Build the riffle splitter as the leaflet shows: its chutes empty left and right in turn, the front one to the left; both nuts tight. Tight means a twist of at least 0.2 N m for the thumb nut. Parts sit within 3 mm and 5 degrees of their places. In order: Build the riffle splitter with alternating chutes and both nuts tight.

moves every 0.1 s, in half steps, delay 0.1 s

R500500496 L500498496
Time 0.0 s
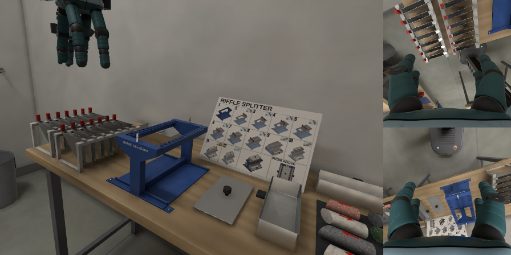C517 R450505351501600500435501576112t519434631i519566631m481566631r481434631e486436285 L389511450499600499566500425112t519566631i519434631m481434631r481566631e329460404

R500494496 L500494496
R500482496e501484502 L500482496e501484502
R501464497e499466503 L498464496e501466502
R499446498e498450501 L498444496e501450502
R498434496e498444501 L498434496e503442501
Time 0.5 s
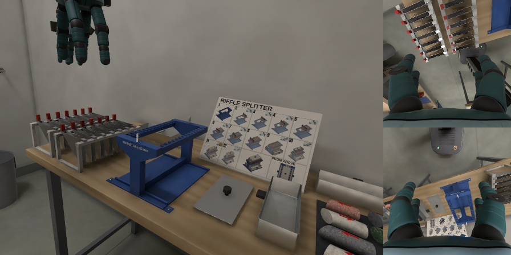C517 R450502351501600499435501576112t519434631i519566631m481566631r481434631e486434285 L389508450499600499566500425112t519566631i519434631m481434631r481566631e329458404

R498434496e500442500 L500432496e503442501
R500436496e500442500 L500436496e503442501
R500442496e501442502 L501440497e501444502
R501442497e501442502 L501442497e501442502
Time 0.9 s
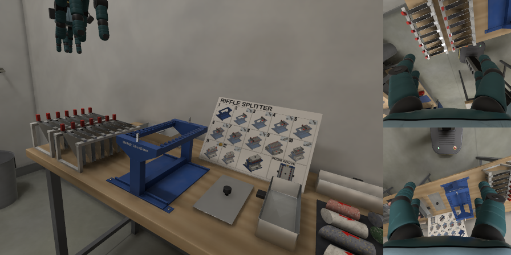C517 R450492351501600499435501576112t519434631i519566631m481566631r481434631e486425285 L389498450499600499566500425112t519566631i519434631m481434631r481566631e329449404

R501446497e499442503 L499444498e501442502
R500456496e500446504 L498454496e498446501
Re500462504
hold
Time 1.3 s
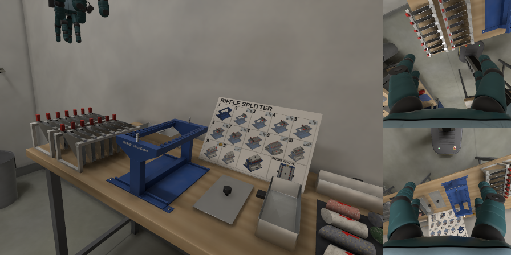C517 R450484351501600499435501576112t519434631i519566631m481566631r481434631e486416285 L389490450499600499566500425112t519566631i519434631m481434631r481566631e329440404

hold
R501496497 L501496497
hold
hold
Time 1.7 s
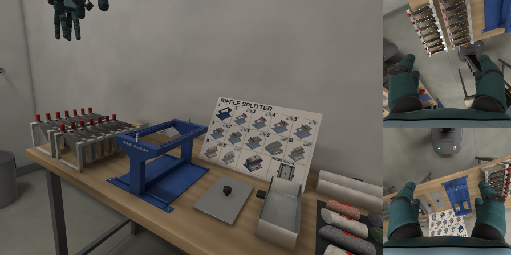C517 R450482351501600499435501576112t519434631i519566631m481566631r481434631e486413285 L389488450499600499566500425112t519566631i519434631m481434631r481566631e329437404

hold
hold
B506498506
B516495516
B528491526
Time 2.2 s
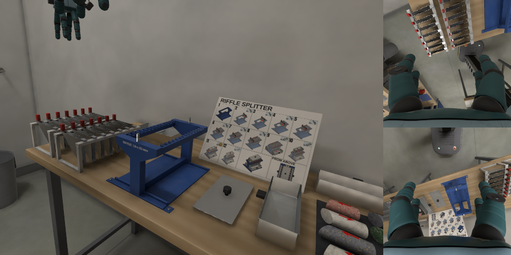C517 R450482352501600500435501576112t519434631i519566631m481566631r481434631e487413286 L389488450500600499566500425112t519566631i519434631m481434631r481566631e329437404

B537489535
B545487543
B549486547
B551485549
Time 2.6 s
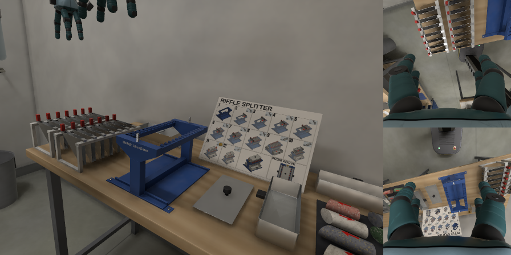C517 R460482363501600500427501569112t519434631i519566631m481566631r481434631e503413302 L389488455500600499573500432112t519566631i519434631m481434631r481566631e334437404

B550486548
B547487545
R494498493 B540488538
B531490530
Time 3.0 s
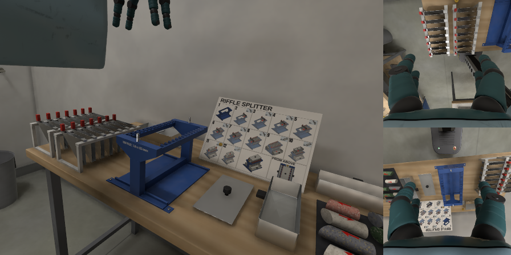C517 R471482383501600499418501557112t519434631i519566631m481566631r481434631e522413327 L388488463500600499582500443112t519566631i519434631m481434631r481566631e340437403

B520494520
B509498509
hold
hold
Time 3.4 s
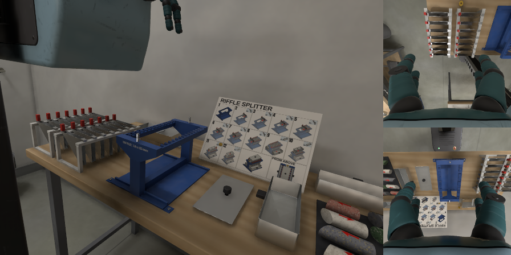C517 R476482392501600499415501552112t519434631i519566631m481566631r481434631e529413339 L387488467500600499586500449112t519566631i519434631m481434631r481566631e343437403

hold
hold
hold
hold
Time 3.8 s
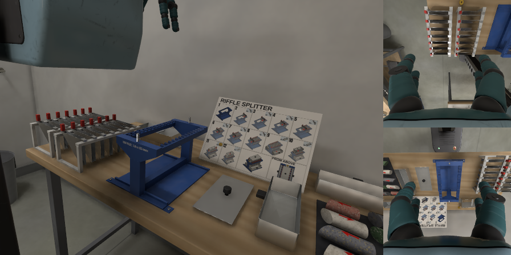C517 R474482390501600500415501552112t519434631i519566631m481566631r481434631e529413339 L385488465500600499586500449112t519566631i519434631m481434631r481566631e343437403

hold
hold
R516502483500490500500
R541506474500480500500
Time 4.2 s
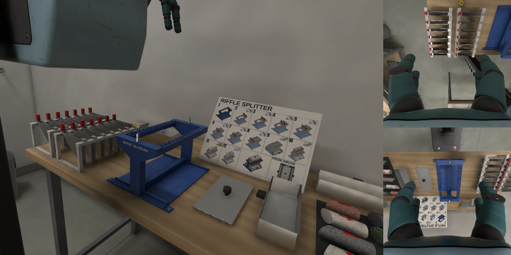C517 R475482391501600500415501552112t519434631i519566631m481566631r481434631e529413339 L386488466500600499586500449112t519566631i519434631m481434631r481566631e343437403

R569512463500468500500
R588516454500462500500
R595520447500456500500
R597524443500454500500
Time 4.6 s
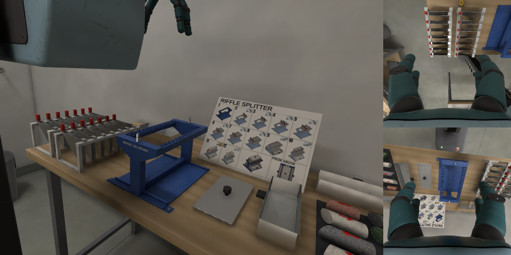C517 R483484387501600500408501540112t519434631i519566631m481566631r481434631e537416334 L386488466500600499586499449112t519566631i519434631m481434631r481566631e343437403

R597526443500452498500
R597526445500450498500
R597524445500450498500
R599520445500450498500
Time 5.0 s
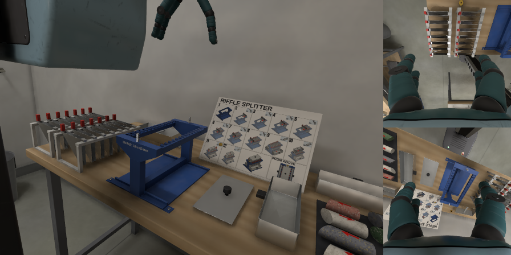C517 R499487379500600501401500515112t519434631i519566631m481566631r481434631e550425322 L386488466500600499586499449112t519566631i519434631m481434631r481566631e343437403

R601518443500452498500
R600518441500452498500
R598518441499450496500e527582409
R595516443497450496500
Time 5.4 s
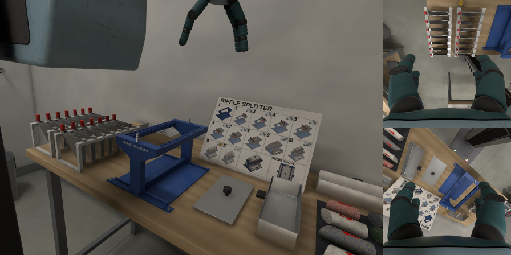C517 R514491371499600501401500488112t519434631i519566631m481566631r481434631e559438308 L386488466500600499586499449112t519566631i519434631m481434631r481566631e343437403

R593518446497450496500
R595520447498452498500
R597522447500452498500 L500500498
R601524443500452498500
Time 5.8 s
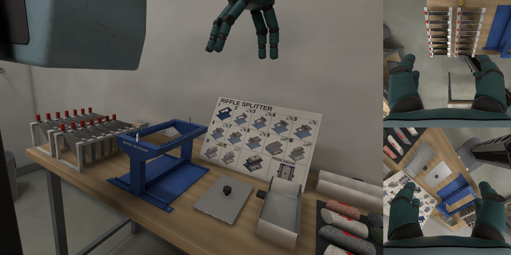C517 R529493362499600501408500462112t519434631i519566631m481566631r481434631e562452294 L386488466500600499586500449112t519566631i519434631m481434631r481566631e343437403

R603524442499450496500
R602522440499450496500
R600522441499452496500
R597522443499452496500
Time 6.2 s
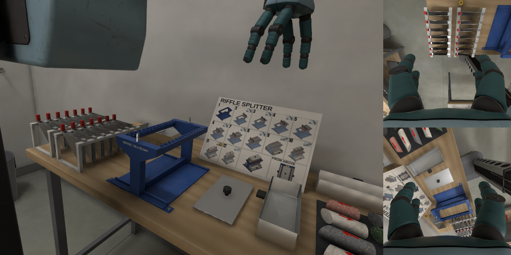C517 R545497354499600502421500438112t519434631i519566631m481566631r481434631e559467283 L386488466500600499586500449112t519566631i519434631m481434631r481566631e343437403

R589520448497456496500
R582516453497460496500
R567512460498466498500e482514474
R552510468500474498500e485504480
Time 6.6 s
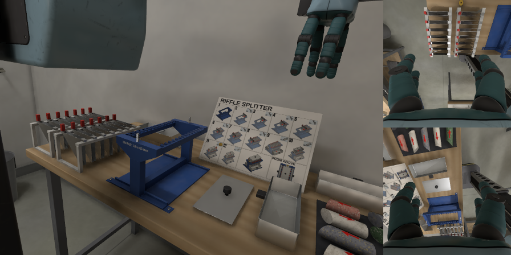C517 R560500346499600502439501421112t519434631i519566631m481566631r481434631e555476276 L386488466500600499586500449112t519566631i519434631m481434631r481566631e343437404

R531506477
R516502487
hold
R502500498500498498500
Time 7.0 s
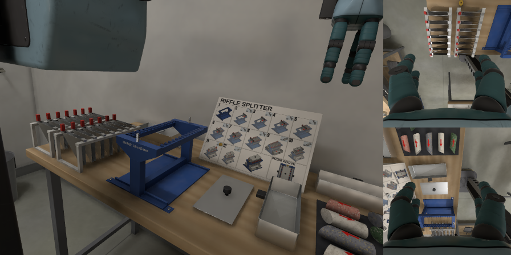C517 R566502343499600502448501415112t519434631i519566631m481566631r481434631e553477273 L386488466500600499586500449112t519566631i519434631m481434631r481566631e343438403

hold
hold
hold
hold
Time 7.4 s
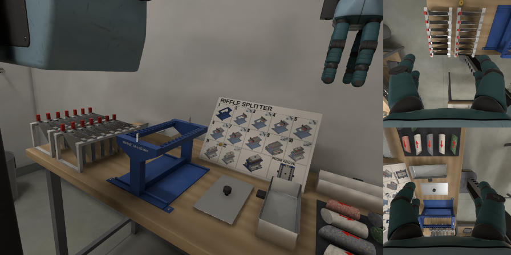C517 R567502343500600501449501414112t519434631i519566631m481566631r481434631e553477273 L386488466500600499586500449112t519566631i519434631m481434631r481566631e343438404

hold
R497498496
R497498496
hold
R497498496
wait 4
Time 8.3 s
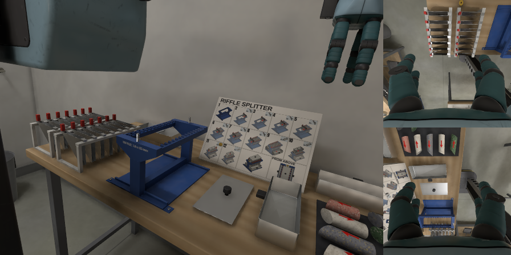C517 R566502342500600501449501414112t519434631i519566631m481566631r481434631e553477273 L386488466500600499586500449112t519566631i519434631m481434631r481566631e343438403

hold
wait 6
L481520493t500488500i500512500m500512500r500488500
L462544488
L443568482t500489500i500511500m500511500r500489500e478504463
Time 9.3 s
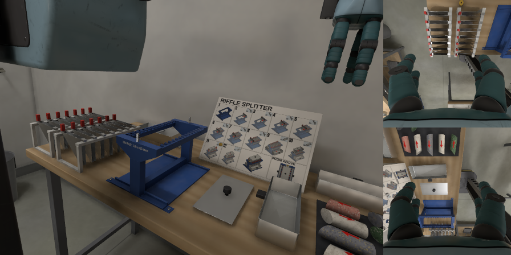C517 R566502342500600501449501414112t519434631i519566631m481566631r481434631e553477273 L386489466500600499586500449111t519563631i519436631m481436631r481564631e343438403

L430586478t500489499i500511499m500511499r500489499
L422596475t500489500i500511500m500511500r500489500
L418604476t500489500i500511500m500511500r500489500
L418606476t500488500i500512500m500512500r500488500
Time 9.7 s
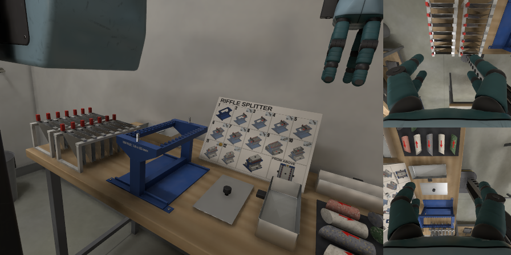C517 R566502342500600501449501414112t519434631i519566631m481566631r481434631e552476273 L376501463500600499586500449080t519547631i519451631m481451631r481549631e339439397

L420610476t500488500i500511500m500511500r500489500
L421610475t500488500i500511500m500511500r500489500
L421610473t500490500i500512500m500512500r500488500
L420610476t500495500i500510500m500510500r500490500
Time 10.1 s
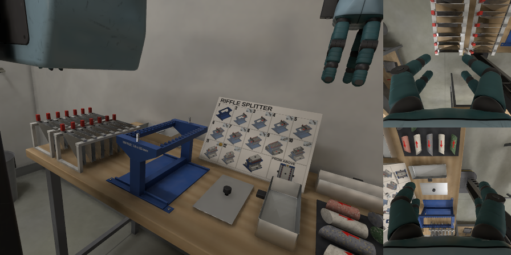C517 R566502342500600501449501414112t519434631i519566631m481566631r481434631e552476273 L364519460500600499586499449053t519533631i519464631m481464631r481536631e338439393

L420612478t500496500i500505500m500505500r500495500
L426612479t500497499i500504499m500504499r500496499
L434612479t500491498i500512497m500512497r500488497
L453610483t500499500i500502500m500502500r500498500
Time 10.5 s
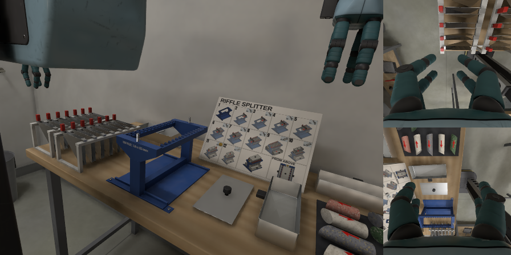C517 R566502342500600501449501414112t519434631i519566631m481566631r481434631e552476273 L351536457500600499586499449038t519526631i519472631m481472631r481528631e337442393

L472606488502500502500t500502501
L489590494
L497572496
L502544498
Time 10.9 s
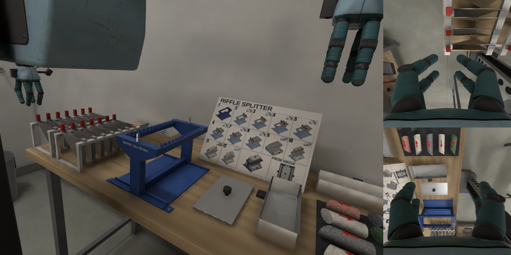C517 R566502342500600501449501414112t519434631i519566631m481566631r481434631e552476273 L345553455500600499586499449034t519525631i519475631m481475631r481525631e336448399

L500524498i500499500m500499500r500501500
hold
hold
hold
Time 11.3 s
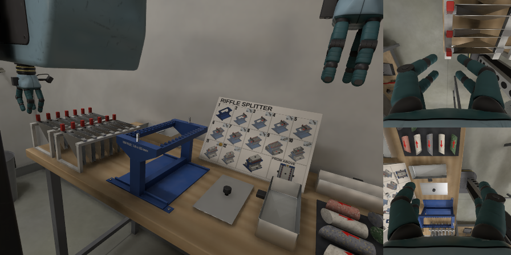C517 R566502342500600501449501414112t519434631i519566631m481566631r481434631e552476273 L345559455500600499586500449035t519526631i519474631m481474631r481526631e336451401

hold
Lt500502501i500498501m500498501r500502501
Lt500512503i500488503m500488503r500512503
Lt500526503i500474503m500474503r500526503
Lt500533500i500466500m500466500r500534500
Lt500528497i500470497m500470497r500530497
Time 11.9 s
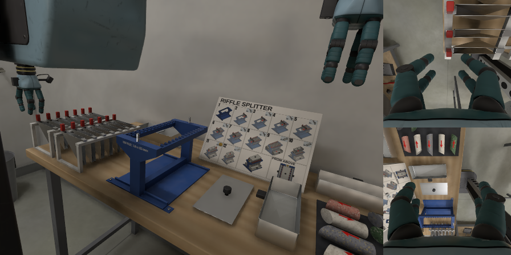C517 R566502342500600501449501414112t519434631i519566631m481566631r481434631e552476273 L345559455500600499586500449058t519538634i519464634m481464634r481536634e336451401

L500498498t500516496
hold
hold
hold
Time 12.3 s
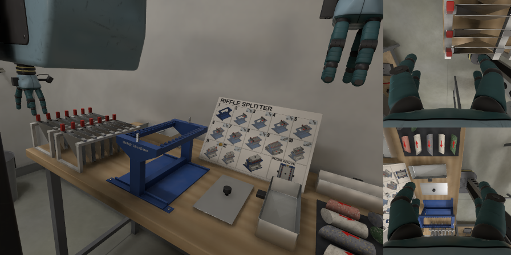C517 R566502342500600501449501414112t519434631i519566631m481566631r481434631e552476273 L345559455500600499586500449112t519565631i519435632m481435632r481565632e336451401

L502508500t500488500i500511500m500511500r500489500
L504516501i500512500m500512500
L506526501t500489500i500511500m500511500r500489500
L504532499t500489499i500510499m500510499r500490499
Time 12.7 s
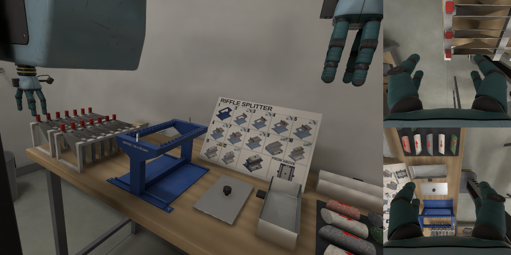C517 R566502342500600501449501414112t519434631i519566631m481566631r481434631e552476273 L346561455500600499586500449095t519555631i519444632m481444632r481557632e336451402

L504534499t500488500i500510500m500510500r500490500
L504532497500500500500t500488500i500511500m500511500r500489500
L504522497t500487500i500511500m500511500r500489500
Lt500488500i500511500m500511500r500489500
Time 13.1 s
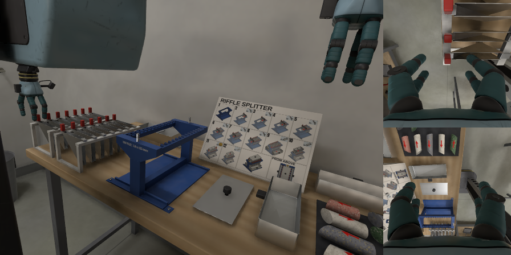C517 R566502342500600501449501414112t519434631i519566631m481566631r481434631e552476273 L347566455500600499586500449070t519541631i519455631m481455631r481545632e336455404

Lt500488500i500511500m500511500r500489500
Lt500488500i500511500m500511500r500489500
Lt500495500i500512500m500512500r500488500
Lt500495500i500511500m500511500r500489500
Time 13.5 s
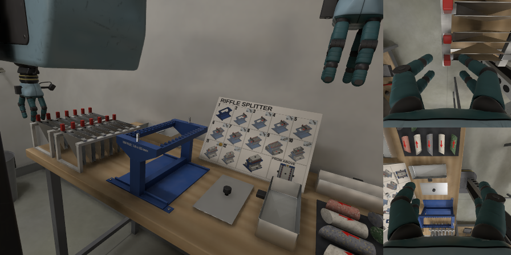C517 R566502342500600501449501414112t519434631i519566631m481566631r481434631e552476273 L347567455500600499586500449042t519526631i519468632m481468632r481532632e337455405

Lt500491498i500513497m500513497r500487497
Lt500498500i500504500m500504500r500496500
Li500501500m500501500r500499500
Lt500503501
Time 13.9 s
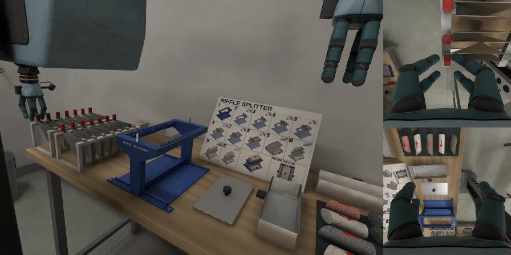C517 R566502342500600501449501414112t519434631i519566631m481566631r481434631e552476273 L347567455500600499586500449026t519521631i519478631m481478631r481522631e337455405

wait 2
L497500494
L497502492
L497504490
L497504490
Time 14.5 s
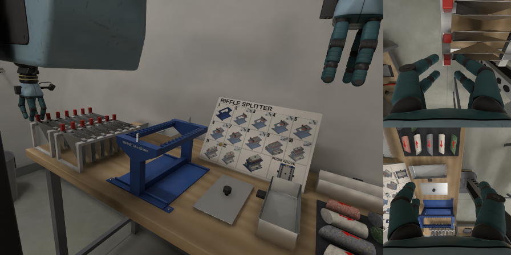C517 R566502342500600501449501414112t519434631i519566631m481566631r481434631e552476273 L346567455500600499586500449029t519523631i519477631m481477631r481523631e337455405

hold
hold
hold
hold
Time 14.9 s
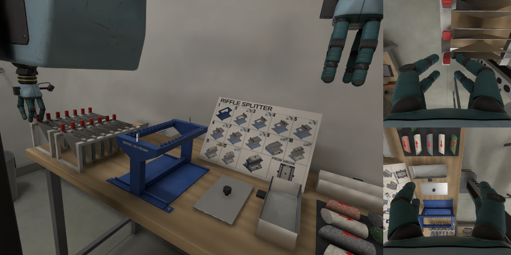C517 R566502342500600501449501414112t519434631i519566631m481566631r481434631e552476273 L346568454500600499586500449029t519523631i519477631m481477631r481523631e337455405

Lt500495500i500505500m500505500r500495500
hold
Lt500495500i500505500m500505500r500495500
Lt500495500i500505500m500505500r500495500
Lt500495500i500505500m500505500r500495500
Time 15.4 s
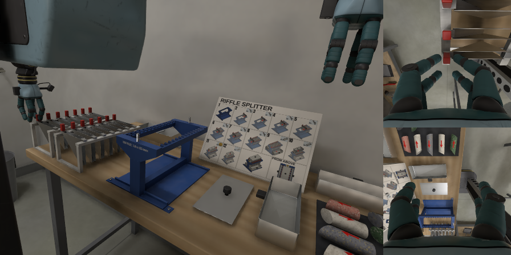C517 R566502342500600501449501414112t519434631i519566631m481566631r481434631e552476273 L346568454500600499586500449019t519518631i519482631m481482631r481518631e337455405

Lt500495500i500505500m500505500r500495500
Lt500495500i500505500m500505500r500495500
Lt500495500i500505500m500505500r500495500
Lt500499500i500500499m500505500r500495500
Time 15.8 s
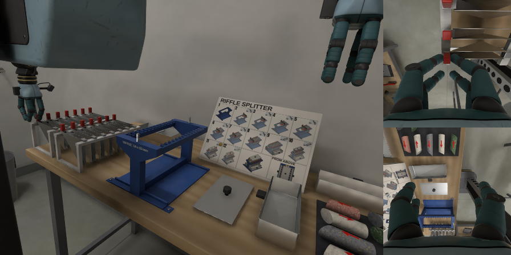C517 R566502342500600501449501414112t519434631i519566631m481566631r481434631e552476273 L346568454500600499586500449009t519512631i519487631m481488631r481512631e337455405

Li500500499m500505500r500495500
Lm500505500r500495500
Lt500497499i500503499m500501499r500499499
Lt500486494i500520492m500517491r500483491
Lt500475486i500535479m500531477r500469477
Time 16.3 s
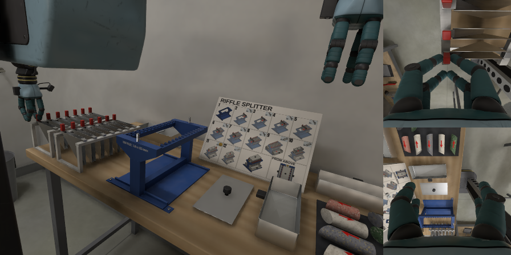C517 R566502342500600501449501414112t519434631i519566631m481566631r481434631e552476273 L346568454500600499586500449010t519512632i519486631m481493631r481507631e337455405

Lt500470480i500543467m500539466r500461466
Lm500537467r500463467
Lm500537468r500463468
hold
L500492498
L499486496
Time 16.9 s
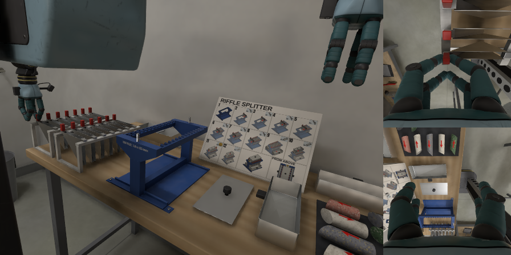C517 R566502342500600501449501414112t519434631i519566631m481566631r481434631e552476273 L346568454500600499586500449005t519509630i519488631m481496629r481505629e337455405

L499480496
L499478496
L499476496
L502476498
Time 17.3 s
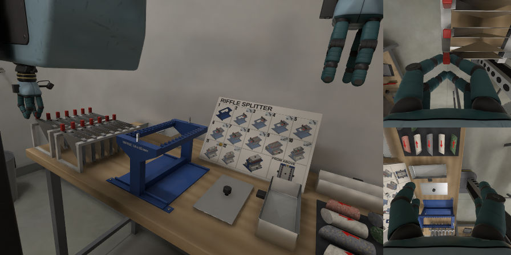C517 R566502342500600501449501414112t519434631i519566631m481566631r481434631e552476273 L346565453500600499586500449005t519509630i519488631m481496629r481505629e336454404

hold
hold
hold
hold
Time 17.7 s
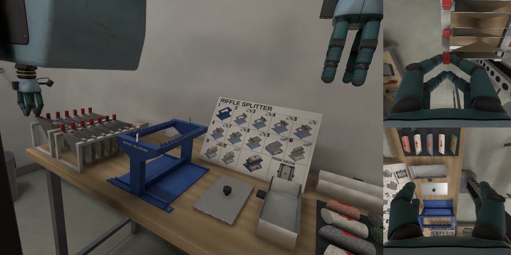C517 R566502342500600501449501414112t519434631i519566631m481566631r481434631e552476273 L346563454500600499586500449005t519509630i519488631m481495629r481505629e336452403

hold
Le490512487
L499498496e484524476
Le481532470
L499498496e481536468
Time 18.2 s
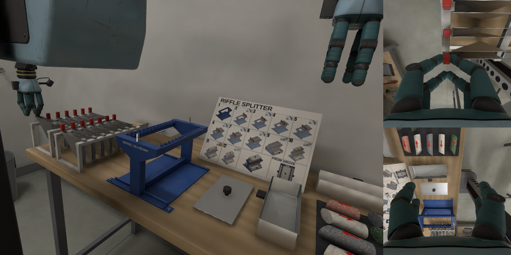C517 R566502342500600501449501414112t519434631i519566631m481566631r481434631e552476273 L346563453500600499586500449005t519509630i519488631m481496629r481505629e335453401

Le481538468
Le483540470
Le486542472
Lt500472482i500542466e485544470
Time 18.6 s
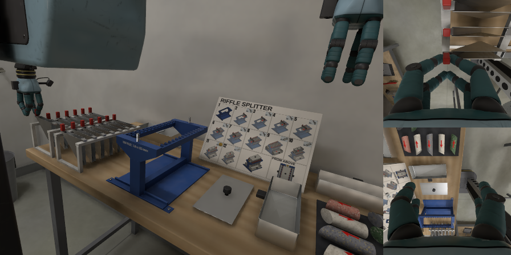C517 R566502342500600501449501414112t519434631i519566631m481566631r481434631e552476273 L346563453500600499586500449005t519509630i519488631m481495629r481505629e332459396

Re500500500 Le487548470
L502488500
L502472498
L504450499
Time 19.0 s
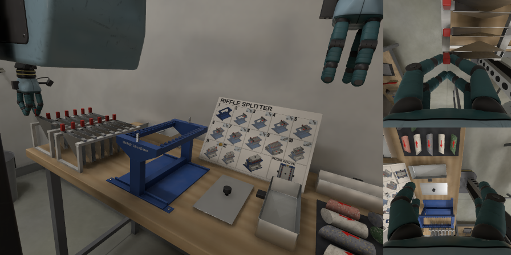C517 R566502342500600501449501414112t519434631i519566631m481566631r481434631e552476273 L346562453500600499586500449005t519509630i519488630m481495629r481505629e330465392

L502434500
L502420500
L500412498e495492466
L499408496e495494464
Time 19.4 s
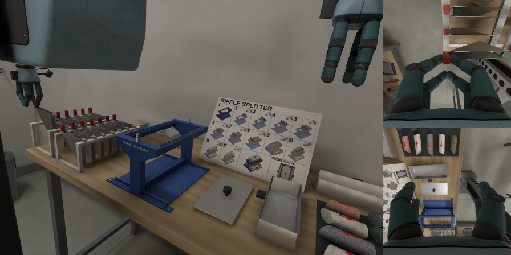C517 R566502342500600501449501414112t519434631i519566631m481566631r481434631e553476273 L346552454500600500586500449005t519509630i519488630m481495629r481505629e330465387

L495408497
L497408496
L499408496
L505412495
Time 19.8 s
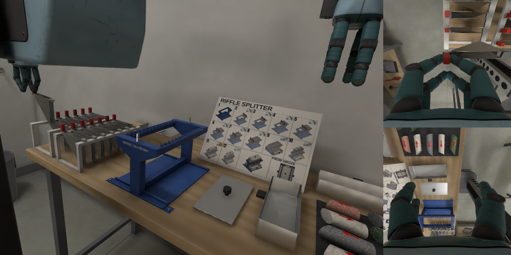C517 R566502342500600501449501414112t519434631i519566631m481566631r481434631e552476272 L346537453500600500586500449005t519509630i519488630m481496629r481505629e329463382

L514420496
L536436497e500502500
L566456496
L596474496
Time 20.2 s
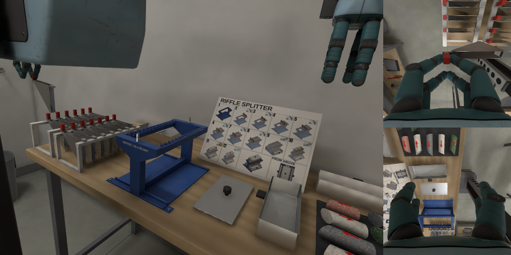C517 R566502342500600501449501414112t519434631i519566631m481566631r481434631e552476272 L349525453500600500586500449005t519509630i519488630m481495629r481505629e329462380

L619484496
L629488497
L631488499
L633488496499500496500e515516573
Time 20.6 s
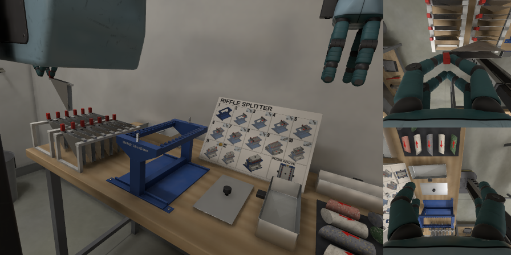C517 R566502342500600501449501414112t519434631i519566631m481566631r481434631e552476273 L367523453499600499586501449005t519509630i519488630m481495629r481505629e329462386

L634488492
L634486492
L632486490
L634488492
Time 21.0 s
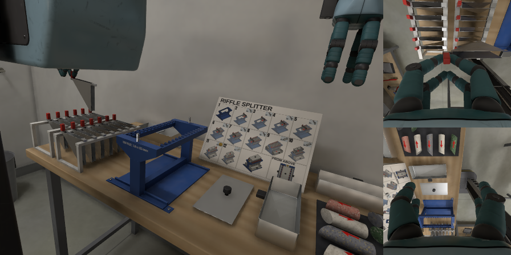C517 R566502342500600501449501414112t519434631i519566631m481566631r481434631e553477273 L388521452500600499586500449005t519509630i519488630m481496629r481505629e332465398

L634490492
L639490494
L641490495
L641490493499500496500e592518604
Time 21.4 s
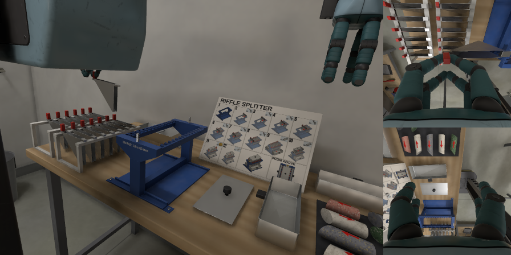C517 R566502342500600501449501414112t519434631i519566631m481566631r481434631e553477273 L410519452500600499586500449005t519509630i519488630m481496629r481505629e341468415

L638490492e599510594
L636490490
L636490490
L636490490
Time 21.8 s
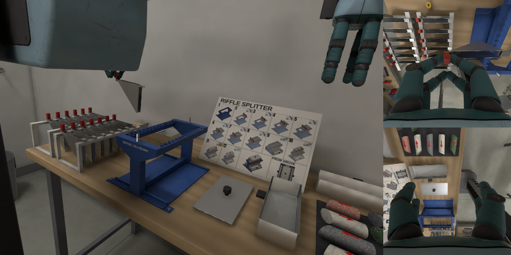C517 R566502342500600501449501414112t519434631i519566631m481566631r481434631e552477273 L432518451500600498586499449005t519509630i519488630m481496629r481505629e356470430

L638490488
L635492484
L632492478
L628494477
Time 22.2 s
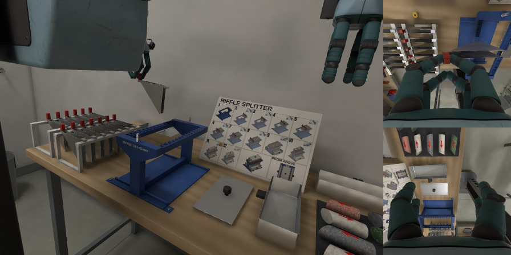C517 R567502342500600501449501414112t519434631i519566631m481566631r481434631e552477273 L454517449500600498586499449004t519509630i519488630m481495629r481505629e376471441

L625496481
L615500485
L599506489
L576514493
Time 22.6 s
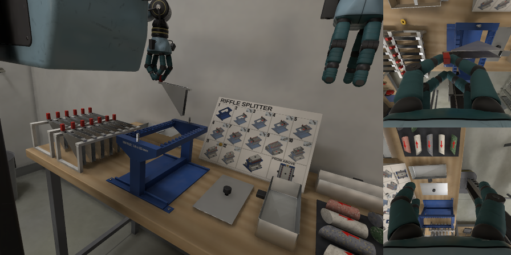C517 R567502342500600501449501414112t519434631i519566631m481566631r481434631e552477272 L474516446500600498586499449004t519509630i519488630m481496629r481505629e396472444

L552526496
L530538498
L514546498
L503550495
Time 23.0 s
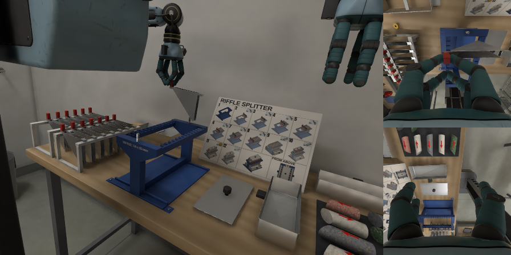C517 R567502342500600501449501414112t519434631i519566631m481566631r481434631e552477272 L483521446500600499586499449004t519509630i519488630m481495629r481505629e406473443

L499548496500500498500
L499538496t500473483i500542465
hold
hold
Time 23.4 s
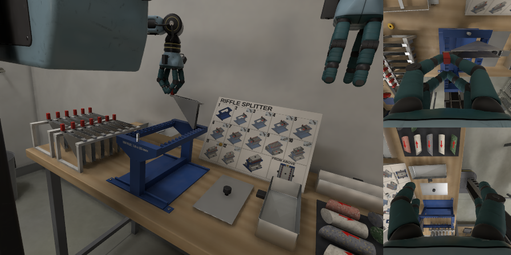C517 R567502342500600501449501414112t519434631i519566631m481566631r481434631e552477272 L484528445501600498586499449004t519509630i519489630m481495629r481505629e407476443

hold
hold
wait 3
L494498501
hold
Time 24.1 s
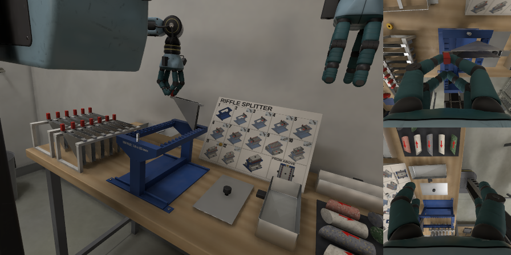C517 R567502342500600501449501414112t519434631i519566631m481566631r481434631e552477272 L484529445501600498586498449004t519509630i519489630m481495629r481505629e406477443

hold
hold
L496498499
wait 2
L496512501500500498500
L494528501497500496500
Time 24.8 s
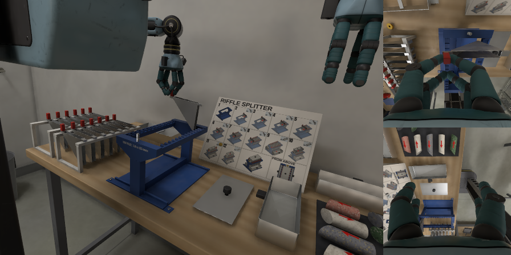C517 R567502342500600501449501414112t519434631i519566631m481566631r481434631e552477272 L483529445501600498586498449004t519509630i519489630m481496629r481505629e406477443

L494544501497500494500
L496554501497500492500
L498558502497500492500
L499560504497500492500
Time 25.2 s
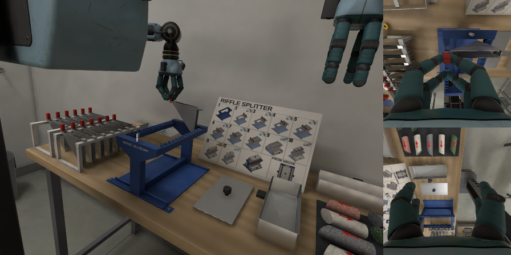C517 R567502342500600501449501414112t519434631i519566631m481566631r481434631e552477272 L483535445503600497586496449004t519509630i519489630m481495629r481505629e405479443

L499554504497500492500
L496548503
L498538502e498510498
L498532500499500496500
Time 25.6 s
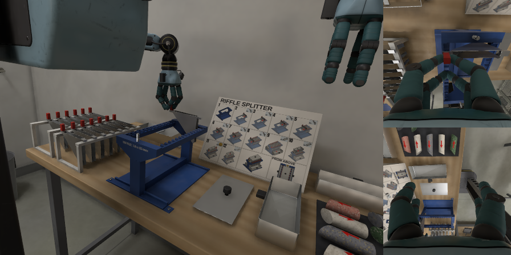C517 R567502342500600501449501414112t519434631i519566631m481566631r481434631e552477272 L484544446506600495586492449004t519509630i519489630m481495629r481505629e404484442

L500528500
L500524500
L500518500
hold
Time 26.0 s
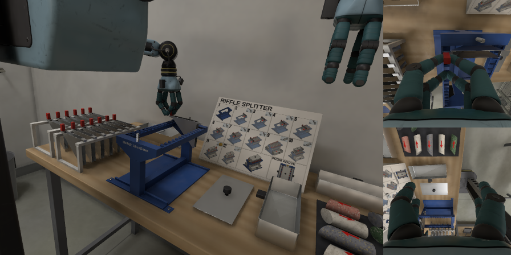C517 R567502342500600501449501414112t519434631i519566631m481566631r481434631e552477273 L484549446507600495586491449004t519509630i519489630m481495629r481505629e404485442

L498502500500500498500
hold
hold
hold
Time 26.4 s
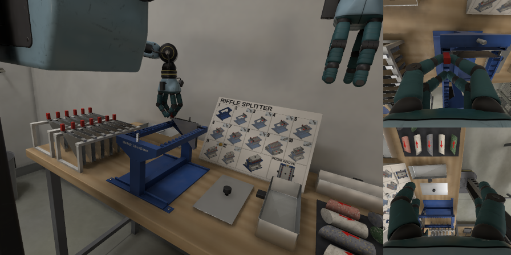C517 R567502342500600501449501414112t519434631i519566631m481566631r481434631e552477273 L484550447508600495586491449004t519509630i519489630m481495629r481505629e404485442

L500502498
L500506498
L500510498
L498512498500498498500
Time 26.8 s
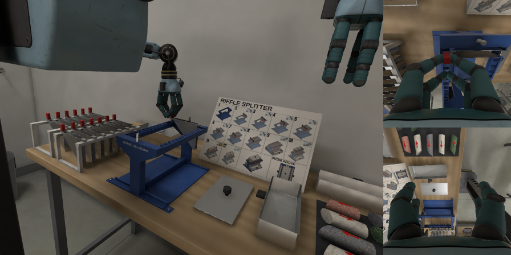C517 R567502342500600501449501414112t519434631i519566631m481566631r481434631e552477273 L485551447508600495585491449004t519509630i519489630m481495629r481505629e404486442

L498514498
L496514499
L498512498
L498510498
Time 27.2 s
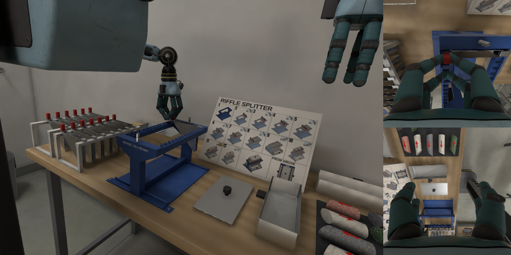C517 R567502342500600501449501414112t519434631i519566631m481566631r481434631e552477273 L485553446508600495586490450004t519509630i519489630m481495629r481505629e405487441

hold
hold
hold
hold
Lt500485493i500525486m500521487r500479487
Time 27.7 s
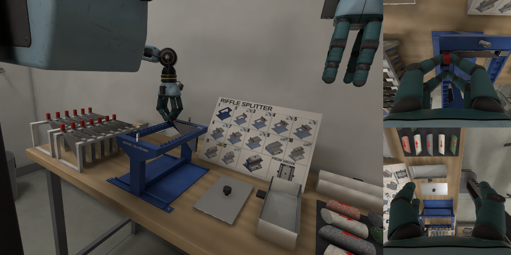C517 R567502342500600501449501414112t519434631i519566631m481566631r481434631e552477273 L485554446508600495586490450004t519510630i519489630m481495629r481505629e405487441

Lt500499500i500500501m500499500r500499500
Lt500502500i500498500m500498500r500502500
Lt500504500i500496500m500496500r500504500
L496502501t500510499i500490499m500488500r500513500
Lt500513500i500487500m500486501r500514501
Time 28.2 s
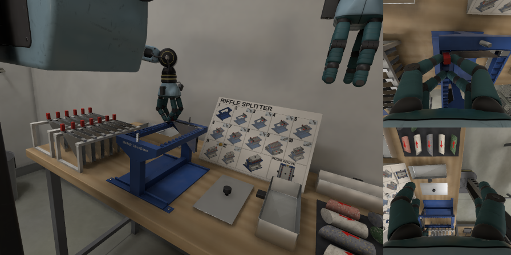C517 R567502342500600501449501414112t519434631i519566631m481566631r481434631e552477273 L485554446508600495586490450012t519513631i519485631m481492630r481508630e405487441

Lt500508500i500491500m500488501r500512501
Lt500503501i500498501r500507501
L498494498m500496500
L498480498r500502500
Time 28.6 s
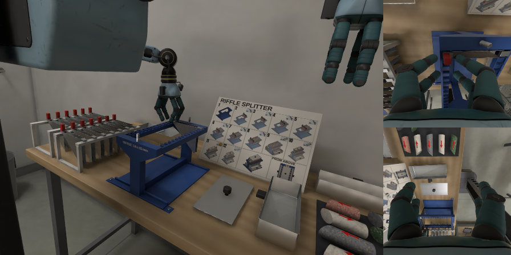C517 R567502342500600501449501414112t519434631i519566631m481566631r481434631e552477273 L485554446508600495586490450031t519523631i519476631m481479631r481521631e405487441

L496462501i500501500
L496444501r500501500
L496434501
L494438499498496502500
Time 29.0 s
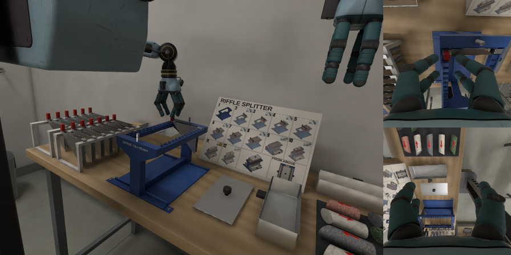C517 R567502342500600501449501414112t519434631i519566631m481566631r481434631e552477273 L485548447509599495586490450030t519523631i519477631m481477631r481523631e404485442

L490450501498488502500
L481468507498476502500
L472484514498466502500
L463494522498458502500
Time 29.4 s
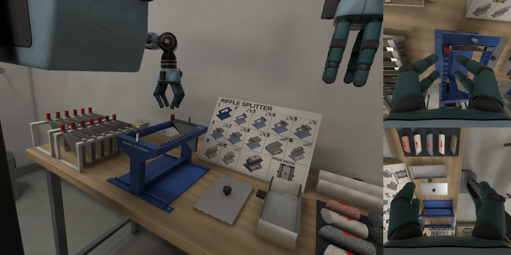C517 R567502342500600501449501414112t519434631i519566631m481566631r481434631e552477273 L483541447508600495590491457030t519523631i519477631m481477631r481523631e403482443

L459498524499454504500
L459500524501452504500
L463498524501450504500
L465498521501450504500
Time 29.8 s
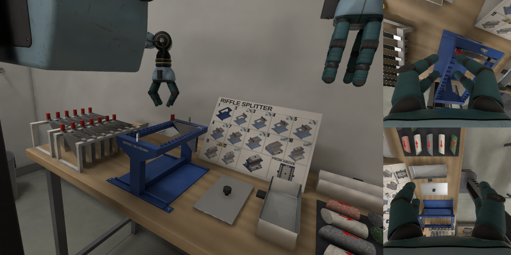C517 R567502342500600501449501414112t519434631i519566631m481566631r481434631e552477273 L478541451507600497598492480030t519523631i519477631m481477631r481523631e398482443

L463498522498450502500
L463500522498450502500
L463502522499450504500
L463502522499450504500
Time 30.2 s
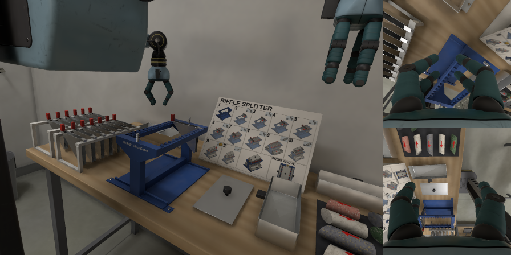C517 R567502342500600501449501414112t519434631i519566631m481566631r481434631e552477273 L472541455507600498599493508030t519523631i519477631m481477631r481523631e394481443

L463500520499450504500
L463498520501450504500
L461498520501450504500
L461498520500450502500
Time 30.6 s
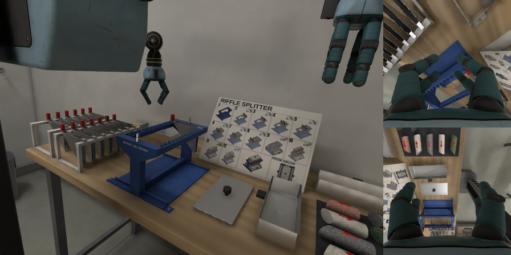C517 R567502342500600501449501414112t519434631i519566631m481566631r481434631e552477273 L467541458505600499594496534030t519523631i519477631m481477631r481523631e390481442

L461500520498450502500
L461500522498450502500
L463500522499450504500
L463500524499450504500
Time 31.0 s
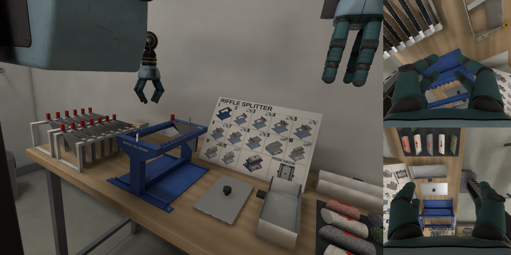C517 R567502342500600501449501414112t519434631i519566631m481566631r481434631e552477273 L461541462504600500581497559030t519523631i519477631m481477631r481523631e386481442

L463500524501450504500
L461500524501450504500
L461498524501450504500
L461500522498450502500
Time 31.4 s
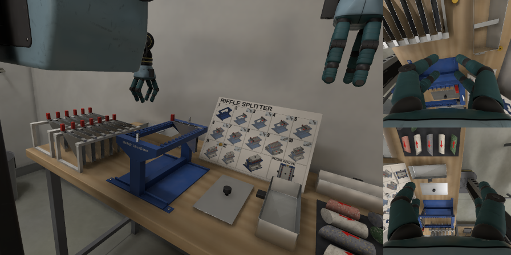C517 R567502342500600501449501414112t519434631i519566631m481566631r481434631e552477273 L456541466502600500562499579030t519523631i519477631m481477631r481523631e382481441

L459504522498450502500
L459508522500450500500
L459510522500450500500
L459512520500450500500
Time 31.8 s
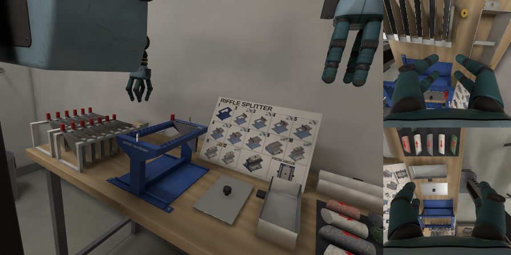C517 R567502342500600501449501414112t519434631i519566631m481566631r481434631e552477273 L450542470501600500538500592030t519523631i519477631m481477631r481523631e379481440

L461510520500450500500e481494495
L463510522500450500500
L467508521500450500500
L465508523500450500500
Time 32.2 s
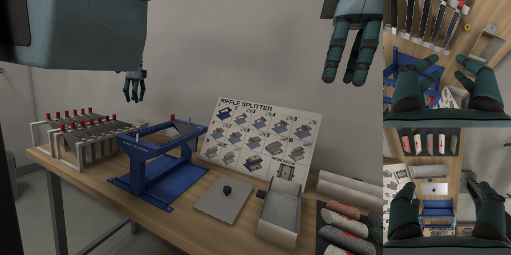C517 R566502342500600501449501414112t519434631i519566631m481566631r481434631e552477273 L444543473501600500511500599030t519523631i519477631m481477631r481523631e375481439

L465508523500450500500
L463508522500450500500
L463508520500450500500
L461508520500450500500
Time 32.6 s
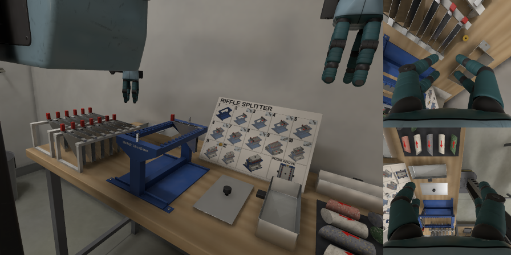C517 R566502342500600501449501414112t519434631i519566631m481566631r481434631e552477272 L439545477501600500484500599030t519523631i519477631m481477631r481523631e373481438

L461506520502450500500
L463504520502450500500
L463502520500450500500
L463504520500450500500
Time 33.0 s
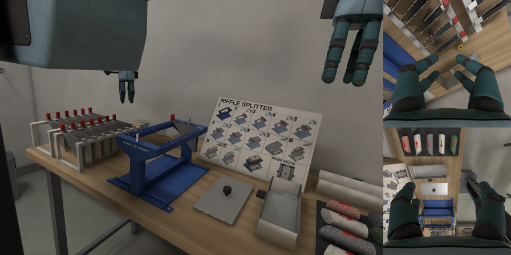C517 R566502342500600501449501414112t519434631i519566631m481566631r481434631e552477272 L433546481501600501458500591030t519523631i519477631m481477631r481523631e370481437

L463506520500450500500
L463508520500450500500
L463508522500452500500
L461508522500452500500
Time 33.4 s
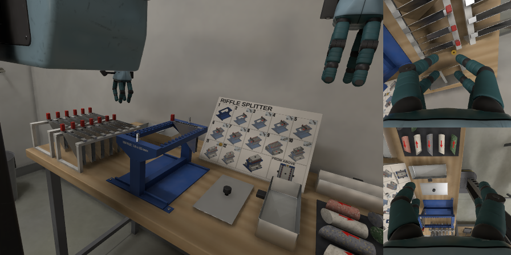C517 R566502342500600501449501414112t519434631i519566631m481566631r481434631e552477273 L427547484501600501435500576030t519523631i519477631m481477631r481523631e368481436

L461508522500454500500
L466512519500460502500
L474520514500468502500
L483530507500478500500
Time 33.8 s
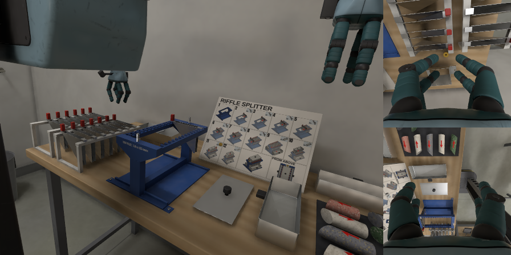C517 R566502342500600501449501414112t519434631i519566631m481566631r481434631e552477273 L421549488500600501418500558030t519523631i519477631m481477631r481523631e366481435

L488540502
L494550501502494500500
L496556501
L498558500
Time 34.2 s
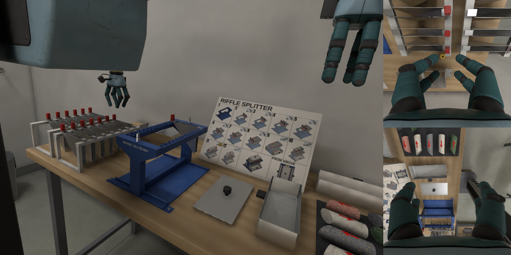C517 R566502342500600501449501414112t519434631i519566631m481566631r481434631e552477273 L420555489500600501414500551030t519523631i519477631m481477631r481523631e367483435

L498558498
L500556498
L498548498
L500532498
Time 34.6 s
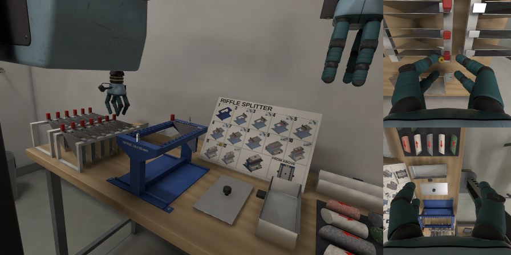C517 R566502342500600501449501414112t519434631i519566631m481566631r481434631e552477273 L420565489500600501414500551030t519523631i519477631m481477631r481523631e369486435

hold
L500506498
L498502498
hold
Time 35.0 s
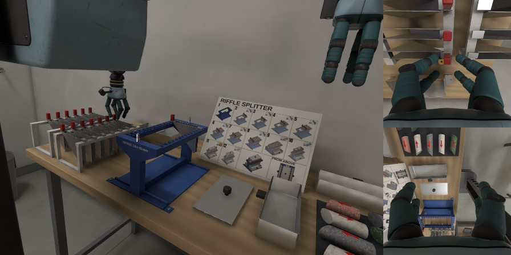C517 R566502342500600501449501414112t519434631i519566631m481566631r481434631e552477272 L420568489500600501414500551030t519523631i519477631m481477631r481523631e370488435

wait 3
L500498498
hold
hold
Lt500495500i500505500m500504500r500495500
L502498500
Lt500494500i500505500m500504500r500495500
Lt500494500i500505500m500504500r500495500
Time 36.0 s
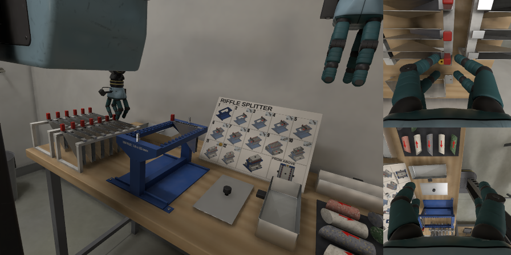C517 R566502342500600501449501414112t519434631i519566631m481566631r481434631e552477273 L420568489500600501414500551023t519519631i519480631m481479631r481520631e370488436

Lt500494500i500505500m500504500r500495500
Lt500494500i500505500m500504500r500495500
Lt500497500i500505500m500504500r500495500
Lt500501500i500505500m500504500r500495500
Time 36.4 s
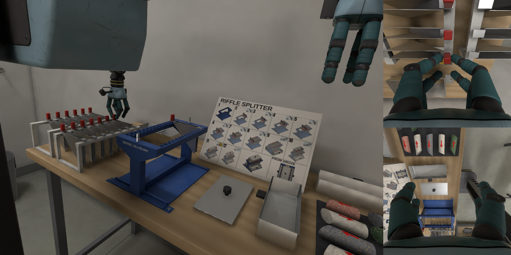C517 R566502342500600501449501414112t519434631i519566631m481566631r481434631e552477273 L420568489500600501414500551011t519513631i519485631m481484631r481514631e370488436

Li500501500m500504501r500495500
L498500498i500500499m500504500r500495500
Lm500505500r500495500
Lm500505500r500495500
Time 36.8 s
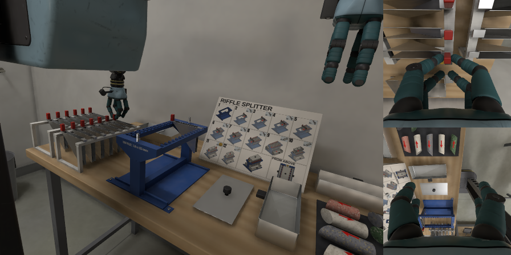C517 R566502342500600501449501414112t519434631i519566631m481566631r481434631e552477273 L420568489500600501414500551011t519514632i519487632m481488631r481509631e370488436

L498496498m500505500
L497484496m500505500
L497464496t500493497i500510496m500509495r500490495
L497440496t500480491i500527486m500526484r500473483
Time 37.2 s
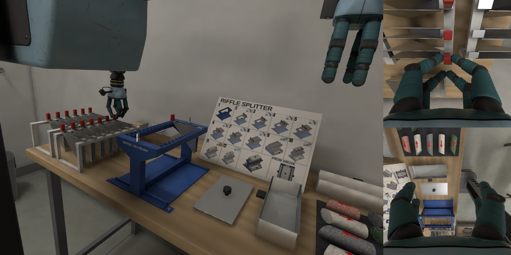C517 R566502342500600501449501414112t519434631i519566631m481566631r481434631e552477273 L420567489500600501414500551011t519514631i519486631m481492632r481506632e370488436

L497418496t500472483i500539472m500538469r500461467
L497402496t500471482i500541468m500540466r500460464
L495394497t500473483i500542467m500539466e482460501
L495390497t500474484
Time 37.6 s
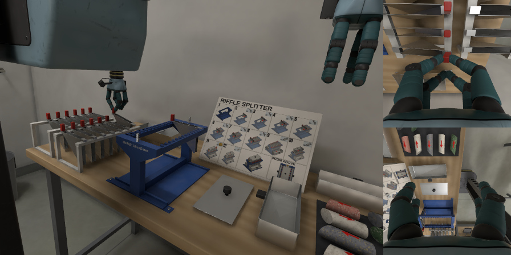C517 R566502342500600501449501414112t519434631i519566631m481566631r481434631e552477273 L420556489500600502414499551005t519509629i519488630m481494630r481503631e367484435

L498390498
L500394498498502500500
L504398497498506500500
L509408495498516500500
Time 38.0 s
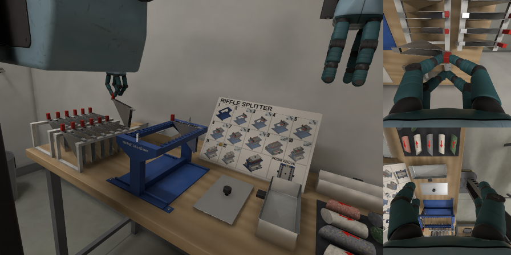C517 R566502342500600501449501414112t519434631i519566631m481566631r481434631e553477273 L420540489500600502414499551005t519509629i519488630m481494630r481503631e364478435

L515418490498528500500
L520426485498538500500
L524430482498544500500
L529440477500548500500
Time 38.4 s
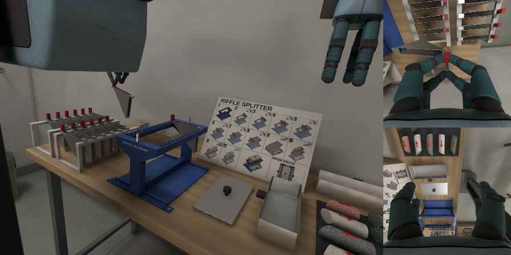C517 R566502342500600501449501414112t519434631i519566631m481566631r481434631e553477273 L422526488500600501421499561005t519509629i519488630m481494630r481503631e365475436

L534452473500550500500
L542466469500550500500
L547478465498550500500
L553486462498550500500
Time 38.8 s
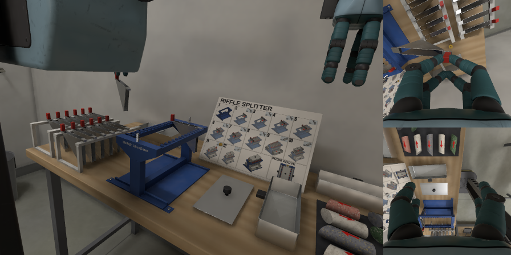C517 R566502342500600501449501414112t519434631i519566631m481566631r481434631e553477273 L427518484500600501440499580005t519509629i519488630m481494630r481503631e367473437

L555488460500550500500t500475485i500542466
L554488458500550500500
L552488456500550498500
L552488458498550498500
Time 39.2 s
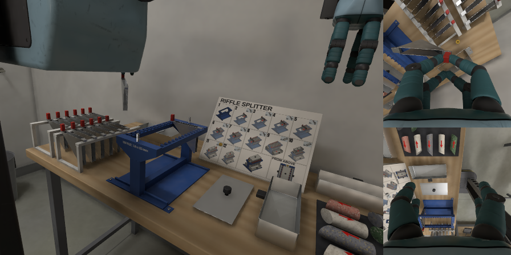C517 R566502342500600501449501414112t519434631i519566631m481566631r481434631e553477273 L436516478500600501464499593005t519509629i519488630m481494630r481503631e371473439

L553490460498550498500
L553492460498550500500
L550492458500548500500
L550492456500550500500
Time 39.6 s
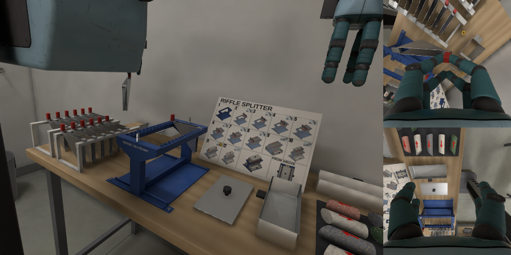C517 R566502342500600501449501414112t519434631i519566631m481566631r481434631e552477273 L444514472501600501491500600005t519509629i519488630m481494630r481503631e375473440

L548492456500550500500
L548492456498550500500e536492509
L550490458498550498500
L551492460500550498500
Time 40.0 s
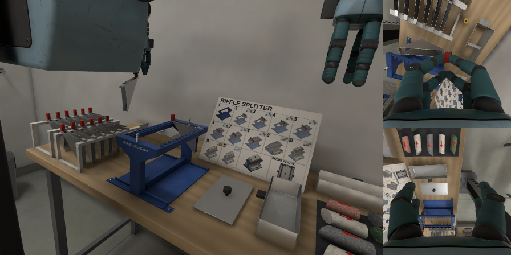C517 R567502342500600501449501414112t519434631i519566631m481566631r481434631e552477273 L453513465500600501518499598005t519509629i519488630m481494630r481503631e381473442

L553494462500548498500i500542465
L553492460500548500500
L552490458500550500500
L551490460498550500500
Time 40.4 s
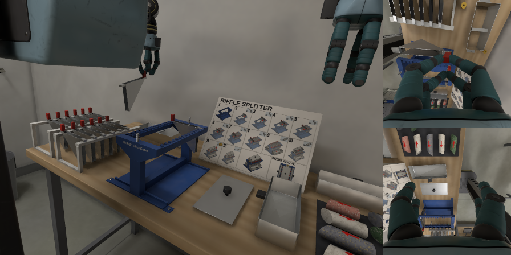C517 R566502342500600501449501414112t519434631i519566631m481566631r481434631e552476272 L461513459501600500544500590005t519509629i519488630m481494630r481503631e387472443

L551492462498550502500
L551494464498550502500
L551496464500550502500
L549498462500550502500
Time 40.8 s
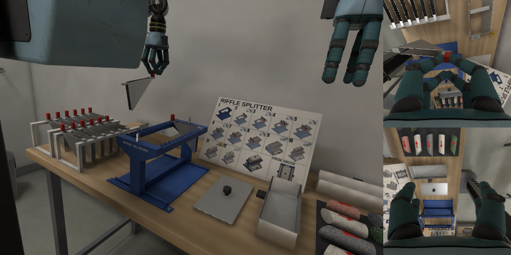C517 R567502342500600501449501414112t519434631i519566631m481566631r481434631e552476272 L470511453500600499567501575005t519509629i519488630m481494630r481503631e395471444

L547498461500550502500
L546498459498550502500
L546500457498550502500
L548502456498550502500t500476486i500543464
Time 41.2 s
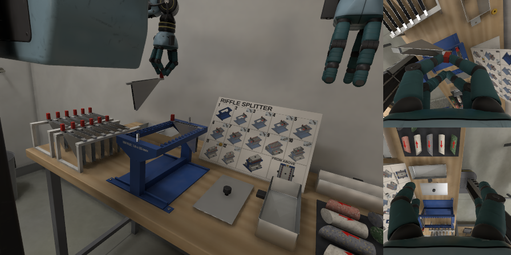C517 R567502342500600501449501414112t519434631i519566631m481566631r481434631e552476272 L478511447498600500584502554005t519509629i519488630m481494630r481503631e404471444

L550502458500548502500
L550502458500548502500
L549500460500550502500
L547500461500550502500
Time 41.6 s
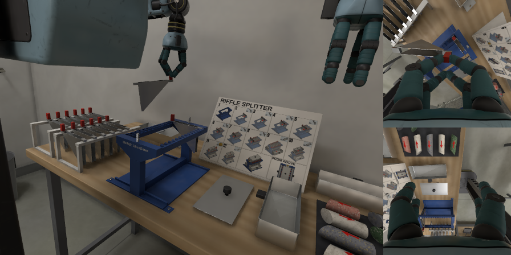C517 R567502342500600501449501414112t519434631i519566631m481566631r481434631e552476272 L486512441496600500596503529005t519509629i519488630m481494630r481503631e413470442

L545498463498550502500
L545498461498550502500
L545500461500550502500
L549502462500550502500
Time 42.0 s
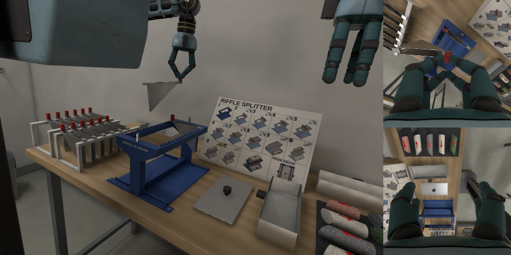C517 R567502342500600501449501414112t519434631i519566631m481566631r481434631e552476272 L494512435495600500600505502005t519509629i519488630m481494630r481503631e421470440

L551502464500550502500
L551502464500550502500
L549500462500548502500
L545502463500546502500
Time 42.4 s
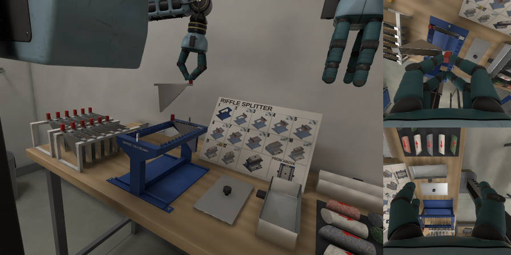C517 R567502342500600501449501414112t519434631i519566631m481566631r481434631e552476272 L502513429493600502596507475005t519509629i519488630m481494630r481503631e430469436

L542506467500542502500
L529522475500532500500
L518540485500520500500
L507548493
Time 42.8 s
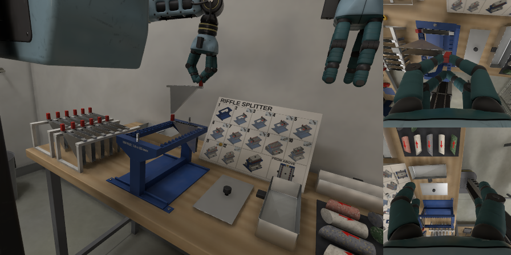C517 R567502342500600501449501414112t519434631i519566631m481566631r481434631e552476272 L509514424492600503588508453005t519509629i519488630m481494630r481503631e437468431

L499546496t500476487i500543463
L496532499
hold
hold
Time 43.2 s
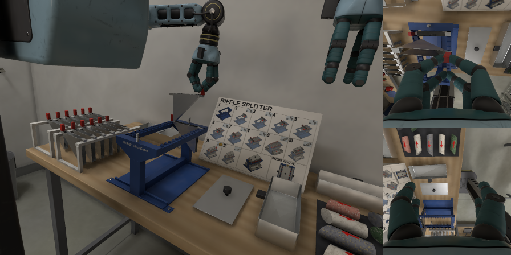C517 R567502342500600501449501414112t519434631i519566631m481566631r481434631e552476272 L511521423493600503586508449005t519509630i519488630m481494630r481503631e438471430

L496500499502502500500
hold
hold
L498514500502500502500
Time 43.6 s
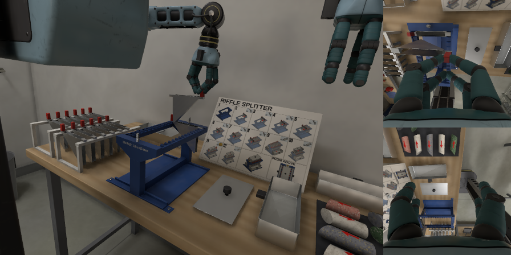C517 R567502342500600501449501414112t519434631i519566631m481566631r481434631e552476272 L511522423493600504586508449005t519510630i519488630m481494630r481503631e438472430

L498528500503500504500
L498544500503500506500
L498552502503500506500
L498558500503500506500
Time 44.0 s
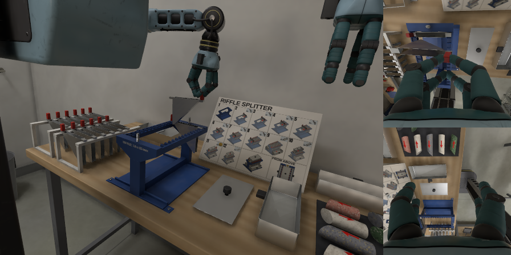C517 R567502342500600501449501414112t519434631i519566631m481566631r481434631e552476272 L511526424491600504585510449005t519510630i519488630m481494630r481503631e439473430

L498562502505500505500
L498560500505500505500
L496560501505500505500
L494554503505500505500
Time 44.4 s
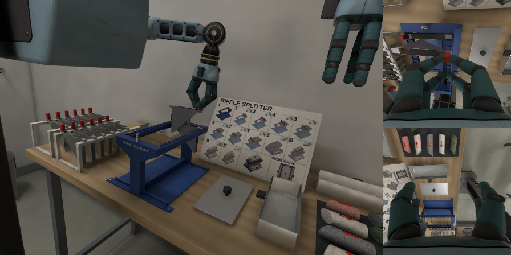C517 R567502342500600501449501414112t519434631i519566631m481566631r481434631e552476272 L511536424488599506585513449005t519510630i519488630m481494630r481503631e441477427

L495548505
L497540505
L497534505502500502500
L496528503
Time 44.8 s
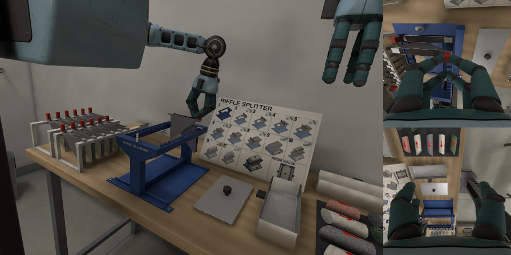C517 R567502342500600501449501414112t519434631i519566631m481566631r481434631e552476272 L511544425485599508585516449005t519510630i519488630m481494630r481503631e442480425

L496524501
L496516499i500543462
hold
hold
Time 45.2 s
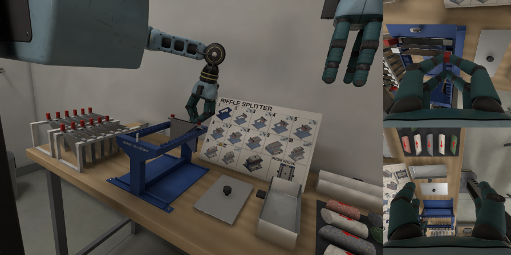C517 R567502342500600501449501414112t519434631i519566631m481566631r481434631e552476272 L511548425485599508584517449005t519510630i519488630m481494630r481503631e443482424

hold
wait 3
L496498501500500502500
hold
hold
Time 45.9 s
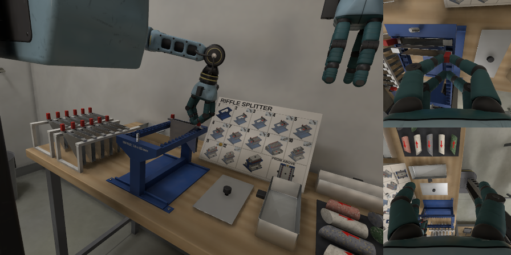C517 R567502342500600501449501414112t519434631i519566631m481566631r481434631e552476272 L511549425485599508584517449005t519510630i519489630m481494630r481503631e443482424

hold
hold
L496502501
L494504501500500498500
L494508501
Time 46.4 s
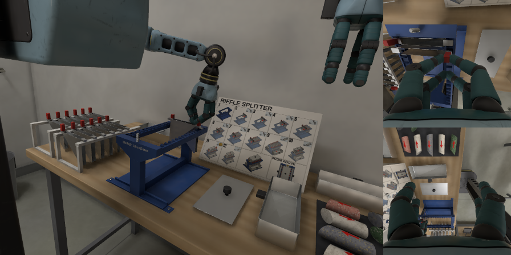C517 R567502342500600501449501414112t519434631i519566631m481566631r481434631e552476272 L511549426484598508584518449005t519510630i519489630m481494630r481503631e443482424

L494510501498500498500
L494510501
L496510501
L496510499
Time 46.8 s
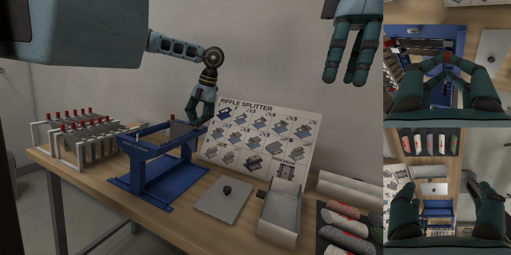C517 R567502342500600501449501414112t519434631i519566631m481566631r481434631e552476272 L510551426485599507584516449005t519510630i519489630m481494630r481503631e443483424

L496510499
hold
hold
hold
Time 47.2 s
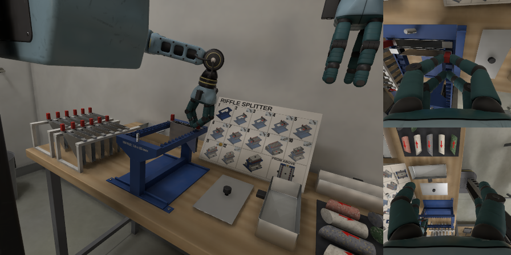C517 R567502342500600501449501414112t519434631i519566631m481566631r481434631e552476272 L510552426485599507584516449005t519510630i519489630m481494630r481503631e443484424

L496502501t500487494i500526484m500523486r500477485
L498502500500500500500t500499500i500499500m500501500r500501500
Lt500502500i500498500m500498500r500502500
Lt500504500i500496500m500496500r500504500
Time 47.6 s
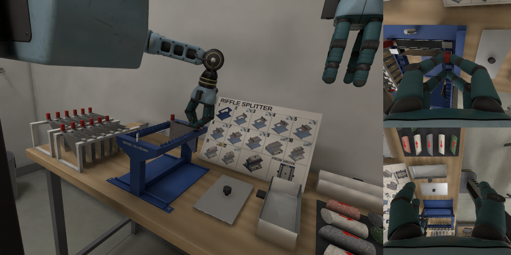C517 R567502342500600501449501414112t519434631i519566631m481566631r481434631e552476272 L511552426485599507584516449008t519511630i519487631m481493631r481505631e443484424

Lt500511500i500491500m500487500r500515500
Lt500514500i500487500m500486500r500516500
Lt500508501i500493500
hold
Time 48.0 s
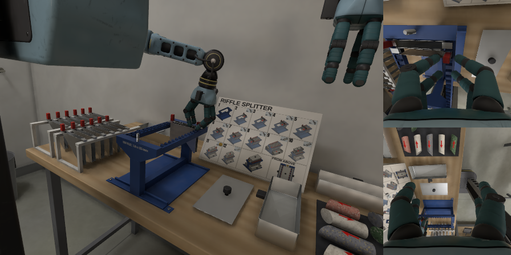C517 R567502342500600501449501414112t519434631i519566631m481566631r481434631e552476272 L511553426485599507584516449029t519523630i519477631m481481631r481518631e443484424

Li500501500m500497500
Lt500499500
Lr500501500
L496496499
L496480499
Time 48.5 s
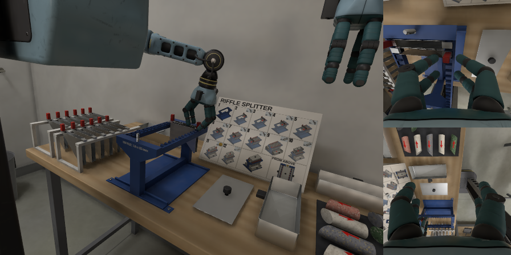C517 R567502342500600501449501414112t519434631i519566631m481566631r481434631e552476272 L511552426485599507584516449030t519523631i519477631m481477631r481523631e443484424

L496464499
L494446499
L488440500
L474444504500500498500
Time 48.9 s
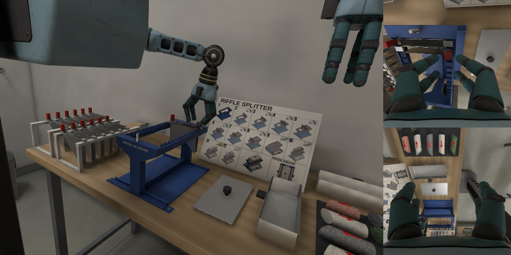C517 R567502342500600501449501414112t519434631i519566631m481566631r481434631e552476272 L510548426485599507584516449030t519523631i519477631m481477631r481523631e442482425

L455456509
L425474515497500496500
L398490523495500495500
L379496526495500495500
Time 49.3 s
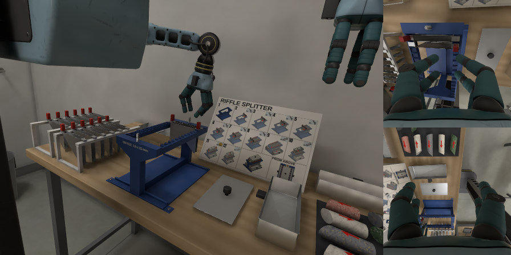C517 R567502342500600501449501414112t519434631i519566631m481566631r481434631e552476272 L505541427487599507585515449030t519523631i519477631m481477631r481523631e436479431

L366498526495500495500
L364500526495498495500
L362504527495498495500
L362504527495498495500
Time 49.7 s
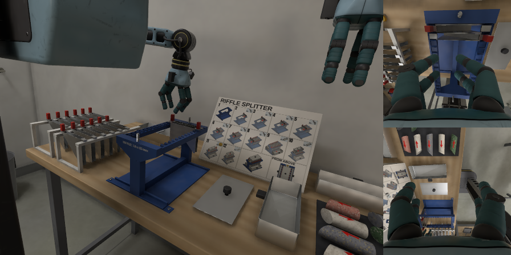C517 R566502342500600501449501414112t519434631i519566631m481566631r481434631e552476272 L486540431491599505585510449030t519523631i519477631m481477631r481523631e416479440

L360502525493500495500
L360500527493500495500
L363500529493500495500
L365500528495500495500
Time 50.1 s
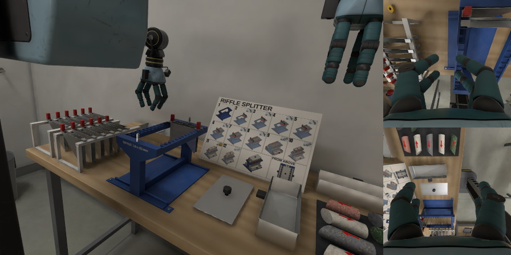C517 R567502342500600501449501414112t519434631i519566631m481566631r481434631e552476272 L465541436495600503586506449030t519523631i519477631m481477631r481523631e392479443

L367500528495500495500
L367502528495500495500
L363506529
L361510529
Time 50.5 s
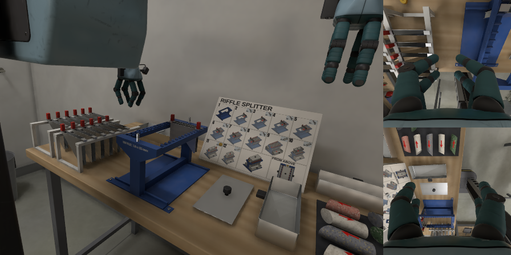C517 R566502342500600501449501414112t519434631i519566631m481566631r481434631e552476272 L445541440499600500586501448030t519523631i519477631m481477631r481523631e369476437

L361514529
L361516531
L361518531
L361518531
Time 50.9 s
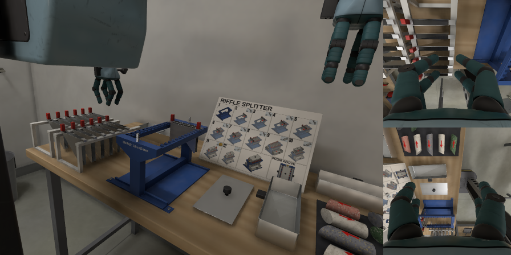C517 R566502342500600501449501414112t519434631i519566631m481566631r481434631e552476272 L423543445500600499586500449030t519523631i519477631m481477631r481523631e351473426

L363518529
L364514526e443478417
L366512526e450480421
L368512526e461482427
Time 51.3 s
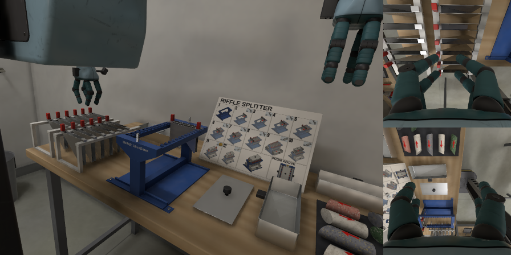C517 R566502342500600501449501414112t519434631i519566631m481566631r481434631e552476272 L402546450500600499586500449030t519523631i519477631m481477631r481523631e339469412

L370512525e468482434
L371516527e476484445
L371516527
L369514530
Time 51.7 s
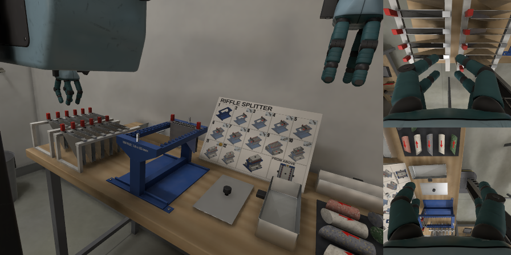C517 R566502342500600501449501414112t519434631i519566631m481566631r481434631e553477273 L381548455500600499586499449030t519523631i519477631m481477631r481523631e334466402

L371512527
L380510524
L396512522
L423522515
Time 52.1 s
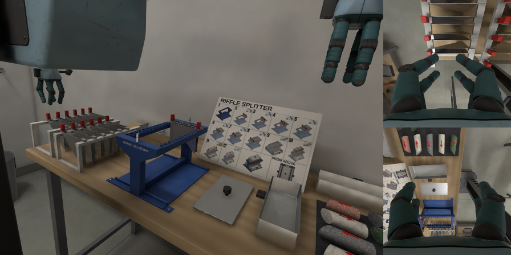C517 R566502342500600501449501414112t519434631i519566631m481566631r481434631e553477273 L361550459500600499586499449030t519523631i519477631m481477631r481523631e332464396

L449534510
L472544504
L488552500
L495556497
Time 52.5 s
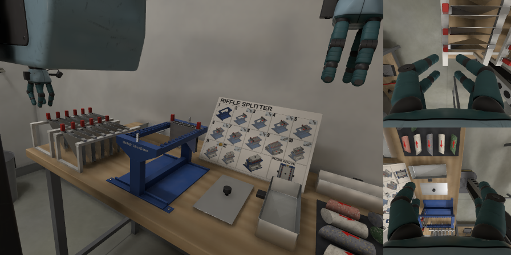C517 R566502342500600501449501414112t519434631i519566631m481566631r481434631e553477273 L351555462500600499586500449030t519523631i519477631m481477631r481523631e332464397

L497558496
L500554498
L498548498
L500532498
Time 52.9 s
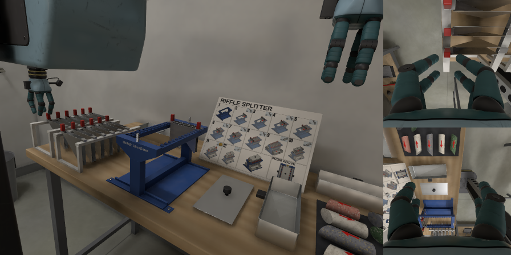C517 R566502342500600501449501414112t519434631i519566631m481566631r481434631e553477273 L351564462499600499586500449030t519523631i519477631m481477631r481523631e334466401

hold
hold
L500500498
hold
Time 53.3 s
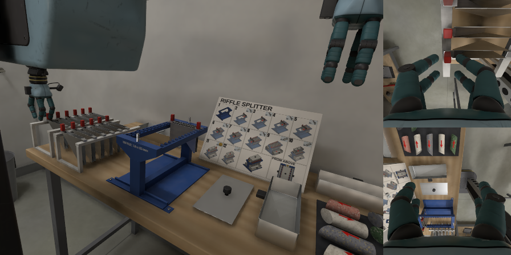C517 R566502342500600501449501414112t519434631i519566631m481566631r481434631e553477273 L351568462499600499586500449030t519523631i519477631m481477631r481523631e334467403

hold
hold
hold
L502500498
hold
hold
L502498498
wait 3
L500500500t500495500i500504500m500505500r500495500
L500500502
Lt500495500i500504500m500505500r500495500
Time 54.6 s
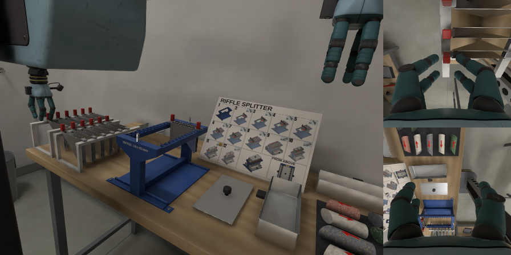C517 R566502342500600501449501414112t519434631i519566631m481566631r481434631e553477273 L351568462499600499586500449028t519522631i519478631m481478631r481522631e334467403

Lt500495500i500504500m500505500r500495500
Lt500495500i500504500m500505500r500495500
Lt500495500i500504500m500505500r500495500
Lt500495500i500504500m500505500r500495500
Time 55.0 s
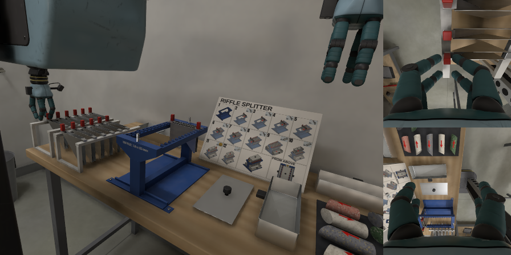C517 R566502342500600501449501414112t519434631i519566631m481566631r481434631e553477273 L351568462499600499586500449016t519515631i519483631m481484631r481516631e335467404

Lt500495500i500504500m500505500r500495500
Lt500501500i500504500m500505500r500495500
Lt500501500i500499500m500505500r500495500
Lm500505500r500495500
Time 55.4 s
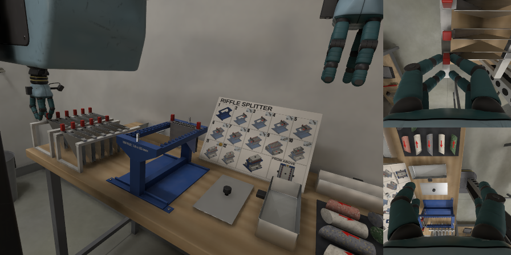C517 R566502342500600501449501414112t519434631i519566631m481566631r481434631e553477273 L351568462499600499586500449009t519512631i519486631m481490631r481510631e335467404

Lm500505500r500495500
Lt500488495i500518493m500516492r500484492
Lt500476487i500534480m500531478r500469477
Lt500470481i500543468m500539465r500460464
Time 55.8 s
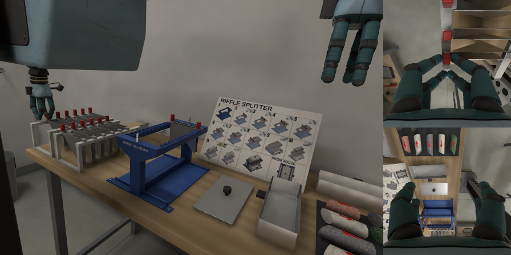C517 R566502342500600501449501414112t519434631i519566631m481566631r481434631e553477273 L351568462499600499586500449008t519511631i519487630m481494631r481506631e335467404

Lt500471481i500541468
Lr500462466
hold
L500496498t500472482
L498482498e492502487
L498462498
L500438498
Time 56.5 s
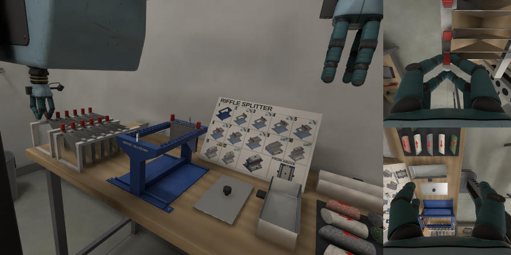C517 R566502342500600501449501414112t519434631i519566631m481566631r481434631e553477273 L351568462499600499586500449005t519510630i519489630m481496630r481505630e334467403

L499418496
L500402498
L500394500
L500392500
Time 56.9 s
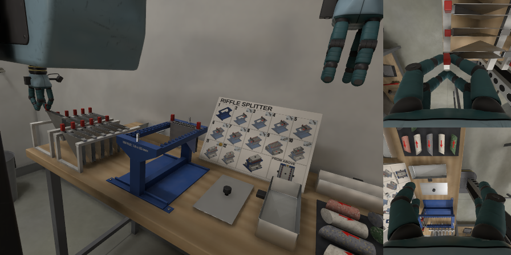C517 R566502342500600501449501414112t519434631i519566631m481566631r481434631e553476273 L351556462499600500586501449005t519510630i519489630m481496630r481505630e332465398

L498390498e491492465
L495390497
L499392494
L515402494
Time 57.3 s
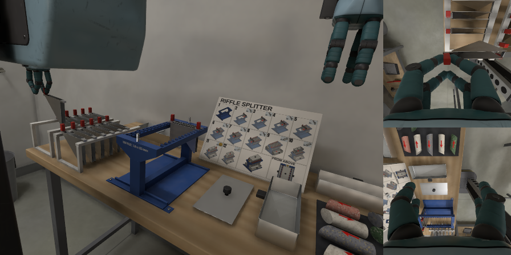C517 R566502342500600501449501414112t519434631i519566631m481566631r481434631e553477273 L351539463499600500586501449005t519510630i519489630m481496630r481505630e331463392

L539416490498500498500
L573436485497500496500
L604454480
L626466475497500496500e507510531
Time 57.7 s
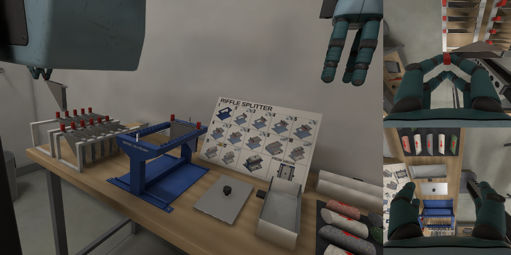C517 R566502342500600501449501414112t519434631i519566631m481566631r481434631e553477273 L355526461500600500586500449005t519510630i519489630m481496630r481505630e330462390

L635470470497500496500
L637472467
L635472468497500496500
L637476467497500494500
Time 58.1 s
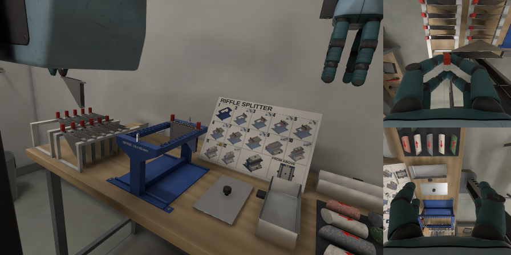C517 R566502342500600501449501414112t519434631i519566631m481566631r481434631e553476273 L376521458501600499586499449005t519510630i519489630m481496630r481505630e332463395

L639478467
L639480467497500494500
L637482469
L635482472497500494500
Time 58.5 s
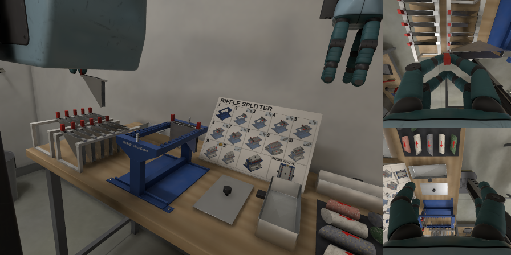C517 R566502342500600501449501414112t519434631i519566631m481566631r481434631e553476273 L397517453502600498586497449005t519510630i519489630m481496630r481505630e336466407

L635482472
L635482472
L635484472497500496500e592516591
L638488473e604512588
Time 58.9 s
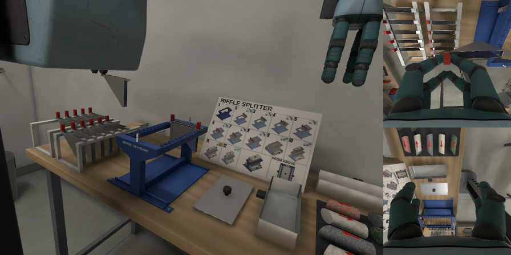C517 R566502342500600501449501414112t519434631i519566631m481566631r481434631e552477273 L419514449503600497586495449005t519510630i519489630m481496630r481505630e347469422

L640492473e613510580
L638496473e620510571
L634498474
L633498472
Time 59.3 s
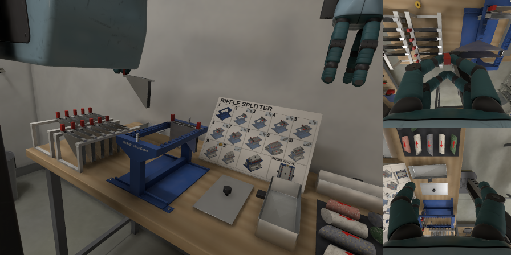C517 R566502342500600501449501414112t519434631i519566631m481566631r481434631e552476272 L441513445504600495586494449005t519510630i519489630m481496630r481505630e365471436

L635498470
L635498470
L631500472
L608510478501500496500
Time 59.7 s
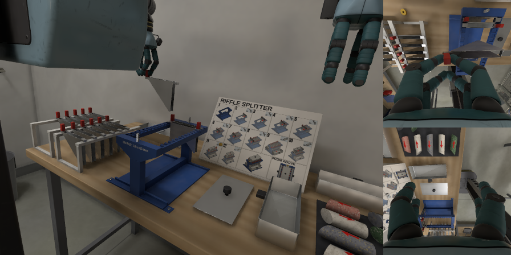C517 R567502342500600501449501414112t519434631i519566631m481566631r481434631e552477272 L463513441503600495586495449005t519510630i519489630m481496630r481505630e385472443

L581526484
L545548491
L520566499
L504578501
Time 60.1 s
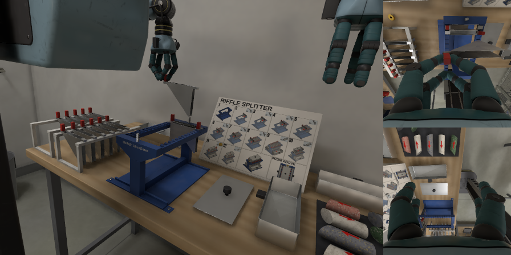C517 R567502342500600501449501414112t519434631i519566631m481566631r481434631e552477272 L478516438504600495586494449005t519510630i519489630m481496630r481505630e400474444

L498586502
L496588503
L496588501
L496588501
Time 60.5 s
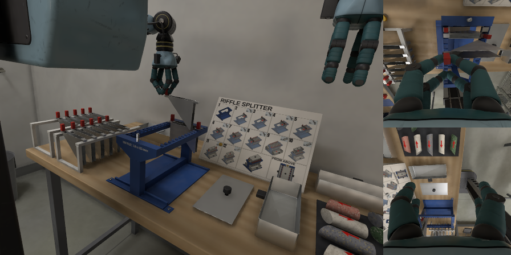C517 R566502342500600501449501414112t519434631i519566631m481566631r481434631e552477272 L479529438504600495586494449005t519510630i519489630m481496630r481505630e400479443

L498586498
L498574498
L496558499
L496536499t500473483i500541467
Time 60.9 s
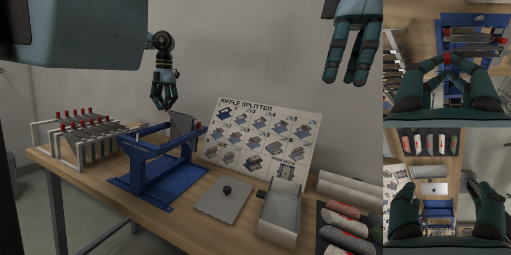C517 R567502342500600501449501414112t519434631i519566631m481566631r481434631e552477272 L479543439504600495586494449005t519510630i519489630m481496630r481505630e400485442

hold
hold
hold
hold
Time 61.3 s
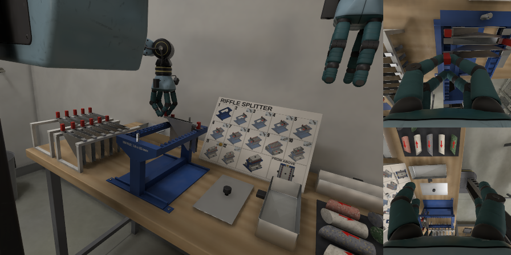C517 R567502342500600501449501414112t519434631i519566631m481566631r481434631e552477272 L479548438505600496586494449005t519510630i519489630m481496630r481505630e400487441

hold
hold
L496498501
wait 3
L496504501500500498500
L496508501
L498514500497502496500
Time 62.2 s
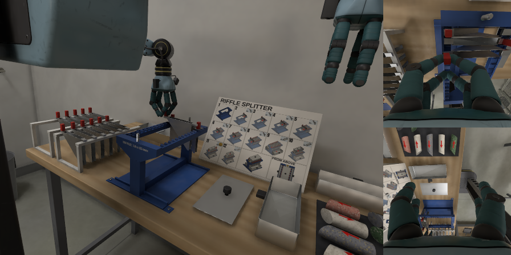C517 R567502342500600501449501414112t519434631i519566631m481566631r481434631e552477272 L479548439505600496586494449005t519510630i519489630m481496630r481505630e400487441

L500516500
L500516500497502496500
L500516500
L500514498
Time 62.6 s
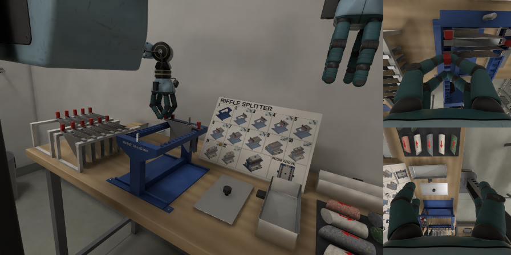C517 R567502342500600501449501414112t519434631i519566631m481566631r481434631e552477272 L479551439506600495585492448005t519510630i519489630m481496630r481505630e399488441

L498514498
L498512498
L498510498
L498508498
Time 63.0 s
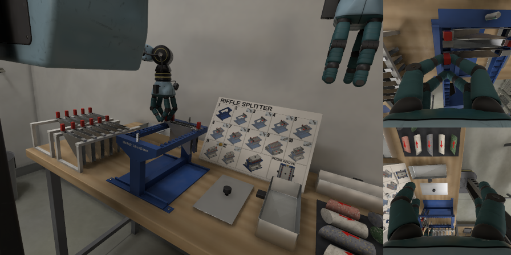C517 R567502342500600501449501414112t519434631i519566631m481566631r481434631e552477272 L480553439507600494585491448005t519510630i519489630m481496630r481505630e400489441

hold
L496506501
hold
hold
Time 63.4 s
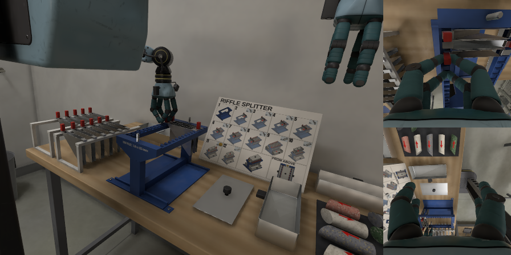C517 R567502342500600501449501414112t519434631i519566631m481566631r481434631e552477272 L480554439507600494585491448005t519510630i519489630m481496630r481505630e400489441

hold
Lt500485493i500524487m500522486r500478486
L496498499t500501500i500501500m500499500r500499500
Lt500502500i500498500m500498500r500502500
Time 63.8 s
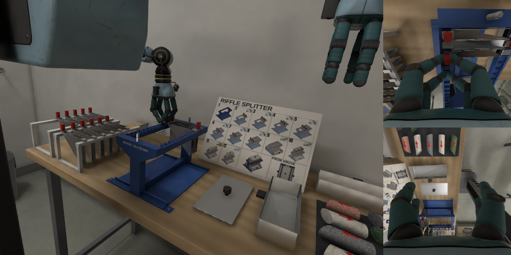C517 R567502342500600501449501414112t519434631i519566631m481566631r481434631e552477272 L480554439507600494585491448005t519510630i519489630m481495630r481505630e400489441

Lt500503500i500496500m500496500r500504500
Lt500510500i500489500m500487500r500514500
Lt500513500i500486500m500486500r500515500
Lt500508500i500492501m500488500
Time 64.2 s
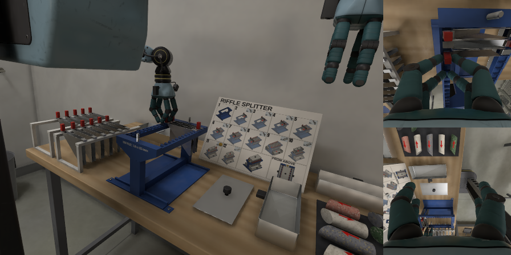C517 R567502342500600501449501414112t519434631i519566631m481566631r481434631e552477272 L479554439507600494585491448015t519516631i519484630m481490631r481510631e400489441

Li500498501m500493500r500507500
Lt500499500
Li500501500
hold
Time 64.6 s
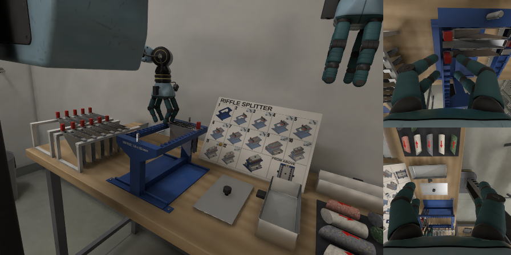C517 R567502342500600501449501414112t519434631i519566631m481566631r481434631e552477272 L480554439507600494585491448031t519524631i519477631m481478631r481522631e400489441

hold
L498480498
L498462498
L497442496
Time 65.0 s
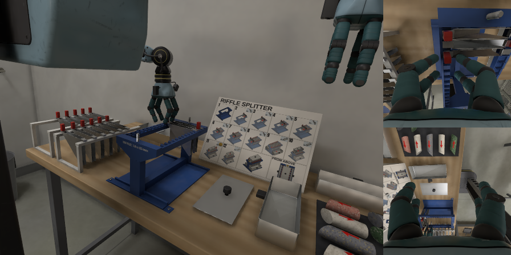C517 R567502342500600501449501414112t519434631i519566631m481566631r481434631e552477272 L480553439507600494585491448030t519523631i519477631m481477631r481523631e400489441

L495436495
L491440497500494500500
L486452502500488502500
L479468509498476502500
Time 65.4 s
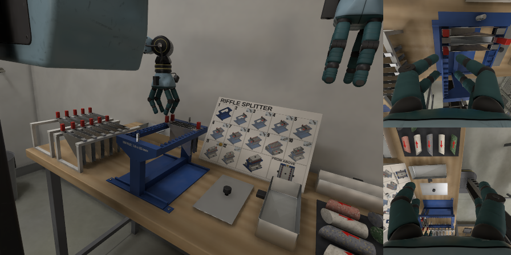C517 R567502342500600501449501414112t519434631i519566631m481566631r481434631e552477272 L479544438507600495585491448030t519523631i519477631m481477631r481523631e399486442

L472482514498466502500
L466492519498456502500e474490502
L465496521499452504500
L463498524499450504500
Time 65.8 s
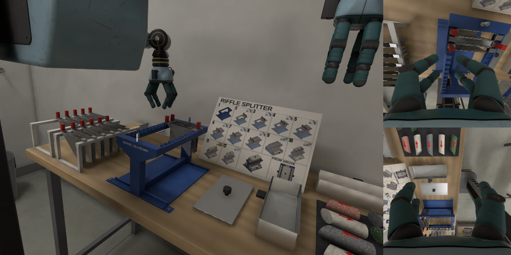C517 R567502342500600501449501414112t519434631i519566631m481566631r481434631e552477272 L476540440507600495592492463030t519523631i519477631m481477631r481523631e395484442

L463500522501450504500
L463502522501450504500
L463500522500450502500
L463500522500450502500
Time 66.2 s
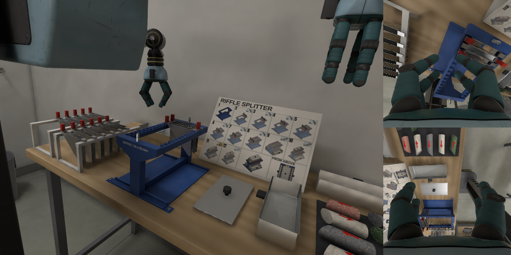C517 R567502342500600501449501414112t519434631i519566631m481566631r481434631e552477272 L471540444506600497599494489030t519523631i519477631m481477631r481523631e391483442

L463500524498450502500
L463500524499450504500
L461500524499450504500
L459502522501450504500
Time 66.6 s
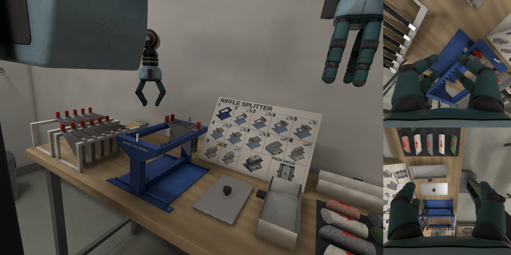C517 R567502342500600501449501414112t519434631i519566631m481566631r481434631e552477272 L465541448506600498598495517030t519523631i519477631m481477631r481523631e386483442

L459502522501450504500
L459502522501450504500
L461500524500450502500
L463500524500450502500
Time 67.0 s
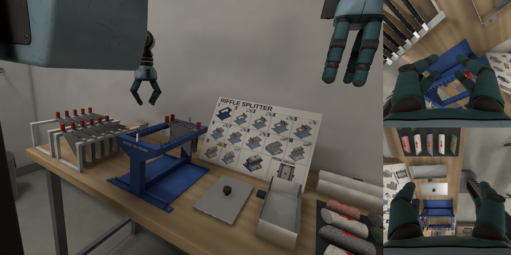C517 R567502342500600501449501414112t519434631i519566631m481566631r481434631e552477272 L460541452504600499590497543030t519523631i519477631m481477631r481523631e382483441

L465500523500450502500
L465500521499450504500
L463498522499450504500
L463498520499450504500
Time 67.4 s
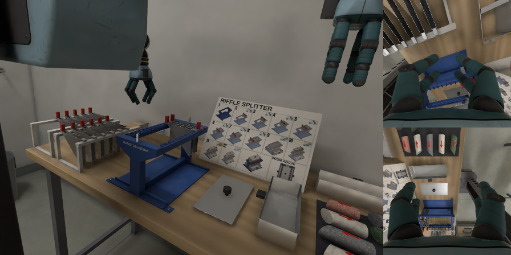C517 R567502342500600501449501414112t519434631i519566631m481566631r481434631e552477272 L454541456503600500575498566030t519523631i519477631m481477631r481523631e378483440

L461500522500450502500
L461502522500450502500
L459502522500450502500
L461504522500450502500
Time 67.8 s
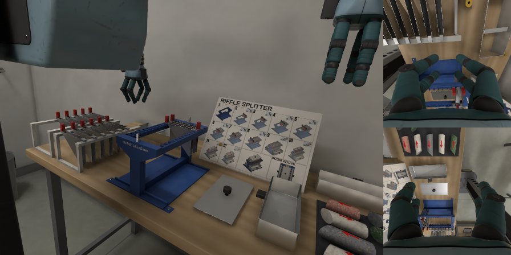C517 R567502342500600501449501414112t519434631i519566631m481566631r481434631e552477272 L449541459501600500554499584030t519523631i519477631m481477631r481523631e374482439

L461504520500450500500
L463506520500450500500
L463510522500450500500
L463510524500450500500
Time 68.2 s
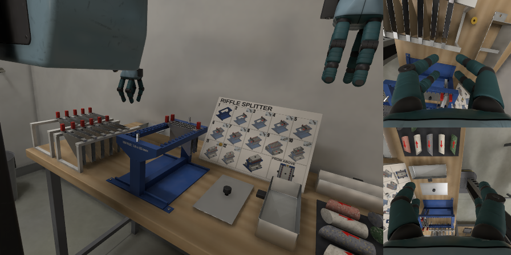C517 R566502342500600501449501414112t519434631i519566631m481566631r481434631e552477272 L443542463501600500529500596030t519523631i519477631m481477631r481523631e370482437

L461512524500450500500
L461510524500450500500
L461510520500450500500
L461508520500448500500e481490493
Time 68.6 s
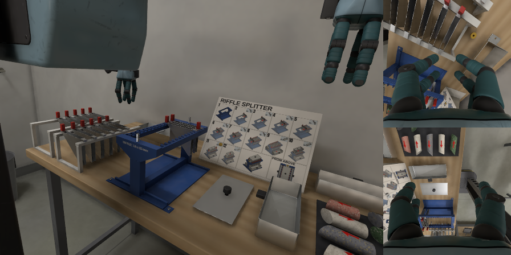C517 R566502342500600501449501414112t519434631i519566631m481566631r481434631e552477272 L437544467501600500502500600030t519523631i519477631m481477631r481523631e367482435

L461506520500448500500
L461506522500450500500
L461506522500450500500
L461508522500450500500
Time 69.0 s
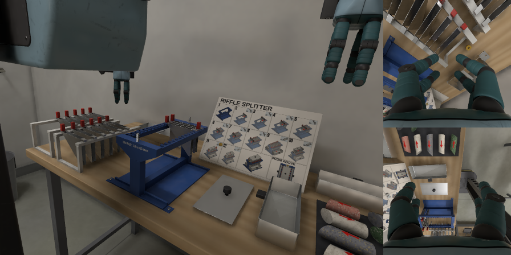C517 R566502342500600501449501414112t519434631i519566631m481566631r481434631e552477273 L431545470501600500474500597030t519523631i519477631m481477631r481523631e364480434

L461508522502450500500
L463510522502450502500
L463510522500450502500
L465510521500450500500
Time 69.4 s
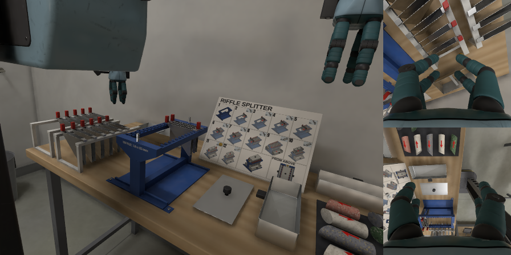C517 R566502342500600501449501414112t519434631i519566631m481566631r481434631e552477273 L425546474501600501449500586030t519523631i519477631m481477631r481523631e361480433

L465510521500450500500
L465508521500450500500
L464506519500452500500
L468510517500460500500
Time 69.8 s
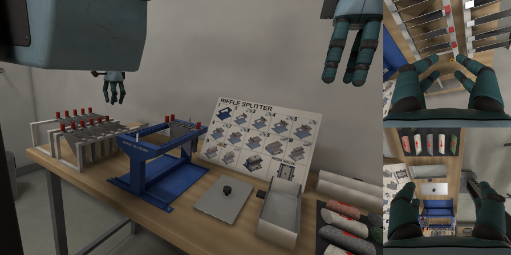C517 R566502342500600501449501414112t519434631i519566631m481566631r481434631e552477273 L420548478500600501427500569030t519523631i519477631m481477631r481523631e359480432

L476516514502468500500
L483528511502480500500
L491540505500488500500
L496552501
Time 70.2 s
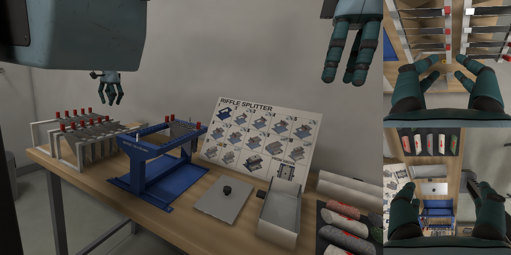C517 R566502342500600501449501414112t519434631i519566631m481566631r481434631e552477273 L416551481500600501415500553030t519523631i519477631m481477631r481523631e359480431

L500560498
L500562498
L500560498
L499554496502500500500
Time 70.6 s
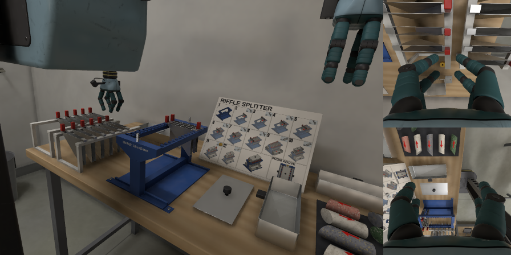C517 R566502342500600501449501414112t519434631i519566631m481566631r481434631e552477273 L415560481500600500414500551030t519523631i519477631m481477631r481523631e361483432

L499544496
L500528498
L498514498
hold
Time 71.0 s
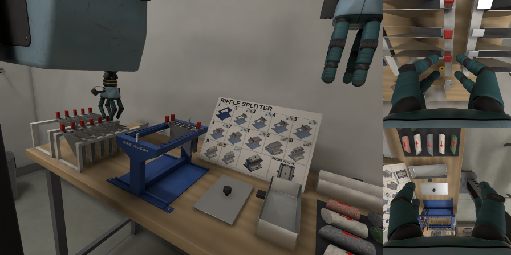C517 R566502342500600501449501414112t519434631i519566631m481566631r481434631e552477273 L415567481500600501414500551030t519523631i519477631m481477631r481523631e362486432

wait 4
L500500498
hold
hold
L497498496t499496500i500505500m500504500r500495500
hold
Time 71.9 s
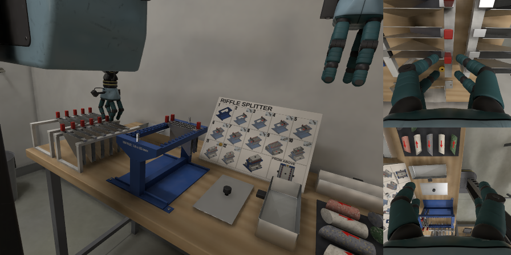C517 R566502342500600501449501414112t519434631i519566631m481566631r481434631e552477273 L415568481500600501414500551030t519523631i519477631m481477631r481523631e362486432

L495498497t500496500m500504500r500495500
L497500496t500496500i500505500m500504500r500495500
Lt500496500i500504500m500504500r500495500
Lt500496500i500504500m500504500r500495500
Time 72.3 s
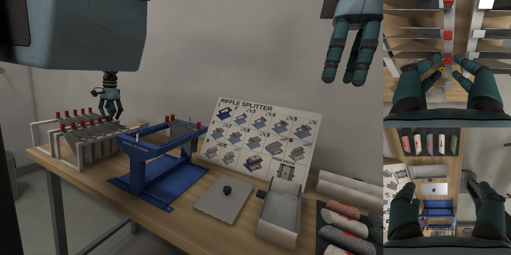C517 R566502342500600501449501414112t519434631i519566631m481566631r481434631e552477273 L415568481500600501414500551020t519518631i519482631m481482631r481517631e362486432

Lt500496500i500504500m500504500r500495500
Lt500496500i500504500m500504500r500495500
Lt500496500i500504500m500504500r500495500
Lt500501500i500505500m500504500r500495500
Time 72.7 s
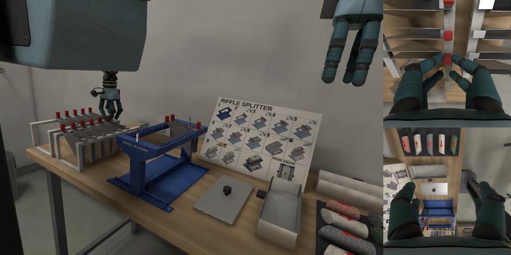C517 R566502342500600501449501414112t519434631i519566631m481566631r481434631e552477273 L415568481500600501414500551010t518514631i519487631m481486631r481512631e362486432

Li500499500m500504500r500495500
Li500499500m500504500r500495500
Lm500504500
Lm500504500
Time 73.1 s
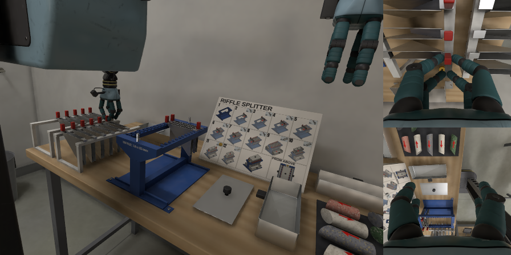C517 R566502342500600501449501414112t519434631i519566631m481566631r481434631e552477273 L415568481500600501414500551011t518515631i519487631m481491631r481506631e362486432

Li500502499m500501500
L498498498t500488495i500519491m500518491r500481490
Lt500496501i500505500m500504500r500498500
Lt500497499i500506498m500508497r500492496
L498496498t500486493i500523487m500525485r500476484
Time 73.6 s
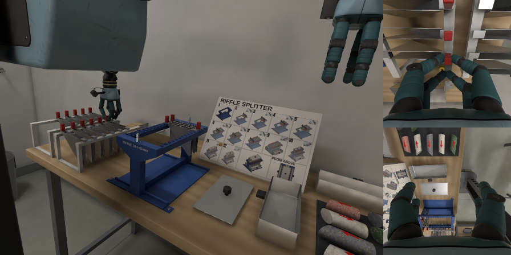C517 R566502342500600501449501414112t519434631i519566631m481566631r481434631e552477273 L415568481500600501414500551008t518513631i519489631m481492632r481505632e362486432

L497484496t500475484i500538472m500538470r500462469
L497464496t500472482i500541467m500541464r500459463
L497440496
L498418498t500474484
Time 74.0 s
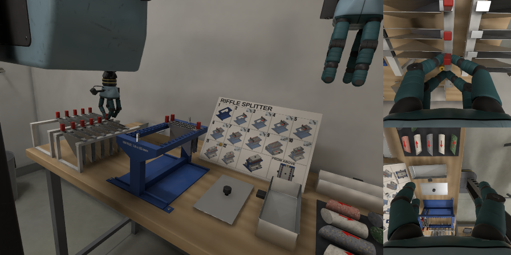C517 R566502342500600501449501414112t519434631i519566631m481566631r481434631e552477273 L415565481500600501414500551005t518511629i519490631m481494631r481503631e361485431

L498404498i500541466
L500398498t500476486i500542465
L500394498
L502392498
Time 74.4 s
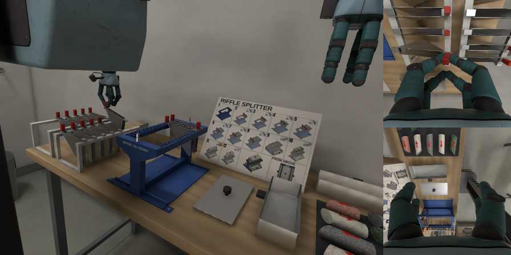C517 R566502342500600501449501414112t519434631i519566631m481566631r481434631e552477273 L415551481500600502414499551004t518510628i519489631m481494631r481503631e358481430

L502390500e496468503
L504392497498504500500
L505402493498514500500
L510416486498526500500
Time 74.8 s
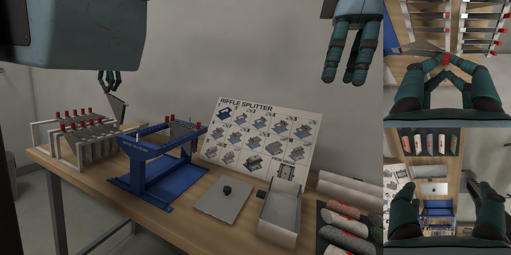C517 R566502342500600501449501414112t519434631i519566631m481566631r481434631e552477273 L415534481500600502415500552004t518510628i519489631m481494631r481503631e357476430

L514426484500538500500
L519432481500544500500i500542464
L525442480500548500500
L535454477498550500500
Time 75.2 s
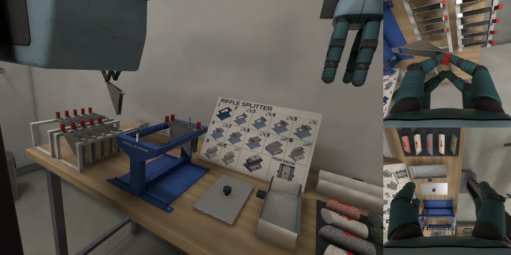C517 R566502342500600501449501414112t519434631i519566631m481566631r481434631e552477273 L418522478500600502426499568004t518510628i519489631m481494631r481503631e357474431

L544470471498550500500
L549480464498550500500
L551486462500548500500
L550488458500548500500
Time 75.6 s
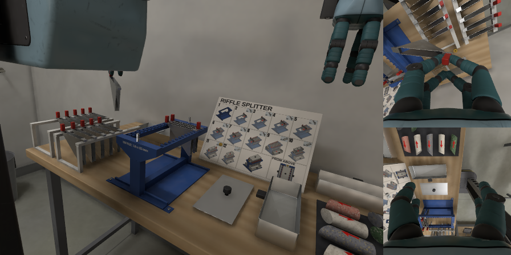C517 R566502342500600501449501414112t519434631i519566631m481566631r481434631e552477273 L425517474500600501448499585004t518510628i519489631m481494631r481503631e360473433

L548490458500550500500t500477487i500543463
L548490458498550500500
L551490460498550498500
L553488460498550498500
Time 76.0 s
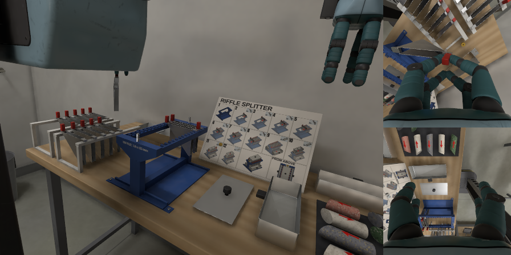C517 R566502342500600501449501414112t519434631i519566631m481566631r481434631e552477273 L433516468500600501472499596004t518510628i519489631m481494631r481503631e364474435

L553488462500550500500
L553486462500550500500
L555488460500548500500
L554488458500548498500
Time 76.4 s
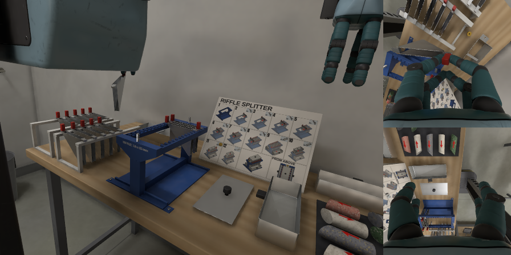C517 R566502342500600501449501414112t519434631i519566631m481566631r481434631e552477273 L442514462500600501499499600004t518510628i519489631m481494631r481503631e369474438

L554490458500548498500
L552490458500550500500
L550490458500550500500t500477488i500543462
L550490458498550500500
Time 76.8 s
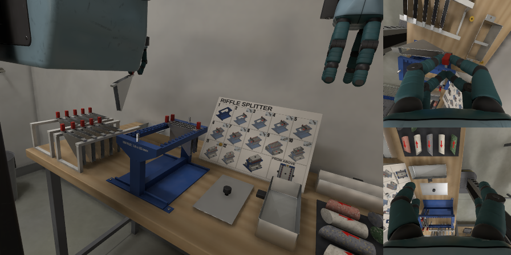C517 R566502342500600501449501414112t519434631i519566631m481566631r481434631e552477273 L450513455501600501526499597004t518510628i519489631m481494631r481503631e376475440

L548490458498550500500e544492512
L547492463498546500500
L532494473500534500500
L518496483
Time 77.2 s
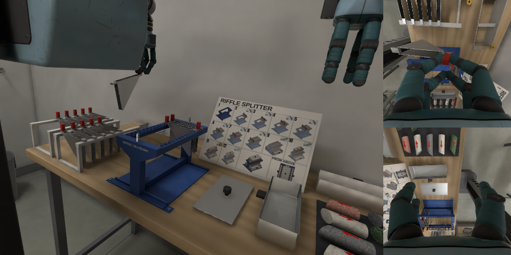C517 R567502342500600501449501414112t519434631i519566631m481566631r481434631e552476272 L458511449500600500550500586005t518510629i519489631m481494631r481503631e383474442

hold
hold
hold
L510498486498516500500
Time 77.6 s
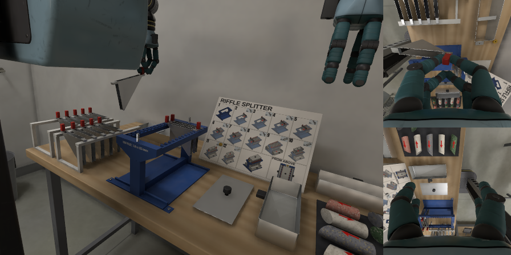C517 R567502342500600501449501414112t519434631i519566631m481566631r481434631e552476272 L460511448500600500555500584005t518510629i519489631m481494631r481503631e385474443

L525500476498530500500
L538502468498542502500t500477488i500543461e541492506
L545502465498546502500e550482507
L549502464501548504500e553482504
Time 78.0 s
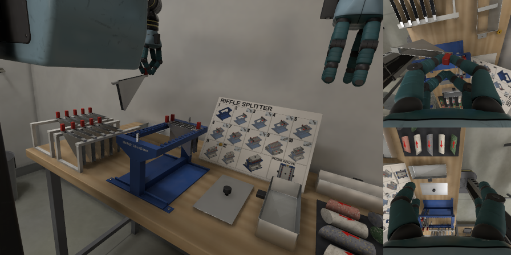C517 R566502342500600501449501414112t519434631i519566631m481566631r481434631e552476272 L464512445500600499567501574005t518510629i519489631m481494631r481503631e389473443

Re502500502 L551502464501550504500e559488503
L551502462501550504500
L549504460498550502500
L549502460498550502500
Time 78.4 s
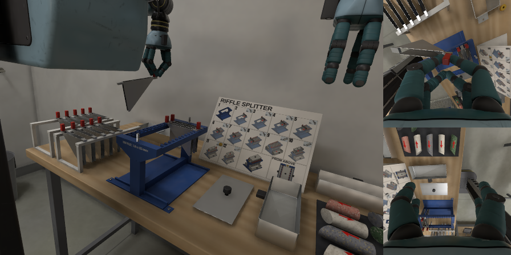C517 R567502342500600501449501414112t519434631i519566631m481566631r481434631e552477272 L473512439497600500585502553005t518510629i519490631m481494631r481503631e398471444

L549502462498550502500
L549500462500548502500e560484493
L549498462500548502500e557474489
L547498463500548502500e557476489
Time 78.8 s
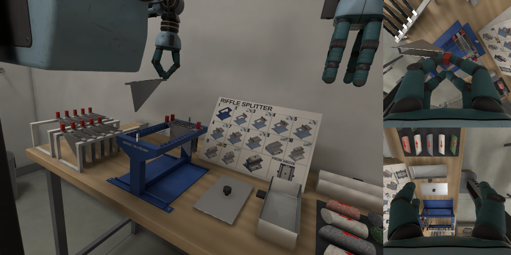C517 R567502342500600501449501414112t519434631i519566631m481566631r481434631e552477272 L481513433496600500596504528005t518510629i519490631m481494631r481503631e407471443

Re503500504 L547500463498550502500e559484487
L549500462500550502500
L549500462500550502500t501478489i500543460
L551498462500550502500
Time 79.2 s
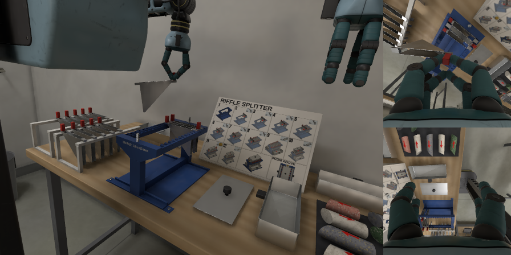C517 R567502342500600501449501414112t519434631i519566631m481566631r481434631e552476272 L489513427494600501600506502005t518511629i519490631m481494631r481503631e416467441

L551498464500548502500
L551498464500548502500
L547498463500548502500t499476488
L547498463500548502500
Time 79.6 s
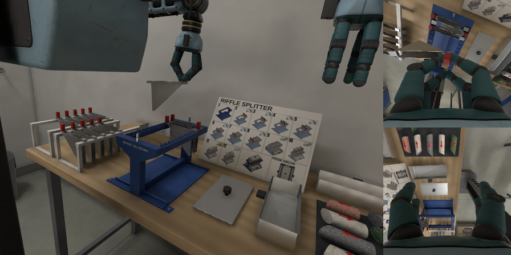C517 R567502342500600501449501414112t519434631i519566631m481566631r481434631e552477273 L497513422493600503597508475005t519511629i519490630m481494631r481503631e426467438

L543502463500546502500
L534516471500538502500
L521532479500526502500
L510554486
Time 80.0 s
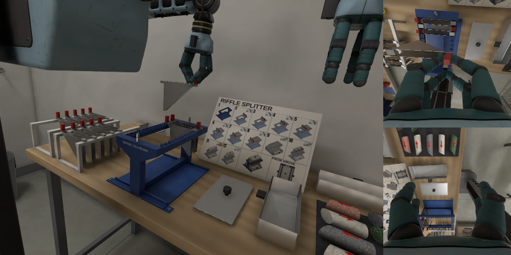C517 R567502342500600501449501414112t519434631i519566631m481566631r481434631e552477273 L504514417492600504588509453005t518512630i519491630m481494631r481503631e434466433

L503568493500506500500
L500578498
L498582500
L496584501
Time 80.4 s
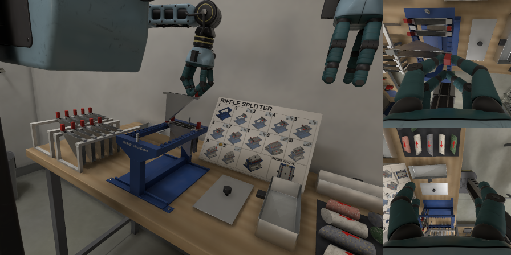C517 R567502342500600501449501414112t519434631i519566631m481566631r481434631e552477273 L506525416492600504586509449005t518512630i519491630m481494631r481503631e436470432

L496584499
L494584499
L494582499
L494572499
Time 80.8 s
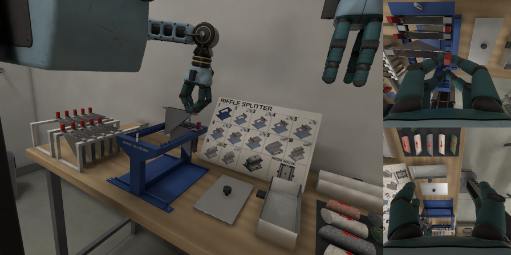C517 R567502342500600501449501414112t519434631i519566631m481566631r481434631e552477273 L506539416492600504586509449005t518512630i519491630m481494631r481503631e436477432

L496558499
L496536499
hold
hold
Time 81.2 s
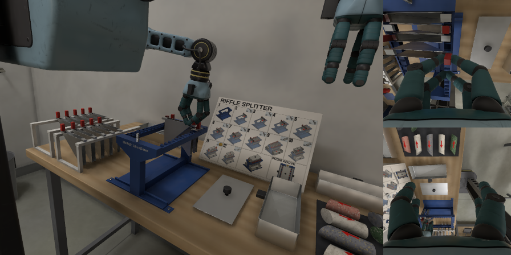C517 R567502342500600501449501414112t519434631i519566631m481566631r481434631e552477273 L505548416492600504586509449005t518512630i519491630m481494631r481503631e436481431

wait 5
L496498501
hold
hold
L497502505
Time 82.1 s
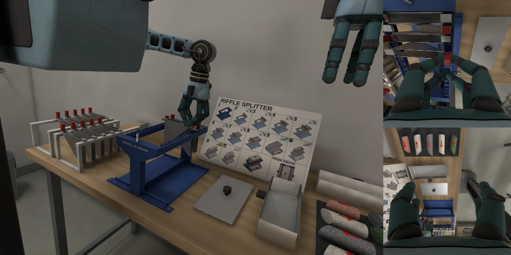C517 R567502342500600501449501414112t519434631i519566631m481566631r481434631e552477273 L505548416492600504586509449005t518512630i519491630m481494631r481503631e436482431

L499508508
L499512510502500502500
L498512510
L497512509502498502500
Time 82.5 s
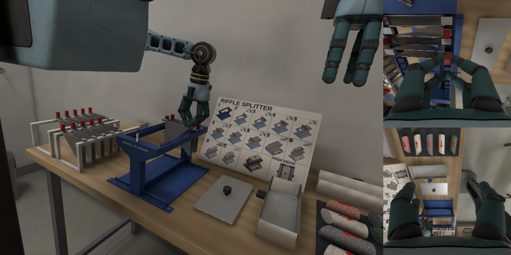C517 R567502342500600501449501414112t519434631i519566631m481566631r481434631e552477273 L506550417492600505586510449005t518512630i519491630m481494631r481503631e436482431

L497514507
L497514505
L496512503
L496510503t501475487i499541462
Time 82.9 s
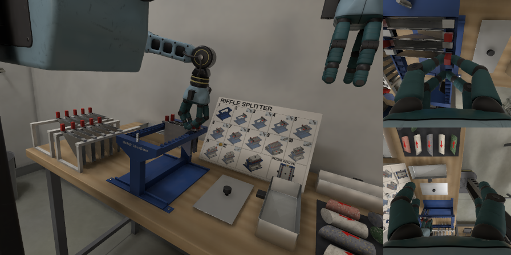C517 R567502342500600501449501414112t519434631i519566631m481566631r481434631e552477273 L506552419491599505586510450005t518512630i519491630m481494631r481503631e436483430

L496508501
L496506501
hold
hold
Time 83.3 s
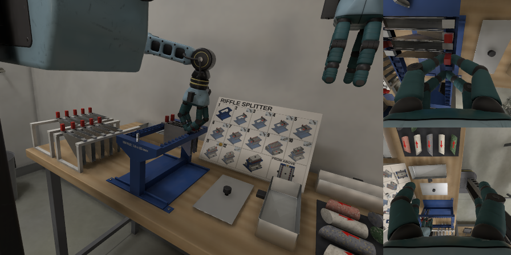C517 R567502342500600501449501414112t519434631i519566631m481566631r481434631e552477273 L505553419491599505586510450005t519512630i519491630m481494631r481503631e436484430

hold
hold
L498498500500500500500t500481491i499534474m500533476r500467475
Lt500493498i500513494m500513494r500487494
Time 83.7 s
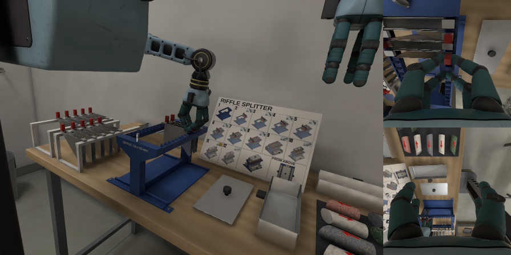C517 R567502342500600501449501414112t519434631i519566631m481566631r481434631e552477273 L505554419491599505586510450005t519512630i519491630m481494631r481503631e436484430

Lt500501500i500499500m500499500r500501500
L498498498t500503500i500497500m500497500r500503500
L498498498t500505499i500496499m500495499r500505499
Lt500513500i500488500m500486500r500517500
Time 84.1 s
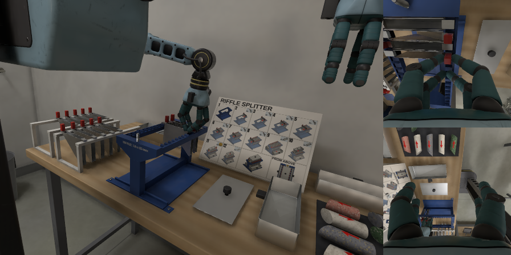C517 R567502342500600501449501414112t519434631i519566631m481566631r481434631e553477273 L506554419491599505586510450011t519515630i519488631m481491631r481506631e436484430

Lt500511501i500488501r500516500
Lt500504501i500492501r500513500
hold
hold
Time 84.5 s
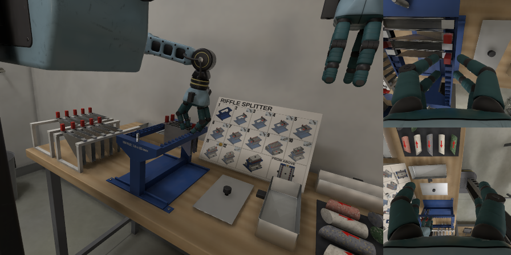C517 R567502342500600501449501414112t519434631i519566631m481566631r481434631e552477273 L506553419491599505586510450031t519525631i519477631m481479632r481521631e437484430

hold
hold
L498480498
L496462499
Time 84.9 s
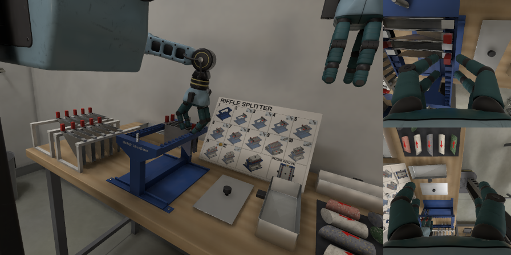C517 R567502342500600501449501414112t519434631i519566631m481566631r481434631e552477273 L506553419491599505586511450029t519523631i519477631m481478632r481523631e437484430

L494442499
L488434502
L477440506
L457454512498500500500
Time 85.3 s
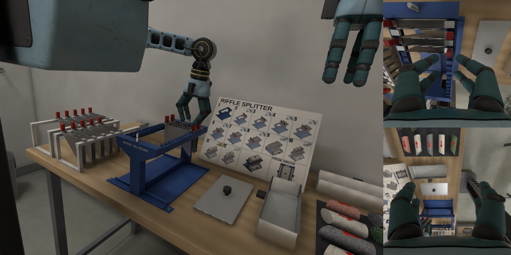C517 R567502342500600501449501414112t519434631i519566631m481566631r481434631e552477273 L505545419491599505586510450029t519523631i519477631m481478632r481523631e436480431

L431470522498500498500
L402482533497500496500
L379492540497500496500
L365496544495500497500
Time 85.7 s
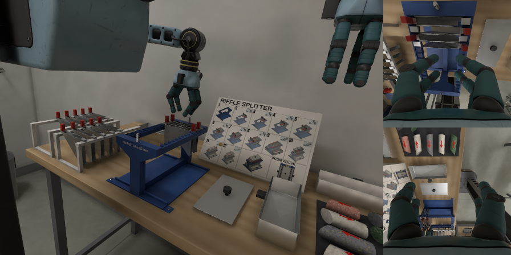C517 R567502342500600501449501414112t519434631i519566631m481566631r481434631e552477273 L495540423493600504586508450029t519523631i519477631m481478632r481523631e426478437

L361500543495500497500
L361502541495500497500
L363504541495502497500
L363504541
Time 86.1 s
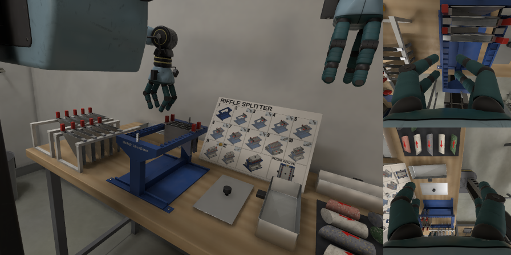C517 R567502342500600501449501414112t519434631i519566631m481566631r481434631e552477272 L474540430496600503586505450029t519523631i519477631m481478632r481523631e404477443

L365502542496502499500
L365502544496500499500
L365502544495500497500
L363504545
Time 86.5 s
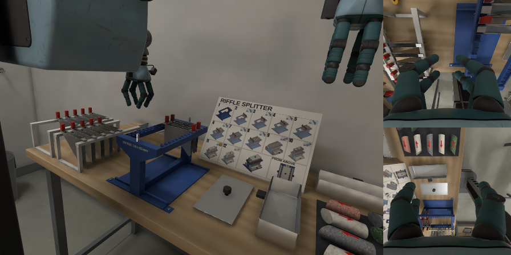C517 R567502342500600501449501414112t519434631i519566631m481566631r481434631e552477272 L453540436498600501586502449029t519523631i519477631m481478632r481523631e381476442

L359508543498500498500
L359512543
L363516543
L367516542
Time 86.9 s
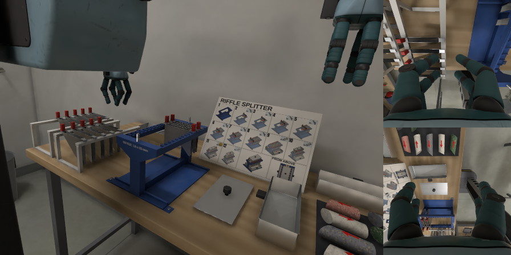C517 R566502342500600501449501414112t519434631i519566631m481566631r481434631e552477273 L432542444500600499586500449029t519523631i519477631m481478632r481523631e359474432

L371516542
L371516542
L369514544
L367514544
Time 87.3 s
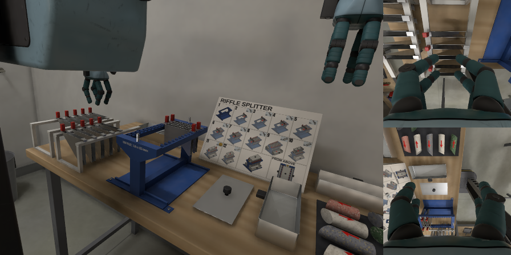C517 R566502342500600501449501414112t519434631i519566631m481566631r481434631e553477273 L411544451500600499586499449029t519523631i519477631m481478632r481523631e345472420

L367516546
L367516546
L368516548
L368516548
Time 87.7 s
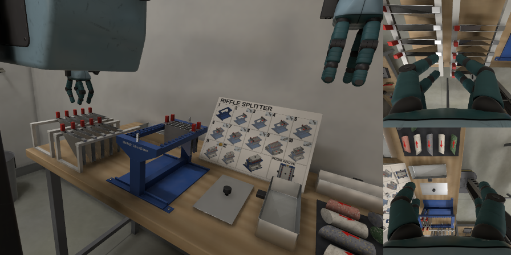C517 R566502342500600501449501414112t519434631i519566631m481566631r481434631e553477273 L391547458500600499586499449029t519523631i519477631m481478632r481523631e338469410

L367516546
Re500500502 L369516542e486498472
L378514538
L392514534
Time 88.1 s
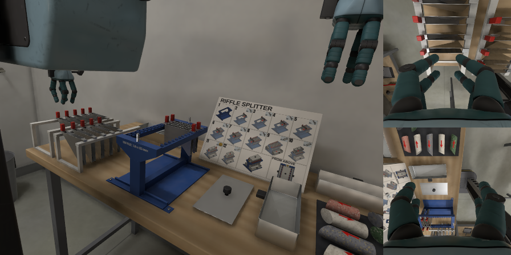C517 R566502342500600501449501414112t519434631i519566631m481566631r481434631e553477273 L370550466500600499586499449029t519523631i519477631m481478632r481523631e335468404

L417520527
L442530517
L467540509
L484548504
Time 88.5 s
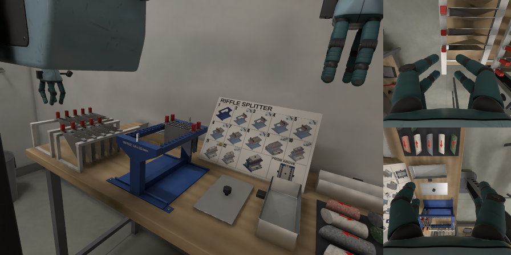C517 R566502342500600501449501414112t519434631i519566631m481566631r481434631e553477273 L357554470500600499586499449029t519523631i519477631m481477632r481523631e335468404

L494554499
L497558494
L499554494
L499546494
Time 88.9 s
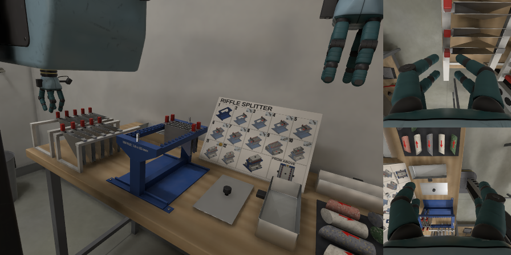C517 R566502342500600501449501414112t519434631i519566631m481566631r481434631e553477273 L356562470499600499586500449029t519523631i519477631m481477632r481523631e336469407

L501530496
hold
hold
hold
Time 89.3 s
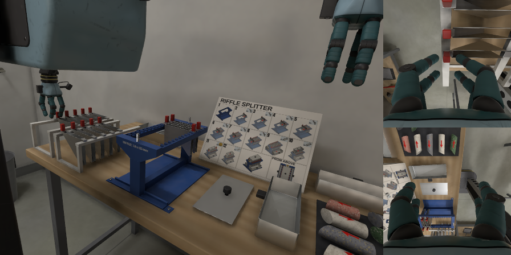C517 R566502342500600501449501414112t519434631i519566631m481566631r481434631e553477273 L356567470499600499586500449029t519523631i519477631m481477632r481523631e337470409

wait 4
L501500496
hold
hold
hold
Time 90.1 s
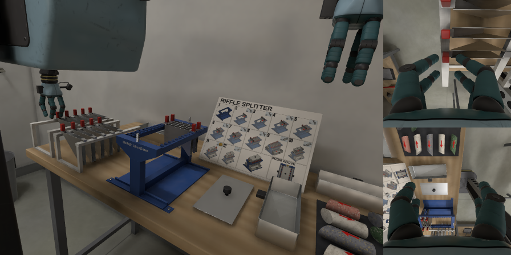C517 R566502342500600501449501414112t519434631i519566631m481566631r481434631e553477273 L356567470499600499586500449029t519523631i519477631m481477632r481523631e337470409

L500498498
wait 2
L500498500t500495500i500505500m500506499r500495500
L500500502
Lt500495500i500505500m500506500r500495500
Lt500495500i500505500m500505500r500495500
Lt500495500i500505500m500505500r500495500
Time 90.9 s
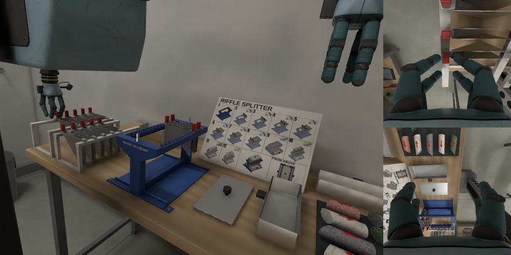C517 R566502342500600501449501414112t519434631i519566631m481566631r481434631e553477273 L357567470499600499586500449020t519518631i519482631m481483631r481519631e338470410

L498498498t500495500i500505500m500505500r500495500
Lt500495500i500505500m500505500r500495500
Lt500495500i500500499m500505500r500495500
Lt499500500i500499500m500505500r500495500
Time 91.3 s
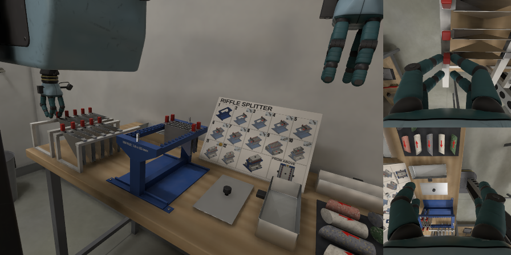C517 R566502342500600501449501414112t519434631i519566631m481566631r481434631e553477273 L356568470499600499586500449010t519513631i519486631m481488631r481513631e338470410

Lt500501500m500505500r500495500
Lm500505500r500495500
Lr500495500
Lt500487494i500519492m500516491r500484491
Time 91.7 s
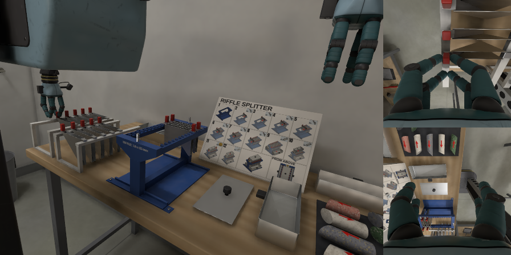C517 R566502342500600501449501414112t519434631i519566631m481566631r481434631e553477273 L356567470499600499586500449012t519513631i519485631m481493631r481508631e338470410

Lt500476487i500534480m500532477r500469478
Lt500497499i500505498m500507497r500494497
Lt500487494i500522489m500522487r500478487
Lt500477486i500536475m500536472r500464473
Lt500472482i500542468m500541464r500459465
L500496498i500541468
L499484496
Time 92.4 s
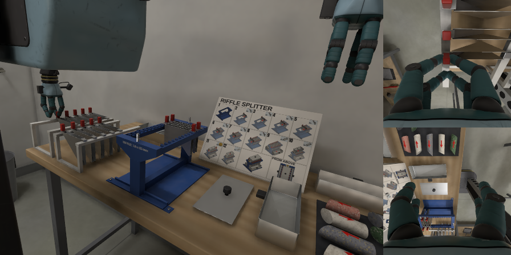C517 R566502342500600501449501414112t519434631i519566631m481566631r481434631e553477273 L356568471499600499586500449005t519509630i519488630m481496631r481505630e338470410

L499466496
L498442498
L498422498
L498406500
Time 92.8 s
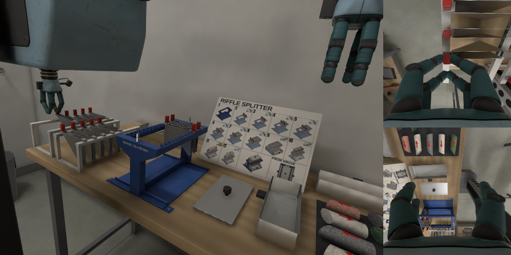C517 R566502342500600501449501414112t519434631i519566631m481566631r481434631e553477273 L356562471499600500586500449005t519509630i519488630m481496631r481505630e337469408

L498398500e483492466
L498394498e485496468
L499394496
L499394494
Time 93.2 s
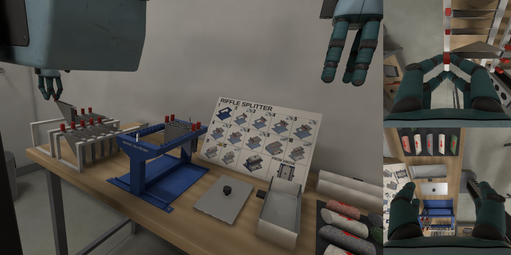C517 R566502342500600501449501414112t519434631i519566631m481566631r481434631e553477273 L356546471499600500586501449005t519509630i519488630m481496631r481505630e334468402

L503394491
L511402490498500498500
L527414488
L556434480
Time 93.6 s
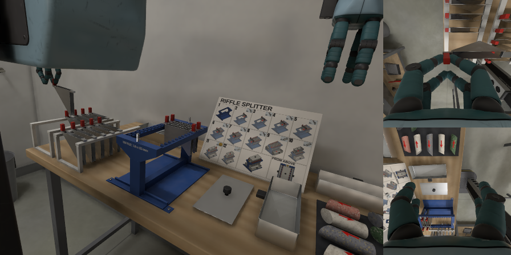C517 R566502342500600501449501414112t519434631i519566631m481566631r481434631e553476273 L357530470499600500586500449005t519509630i519488630m481496631r481505630e332466398

L584454469497500496500
L608466462e504506516
L619470458497500494500e509508523
L625472455
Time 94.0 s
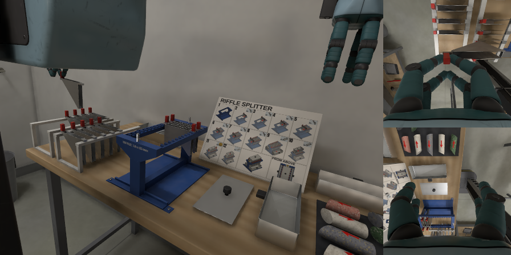C517 R566502342500600501449501414112t519434631i519566631m481566631r481434631e553476273 L370523466500600499586499449005t519509630i519488630m481496631r481505630e333466399

L629474455497500494500
L630476452
L632476452495500495500
L632478450
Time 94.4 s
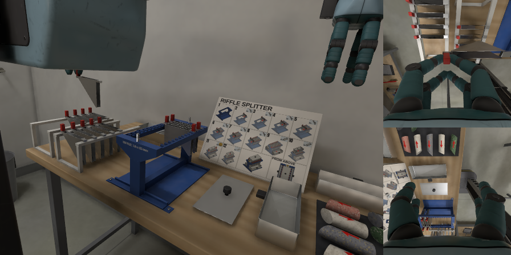C517 R566502342500600501449501414112t519434631i519566631m481566631r481434631e553477273 L390519459502600499586498449005t519509630i519488630m481496631r481505630e335467404

L630478452495500495500
L628478453497500494500
L626478451497500494500
L626480453497500494500e566502577
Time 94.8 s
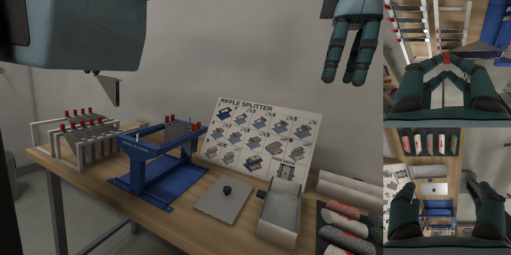C517 R566502342500600501449501414112t519434631i519566631m481566631r481434631e553477273 L410515452503600497586495449005t519509630i519488630m481496631r481505630e341468415

Re500494498 L627482455e577498580
L631486454
L633492454
L632498452
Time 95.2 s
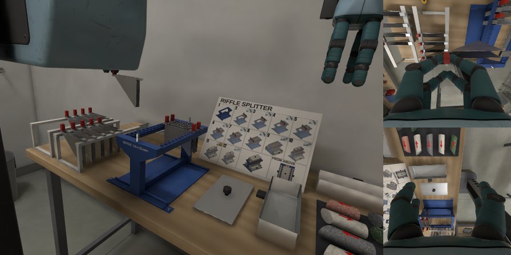C517 R566502342500600501449501414112t519434631i519566631m481566631r481434631e552476272 L431513445505600496586494449005t519509630i519488630m481496631r481505630e353468428

L632502452
L630500452
L631496454e626496546
Re503506504 L628496453e629492535
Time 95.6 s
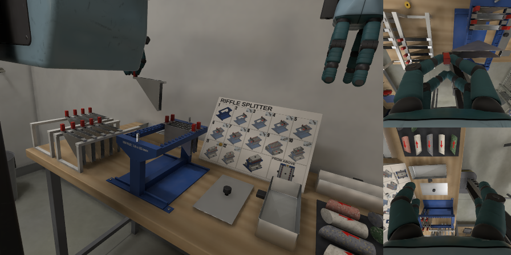C517 R567502342500600501449501414112t519434631i519566631m481566631r481434631e552476272 L452513438504600496586494449005t519509630i519488630m481496631r481505630e371469439

L624498453
L601514461
L575528473
L542550484
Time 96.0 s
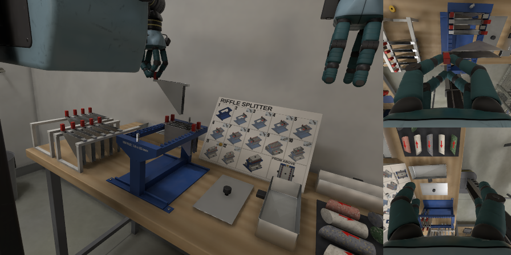C517 R567502342500600501449501414112t519434631i519566631m481566631r481434631e552477273 L471514432504600495586494449005t519509630i519488630m481496631r481505630e391468444

L515568494
L500578500
L494582501
L494582499
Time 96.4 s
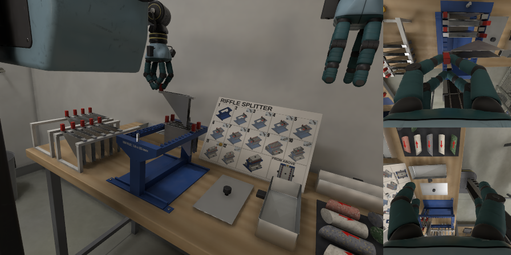C517 R567502342500600501449501414112t519434631i519566631m481566631r481434631e552477273 L474524431505600495586494449005t519509630i519488630m481496631r481505630e396472444

L495584497
L495584497
L493582497
L492572499
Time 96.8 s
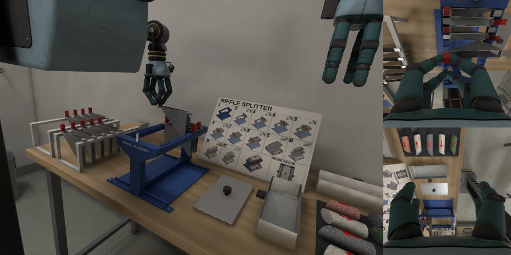C517 R567502342500600501449501414112t519434631i519566631m481566631r481434631e552477273 L474538430505600495586493449005t519509630i519488630m481496631r481505630e396477443

L492558499
L494536499
hold
hold
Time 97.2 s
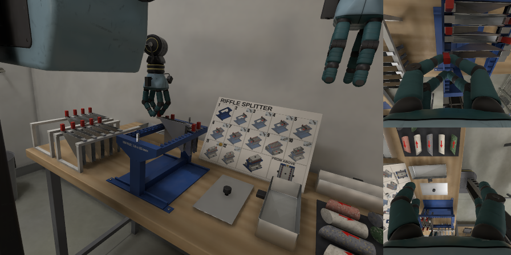C517 R567502342500600501449501414112t519434631i519566631m481566631r481434631e552477273 L473546430505600495586493449005t519509630i519488630m481496631r481505630e395482443

hold
L498500500500500498500
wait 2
L500502500
L502506500
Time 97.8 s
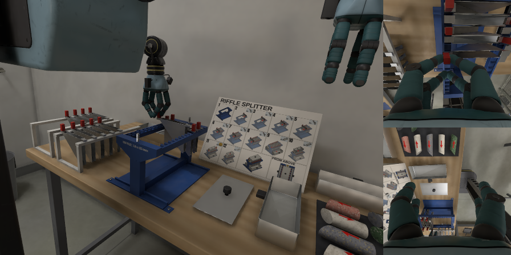C517 R567502342500600501449501414112t519434631i519566631m481566631r481434631e552477273 L474547430506600495586493449005t519509630i519488630m481496631r481505630e395482443

L504510499
L506512499500502498500
L506514501
L504514501
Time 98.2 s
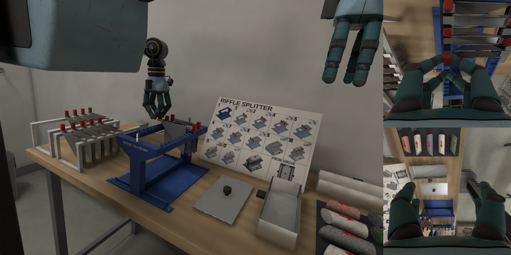C517 R567502342500600501449501414112t519434631i519566631m481566631r481434631e552477273 L475549431506600495586493449005t519509630i519488630m481496631r481505630e396483443

L503514504
L502512502
L500512500
L500510498
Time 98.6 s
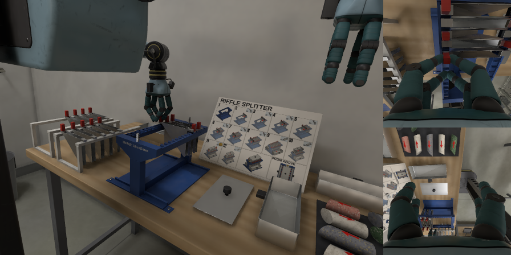C517 R567502342500600501449501414112t519434631i519566631m481566631r481434631e552477273 L476551431506600495585492448005t519509630i519488630m481496631r481505630e397484442

L498510498
L498508500
L498506500
hold
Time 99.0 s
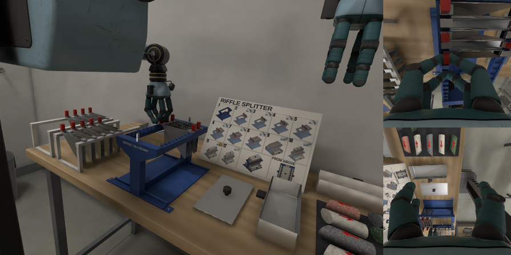C517 R567502342500600501449501414112t519434631i519566631m481566631r481434631e552477273 L476553431506600495585492448005t519509630i519488630m481496631r481505630e397485442

hold
Lt500474484i500541467
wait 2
L498498498t500486493i500524487m500524485r500477486
L496498499t500499500i500499500m500499500r500499500
Lt500502500i500498500m500498500r500502500
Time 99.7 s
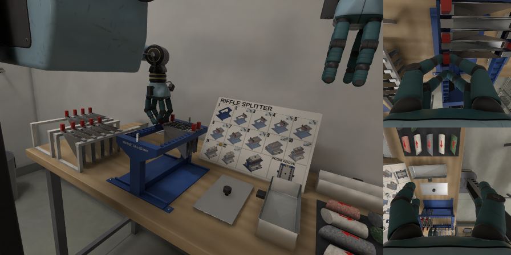C517 R567502342500600501449501414112t519434631i519566631m481566631r481434631e552477273 L476553431506600495585492449006t519510630i519488630m481495631r481505630e397485442

Lt500504500i500496500m500496500r500504500
Lt500511500i500491500m500486500r500514500
Lt500514501i500487500m500485500r500515500
Lt500508501i500492500
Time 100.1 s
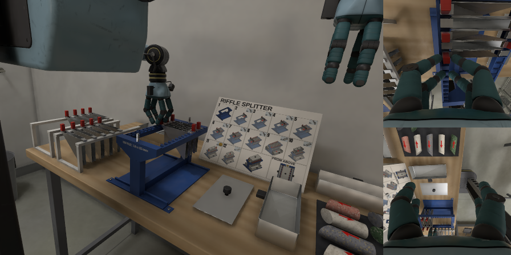C517 R567502342500600501449501414112t519434631i519566631m481566631r481434631e552477273 L476553431506600495585492448020t519518630i519481631m481487631r481514631e397485442

Li500498500m500493500
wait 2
L496498501r500501500
L494498501
hold
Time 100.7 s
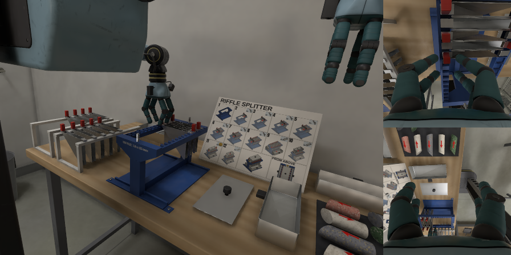C517 R567502342500600501449501414112t519434631i519566631m481566631r481434631e552477273 L476553431506600495585492448030t519523631i519476631m481477631r481523631e397485442

hold
hold
hold
L498484498
L500466498
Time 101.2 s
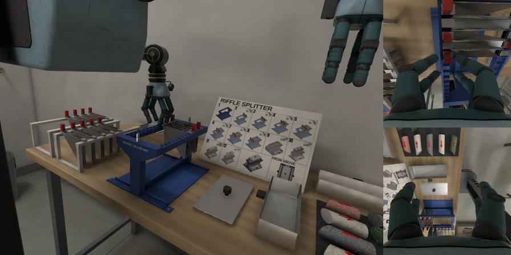C517 R567502342500600501449501414112t519434631i519566631m481566631r481434631e552477273 L475553431506600495585492448030t519523631i519477631m481477631r481523631e397485442

L500446500
L498438500500498500500
L492442501500494500500
L486454504498486502500
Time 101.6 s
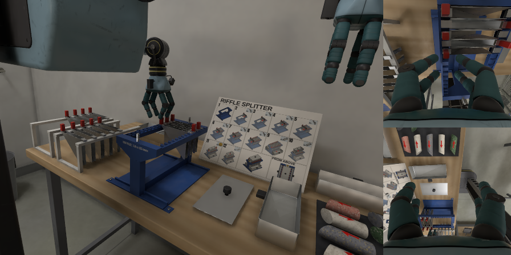C517 R567502342500600501449501414112t519434631i519566631m481566631r481434631e552477273 L476546431507600495585492449030t519523631i519477631m481477631r481523631e396482443

L479470509498476502500e484480502
L470484515498466502500
L464494519500456502500
L461498522500452502500
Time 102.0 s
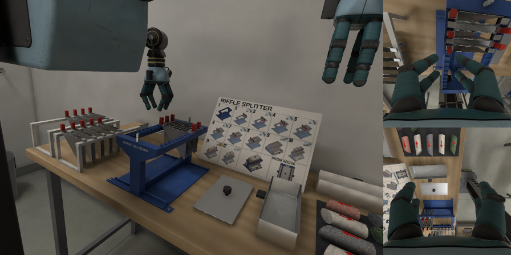C517 R567502342500600501449501414112t519434631i519566631m481566631r481434631e552477272 L473541433506600495591493458030t519523631i519477631m481477631r481523631e394479443

L461498520500450502500
L460498518499450504500
L460498518499450504500
L460500518499450504500
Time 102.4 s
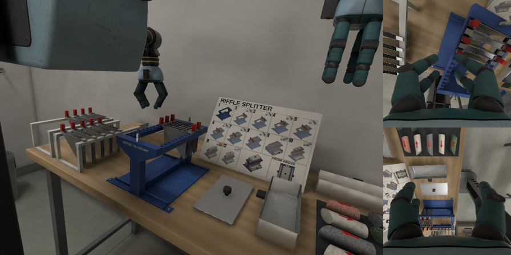C517 R567502342500600501449501414112t519434631i519566631m481566631r481434631e552477272 L468540436506600497598494484030t519523631i519477631m481477631r481523631e388479443

L462502518500450502500
L463504520500450502500
L463502522500450502500
L463502522499450504500
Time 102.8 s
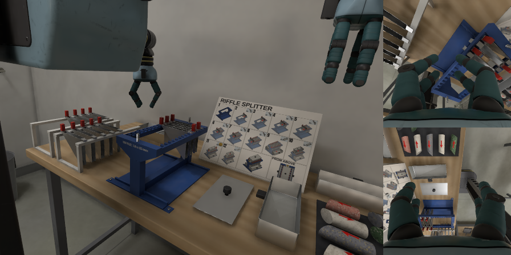C517 R567502342500600501449501414112t519434631i519566631m481566631r481434631e552477272 L462541439505600498599495511030t519523631i519477631m481477631r481523631e383479442

L463500522499450504500
L463500522499450504500
L463500522500450502500
L463500522500450502500
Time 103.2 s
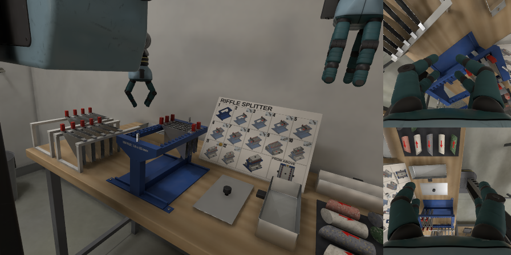C517 R567502342500600501449501414112t519434631i519566631m481566631r481434631e552477272 L457541443504600499592497538030t519523631i519477631m481477631r481523631e378478441

L461498524500450502500
L461498524500450502500
L461498522501450504500
L461500522501450504500
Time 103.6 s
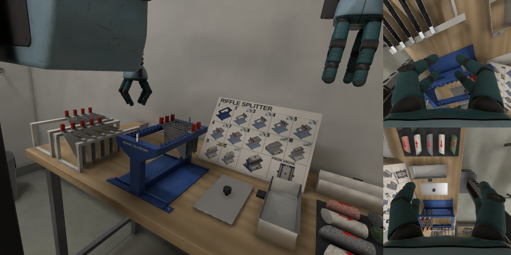C517 R567502342500600501449501414112t519434631i519566631m481566631r481434631e552477272 L451541447503600500579498562030t519523631i519477631m481477631r481523631e374478439

L461498522499450504500
L461498522498450502500
L463500520500450502500e474490490
L463504520500450502500
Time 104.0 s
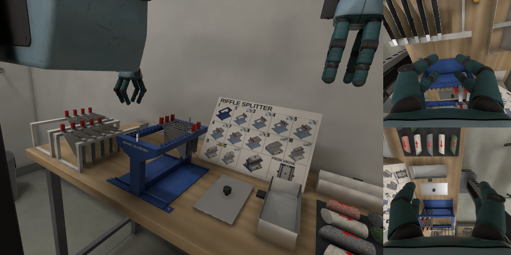C517 R567502342500600501449501414112t519434631i519566631m481566631r481434631e552477272 L445541450501600500559500581030t519523631i519477631m481477631r481523631e369478438

L463506520500450500500
L461508520500450500500
L461508520500450500500
L459510520500450500500
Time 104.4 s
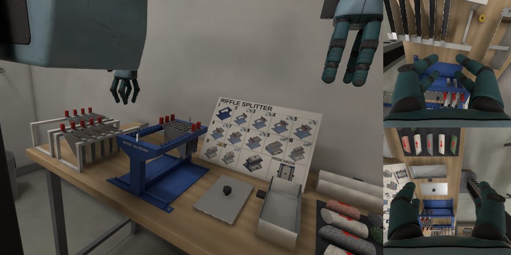C517 R566502342500600501449501414112t519434631i519566631m481566631r481434631e552476272 L440542454501600500535500594030t519523631i519477631m481477631r481523631e365477436

L461510520500450500500
L461510520500450500500
L461508520500450500500
L461508520500450500500
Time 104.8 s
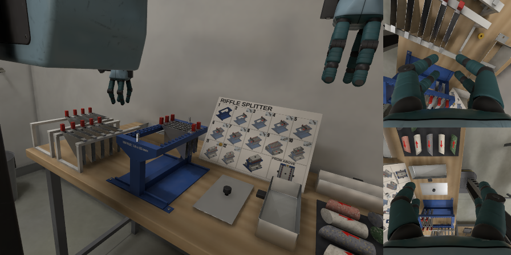C517 R566502342500600501449501414112t519434631i519566631m481566631r481434631e552476272 L434543457501600500508500600030t519523631i519477631m481477631r481523631e361477433

L461508520500450500500
L459508520500450500500
L459508520500450502500
L459508522500450502500
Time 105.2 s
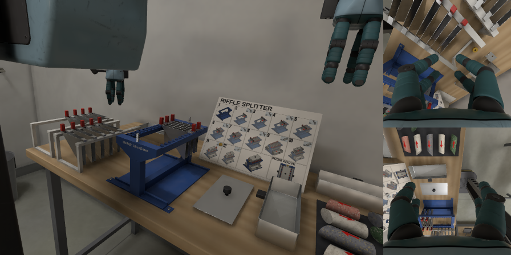C517 R566502342500600501449501414112t519434631i519566631m481566631r481434631e552476272 L428545461501600500480500598030t519523631i519477631m481477631r481523631e358476431

L461508522500450500500
L463508522502450500500
L463508520502450500500
L463508520500450500500
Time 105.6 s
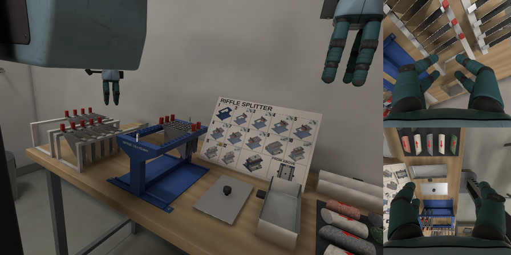C517 R566502342500600501449501414112t519434631i519566631m481566631r481434631e552476272 L422546465501600500454500589030t519523631i519477631m481477631r481523631e355476429

L461508520500450500500
L463508522500450500500
L463508522500452500500
L467508521500454500500
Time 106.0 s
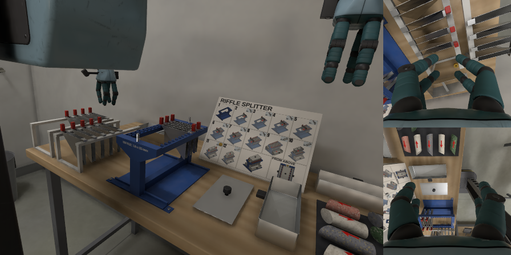C517 R566502342500600501449501414112t519434631i519566631m481566631r481434631e552476272 L416548468501600501432500573030t519523631i519477631m481477631r481523631e353475427

L472512516500460500500
L476516514500468500500
L483528511502480500500
L487540506
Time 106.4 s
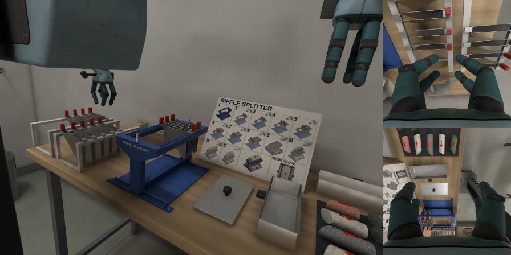C517 R566502342500600501449501414112t519434631i519566631m481566631r481434631e552476272 L411550472501600500417500556030t519523631i519477631m481477631r481523631e352476426

L492550501500494502500
L496556499500498500500
L497560496
L497560496e514510510
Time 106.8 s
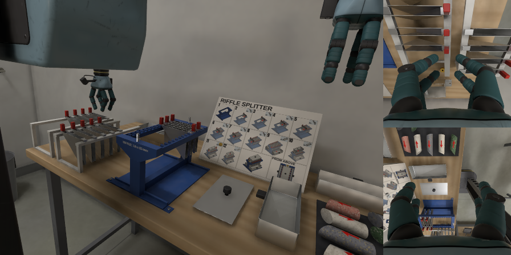C517 R566502342500600501449501414112t519434631i519566631m481566631r481434631e552476272 L410557473500600501414500551030t519523631i519477631m481477631r481523631e353477427

L497554496
L499546496
L499530496
hold
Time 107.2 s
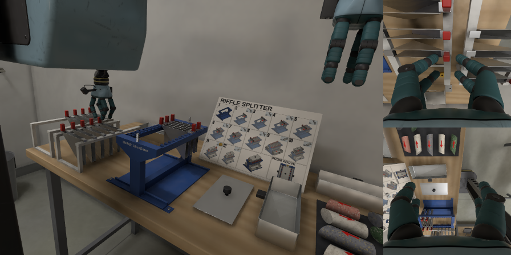C517 R566502342500600501449501414112t519434631i519566631m481566631r481434631e552476272 L409566473501600501414500551030t519523631i519477631m481477631r481523631e355479428

L500506498
hold
hold
hold
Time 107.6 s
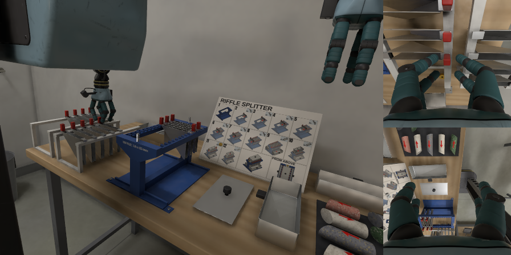C517 R566502342500600501449501414112t519434631i519566631m481566631r481434631e552476272 L410568472501600501414500551030t519523631i519477631m481477631r481523631e355480429

hold
hold
L500498498
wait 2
L502498500t500495500i500504500m500506500r500495500
hold
Lt500495500i500504500m500506500r500495500
L500500500t500495500i500504500m500506500r500495500
Lt500495500i500504500m500506500r500495500
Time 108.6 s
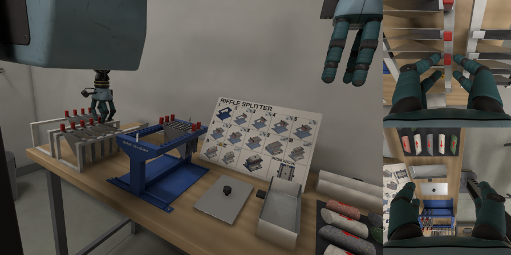C517 R566502342500600501449501414112t519434631i519566631m481566631r481434631e552476272 L410568472501600501414500551022t519518631i519480631m481482631r481519631e356480429

Lt500495500i500504500m500506500r500495500
Lt500495500i500504500m500506500r500495500
Lt500499500i500504500m500506500r500495500
Lt500501500i500504500m500506500r500495500
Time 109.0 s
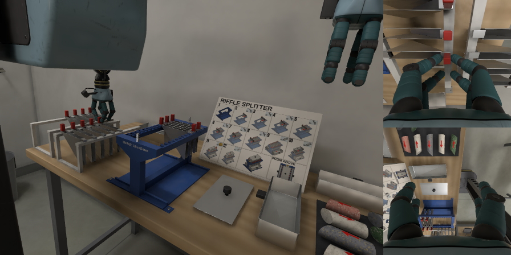C517 R566502342500600501449501414112t519434631i519566631m481566631r481434631e552476272 L410568473501600501414500551012t519513631i519484631m481489631r481513631e356480429

Li500499500m500505500r500495500
Li500499500r500495500
Lr500495500
Lt500488495i500518493m500517491r500484492
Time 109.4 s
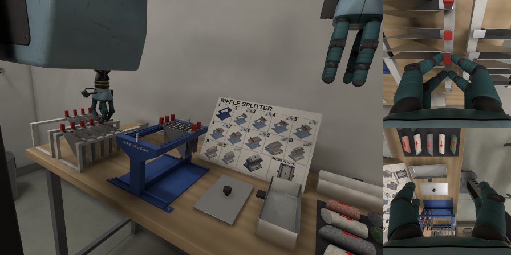C517 R566502342500600501449501414112t519434631i519566631m481566631r481434631e552476272 L410568473500600501414500551012t519514631i519485631m481494632r481508631e356480429

Lt500477487i500534480m500533476r500469478
Lt500497499i500504499m500507497r500494497
Lt500487494i500520490m500523486r500477487
Lt500477486i500535476m500536471r500464472
Lt500472482i500540469m500541463r500459464
L498496498
L500482498r500460465
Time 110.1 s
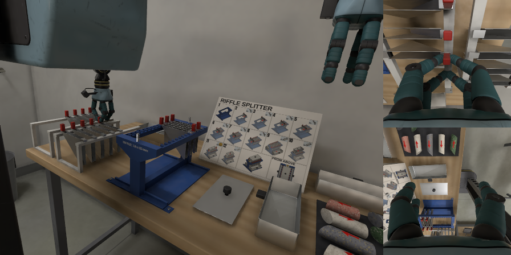C517 R566502342500600501449501414112t519434631i519566631m481566631r481434631e552476272 L410568473501600501414500551005t519510629i519489630m481496631r481505630e356480429

L500466498
L500440498t500474484i500540469
L500420498
L500402498
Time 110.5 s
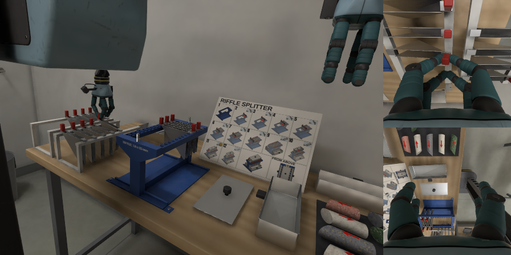C517 R566502342500600501449501414112t519434631i519566631m481566631r481434631e552476272 L410562473501600501414500551005t519509629i519488630m481496631r481505630e354479428

L502394500
L500392500i500541467
L498392500
L498394500
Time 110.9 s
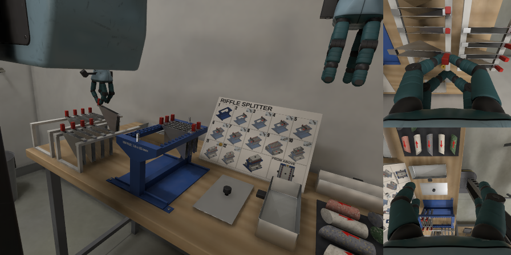C517 R566502342500600501449501414112t519434631i519566631m481566631r481434631e552476272 L410546473501600502414500551005t519509629i519488631m481496631r481505630e351475426

L502398498500504500500
L507408493498514500500
L514418486498526500500
L518424485498536500500
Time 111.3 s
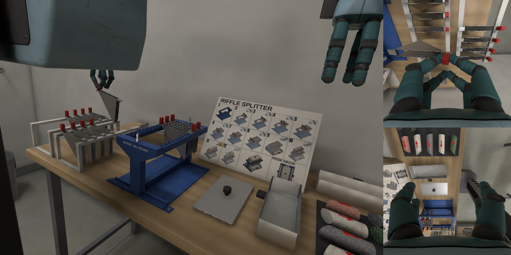C517 R566502342500600501449501414112t519434631i519566631m481566631r481434631e552476272 L411531473501600502416500555005t519509629i519488631m481496631r481505630e350472425

L522430483500544500500
L527440480500548500500t500476486
L533454475500550500500
L542468469498550500500
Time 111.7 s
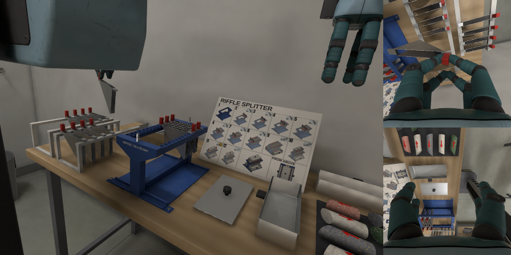C517 R566502342500600501449501414112t519434631i519566631m481566631r481434631e552476272 L415520470501600501431499573005t519509629i519488631m481496631r481505630e351470426

L547478465498550500500
L551486462498548500500
L551490460500548500500e525496520
L553492460500550500500e528494522
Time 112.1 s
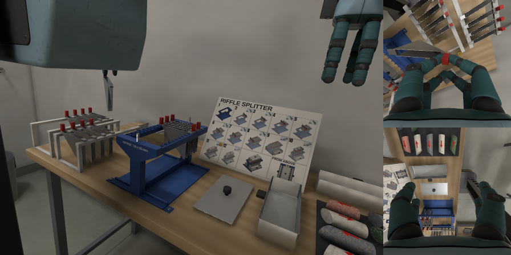C517 R566502342500600501449501414112t519434631i519566631m481566631r481434631e552476272 L422517465500600501453500588005t519509629i519488631m481496631r481505630e354470429

L553490460500550500500
L553490460500550500500i500541466
L551488460500550500500
L551488460498550498500
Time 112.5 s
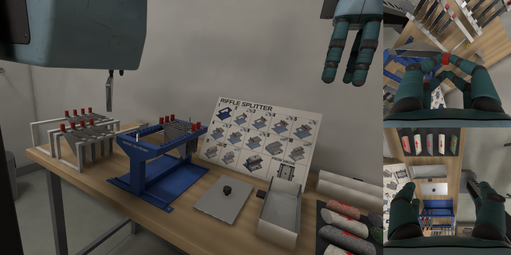C517 R566502342500600501449501414112t519434631i519566631m481566631r481434631e552476272 L431516459500600501479499598005t519509629i519488630m481496631r481505630e358470432

L553488462498550498500
L553490462498548498500
L551490462500548500500
L551490460500548500500
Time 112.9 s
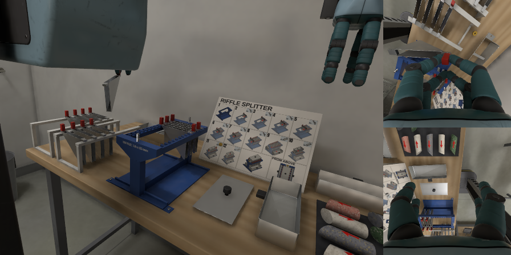C517 R566502342500600501449501414112t519434631i519566631m481566631r481434631e552476272 L439514453501600500506500600005t519509629i519488630m481496631r481505630e364470436

L552490458500550500500
L552490456500550500500
L552492456500550500500
L550492458498550500500
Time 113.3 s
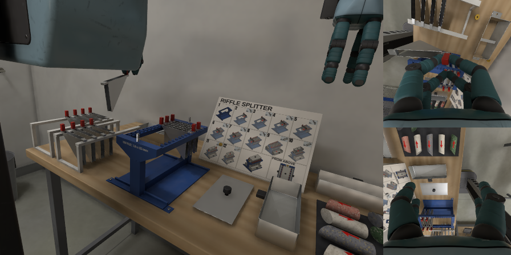C517 R566502342500600501449501414112t519434631i519566631m481566631r481434631e552476272 L448513446500600501532499595005t519509629i519488630m481496631r481505630e371470439

L547492463498546498500t499476487i500542465
L534492473498534498500
hold
hold
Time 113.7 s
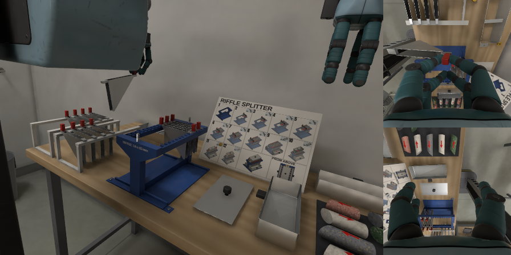C517 R567502342500600501449501414112t519434631i519566631m481566631r481434631e552476272 L455512441501600500553500585005t518509629i519488630m481496631r481505630e379470441

hold
hold
hold
hold
L514500488500516502500
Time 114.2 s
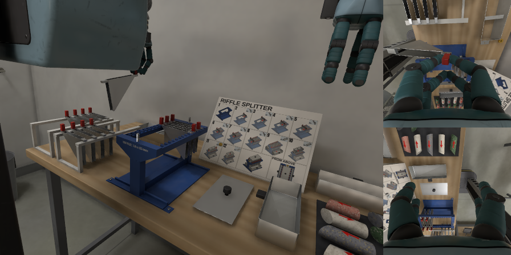C517 R566502342500600501449501414112t519434631i519566631m481566631r481434631e552476272 L456512441501600500555500583005t518509629i519488630m481496631r481505630e380470442

L531498475500530502500
L544498467500542502500e556490512
L549496464499546504500
L549496462499548504500
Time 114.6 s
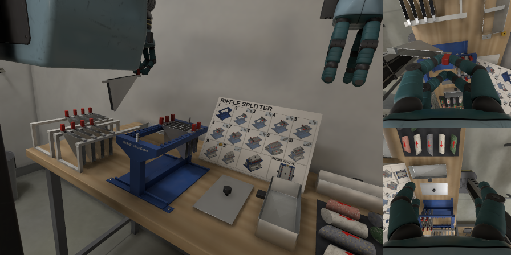C517 R566502342500600501449501414112t519434631i519566631m481566631r481434631e552476272 L459512438500600500565500576005t518509629i519488630m481496631r481505630e384470443

L549496462498550502500
L549500462500550502500
L551500462500550502500t501477487i500542464
L551500462500550502500
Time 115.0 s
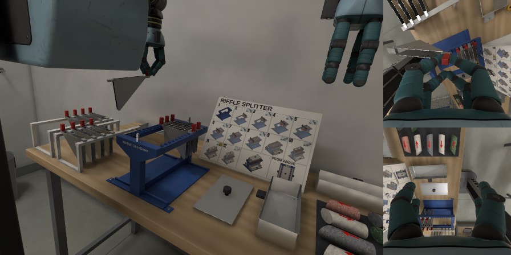C517 R567502342500600501449501414112t519434631i519566631m481566631r481434631e552476272 L468511432498600499583502556005t518509629i519488630m481496631r481505630e394469444

L551498460498550502500
L549500460498548502500
L547502463498548502500
L547504463500548502500
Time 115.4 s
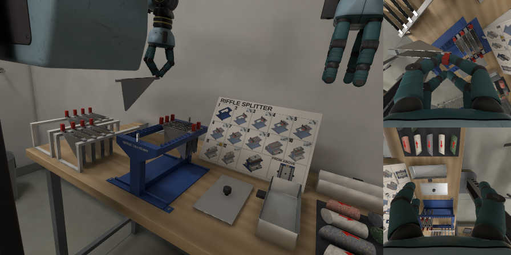C517 R567502342500600501449501414112t519434631i519566631m481566631r481434631e552476272 L476512426496600500595504532005t519509629i519488630m481496631r481505630e405468444

L547504463500550502500
L549502460500550502500
L547500461498550502500e560484483
Re503502504 L547500461498550502500e560474481
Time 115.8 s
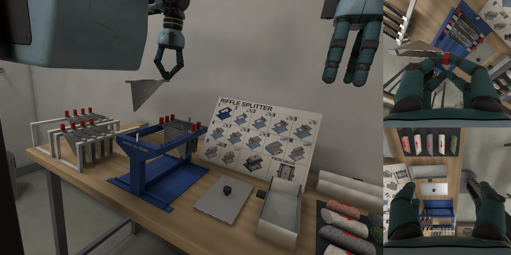C517 R567502342500600501449501414112t519434631i519566631m481566631r481434631e552476272 L484512421494600501600506505005t519509629i519488630m481496631r481505630e414468442

L547500463500550502500e561474477
L547500463500548502500
L549498464500548502500
L547498465500548502500
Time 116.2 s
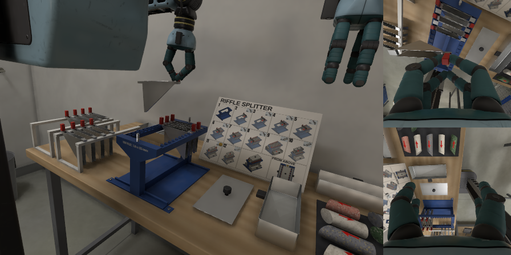C517 R567502342500600501449501414112t519434631i519566631m481566631r481434631e552477273 L492513415493600502597507478005t519509629i519488630m481496631r481505630e424465438

L545502465500546502500t499477488i500542463
L534516471500538502500
L523532478500526502500
L513552490500516500500
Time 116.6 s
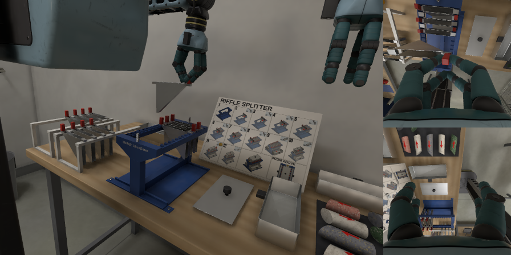C517 R567502342500600501449501414112t519434631i519566631m481566631r481434631e552477273 L500513410492600504589509455005t518510629i519488630m481496631r481505630e432464434

L505566495
L500576498
L498582498
L494584499
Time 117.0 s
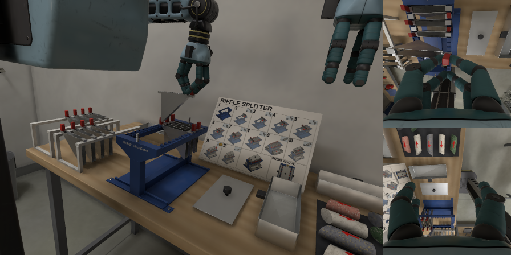C517 R567502342500600501449501414112t519434631i519566631m481566631r481434631e552477273 L502523408492600504585509449005t518510629i519489630m481496631r481505630e434469433

L492586501
L492584501
L494582499
L496572499
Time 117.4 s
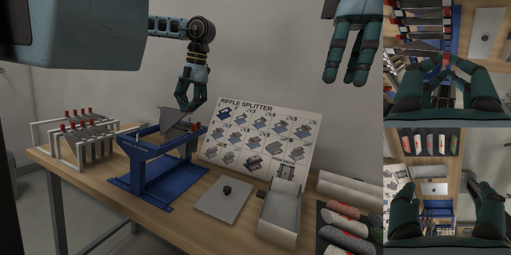C517 R567502342500600501449501414112t519434631i519566631m481566631r481434631e552477273 L501537409492600504585509449005t518510629i519489630m481496631r481505630e434475433

L498556498
L497536496
hold
hold
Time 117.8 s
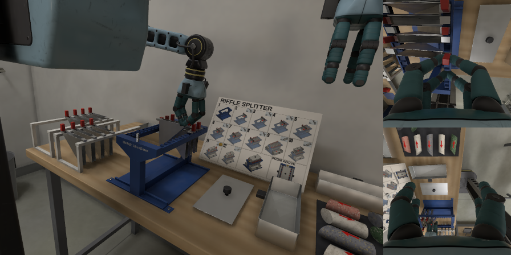C517 R567502342500600501449501414112t519434631i519566631m481566631r481434631e552477273 L501547409492600504585509449005t518510630i519489630m481496631r481505630e435480432

hold
hold
hold
hold
L496498501
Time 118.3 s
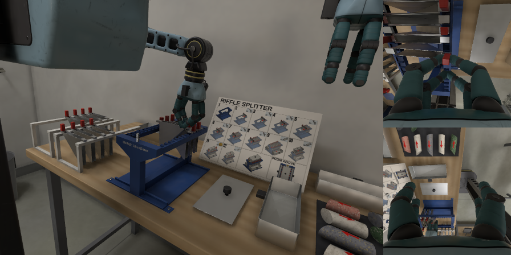C517 R567502342500600501449501414112t519434631i519566631m481566631r481434631e552477273 L501548408492600504585509449005t518510630i519489630m481496631r481505630e435480432

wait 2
L494504501502498502500
L495510505505496503500
L495514507
L495516509505496503500
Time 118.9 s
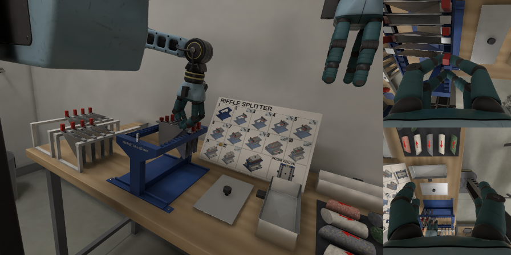C517 R567502342500600501449501414112t519434631i519566631m481566631r481434631e552477273 L501549409491599505586510450005t518510630i519489630m481496631r481505630e435480432

L497516507t501477487i499541462
L497516507503498504500
L497514505502498502500
L496512503
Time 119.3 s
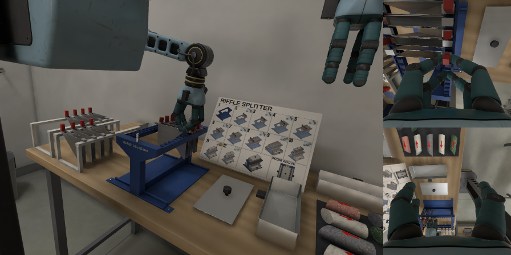C517 R567502342500600501449501414112t519434631i519566631m481566631r481434631e552477273 L501552410489599506586512451005t519510630i519489630m481496631r481505630e435481431

L498512500
L498512500
hold
hold
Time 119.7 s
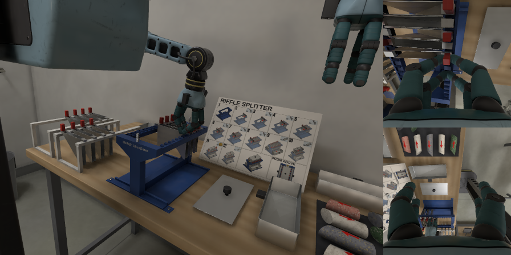C517 R567502342500600501449501414112t519434631i519566631m481566631r481434631e552477273 L501554410489599507587513452005t519511630i519490629m481496631r481505630e436482430

Lt499475487i499540464
hold
hold
L494496501
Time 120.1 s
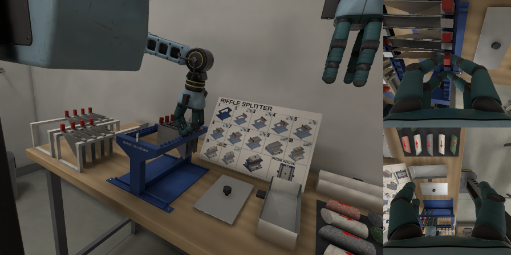C517 R567502342500600501449501414112t519434631i519566631m481566631r481434631e552477273 L501554410489599507587513452005t518511630i519490629m481496631r481505630e436482430

L494492501
R496498499 L494488501
L494488501500502500500
L494490503
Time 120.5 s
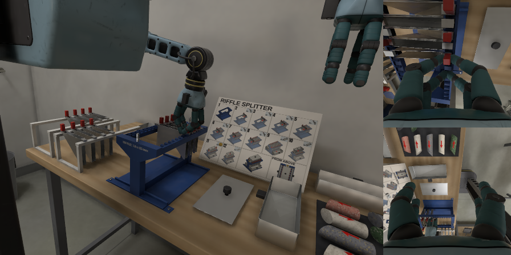C517 R567502342500600501449501414112t519434631i519566631m481566631r481434631e552477273 L501553411489599507587512452005t518511630i519490629m481496631r481505630e436482431

L496492503498504500500
L496492501498504500500
L496492499498504500500
L496492499498504500500
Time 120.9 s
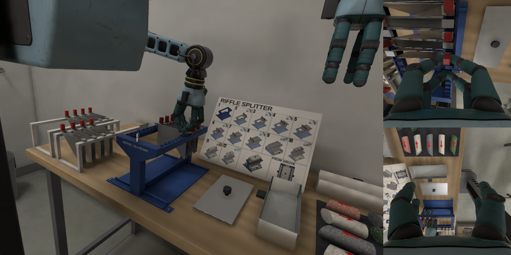C517 R567502342500600501449501414112t519434631i519566631m481566631r481434631e552477273 L501552411490599505586512450005t518511630i519490629m481496631r481505630e435482431

L496492501498504500500
hold
hold
hold
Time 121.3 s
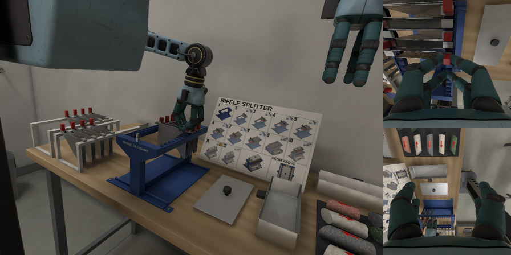C517 R567502342500600501449501414112t519434631i519566631m481566631r481434631e552477273 L501551411490599504585511448005t518511630i519490629m481496631r481505630e435481431

hold
L498502498
L498504498502500498500
L496506499
L496506499
L496508499500500498500
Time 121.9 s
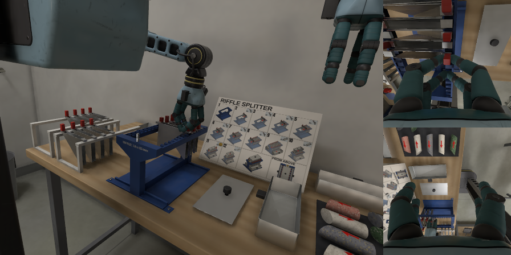C517 R567502342500600501449501414112t519434631i519566631m481566631r481434631e552477273 L501552411491599505585510448005t518511630i519490629m481496631r481505630e434482431

L496510499
L496510499t501475486i499540465
L496510499i499540465
Li499540465
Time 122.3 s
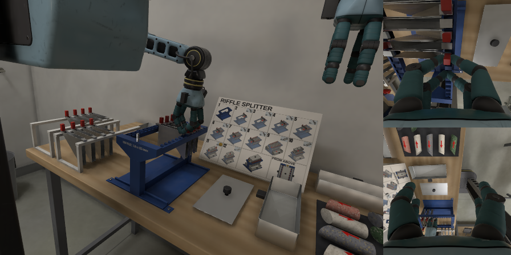C517 R567502342500600501449501414112t519434631i519566631m481566631r481434631e552477273 L501554411491600504585510448005t518511630i519490629m481496631r481505630e434482432

Li499540465
Li499540465
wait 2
Lt500487494i499524486m500524485r500477486
L498500498t500501500i500501500m500499500r500499500
Lt500502500i500498500m500498500r500502500
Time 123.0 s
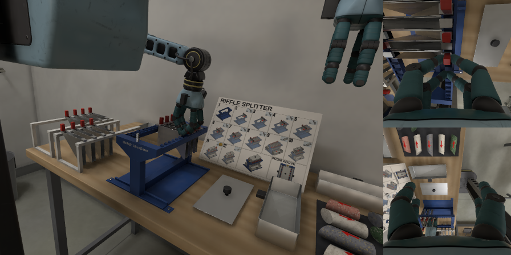C517 R567502342500600501449501414112t519434631i519566631m481566631r481434631e552477273 L501554411492600505585509448006t519511630i519489629m481495631r481505631e434483431

Lt500504500i500496500m500496500r500504500
Lt500510500i500490500m500486499r500514499
Lt499513501i500486501m500485500r500515500
Lt499507501i500490501m500487500
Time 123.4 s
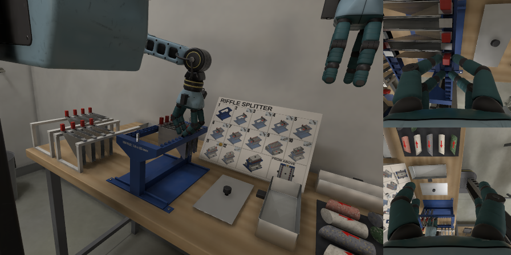C517 R567502342500600501449501414112t519434631i519566631m481566631r481434631e552477273 L501554411491600504585510448020t519519630i519482630m481486631r481513631e434483431

Li500497501
L496494499t500499500r500503500
L496480501
L496464501
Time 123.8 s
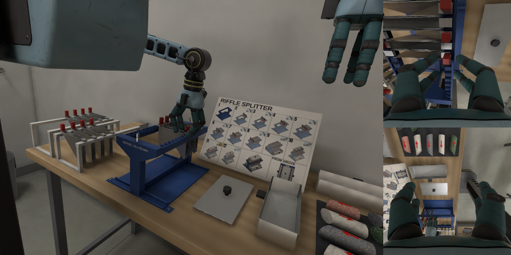C517 R567502342500600501449501414112t519434631i519566631m481566631r481434631e552477273 L501554411491600504585510448031t519523631i519476631m481477632r481522631e434483431

L496448499
L493438497
L484440502500500498500
L467450511
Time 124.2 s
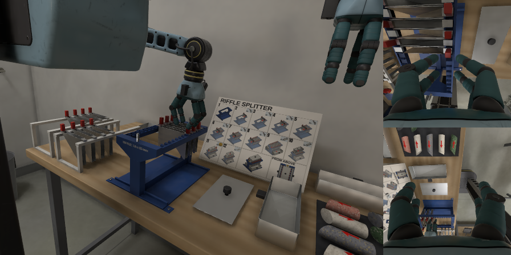C517 R567502342500600501449501414112t519434631i519566631m481566631r481434631e552477273 L501546410492600504585509448030t519523631i519477631m481477632r481523631e434480432

L441470527
L413486539498500498500
L391494553497498496500
L378498561497498496500
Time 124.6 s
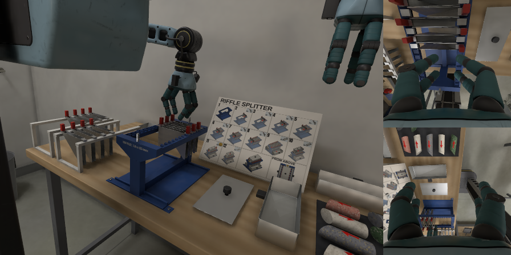C517 R567502342500600501449501414112t519434631i519566631m481566631r481434631e552477273 L492541415493600504585508448030t519523631i519477631m481477631r481523631e426477437

L374500561497498496500
L371500560495500497500
L369500558
L367500558496500499500
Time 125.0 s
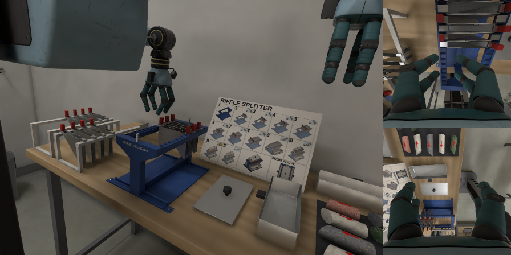C517 R567502342500600501449501414112t519434631i519566631m481566631r481434631e552477273 L473541424496600502586504448030t519523631i519477631m481477631r481523631e404476443

L367500556498500498500
L369498554497498496500
L370496550
L372496549496498499500
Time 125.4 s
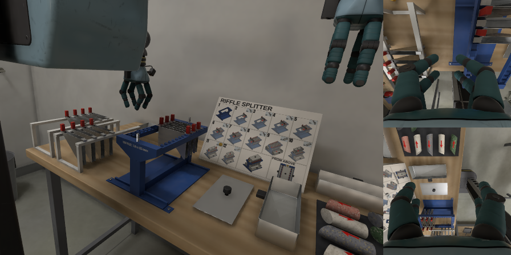C517 R567502342500600501449501414112t519434631i519566631m481566631r481434631e552477272 L453541433499600501586501449030t519523631i519477631m481477631r481523631e381474442

L372500553
L375506557498500500500
L377510559
L377512559
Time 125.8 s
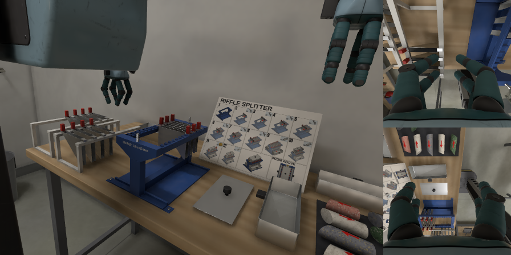C517 R566502342500600501449501414112t519434631i519566631m481566631r481434631e552477273 L433541442500600499586500449030t519523631i519477631m481477631r481523631e360473433

L376514561
L372514564
L370516564
L370516564
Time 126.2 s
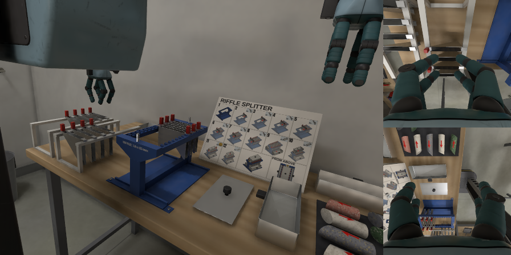C517 R566502342500600501449501414112t519434631i519566631m481566631r481434631e552477273 L414543452500600499586500449030t519523631i519477631m481477631r481523631e347472422

L372518562
L373520559
L375520557
L377520557
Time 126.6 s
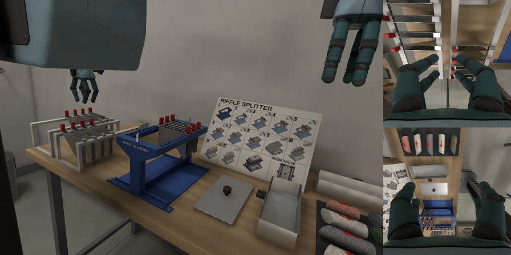C517 R566502342500600501449501414112t519434631i519566631m481566631r481434631e552477273 L394547462500600499586499449030t519523631i519477631m481477631r481523631e340470414

L375518557
Re498500500 L375516555e489504483
L379516554
L392516550
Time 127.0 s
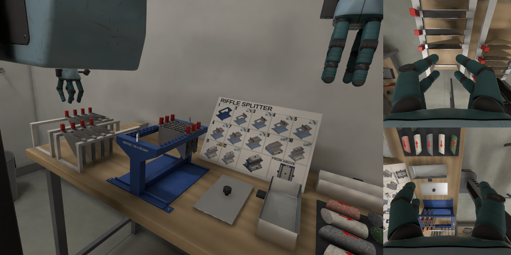C517 R566502342500600501449501414112t519434631i519566631m481566631r481434631e552477273 L374550471500600499586499449030t519523631i519477631m481477631r481523631e338469410

L417524539
L445532526
L470544515
L489552506
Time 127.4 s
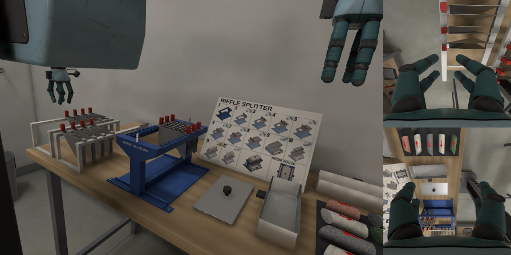C517 R566502342500600501449501414112t519434631i519566631m481566631r481434631e552477273 L362554478500600499586499449030t519523631i519477631m481477631r481523631e338470411

L496556503
L500558500
L500554498
L500548498
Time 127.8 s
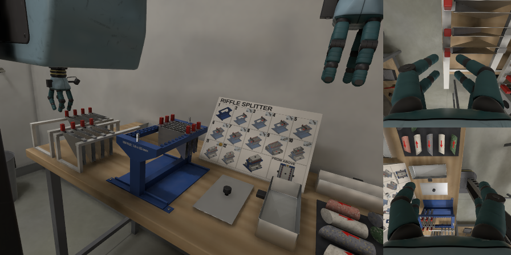C517 R566502342500600501449501414112t519434631i519566631m481566631r481434631e552477273 L361563479499600499586500449030t519523631i519477631m481477631r481523631e341471414

L498532498
hold
hold
hold
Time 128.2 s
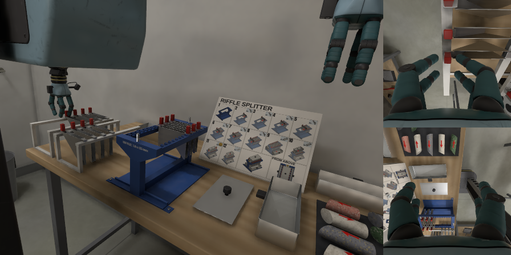C517 R566502342500600501449501414112t519434631i519566631m481566631r481434631e552477273 L361568479499600499586500449030t519523631i519477631m481477631r481523631e342473417

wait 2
L500500498
Lt500495500i500505500m500506500r500495500
L502500500
L502498500t500495500i500505500m500506500
Lt500495500i500505500m500506500r500495500
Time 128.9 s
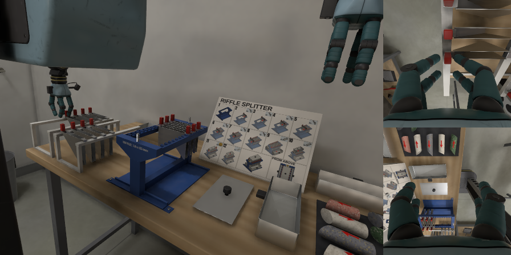C517 R566502342500600501449501414112t519434631i519566631m481566631r481434631e552477273 L361568479499600499586500449022t519519631i519481631m481481632r481519631e342473417

Lt500495500i500505500m500506500r500495500
Lt500495500i500505500m500506500
Lt500495500i500505500m500506500r500495500
Lt500495500i500505500m500506500r500495500
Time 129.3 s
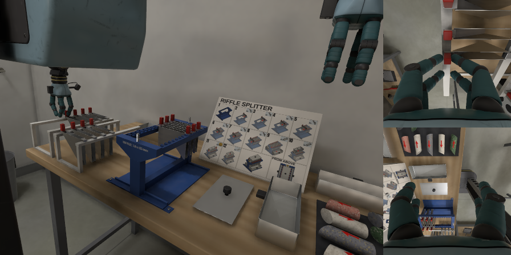C517 R566502342500600501449501414112t519434631i519566631m481566631r481434631e552477273 L361568479499600499586500449011t519514631i519486631m481488632r481514631e343473417

Lt500501500i500503500m500506500r500495500
Li500500499m500506499r500495500
Li500500499r500495500
Lr500495500
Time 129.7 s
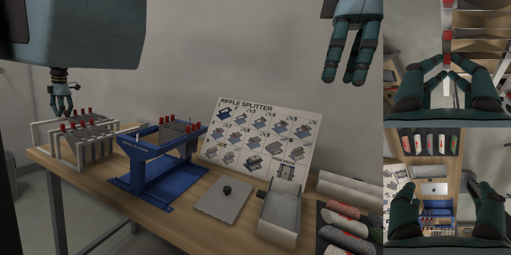C517 R566502342500600501449501414112t519434631i519566631m481566631r481434631e552477273 L361568479499600499586500449011t519514631i519487631m481494631r481509631e343473417

Lt500494498i500510497m500509496r500492497
Lt500482492i500527486m500526484r500476485
Lt500473484i500539472m500538469r500463470
Lt500471481i500541467m500540464r500461465
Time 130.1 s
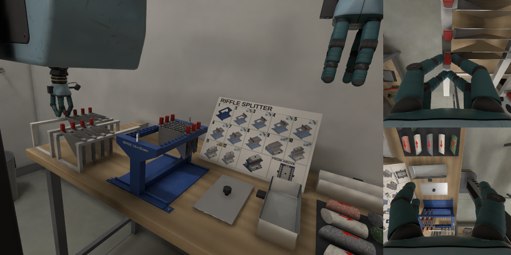C517 R566502342500600501449501414112t519434631i519566631m481566631r481434631e552477273 L361568479499600499586500449005t519511630i519490630m481496630r481506630e343473417

hold
Lr500462466
hold
hold
hold
L502498498
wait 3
L502482498
L500464498
L500440498
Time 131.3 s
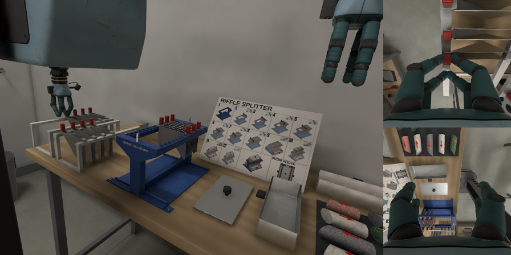C517 R566502342500600501449501414112t519434631i519566631m481566631r481434631e552477273 L361568479499600499586500449005t519511630i519490630m481496630r481505630e343473417

L499420496
L499402496
L499392496
L499390496
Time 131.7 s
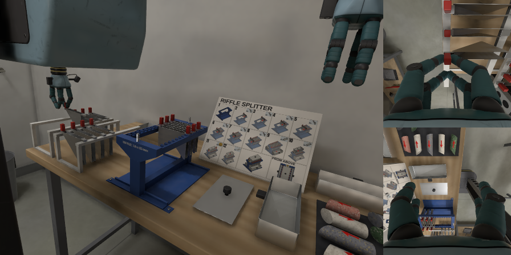C517 R566502342500600501449501414112t519434631i519566631m481566631r481434631e552477273 L361557479499600500586501449005t519511630i519490630m481496630r481505630e339471412

L502390498
L502392500
L504394499
L511400494498500498500e497502492
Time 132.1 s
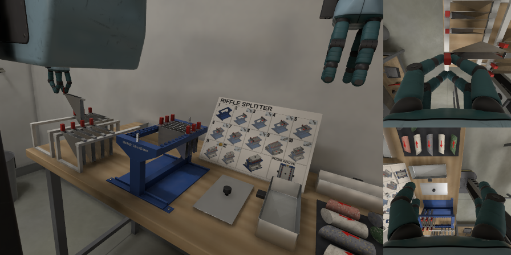C517 R566502342500600501449501414112t519434631i519566631m481566631r481434631e552477273 L361540479499600500586501449005t519511630i519490630m481496630r481505630e337469408

L524410486t500473483
L552432470
L580452456497500496500
L603468444
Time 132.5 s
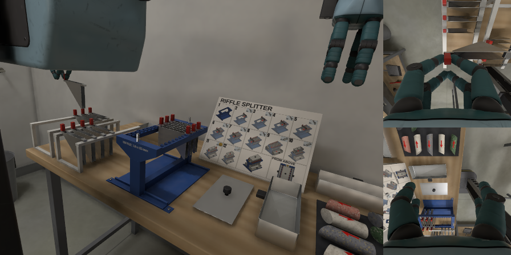C517 R566502342500600501449501414112t519434631i519566631m481566631r481434631e553477273 L365526478500600500586500449005t519511630i519490630m481496630r481505630e336469407

L616476436497500494500
L620480434
L620482434495500495500
L618480434
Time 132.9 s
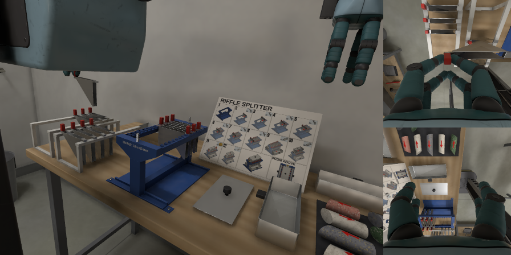C517 R566502342500600501449501414112t519434631i519566631m481566631r481434631e553477273 L382521469501600499586499449005t519511630i519490630m481496630r481505630e336468407

L618480434495500495500
L618478434
L622478433497500494500
L621476431497500494500e540494555
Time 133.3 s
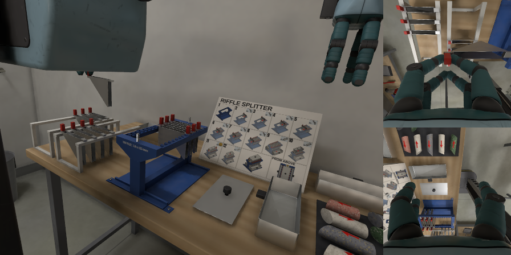C517 R566502342500600501449501414112t519434631i519566631m481566631r481434631e553477273 L400518459502600498586497449005t519511630i519490630m481496630r481505630e339468412

L619474430497500494500i500541466e547492558
Re500492498 L615472428497500494500e554488561
L614476426e562488564
L617482430497500496500e575486568
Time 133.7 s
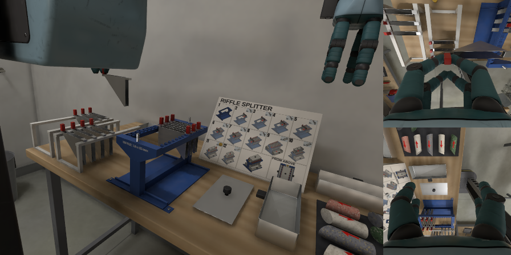C517 R566502342500600501449501414112t519434631i519566631m481566631r481434631e552477273 L419515449504600497586495449005t519511630i519490630m481496630r481505630e346468421

L620488434
L622494435
L624498435
L623500433
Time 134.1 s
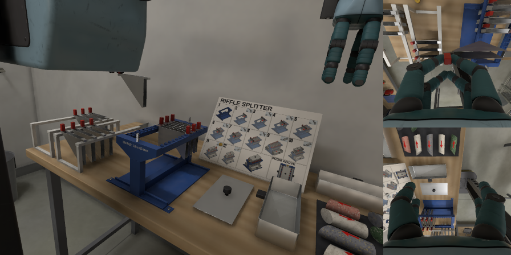C517 R566502342500600501449501414112t519434631i519566631m481566631r481434631e553477273 L437512439505600497586494449005t519511630i519490630m481496630r481505630e359465432

L622502433
L615502432
L606506436
L583520449
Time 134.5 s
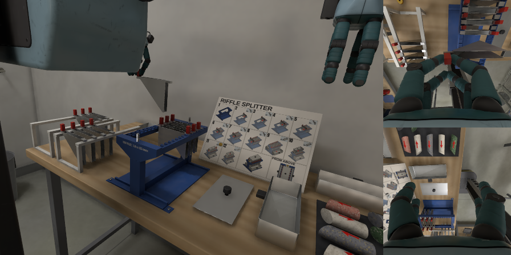C517 R567502342500600501449501414112t519434631i519566631m481566631r481434631e553477273 L457513429504600496586494449005t519511630i519490630m481496630r481505630e378464441

L558536467
L532556481
L512568488
L503578493
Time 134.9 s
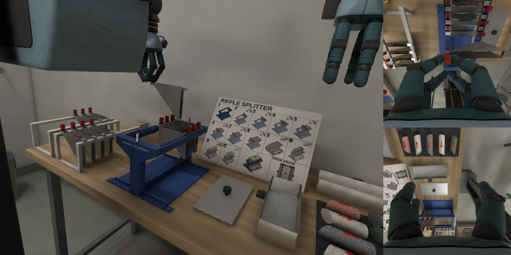C517 R567502342500600501449501414112t519434631i519566631m481566631r481434631e552477273 L468517423505600496586494449005t519511630i519490630m481496630r481505630e391465444

L499582496
L500584498e502532500
L500586500e502530500
L498584498
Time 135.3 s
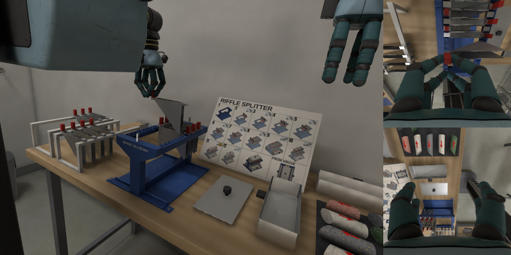C517 R567502342500600501449501414112t519434631i519566631m481566631r481434631e552477273 L469530422505600496586494449005t519511630i519490630m481496630r481505630e392471444

L495582497
L493570497
L492556499
L494534501
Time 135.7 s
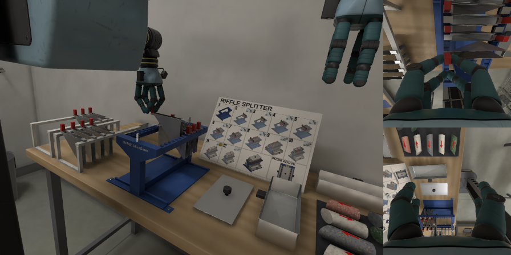C517 R567502342500600501449501414112t519434631i519566631m481566631r481434631e552477272 L469543422505600496586494449005t519511630i519490630m481496630r481505630e393476444

L494518501
hold
L496500499500500498500
hold
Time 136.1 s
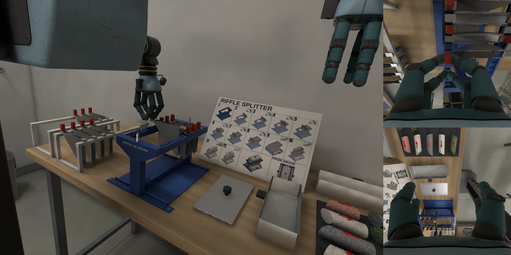C517 R567502342500600501449501414112t519434631i519566631m481566631r481434631e552477272 L468548422505600496586493449005t519511630i519490630m481496630r481505630e393478443

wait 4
L496500501
hold
hold
L498502502
L502506502
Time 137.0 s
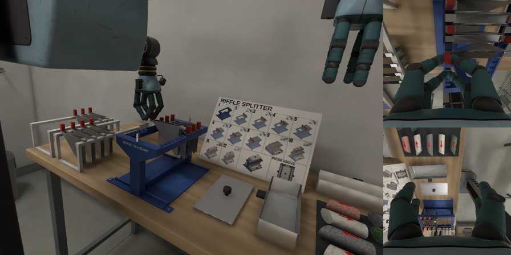C517 R567502342500600501449501414112t519434631i519566631m481566631r481434631e552477272 L468548423506600496586493449005t519511630i519490630m481496630r481505630e392478443

L505512503500502500500t500473484i500541465
L507514503
L507514503
L506512501
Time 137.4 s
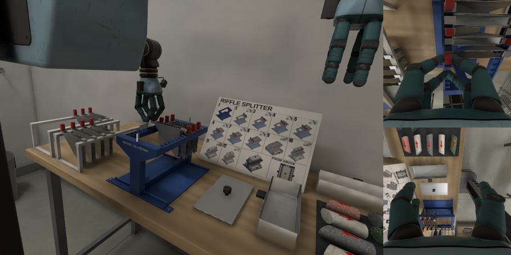C517 R567502342500600501449501414112t519434631i519566631m481566631r481434631e552477272 L469550423505600496586493449005t519511630i519490630m481496630r481505630e393478443

L502512502502500500500
L500512500
L498512500
L498510498
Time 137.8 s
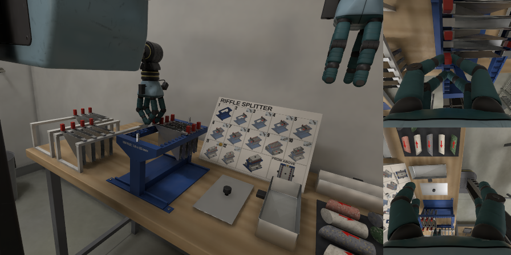C517 R567502342500600501449501414112t519434631i519566631m481566631r481434631e552477272 L470552424505600496586494449005t519511630i519490630m481496630r481505630e395479443

L498510500
L498510500
hold
hold
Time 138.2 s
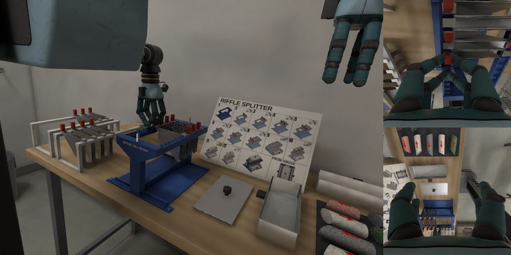C517 R567502342500600501449501414112t519434631i519566631m481566631r481434631e552477272 L470554424505600497586494449005t519511630i519490630m481496630r481505630e395480443

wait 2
L496498499500500500500t500479489i500534476m500532475r500469477
Lt500493497i500513494m500512494r500488494
Lt500501500i500499500m500499500r500501500
Lt500503500i500497500m500497500r500503500
Lt500504500i500495500m500495500r500504500
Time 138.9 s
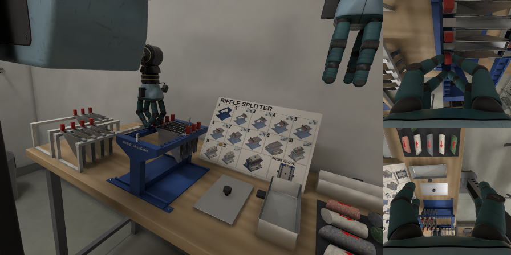C517 R567502342500600501449501414112t519434631i519566631m481566631r481434631e552477272 L470554424505600497586494449009t519513630i519488631m481494631r481507631e395480443

Lt500512500i500488500m500484500r500514500
hold
Lt500505500i500493500m500488500r500511500
Lm500494500
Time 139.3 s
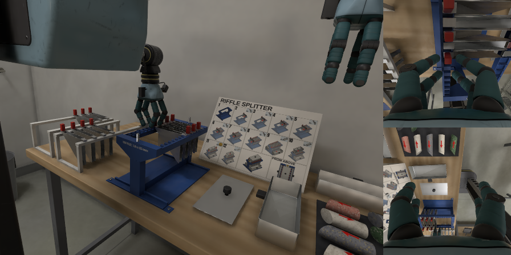C517 R567502342500600501449501414112t519434631i519566631m481566631r481434631e552477272 L470554424505600497586494449030t519524630i519478631m481481631r481519631e395480443

L498496498
L500480500
L500462500t500500501
L500446500
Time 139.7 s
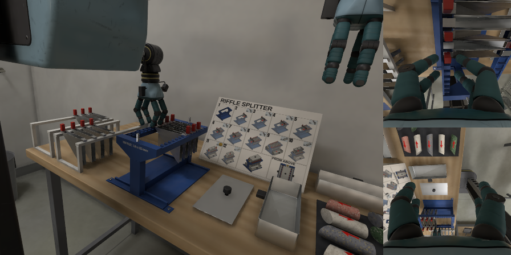C517 R567502342500600501449501414112t519434631i519566631m481566631r481434631e552477272 L470553424505600497586494449030t519523630i519477631m481477631r481523631e395480443

L498438500
L494440501500496500500
L490448501500490502500
L483464507498478502500
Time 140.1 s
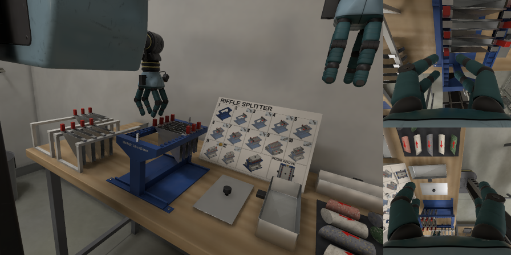C517 R567502342500600501449501414112t519434631i519566631m481566631r481434631e552477272 L470543424505600497586494449030t519523631i519477631m481477631r481523631e394477443

L473480512498468502500
L466492517498458502500
L463498522500454502500
L463500522500450502500e465490497
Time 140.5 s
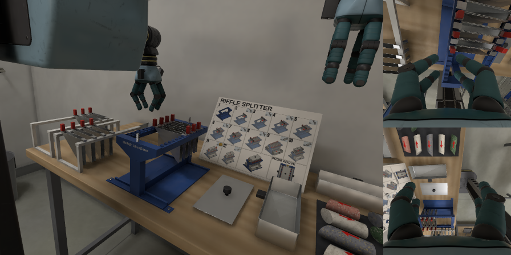C517 R567502342500600501449501414112t519434631i519566631m481566631r481434631e552477272 L467540426505600497594495465030t519523631i519477631m481477631r481523631e391475443

L463500520500450502500e465494495
L461498520500450502500e465492495
L461498520498450502500
L461500520498450502500
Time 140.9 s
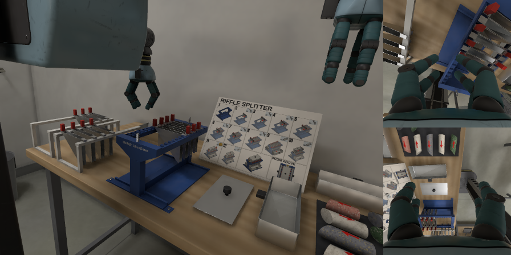C517 R567502342500600501449501414112t519434631i519566631m481566631r481434631e552477272 L461540429504600498600495492030t519523631i519477631m481477631r481523631e385474443

L461500522498450502500
L459502522500450502500
L459500520500450502500
L458500518500450502500
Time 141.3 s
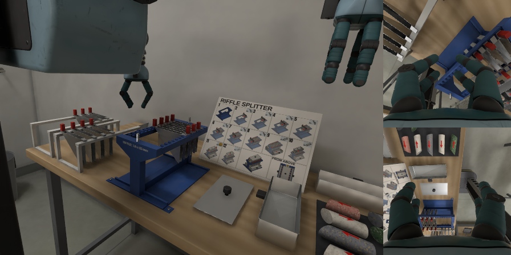C517 R567502342500600501449501414112t519434631i519566631m481566631r481434631e553478273 L456540433504600499598496519030t519523631i519477631m481477631r481523631e379474441

L461500520500448502500
L461502522498448502500
L461502522498450502500
L461500522498450502500
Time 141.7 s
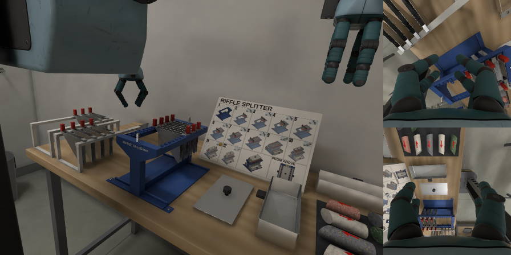C517 R567502342500600501449501414112t519434631i519566631m481566631r481434631e553478273 L450540436503600499589497546030t519523631i519477631m481477631r481523631e373474439

L461500522501450504500
L461500522501450504500
L461500520501450504500
L461500520500450502500e474492486
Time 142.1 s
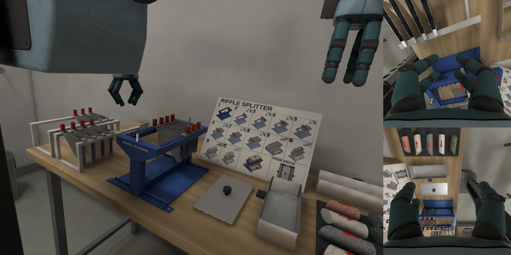C517 R567502342500600501449501414112t519434631i519566631m481566631r481434631e553478273 L444541440502600500573499568030t519523631i519477631m481477631r481523631e368474437

L463500520500450502500
L461502520500450502500
L461506520500450502500
L461506520500450500500
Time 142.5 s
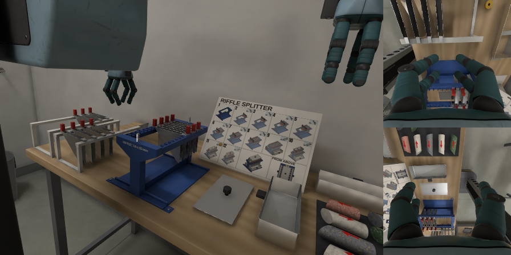C517 R566502342500600501449501414112t519434631i519566631m481566631r481434631e552477272 L438541444501600500552500586030t519523631i519477631m481477631r481523631e363473435

L461506522500450500500
L463506522500450500500
L465508521500450500500
L465510521500448500500
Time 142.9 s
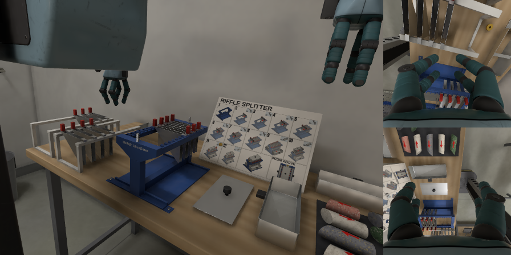C517 R566502342500600501449501414112t519434631i519566631m481566631r481434631e552477272 L432542447501600500526500596030t519523631i519477631m481477631r481523631e359473432

L463510520500450500500
L461510520500450500500
L458510518500450500500
L458510518500448500500
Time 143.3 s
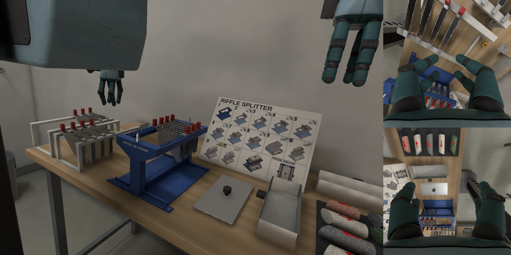C517 R566502342500600501449501414112t519434631i519566631m481566631r481434631e552477272 L427544451501600500499500600030t519523631i519477631m481477631r481523631e355473429

L458510518500450500500
L460508518500450500500
L461508520500450500500
L461506520500450502500
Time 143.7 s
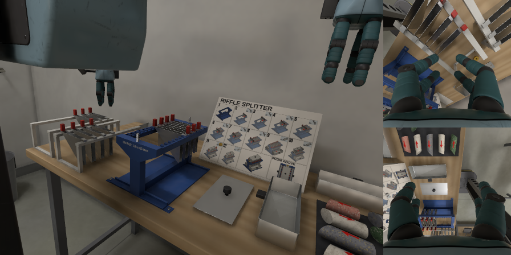C517 R566502342500600501449501414112t519434631i519566631m481566631r481434631e552477272 L421545454501600500471500596030t519523631i519477631m481477631r481523631e351473426

L461506522500450502500
L461506522500450500500
L461508522502450500500
L461510520502448500500
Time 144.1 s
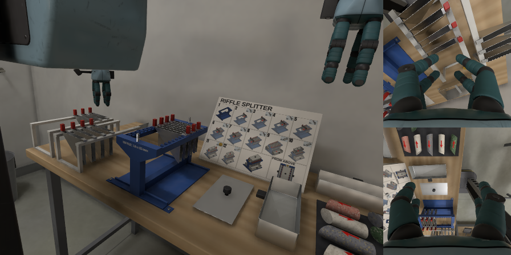C517 R566502342500600501449501414112t519434631i519566631m481566631r481434631e552477273 L414547458501600500446500584030t519523631i519477631m481477631r481523631e349473424

L463510520500450500500
L463510520500450500500
L463510520500452500500
L468514517500460500500
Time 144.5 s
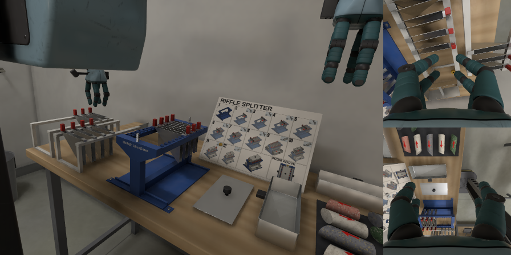C517 R566502342500600501449501414112t519434631i519566631m481566631r481434631e552477273 L409548461501600501425500566030t519523631i519477631m481477631r481523631e346472421

L474518514500468500500
L483530509500480500500
L488540504500488502500
L496548501
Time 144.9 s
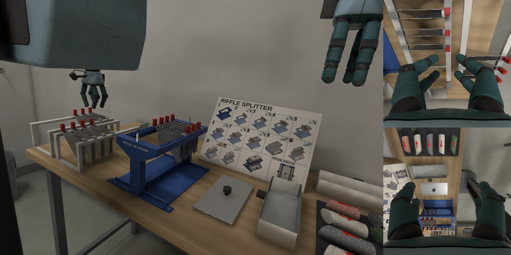C517 R566502342500600501449501414112t519434631i519566631m481566631r481434631e552477273 L405552464501600500415500553030t519523631i519477631m481477631r481523631e346472421

L498552498
L500558498
L497558496502500500500
L499554496
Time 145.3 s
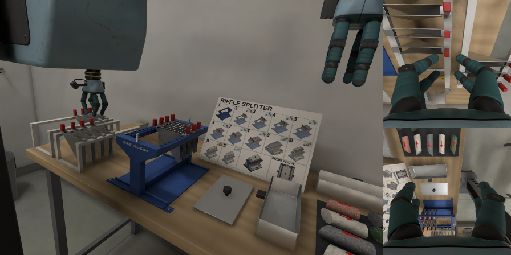C517 R566502342500600501449501414112t519434631i519566631m481566631r481434631e552477273 L404561464500600500414500551030t519523631i519477631m481477631r481523631e347474422

L499546496e514506514
L500530498
hold
L498506498
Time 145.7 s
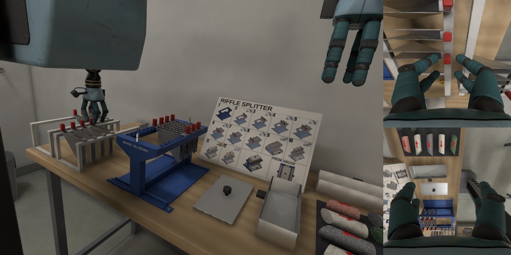C517 R566502342500600501449501414112t519434631i519566631m481566631r481434631e552477273 L405567464500600501414499551030t519523631i519477631m481477631r481523631e350476424

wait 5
L500498498
L502498498
hold
hold
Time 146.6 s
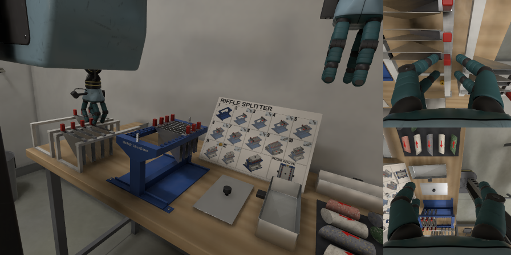C517 R566502342500600501449501414112t519434631i519566631m481566631r481434631e552477273 L405568464500600501414499551030t519523631i519477631m481477631r481523631e350476425

hold
L500500500t500494500i500504501m500505500r500496500
L500500502
Lt500494500i500504500m500505500r500496500
Lt500494500i500505500m500505500r500496500
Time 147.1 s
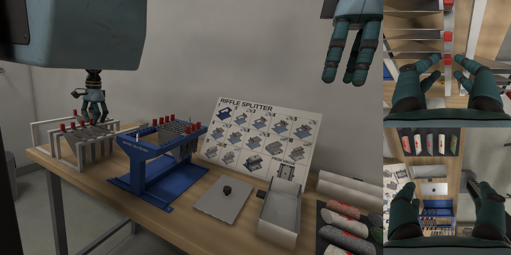C517 R566502342500600501449501414112t519434631i519566631m481566631r481434631e552477273 L405568464500600501414499551023t519519631i519479631m481480631r481520631e350476425

Lt500494500i500506500m500505500r500496500
Lt500494500m500505500r500496500
Lt500494500i500505500m500505500r500496500
Lt500500499i500505500m500505500r500496501
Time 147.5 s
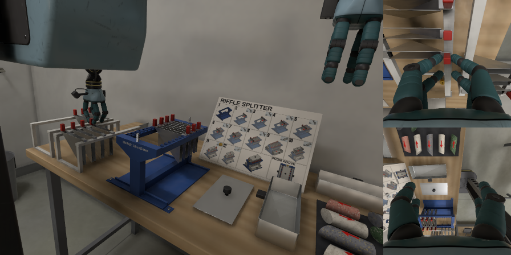C517 R566502342500600501449501414112t519434631i519566631m481566631r481434631e552477273 L405568464500600501414499551011t519512632i519485631m481486631r481516631e350476425

Lt500501499i500501500m500505500r500496500
Lm500505500r500495500
Lm500505500r500494500
Lm500505500
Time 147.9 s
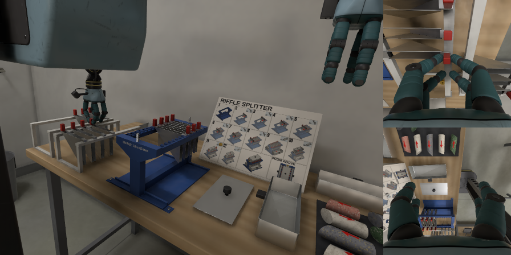C517 R566502342500600501449501414112t519434631i519566631m481566631r481434631e552477272 L405568464500600501414499551010t519513631i519486632m481491631r481511631e350476425

Lr500495500
Lt500494498i500511496m500509496r500491496
Lt500483491i500528485m500525483r500475484
Lt500473484i500540471m500537469r500463470
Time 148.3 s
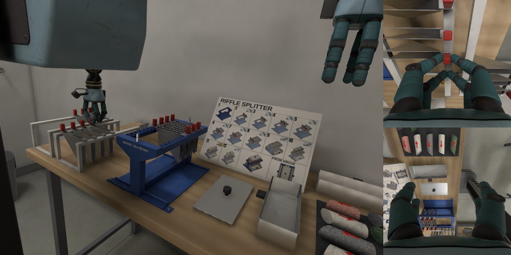C517 R566502342500600501449501414112t519434631i519566631m481566631r481434631e552477273 L405568464500600501414499551008t519512631i519488631m481495631r481507631e350476425

Lt500472482i500542467m500539465r500461466
hold
L500496498
L499484496
L501466496
L501442496
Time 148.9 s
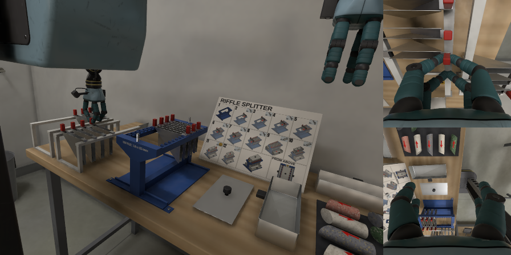C517 R566502342500600501449501414112t519434631i519566631m481566631r481434631e552477273 L405567464500600501414500551005t519510629i519489631m481496630r481505630e350476425

L501422496
L500408498
L498400498t500475485i500543465
L498394498
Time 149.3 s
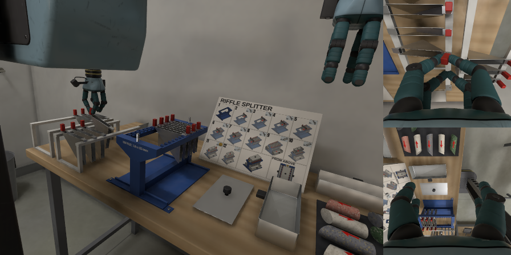C517 R566502342500600501449501414112t519434631i519566631m481566631r481434631e552477272 L405555464500600502414499551004t519508628i519487632m481496630r481505630e347473422

L498392500
L498390498
L500390498498504500500
L503400493498514500500
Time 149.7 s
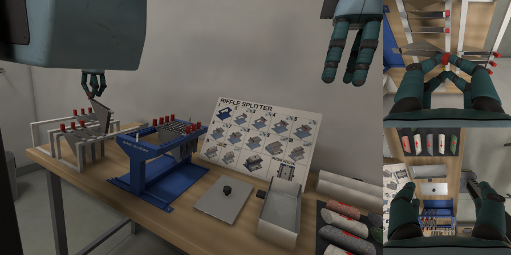C517 R566502342500600501449501414112t519434631i519566631m481566631r481434631e552477273 L405538464500600502414499551004t519508628i519488631m481496630r481505630e344471419

L511410490498526500500t499476486i500544463
L516420485498536500500
L522426483498544500500
L529440479500548500500
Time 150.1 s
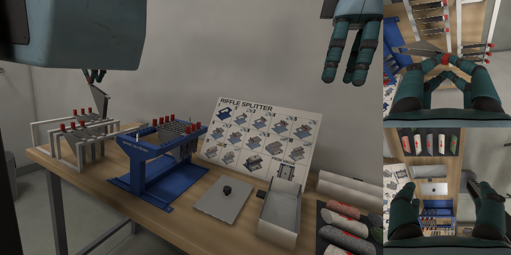C517 R566502342500600501449501414112t519434631i519566631m481566631r481434631e552477273 L407524463500600501422499563004t518508628i519488631m481496630r481505630e344469418

L537454474500550500500
L542470469500550500500
L548482467498550500500
L549490464498548500500
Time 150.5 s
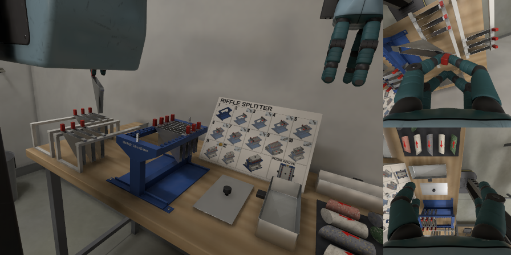C517 R566502342500600501449501414112t519434631i519566631m481566631r481434631e552477273 L413517459500600502442499581004t518508628i519488631m481496630r481505630e346468421

L551492464498548498500
L551492464498550498500t501477487
Re500500498 L553492462500550498500e528492528
L553490460500550500500
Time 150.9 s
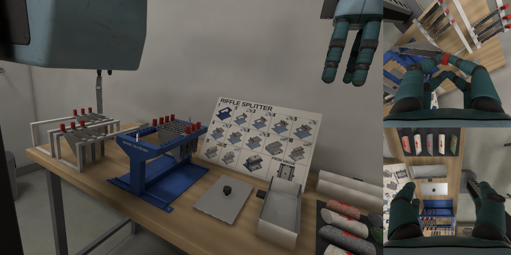C517 R566502342500600501449501414112t519434631i519566631m481566631r481434631e552477273 L421516454500600501466500594004t518508628i519488631m481496630r481505630e349468425

L554488458500548500500
L555490460500548500500
L555492459500550500500
L555492461498550498500
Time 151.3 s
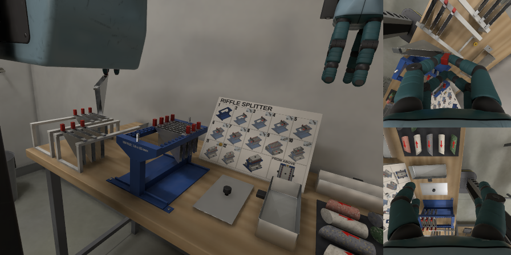C517 R566502342500600501449501414112t519434631i519566631m481566631r481434631e552477272 L430514447500600501492499600004t519508628i519488631m481496630r481505630e355467429

L555490461498550498500
L553490462498550498500
L551490462500550500500i500544461
L551492462500550500500e548490525
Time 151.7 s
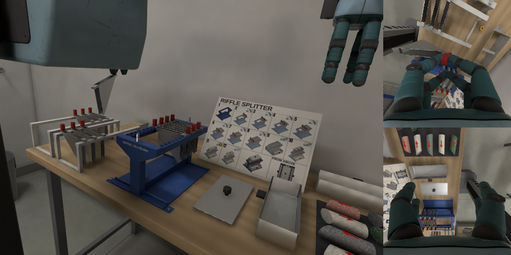C517 R566502342500600501449501414112t519434631i519566631m481566631r481434631e552477272 L439513441501600500519500598004t519508628i519488631m481496630r481505630e362467434

L551494462500548500500
L551492462500548500500
L547492465500546500500
L534492473498534498500
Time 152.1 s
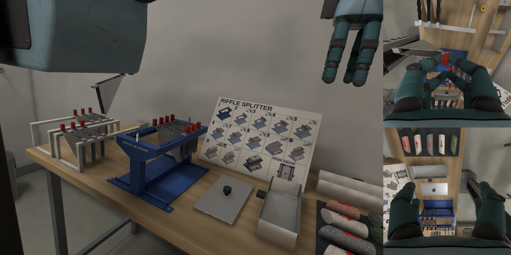C517 R567502342500600501449501414112t519434631i519566631m481566631r481434631e553478273 L447512436500600501545499589004t519508628i519488631m481496630r481505630e370465438

L518496483498520498500
hold
Lt500478488
hold
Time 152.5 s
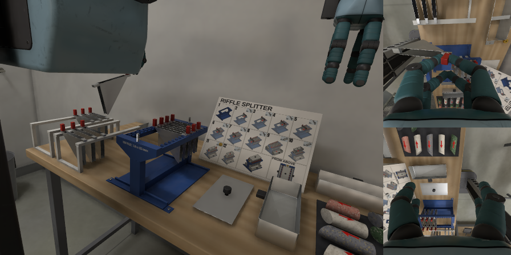C517 R567502342500600501449501414112t519434631i519566631m481566631r481434631e553478273 L451512433501600500555500584004t519508628i519488631m481496630r481505630e375465440

hold
L514498488500514502500
L531498477500530502500
L544498467499542504500
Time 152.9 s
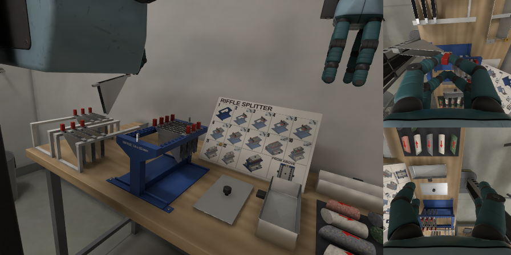C517 R566502342500600501449501414112t519434631i519566631m481566631r481434631e553478273 L452512432501600500558500582004t519509628i519488631m481496630r481505630e375465440

L549498462499548504500
L551500460498550502500
L551502460498550502500
L549502460500550502500
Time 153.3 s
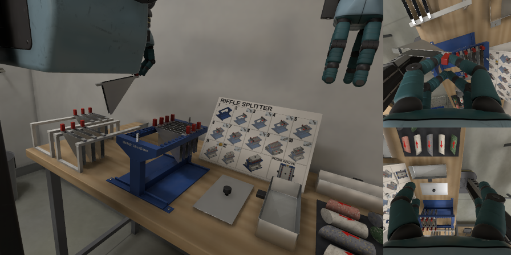C517 R567502342500600501449501414112t519434631i519566631m481566631r481434631e553478273 L460512427498600499577502564004t519509629i519488631m481496630r481505630e385465443

L547502461500548502500
L547502461500548502500
L547500463498548502500
L549500462498550502500i500544460
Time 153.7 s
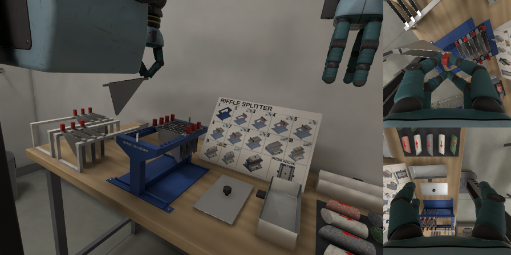C517 R567502342500600501449501414112t519434631i519566631m481566631r481434631e553478273 L468512421497600500591503542004t519509629i519488631m481496630r481505630e396464444

L551500460498550502500
L551500460498550502500
L549500460498550502500
L549500462500548502500
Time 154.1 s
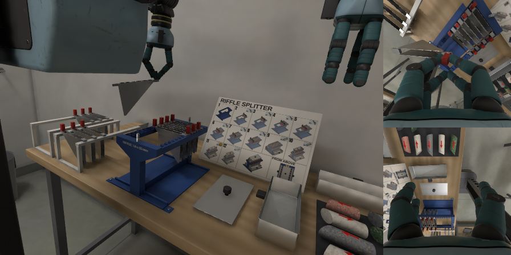C517 R567502342500600501449501414112t519434631i519566631m481566631r481434631e553478273 L476513415495600500599505515004t519509629i519488631m481496630r481505630e407464443

L549500462500548502500
L549500462500550502500
L549500462500550502500
L549500462500550502500t499478489i500544459
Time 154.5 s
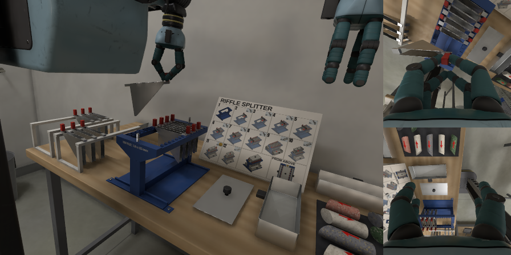C517 R567502342500600501449501414112t519434631i519566631m481566631r481434631e553478273 L484513409493600502599507488004t519509629i519488631m481496630r481505630e418464441

L549500462498548502500
L547500463498548502500
L545502465498546502500
L534514473500538502500t500476487i500543461
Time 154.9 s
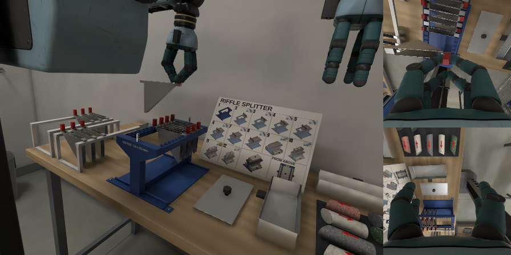C517 R567502342500600501449501414112t519434631i519566631m481566631r481434631e553478273 L493513403492600503592509462005t518510630i519489630m481496630r481505630e427464437

L523532478500526502500
L508552489
L499566496
L496576501500504498500
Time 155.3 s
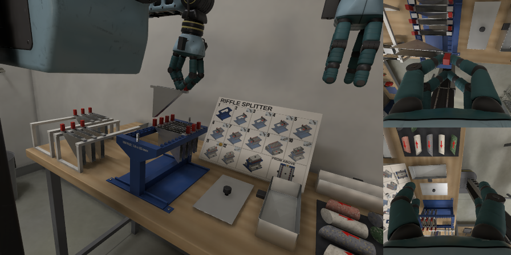C517 R567502342500600501449501414112t519434631i519566631m481566631r481434631e553478273 L497519400491600504586510450005t518510630i519489630m481496630r481505630e433466434

L494582501
L496584499
L497584496
L497584496502500500500
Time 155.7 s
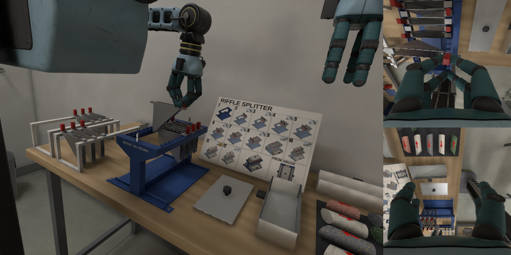C517 R567502342500600501449501414112t519434631i519566631m481566631r481434631e553478273 L497532401491600504585509448005t518510630i519489630m481496630r481505630e433472434

L498582498
L498572498
L496558501
L496536501
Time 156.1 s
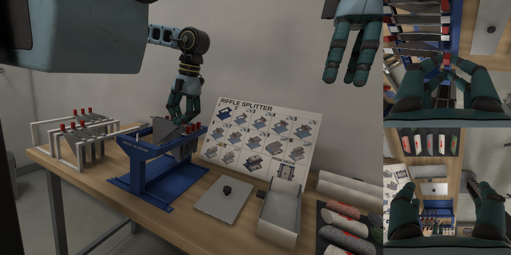C517 R567502342500600501449501414112t519434631i519566631m481566631r481434631e553478273 L497544400491600504585510448005t518510630i519489630m481496630r481505630e434478433

L496518499
hold
hold
hold
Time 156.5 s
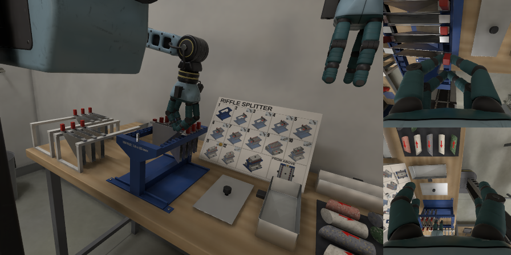C517 R567502342500600501449501414112t519434631i519566631m481566631r481434631e553478273 L497548400491600504585509448005t518510630i519489630m481496630r481505630e434480432

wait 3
L496498501
hold
hold
L494500503
L493504505502500502500
L493506507
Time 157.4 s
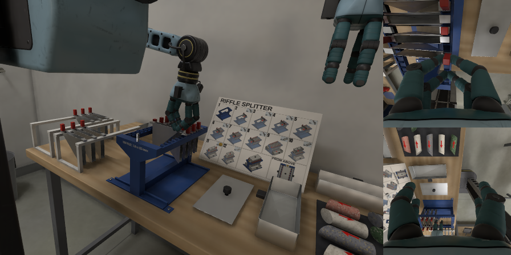C517 R567502342500600501449501414112t519434631i519566631m481566631r481434631e553478273 L496548401492600504585509449005t518510630i519489630m481496630r481505630e434480433

L493508507
L493508509502500502500
L495506509
L495504507
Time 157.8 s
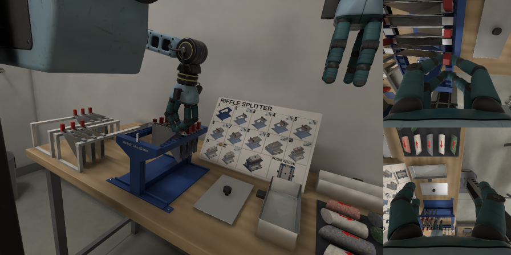C517 R567502342500600501449501414112t519434631i519566631m481566631r481434631e553478273 L496550402491599505585511449005t518510630i519489630m481496630r481505630e433480433

hold
Lt501475486i499542462
hold
hold
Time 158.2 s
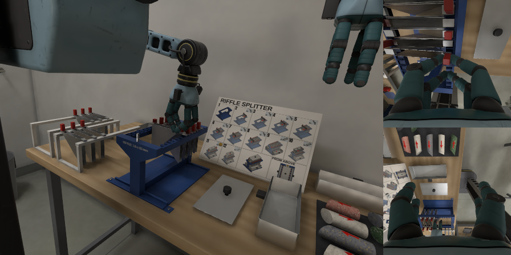C517 R567502342500600501449501414112t519434631i519566631m481566631r481434631e553478273 L496550403490599505585511449005t519511630i519490630m481496630r481505630e433480433

L496504501502498500500
L498508500
L498512500502498498500
L498512500
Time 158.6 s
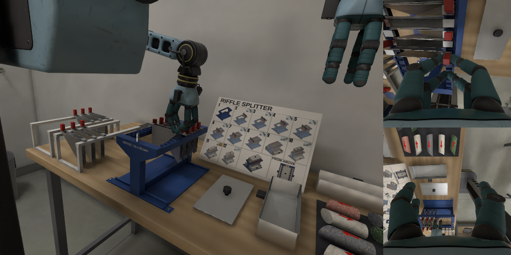C517 R567502342500600501449501414112t519434631i519566631m481566631r481434631e553478273 L496551403491599506585511449005t519510630i519489630m481496630r481505630e433481433

L498512498
L497512496
L497512496
L498510498
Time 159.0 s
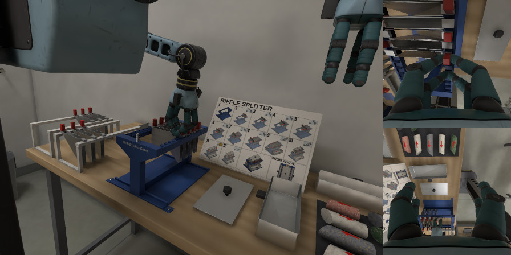C517 R567502342500600501449501414112t519434631i519566631m481566631r481434631e553478273 L496553403491599506586510449005t519510630i519489630m481496630r481505630e433482432

hold
hold
hold
L498500500t500487494i499525485m500523486r500478486
Lt500499500i500499500m500501500r500501500
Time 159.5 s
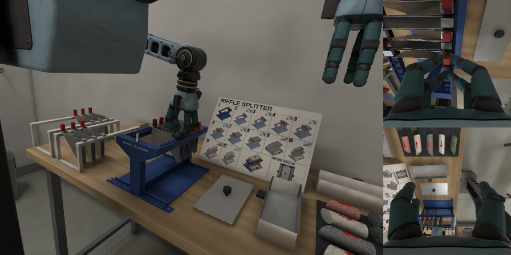C517 R567502342500600501449501414112t519434631i519566631m481566631r481434631e553478273 L496554403491599506586511449005t519511630i519490630m481496630r481505630e434482432

Lt500502500i500498500m500498500r500502500
L498500498t500504500i500496500m500496500r500504500
Lt500511500i500491500m500485500r500512500
Lt500514500i500487500m500484500r500513500
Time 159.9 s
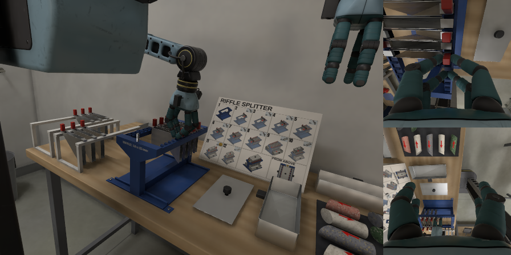C517 R567502342500600501449501414112t519434631i519566631m481566631r481434631e553478273 L496554403491599506586511450011t519513630i519486631m481494631r481509631e434482432

Lt500507501i500492500r500511500
L498498498i500497500m500493500
Lr500503500
Lm500498500r500502500
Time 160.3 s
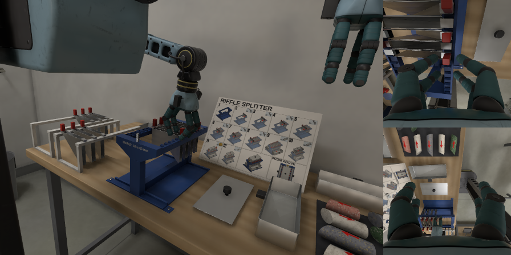C517 R567502342500600501449501414112t519434631i519566631m481566631r481434631e553478273 L496554403491599506586511450031t519524631i519476631m481479631r481521631e434482432

L498490500
L496472501
L496454499
L496438499
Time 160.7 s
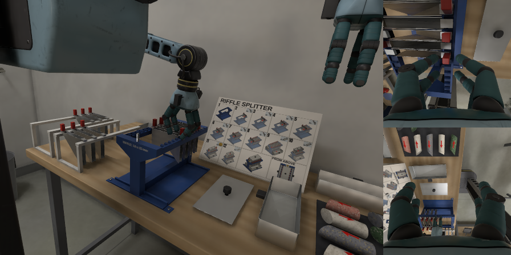C517 R567502342500600501449501414112t519434631i519566631m481566631r481434631e553478273 L497553403491599506586511449030t519523631i519477631m481477631r481523631e434482432

L492434501498500498500
L483440509
L463456524
L435474542498500498500
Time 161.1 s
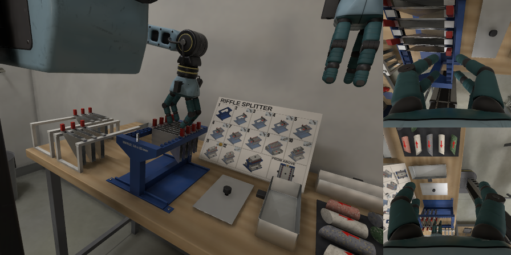C517 R567502342500600501449501414112t519434631i519566631m481566631r481434631e553478273 L496543403492600506586510449030t519523631i519477631m481477631r481523631e432477434

L410488558498500498500
L389494569497500496500
L380496575495500497500
L376496577495500497500
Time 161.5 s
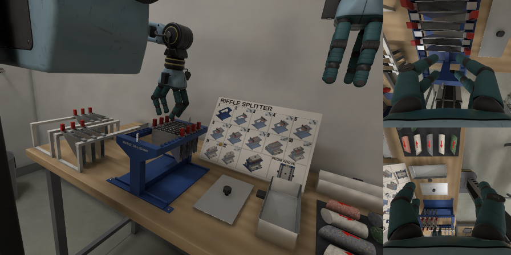C517 R567502342500600501449501414112t519434631i519566631m481566631r481434631e553478273 L484540411494600505586507449030t519523631i519477631m481477631r481523631e419475440

L376498577e355484516
L378502577498500498500
L380506577495500497500
L382508576
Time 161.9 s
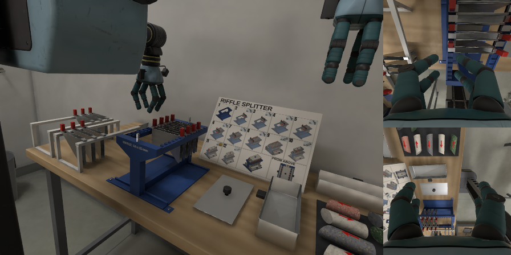C517 R567502342500600501449501414112t519434631i519566631m481566631r481434631e553478273 L466540423497600503586504449030t519523631i519477631m481477631r481523631e395473444

L382508574495500497500
L380504575
L380504575497500496500
L382508574
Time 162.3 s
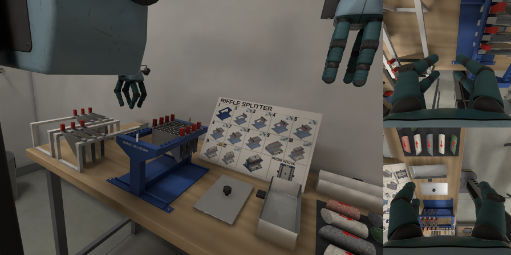C517 R567502342500600501449501414112t519434631i519566631m481566631r481434631e553478273 L447541435499600500586501449030t519523631i519477631m481477631r481523631e373473439

L382514574
L384516574
L383518572
L381516570
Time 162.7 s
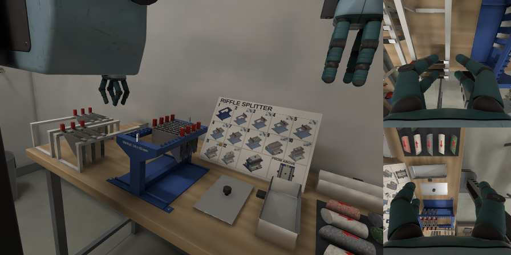C517 R566502342500600501449501414112t519434631i519566631m481566631r481434631e553478273 L429543447501600499586499449030t519523631i519477631m481477631r481523631e356473430

L381516568
L379514569
L377514569
L375514571
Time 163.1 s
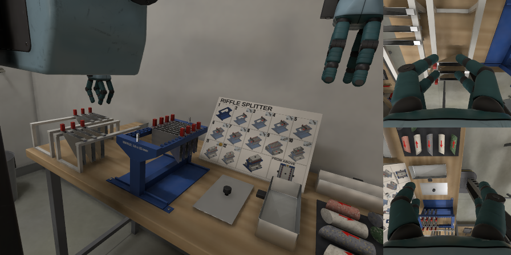C517 R566502342500600501449501414112t519434631i519566631m481566631r481434631e553478273 L411545459501600499586499449030t519523631i519477631m481477631r481523631e346473421

L377512573
L382512576
L384514576
L386514578
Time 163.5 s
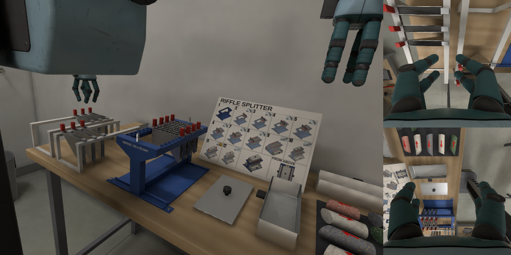C517 R566502342500600501449501414112t519434631i519566631m481566631r481434631e553478273 L392548471500600499586499449030t519523631i519477631m481477631r481523631e342472416

L390514573
L396516562
L414518547
L438526531
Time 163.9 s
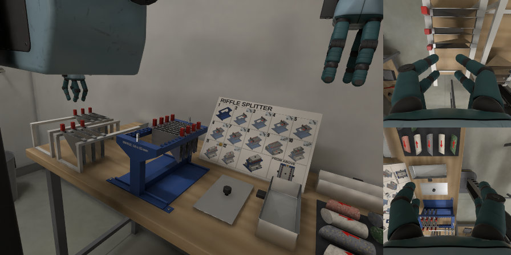C517 R566502342500600501449501414112t519434631i519566631m481566631r481434631e553478273 L374550482501600499586499449030t519523631i519477631m481477631r481523631e342473417

L462536518
L481548509e515502518
L492556501
L498558498
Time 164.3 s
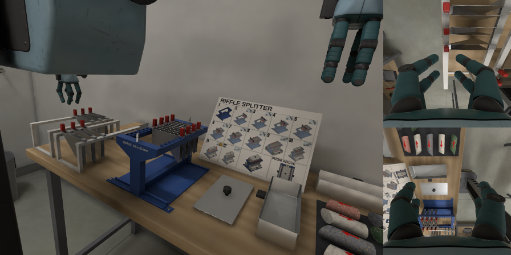C517 R566502342500600501449501414112t519434631i519566631m481566631r481434631e553478273 L366556487500600499586499449030t519523631i519477631m481477631r481523631e344474419

L500556498
L500550498
L500538498
L500522498
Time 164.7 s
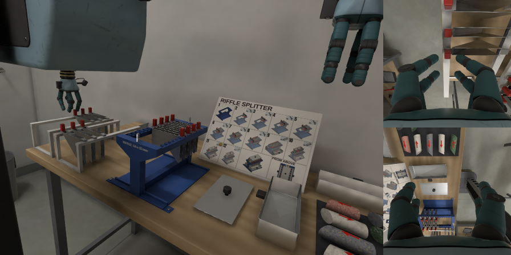C517 R566502342500600501449501414112t519434631i519566631m481566631r481434631e553477273 L366565487500600499586500449030t519523631i519477631m481477631r481523631e347475422

L500510498
hold
hold
hold
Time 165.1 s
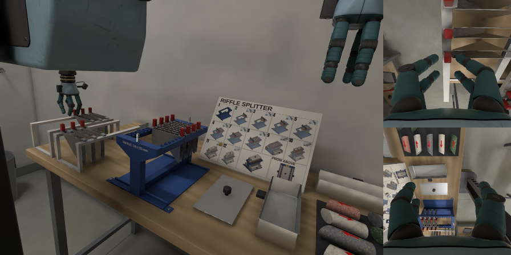C517 R566502342500600501449501414112t519434631i519566631m481566631r481434631e553477273 L366568487500600499586500449030t519523631i519477631m481477631r481523631e348476423

hold
hold
L502498498
L504498497
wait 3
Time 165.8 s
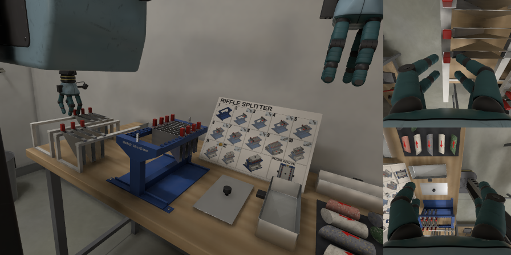C517 R566502342500600501449501414112t519434631i519566631m481566631r481434631e553477273 L366568487500600499586500449030t519523631i519477631m481477631r481523631e348476423

hold
Lt500495500i500504500m500505500r500495500
hold
L498498500t500495500i500504500m500505500
Lt500495500i500504500m500505500r500495500
Lt500495500i500504500m500505500r500495500
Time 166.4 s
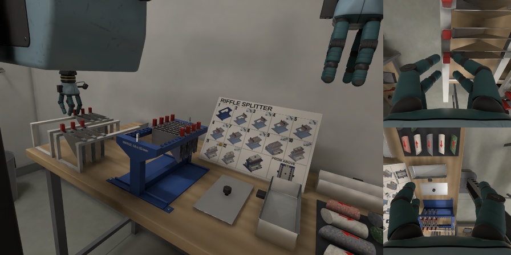C517 R566502342500600501449501414112t519434631i519566631m481566631r481434631e553477273 L366568487500600499586500449022t519518631i519480631m481481631r481519631e348476423

L500500498t500495500i500504500m500505500
Lt500495500i500504500m500505500r500495500
Lt500495500i500504500m500505500r500495500
Lt499500500i500504500m500505500r500495500
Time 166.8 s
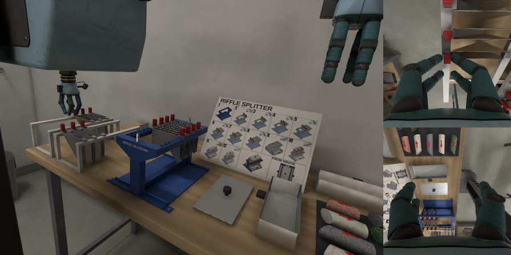C517 R566502342500600501449501414112t519434631i519566631m481566631r481434631e553477273 L366568487500600499586500449012t519513631i519485631m481487631r481514631e348476423

Li500499500m500505500r500495500
Li500499500m500505500r500495500
Lm500505500r500495500
Lt500494498i500508497m500507497r500493497
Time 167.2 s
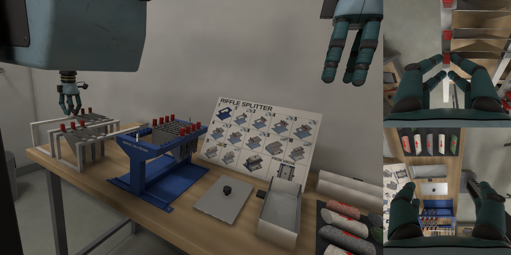C517 R566502342500600501449501414112t519434631i519566631m481566631r481434631e553477273 L366568487500600499586500449011t518513631i519485631m481492631r481508631e348476423

Lt500482491i500526487m500524485r500477486
Lt500473483i500539473m500536470r500464471
Lt500471481i500541468m500539465r500461466
Lm500538466
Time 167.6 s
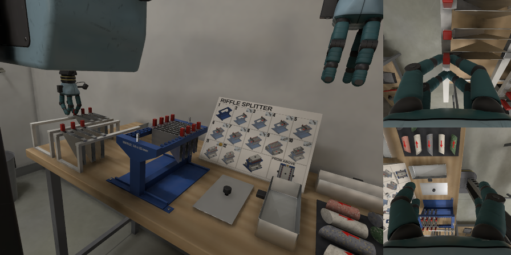C517 R566502342500600501449501414112t519434631i519566631m481566631r481434631e553477273 L366568487500600499586500449005t518509630i519488630m481496630r481505630e348476423

Lr500462467
hold
Lt501473483
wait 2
L500482498
L500464498
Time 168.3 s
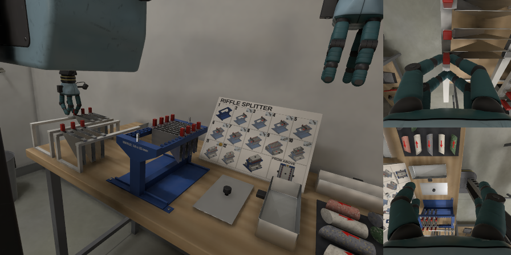C517 R566502342500600501449501414112t519434631i519566631m481566631r481434631e553477273 L366568487500600499586500449005t519509630i519488630m481496630r481505630e348476423

L502438498
L502420500
L500406500
L500398498
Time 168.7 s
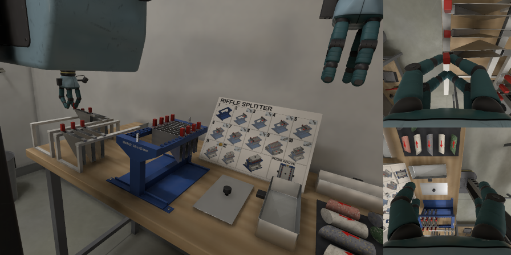C517 R566502342500600501449501414112t519434631i519566631m481566631r481434631e553477273 L366559487500600500586500449005t519509630i519488630m481496630r481505630e346474420

L499392496
L499390494
L501392494
L503396493
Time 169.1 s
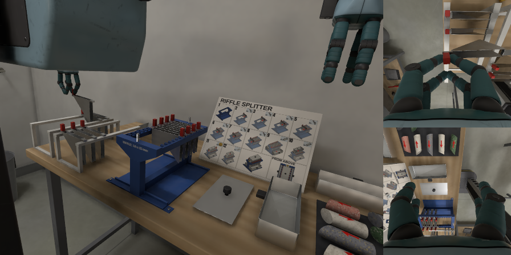C517 R566502342500600501449501414112t519434631i519566631m481566631r481434631e553477273 L366542487500600500586500449005t519509630i519488630m481496630r481505630e342471417

L508402489
L519412479
L547430461498500498500
L574450442
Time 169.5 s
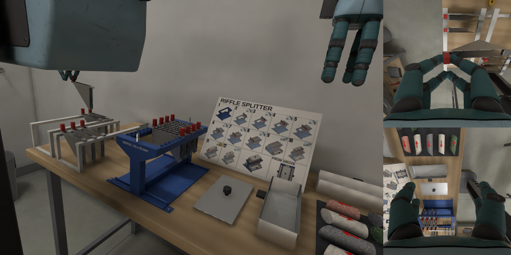C517 R566502342500600501449501414112t519434631i519566631m481566631r481434631e553477273 L368527486500600500586500449005t519509630i519488630m481496630r481505630e341469414

L595466429495500497500
L604474424
L607478419495500495500
L611480417
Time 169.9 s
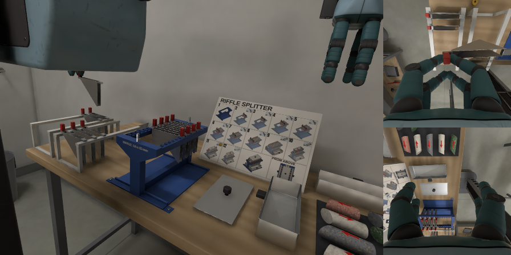C517 R566502342500600501449501414112t519434631i519566631m481566631r481434631e553477273 L382521475500600499586499449005t519509630i519488630m481496630r481505630e339469412

L611482415497500494500
L608482413495500493500
L606478411
L606476411495500493500t499473483i501541469
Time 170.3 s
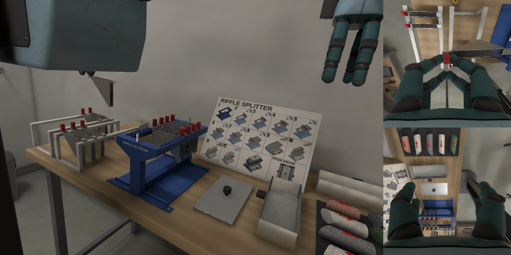C517 R566502342500600501449501414112t519434631i519566631m481566631r481434631e553477273 L400518463503600498586497449005t519509630i519488630m481496630r481505630e340468413

L606474413i501541469
L605472416497500494500i501541469
Re502500500 L607476415495500495500i501540469e546494552
L609480417i501540469
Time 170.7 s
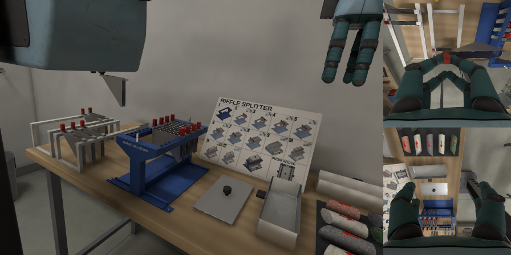C517 R566502342500600501449501414112t519434631i519566631m481566631r481434631e553477273 L416514450505600497586495449005t518509630i519488630m481496630r481505630e344469419

L611488419i501540469
L611494419i501540469
L609496417i501541469
L606496413i501541469
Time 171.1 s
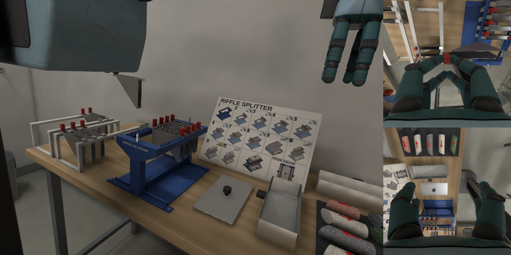C517 R566502342500600501449501414112t519434631i519566631m481566631r481434631e553477273 L434513438505600496586493449005t518509630i519488630m481496630r481505630e354467428

L608496413i501541469
L610498411i501540468
L611500415i501540468
L605504420i501540468e627490536
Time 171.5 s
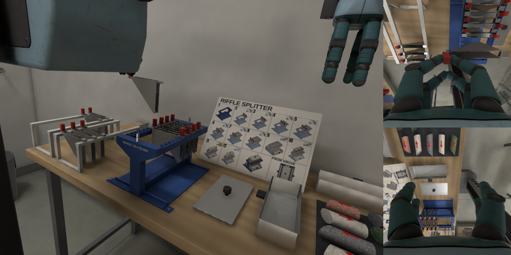C517 R566502342500600501449501414112t519434631i519566631m481566631r481434631e553477273 L451512425505600496586494449005t518509630i519488630m481496630r481505630e371466439

L584518437i501540469
L556536455i501540469
L528554474i501540468
L508570485i501541468
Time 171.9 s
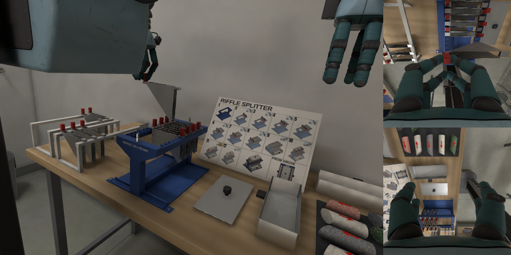C517 R567502342500600501449501414112t519434631i519566631m481566631r481434631e553478273 L464516416505600496586493449005t518509630i519488630m481496630r481505630e388466443

L499578492i501540468
L497582494i501540468
L497582496i501540468
L498582498i501540468
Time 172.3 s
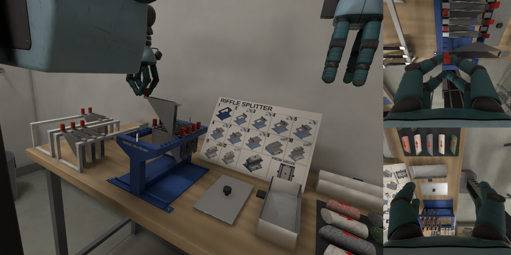C517 R566502342500600501449501414112t519434631i519566631m481566631r481434631e553478273 L465528414506600495586493449005t518509630i519488630m481496630r481505630e390471444

L498582498i501540468
L498580498i501540468
L496570499i501540468
L494554499i501540468
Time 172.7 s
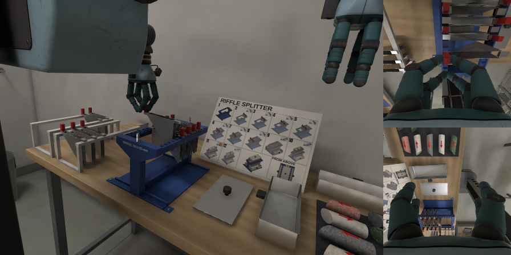C517 R567502342500600501449501414112t519434631i519566631m481566631r481434631e553478273 L465541414506600495586493449005t518509630i519488630m481496630r481505630e390477443

L494534499i501540468
Li501540468
Li501540468
Li501540468
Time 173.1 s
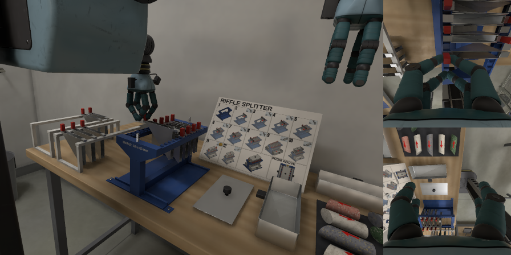C517 R567502342500600501449501414112t519434631i519566631m481566631r481434631e553478273 L465547414506600495586493449005t518509630i519488630m481496630r481505630e390480443

Li501541468
Li501541468
Li501540468
L498500498500500498500i501540468
L498502500
L500506502
L503510504500498498500
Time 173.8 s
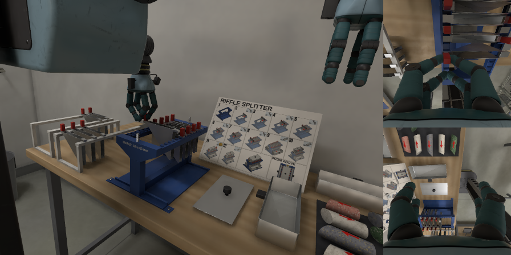C517 R567502342500600501449501414112t519434631i519566631m481566631r481434631e553478273 L465547414506600495586492449005t518509630i519488630m481496630r481505630e390480443

L503512504
L503514504
L503516504
L501516504502500498500
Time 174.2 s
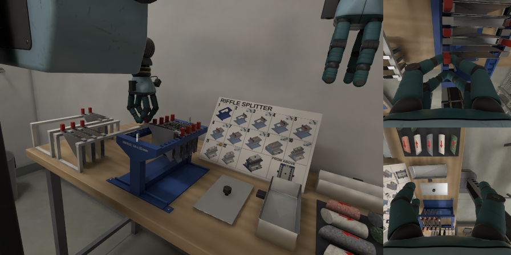C517 R567502342500600501449501414112t519434631i519566631m481566631r481434631e553478273 L465549415507600495586492450005t518509630i519488630m481496630r481505630e390481443

L501516504
L500514502
L498514502e504500499
L498514500
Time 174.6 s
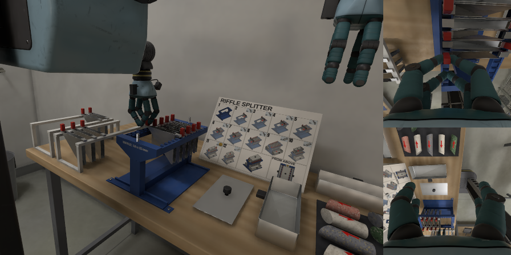C517 R567502342500600501449501414112t519434631i519566631m481566631r481434631e553478273 L466552416507600496586492450005t518509630i519488630m481496630r481505630e391482443

L498512498
L499510496
hold
hold
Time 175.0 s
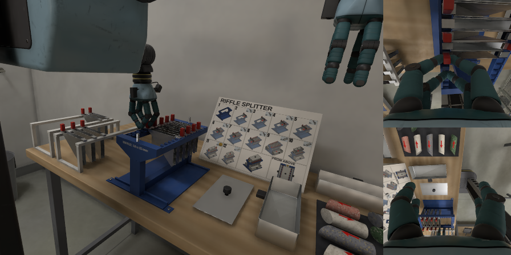C517 R567502342500600501449501414112t519434631i519566631m481566631r481434631e553477273 L466554416507600496586492450004t518509630i519488630m481496630r481505630e392483442

hold
L496502501t500485493i501524487m500522486r500478486
Lt500500501i500500501m500501500r500501500
Lt500502500i500498500m500498500r500502500
L496502501t500504500i500496500m500496500r500504500
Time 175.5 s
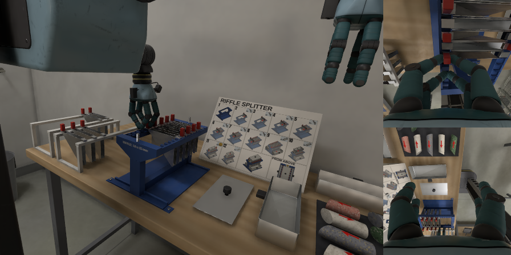C517 R567502342500600501449501414112t519434631i519566631m481566631r481434631e553477273 L466554416508600496586491450007t518511631i519487630m481495630r481507630e392483442

Lt500510500i500489500m500486500r500513500
Lt500513500i500486500m500485500r500514500
Lt501508500i500492500
Li500499500m500493500r500506500
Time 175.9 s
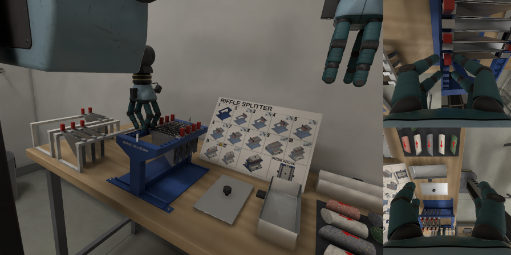C517 R567502342500600501449501414112t519434631i519566631m481566631r481434631e553477273 L466554416508600496586491450029t518522631i519476630m481482631r481518631e391483442

hold
Li500502501r500502501
L496500501
L494500501
Lt500500501
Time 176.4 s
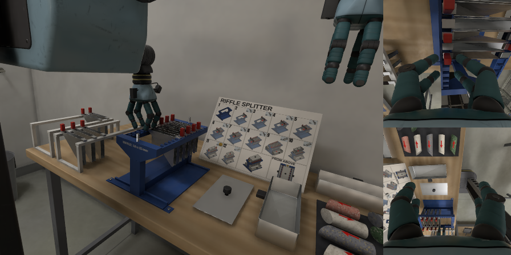C517 R567502342500600501449501414112t519434631i519566631m481566631r481434631e553477273 L466554416508600496586491450030t519523631i519477631m481478631r481523631e391483442

hold
hold
hold
L498480498
L498460498
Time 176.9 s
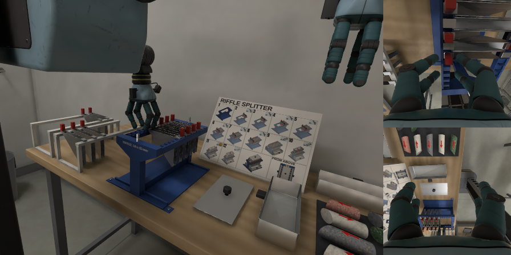C517 R567502342500600501449501414112t519434631i519566631m481566631r481434631e553477273 L466554416508600496586491450030t519523631i519477631m481478631r481523631e391483442

L498442498
L498434498500498500500
L496438501500494502500
L490448503500490502500
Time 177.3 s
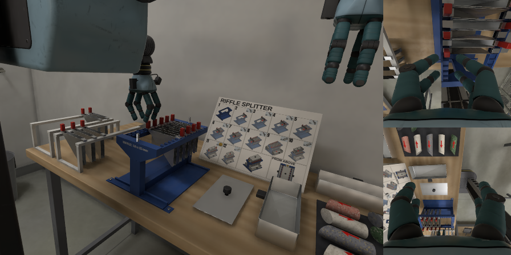C517 R567502342500600501449501414112t519434631i519566631m481566631r481434631e553477273 L466546416508600496586491450030t519523631i519477631m481478631r481523631e390480443

L481468507498478502500
L472484512498468502500
L464494517498458502500
L461496520498454502500
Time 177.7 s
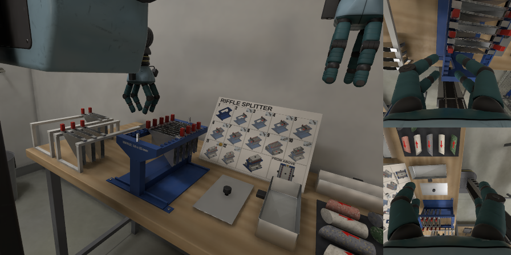C517 R567502342500600501449501414112t519434631i519566631m481566631r481434631e553477273 L463541417507600496592492461030t519523631i519477631m481478631r481523631e388477443

L459498520498452502500
L461500520501450504500
L461500520501450504500
L459500520501450504500
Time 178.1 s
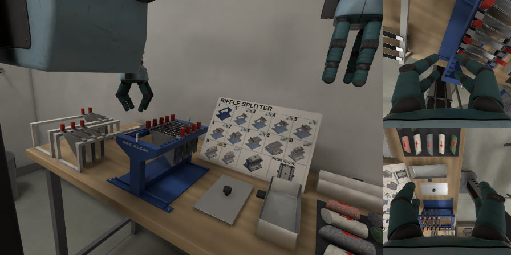C517 R567502342500600501449501414112t519434631i519566631m481566631r481434631e553477273 L457540421507600498599493487030t519523631i519477631m481478631r481523631e381477442

L458498518498450502500e460490488
L458500518498450502500
L461500520498450502500
L461502520499450504500
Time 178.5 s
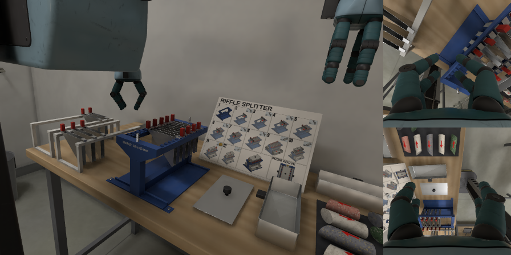C517 R567502342500600501449501414112t519434631i519566631m481566631r481434631e552477273 L452540424506600499599494514030t519523631i519477631m481478631r481523631e375476440

L461502520499450504500
L461500520499450504500
L461500520501450504500
L461500522500450502500
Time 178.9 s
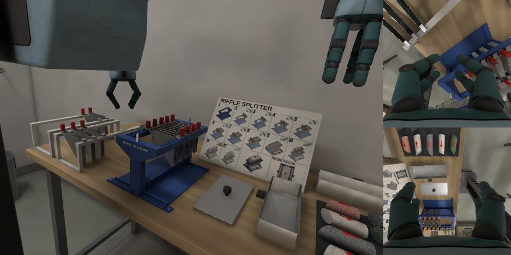C517 R567502342500600501449501414112t519434631i519566631m481566631r481434631e552477273 L446541427504600499591497541030t519523631i519477631m481478631r481523631e369476437

L461500522500450502500
L461500522498450502500
L461500520499450504500
L461502520499450504500
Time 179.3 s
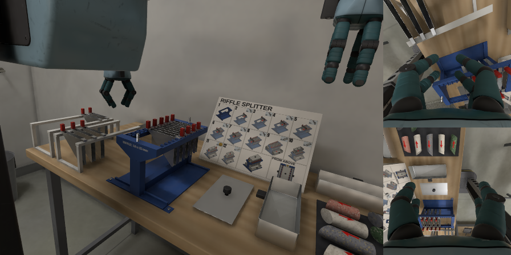C517 R566502342500600501449501414112t519434631i519566631m481566631r481434631e552477273 L440541431503600500577498564030t519523631i519477631m481478631r481523631e363475435

L463500520499450504500
L463500520500450502500
L464502519500450502500
L464506519500450502500
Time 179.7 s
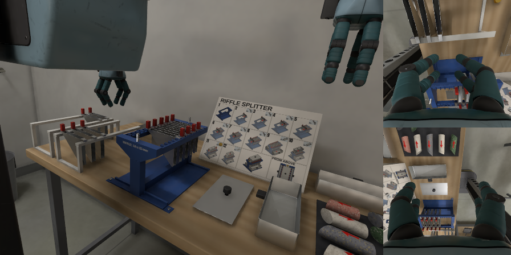C517 R567502342500600501449501414112t519434631i519566631m481566631r481434631e552477273 L434541435501600500556499583030t519523631i519477631m481478631r481523631e358475432

L463508520500450502500
L461508520500450500500
L461508520500450500500
L461508520500450500500
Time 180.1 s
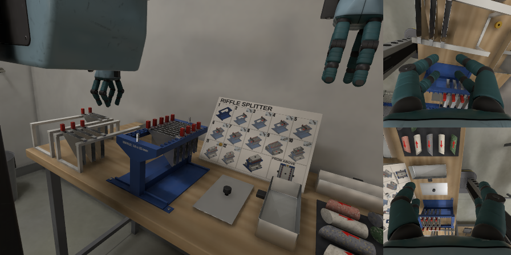C517 R567502342500600501449501414112t519434631i519566631m481566631r481434631e552477273 L429542438501600500532500595030t519523631i519477631m481478631r481523631e354474428

L461508520500450500500
L461506522500450500500
L463506522500450500500
L463508522500450500500
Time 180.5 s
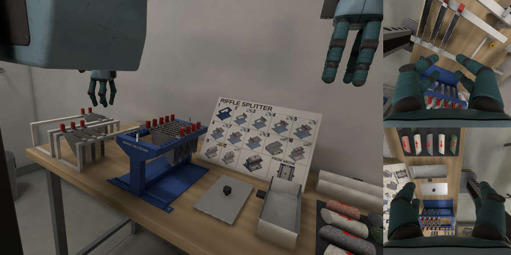C517 R566502342500600501449501414112t519434631i519566631m481566631r481434631e552477273 L423543442501600500504500600030t519523631i519477631m481478631r481523631e350473425

L463508522500450500500
L461508522500450500500
L461508520500450502500
L461510520500450502500
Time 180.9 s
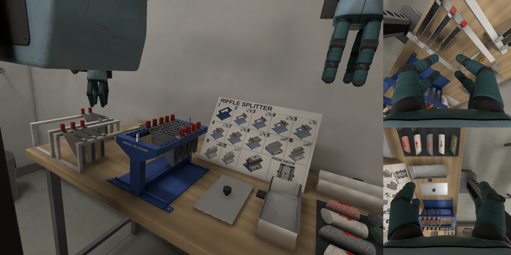C517 R566502342500600501449501414112t519434631i519566631m481566631r481434631e552477273 L417545445501600500477500597030t519523631i519477631m481478631r481523631e346473421

L461510520502450502500
L461510520502450500500
L461508520502450500500
L461508520500450500500
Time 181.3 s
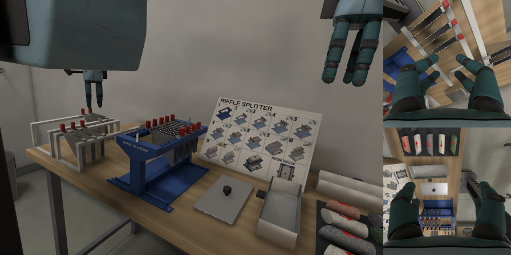C517 R566502342500600501449501414112t519434631i519566631m481566631r481434631e552477273 L411547449501600501451500587030t519523631i519477631m481478631r481523631e344472418

L461506522500450500500
L461506522500450500500
L463506522500450500500
L464508519500452500500
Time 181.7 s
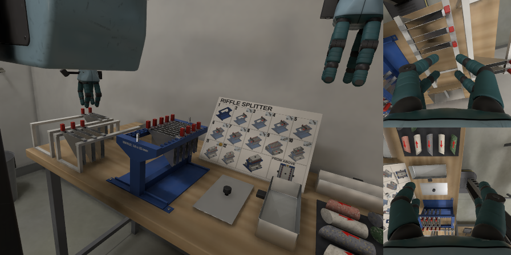C517 R566502342500600501449501414112t519434631i519566631m481566631r481434631e552477273 L405548453501600501429500571030t519523631i519477631m481478631r481523631e341471416

L468512515500460500500
L475520510500470500500
L482530505500480500500
L488542502
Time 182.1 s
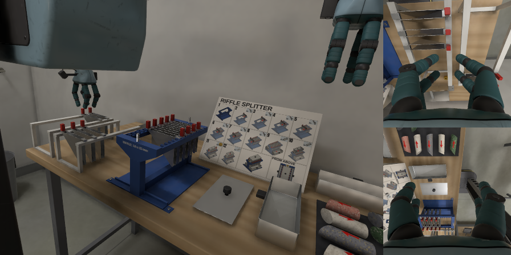C517 R566502342500600501449501414112t519434631i519566631m481566631r481434631e552477273 L400550455501600501416500554030t519523631i519477631m481478631r481523631e340470414

L494550499
L496554499
L497558496
L497556496
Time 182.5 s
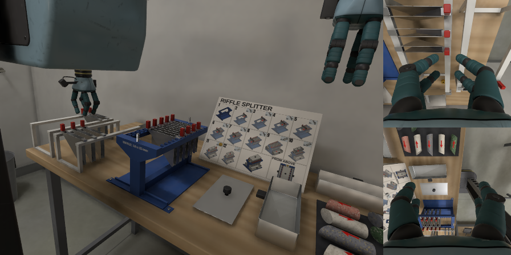C517 R566502342500600501449501414112t519434631i519566631m481566631r481434631e553477273 L399558456500600500414500552030t519523631i519477631m481478631r481523631e341472415

L497554494
L497546494
L497532494
hold
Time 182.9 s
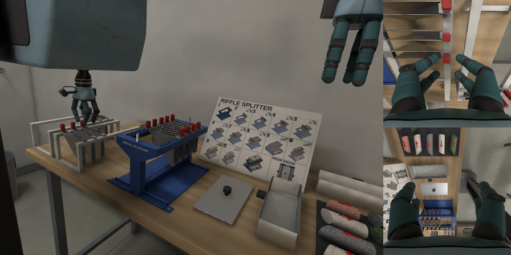C517 R566502342500600501449501414112t519434631i519566631m481566631r481434631e552477273 L399566455500600500414500552030t519523631i519477631m481478631r481523631e343474418

hold
hold
L500500498
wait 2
L500500500
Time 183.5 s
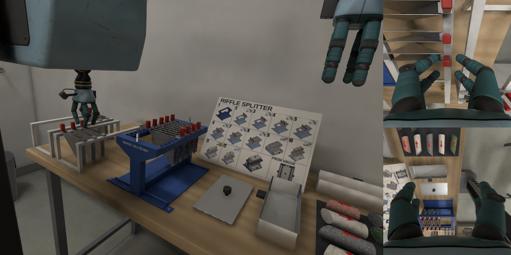C517 R566502342500600501449501414112t519434631i519566631m481566631r481434631e552477273 L399568455500600501414500552030t519523631i519477631m481478631r481523631e344474418

L502500502
hold
hold
L500498500
hold
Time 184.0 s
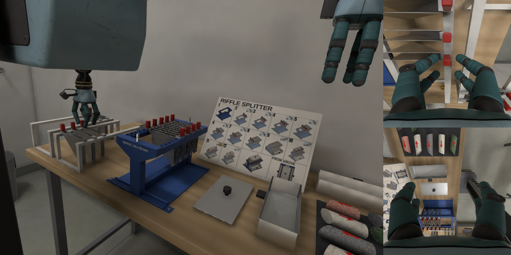C517 R566502342500600501449501414112t519434631i519566631m481566631r481434631e552477273 L399568455500600501414500552030t519523631i519477631m481478631r481523631e344474418

hold
hold
hold
L500500498
L502500498
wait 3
L500498500t500494500i500506500m500504501r500494500
hold
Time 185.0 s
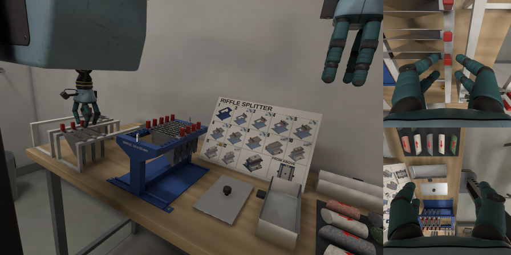C517 R566502342500600501449501414112t519434631i519566631m481566631r481434631e552477273 L400568456500600501414500552030t519523631i519477631m481478631r481523631e344475419

L500500502t500494500i500506500m500504501r500494500
Lt500494500i500506500m500505500r500494500
Lt500494500i500506500m500506500r500494500
Lt500494500i500506500m500506500r500494500
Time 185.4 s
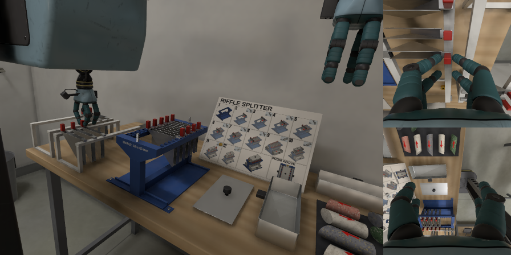C517 R566502342500600501449501414112t519434631i519566631m481566631r481434631e552477273 L400568456500600501414500552016t519516632i519484631m481482632r481517631e344475419

Li500506500m500506500r500494500
Lt500500499i500501499m500506499r500494499
Lm500506499r500494499
Lm500506500r500494500
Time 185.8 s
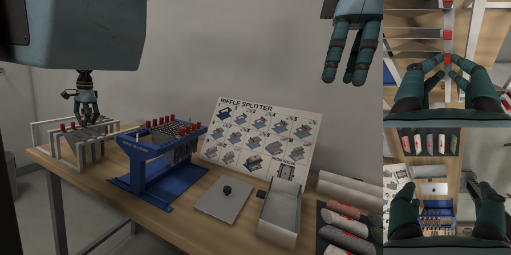C517 R566502342500600501449501414112t519434631i519566631m481566631r481434631e552477273 L400568456500600501414500552009t519513632i519487632m481489631r481510631e344475419

hold
Lt500495498i500508497m500507497r500493497
Lt500483492i500526487m500523485r500477485
Lt500473484i500538473m500536470r500464470
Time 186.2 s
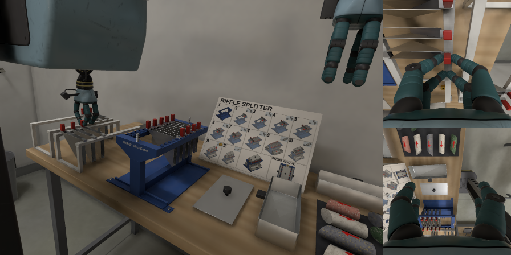C517 R566502342500600501449501414112t519434631i519566631m481566631r481434631e552477273 L400568456500600501414500552008t519512631i519488631m481493631r481505631e344475419

Lt500471482i500541468m500539466r500462465
Lr500462466
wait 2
L500482498
L500464498
L498440498
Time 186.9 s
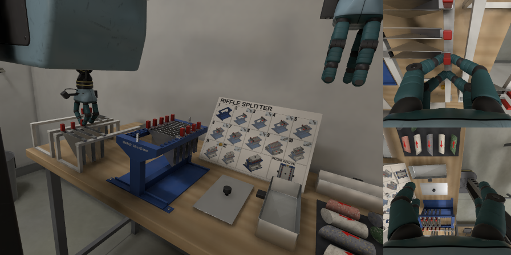C517 R566502342500600501449501414112t519434631i519566631m481566631r481434631e552477273 L400567456500600501414500552005t519510630i519489630m481495630r481504630e344475419

L498422498
L496406499t499474484i500541467
L496396499
L498392498i500542465
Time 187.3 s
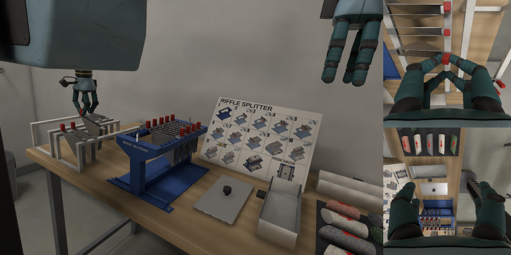C517 R566502342500600501449501414112t519434631i519566631m481566631r481434631e552477273 L400555456500600501414500552005t519509629i519488631m481495630r481504630e342472416

L500390498
L504390497
L506394497500504500500
L512404498500514500500
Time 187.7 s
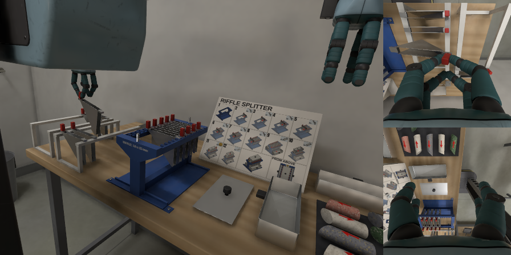C517 R566502342500600501449501414112t519434631i519566631m481566631r481434631e552477273 L400538456500600501414500552005t518509629i519488631m481495630r481504630e339468412

L518416499500526500500
L524426498498536500500
L532434499498544500500
L538444494498548500500t501475486
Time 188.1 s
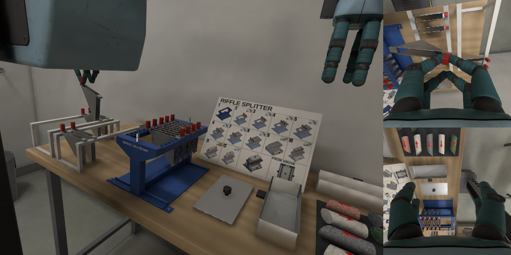C517 R566502342500600501449501414112t519434631i519566631m481566631r481434631e553477273 L403525456500600501422499563005t518509629i519488631m481495630r481504630e339468412

L543454490500550500500
L550468480500550500500
L555478476500550500500
L557486473500550500500
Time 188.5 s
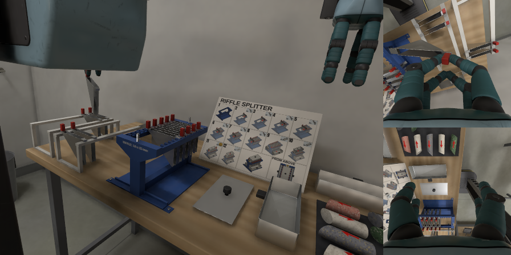C517 R566502342500600501449501414112t519434631i519566631m481566631r481434631e552477273 L410518455500600501442499581005t519509629i519488631m481495630r481504630e342468417

L559490473500550500500
L558490471498548500500
L558490471498548498500i500543464
L558488469498550498500e538502539
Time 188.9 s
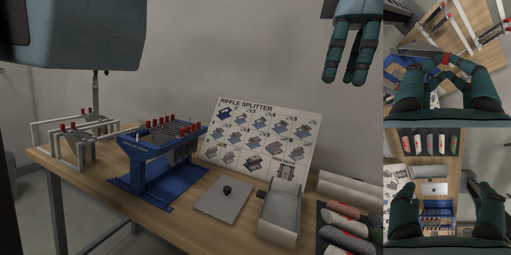C517 R566502342500600501449501414112t519434631i519566631m481566631r481434631e552477273 L420516450500600501466499594005t519509629i519489631m481495630r481504630e347470423

L558488469500550498500e542498536
L560490469500550500500
L560494469500550500500
L560494469500550500500
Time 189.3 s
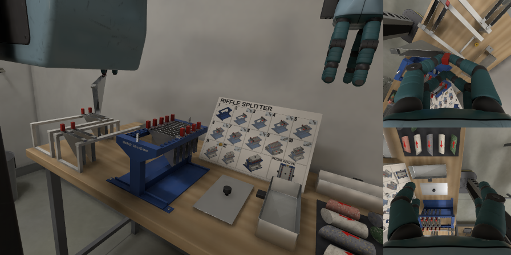C517 R566502342500600501449501414112t519434631i519566631m481566631r481434631e552477273 L429515446500600501493499600005t519509629i519489631m481495630r481504630e354470429

L560492469500550498500
L560492469500548498500
L558490467500548498500
L556490469500548500500
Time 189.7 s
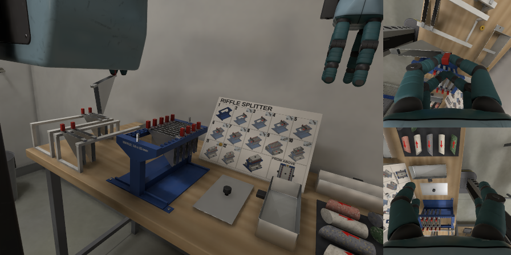C517 R567502342500600501449501414112t519434631i519566631m481566631r481434631e552477273 L439514441501600501520499598005t519509629i519489631m481495630r481504630e362471434

L556490469498550500500
L556492469498550500500t499476486i500543463
L554494472498548500500e560496523
L539496478500534500500
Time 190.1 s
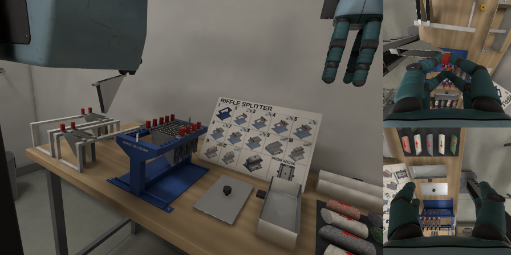C517 R567502342500600501449501414112t519434631i519566631m481566631r481434631e552477272 L448512436500600500545500589005t519510629i519489631m481495630r481504630e372472439

hold
L507496493
hold
hold
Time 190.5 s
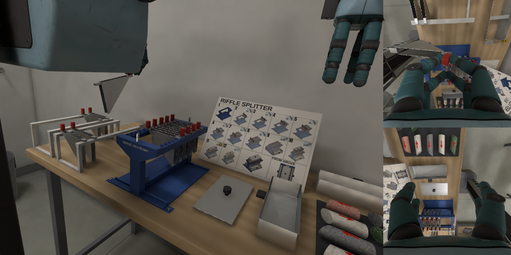C517 R567502342500600501449501414112t519434631i519566631m481566631r481434631e553477273 L453512434500600500555500583005t518510629i519489631m481495630r481504630e377471441

hold
L512500486498516500500
L524500472498530502500
L536498458498542502500
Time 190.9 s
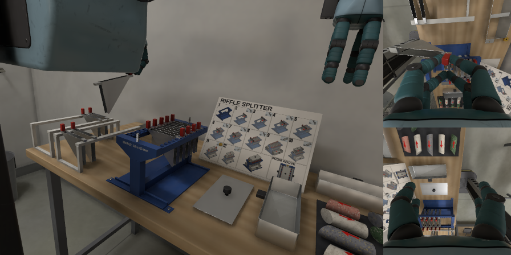C517 R566502342500600501449501414112t519434631i519566631m481566631r481434631e553477273 L453512433500600500558500581005t518510629i519489631m481495630r481504630e378471441

L541498451499548504500t500476487i500543462
L541496449499550504500
L541498449499550504500
L542498453498550502500
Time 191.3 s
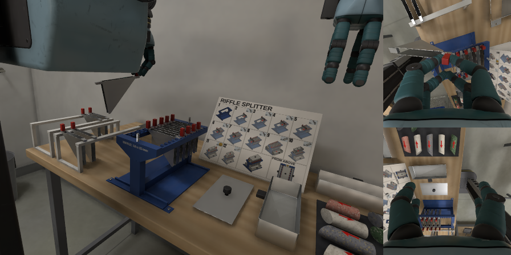C517 R567502342500600501449501414112t519434631i519566631m481566631r481434631e553477273 L460512426498600499577502564005t518510629i519489631m481495630r481504630e386471443

L542500455498548502500e563486505
L542500455498548502500e561476501
L542500453500550502500e564476498
L541498451500550502500e564484497
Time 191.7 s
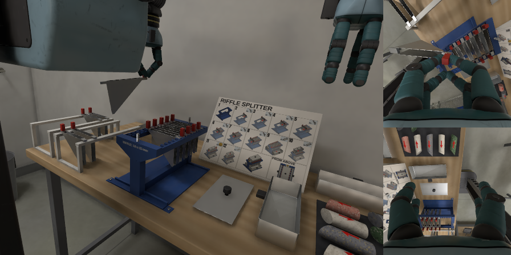C517 R567502342500600501449501414112t519434631i519566631m481566631r481434631e553477273 L467512419496600500591504541005t518510629i519489631m481495630r481504630e397470444

L541500451501550504500
L541502449499548504500
L541502447499548504500
L541500447498550502500i499543461e565484486
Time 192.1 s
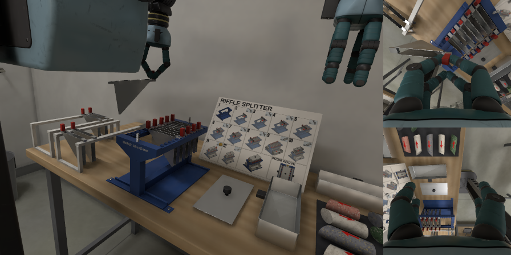C517 R567502342500600501449501414112t519434631i519566631m481566631r481434631e552477273 L474513412494600501599506515005t518510629i519489631m481495630r481504630e407468443

L541498449498550502500e564472482
L541498451498550502500e562472481
L541498451498548502500
L542500453500548502500
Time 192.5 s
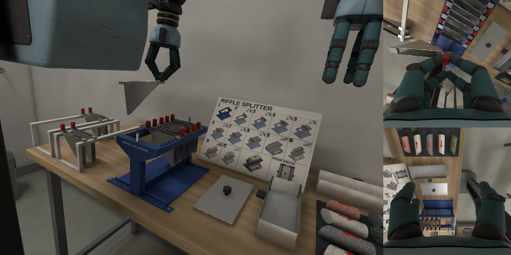C517 R567502342500600501449501414112t519434631i519566631m481566631r481434631e552477273 L481513404492600502599508487005t518510629i519489631m481495630r481504630e418465441

L542502453500548502500
L540502454501548504500t501477488i499543461
L538504454499546504500
L529514461498538502500
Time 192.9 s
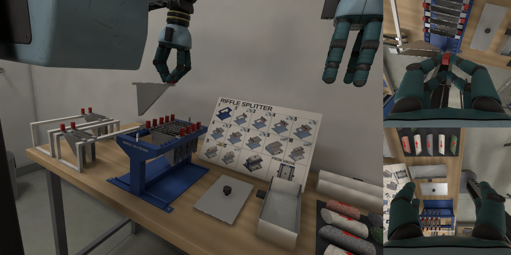C517 R567502342500600501449501414112t519434631i519566631m481566631r481434631e552477272 L488513397491599504592510462005t519510629i519489631m481495630r481504630e428464437

L518530473500526500500
L508550485500516500500
L501566494
L497576496
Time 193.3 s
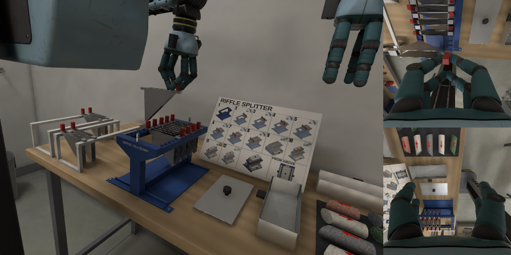C517 R567502342500600501449501414112t519434631i519566631m481566631r481434631e552477272 L491518393490599505585511449005t519510629i519489631m481495630r481504630e433465433

L496582499
L496584499
L496584499
L498586498
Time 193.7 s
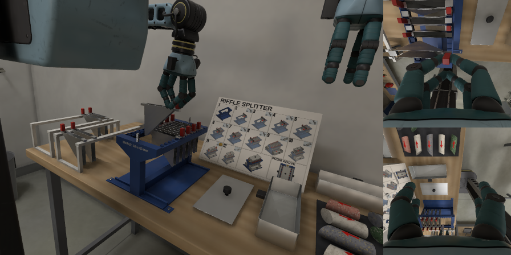C517 R567502342500600501449501414112t519434631i519566631m481566631r481434631e552477272 L492532392490599505585511448005t520510629i519489630m481495630r481504630e434471433

L498584498
L498574498
L496558499
L496536499
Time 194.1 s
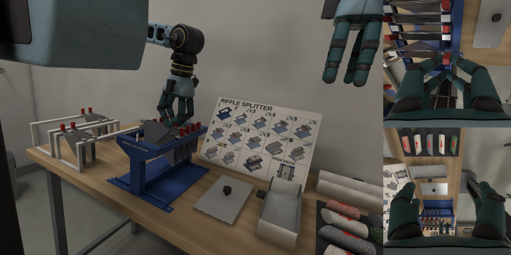C517 R567502342500600501449501414112t519434631i519566631m481566631r481434631e552477272 L492545392490599505585511448005t520510630i519489630m481495630r481504630e435477432

hold
hold
hold
hold
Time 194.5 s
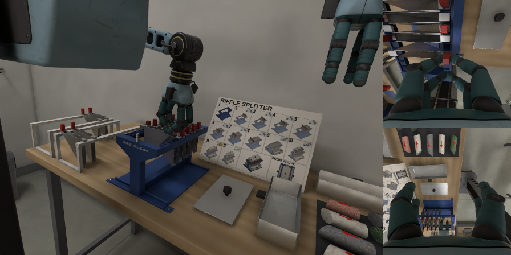C517 R567502342500600501449501414112t519434631i519566631m481566631r481434631e552477272 L492548392490599505585511448005t520510630i519489630m481495630r481504630e435479432

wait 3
L496498501
hold
hold
L496502503502500502500
L495506505503500504500
L495510509
L496510511503500506500
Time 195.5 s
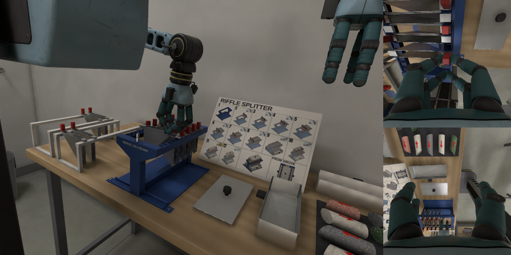C517 R567502342500600501449501414112t519434631i519566631m481566631r481434631e552477272 L491549393489599506585512448005t520510630i519489630m481495630r481504630e435479432

L496510511503502506500
L495508509503502506500
hold
L496502503502500502500
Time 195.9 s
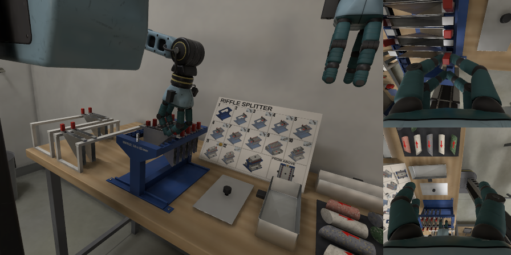C517 R567502342500600501449501414112t519434631i519566631m481566631r481434631e552477272 L491550395487599507584515448005t520510630i519489630m481495630r481504630e435480431

hold
hold
hold
L496498501t499476487i500543460
hold
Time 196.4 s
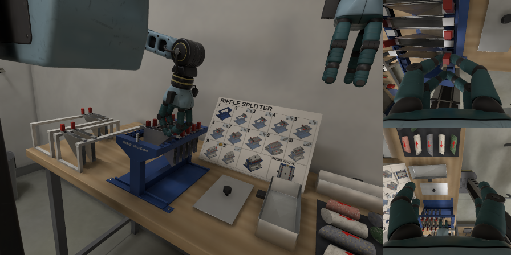C517 R567502342500600501449501414112t519434631i519566631m481566631r481434631e552477272 L491551395486599507584516448005t520511630i519490630m481495630r481504630e435480431

L498500500500502500500
L498502500
L500506500500504500500
L502506498
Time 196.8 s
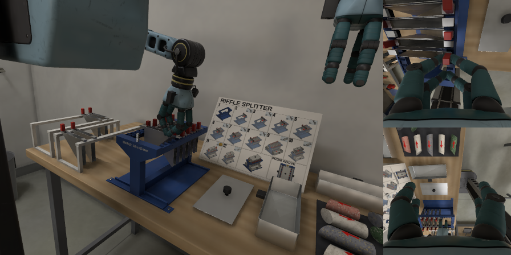C517 R567502342500600501449501414112t519434631i519566631m481566631r481434631e552477273 L491551395486599507584515447005t519511630i519490630m481495630r481504630e435480431

L502508498
L500510498
L500512498
L500512498
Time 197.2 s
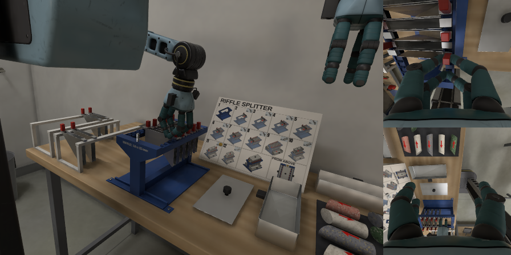C517 R567502342500600501449501414112t519434631i519566631m481566631r481434631e552477272 L492553395486599507583515446005t519511630i519490630m481495630r481504630e436481431

hold
hold
hold
hold
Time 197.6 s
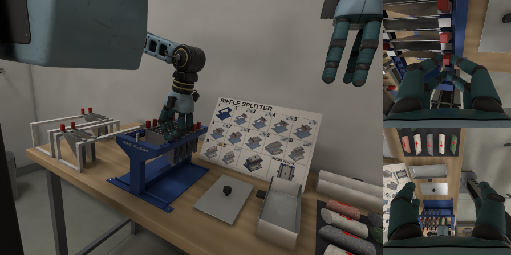C517 R567502342500600501449501414112t519434631i519566631m481566631r481434631e552477272 L492554395486599508583516447005t519511630i519490630m481495630r481504630e436481430

hold
L498498498500502498500t500482491i500536472m500531477r500469476
Lt500494498i500514493m500512494r500488494
L498496498t500501500i500499500m500499500r500501500
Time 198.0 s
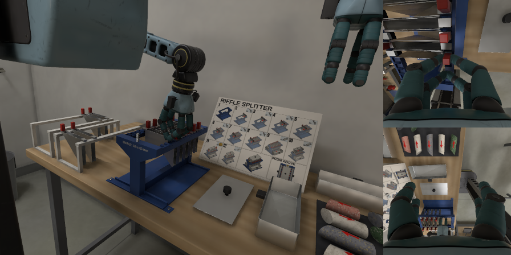C517 R567502342500600501449501414112t519434631i519566631m481566631r481434631e552477272 L492554395487599508583515446005t519511630i519489630m481495630r481504630e436481430

Lt500503500i500497500m500497500r500503500
Lt500505500i500496500m500495500r500505500
Lt500513500i500490499m500486500r500515500
L496498501t500509501i500488499r500515500
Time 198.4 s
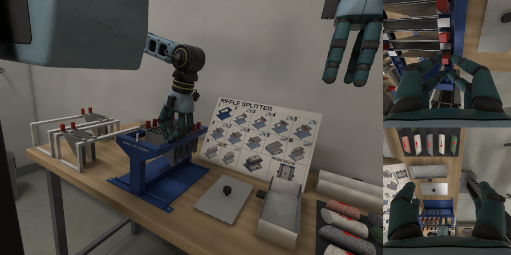C517 R567502342500600501449501414112t519434631i519566631m481566631r481434631e552477272 L492554395487599507583515446014t519515630i519484631m481490630r481508631e436481430

Li500493500m500489500
Li500498500r500506500
hold
hold
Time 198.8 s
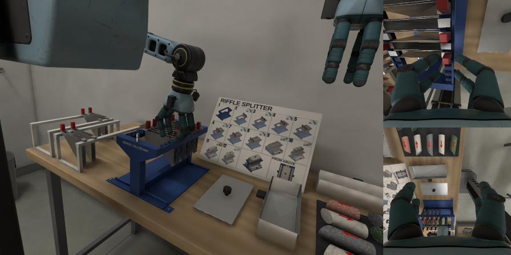C517 R567502342500600501449501414112t519434631i519566631m481566631r481434631e552477272 L492554395487599508583515446030t519523631i519476631m481478631r481522631e436481431

hold
L496480499
L495462497
L496444499
L494436503
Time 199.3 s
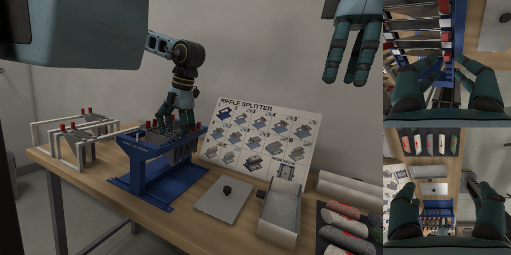C517 R567502342500600501449501414112t519434631i519566631m481566631r481434631e552477272 L492550395487599508583515446030t519523631i519476631m481477631r481522631e436480431

L483440511
L469452523498498500500
L446468542498498498500
L422484562495498497500
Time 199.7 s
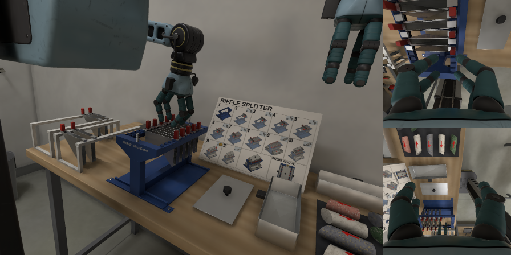C517 R567502342500600501449501414112t519434631i519566631m481566631r481434631e552477272 L489542397488599507583514446030t519523631i519476631m481477631r481522631e433476433

L404494577495498495500
L396500586495498493500
L392502589497498492500
L390502589497498494500
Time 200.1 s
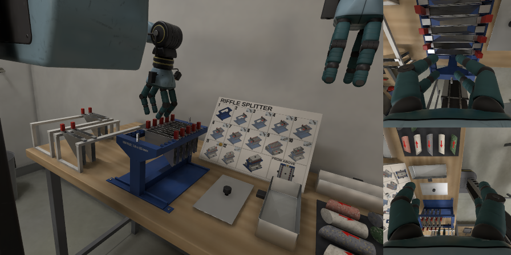C517 R567502342500600501449501414112t519434631i519566631m481566631r481434631e552477272 L476540409491600504584510447030t519523631i519476631m481477631r481522631e416474441

L390500587497498494500
L390500587495498495500
L388500590495498495500
L386502590495498495500
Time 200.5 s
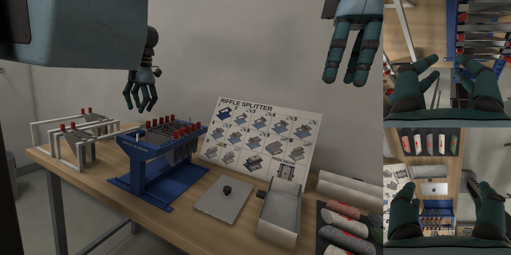C517 R567502342500600502449501414112t519434631i519566631m481566631r481434631e552477272 L459541423495600502585505447030t519523631i519476631m481477631r481522631e392473444

L386500588497498494500
L385500586497498494500
L387502584
L385508582500498498500
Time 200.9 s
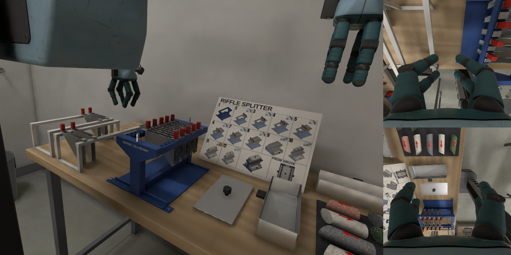C517 R566502342500600501449501414112t519434631i519566631m481566631r481434631e552477272 L441541437499600500585501448030t519523631i519476631m481477631r481522631e369472438

L385512584
L388514588
L390516589
L392518587
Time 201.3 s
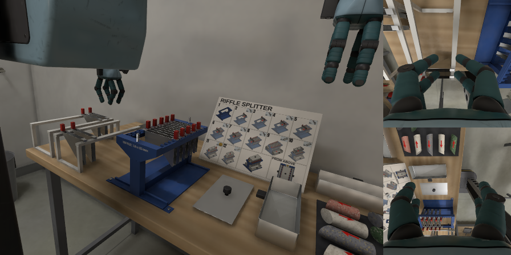C517 R566502342500600501449501414112t519434631i519566631m481566631r481434631e552477272 L424543451500600499586499449030t519523631i519476631m481477631r481522631e354471429

L391520585
L391520583
L393518583
L393516583
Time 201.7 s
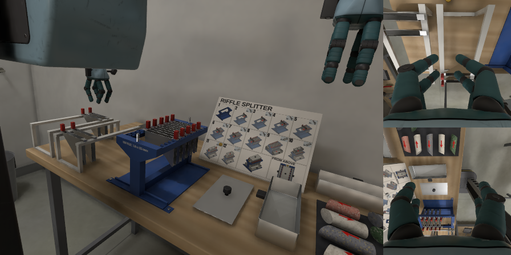C517 R566502342500600501449501414112t519434631i519566631m481566631r481434631e552477272 L407546465500600499586499449030t519523631i519476631m481477631r481522631e347471423

L394514587
L393514593
L391516593
L390516591
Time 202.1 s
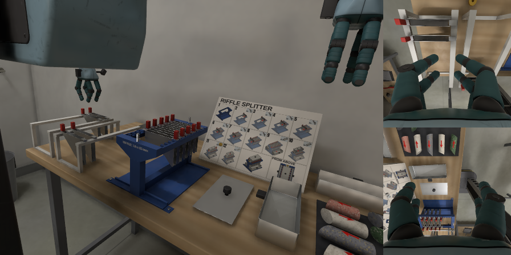C517 R566502342500600501449501414112t519434631i519566631m481566631r481434631e552477272 L390548479500600499586499449030t519523631i519476631m481477631r481522631e346471421

L397518584
L410518574
L433524554
L456530533e522506523
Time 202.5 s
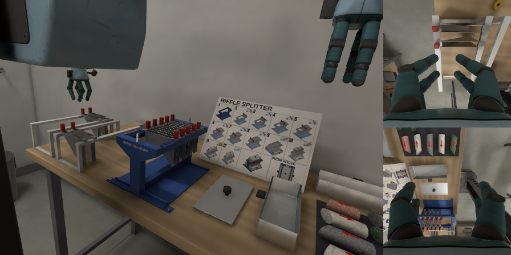C517 R566502342500600501449501414112t519434631i519566631m481566631r481434631e552477272 L375552492500600499586499449030t519523631i519476631m481477631r481522631e349473424

L478540515
L493548507
L500554500
L502556498
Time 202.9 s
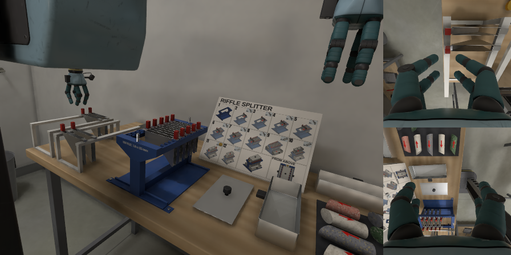C517 R566502342500600501449501414112t519434631i519566631m481566631r481434631e552477273 L371558495500600499586500449030t519523631i519476631m481477631r481522631e352474427

L500554498
L500546500
L500530500
hold
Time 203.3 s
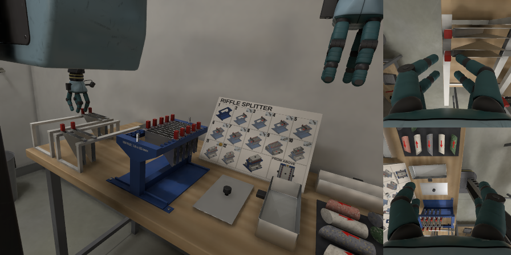C517 R566502342500600501449501414112t519434631i519566631m481566631r481434631e552477273 L371567496500600499586500449030t519523631i519476631m481477631r481522631e355477429

L500504498
L499500496500500500500
hold
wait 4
L502498498
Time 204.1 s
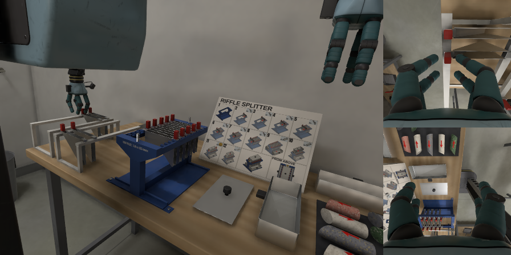C517 R566502342500600501449501414112t519434631i519566631m481566631r481434631e552477273 L371568495500600499586500449030t519523631i519476631m481477631r481522631e356478429

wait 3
Lt500496500i500504500m500504500r500496500
L500500498
L502500498t500496500r500496500
Lt500496500i500504500m500504500r500496500
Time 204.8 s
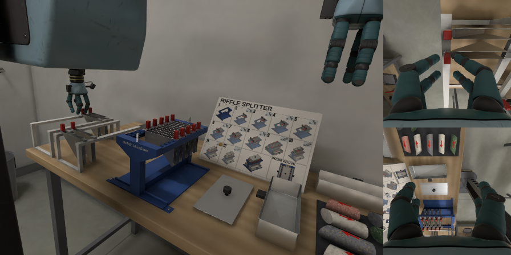C517 R566502342500600501449501414112t519434631i519566631m481566631r481434631e552477273 L371568496500600499586500449024t519519631i519479631m481480631r481519631e356477429

Lt500496500i500504500m500504500r500496500
Lt500496500r500496500
Lt500496500i500504500m500504500r500496500
Lt500496500i500504500r500496500
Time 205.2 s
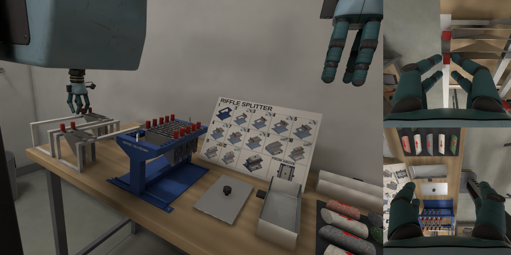C517 R566502342500600501449501414112t519434631i519566631m481566631r481434631e552477273 L371568495500600499586500449015t519515631i519483631m481484631r481515631e356478429

Lt500496500m500504500r500496500
Lt500496500i500504500m500504500r500496500
Lt500501500i500499500r500496500
Lm500504500r500496500
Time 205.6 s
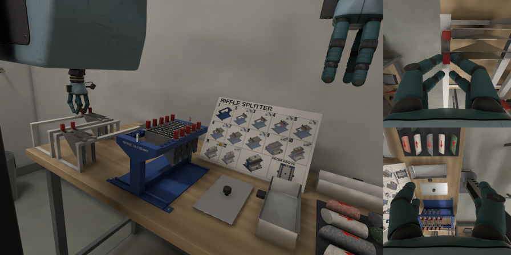C517 R566502342500600501449501414112t519434631i519566631m481566631r481434631e552477273 L371568495500600499586500449009t519511631i519486631m481488631r481511631e356478429

Lm500504501r500496501
Lr500496500
Lm500504500r500496500
Lt500495498i500508497m500508496r500492496
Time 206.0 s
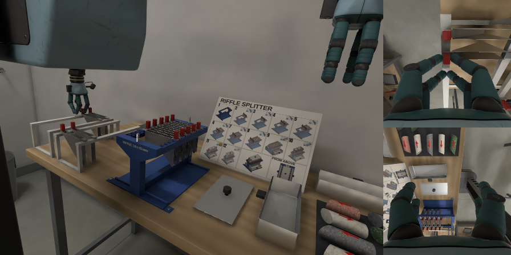C517 R566502342500600501449501414112t519434631i519566631m481566631r481434631e552477273 L371568495500600499586500449012t519513631i519485631m481492631r481507631e356478430

Lt500483492i500525488m500525485r500475485
Lt500499500i500501500m500503499r500498499
Lt500490496i500516493m500519490r500481490
Lt500479488i500532480m500533476r500467476
Lt500472482i500540470m500541465r500460465
Lm500540465
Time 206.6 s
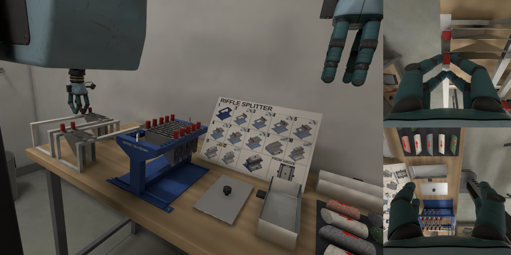C517 R566502342500600501449501414112t519434631i519566631m481566631r481434631e552477273 L371568495500600499586500449005t519510630i519488630m481494630r481504630e356478430

Li500539470r500461465
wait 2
L500482498
L500464498
L500438498
L500418498
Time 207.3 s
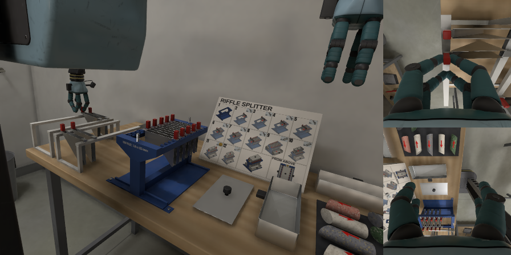C517 R566502342500600501449501414112t519434631i519566631m481566631r481434631e552477273 L371565496499600499586500449005t519510629i519488630m481495630r481504630e355477429

L498404498
L496396499
L495394497
L495394497
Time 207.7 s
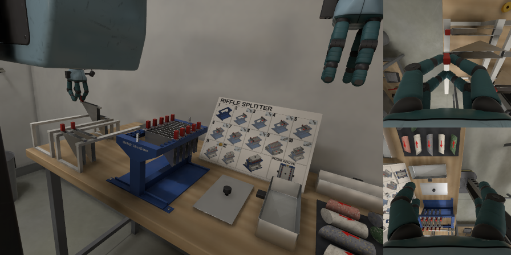C517 R566502342500600501449501414112t519434631i519566631m481566631r481434631e552477273 L371551496499600500586500449005t519510629i519488630m481495630r481504630e351473426

L499392496
L505392495
L514398486
L526410474
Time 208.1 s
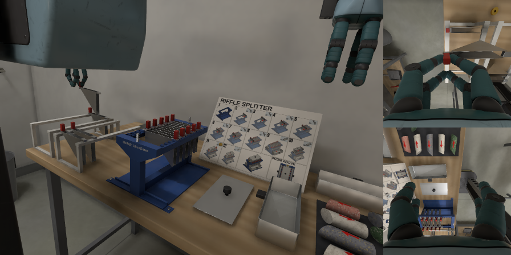C517 R566502342500600501449501414112t519434631i519566631m481566631r481434631e552477273 L371534495500600500586500449005t519510629i519488630m481495630r481504630e348470423

L549434450498500498500
L572456429497500496500
L588468412
L592472401495500495500
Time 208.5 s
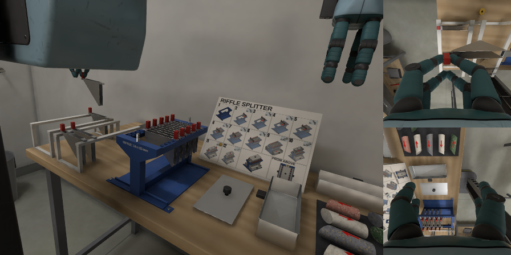C517 R566502342500600501449501414112t519434631i519566631m481566631r481434631e552477273 L379524488500600500586500449005t519510629i519488630m481495630r481504630e345469420

L594474397
L594474397495500495500
L592476399495500495500
L592474401495500495500
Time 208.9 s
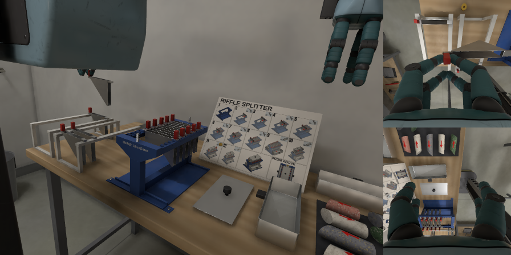C517 R566502342500600501449501414112t519434631i519566631m481566631r481434631e552477273 L394520473502600499586498449005t519510629i519488630m481495630r481504630e342468416

L593474403495500495500
L595472403495500495500
L596474399495500495500
L598476396495500495500
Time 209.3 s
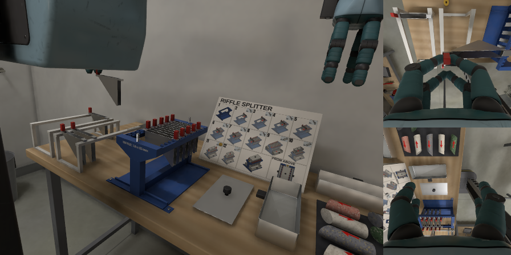C517 R566502342500600501449501414112t519434631i519566631m481566631r481434631e552477273 L409516458504600498586496449005t519510629i519488630m481495630r481504630e343468417

Re502500500 L599480394e534488537
L599484394495500495500e543482544
L598490396
L594496397
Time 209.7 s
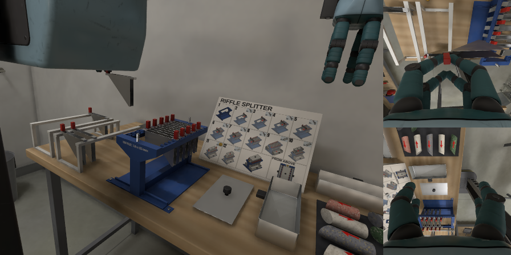C517 R566502342500600501449501414112t519434631i519566631m481566631r481434631e552477273 L424513442505600497586494449005t519509629i519488630m481495630r481504630e347467423

L594500399
L596504399
L596506401
L596506401e616476558
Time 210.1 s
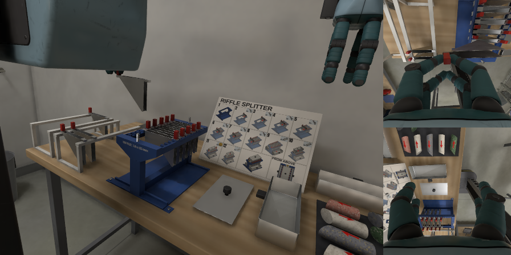C517 R566502342500600501449501414112t519434631i519566631m481566631r481434631e552477273 L440513427505600496586493449005t519509629i519489630m481495630r481504630e358464432

L597502403e625474550
L593502407e629474539
L575514422t499474484i500539469
L554530441
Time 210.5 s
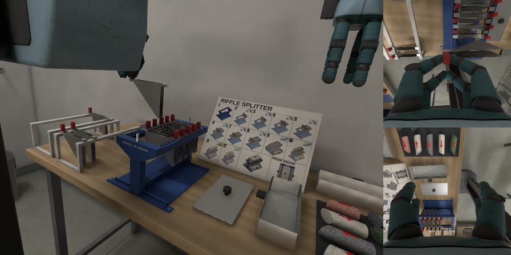C517 R567502342500600501449501414112t519434631i519566631m481566631r481434631e552477273 L455514413505600496586493449005t519509629i519489630m481495630r481504630e377460440

L529550465
L511566482
L501578494
L498582498
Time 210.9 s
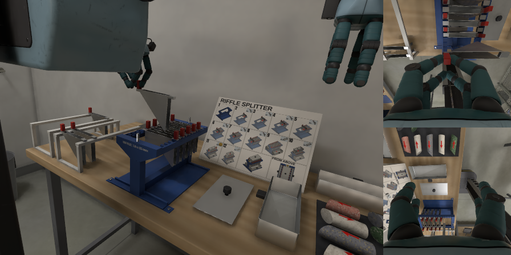C517 R567502342500600501449501414112t519434631i519566631m481566631r481434631e553477273 L460522407506600496586493449005t518510629i519489629m481495630r481504630e388461443

L498586498
L496586499
L496586499
L496582499
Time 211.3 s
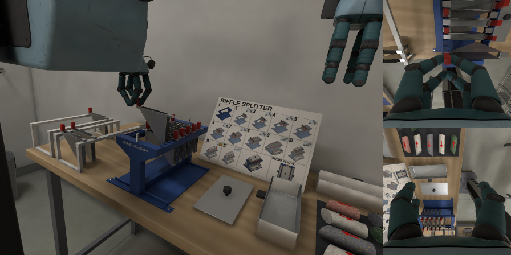C517 R567502342500600501449501414112t519434631i519566631m481566631r481434631e552477273 L460535408506600495586493449005t518510629i519489629m481495630r481504630e389467443

L496570499
L496554499
L496532499
L496516499
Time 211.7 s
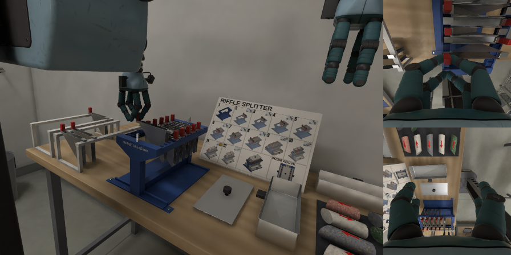C517 R567502342500600501449501414112t519434631i519566631m481566631r481434631e552477273 L460546408506600495586492449005t518510629i519489629m481495630r481504630e390473443

hold
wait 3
L498498498
hold
L496498499e502492500
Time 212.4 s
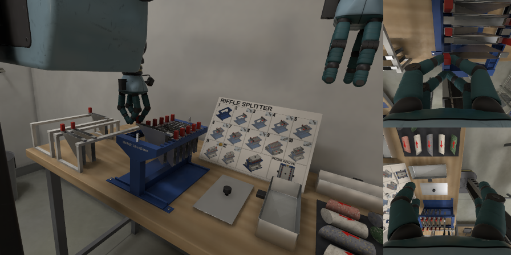C517 R567502342500600501449501414112t519434631i519566631m481566631r481434631e552477273 L460548408506600495586492449005t518510629i519489629m481495630r481504630e390474443

hold
hold
hold
hold
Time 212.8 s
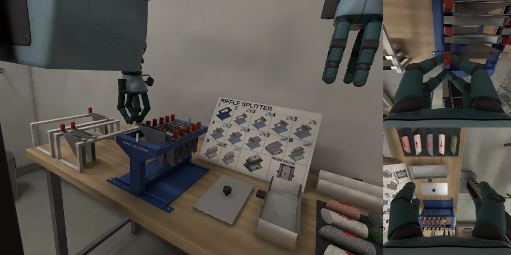C517 R567502342500600501449501414112t519434631i519566631m481566631r481434631e552477273 L460547407506600495586492449005t518510629i519489629m481495630r481504630e390473443

L498502500500500498500
L500506500
L500510500499500496500
L502514500
L502514500497500496500
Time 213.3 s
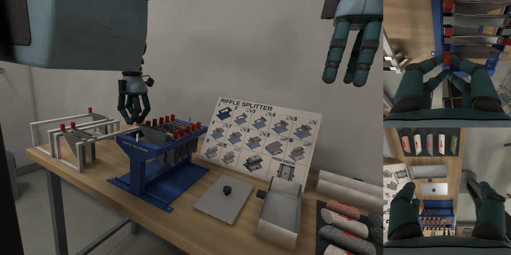C517 R567502342500600501449501414112t519434631i519566631m481566631r481434631e552477273 L460548408507600495586492449005t518510629i519489629m481495630r481504630e390474443

L502512500
L500508502
hold
hold
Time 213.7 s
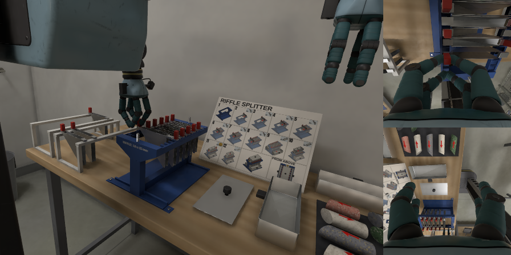C517 R567502342500600501449501414112t519434631i519566631m481566631r481434631e552477273 L461551408508600494586490449005t518510629i519489629m481495630r481504630e391475443

hold
L498500500502498498500t501474484i499539470
L498502500502496498500i499539470
L498504500i499539470
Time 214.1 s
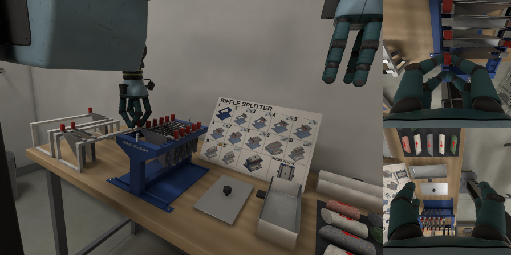C517 R567502342500600501449501414112t519434631i519566631m481566631r481434631e552477272 L461551408508600494586490449005t518510629i519489629m481495630r481504630e390475443

L498506500500496500500i499539470
L500508498i499539470
L500510498i499539470
L500510498i499539470
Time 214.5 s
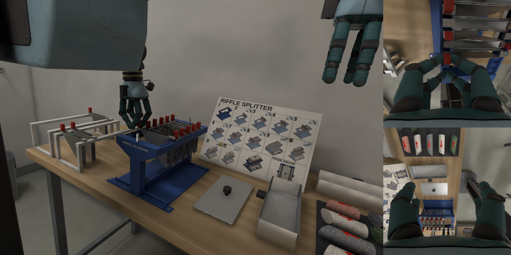C517 R567502342500600501449501414112t519434631i519566631m481566631r481434631e552477273 L461552408508600495587490451005t519510629i519489629m481495630r481504630e391476443

L500510498i499539470
Li499539470
L498504500i499539470
Li499539470
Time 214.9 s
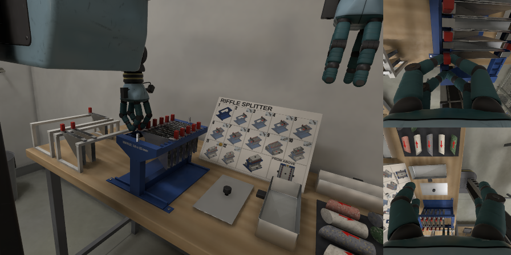C517 R567502342500600501449501414112t519434631i519566631m481566631r481434631e552477273 L462554408508600495587490451005t519510629i519489629m481495630r481504630e391477443

Li499539470
Li499539470
Li499539469
Li499539469
Li499539470
Lt500486494i499523488m500523486r500477486
L498498498t501500500i500500499m500499500r500499500
Lt500502500i500498500m500498500r500502500
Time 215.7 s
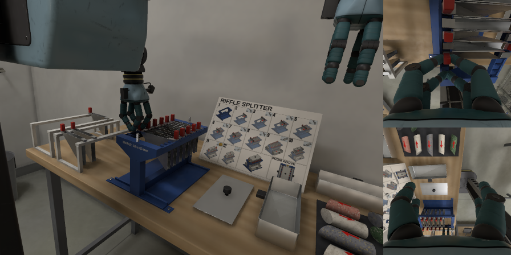C517 R567502342500600501449501414112t519434631i519566631m481566631r481434631e552477273 L462554408508600495587490451005t519510630i519489629m481494630r481504630e391477443

Lt500504500i500496500m500496500r500504500
Lt499510500i500490501m500487500r500515500
Lt499513501i500486501m500486500r500516500
Lt500508501i500491501
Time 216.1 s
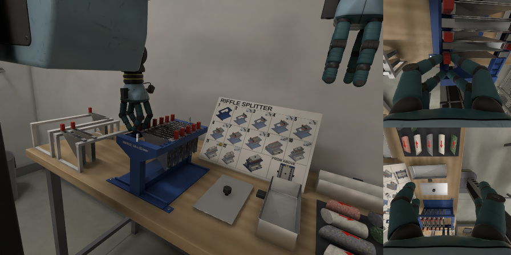C517 R567502342500600501449501414112t519434631i519566631m481566631r481434631e552477273 L462554408508600495587490451015t519515630i519484630m481489631r481509631e391477443

Li500498501r500507500
Li500502500
L498490498i500502500
L498474500m500499500
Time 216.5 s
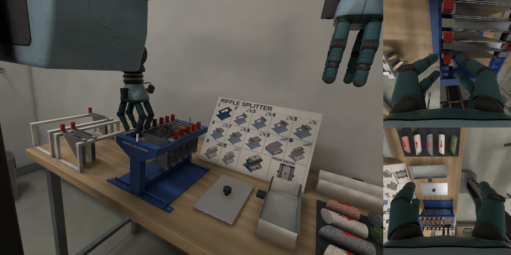C517 R567502342500600501449501414112t519434631i519566631m481566631r481434631e552477273 L462554408508600495587490451031t519524631i519476631m481478631r481522631e391477443

L498454500
L496438501
L492436501500496502500
L490444503500492502500
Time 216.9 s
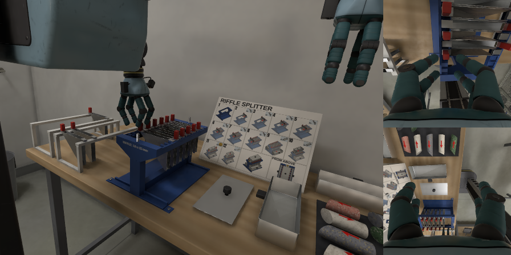C517 R567502342500600501449501414112t519434631i519566631m481566631r481434631e552477273 L462548408509600495587490451030t519523631i519477631m481477631r481523631e390474443

L483460507500484502500
L475476512500472502500
L468488517498462502500
L463494520498454502500
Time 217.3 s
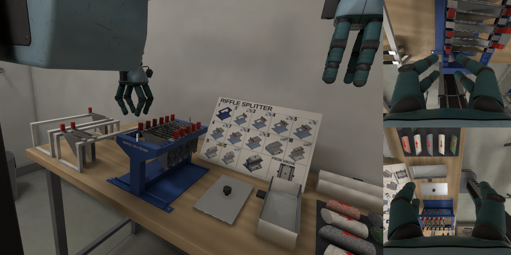C517 R567502342500600501449501414112t519434631i519566631m481566631r481434631e552477273 L460541409508600496590491458030t519523631i519477631m481477631r481523631e387471443

L461498522499452504500
L459500522499450504500
L461502522499450504500e460496490
L463504524501450504500e462496489
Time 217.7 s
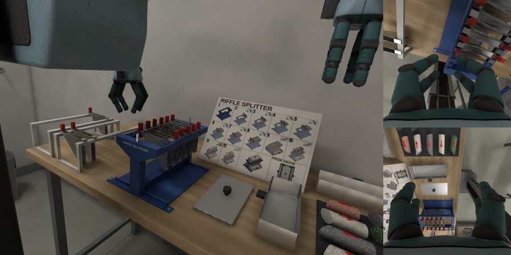C517 R567502342500600501449501414112t519434631i519566631m481566631r481434631e552477273 L454540413507600497598492482030t519523631i519477631m481477631r481523631e380471442

L465504523501450504500e464496489
Re503500504 L463502524501450504500
L461502524498450502500e459500484
L461502526498450502500
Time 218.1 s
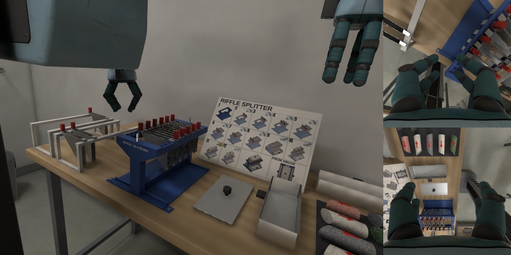C517 R567502342500600501449501414112t519434631i519566631m481566631r481434631e552476272 L449541417506600498599494510030t519523631i519477631m481477631r481523631e374471440

L463500526499452504500
L463500524499452504500
L463500522501450504500
L463502520501450504500
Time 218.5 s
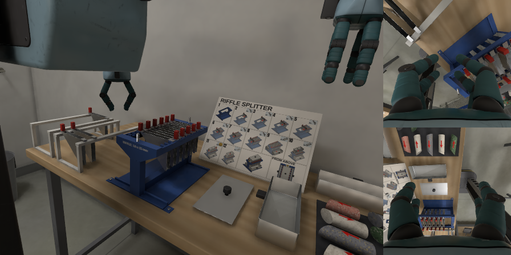C517 R566502342500600501449501414112t519434631i519566631m481566631r481434631e552477273 L444541421505600499593496536030t519523631i519477631m481477631r481523631e368471437

L463502520501450504500
L463500520499450504500
L463498522499450504500
L463498522498450502500
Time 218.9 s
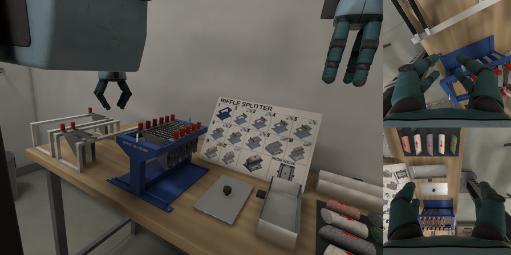C517 R567502342500600501449501414112t519434631i519566631m481566631r481434631e552477273 L438541424503600500580497560030t519523631i519477631m481477631r481523631e362471434

L463500522500450502500
L463500522501450504500
L461502522501450504500
L461504520498450502500
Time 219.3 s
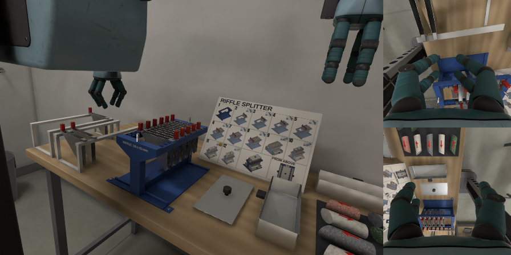C517 R566502342500600501449501414112t519434631i519566631m481566631r481434631e552477273 L433541428502600500561499580030t519523631i519477631m481477631r481523631e356471431

L461506520500450500500
L460506518500450500500
L458506518500452500500
L458506516500452502500
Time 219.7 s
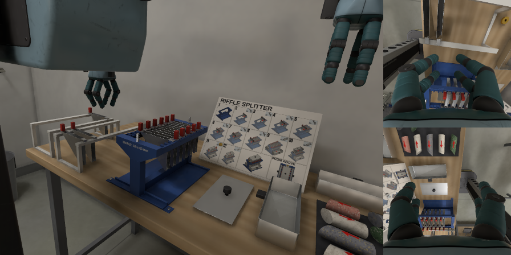C517 R567502342500600501449501414112t519434631i519566631m481566631r481434631e552477273 L427542431501600500537500593030t519523631i519477631m481477631r481523631e351472426

L458506516500450502500
L460508518500450502500
L460508518500450500500
L460510518500450500500
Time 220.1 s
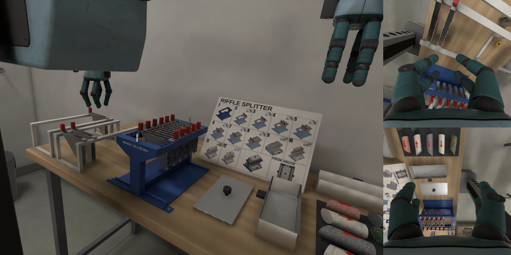C517 R566502342500600501449501414112t519434631i519566631m481566631r481434631e552477273 L420543435501600500510500599030t519523631i519477631m481477631r481523631e346472421

L458510518500450500500
L458510516500450500500
L458510516500450500500
L460508518500450500500
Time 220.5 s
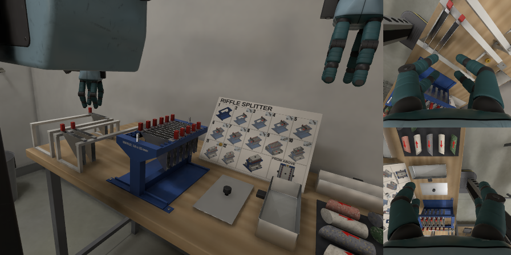C517 R566502342500600501449501414112t519434631i519566631m481566631r481434631e553477273 L414545438501600500483500599030t519523631i519477631m481477631r481523631e342471417

L462506518500450500500
L462506518502450500500
L462506516502450502500
L460506516500450502500
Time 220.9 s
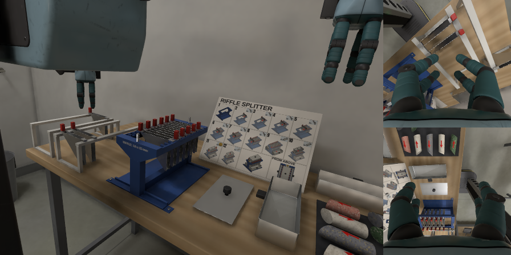C517 R566502342500600501449501414112t519434631i519566631m481566631r481434631e553477273 L408546441501600500457500590030t519523631i519477631m481477631r481523631e339471412

L460508516500450500500
L460508516500450500500
L460508518500452500500e488502475
L461506520500452500500e491506477
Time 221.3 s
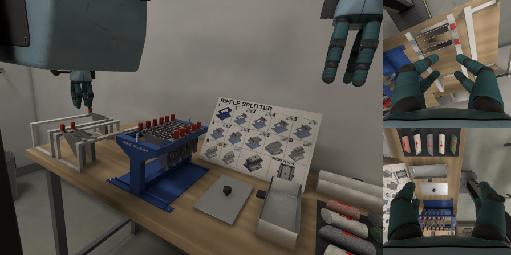C517 R566502342500600501449501414112t519434631i519566631m481566631r481434631e553477273 L402547444501600501434500575030t519523631i519477631m481477631r481523631e337470409

L464510517500458500500
L470516515500466500500
L479526507500476500500
L486536504500484500500
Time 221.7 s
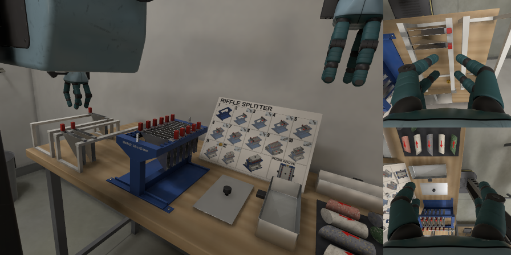C517 R566502342500600501449501414112t519434631i519566631m481566631r481434631e553477273 L396549447501600501418500557030t519523631i519477631m481477631r481523631e336471406

L494546501
L496554501
L498558500
L498560498
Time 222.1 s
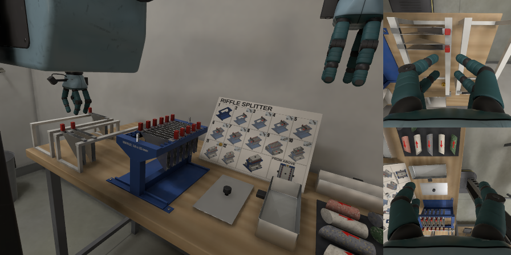C517 R566502342500600501449501414112t519434631i519566631m481566631r481434631e553477273 L395556448501600500414500551030t519523631i519477631m481477631r481523631e336471407

L497556496
L499552494
L499538494
L499524496
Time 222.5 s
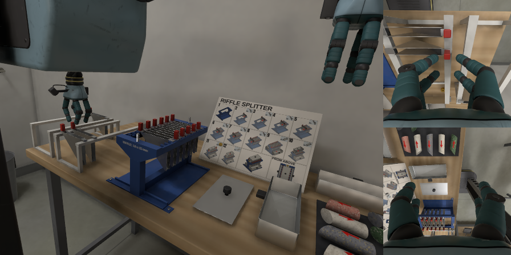C517 R566502342500600501449501414112t519434631i519566631m481566631r481434631e553477273 L395565448500600500414500551030t519523631i519477631m481477631r481523631e339472411

hold
hold
hold
hold
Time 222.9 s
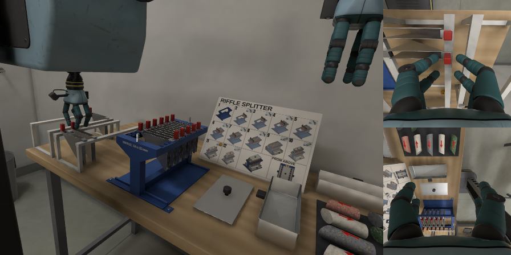C517 R566502342500600501449501414112t519434631i519566631m481566631r481434631e553477273 L395568448501600501414500551030t519523631i519477631m481477631r481523631e339473412

Lt500495500i500505500m500505500r500495500
hold
Lt500495500i500505500m500505500r500495500
Lt500495500i500505500m500505500r500495500
Lt500495500i500505500m500505500r500495500
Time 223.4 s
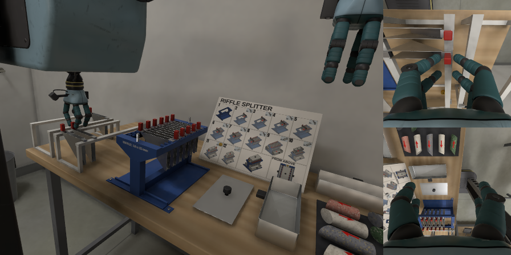C517 R566502342500600501449501414112t519434631i519566631m481566631r481434631e553477273 L395568448501600501414500551020t519518631i519482631m481482631r481518631e339473412

Lt500495500i500505500m500505500r500495500
Lt500495500i500505500m500505500r500495500
Li500505500m500505500r500495500
Lt499500500i500505500m500505500r500495500
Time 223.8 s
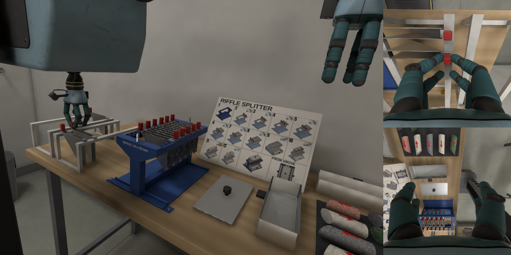C517 R566502342500600501449501414112t519434631i519566631m481566631r481434631e553477273 L395568448501600501414500551010t519513631i519487631m481487631r481512631e339473412

Li500500499m500505500r500495500
Li500499499m500505500r500495500
Lm500505500r500496500
Lt500487495i500519492m500516492r500484492
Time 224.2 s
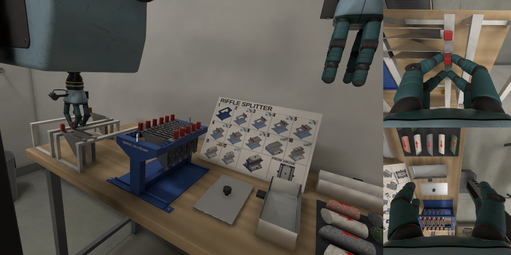C517 R566502342500600501449501414112t519434631i519566631m481566631r481434631e553477273 L395568448501600501414500551011t518514632i519487631m481493631r481507631e339473412

Lt500476487i500535479m500530478r500469478
Lt500470480i500543467m500539465r500461464
Lr500462465
Lt501471482r500462466
Lt501472482i500542467m500537467
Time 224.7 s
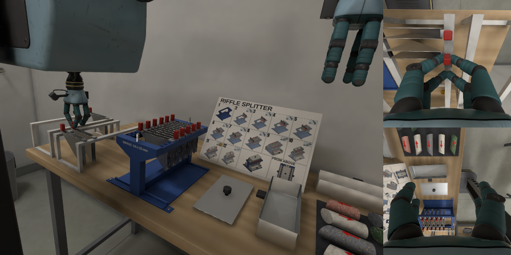C517 R566502342500600501449501414112t519434631i519566631m481566631r481434631e553477273 L395568448501600501414500551005t518510630i519489630m481495630r481504630e339473412

hold
hold
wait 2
L498482500
L500464500
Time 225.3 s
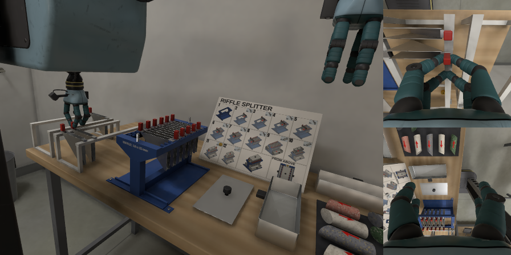C517 R566502342500600501449501414112t519434631i519566631m481566631r481434631e553477273 L395568448501600500414500551005t519510630i519489630m481495630r481504630e339473412

L498440500
L498422498
L497406496t499473483i500543465
L497400496t499474484i500544463
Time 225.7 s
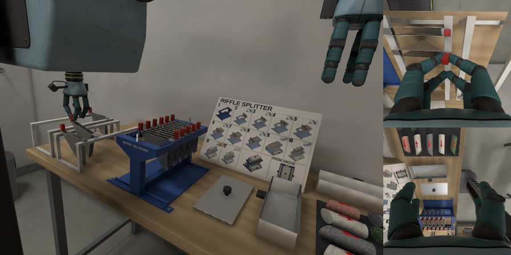C517 R566502342500600501449501414112t519434631i519566631m481566631r481434631e553477273 L395559448501600501414500551005t519509629i519488631m481495630r481504630e337472409

Re500500502 L497396496e483498464
L495394497e485502468
L497392496500502500500e488504473
L499394496500504500500t500475485e493504483
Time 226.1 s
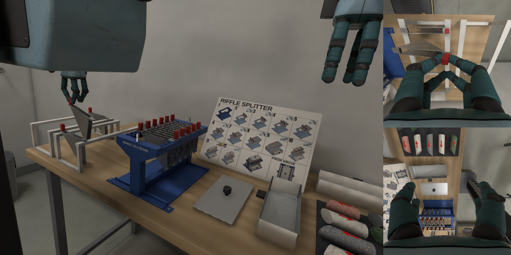C517 R566502342500600501449501414112t519434631i519566631m481566631r481434631e553477273 L394542448501600501414500551005t518509629i519488631m481495630r481504630e334471403

L508402499498514500500
L518412501498526500500
L527420502498538500500
L533428503498544500500i500545462
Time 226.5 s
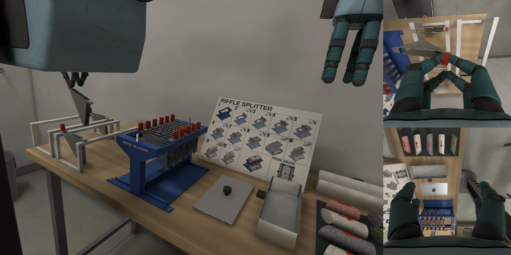C517 R566502342500600501449501414112t519434631i519566631m481566631r481434631e553477273 L396527448500600501419500558005t518509629i519488631m481495630r481504630e334471402

L540440500500548500500
L546454495500548500500
L555470488500550500500
L560482483500550500500
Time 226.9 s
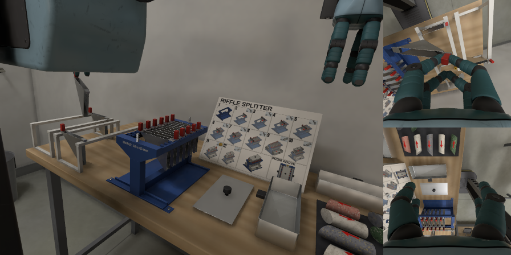C517 R566502342500600501449501414112t519434631i519566631m481566631r481434631e553477273 L403518448500600501436499577005t518509629i519488631m481495630r481504630e336470407

L564488480500550500500t500476486
L564492480498550500500
L562492481498548498500
L560492481500548498500e537486545
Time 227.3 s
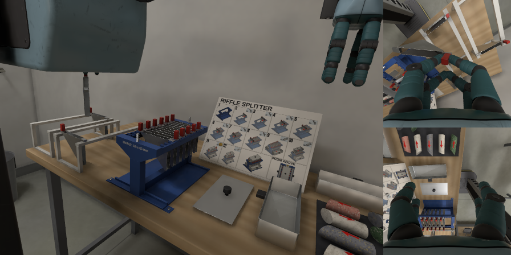C517 R566502342500600501449501414112t519434631i519566631m481566631r481434631e553477273 L413516445500600501460499592005t518509629i519488631m481495630r481504630e341469415

L562492479500548498500i500545461e539486547
L565490478500550500500e548484548
L567490478500550500500e552484551
L570490479500550500500
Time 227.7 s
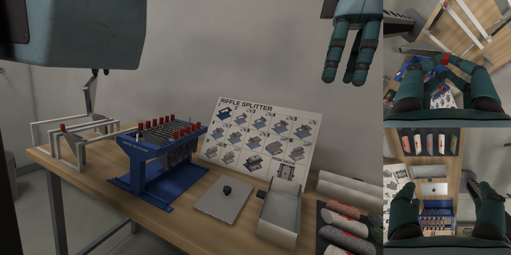C517 R566502342500600501449501414112t519434631i519566631m481566631r481434631e552476272 L423515442500600501485499599005t518509629i519488631m481495630r481504630e348467423

L568490480500550498500
L564492480498550498500
L562490481500550498500
L562490479500548500500t501476487i500545460
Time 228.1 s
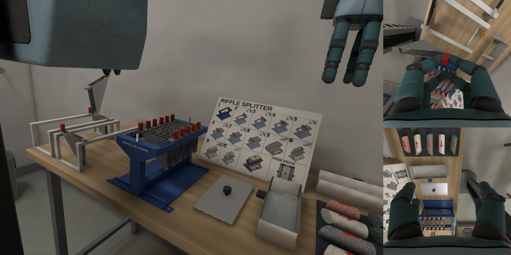C517 R567502342500600501449501414112t519434631i519566631m481566631r481434631e552476272 L434514439500600500513500599005t518509629i519488631m481495630r481504630e357465431

L564490478500548500500
L564488478500548500500e564484533
L565488478500550498500
L561488477500548498500
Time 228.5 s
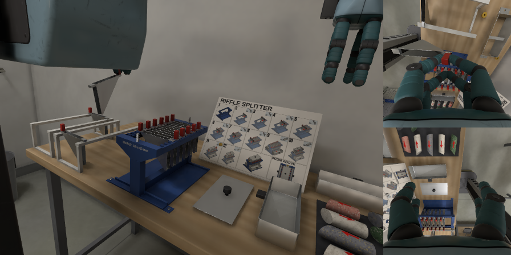C517 R566502342500600501449501414112t519434631i519566631m481566631r481434631e552476272 L444512436500600500539500592005t519509629i519488631m481495630r481504630e366463437

L544492481500534498500
L525496488500520500500
hold
L500498498
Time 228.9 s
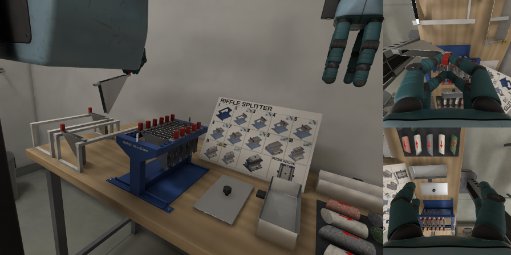C517 R567502342500600501449501414112t519434631i519566631m481566631r481434631e552476272 L451511434500600500555500584005t519509629i519488631m481495630r481504630e374462440

Lt499476487i501545459
hold
L499498496498502500500
L512498484498514500500
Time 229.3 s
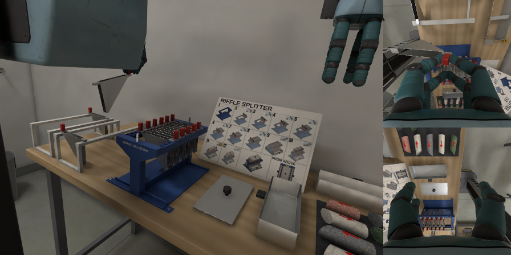C517 R566502342500600501449501414112t519434631i519566631m481566631r481434631e552476272 L451511434501600500555499583005t518510630i519489631m481495630r481504630e375462440

L526500470498530502500
L534500457498540502500
L539502450498546502500
L538502446498548502500
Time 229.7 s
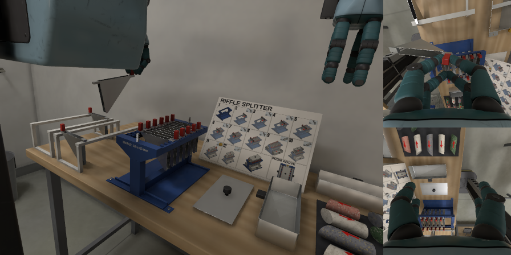C517 R566502342500600501449501414112t519434631i519566631m481566631r481434631e552476272 L455511429499600499567501574005t518510630i519489631m481495630r481504630e379461441

L538502442499550504500
L536502442499550504500
L538504442499550504500e568492506
L538502442498548502500e567492502
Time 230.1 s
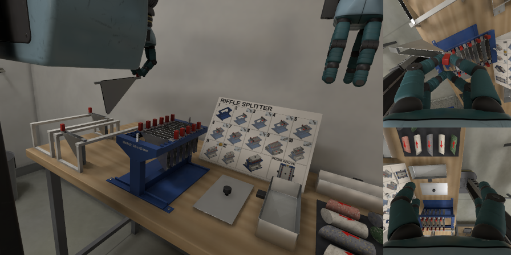C517 R567502342500600501449501414112t519434631i519566631m481566631r481434631e552476272 L462512421497600500585503553005t518510630i519489631m481495630r481504630e389461443

L538502444498548502500e567492500
L538500444498550502500
L538500444498550502500t501476487i500545458
L536500444499550504500
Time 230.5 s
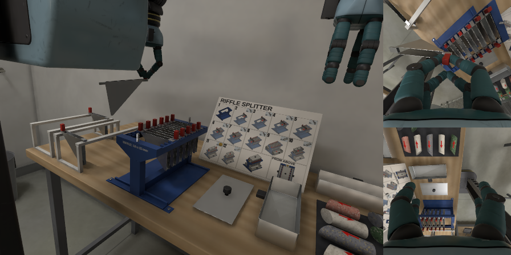C517 R567502342500600501449501414112t519434631i519566631m481566631r481434631e552477272 L468513412495600500596505529005t518510630i519489631m481495630r481504630e400460443

L536500444499548504500
L534500444499548504500
L534500442498548502500
L534500442498550502500
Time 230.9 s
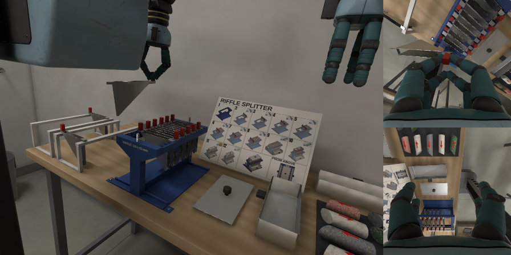C517 R567502342500600501449501414112t519434631i519566631m481566631r481434631e552477272 L474513403493600501600507502005t519510630i519489631m481495630r481504630e411459442

L534500442498550502500
L536498444498550502500
L538498446498550502500
L538498446498548502500
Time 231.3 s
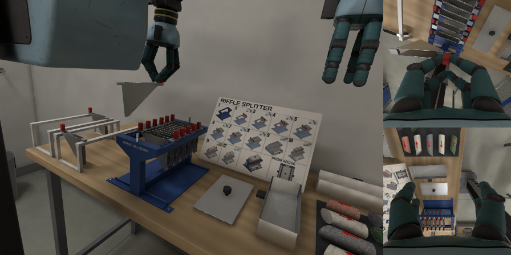C517 R567502342500600501449501414112t519434631i519566631m481566631r481434631e552476272 L480513394491600502596509475005t519510630i519489631m481495630r481504630e422459439

L537502448498546502500
L528514457498536502500
L520530469500526502500
L508552483500516500500
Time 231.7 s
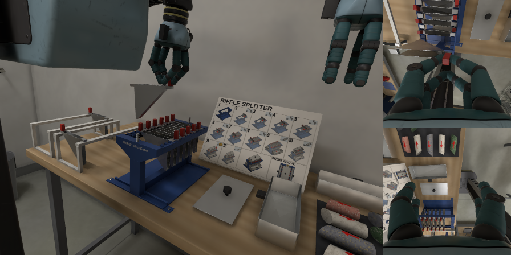C517 R567502342500600501449501414112t519434631i519566631m481566631r481434631e552476272 L486514387490599504588510453005t519510630i519489631m481495630r481504630e432460434

L499568494500508500500t500476487i501544457
L496578499
L496582501
L496584499
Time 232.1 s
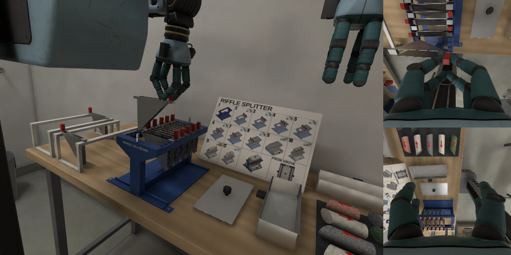C517 R567502342500600501449501414112t519434631i519566631m481566631r481434631e552476272 L487525386490599504585511449005t519511630i519490631m481495630r481504630e434464433

L495584497
L493586497
L493584497
L496572499
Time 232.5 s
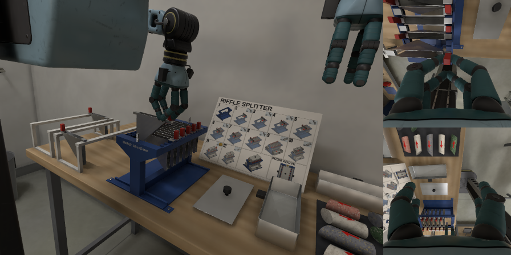C517 R567502342500600501449501414112t519434631i519566631m481566631r481434631e552476272 L487538385490599504585511449005t519511630i519490630m481495630r481504630e435470432

L498554500
L498534500
hold
hold
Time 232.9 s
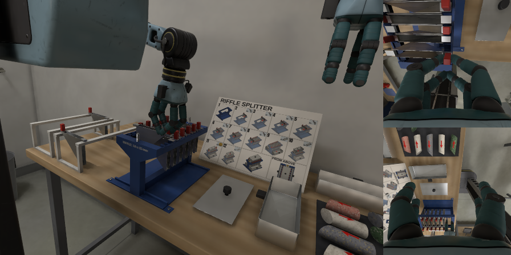C517 R567502342500600501449501414112t519434631i519566631m481566631r481434631e552476272 L487547385490599504585511449005t519511630i519490630m481495630r481504630e436475432

hold
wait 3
L496502503
L497506505
L497508507
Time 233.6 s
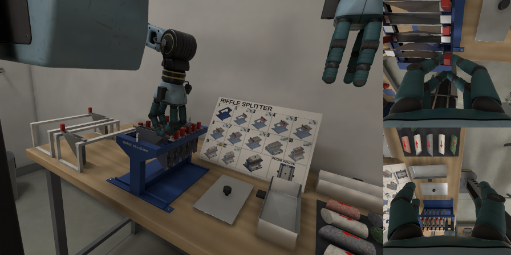C517 R567502342500600501449501414112t519434631i519566631m481566631r481434631e552476272 L487548385490599504585510449005t519511630i519490630m481495630r481504630e436476432

L497510509
L497510509i501543458
L495512507i501543458
L495514505i501543458
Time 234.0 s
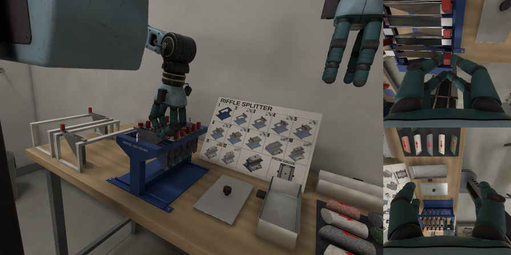C517 R567502342500600501449501414112t519434631i519566631m481566631r481434631e552476272 L487549387490599504585510449005t519511630i519490630m481495630r481504630e435476432

L496514503i501543458
L498514500i501543458
L498512500i501543458
L498510498i501543458
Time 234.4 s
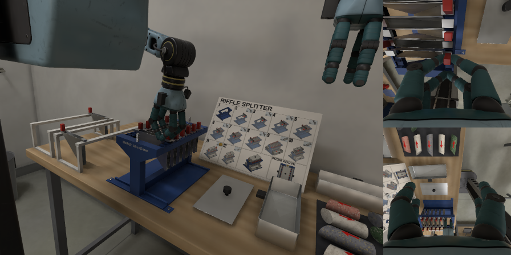C517 R567502342500600501449501414112t519434631i519566631m481566631r481434631e552476272 L487552388490599504585510449005t519511630i519490630m481495630r481504630e435477432

L496508499i501543458
Li501543458
Li502543458
Lt499474487i502543458
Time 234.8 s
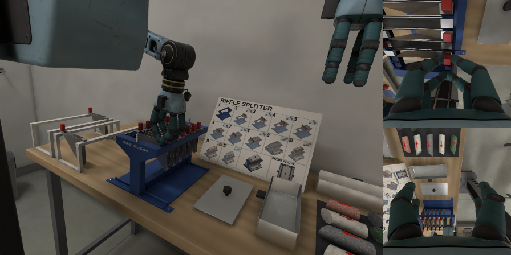C517 R567502342500600501449501414112t519434631i519566631m481566631r481434631e552476272 L487554387490599504585510449005t519511630i519490630m481495630r481504630e435478432

Li502543458
Lt500474486i502543458
Lt500473485i502542458
Li502542459
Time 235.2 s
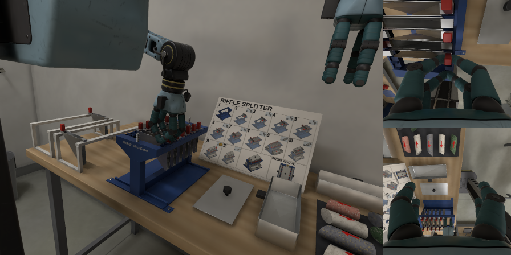C517 R567502342500600501449501414112t519434631i519566631m481566631r481434631e552476272 L487554388490599504585510449005t518512631i519491630m481495630r481504630e435478432

L496496499i502542459
L496492499i502542459
L496490499498500500500i502542459
L498490498i502542459
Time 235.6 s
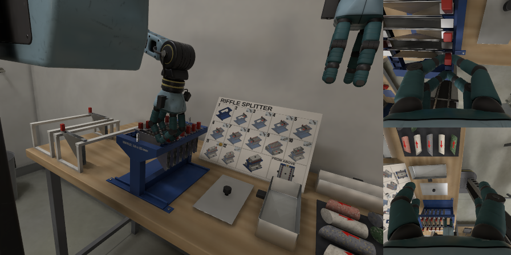C517 R567502342500600501449501414112t519434631i519566631m481566631r481434631e552476272 L487553387490599504585510449005t518512631i519491630m481495630r481504630e435478432

L498490498498500498500i502542459
Li502542459
L498492500498498498500i502542459
L500494502498498498500i502542460
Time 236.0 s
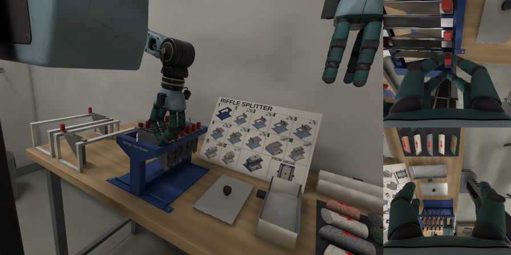C517 R567502342500600501449501414112t519434631i519566631m481566631r481434631e552476272 L487552387491600502585509449005t518512631i519491630m481495630r481504630e434478432

L498494502497498496500i502542460
L498494500i502542460
L496494501i502542460
Li501542460
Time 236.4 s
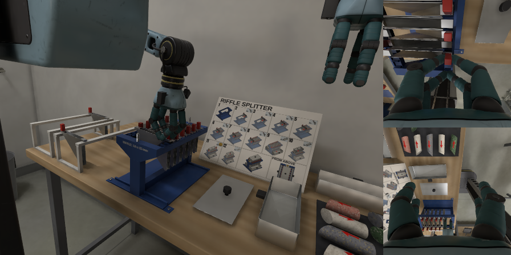C517 R567502342500600501449501414112t519434631i519566631m481566631r481434631e552476272 L487551388492600501586507449005t518512631i519491630m481495630r481504630e433478433

Li501542460
Li501542460
Li501542460
Li501542460
Li501542460
Li501542460
L496500499500498498500i501542460
Li501542460
L496498501499498496500i501542460
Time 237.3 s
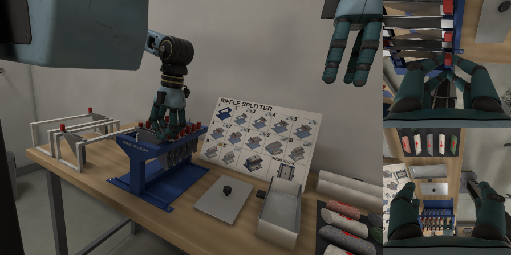C517 R567502342500600501449501414112t519434631i519566631m481566631r481434631e552476272 L487551388493600501586506450005t518512631i519491630m481495630r481504630e433477433

L496498501i501542460
L496498501499498496500i501542460
Li501542460
L494498501500498498500
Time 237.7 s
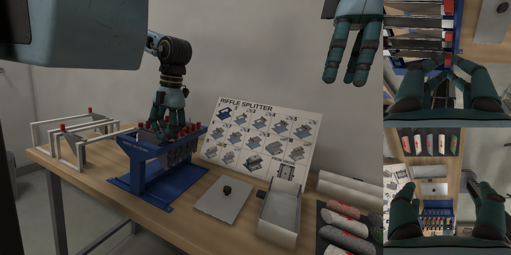C517 R567502342500600501449501414112t519434631i519566631m481566631r481434631e552476272 L487551388495600500587504450005t518512631i519491630m481495630r481504630e432477434

L496498499500498498500
L496498499499498496500
hold
hold
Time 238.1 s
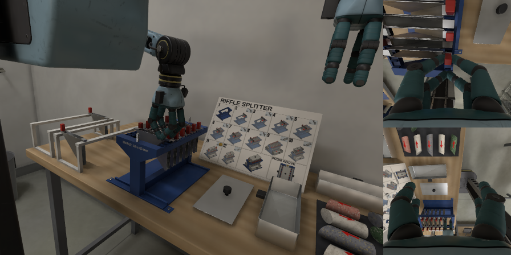C517 R567502342500600501449501414112t519434631i519566631m481566631r481434631e552476272 L487551388496600500587503451005t518512631i519491630m481495630r481504630e431478434

L496498499500500500500
hold
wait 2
L498502500
L498504502
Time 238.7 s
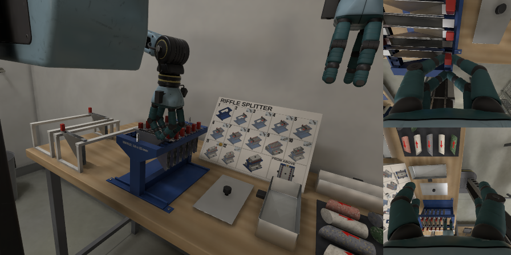C517 R567502342500600501449501414112t519434631i519566631m481566631r481434631e552476272 L487551388497600499587502452005t518512631i519491630m481495630r481504630e430478435

L498508502
L498512500t501472484i501542461
L498514500
L498514500
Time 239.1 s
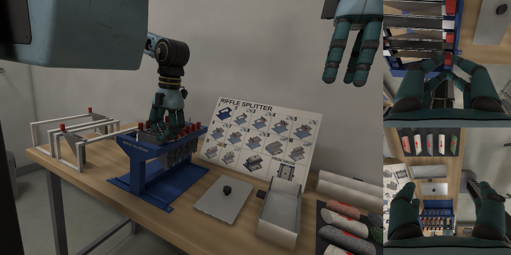C517 R567502342500600501449501414112t519434631i519566631m481566631r481434631e552476272 L487553388497600499587502452005t518512631i519491630m481495630r481504630e430478435

hold
hold
hold
L498502500500500498500t500479490i501535473m500531477r500469477
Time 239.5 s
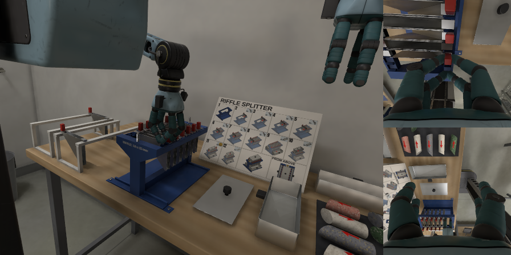C517 R567502342500600501449501414112t519434631i519566631m481566631r481434631e552476272 L487554388497600499587502451005t518512631i519491630m481495630r481504630e431479434

L498500500t500492497i500514493m500512494r500488494
Lt500501500i500499500m500499500r500501500
Lt500503500i500497500m500497500r500503500
Lt500505500i500496500m500495500r500504500
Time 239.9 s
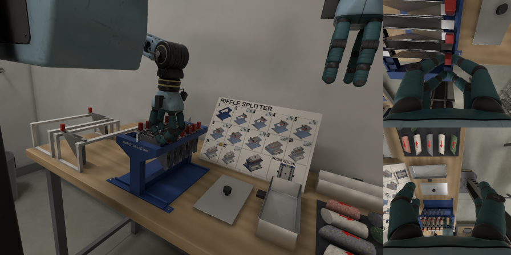C517 R567502342500600501449501414112t519434631i519566631m481566631r481434631e552476273 L487554388498600499587501451008t518514631i519489630m481494631r481507631e430479435

Lt500512499i500487500m500485500r500515500
Li500487500
Lt500505500i500492501m500489500r500512500
Lm500494500
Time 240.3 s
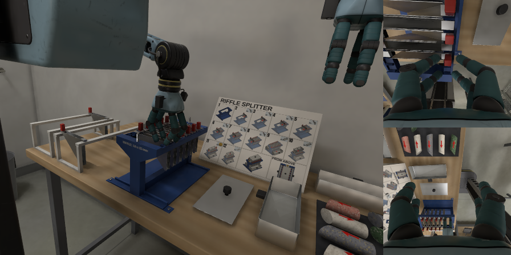C517 R567502342500600501449501414112t519434631i519566631m481566631r481434631e552476272 L487554388498600499587502451030t518525631i519478630m481481631r481519631e430479435

Lt500498500
hold
hold
L498480500
L498460500
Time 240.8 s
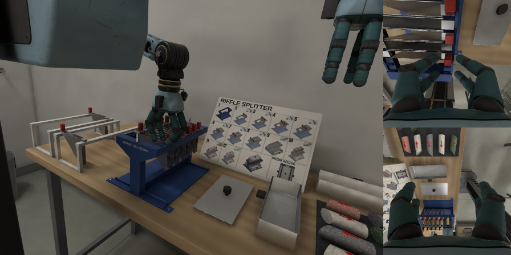C517 R567502342500600501449501414112t519434631i519566631m481566631r481434631e552476272 L487554388498600499587502451030t518523631i519477631m481477631r481523631e430479434

L496442499
L494434501
L485438510
L473450524
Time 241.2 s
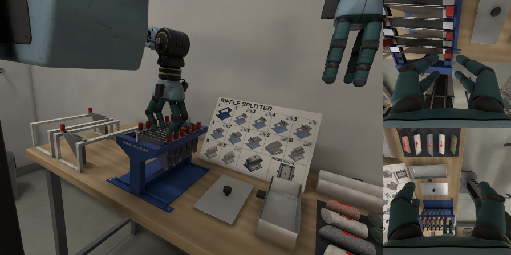C517 R567502342500600501449501414112t519434631i519566631m481566631r481434631e552476272 L487545388498600499587501451030t518523631i519477631m481477631r481523631e430476435

L451470548
L427488569
L410500586500502500500
L401504594
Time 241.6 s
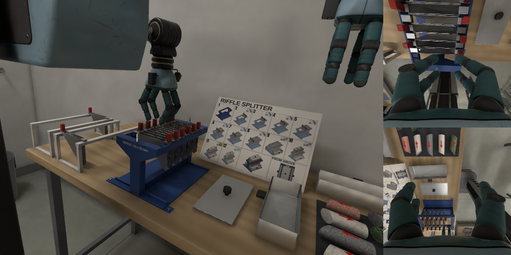C517 R567502342500600501449501414112t519434631i519566631m481566631r481434631e552476272 L480541396498600499587501451030t518523631i519477631m481477631r481523631e421472440

L399502594500502500500
L399500594
L401498598500502500500e365484500
L402498602
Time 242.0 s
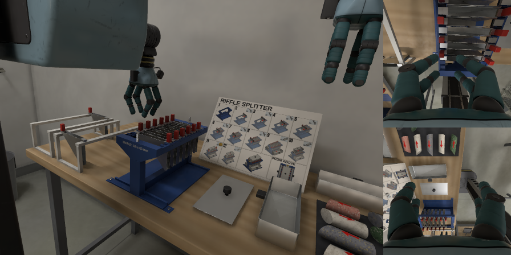C517 R567502342500600501449501414112t519434631i519566631m481566631r481434631e552477272 L464541411499600499587500450030t518523631i519477631m481477631r481523631e400471444

L400500604502502500500
L398502604
L396502600502502500500
L395502599
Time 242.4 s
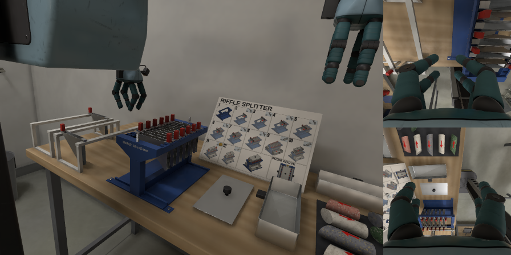C517 R567502342500600501449501414112t519434631i519566631m481566631r481434631e552477272 L449541427500600499586499450030t518523631i519477631m481477631r481523631e378469441

L397506598
L399510598
L402516600
L404518601
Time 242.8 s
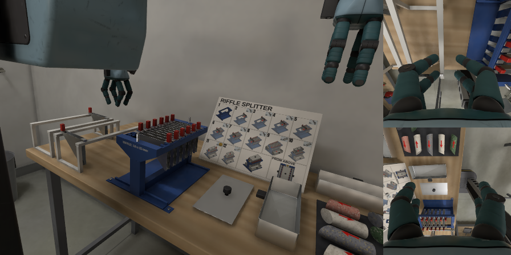C517 R566502342500600501449501414112t519434631i519566631m481566631r481434631e552477272 L434542443500600499586499449030t518523631i519477631m481477631r481523631e361469434

L404520603
L404518605
L403516606
L401514606
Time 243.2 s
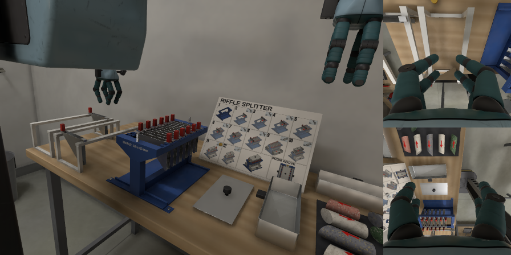C517 R566502342500600501449501414112t519434631i519566631m481566631r481434631e552477272 L419545460500600499586499449030t518523631i519477631m481477631r481523631e353470428

L398514604
L396518602
L396520602
L398520600e512500512
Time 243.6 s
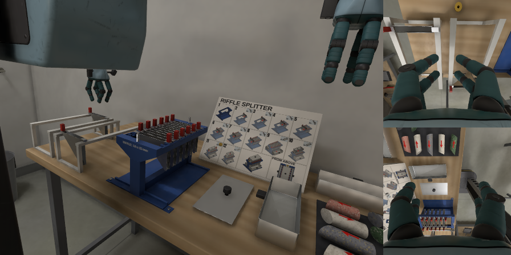C517 R566502342500600501449501414112t519434631i519566631m481566631r481434631e552477272 L403548476500600498586499449030t518523631i519477631m481477631r481523631e350471426

L398516602e521498519
L400512602
L403508595
L411508584
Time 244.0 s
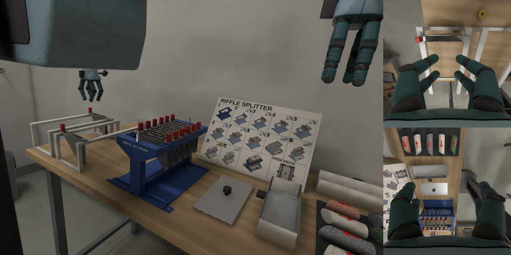C517 R566502342500600501449501414112t519434631i519566631m481566631r481434631e552477272 L387550492500600498586499449030t518523631i519477631m481477631r481523631e353471428

L433516565
L454528543
L475540524
L492548511
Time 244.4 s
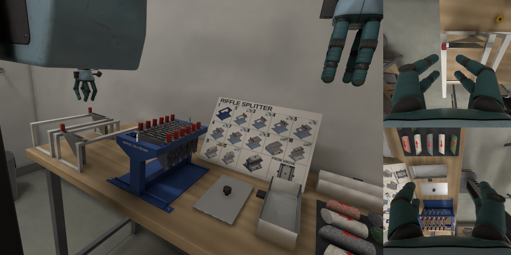C517 R566502342500600501449501414112t519434631i519566631m481566631r481434631e552477272 L377554503500600498586499449030t518523631i519477631m481477631r481523631e359473432

L499554504
L500558502
L500554502
L500546500
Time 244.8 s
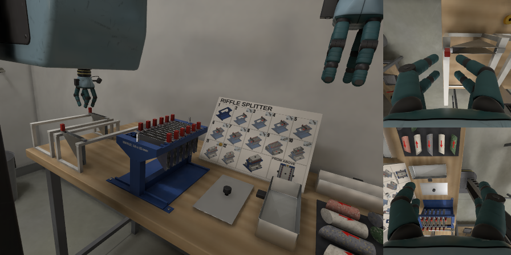C517 R566502342500600501449501414112t519434631i519566631m481566631r481434631e552477272 L376562504500600499586500449030t518523631i519477631m481477631r481523631e363477434

L500530500
L498516498
hold
hold
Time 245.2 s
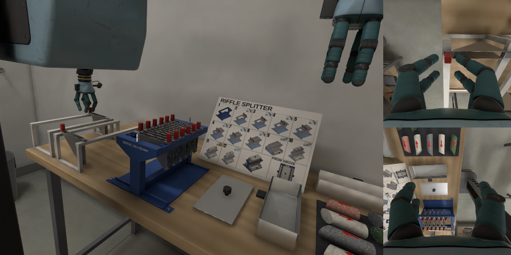C517 R566502342500600501449501414112t519434631i519566631m481566631r481434631e552477272 L376567504500600499586500449030t518523631i519477631m481477631r481523631e366480435

hold
hold
hold
L502498498
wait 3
Lt500496500i500505500m500504500r500495500
L499500496
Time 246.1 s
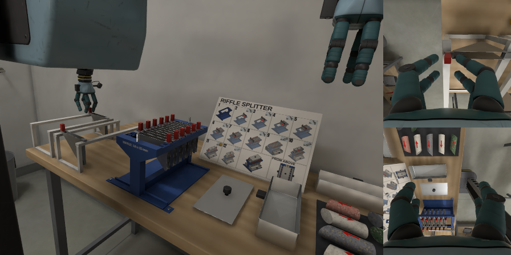C517 R566502342500600501449501414112t519434631i519566631m481566631r481434631e552477272 L376567504500600499586500449030t518523631i519477631m481477631r481523631e366480435

L501500496t500496500i500505500m500504500
Lt500496500i500505500m500504500r500495500
Lt500496500i500505500m500504500r500495500
Lt500496500i500505500m500504500
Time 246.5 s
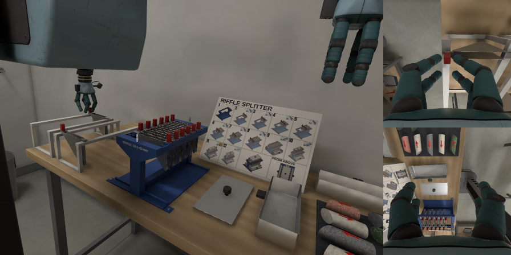C517 R566502342500600501449501414112t519434631i519566631m481566631r481434631e552477272 L376568504500600499586500449018t518518631i519483631m481482631r481517631e366480435

Lt500496500i500505500m500504500r500495500
Lt500496500i500505500m500504500r500495500
Lt500496500i500501500m500504500
Lt500501500m500504500r500495500
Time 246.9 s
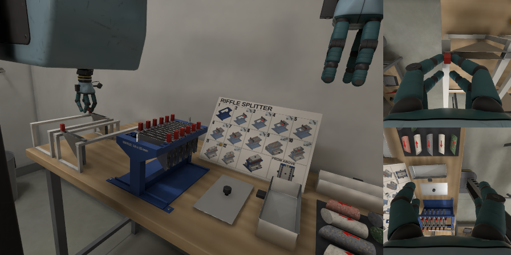C517 R566502342500600501449501414112t519434631i519566631m481566631r481434631e552477272 L376568504500600499586500449010t518513631i519487632m481486631r481511631e366480435

Lm500504500r500495500
Lm500504500
Lt500499500i500503499m500501500r500499500
Lt500488495i500520491m500516492r500484491
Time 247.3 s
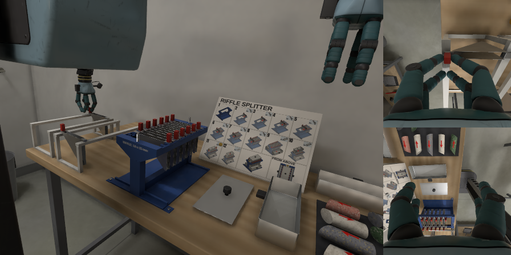C517 R566502342500600501449501414112t519434631i519566631m481566631r481434631e552477272 L376568504500600499586500449011t518514631i519487631m481491631r481507631e366480435

Lt500477488i500535478m500531479r500469478
Lt500471482i500541467m500538468r500463467
Lr500464468
hold
Li500540468m500536470
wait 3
L500482498
L500464498
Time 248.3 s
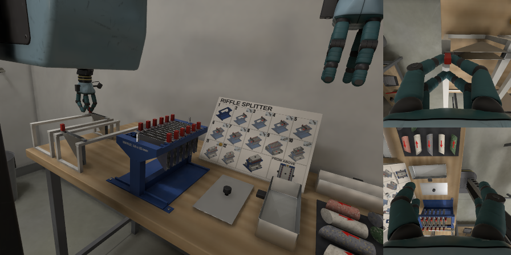C517 R566502342500600501449501414112t519434631i519566631m481566631r481434631e552477272 L376568504499600499586500449005t518511630i519490630m481494629r481503629e366480435

L498440498
L496420499
L498402498
L502392498
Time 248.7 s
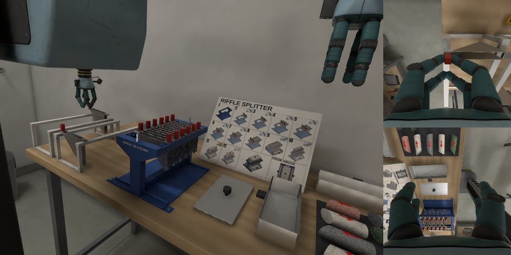C517 R566502342500600501449501414112t519434631i519566631m481566631r481434631e552477272 L376560504499600500586500449005t518511630i519490630m481494629r481503629e363476434

L502388498
L502386498
Re502498502 L500388498e487466492
L499392494e489468492
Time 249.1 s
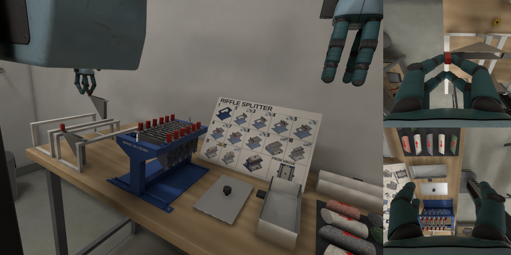C517 R566502342500600501449501414112t519434631i519566631m481566631r481434631e552477272 L377543504499600500586501449005t518511630i519490630m481494629r481503629e358471432

L510402482
L521416466498500498500
L544436441
L561452418497500496500
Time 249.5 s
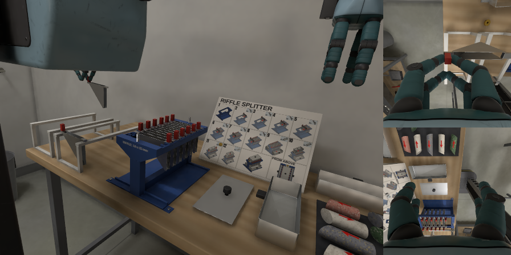C517 R566502342500600501449501414112t519434631i519566631m481566631r481434631e552477272 L378528503500600500586500449005t518511630i519490630m481494629r481503629e355467429

L572466398
L578472387495500497500
L580476383495500495500
L582478383
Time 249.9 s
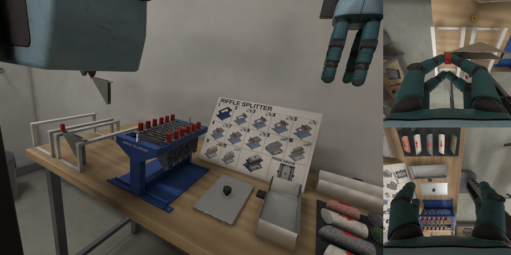C517 R566502342500600501449501414112t519434631i519566631m481566631r481434631e552477272 L388522489501600500586499449005t518511630i519490630m481494629r481503629e348467423

L582478383495500495500
L584476382495500495500
L581476381495500495500
L579476381493500495500
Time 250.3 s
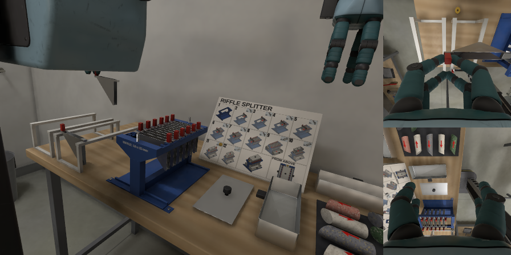C517 R566502342500600501449501414112t519434631i519566631m481566631r481434631e552477273 L401518471502600499586497449005t518511630i519490630m481494629r481503629e344468419

L581476379
L585476378493500495500
L587478380
L588484384e529478530
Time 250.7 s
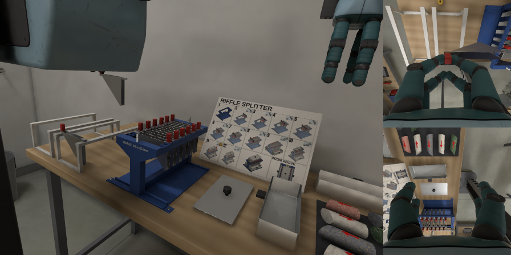C517 R566502342500600501449501414112t519434631i519566631m481566631r481434631e552477273 L414514453504600497586495449005t518511630i519490630m481494629r481503629e344468419

L586492386495500497500
L584498386
L582500383
L579500381
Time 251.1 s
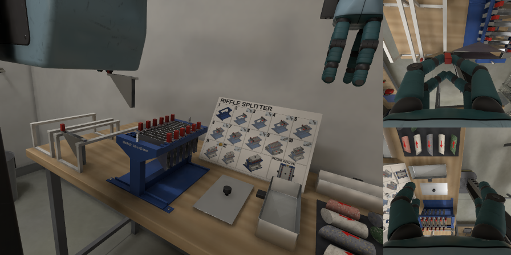C517 R566502342500600501449501414112t519434631i519566631m481566631r481434631e552476272 L428512435505600497586494449005t518511630i519490630m481494629r481503629e350464425

L579500381e587460556
L582500383
L582500383
L578502385
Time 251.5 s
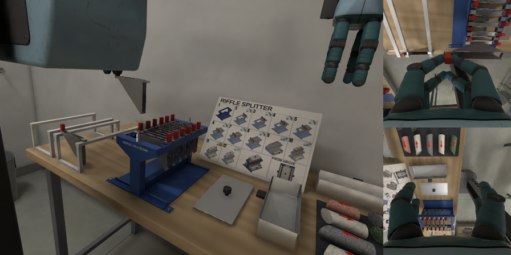C517 R566502342500600501449501414112t519434631i519566631m481566631r481434631e552476272 L441512418505600497586494449005t518511630i519490630m481494629r481503629e363458434

L566514401
L549528424
L529548453
L513564476e538518511
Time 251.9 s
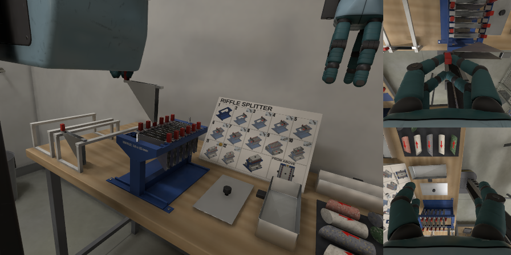C517 R567502342500600501449501414112t519434631i519566631m481566631r481434631e552476272 L452514402505600497586494449005t518511630i519490630m481494629r481503629e382453440

L504578489
L501584494
L499586496
L500586498
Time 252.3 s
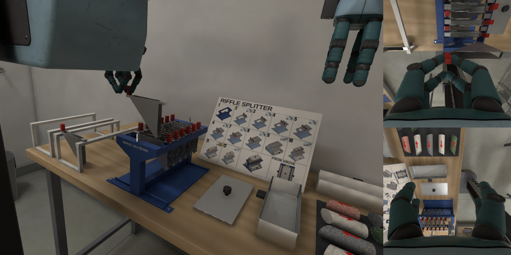C517 R566502342500600501449501414112t519434631i519566631m481566631r481434631e552476272 L454525400505600496586493450005t518511630i519490630m481494629r481503629e388457442

L500586498
L500586498
L498576498
L498560498e514526502
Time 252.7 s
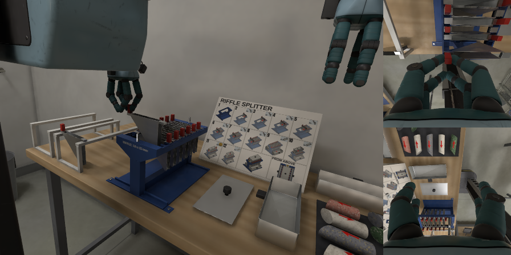C517 R567502342500600501449501414112t519434631i519566631m481566631r481434631e552476272 L455539400505600495586493450005t518511630i519490630m481494629r481503629e391464443

L498538500
hold
L496506499
hold
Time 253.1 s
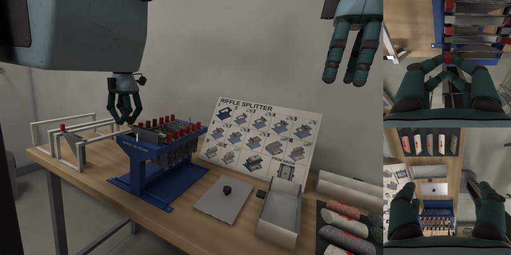C517 R567502342500600501449501414112t519434631i519566631m481566631r481434631e552477272 L455547400506600495586493449005t518511630i519490630m481494629r481503629e393467444

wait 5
L496500501
hold
hold
Li499540467
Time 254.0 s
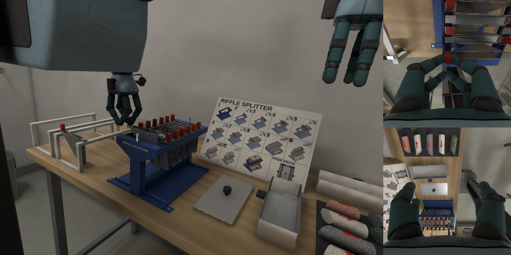C517 R567502342500600501449501414112t519434631i519566631m481566631r481434631e552477272 L455547400506600495586493450005t518511630i519490630m481494629r481503629e393467444

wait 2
L498502500
L500506500500498498500
L502510502
L502510502
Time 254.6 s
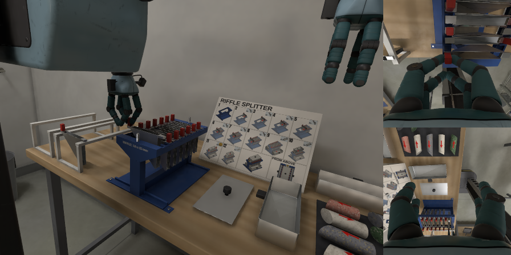C517 R567502342500600501449501414112t519434631i519566631m481566631r481434631e552477272 L455548400506600495586493450005t518511630i519491630m481494629r481503629e393468444

L502510502502498500500
L502510502
L502508500500498500500
hold
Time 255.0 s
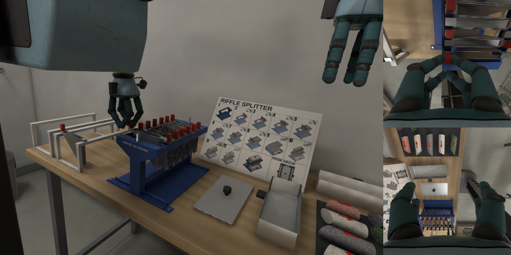C517 R567502342500600501449501414112t519434631i519566631m481566631r481434631e552477272 L456550400506600496587493451005t518511630i519491630m481494629r481503629e394469444

hold
hold
L496502501
L498506502
L498508502502500500500
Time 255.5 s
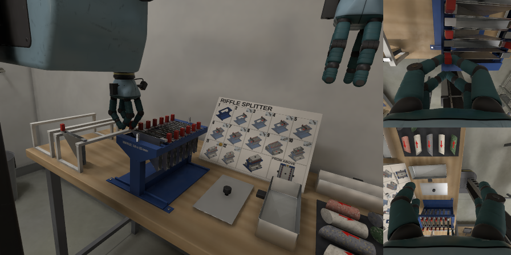C517 R567502342500600501449501414112t519434631i519566631m481566631r481434631e552477272 L456550400506600495587493451005t518511630i519491630m481494629r481503629e394469444

L500508500
L498508500
L498510500
L498512500
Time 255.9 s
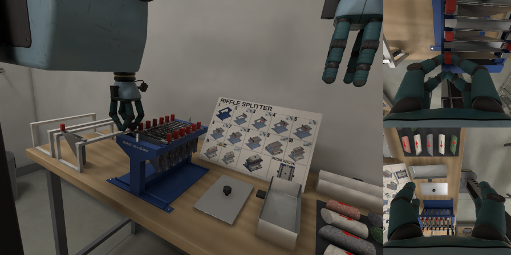C517 R567502342500600501449501414112t519434631i519566631m481566631r481434631e552477272 L456552401505600496587494451005t518511630i519491630m481494629r481503629e395470444

L496512501
hold
L496504499
hold
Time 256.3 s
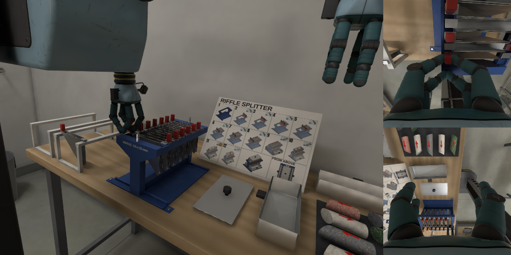C517 R567502342500600501449501414112t519434631i519566631m481566631r481434631e552477272 L456554401505600496587493451004t518512630i519491630m481494629r481503629e395471444

hold
Lt501479489i499532478m500529479r500471479
L498498498t500492497i500512494m500511494r500489494
Lt500501500i500499500m500499500r500501500
Lt500503500i500497500m500497500r500503500
Lt500505500i500496500m500496500r500505500
Lt500511500i500488500m500488501r500515501
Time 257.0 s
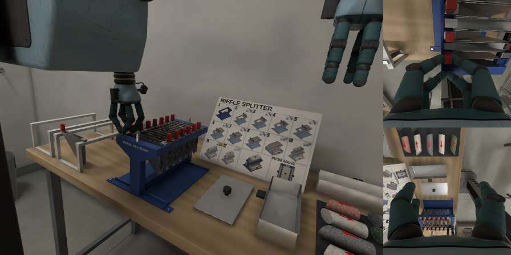C517 R567502342500600501449501414112t519434631i519566631m481566631r481434631e552477272 L456554401506600496587493451009t518514630i519488631m481492630r481506630e395471444

Lt500510501m500488501r500515501
Lt500505501i500492500m500490501r500512501
L498498500m500494501r500507501
L498482500
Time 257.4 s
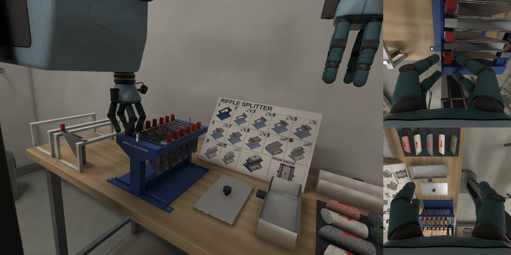C517 R567502342500600501449501414112t519434631i519566631m481566631r481434631e552477272 L456554401506600496587493451030t518524631i519478631m481480631r481519631e395471444

L498466500
L498446498
L498438498500498500500m500499500
L494440503500494500500
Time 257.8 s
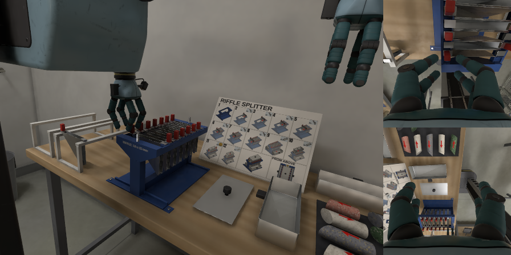C517 R567502342500600501449501414112t519434631i519566631m481566631r481434631e552477272 L457549401506600496587493451030t518523631i519477631m481478631r481523631e394469444

L489454506500488502500
L480470517500476502500
L473484524500466502500e461488496
L470492529498458502500e455492495
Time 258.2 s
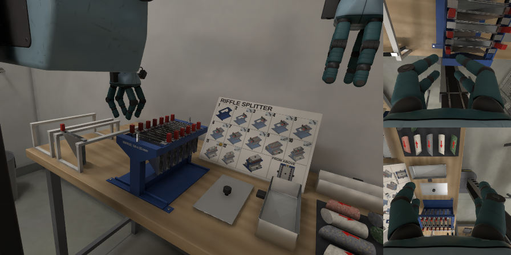C517 R567502342500600501449501414112t519434631i519566631m481566631r481434631e552477272 L456541402506600497590494456030t518523631i519477631m481477631r481523631e391465444

Re500500502 L466498531498452502500
L465500534498450502500
L465500534500450502500
L466498531500450502500
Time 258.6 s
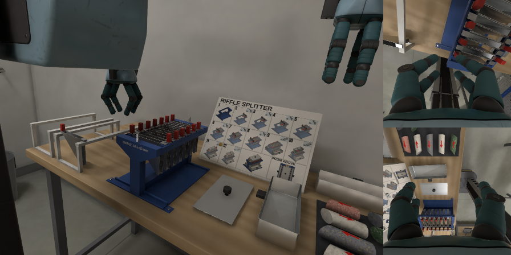C517 R567502342500600501449501414112t519434631i519566631m481566631r481434631e552477272 L451540407505600497598494479030t518523631i519477631m481477631r481523631e383464442

L468498531500450502500
L468500531501450504500
L469500533501450504500
L469500533500452502500
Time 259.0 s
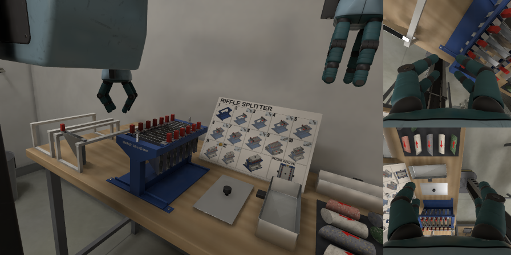C517 R567502342500600501449501414112t519434631i519566631m481566631r481434631e552477273 L446540412505600498600495507030t518523631i519477631m481477631r481523631e375465440

L468500531500452502500
L466502529500450502500
L466502527498450502500
L468500529498450502500
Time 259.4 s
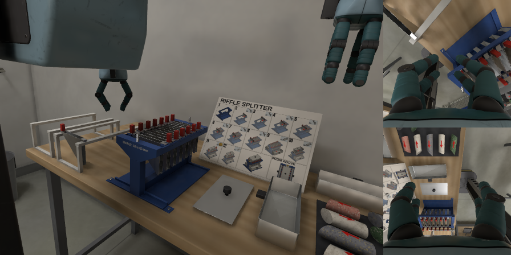C517 R567502342500600501449501414112t519434631i519566631m481566631r481434631e552477273 L442541417504600499594497533030t518523631i519477631m481477631r481523631e368466438

L468500531498450502500
L468500531501450504500
L468502531501450504500
L468500531501450504500
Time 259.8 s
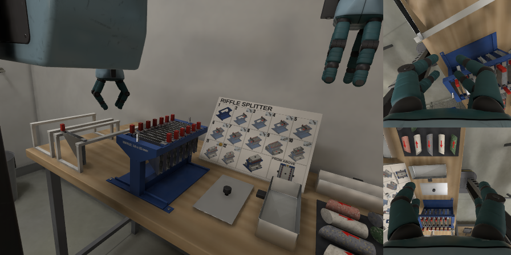C517 R567502342500600501449501414112t519434631i519566631m481566631r481434631e552477273 L437541422503600499582498558030t518523631i519477631m481477631r481523631e362467434

L468500531500450502500
L468500531500450502500
L468502529500450502500
L463504524500450502500
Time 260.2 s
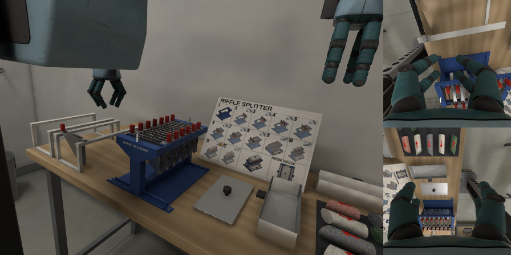C517 R567502342500600501449501414112t519434631i519566631m481566631r481434631e552477273 L432541427502600500563499578030t518523631i519477631m481477631r481523631e357468431

L458504518500450502500
L455506513500452500500
L453506509500452500500
L455508507500450500500
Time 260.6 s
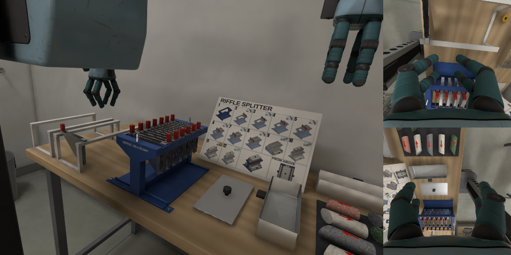C517 R567502342500600501449501414112t519434631i519566631m481566631r481434631e552477273 L427542431501600500540500592030t518523631i519477631m481477631r481523631e352469427

L457508508500450500500
L457508508500450500500
L457508508500450502500
L453508507500450502500
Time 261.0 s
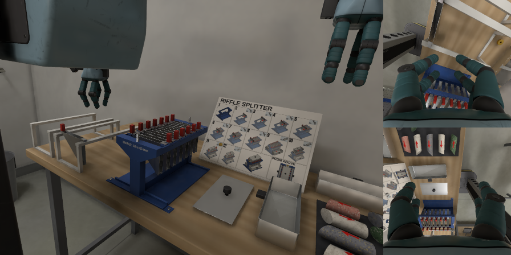C517 R566502342500600501449501414112t519434631i519566631m481566631r481434631e552477273 L420543433501600500513500599030t518523631i519477631m481477631r481523631e346470421

L450510505500450502500
L450510505500450500500e467512454
L453508507500450500500e471512454
L455508507500450500500e473514453
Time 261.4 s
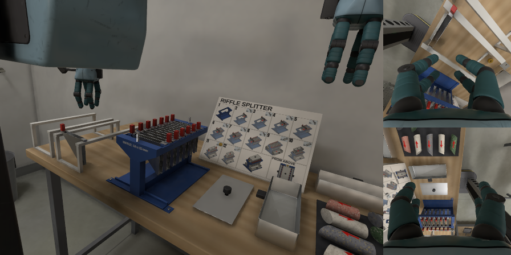C517 R566502342500600501449501414112t519434631i519566631m481566631r481434631e552477273 L413544434501600500486500599030t518523631i519477631m481477631r481523631e340471414

L455508509500450500500
L457508508500450500500
L457508508500452500500
L455508509500452502500
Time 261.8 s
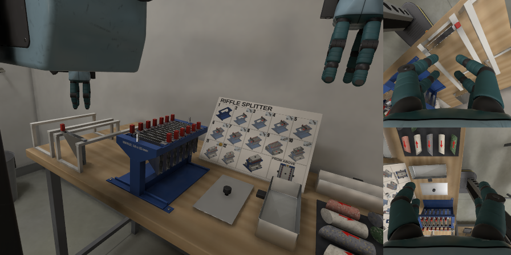C517 R566502342500600501449501414112t519434631i519566631m481566631r481434631e553477273 L405546436501600500459500591030t518523631i519477631m481477631r481523631e336473407

L453508509500450502500
L453508509500450502500e484508460
L455508509500450500500
L457508508500452500500
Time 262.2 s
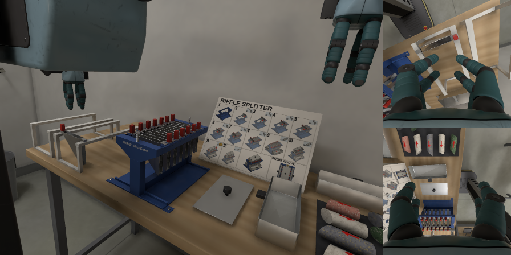C517 R566502342500600501449501414112t519434631i519566631m481566631r481434631e553477273 L398547438501600500436500577030t518523631i519477631m481477631r481523631e333474401

L458510506502454500500
L464514503502462500500
L472520502500470500500
L484530500500480500500
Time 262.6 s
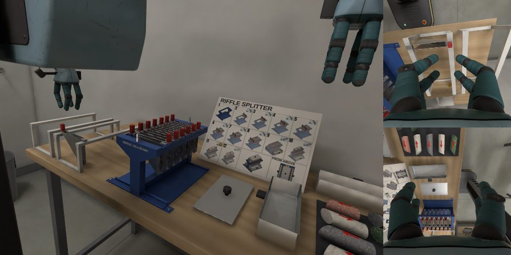C517 R566502342500600501449501414112t519434631i519566631m481566631r481434631e553477273 L392549439501600501419500559030t518523631i519477631m481477631r481523631e332475395

L490542499
L496552501
L498560500
L498560500
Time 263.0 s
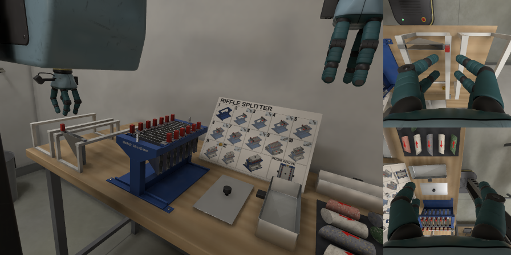C517 R566502342500600501449501414112t519434631i519566631m481566631r481434631e553477273 L390555439501600501414500552030t518523631i519477631m481477631r481523631e332474396

L498560498e514490538
L500554498e516488540
L500548498
L502532498
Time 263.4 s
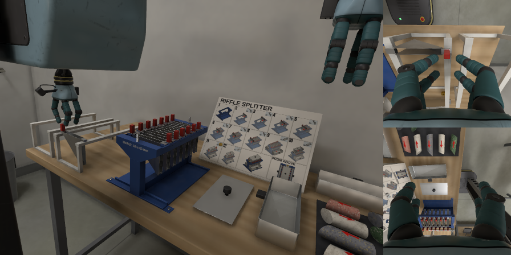C517 R566502342500600501449501414112t519434631i519566631m481566631r481434631e553477273 L390564440500600501414500551030t518523631i519477631m481477631r481523631e334473402

L500518498
hold
hold
hold
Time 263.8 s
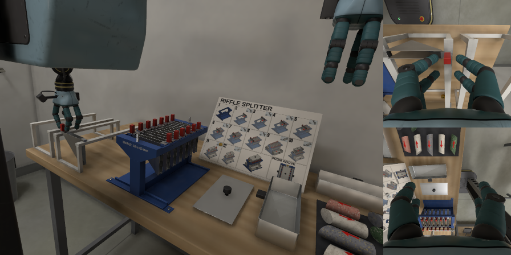C517 R566502342500600501449501414112t519434631i519566631m481566631r481434631e552477273 L390569440501600501414500551030t518523631i519477631m481477631r481523631e335472405

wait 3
L500500498
hold
hold
L500498498t500495500i500504501m500505500r500495500
L497496496
Lt500495500i500504500m500505500r500494500
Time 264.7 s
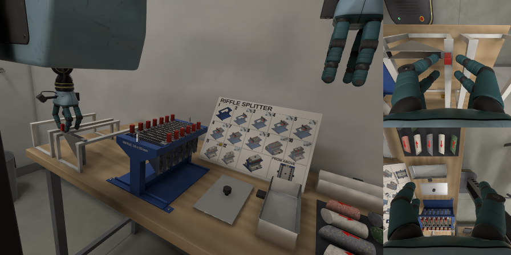C517 R566502342500600501449501414112t519434631i519566631m481566631r481434631e552477273 L390569439501600501414500551029t518522631i519477631m481478631r481522631e335472405

Lt500495500i500505500m500505500r500495500
Lt500495500i500506500m500505500r500495500
Lt500495500m500505500r500495500
Lt500495500i500505500m500505500r500495500
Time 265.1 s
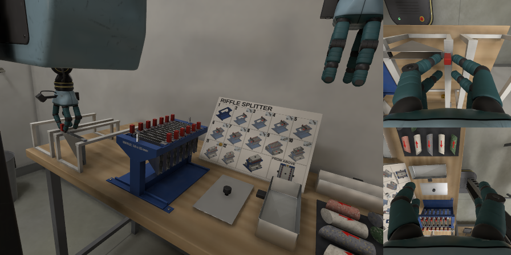C517 R566502342500600501449501414112t519434631i519566631m481566631r481434631e552477273 L390568439501600501414500551016t518515631i519483631m481484631r481515631e335472404

Lt500495500i500506500m500505500r500495500
Lt500501500i500506500m500505500r500495500
Li500500499m500505500r500495500
Li500500499m500505500r500494500
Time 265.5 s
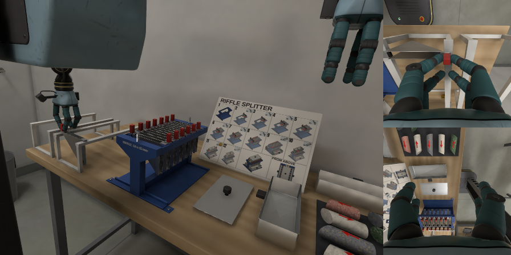C517 R566502342500600501449501414112t519434631i519566631m481566631r481434631e552477273 L390568439501600501414500551009t518512632i519487632m481490631r481510631e335472404

Lt500498499i500504498m500501499r500498499
Lt500486494i500522490m500517490r500483490
Lt500475487i500536478m500532477r500469477
Lt501470481i500543466m500539466r500462466
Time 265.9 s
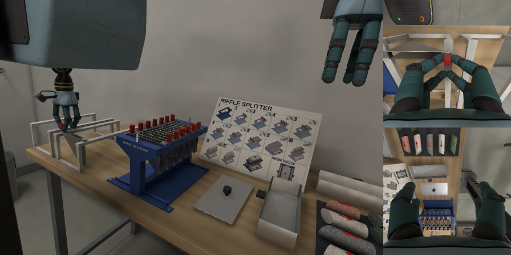C517 R566502342500600501449501414112t519434631i519566631m481566631r481434631e552477273 L390568439501600501414500551007t518512631i519489631m481493630r481505630e335472404

L500498498m500538467r500463467
hold
Lt500471482m500537468
L500496498
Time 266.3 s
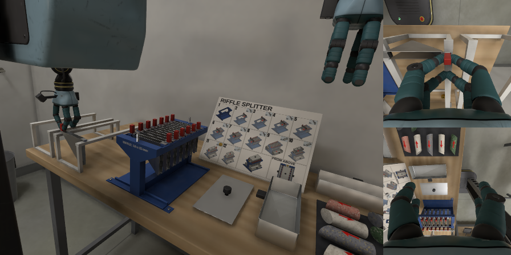C517 R566502342500600501449501414112t519434631i519566631m481566631r481434631e552477273 L390568439501600501414500552005t519511630i519490631m481495629r481504629e335472404

L500484500
L500466500
L500442498
L497422496
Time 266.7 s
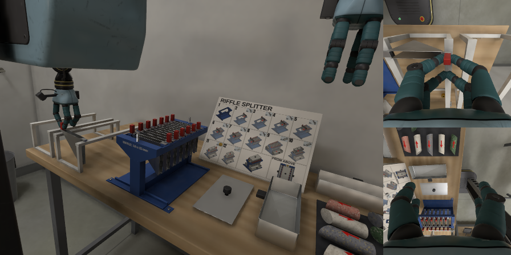C517 R566502342500600501449501414112t519434631i519566631m481566631r481434631e552477273 L390566439501600501414500551005t519511630i519490631m481495629r481504629e334472403

L499404496
L501396496t500474484i500544464
L502392498e488504461
L502392498e491508469
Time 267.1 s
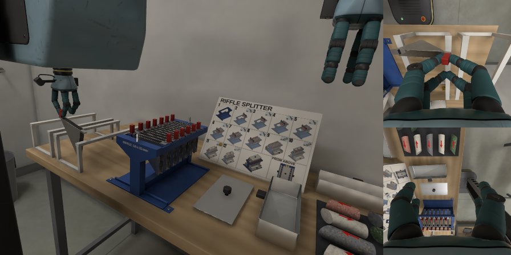C517 R566502342500600501449501414112t519434631i519566631m481566631r481434631e553477273 L390553439501600502414500551005t519510629i519489632m481495629r481504629e332471396

L500392500e494508477
L502396500498504500500e499506490
L506408501498516500500i501544463e500504502
L516418500498528500500
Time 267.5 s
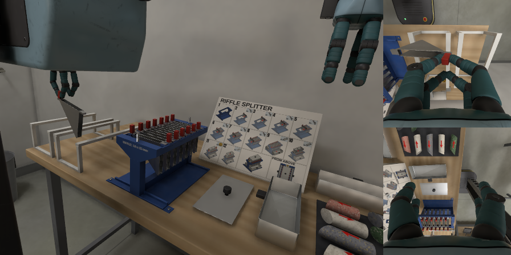C517 R566502342500600501449501414112t519434631i519566631m481566631r481434631e553477273 L390536439501600502414500552004t519510629i519489632m481495629r481504629e330472391

L524422498498540500500
L532426497500546500500
L540438498500548500500
L548452497500550500500
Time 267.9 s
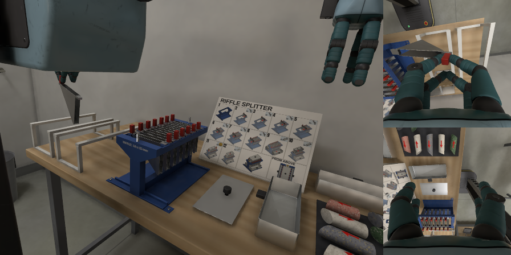C517 R566502342500600501449501414112t519434631i519566631m481566631r481434631e553477273 L394523439500600501425500566004t519510629i519489631m481495629r481504629e331472394

L558468495498550500500t499475485i501544462
L564478495498550500500
L568486494500550500500
L570490492500550498500
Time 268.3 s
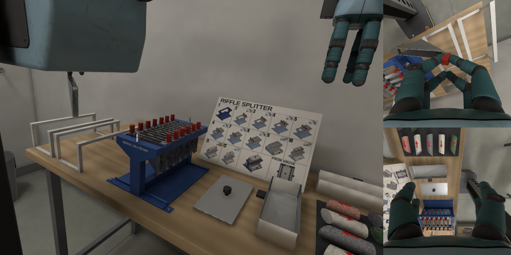C517 R566502342500600501449501414112t519434631i519566631m481566631r481434631e553477273 L402517439500600501446499584004t518510629i519489631m481495629r481504629e335471404

L571490489500550498500
L573488489500550498500
L575490489500550498500
L575492491500550500500t501475486i501544461e556478566
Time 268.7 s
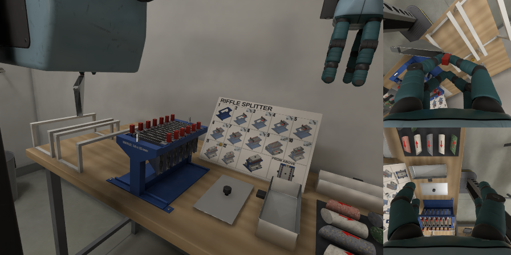C517 R566502342500600501449501414112t519434631i519566631m481566631r481434631e553477273 L414515438500600501471499596004t518510629i519489631m481495629r481504629e341469415

L575492491500550500500
L573490491500550500500
L573490491500550498500
L572490491500550498500
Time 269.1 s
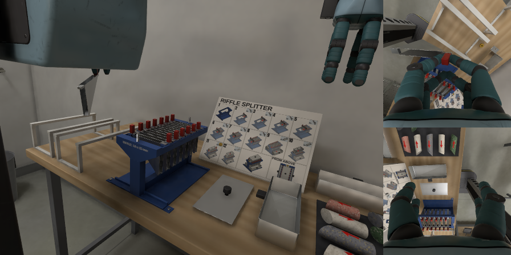C517 R566502342500600501449501414112t519434631i519566631m481566631r481434631e552477273 L426514437500600501498499600004t519510629i519489631m481495629r481504629e350466426

L571492489500550498500e568482547
L571494489500550498500e569482542
L573492491500550500500
L573492491500550500500i501545460
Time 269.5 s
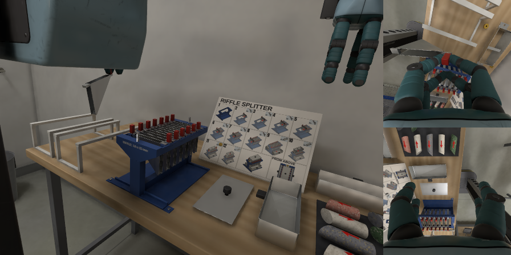C517 R566502342500600501449501414112t519434631i519566631m481566631r481434631e552477273 L438513436501600500525499597004t519510629i519489631m481495629r481504629e361463433

L572490491500550500500
L567492486500550498500
L558492471498550500500
L548496454498550500500
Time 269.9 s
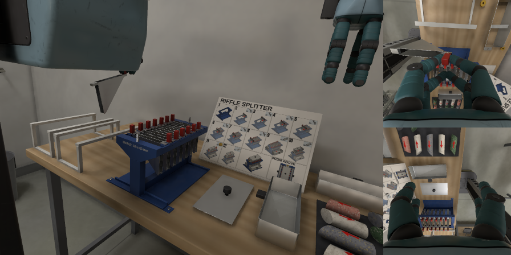C517 R567502342500600501449501414112t519434631i519566631m481566631r481434631e552477273 L449512434500600500550500586004t519510629i519489631m481495629r481504629e373461439

L542498443498550502500
L537500438498550502500
L535500436498550502500
L531498437498550502500t500476487i501545460e558488508
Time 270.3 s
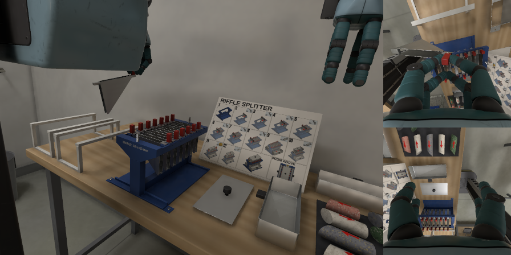C517 R567502342500600501449501414112t519434631i519566631m481566631r481434631e552477273 L457512427499600499572501569004t519510629i519489631m481495629r481504629e383460442

L531498437498550502500i501545460
L531500437499550504500i501545459
L533502436499550504500i501545459
L535502438499550504500i501545459
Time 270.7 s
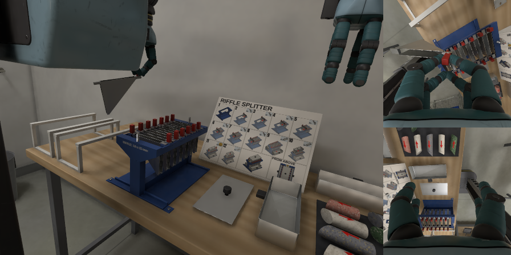C517 R567502342500600501449501414112t519434631i519566631m481566631r481434631e552477273 L462512417497600500588503547005t519510629i519489631m481495629r481504629e392459443

L533500436498548502500i501545459
L531500437498548502500i501545459
L529498435496550503500i501545459
L529496435497550505500i501545459
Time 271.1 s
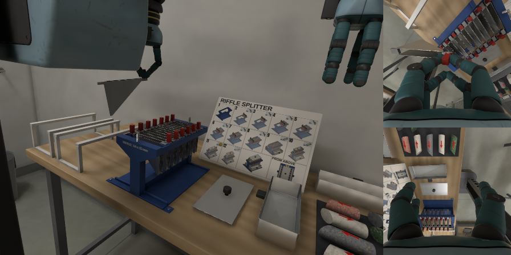C517 R567502342500600501449501414112t519434631i519566631m481566631r481434631e552477273 L468512407495600500597505522005t519510629i519489631m481495629r481504629e404458443

L528496433499550504500i501545459
L530498433498550502500i501545459
L532502432498550502500i501545458
L534504432498550502500i502545458
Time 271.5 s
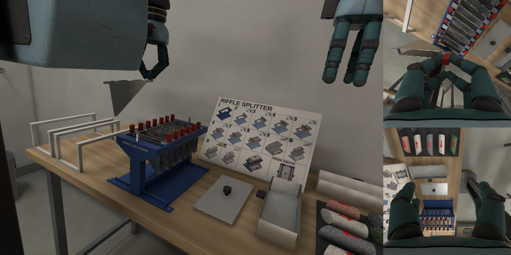C517 R567502342500600501449501414112t519434631i519566631m481566631r481434631e552477273 L473512397493600501600508494005t519510629i519489631m481495629r481504629e415458441

L535504434498550502500i502545458
L535504436498550502500i502545458
L532504441498546502500i502545458
L526508446498542502500t499476487i502545458
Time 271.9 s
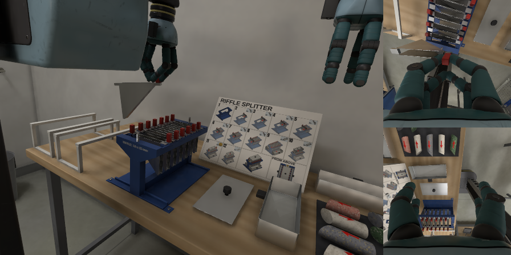C517 R567502342500600501449501414112t519434631i519566631m481566631r481434631e552477273 L479513386491600503594509467005t519510629i519489631m481495629r481504629e427458436

L518526461498532502500i502545458
L508544474i502545458
L502552488500510500500i502545458
L497550496t501476487i502545458
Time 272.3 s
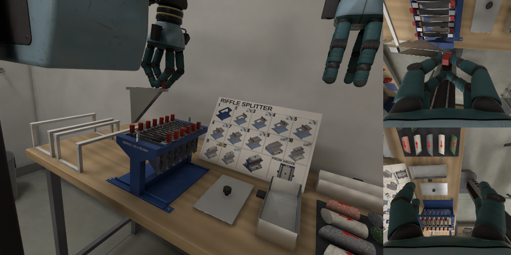C517 R567502342500600501449501414112t519434631i519566631m481566631r481434631e552477273 L483516379490599504586510450005t518510629i519489631m481495629r481504629e435460432

L496534499i502545458
Li502545458
Li502545458
Li502545457
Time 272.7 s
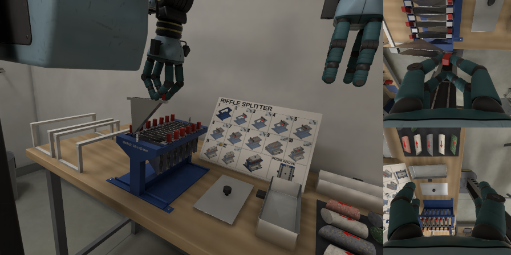C517 R567502342500600501449501414112t519434631i519566631m481566631r481434631e552477273 L483523379490599504585510448005t518510629i519489631m481495629r481504629e436463432

Li502545457
Li502545457
Li502544458
Lt500476488i502544458
Li502544458
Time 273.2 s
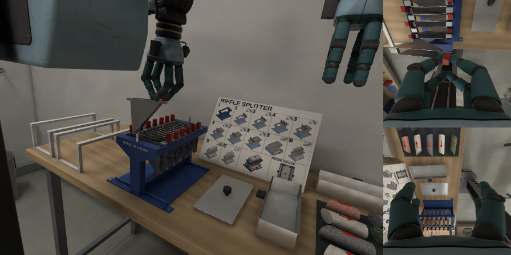C517 R567502342500600501449501414112t519434631i519566631m481566631r481434631e552477273 L483523379491599504585510448005t518510630i519489631m481495629r481504629e435463432

L494498501i502544457
Lt500475487i502544458
Lt500474486i502543459
Li502543459
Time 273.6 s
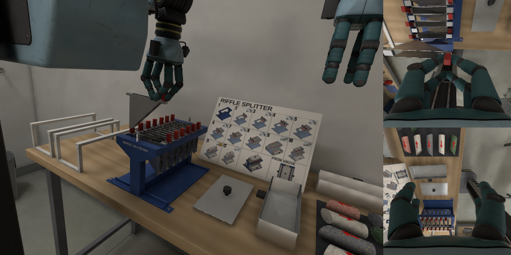C517 R567502342500600501449501414112t519434631i519566631m481566631r481434631e552477273 L483523379491599504585510448005t518512630i519491630m481495629r481504629e435463432

Li502543459
Li502543459
Li502543459
L498500498i502543459
L498502498i502543459
L498504498500498500500i502543459
L498506498i502543459
L498508500498498498500i502543459
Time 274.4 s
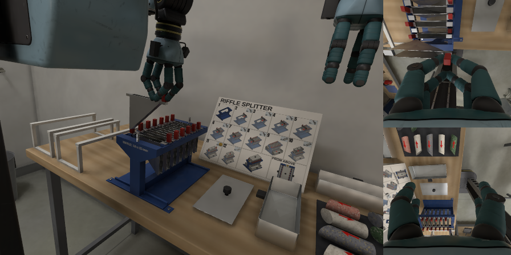C517 R567502342500600501449501414112t519434631i519566631m481566631r481434631e552477273 L483523379491599504585510448005t518512630i519491630m481495629r481504629e435463432

L496510499i502543459
Li502543459
Li502543459
L496502499i502543459
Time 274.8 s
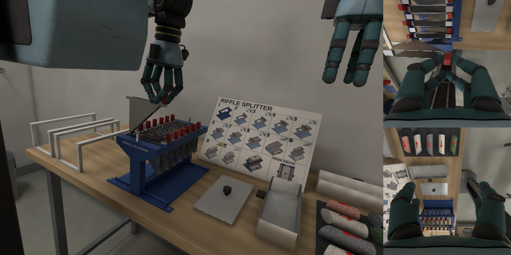C517 R567502342500600501449501414112t519434631i519566631m481566631r481434631e552477273 L483525379491600502586509449005t518512630i519491630m481495629r481504629e435464433

Li502543459
Li502543459
Li502543459
Li502543459
L496500501i502543459
L496504501i502543459
L496506501i502543459
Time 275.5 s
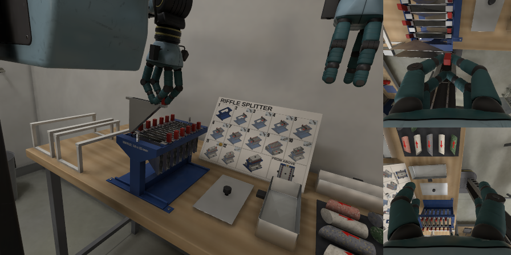C517 R567502342500600501449501414112t519434631i519566631m481566631r481434631e552477273 L483525379491600502586509449005t518512630i519491630m481495629r481504629e435464433

L496506501i502543459
L496508501i502543459
L496508501i502543459
L496510501i502543459
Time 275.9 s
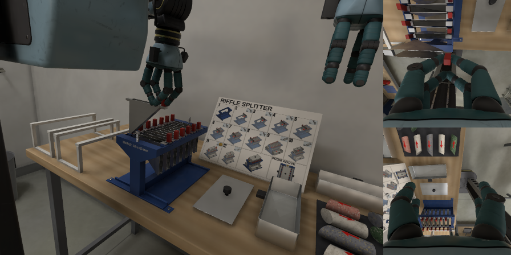C517 R567502342500600501449501414112t519434631i519566631m481566631r481434631e552477273 L483526379491600502586509449005t518512630i519491630m481495629r481504629e435465433

L496510501i502543459
L496512501i502543459
L496512499i502543459
L496514499i502543459
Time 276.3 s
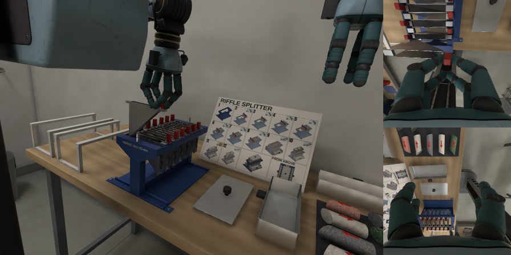C517 R567502342500600501449501414112t519434631i519566631m481566631r481434631e552477273 L483528380491600502586509449005t518512630i519491630m481495629r481504629e435465433

L496512499i502543459
L496512499i502543459
L496512499i502543459
L496510499i502543459
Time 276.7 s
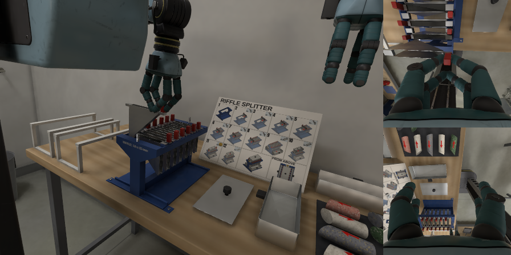C517 R567502342500600501449501414112t519434631i519566631m481566631r481434631e552477273 L483530380491600502586509449005t518512630i519491630m481495629r481504629e435466433

Li502543459
Li502543459
Li502543459
Li502543459
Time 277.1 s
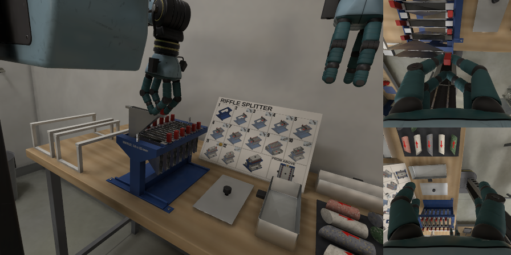C517 R567502342500600501449501414112t519434631i519566631m481566631r481434631e552477273 L483532379491600502586509449005t518512630i519491630m481495629r481504629e435467433

Li502543459
Li502543459
L498504500i502543459
L498514498i502543459
L498522498i502543459
L498528500i502543459
L498530500i502543459
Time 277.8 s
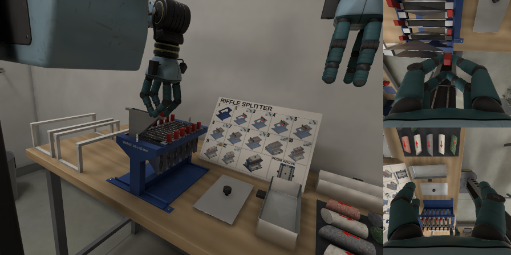C517 R567502342500600501449501414112t519434631i519566631m481566631r481434631e552477273 L483534379491600502586509449005t518512630i519491630m481495629r481504629e435468433

L498532500i502543459
L498532500502498500500i502543459
L498532500i502543459
L498530500i502543459
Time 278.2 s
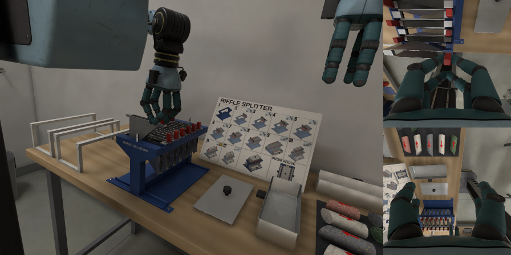C517 R567502342500600501449501414112t519434631i519566631m481566631r481434631e552477273 L483539380491600502586509449005t518512630i519491630m481495629r481504629e435470432

L498528498i502543459
L498526498i502543459
L496526499500500502500i502543459
L494526501i502543459
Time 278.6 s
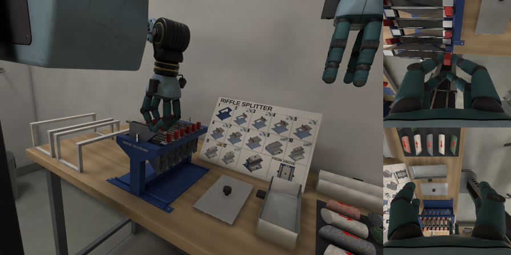C517 R567502342500600501449501414112t519434631i519566631m481566631r481434631e552477273 L483544380491600503586509450005t518512630i519491630m481495629r481504629e436473432

L494526501i502543459
L494526501i502543459
L494524501i502543459
L494518501i502543459
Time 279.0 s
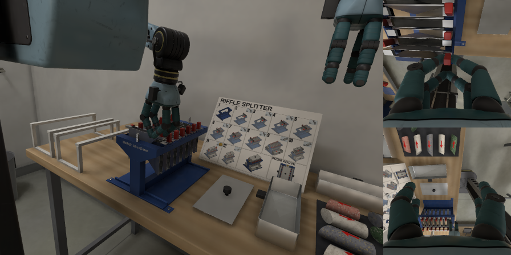C517 R567502342500600501449501414112t519434631i519566631m481566631r481434631e552477273 L483548380490599503586510450005t518512630i519491630m481495629r481504629e436475431

Li502543459
L496504501i502543459
Li502543459
Li503543459
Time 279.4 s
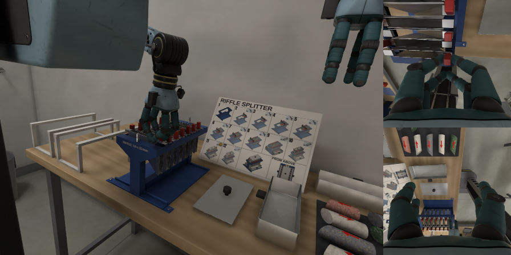C517 R567502342500600501449501414112t519434631i519566631m481566631r481434631e552477273 L482551380490599503586510450005t518512630i519491630m481495629r481504629e436476431

Li503543459
Li503543459
L496500499i503543459
L496504499502500498500i503543459
L494506499i503543459
L494510499501500496500i503543459
L496510499i503543459
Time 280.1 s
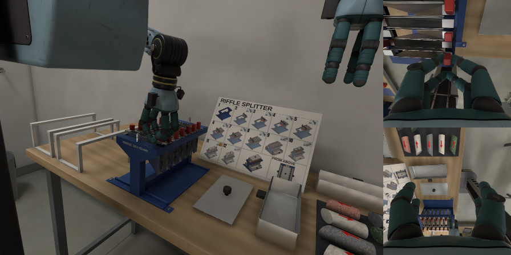C517 R567502342500600501449501414112t519434631i519566631m481566631r481434631e552477273 L482551380491600503586510450005t518512630i519491630m481495629r481504629e436476431

L495512497i503543459
L497512496i503543459
L498512498i503543459
L498510498i503543459
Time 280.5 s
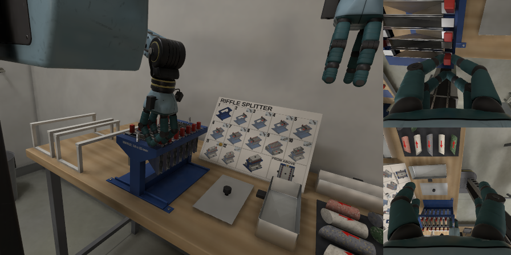C517 R567502342500600501449501414112t519434631i519566631m481566631r481434631e552477273 L482553380492600503586508450005t518512630i519491630m481495629r481504629e436477431

Li503543459
Li503543459
Li503543459
Li503543459
Li503543459
Li503543459
Lt500486494i502526484m500522487r500479487
Lt500500499i500500499m500500501r500499500
Lt500502500i500498500m500498500r500502500
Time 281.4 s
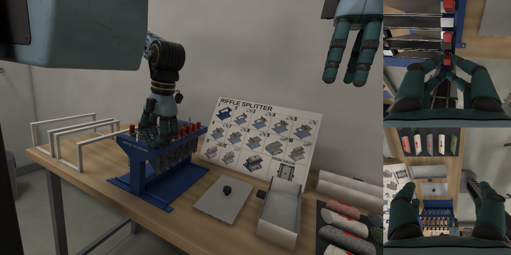C517 R567502342500600501449501414112t519434631i519566631m481566631r481434631e552477273 L482554380493600504586508450005t518512630i519490630m481495630r481504629e436477431

Lt500504500i500496500m500496500r500504500
Lt500510501i500490500m500488500r500513500
Lt500513500i500488500m500487500r500515500
Lt500507500i500491500m500488500r500516501
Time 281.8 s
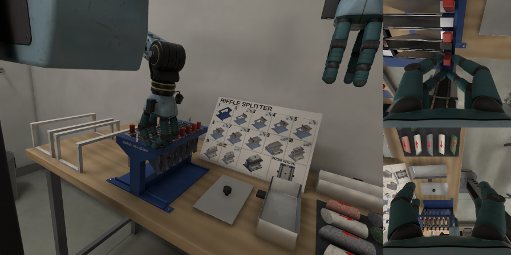C517 R567502342500600501449501414112t519434631i519566631m481566631r481434631e552477273 L482555380492600504586509450015t518517631i519485631m481489630r481509630e436478431

Lt500501500i500496500m500493500r500513501
Lr500505500
L498490498r500501500
L498472500
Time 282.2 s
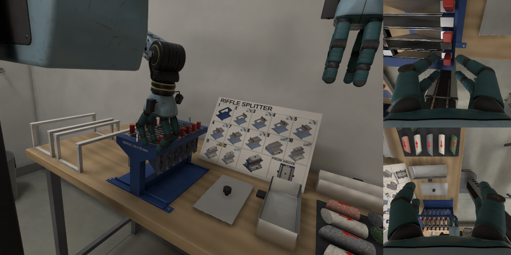C517 R567502342500600501449501414112t519434631i519566631m481566631r481434631e552477273 L482555380492600504586509450030t518523631i519477631m481478631r481524631e436478431

L496452503
L497434505
L495428505
L493428505
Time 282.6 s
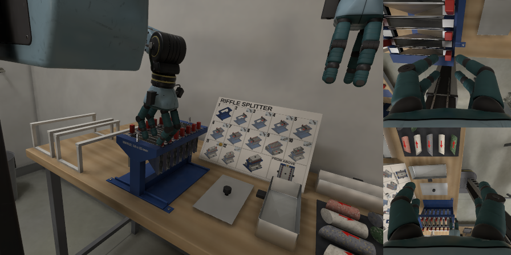C517 R567502342500600501449501414112t519434631i519566631m481566631r481434631e552477273 L482549380492600503586508450030t518523631i519477631m481478631r481524630e436475432

L483434511
L471444521500500498500
L454456543
L434466571497500496500
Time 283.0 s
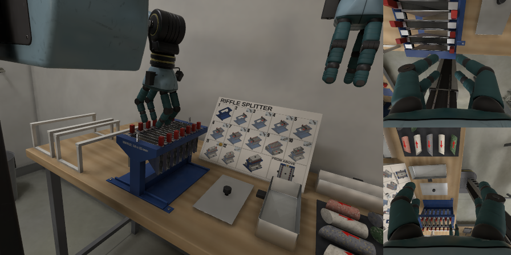C517 R567502342500600501449501414112t519434631i519566631m481566631r481434631e552477273 L481538382493600504586508450030t518523631i519477631m481478631r481524630e432469434

L420472589497502496500
L411474596497502496500
L407476597497502496500e351478530
L405476595497500496500
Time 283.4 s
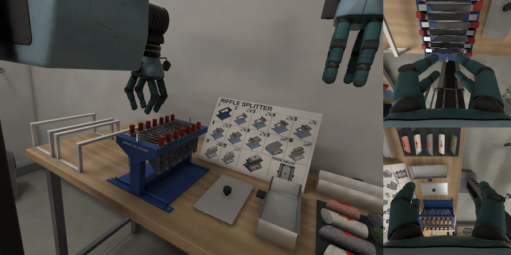C517 R567502342500600501449501414112t519434631i519566631m481566631r481434631e552477273 L470533394496600502586505449030t518523631i519477631m481477631r481524630e415466442

L403476595497500496500
L399474598497500496500
L397476598
L395478597498500498500
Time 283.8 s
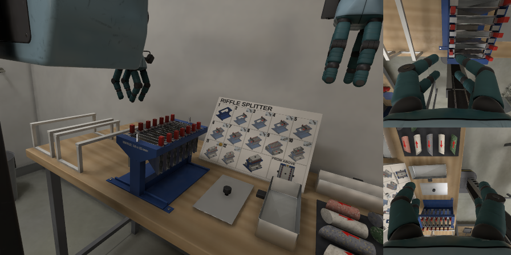C517 R567502342500600501449501414112t519434631i519566631m481566631r481434631e552477272 L455529409499600500586501449030t518523631i519477631m481477631r481524630e389464443

L393482593
L390484587500500500500
L387488584
L385490580
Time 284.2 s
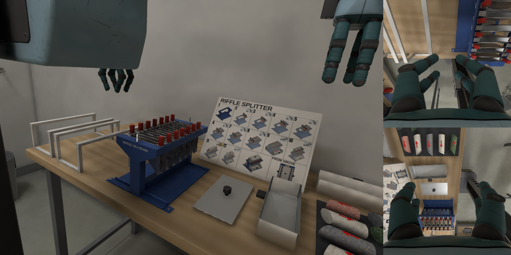C517 R566502342500600501449501414112t519434631i519566631m481566631r481434631e552477272 L439526424500600499586499449030t518523631i519477631m481477631r481524630e364465435

L383488582
L381484582
L381484584
L381488584e443520428
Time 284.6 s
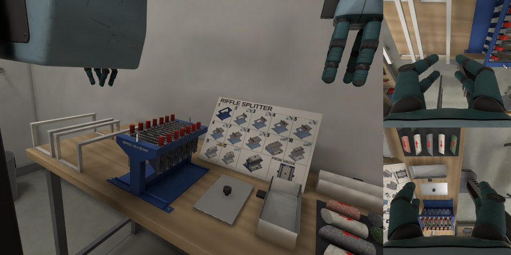C517 R566502342500600501449501414112t519434631i519566631m481566631r481434631e552477272 L422524437501600499586499449030t518523631i519477631m481477631r481524630e347467422

L385492580
L394494574
L408494564
L427496551
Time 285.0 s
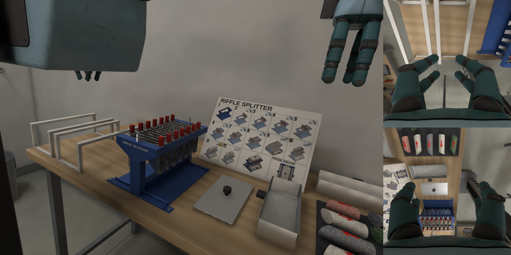C517 R566502342500600501449501414112t519434631i519566631m481566631r481434631e553477273 L404522450501600499586499449030t518523631i519477631m481477631r481524630e339470411

L448498534
L468498519
hold
hold
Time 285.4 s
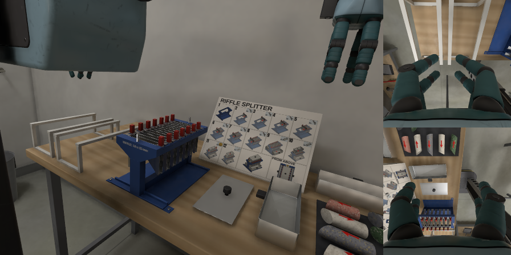C517 R566502342500600501449501414112t519434631i519566631m481566631r481434631e553477273 L395522457500600499586499449030t518523631i519477631m481477631r481524630e337470408

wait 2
L500500498
hold
L502500498
hold
L501500496
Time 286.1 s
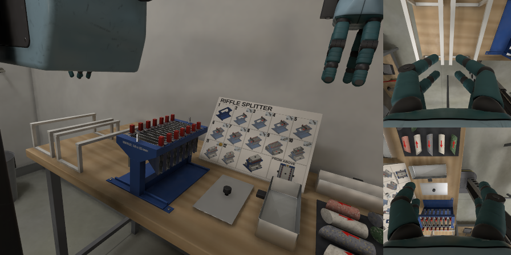C517 R566502342500600501449501414112t519434631i519566631m481566631r481434631e553477273 L394522458499600499586500449030t518523631i519477631m481477631r481524630e337470408

hold
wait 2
L500500498
R498508498 L500508498e500514500
R498524498e500520498 L500524498e500530500
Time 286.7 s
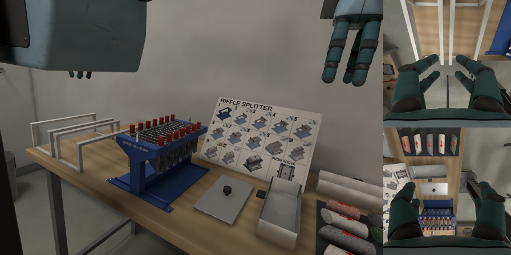C517 R566502342500600501449501414112t519434631i519566631m481566631r481434631e553477273 L395522457499600499586500449030t518523631i519477631m481477631r481524630e337470408

R500544498e500540498 L498544498e500550500
R500560498e498554498 L498560498e500562500
R500572498e497564496 L498570498e500564500
R498574498e497566496 L500572498e500564500
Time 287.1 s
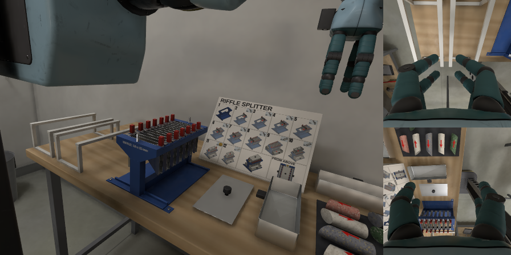C517 R566508342500600501449501414112t519434631i519566631m481566631r481434631e553482273 L395528457500600499586500449030t518523631i519477631m481477631r481524630e337477408

R497568496e498564498 L500566498e500562500
R497552496e502560502 L500552498e500562500
R499532496e503544504 L498534498e500546500
L498516498
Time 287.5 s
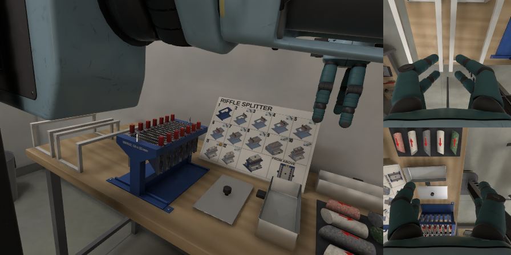C517 R566519342500600501449501414112t519434631i519566631m481566631r481434631e552492272 L395538457499600499586500449030t518523631i519477631m481477631r481524630e337486408

hold
hold
hold
hold
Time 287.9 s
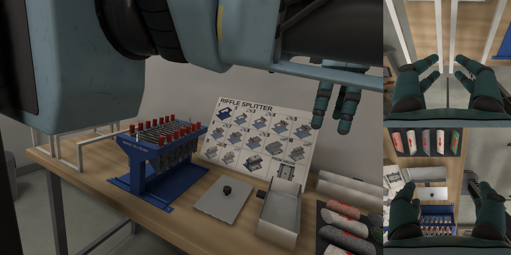C517 R566520342500600501449501414112t519434631i519566631m481566631r481434631e552496273 L395540457500600499586500449030t518523631i519477631m481477631r481524630e337490408

B504496500
B512487500
B521477500
B529468500
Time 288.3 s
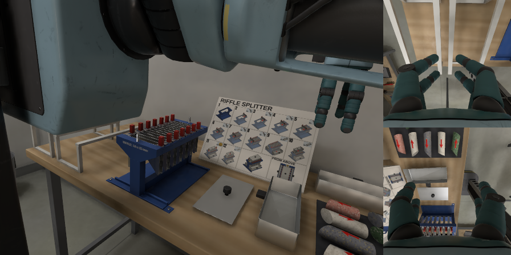C517 R569519343501600501449502414112t519434631i519566631m481566631r481434631e556496273 L397541458500600500586499449030t518523631i519477631m481477631r481524630e340490409

B535461500
B540457500
L502500500 B541456501
B539457501
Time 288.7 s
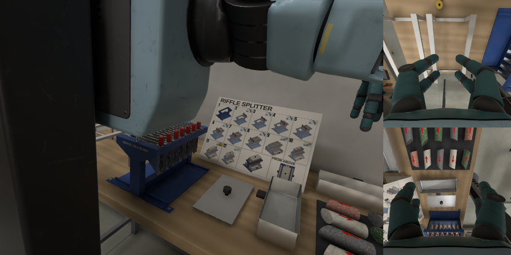C517 R594521347500600501449501414112t519434631i519566631m481566631r481434631e577496277 L423540463499600500586500449030t518523631i519477631m481477631r481524630e361490413

B535461500
B529468500
B522477500
B512487500
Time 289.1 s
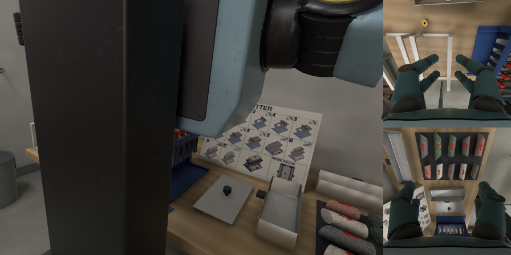C517 R616521352500600501449501414112t519434631i519566631m481566631r481434631e599496282 L444540467499600499586501449030t518523631i519477631m481477631r481524630e383490417

hold
hold
hold
R500500500
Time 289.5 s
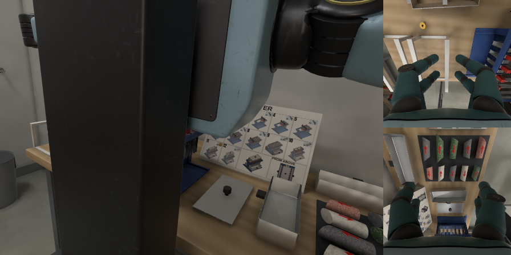C517 R617520352500600501449501414112t519434631i519566631m481566631r481434631e603496283 L445540467500600500586500449030t518523631i519477631m481477631r481524630e387490417

hold
hold
hold
hold
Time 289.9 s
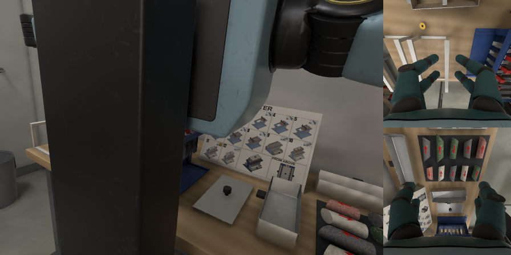C517 R618521353500600501449501414112t519434631i519566631m481566631r481434631e604496283 L446541468499600499586500449030t518523631i519477631m481477631r481524630e388490418

hold
hold
hold
hold
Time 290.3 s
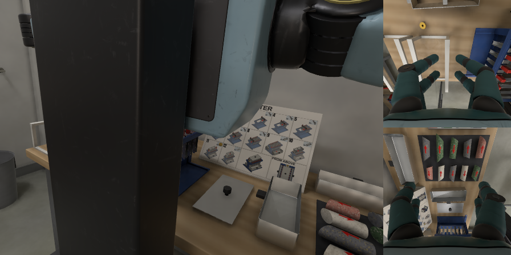C517 R617520352500600501449501414112t519434631i519566631m481566631r481434631e604496283 L445540467500600499586500449030t518523631i519477631m481477631r481524630e388490418

hold
E499500
E484503
E455508
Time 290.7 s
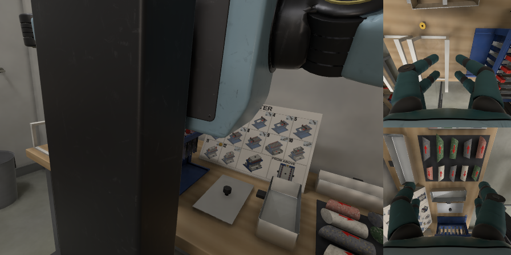C517 R617520352500600501449501414112t519434631i519566631m481566631r481434631e604496283 L445540467500600499586500449030t518523631i519477631m481477631r481524630e388490418

E421514
E396518
E387519
E399517
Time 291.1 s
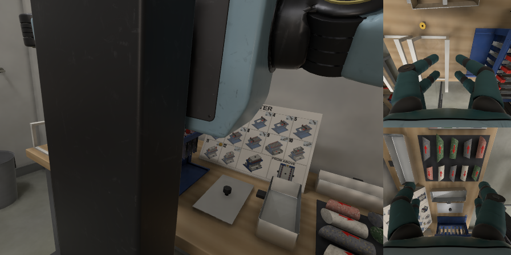C517 R617520352500600501449501414112t519434631i519566631m481566631r481434631e604496283 L445541467500600499586500449030t518523631i519477631m481477631r481524630e388490418

E428512
hold
hold
hold
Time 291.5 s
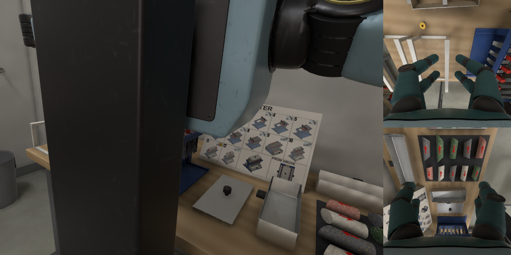C517 R617520352500600501449501414112t519434631i519566631m481566631r481434631e604496283 L445540467500600499586500449030t518523631i519477631m481477631r481524630e388490418

hold
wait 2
R500502500
R509514517
R519530538
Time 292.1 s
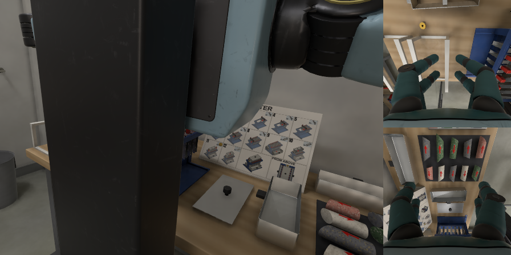C517 R617521353500600501449501414112t519434631i519566631m481566631r481434631e604496283 L445540467500600499586500449030t518523631i519477631m481477631r481524630e388490418

R533548563500502500500
R543562582
R549570593
R551574597501502499500
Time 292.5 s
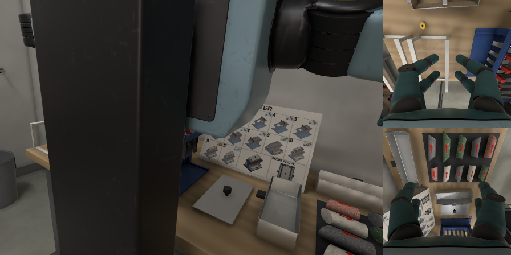C517 R623528363499600500448500414112t519434631i519566631m481566631r481434631e608491288 L445540467500600499586500449030t518523631i519477631m481477631r481524630e388490418

R552576598
R552576598503502497500
R552576598e528466603
R553578597503504497500
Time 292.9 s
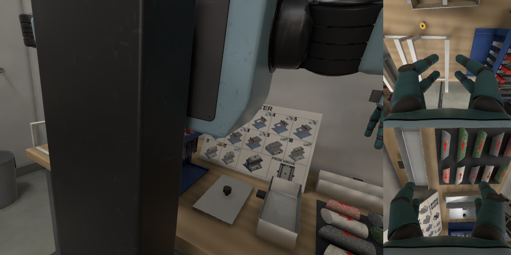C517 R631540378499600500448499415112t519434631i519566631m481566631r481434631e614484302 L445540467499600500586500449030t518523631i519477631m481477631r481524630e388490418

R558576598
R558574598
R551572591
R541568582504502496500
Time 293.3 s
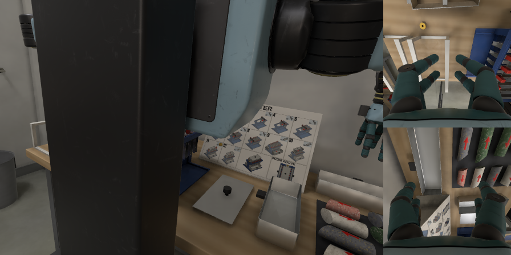C517 R640552394499600499446499416112t519434631i519566631m481566631r481434631e617480320 L445540467499600500586500449030t518523631i519477631m481477631r481524630e388490418

R528568560
R515570542
R507572527
R504572521
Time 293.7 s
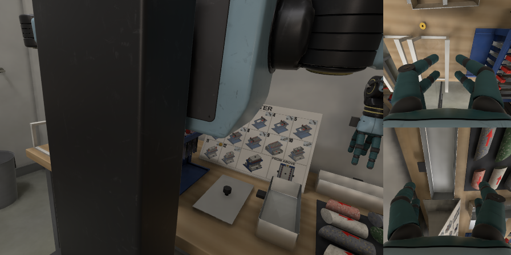C517 R645563404500600500446500416112t519434631i519566631m481566631r481434631e617484335 L445541467500600499586500449030t518523631i519477631m481477631r481524630e387490418

R502566516
R500556511
R500536506
hold
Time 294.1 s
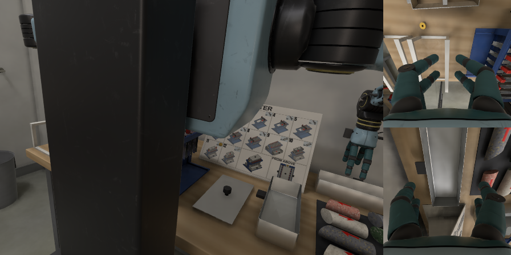C517 R645573407500600501446501416112t519434631i519566631m481566631r481434631e616489341 L445541467500600499586500449030t518523631i519477631m481477631r481524630e387490418

hold
R499502499
hold
hold
hold
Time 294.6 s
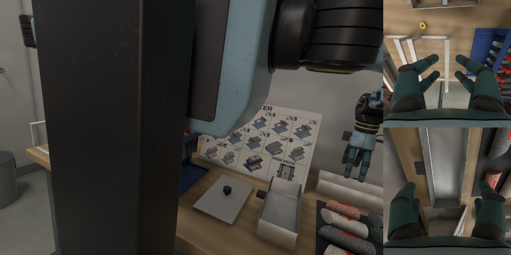C517 R645575407501600501446501416112t519434631i519566631m481566631r481434631e615490342 L445540467500600499586500449030t518523631i519477631m481477631r481524630e387490418

hold
R499512501
R499526504
R497536509
R496540510500502500500
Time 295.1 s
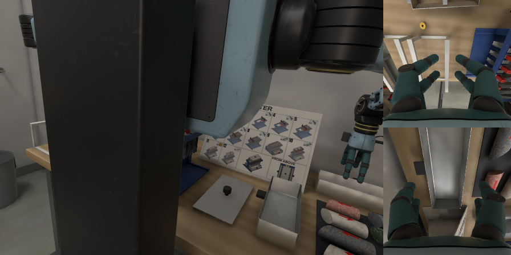C517 R645577407500600501446501416112t519434631i519566631m481566631r481434631e615491343 L445540467500600499586500449030t518523631i519477631m481477631r481524630e387490418

R496542507
R494544506
R499544504
R500544503
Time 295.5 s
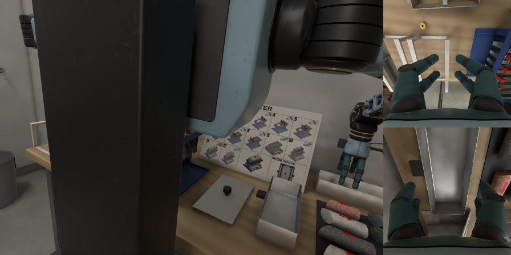C517 R645583409500600501445501417112t519434631i519566631m481566631r481434631e614495346 L445541467500600499586500449030t518523631i519477631m481477631r481524630e387490418

R503542500
R501536499
R500524497
hold
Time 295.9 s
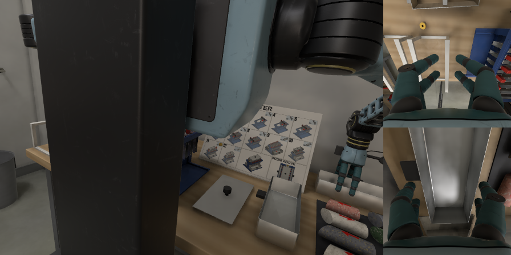C517 R645590410500600501445501417112t519434631i519566631m481566631r481434631e612499349 L445541467500600499586500449030t518523631i519477631m481477631r481524630e387490418

hold
R500500497
hold
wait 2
Rt500505500i500495500m500495500r500505500
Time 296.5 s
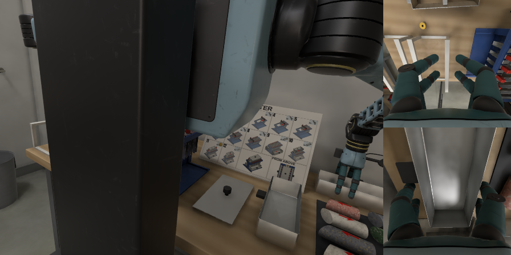C517 R645592410500600501445501417112t519434631i519566631m481566631r481434631e611500350 L445541467500600499586500449030t518523631i519477631m481477631r481524630e387490418

hold
Rt500505500i500495500m500495500
Rt500504500i500496500m500496500r500504500
Rt500505500i500495500m500501500r500504500
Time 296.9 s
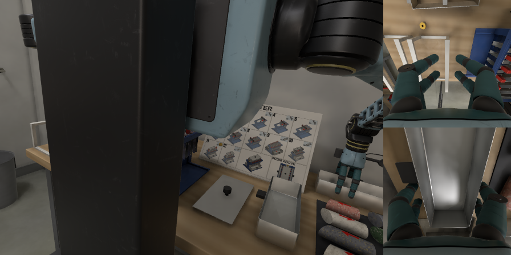C517 R645592409500600501445501417105t519440631i519561631m481561631r481439631e611500350 L445541467500600499586500449030t518523631i519477631m481477631r481524630e387490418

Rt500504500i500501500r500504500
Rt500504500i500502500r500504500
Rt500504500r500504500
Rt500504500r500504500
Rt500504500r500504500
Rt500504500r500504500
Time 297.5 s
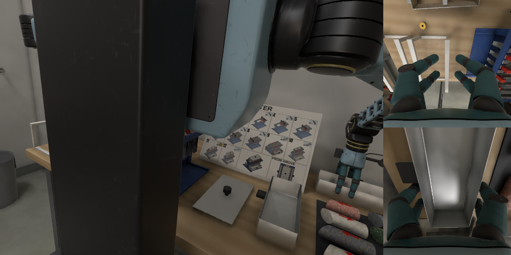C517 R645592410500600501445501417098t519447631i519562631m481563631r481446631e611500350 L445541467500600499586500449030t518523631i519477631m481477631r481524630e387490418

Rt500504500r500504500
Rt500504500r500504500
Rt500504500r500504500
Rt500499500r500504500
Rr500504500
Rt500501500i500498501m500498501r500501500
Rt500515500i500477504m500477504r500521499
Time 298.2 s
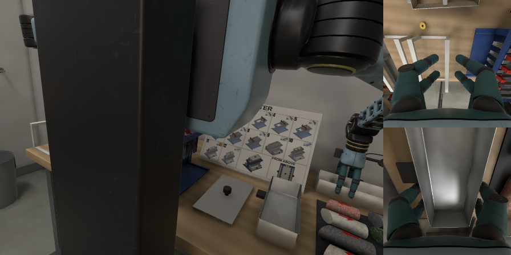C517 R645592410500600501445501417095t519451631i519562631m481563631r481452631e611500350 L445541467500600499586500449030t518523631i519477631m481477631r481524630e387490418

Rt500529497i500455501m500455502r500541493
Rt500538493i500441494m500441495r500555484
Ri500444494m500445495
Ri500446494
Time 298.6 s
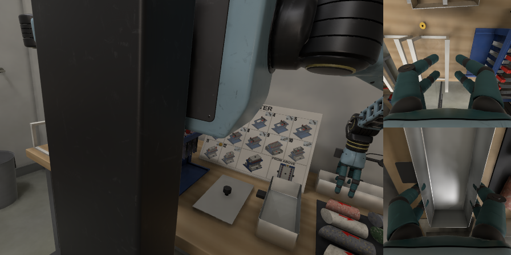C517 R645592409501600501445502417086t519453631i519555632m481556633r481453631e612500350 L445541467500600499586500449030t518523631i519477631m481477631r481524630e387490418

Ri500447494
R499494499
R499486499
R499476499e503482500
R499466499
R500460497
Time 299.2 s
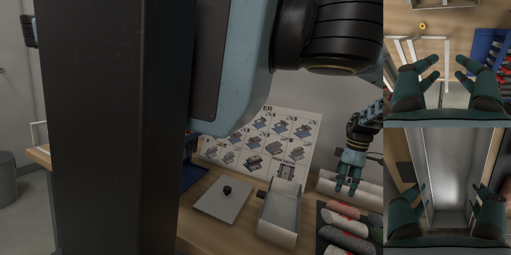C517 R645590410500600501445501417086t519453631i519555632m481556633r481453631e612499349 L446541468499600499586500449030t518523631i519477631m481477631r481524630e387490418

R499458496500500500500
R499464496
hold
R497486497
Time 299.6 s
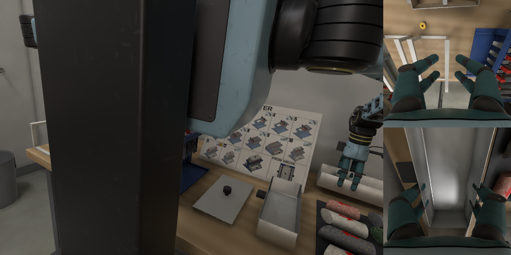C517 R645585409500600502445501417086t519453631i519555632m481556633r481453631e613496347 L445540467500600499586500449030t518523631i519477631m481477631r481524630e387490417

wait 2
Ri500448494m500448495r500554484
hold
R499488496
R497472494
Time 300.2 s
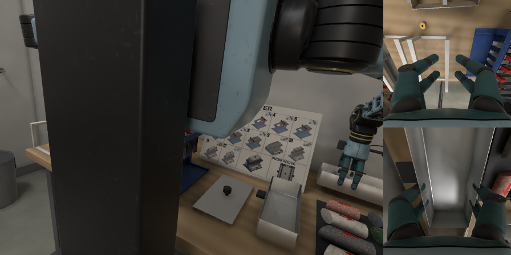C517 R645584409499600502445501417086t519453631i519555632m481555633r481453631e613495347 L446540467499600499586500449030t518523631i519477631m481477631r481524630e387490417

R497452489
R496432484
R496420482
R494414480
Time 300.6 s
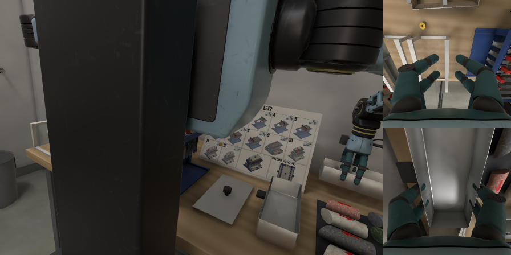C517 R645577408500600502445501417086t519453631i519555632m481555633r481453631e615492344 L446541467499600499586500449030t518523631i519477631m481477631r481524630e387490417

R488418472499504499500
R478430459499508499500
R464446442499514499500
R452462423499522499500
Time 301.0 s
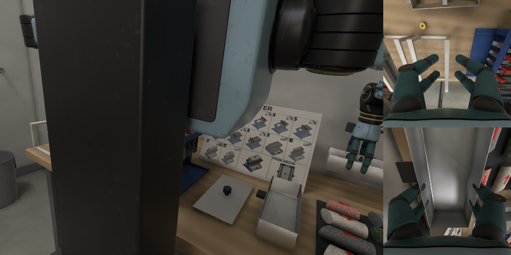C517 R643566403500600502443502418086t519453631i519555632m481555633r481453631e617486336 L446541467499600499586500449030t518523631i519477631m481477631r481524630e387490418

R445476410499526499500e503486402
R441484403497530500500e497496397
R435488403499530501500m500449496
R434488405499532501500
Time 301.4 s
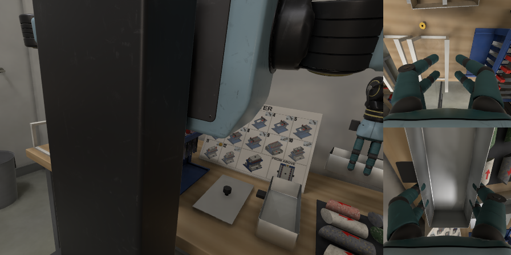C517 R635562390501600502432502427086t519453631i519555632m481555633r481453631e617483320 L446540467500600499586500449030t518523631i519477631m481477631r481524630e387490418

R433490417499534501500
R437492439497538500500
R440494461497542500500
R445496482497546500500
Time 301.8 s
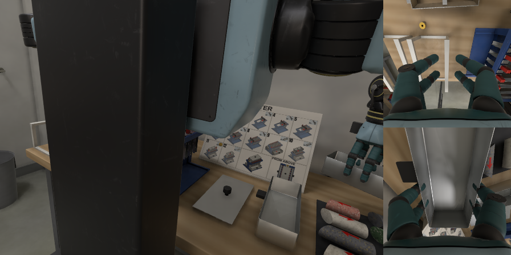C517 R625561378501600502419502441086t519453631i519555632m481555633r481453631e615486304 L446540467499600499586500449030t518523631i519477631m481477631r481524630e388490418

R445496494499546501500
R445496499499548501500
R445494499499548501500
R445494496499548501500
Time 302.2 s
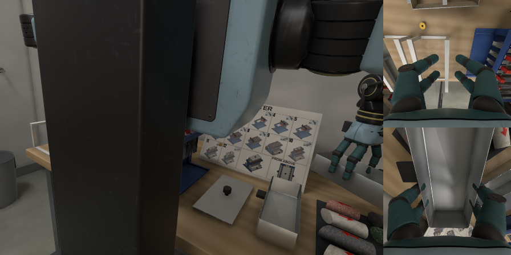C517 R617561377501600502407502464086t519453631i519555632m481555633r481453631e614487302 L446541467499600499586500449030t518523631i519477631m481477631r481524630e388490418

R448494496500546500500
R449496501500546500500
R451496502500546500500
R449496503499548501500
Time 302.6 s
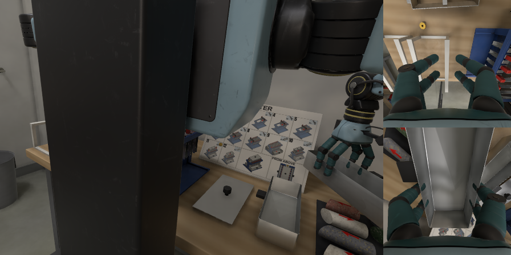C517 R609561376502600502401502490086t519453631i519555632m481555633r481453631e614487302 L445540467499600499586500449030t518523631i519477631m481477631r481524630e388490418

R448496502499548501500
R446496501499548501500
R448496499499548501500
R448496502499546501500
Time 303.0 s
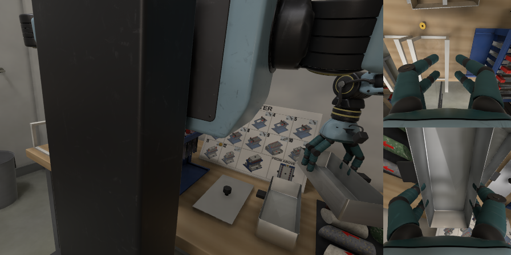C517 R601561377502600501401501517086t519453631i519555632m481555633r481453631e615487304 L446541467499600499586500449030t518523631i519477631m481477631r481524630e388490418

R451496502499546501500i500449495m500450496r500555484
R453496502499544501500
R458498500499538501500
R465498499499530501500
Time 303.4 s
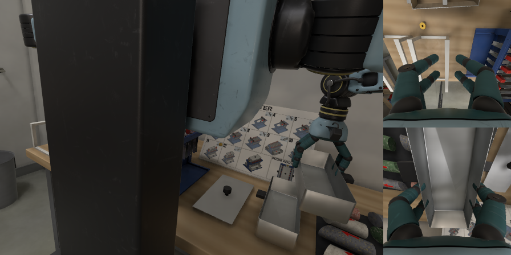C517 R593561378502600501409501541086t519453631i519555632m481555633r481453631e615487307 L445541467499600499586500449030t518523631i519477631m481477631r481524630e388490418

R475498497499522501500
hold
hold
hold
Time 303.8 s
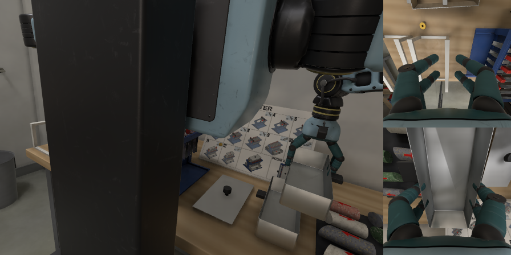C517 R589561378502600501415501552086t519453631i519555632m481555633r481453631e616487309 L445541467500600499586500449030t518523631i519477631m481477631r481524630e388490418

hold
hold
B499503500
B497511500
B493523500
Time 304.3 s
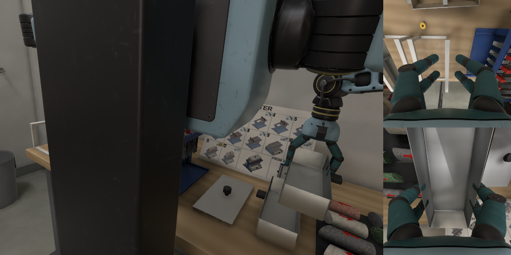C517 R589562378501600501415501552086t519453631i519555632m481555633r481453631e616487309 L445540467499600499586500449030t518523631i519477631m481477631r481524630e387490418

B490534500
B487544499
B485551499
B483556499
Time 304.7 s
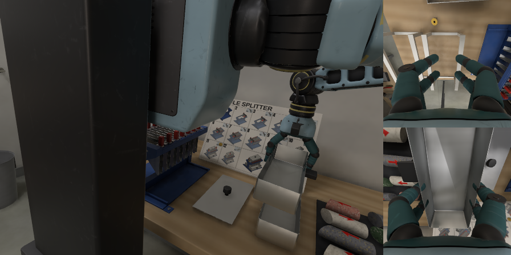C517 R573561382501600501415501552086t519453631i519555632m481555633r481453631e602486313 L429540472499600499586500449030t518523631i519477631m481477631r481524630e373490421

R499496499499500501500 B483558500
B484557500
B485554499
Rt500538493i500450495m500451496 B486548499
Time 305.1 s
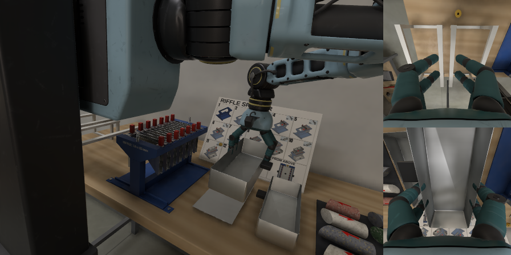C517 R547561389501600500415501552086t519453631i519555632m481555633r481453631e577487319 L404541479500600499586500449030t518523631i519477631m481477631r481524630e349490428

B488539500
B491529500
B495518500
hold
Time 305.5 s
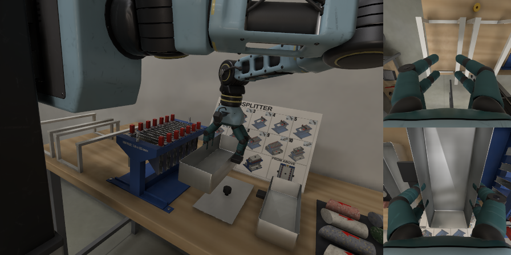C517 R531561393501600500415501552086t519453631i519555632m481555632r481453631e559487323 L387541483500600499586500449030t518523631i519477631m481477631r481524630e331490434

hold
hold
hold
hold
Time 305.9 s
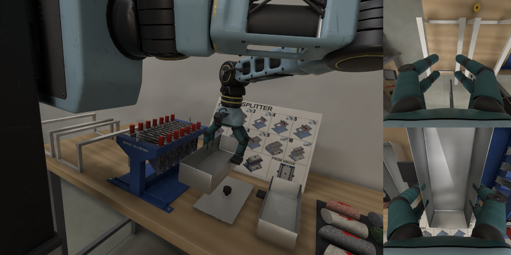C517 R532562393501600500415500552086t519453631i519555632m481555632r481453631e558487324 L389540483499600499586500449030t518523631i519477631m481477631r481524630e330490434

hold
hold
hold
hold
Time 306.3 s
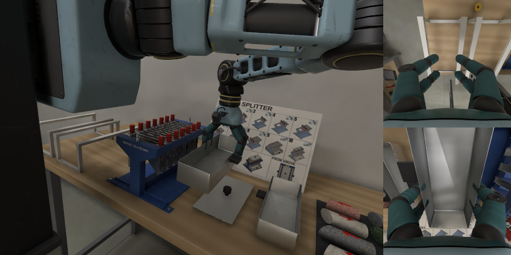C517 R531561393501600500415501552086t519453631i519555632m481555632r481453631e558487324 L387541483500600499586500449030t518523631i519477631m481477631r481524630e330490434

hold
hold
hold
E504500
E521500
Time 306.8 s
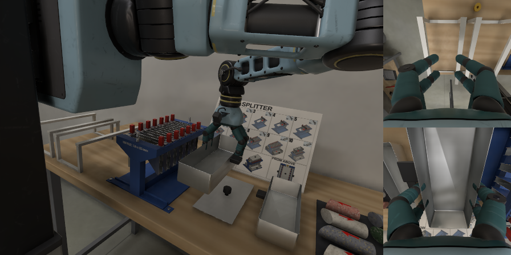C517 R531561393501600500415501552086t519453631i519555632m481555632r481453631e558487324 L388540483500600499586500449030t518523631i519477631m481477631r481524630e330490434

E543500
E558500
Rm500452496 E551500
hold
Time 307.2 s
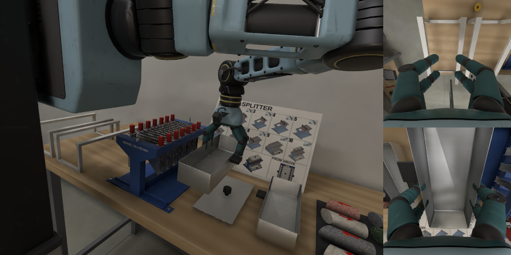C517 R531561393501600500415501552086t519453631i519555632m481555632r481453631e558487324 L388541483499600499586500449030t518523631i519477631m481477631r481524630e330490434

hold
hold
hold
hold
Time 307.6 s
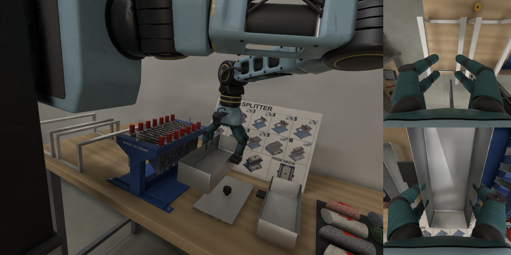C517 R531561393501600500415501552086t519453631i519555632m481555632r481453631e558487324 L388541483500600499586500449030t518523631i519477631m481477631r481524630e330490434

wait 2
R497506511497500502500
R494516525
R494526539494500501500
R492532547492500502500
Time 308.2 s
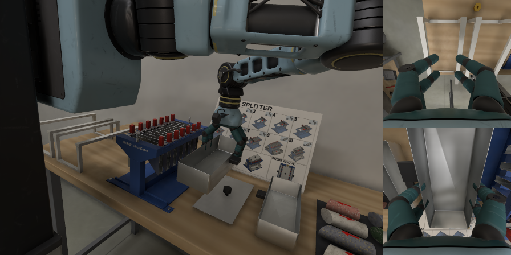C517 R531563395500600499415501552086t519453631i519555632m481555632r481453631e558486327 L388540483500600499586500449030t518523631i519477631m481477631r481524630e330490434

R490540548492502502500
R490544546494502501500
R492546533494500501500
R495544522
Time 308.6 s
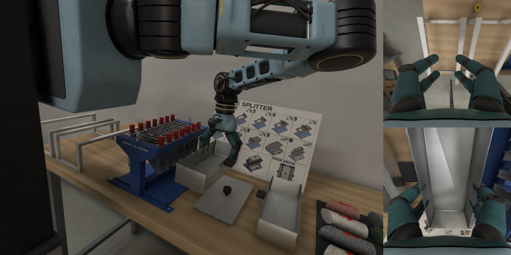C517 R530570403500600495415502553086t519453631i519555632m481555632r481453631e559487339 L388541483499600499586500449030t518523631i519477631m481477631r481524630e330490434

R493544511
R493544504
R491546501
R491546501i500451495m500453497r500556484
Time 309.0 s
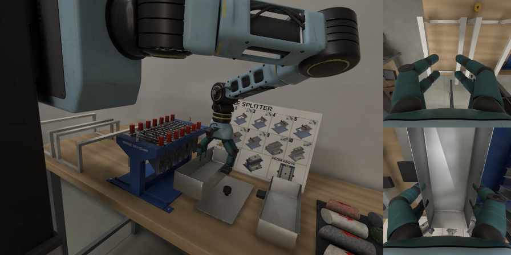C517 R529578405500600494415503553086t519453631i519555632m481555632r481453631e559489346 L388541483500600499586500449030t518523631i519477631m481477631r481524630e330490434

R492542502498500501500e496512528
R493536504
R495524503
hold
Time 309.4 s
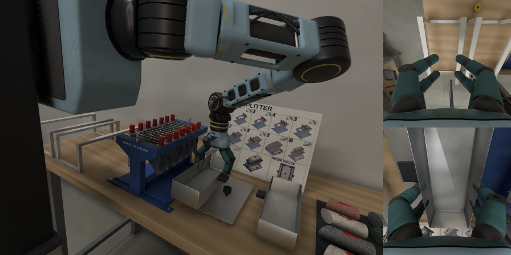C517 R528585406500600494415503553086t519453631i519555632m481556632r481453631e558492350 L388541483499600499586500449030t518523631i519477631m481477631r481524630e330491434

hold
hold
hold
R496500498
R491502501
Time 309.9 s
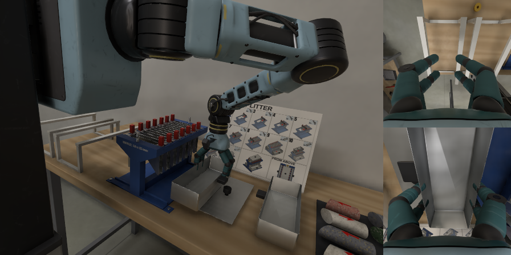C517 R527587406500600494415503553086t519453631i519555632m481556632r481453631e558493351 L388540483500600499586500449030t518523631i519477631m481477631r481524630e330491434

R488506503
R486506504
R484504505499500503500
R483502506
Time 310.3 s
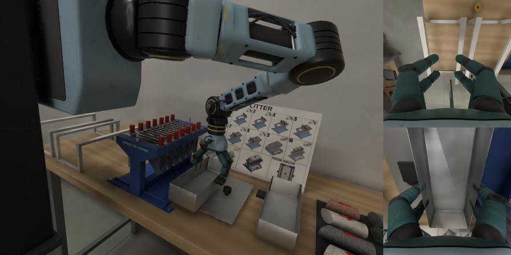C517 R526588407500600494415503553086t519453631i519555632m481556632r481453631e558493353 L388541483500600499586500449030t518523631i519477631m481477631r481524630e330491434

R481500507
R479500508499500503500
R479500508500500504500
R484502508
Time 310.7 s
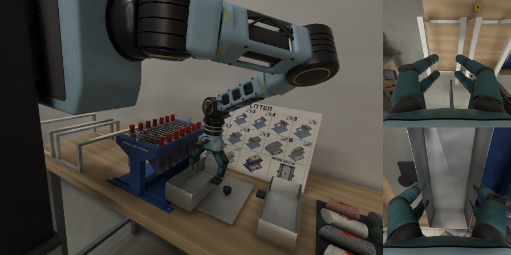C517 R523589409499600494415502553086t519453631i519555632m481556632r481453631e557494355 L388541483500600499586500449030t518523631i519477631m481477631r481524630e330491434

R489504505501500506500
R494506501
R496508500501500506500
R496508500501500506500
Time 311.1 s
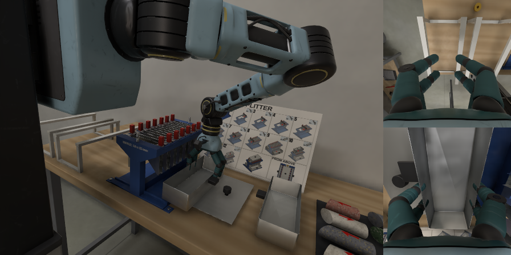C517 R521589410497600495415500553086t519453631i519555632m481555632r481453631e557495356 L387540483500600499586500449030t518523631i519477631m481477631r481524630e330491434

hold
R497508499
hold
R501506497
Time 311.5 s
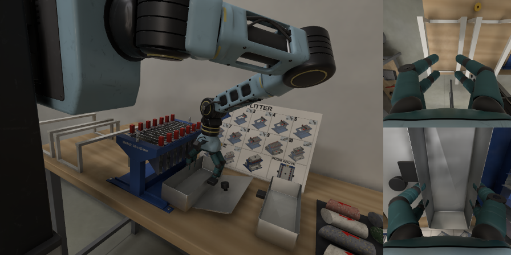C517 R520590410497600496415499553086t519453631i519555632m481556632r481453631e557495356 L387541483500600499586500449030t518523631i519477631m481477631r481524630e330491434

hold
R502504496499500506500
hold
hold
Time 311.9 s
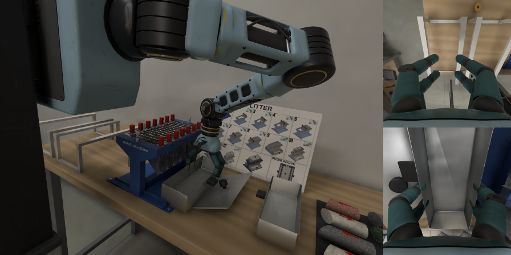C517 R520590410496600497415499553086t519453631i519556632m481556632r481453631e557495356 L387541483500600499586500449030t518523631i519477631m481477631r481524630e330491434

hold
R502506496t500529497i500463500m500465501r500544492
Rt500510500i500488502m500488502r500516500
Rt500499500i500501500m500501500r500499500
Rt500497500i500503500m500503500r500497500
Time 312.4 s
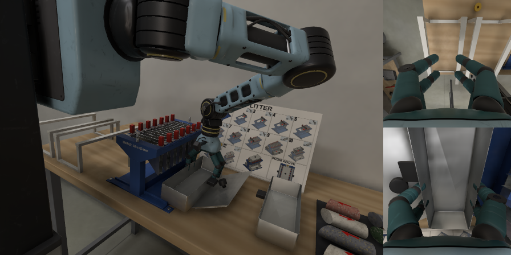C517 R520590410496600497415498553087t518453631i519556632m481557632r481453631e557496356 L387541483500600499586500449030t518523631i519477631m481477631r481524630e330491434

Rt500495500i500504501m500504501r500495500
Rt500484500i500506501m500506501r500485500
Rt500484499i500506500m500506500r500484499
Rt500491499i500505499m500505499r500490499
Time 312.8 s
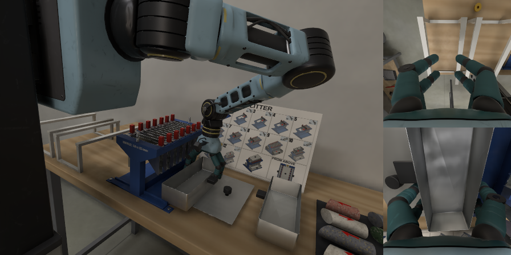C517 R520591410495600496415498553101t518445631i519563632m481563632r481446631e557496356 L387541483500600499586500449030t518523631i519477631m481477631r481524630e330491434

Rt500499500r500498500
Rt500502500i500500499m500500499
Ri500499500m500499500
Rt500501500i500497500r500501500
Ri500495500m500497500
Rm500495500
hold
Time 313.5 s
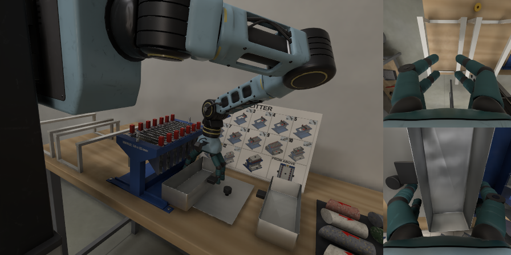C517 R521591410494600496415497553111t518438631i519565631m481566631r481438631e557496356 L387541483500600499586500449030t518523631i519477631m481477631r481524630e330491434

R501498497
R502490496
R501482494i500499500
R503476493
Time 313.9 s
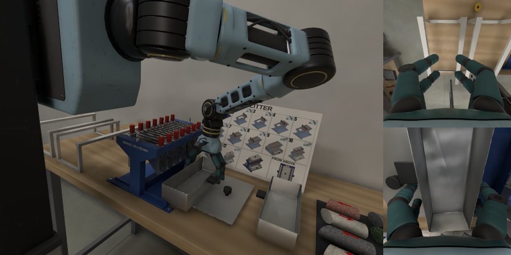C517 R521591410494600496415498553108t518438631i519562631m481563631r481438631e557496356 L387541483500600499586500449030t518523631i519477631m481477631r481524630e330491434

R505474492
R505472492504500502500
R504472495505500504500
R504474495505500509500
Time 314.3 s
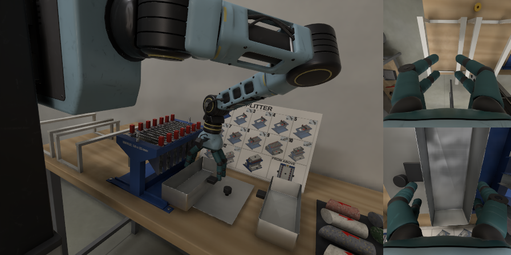C517 R521587409494600496415497553108t518438631i519562631m481562631r481438631e558494353 L387541483500600499586500449030t518523631i519477631m481477631r481524630e330491434

R502476496506500510500
R504476495506500510500
R506478494506500510500
R512480485505500509500
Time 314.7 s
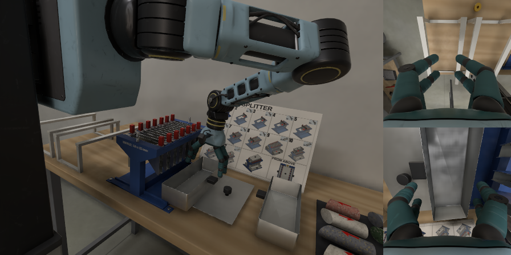C517 R522583409490599500416491553108t518438631i519562631m481562631r481438631e559493349 L387541483500600499586500449030t518523631i519477631m481477631r481524630e330491434

R523484476e504488457
R537486465502500503500e503488447
R547486457
R551486453
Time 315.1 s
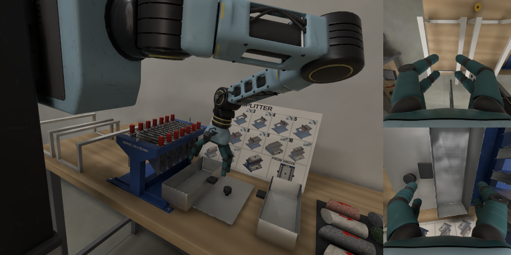C517 R525580406486599502416487553108t518438631i519562631m481562631r481438631e559491342 L387541483500600499586500449030t518523631i519477631m481477631r481524630e330490434

R547486455500496500500
R535488465502486499500
R520494476503474498500
R508498483505464497500
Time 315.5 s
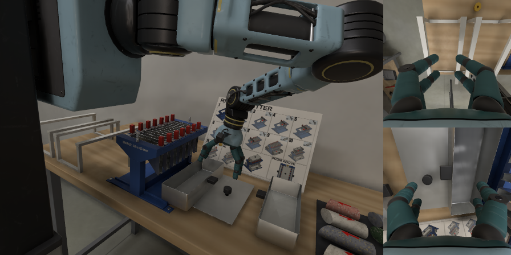C517 R532578400485599502415486551108t518438631i519562631m481562631r481438631e559490332 L388541483500600499586500449030t518523631i519477631m481477631r481524630e330489434

R502500487505456497500
R499500487507452496500
R497500488507450496500
R496502486507450496500
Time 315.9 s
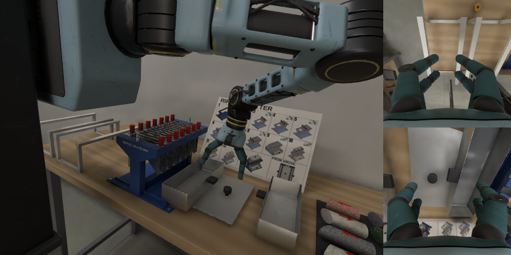C517 R533578398486599502406486530108t518438631i519562631m481562631r481438631e559490330 L388541483500600499586500449030t518523631i519477631m481477631r481524630e330489434

R497502488507450496500
R497502488507452496500
R497500488507452496500
R497500488507450496500
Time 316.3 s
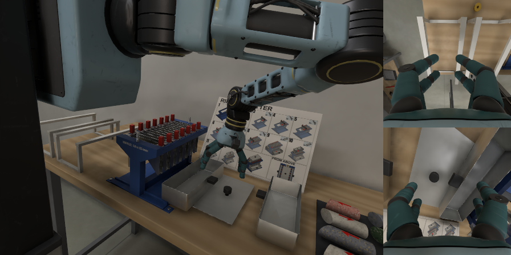C517 R533578396488599502401488503108t518438631i519562631m481562631r481438631e558491328 L388541483500600499586500449030t518523631i519477631m481477631r481524630e330489434

R497500488507450496500
R497500488507450496500
R497500488507450496500
R495500489507450496500
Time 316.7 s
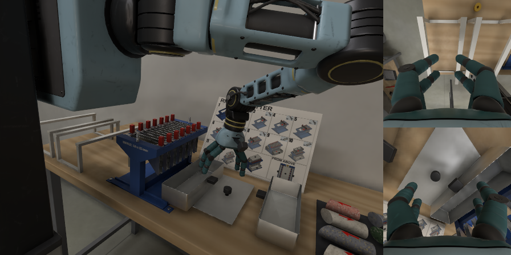C517 R532578394490599503403491476108t518438631i519562631m481562631r481438631e558491326 L388541483500600499586500449030t518523631i519477631m481477631r481524630e330489434

R495500489507452496500
R495500489508452498500
R497502488508450498500
R499502487507450496500
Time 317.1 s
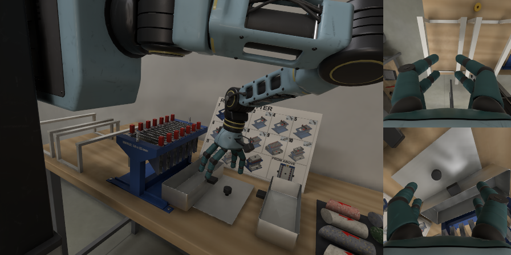C517 R532578393491599504413494450108t518438631i519562631m481562631r481438631e558491325 L388541483500600499586500449030t518523631i519477631m481477631r481524630e330489434

R499502487507450496500
R499500487507452496500
R497500488507454496500
R498502489505460497500
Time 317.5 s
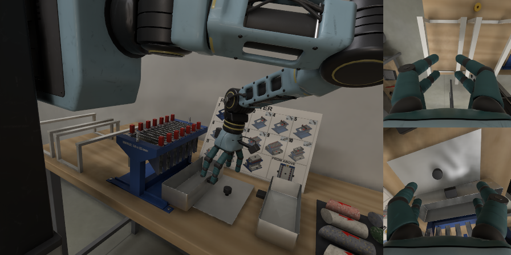C517 R532579392491599506430498429108t518438631i519562631m481562631r481438631e557491322 L388541483500600499586500449030t518523631i519477631m481477631r481524630e330489434

R498506489505466497500
R499514491
R500524493502488499500
R500534496
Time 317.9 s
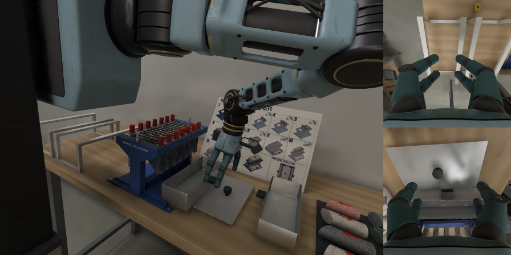C517 R531579390492599507445501416108t518438631i519562631m481562631r481438631e557492321 L388541483500600499586500449030t518523631i519477631m481477631r481524630e330489434

R501542497
R499544498
R499546498
R497542499
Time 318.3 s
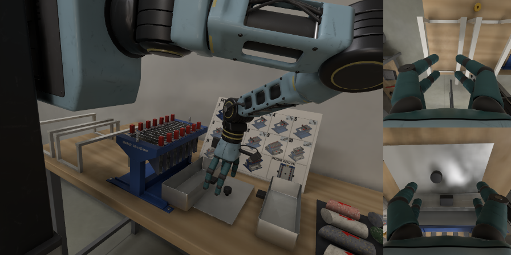C517 R532586390492599506447501415108t518438631i519562631m481562631r481438631e557493323 L388541483500600499586500449030t518523631i519477631m481477631r481524630e330489434

R496538498
hold
R499514498
hold
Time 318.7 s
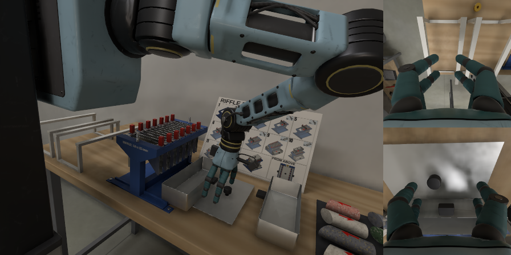C517 R531592390492599506447501415108t518438631i519562631m481562631r481438631e558495326 L388541483500600499586500449030t518523631i519477631m481477631r481524630e330489434

hold
hold
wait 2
R494500501502498503500
R488500507
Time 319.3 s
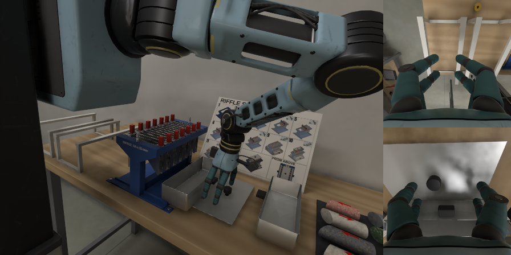C517 R531592390492599507447501415108t518438631i519562631m481562631r481438631e558495327 L388541483500600499586500449030t518523631i519477631m481477631r481524630e330489434

R483500510503500505500
R480500513503500505500e504498518
R480500513504500507500
R479500515504500507500
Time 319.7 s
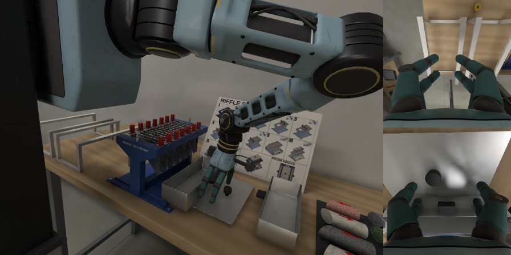C517 R529593392489599508448501415108t518438631i519562631m481562631r481438631e558495328 L388541483500600499586500449030t518523631i519477631m481477631r481524630e330489434

R478500514504500507500
R476502515504500507500
R477502512
R477500512503500505500
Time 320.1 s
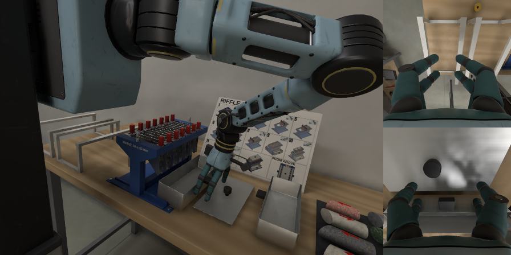C517 R525593394485598510448501415108t518438631i519562631m481562631r481438631e558495331 L388540483500600500586500449030t518523631i519477631m481477631r481524630e330490434

R478498511503500505500
R478498511
R480498510504500502500
R480498510504500502500
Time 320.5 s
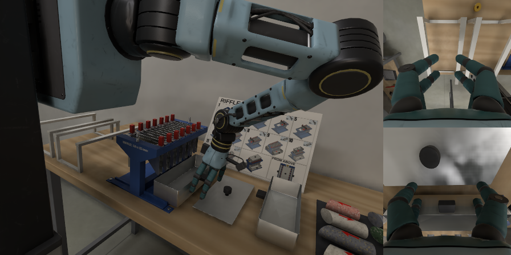C517 R522593397483598511448501415108t518438631i519562631m481562631r481438631e559496333 L388540483500600499586500449030t518523631i519477631m481477631r481524630e330490434

R480498510503500505500
R480498510m500500501
R482498509502500503500
R483500510502500503500
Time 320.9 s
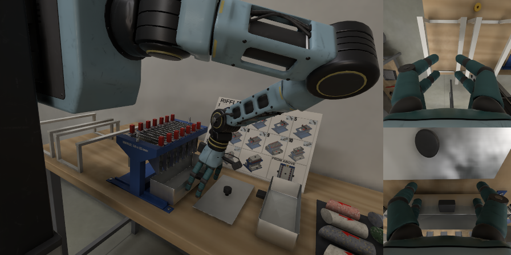C517 R519593398481597513447501415108t518438631i519562631m481562631r481438631e559497334 L388540483500600499586500449030t518523631i519477631m481477631r481524630e330490434

R483500510502500503500
R483500510503500505500m500499500
R482502509
R482502509
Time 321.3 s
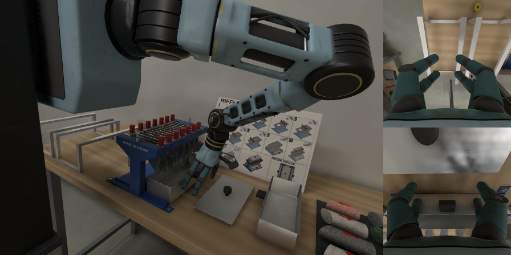C517 R516593400479597514448501415108t518438631i519562631m481562632r481438631e559497336 L388540483500600499586500449030t518523631i519477631m481477631r481524630e330490434

R485500507
R490500504501500502500
hold
Rm500499499
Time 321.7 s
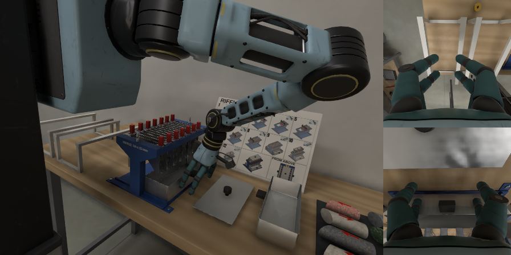C517 R514593401478597514448501415108t518438631i519562631m481562631r481438631e559498338 L388541483500600499586500449030t518523631i519477631m481477631r481524630e330490434

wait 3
R497500502
hold
R495498503m500500501
R493498504
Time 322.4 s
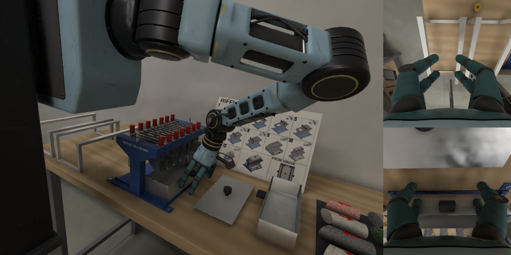C517 R514593401478596515448501415108t518438631i519562631m481562630r481438631e559498338 L388540483499600499586500449030t518523631i519477631m481477631r481524630e330490434

hold
hold
R492498502
hold
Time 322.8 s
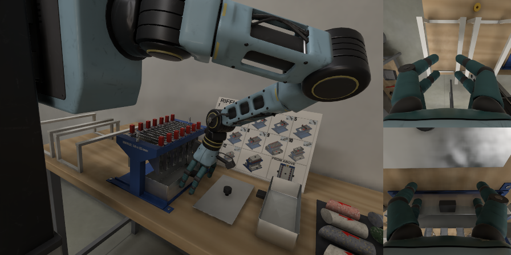C517 R514593402478597514448501415108t518438631i519562631m481562631r481438631e559498339 L388540483499600499586500449030t518523631i519477631m481477631r481524630e330490434

hold
R501494497t500496500i500504500m500504500r500495500
R510490489r500494500
R520486483m500505500
R529486478r500496499
R533484477499500498500m500501500r500500499
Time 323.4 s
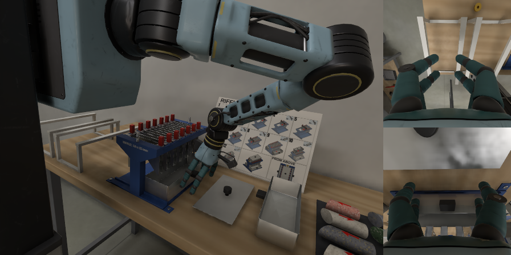C517 R516592401478596515448501415112t518434631i519566631m481567631r481433631e559497336 L387541483500600499586500449030t518523631i519477631m481477631r481524630e330490434

R533480477500498496500m500499500r500501500
R534468479495496489500r500502500
R531456478491494482500
R531446478486490478500e501474486
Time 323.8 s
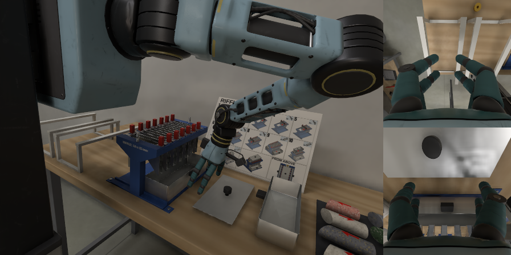C517 R521588397481597513449502414112t518434631i519566631m481566631r481434631e558496330 L388540483500600499586500449030t518523631i519477631m481477631r481524630e330490434

R533442477485490476500
R533440477484488474500
R533442477487486475500
R535454481490478480500
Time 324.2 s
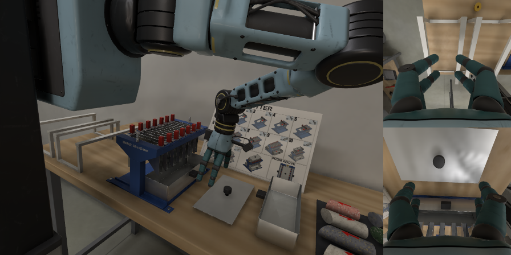C517 R527579394493600505454502411112t518434631i519566631m481566631r481434631e558492327 L387541483499600499586500449030t518523631i519477631m481477631r481524630e330489434

R540466485494470487500
R548478487496462493500
R555486490498456497500
R559490489499452498500
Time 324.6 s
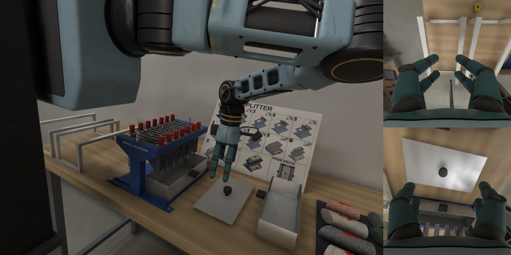C517 R533574391500600502469502405112t518434631i519566631m481566631r481434631e558490324 L387541483500600499586500449030t518523631i519477631m481477631r481524630e330489434

R559492489499450498500
R559494489499450498500
R558494491499450498500
R558494491500450500500
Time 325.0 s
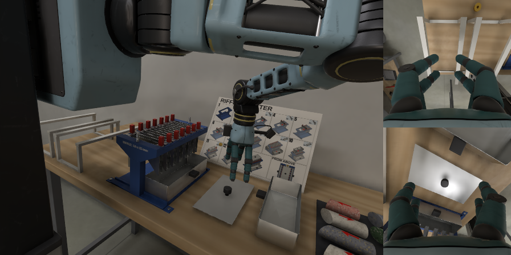C517 R543573390500600501496501400112t518434631i519566631m481566631r481434631e556490320 L388541483500600499586500449030t518523631i519477631m481477631r481524630e330489434

R556492489502450499500
R556492489502450499500
R558492488501452497500
R556492489499452498500
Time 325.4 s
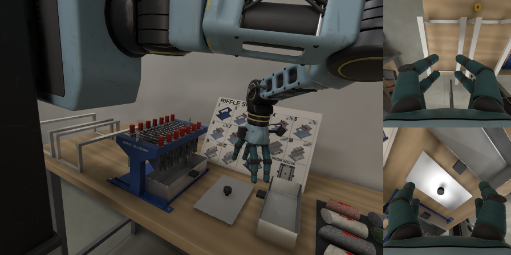C517 R552571389499600501523502403112t518434631i519566631m481566631r481434631e555489317 L388541483500600499586500449030t518523631i519477631m481477631r481524630e330489434

R558492491499450498500
R558492491500450500500
R559494489500450500500
R559494489500450500500
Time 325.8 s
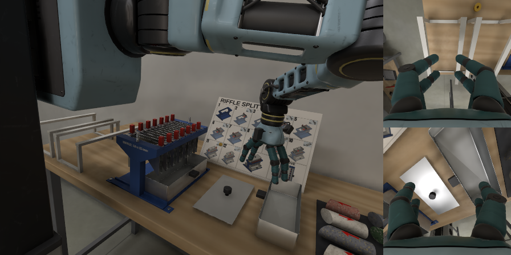C517 R561570388499600501548501413112t518434631i519566631m481566631r481434631e555489315 L388541483500600499586500449030t518523631i519477631m481477631r481524630e330489434

R559494489502450499500
R559494489501450497500
R556496489501452497500
R555496490499452498500
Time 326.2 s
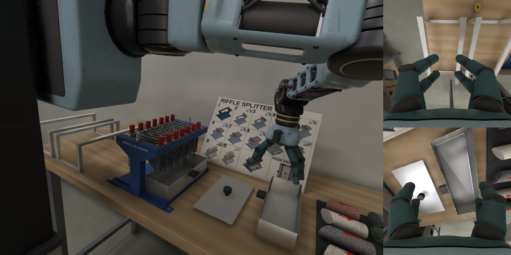C517 R570570386499600501570501429112t518434631i519566631m481566631r481434631e555489315 L388540483500600499586500449030t518523631i519477631m481477631r481524630e330489434

R553496491500456500500
R542502493500464500500
R532512495502472499500
R517526497
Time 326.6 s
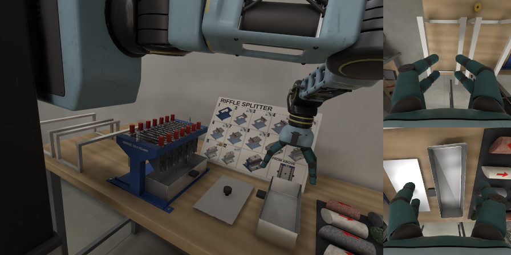C517 R578570385499600500585501447112t518434631i519566631m481566631r481434631e555489316 L388540483500600499586500449030t518523631i519477631m481477631r481524630e330489434

R509540499
R504546500499496498500
R502544499
R502530499
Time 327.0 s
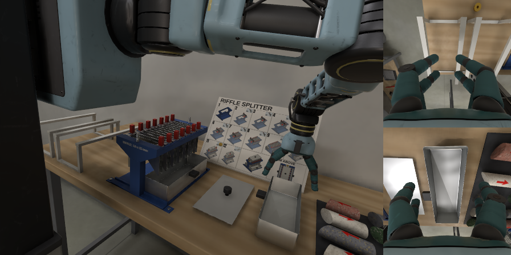C517 R580576385499600500588501452112t518434631i519566631m481566631r481434631e556490318 L388540483500600499586500449030t518523631i519477631m481477631r481524630e330489434

R499516498
R499506498
hold
hold
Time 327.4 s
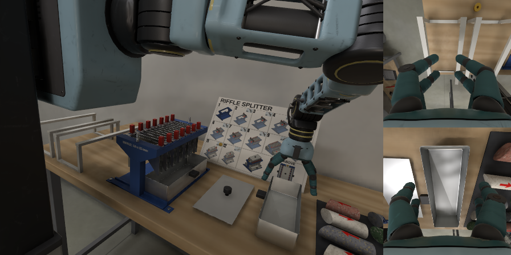C517 R580579385499600500588501452112t518434631i519566631m481566631r481434631e556491320 L388540483500600499586500449030t518523631i519477631m481477631r481524630e330489434

hold
R497510499
R497522499
R497532499500502500500
R497538499
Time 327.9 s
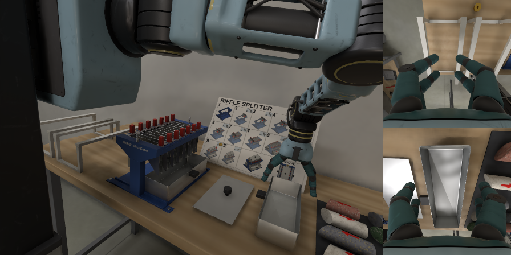C517 R580580385499600500588501452112t518434631i519566631m481566631r481434631e556491320 L388540483500600499586500449030t518523631i519477631m481477631r481524630e330489434

R497542499
R497544499
R496540498
R496536498
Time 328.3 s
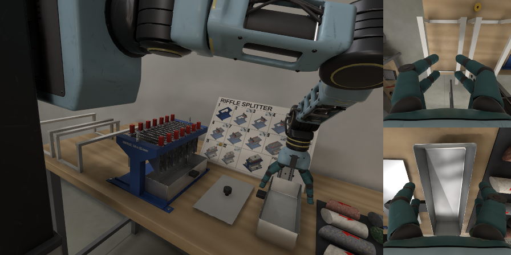C517 R580587385499600500587501451112t518434631i519566631m481566631r481434631e557492323 L388540483500600499586500449030t518523631i519477631m481477631r481524630e330489434

hold
hold
R499504498
hold
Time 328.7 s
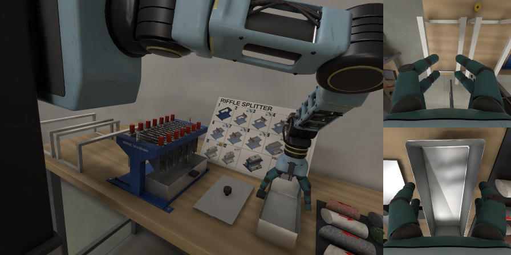C517 R580591385499600500587501451112t518434631i519566631m481566631r481434631e557494325 L388540483500600499586500449030t518523631i519477631m481477631r481524630e330489434

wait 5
R498498501
hold
hold
hold
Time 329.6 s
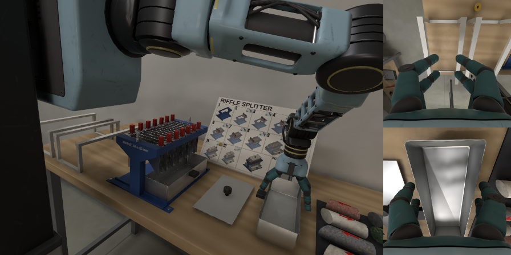C517 R580591385499600500587501451112t518434631i519566631m481566631r481434631e557494325 L388540483500600499586500449030t518523631i519477631m481477631r481524630e330489434

Rt500506500i500494500m500495500r500506500
hold
Rt500506500i500495500m500495500r500505500
Rt500505500i500495500m500496500r500505500
Rt500506500i500495500m500496500r500505500
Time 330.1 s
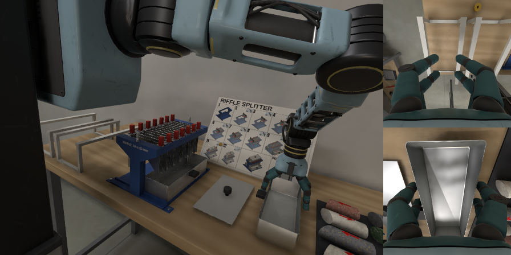C517 R580591385499600500587501451104t518440631i519560631m481561631r481440631e557494325 L388540483500600499586500449030t518523631i519477631m481477631r481524630e330489434

Rt500505500i500495500m500496500r500505500
Rt500505500i500495500m500496500r500505500
Rt500505500i500495500m500496500r500505500
Rt500501500i500495500m500496500r500505500
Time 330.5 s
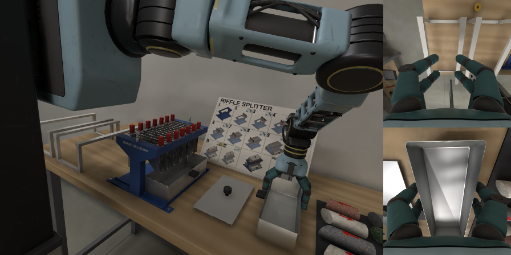C517 R580591385499600500587501451092t518446631i519554631m481557631r481446631e557494325 L388540483500600499586500449030t518523631i519477631m481477631r481524630e330489434

Rt500499500i500500499m500496500r500499500
Rt500501500i500499500m500501500r500501500
Rt500516501i500479501m500481501r500522501
Rt500530498i500458496m500460497r500544495
Rt500539495i500443488m500444489r500557487
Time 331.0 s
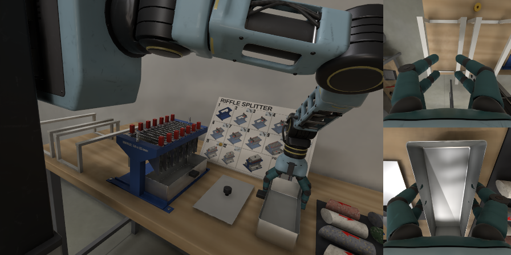C517 R580591385499600500587501451087t518449631i519552631m481552632r481449631e558494325 L388540483500600499586500449030t518523631i519477631m481477631r481524630e330489434

Ri500443487m500444488
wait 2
R501484497
R501466497
R499442498
R495424496
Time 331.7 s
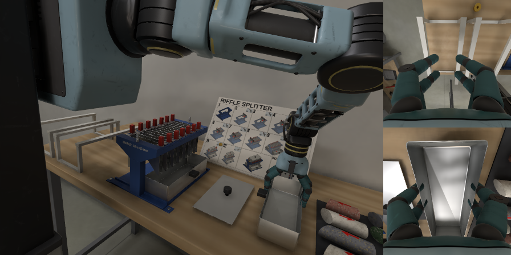C517 R580589385500600501587501451085t518450631i519551631m481552632r481450631e557493324 L388540483499600499586500449030t518523631i519477631m481477631r481524630e330489434

R494408499
R494402501
R487400506
R476396507
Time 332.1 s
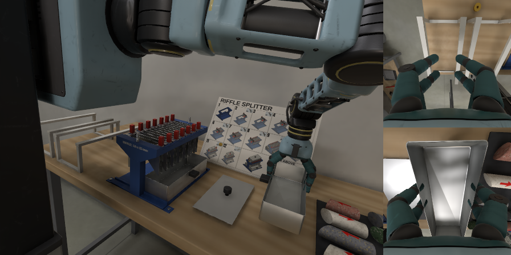C517 R579576385500600501587501451085t518450631i519551631m481552632r481450631e556491318 L388540483499600499586500449030t518523631i519477631m481477631r481524630e330489434

R462388511
R452378513
R442372517
R439370519
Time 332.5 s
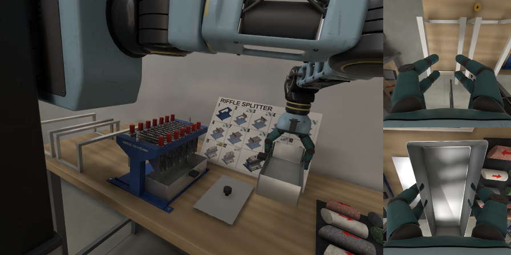C517 R574559387500600501587501451085t518450631i519551631m481552632r481450631e554488314 L388540483499600499586500449030t518523631i519477631m481477631r481524630e330489434

R437368524
R435372528
R423392535
R410418541e514476545
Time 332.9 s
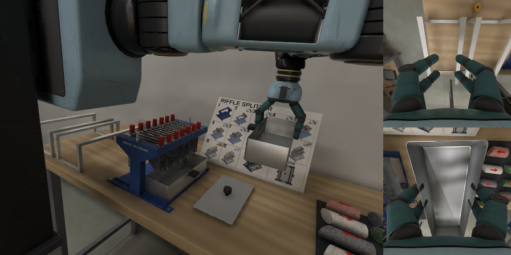C517 R564539391500600501587500451085t518450631i519551631m481552632r481450631e554486314 L388540483499600499586500449030t518523631i519477631m481477631r481524630e330489434

R393448547497502502500e517474558
R381468554e518472571
R372480560498502504500
R369486562498502504500
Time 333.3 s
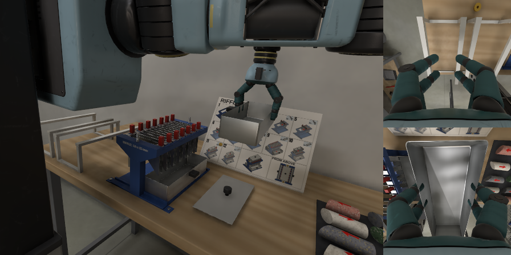C517 R548531399500600501587500450085t518450631i519551631m481552632r481450631e557483321 L388541483499600499586500449030t518523631i519477631m481477631r481524630e330489434

R368490560498502504500
R368496557498502504500
R370500556497502502500
R370502556498502504500
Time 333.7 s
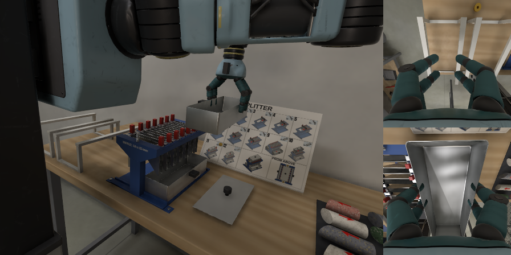C517 R528530409499600500586500449085t518450631i519551631m481552632r481450631e559479337 L388541483499600499586500449030t518523631i519477631m481477631r481524630e330489434

R370498559e477474627
R371496561e466474629
R372494562499500503500e457476629
R374498563e446482627
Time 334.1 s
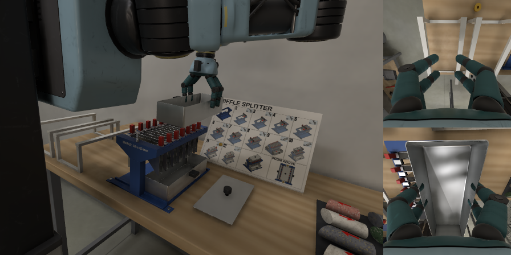C517 R509530419499600499585500448085t518450631i519551631m481552632r481450631e556475356 L388541483499600499586500449030t518523631i519477631m481477631r481524630e330489434

R375500565499500503500e437488623
R374500566e428492619
R375498567e417494614
R372498567e409496608
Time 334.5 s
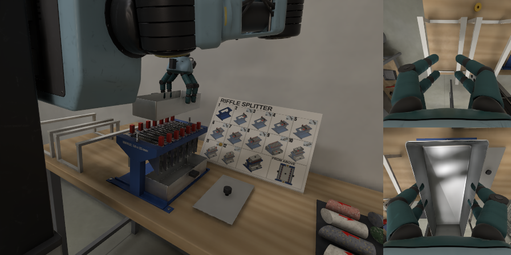C517 R489531430499600498585500448085t518450631i519551631m481552632r481450631e547473376 L387541483499600499586500449030t518523631i519477631m481477631r481524630e329489434

R375500567e401498598
R378500565
R387502560
R401506553
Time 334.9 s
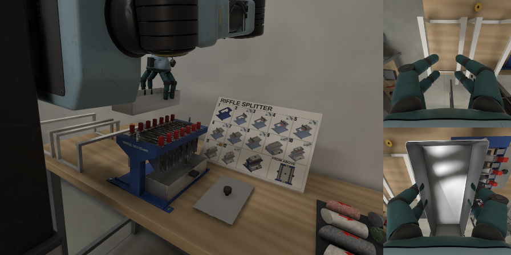C517 R470531441499600498585500448085t518450631i519551631m481552632r481450631e532472392 L387541483499600499586500449030t518523631i519477631m481477631r481524630e329489434

R424524540
R447544525
R471564511
R484576500
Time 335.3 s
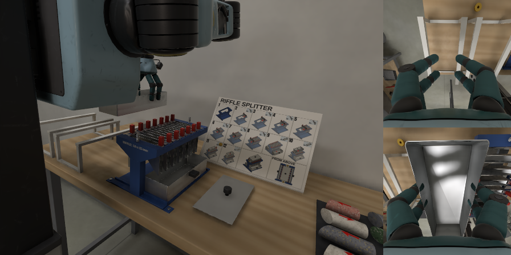C517 R459536448499600498585500448085t518450631i519551631m481552632r481450631e520474400 L387541483500600499586500449030t518523631i519477631m481477631r481524630e330489434

R493582497
R495582496
R498580497
R499580498
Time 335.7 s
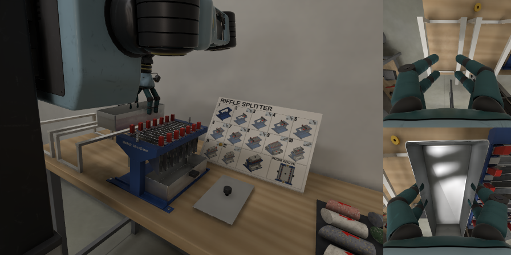C517 R457549448498600498585500448085t518450631i519551631m481552632r481450631e518480402 L388541483500600499586500449030t518523631i519477631m481477631r481524630e330489434

R500582496
R500582496
R501584494
R500584496
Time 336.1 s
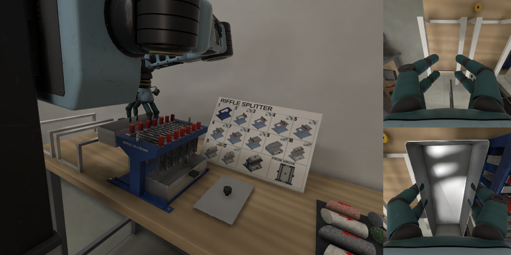C517 R457563448498600499585501448085t518450631i519551631m481552632r481450631e517487403 L387541483500600499586500449030t518523631i519477631m481477631r481524630e330489434

R500582496
R501580494
R504570495t500537495i500445487r500554487
R501556494
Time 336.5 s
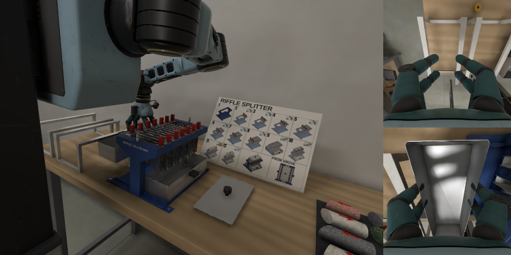C517 R457577448498600498585501448085t518450631i519551631m481552632r481450631e514494403 L387541483500600499586500449030t518523631i519477631m481477631r481524630e330489434

R501534494
hold
hold
hold
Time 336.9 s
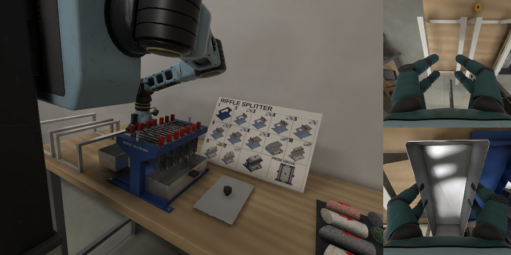C517 R457583448498600499585501448085t518450631i519551631m481552632r481451631e513498403 L387541483500600499586500449030t518523631i519477631m481477631r481524630e330489434

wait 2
R502496496498500501500
R502500496
R507506496497500502500
R509512495496500505500
R510514494
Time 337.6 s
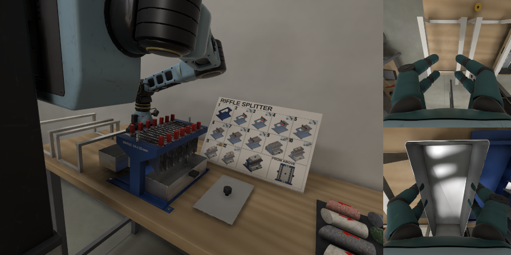C517 R458584448498600498585501448085t518450631i519551631m481552632r481451631e513499403 L387541483500600499586500449030t518523631i519477631m481477631r481524630e330489434

R512514493496500505500
R509512492
R509510492
R509508492
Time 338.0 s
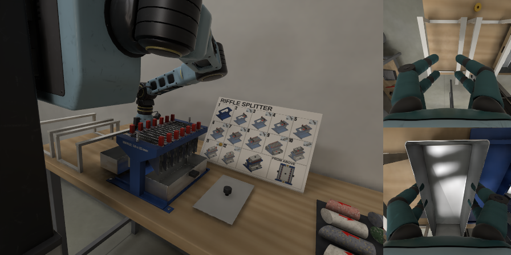C517 R459587447496600497585501448085t518450631i519551631m481552632r481451631e514501402 L387541483500600499586500449030t518523631i519477631m481477631r481524630e330489434

R513506490
R514506489
R518504487497500499500
R518502487
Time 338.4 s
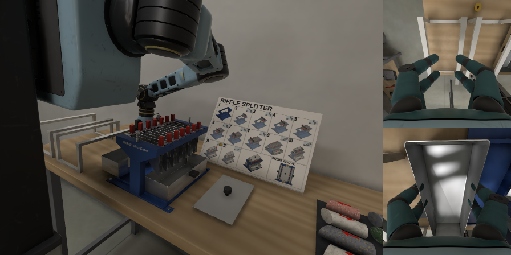C517 R461588447496600497585502448085t518450631i519551631m481552632r481451631e515501402 L387541483500600499586500449030t518523631i519477631m481477631r481524630e330489434

R518502487496502500500
R514504489494502499500
R513506490
R509508492494500499500
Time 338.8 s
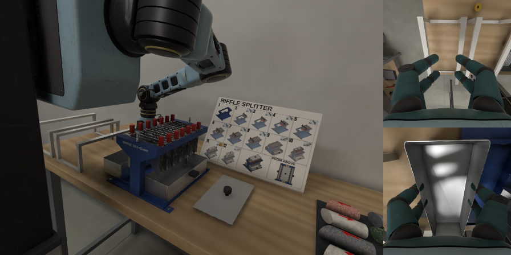C517 R463589445497600496585500448085t518450631i519551631m481552632r481451631e517501401 L387541483500600499586500449030t518523631i519477631m481477631r481524630e330489434

R507510493494500499500
R506512494494500499500
R506512494494502499500
hold
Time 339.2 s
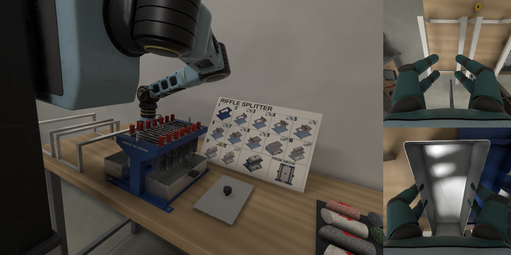C517 R463589445499600495585498448085t518450630i519551631m481551632r481450631e516501402 L387541483500600499586500449030t518523631i519477631m481477631r481524630e330489434

hold
hold
R507514493498500501500t500529498i500457494m500457495r500542494
Rt500510501i500485501m500485501r500515501
Rt500499500i500501500m500501500r500499500
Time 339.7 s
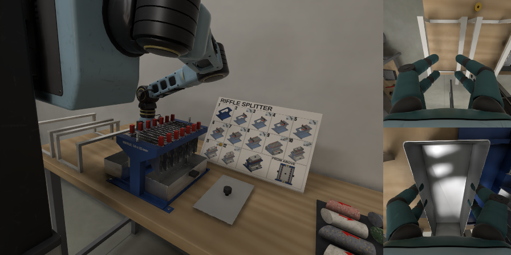C517 R463589445501600494585496448085t518450630i519551631m481551632r481450631e515501402 L387541483500600499586500449030t518523631i519477631m481477631r481524630e330489434

Rt500497500i500503500m500503500r500497500
Rt500496500i500505500m500506500r500497500
Rt500491501i500509500m500511500r500492500
Ri500507500m500508500r500491500
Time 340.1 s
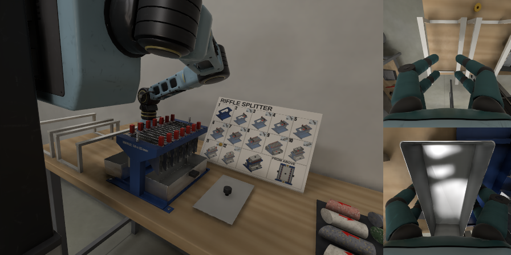C517 R465591444500600493585496448094t518444630i519555631m481556632r481445631e516502402 L388541484500600499586500449030t518523631i519477631m481477631r481524630e330489434

Rt500496501i500504501m500502500
Rt500501500r500499500
Ri500499500r500502500
Rr500503500
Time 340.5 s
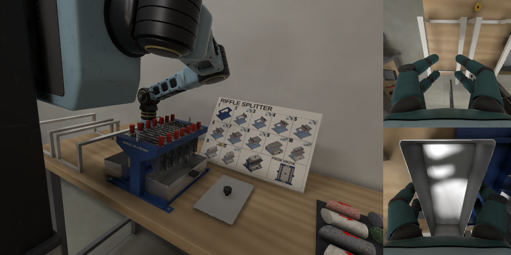C517 R464591444500600493585496448105t518440631i519561631m481560632r481438631e516502402 L387541483500600499586500449030t518523631i519477631m481477631r481524630e330489434

hold
Rm500500499
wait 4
R502500496
hold
hold
hold
Rt500507500i500494500m500493500r500506500
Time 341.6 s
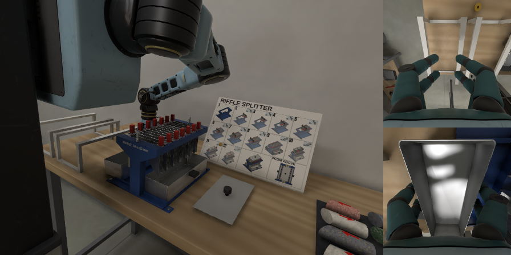C517 R464591444500600493585496448104t518440631i519560631m481560631r481440631e516502401 L387541483500600499586500449030t518523631i519477631m481477631r481524630e330489434

Rt500513500i500487500m500487500r500512500
Rm500489500r500512500
Rt500507501i500486502m500486502r500514502
Rt500520502i500465500m500465500r500533500
Rt500533498i500446491m500447491r500552492
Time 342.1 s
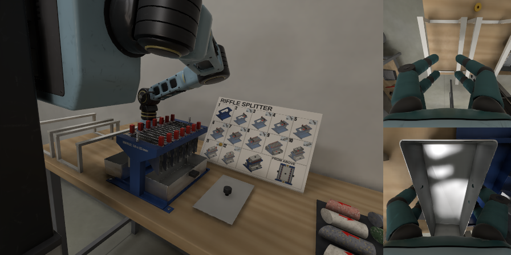C517 R464591444500600493585496448088t518449631i519553631m481553631r481448631e516502402 L387541483500600499586500449030t518523631i519477631m481477631r481524630e330489434

Rt500534497i500446490m500446490r500553491
Ri500445489m500446489
Rm500445489
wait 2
R501496494
R500494493
R498494489
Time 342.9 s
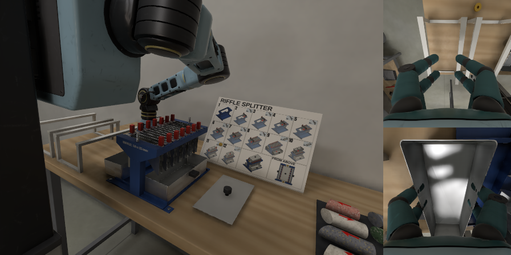C517 R464591444500600493585496448085t518450631i519552631m481551632r481449632e516502402 L387541483500600499586500449030t518523631i519477631m481477631r481524630e330489434

R498494489
R496494490
R498496492
hold
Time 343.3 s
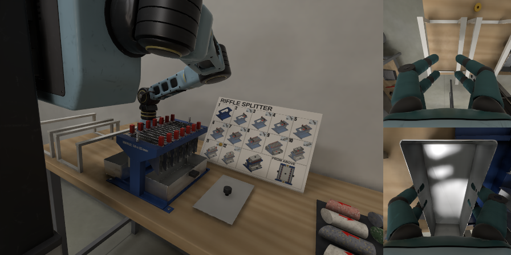C517 R464590443500600493585496448085t518450631i519552631m481551632r481449632e516502401 L387541484500600499586500449030t518523631i519477631m481477631r481524630e330489434

hold
R498496492
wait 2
R498500492
R498502492498500501500
hold
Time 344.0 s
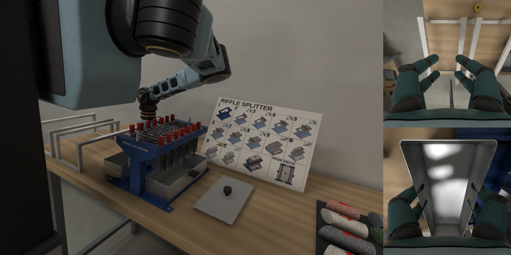C517 R464590443500600493585496448085t518450631i519552631m481551632r481449632e516501401 L387541484500600499586500449030t518523631i519477631m481477631r481524630e329489434

R498504492498500504500
R498504492
R498504492498500504500
R499504494
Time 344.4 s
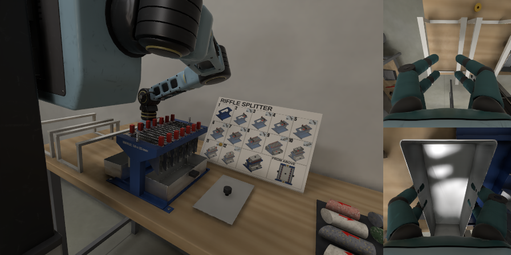C517 R464591443499600492585497448085t519450631i519552631m481551632r481449632e516502401 L387541484500600499586500449030t518523631i519477631m481477631r481524630e329489434

R499504494
hold
hold
hold
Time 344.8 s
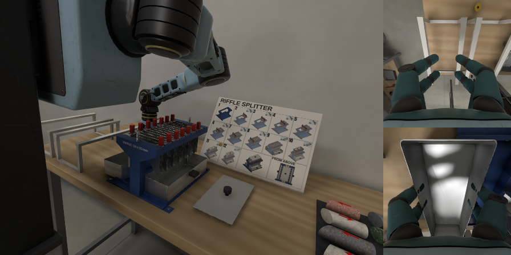C517 R464592444498600491586497448085t518450631i519552631m481551632r481449632e516503401 L387541483500600499586500449030t518523631i519477631m481477631r481524630e329489434

R496500493500500500500t500525499i500457496m500458495r500540496
Rt500509501i500485501m500485501r500514501
Rt500499500i500501500m500501500r500499500
Rt500497500i500503500m500503500r500497500
Rt500495500i500504500m500504500r500495500
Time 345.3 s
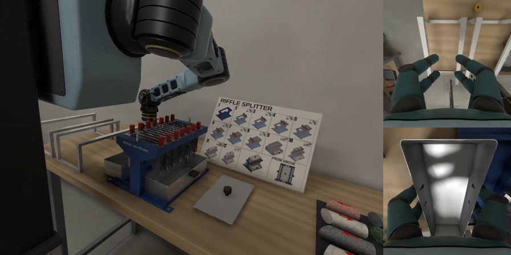C517 R464592444498600491586497448089t519449631i519554631m481553631r481448631e516503401 L387541483500600499586500449030t518523631i519477631m481477631r481524630e329489434

Rt500490500i500508500m500508500r500491500
Rt500490500i500506500m500506500r500491500
Rt500494500i500502500m500503500r500492499
R501498497t500501500r500494499
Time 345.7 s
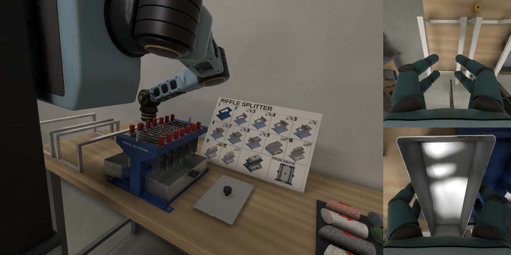C517 R464592443498600491585497448107t519438631i519561631m481561631r481439632e516503401 L387541483500600499586500449030t518523631i519477631m481477631r481524630e329489434

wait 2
Rr500499499
Rr500500499
Rr500501500
Rr500502500
R501496497
R501488497r500502500
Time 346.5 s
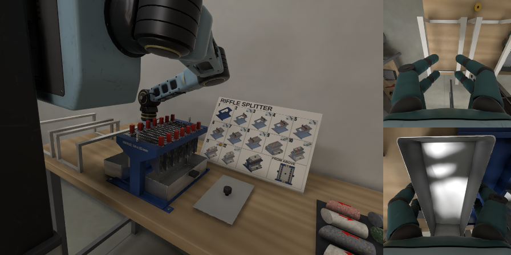C517 R464592443498600491585497448103t519440631i519560631m481560631r481436630e516503401 L387541483500600499586500449030t518523631i519477631m481477631r481524630e330489434

R499478498r500502500
R497472499
R497468499498500497500r500502501
R496464500496500493500
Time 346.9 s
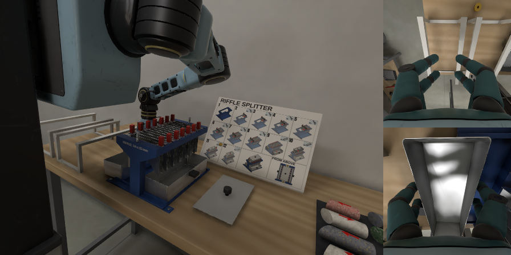C517 R463590443498600491585497448103t519440631i519560631m481560631r481439631e516502401 L387541483500600499586500449030t518523631i519477631m481477631r481524630e330489434

R494460499494500490500
R493458500493500488500
R493460500493500488500
R496470500494500490500
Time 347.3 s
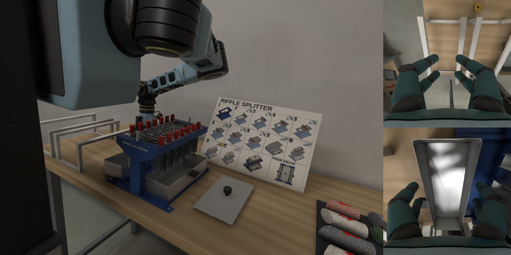C517 R463584443502599488585492448103t519440631i519560631m481560631r481440631e514499403 L387541483500600499586500449030t518523631i519477631m481477631r481524630e330489434

hold
hold
hold
hold
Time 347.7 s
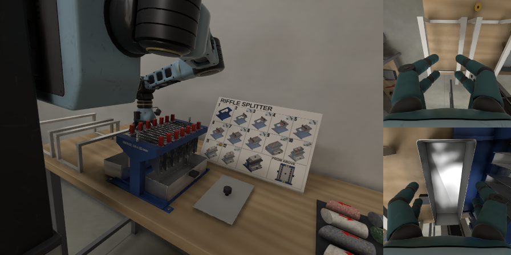C517 R462580444507599485585487449103t519440631i519560631m481560631r481440632e512497404 L387541483500600499586500449030t518523631i519477631m481477631r481524630e330489434

R494482501t500506500i500495500m500494500r500505500
R485464507t500512500i500489500m500488500r500511500
R478446511t500512500i500489500m500489500
R477436512501500502500t500511500i500489500m500489500r500510500
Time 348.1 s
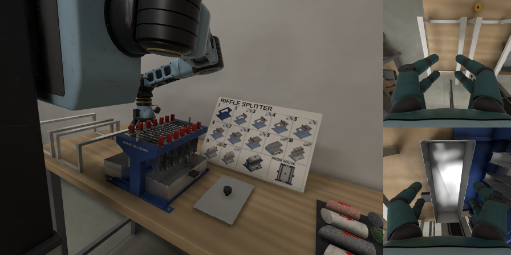C517 R461577445507599485585487449088t519449631i519553631m481553631r481447632e511496404 L387541483500600499586500449030t518523631i519477631m481477631r481524630e330489434

R478428511504500502500t500511500i500489500m500489500r500510500
R484418508507500503500t500512500i500489500m500489500r500510500
R490400504510500505500t500510500i500489500m500489500r500510500
R497382499516500507500t500505500i500491500m500495500r500510500
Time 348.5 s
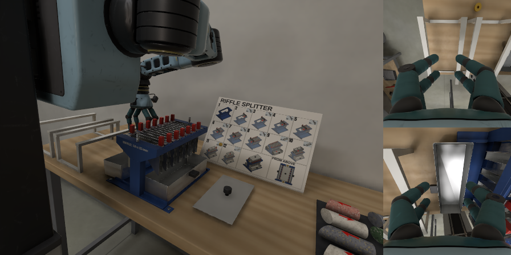C517 R458566447506599488585489448062t519462631i519541631m481541631r481458632e510491405 L387541483500600499586500449030t518523631i519477631m481477631r481524630e330489434

R501368494520500509500t500503500i500495500m500495500r500504500
R509366488520500509500i500497500m500496500r500504500
R529378475514500508500t500503499i500496499m500496499r500503499e559432466
R553398460t500508499i500488498m500489498r500512498
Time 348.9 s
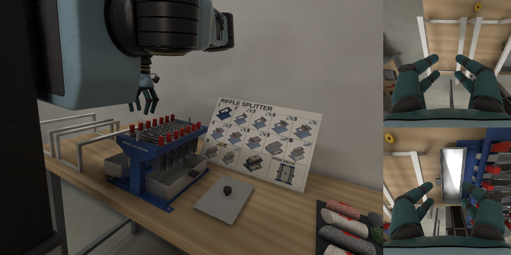C517 R458546447501600498585498448051t519467631i519534632m481535631r481464632e517481402 L387541483500600499586500449030t518523631i519477631m481477631r481524630e330489434

R579424445504500502500t500499500i500499500m500499500r500502500
R595448433t500498500
R606468424
R612482419i500503500r500498500
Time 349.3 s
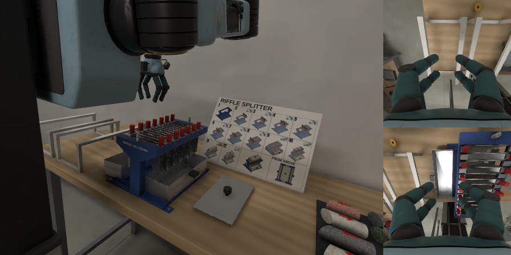C517 R469534439499600502585502448047t519468631i519531631m481532631r481468631e530473394 L387541483500600499586500449030t518523631i519477631m481477631r481524630e330488434

R616492417
R618500416
R619504415
R621504414
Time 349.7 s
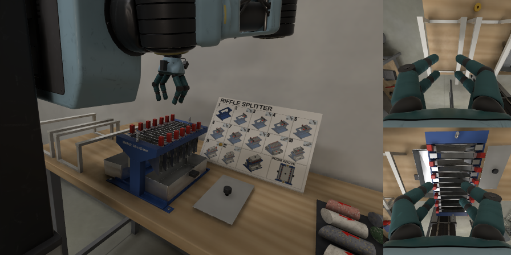C517 R487532427499600502585502448049t519467631i519533631m481533631r481467631e545472379 L387541483500600499586500449030t518523631i519477631m481477631r481524630e329488434

R620504412
R620506412
R618510413
R618514416
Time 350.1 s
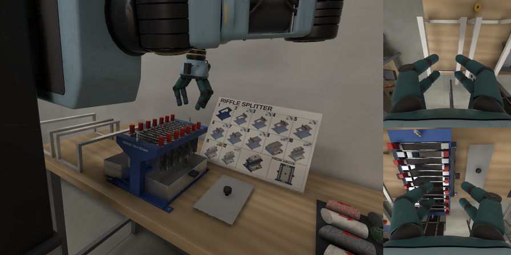C517 R506533414499600502585502448049t519467631i519533631m481533631r481467631e556475357 L387541483500600499586500449030t518523631i519477631m481477631r481524630e329488434

R616522417
R614530418
R608532427
R599530435
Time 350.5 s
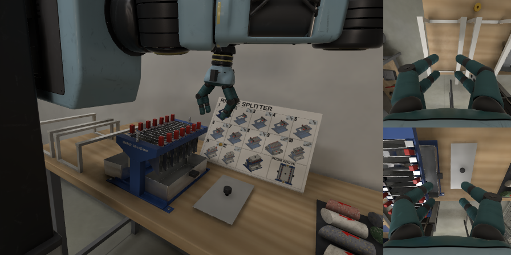C517 R524536402499600502585502448049t519467631i519533631m481533631r481467631e559481334 L388541483500600499586500449030t518523631i519477631m481477631r481524630e329488434

R581524448
R562518460
R538510474
hold
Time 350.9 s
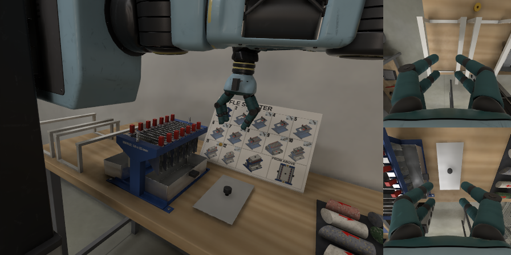C517 R537540394499600501585501448049t519467631i519533631m481533631r481467631e556484320 L388540483500600499586500449030t518523631i519477631m481477631r481524630e330488434

hold
R502500496
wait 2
L510502489502490499500t500507500i500493500m500493500r500506500
L523504481503480501500t500519500i500482500m500481500r500518500
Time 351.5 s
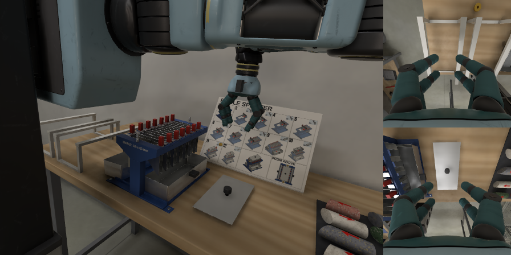C517 R538540393499600501585501448049t519467631i519533631m481533631r481467631e556485318 L388541483500600499586500449030t518523631i519477631m481477631r481524630e330488434

L538506470503470501500t500529500i500471500m500470500r500529500
L550508462506462501500t500530500i500468500m500468500r500531500
L555508457506456501500
L557506456506454501500
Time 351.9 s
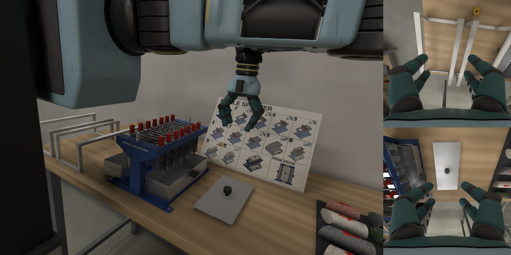C517 R538540393499600500585501448049t519467631i519533631m481533631r481467631e556485318 L392541480499600501592501461082t518551632i519452632m481452632r481548631e330488435

L558506457504452500500r500505500
L558506457504452500500
L560508456504452500500
L560506456506452501500
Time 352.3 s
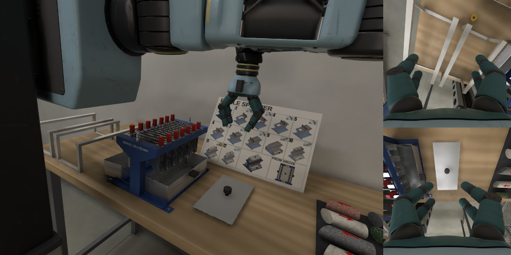C517 R538540393499600500585501448049t519467631i519533631m481533631r481467631e556485318 L402543473498600504599503486104t518560631i519440631m481440631r481560631e333487440

L560506456507452500500
L560506456507452500500
L559506454506452499500
L560506452504452500500
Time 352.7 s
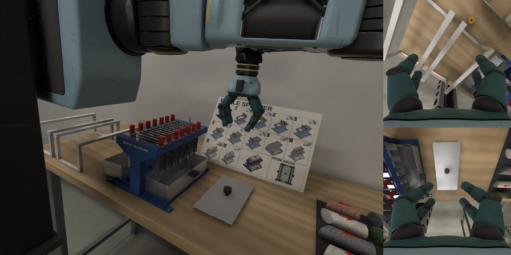C517 R538540393499600500585501448049t519467631i519533631m481533631r481467631e556485318 L412544467495600507599504512104t518560631i519439631m481440631r481560631e339486448

L557508451504452500500
L555508452506450501500e569488551
Re500500500 L554508450506450501500
L555506452506452501500
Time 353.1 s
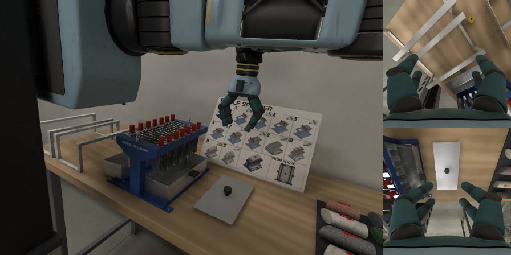C517 R539540393500600500585501448049t519467631i519533631m481533631r481467631e556485318 L421545460493599508592504538104t518560631i519439631m481440631r481560631e349485456

L556508454506452501500
L559512454504452500500
L559512454506452499500
L559510454506452499500
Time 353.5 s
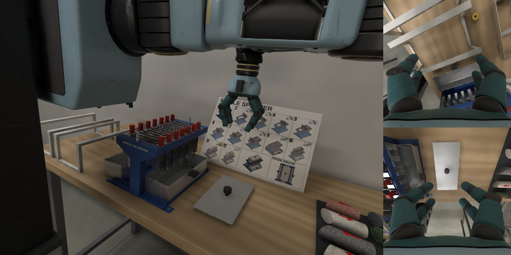C517 R539540393499600500585501448049t519467631i519533631m481533631r481467631e556485318 L430547453489599509579503561104t518560631i519439631m481440631r481560631e362482464

L557512456506452499500
L554516458504456500500
L545532466504464500500
L535552474503476501500
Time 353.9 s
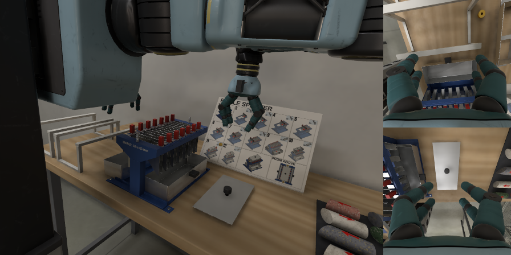C517 R539540393499600500585501448049t519467631i519533631m481533631r481467631e556485318 L440549446487599509561500579104t518560631i519439631m481440631r481560631e376483468

L525572483502486499500
L516584488
L507586493
L500582496
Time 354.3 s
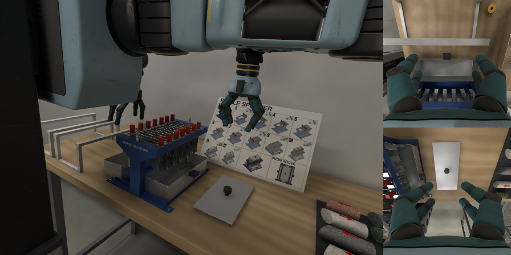C517 R539540393499600501585501448049t519467631i519533631m481533631r481467631e556485318 L445559443485598509551500586104t518560631i519439631m481440631r481560631e385488470

L492578502
L487574506
L485570507
L484562505
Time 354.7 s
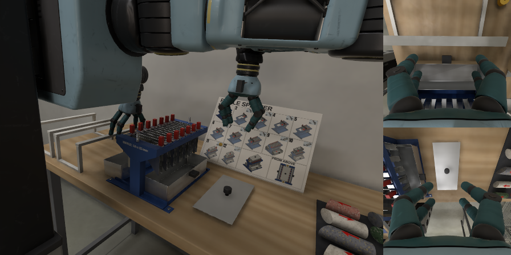C517 R539540393499600501585501448049t519467631i519533631m481533631r481467631e556485318 L445571443485599509551500586104t518560631i519439631m481440631r481560631e387494469

L488542503
L491524501
hold
hold
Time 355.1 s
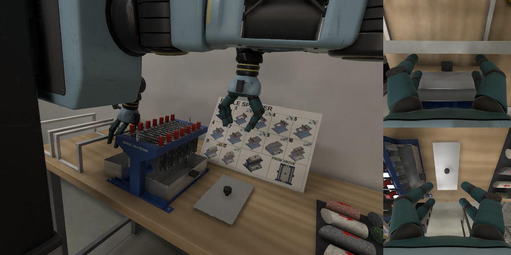C517 R539540393499600501585501448049t519467631i519533631m481533631r481467631e556485318 L443579444486599509551500586104t518560631i519439631m481440631r481560631e386498469

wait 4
L497498499
hold
hold
L496512500
L492524502
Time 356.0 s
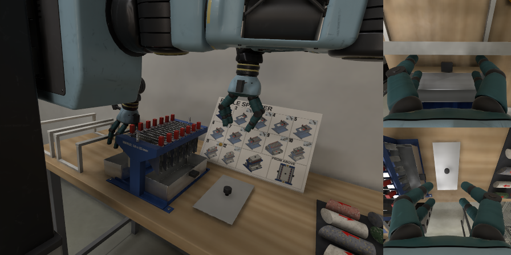C517 R539540393499600501585501448049t519467631i519533631m481533631r481467631e556485318 L443580444486599509551499586104t518560631i519439631m481440631r481560631e386498469

L490536504
L491538501
L493536500499500498500
L496530498
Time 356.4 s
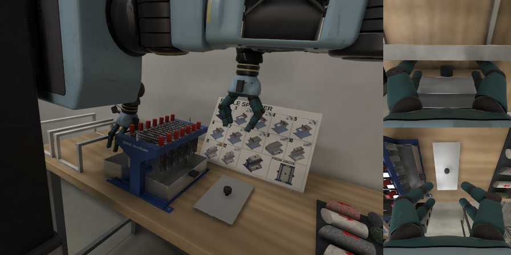C517 R539540393499600501585501448049t519467631i519533631m481533631r481467631e556485318 L442584444486599509551499586104t518560631i519439631m481440631r481560631e386500468

L504520495497500495500
L510512494496500493500
L514506492495500491500
L515502491495500491500
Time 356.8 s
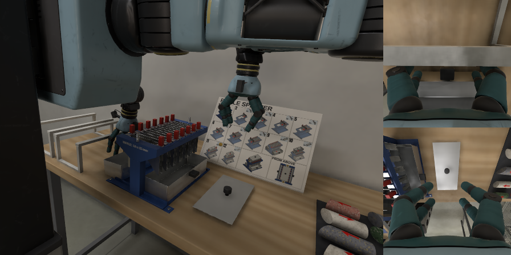C517 R539540393499600501585501448049t519467631i519533631m481533631r481467631e556485318 L443588444487599508551500586104t518560631i519439631m481440631r481560631e386502468

L517500490495500491500
L517500490495500491500e504498502
L517500490495500489500
L517500490495500489500
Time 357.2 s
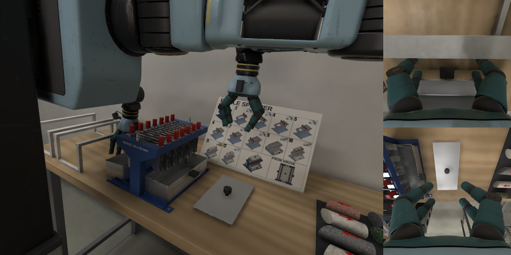C517 R539540393499600501585501448049t519467631i519533631m481533631r481467631e556485318 L445589442492600505551500586104t518560631i519439631m481440631r481560631e386502468

L517502490494500490500
L516504488495500491500
L516502488495500491500
L516500488495500491500
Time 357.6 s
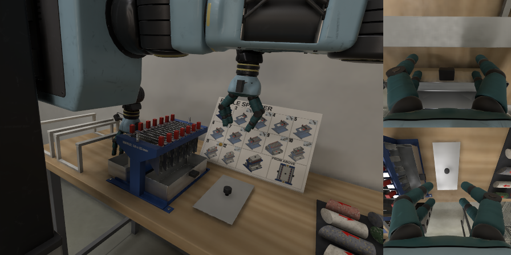C517 R539540393499600501585501448049t519467631i519533631m481533631r481467631e556485318 L448589441497600502551500586104t518560631i519439631m481439631r481560631e386503468

L516500488495500491500
L515502486495500491500m500500501
L513502487494500490500
L513502487494500490500
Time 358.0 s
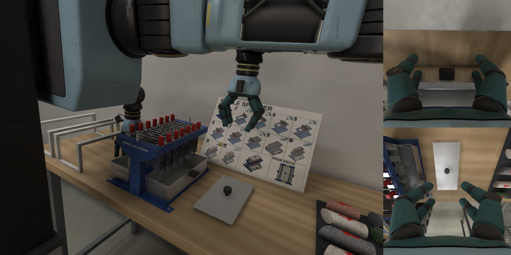C517 R539540393499600501585501448049t519467631i519533631m481533631r481467631e556485318 L451589439502600499551500586104t518560631i519439631m481439631r481560631e386504468

L514500489494500490500
L514500489495500491500
hold
hold
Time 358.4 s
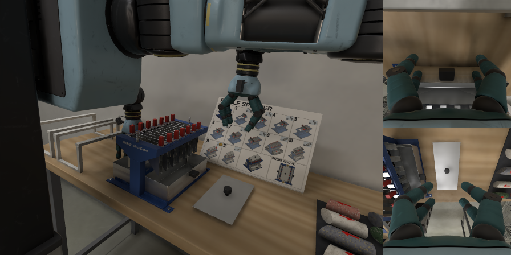C517 R539540393499600501585501448049t519467631i519533631m481533631r481467631e556485318 L454590437507600496551500586104t518560631i519439631m481439632r481560631e386504467

Lm500500499
hold
Lr500500499
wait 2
L504498495501500497500r500501500
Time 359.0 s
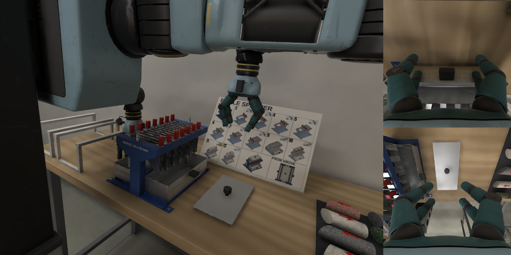C517 R539540393499600501585501448049t519467631i519533631m481533631r481467631e556485318 L455590437508600495551500586104t518560631i519439631m481439631r481560631e386505467

L509498495500500496500
L510500494497500495500
L510502494496500493500
L510502494496500493500
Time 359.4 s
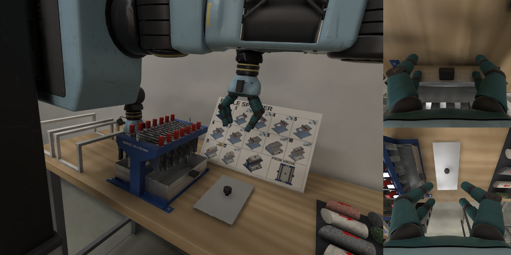C517 R539540393499600501585501448049t519467631i519533631m481533631r481467631e556485318 L456590436510599494551500586104t518560631i519439631m481439631r481561631e386505467

L512502493496500493500
L512500493496500493500
L514500492r500500501
L512498493497500495500
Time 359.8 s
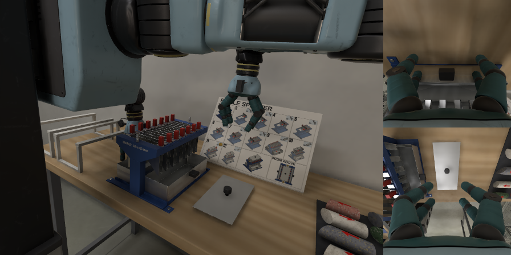C517 R539540393499600501585501448049t519467631i519533631m481533631r481467631e556485318 L458590435513599492551500586104t518560631i519439631m481439631r481561631e386506467

L511498491497500495500r500499501
Lr500499500
Lm500501501
hold
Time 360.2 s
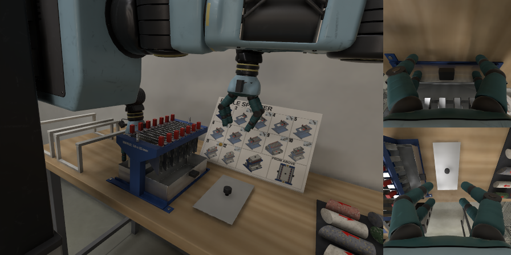C517 R538540393499600500585501448049t519467631i519533631m481533631r481467631e556485318 L459590435515598491551500586104t518560631i519439631m481439631r481561631e386506467

hold
hold
L491492501504500502500t500489500i500512500m500512500r500488500
L479486504507500507500m500511500
L469476510509500511500t500489500i500511500m500511500r500488500
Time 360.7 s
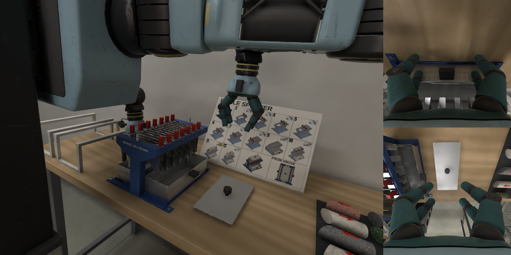C517 R538540393499600500585501448049t519467631i519533631m481533631r481467631e556485318 L459589435515598491551500586094t518554632i519444631m481444632r481556631e386506467

L464466515508500514500t500489500i500511500m500510500r500489500e493470507
L468448517508500514500t500489500i500512500m500511500r500488500
L474428516508500514500t500489500i500511500m500511500r500489500
L481410514507500512500t500489500i500511500m500510500r500489500
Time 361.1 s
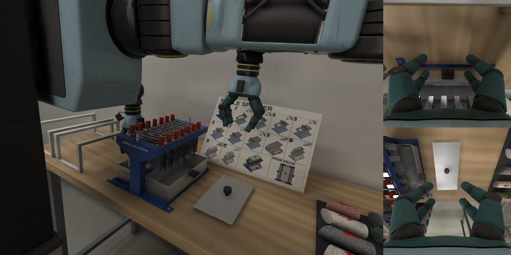C517 R539540393499600501585501448049t519467631i519533631m481533631r481467631e556486317 L454583437508600496551499586066t518541631i519458631m481457632r481542631e384502468

L487400513506502513500t500489500i500512500m500511500r500488500
L493408523505508511500t500495500i500510500m500511500r500490500
L499426536504518510500t500496500i500505500m500505500r500495500
L503448555503530505500t500498499m500501499
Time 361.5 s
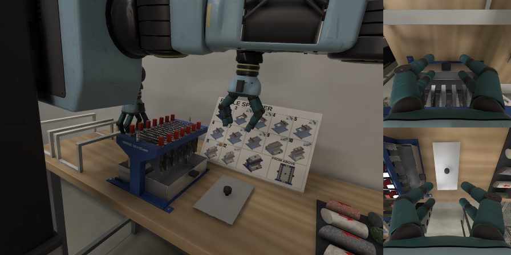C517 R539540393499600501585501448049t519467631i519533631m481533631r481467631e556486318 L452569440503600499553499585044t518530632i519470631m481469632r481530631e383495469

L508466570502540503500t500494499i500507499m500506499r500493499
L510478578501546502500t500499500i500502500m500503500r500498500
L511484583500548500500m500502500e496480500
Re501494502 L511486583500550500500i500498500
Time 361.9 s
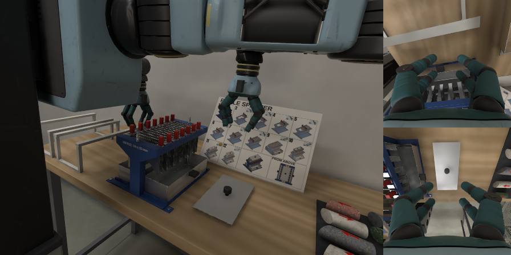C517 R539540393499600501585501448049t519467631i519533631m481533631r481467631e556486318 L454564451500600499570500572037t518527631i519474631m481472631r481527631e381491469

L511486583500550500500
L513484586502550499500
L512484589502550499500
L512486589502550499500
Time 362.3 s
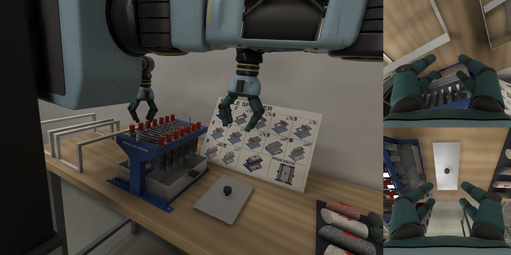C517 R539540393499600501585501448049t519467631i519533631m481533631r481467631e556485318 L456561464500600499586501550039t518528631i519472631m481472631r481527631e381488469

L511490587502552499500
L514500580502552499500
L517508574502552499500
L520514570502550499500
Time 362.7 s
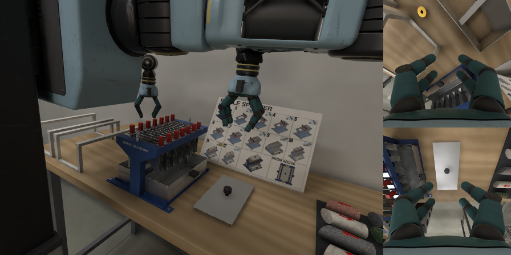C517 R539540393499600501585501448049t519467631i519533631m481533631r481467631e556485318 L458560478500600499597500524040t518528631i519472631m481472631r481527631e383488469

L521518569502550499500
L521522569502550499500
L521524569502550499500
L520526567502550499500
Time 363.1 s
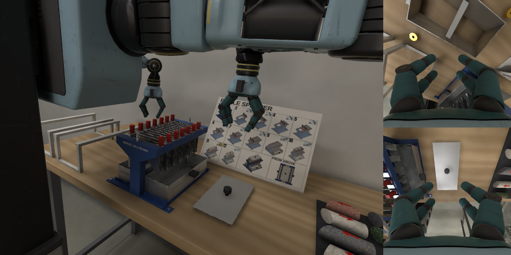C517 R539540393499600501585501448049t519467631i519533631m481533631r481467631e556485317 L461563489500600498600500497040t518528631i519472631m481472631r481527631e389489470

L520524567502550499500
L522524566502550499500
L521526565502548499500
L516528553503540498500
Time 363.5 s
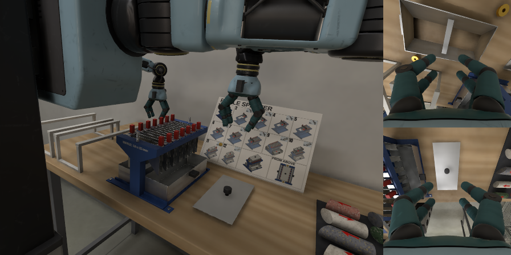C517 R539540393499600501585501448049t519467631i519533631m481533631r481467631e556485317 L465567500499600498595500470040t518528631i519472631m481472631r481527631e397493469

L511532540503532498500
L506538525
L503546512502512499500
L501548506
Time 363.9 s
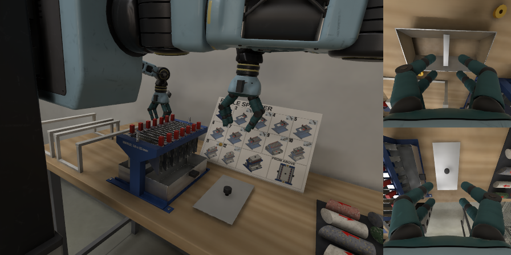C517 R539540393499600501585501448049t519467631i519533631m481533631r481467631e556485317 L467573507500600499589500455040t518528631i519472631m481472631r481527631e404496468

L499546503
L500532500
L498518501
hold
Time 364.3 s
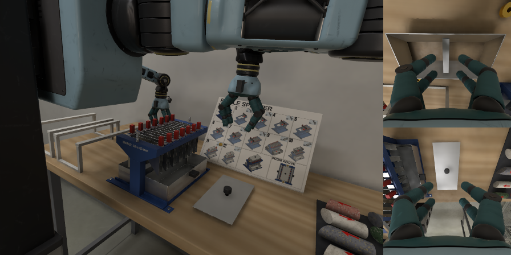C517 R539540393499600501585501448049t519467631i519533631m481533631r481467631e556485317 L467580508500600499588500453040t518528631i519472631m481472631r481527631e408500466

hold
hold
hold
L496514498t500497499i500504499m500504499r500495499
L494528499t500488497i500517496m500517496r500482495
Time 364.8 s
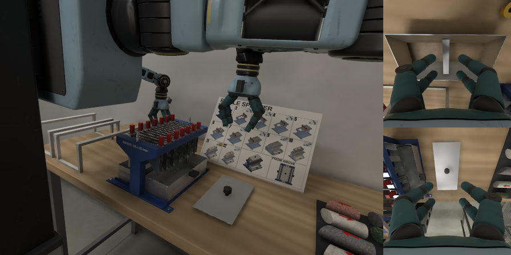C517 R539540393499600501585501448049t519467631i519533631m481533631r481467631e556485317 L467580508500600499588500453040t518528631i519472631m481472631r481527631e408501466

L494540499t500496499i500506499m500506499r500493499
L494542499t500488496i500518494m500518494r500482494
L496540500t500504502i500494502m500494502r500507502
L496536500i500493502
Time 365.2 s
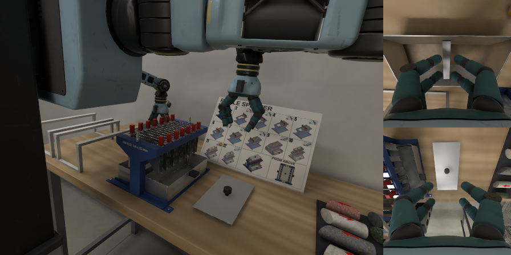C517 R539540393499600501585501448049t519467631i519533631m481533631r481467631e556485317 L467586508500600499588500453015t518517628i519486628m481486628r481513628e410504465

L496524500
L497512499
Lt500501500
hold
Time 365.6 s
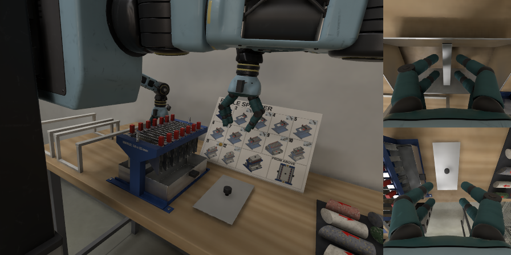C517 R539540393499600501585501448049t519467631i519533631m481533631r481467631e556485317 L467590508500600499588500453031t518524631i519477631m481477631r481523631e412506463

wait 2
Lt500495500i500504500m500505500r500495500
hold
Lt500495500i500504500m500505500
Lt500494500i500504500m500505500r500495500
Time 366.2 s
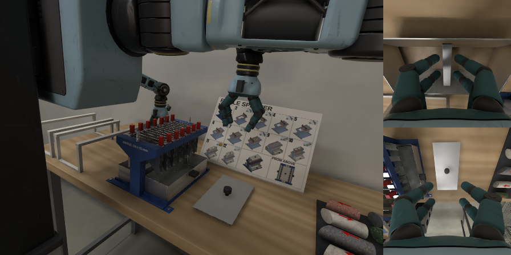C517 R539540393499600501585501448049t519467631i519533631m481533631r481467631e556485317 L467590508500600499588500453024t518520631i519479631m481480631r481520631e412507463

Lt500495500i500504500m500505500r500495500
Lt500494500i500504500m500505500
Lt500494500i500504500m500505500r500495500
Lt500499500i500504501m500503500r500495500
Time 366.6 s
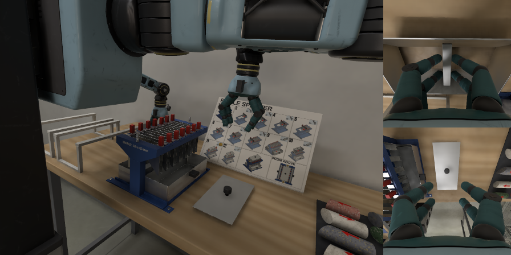C517 R539540393499600501585501448049t519467631i519533631m481533631r481467631e556485317 L467590508500600499588500453015t518514632i519483631m481485631r481515631e412506463

Li500504500m500500499r500501500
Lt500492496i500509496m500512495r500491496
Lt500479490i500526486m500529485r500473485
Lt500470482i500538473m500541472r500460472
Lt500468480i500540470m500542468r500458468
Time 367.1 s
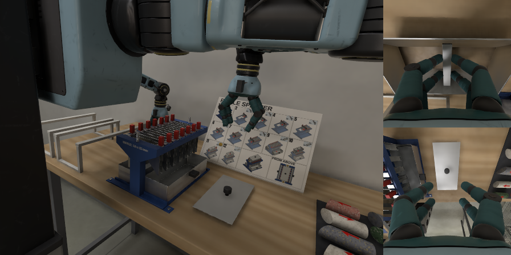C517 R539540393499600501585501448049t519467631i519533631m481533631r481467631e556485317 L467590508500600499588500453010t518513631i519487630m481487631r481513630e412507463

Lt500469481
Lt500470481r500460469
hold
hold
L496496498
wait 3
L497484499
L496472500
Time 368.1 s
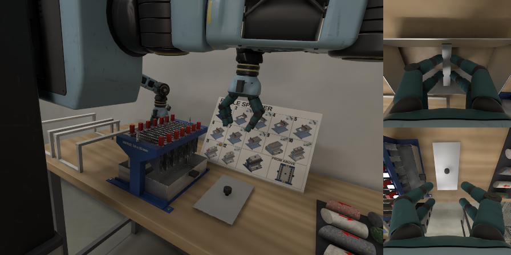C517 R539540393499600501585501448049t519467631i519533631m481533631r481467631e556485317 L467590508500600499588500453009t518512630i519487630m481487631r481512630e412506463

L497462499
L498456497
L498450497
L498450497
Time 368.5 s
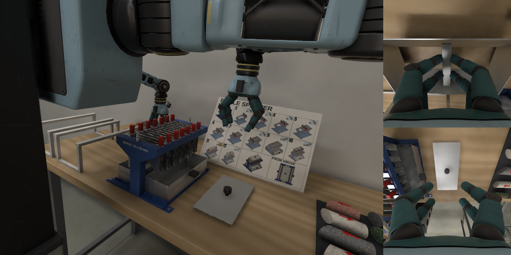C517 R539540393499600501585501448049t519467631i519533631m481533631r481467631e556485317 L467585509500600499588500453009t518512630i519486630m481487631r481512630e410504464

L498462497
Lt500471482i500540469
hold
hold
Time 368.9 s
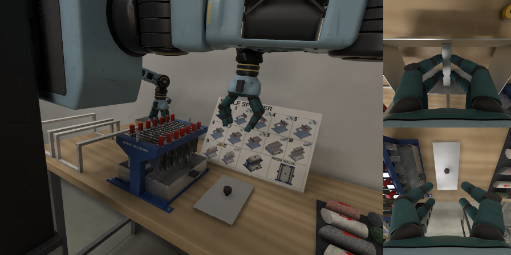C517 R539540393499600501585501448049t519467631i519533631m481533631r481467631e556485317 L467580508500600499588500453009t518512630i519487630m481487631r481512630e408501466

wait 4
L497496495
hold
L498496497
hold
hold
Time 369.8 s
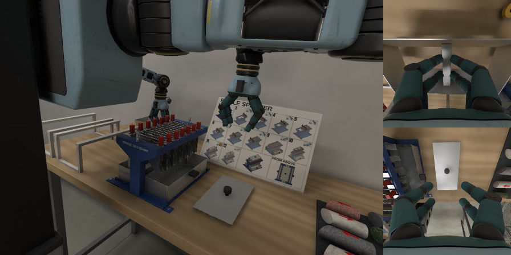C517 R539540393499600501585501448049t519467631i519533631m481533631r481467631e556485317 L467580508500600499588500453009t518512630i519487630m481487631r481512630e407501466

hold
L497478495
L495462491500498500500
L494442490
L490430487
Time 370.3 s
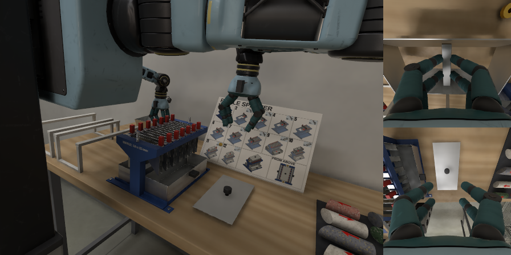C517 R539540393499600500585501448049t519467631i519533631m481533631r481467631e556485317 L467578508500600499588500453009t518512630i519487630m481487631r481512630e407500466

L492418486501498502500
L493410485499496503500
L493406481498494501500
L494408475498492501500
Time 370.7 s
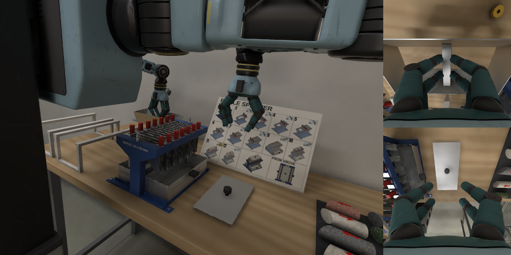C517 R539540393499600501585501448049t519467631i519533631m481533631r481467631e556485317 L466567506499600500589501455009t518512630i519487630m481487631r481512630e402494468

L495416465498488501500
L499424456498482501500t500471483i500541468r500460468
L498430447498476501500
L497436438500472500500
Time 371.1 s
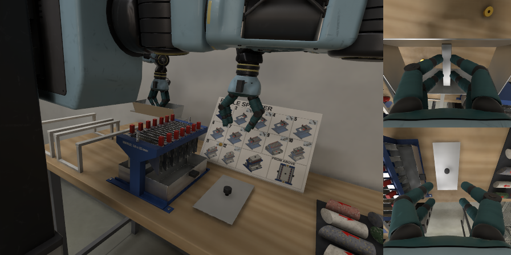C517 R539540393499600500585501448049t519467631i519533631m481533631r481467631e556485317 L466554502499600499592501460009t518512630i519487630m481487631r481512630e397488469

L496440432500470500500e477466500
Re502500503 L495440430500468500500
L498438431498468501500
L499436433498466501500
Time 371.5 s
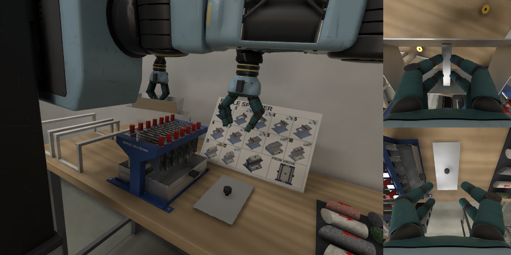C517 R539540393499600500585501448049t519467631i519533631m481533631r481467631e556486317 L466545492499600500597501475009t518512630i519487630m481487631r481512630e393483470

L500440432497466499500
L500444432497466499500
L505456431498468501500
L509470431498468501500
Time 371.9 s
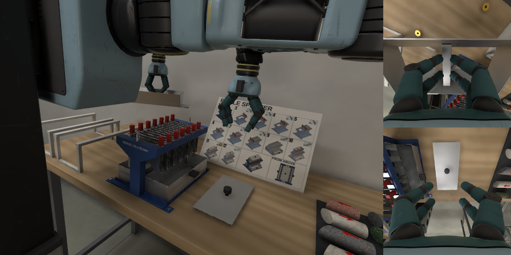C517 R539540393499600500585501448049t519467631i519533631m481533631r481467631e556485317 L466536482500600499600500493009t518512630i519487630m481487631r481512630e391478469

L514482431500468500500
L515492430500466500500
L516496431500466500500
L516496431498466501500
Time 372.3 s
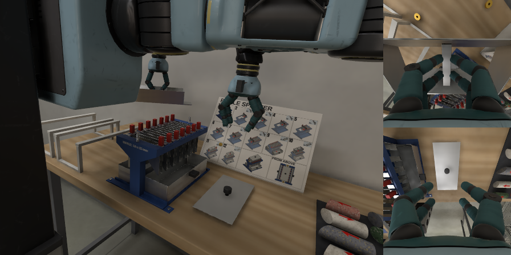C517 R539540393499600500585501448049t519467631i519533631m481533631r481467631e556485317 L468533471500600499599500510009t518512630i519487630m481487631r481512630e392476469

L516496431497468499500
L518496430499468498500
L518496430499468498500
L516496431500468500500
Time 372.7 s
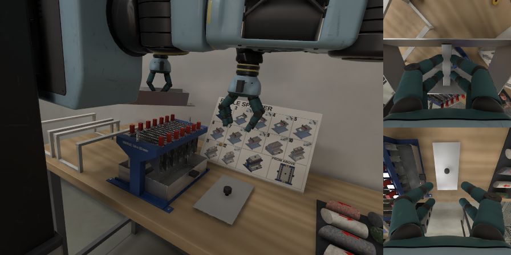C517 R539540393499600500585501448049t519467631i519533631m481533631r481467631e556485317 L471533461500600499596501528009t518512630i519487630m481487631r481512630e395475469

L516494431500468500500
L516494431500468500500t500472484i500541467
L518494433500468500500
L518496433500468500500
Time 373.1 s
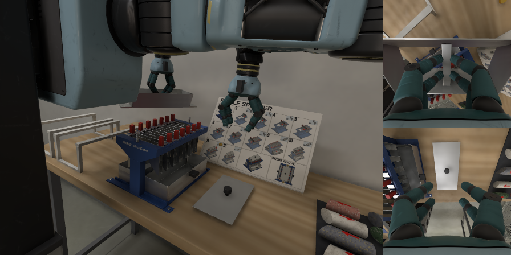C517 R539540393499600501585501448049t519467631i519533631m481533631r481467631e556485317 L475533450500600499589500545009t518512630i519487630m481487631r481512630e400474468

L518496433499468498500
L516496434499468498500
L516498434499468498500
L515498432500468500500
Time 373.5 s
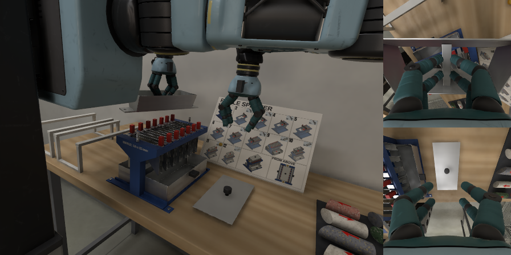C517 R539540393499600501585501448049t519467631i519533631m481533631r481467631e556485318 L478533440500600499580500560009t518512630i519487630m481487631r481512630e406472466

L516498431500468500500
L519496432500468500500
L520498436499472498500
L517500443499474498500
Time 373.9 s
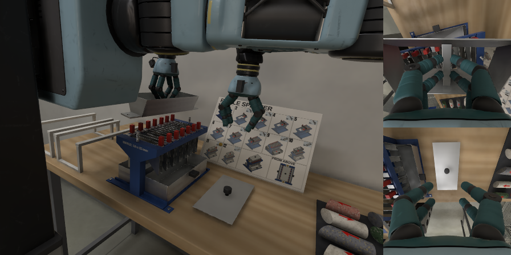C517 R539540393499600501585501448049t519467631i519533631m481533631r481467631e556485318 L481533429500600500568500573009t518512630i519487630m481487631r481512630e413471464

L510504452499478498500
L508508460499482498500
L505512466500486500500
L506516471500488500500
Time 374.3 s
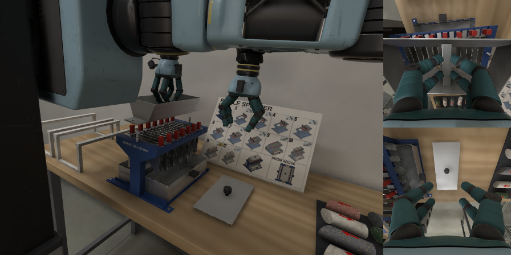C517 R539540393499600501585501448049t519467631i519533631m481533631r481467631e556485318 L484534421501600500558500581009t518512630i519487630m481487631r481512630e419471461

L507518472500490500500
L505518478499492498500
L501512483499494498500
hold
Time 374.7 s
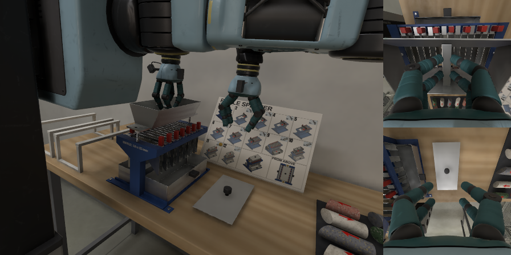C517 R539540393499600501585501448049t519467631i519533631m481533631r481467631e556485318 L486538417501600500553500585009t518512630i519487630m481487631r481512630e423472460

hold
hold
L497496499
hold
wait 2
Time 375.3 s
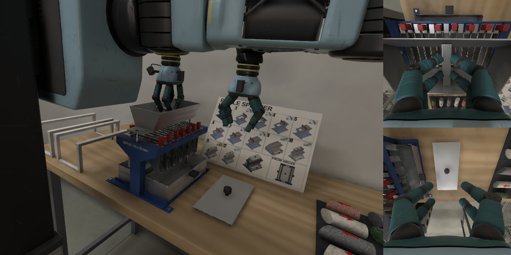C517 R539540393499600501585501448049t519467631i519533631m481533631r481467631e556485318 L486539416501600499552500586009t518512630i519487630m481487631r481512630e423472460

L496496500
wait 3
L497498502
L498500504
L497502507
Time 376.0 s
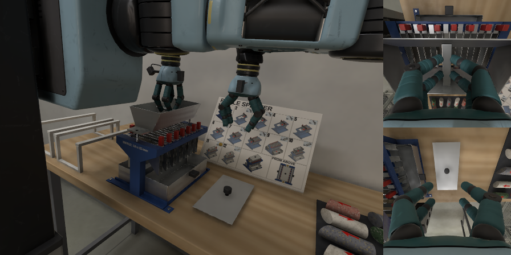C517 R539540393499600501585501448049t519467631i519533631m481533631r481467631e556485318 L486539416501600499552500586009t518512630i519487630m481487631r481512630e423472460

L497504507t500473485i500541466m500542467
L497504507
L497502507500500500500
hold
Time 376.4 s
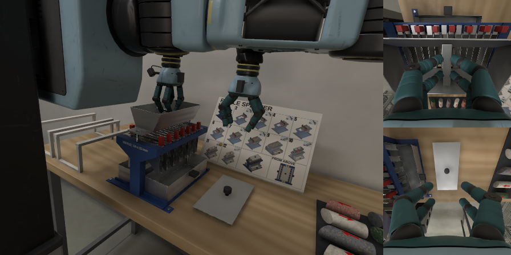C517 R539540393499600501585501448049t519467631i519533631m481533631r481467631e556485318 L486540418501600499552500586009t518512630i519487630m481487631r481512630e422473460

L497498502
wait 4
L496498498500498500500
L496500498
L496502498
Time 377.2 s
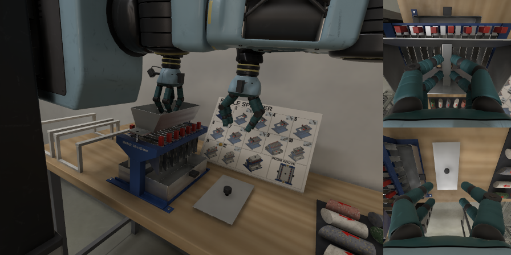C517 R539540393499600501585501448049t519467631i519533631m481533631r481467631e556485318 L486540418501600499551500586009t518512630i519487630m481487631r481512630e422473460

L496502498
L496502498
L497502499
L497502499
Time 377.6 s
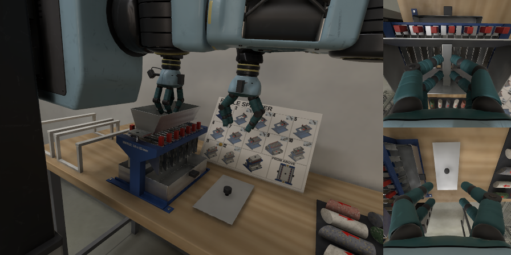C517 R539540393499600501585501448049t519467631i519533631m481533631r481467631e556485318 L486541418501600499551500586009t518512630i519487630m481487631r481512630e423473460

hold
hold
hold
hold
L497500499
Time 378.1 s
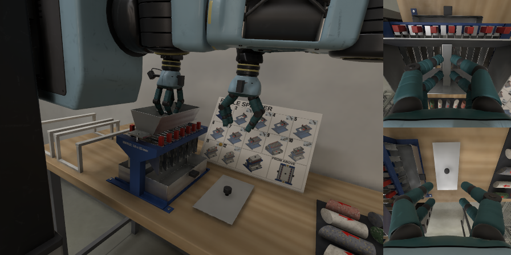C517 R539540393499600501585501448049t519467631i519533631m481533631r481467631e556485318 L486542418501600499551500586009t518512630i519487630m481487631r481512630e423474460

L497504499
L497508499
L496508498
L496508498
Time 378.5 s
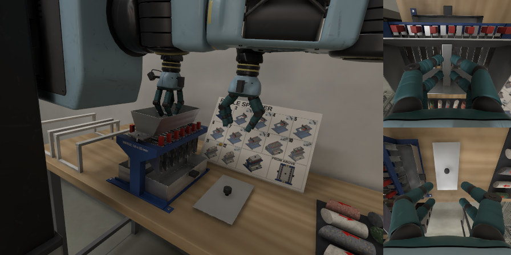C517 R539540393499600501585501448049t519467631i519533631m481533631r481467631e556485318 L486543418501600499551500586009t518512630i519487630m481487631r481512630e423474460

L496508498
L496508498
L496508498
L496508498
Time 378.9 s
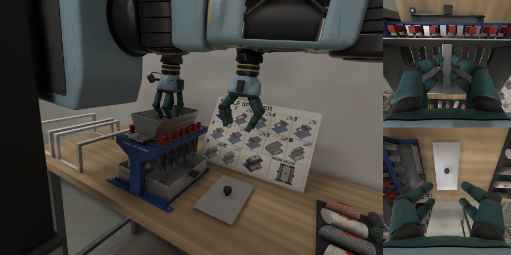C517 R539540393499600501585501448049t519467631i519533631m481533631r481467631e556485318 L486545418501600499551500586009t518512630i519487630m481487631r481512630e423475460

L497506499
L497504499
hold
hold
L497502499t500479490i500534477m500534478r500467478
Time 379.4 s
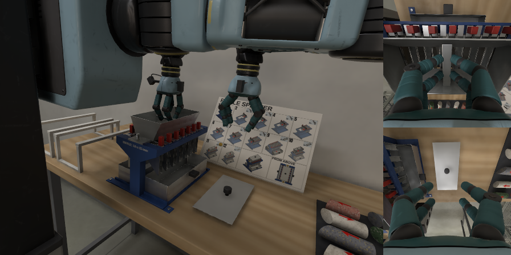C517 R539540393499600501585501448049t519467631i519533631m481533631r481467631e556485318 L486547418501600499551500586008t518512630i519487630m481487631r481512630e423476460

Lt500493497i500513494m500513494r500487494
Lt500501500i500499500m500499500r500501500
Lt500503500i500497500m500497500r500503500
Lt500505500i500495500m500495500r500505500
Lt500513500i500487500m500488500r500513500
hold
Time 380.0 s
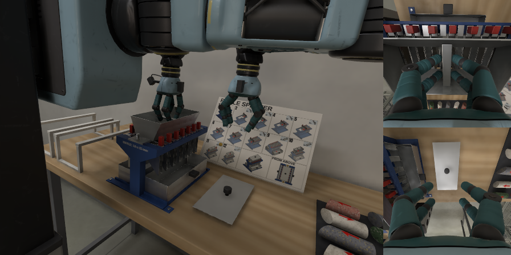C517 R539540393499600501585501448049t519467631i519533631m481533631r481467631e556485318 L486547418501600499551500586018t518517631i519483630m481482631r481516631e424476460

Lt500508500i500493500m500493500r500508500
Lt500502500
hold
hold
Li500500501
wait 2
L496480500
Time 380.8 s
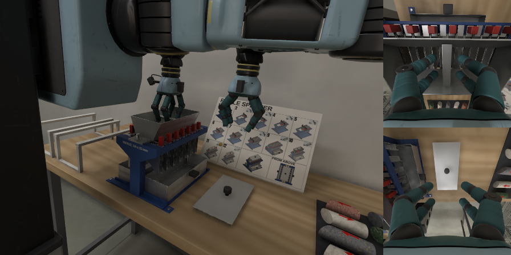C517 R539540393499600501585501448049t519467631i519533631m481533631r481467631e556485318 L486547418501600499551500586037t518527631i519473631m481474631r481526631e424476460

L496460500
L497438502
L495426503
L492424510500498500500
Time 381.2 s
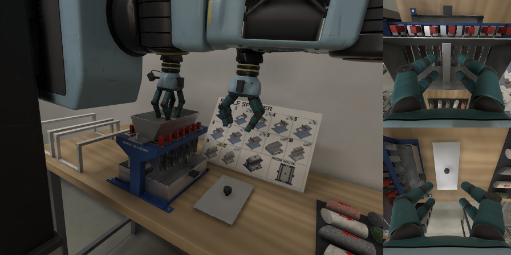C517 R539540393499600501585501448049t519467631i519533631m481533631r481467631e556485318 L486542418501600499551500586037t518527631i519473631m481474631r481526631e423474460

L486430520500496500500
L470446539500488500500
L454462563500480500500
L436478584501474502500e413488527
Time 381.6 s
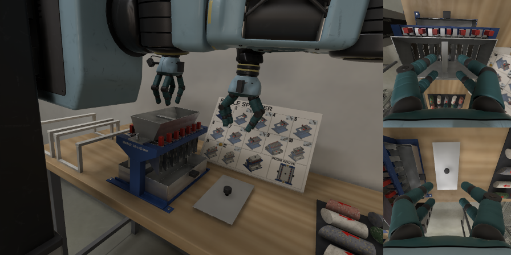C517 R539540393499600501585501448049t519467631i519533631m481533631r481467631e556485318 L485531421501600499549500587037t518527631i519473631m481474631r481526631e419469461

L425486600501470502500e400492528
L419490608501468502500
L417492614501466502500
L424496613501464502500
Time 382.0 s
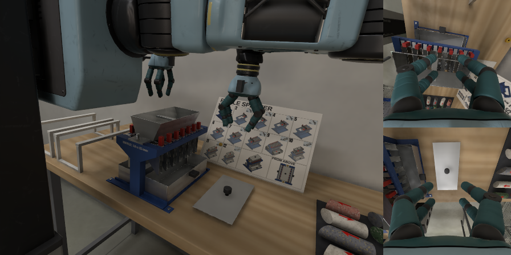C517 R539540393499600501585501448049t519467631i519533631m481533631r481467631e556485318 L475528435502600500535500594037t518527631i519473631m481474631r481526631e403468466

L432502607501460502500
L442512601501456502500
L451522596501454502500
L456530593501452502500
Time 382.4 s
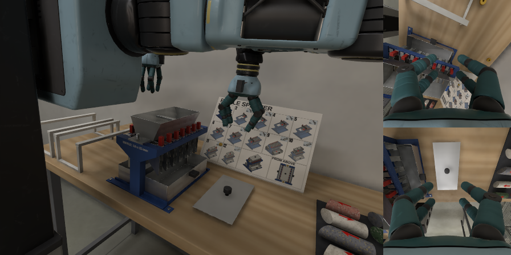C517 R539540393499600501585501448049t519467631i519533631m481533631r481467631e556485317 L464528453501600500515500599037t518527631i519473631m481474631r481526631e388470468

L457536590501452502500
L457538590501450502500
L452538590503450501500
L452536590503450501500
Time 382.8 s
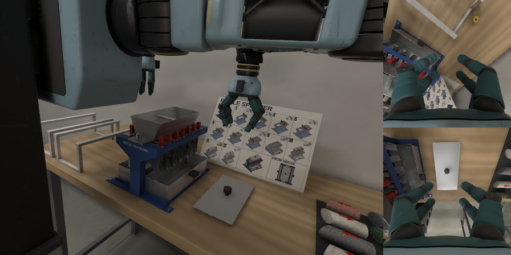C517 R539540393499600501585501448049t519467631i519533631m481533631r481467631e556485317 L457533468501600500489500599037t518527631i519473631m481474631r481526631e380473468

L450536587503450501500
L449536585502450499500
L451536584502452499500
L455544579500452500500e485514498
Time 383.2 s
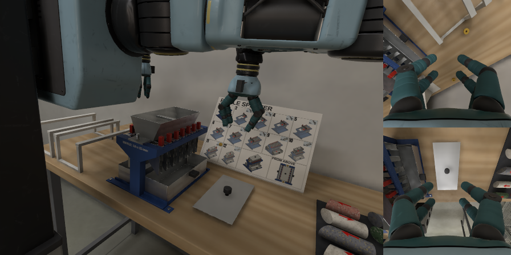C517 R539540393499600501585501448049t519467631i519533631m481533631r481467631e556485317 L450539482501600500462500592037t518527631i519473631m481474631r481526631e375477467

L461552573501452502500
L463560570503450501500
L465566569503450501500
L465572569503450501500
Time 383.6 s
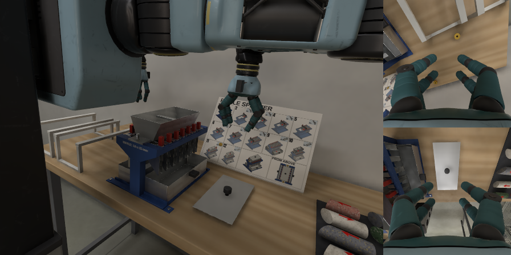C517 R539540393499600501585501448049t519467631i519533631m481533631r481467631e556485317 L444547494500600500439500579037t518527631i519473631m481474631r481526631e373480467

L466572568502452499500
L469570561502454499500
L471562553502458499500
L475550543502466499500
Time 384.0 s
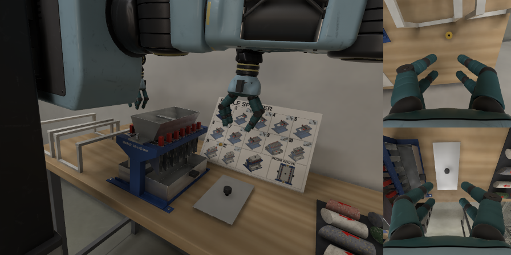C517 R539540393499600501585501448049t519467631i519533631m481533631r481467631e556485317 L438558506500600500420500560037t518527631i519473631m481474631r481526631e374484468

L480538533502474499500
L486524520
L494512509503492501500
L497504502
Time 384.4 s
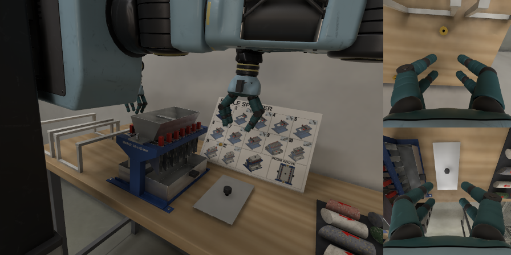C517 R539540393499600501585501448049t519467631i519533631m481533631r481467631e556485317 L435566512500600500411500546037t518527631i519473631m481474631r481526631e376487468

hold
hold
hold
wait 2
L501498497
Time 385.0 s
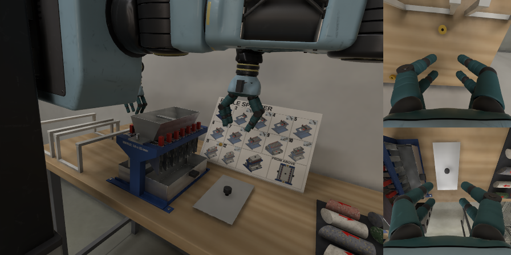C517 R539540393499600501585501448049t519467631i519533631m481533631r481467631e556485317 L435566512500600501411499545037t518527631i519473631m481474631r481526631e376488468

hold
hold
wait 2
B501499496
B505497483
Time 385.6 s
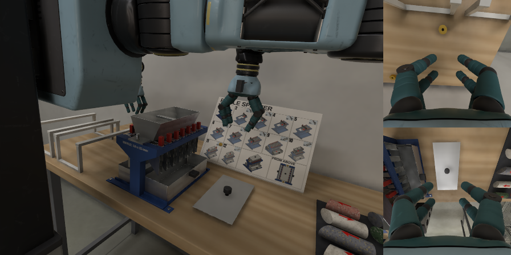C517 R539540393499600501585501447049t519467631i519533631m481533631r481467631e556485318 L435566512500600501411499545037t518527631i519473631m481474631r481526631e376488468

B510494466
B514491451
B516489440
B518487435
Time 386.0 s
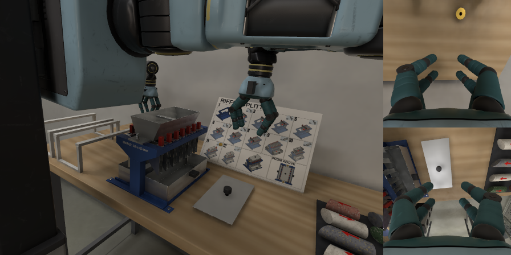C517 R547540383500600500579500438049t519467631i519533631m481533631r481467631e556485308 L458566513500600501417500555037t518527631i519473631m481474631r481526631e391488475

L499496496500500500500 B518488437
L496496496 B515489444
L494498497 B511492456
B507495473
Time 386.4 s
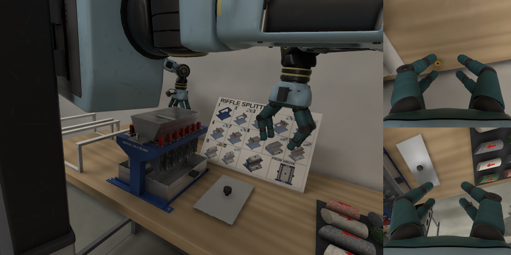C517 R559540364499600501566501425049t519467631i519533631m481533631r481467631e553485289 L495566509500600501428499569037t518527631i519473631m481474631r481526631e422488484

hold
hold
hold
hold
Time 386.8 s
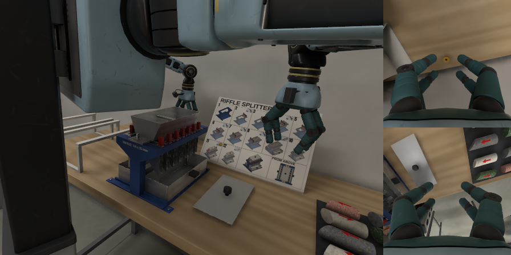C517 R560540361500600501564501423049t519467631i519533631m481533631r481467631e552485284 L500566507500600501430499571037t518527631i519473631m481474631r481526631e430488485

hold
hold
hold
hold
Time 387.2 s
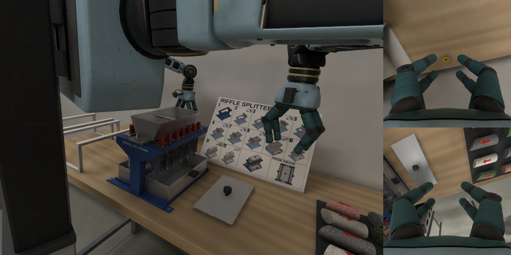C517 R560540361500600501564501423049t519467631i519533631m481533631r481467631e552485284 L500566507500600501430499571037t518527631i519473631m481474631r481526631e430488485

hold
L505520504
L513542506
L521566509
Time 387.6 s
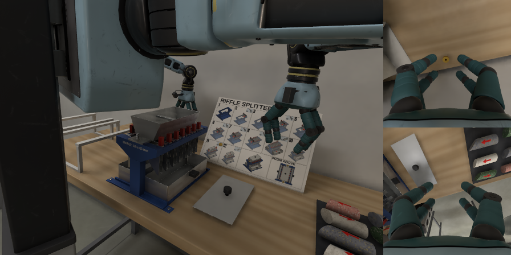C517 R559540361500600501564501423049t519467631i519533631m481533631r481467631e552485284 L500568508500600501430500571037t518527631i519473631m481474631r481526631e430488485

L522578511
L519576511
L514568512501502498500
L508562509
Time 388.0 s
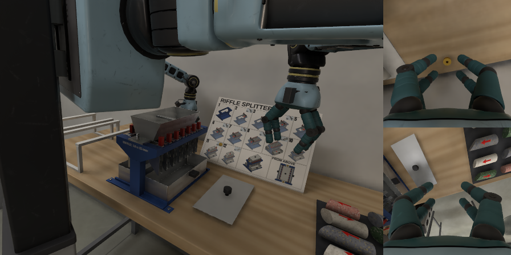C517 R560540361500600501564501423049t519467631i519533631m481533631r481467631e552485284 L504579510500600500430500571037t518527631i519473631m481474631r481526631e437494483

L506556505
L503552503
L500546500
L498530499
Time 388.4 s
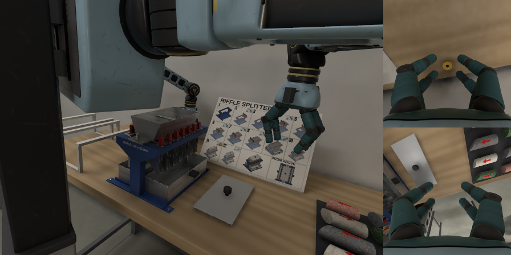C517 R560540361500600501564501423049t519467631i519533631m481533631r481467631e552485284 L505588511500600500431500572037t518527631i519473631m481474631r481526631e442499481

L498516499
hold
hold
hold
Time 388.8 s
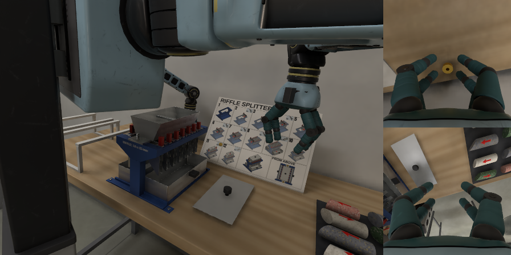C517 R560540361500600501564501423049t519467631i519533631m481533631r481467631e552485284 L505591511500600501431500572037t518527631i519473631m481474631r481526631e443502480

L498508499
L500518500
L499528502
L499530504
L499530504
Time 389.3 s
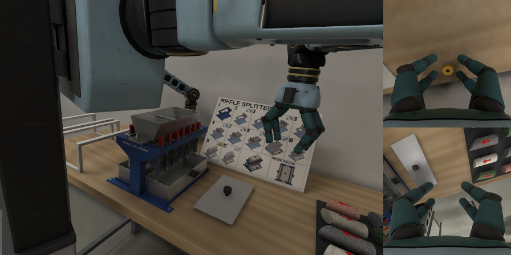C517 R560540361500600501564501423049t519467631i519533631m481533631r481467631e552485284 L505594511500600501431500572037t518527631i519473631m481474631r481526631e444503479

L499526504
L500518503
hold
hold
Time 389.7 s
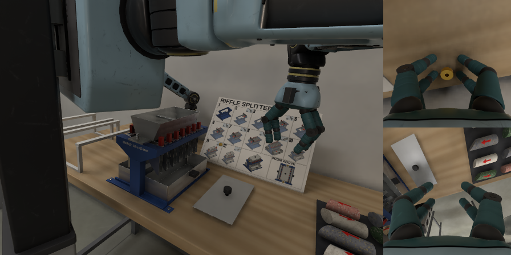C517 R560540361500600501564501423049t519467631i519533631m481533631r481467631e552485284 L506598512500600501431500572037t518527631i519473631m481474631r481526631e447506477

L497502500
hold
hold
Lt500495500i500505500m500505500r500496500
hold
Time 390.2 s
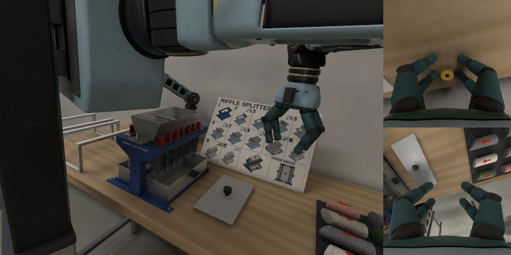C517 R560540361500600501564501423049t519467631i519533631m481533631r481467631e552485284 L506598512500600501431500572036t518526631i519474631m481474631r481526631e447507477

Lr500496500
Lt500495500i500505500m500505500r500496500
Li500505500m500505500r500496500
Lt500495500i500505500r500496500
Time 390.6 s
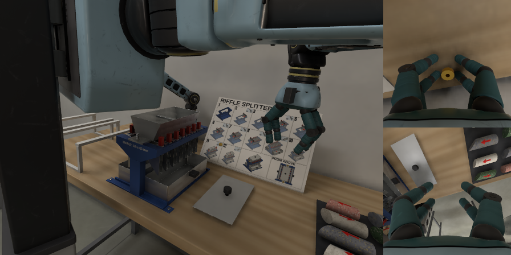C517 R560540361500600501564501423049t519467631i519533631m481533631r481467631e552485284 L506598511501600500431500572027t518520631i519477631m481480631r481522631e447507477

Lt500495500i500505500m500505500r500496500
Lt500495500i500506500m500499500r500501500
Lt500495500i500506500m500499500
Lt500495500i500506500
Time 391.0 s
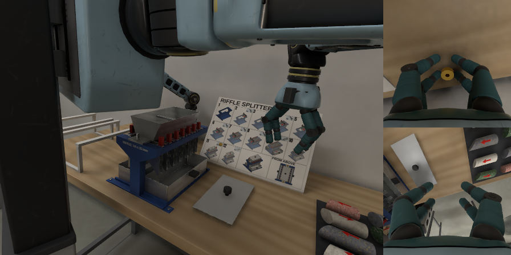C517 R560540361500600501564501423049t519467631i519533631m481533631r481467631e552485284 L506598511501600501431500572017t518514631i519481631m481481631r481521631e447507477

Lt500495500i500506500
Lt500495500i500506500
L494498501t500495500i500506500
L494488501t500495500i500506499
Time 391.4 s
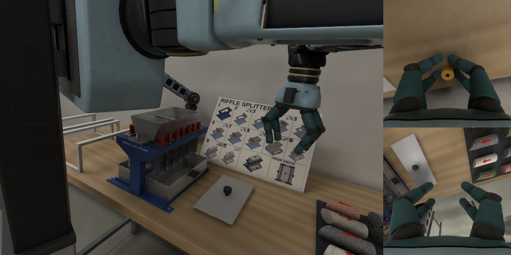C517 R560540361500600501564501423049t519467631i519533631m481533631r481467631e552485284 L506598511501600500431500572007t518508631i519484632m481481631r481522631e447507477

L493476499i500506499
L494460498i500506500m500501500
L494450492500498500500i500505500
L496446492i500505500
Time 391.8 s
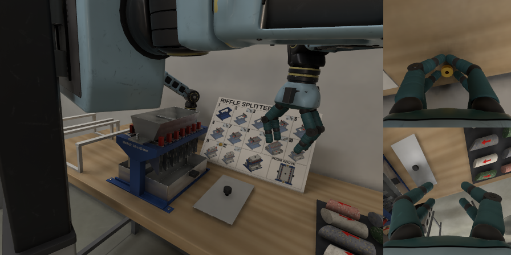C517 R560540361500600501564501423049t519467631i519533631m481533631r481467631e552485284 L505595512500600501431499572000t518505631i519490631m481481631r481522631e445505478

L496452492t500491495i500514493m500514495r500486496
L498468496t500499500i500504499m500503500r500498500
L497482497m500504501r500497501
Lm500501502r500499502
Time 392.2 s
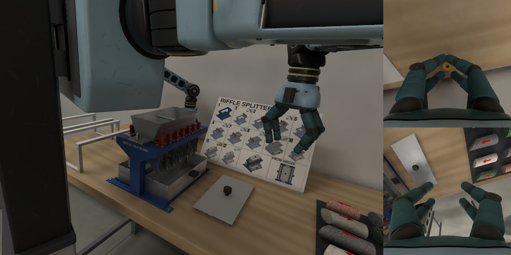C517 R560540361500600501564501423049t519467631i519533631m481533631r481467631e552485284 L505588511500600501430499571000t518505631i519492632m481487630r481516630e442500481

Li500504499m500503501r500497501
Lm500505500r500495500
Lm500505500r500495500
L498502499t500511499i500491499m500494500r500503500
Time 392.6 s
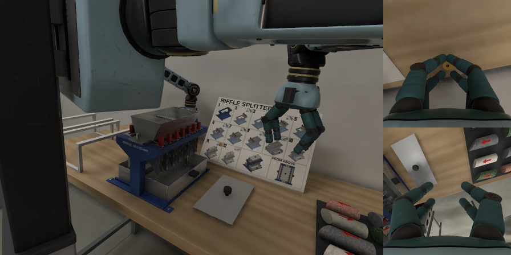C517 R560540361500600501564501423049t519467631i519533631m481533631r481467631e552485284 L505587511500600501430500571000t518506632i519492632m481490631r481513631e442500481

L499506502t500520499i500481499m500482500r500514500
L499512504500502500500t500519499m500483500
L499516504
L498520506
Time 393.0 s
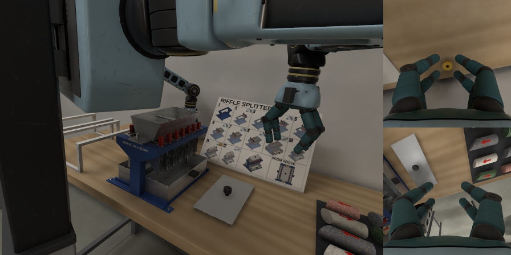C517 R560540361500600501564501423049t519467631i519533631m481533631r481467631e552485284 L505589511500600501430500572031t518524631i519477631m481477632r481523631e442500481

L499524504r500502500
L499530504
L499532502
L500534500
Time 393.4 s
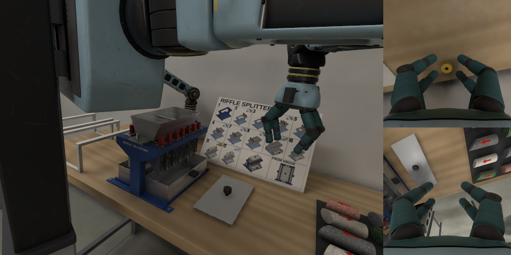C517 R560540361500600501564501423049t519467631i519533631m481533631r481467631e552485284 L505593512500600501431500572036t518526631i519474631m481474631r481526631e444503479

L498532499
L498526499
hold
L498508499
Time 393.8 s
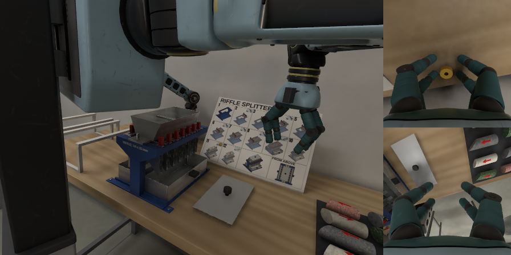C517 R560540361500600501564501423049t519467631i519533631m481533631r481467631e552485284 L506598512500600500431500572037t518526631i519473631m481474631r481526631e447506477

hold
hold
hold
Lt500497500i500504500m500504500r500496500
Lt500496500i500505500m500505500r500495500
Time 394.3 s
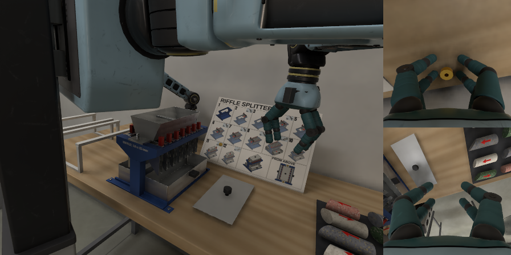C517 R560540361500600501564501423049t519467631i519533631m481533631r481467631e552485284 L506598512500600501431500572036t518526631i519473631m481474631r481526631e447507477

Lt500496500i500505500m500505500r500495500
Lt500496500i500505500m500505500r500495500
L496500499t500496500i500505500m500505500r500495500
Lt500496500i500505500m500506500r500495500
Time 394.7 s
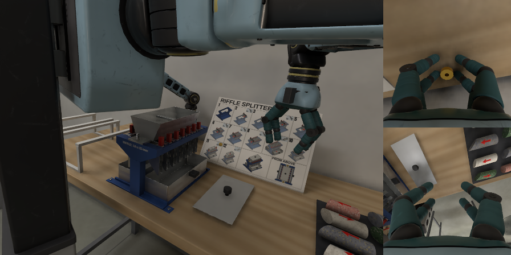C517 R560540361500600501564501423049t519467631i519533631m481533631r481467631e552485284 L506598512500600501431500572026t518521631i519479631m481478631r481520631e447507477

Lt500496500i500505500m500506500r500495500
Lt500496500i500505500m500501500r500499500
Lt500496500i500505500
Lt500496500i500505500r500500499
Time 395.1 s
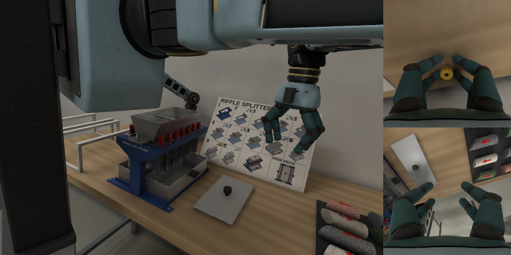C517 R560540361500600501564501423049t519467631i519533631m481533631r481467631e552485284 L506598512501600501431500572015t518516631i519485631m481480632r481519632e447507477

Lt500496500i500505500
Lt500496501i500505500
Lt500496501i500505500
Lt500495500i500505500
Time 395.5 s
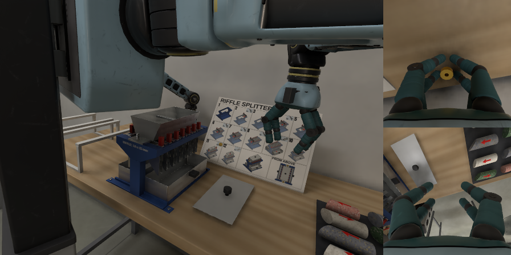C517 R560540361500600501564501423049t519467631i519533631m481533631r481467631e552485284 L506598512501600501431500572004t518511631i519491631m481480631r481519631e447507477

Lt500494500i500505500
Lt500496498i500505498m500507498r500494499
Lt500486492i500521487m500525489r500476490
Lt500476483i500535472m500539476r500462477
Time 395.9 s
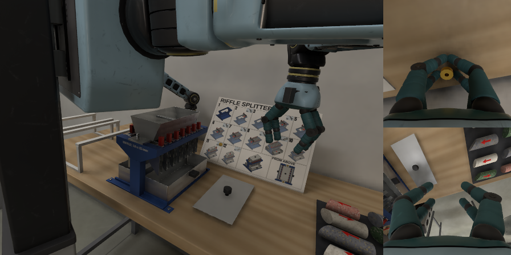C517 R560540361500600501564501423049t519467631i519533631m481533631r481467631e552485284 L506598512500600501431500572000t518507631i519494631m481481631r481518631e447507477

Lt500473480i500538465m500544469r500457469
Lt500474482i500538466m500543470r500458470
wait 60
L497492497
L497484497
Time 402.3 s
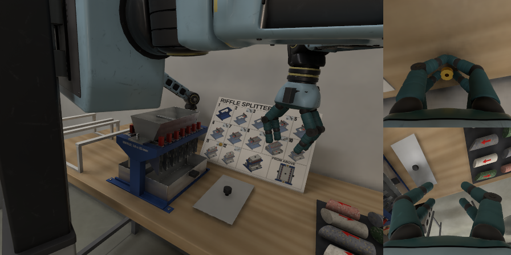C517 R560540361500600501564501423049t519467631i519533631m481533631r481467631e552485284 L506599512500600501431500572000t518505629i519496630m481483630r481517630e447507477

L497474497
L495468496
L495462493
L495460493
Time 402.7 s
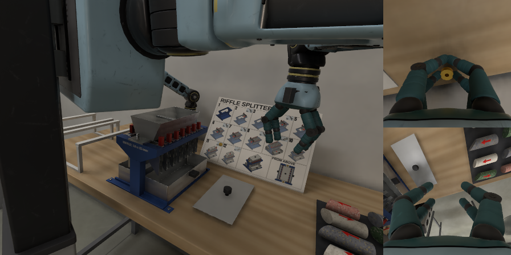C517 R560540361500600501564501423049t519467631i519533631m481533631r481467631e552485284 L505595512500600501431499572000t518505629i519496630m481483630r481517630e446505478

L498456496
L497458497
L498468499
hold
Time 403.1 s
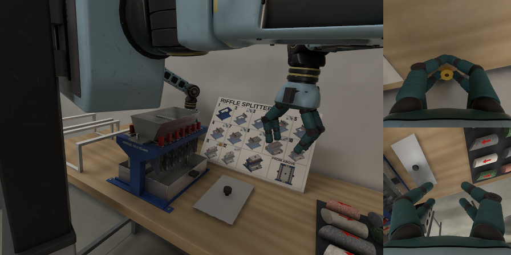C517 R560540361500600501564501423049t519467631i519533631m481533631r481467631e552485284 L505589511500600501431499572000t518505629i519496630m481483630r481517630e443501480

L498492499
hold
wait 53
L493486496500508500500
L484472494500514500500
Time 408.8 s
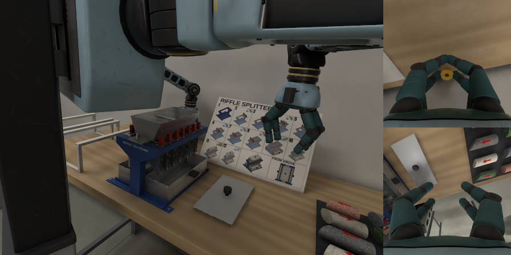C517 R560540361500600501564501423049t519467631i519533631m481533631r481467631e552485284 L505587511500600501431500572000t518505629i519496630m481483630r481517630e442500481

L478454489500524500500
L473440485500530500500e460458516
L473430483500536500500
L470426480500538500500
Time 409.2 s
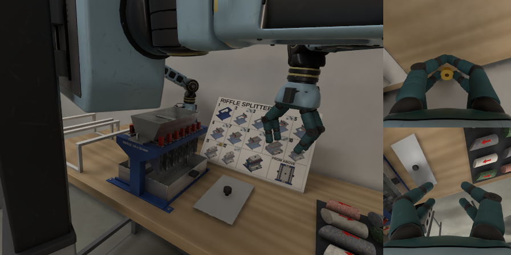C517 R560540361500600501564501423049t519467631i519533631m481533631r481467631e552485284 L503582510500600501439499579000t518505629i519496630m481483630r481517630e437496483

L465426479500540500500
L464426478499540502500
L467432477499540502500
L475440477499540502500
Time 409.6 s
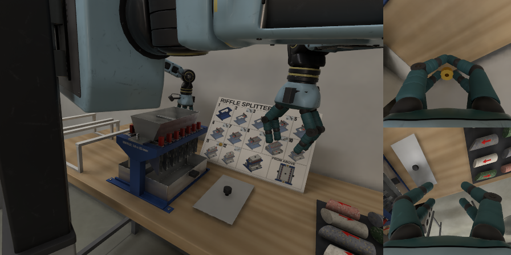C517 R560540361500600501564501423049t519467631i519533631m481533631r481467631e552485284 L498570507501600502456499590000t518505629i519496630m481483630r481517630e428489485

L484450476499542502500
L492460475499544502500
L498464475499544502500
L499468473500544500500
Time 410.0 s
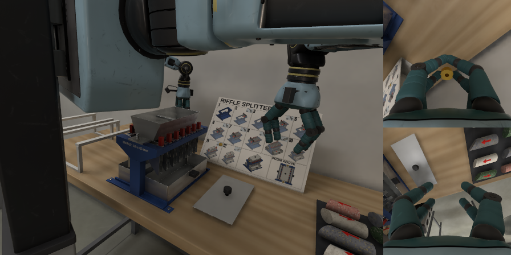C517 R560540361500600501564501423049t519467631i519533631m481533631r481467631e552485284 L495562504501600501478499597000t518505629i519496630m481483630r481517630e423486485

L499468473498544499500
L496470473498546499500
L497470472499546502500
L497468472500544500500
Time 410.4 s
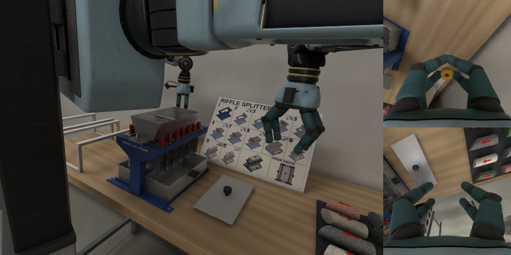C517 R560540361500600501564501423049t519467631i519533631m481533631r481467631e552485284 L495557499501600501502499600000t518505629i519496630m481483630r481517630e421484485

L498468475500544500500
L498470475500544500500
L498470475499544502500
L500470472499546502500
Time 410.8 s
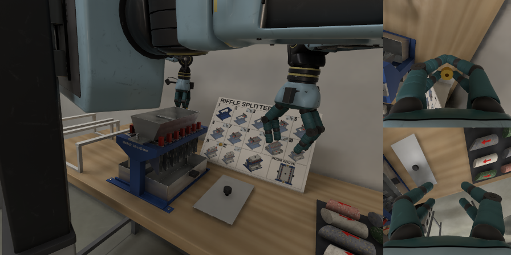C517 R560540361500600501564501423049t519467631i519533631m481533631r481467631e552485284 L495552495501600501526499596000t518505629i519496630m481483630r481517630e420483485

L502470473500546500500
L502470473500546500500e501484498
L499470476500544500500
L498470475500544500500
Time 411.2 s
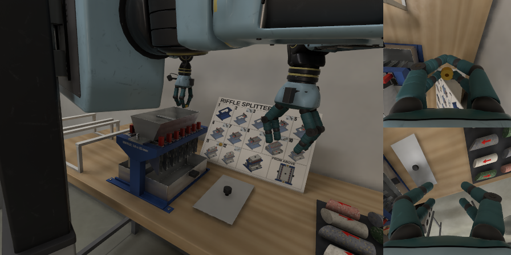C517 R560540361500600501564501423049t519467631i519533631m481533631r481467631e552485284 L495548491501600500549499587000t518505629i519496630m481483630r481517630e419482485

L498468475500544500500
L498468475500544500500
L499468473499544502500
L500472472499544502500
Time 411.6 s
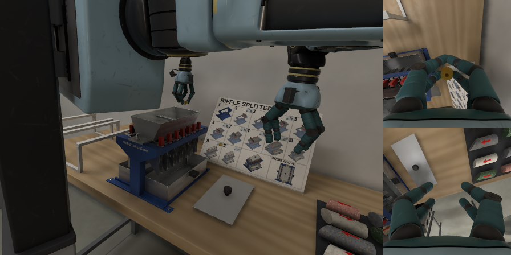C517 R560540361500600501564501423049t519467631i519533631m481533631r481467631e552486284 L495543487501600500569499572000t518505629i519496630m481483630r481517630e419480485

L505480465499544502500
L509486458500542500500
L511492452500540500500
L514494449498538499500
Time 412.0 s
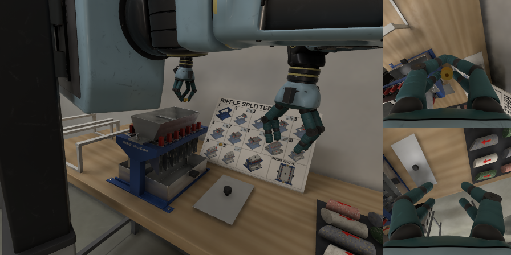C517 R560540361500600501564501423049t519467631i519533631m481533631r481467631e552486284 L496540482500600500584500554000t518505629i519496630m481483630r481517630e420479485

L515496448498538499500
L516498446498540499500
L517498449500540500500
L517498449500540500500
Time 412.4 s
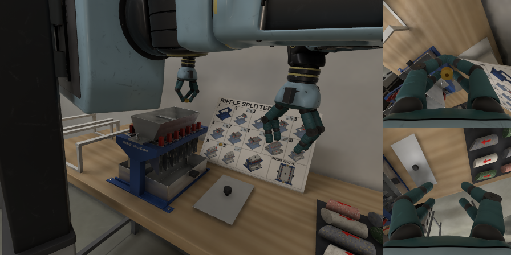C517 R560540361500600501564501423049t519467631i519533631m481533631r481467631e552486284 L499539474500600500594500535000t518505629i519496630m481483630r481517630e423478485

L517498449500538500500
L516498446500538500500e532490496
L515498445500538500500
L514498446500538500500
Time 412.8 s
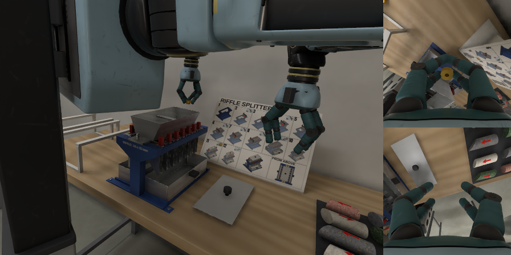C517 R560540361500600501564501423049t519467631i519533631m481533631r481467631e552486284 L502539466500600500599500514000t518505629i519496630m481483630r481517630e427478484

L511498449498538499500
L509500455498536499500
L507506464498528499500
L503512471500520500500
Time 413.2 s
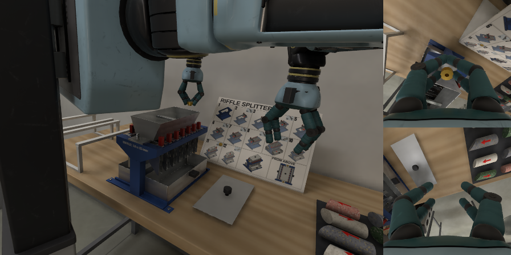C517 R560540361500600501564501423049t519467631i519533631m481533631r481467631e552486284 L504539458500600500600500493000t518505629i519496630m481483630r481517630e432477484

L501520477500514500500
L499524479500510500500
L498528480500508500500
L497526482500506500500
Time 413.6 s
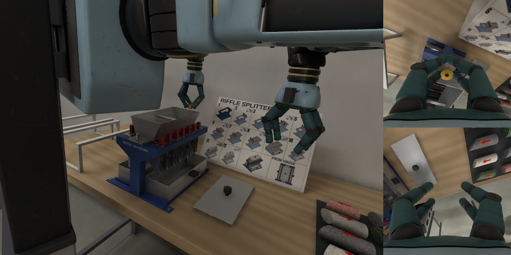C517 R560540361500600501564501423049t519467631i519533631m481533631r481467631e552486284 L505541454500600500599500484000t518505629i519496630m481483630r481517630e435477483

L496518486
L496510492
hold
hold
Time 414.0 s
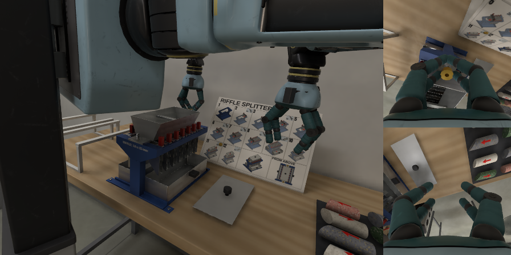C517 R560540361500600501564501423049t519467631i519533631m481533631r481467631e552486284 L505545452500600500598500481000t518505629i519496630m481483630r481517630e436479483

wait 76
L497500500
L498502499
L501506498
L503510497
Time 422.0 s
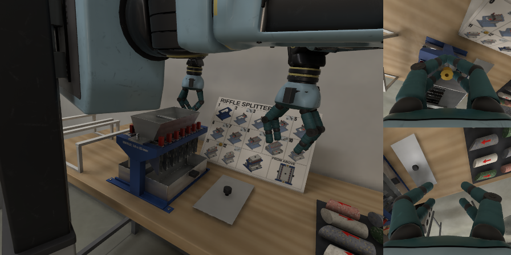C517 R560540361500600501564501423049t519467631i519533631m481533631r481467631e552486284 L505545452500600500598500481000t518505629i519496630m481483630r481517630e436479483

L501512496
L500512497
L498512499
L500512500
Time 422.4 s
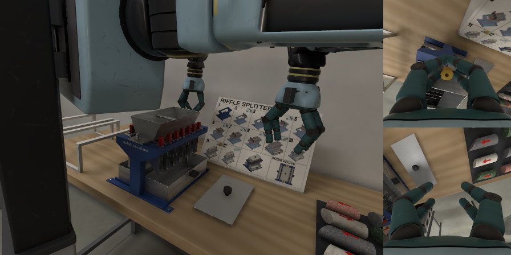C517 R560540361500600501564501423049t519467631i519533631m481533631r481467631e552486284 L505547451500600500598500481000t518505629i519496630m481483630r481517630e437480483

L499510502
hold
hold
hold
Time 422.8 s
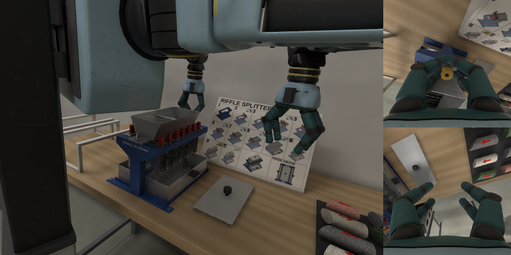C517 R560540361500600501564501423049t519467631i519533631m481533631r481467631e552486284 L506549451500600500598500481000t518505629i519496630m481483630r481517630e437480483

hold
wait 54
L496500499
L494502498
L494504498
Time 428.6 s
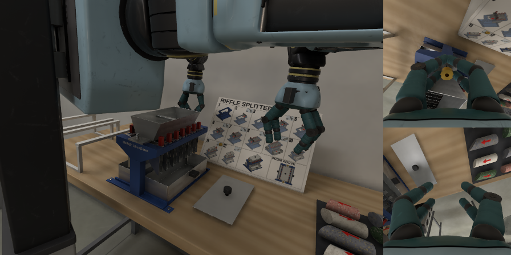C517 R560540361500600501564501423049t519467631i519533631m481533631r481467631e552486284 L506549451500600500598500481000t518505629i519496630m481483630r481517630e437480483

L495504496
L497504497
hold
L497502500
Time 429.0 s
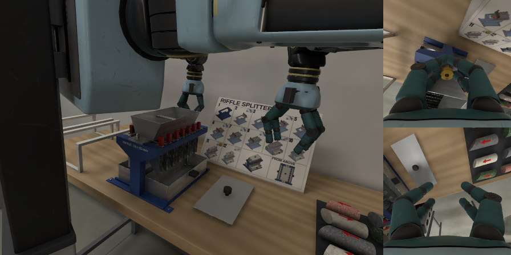C517 R560540361500600501564501423049t519467631i519533631m481533631r481467631e552486284 L505550451500600500598500481000t518505629i519496630m481483630r481517630e437481483

hold
hold
hold
hold
hold
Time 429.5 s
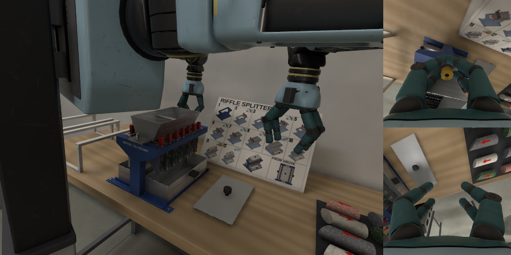C517 R560540361500600501564501423049t519467631i519533631m481533631r481467631e552486284 L505550451500600500598500481000t518505629i519496630m481483630r481517630e437481483

hold
hold
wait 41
L496500499
L496504499
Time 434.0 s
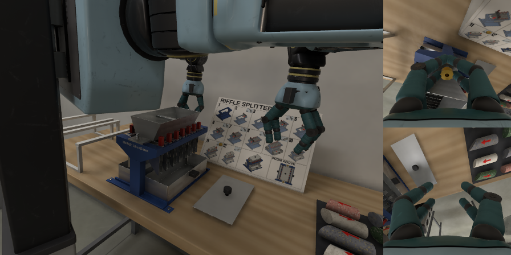C517 R560540361500600501564501423049t519467631i519533631m481533631r481467631e552486284 L505550451500600500598500481000t518505629i519496630m481483630r481517630e437481483

L497506500
L497508500
hold
hold
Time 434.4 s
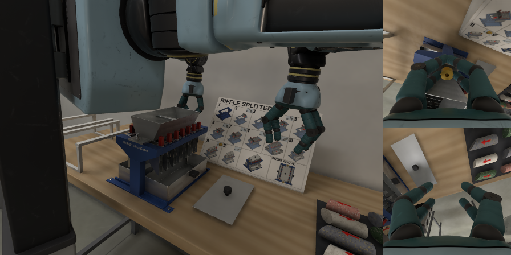C517 R560540361500600501564501423049t519467631i519533631m481533631r481467631e552486284 L505551451500600500598500481000t518505629i519496630m481483630r481517630e437481483

hold
L498500499
hold
hold
hold
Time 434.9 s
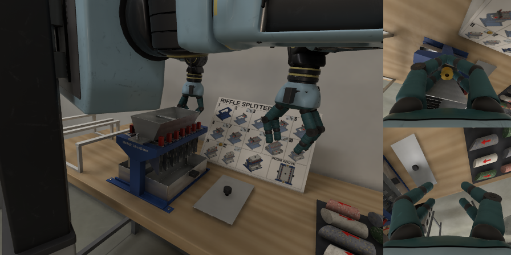C517 R560540361500600501564501423049t519467631i519533631m481533631r481467631e552486284 L505551451500600500598500481000t518505629i519496630m481483630r481517630e437482483

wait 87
L498500499500504500500
L498502499500508500500
L498502499500512500500
L498504499498512499500
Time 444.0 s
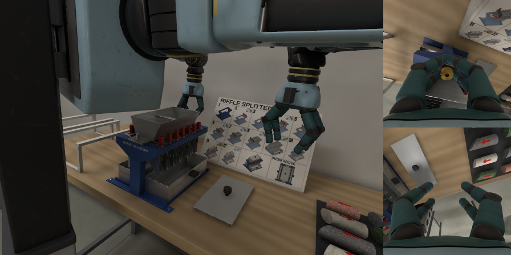C517 R560540361500600501564501423049t519467631i519533631m481533631r481467631e552486284 L505552451500600500598500479000t518505629i519496630m481483630r481517630e437482483

L497504497
L497504497
L497504497500502500500
hold
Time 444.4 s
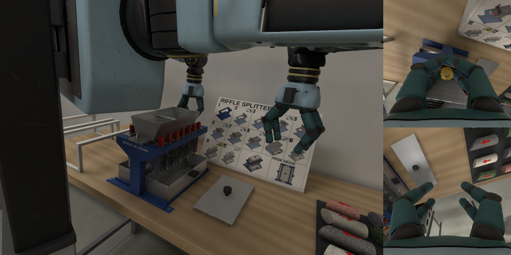C517 R560540361500600501564501423049t519467631i519533631m481533631r481467631e552486284 L505552451500600499597500474000t518505629i519496630m481483630r481517630e437482483

L497504497
hold
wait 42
L498504499500508500500
L498504499500516500500
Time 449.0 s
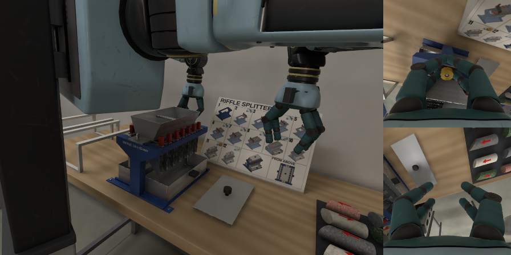C517 R560540361500600501564501423049t519467631i519533631m481533631r481467631e552486284 L506552451500600499597500474000t518505629i519496630m481483630r481517630e437482483

L500502497500528500500
L503502497500536500500
L504502495500542500500e510496498
L504504495500544500500e514494496
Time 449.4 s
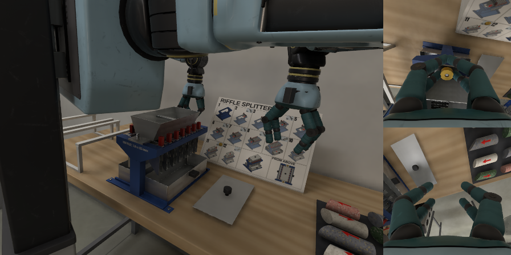C517 R560540361500600501564501423049t519467631i519533631m481533631r481467631e552486284 L506552451500600499592500460000t518505629i519496630m481483630r481517630e438482483

L505504494500544500500e514496496
L506504492500544500500
L504502493501544498500
L504502493501540498500
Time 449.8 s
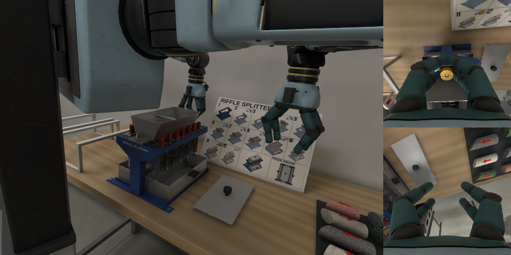C517 R560540361500600501564501423049t519467631i519533631m481533631r481467631e552486284 L507553450499600499580500440000t518505629i519496630m481483630r481516630e439482483

L504502493501534498500
L502502494500526500500
L502502494500518500500
hold
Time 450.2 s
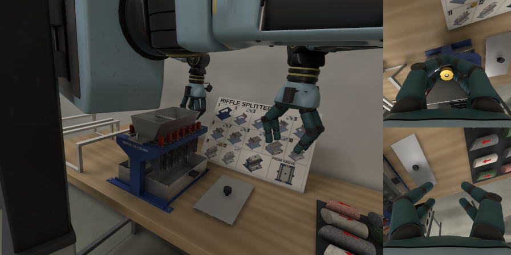C517 R560540361500600501564501423049t519467631i519533631m481533631r481467631e552486284 L507553450499600499568500426000t518505629i519496630m481483630r481516630e440482482

hold
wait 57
Lt501475483i500537467r500459471
Lt501482488i500530476m500536478r500465478
Lt500499497i500508493m500517493r500484493
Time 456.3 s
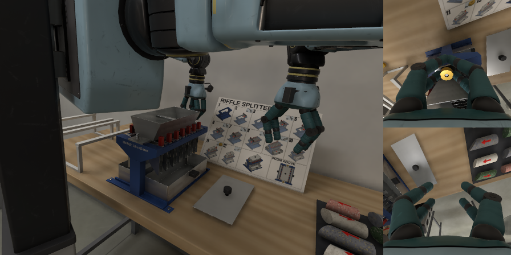C517 R560540361500600501564501423049t519467631i519533631m481533631r481467631e552486284 L507553450499600499565500424000t518505629i519496630m481482630r481516630e440482482

Lt500516502i500485501m500498500r500503500
Lt500518502i500480502m500494501r500508501
Lm500494500r500509501
L498502499m500495500
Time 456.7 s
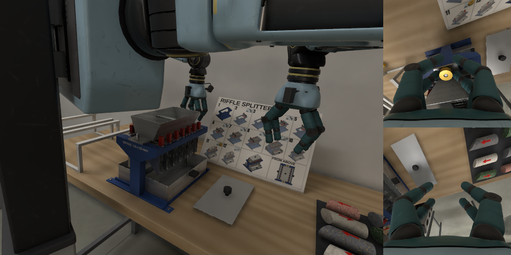C517 R560540361500600501564501423049t519467631i519533631m481533631r481467631e552486284 L508553450499600499565500424020t518520631i519483631m481478631r481520631e441482482

Lm500498500r500503500
Lm500501500
Lm500501500
Lm500501500
L494498501500488500500
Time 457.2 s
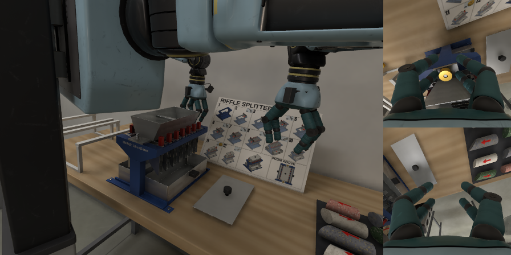C517 R560540361500600501564501423049t519467631i519533631m481533631r481467631e552486284 L508553450499600499566500424031t519524631i519477631m481475631r481525631e441482482

L492496504500476500500
L489496501500464500500
L486496498500460500500
L484496494501462498500r500499500
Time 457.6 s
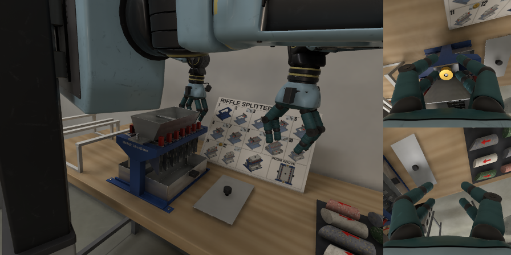C517 R560540361500600501564501423049t519467631i519533631m481533631r481467631e552486284 L507553450499600499575500433031t519524631i519476631m481476631r481525631e440482482

L482498490501466498500
L485498487500476500500
L487498487
L497498487
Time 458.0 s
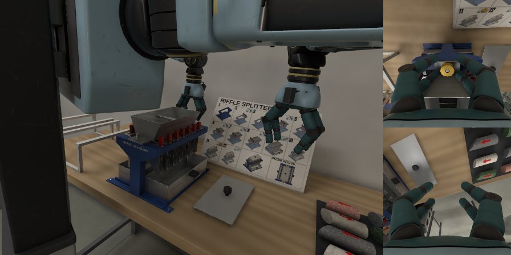C517 R560540361500600501564501423049t519467631i519533631m481533631r481467631e552486284 L505552448500600500585500447031t519524631i519476631m481476631r481524631e438482483

L509498486
L515500494
L513498503
L511500515
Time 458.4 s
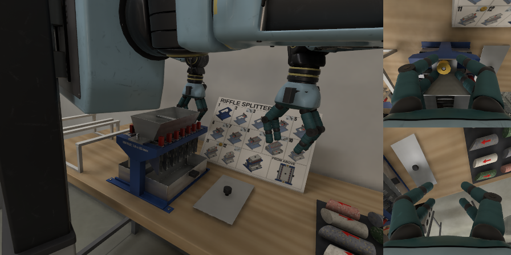C517 R560540361500600501564501423049t519467631i519533631m481533631r481467631e552486284 L506552447499600499586500449031t519524631i519476631m481476631r481524631e440482482

L509500520
L509500520
L510500522
L512500520m500502500
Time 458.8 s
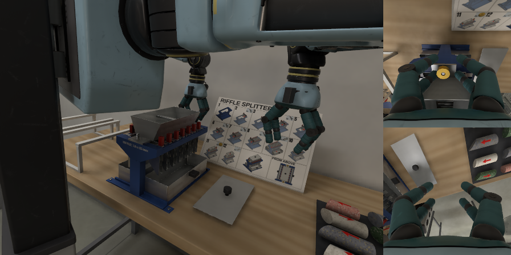C517 R560540361500600501564501423049t519467631i519533631m481533631r481467631e552486284 L508552450499600499586500449031t519524631i519476631m481474631r481524631e441482482

L513498519m500503500
L504498517m500504499
L491496514m500505499
L478496513
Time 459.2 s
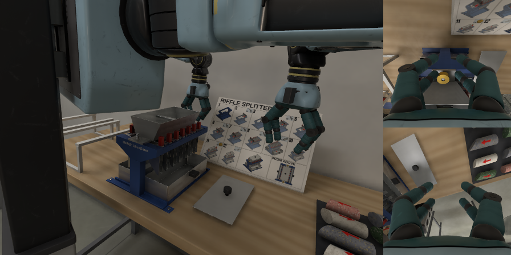C517 R560540361500600501564501423049t519467631i519533631m481533631r481467631e552486284 L510552453499600499586500449031t519524631i519476631m481475631r481524631e441482482

L473496511m500501500
L475498505m500499500
L480500496
L486502488
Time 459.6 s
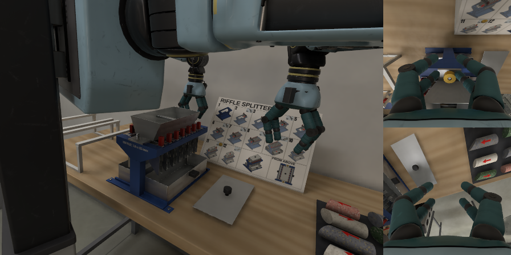C517 R560540361500600501564501423049t519467631i519533631m481533631r481467631e552486284 L506552454500600499586500449031t519524631i519476631m481477631r481525631e437482483

L487504481e500494500
L485504480
L484502479
L483500480r500497500
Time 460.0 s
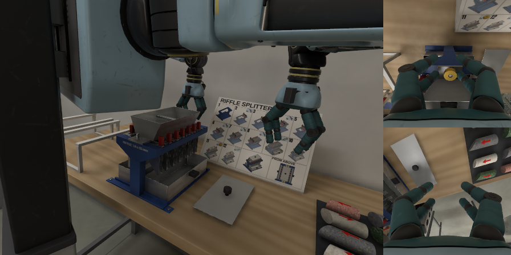C517 R560540361500600501564501423049t519467631i519533631m481533631r481467631e552486284 L505552452499600499586500449031t519524631i519476631m481476631r481527631e437482483

L483500483r500496500
L493498484r500498500
L503498481
L514498480r500501500
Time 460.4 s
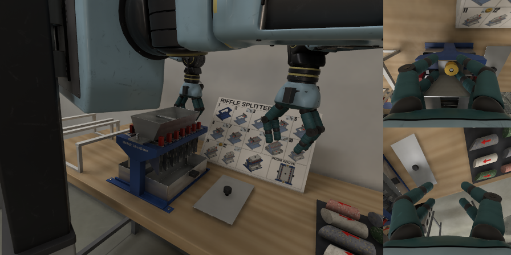C517 R560540361500600501564501423049t519467631i519533631m481533631r481467631e552485284 L503552449499600499586500449031t519524631i519476631m481476631r481523631e436481483

L520498483
L518498491
L513500503
L510500513
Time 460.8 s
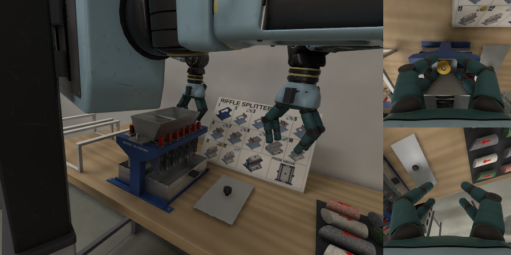C517 R560540361500600501564501423049t519467631i519533631m481533631r481467631e552485284 L506552447499600499586500449031t519524631i519476631m481476631r481524631e440481482

L507500519
L509500520
L510500522
L512500520
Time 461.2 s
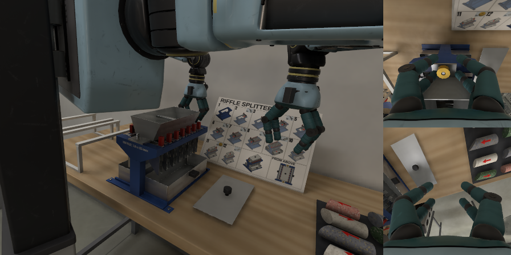C517 R560540361500600501564501423049t519467631i519533631m481533631r481467631e552485284 L508552449499600499586500449031t519524631i519476631m481474631r481524631e440482482

L512500520
L503498518m500503500
L492498516m500504500
L480498515
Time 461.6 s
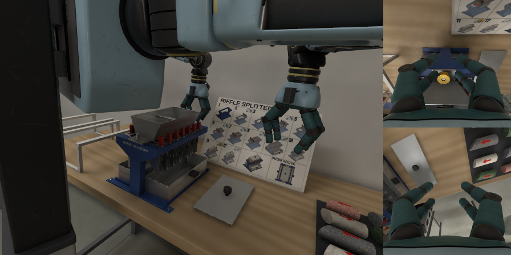C517 R560540361500600501564501423049t519467631i519533631m481533631r481467631e552485284 L509552453499600499586500449031t519524631i519476631m481475631r481524631e441482482

L473498511m500501500
L473500504
L477500494m500499500
L483500486
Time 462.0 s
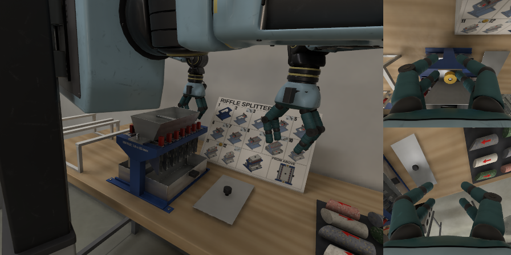C517 R560540361500600501564501423049t519467631i519533631m481533631r481467631e552485284 L506552454500600499586500449031t519524631i519476631m481477631r481526631e437482483

L484498482r500497499
L484498479
L481500479r500495499
L481500479r500494499
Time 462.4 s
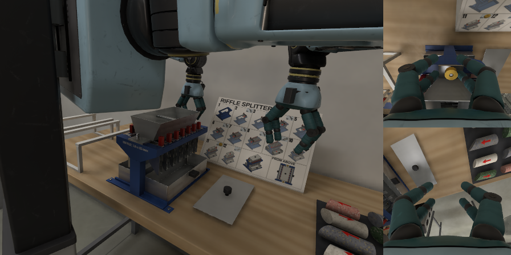C517 R560540361499600501564501423049t519467631i519533631m481533631r481467631e552485284 L504552451499600499586500449031t519524631i519476631m481476631r481528632e436482483

L484502482r500494499
L494500485r500495499
L506498484r500499500
L510496488r500501500
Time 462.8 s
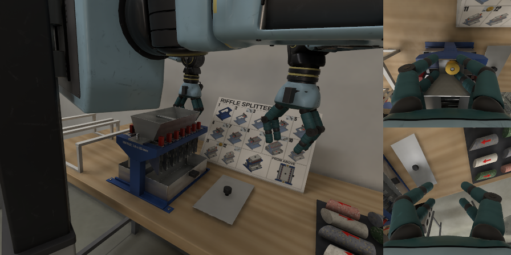C517 R560540361500600501564501423049t519467631i519533631m481533631r481467631e552485284 L502553449499600499586500449031t519524631i519476631m481476631r481522631e436482483

Lr500503501
hold
hold
Lr500502500
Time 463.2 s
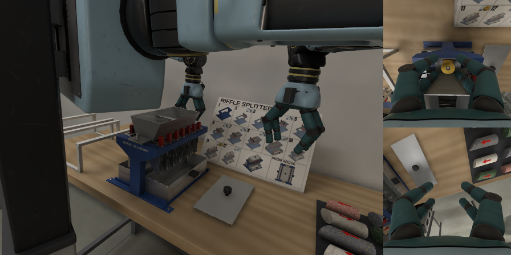C517 R560540361500600501564501423049t519467631i519533631m481533631r481467631e552485284 L504552447499600499586500449031t519524631i519476631m481476631r481523631e438482483

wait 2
L502500494
L508500491
L511500491
L511500493
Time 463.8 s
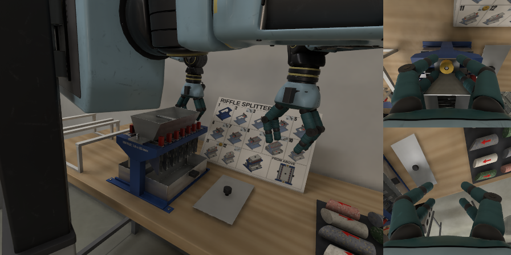C517 R560540361500600501564501423049t519467631i519533631m481533631r481467631e552485284 L505552447499600499586500449031t519524631i519476631m481476631r481525631e439482483

L508498499
L505498504m500501500
L503498505
Lr500499500
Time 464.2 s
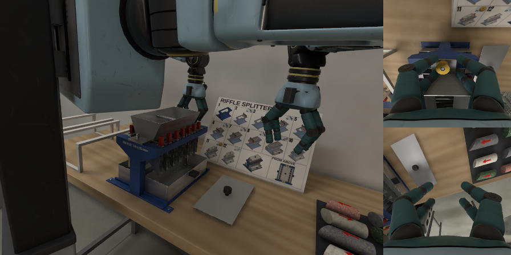C517 R560540361500600501564501423049t519467631i519533631m481533631r481467631e552485284 L506552447499600499586500449031t519524631i519476631m481476631r481525631e440482482

hold
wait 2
L499498502
L499498504
hold
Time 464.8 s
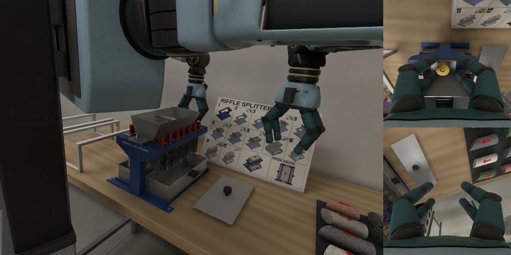C517 R560540361500600501564501423049t519467631i519533631m481533631r481467631e552485284 L507552447499600499586500449031t519524631i519476631m481476631r481524631e440482482

hold
Lm500499500
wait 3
L497500500
L496500502
hold
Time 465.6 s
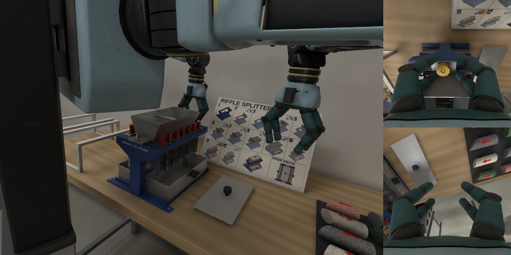C517 R560540361500600501564501423049t519467631i519533631m481533631r481467631e552485284 L507552448499600499586500449031t519524631i519476631m481475631r481524631e440482482

Lm500501500
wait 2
L499500504
L501500506
L501500506
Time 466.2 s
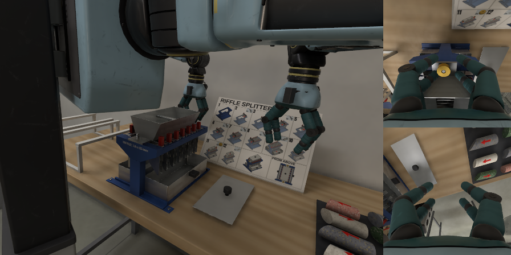C517 R560540361500600501564501423049t519467631i519533631m481533631r481467631e552485284 L507552448499600499586500449031t519524631i519476631m481476631r481524631e440482482

hold
Lm500501499
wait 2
L501498498
L504500495m500502500e511492496
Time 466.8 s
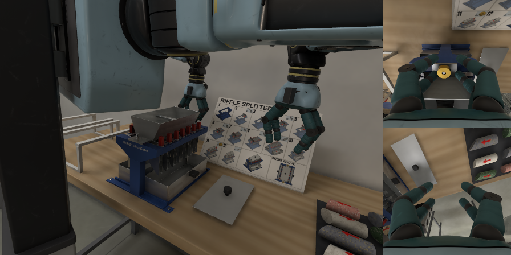C517 R560540361500600501564501423049t519467631i519533631m481533631r481467631e552485284 L507552449499600499586500449031t519524631i519476631m481475631r481524631e440482482

L505500497e511492496
Lm500503500e507494498
L501498498m500504499
Lm500505499
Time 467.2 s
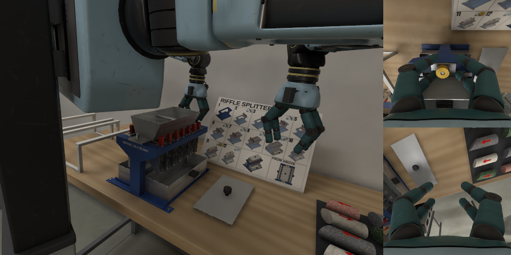C517 R560540361500600501564501423049t519467631i519533631m481533631r481467631e552485284 L508552449499600499586500449031t519524631i519476631m481473631r481524631e441481482

Lm500506499
Lm500507499
hold
Lm500508499
hold
L502500501m500509498
L503498503
Lm500509498
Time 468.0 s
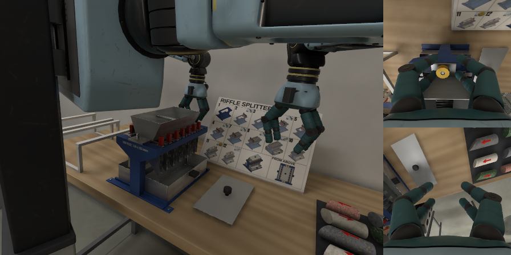C517 R560540361500600501564501423049t519467631i519533631m481533631r481467631e552485284 L508552449499600499586500448031t519524631i519476631m481474632r481524631e441481482

L502498501m500509498
Lm500510498
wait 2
L503500503m500510497
L506500505m500510497
Lm500511497
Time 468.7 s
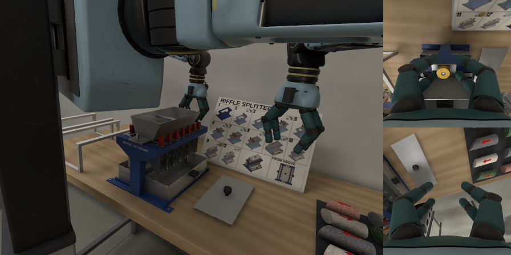C517 R559540361500600501564501423049t519467631i519533631m481533631r481467631e552485284 L508552449499600499586500448031t519524631i519476631m481475631r481524631e441481482

hold
hold
hold
hold
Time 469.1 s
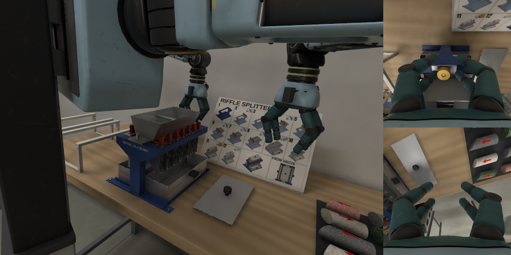C517 R559540361500600501564501423049t519467631i519533631m481533631r481467631e552485284 L508552450499600499586501448031t519524631i519476631m481475631r481524631e441481482

L506498502m500512497
L510498506
L514498512
L514498514
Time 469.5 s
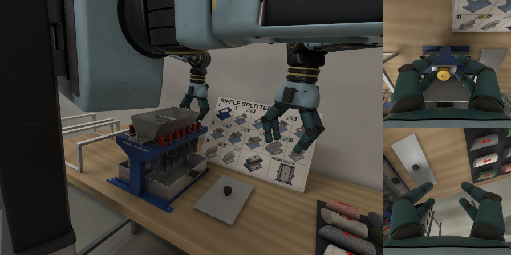C517 R559540361500600501564501423049t519467631i519533631m481533631r481467631e552485284 L508552451499600499586501448031t519524631i519476631m481475631r481524631e441481482

L504498517m500513497
L489498519
L475496518
L466498516m500507498
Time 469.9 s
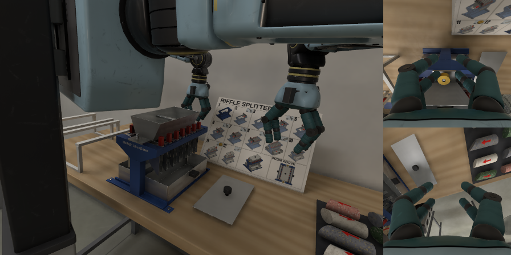C517 R560540361500600501564501423049t519467631i519533631m481533631r481467631e552485284 L510552453499600499586500448031t519524631i519476631m481480630r481524631e441482482

L468498504m500501499
L474500494m500492502
L480500486m500490503
L481500482r500495499
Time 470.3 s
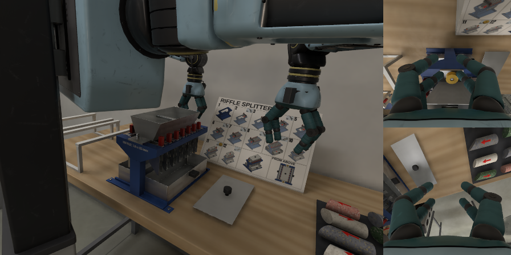C517 R560540361500600501564501423049t519467631i519533631m481533631r481467631e552485284 L506552455500600499586500449031t519524631i519476631m481485629r481528632e436482483

L480500481m500495501r500493499
L478502479r500492499
L480502481r500490498
L483502480r500489498
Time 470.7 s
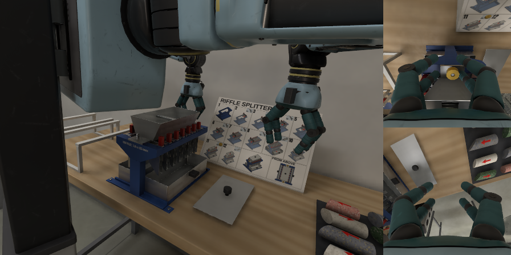C517 R560540361499600501564501423049t519467631i519533631m481533631r481467631e552485284 L504552452500600500586500449031t519524631i519476631m481476631r481530632e435482484

L495500481r500489498
L509500479r500489498
L525500479
L531500482r500497499
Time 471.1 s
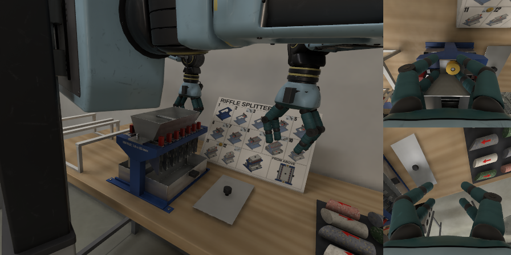C517 R560540361500600501564501423049t519467631i519533631m481533631r481467631e552485284 L502552449499600499586500449031t519524631i519476631m481476631r481521631e436482483

L528500492r500504501
L520498501r500506501
L513498513
L509498518
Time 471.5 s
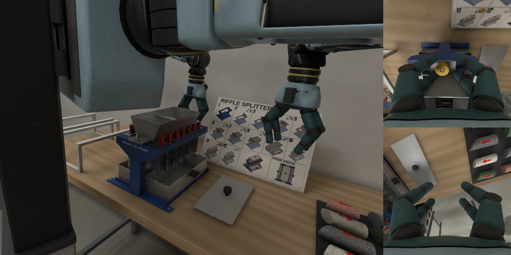C517 R560540361500600501564501423049t519467631i519533631m481533631r481467631e552485284 L507552447499600499586501449031t519524631i519476631m481475631r481521631e441482482

L510500522
L513500522m500504499
L513500522m500505499
L510500519m500507499
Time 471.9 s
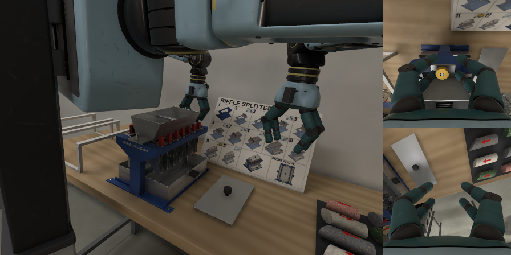C517 R559540361500600501564501423049t519467631i519533631m481533631r481467631e552485284 L509552450499600499586500449031t519524631i519476631m481471632r481524631e441482482

L496500520m500508499
L482500521m500509498
L471500523
L465498520m500502499
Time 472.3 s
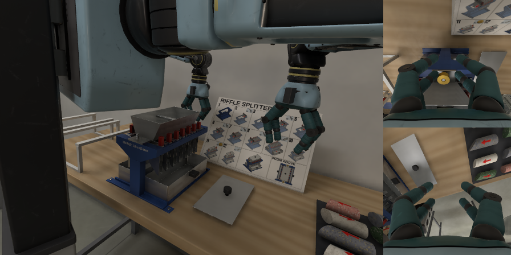C517 R560540361500600501564501423049t519467631i519533631m481533631r481467631e552485284 L509552453499600499586500449031t519524631i519476631m481476631r481524631e440482482

L468498510m500498501
L477498496m500497501
L483500486m500497501
L484500479
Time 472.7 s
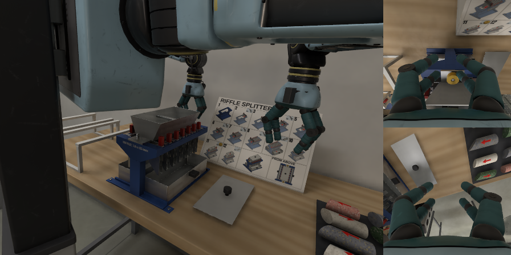C517 R560540361500600501564501423049t519467631i519533631m481533631r481467631e552485284 L505552455500600499586500449031t519524631i519476631m481478631r481528631e436482484

L482500477r500494499e500492500
L480500478r500492499
L480498481r500490499
L484498482r500489498
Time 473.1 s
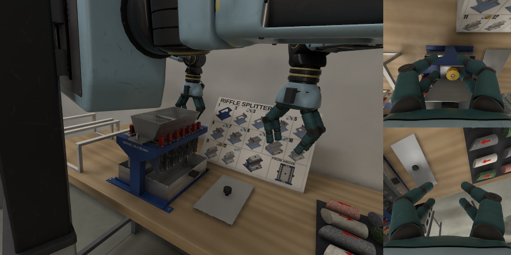C517 R560540361499600501564501423049t519467631i519533631m481533631r481467631e552485284 L504552452500600499586500449031t519524631i519476631m481476631r481530632e435482484

L497500482r500488498
L511500478r500489498
L524500478r500491498
L531500479
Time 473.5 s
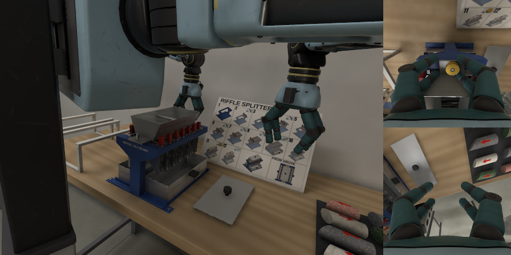C517 R560540361500600501564501423049t519467631i519533631m481533631r481467631e552485284 L503552449499600499586500449031t519524631i519476631m481476631r481522631e436481483

L527498489r500503500
L520498501r500506501
L513498513
L509498520
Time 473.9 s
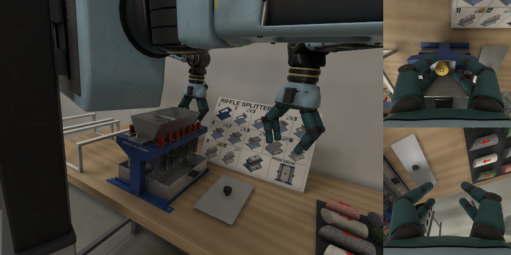C517 R560540361500600501564501423049t519467631i519533631m481533631r481467631e552485284 L507552447499600499586501449031t519524631i519476631m481475631r481520630e441482482

L511500525m500503499
L514500524
L515500523m500506499
L510500519m500507499
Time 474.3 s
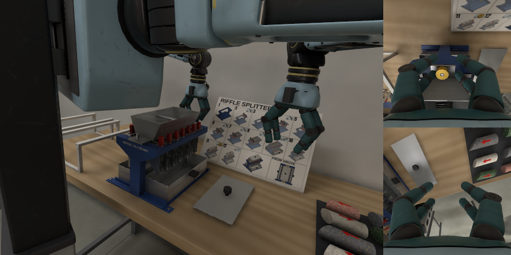C517 R559540361500600501564501423049t519467631i519533631m481533631r481467631e552485284 L509552450499600499586500449031t519524631i519476631m481471632r481523631e442482482

L497498519m500508498
L482498519m500509498
L469498521
L463500519m500502500
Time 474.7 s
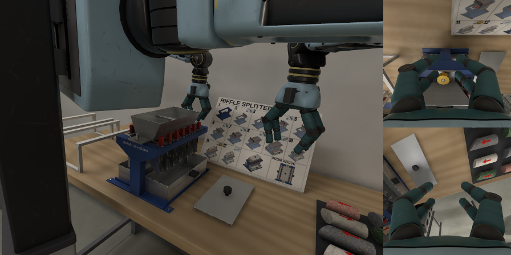C517 R560540361500600501564501423049t519467631i519533631m481533631r481467631e552485284 L510552453499600499586500449031t519524631i519476631m481477631r481524631e440482482

L467500509m500498501
L475500495m500497501
L484500484m500497501
L487500478r500496500
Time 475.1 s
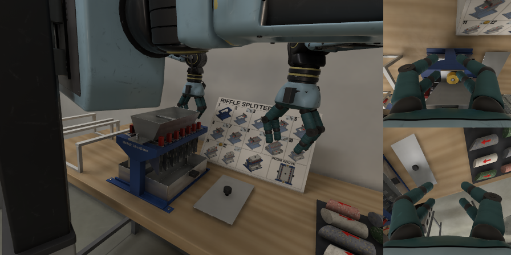C517 R560540361500600501564501423049t519467631i519533631m481533631r481467631e552485284 L505552455500600499586500449031t519524631i519476631m481478631r481528631e436482484

L487500481r500494499
Lm500499500r500493499
Lr500491499
Lr500490499
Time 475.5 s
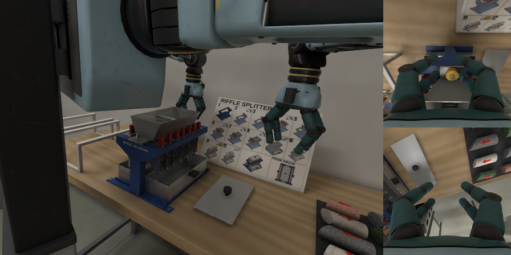C517 R560540361500600501564501423049t519467631i519533631m481533631r481467631e552485284 L504552453500600499586500449031t519524631i519476631m481476631r481529632e436482484

Lr500489498
Lr500489498
Lr500488498
L490500497r500487497
L485502493r500487497
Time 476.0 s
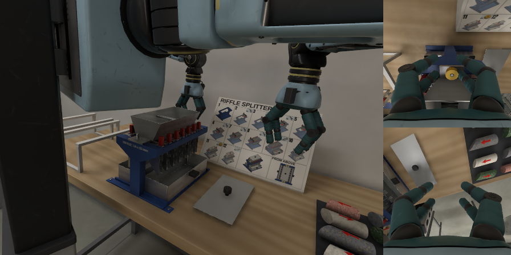C517 R560540361499600501564501423049t519467631i519533631m481533631r481467631e552485284 L504552452500600499586500449031t519524631i519476631m481476631r481528632e436482484

L482502487r500486497
L483502483
L495500481r500485496
L509500479
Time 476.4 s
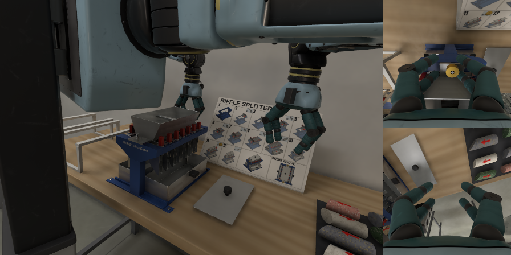C517 R560540361499600501564501423049t519467631i519533631m481533631r481467631e552485284 L503552450500600499586500449031t519524631i519476631m481476631r481526632e435482484

L524500481
L531500482r500494498
L526500491r500503501
L520500501r500509503
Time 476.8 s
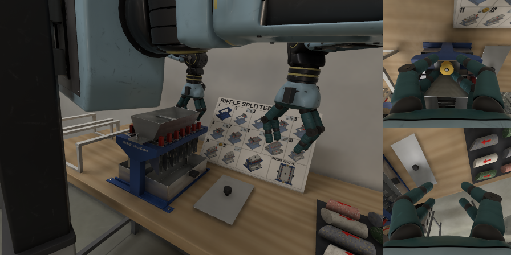C517 R560540361500600501564501423049t519467631i519533631m481533631r481467631e552485284 L506553448499600499586500449031t519524631i519476631m481476631r481514628e440482483

L512498510r500509503
L509498518r500507502
L512500520m500504499
L515500523r500502500e504494498
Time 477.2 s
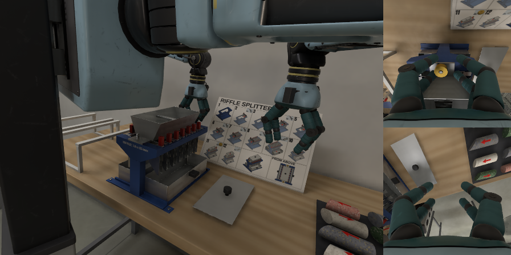C517 R559540361500600501564501423049t519467631i519533631m481533631r481467631e552485284 L508553448499600499586501449031t519524631i519476631m481472632r481522631e442483482

L516500521m500507499
L512500520m500509499
L499498520m500510498
L483496520m500510498
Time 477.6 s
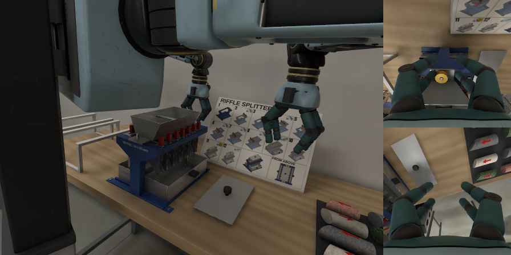C517 R560540361500600501564501423049t519467631i519533631m481533631r481467631e552485284 L510553452499600499586500449031t519524631i519476631m481471632r481524631e442482482

L471496520m500509498
L463498516
L468498507m500498500
L475498495m500496501
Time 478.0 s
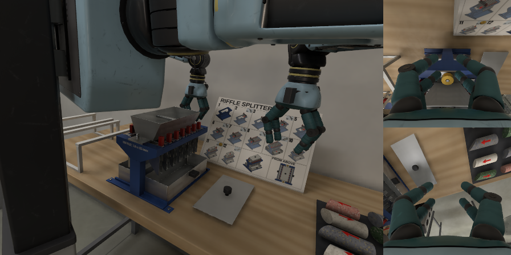C517 R560540361500600501564501423049t519467631i519533631m481533631r481467631e552485284 L507553455499600499586500449031t519524631i519476631m481481630r481524631e438482483

L482500487m500495501
L484502479
L482502477r500495499
L479500475r500493499
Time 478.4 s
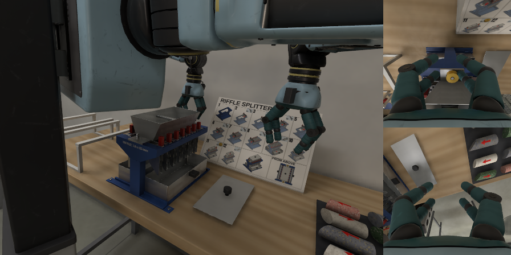C517 R560540361499600501564501423049t519467631i519533631m481533631r481467631e552485284 L505553454500600499586500449031t519524631i519476631m481477631r481529632e436482484

L478500479r500492499
L481500482r500491498
L497498482r500491498
L511498481r500491498
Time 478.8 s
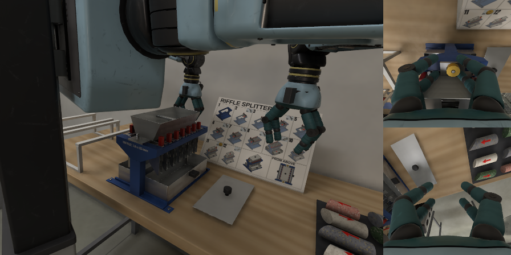C517 R560540361500600501564501423049t519467631i519533631m481533631r481467631e552485284 L502553450500600500586500449031t519524631i519476631m481476631r481527632e435482484

L525498479
L534500481r500501500
L529500490r500504501
L520500504
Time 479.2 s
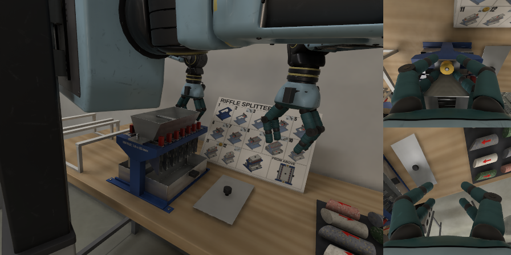C517 R560540361500600501564501423049t519467631i519533631m481533631r481467631e552485284 L505553447499600499586500449031t519524631i519476631m481476631r481519630e439482483

L513500513r500503501
L509500520
L510502522m500504499
L512502523m500505499
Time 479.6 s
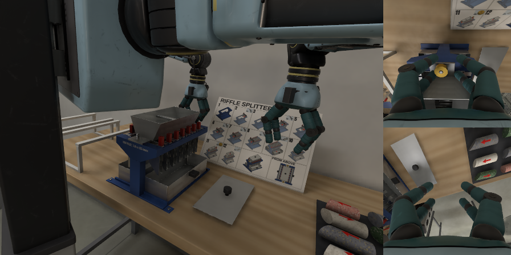C517 R559540361500600501564501423049t519467631i519533631m481533631r481467631e552485284 L508553448499600499586500449031t519524631i519476631m481472632r481523631e442482482

L515502520m500507499
L512500517m500508499
L500498518m500509499
L485496518m500509499
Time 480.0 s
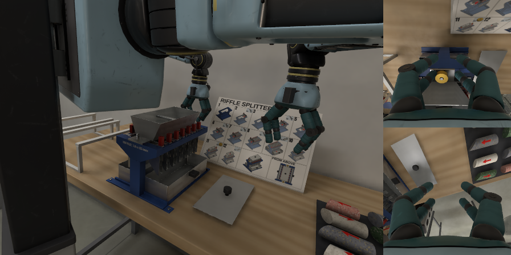C517 R560540361500600501564501423049t519467631i519533631m481533631r481467631e552485284 L510553452499600499586500449031t519524631i519476631m481472632r481524631e442483482

L472496521m500509498
L465498517
L467500509m500499500
L474500497m500496501
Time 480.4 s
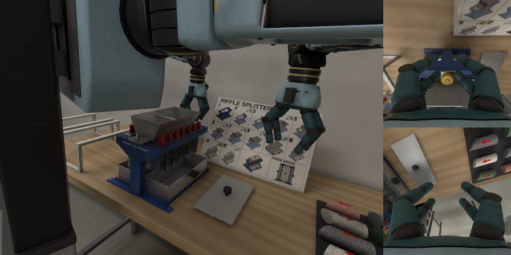C517 R560540361500600501564501423049t519467631i519533631m481533631r481467631e552485284 L508553455499600499586500448031t519524631i519476631m481481630r481524631e438483483

L482500487
L483500483m500497501e497494500
L481500479r500495499e497492500
L480500481m500499500r500493499
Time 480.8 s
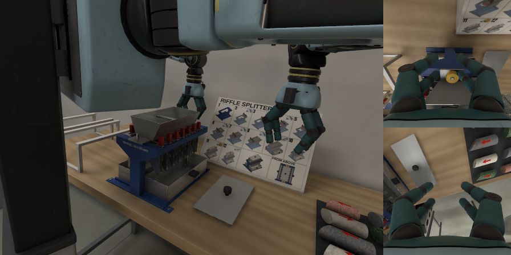C517 R560540361499600501564501423049t519467631i519533631m481533631r481467631e552485284 L505553454500600499586500449031t519524631i519476631m481477631r481529632e436482484

L480500481
L483500483r500490498
L495498481r500489498
L509498476
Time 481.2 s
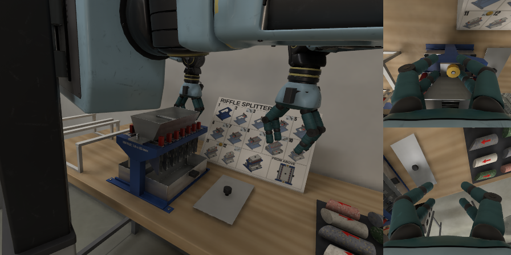C517 R560540361500600501564501423049t519467631i519533631m481533631r481467631e552485284 L503553451500600500586500449031t519524631i519476631m481476631r481529632e435482484

L523498475r500491498
L531500479
L527500489r500502500
L520500501r500505501
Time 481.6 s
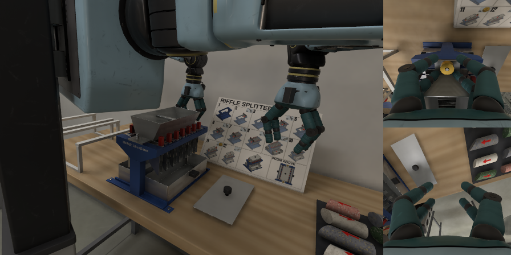C517 R560540361500600501564501423049t519467631i519533631m481533631r481467631e552485284 L505553447499600499586501449031t519524631i519476631m481476631r481519630e439482483

L513500513
L510500519
L509500518
Lm500504499
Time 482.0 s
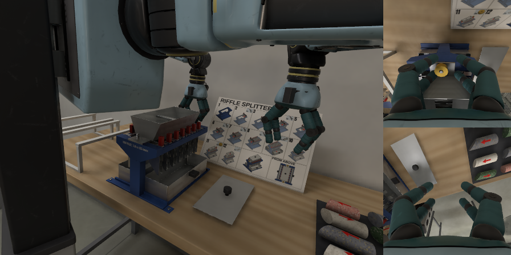C517 R559540361500600501564501423049t519467631i519533631m481533631r481467631e552485284 L508553448499600499586501449031t519524631i519476631m481473632r481523631e442482482

Lm500506499
Lm500507499
Lm500509499
hold
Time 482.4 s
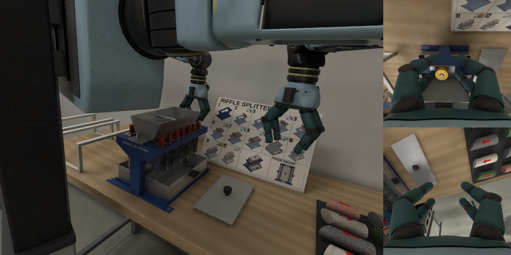C517 R560540361500600501564501423049t519467631i519533631m481533631r481467631e552485284 L509553449499600499586501449031t519524631i519476631m481471632r481523631e442482482

L502500501m500510498
L503500505m500511498
L508500509m500512498
L511500515
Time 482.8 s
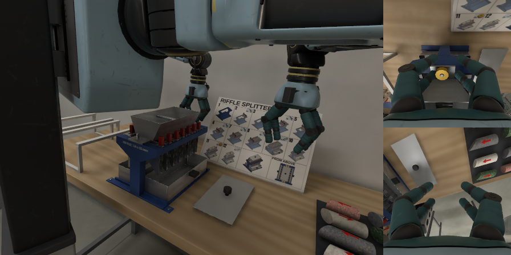C517 R559540361500600501564501423049t519467631i519533631m481533631r481467631e552485284 L509553450499600499586501448031t519524631i519476631m481472632r481523631e442482482

L512498517m500513497
L500498518m500513497
L485496518m500513497
L470496517
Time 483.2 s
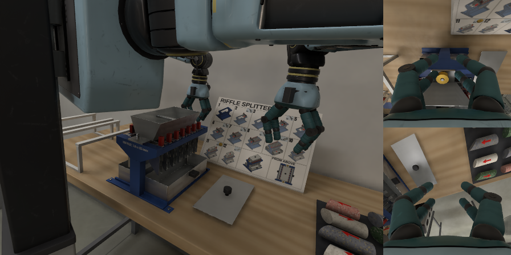C517 R560540361500600501564501423049t519467631i519533631m481533631r481467631e552485284 L510553453499600499586500448031t519524631i519476631m481476631r481523631e442482482

L463496516
L465498507m500502499
L473500498m500494501
L481502489m500491502
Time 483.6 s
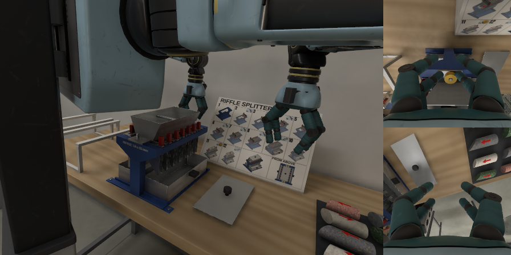C517 R560540361500600501564501423049t519467631i519533631m481533631r481467631e552485284 L506552455500600499586500449031t519524631i519476631m481485629r481526631e436482483

L484504482r500495499
L483504480r500493499
L481502479r500491499
L480502481r500490499
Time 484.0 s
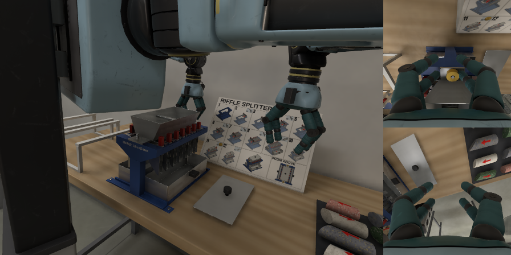C517 R560540361499600501564501423049t519467631i519533631m481533631r481467631e552485284 L504553453500600499586500449031t519524631i519476631m481477631r481530632e435482484

L484500482r500489498
L497498482r500488498
L512498479
L524500478r500491498
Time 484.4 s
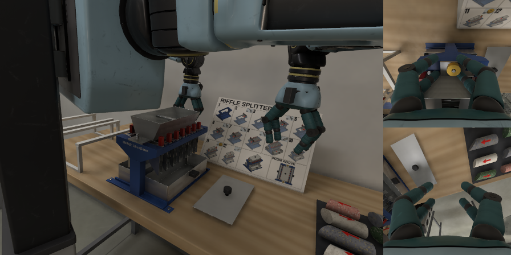C517 R560540361500600501564501423049t519467631i519533631m481533631r481467631e552485284 L502553450499600499586500449031t519524631i519476631m481477631r481525631e435482484

L531502479
L527502489r500503500
L522502502r500506501
L514500512
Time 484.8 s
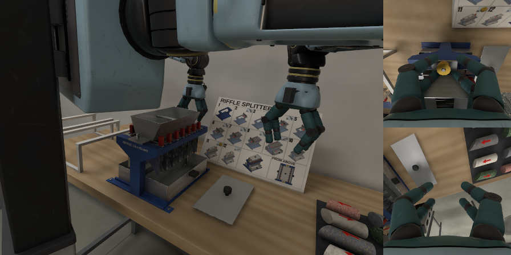C517 R560540361500600501564501423049t519467631i519533631m481533631r481467631e552485284 L507553447499600499586501449031t519524631i519476631m481477631r481518630e441483482

L509500518m500501500r500504501e504494498
L510500522
L513500522m500505499
L516500521m500506499
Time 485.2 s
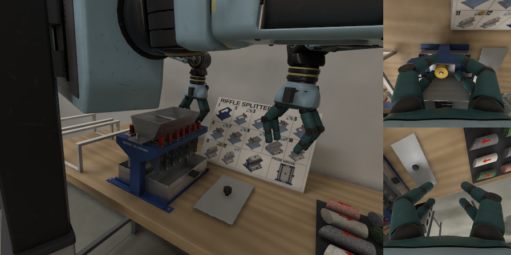C517 R559540361500600501564501423049t519467631i519533631m481533631r481467631e552485284 L508553449499600499586501449031t519524631i519476631m481472632r481523631e442482482

L512500520m500508499
L496498520m500509499
L481496520m500509498
L469496521m500508498
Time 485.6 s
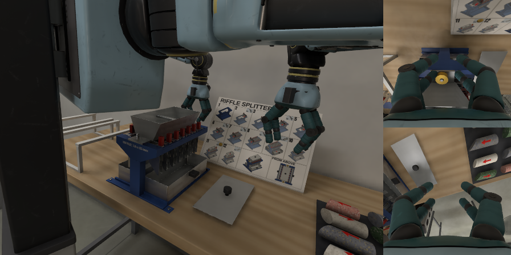C517 R560540361500600501564501423049t519467631i519533631m481533631r481467631e552486284 L510553452499600499586501448031t519524631i519476631m481473632r481524631e442482482

L463498519m500504499
L470500508m500498500
L477500496m500497501
L483502486m500496501
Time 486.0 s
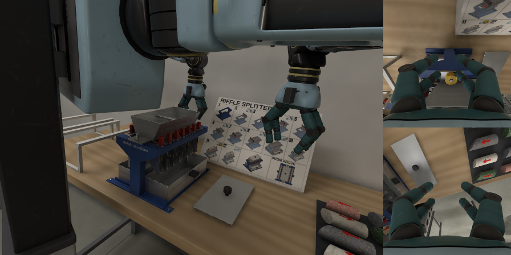C517 R560540361500600501564501423049t519467631i519533631m481533631r481467631e552486284 L506553455500600499586500449031t519524631i519476631m481480630r481526631e436482483

L483502480r500495499
L481502479
L480502478r500492499
L480502481r500491499
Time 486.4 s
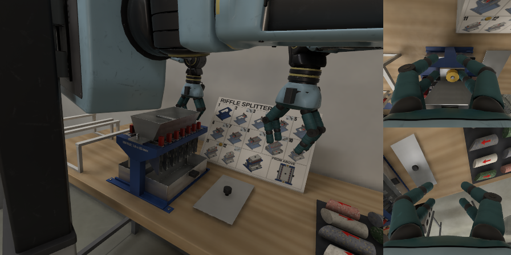C517 R560540361499600501564501423049t519467631i519533631m481533631r481467631e552486284 L504553453500600499586500449031t519524631i519476631m481476631r481530632e435482484

L483500483r500489498
L497498482r500489498
L511496481r500490498
L525498479r500491498
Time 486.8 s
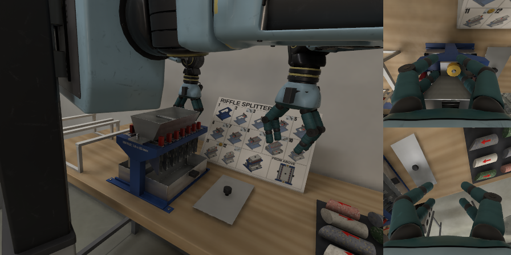C517 R560540361500600501564501423049t519467631i519533631m481533631r481467631e552486284 L502553450500600499586500449031t519524631i519476631m481476631r481526631e435482484

L531498482r500495499
L526500491r500503501
L519500503r500506501
L511500512
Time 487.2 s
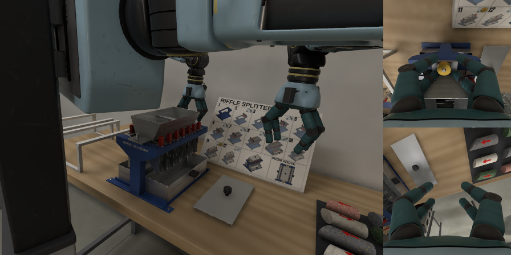C517 R560540361500600501564501423049t519467631i519533631m481533631r481467631e552486284 L507553447499600499586501449031t519524631i519476631m481476631r481518630e441482482

L509500518m500501500
L510500522m500503500
L513500522m500504499
L513500522m500506499
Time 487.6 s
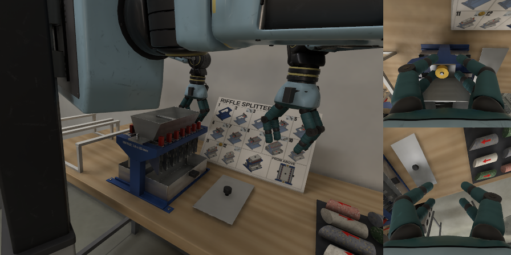C517 R559540361500600501564501423049t519467631i519533631m481533631r481467631e552486284 L508553449499600499586500449031t519524631i519476631m481472632r481523631e441483482

L510500519
L497498519m500508498
L482498521m500508498
L469498521m500508498
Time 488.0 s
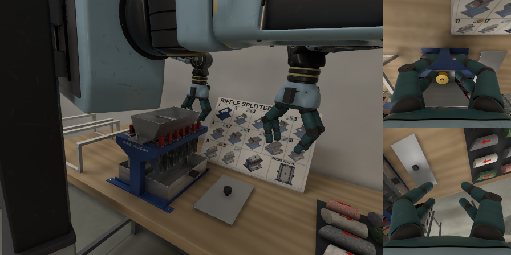C517 R560540361500600501564501423049t519467631i519533631m481533631r481467631e552486284 L510553452499600499586500449031t519524631i519476631m481473632r481524631e441483482

L462500518m500503500
L468500507m500498501
L477500496
L483500486m500497501
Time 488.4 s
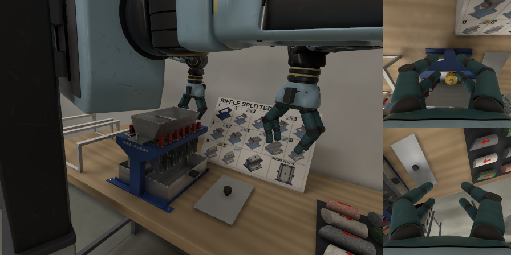C517 R560540361500600501564501423049t519467631i519533631m481533631r481467631e552486284 L506553455500600499586500449031t519524631i519476631m481479630r481526631e436483483

L484500482r500495500e500494500
L486500483
Lm500499500r500492499
Lr500490499
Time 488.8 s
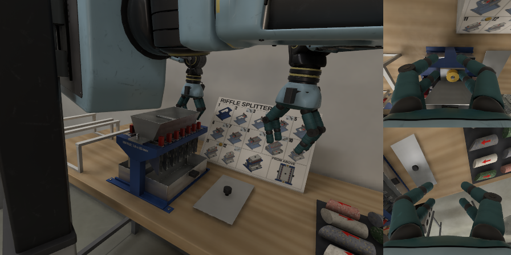C517 R560540361499600501564501423049t519467631i519533631m481533631r481467631e552485284 L504553453500600499586500449031t519524631i519476631m481477631r481530632e435482484

Lr500489498
Lr500487498
Lr500486497
L493500499r500486497
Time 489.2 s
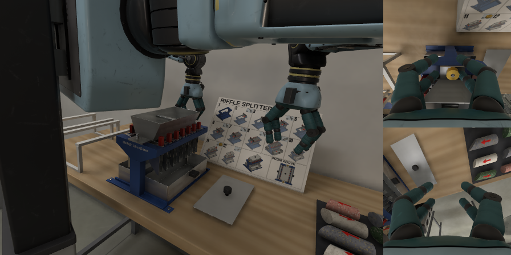C517 R560540361499600501564501423049t519467631i519533631m481533631r481467631e552485284 L504553452499600499586500449031t519524631i519476631m481476631r481530632e435482484

L488500495r500485497
L485500490r500484496
L482500487r500484496
L484500484r500483496
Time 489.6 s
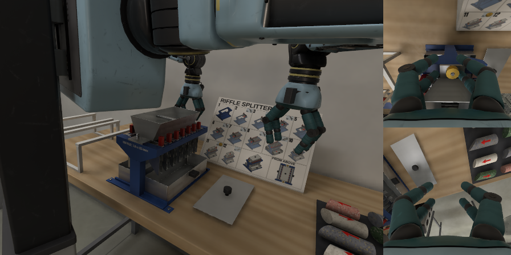C517 R560540361499600501564501423049t519467631i519533631m481533631r481467631e552485284 L503553451499600499586500449031t519524631i519476631m481476631r481528632e435482484

L497500482r500484496
L514500480r500486496
L527498481
L534498484r500494498
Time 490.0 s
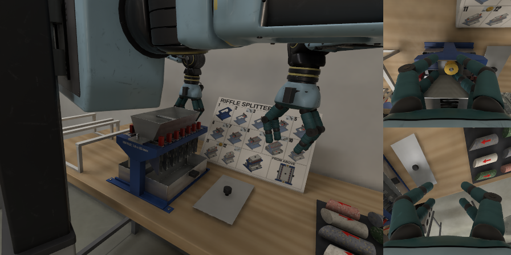C517 R560540361500600501564501423049t519467631i519533631m481533631r481467631e552485284 L503553448499600499586500449031t519524631i519476631m481476631r481516629e437482483

L529498493r500503501
L520500504r500510503
L511500512r500511503
L507500519
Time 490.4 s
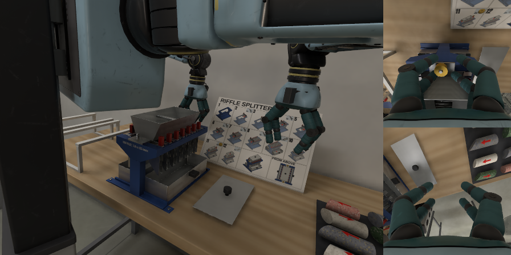C517 R560540361500600501564501423049t519467631i519533631m481533631r481467631e552485284 L508553447499600499586501449031t519524631i519476631m481473632r481518630e442482482

L509502520m500504499
L513502522m500505499
L515502520m500507499
L512500520r500501500
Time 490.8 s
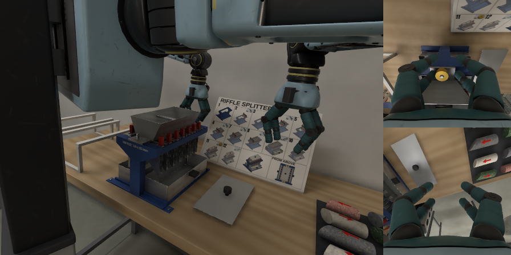C517 R560540361500600501564501423049t519467631i519533631m481533631r481467631e552485284 L509553450499600499586500449031t519524631i519476631m481471632r481523631e442483482

L500500521m500509498
L484500523m500510498
L471498523
L463496519m500503499
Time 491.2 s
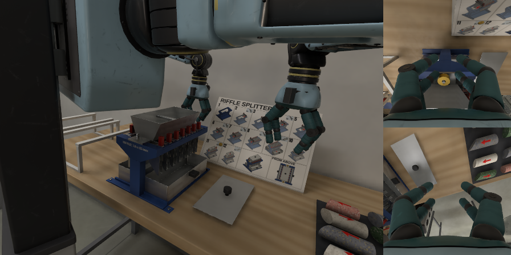C517 R560540361500600501564501423049t519467631i519533631m481533631r481467631e552485284 L509554454499600499586500449031t519524631i519476631m481478630r481524631e441483482

L467498509m500498501
L474500497m500496501
L480502486
L483502480
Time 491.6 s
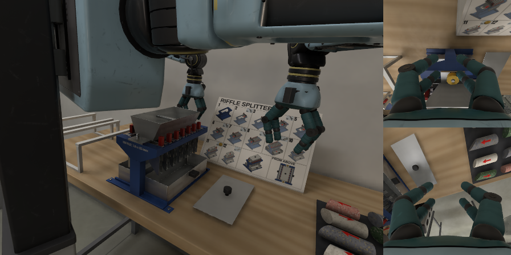C517 R560540361500600501564501423049t519467631i519533631m481533631r481467631e552485284 L505553455500600499586500449031t519524631i519476631m481478631r481528631e436483484

L481502476r500495499
L478502476r500493499
L478502479r500491499
L483502480r500489499
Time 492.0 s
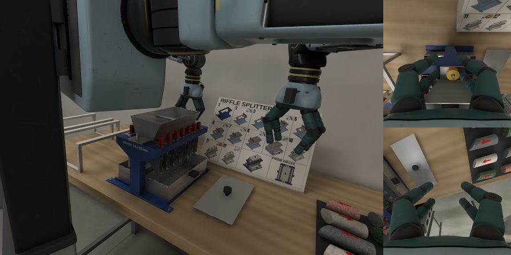C517 R560540361500600501564501423049t519467631i519533631m481533631r481467631e552485284 L503553452500600499586500449031t519524631i519476631m481477631r481530632e435483484

L495502478r500488498e517494496
L511500478r500489498
L522500477r500491498
L531500479
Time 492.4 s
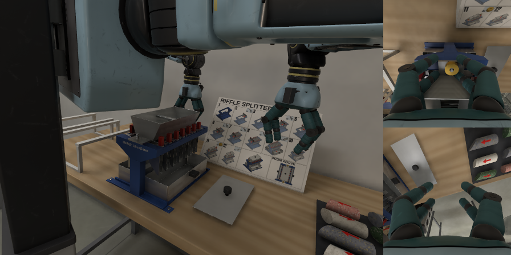C517 R560540361500600501564501423049t519467631i519533631m481533631r481467631e552485284 L503554449499600499586500449031t519524631i519476631m481477631r481520630e436482483

L527498489r500502501
L520500501r500505501
L515500510r500506501
L510500516
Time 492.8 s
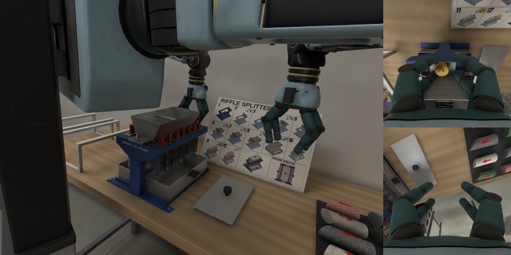C517 R560540361500600501564501423049t519467631i519533631m481533631r481467631e552485284 L507553447499600499586501448031t519524631i519476631m481474631r481521631e441482482

L507500516
Lm500505499
hold
Lm500507499
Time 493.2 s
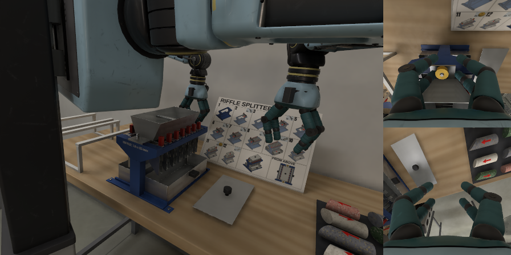C517 R559540361500600501564501423049t519467631i519533631m481533631r481467631e552485284 L508553449499600499586500449031t519524631i519476631m481472632r481524631e442482482

hold
Lm500508499
L502500501m500509499
L505500507m500510498
L511500512m500511498
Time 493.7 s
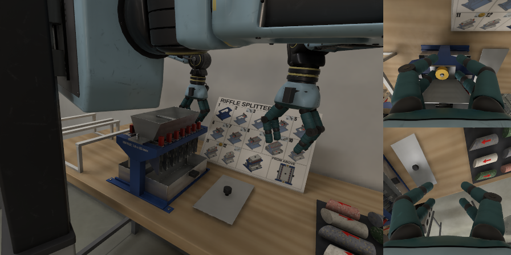C517 R559540361500600501564501423049t519467631i519533631m481533631r481467631e552485284 L508553449499600499586501449031t519524631i519476631m481472632r481524631e442482482

L514502517
L513502519m500512498
L502502520m500513497
L486500520
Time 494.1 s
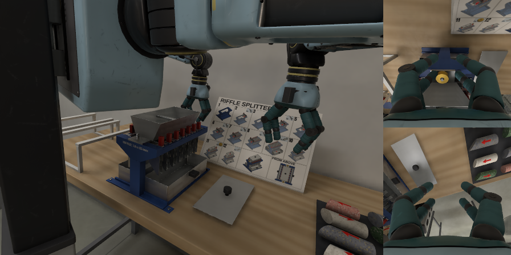C517 R560540361500600501564501423049t519467631i519533631m481533631r481467631e552485284 L510553452499600499586501448031t519524631i519476631m481474632r481524631e442483482

L471500520m500511497
L462498518m500507498
L465498507m500499500
L471500497m500493502r500495499
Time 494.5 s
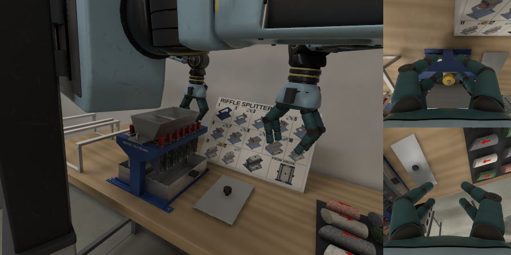C517 R560540361499600501564501423049t519467631i519533631m481533631r481467631e552485284 L507553455500600499586500449031t519524631i519476631m481484629r481531632e438483483

L479502488m500492502r500490499
L480502483r500486498
L481500482r500483498
L480500481r500481497
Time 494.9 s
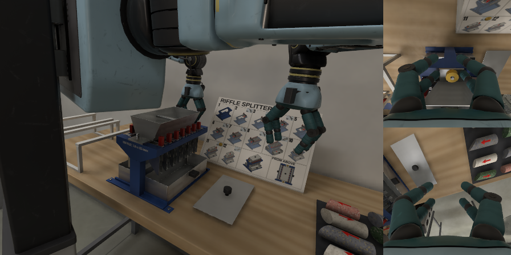C517 R560540361499600501564501423049t519467631i519533631m481533631r481467631e552485284 L505554453500600499586500449031t519524631i519476631m481477631r481535632e436483484

L480498481r500479496
L481498482r500478496
L492498478r500476495
L506500477r500475494
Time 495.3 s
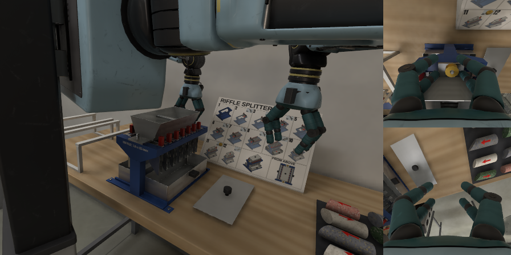C517 R560540361499600501564501423049t519467631i519533631m481533631r481467631e552485284 L503553450500600499586500449031t519524631i519476631m481477631r481533632e435483484

L518500476r500474493
L524500481r500477493
L522500492r500489496
L519500503r500499500
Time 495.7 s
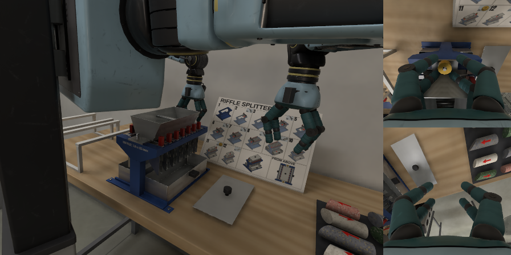C517 R560540361500600501564501423049t519467631i519533631m481533631r481467631e552485284 L506553447499600499586500449031t519524631i519476631m481477631r481510627e439483483

L513500513r500509503
L509500518r500513504
L507500516m500501500r500513503
Lr500509502
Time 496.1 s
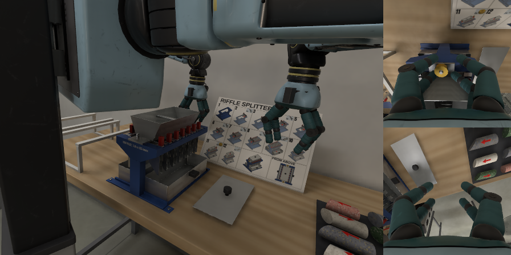C517 R559540361500600501564501423049t519467631i519533631m481533631r481467631e552485284 L508553448499600499586501449031t519524631i519476631m481473631r481517629e441483482

Lm500504500
Lm500505500
Lm500506499
L500502503m500508499
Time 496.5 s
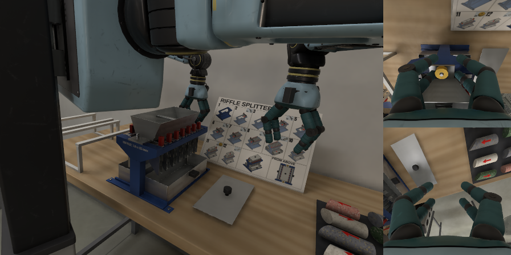C517 R560540361500600501564501423049t519467631i519533631m481533631r481467631e552485284 L508553449499600499586501449031t519524631i519476631m481471632r481524631e442483482

L502502504
L506502508m500509499
L513502513m500510498e504494498
L516502518
L515502520m500511498
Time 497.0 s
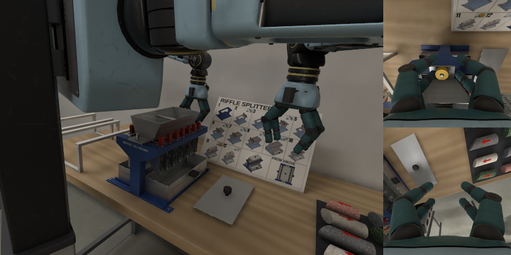C517 R559540361500600501564501423049t519467631i519533631m481533631r481467631e552485284 L509553450499600499586501449031t519524631i519476631m481472632r481524631e442483482

L503502521m500512498
L488500521m500513498
L472500521
L465498517
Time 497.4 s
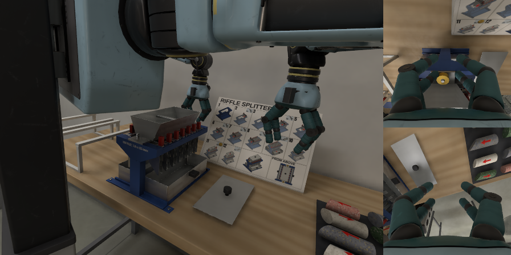C517 R560540361500600501564501423049t519467631i519533631m481533631r481467631e552486284 L510554453499600499586501448031t519524631i519476631m481477631r481524631e441483482

L468498507m500503499
L473500498m500495501r500496500
L478500489m500492501r500491499
L480500483r500487498
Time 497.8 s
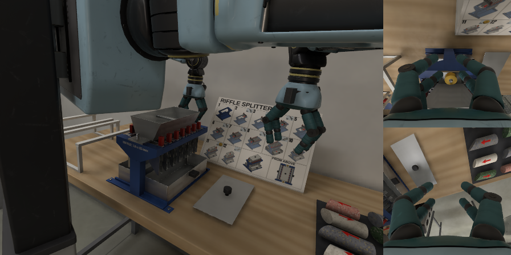C517 R560540361499600501564501423049t519467631i519533631m481533631r481467631e552486284 L506553455500600499586500449031t519524631i519476631m481484630r481533632e436483483

L481500482m500495501r500485498
L480500483r500483497
L480500483r500481496
L480502483r500479496
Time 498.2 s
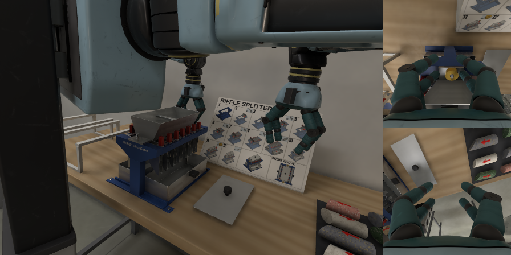C517 R560540361499600501564501423049t519467631i519533631m481533631r481467631e552486284 L504553452500600499586500449031t519524631i519476631m481477631r481534632e436483484

L493502481r500478495
L505500481r500476494
L519500480r500475494
L524500481r500477494
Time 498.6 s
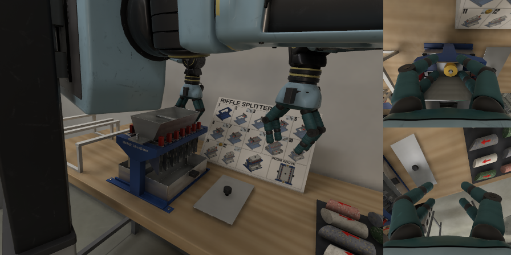C517 R560540361500600501564501423049t519467631i519533631m481533631r481467631e552486284 L504554449500600499586500449031t519524631i519476631m481476631r481530632e436483483

L522500490r500480494
L517502498m500507499
L514500509m500511498r500491496
L514500514m500513498r500509503
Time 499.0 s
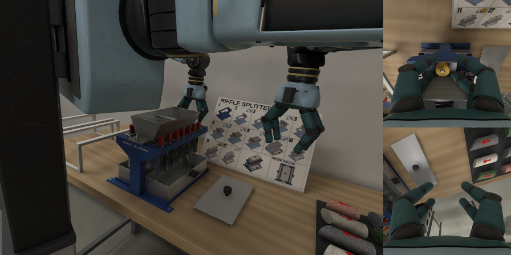C517 R559540361500600501564501423049t519467631i519533631m481533631r481467631e552486284 L507554447499600499586501449031t519524631i519476631m481467632r481510627e441483482

Lm500515498r500515505
L509500508m500517497
Lm500519496r500508502
Lm500520496
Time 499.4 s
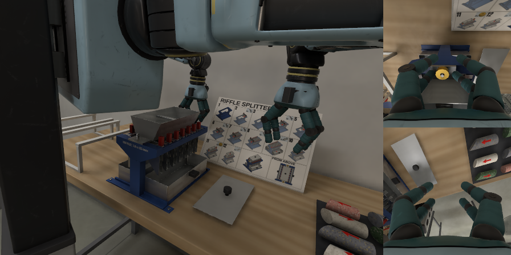C517 R559540361500600501564501423049t519467631i519533631m481533631r481467631e552486285 L508554449499600499586501448031t519524631i519476631m481467632r481520630e442483482

Lm500522495
Lm500524494
L504498498m500525494r500501500
L501496498m500526493
L502496501m500527492
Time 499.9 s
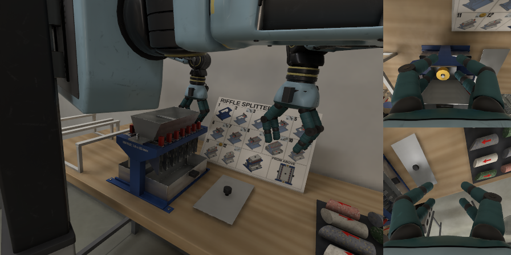C517 R559540361500600501564501423049t519467631i519533631m481533631r481467631e552486284 L508554450499600499586501448031t519524631i519476631m481468632r481524631e442483482

L507496504m500528492
L515498507m500528491
L522498511m500528491
L523498514m500529490
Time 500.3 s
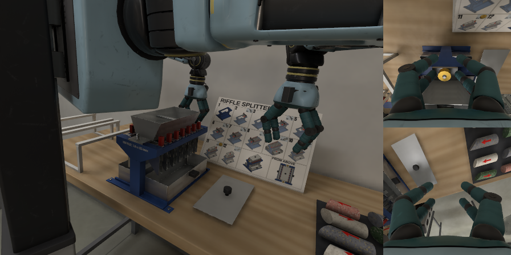C517 R559540361500600501564501423049t519467631i519533631m481533631r481467631e552486284 L508554451499600499586501448031t519524631i519476631m481470632r481524631e441483482

L510498516m500530489
L494498516m500531489
L482496516m500531488
L474494515m500530489
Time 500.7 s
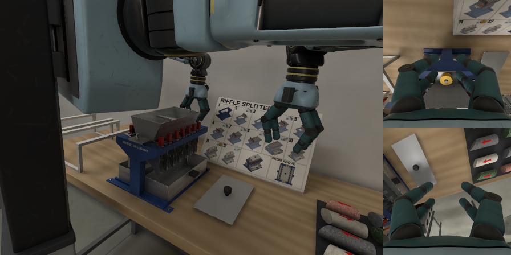C517 R559540362500600501564501423049t519467631i519533631m481533631r481467631e552486285 L508554454499600499586501448031t519524631i519476631m481477631r481527631e441483482

L472496505m500507498
L475496495m500499501r500497500e485492503
L480498483m500493503
L484500479m500487504
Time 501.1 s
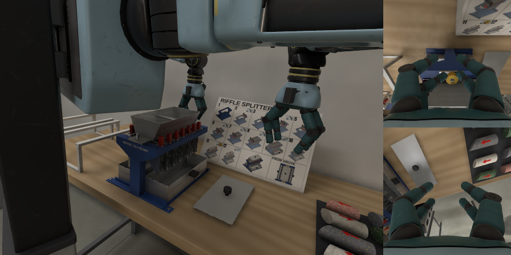C517 R560540361500600501564501423049t519467631i519533631m481533631r481467631e552486284 L506553455500600499586500449031t519524631i519476631m481492626r481527632e436483483

L484500479m500486504r500495499
L482500477m500488503r500493498
L481500479r500492498
L484500482
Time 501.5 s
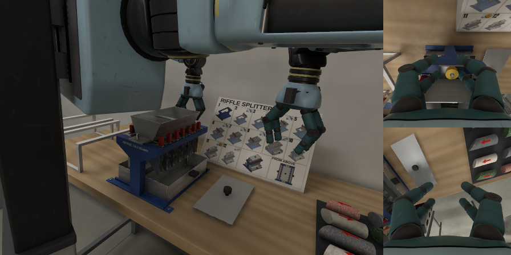C517 R560540361499600501564501423049t519467631i519533631m481533631r481467631e552486284 L504553452500600500586500449031t519524631i519476631m481478630r481528632e436482483

L495498481r500491498
L512498479
L525498479r500494499
L530500483r500501500
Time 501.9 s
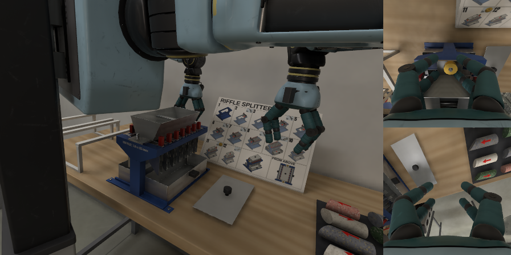C517 R560540361500600501564501423049t519467631i519533631m481533631r481467631e552486284 L504553448499600499586500449031t519524631i519476631m481476631r481521630e437482483

L525500492r500503501
L517500504r500504501
L511500512
L509500518
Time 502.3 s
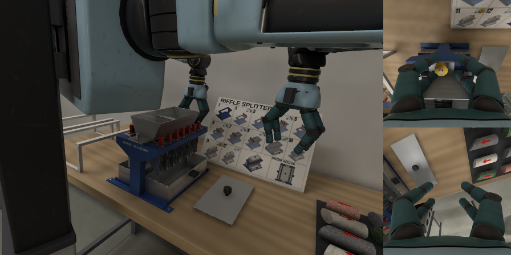C517 R560540361500600501564501423049t519467631i519533631m481533631r481467631e552486284 L508553447499600499586501449031t519524631i519476631m481473631r481523631e441482482

L510500522m500504500
L513500522
L513500522m500507499
L510500519m500508499
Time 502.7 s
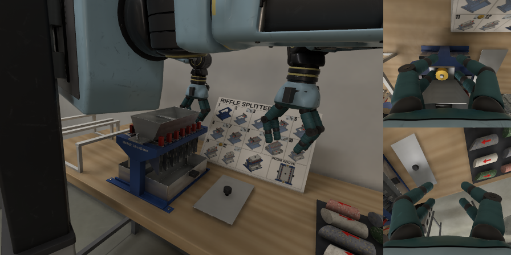C517 R560540361500600501564501423049t519467631i519533631m481533631r481467631e552486284 L509553450499600499586500449031t519524631i519476631m481471632r481523631e442483482

L499498520m500509498
L485498521m500510498
L471498523
L465498520m500504499
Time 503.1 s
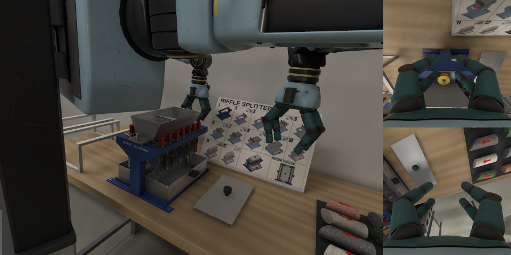C517 R560540361500600501564501423049t519467631i519533631m481533631r481467631e552486284 L509553454499600499586500449031t519524631i519476631m481478631r481523631e441483482

L468498510m500498500
L476500498m500496501
L480500486
L484502479
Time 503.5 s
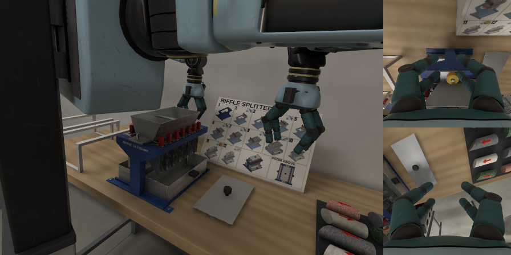C517 R560540361500600501564501423049t519467631i519533631m481533631r481467631e552486284 L505553455500600499586500449031t519524631i519476631m481478631r481527632e436483484

L485500480r500495499
L487500487m500499500r500493499
Lr500492499
Lr500491498
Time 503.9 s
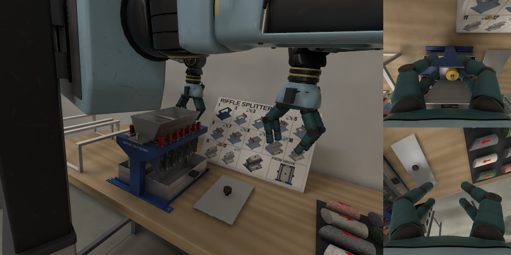C517 R560540361500600501564501423049t519467631i519533631m481533631r481467631e552486284 L504553453500600500586500449031t519524631i519476631m481476631r481530632e435483484

Lr500489498
Lr500488498
L493500499r500487498
L488498495r500487497
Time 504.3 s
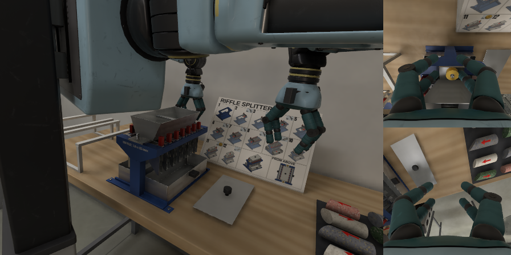C517 R560540361499600501564501423049t519467631i519533631m481533631r481467631e552486284 L504553453500600499586500449031t519524631i519476631m481476631r481529632e435483484

L485498490r500486497
L482498487r500485497
L483500486
L496500483r500485496
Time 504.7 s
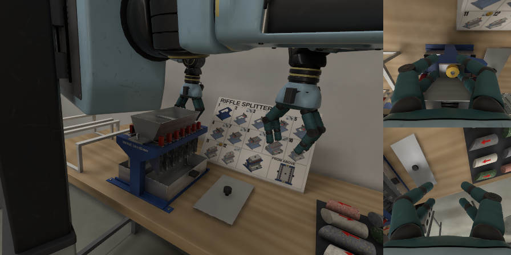C517 R560540361499600501564501423049t519467631i519533631m481533631r481467631e552486284 L503553451500600499586500449031t519524631i519476631m481476631r481527632e435483484

L511498481r500486496
L524498481r500488496e536492491
L530498483
L526498491r500498499
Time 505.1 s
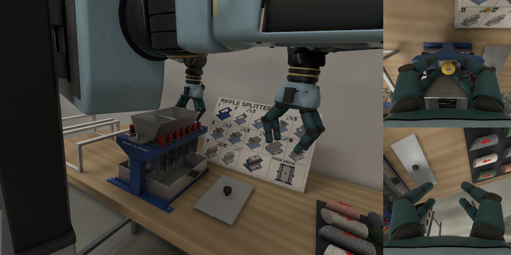C517 R560540361500600501564501423049t519467631i519533631m481533631r481467631e552486284 L505553448499600499586500449031t519524631i519476631m481476631r481515629e438483483

L520498501r500508502
L512500510r500510503
L510500516r500509503
L512500520m500504500
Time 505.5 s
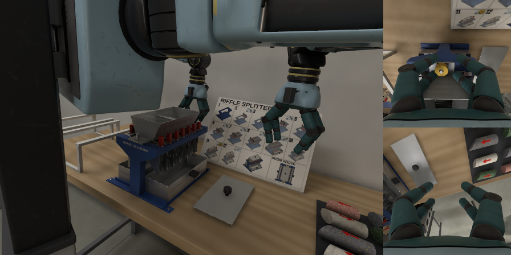C517 R560540361500600501564501423049t519467631i519533631m481533631r481467631e552486284 L508553448499600499586501449031t519524631i519476631m481473632r481520630e442482482

L516500521m500505499
L516500521m500506499
L515500520m500509498r500501500
L500498518m500510498
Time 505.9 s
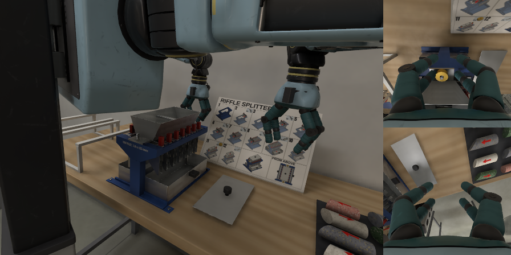C517 R560540361500600501564501423049t519467631i519533631m481533631r481467631e552486285 L510553451499600499586500449031t519524631i519476631m481471632r481523631e442482482

L482494519m500509498
L469494518m500509498
L463496519m500505499
L468498510m500498501
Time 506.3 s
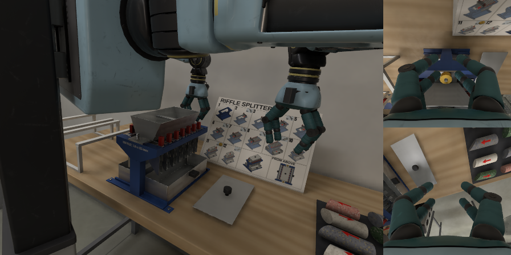C517 R560540361500600501564501423049t519467631i519533631m481533631r481467631e552486284 L508553454499600499586500448031t519524631i519476631m481480630r481524631e439482483

L476498498m500496501
L482500487m500496501
L484502479
L482504477r500495499
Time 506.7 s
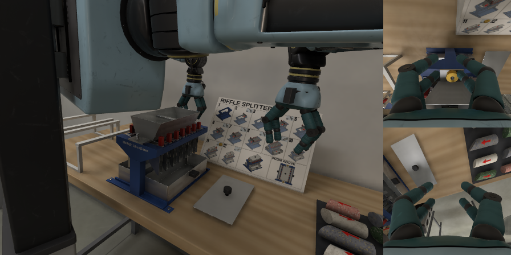C517 R560540361499600501564501423049t519467631i519533631m481533631r481467631e552486284 L505552454500600499586500449031t519524631i519476631m481477631r481528632e436482483

L480504478m500499500r500493499
L478504479
L481502482r500490498
L495500481r500490498
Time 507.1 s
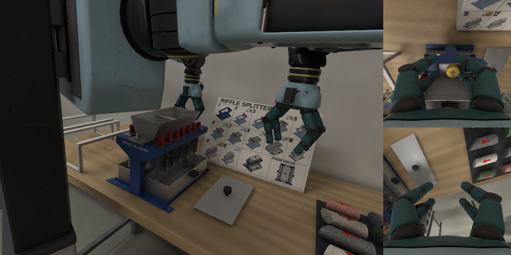C517 R560540361500600501564501423049t519467631i519533631m481533631r481467631e552486284 L503553451500600500586500449031t519524631i519476631m481476631r481528632e435482484

L511498478
L524496478r500492498
L529496480r500498499
L526498491r500503501
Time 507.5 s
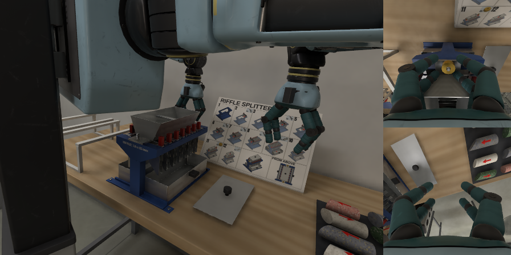C517 R560540361500600501564501423049t519467631i519533631m481533631r481467631e552486284 L505553448499600499586500449031t519524631i519476631m481476631r481519630e438483483

L520498501r500505501
L512500510r500504501
L510500519
L513500522
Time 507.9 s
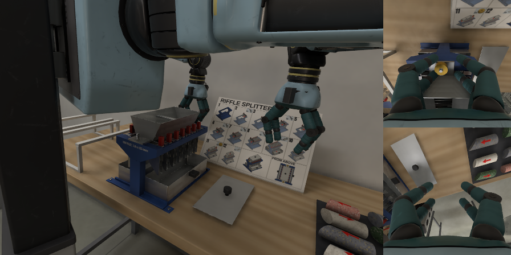C517 R560540361500600501564501423049t519467631i519533631m481533631r481467631e552486284 L508553447499600499586501449031t519524631i519476631m481473631r481523631e441483482

L515502520m500505499
L515502520
L513502522m500509499
L502502523m500511499
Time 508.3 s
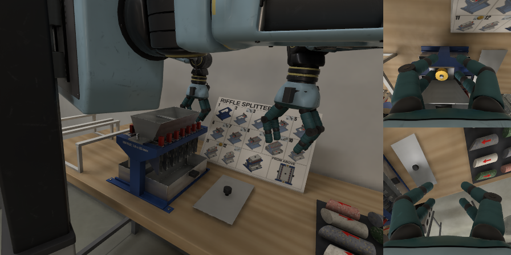C517 R560540361500600501564501423049t519467631i519533631m481533631r481467631e552486284 L510553451499600499586500449031t519524631i519476631m481470632r481523631e442483482

L486500523m500510498
L471498523m500509498
L463498519e464492509
L467498509m500498500
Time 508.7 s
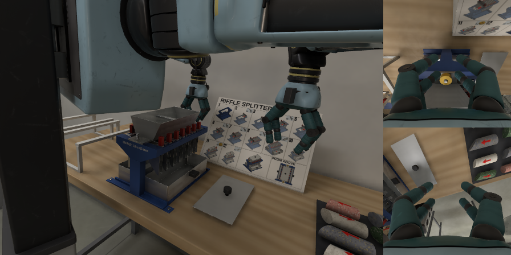C517 R560540361500600501564501423049t519467631i519533631m481533631r481467631e552486284 L508553454499600499586500448031t519524631i519476631m481480630r481523631e439483483

L474500497m500496501
L483498486m500495501
L484498482
L487498484r500495499
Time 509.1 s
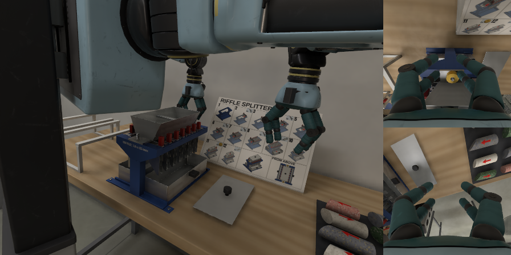C517 R560540361499600501564501423049t519467631i519533631m481533631r481467631e552486284 L505553454500600499586500449031t519524631i519476631m481477631r481528632e436482483

Lr500493499
Lr500492499
Lr500491499
Lr500489498
Lr500488498
Lr500487498
L498500493r500487497
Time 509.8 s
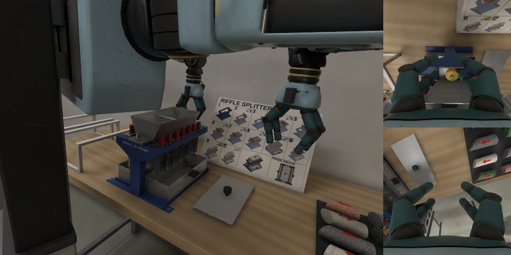C517 R560540361499600501564501423049t519467631i519533631m481533631r481467631e552486284 L505553453500600499586500449031t519524631i519476631m481476631r481529632e436482483

L503500490500500500500r500486497
L505500488500492500500r500486497
L502500488500482500500r500487497
L498500493500472500500
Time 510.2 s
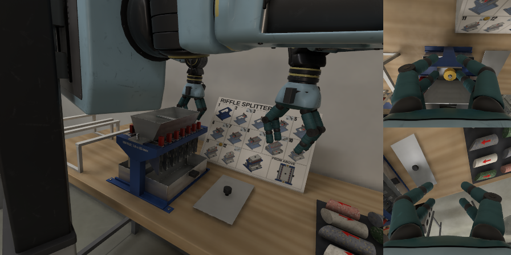C517 R560540361500600501564501423049t519467631i519533631m481533631r481467631e552486284 L506553452500600500587500450031t519524631i519476631m481476631r481524631e437482483

L493500499500464500500
L492500501500464500500r500493497
L490500502500466500500r500495498
L493500502500476500500
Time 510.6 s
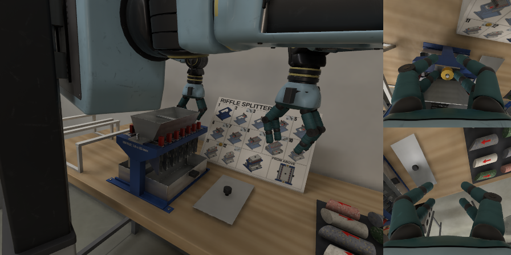C517 R560540361500600501564501423049t519467631i519533631m481533631r481467631e552486284 L506553452500600500594500466031t519524631i519476631m481476631r481520631e438482483

Lr500496499
Lr500497499
Lr500498499
Lr500499499
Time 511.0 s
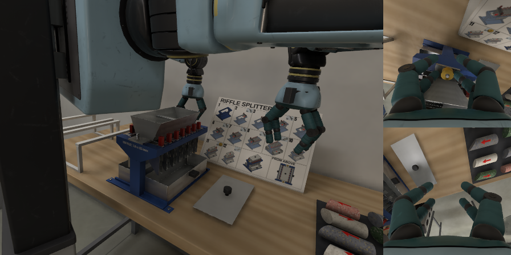C517 R560540361500600501564501423049t519467631i519533631m481533631r481467631e552486284 L505553452500600500597500476031t519524631i519476631m481476631r481520630e437482483

hold
Lt500496500i500505500m500505500r500500501
Lr500502501
Lt500496500i500505500r500502501
Lt500496500i500505500m500505500
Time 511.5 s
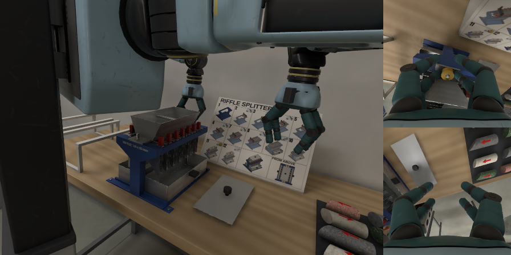C517 R560540361500600501564501423049t519467631i519533631m481533631r481467631e552486284 L505553452499600500597500476024t519521631i519480631m481480631r481522631e437483483

Lt500496500i500505500m500505500
Lt500496500i500505500
Lt500496500i500505500m500499500
Lt500496500i500505500m500499500
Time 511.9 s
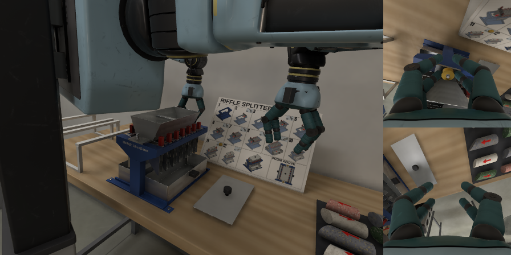C517 R560540361500600501564501423049t519467631i519533631m481533631r481467631e552486284 L505553452499600500597500476014t519516631i519485631m481483631r481522631e437483483

Lt500496500i500505500
Lt500496500i500505500
Lt500496500i500505500
Lt500496500i500505500
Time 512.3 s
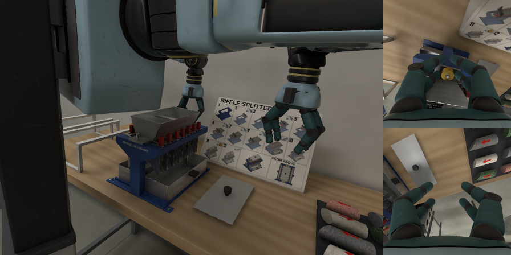C517 R560540361500600501564501423049t519467631i519533631m481533631r481467631e552486284 L505553452499600500597500476004t519511631i519491631m481481631r481522631e437483483

Lt500496500i500504500
Lt500496500
Lm500501499
Lt500493496i500513493m500514495r500487496
Lt500483490i500529482m500530486r500471488
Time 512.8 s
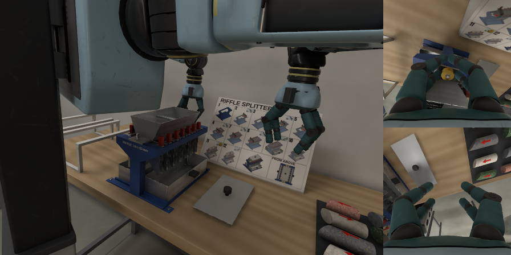C517 R560540361500600501564501423049t519467631i519533631m481533631r481467631e552486284 L505553452499600500597500476000t519507631i519494632m481482631r481522631e437483483

Lt500474482i500540467m500541473r500459475
Lt500473480i500541463m500543469r500457471
Lt500473481
Lt500474482
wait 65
L498498499500508500500
L500498497500516500500
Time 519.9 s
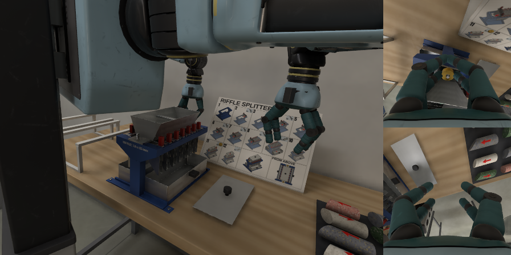C517 R560540361500600501564501423049t519467631i519533631m481533631r481467631e552486284 L505553452500600500597500476000t519505629i519496631m481485630r481519630e437483483

L501498498500526500500
L503498497498532499500
L504498495498538499500
L505498497500540500500
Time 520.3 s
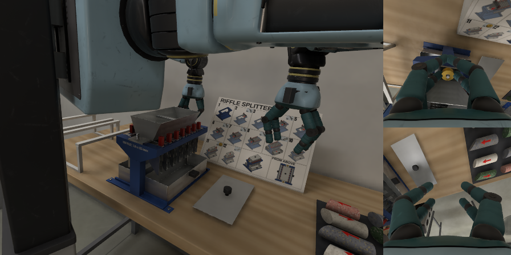C517 R560540361500600501564501423049t519467631i519533631m481533631r481467631e552486284 L506553452500600500593500463000t519505629i519496631m481485630r481519630e438483483

L503498497500530500500
L503498497
hold
hold
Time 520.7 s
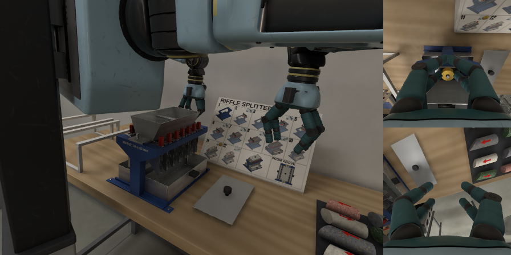C517 R560540361500600501564501423049t519467631i519533631m481533631r481467631e552486284 L506553451499600500586500449000t519505629i519496631m481484630r481519630e438483483

hold
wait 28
L498498499500502500500
L500498497500512500500
L502498494500524500500
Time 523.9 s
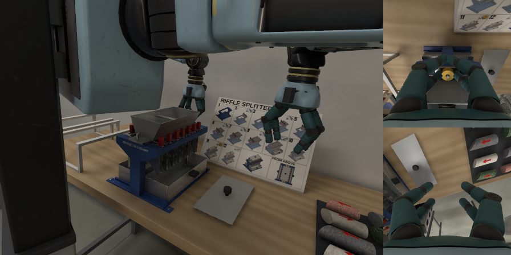C517 R560540361500600501564501423049t519467631i519533631m481533631r481467631e552486284 L506553451499600500586500448000t519505629i519496631m481484630r481519630e439483483

L502498494500532500500
L504498493500536500500
L504498493500536500500e506494499
L504498493500534500500
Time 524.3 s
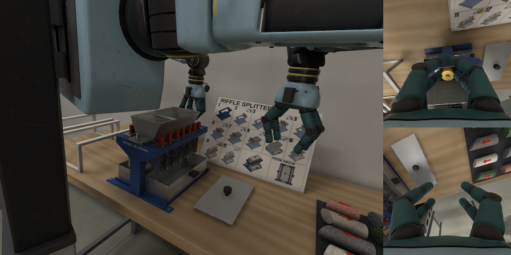C517 R560540361500600501564501423049t519467631i519533631m481533631r481467631e552486284 L507553451499600500576501435000t519505629i519496631m481484630r481519630e439483483

L502498494500526500500
hold
hold
hold
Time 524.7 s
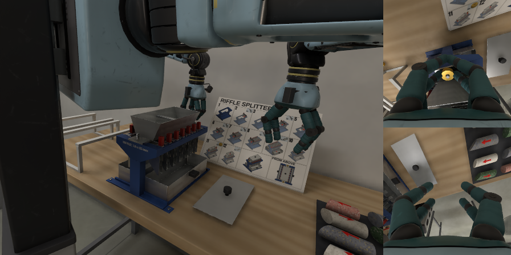C517 R560540361500600501564501423049t519467631i519533631m481533631r481467631e552485284 L507553451499600500567501426000t519505629i519496631m481484631r481519630e440482482

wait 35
Lt500481487i500533473m500536477r500464479
Lt500499497i500509492m500516492r500483493
Lt500516502i500484500m500495500r500502500
Lt500519502i500479501m500491500r500507501
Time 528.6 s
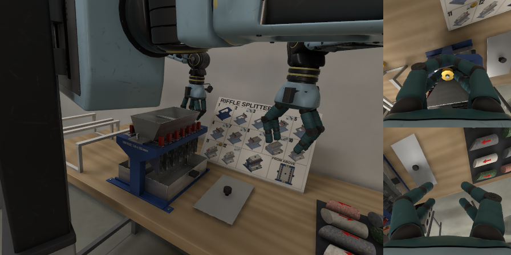C517 R560540361500600501564501423049t519467631i519533631m481533631r481467631e552485284 L507553451499600500567501426000t519508629i519496629m481483631r481519630e440482482

Li500480502m500491500r500508501
Lt500508501m500493500
Lm500498500r500502500
hold
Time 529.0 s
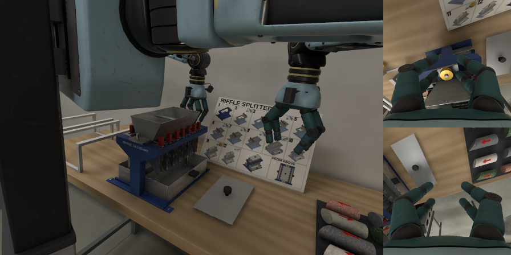C517 R560540361500600501564501423049t519467631i519533631m481533631r481467631e552485284 L508553450499600500567501425032t519525631i519476631m481474631r481526631e440482482

L497500500
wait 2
L497500500500498500500
L493500502498488499500
L491500505498476499500
L491498505500466500500
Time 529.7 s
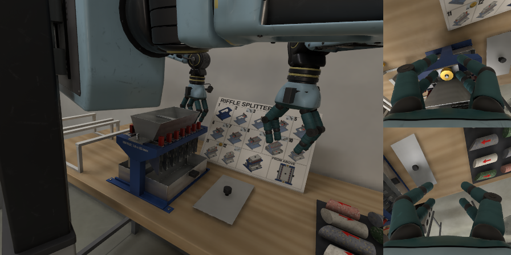C517 R560540361500600501564501423049t519467631i519533631m481533631r481467631e552485284 L508553450499600500568500427034t519525631i519475631m481474631r481526631e440482482

L491498505500460500500
L490498502500458500500
L492500501500456500500
L492500501500456500500
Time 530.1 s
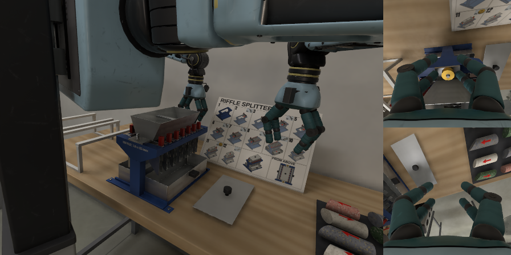C517 R560540361500600501564501423049t519467631i519533631m481533631r481467631e552485284 L506553451499600499581500441034t519525631i519475631m481474631r481526631e439483483

L490500502500458500500
L490498502500458500500
L490498502500458500500
L492498501500468500500
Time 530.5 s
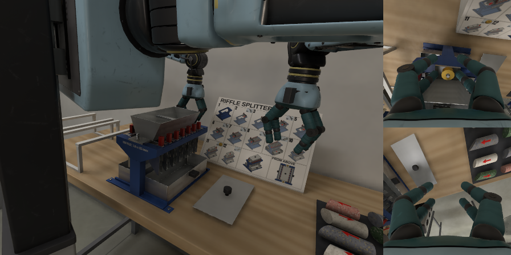C517 R560540361500600501564501423049t519467631i519533631m481533631r481467631e552485284 L506553451500600499592500462034t519525631i519475631m481474631r481526631e437483483

L494500501500480500500
hold
hold
hold
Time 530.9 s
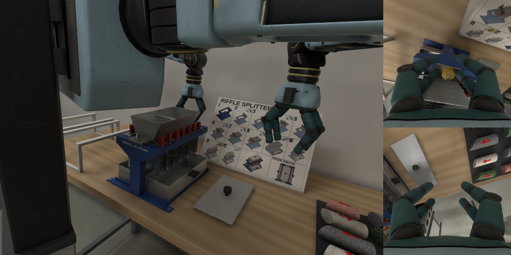C517 R560540361500600501564501423049t519467631i519533631m481533631r481467631e552485284 L505553452500600499597500475034t519525631i519475631m481474631r481526631e437483483

hold
Lt500495500i500505500m500504500r500495500
hold
L498498499t500495500i500505500m500504500r500495500
Lt500495500i500505500m500504500r500501500
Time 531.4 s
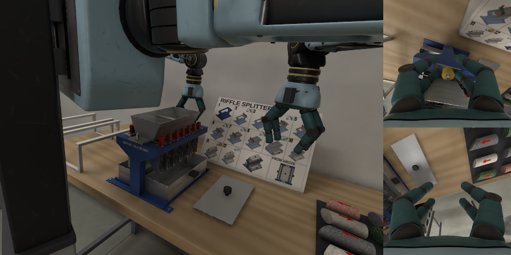C517 R560540361500600501564501423049t519467631i519533631m481533631r481467631e552485284 L505553452500600499597500476027t519522631i519478631m481477631r481523631e437483483

Lt500495500i500505500m500504500r500501500
Lt500495500i500505500m500504500
Lt500495500i500505500m500504500
Lt500495500i500505500m500504500
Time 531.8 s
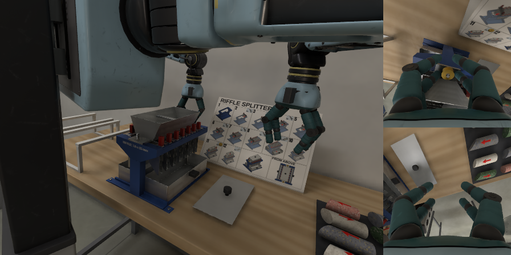C517 R560540361500600501564501423049t519467631i519533631m481533631r481467631e552485284 L505553452500600499597500476016t519516631i519483631m481481631r481523631e437483483

Lt500495500i500505500m500499500
Lt500495500i500505500m500499500
Lt500495500i500505500
Lt500495500i500505500
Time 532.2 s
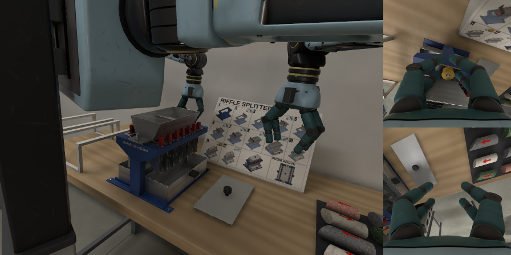C517 R560540361500600501564501423049t519467631i519533631m481533631r481467631e552485284 L505553452500600499597500476005t519510631i519489631m481481631r481523631e437483483

Lt500496500i500505500
Lt500497499i500503499m500504499r500495499
Lt500488494i500517491m500519493r500480494
Lt500478486i500531478m500534482r500465483
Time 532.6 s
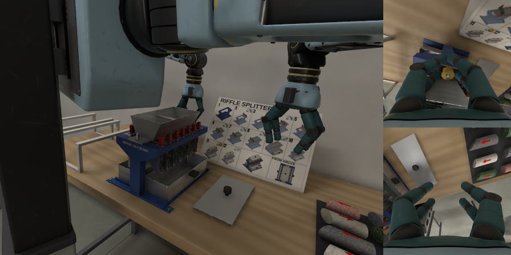C517 R560540361500600501564501423049t519467631i519533631m481533631r481467631e552485284 L505553452500600499597500476000t519506632i519492632m481481631r481523631e437483483

Lt500471479i500541465m500543470r500455471
Lm500542469
Lt500473480
hold
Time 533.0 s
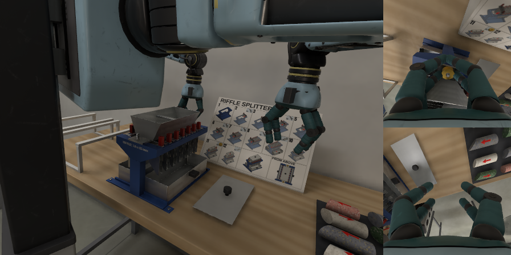C517 R560540361500600501564501423049t519467631i519533631m481533631r481467631e552485284 L505553451499600499597500476000t519503629i519494630m481485630r481519631e437483483

Lr500458471
Lm500541470
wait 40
L497498503501502498500
L499498504501510498500
L500498503500518500500
L502498504500528500500
L503498503500534500500e507492498
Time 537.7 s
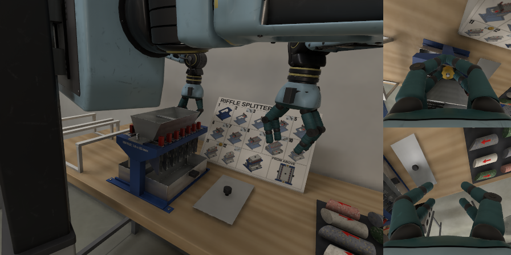C517 R560540361500600501564501423049t519467631i519533631m481533631r481467631e552485284 L505553451500600499596500472000t519503629i519494630m481485630r481518631e437483483

L505498504500538500500m500541470
L506498505500542500500
L506498505501542498500
L509500505501542498500
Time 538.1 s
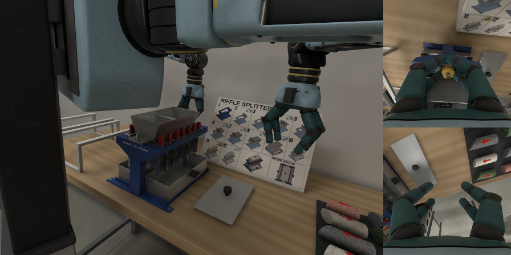C517 R560540361500600501564501423049t519467631i519533631m481533631r481467631e552485284 L505553450499600499589500454000t519503629i519494630m481485630r481518630e438482483

L509500505501540498500
L509500502500540500500
L510498503500538500500
L509498505500532500500
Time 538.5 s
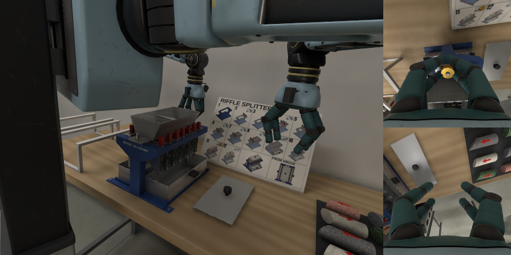C517 R559540361500600501564501423049t519467631i519533631m481533631r481467631e552485285 L506553450499600500577501436000t519503629i519494630m481485630r481518630e439483483

L509498505500522497500
Lr500460472
hold
hold
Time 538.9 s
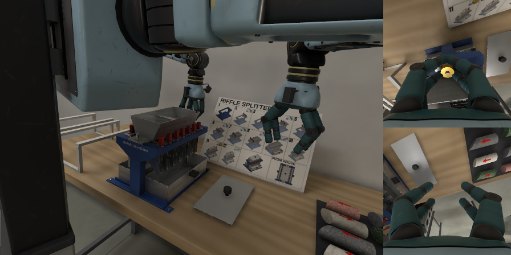C517 R559540361500600501564501423049t519467631i519533631m481533631r481467631e552485285 L506553449498600499569500427000t519503629i519494630m481486630r481516630e440483483

L508496509503506497500
Lr500461473
hold
hold
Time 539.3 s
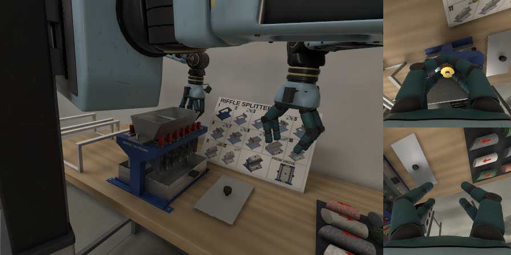C517 R559540361500600501564501423049t519467631i519533631m481533631r481467631e552485285 L506553449497600498568501427000t519503629i519494630m481486630r481516630e440483482

Lt500476482i500538468m500539472r500463475
Lt500490492i500522484m500525486r500476487
Lt500512500i500495498m500501498r500498499
Lt500522502i500480501m500488501r500510502
Lt500520502i500479502m500488500r500510501
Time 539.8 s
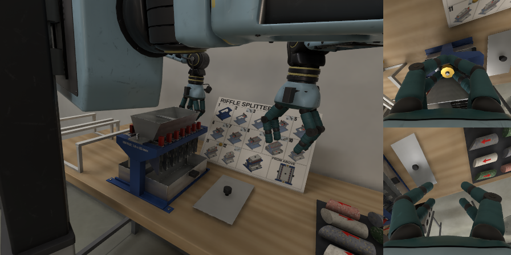C517 R559540361500600501564501423049t519467631i519533631m481533631r481467631e552485285 L506553450498600499568501427000t519509629i519494628m481483630r481519630e440483482

L503500503i500483502m500489501r500510501
Lm500495500r500505500
Lm500499500r500501500
L494498498m500501500r500499500
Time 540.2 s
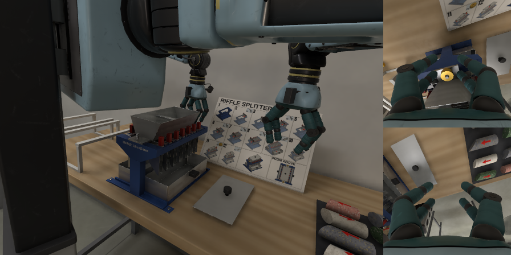C517 R560540361499600501564501423049t519467631i519533631m481533631r481467631e552485284 L508553451499600500567500426035t519526631i519474631m481472631r481528631e440483483

hold
hold
hold
L497498500500496500500
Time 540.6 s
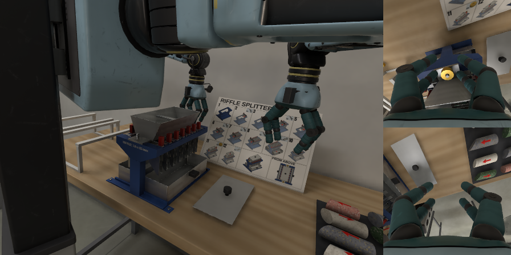C517 R560540361500600501564501423049t519467631i519533631m481533631r481467631e552485284 L507553451499600500567500426036t519526631i519474631m481473631r481527631e440483483

L496496502500488500500
L496490505500478500500
L496482507500470500500
L497472510500464500500
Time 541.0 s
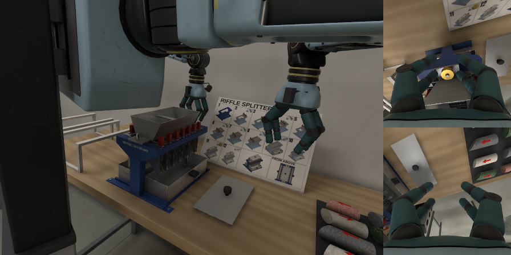C517 R560540361500600501564501423049t519467631i519533631m481533631r481467631e552485284 L507552451499600500572500431036t519526631i519474631m481473631r481527631e440482483

L498462512500462500500
L500460513500466500500
L498470509
L499482504500488500500
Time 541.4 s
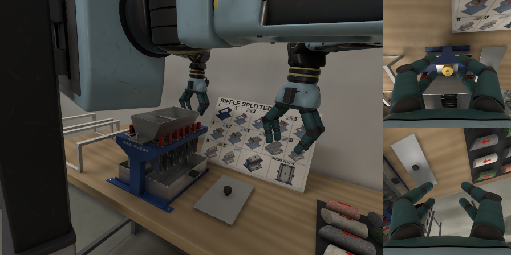C517 R560540361500600501564501423049t519467631i519533631m481533631r481467631e552485284 L507547453499600499584500446036t519526631i519474631m481473631r481527631e438481483

L499492502
hold
hold
L491492521
L480488543
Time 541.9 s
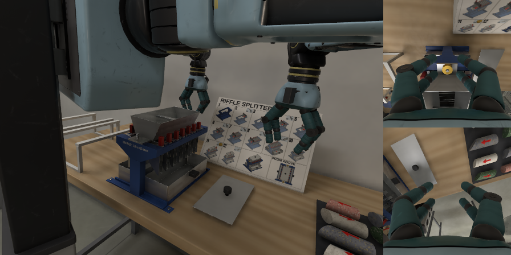C517 R560540361500600501564501423049t519467631i519533631m481533631r481467631e552485284 L508546453499600499586500448036t519526631i519474631m481473631r481527631e438480483

L460488563500498500500
L440496572500494500500
L417502574500492500500
L400508573500490500500e391506503
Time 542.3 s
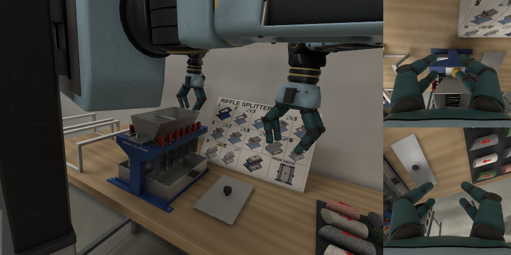C517 R560540361499600501564501423049t519467631i519533631m481533631r481467631e552485284 L503544461499600499586500449036t519526631i519474631m481473631r481527631e431480484

L389512571500490500500e379506495
L383514572500490500500
L380512572502490501500
L382512573502490501500
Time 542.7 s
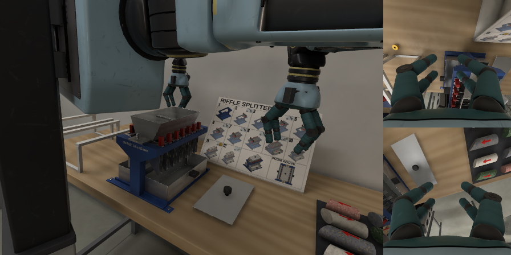C517 R560540361500600501564501423049t519467631i519533631m481533631r481467631e552486284 L487546473500600499589499454036t519526631i519474631m481473631r481527631e412481484

L384518573500490503500
L386526571500490503500
L388540566
L389550558
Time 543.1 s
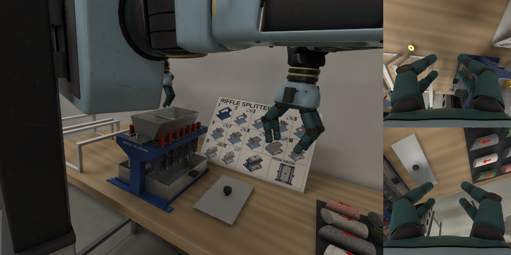C517 R560540361500600501564501423049t519467631i519533631m481533631r481467631e552486284 L469548485500600499591499459036t519526631i519474631m481473631r481527631e393486479

L390556551502498501500
L388558547
L388562547
L392564545
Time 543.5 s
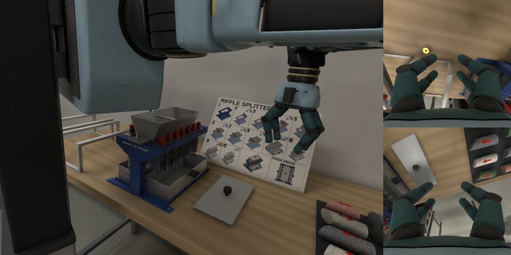C517 R560540361500600501564501423049t519467631i519533631m481533631r481467631e552486284 L452557494500600499592499461036t519526631i519474631m481473631r481527631e380489471

L407562540
L423560530
L448558519
L465560510
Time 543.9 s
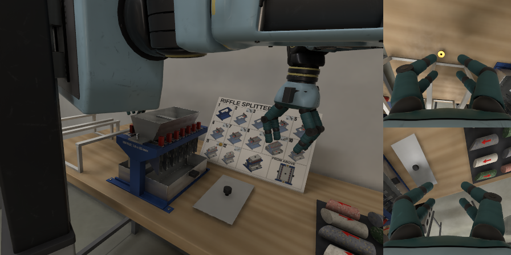C517 R559540361500600501564501423049t519467631i519533631m481533631r481467631e552486284 L437567501500600499592500461036t519526631i519474631m481473631r481527631e373490465

L479566503
L486570498
L490572494
L494570492
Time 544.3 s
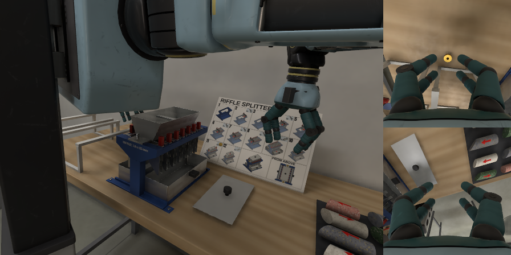C517 R560540361500600501564501423049t519467631i519533631m481533631r481467631e552486285 L432577502500600499592500461036t519526631i519474631m481473631r481527631e374490466

L498564493
L501556496
L501538498
L500520497
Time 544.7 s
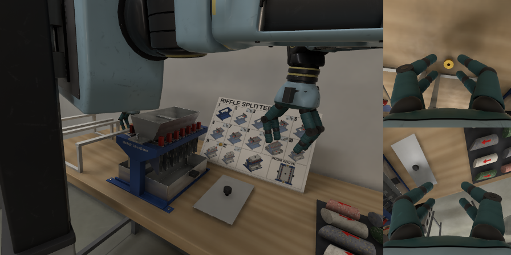C517 R560540361500600501564501423049t519467631i519533631m481533631r481467631e552486284 L432588501499600499592500461036t519526631i519474631m481473631r481527631e377491469

hold
hold
hold
hold
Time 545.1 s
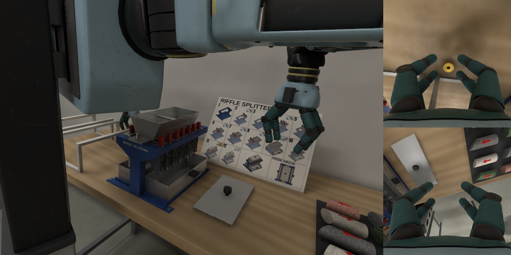C517 R560540361500600501564501423049t519467631i519533631m481533631r481467631e552486284 L432591501500600499592500461036t519526631i519474631m481473631r481527631e378491470

hold
L503498497
hold
hold
hold
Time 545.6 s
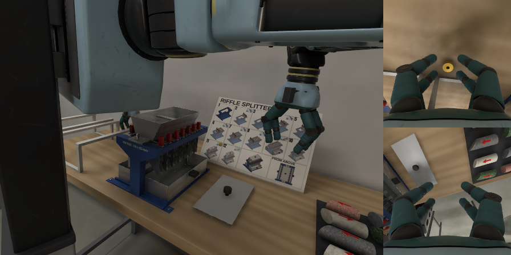C517 R560540361500600501564501423049t519467631i519533631m481533631r481467631e552486284 L432591501500600500592500461036t519526631i519474631m481473631r481527631e379491470

hold
L498508499
L497518500
L497528500
L498534499
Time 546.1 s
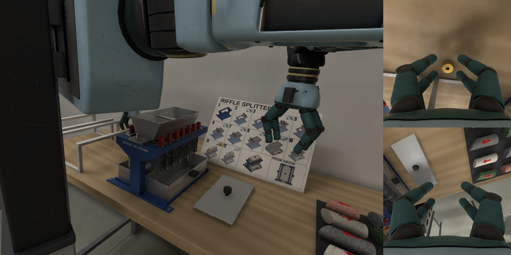C517 R560540361500600501564501423049t519467631i519533631m481533631r481467631e552486284 L432592501500600500592500461036t519526631i519474631m481473631r481527631e379491470

L498534496
L501530496
hold
hold
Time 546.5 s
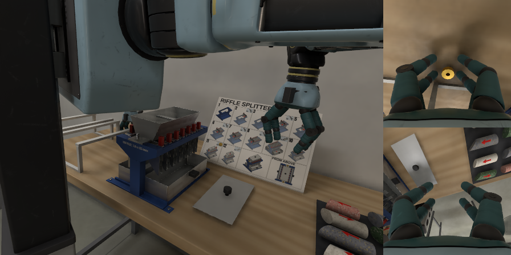C517 R560540361500600501564501423049t519467631i519533631m481533631r481467631e552486284 L432598501499600499592500461036t519526631i519474631m481473631r481527631e382492473

hold
hold
L498502499t500496500i500504500m500505500r500495500
L500502497
Lt500496500i500504500m500505500r500495500
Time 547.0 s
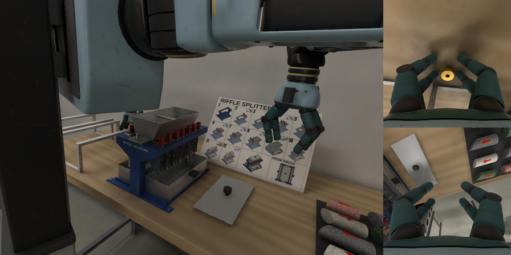C517 R560540361500600501564501423049t519467631i519533631m481533631r481467631e552486284 L433598501500600500592500461033t519525631i519475631m481475631r481525631e383492473

Lt500496500i500504500m500505500r500495500
Lt500496500i500504500m500505500r500495500
Lt500496500i500504500m500505500r500495500
Lt500496500i500504500m500505500r500495500
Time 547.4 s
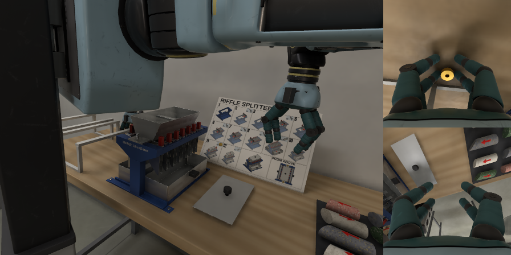C517 R560540361500600501564501423049t519467631i519533631m481533631r481467631e552486284 L433598501500600499592500461023t519520631i519480631m481481631r481522631e383492473

Lt500496500i500504500m500499500r500495500
Lt500496501i500504501m500499500r500499500
Lt500496500i500504500
Lt500495500i500505500
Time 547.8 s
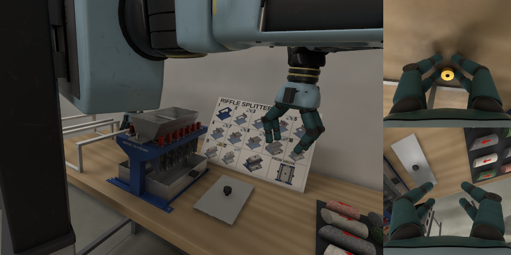C517 R560540361500600501564501423049t519467631i519533631m481533631r481467631e552486284 L433598501500600499592500461014t519515631i519484631m481481631r481521632e383492473

Lt500495500i500505500
Lt500495500i500505500
Lt500495500i500505500
Lt500495500i500505500
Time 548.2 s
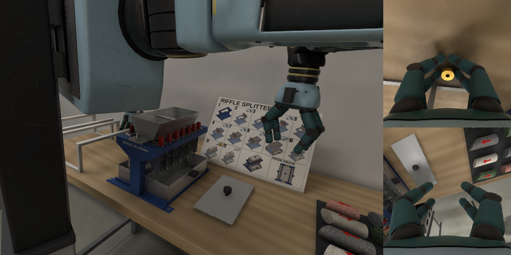C517 R560540361500600501564501423049t519467631i519533631m481533631r481467631e552486284 L433598501500600499592500461003t519509631i519490631m481481631r481521631e383492473

Lt500496500i500505500
Lt500497498i500505498m500506498r500494498
Lt500487492i500521488m500524490r500476490
Lt500477484i500534474m500538478r500461478
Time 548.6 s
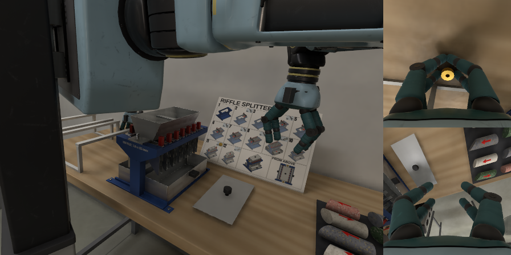C517 R560540361500600501564501423049t519467631i519533631m481533631r481467631e552486284 L433598501500600500592500461000t519506631i519493631m481482631r481520631e383492473

Lt500473480i500539465m500543469r500456470
Lt500474481i500538466m500542470
Lt500475482i500538467
hold
hold
Lm500541470
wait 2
L498492499
L498484499
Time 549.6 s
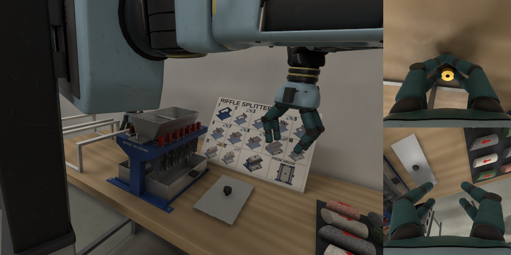C517 R560540361500600501564501423049t519467631i519533631m481533631r481467631e552486284 L433599501500600499592500461000t519503629i519494630m481484630r481518630e383493473

L500472497
L500464497
L503458497
L501458498
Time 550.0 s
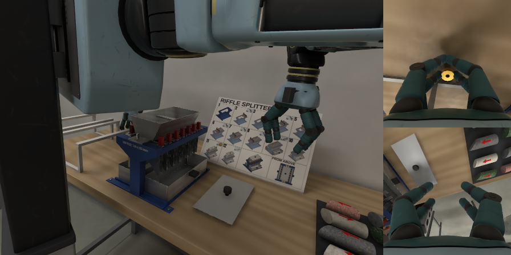C517 R560540361500600501564501423049t519467631i519533631m481533631r481467631e552486284 L433595501500600500592500461000t519503629i519494630m481484630r481518630e381492472

L501454498
L500450500
L501440498
L501430498
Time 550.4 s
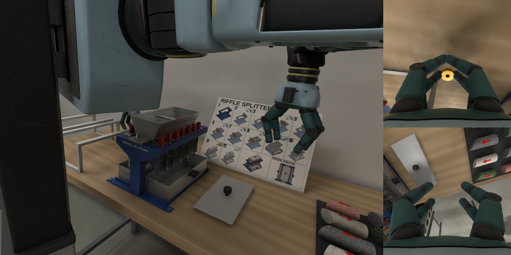C517 R560540361500600501564501423049t519467631i519533631m481533631r481467631e552486284 L433588501500600500592500461000t519503629i519494630m481484630r481518630e378491469

L504420498
L505410497
L505406497
L507404495499504502500
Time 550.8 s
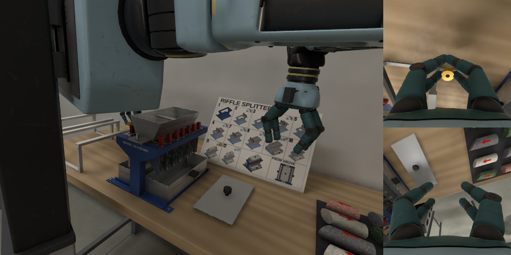C517 R560540361500600501564501423049t519467631i519533631m481533631r481467631e552486284 L433576501500600500592500461000t519503629i519494630m481484630r481518630e373490466

L508410491499514502500
L507418485499524502500
L507426480499534502500
L508432475500538500500
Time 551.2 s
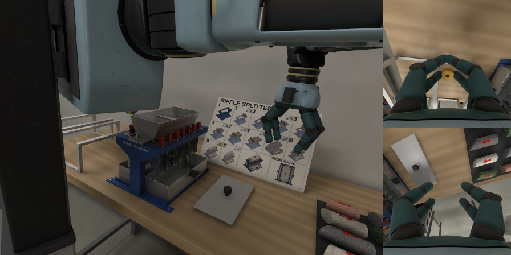C517 R560540361500600501564501423049t519467631i519533631m481533631r481467631e552486285 L435562500500600500590500456000t519503629i519494630m481484630r481518630e371489463

L507434472500542500500e492504488
L507436472500542500500e492506491
L506436474497540500500
L506440474497540500500
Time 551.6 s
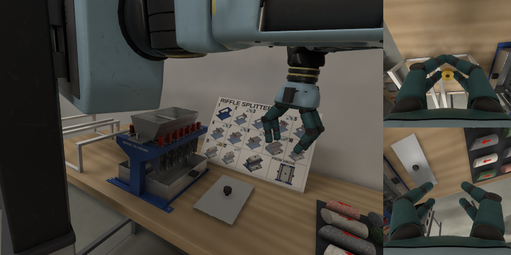C517 R560540361500600501564501423049t519467631i519533631m481533631r481467631e552486285 L436551496500600500578501437000t519503629i519494630m481484630r481518630e369489460

L506446477499536502500
L508454481500532500500
L506462484500526500500
L503468487499520502500
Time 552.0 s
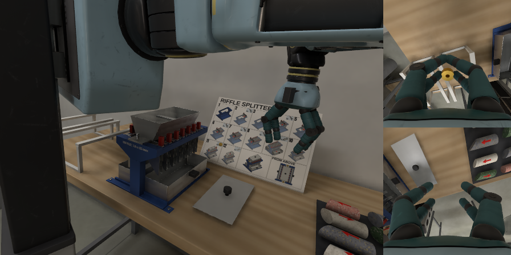C517 R560540361500600501564501423049t519467631i519533631m481533631r481467631e552486285 L437543493499600500564500423000t519503629i519494630m481484630r481518630e368489460

L502478491499514502500
hold
hold
hold
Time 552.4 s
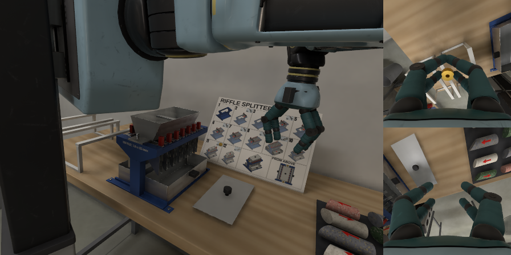C517 R560540361500600501564501423049t519467631i519533631m481533631r481467631e552486285 L438539491499600500556500417000t519503629i519494630m481484630r481518630e368489460

hold
hold
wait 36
B497500500
B486500500
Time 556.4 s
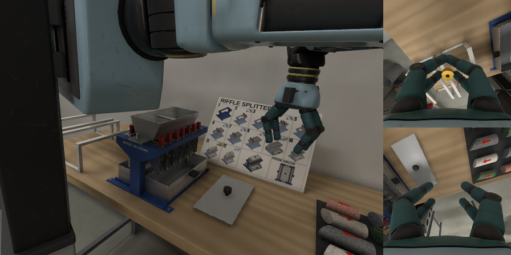C517 R560540361500600501564501423049t519467631i519533631m481533631r481467631e552486285 L438539491499600500556500417000t519503629i519494630m481484630r481518630e369489460

B471501500
B457502500
B448502500
B444502499
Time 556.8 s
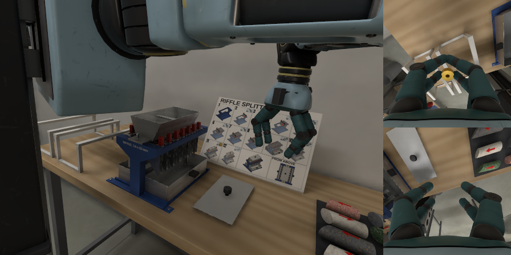C517 R549540353499600501564501423049t519467631i519533631m481533631r481467631e543486277 L427539483499600499556500417000t519503629i519494630m481484630r481518630e359489453

B446502499
L507502504500500500500 B454501500
L509502505 B466501500
B481501500
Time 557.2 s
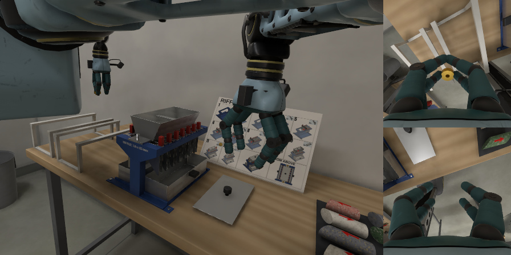C517 R530540338500600501564501423049t519467631i519533631m481533631r481467631e525486264 L409538468499600500556500417000t519503629i519494630m481484630r481518630e342489440

hold
hold
hold
hold
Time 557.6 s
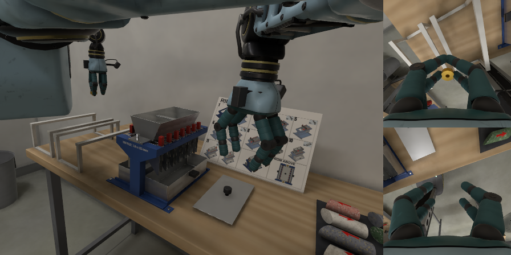C517 R529540338500600501564501423049t519467631i519533631m481533631r481467631e521486261 L408539468499600500556500417000t519503629i519494630m481484630r481518630e338489437

hold
hold
hold
hold
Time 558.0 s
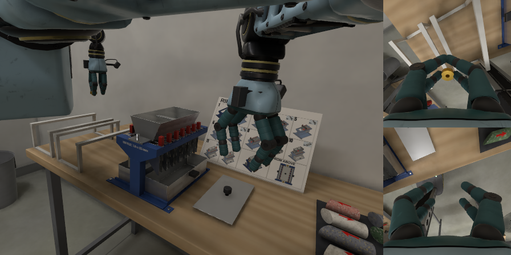C517 R529540337500600501564501423049t519467631i519533631m481533631r481467631e521486261 L407538467499600500556500417000t519503629i519494630m481484630r481518630e338489436

hold
hold
hold
hold
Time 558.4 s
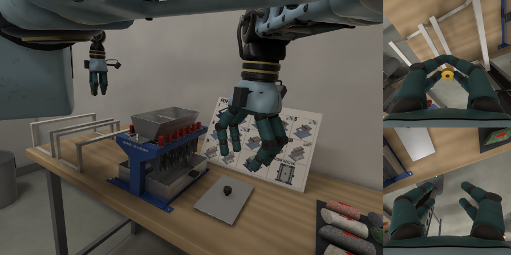C517 R529540338500600501564501423049t519467631i519533631m481533631r481467631e521486261 L407539468499600500556500417000t519503629i519494630m481484630r481518630e338489437

hold
hold
hold
hold
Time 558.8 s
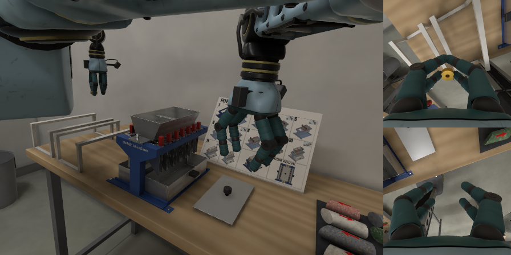C517 R529540337500600501564501423049t519467631i519533631m481533631r481467631e521486261 L407539467499600500556500417000t519503629i519494630m481484630r481518630e338489437

hold
hold
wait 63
L512498489500508500500
L528496479500516500500
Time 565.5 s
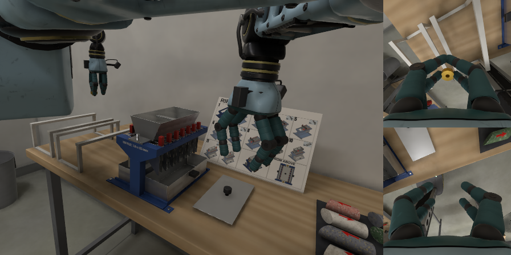C517 R529540337500600501564501423049t519467631i519533631m481533631r481467631e521486261 L407539467499600500556500417000t519503629i519494630m481484630r481518630e338489437

L551496467500528500500
L567496457500534500500
L575494451500540500500
L577492445500542500500
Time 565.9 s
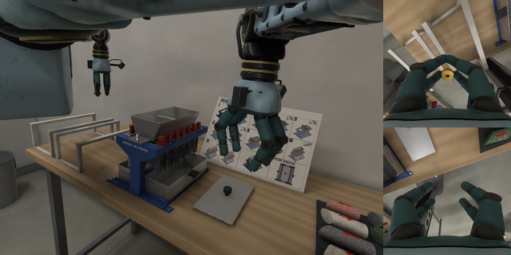C517 R529540337500600501564501423049t519467631i519533631m481533631r481467631e521486261 L414538464499600500545501411000t519503629i519494630m481484630r481518630e342488441

L577490445500542500500
L577488445498542499500
L579488446498544499500
L580488447498544499500
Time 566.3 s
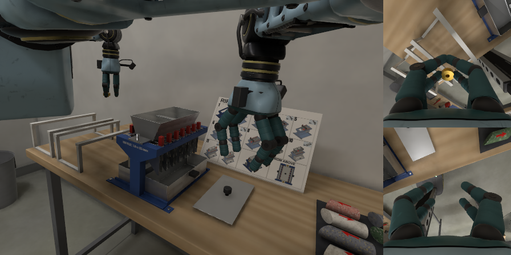C517 R529540337500600501564501423049t519467631i519533631m481533631r481467631e521486261 L426537456498600500524501403000t519503629i519494630m481484630r481518630e351487449

L582488448498544499500
L583488447498544499500
L582490446498544499500e591486534
L574492445501544498500
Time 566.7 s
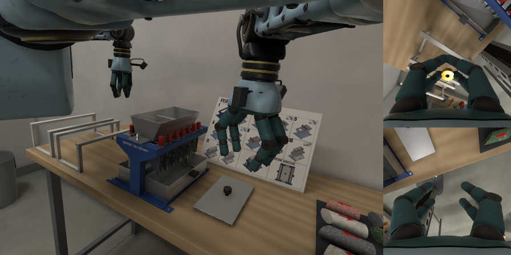C517 R529540337500600501564501423049t519467631i519533631m481533631r481467631e521486261 L439535448498600500500500400000t519503629i519494630m481484630r481518630e364486456

L560494443501544498500
L544496441501542498500
L528498438498542499500
L521498434498544499500
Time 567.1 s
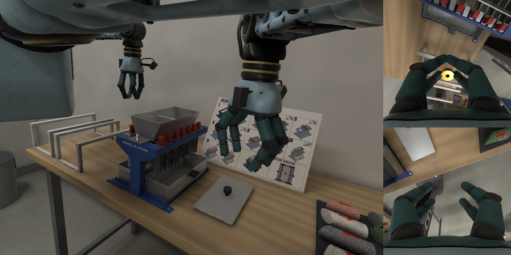C517 R529540337500600501564501423049t519467631i519533631m481533631r481467631e521486261 L450534439499600501476501403000t519503629i519494630m481484630r481518630e377484460

L517500433498544499500
L516500430500544500500
L516498430500544500500
L517496433500544500500
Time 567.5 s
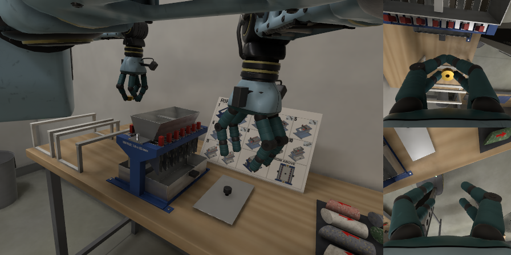C517 R529540337500600501564501423049t519467631i519533631m481533631r481467631e521486261 L454534429499600501454501411000t519503629i519494630m481484630r481518630e385483461

L517496436498544499500
L517498439497542500500
L517500442497544500500
L519502443500544500500
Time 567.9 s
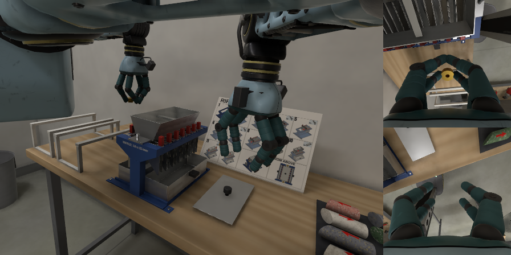C517 R529540337500600501564501423049t519467631i519533631m481533631r481467631e521486261 L457534419499600501434500425000t519503629i519494630m481484630r481518630e394483461

L519502440500544500500r500458471
L517500439500544500500e560492490
L517498439498542499500
L516496438498542499500
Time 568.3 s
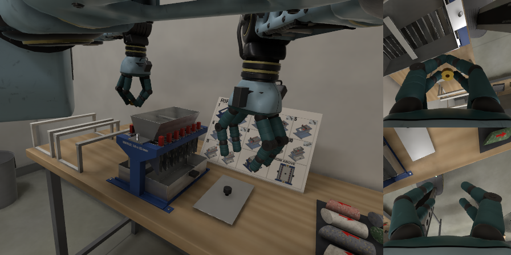C517 R529540337500600501564501423049t519467631i519533631m481533631r481467631e521486261 L460534410499600502418500443000t519503629i519494630m481484630r481518630e404483460

L516498438498544499500
L514498439500544500500
L513500443499542502500
L509502448499540502500
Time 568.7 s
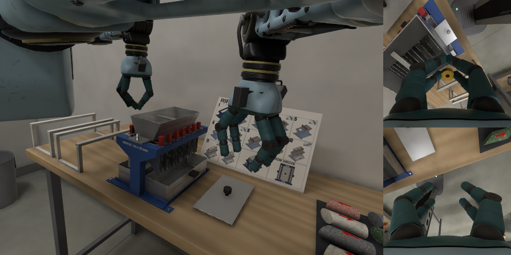C517 R529540337500600501564501423049t519467631i519533631m481533631r481467631e521486261 L463534400500600502407500464000t519503629i519494630m481484630r481518630e414481457

L506504455498540499500
L502506463498540499500
L500504466498538499500
L500504466500538500500
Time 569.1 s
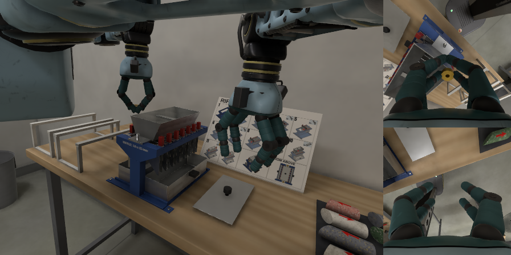C517 R529540337500600501564501423049t519467631i519533631m481533631r481467631e521486261 L465535392499600501401500485000t519503629i519494630m481484630r481518630e421482454

L498504465500538500500
L498504467500538500500
L498506467500538500500
L497508469500536500500
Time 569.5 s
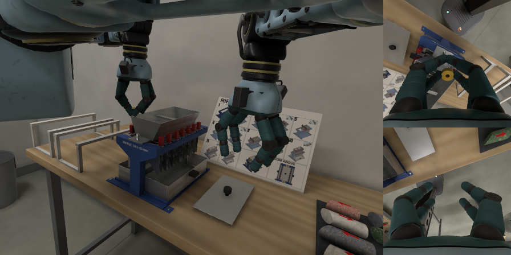C517 R529540337500600501564501423049t519467631i519533631m481533631r481467631e521486261 L466536387500600502400499506000t519503629i519494630m481484630r481518630e426482451

L498512475500528500500
L498516483498522499500
L501520490498514499500
L501522496
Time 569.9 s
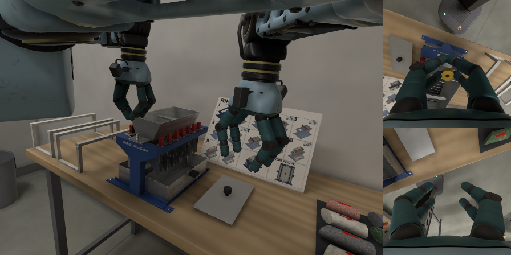C517 R529540337500600501564501423049t519467631i519533631m481533631r481467631e521486261 L466537383500600502403499523000t519503629i519494630m481484630r481518630e430483449

L502524501500504500500
L502526504
L501530506
L501530506
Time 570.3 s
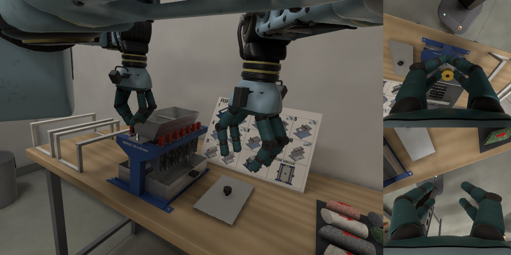C517 R529540337500600501564501423049t519467631i519533631m481533631r481467631e521486261 L467541382500600501404499527000t519503629i519494630m481484630r481518630e431485449

L499522504
hold
hold
hold
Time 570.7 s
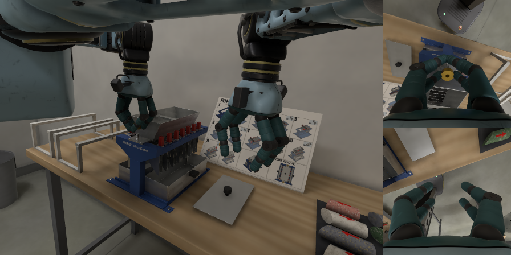C517 R529540337500600501564501423049t519467631i519533631m481533631r481467631e521486261 L467545383500600501404499527000t519503629i519494630m481484630r481518630e430487449

hold
hold
hold
hold
L496498502
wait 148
L497504500
L497508500
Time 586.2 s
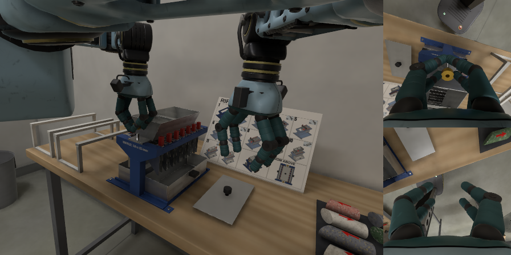C517 R529540337500600501564501423049t519467631i519533631m481533631r481467631e521486261 L467545383500600502404499527000t519503629i519494630m481484630r481518630e430487449

L494510501
L494512501
L494512501
L497512500
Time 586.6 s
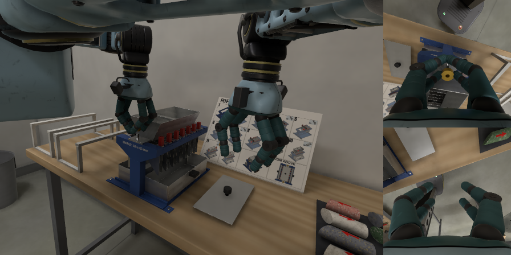C517 R529540337500600501564501423049t519467631i519533631m481533631r481467631e521486261 L467547383500600502404499527000t519503629i519494630m481484630r481518630e430488449

hold
hold
hold
hold
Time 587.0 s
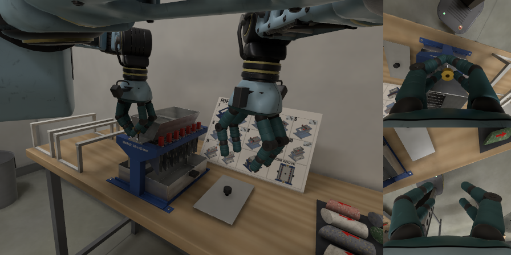C517 R529540337500600501564501423049t519467631i519533631m481533631r481467631e521486260 L467548383500600502404499527000t519503629i519494630m481484630r481518630e430489449

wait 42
L497500500
L497502500
hold
L497504500
hold
L497504500
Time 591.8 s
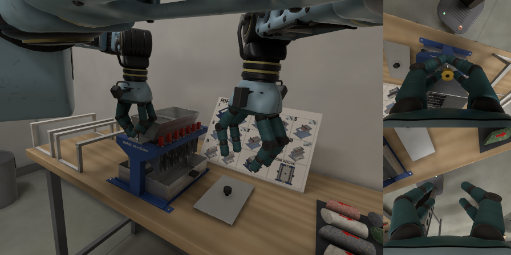C517 R529540337500600501564501423049t519467631i519533631m481533631r481467631e521486261 L467549383500600502404499527000t519503629i519494630m481484630r481518630e430489449

L497504500
L497504500
L496504502
L496504502
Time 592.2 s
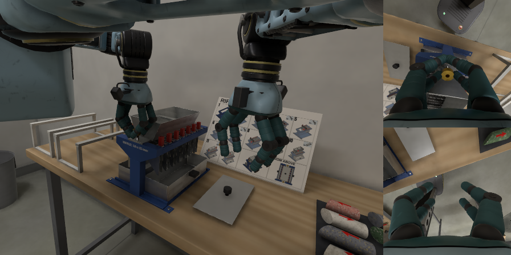C517 R529540337500600501564501423049t519467631i519533631m481533631r481467631e521486260 L467550383500600502404499527000t519503629i519494630m481484630r481518630e430489449

L496504502
hold
hold
hold
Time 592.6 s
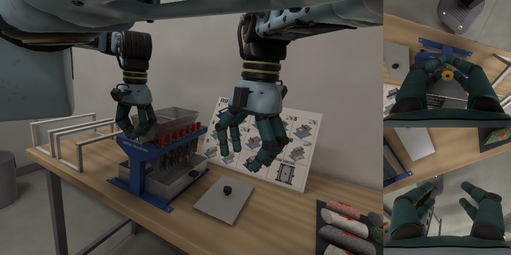C517 R529540337500600501564501423049t519467631i519533631m481533631r481467631e521486260 L467550384500600501404499527000t519503629i519494630m481484630r481518630e430490449

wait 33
L496500499
L494502501
L494504501
L496506502
L494506501
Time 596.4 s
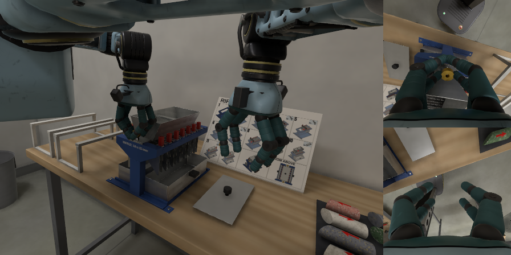C517 R529540337500600501564501423049t519467631i519533631m481533631r481467631e521486260 L467551384500600502404500527000t519503629i519494630m481484630r481518630e430490449

L496506499
hold
L496504499
hold
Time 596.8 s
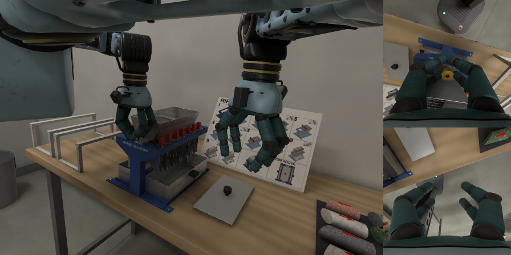C517 R529540337500600501564501423049t519467631i519533631m481533631r481467631e521486261 L467552384500600502404499527000t519503629i519494630m481484630r481518630e430490449

L496502499r500458471
hold
hold
hold
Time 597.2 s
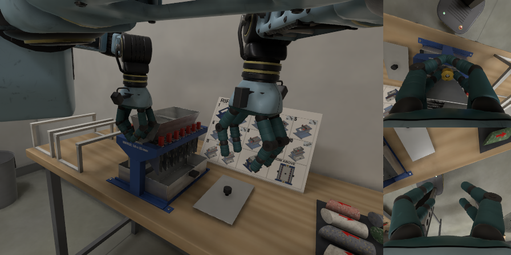C517 R529540337500600501564501423049t519467631i519533631m481533631r481467631e521486260 L467552384500600502404499527000t519503629i519494630m481484630r481518630e430491449

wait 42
L494500501500506500500
L492500501500512500500
L492500501500522500500
L492500501500530500500e499492502
L490500502500536500500e497490503
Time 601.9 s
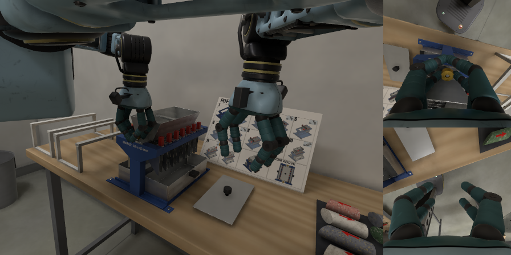C517 R529540337500600501564501423049t519467631i519533631m481533631r481467631e521486260 L467552384500600502405499532000t519503629i519494630m481484630r481518630e430491449

Re502498501 L490500502500542500500
L489500504500544500500
L488500505499544502500
L488502505499542502500
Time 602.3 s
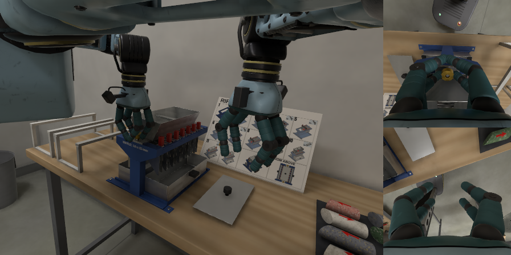C517 R529540337500600501564501423049t519467631i519533631m481533631r481467631e521486260 L466552384500600502414499551000t519503629i519494630m481484630r481518630e429489450

L491502505500540500500
L491502505500534500500
L491500505500526500500
hold
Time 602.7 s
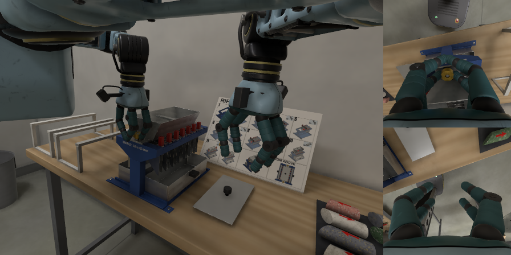C517 R529540337500600501564501423049t519467631i519533631m481533631r481467631e521486261 L465552384501600501427500569000t519503629i519494630m481484630r481518630e428488451

L493500502500508500500
hold
hold
hold
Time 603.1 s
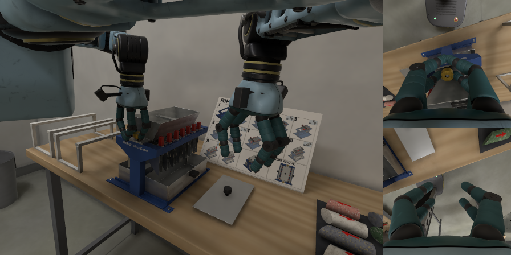C517 R529540337499600501564501423049t519467631i519533631m481533631r481467631e521486261 L465552385501600501433500574000t519503629i519494630m481484630r481518630e428488451

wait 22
Lt500477484i500536469m500540472r500460473
Lt500490493i500522485m500527486r500472486
Lt500510501i500496498m500505498r500494498
Lt500520502i500482501m500493501r500506501
Li500481502m500492501r500507501
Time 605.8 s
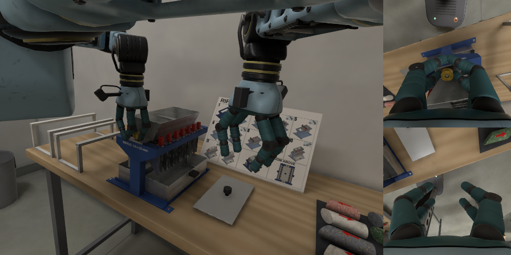C517 R529540337500600501564501423049t519467631i519533631m481533631r481467631e521486261 L465552385501600501433500574000t519508629i519494629m481482631r481518630e428488451

Li500485502m500493500r500508500
Lm500496500r500504500
Lm500499500r500501500
Lm500501500r500499500
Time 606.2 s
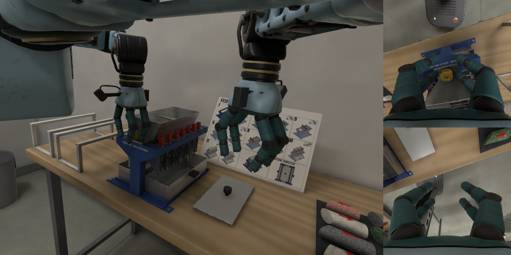C517 R529540337500600501564501423049t519467631i519533631m481533631r481467631e521486261 L464553385501600501432499574031t519524631i519477631m481475631r481525631e428488451

L497500500
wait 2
L496500499500498500500
L497498497500490500500
L495496493500482500500
L495496491500472500500
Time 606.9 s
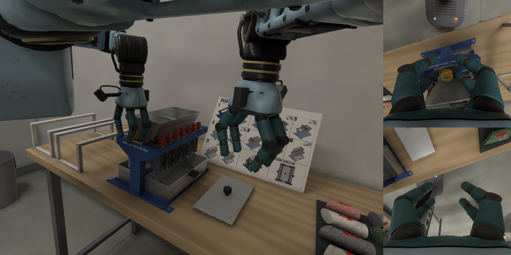C517 R529540337500600501564501423049t519467631i519533631m481533631r481467631e521486260 L464553385500600501431499573031t519524631i519476631m481476631r481524631e428488451

L493494486500468500500
L492496485500466500500
L492496485500470500500
L493498486500476500500
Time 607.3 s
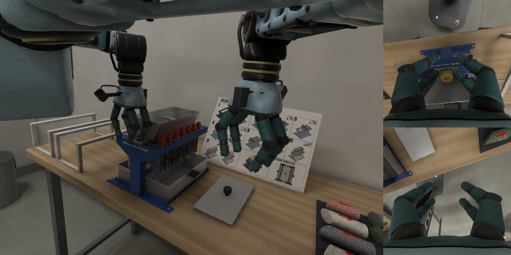C517 R529540337500600501564501423049t519467631i519533631m481533631r481467631e521486260 L464552383500600501421499561031t519524631i519476631m481476631r481524631e429488450

L500498487500482500500
L513498485
L520498488
L518500497
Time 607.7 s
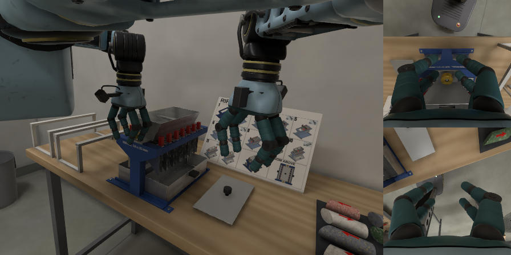C517 R529540337500600501564501423049t519467631i519533631m481533631r481467631e521486261 L464552381500600502414499551031t519524631i519476631m481476631r481524631e431489448

L515500507
L510500516
L511500522
L514502524r500496500
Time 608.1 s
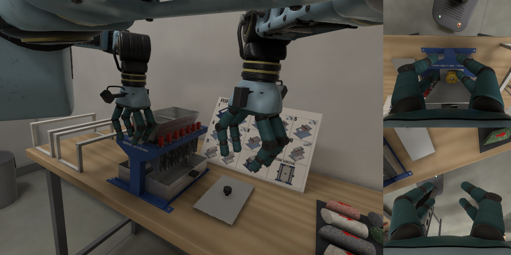C517 R529540337500600501564501423049t519467631i519533631m481533631r481467631e521486261 L467552381499600502414499551031t519524631i519476631m481476631r481527631e432489448

L515502523
L515500520r500493499
L507500519r500492499
L492498522r500491498
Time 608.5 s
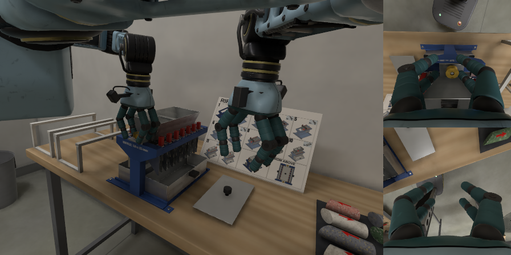C517 R529540337500600501564501423049t519467631i519533631m481533631r481467631e521486261 L469552384499600501414499551031t519524631i519476631m481476631r481529632e431489449

L476498522
L464498522
L462498518r500501500
L469498506r500503501
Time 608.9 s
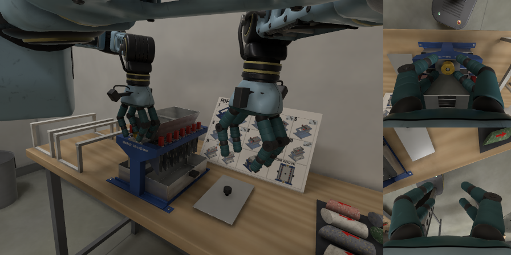C517 R529540337499600501564501423049t519467631i519533631m481533631r481467631e521486260 L467552387500600501414499551031t519524631i519476631m481476631r481521630e427488451

L478498492
L483500483
L484502479m500505499
Lm500506499r500501500
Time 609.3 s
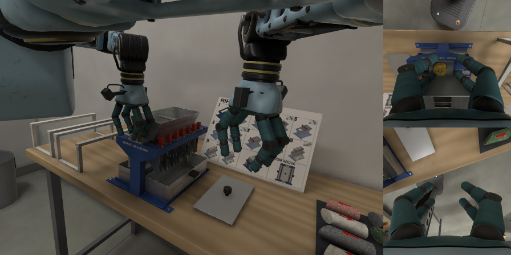C517 R530540337499600501564501423049t519467631i519533631m481533631r481467631e521486260 L464552388500600502414499551031t519524631i519476631m481471632r481523631e425488452

Lm500508499
Lm500510498
Lm500511498
Lm500513498
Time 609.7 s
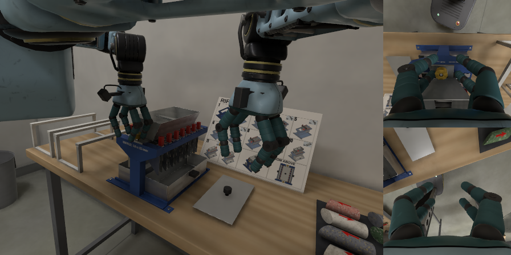C517 R529540337500600501564501423049t519467631i519533631m481533631r481467631e521486260 L463552386500600502414499551031t519524631i519476631m481470632r481524631e426488452

Lm500514497
L491500498m500515497
L487500494m500516497
L483500489m500516496
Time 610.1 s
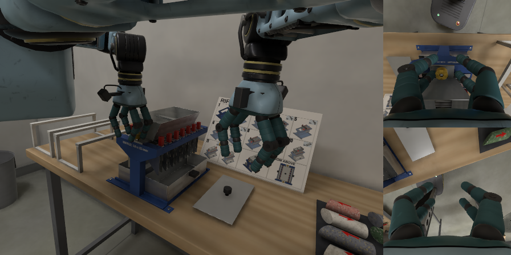C517 R529540337499600501564501423049t519467631i519533631m481533631r481467631e521486261 L463552385500600502414499551031t519524631i519476631m481470632r481524631e426488452

L479500485m500517496
L486500483m500518496
L501498480m500519496
L518496481m500517495
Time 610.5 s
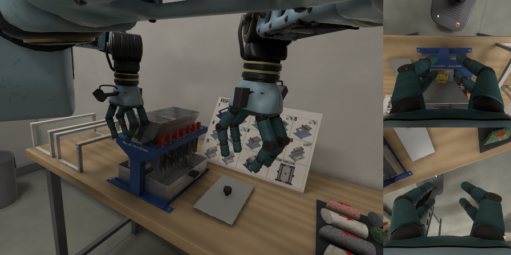C517 R529540337500600501564501423049t519467631i519533631m481533631r481467631e521486261 L462552383500600502414499551031t519524631i519476631m481475631r481524631e428489451

L528496482m500514496
L530498486m500508497
L524500496m500503499
L515502507m500493502
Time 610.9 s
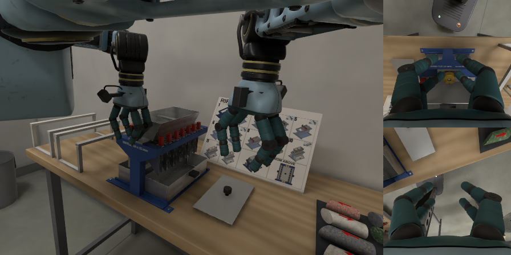C517 R529540337500600501564501423049t519467631i519533631m481533631r481467631e521486261 L466552380499600502414499551031t519524631i519476631m481489628r481524631e432489448

L510500516m500489503
L511500522m500489503
L513500522m500492502r500496499
L515500520
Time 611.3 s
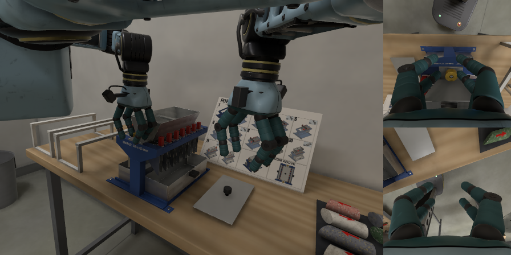C517 R529540337500600501564501423049t519467631i519533631m481533631r481467631e521486261 L467552382499600502414499551031t519524631i519476631m481479630r481528632e432489448

L513500519r500494499
L506500518r500493499
L491498521r500492499
L476498522r500493499
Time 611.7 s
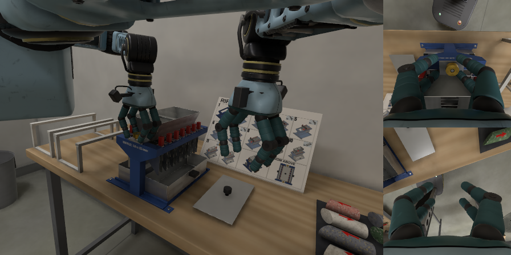C517 R529540337500600501564501423049t519467631i519533631m481533631r481467631e521486261 L470552385500600501414499551031t519524631i519476631m481476631r481526631e430489449

L465498520r500497499
L463498516r500501500
L468498504r500503500
L478500492
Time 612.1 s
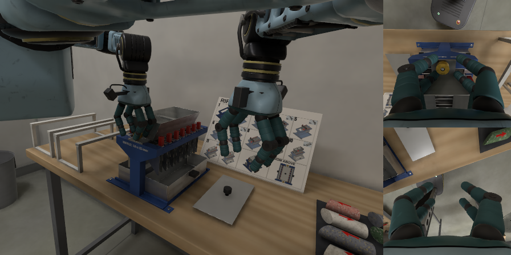C517 R529540337500600501564501423049t519467631i519533631m481533631r481467631e521486260 L465552388500600501414500551031t519524631i519476631m481475631r481522631e426489452

L484502484
L484504479m500504499
L481502476m500506499
L478502476m500508499
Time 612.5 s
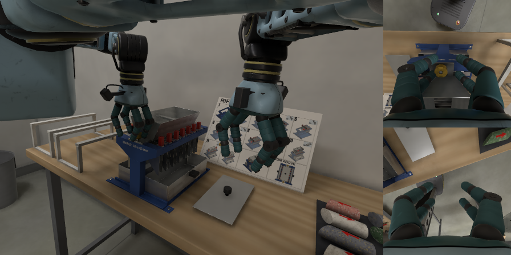C517 R530540337499600501564501423049t519467631i519533631m481533631r481467631e521486260 L464552387500600502414499551031t519524631i519476631m481470632r481524631e426489452

L478502479m500510498
L486502483m500511498
L501500483m500512498
L511498483m500512498
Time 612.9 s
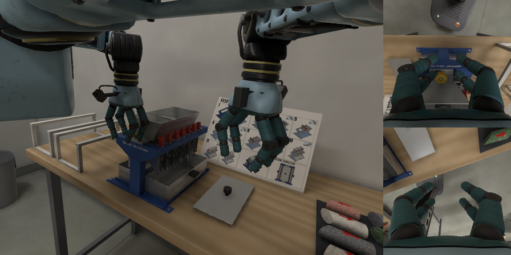C517 R529540337500600501564501423049t519467631i519533631m481533631r481467631e521486260 L461552383500600502414499551031t519524631i519476631m481472631r481524631e428489451

Lm500510498
hold
hold
Lm500501499
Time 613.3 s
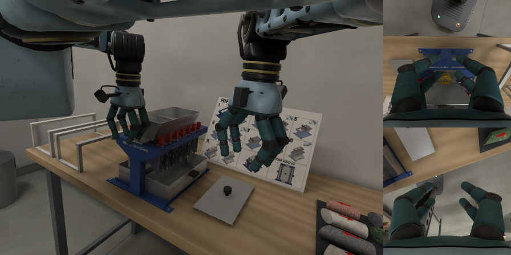C517 R529540337500600501564501423049t519467631i519533631m481533631r481467631e521486261 L463552381500600502414499551031t519524631i519476631m481482630r481524631e430489449

Lm500499500
Lm500498500
L503500497m500496501
L513502490m500495501
L522502489
L521502497m500497501
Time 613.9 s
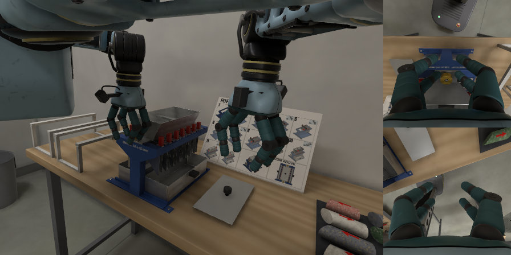C517 R529540337500600501564501423049t519467631i519533631m481533631r481467631e521486261 L464552381500600502414499551031t519524631i519476631m481479630r481524631e431489448

L518500507
L513500516r500499500
L512502520r500497500
L513502521r500495500
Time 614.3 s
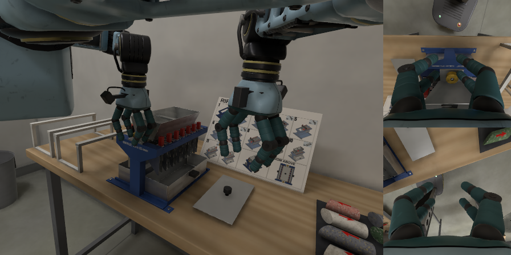C517 R529540337500600501564501423049t519467631i519533631m481533631r481467631e521486261 L467552381499600502414499551031t519524631i519476631m481476631r481528631e432490448

L515500520r500493499
L513500519r500492499
L507500519r500491499
L493496520r500490498
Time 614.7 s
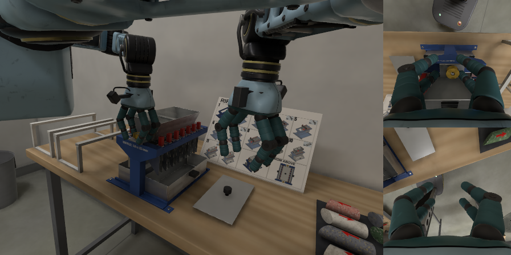C517 R529540337500600501564501423049t519467631i519533631m481533631r481467631e521486261 L469552384499600501414499551031t519524631i519476631m481476631r481529632e431489449

L479496522r500490498
L466496522
L462500518r500499500
L469500506r500504501
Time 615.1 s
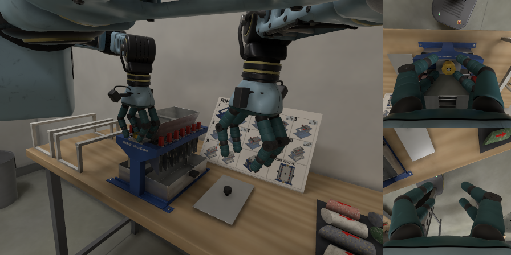C517 R529540337499600501564501423049t519467631i519533631m481533631r481467631e521486260 L468552387500600501414499551031t519524631i519476631m481476631r481519630e427489451

L477502494r500505501
L484500484
L484500479
L481498479m500505499
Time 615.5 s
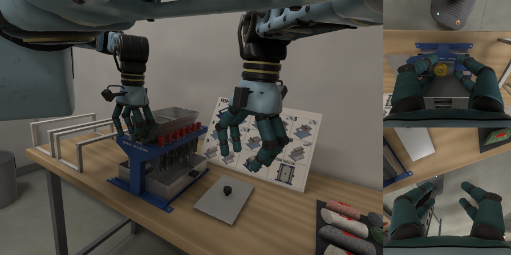C517 R529540337499600501564501423049t519467631i519533631m481533631r481467631e521486260 L464552388500600501414499551031t519524631i519476631m481472632r481523631e425489452

L478498479m500507499
L478500482
L484500482m500510498
L500500482m500511498
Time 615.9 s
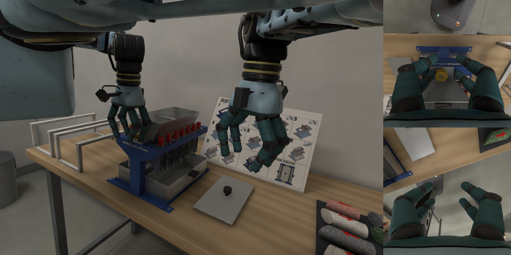C517 R529540337500600501564501423049t519467631i519533631m481533631r481467631e521486260 L462552384500600502414499551031t519524631i519476631m481470632r481524631e427489451

L515498479m500512497
L526498478
L528498482m500507498
L524500494m500498501
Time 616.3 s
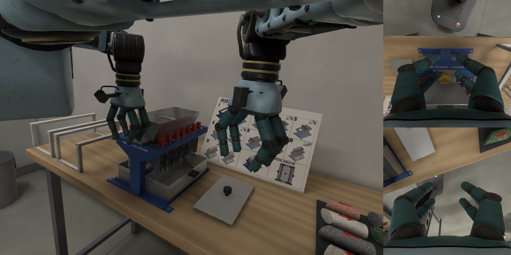C517 R529540337500600501564501423049t519467631i519533631m481533631r481467631e521486261 L464552381500600502414499551031t519524631i519476631m481480630r481524631e431490449

L516500506m500495502
L511502515m500494502
L512502520
L515502523m500498500r500496499
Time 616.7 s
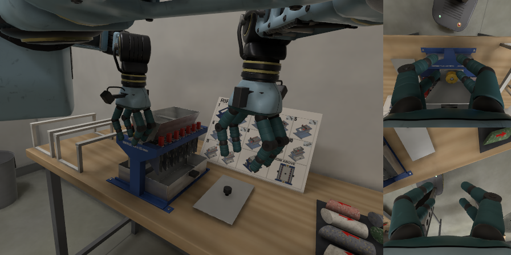C517 R529540337500600501564501423049t519467631i519533631m481533631r481467631e521486261 L467552381499600502414499551031t519524631i519476631m481478631r481527632e432490448

L516500521r500495499
L516498518r500493499
L509498518r500492498
L495498519r500491498
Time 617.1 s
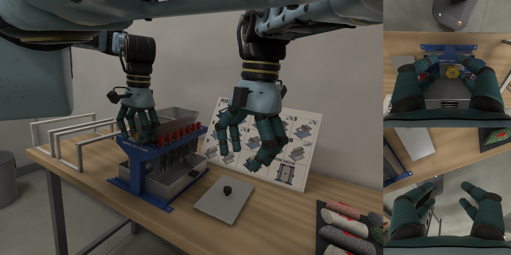C517 R529540337500600501564501423049t519467631i519533631m481533631r481467631e521486261 L469552384499600501414499551031t519524631i519476631m481476631r481529632e431490449

L479498519r500491498
L466498519r500493499
L463500513r500499500
L468500504r500503501
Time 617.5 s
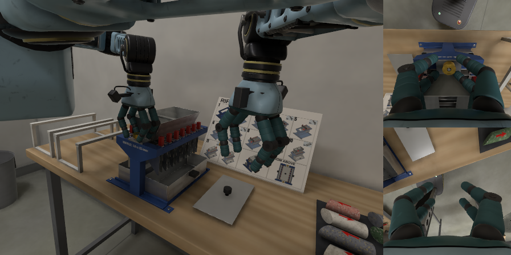C517 R529540337499600501564501423049t519467631i519533631m481533631r481467631e521486260 L468552387500600501414499551031t519524631i519476631m481476631r481520630e427489451

L477500494r500504501
L483500486
L485500480
L482500477m500505499
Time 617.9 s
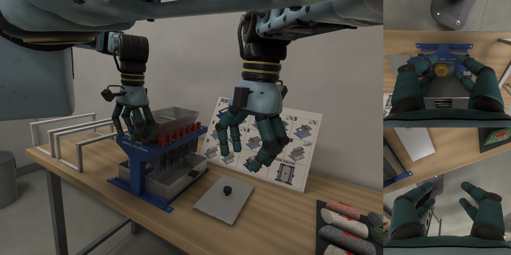C517 R529540337499600501564501423049t519467631i519533631m481533631r481467631e521486260 L464552387500600501414499551031t519524631i519476631m481472632r481523631e426489452

L481500479m500506499r500501500
L480500481m500507499
L487500481m500508499
L501498480m500509499
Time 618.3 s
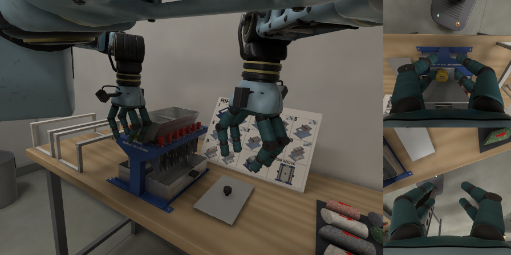C517 R529540337500600501564501423049t519467631i519533631m481533631r481467631e521486260 L462552384500600502414499551031t519524631i519476631m481471632r481524631e428490451

L515498479m500509498
L526496478
L531496482m500501500
L526498493m500497501
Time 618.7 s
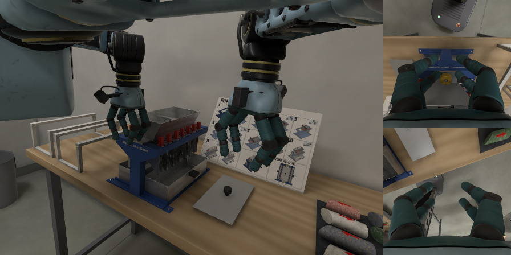C517 R529540337500600501564501423049t519467631i519533631m481533631r481467631e521486261 L464552381500600502414499551031t519524631i519476631m481480630r481524631e431490448

L519500508m500496501
L510500519
L509502523r500496499
L511502525r500494499
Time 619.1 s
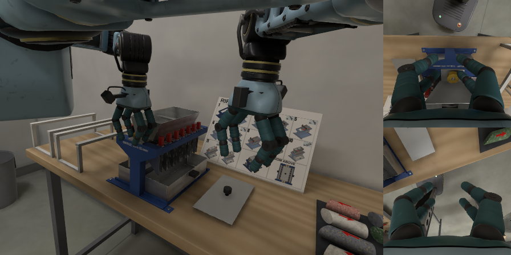C517 R529540337500600501564501423049t519467631i519533631m481533631r481467631e521486261 L467552380499600502414499551031t519524631i519476631m481477631r481529632e433490447

L512502523r500492499
L512500520r500491499
L506498518r500490498
L493498518r500490498
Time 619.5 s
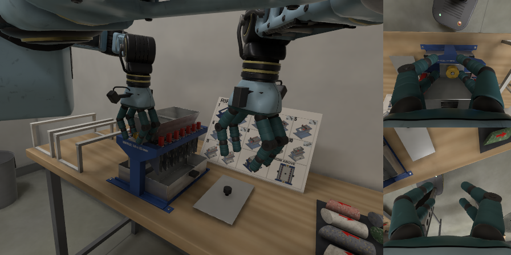C517 R529540337500600501564501423049t519467631i519533631m481533631r481467631e521486261 L469552384499600501414499551031t519524631i519476631m481477631r481529632e431490449

L484498516r500490498
L484498513
hold
Lr500502500
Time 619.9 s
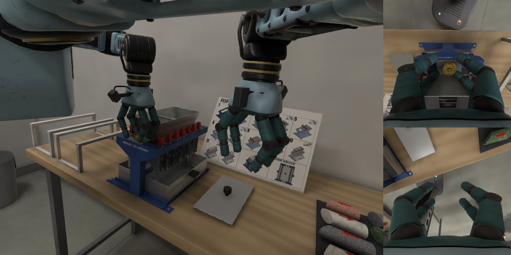C517 R529540337500600501564501423049t519467631i519533631m481533631r481467631e521486260 L468552387500600501414499551031t519524631i519476631m481477631r481520630e428490451

Lr500505501
hold
Lr500504501
L493500502
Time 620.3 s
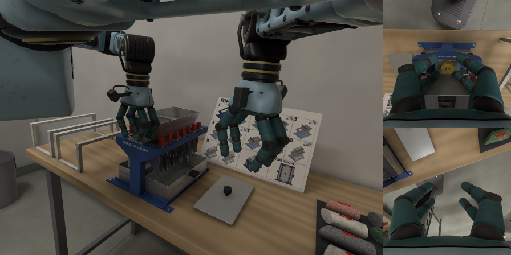C517 R529540337500600501564501423049t519467631i519533631m481533631r481467631e521486260 L468552387500600501414499551031t519524631i519476631m481477631r481522631e428490451

L481500507
L474500509
L473500504
L477500494
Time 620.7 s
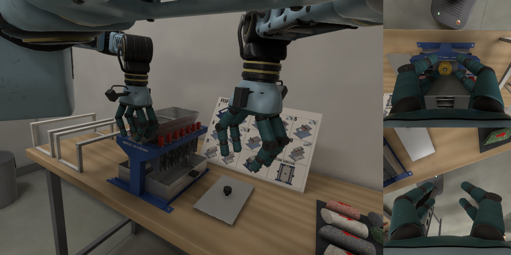C517 R529540337500600501564501423049t519467631i519533631m481533631r481467631e521486260 L466552388500600501414499551031t519524631i519476631m481477631r481524631e426490452

L483500486
L483502480
L481502479m500505499
L478502479m500506499
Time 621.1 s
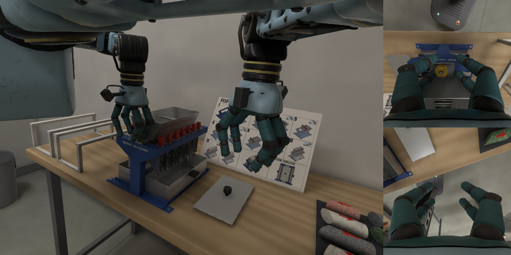C517 R530540337499600501564501423049t519467631i519533631m481533631r481467631e521486260 L464552387500600502414499551031t519524631i519476631m481471632r481524631e426490452

L478500479m500508499
L485500480m500510498
L501500480m500510498
L515500479m500510498
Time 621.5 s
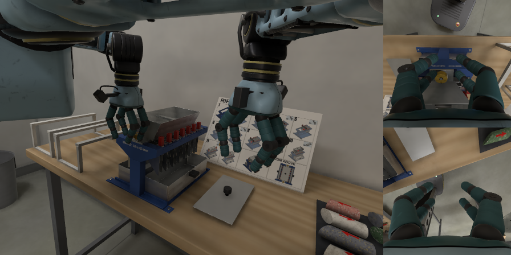C517 R529540337500600501564501423049t519467631i519533631m481533631r481467631e521486260 L462552383500600502414499551031t519524631i519476631m481472632r481524631e428490451

L528500479m500508498
L531500484m500502500
L525500498m500497501
L518500510m500495501
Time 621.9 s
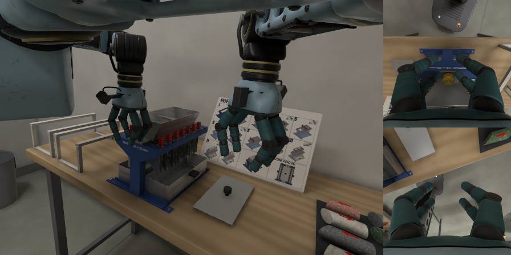C517 R529540337500600501564501423049t519467631i519533631m481533631r481467631e521486261 L465552380499600502414499551031t519524631i519476631m481481630r481524631e432490448

L512500517
L511502522r500496499
L513502522
L515500520r500493499
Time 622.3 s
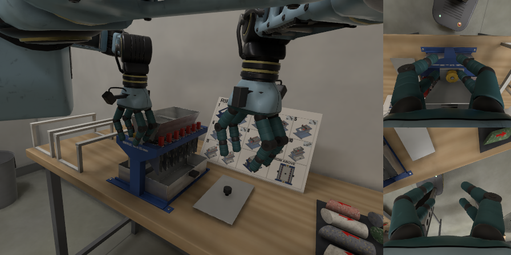C517 R529540337500600501564501423049t519467631i519533631m481533631r481467631e521486261 L467552382499600501414499551031t519524631i519476631m481477631r481529632e432490448

L515500520r500492499
L507498519r500491498
L492498522r500490498
L478498523r500491498
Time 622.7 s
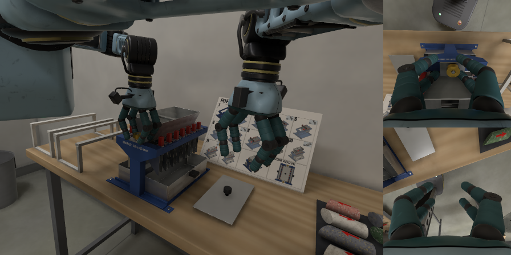C517 R529540337500600501564501423049t519467631i519533631m481533631r481467631e521486261 L470553385499600501414499551031t519524631i519476631m481476631r481528632e430490449

L468498523r500493499
L465498517r500501500
L471498507r500504501
L480498493r500505501
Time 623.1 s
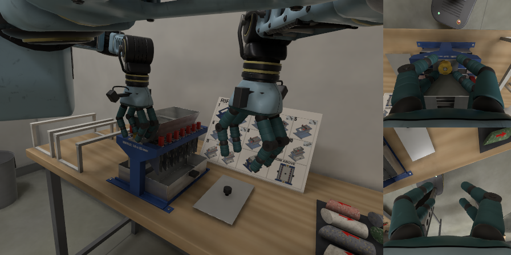C517 R529540337500600501564501423049t519467631i519533631m481533631r481467631e521486260 L466552388500600501414499551031t519524631i519476631m481476631r481519630e426490452

L484498484
L484498479
L481500476m500504500
L478500476
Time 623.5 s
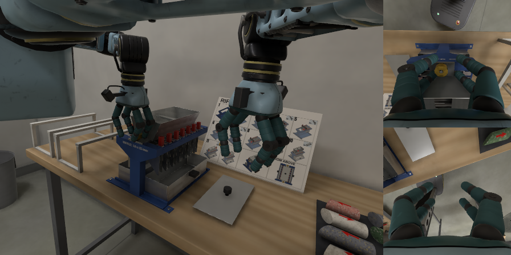C517 R530540337499600501564501423049t519467631i519533631m481533631r481467631e521486260 L464552387500600502414499551031t519524631i519476631m481472631r481523631e426490452

L478500479m500507499
L485500480m500509498
L499500479m500510498
L515500476m500510498
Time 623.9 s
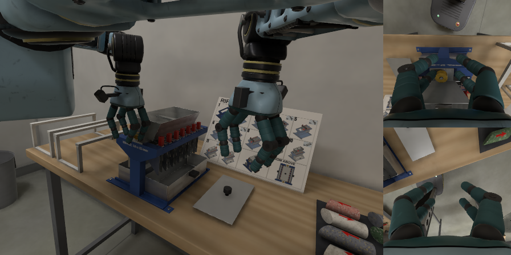C517 R529540337500600501564501423049t519467631i519533631m481533631r481467631e521486260 L462552384500600502414499551031t519524631i519476631m481471632r481524631e428490451

L526500478m500509498
L530498483m500502499
L524498494m500497501
L516498506
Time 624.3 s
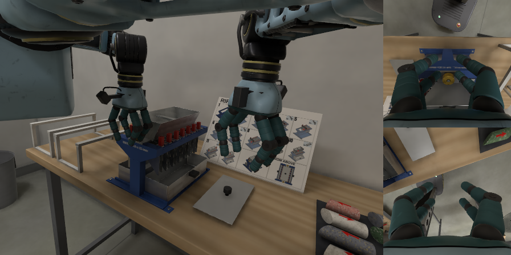C517 R529540337500600501564501423049t519467631i519533631m481533631r481467631e521486261 L465552380499600502414499551031t519524631i519476631m481481630r481524631e432491448

L510500516
L511500522m500498500
L514502524r500495499
L515502523m500499500r500493499
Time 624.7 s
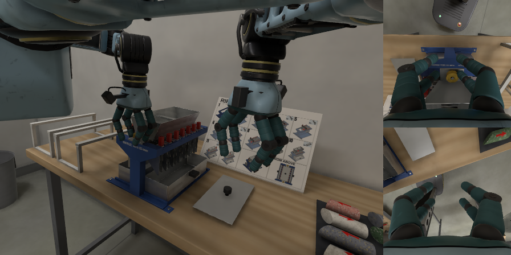C517 R529540337500600501564501423049t519467631i519533631m481533631r481467631e521486261 L467552381500600501414499551031t519524631i519476631m481477631r481529632e432491448

L512502520r500492499
L505500519r500491499
L491500521r500490498
L478498521
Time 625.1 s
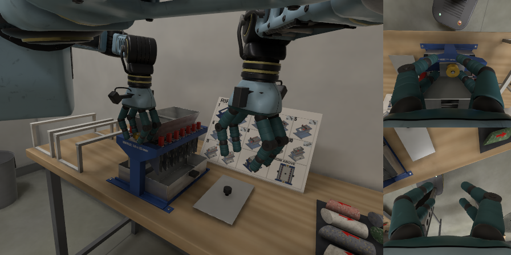C517 R529540337500600501564501423049t519467631i519533631m481533631r481467631e521486261 L470553385500600501414499551031t519524631i519476631m481476631r481527632e430491449

L469498521r500493499
L466498516r500501500
L471498507r500504501
L478498495
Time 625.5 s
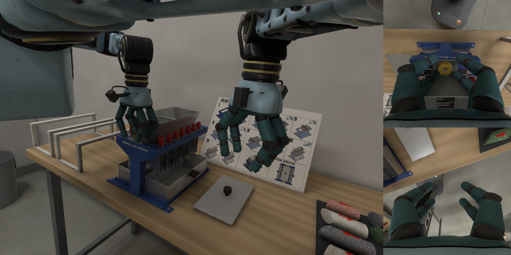C517 R529540337500600501564501423049t519467631i519533631m481533631r481467631e521486260 L466552388500600501414499551031t519524631i519476631m481476631r481519630e426490452

L483500486
L483502480
L482502477m500505499r500501500
L478500476m500507499
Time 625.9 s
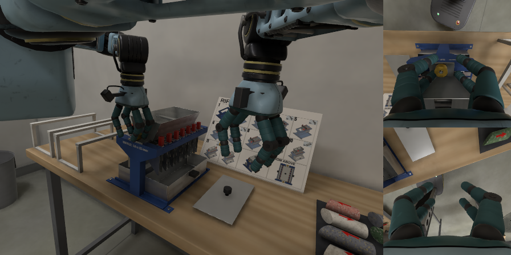C517 R530540337499600501564501423049t519467631i519533631m481533631r481467631e521486260 L464552387500600502414499551031t519524631i519476631m481471632r481523631e426490452

L477500478
L484500479m500510498
L501500477m500511498
L514498477m500511498
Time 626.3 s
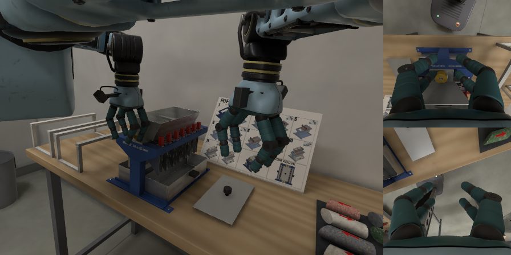C517 R529540337500600501564501423049t519467631i519533631m481533631r481467631e521486260 L462552383500600502414499551031t519524631i519476631m481471632r481524631e428491451

L514498483
Lm500501500
Lm500496501
Lm500495501
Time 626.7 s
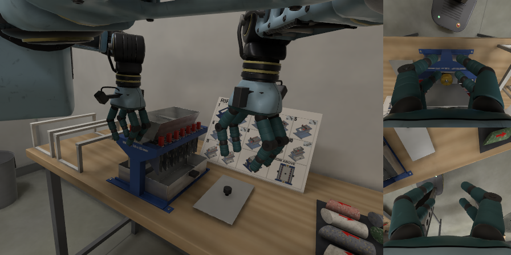C517 R529540337500600501564501423049t519467631i519533631m481533631r481467631e521486261 L464552380500600502414499551031t519524631i519476631m481481630r481524631e431491448

hold
hold
L511500496
L522498492
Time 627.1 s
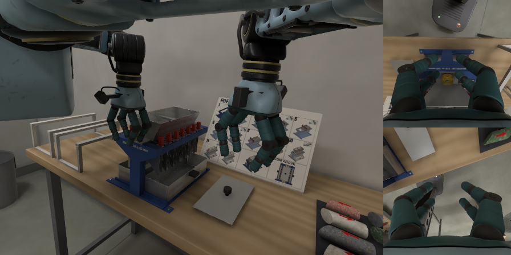C517 R529540337500600501564501423049t519467631i519533631m481533631r481467631e521486261 L464552380500600501414499551031t519524631i519476631m481477631r481524631e431491448

L524498496
L518498507
L513498516
L512500523
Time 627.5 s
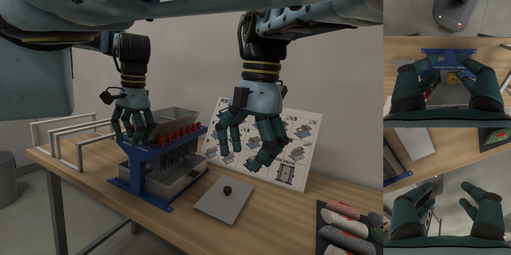C517 R529540337500600501564501423049t519467631i519533631m481533631r481467631e521486261 L467552380499600502414499551031t519524631i519476631m481476631r481528632e433491447

L514502524r500494499
L515504523r500492499
L513504521r500490498
L509502518r500489498
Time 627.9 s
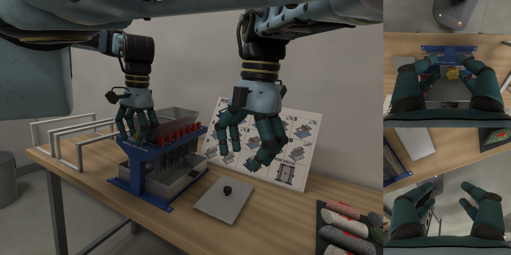C517 R529540337500600501564501423049t519467631i519533631m481533631r481467631e521486261 L469552383500600501414499551031t519524631i519476631m481476631r481530632e431491448

L496500520r500488498
L482498522r500489498e475490518
L471496523r500491498
L463496519r500495499
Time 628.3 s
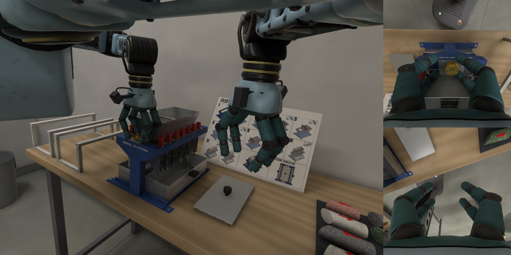C517 R529540337500600501564501423049t519467631i519533631m481533631r481467631e521486260 L469553386500600501414499551031t519524631i519476631m481476631r481522631e429491450

L465498507r500503501
L471500497r500506501
L479502488
L481502482
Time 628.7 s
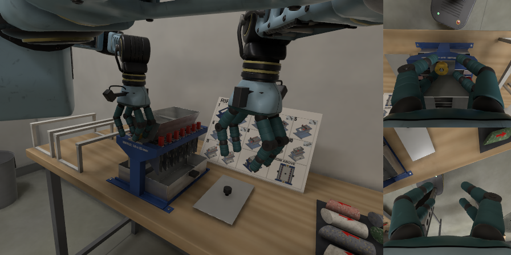C517 R529540337500600501564501423049t519467631i519533631m481533631r481467631e521486260 L465552388500600501414500551031t519524631i519476631m481474631r481520630e425489452

L481502479m500504499
L478502479m500506499
L480502481m500508499
L483504483m500510499
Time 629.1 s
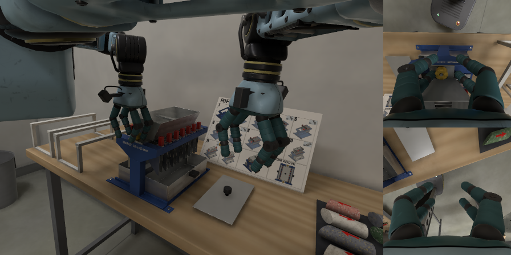C517 R529540337499600501564501423049t519467631i519533631m481533631r481467631e521486260 L463552385500600502414499551031t519524631i519476631m481470632r481524631e426490452

L497502482m500511498
L512500479m500512498
L524498478m500511498
L529496480
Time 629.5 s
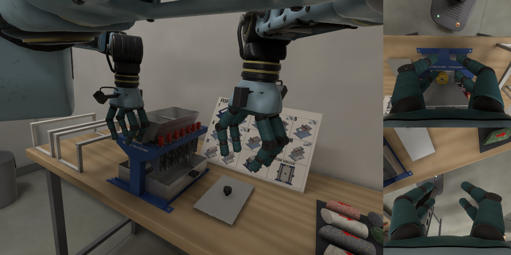C517 R529540337500600501564501423049t519467631i519533631m481533631r481467631e521486261 L462553382500600502414499551031t519524631i519476631m481476631r481524631e429490450

L526498491m500499500
L519500503m500495501
L513500513
L512500517m500496501r500497500
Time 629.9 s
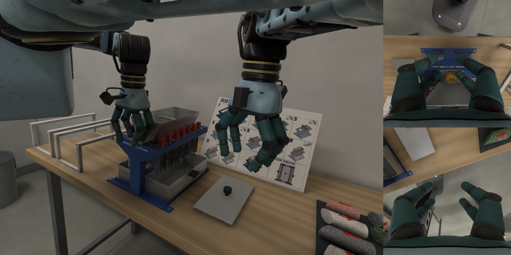C517 R529540337500600501564501423049t519467631i519533631m481533631r481467631e521486261 L467553380499600502414499551031t519524631i519476631m481480630r481527631e432490447

L512500520
L513500519r500494499
L513500519r500492499
L510500519r500491499
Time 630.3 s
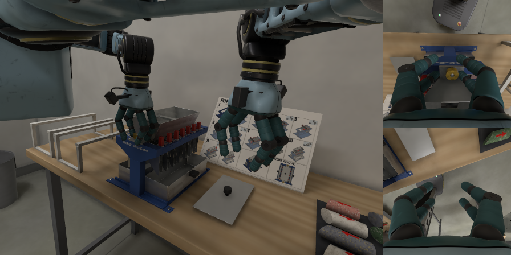C517 R529540337500600501564501423049t519467631i519533631m481533631r481467631e521486261 L468553383499600501414499551031t519524631i519476631m481476631r481529632e431490448

L496498520r500490499
L482496522r500490498
L471496520
L465498517r500498499
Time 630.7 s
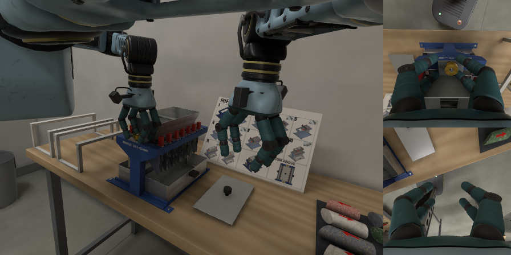C517 R529540337500600501564501423049t519467631i519533631m481533631r481467631e521486260 L469553386500600501414499551031t519524631i519476631m481476631r481522631e429490450

L470500508r500503500
L476500498r500505501
L483500489
L486502483
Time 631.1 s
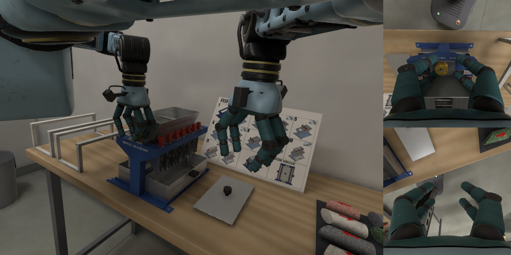C517 R529540337500600501564501423049t519467631i519533631m481533631r481467631e521486260 L465552388500600501414499551031t519524631i519476631m481474632r481522630e425490452

L484502479m500504499
L481502479m500505499
L479502478m500507499
L481502479m500508498
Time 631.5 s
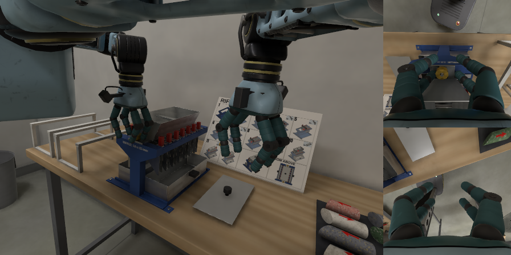C517 R529540337499600501564501423049t519467631i519533631m481533631r481467631e521486260 L463553385500600502414499551031t519524631i519476631m481471632r481524631e427490451

L495500478m500509498
L508498478m500510498
L513498485
L509498489m500503500
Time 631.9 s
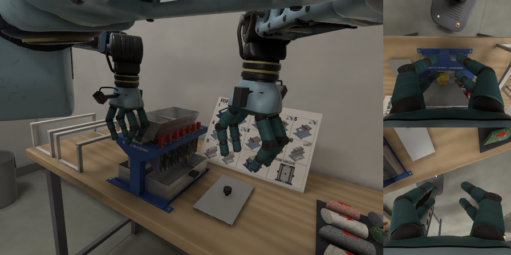C517 R529540337500600501564501423049t519467631i519533631m481533631r481467631e521486261 L462553382500600502414499551031t519524631i519476631m481477631r481524631e430490450

Lm500497501
hold
hold
Lm500498500
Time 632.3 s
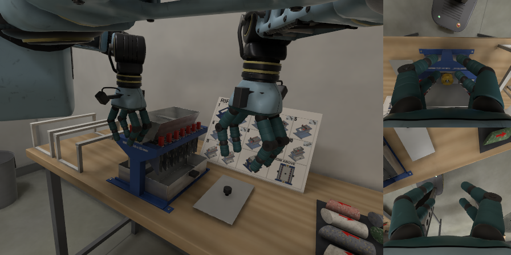C517 R529540337500600501564501423049t519467631i519533631m481533631r481467631e521486261 L464553381500600502414499551031t519524631i519476631m481478631r481524631e431490448

L500500500
L509500495
L520502491
L521502497
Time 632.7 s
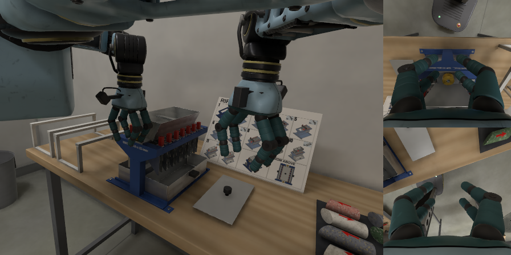C517 R529540337500600501564501423049t519467631i519533631m481533631r481467631e521486261 L465553380500600502414499551031t519524631i519476631m481476631r481524631e432491448

L518502507
L510500516
L508500522r500496499
L511500525
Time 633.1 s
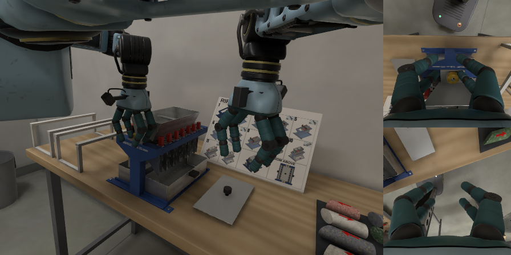C517 R529540337500600501564501423049t519467631i519533631m481533631r481467631e521486261 L467553381499600502414499551031t519524631i519476631m481476631r481529632e433491447

L514500524r500493499
L515498523r500492499
L510498519r500491498
L499496520r500490498
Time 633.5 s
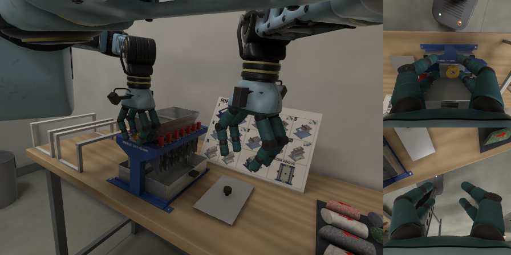C517 R529540337500600501564501423049t519467631i519533631m481533631r481467631e521486261 L469553385499600501414499551031t519524631i519476631m481476631r481528632e431491449

L482496522
L469496521r500493498
L463498519r500499500
L467500509r500503501
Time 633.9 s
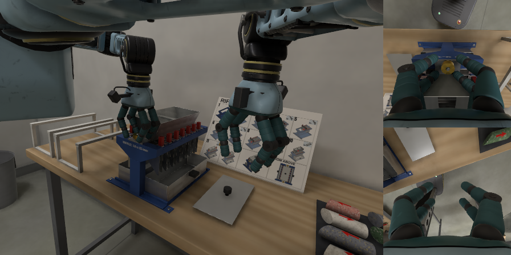C517 R529540337499600501564501423049t519467631i519533631m481533631r481467631e521486260 L467553388500600501414499551031t519524631i519476631m481476631r481519630e427490451

L474500497r500505501
L482500487r500504501
L484502482
L482502477
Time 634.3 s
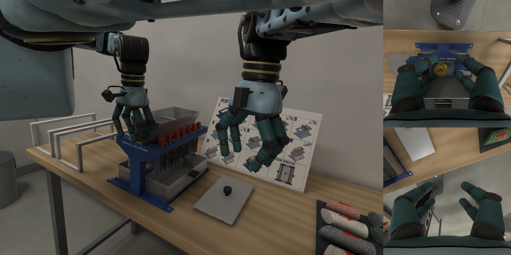C517 R529540337499600501564501423049t519467631i519533631m481533631r481467631e521486260 L464553388500600502414499551031t519524631i519476631m481472631r481523631e425490452

L479502478m500506499
L479502478
L481502479m500509499
L495500478m500510499
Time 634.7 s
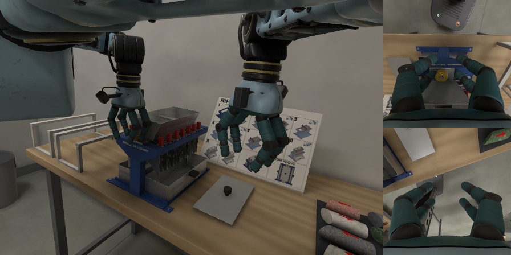C517 R529540337500600501564501423049t519467631i519533631m481533631r481467631e521486260 L462553384500600502414499551031t519524631i519476631m481470632r481524631e427490451

L511498478m500511498
L525498479m500510498
L531498482m500506499
L526498493m500498500
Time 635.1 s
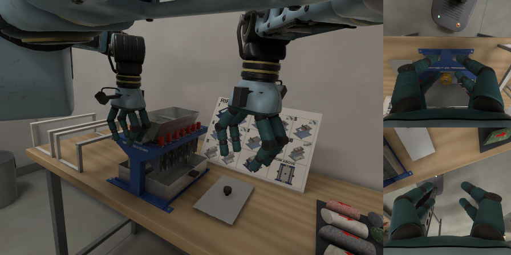C517 R529540337500600501564501423049t519467631i519533631m481533631r481467631e521486261 L464553381500600502414499551031t519524631i519476631m481481630r481524631e431491449

L517498504m500495501
L511498515
L509498520
L512500523r500496499
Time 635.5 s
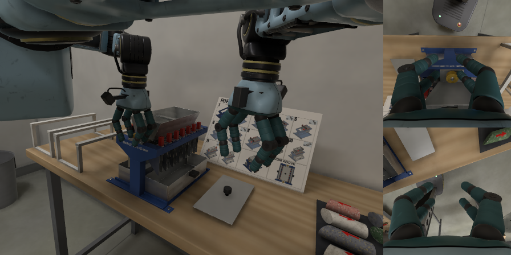C517 R529540337500600501564501423049t519467631i519533631m481533631r481467631e521486261 L467553381499600501414499551031t519524631i519476631m481477631r481528632e432491448

L513500521m500499500r500494499
L515500520r500493499
L510500519r500492498
L496498520r500491498
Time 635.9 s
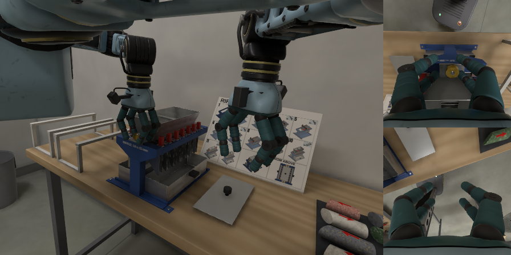C517 R529540337500600501564501423049t519467631i519533631m481533631r481467631e521486261 L469553384499600501414499551031t519524631i519476631m481476631r481528632e431491449

L482496522r500491498
L468496520r500493499
L462496518r500500501
L467498509r500503501
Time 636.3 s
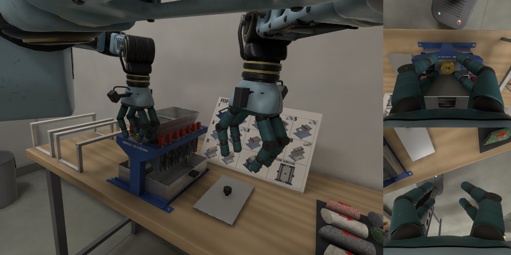C517 R529540337499600501564501423049t519467631i519533631m481533631r481467631e521486260 L467552388500600501414499551031t519524631i519476631m481476631r481520630e427490451

L476500498r500504501
L482502487
L483504480
L481502476m500505499
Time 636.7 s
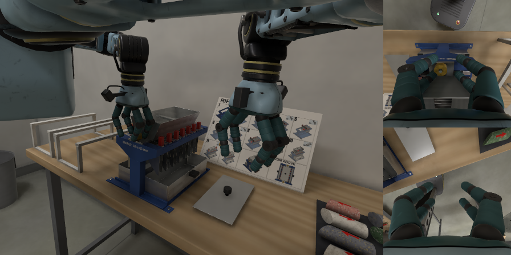C517 R530540337499600501564501423049t519467631i519533631m481533631r481467631e521486260 L464552388500600502414499551031t519524631i519476631m481472632r481523631e425490452

L478500476m500507499
L478500479m500509499
L483500480m500510499
L497500479m500511498
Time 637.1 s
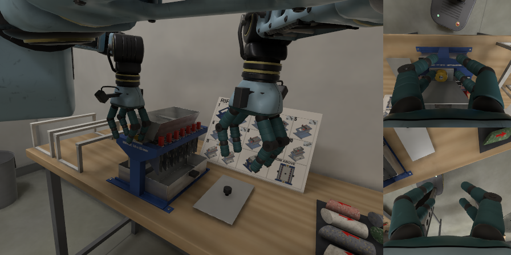C517 R529540337500600501564501423049t519467631i519533631m481533631r481467631e521486260 L462553384500600502414499551031t519524631i519476631m481470632r481523631e427491451

L511500478m500511498
L514500483m500510498
Lm500506499
Lm500498500
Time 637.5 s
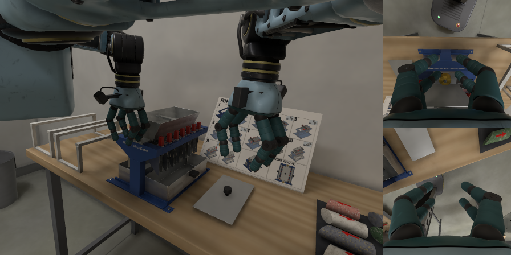C517 R529540337500600501564501423049t519467631i519533631m481533631r481467631e521486261 L463553381500600502414499551031t519524631i519476631m481481630r481523631e430491449

Lm500495501
hold
Lm500496501
L500500500
L511500493
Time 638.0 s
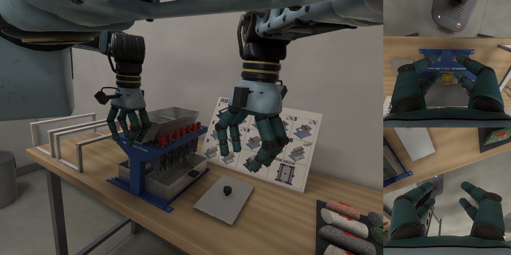C517 R529540337500600501564501423049t519467631i519533631m481533631r481467631e521486261 L464553381500600501414499551031t519524631i519476631m481477631r481523631e431491449

L519500490
L521498494
L516498506
L510500516
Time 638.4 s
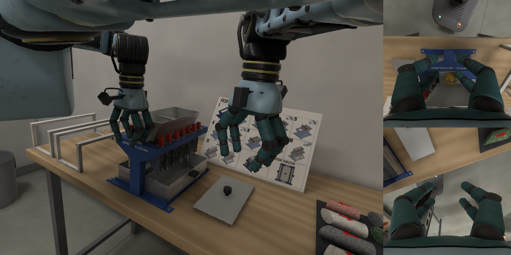C517 R529540337500600501564501423049t519467631i519533631m481533631r481467631e521486261 L466553380499600502414499551031t519524631i519476631m481476631r481525631e433491447

L509500523
L512502526r500495499
L514502524
L513502521r500493498
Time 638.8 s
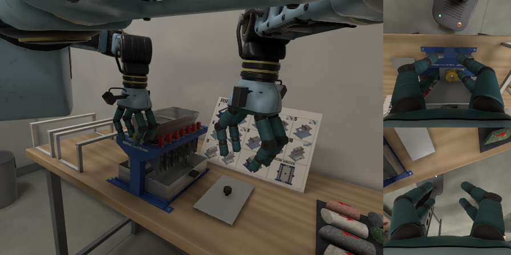C517 R529540337500600501564501423049t519467631i519533631m481533631r481467631e521486261 L468553382500600501414499550031t519524631i519476631m481476631r481529632e431491448

L509500520r500492498
L496498520r500491498
L481496520r500491498
L468496520
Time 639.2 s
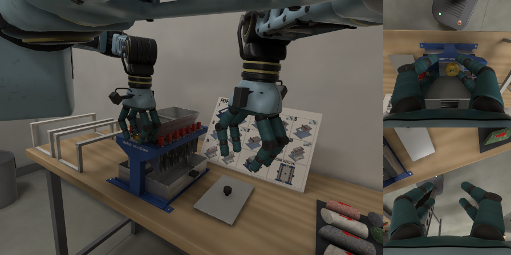C517 R529540337500600501564501423049t519467631i519533631m481533631r481467631e521486261 L469553386500600501414499551031t519524631i519476631m481476631r481525631e430491450

L463498519r500499500
L470500508r500503501
L478500498r500504501
L483500489
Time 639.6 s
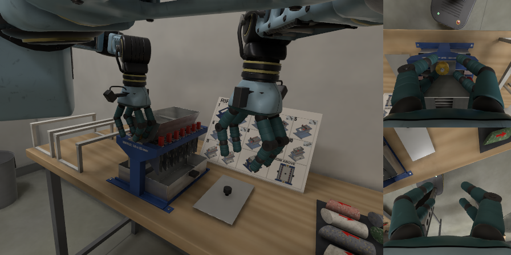C517 R529540337500600501564501423049t519467631i519533631m481533631r481467631e521486260 L465553388500600501414499551031t519524631i519476631m481475631r481520630e425491452

L484498482m500503499
L481498479m500505499
L479500478
L479500478m500509498
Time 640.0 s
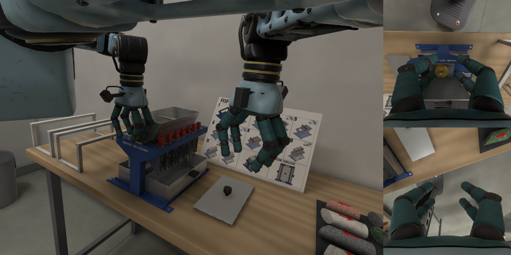C517 R530540337499600501564501423049t519467631i519533631m481533631r481467631e521486260 L464553386500600502414499551031t519524631i519476631m481470632r481523631e426491452

L483498480m500511498
L497496479m500512498
L511496478m500512498
L514498483
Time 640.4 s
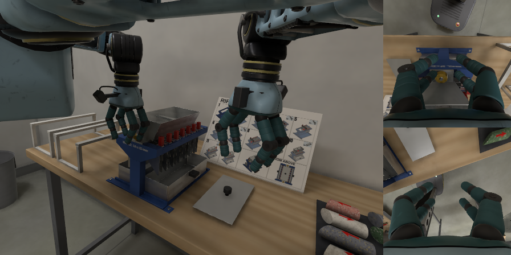C517 R529540337500600501564501423049t519467631i519533631m481533631r481467631e521486261 L462552383500600502414499551031t519524631i519476631m481473631r481523631e428491451

L509498489m500507498
Lm500498500
Lm500495501
Lm500494501
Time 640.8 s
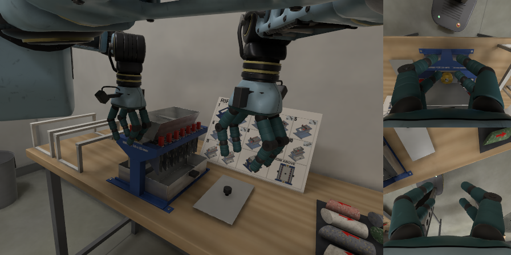C517 R529540337500600501564501423049t519467631i519533631m481533631r481467631e521486261 L464552381500600502414499551031t519524631i519476631m481482630r481523631e431491449

Lm500496501
hold
L500500503500496500500
L502502507500492500500
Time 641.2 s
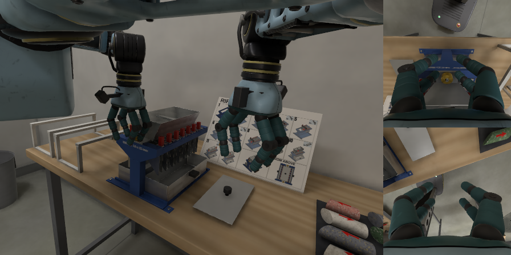C517 R529540337500600501564501423049t519467631i519533631m481533631r481467631e521486261 L464552381500600501414499551031t519524631i519476631m481476631r481523631e431491449

L505504509500484500500
L507504511498476499500
L508502512500472497500
L508502509501470498500
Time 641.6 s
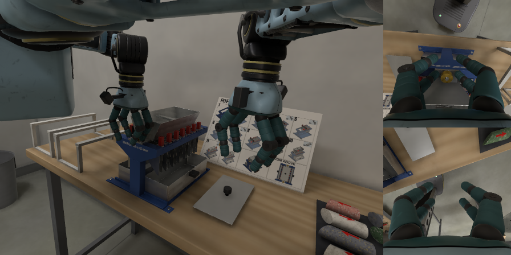C517 R529540337500600501564501423049t519467631i519533631m481533631r481467631e521486261 L465553382500600501410499543031t519524631i519476631m481476631r481523631e430491449

L506500508500472500500
L505500507500474500500
L502500504500482500500
L500500503500488500500
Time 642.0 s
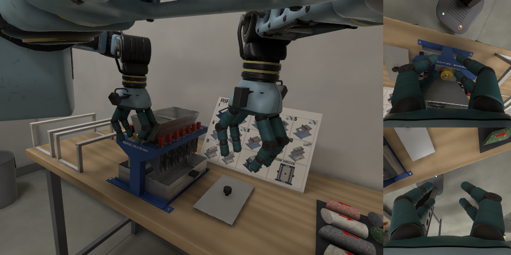C517 R529540337500600501564501423049t519467631i519533631m481533631r481467631e521486260 L467553383500600501404499529031t519524631i519476631m481476631r481523631e430492449

hold
hold
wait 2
Lt500495500i500505500m500505500r500496500
hold
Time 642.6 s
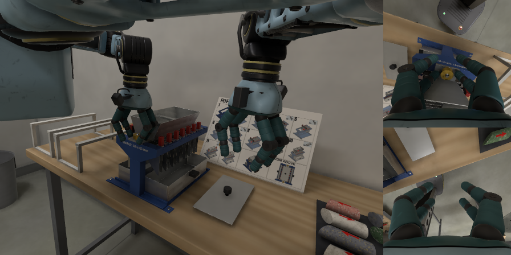C517 R529540337500600501564501423049t519467631i519533631m481533631r481467631e521486260 L467553384499600501403499525031t519524631i519476631m481476631r481523631e430492449

hold
Lt500495500i500505500m500505500r500496500
Li500505500m500501500
Lt500496500m500499500r500501500
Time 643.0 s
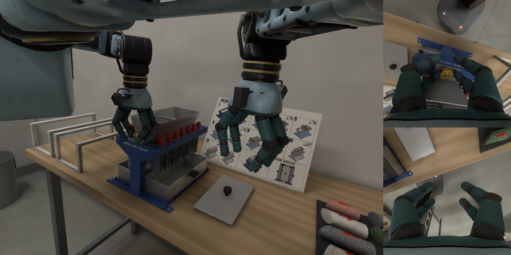C517 R529540337500600501564501423049t519467631i519533631m481533631r481467631e521486261 L467553384499600501403499525021t519518631i519481631m481480631r481520631e430492449

Lt500495500i500505500m500499500
Li500505500r500501500
Lt500495500
Lt500495500i500505500
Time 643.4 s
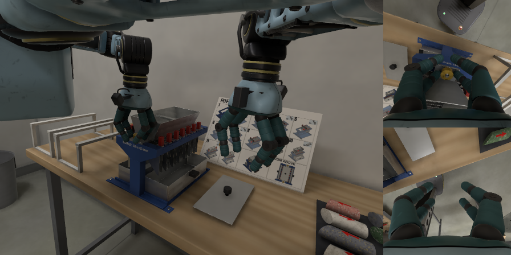C517 R529540337500600501564501423049t519467631i519533631m481533631r481467631e521486261 L467553384499600501403499525009t519513631i519487631m481480631r481521631e430492449

Lt500495500i500505500
Lt500495500
Lt500496500i500505500
Lt500497499i500505498m500507498r500494499
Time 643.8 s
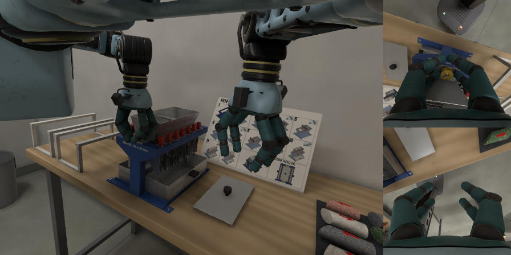C517 R529540337500600501564501423049t519467631i519533631m481533631r481467631e521486261 L467553384499600501403499525000t519507631i519492631m481480631r481521631e430492449

Lt500488493i500520489m500522491r500479492
Lt500498500i500503500m500501500r500499500
Lt500489494i500517491m500517493r500483493
Lt500478487i500532478m500533482r500468483
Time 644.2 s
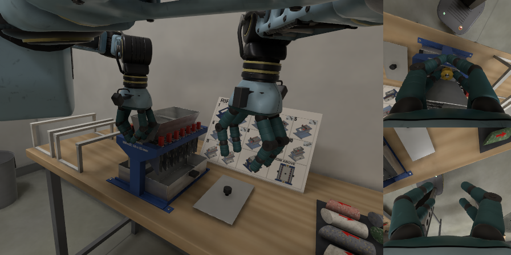C517 R529540337500600501564501423049t519467631i519533631m481533631r481467631e521486260 L467553384499600501403499525000t519505631i519493631m481481631r481519631e430492449

Lt500471479i500541464m500543470r500457471
Lr500458471
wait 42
L494498501501504498500
L494498501501512498500
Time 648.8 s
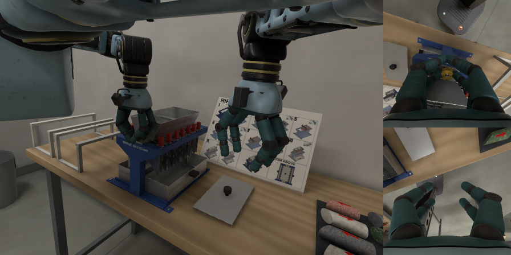C517 R529540337500600501564501423049t519467631i519533631m481533631r481467631e521486260 L467553384499600501403499525000t519503630i519494631m481483630r481517630e430492449

L493498502500522500500
L493498502500530500500
L490498502500536500500
L490496502500540500500
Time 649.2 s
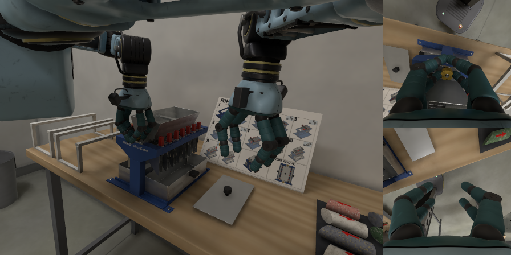C517 R529540337500600501564501423049t519467631i519533631m481533631r481467631e521486260 L466553384500600501406499534000t519503630i519494631m481483630r481517630e429492450

L489496504500540500500
L490496502500540500500
L491498505500538500500
L491498505500538500500m500542470
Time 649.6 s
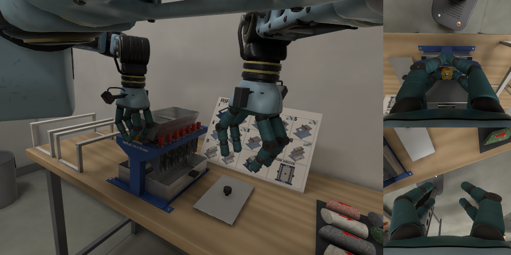C517 R529540337499600501564501423049t519467631i519533631m481533631r481467631e521486260 L466553384500600501415499553000t519503630i519494631m481483631r481517630e429491450

L491498505500536500500
L491498505500532500500e496490502
L492498504500526500500
hold
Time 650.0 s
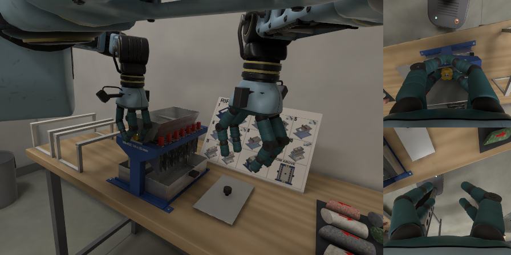C517 R529540337500600501564501423049t519467631i519533631m481533631r481467631e521486260 L465553385500600501428499569000t519503630i519494631m481483631r481517630e428491451

hold
hold
hold
hold
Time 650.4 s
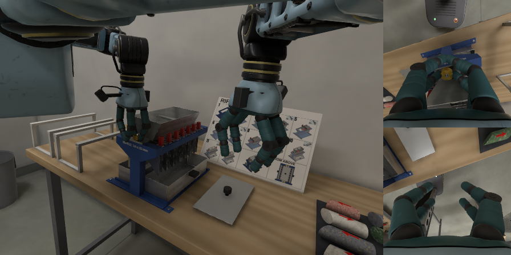C517 R529540337500600501564501423049t519467631i519533631m481533631r481467631e521485261 L465553385500600501433499574000t519503630i519494631m481483631r481517630e427490451

Lt500477483i500537469m500539474r500462475
Lt500493494i500518487m500523489r500478489
Lt500514501i500491499m500501499r500500499
Lt500521502i500480501m500493501r500508501
Lm500492500r500509501
Lm500493500r500508501
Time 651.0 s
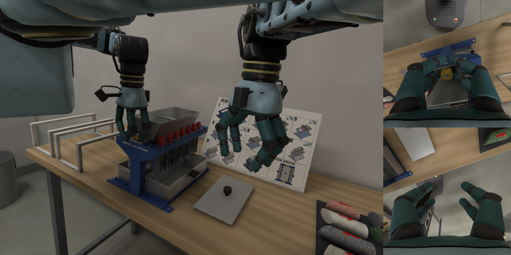C517 R529540337500600501564501423049t519467631i519533631m481533631r481467631e521485261 L465553385500600501433499574009t519514630i519489630m481480631r481519630e427490451

Lm500497500r500503500
hold
Li500499500m500501500
hold
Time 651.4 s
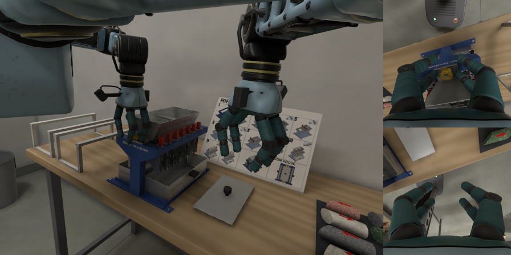C517 R529540337500600501564501423049t519467631i519533631m481533631r481467631e521485260 L465553385500600501433499574034t519525631i519475631m481474631r481525631e427490451

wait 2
L498500499500492500500
L500500497500480500500
L501500496501470498500
L503500497501464498500
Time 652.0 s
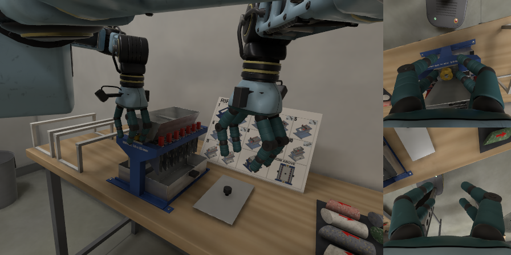C517 R529540337500600501564501423049t519467631i519533631m481533631r481467631e521485260 L465553385500600501428499570034t519525631i519475631m481475631r481525631e428490451

L503500497501460498500
L503502497500458500500
L503500497498458499500
L503500497498458499500
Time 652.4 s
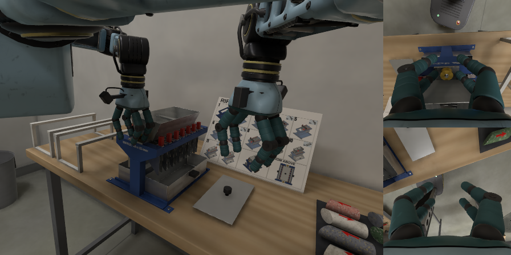C517 R529540337500600501564501423049t519467631i519533631m481533631r481467631e521485260 L465553384500600502415499553034t519525631i519475631m481475631r481525631e429490450

L503500497500458500500
L503500497500458500500
L503500497500464500500
hold
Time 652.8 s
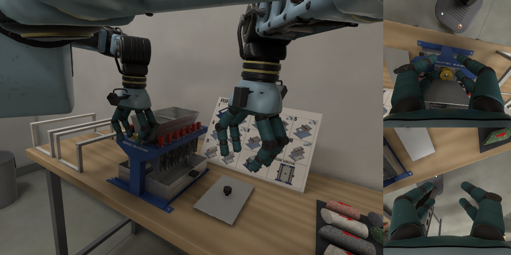C517 R529540337500600501564501423049t519467631i519533631m481533631r481467631e521485260 L466553384500600501405499532034t519525631i519475631m481475631r481525631e429491450

hold
hold
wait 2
Lt500495500i500505500m500505500r500495500
hold
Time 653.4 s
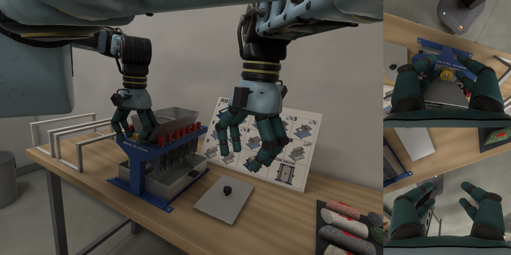C517 R529540337500600501564501423049t519467631i519533631m481533631r481467631e521485260 L467553384500600501403499525034t519525631i519475631m481475631r481525631e430492449

Lt500495500i500505500m500505500
Lt500495500i500505500m500505500r500495500
Lt500495500i500505500m500505500r500496500
Lt500495500i500505500m500499500r500498500
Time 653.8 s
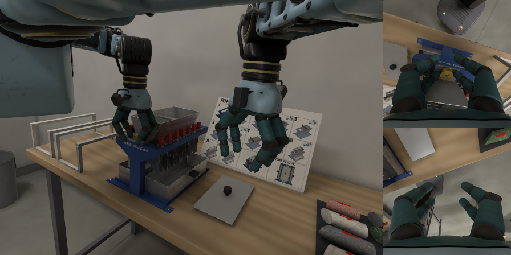C517 R529540337500600501564501423049t519467631i519533631m481533631r481467631e521485260 L467553384500600501403499525022t519519631i519480631m481479631r481520631e430492449

Lt500495500i500505500m500499500r500501500
Lt500495500i500505500
Lt500495500i500505500
Lt500495500i500505500
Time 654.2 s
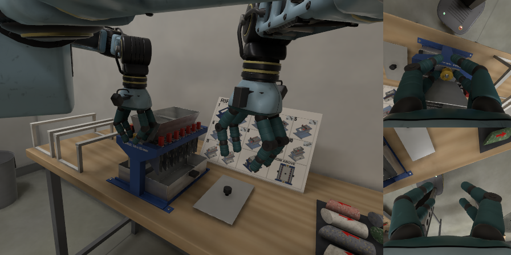C517 R529540337500600501564501423049t519467631i519533631m481533631r481467631e521485260 L467553384500600501403499525010t519513631i519486631m481478632r481520631e430491449

Lt500495500i500505500
Lt500494500i500505500
Li500505500
Lt500493496i500511495m500514496r500487496
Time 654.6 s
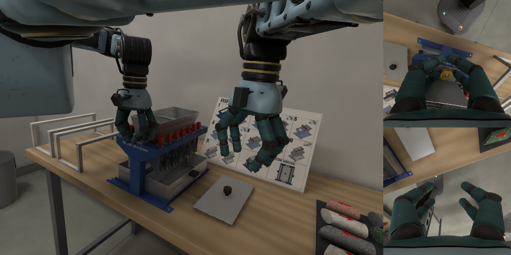C517 R529540337500600501564501423049t519467631i519533631m481533631r481467631e521485260 L467553384500600501403499525000t519507631i519492631m481478631r481521631e430492449

Lt500482490i500527484m500530487r500470487
Lt500474481i500539469m500543473r500458474
Lt500472479i500541464m500545468r500456469
Lm500544469
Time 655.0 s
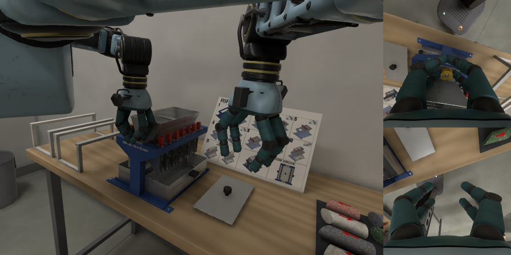C517 R529540337500600501564501423049t519467631i519533631m481533631r481467631e521485260 L467553384500600501403499525000t519504630i519494631m481482631r481517631e430492449

Lt500473481
Lt500474481
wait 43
L497498500500508500500
L494498501500516500500
L494498501500524500500
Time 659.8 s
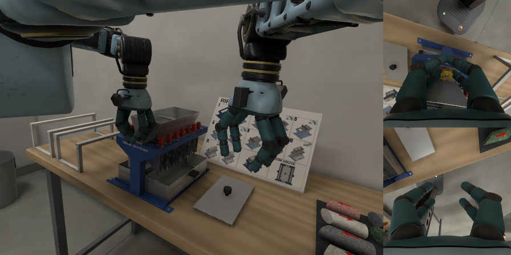C517 R529540337500600501564501423049t519467631i519533631m481533631r481467631e521485260 L467553384500600501403499526000t519503629i519494631m481482631r481517631e430492449

L493498502500530500500
L493498505500536500500
L493498505500540500500
L493498505500540500500
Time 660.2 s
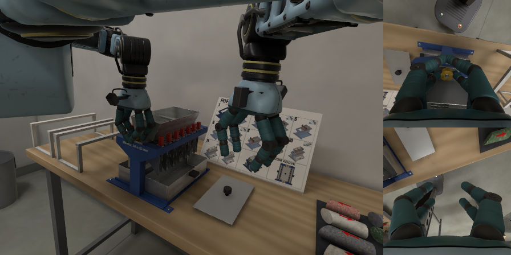C517 R529540337500600501564501423049t519467631i519533631m481533631r481467631e521485260 L466553384500600501408499540000t519503629i519494631m481482631r481517631e429491450

L493498505500540500500
L493498505500538500500
L493500505501538498500
L492500504501536498500
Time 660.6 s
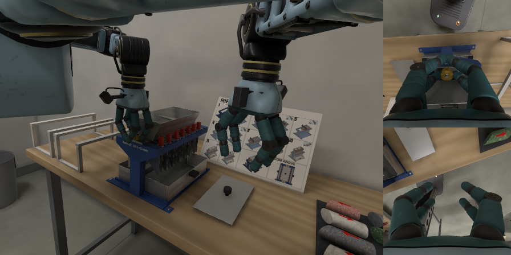C517 R529540337500600501564501423049t519467631i519533631m481533631r481467631e521485261 L465553384500600501419499559000t519503629i519494631m481482631r481517631e428491450

L492498504500532500500
L493498502500522500500
hold
hold
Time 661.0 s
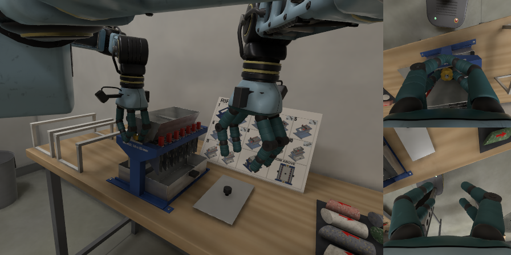C517 R529540337500600501564501423049t519467631i519533631m481533631r481467631e521485261 L465553385500600501431499572000t519503629i519494631m481482631r481517631e428490451

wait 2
Li500540465r500458470
Lt500484489i500530478m500534480r500466481
Lt500504498i500505494m500513494r500488494
Lt500519502i500485500m500496500r500505500
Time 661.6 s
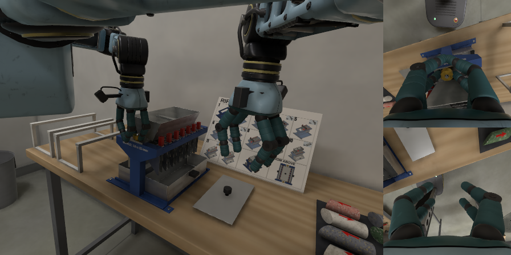C517 R529540337500600501564501423049t519467631i519533631m481533631r481467631e521485260 L465553385500600501432499574000t519503629i519494631m481482631r481517631e428490451

Lt500519502i500481501m500494500r500507500
Lm500494500r500507500
Lr500505501
Lm500499500r500502500
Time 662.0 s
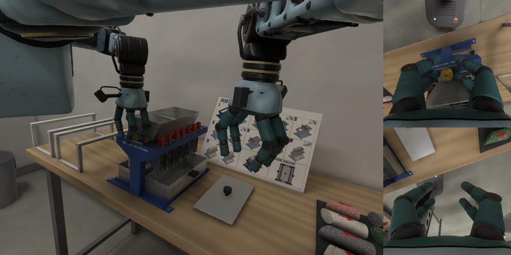C517 R529540337500600501564501423049t519467631i519533631m481533631r481467631e521485260 L465553385500600501432499574026t519522631i519480631m481477631r481523631e428490451

hold
Lr500499500
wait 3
L497500500500494500500
L497498497500484500500
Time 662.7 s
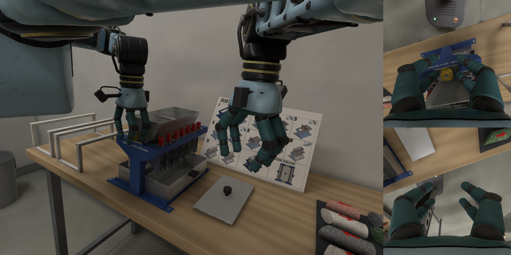C517 R529540337500600501564501423049t519467631i519533631m481533631r481467631e521485260 L465553385500600501432499573032t519524631i519476631m481476631r481524631e428490451

L496498492500474500500
L495496488500468500500
L493496484500466500500
L493498484500468500500
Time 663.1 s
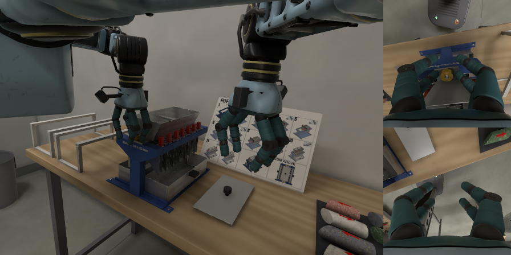C517 R529540337500600501564501423049t519467631i519533631m481533631r481467631e521485260 L464553384500600501423499564032t519524631i519476631m481476631r481524631e428490450

L493498484500474500500
L496500486500480500500
L507500485
L518500484
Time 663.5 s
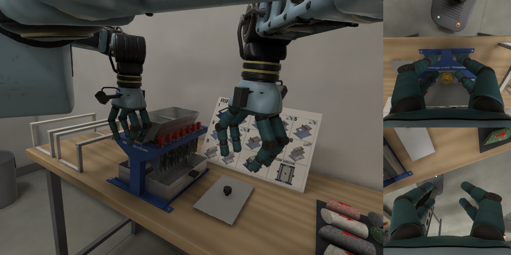C517 R529540337500600501564501423049t519467631i519533631m481533631r481467631e521485260 L464553381500600501415499552032t519524631i519476631m481476631r481524631e430491449

L519498493
L516498503
L513498513500500497500
L510498519
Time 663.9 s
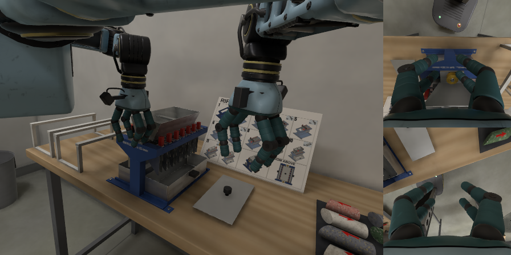C517 R529540337500600501564501423049t519467631i519533631m481533631r481467631e521485261 L467553380499600501414499551032t519524631i519476631m481476631r481526631e433491447

L512500523
L515500526r500495499
L515500523r500493499
L512500520r500491499
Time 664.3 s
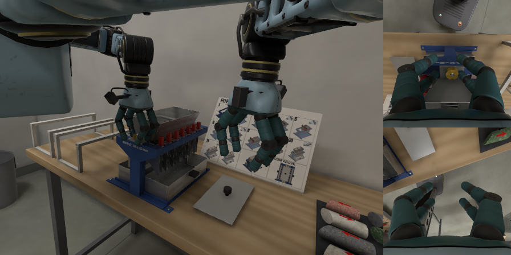C517 R529540337500600501564501423049t519467631i519533631m481533631r481467631e521485261 L469553383500600501414499551032t519524631i519476631m481476631r481529632e431491448

L499498520
L484496523r500490498
L471496523
L464498522r500497499
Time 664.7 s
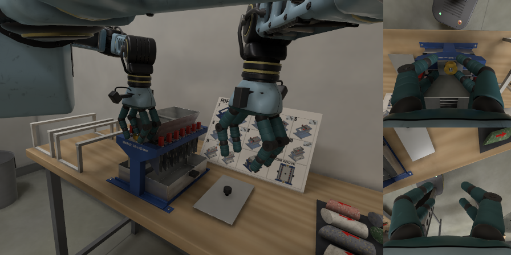C517 R529540337500600501564501423049t519467631i519533631m481533631r481467631e521485260 L469553387500600501414500551032t519524631i519476631m481476631r481522631e429491450

L467500509r500502500
L474500497r500504501
L482502487
L484502482
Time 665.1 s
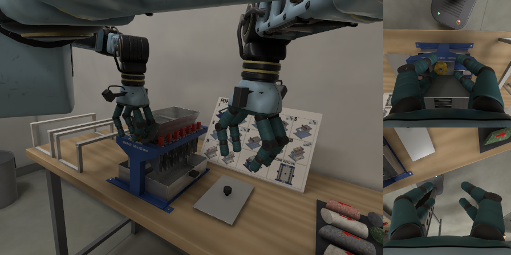C517 R529540337500600501564501423049t519467631i519533631m481533631r481467631e521485260 L465552388501600501414500551032t519524631i519476631m481473632r481522631e425490453

L483502480m500505499
L481500479m500506499r500501500
L480502481m500508499
L481502482m500510499
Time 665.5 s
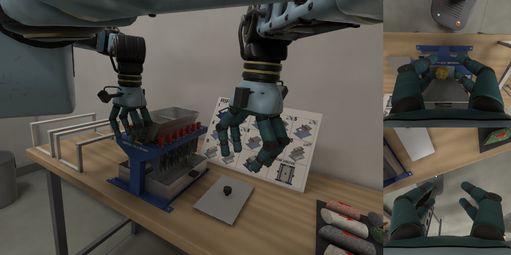C517 R529540337499600501564501423049t519467631i519533631m481533631r481467631e521485260 L463553385501600501414500551032t519524631i519476631m481470632r481524631e426491452

L495500481m500511498
L509498479m500511498
L513498482m500510498
hold
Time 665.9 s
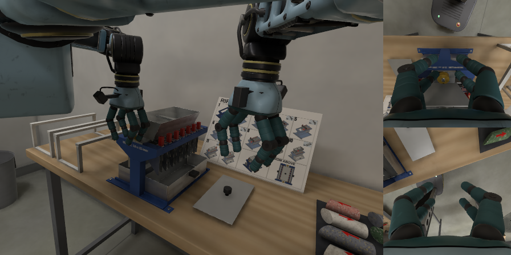C517 R529540337500600501564501423049t519467631i519533631m481533631r481467631e521485261 L463553382500600501414500551032t519524631i519476631m481478631r481524631e429491450

Lm500499500
L498498499m500495501
hold
hold
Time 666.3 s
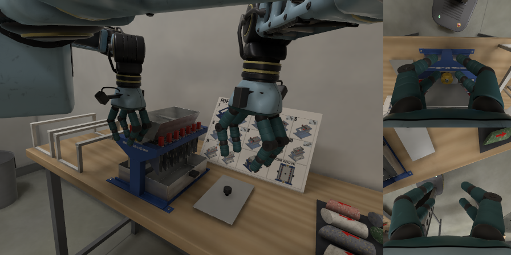C517 R529540337500600501564501423049t519467631i519533631m481533631r481467631e521485261 L464553381500600501414499551032t519524631i519476631m481479631r481524631e431491449

L509500495
L519500490
L521500494
L516500503
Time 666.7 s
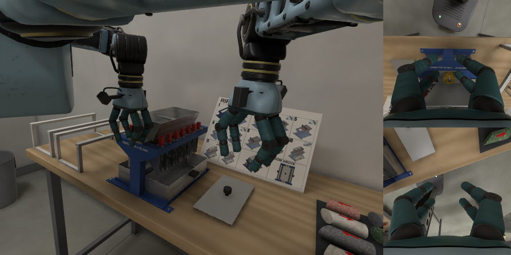C517 R529540337500600501564501423049t519467631i519533631m481533631r481467631e521485260 L466553380500600501414499551032t519524631i519476631m481477631r481524631e432491448

L510500513
L509502520
L512502523r500495499
L515502523r500494499
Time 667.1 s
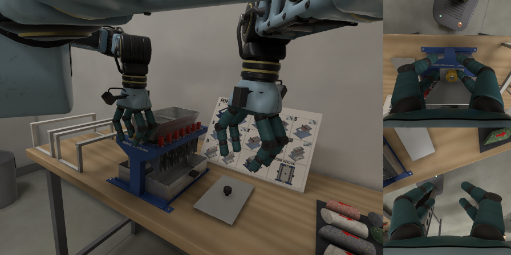C517 R529540337500600501564501423049t519467631i519533631m481533631r481467631e521485261 L467553382500600501414499551032t519524631i519476631m481477631r481528632e432491448

L516500521r500493499
L512500520r500491499
L499498520
L482498522r500490498
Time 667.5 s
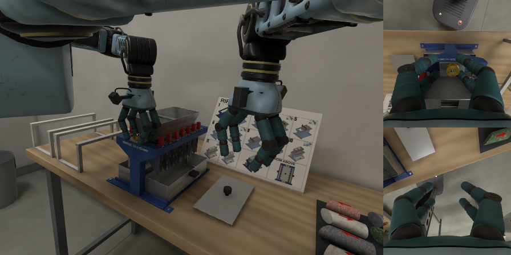C517 R529540337500600501564501423049t519467631i519533631m481533631r481467631e521485261 L470553385500600501414499551032t519524631i519476631m481477631r481527632e430491449

L469498521
L463498519r500500499
L468498507r500504501
L474498494
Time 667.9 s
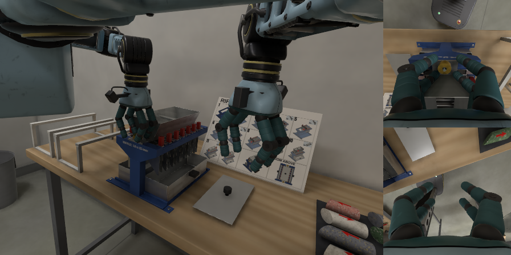C517 R529540337500600501564501423049t519467631i519533631m481533631r481467631e521485260 L466553388501600501414500551032t519524631i519476631m481477631r481520630e426491452

L482500485
L484500479
L482500477r500501500
L477500478m500505499
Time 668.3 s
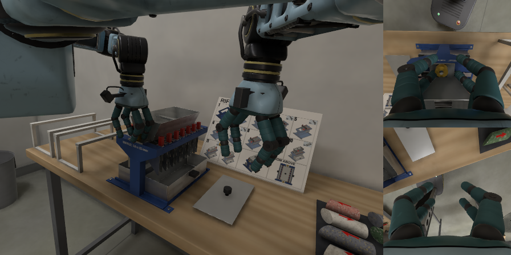C517 R530540337499600501564501423049t519467631i519533631m481533631r481467631e521485260 L464553387501600501414500551032t519524631i519476631m481472632r481523631e426491452

L475502480m500507499
L480502481m500509498
L497500482m500511498
L511498483m500510498
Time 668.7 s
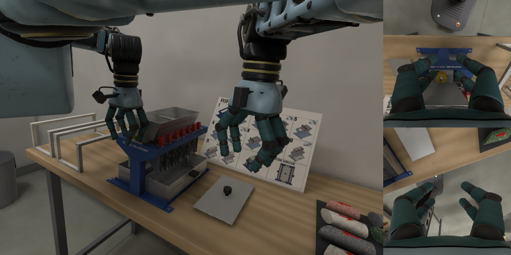C517 R529540337500600501564501423049t519467631i519533631m481533631r481467631e521485260 L461553383501600501414500551032t519524631i519476631m481472632r481524631e427491451

L513496487m500509498
L509496492
Lm500499500
Lm500496501
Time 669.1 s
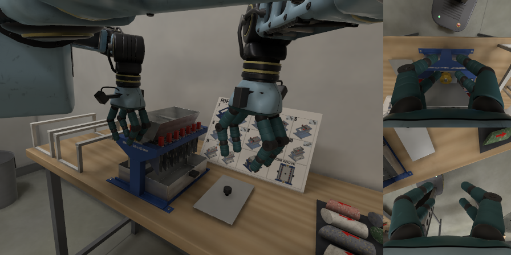C517 R529540337500600501564501423049t519467631i519533631m481533631r481467631e521485261 L463553381500600501414499551032t519524631i519476631m481481630r481524631e430491449

Lm500495501
hold
hold
L499502504500496500500
L502502507500492500500
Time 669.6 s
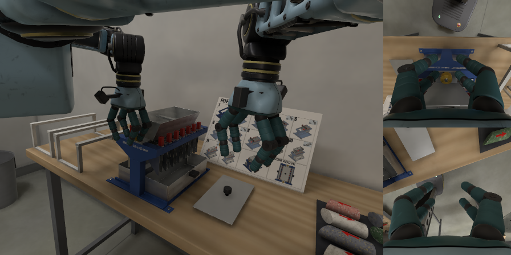C517 R529540337500600501564501423049t519467631i519533631m481533631r481467631e521485261 L464552381500600501414500551032t519524631i519476631m481476631r481524631e430491449

L505502509500484500500
L508502509500476500500
L509500510500472500500
L509500510500470500500
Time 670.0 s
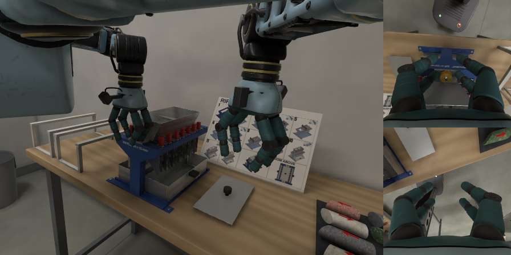C517 R529540337500600501564501423049t519467631i519533631m481533631r481467631e521485260 L465553382500600501411499545032t519524631i519476631m481476631r481524631e430492449

L509500508500470500500
L506500505500474500500
L503500503501482498500
hold
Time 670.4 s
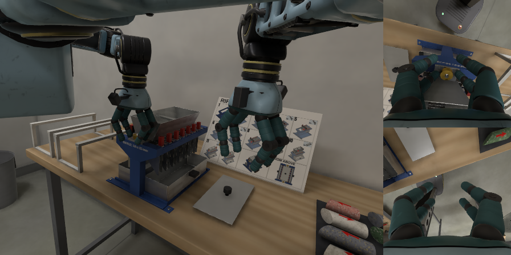C517 R529540337500600501564501423049t519467631i519533631m481533631r481467631e521485260 L466553384499600501405499530032t519524631i519476631m481476631r481524631e429492449

hold
L497500500500498500500
hold
hold
Lt500495500i500505500m500504500r500495500
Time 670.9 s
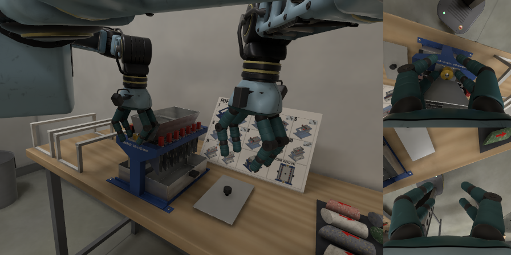C517 R529540337500600501564501423049t519467631i519533631m481533631r481467631e521485260 L467553384499600502403499525032t519524631i519476631m481476631r481524631e430492449

hold
Lt500495500m500504500r500495500
Lt500495500i500505500m500504500r500495500
Lt500495500i500505500m500504500r500495500
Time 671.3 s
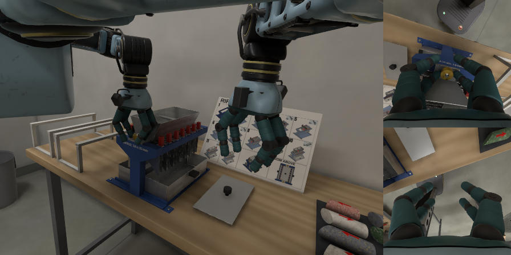C517 R529540337500600501564501423049t519467631i519533631m481533631r481467631e521485260 L467553384499600502403499525022t519519631i519480631m481480631r481520631e430492449

Lt500495500m500499500r500500499
Lt500495500i500505500m500499500r500500499
Lt500495500i500505500
Lt500495500i500505500
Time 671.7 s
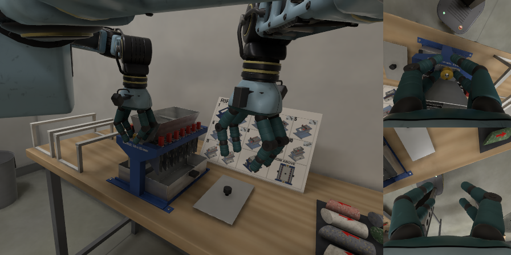C517 R529540337500600501564501423049t519467631i519533631m481533631r481467631e521485260 L467553384499600502403499525010t519512631i519486631m481479631r481520631e430492449

Lt500495500i500505500r500500501
Lt500495500i500505500r500500501
Lt500495500i500505500r500499500
Lt500497500i500505500r500500499
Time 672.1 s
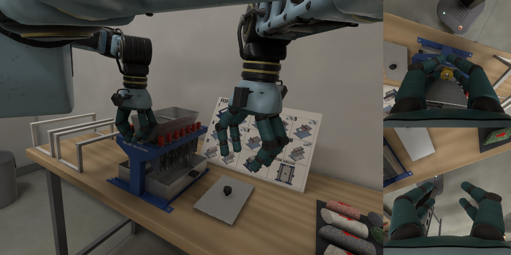C517 R529540337500600501564501423049t519467631i519533631m481533631r481467631e521485260 L467553384499600502403499525000t519506631i519491631m481479631r481520632e430492449

Lt500496499i500505498m500506499r500492498
Lt500487493i500519489m500521492r500478491
Lt500477485i500533476m500535481r500464480
Lt500472478i500540465m500543470r500456469
hold
Lt500473480
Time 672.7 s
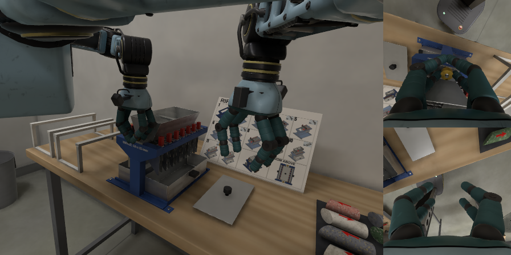C517 R529540337500600501564501423049t519467631i519533631m481533631r481467631e521485260 L467553384499600502403499525000t519503630i519494630m481482630r481517631e430492449

Lt500474481
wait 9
L496498502498508499500
L494498501498516499500
L493498502500526500500
L492498501500532500500
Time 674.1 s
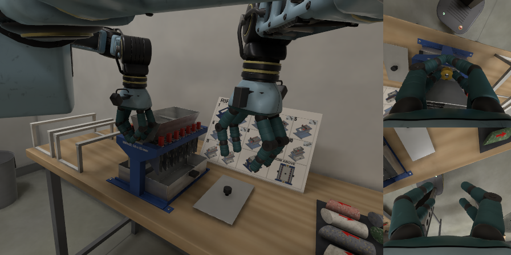C517 R529540337500600501564501423049t519467631i519533631m481533631r481467631e521485260 L467553384500600501404499530000t519503629i519494630m481482630r481517631e429492450

L490498502500538500500
L490498502500542500500
L492498504500542500500
L492498504500540500500
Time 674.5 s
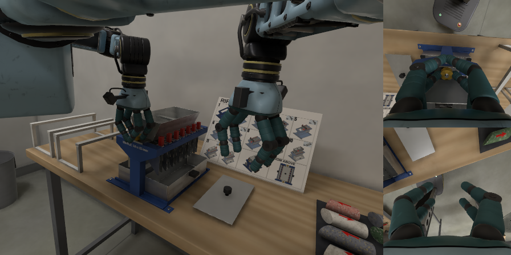C517 R529540337500600501564501423049t519467631i519533631m481533631r481467631e521485260 L466553384500600501412499548000t519503629i519494630m481482630r481516631e429492450

L492498504500540500500
L493498505500538500500
L493498505500536500500
L493498505501530498500
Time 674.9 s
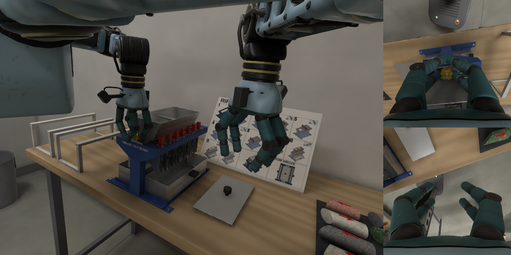C517 R529540337500600501564501423049t519467631i519533631m481533631r481467631e521485260 L465553385500600501424499566000t519503629i519494630m481482630r481517631e428491451

L495500503501522498500
hold
hold
L496498502500502500500
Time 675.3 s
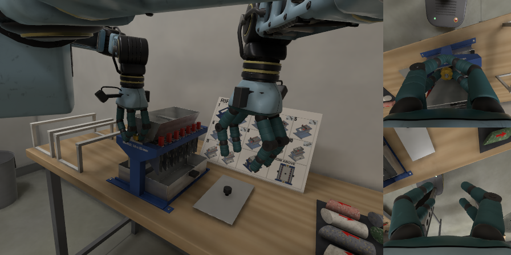C517 R529540337500600501564501423049t519467631i519533631m481533631r481467631e521485261 L465553385500600501432499573000t519503629i519494630m481482630r481517631e427491451

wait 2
Li500539466m500542471r500458470
Lt500484489i500528479m500533481r500467480
Lt500505499i500504495m500512495r500489495
Lt500520501i500483500m500495500r500506500
Lt500520502i500480502m500493501r500509501
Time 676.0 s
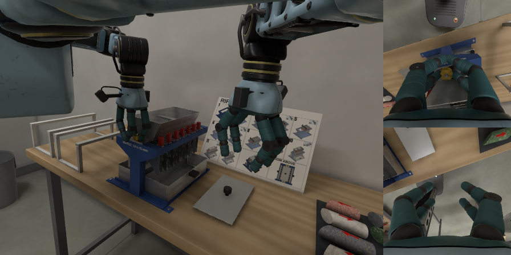C517 R529540337500600501564501423049t519467631i519533631m481533631r481467631e521485261 L465553385500600501432499573000t519505629i519495629m481481631r481517631e427491451

Lm500493501r500510501
Lr500506500
Lm500498500r500502500
Lm500500499
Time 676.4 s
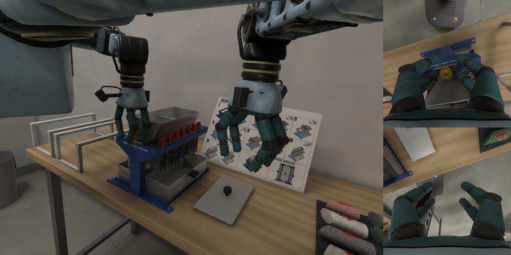C517 R529540337500600501564501423049t519467631i519533631m481533631r481467631e521485261 L465553385500600501432499574032t519525631i519476631m481475631r481526631e427491451

Lm500501500r500499500
Lm500501500
hold
L497500500500498500500
L498500499500490500500
L500500497500480500500
L501500496500468500500
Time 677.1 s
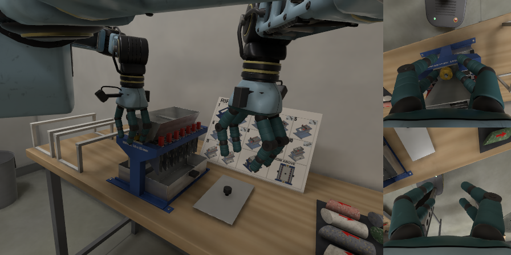C517 R529540337500600501564501423049t519467631i519533631m481533631r481467631e521485260 L465553385500600501431499573034t519525631i519475631m481475631r481525631e427491451

L503498497500460500500
L504498495500454500500
L505498497501450498500e508498496
Re502506501 L505500497501452498500e505498497
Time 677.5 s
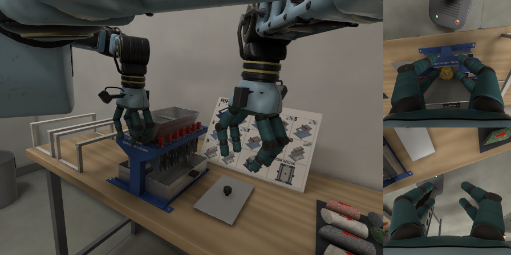C517 R529540337500600501564501423049t519467631i519533631m481533631r481467631e521485260 L466553385500600501419499558034t519525631i519475631m481475631r481525631e428491450

L504500498500458497500e504496498
Re502496501 L503498497498468499500e501500498
L500500497498478499500
hold
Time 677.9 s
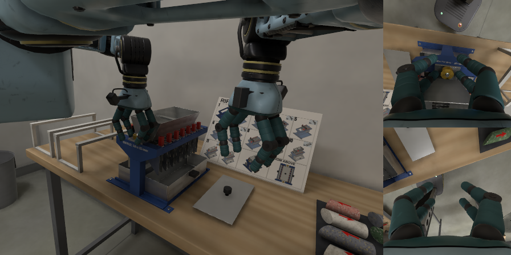C517 R529540337500600501564501423049t519467631i519533631m481533631r481467631e521487261 L467553384500600502407499537034t519525631i519475631m481475631r481525631e429491450

L498500499500494500500
hold
hold
L497500500
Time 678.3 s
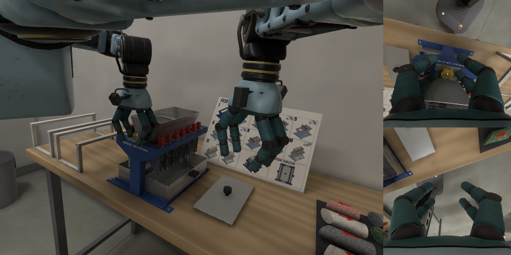C517 R529540337500600501564501423049t519467631i519533631m481533631r481467631e521486261 L467553384500600501405499532034t519525631i519475631m481475631r481525631e429491450

hold
Lt500495500i500505500m500505500r500495500
hold
Lt500495500i500505500m500505500r500495500
Lt500495500i500505500m500505500r500495500
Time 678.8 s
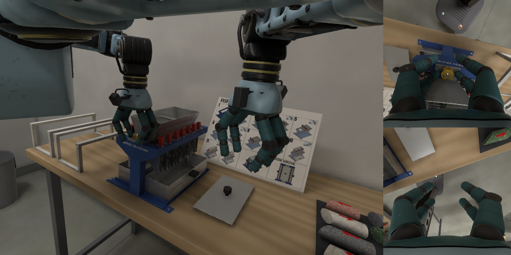C517 R529540337500600501564501423049t519467631i519533631m481533631r481467631e521486261 L467553384500600501405499532027t519522631i519478631m481478631r481522631e429491450

Lt500495500i500505500m500505500r500498500
Lt500495500i500505500m500501500r500500499
Lt500495500i500505500r500500499
Lt500495500i500505500
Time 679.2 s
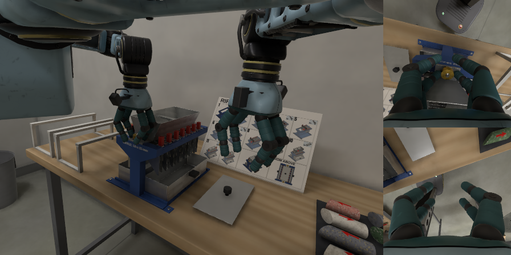C517 R529540337500600501564501423049t519467631i519533631m481533631r481467631e521486260 L467553384500600501405499532016t519516631i519483631m481481632r481521631e429491450

Lt500495500i500505500
Lt500494500i500505500r500500501
Lt500494500i500505500r500500501
Lt500495500i500505500
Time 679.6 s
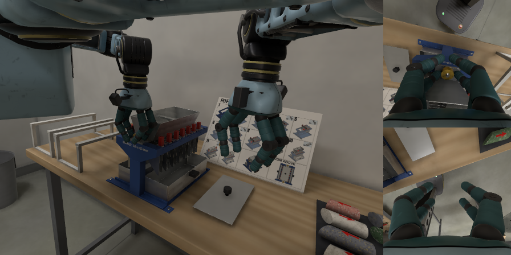C517 R529540337500600501564501423049t519467631i519533631m481533631r481467631e521486260 L467553384500600501405499532004t519510631i519489631m481480632r481522631e429491450

Li500505500
Lt500493497i500511495m500513496r500487496
Lt500483490i500525484m500528487r500471487
Lt500474481i500537469m500541473r500459474
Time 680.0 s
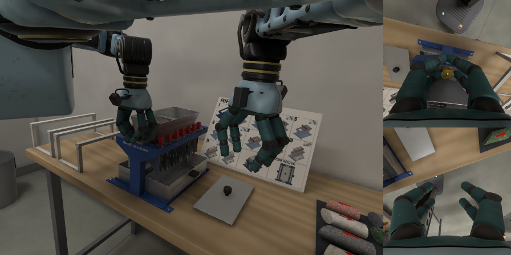C517 R529540337500600501564501423049t519467631i519533631m481533631r481467631e521486260 L467553384500600501405499532000t519505631i519493631m481482631r481520631e429491450

Lt500473479i500539466m500543469r500457470
hold
Lt500474481m500542470
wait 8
L493498496500508500500
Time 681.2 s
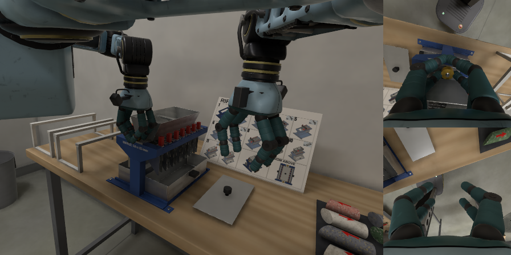C517 R529540337500600501564501423049t519467631i519533631m481533631r481467631e521486260 L467553384500600501405499532000t519503629i519494630m481484630r481518630e429491450

L491498498500516500500
L490498499500526500500
L488498498500532500500
L488498498500536500500
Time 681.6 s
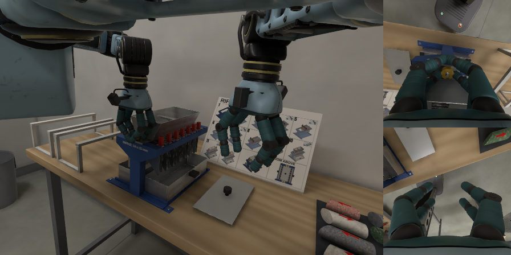C517 R529540337499600501564501423049t519467631i519533631m481533631r481467631e521486260 L467553385500600501408499540000t519503629i519494630m481484630r481517630e429491450

L488498498500538500500
L487498497500538500500
L487498497500536500500
L487498497500534500500
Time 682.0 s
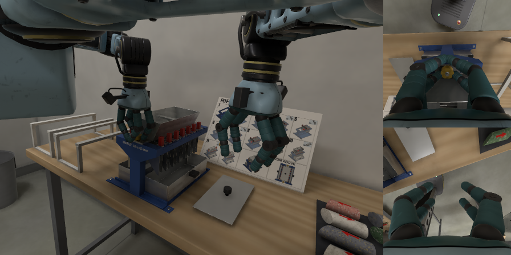C517 R529540337499600501564501423049t519467631i519533631m481533631r481467631e521486260 L466553385500600501417500556000t519503629i519494630m481484630r481517630e428491450

L487498497500530500500
L488498498500522500500
hold
hold
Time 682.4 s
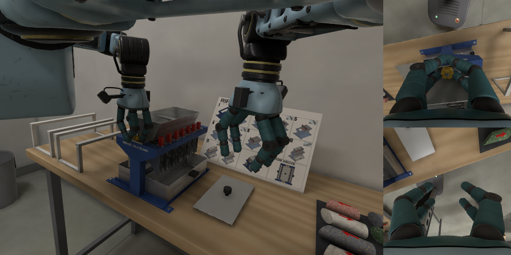C517 R529540337500600501564501423049t519467631i519533631m481533631r481467631e521486260 L466553385501600501426500567000t519503629i519494630m481483631r481517630e428490451

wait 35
Lt500475483i500537468m500541471r500460473
Lt500486490i500526481m500531482r500470483
Lt500507499i500500496m500509496r500491496
Lt500520502i500482501m500493501r500506501
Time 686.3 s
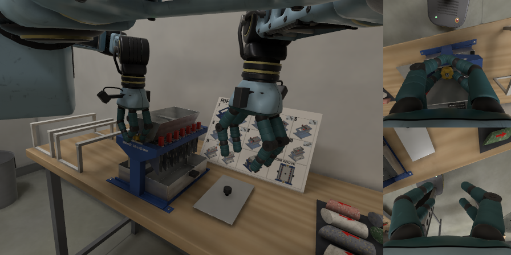C517 R529540337500600501564501423049t519467631i519533631m481533631r481467631e521486260 L466553385501600501427500568000t519504629i519495630m481483631r481517630e428490451

Lt500519502i500480502m500492500r500508501
Lm500492500r500509501
Lm500495500r500505501
Lm500499500r500502500
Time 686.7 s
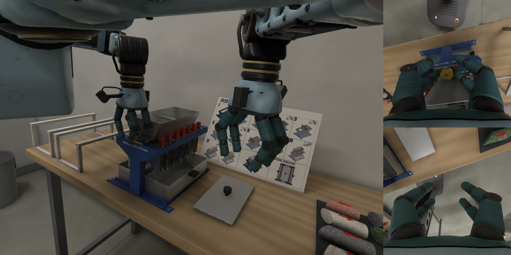C517 R529540337500600501564501423049t519467631i519533631m481533631r481467631e521486260 L465553385501600501427500569028t519523631i519479631m481476631r481524631e428490451

hold
Lr500499500
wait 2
L496498499500498500500
L496498499500492500500
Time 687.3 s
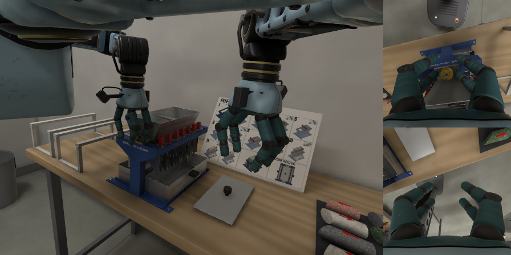C517 R529540337500600501564501423049t519467631i519533631m481533631r481467631e521486260 L465553385501600501428500569033t519525631i519475631m481475631r481525631e428490451

L496498499500482500500
L498500496500470500500
L501500496500460500500
L504500495500454500500
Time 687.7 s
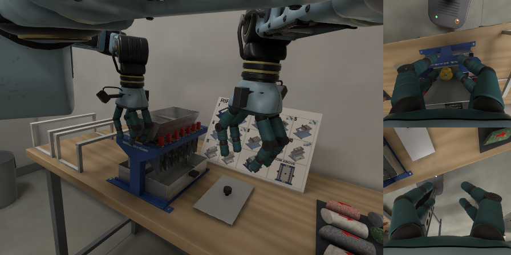C517 R529540337500600501564501423049t519467631i519533631m481533631r481467631e521486260 L465553385500600501422499563033t519525631i519475631m481475631r481525631e428490451

L504500495500452500500
L505500497500454500500
L504500498500458500500
L503500497498464499500
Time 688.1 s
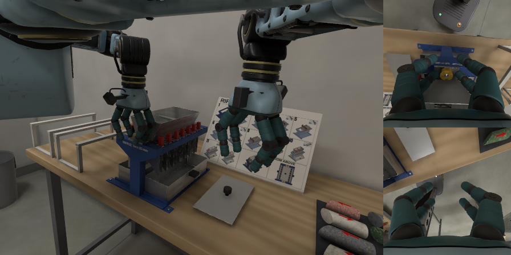C517 R529540337500600501564501423049t519467631i519533631m481533631r481467631e521486261 L466553384500600501409499542033t519525631i519475631m481475631r481525631e429491450

L500498497500470497500
L498498499
L497498500500490500500
L497500500
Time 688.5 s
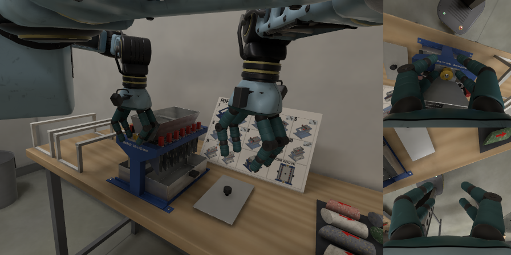C517 R529540337500600501564501423049t519467631i519533631m481533631r481467631e521486261 L467553384500600501403500525033t519525631i519475631m481475631r481525631e429492449

hold
hold
Lt500495500i500505500m500505500r500495500
hold
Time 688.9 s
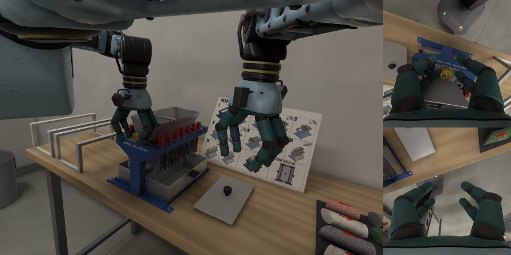C517 R529540337500600501564501423049t519467631i519533631m481533631r481467631e521486261 L467553384499600501403499523033t519525631i519475631m481475631r481525631e430492449

Li500505500r500495500
Lt500495500i500505500m500505500r500495500
Li500505500m500499500r500495500
Lt500496500i500505500m500499500r500499500
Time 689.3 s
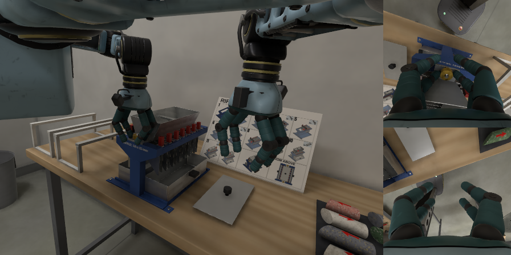C517 R529540337500600501564501423049t519467631i519533631m481533631r481467631e521486261 L467553384499600501403499523020t519518631i519481631m481479631r481519631e430492449

Lt500495500i500505500
Li500505500
Lt500495500i500505500
Lt500495500i500505500
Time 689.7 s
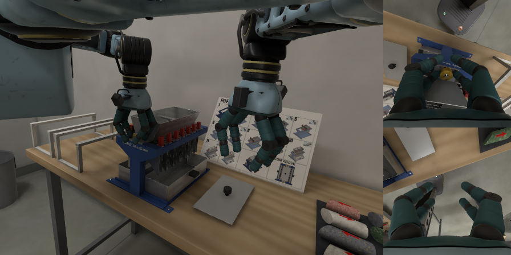C517 R529540337500600501564501423049t519467631i519533631m481533631r481467631e521486261 L467553384499600501403499523009t519513631i519487631m481478631r481519632e430492449

Lt500495500i500505500
Lt500495500i500505500
Lt500495500i500505500
Lt500497498i500505497m500507498r500492497
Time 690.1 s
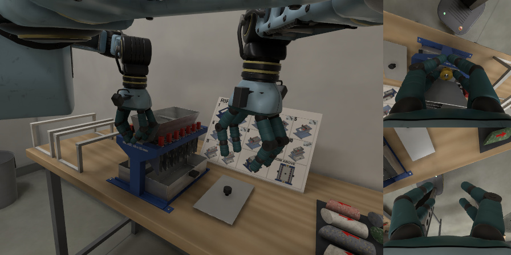C517 R529540337500600501564501423049t519467631i519533631m481533631r481467631e521486261 L467553384499600501403499523000t519507631i519492631m481478631r481519632e430492449

Lt500488493i500519488m500522491r500477490
Lt500479486i500533476m500537481r500463479
Lt500474481i500538467m500543471r500457469
hold
Lm500542472
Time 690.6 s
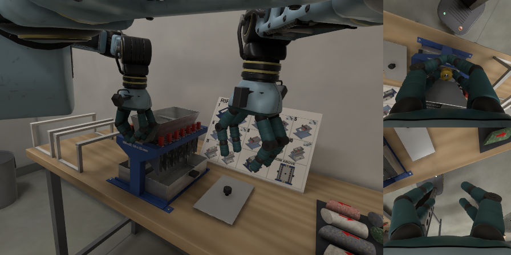C517 R529540337500600501564501423049t519467631i519533631m481533631r481467631e521486261 L467553384499600501403499523000t519504629i519495630m481481630r481517631e430492449

Lt500476483r500458470
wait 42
L497498500501504498500
L494498501501512498500
L493498502500522500500
L492498501500532500500
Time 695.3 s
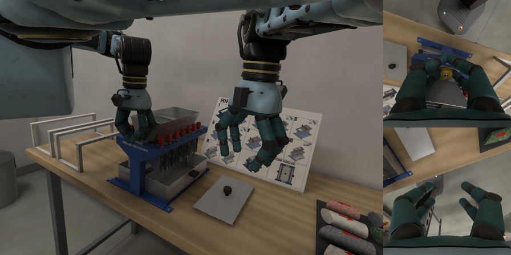C517 R529540337500600501564501423049t519467631i519533631m481533631r481467631e521486260 L467553384500600501403499524000t519504629i519495630m481481630r481516630e430492449

L492498501500540500500
L492498501500544500500
L490498499500546500500
L488498498500546500500
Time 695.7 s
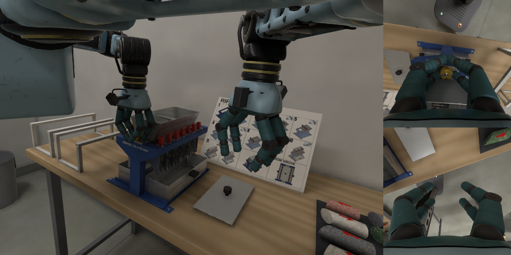C517 R529540338499600501564501423049t519467631i519533631m481533631r481467631e521486260 L466553385500600501409499542000t519504629i519495630m481482630r481516630e429491450

L487498497500544500500
L487498497500542500500
L488498498500538500500
L490498499500532500500
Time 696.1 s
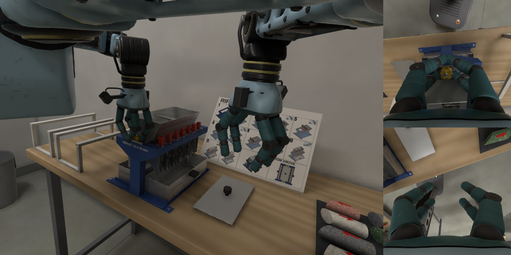C517 R529540337500600501564501423049t519467631i519533631m481533631r481467631e521486260 L465553385500600501421499562000t519504629i519495630m481481630r481516630e428491450

L493498499500524500500
L493498499500516500500
L494498498
hold
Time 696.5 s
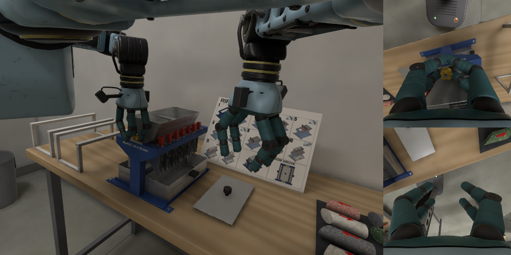C517 R529540337500600501564501423049t519467631i519533631m481533631r481467631e521486260 L465553385501600501431499572000t519504629i519495630m481481630r481516630e428490451

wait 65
Lt500479485i500535471m500539475r500461473
Lt500493494i500518487m500525488r500476487
Lt500513501i500491499m500503498r500500498
Lt500521503i500478502m500492501r500511501
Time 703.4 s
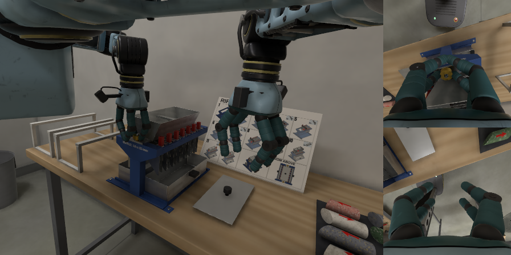C517 R529540337500600501564501423049t519467631i519533631m481533631r481467631e521486260 L465553385501600501432499573000t519505628i519495629m481481630r481516630e428490451

Lt500519503m500491501r500511501
Lm500491501r500511501
Lm500496500r500504500
Lm500499500
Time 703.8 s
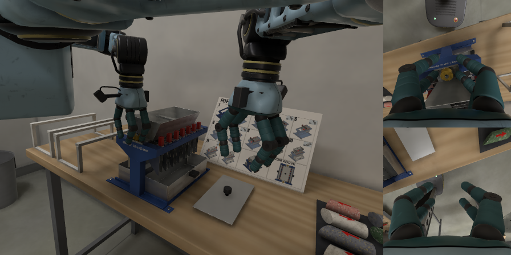C517 R529540337500600501564501423049t519467631i519533631m481533631r481467631e521486260 L464553385501600501432499574033t519525631i519476631m481474631r481526631e428490451

Lm500501500r500499500
hold
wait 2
L497492500
L496480499500496500500
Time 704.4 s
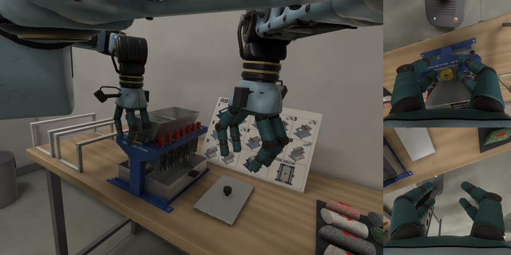C517 R529540337500600501564501423049t519467631i519533631m481533631r481467631e521486260 L464553385501600501432499574036t519526631i519474631m481473631r481527631e428490451

L495464496500494500500
L497452495500490500500
L495440496500488500500
L493428499500484500500
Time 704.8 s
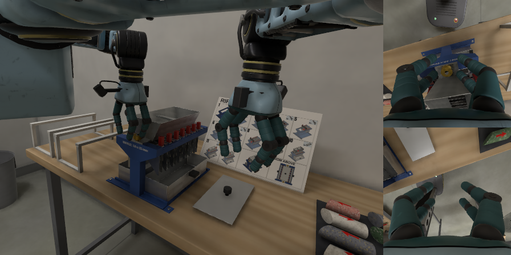C517 R529540337500600501564501423049t519467631i519533631m481533631r481467631e521486261 L464549384500600501430499572036t519526631i519474631m481473631r481527631e428488451

L483424512500478500500
L469430534500468500500
L454448561500460500500
L444468583500454500500
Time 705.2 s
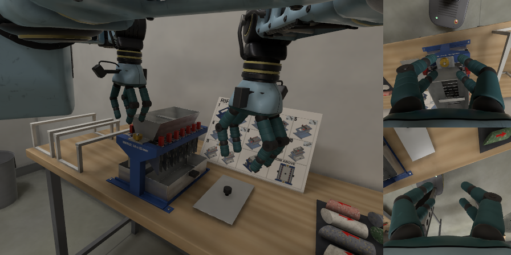C517 R529540337499600501564501423049t519467631i519533631m481533631r481467631e521486261 L463538386501600501423500564036t519526631i519474631m481473631r481527631e425483452

L434484598500452500500
L430492609502450501500e349500541
L429494613500450503500e339502528
L432498616500450503500
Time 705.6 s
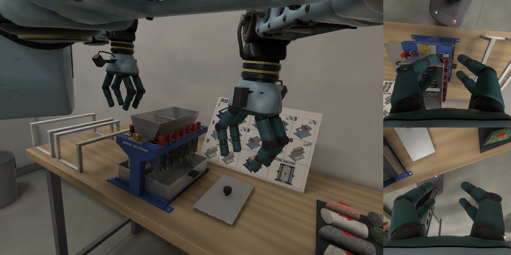C517 R529540337499600501564501423049t519467631i519533631m481533631r481467631e521486260 L454533400501600501409500542036t519526631i519474631m481473631r481527631e406482460

L436500618500450503500
L436502621502450501500
L439502623502450501500
L441502628503450500500
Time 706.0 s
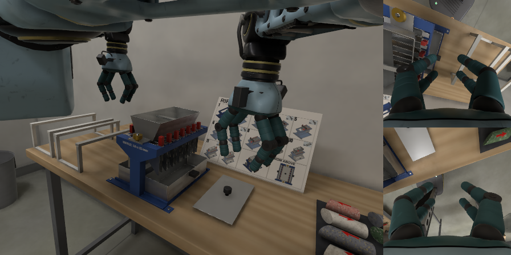C517 R529540337500600501564501423049t519467631i519533631m481533631r481467631e521486260 L444533418500600500401500517036t519526631i519474631m481473631r481527631e380484461

L445504629502452501500
L449506621502454501500
L453508607502460501500
L460506586503468503500
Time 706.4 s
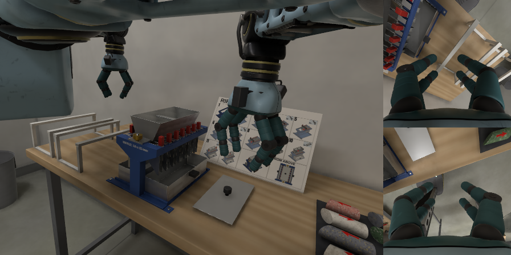C517 R529540337500600501564501423049t519467631i519533631m481533631r481467631e521486261 L436534438500600500400500491036t519526631i519474631m481473631r481527631e361486455

L470504561504478501500
L481502536502486501500
hold
hold
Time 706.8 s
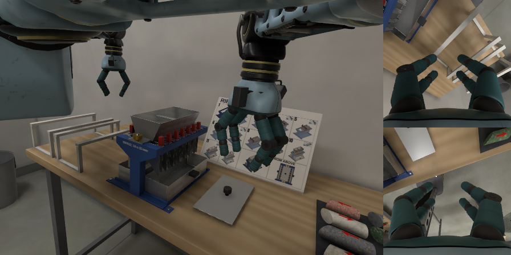C517 R529540337500600501564501423049t519467631i519533631m481533631r481467631e521486261 L430534449500600501403500476036t519526631i519474631m481473631r481527631e354487451

hold
hold
L498500499
hold
L500500497
hold
L500500497
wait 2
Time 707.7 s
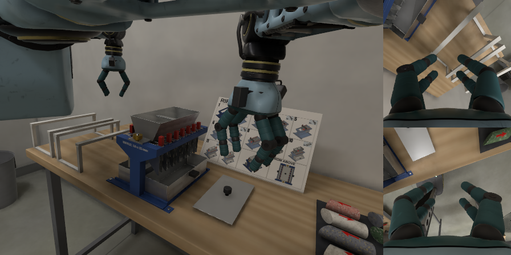C517 R529540337500600501564501423049t519467631i519533631m481533631r481467631e521486261 L430535450499600501403499475036t519526631i519474631m481473631r481527631e354487451

R501514521500496500500
R504530545500492500500
R507546573500486500500e545496574
R509558593500482500500 L500500500
R508570606501480498500
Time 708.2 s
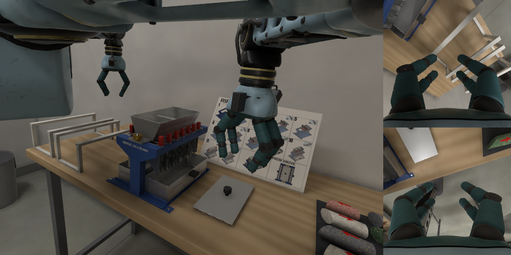C517 R530544343499600500566501425049t519467631i519533631m481533631r481467631e525486266 L430535450499600501403500475036t519526631i519474631m481473631r481527631e354487451

R508576613501480498500
R506578614501480498500
R506576614503480497500
R506576612504478498500
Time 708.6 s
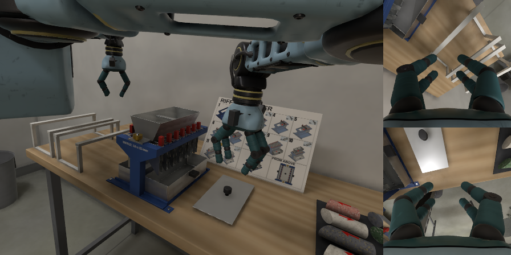C517 R531555360499600499574500433049t519467631i519533631m481533631r481467631e533488284 L430535450499600501403499475036t519526631i519474631m481473631r481527631e354486451

R507580607504480498500
R506588596504482498500e500536607
R507596582504484498500
R510598563503486497500
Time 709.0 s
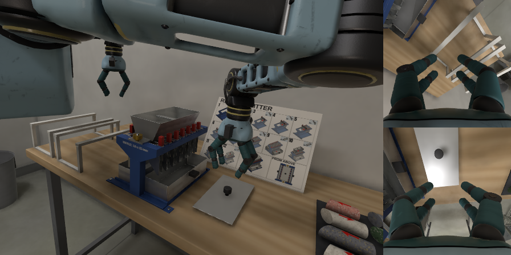C517 R533568377499600499581501441049t519467631i519533631m481533631r481467631e535493303 L430535450499600501403500475036t519526631i519474631m481473631r481527631e354486451

R512594549503488497500
R512578536
R509562526503494500500
R506540515503496500500
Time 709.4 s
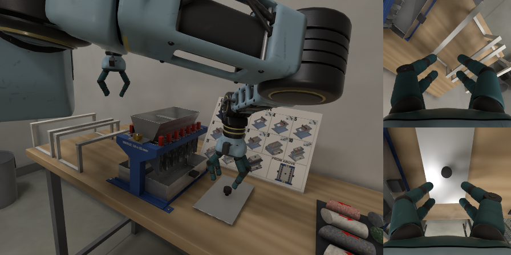C517 R534583387499600499585500447049t519467631i519533631m481533631r481467631e533500315 L430535450499600501403500475036t519526631i519474631m481473631r481527631e354487451

hold
hold
hold
hold
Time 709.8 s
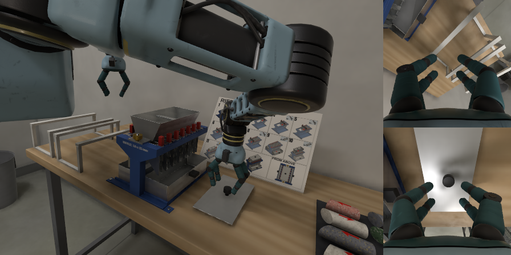C517 R535588389499600500585501448049t519467631i519533631m481533631r481467631e532503318 L430535450499600501403500475036t519526631i519474631m481473631r481527631e354487451

R502514494t500504500i500496500m500496500r500504500
R504528493t500507499i500488498m500488498r500512498
R502538491t500503500i500496500m500497500r500504500
R501538490t500509499i500486497m500486497r500514497
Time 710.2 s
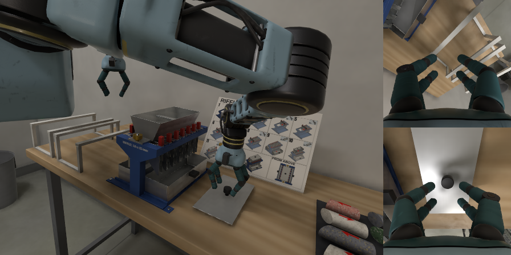C517 R536590389499600500585501448039t519472630i519527630m481527631r481473631e532504318 L430535450499600501403500475036t519526631i519474631m481473631r481527631e354487451

R501526493t500499501i500503501m500503501r500497501
hold
Rm500507501r500493501
Rt500498500
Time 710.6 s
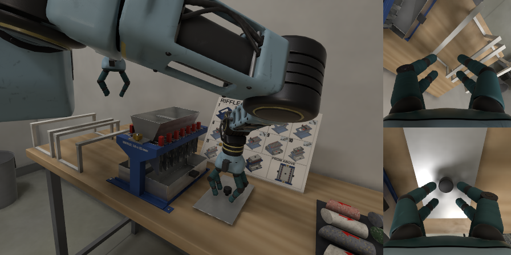C517 R536594388499600500585501448038t519472631i519527631m481527631r481473631e531506318 L430535450499600501403500475036t519526631i519474631m481473631r481527631e354487451

hold
hold
Rt500505500i500495500m500495500r500505500
hold
Rt500505500i500495500m500495500r500505500
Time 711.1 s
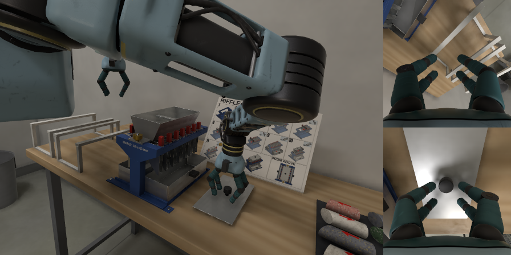C517 R536594388499600501585501448037t519474631i519527631m481527631r481473631e531506318 L430535450499600501403500475036t519526631i519474631m481473631r481527631e354487451

Rt500505500i500495500m500495500r500505500
Rt500505500i500495500m500495500r500505500
Rt500505500i500495500m500495500r500505500
Rt500499500i500495500m500495500r500505500
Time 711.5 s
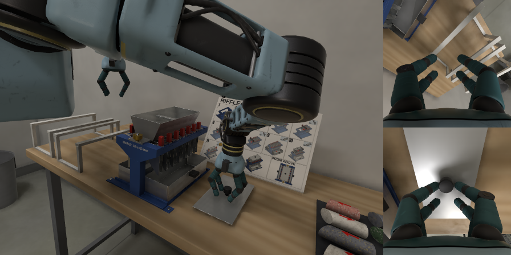C517 R536594388499600501585501448025t519479631i519521631m481521631r481479631e531506318 L430535450499600501403500475036t519526631i519474631m481473631r481527631e354487451

Rt500499500i500495500m500495500r500505500
Ri500499500m500495500r500505500
Rm500495500r500505500
Rm500495500r500505500
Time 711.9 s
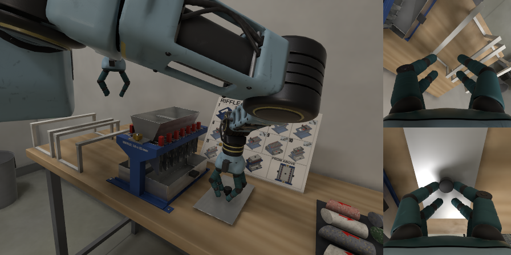C517 R536594388499600501585501448024t519479631i519519632m481516631r481484631e531506318 L430535450499600501403500475036t519526631i519474631m481473631r481527631e354487451

Ri500500499m500495500r500505500
Rm500495500r500505500
Rm500495500r500505500
Rm500495500r500505500
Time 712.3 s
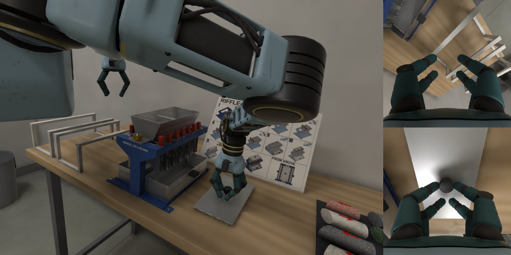C517 R536594388499600501585501448024t519479631i519519631m481510631r481490631e531506318 L430535450499600501403500475036t519526631i519474631m481473631r481527631e354487451

Rm500495500r500505500
Rt500507498i500491497m500492496r500508496
Rt500519492i500473487m500475484r500525484
Rt500528486i500461476m500464471r500536471
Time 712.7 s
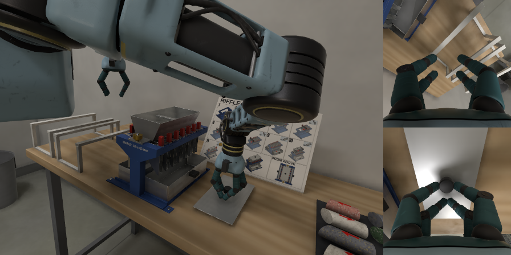C517 R536594388499600501585501448021t519481631i519518630m481506631r481494631e531506318 L430535450499600501403500475036t519526631i519474631m481473631r481527631e354487451

Ri500462476
Ri500461475m500465471r500535472
Rt500526487r500535471
Ri500460473m500464470r500536470
R498496499t500527486m500464469r500536469
R498492499i500459472m500463468r500537468
R497486497t500528485i500459471m500463467
R498480496i500458471m500462467r500537467
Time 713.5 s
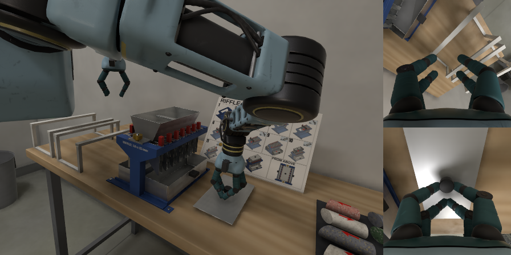C517 R536594388499600500585501448018t519482630i519517630m481505630r481495630e531506318 L430535450499600501403500475036t519526631i519474631m481473631r481527631e354487451

R498472496
R498466496
R498462499
R498460499
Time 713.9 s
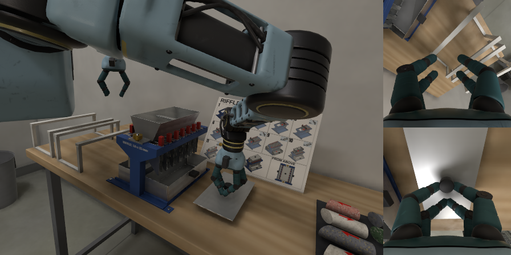C517 R536591388499600501585501448018t519482630i519516630m481505630r481495630e532504317 L430535450499600501403500475036t519526631i519474631m481473631r481527631e354487451

R498466499
R498472499
R500482497
hold
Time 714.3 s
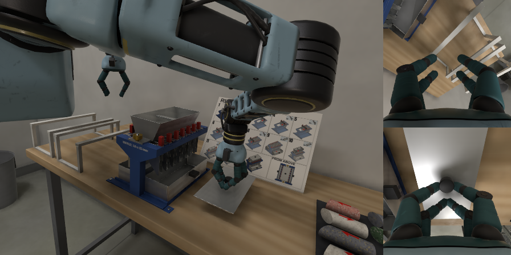C517 R535586388499600501585501448018t519482630i519516630m481505630r481495630e532502316 L430535450499600501403500475036t519526631i519474631m481473631r481527631e354487451

hold
hold
R497480497
R494460498
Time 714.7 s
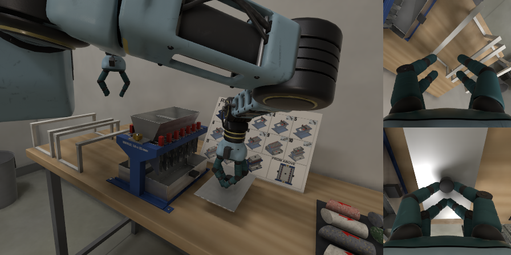C517 R535584388499600500585501448018t519482630i519516630m481505630r481495630e533501316 L430535450499600501403500475036t519526631i519474631m481473631r481527631e354487451

R491438498
R491424498
R490406499
R493390499
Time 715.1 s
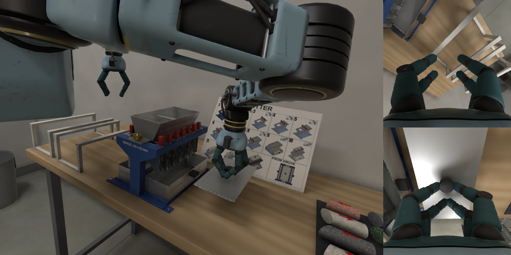C517 R534575388499600501585501448018t519482630i519516630m481505630r481495630e533498314 L430535450499600501403500475036t519526631i519474631m481473631r481527631e354487451

R489376501e505444494
R483370502
R469368506
R454372508
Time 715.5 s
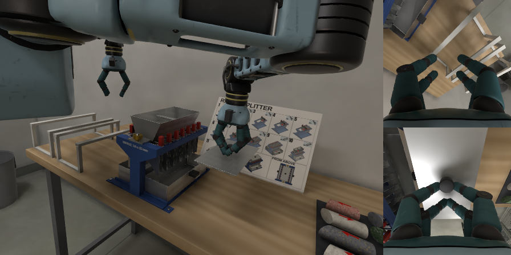C517 R533556388500600501585501448018t519482630i519516630m481505630r481495630e534490312 L430535450499600501403499475036t519526631i519474631m481473631r481527631e354487451

R443376515
R434384520
R423400527
R411420535
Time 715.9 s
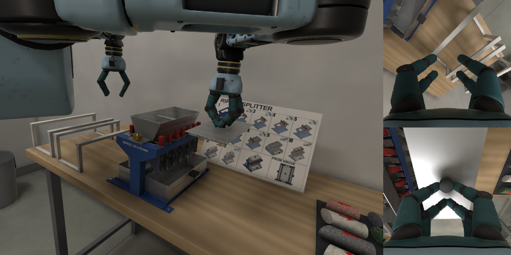C517 R524537391500600501585501448018t519482630i519516630m481505630r481495630e534482313 L430535450499600501403499475036t519526631i519474631m481473631r481527631e354486451

R398448548
R386472559e470476587
R379488564
R381498562
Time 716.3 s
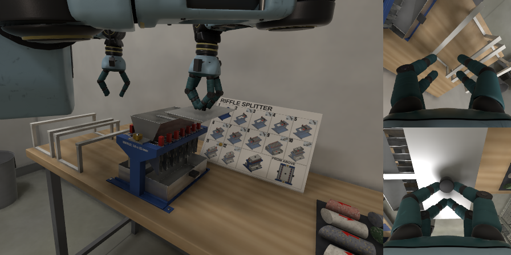C517 R508530399500600500585500448018t519482630i519516630m481505630r481495630e531477323 L430535450499600501403499475036t519526631i519474631m481473631r481527631e354486451

R391506555
R404510547
R418514539
R432518532i500458470
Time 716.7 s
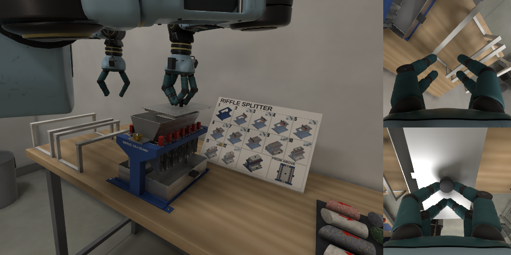C517 R491531409500600500585500448018t519482630i519516630m481505630r481495630e524476337 L430535450499600501403499475036t519526631i519474631m481473631r481527631e354486451

R450518523
R464514515
R478508508
hold
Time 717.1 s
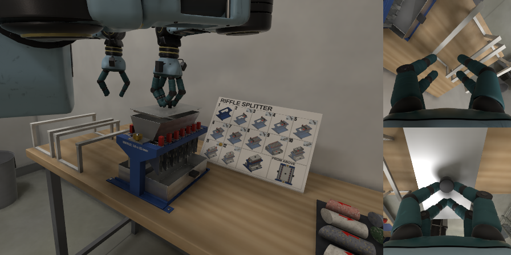C517 R483533413499600500585500448018t519482630i519516630m481505630r481495630e520477344 L430535450499600501403500475036t519526631i519474631m481473631r481527631e354486451

hold
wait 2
R501500496
R503502497
R504506495
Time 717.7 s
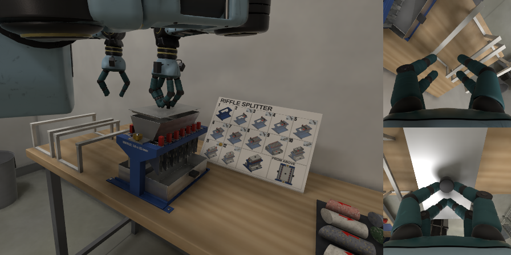C517 R483534413499600500585501448018t519482630i519516630m481505630r481495630e519477345 L430535450499600501403500475036t519526631i519474631m481473631r481527631e354486451

R504508495
R501508496
hold
R498502496
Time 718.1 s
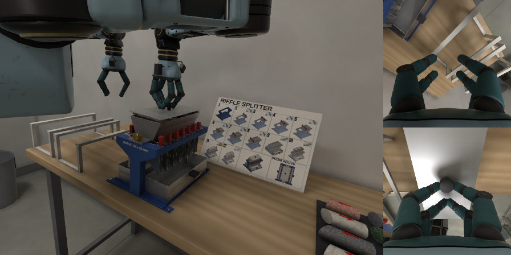C517 R483535413499600500585501448018t519482630i519516630m481505630r481495630e520478345 L430535450499600501403500475036t519526631i519474631m481473631r481527631e354486451

hold
hold
hold
R500500497
R500502497
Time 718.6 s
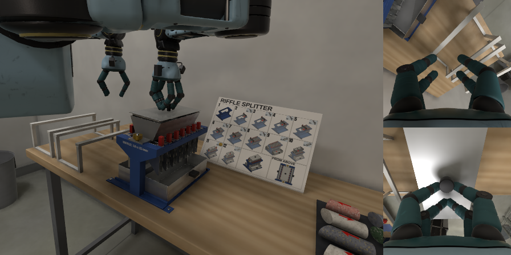C517 R483536413499600500585501448018t519482630i519516630m481505630r481495630e520478345 L430535450499600501403500475036t519526631i519474631m481473631r481527631e354486451

R500504497
R501504498
R500504497
R500504497
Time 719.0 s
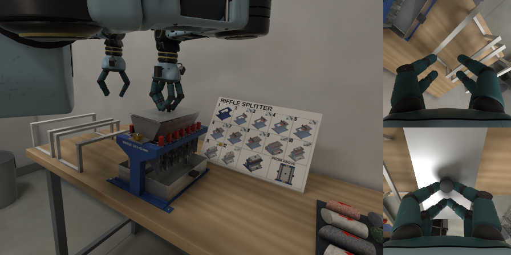C517 R483537413499600500585501448018t519482630i519516630m481505630r481495630e520479345 L430535450499600501403500475036t519526631i519474631m481473631r481527631e354486451

R498504496
R498504496
R500504497
R501504496
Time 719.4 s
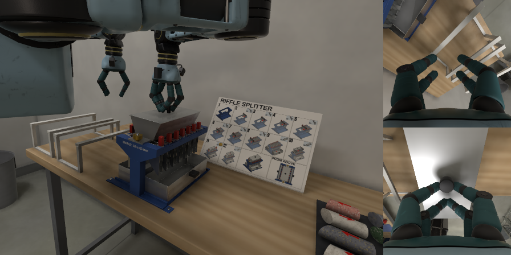C517 R483538413499600500585501448017t519482630i519516630m481505630r481495630e520479345 L430535450499600501403500475036t519526631i519474631m481473631r481527631e354486451

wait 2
Rt500521490i500466479m500469477r500531477
Rt500508498i500487495m500488494r500512494
Rt500499500i500501500m500501500r500499500
Rt500497500i500503500m500503500r500497500
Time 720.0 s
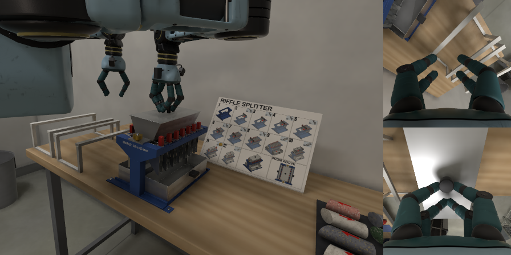C517 R483538413500600501585501448019t519481630i519517630m481505630r481495630e520479345 L430535450499600501403500475036t519526631i519474631m481473631r481527631e354486451

R500504497t500496500i500505500m500505500r500495500
Rt500482500i500518500m500524500r500476500
R500500497t500478501i500519501m500527501r500473501
Rt500487501i500512501
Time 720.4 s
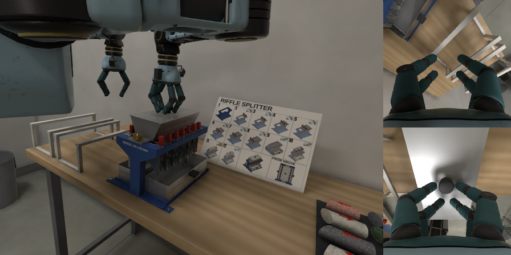C517 R483538413499600501585501448041t519470630i519527630m481518631r481482631e520480345 L430535450499600501403500475036t519526631i519474631m481473631r481527631e354486451

Rt500499500
Rt500504500r500495500
hold
hold
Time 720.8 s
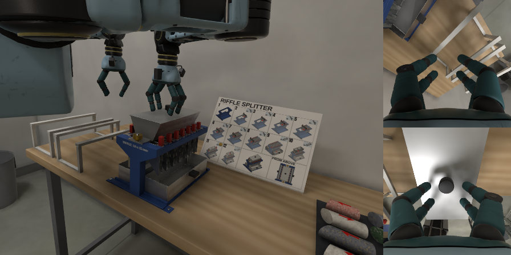C517 R483538413499600501585501448055t519464631i519535631m481535631r481465631e520480345 L430535450499600501403500475036t519526631i519474631m481473631r481527631e354486451

Rm500501500
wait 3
R500496497
R500486497
R498470496
R499452494
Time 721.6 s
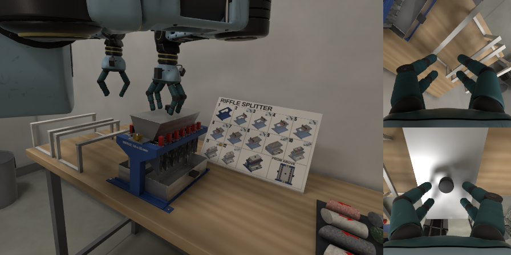C517 R483537413499600501585501448055t519464631i519535631m481535631r481465631e520479345 L430535450499600501403500475036t519526631i519474631m481473631r481527631e354486451

R499440492
R503436490
R510438488
R528452476
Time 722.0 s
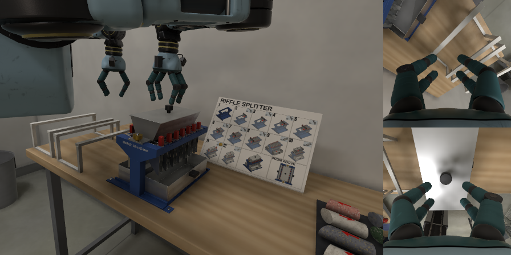C517 R483529413499600501585501448055t519464631i519535631m481535631r481465631e520476344 L430535450499600501403500475036t519526631i519474631m481473631r481527631e354486451

R549468463
R573480446
R590488432
R600494424
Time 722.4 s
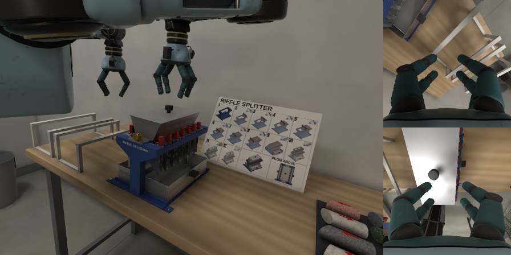C517 R491523407499600501586501448055t519464631i519535631m481535631r481465631e523473338 L430535450499600500403500475036t519526631i519474631m481473631r481527631e354486451

R603498420
R605502418498502499500
R606506416498506499500
R606508416498510499500
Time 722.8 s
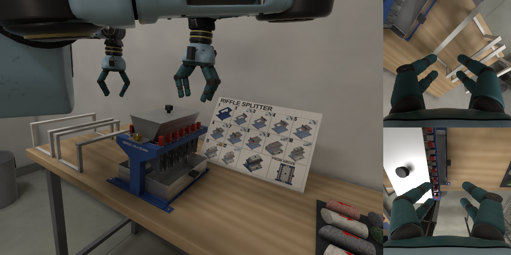C517 R508523395499600501585501448055t519464631i519535631m481535631r481465631e531475323 L430535450499600501403500475036t519526631i519474631m481473631r481527631e354486451

R606510416498512499500e517508405
R603512417498512499500
R600512417498512499500
R592512423498512499500
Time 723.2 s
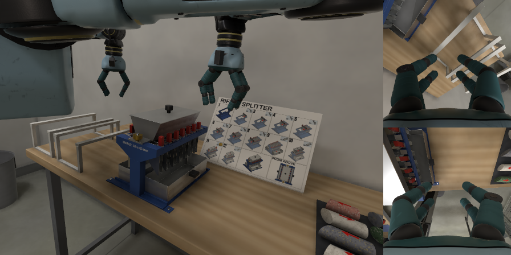C517 R524525383500600501582501443055t519464631i519535631m481535631r481465631e534477308 L430535450499600501403500475036t519526631i519474631m481473631r481527631e354486451

R582514430498512499500
R567512444
R553508458500506500500
R535504474500504500500
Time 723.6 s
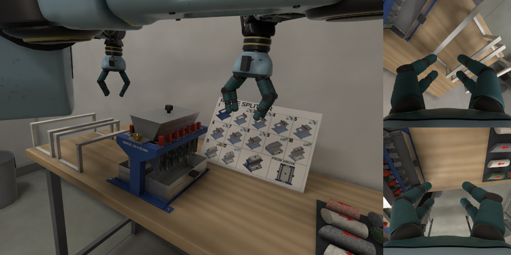C517 R537527372500600501578501438055t519464631i519535631m481535631r481465631e534479296 L430535450499600501403500475036t519526631i519474631m481473631r481527631e354487451

hold
hold
hold
hold
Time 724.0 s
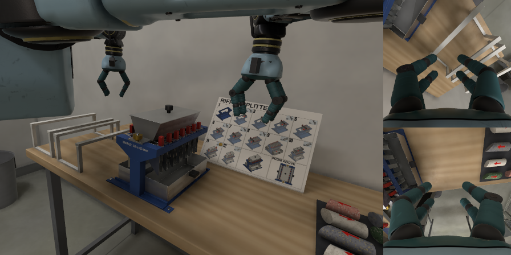C517 R541527370499600501578501437055t519464631i519535631m481535631r481465631e534480293 L430535450499600501403500475036t519526631i519474631m481473631r481527631e354487451

hold
hold
hold
hold
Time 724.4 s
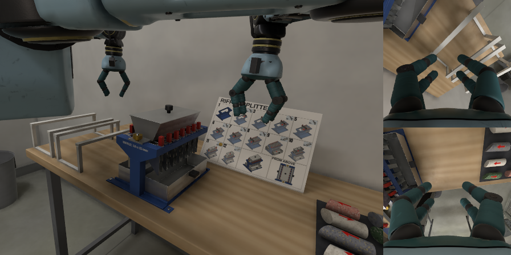C517 R541527370500600501578501437055t519464631i519535631m481535631r481465631e534480293 L430535450499600501403500475036t519526631i519474631m481473631r481527631e354487451

hold
hold
hold
hold
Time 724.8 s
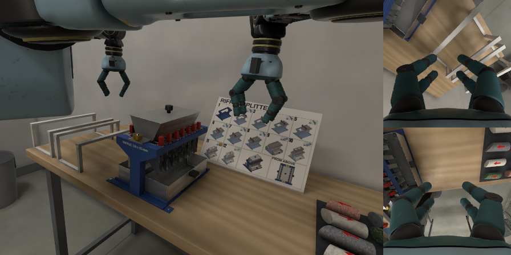C517 R541527370500600501578501437055t519464631i519535631m481535631r481465631e534480293 L430535450499600501403500475036t519526631i519474631m481473631r481527631e354487451

done
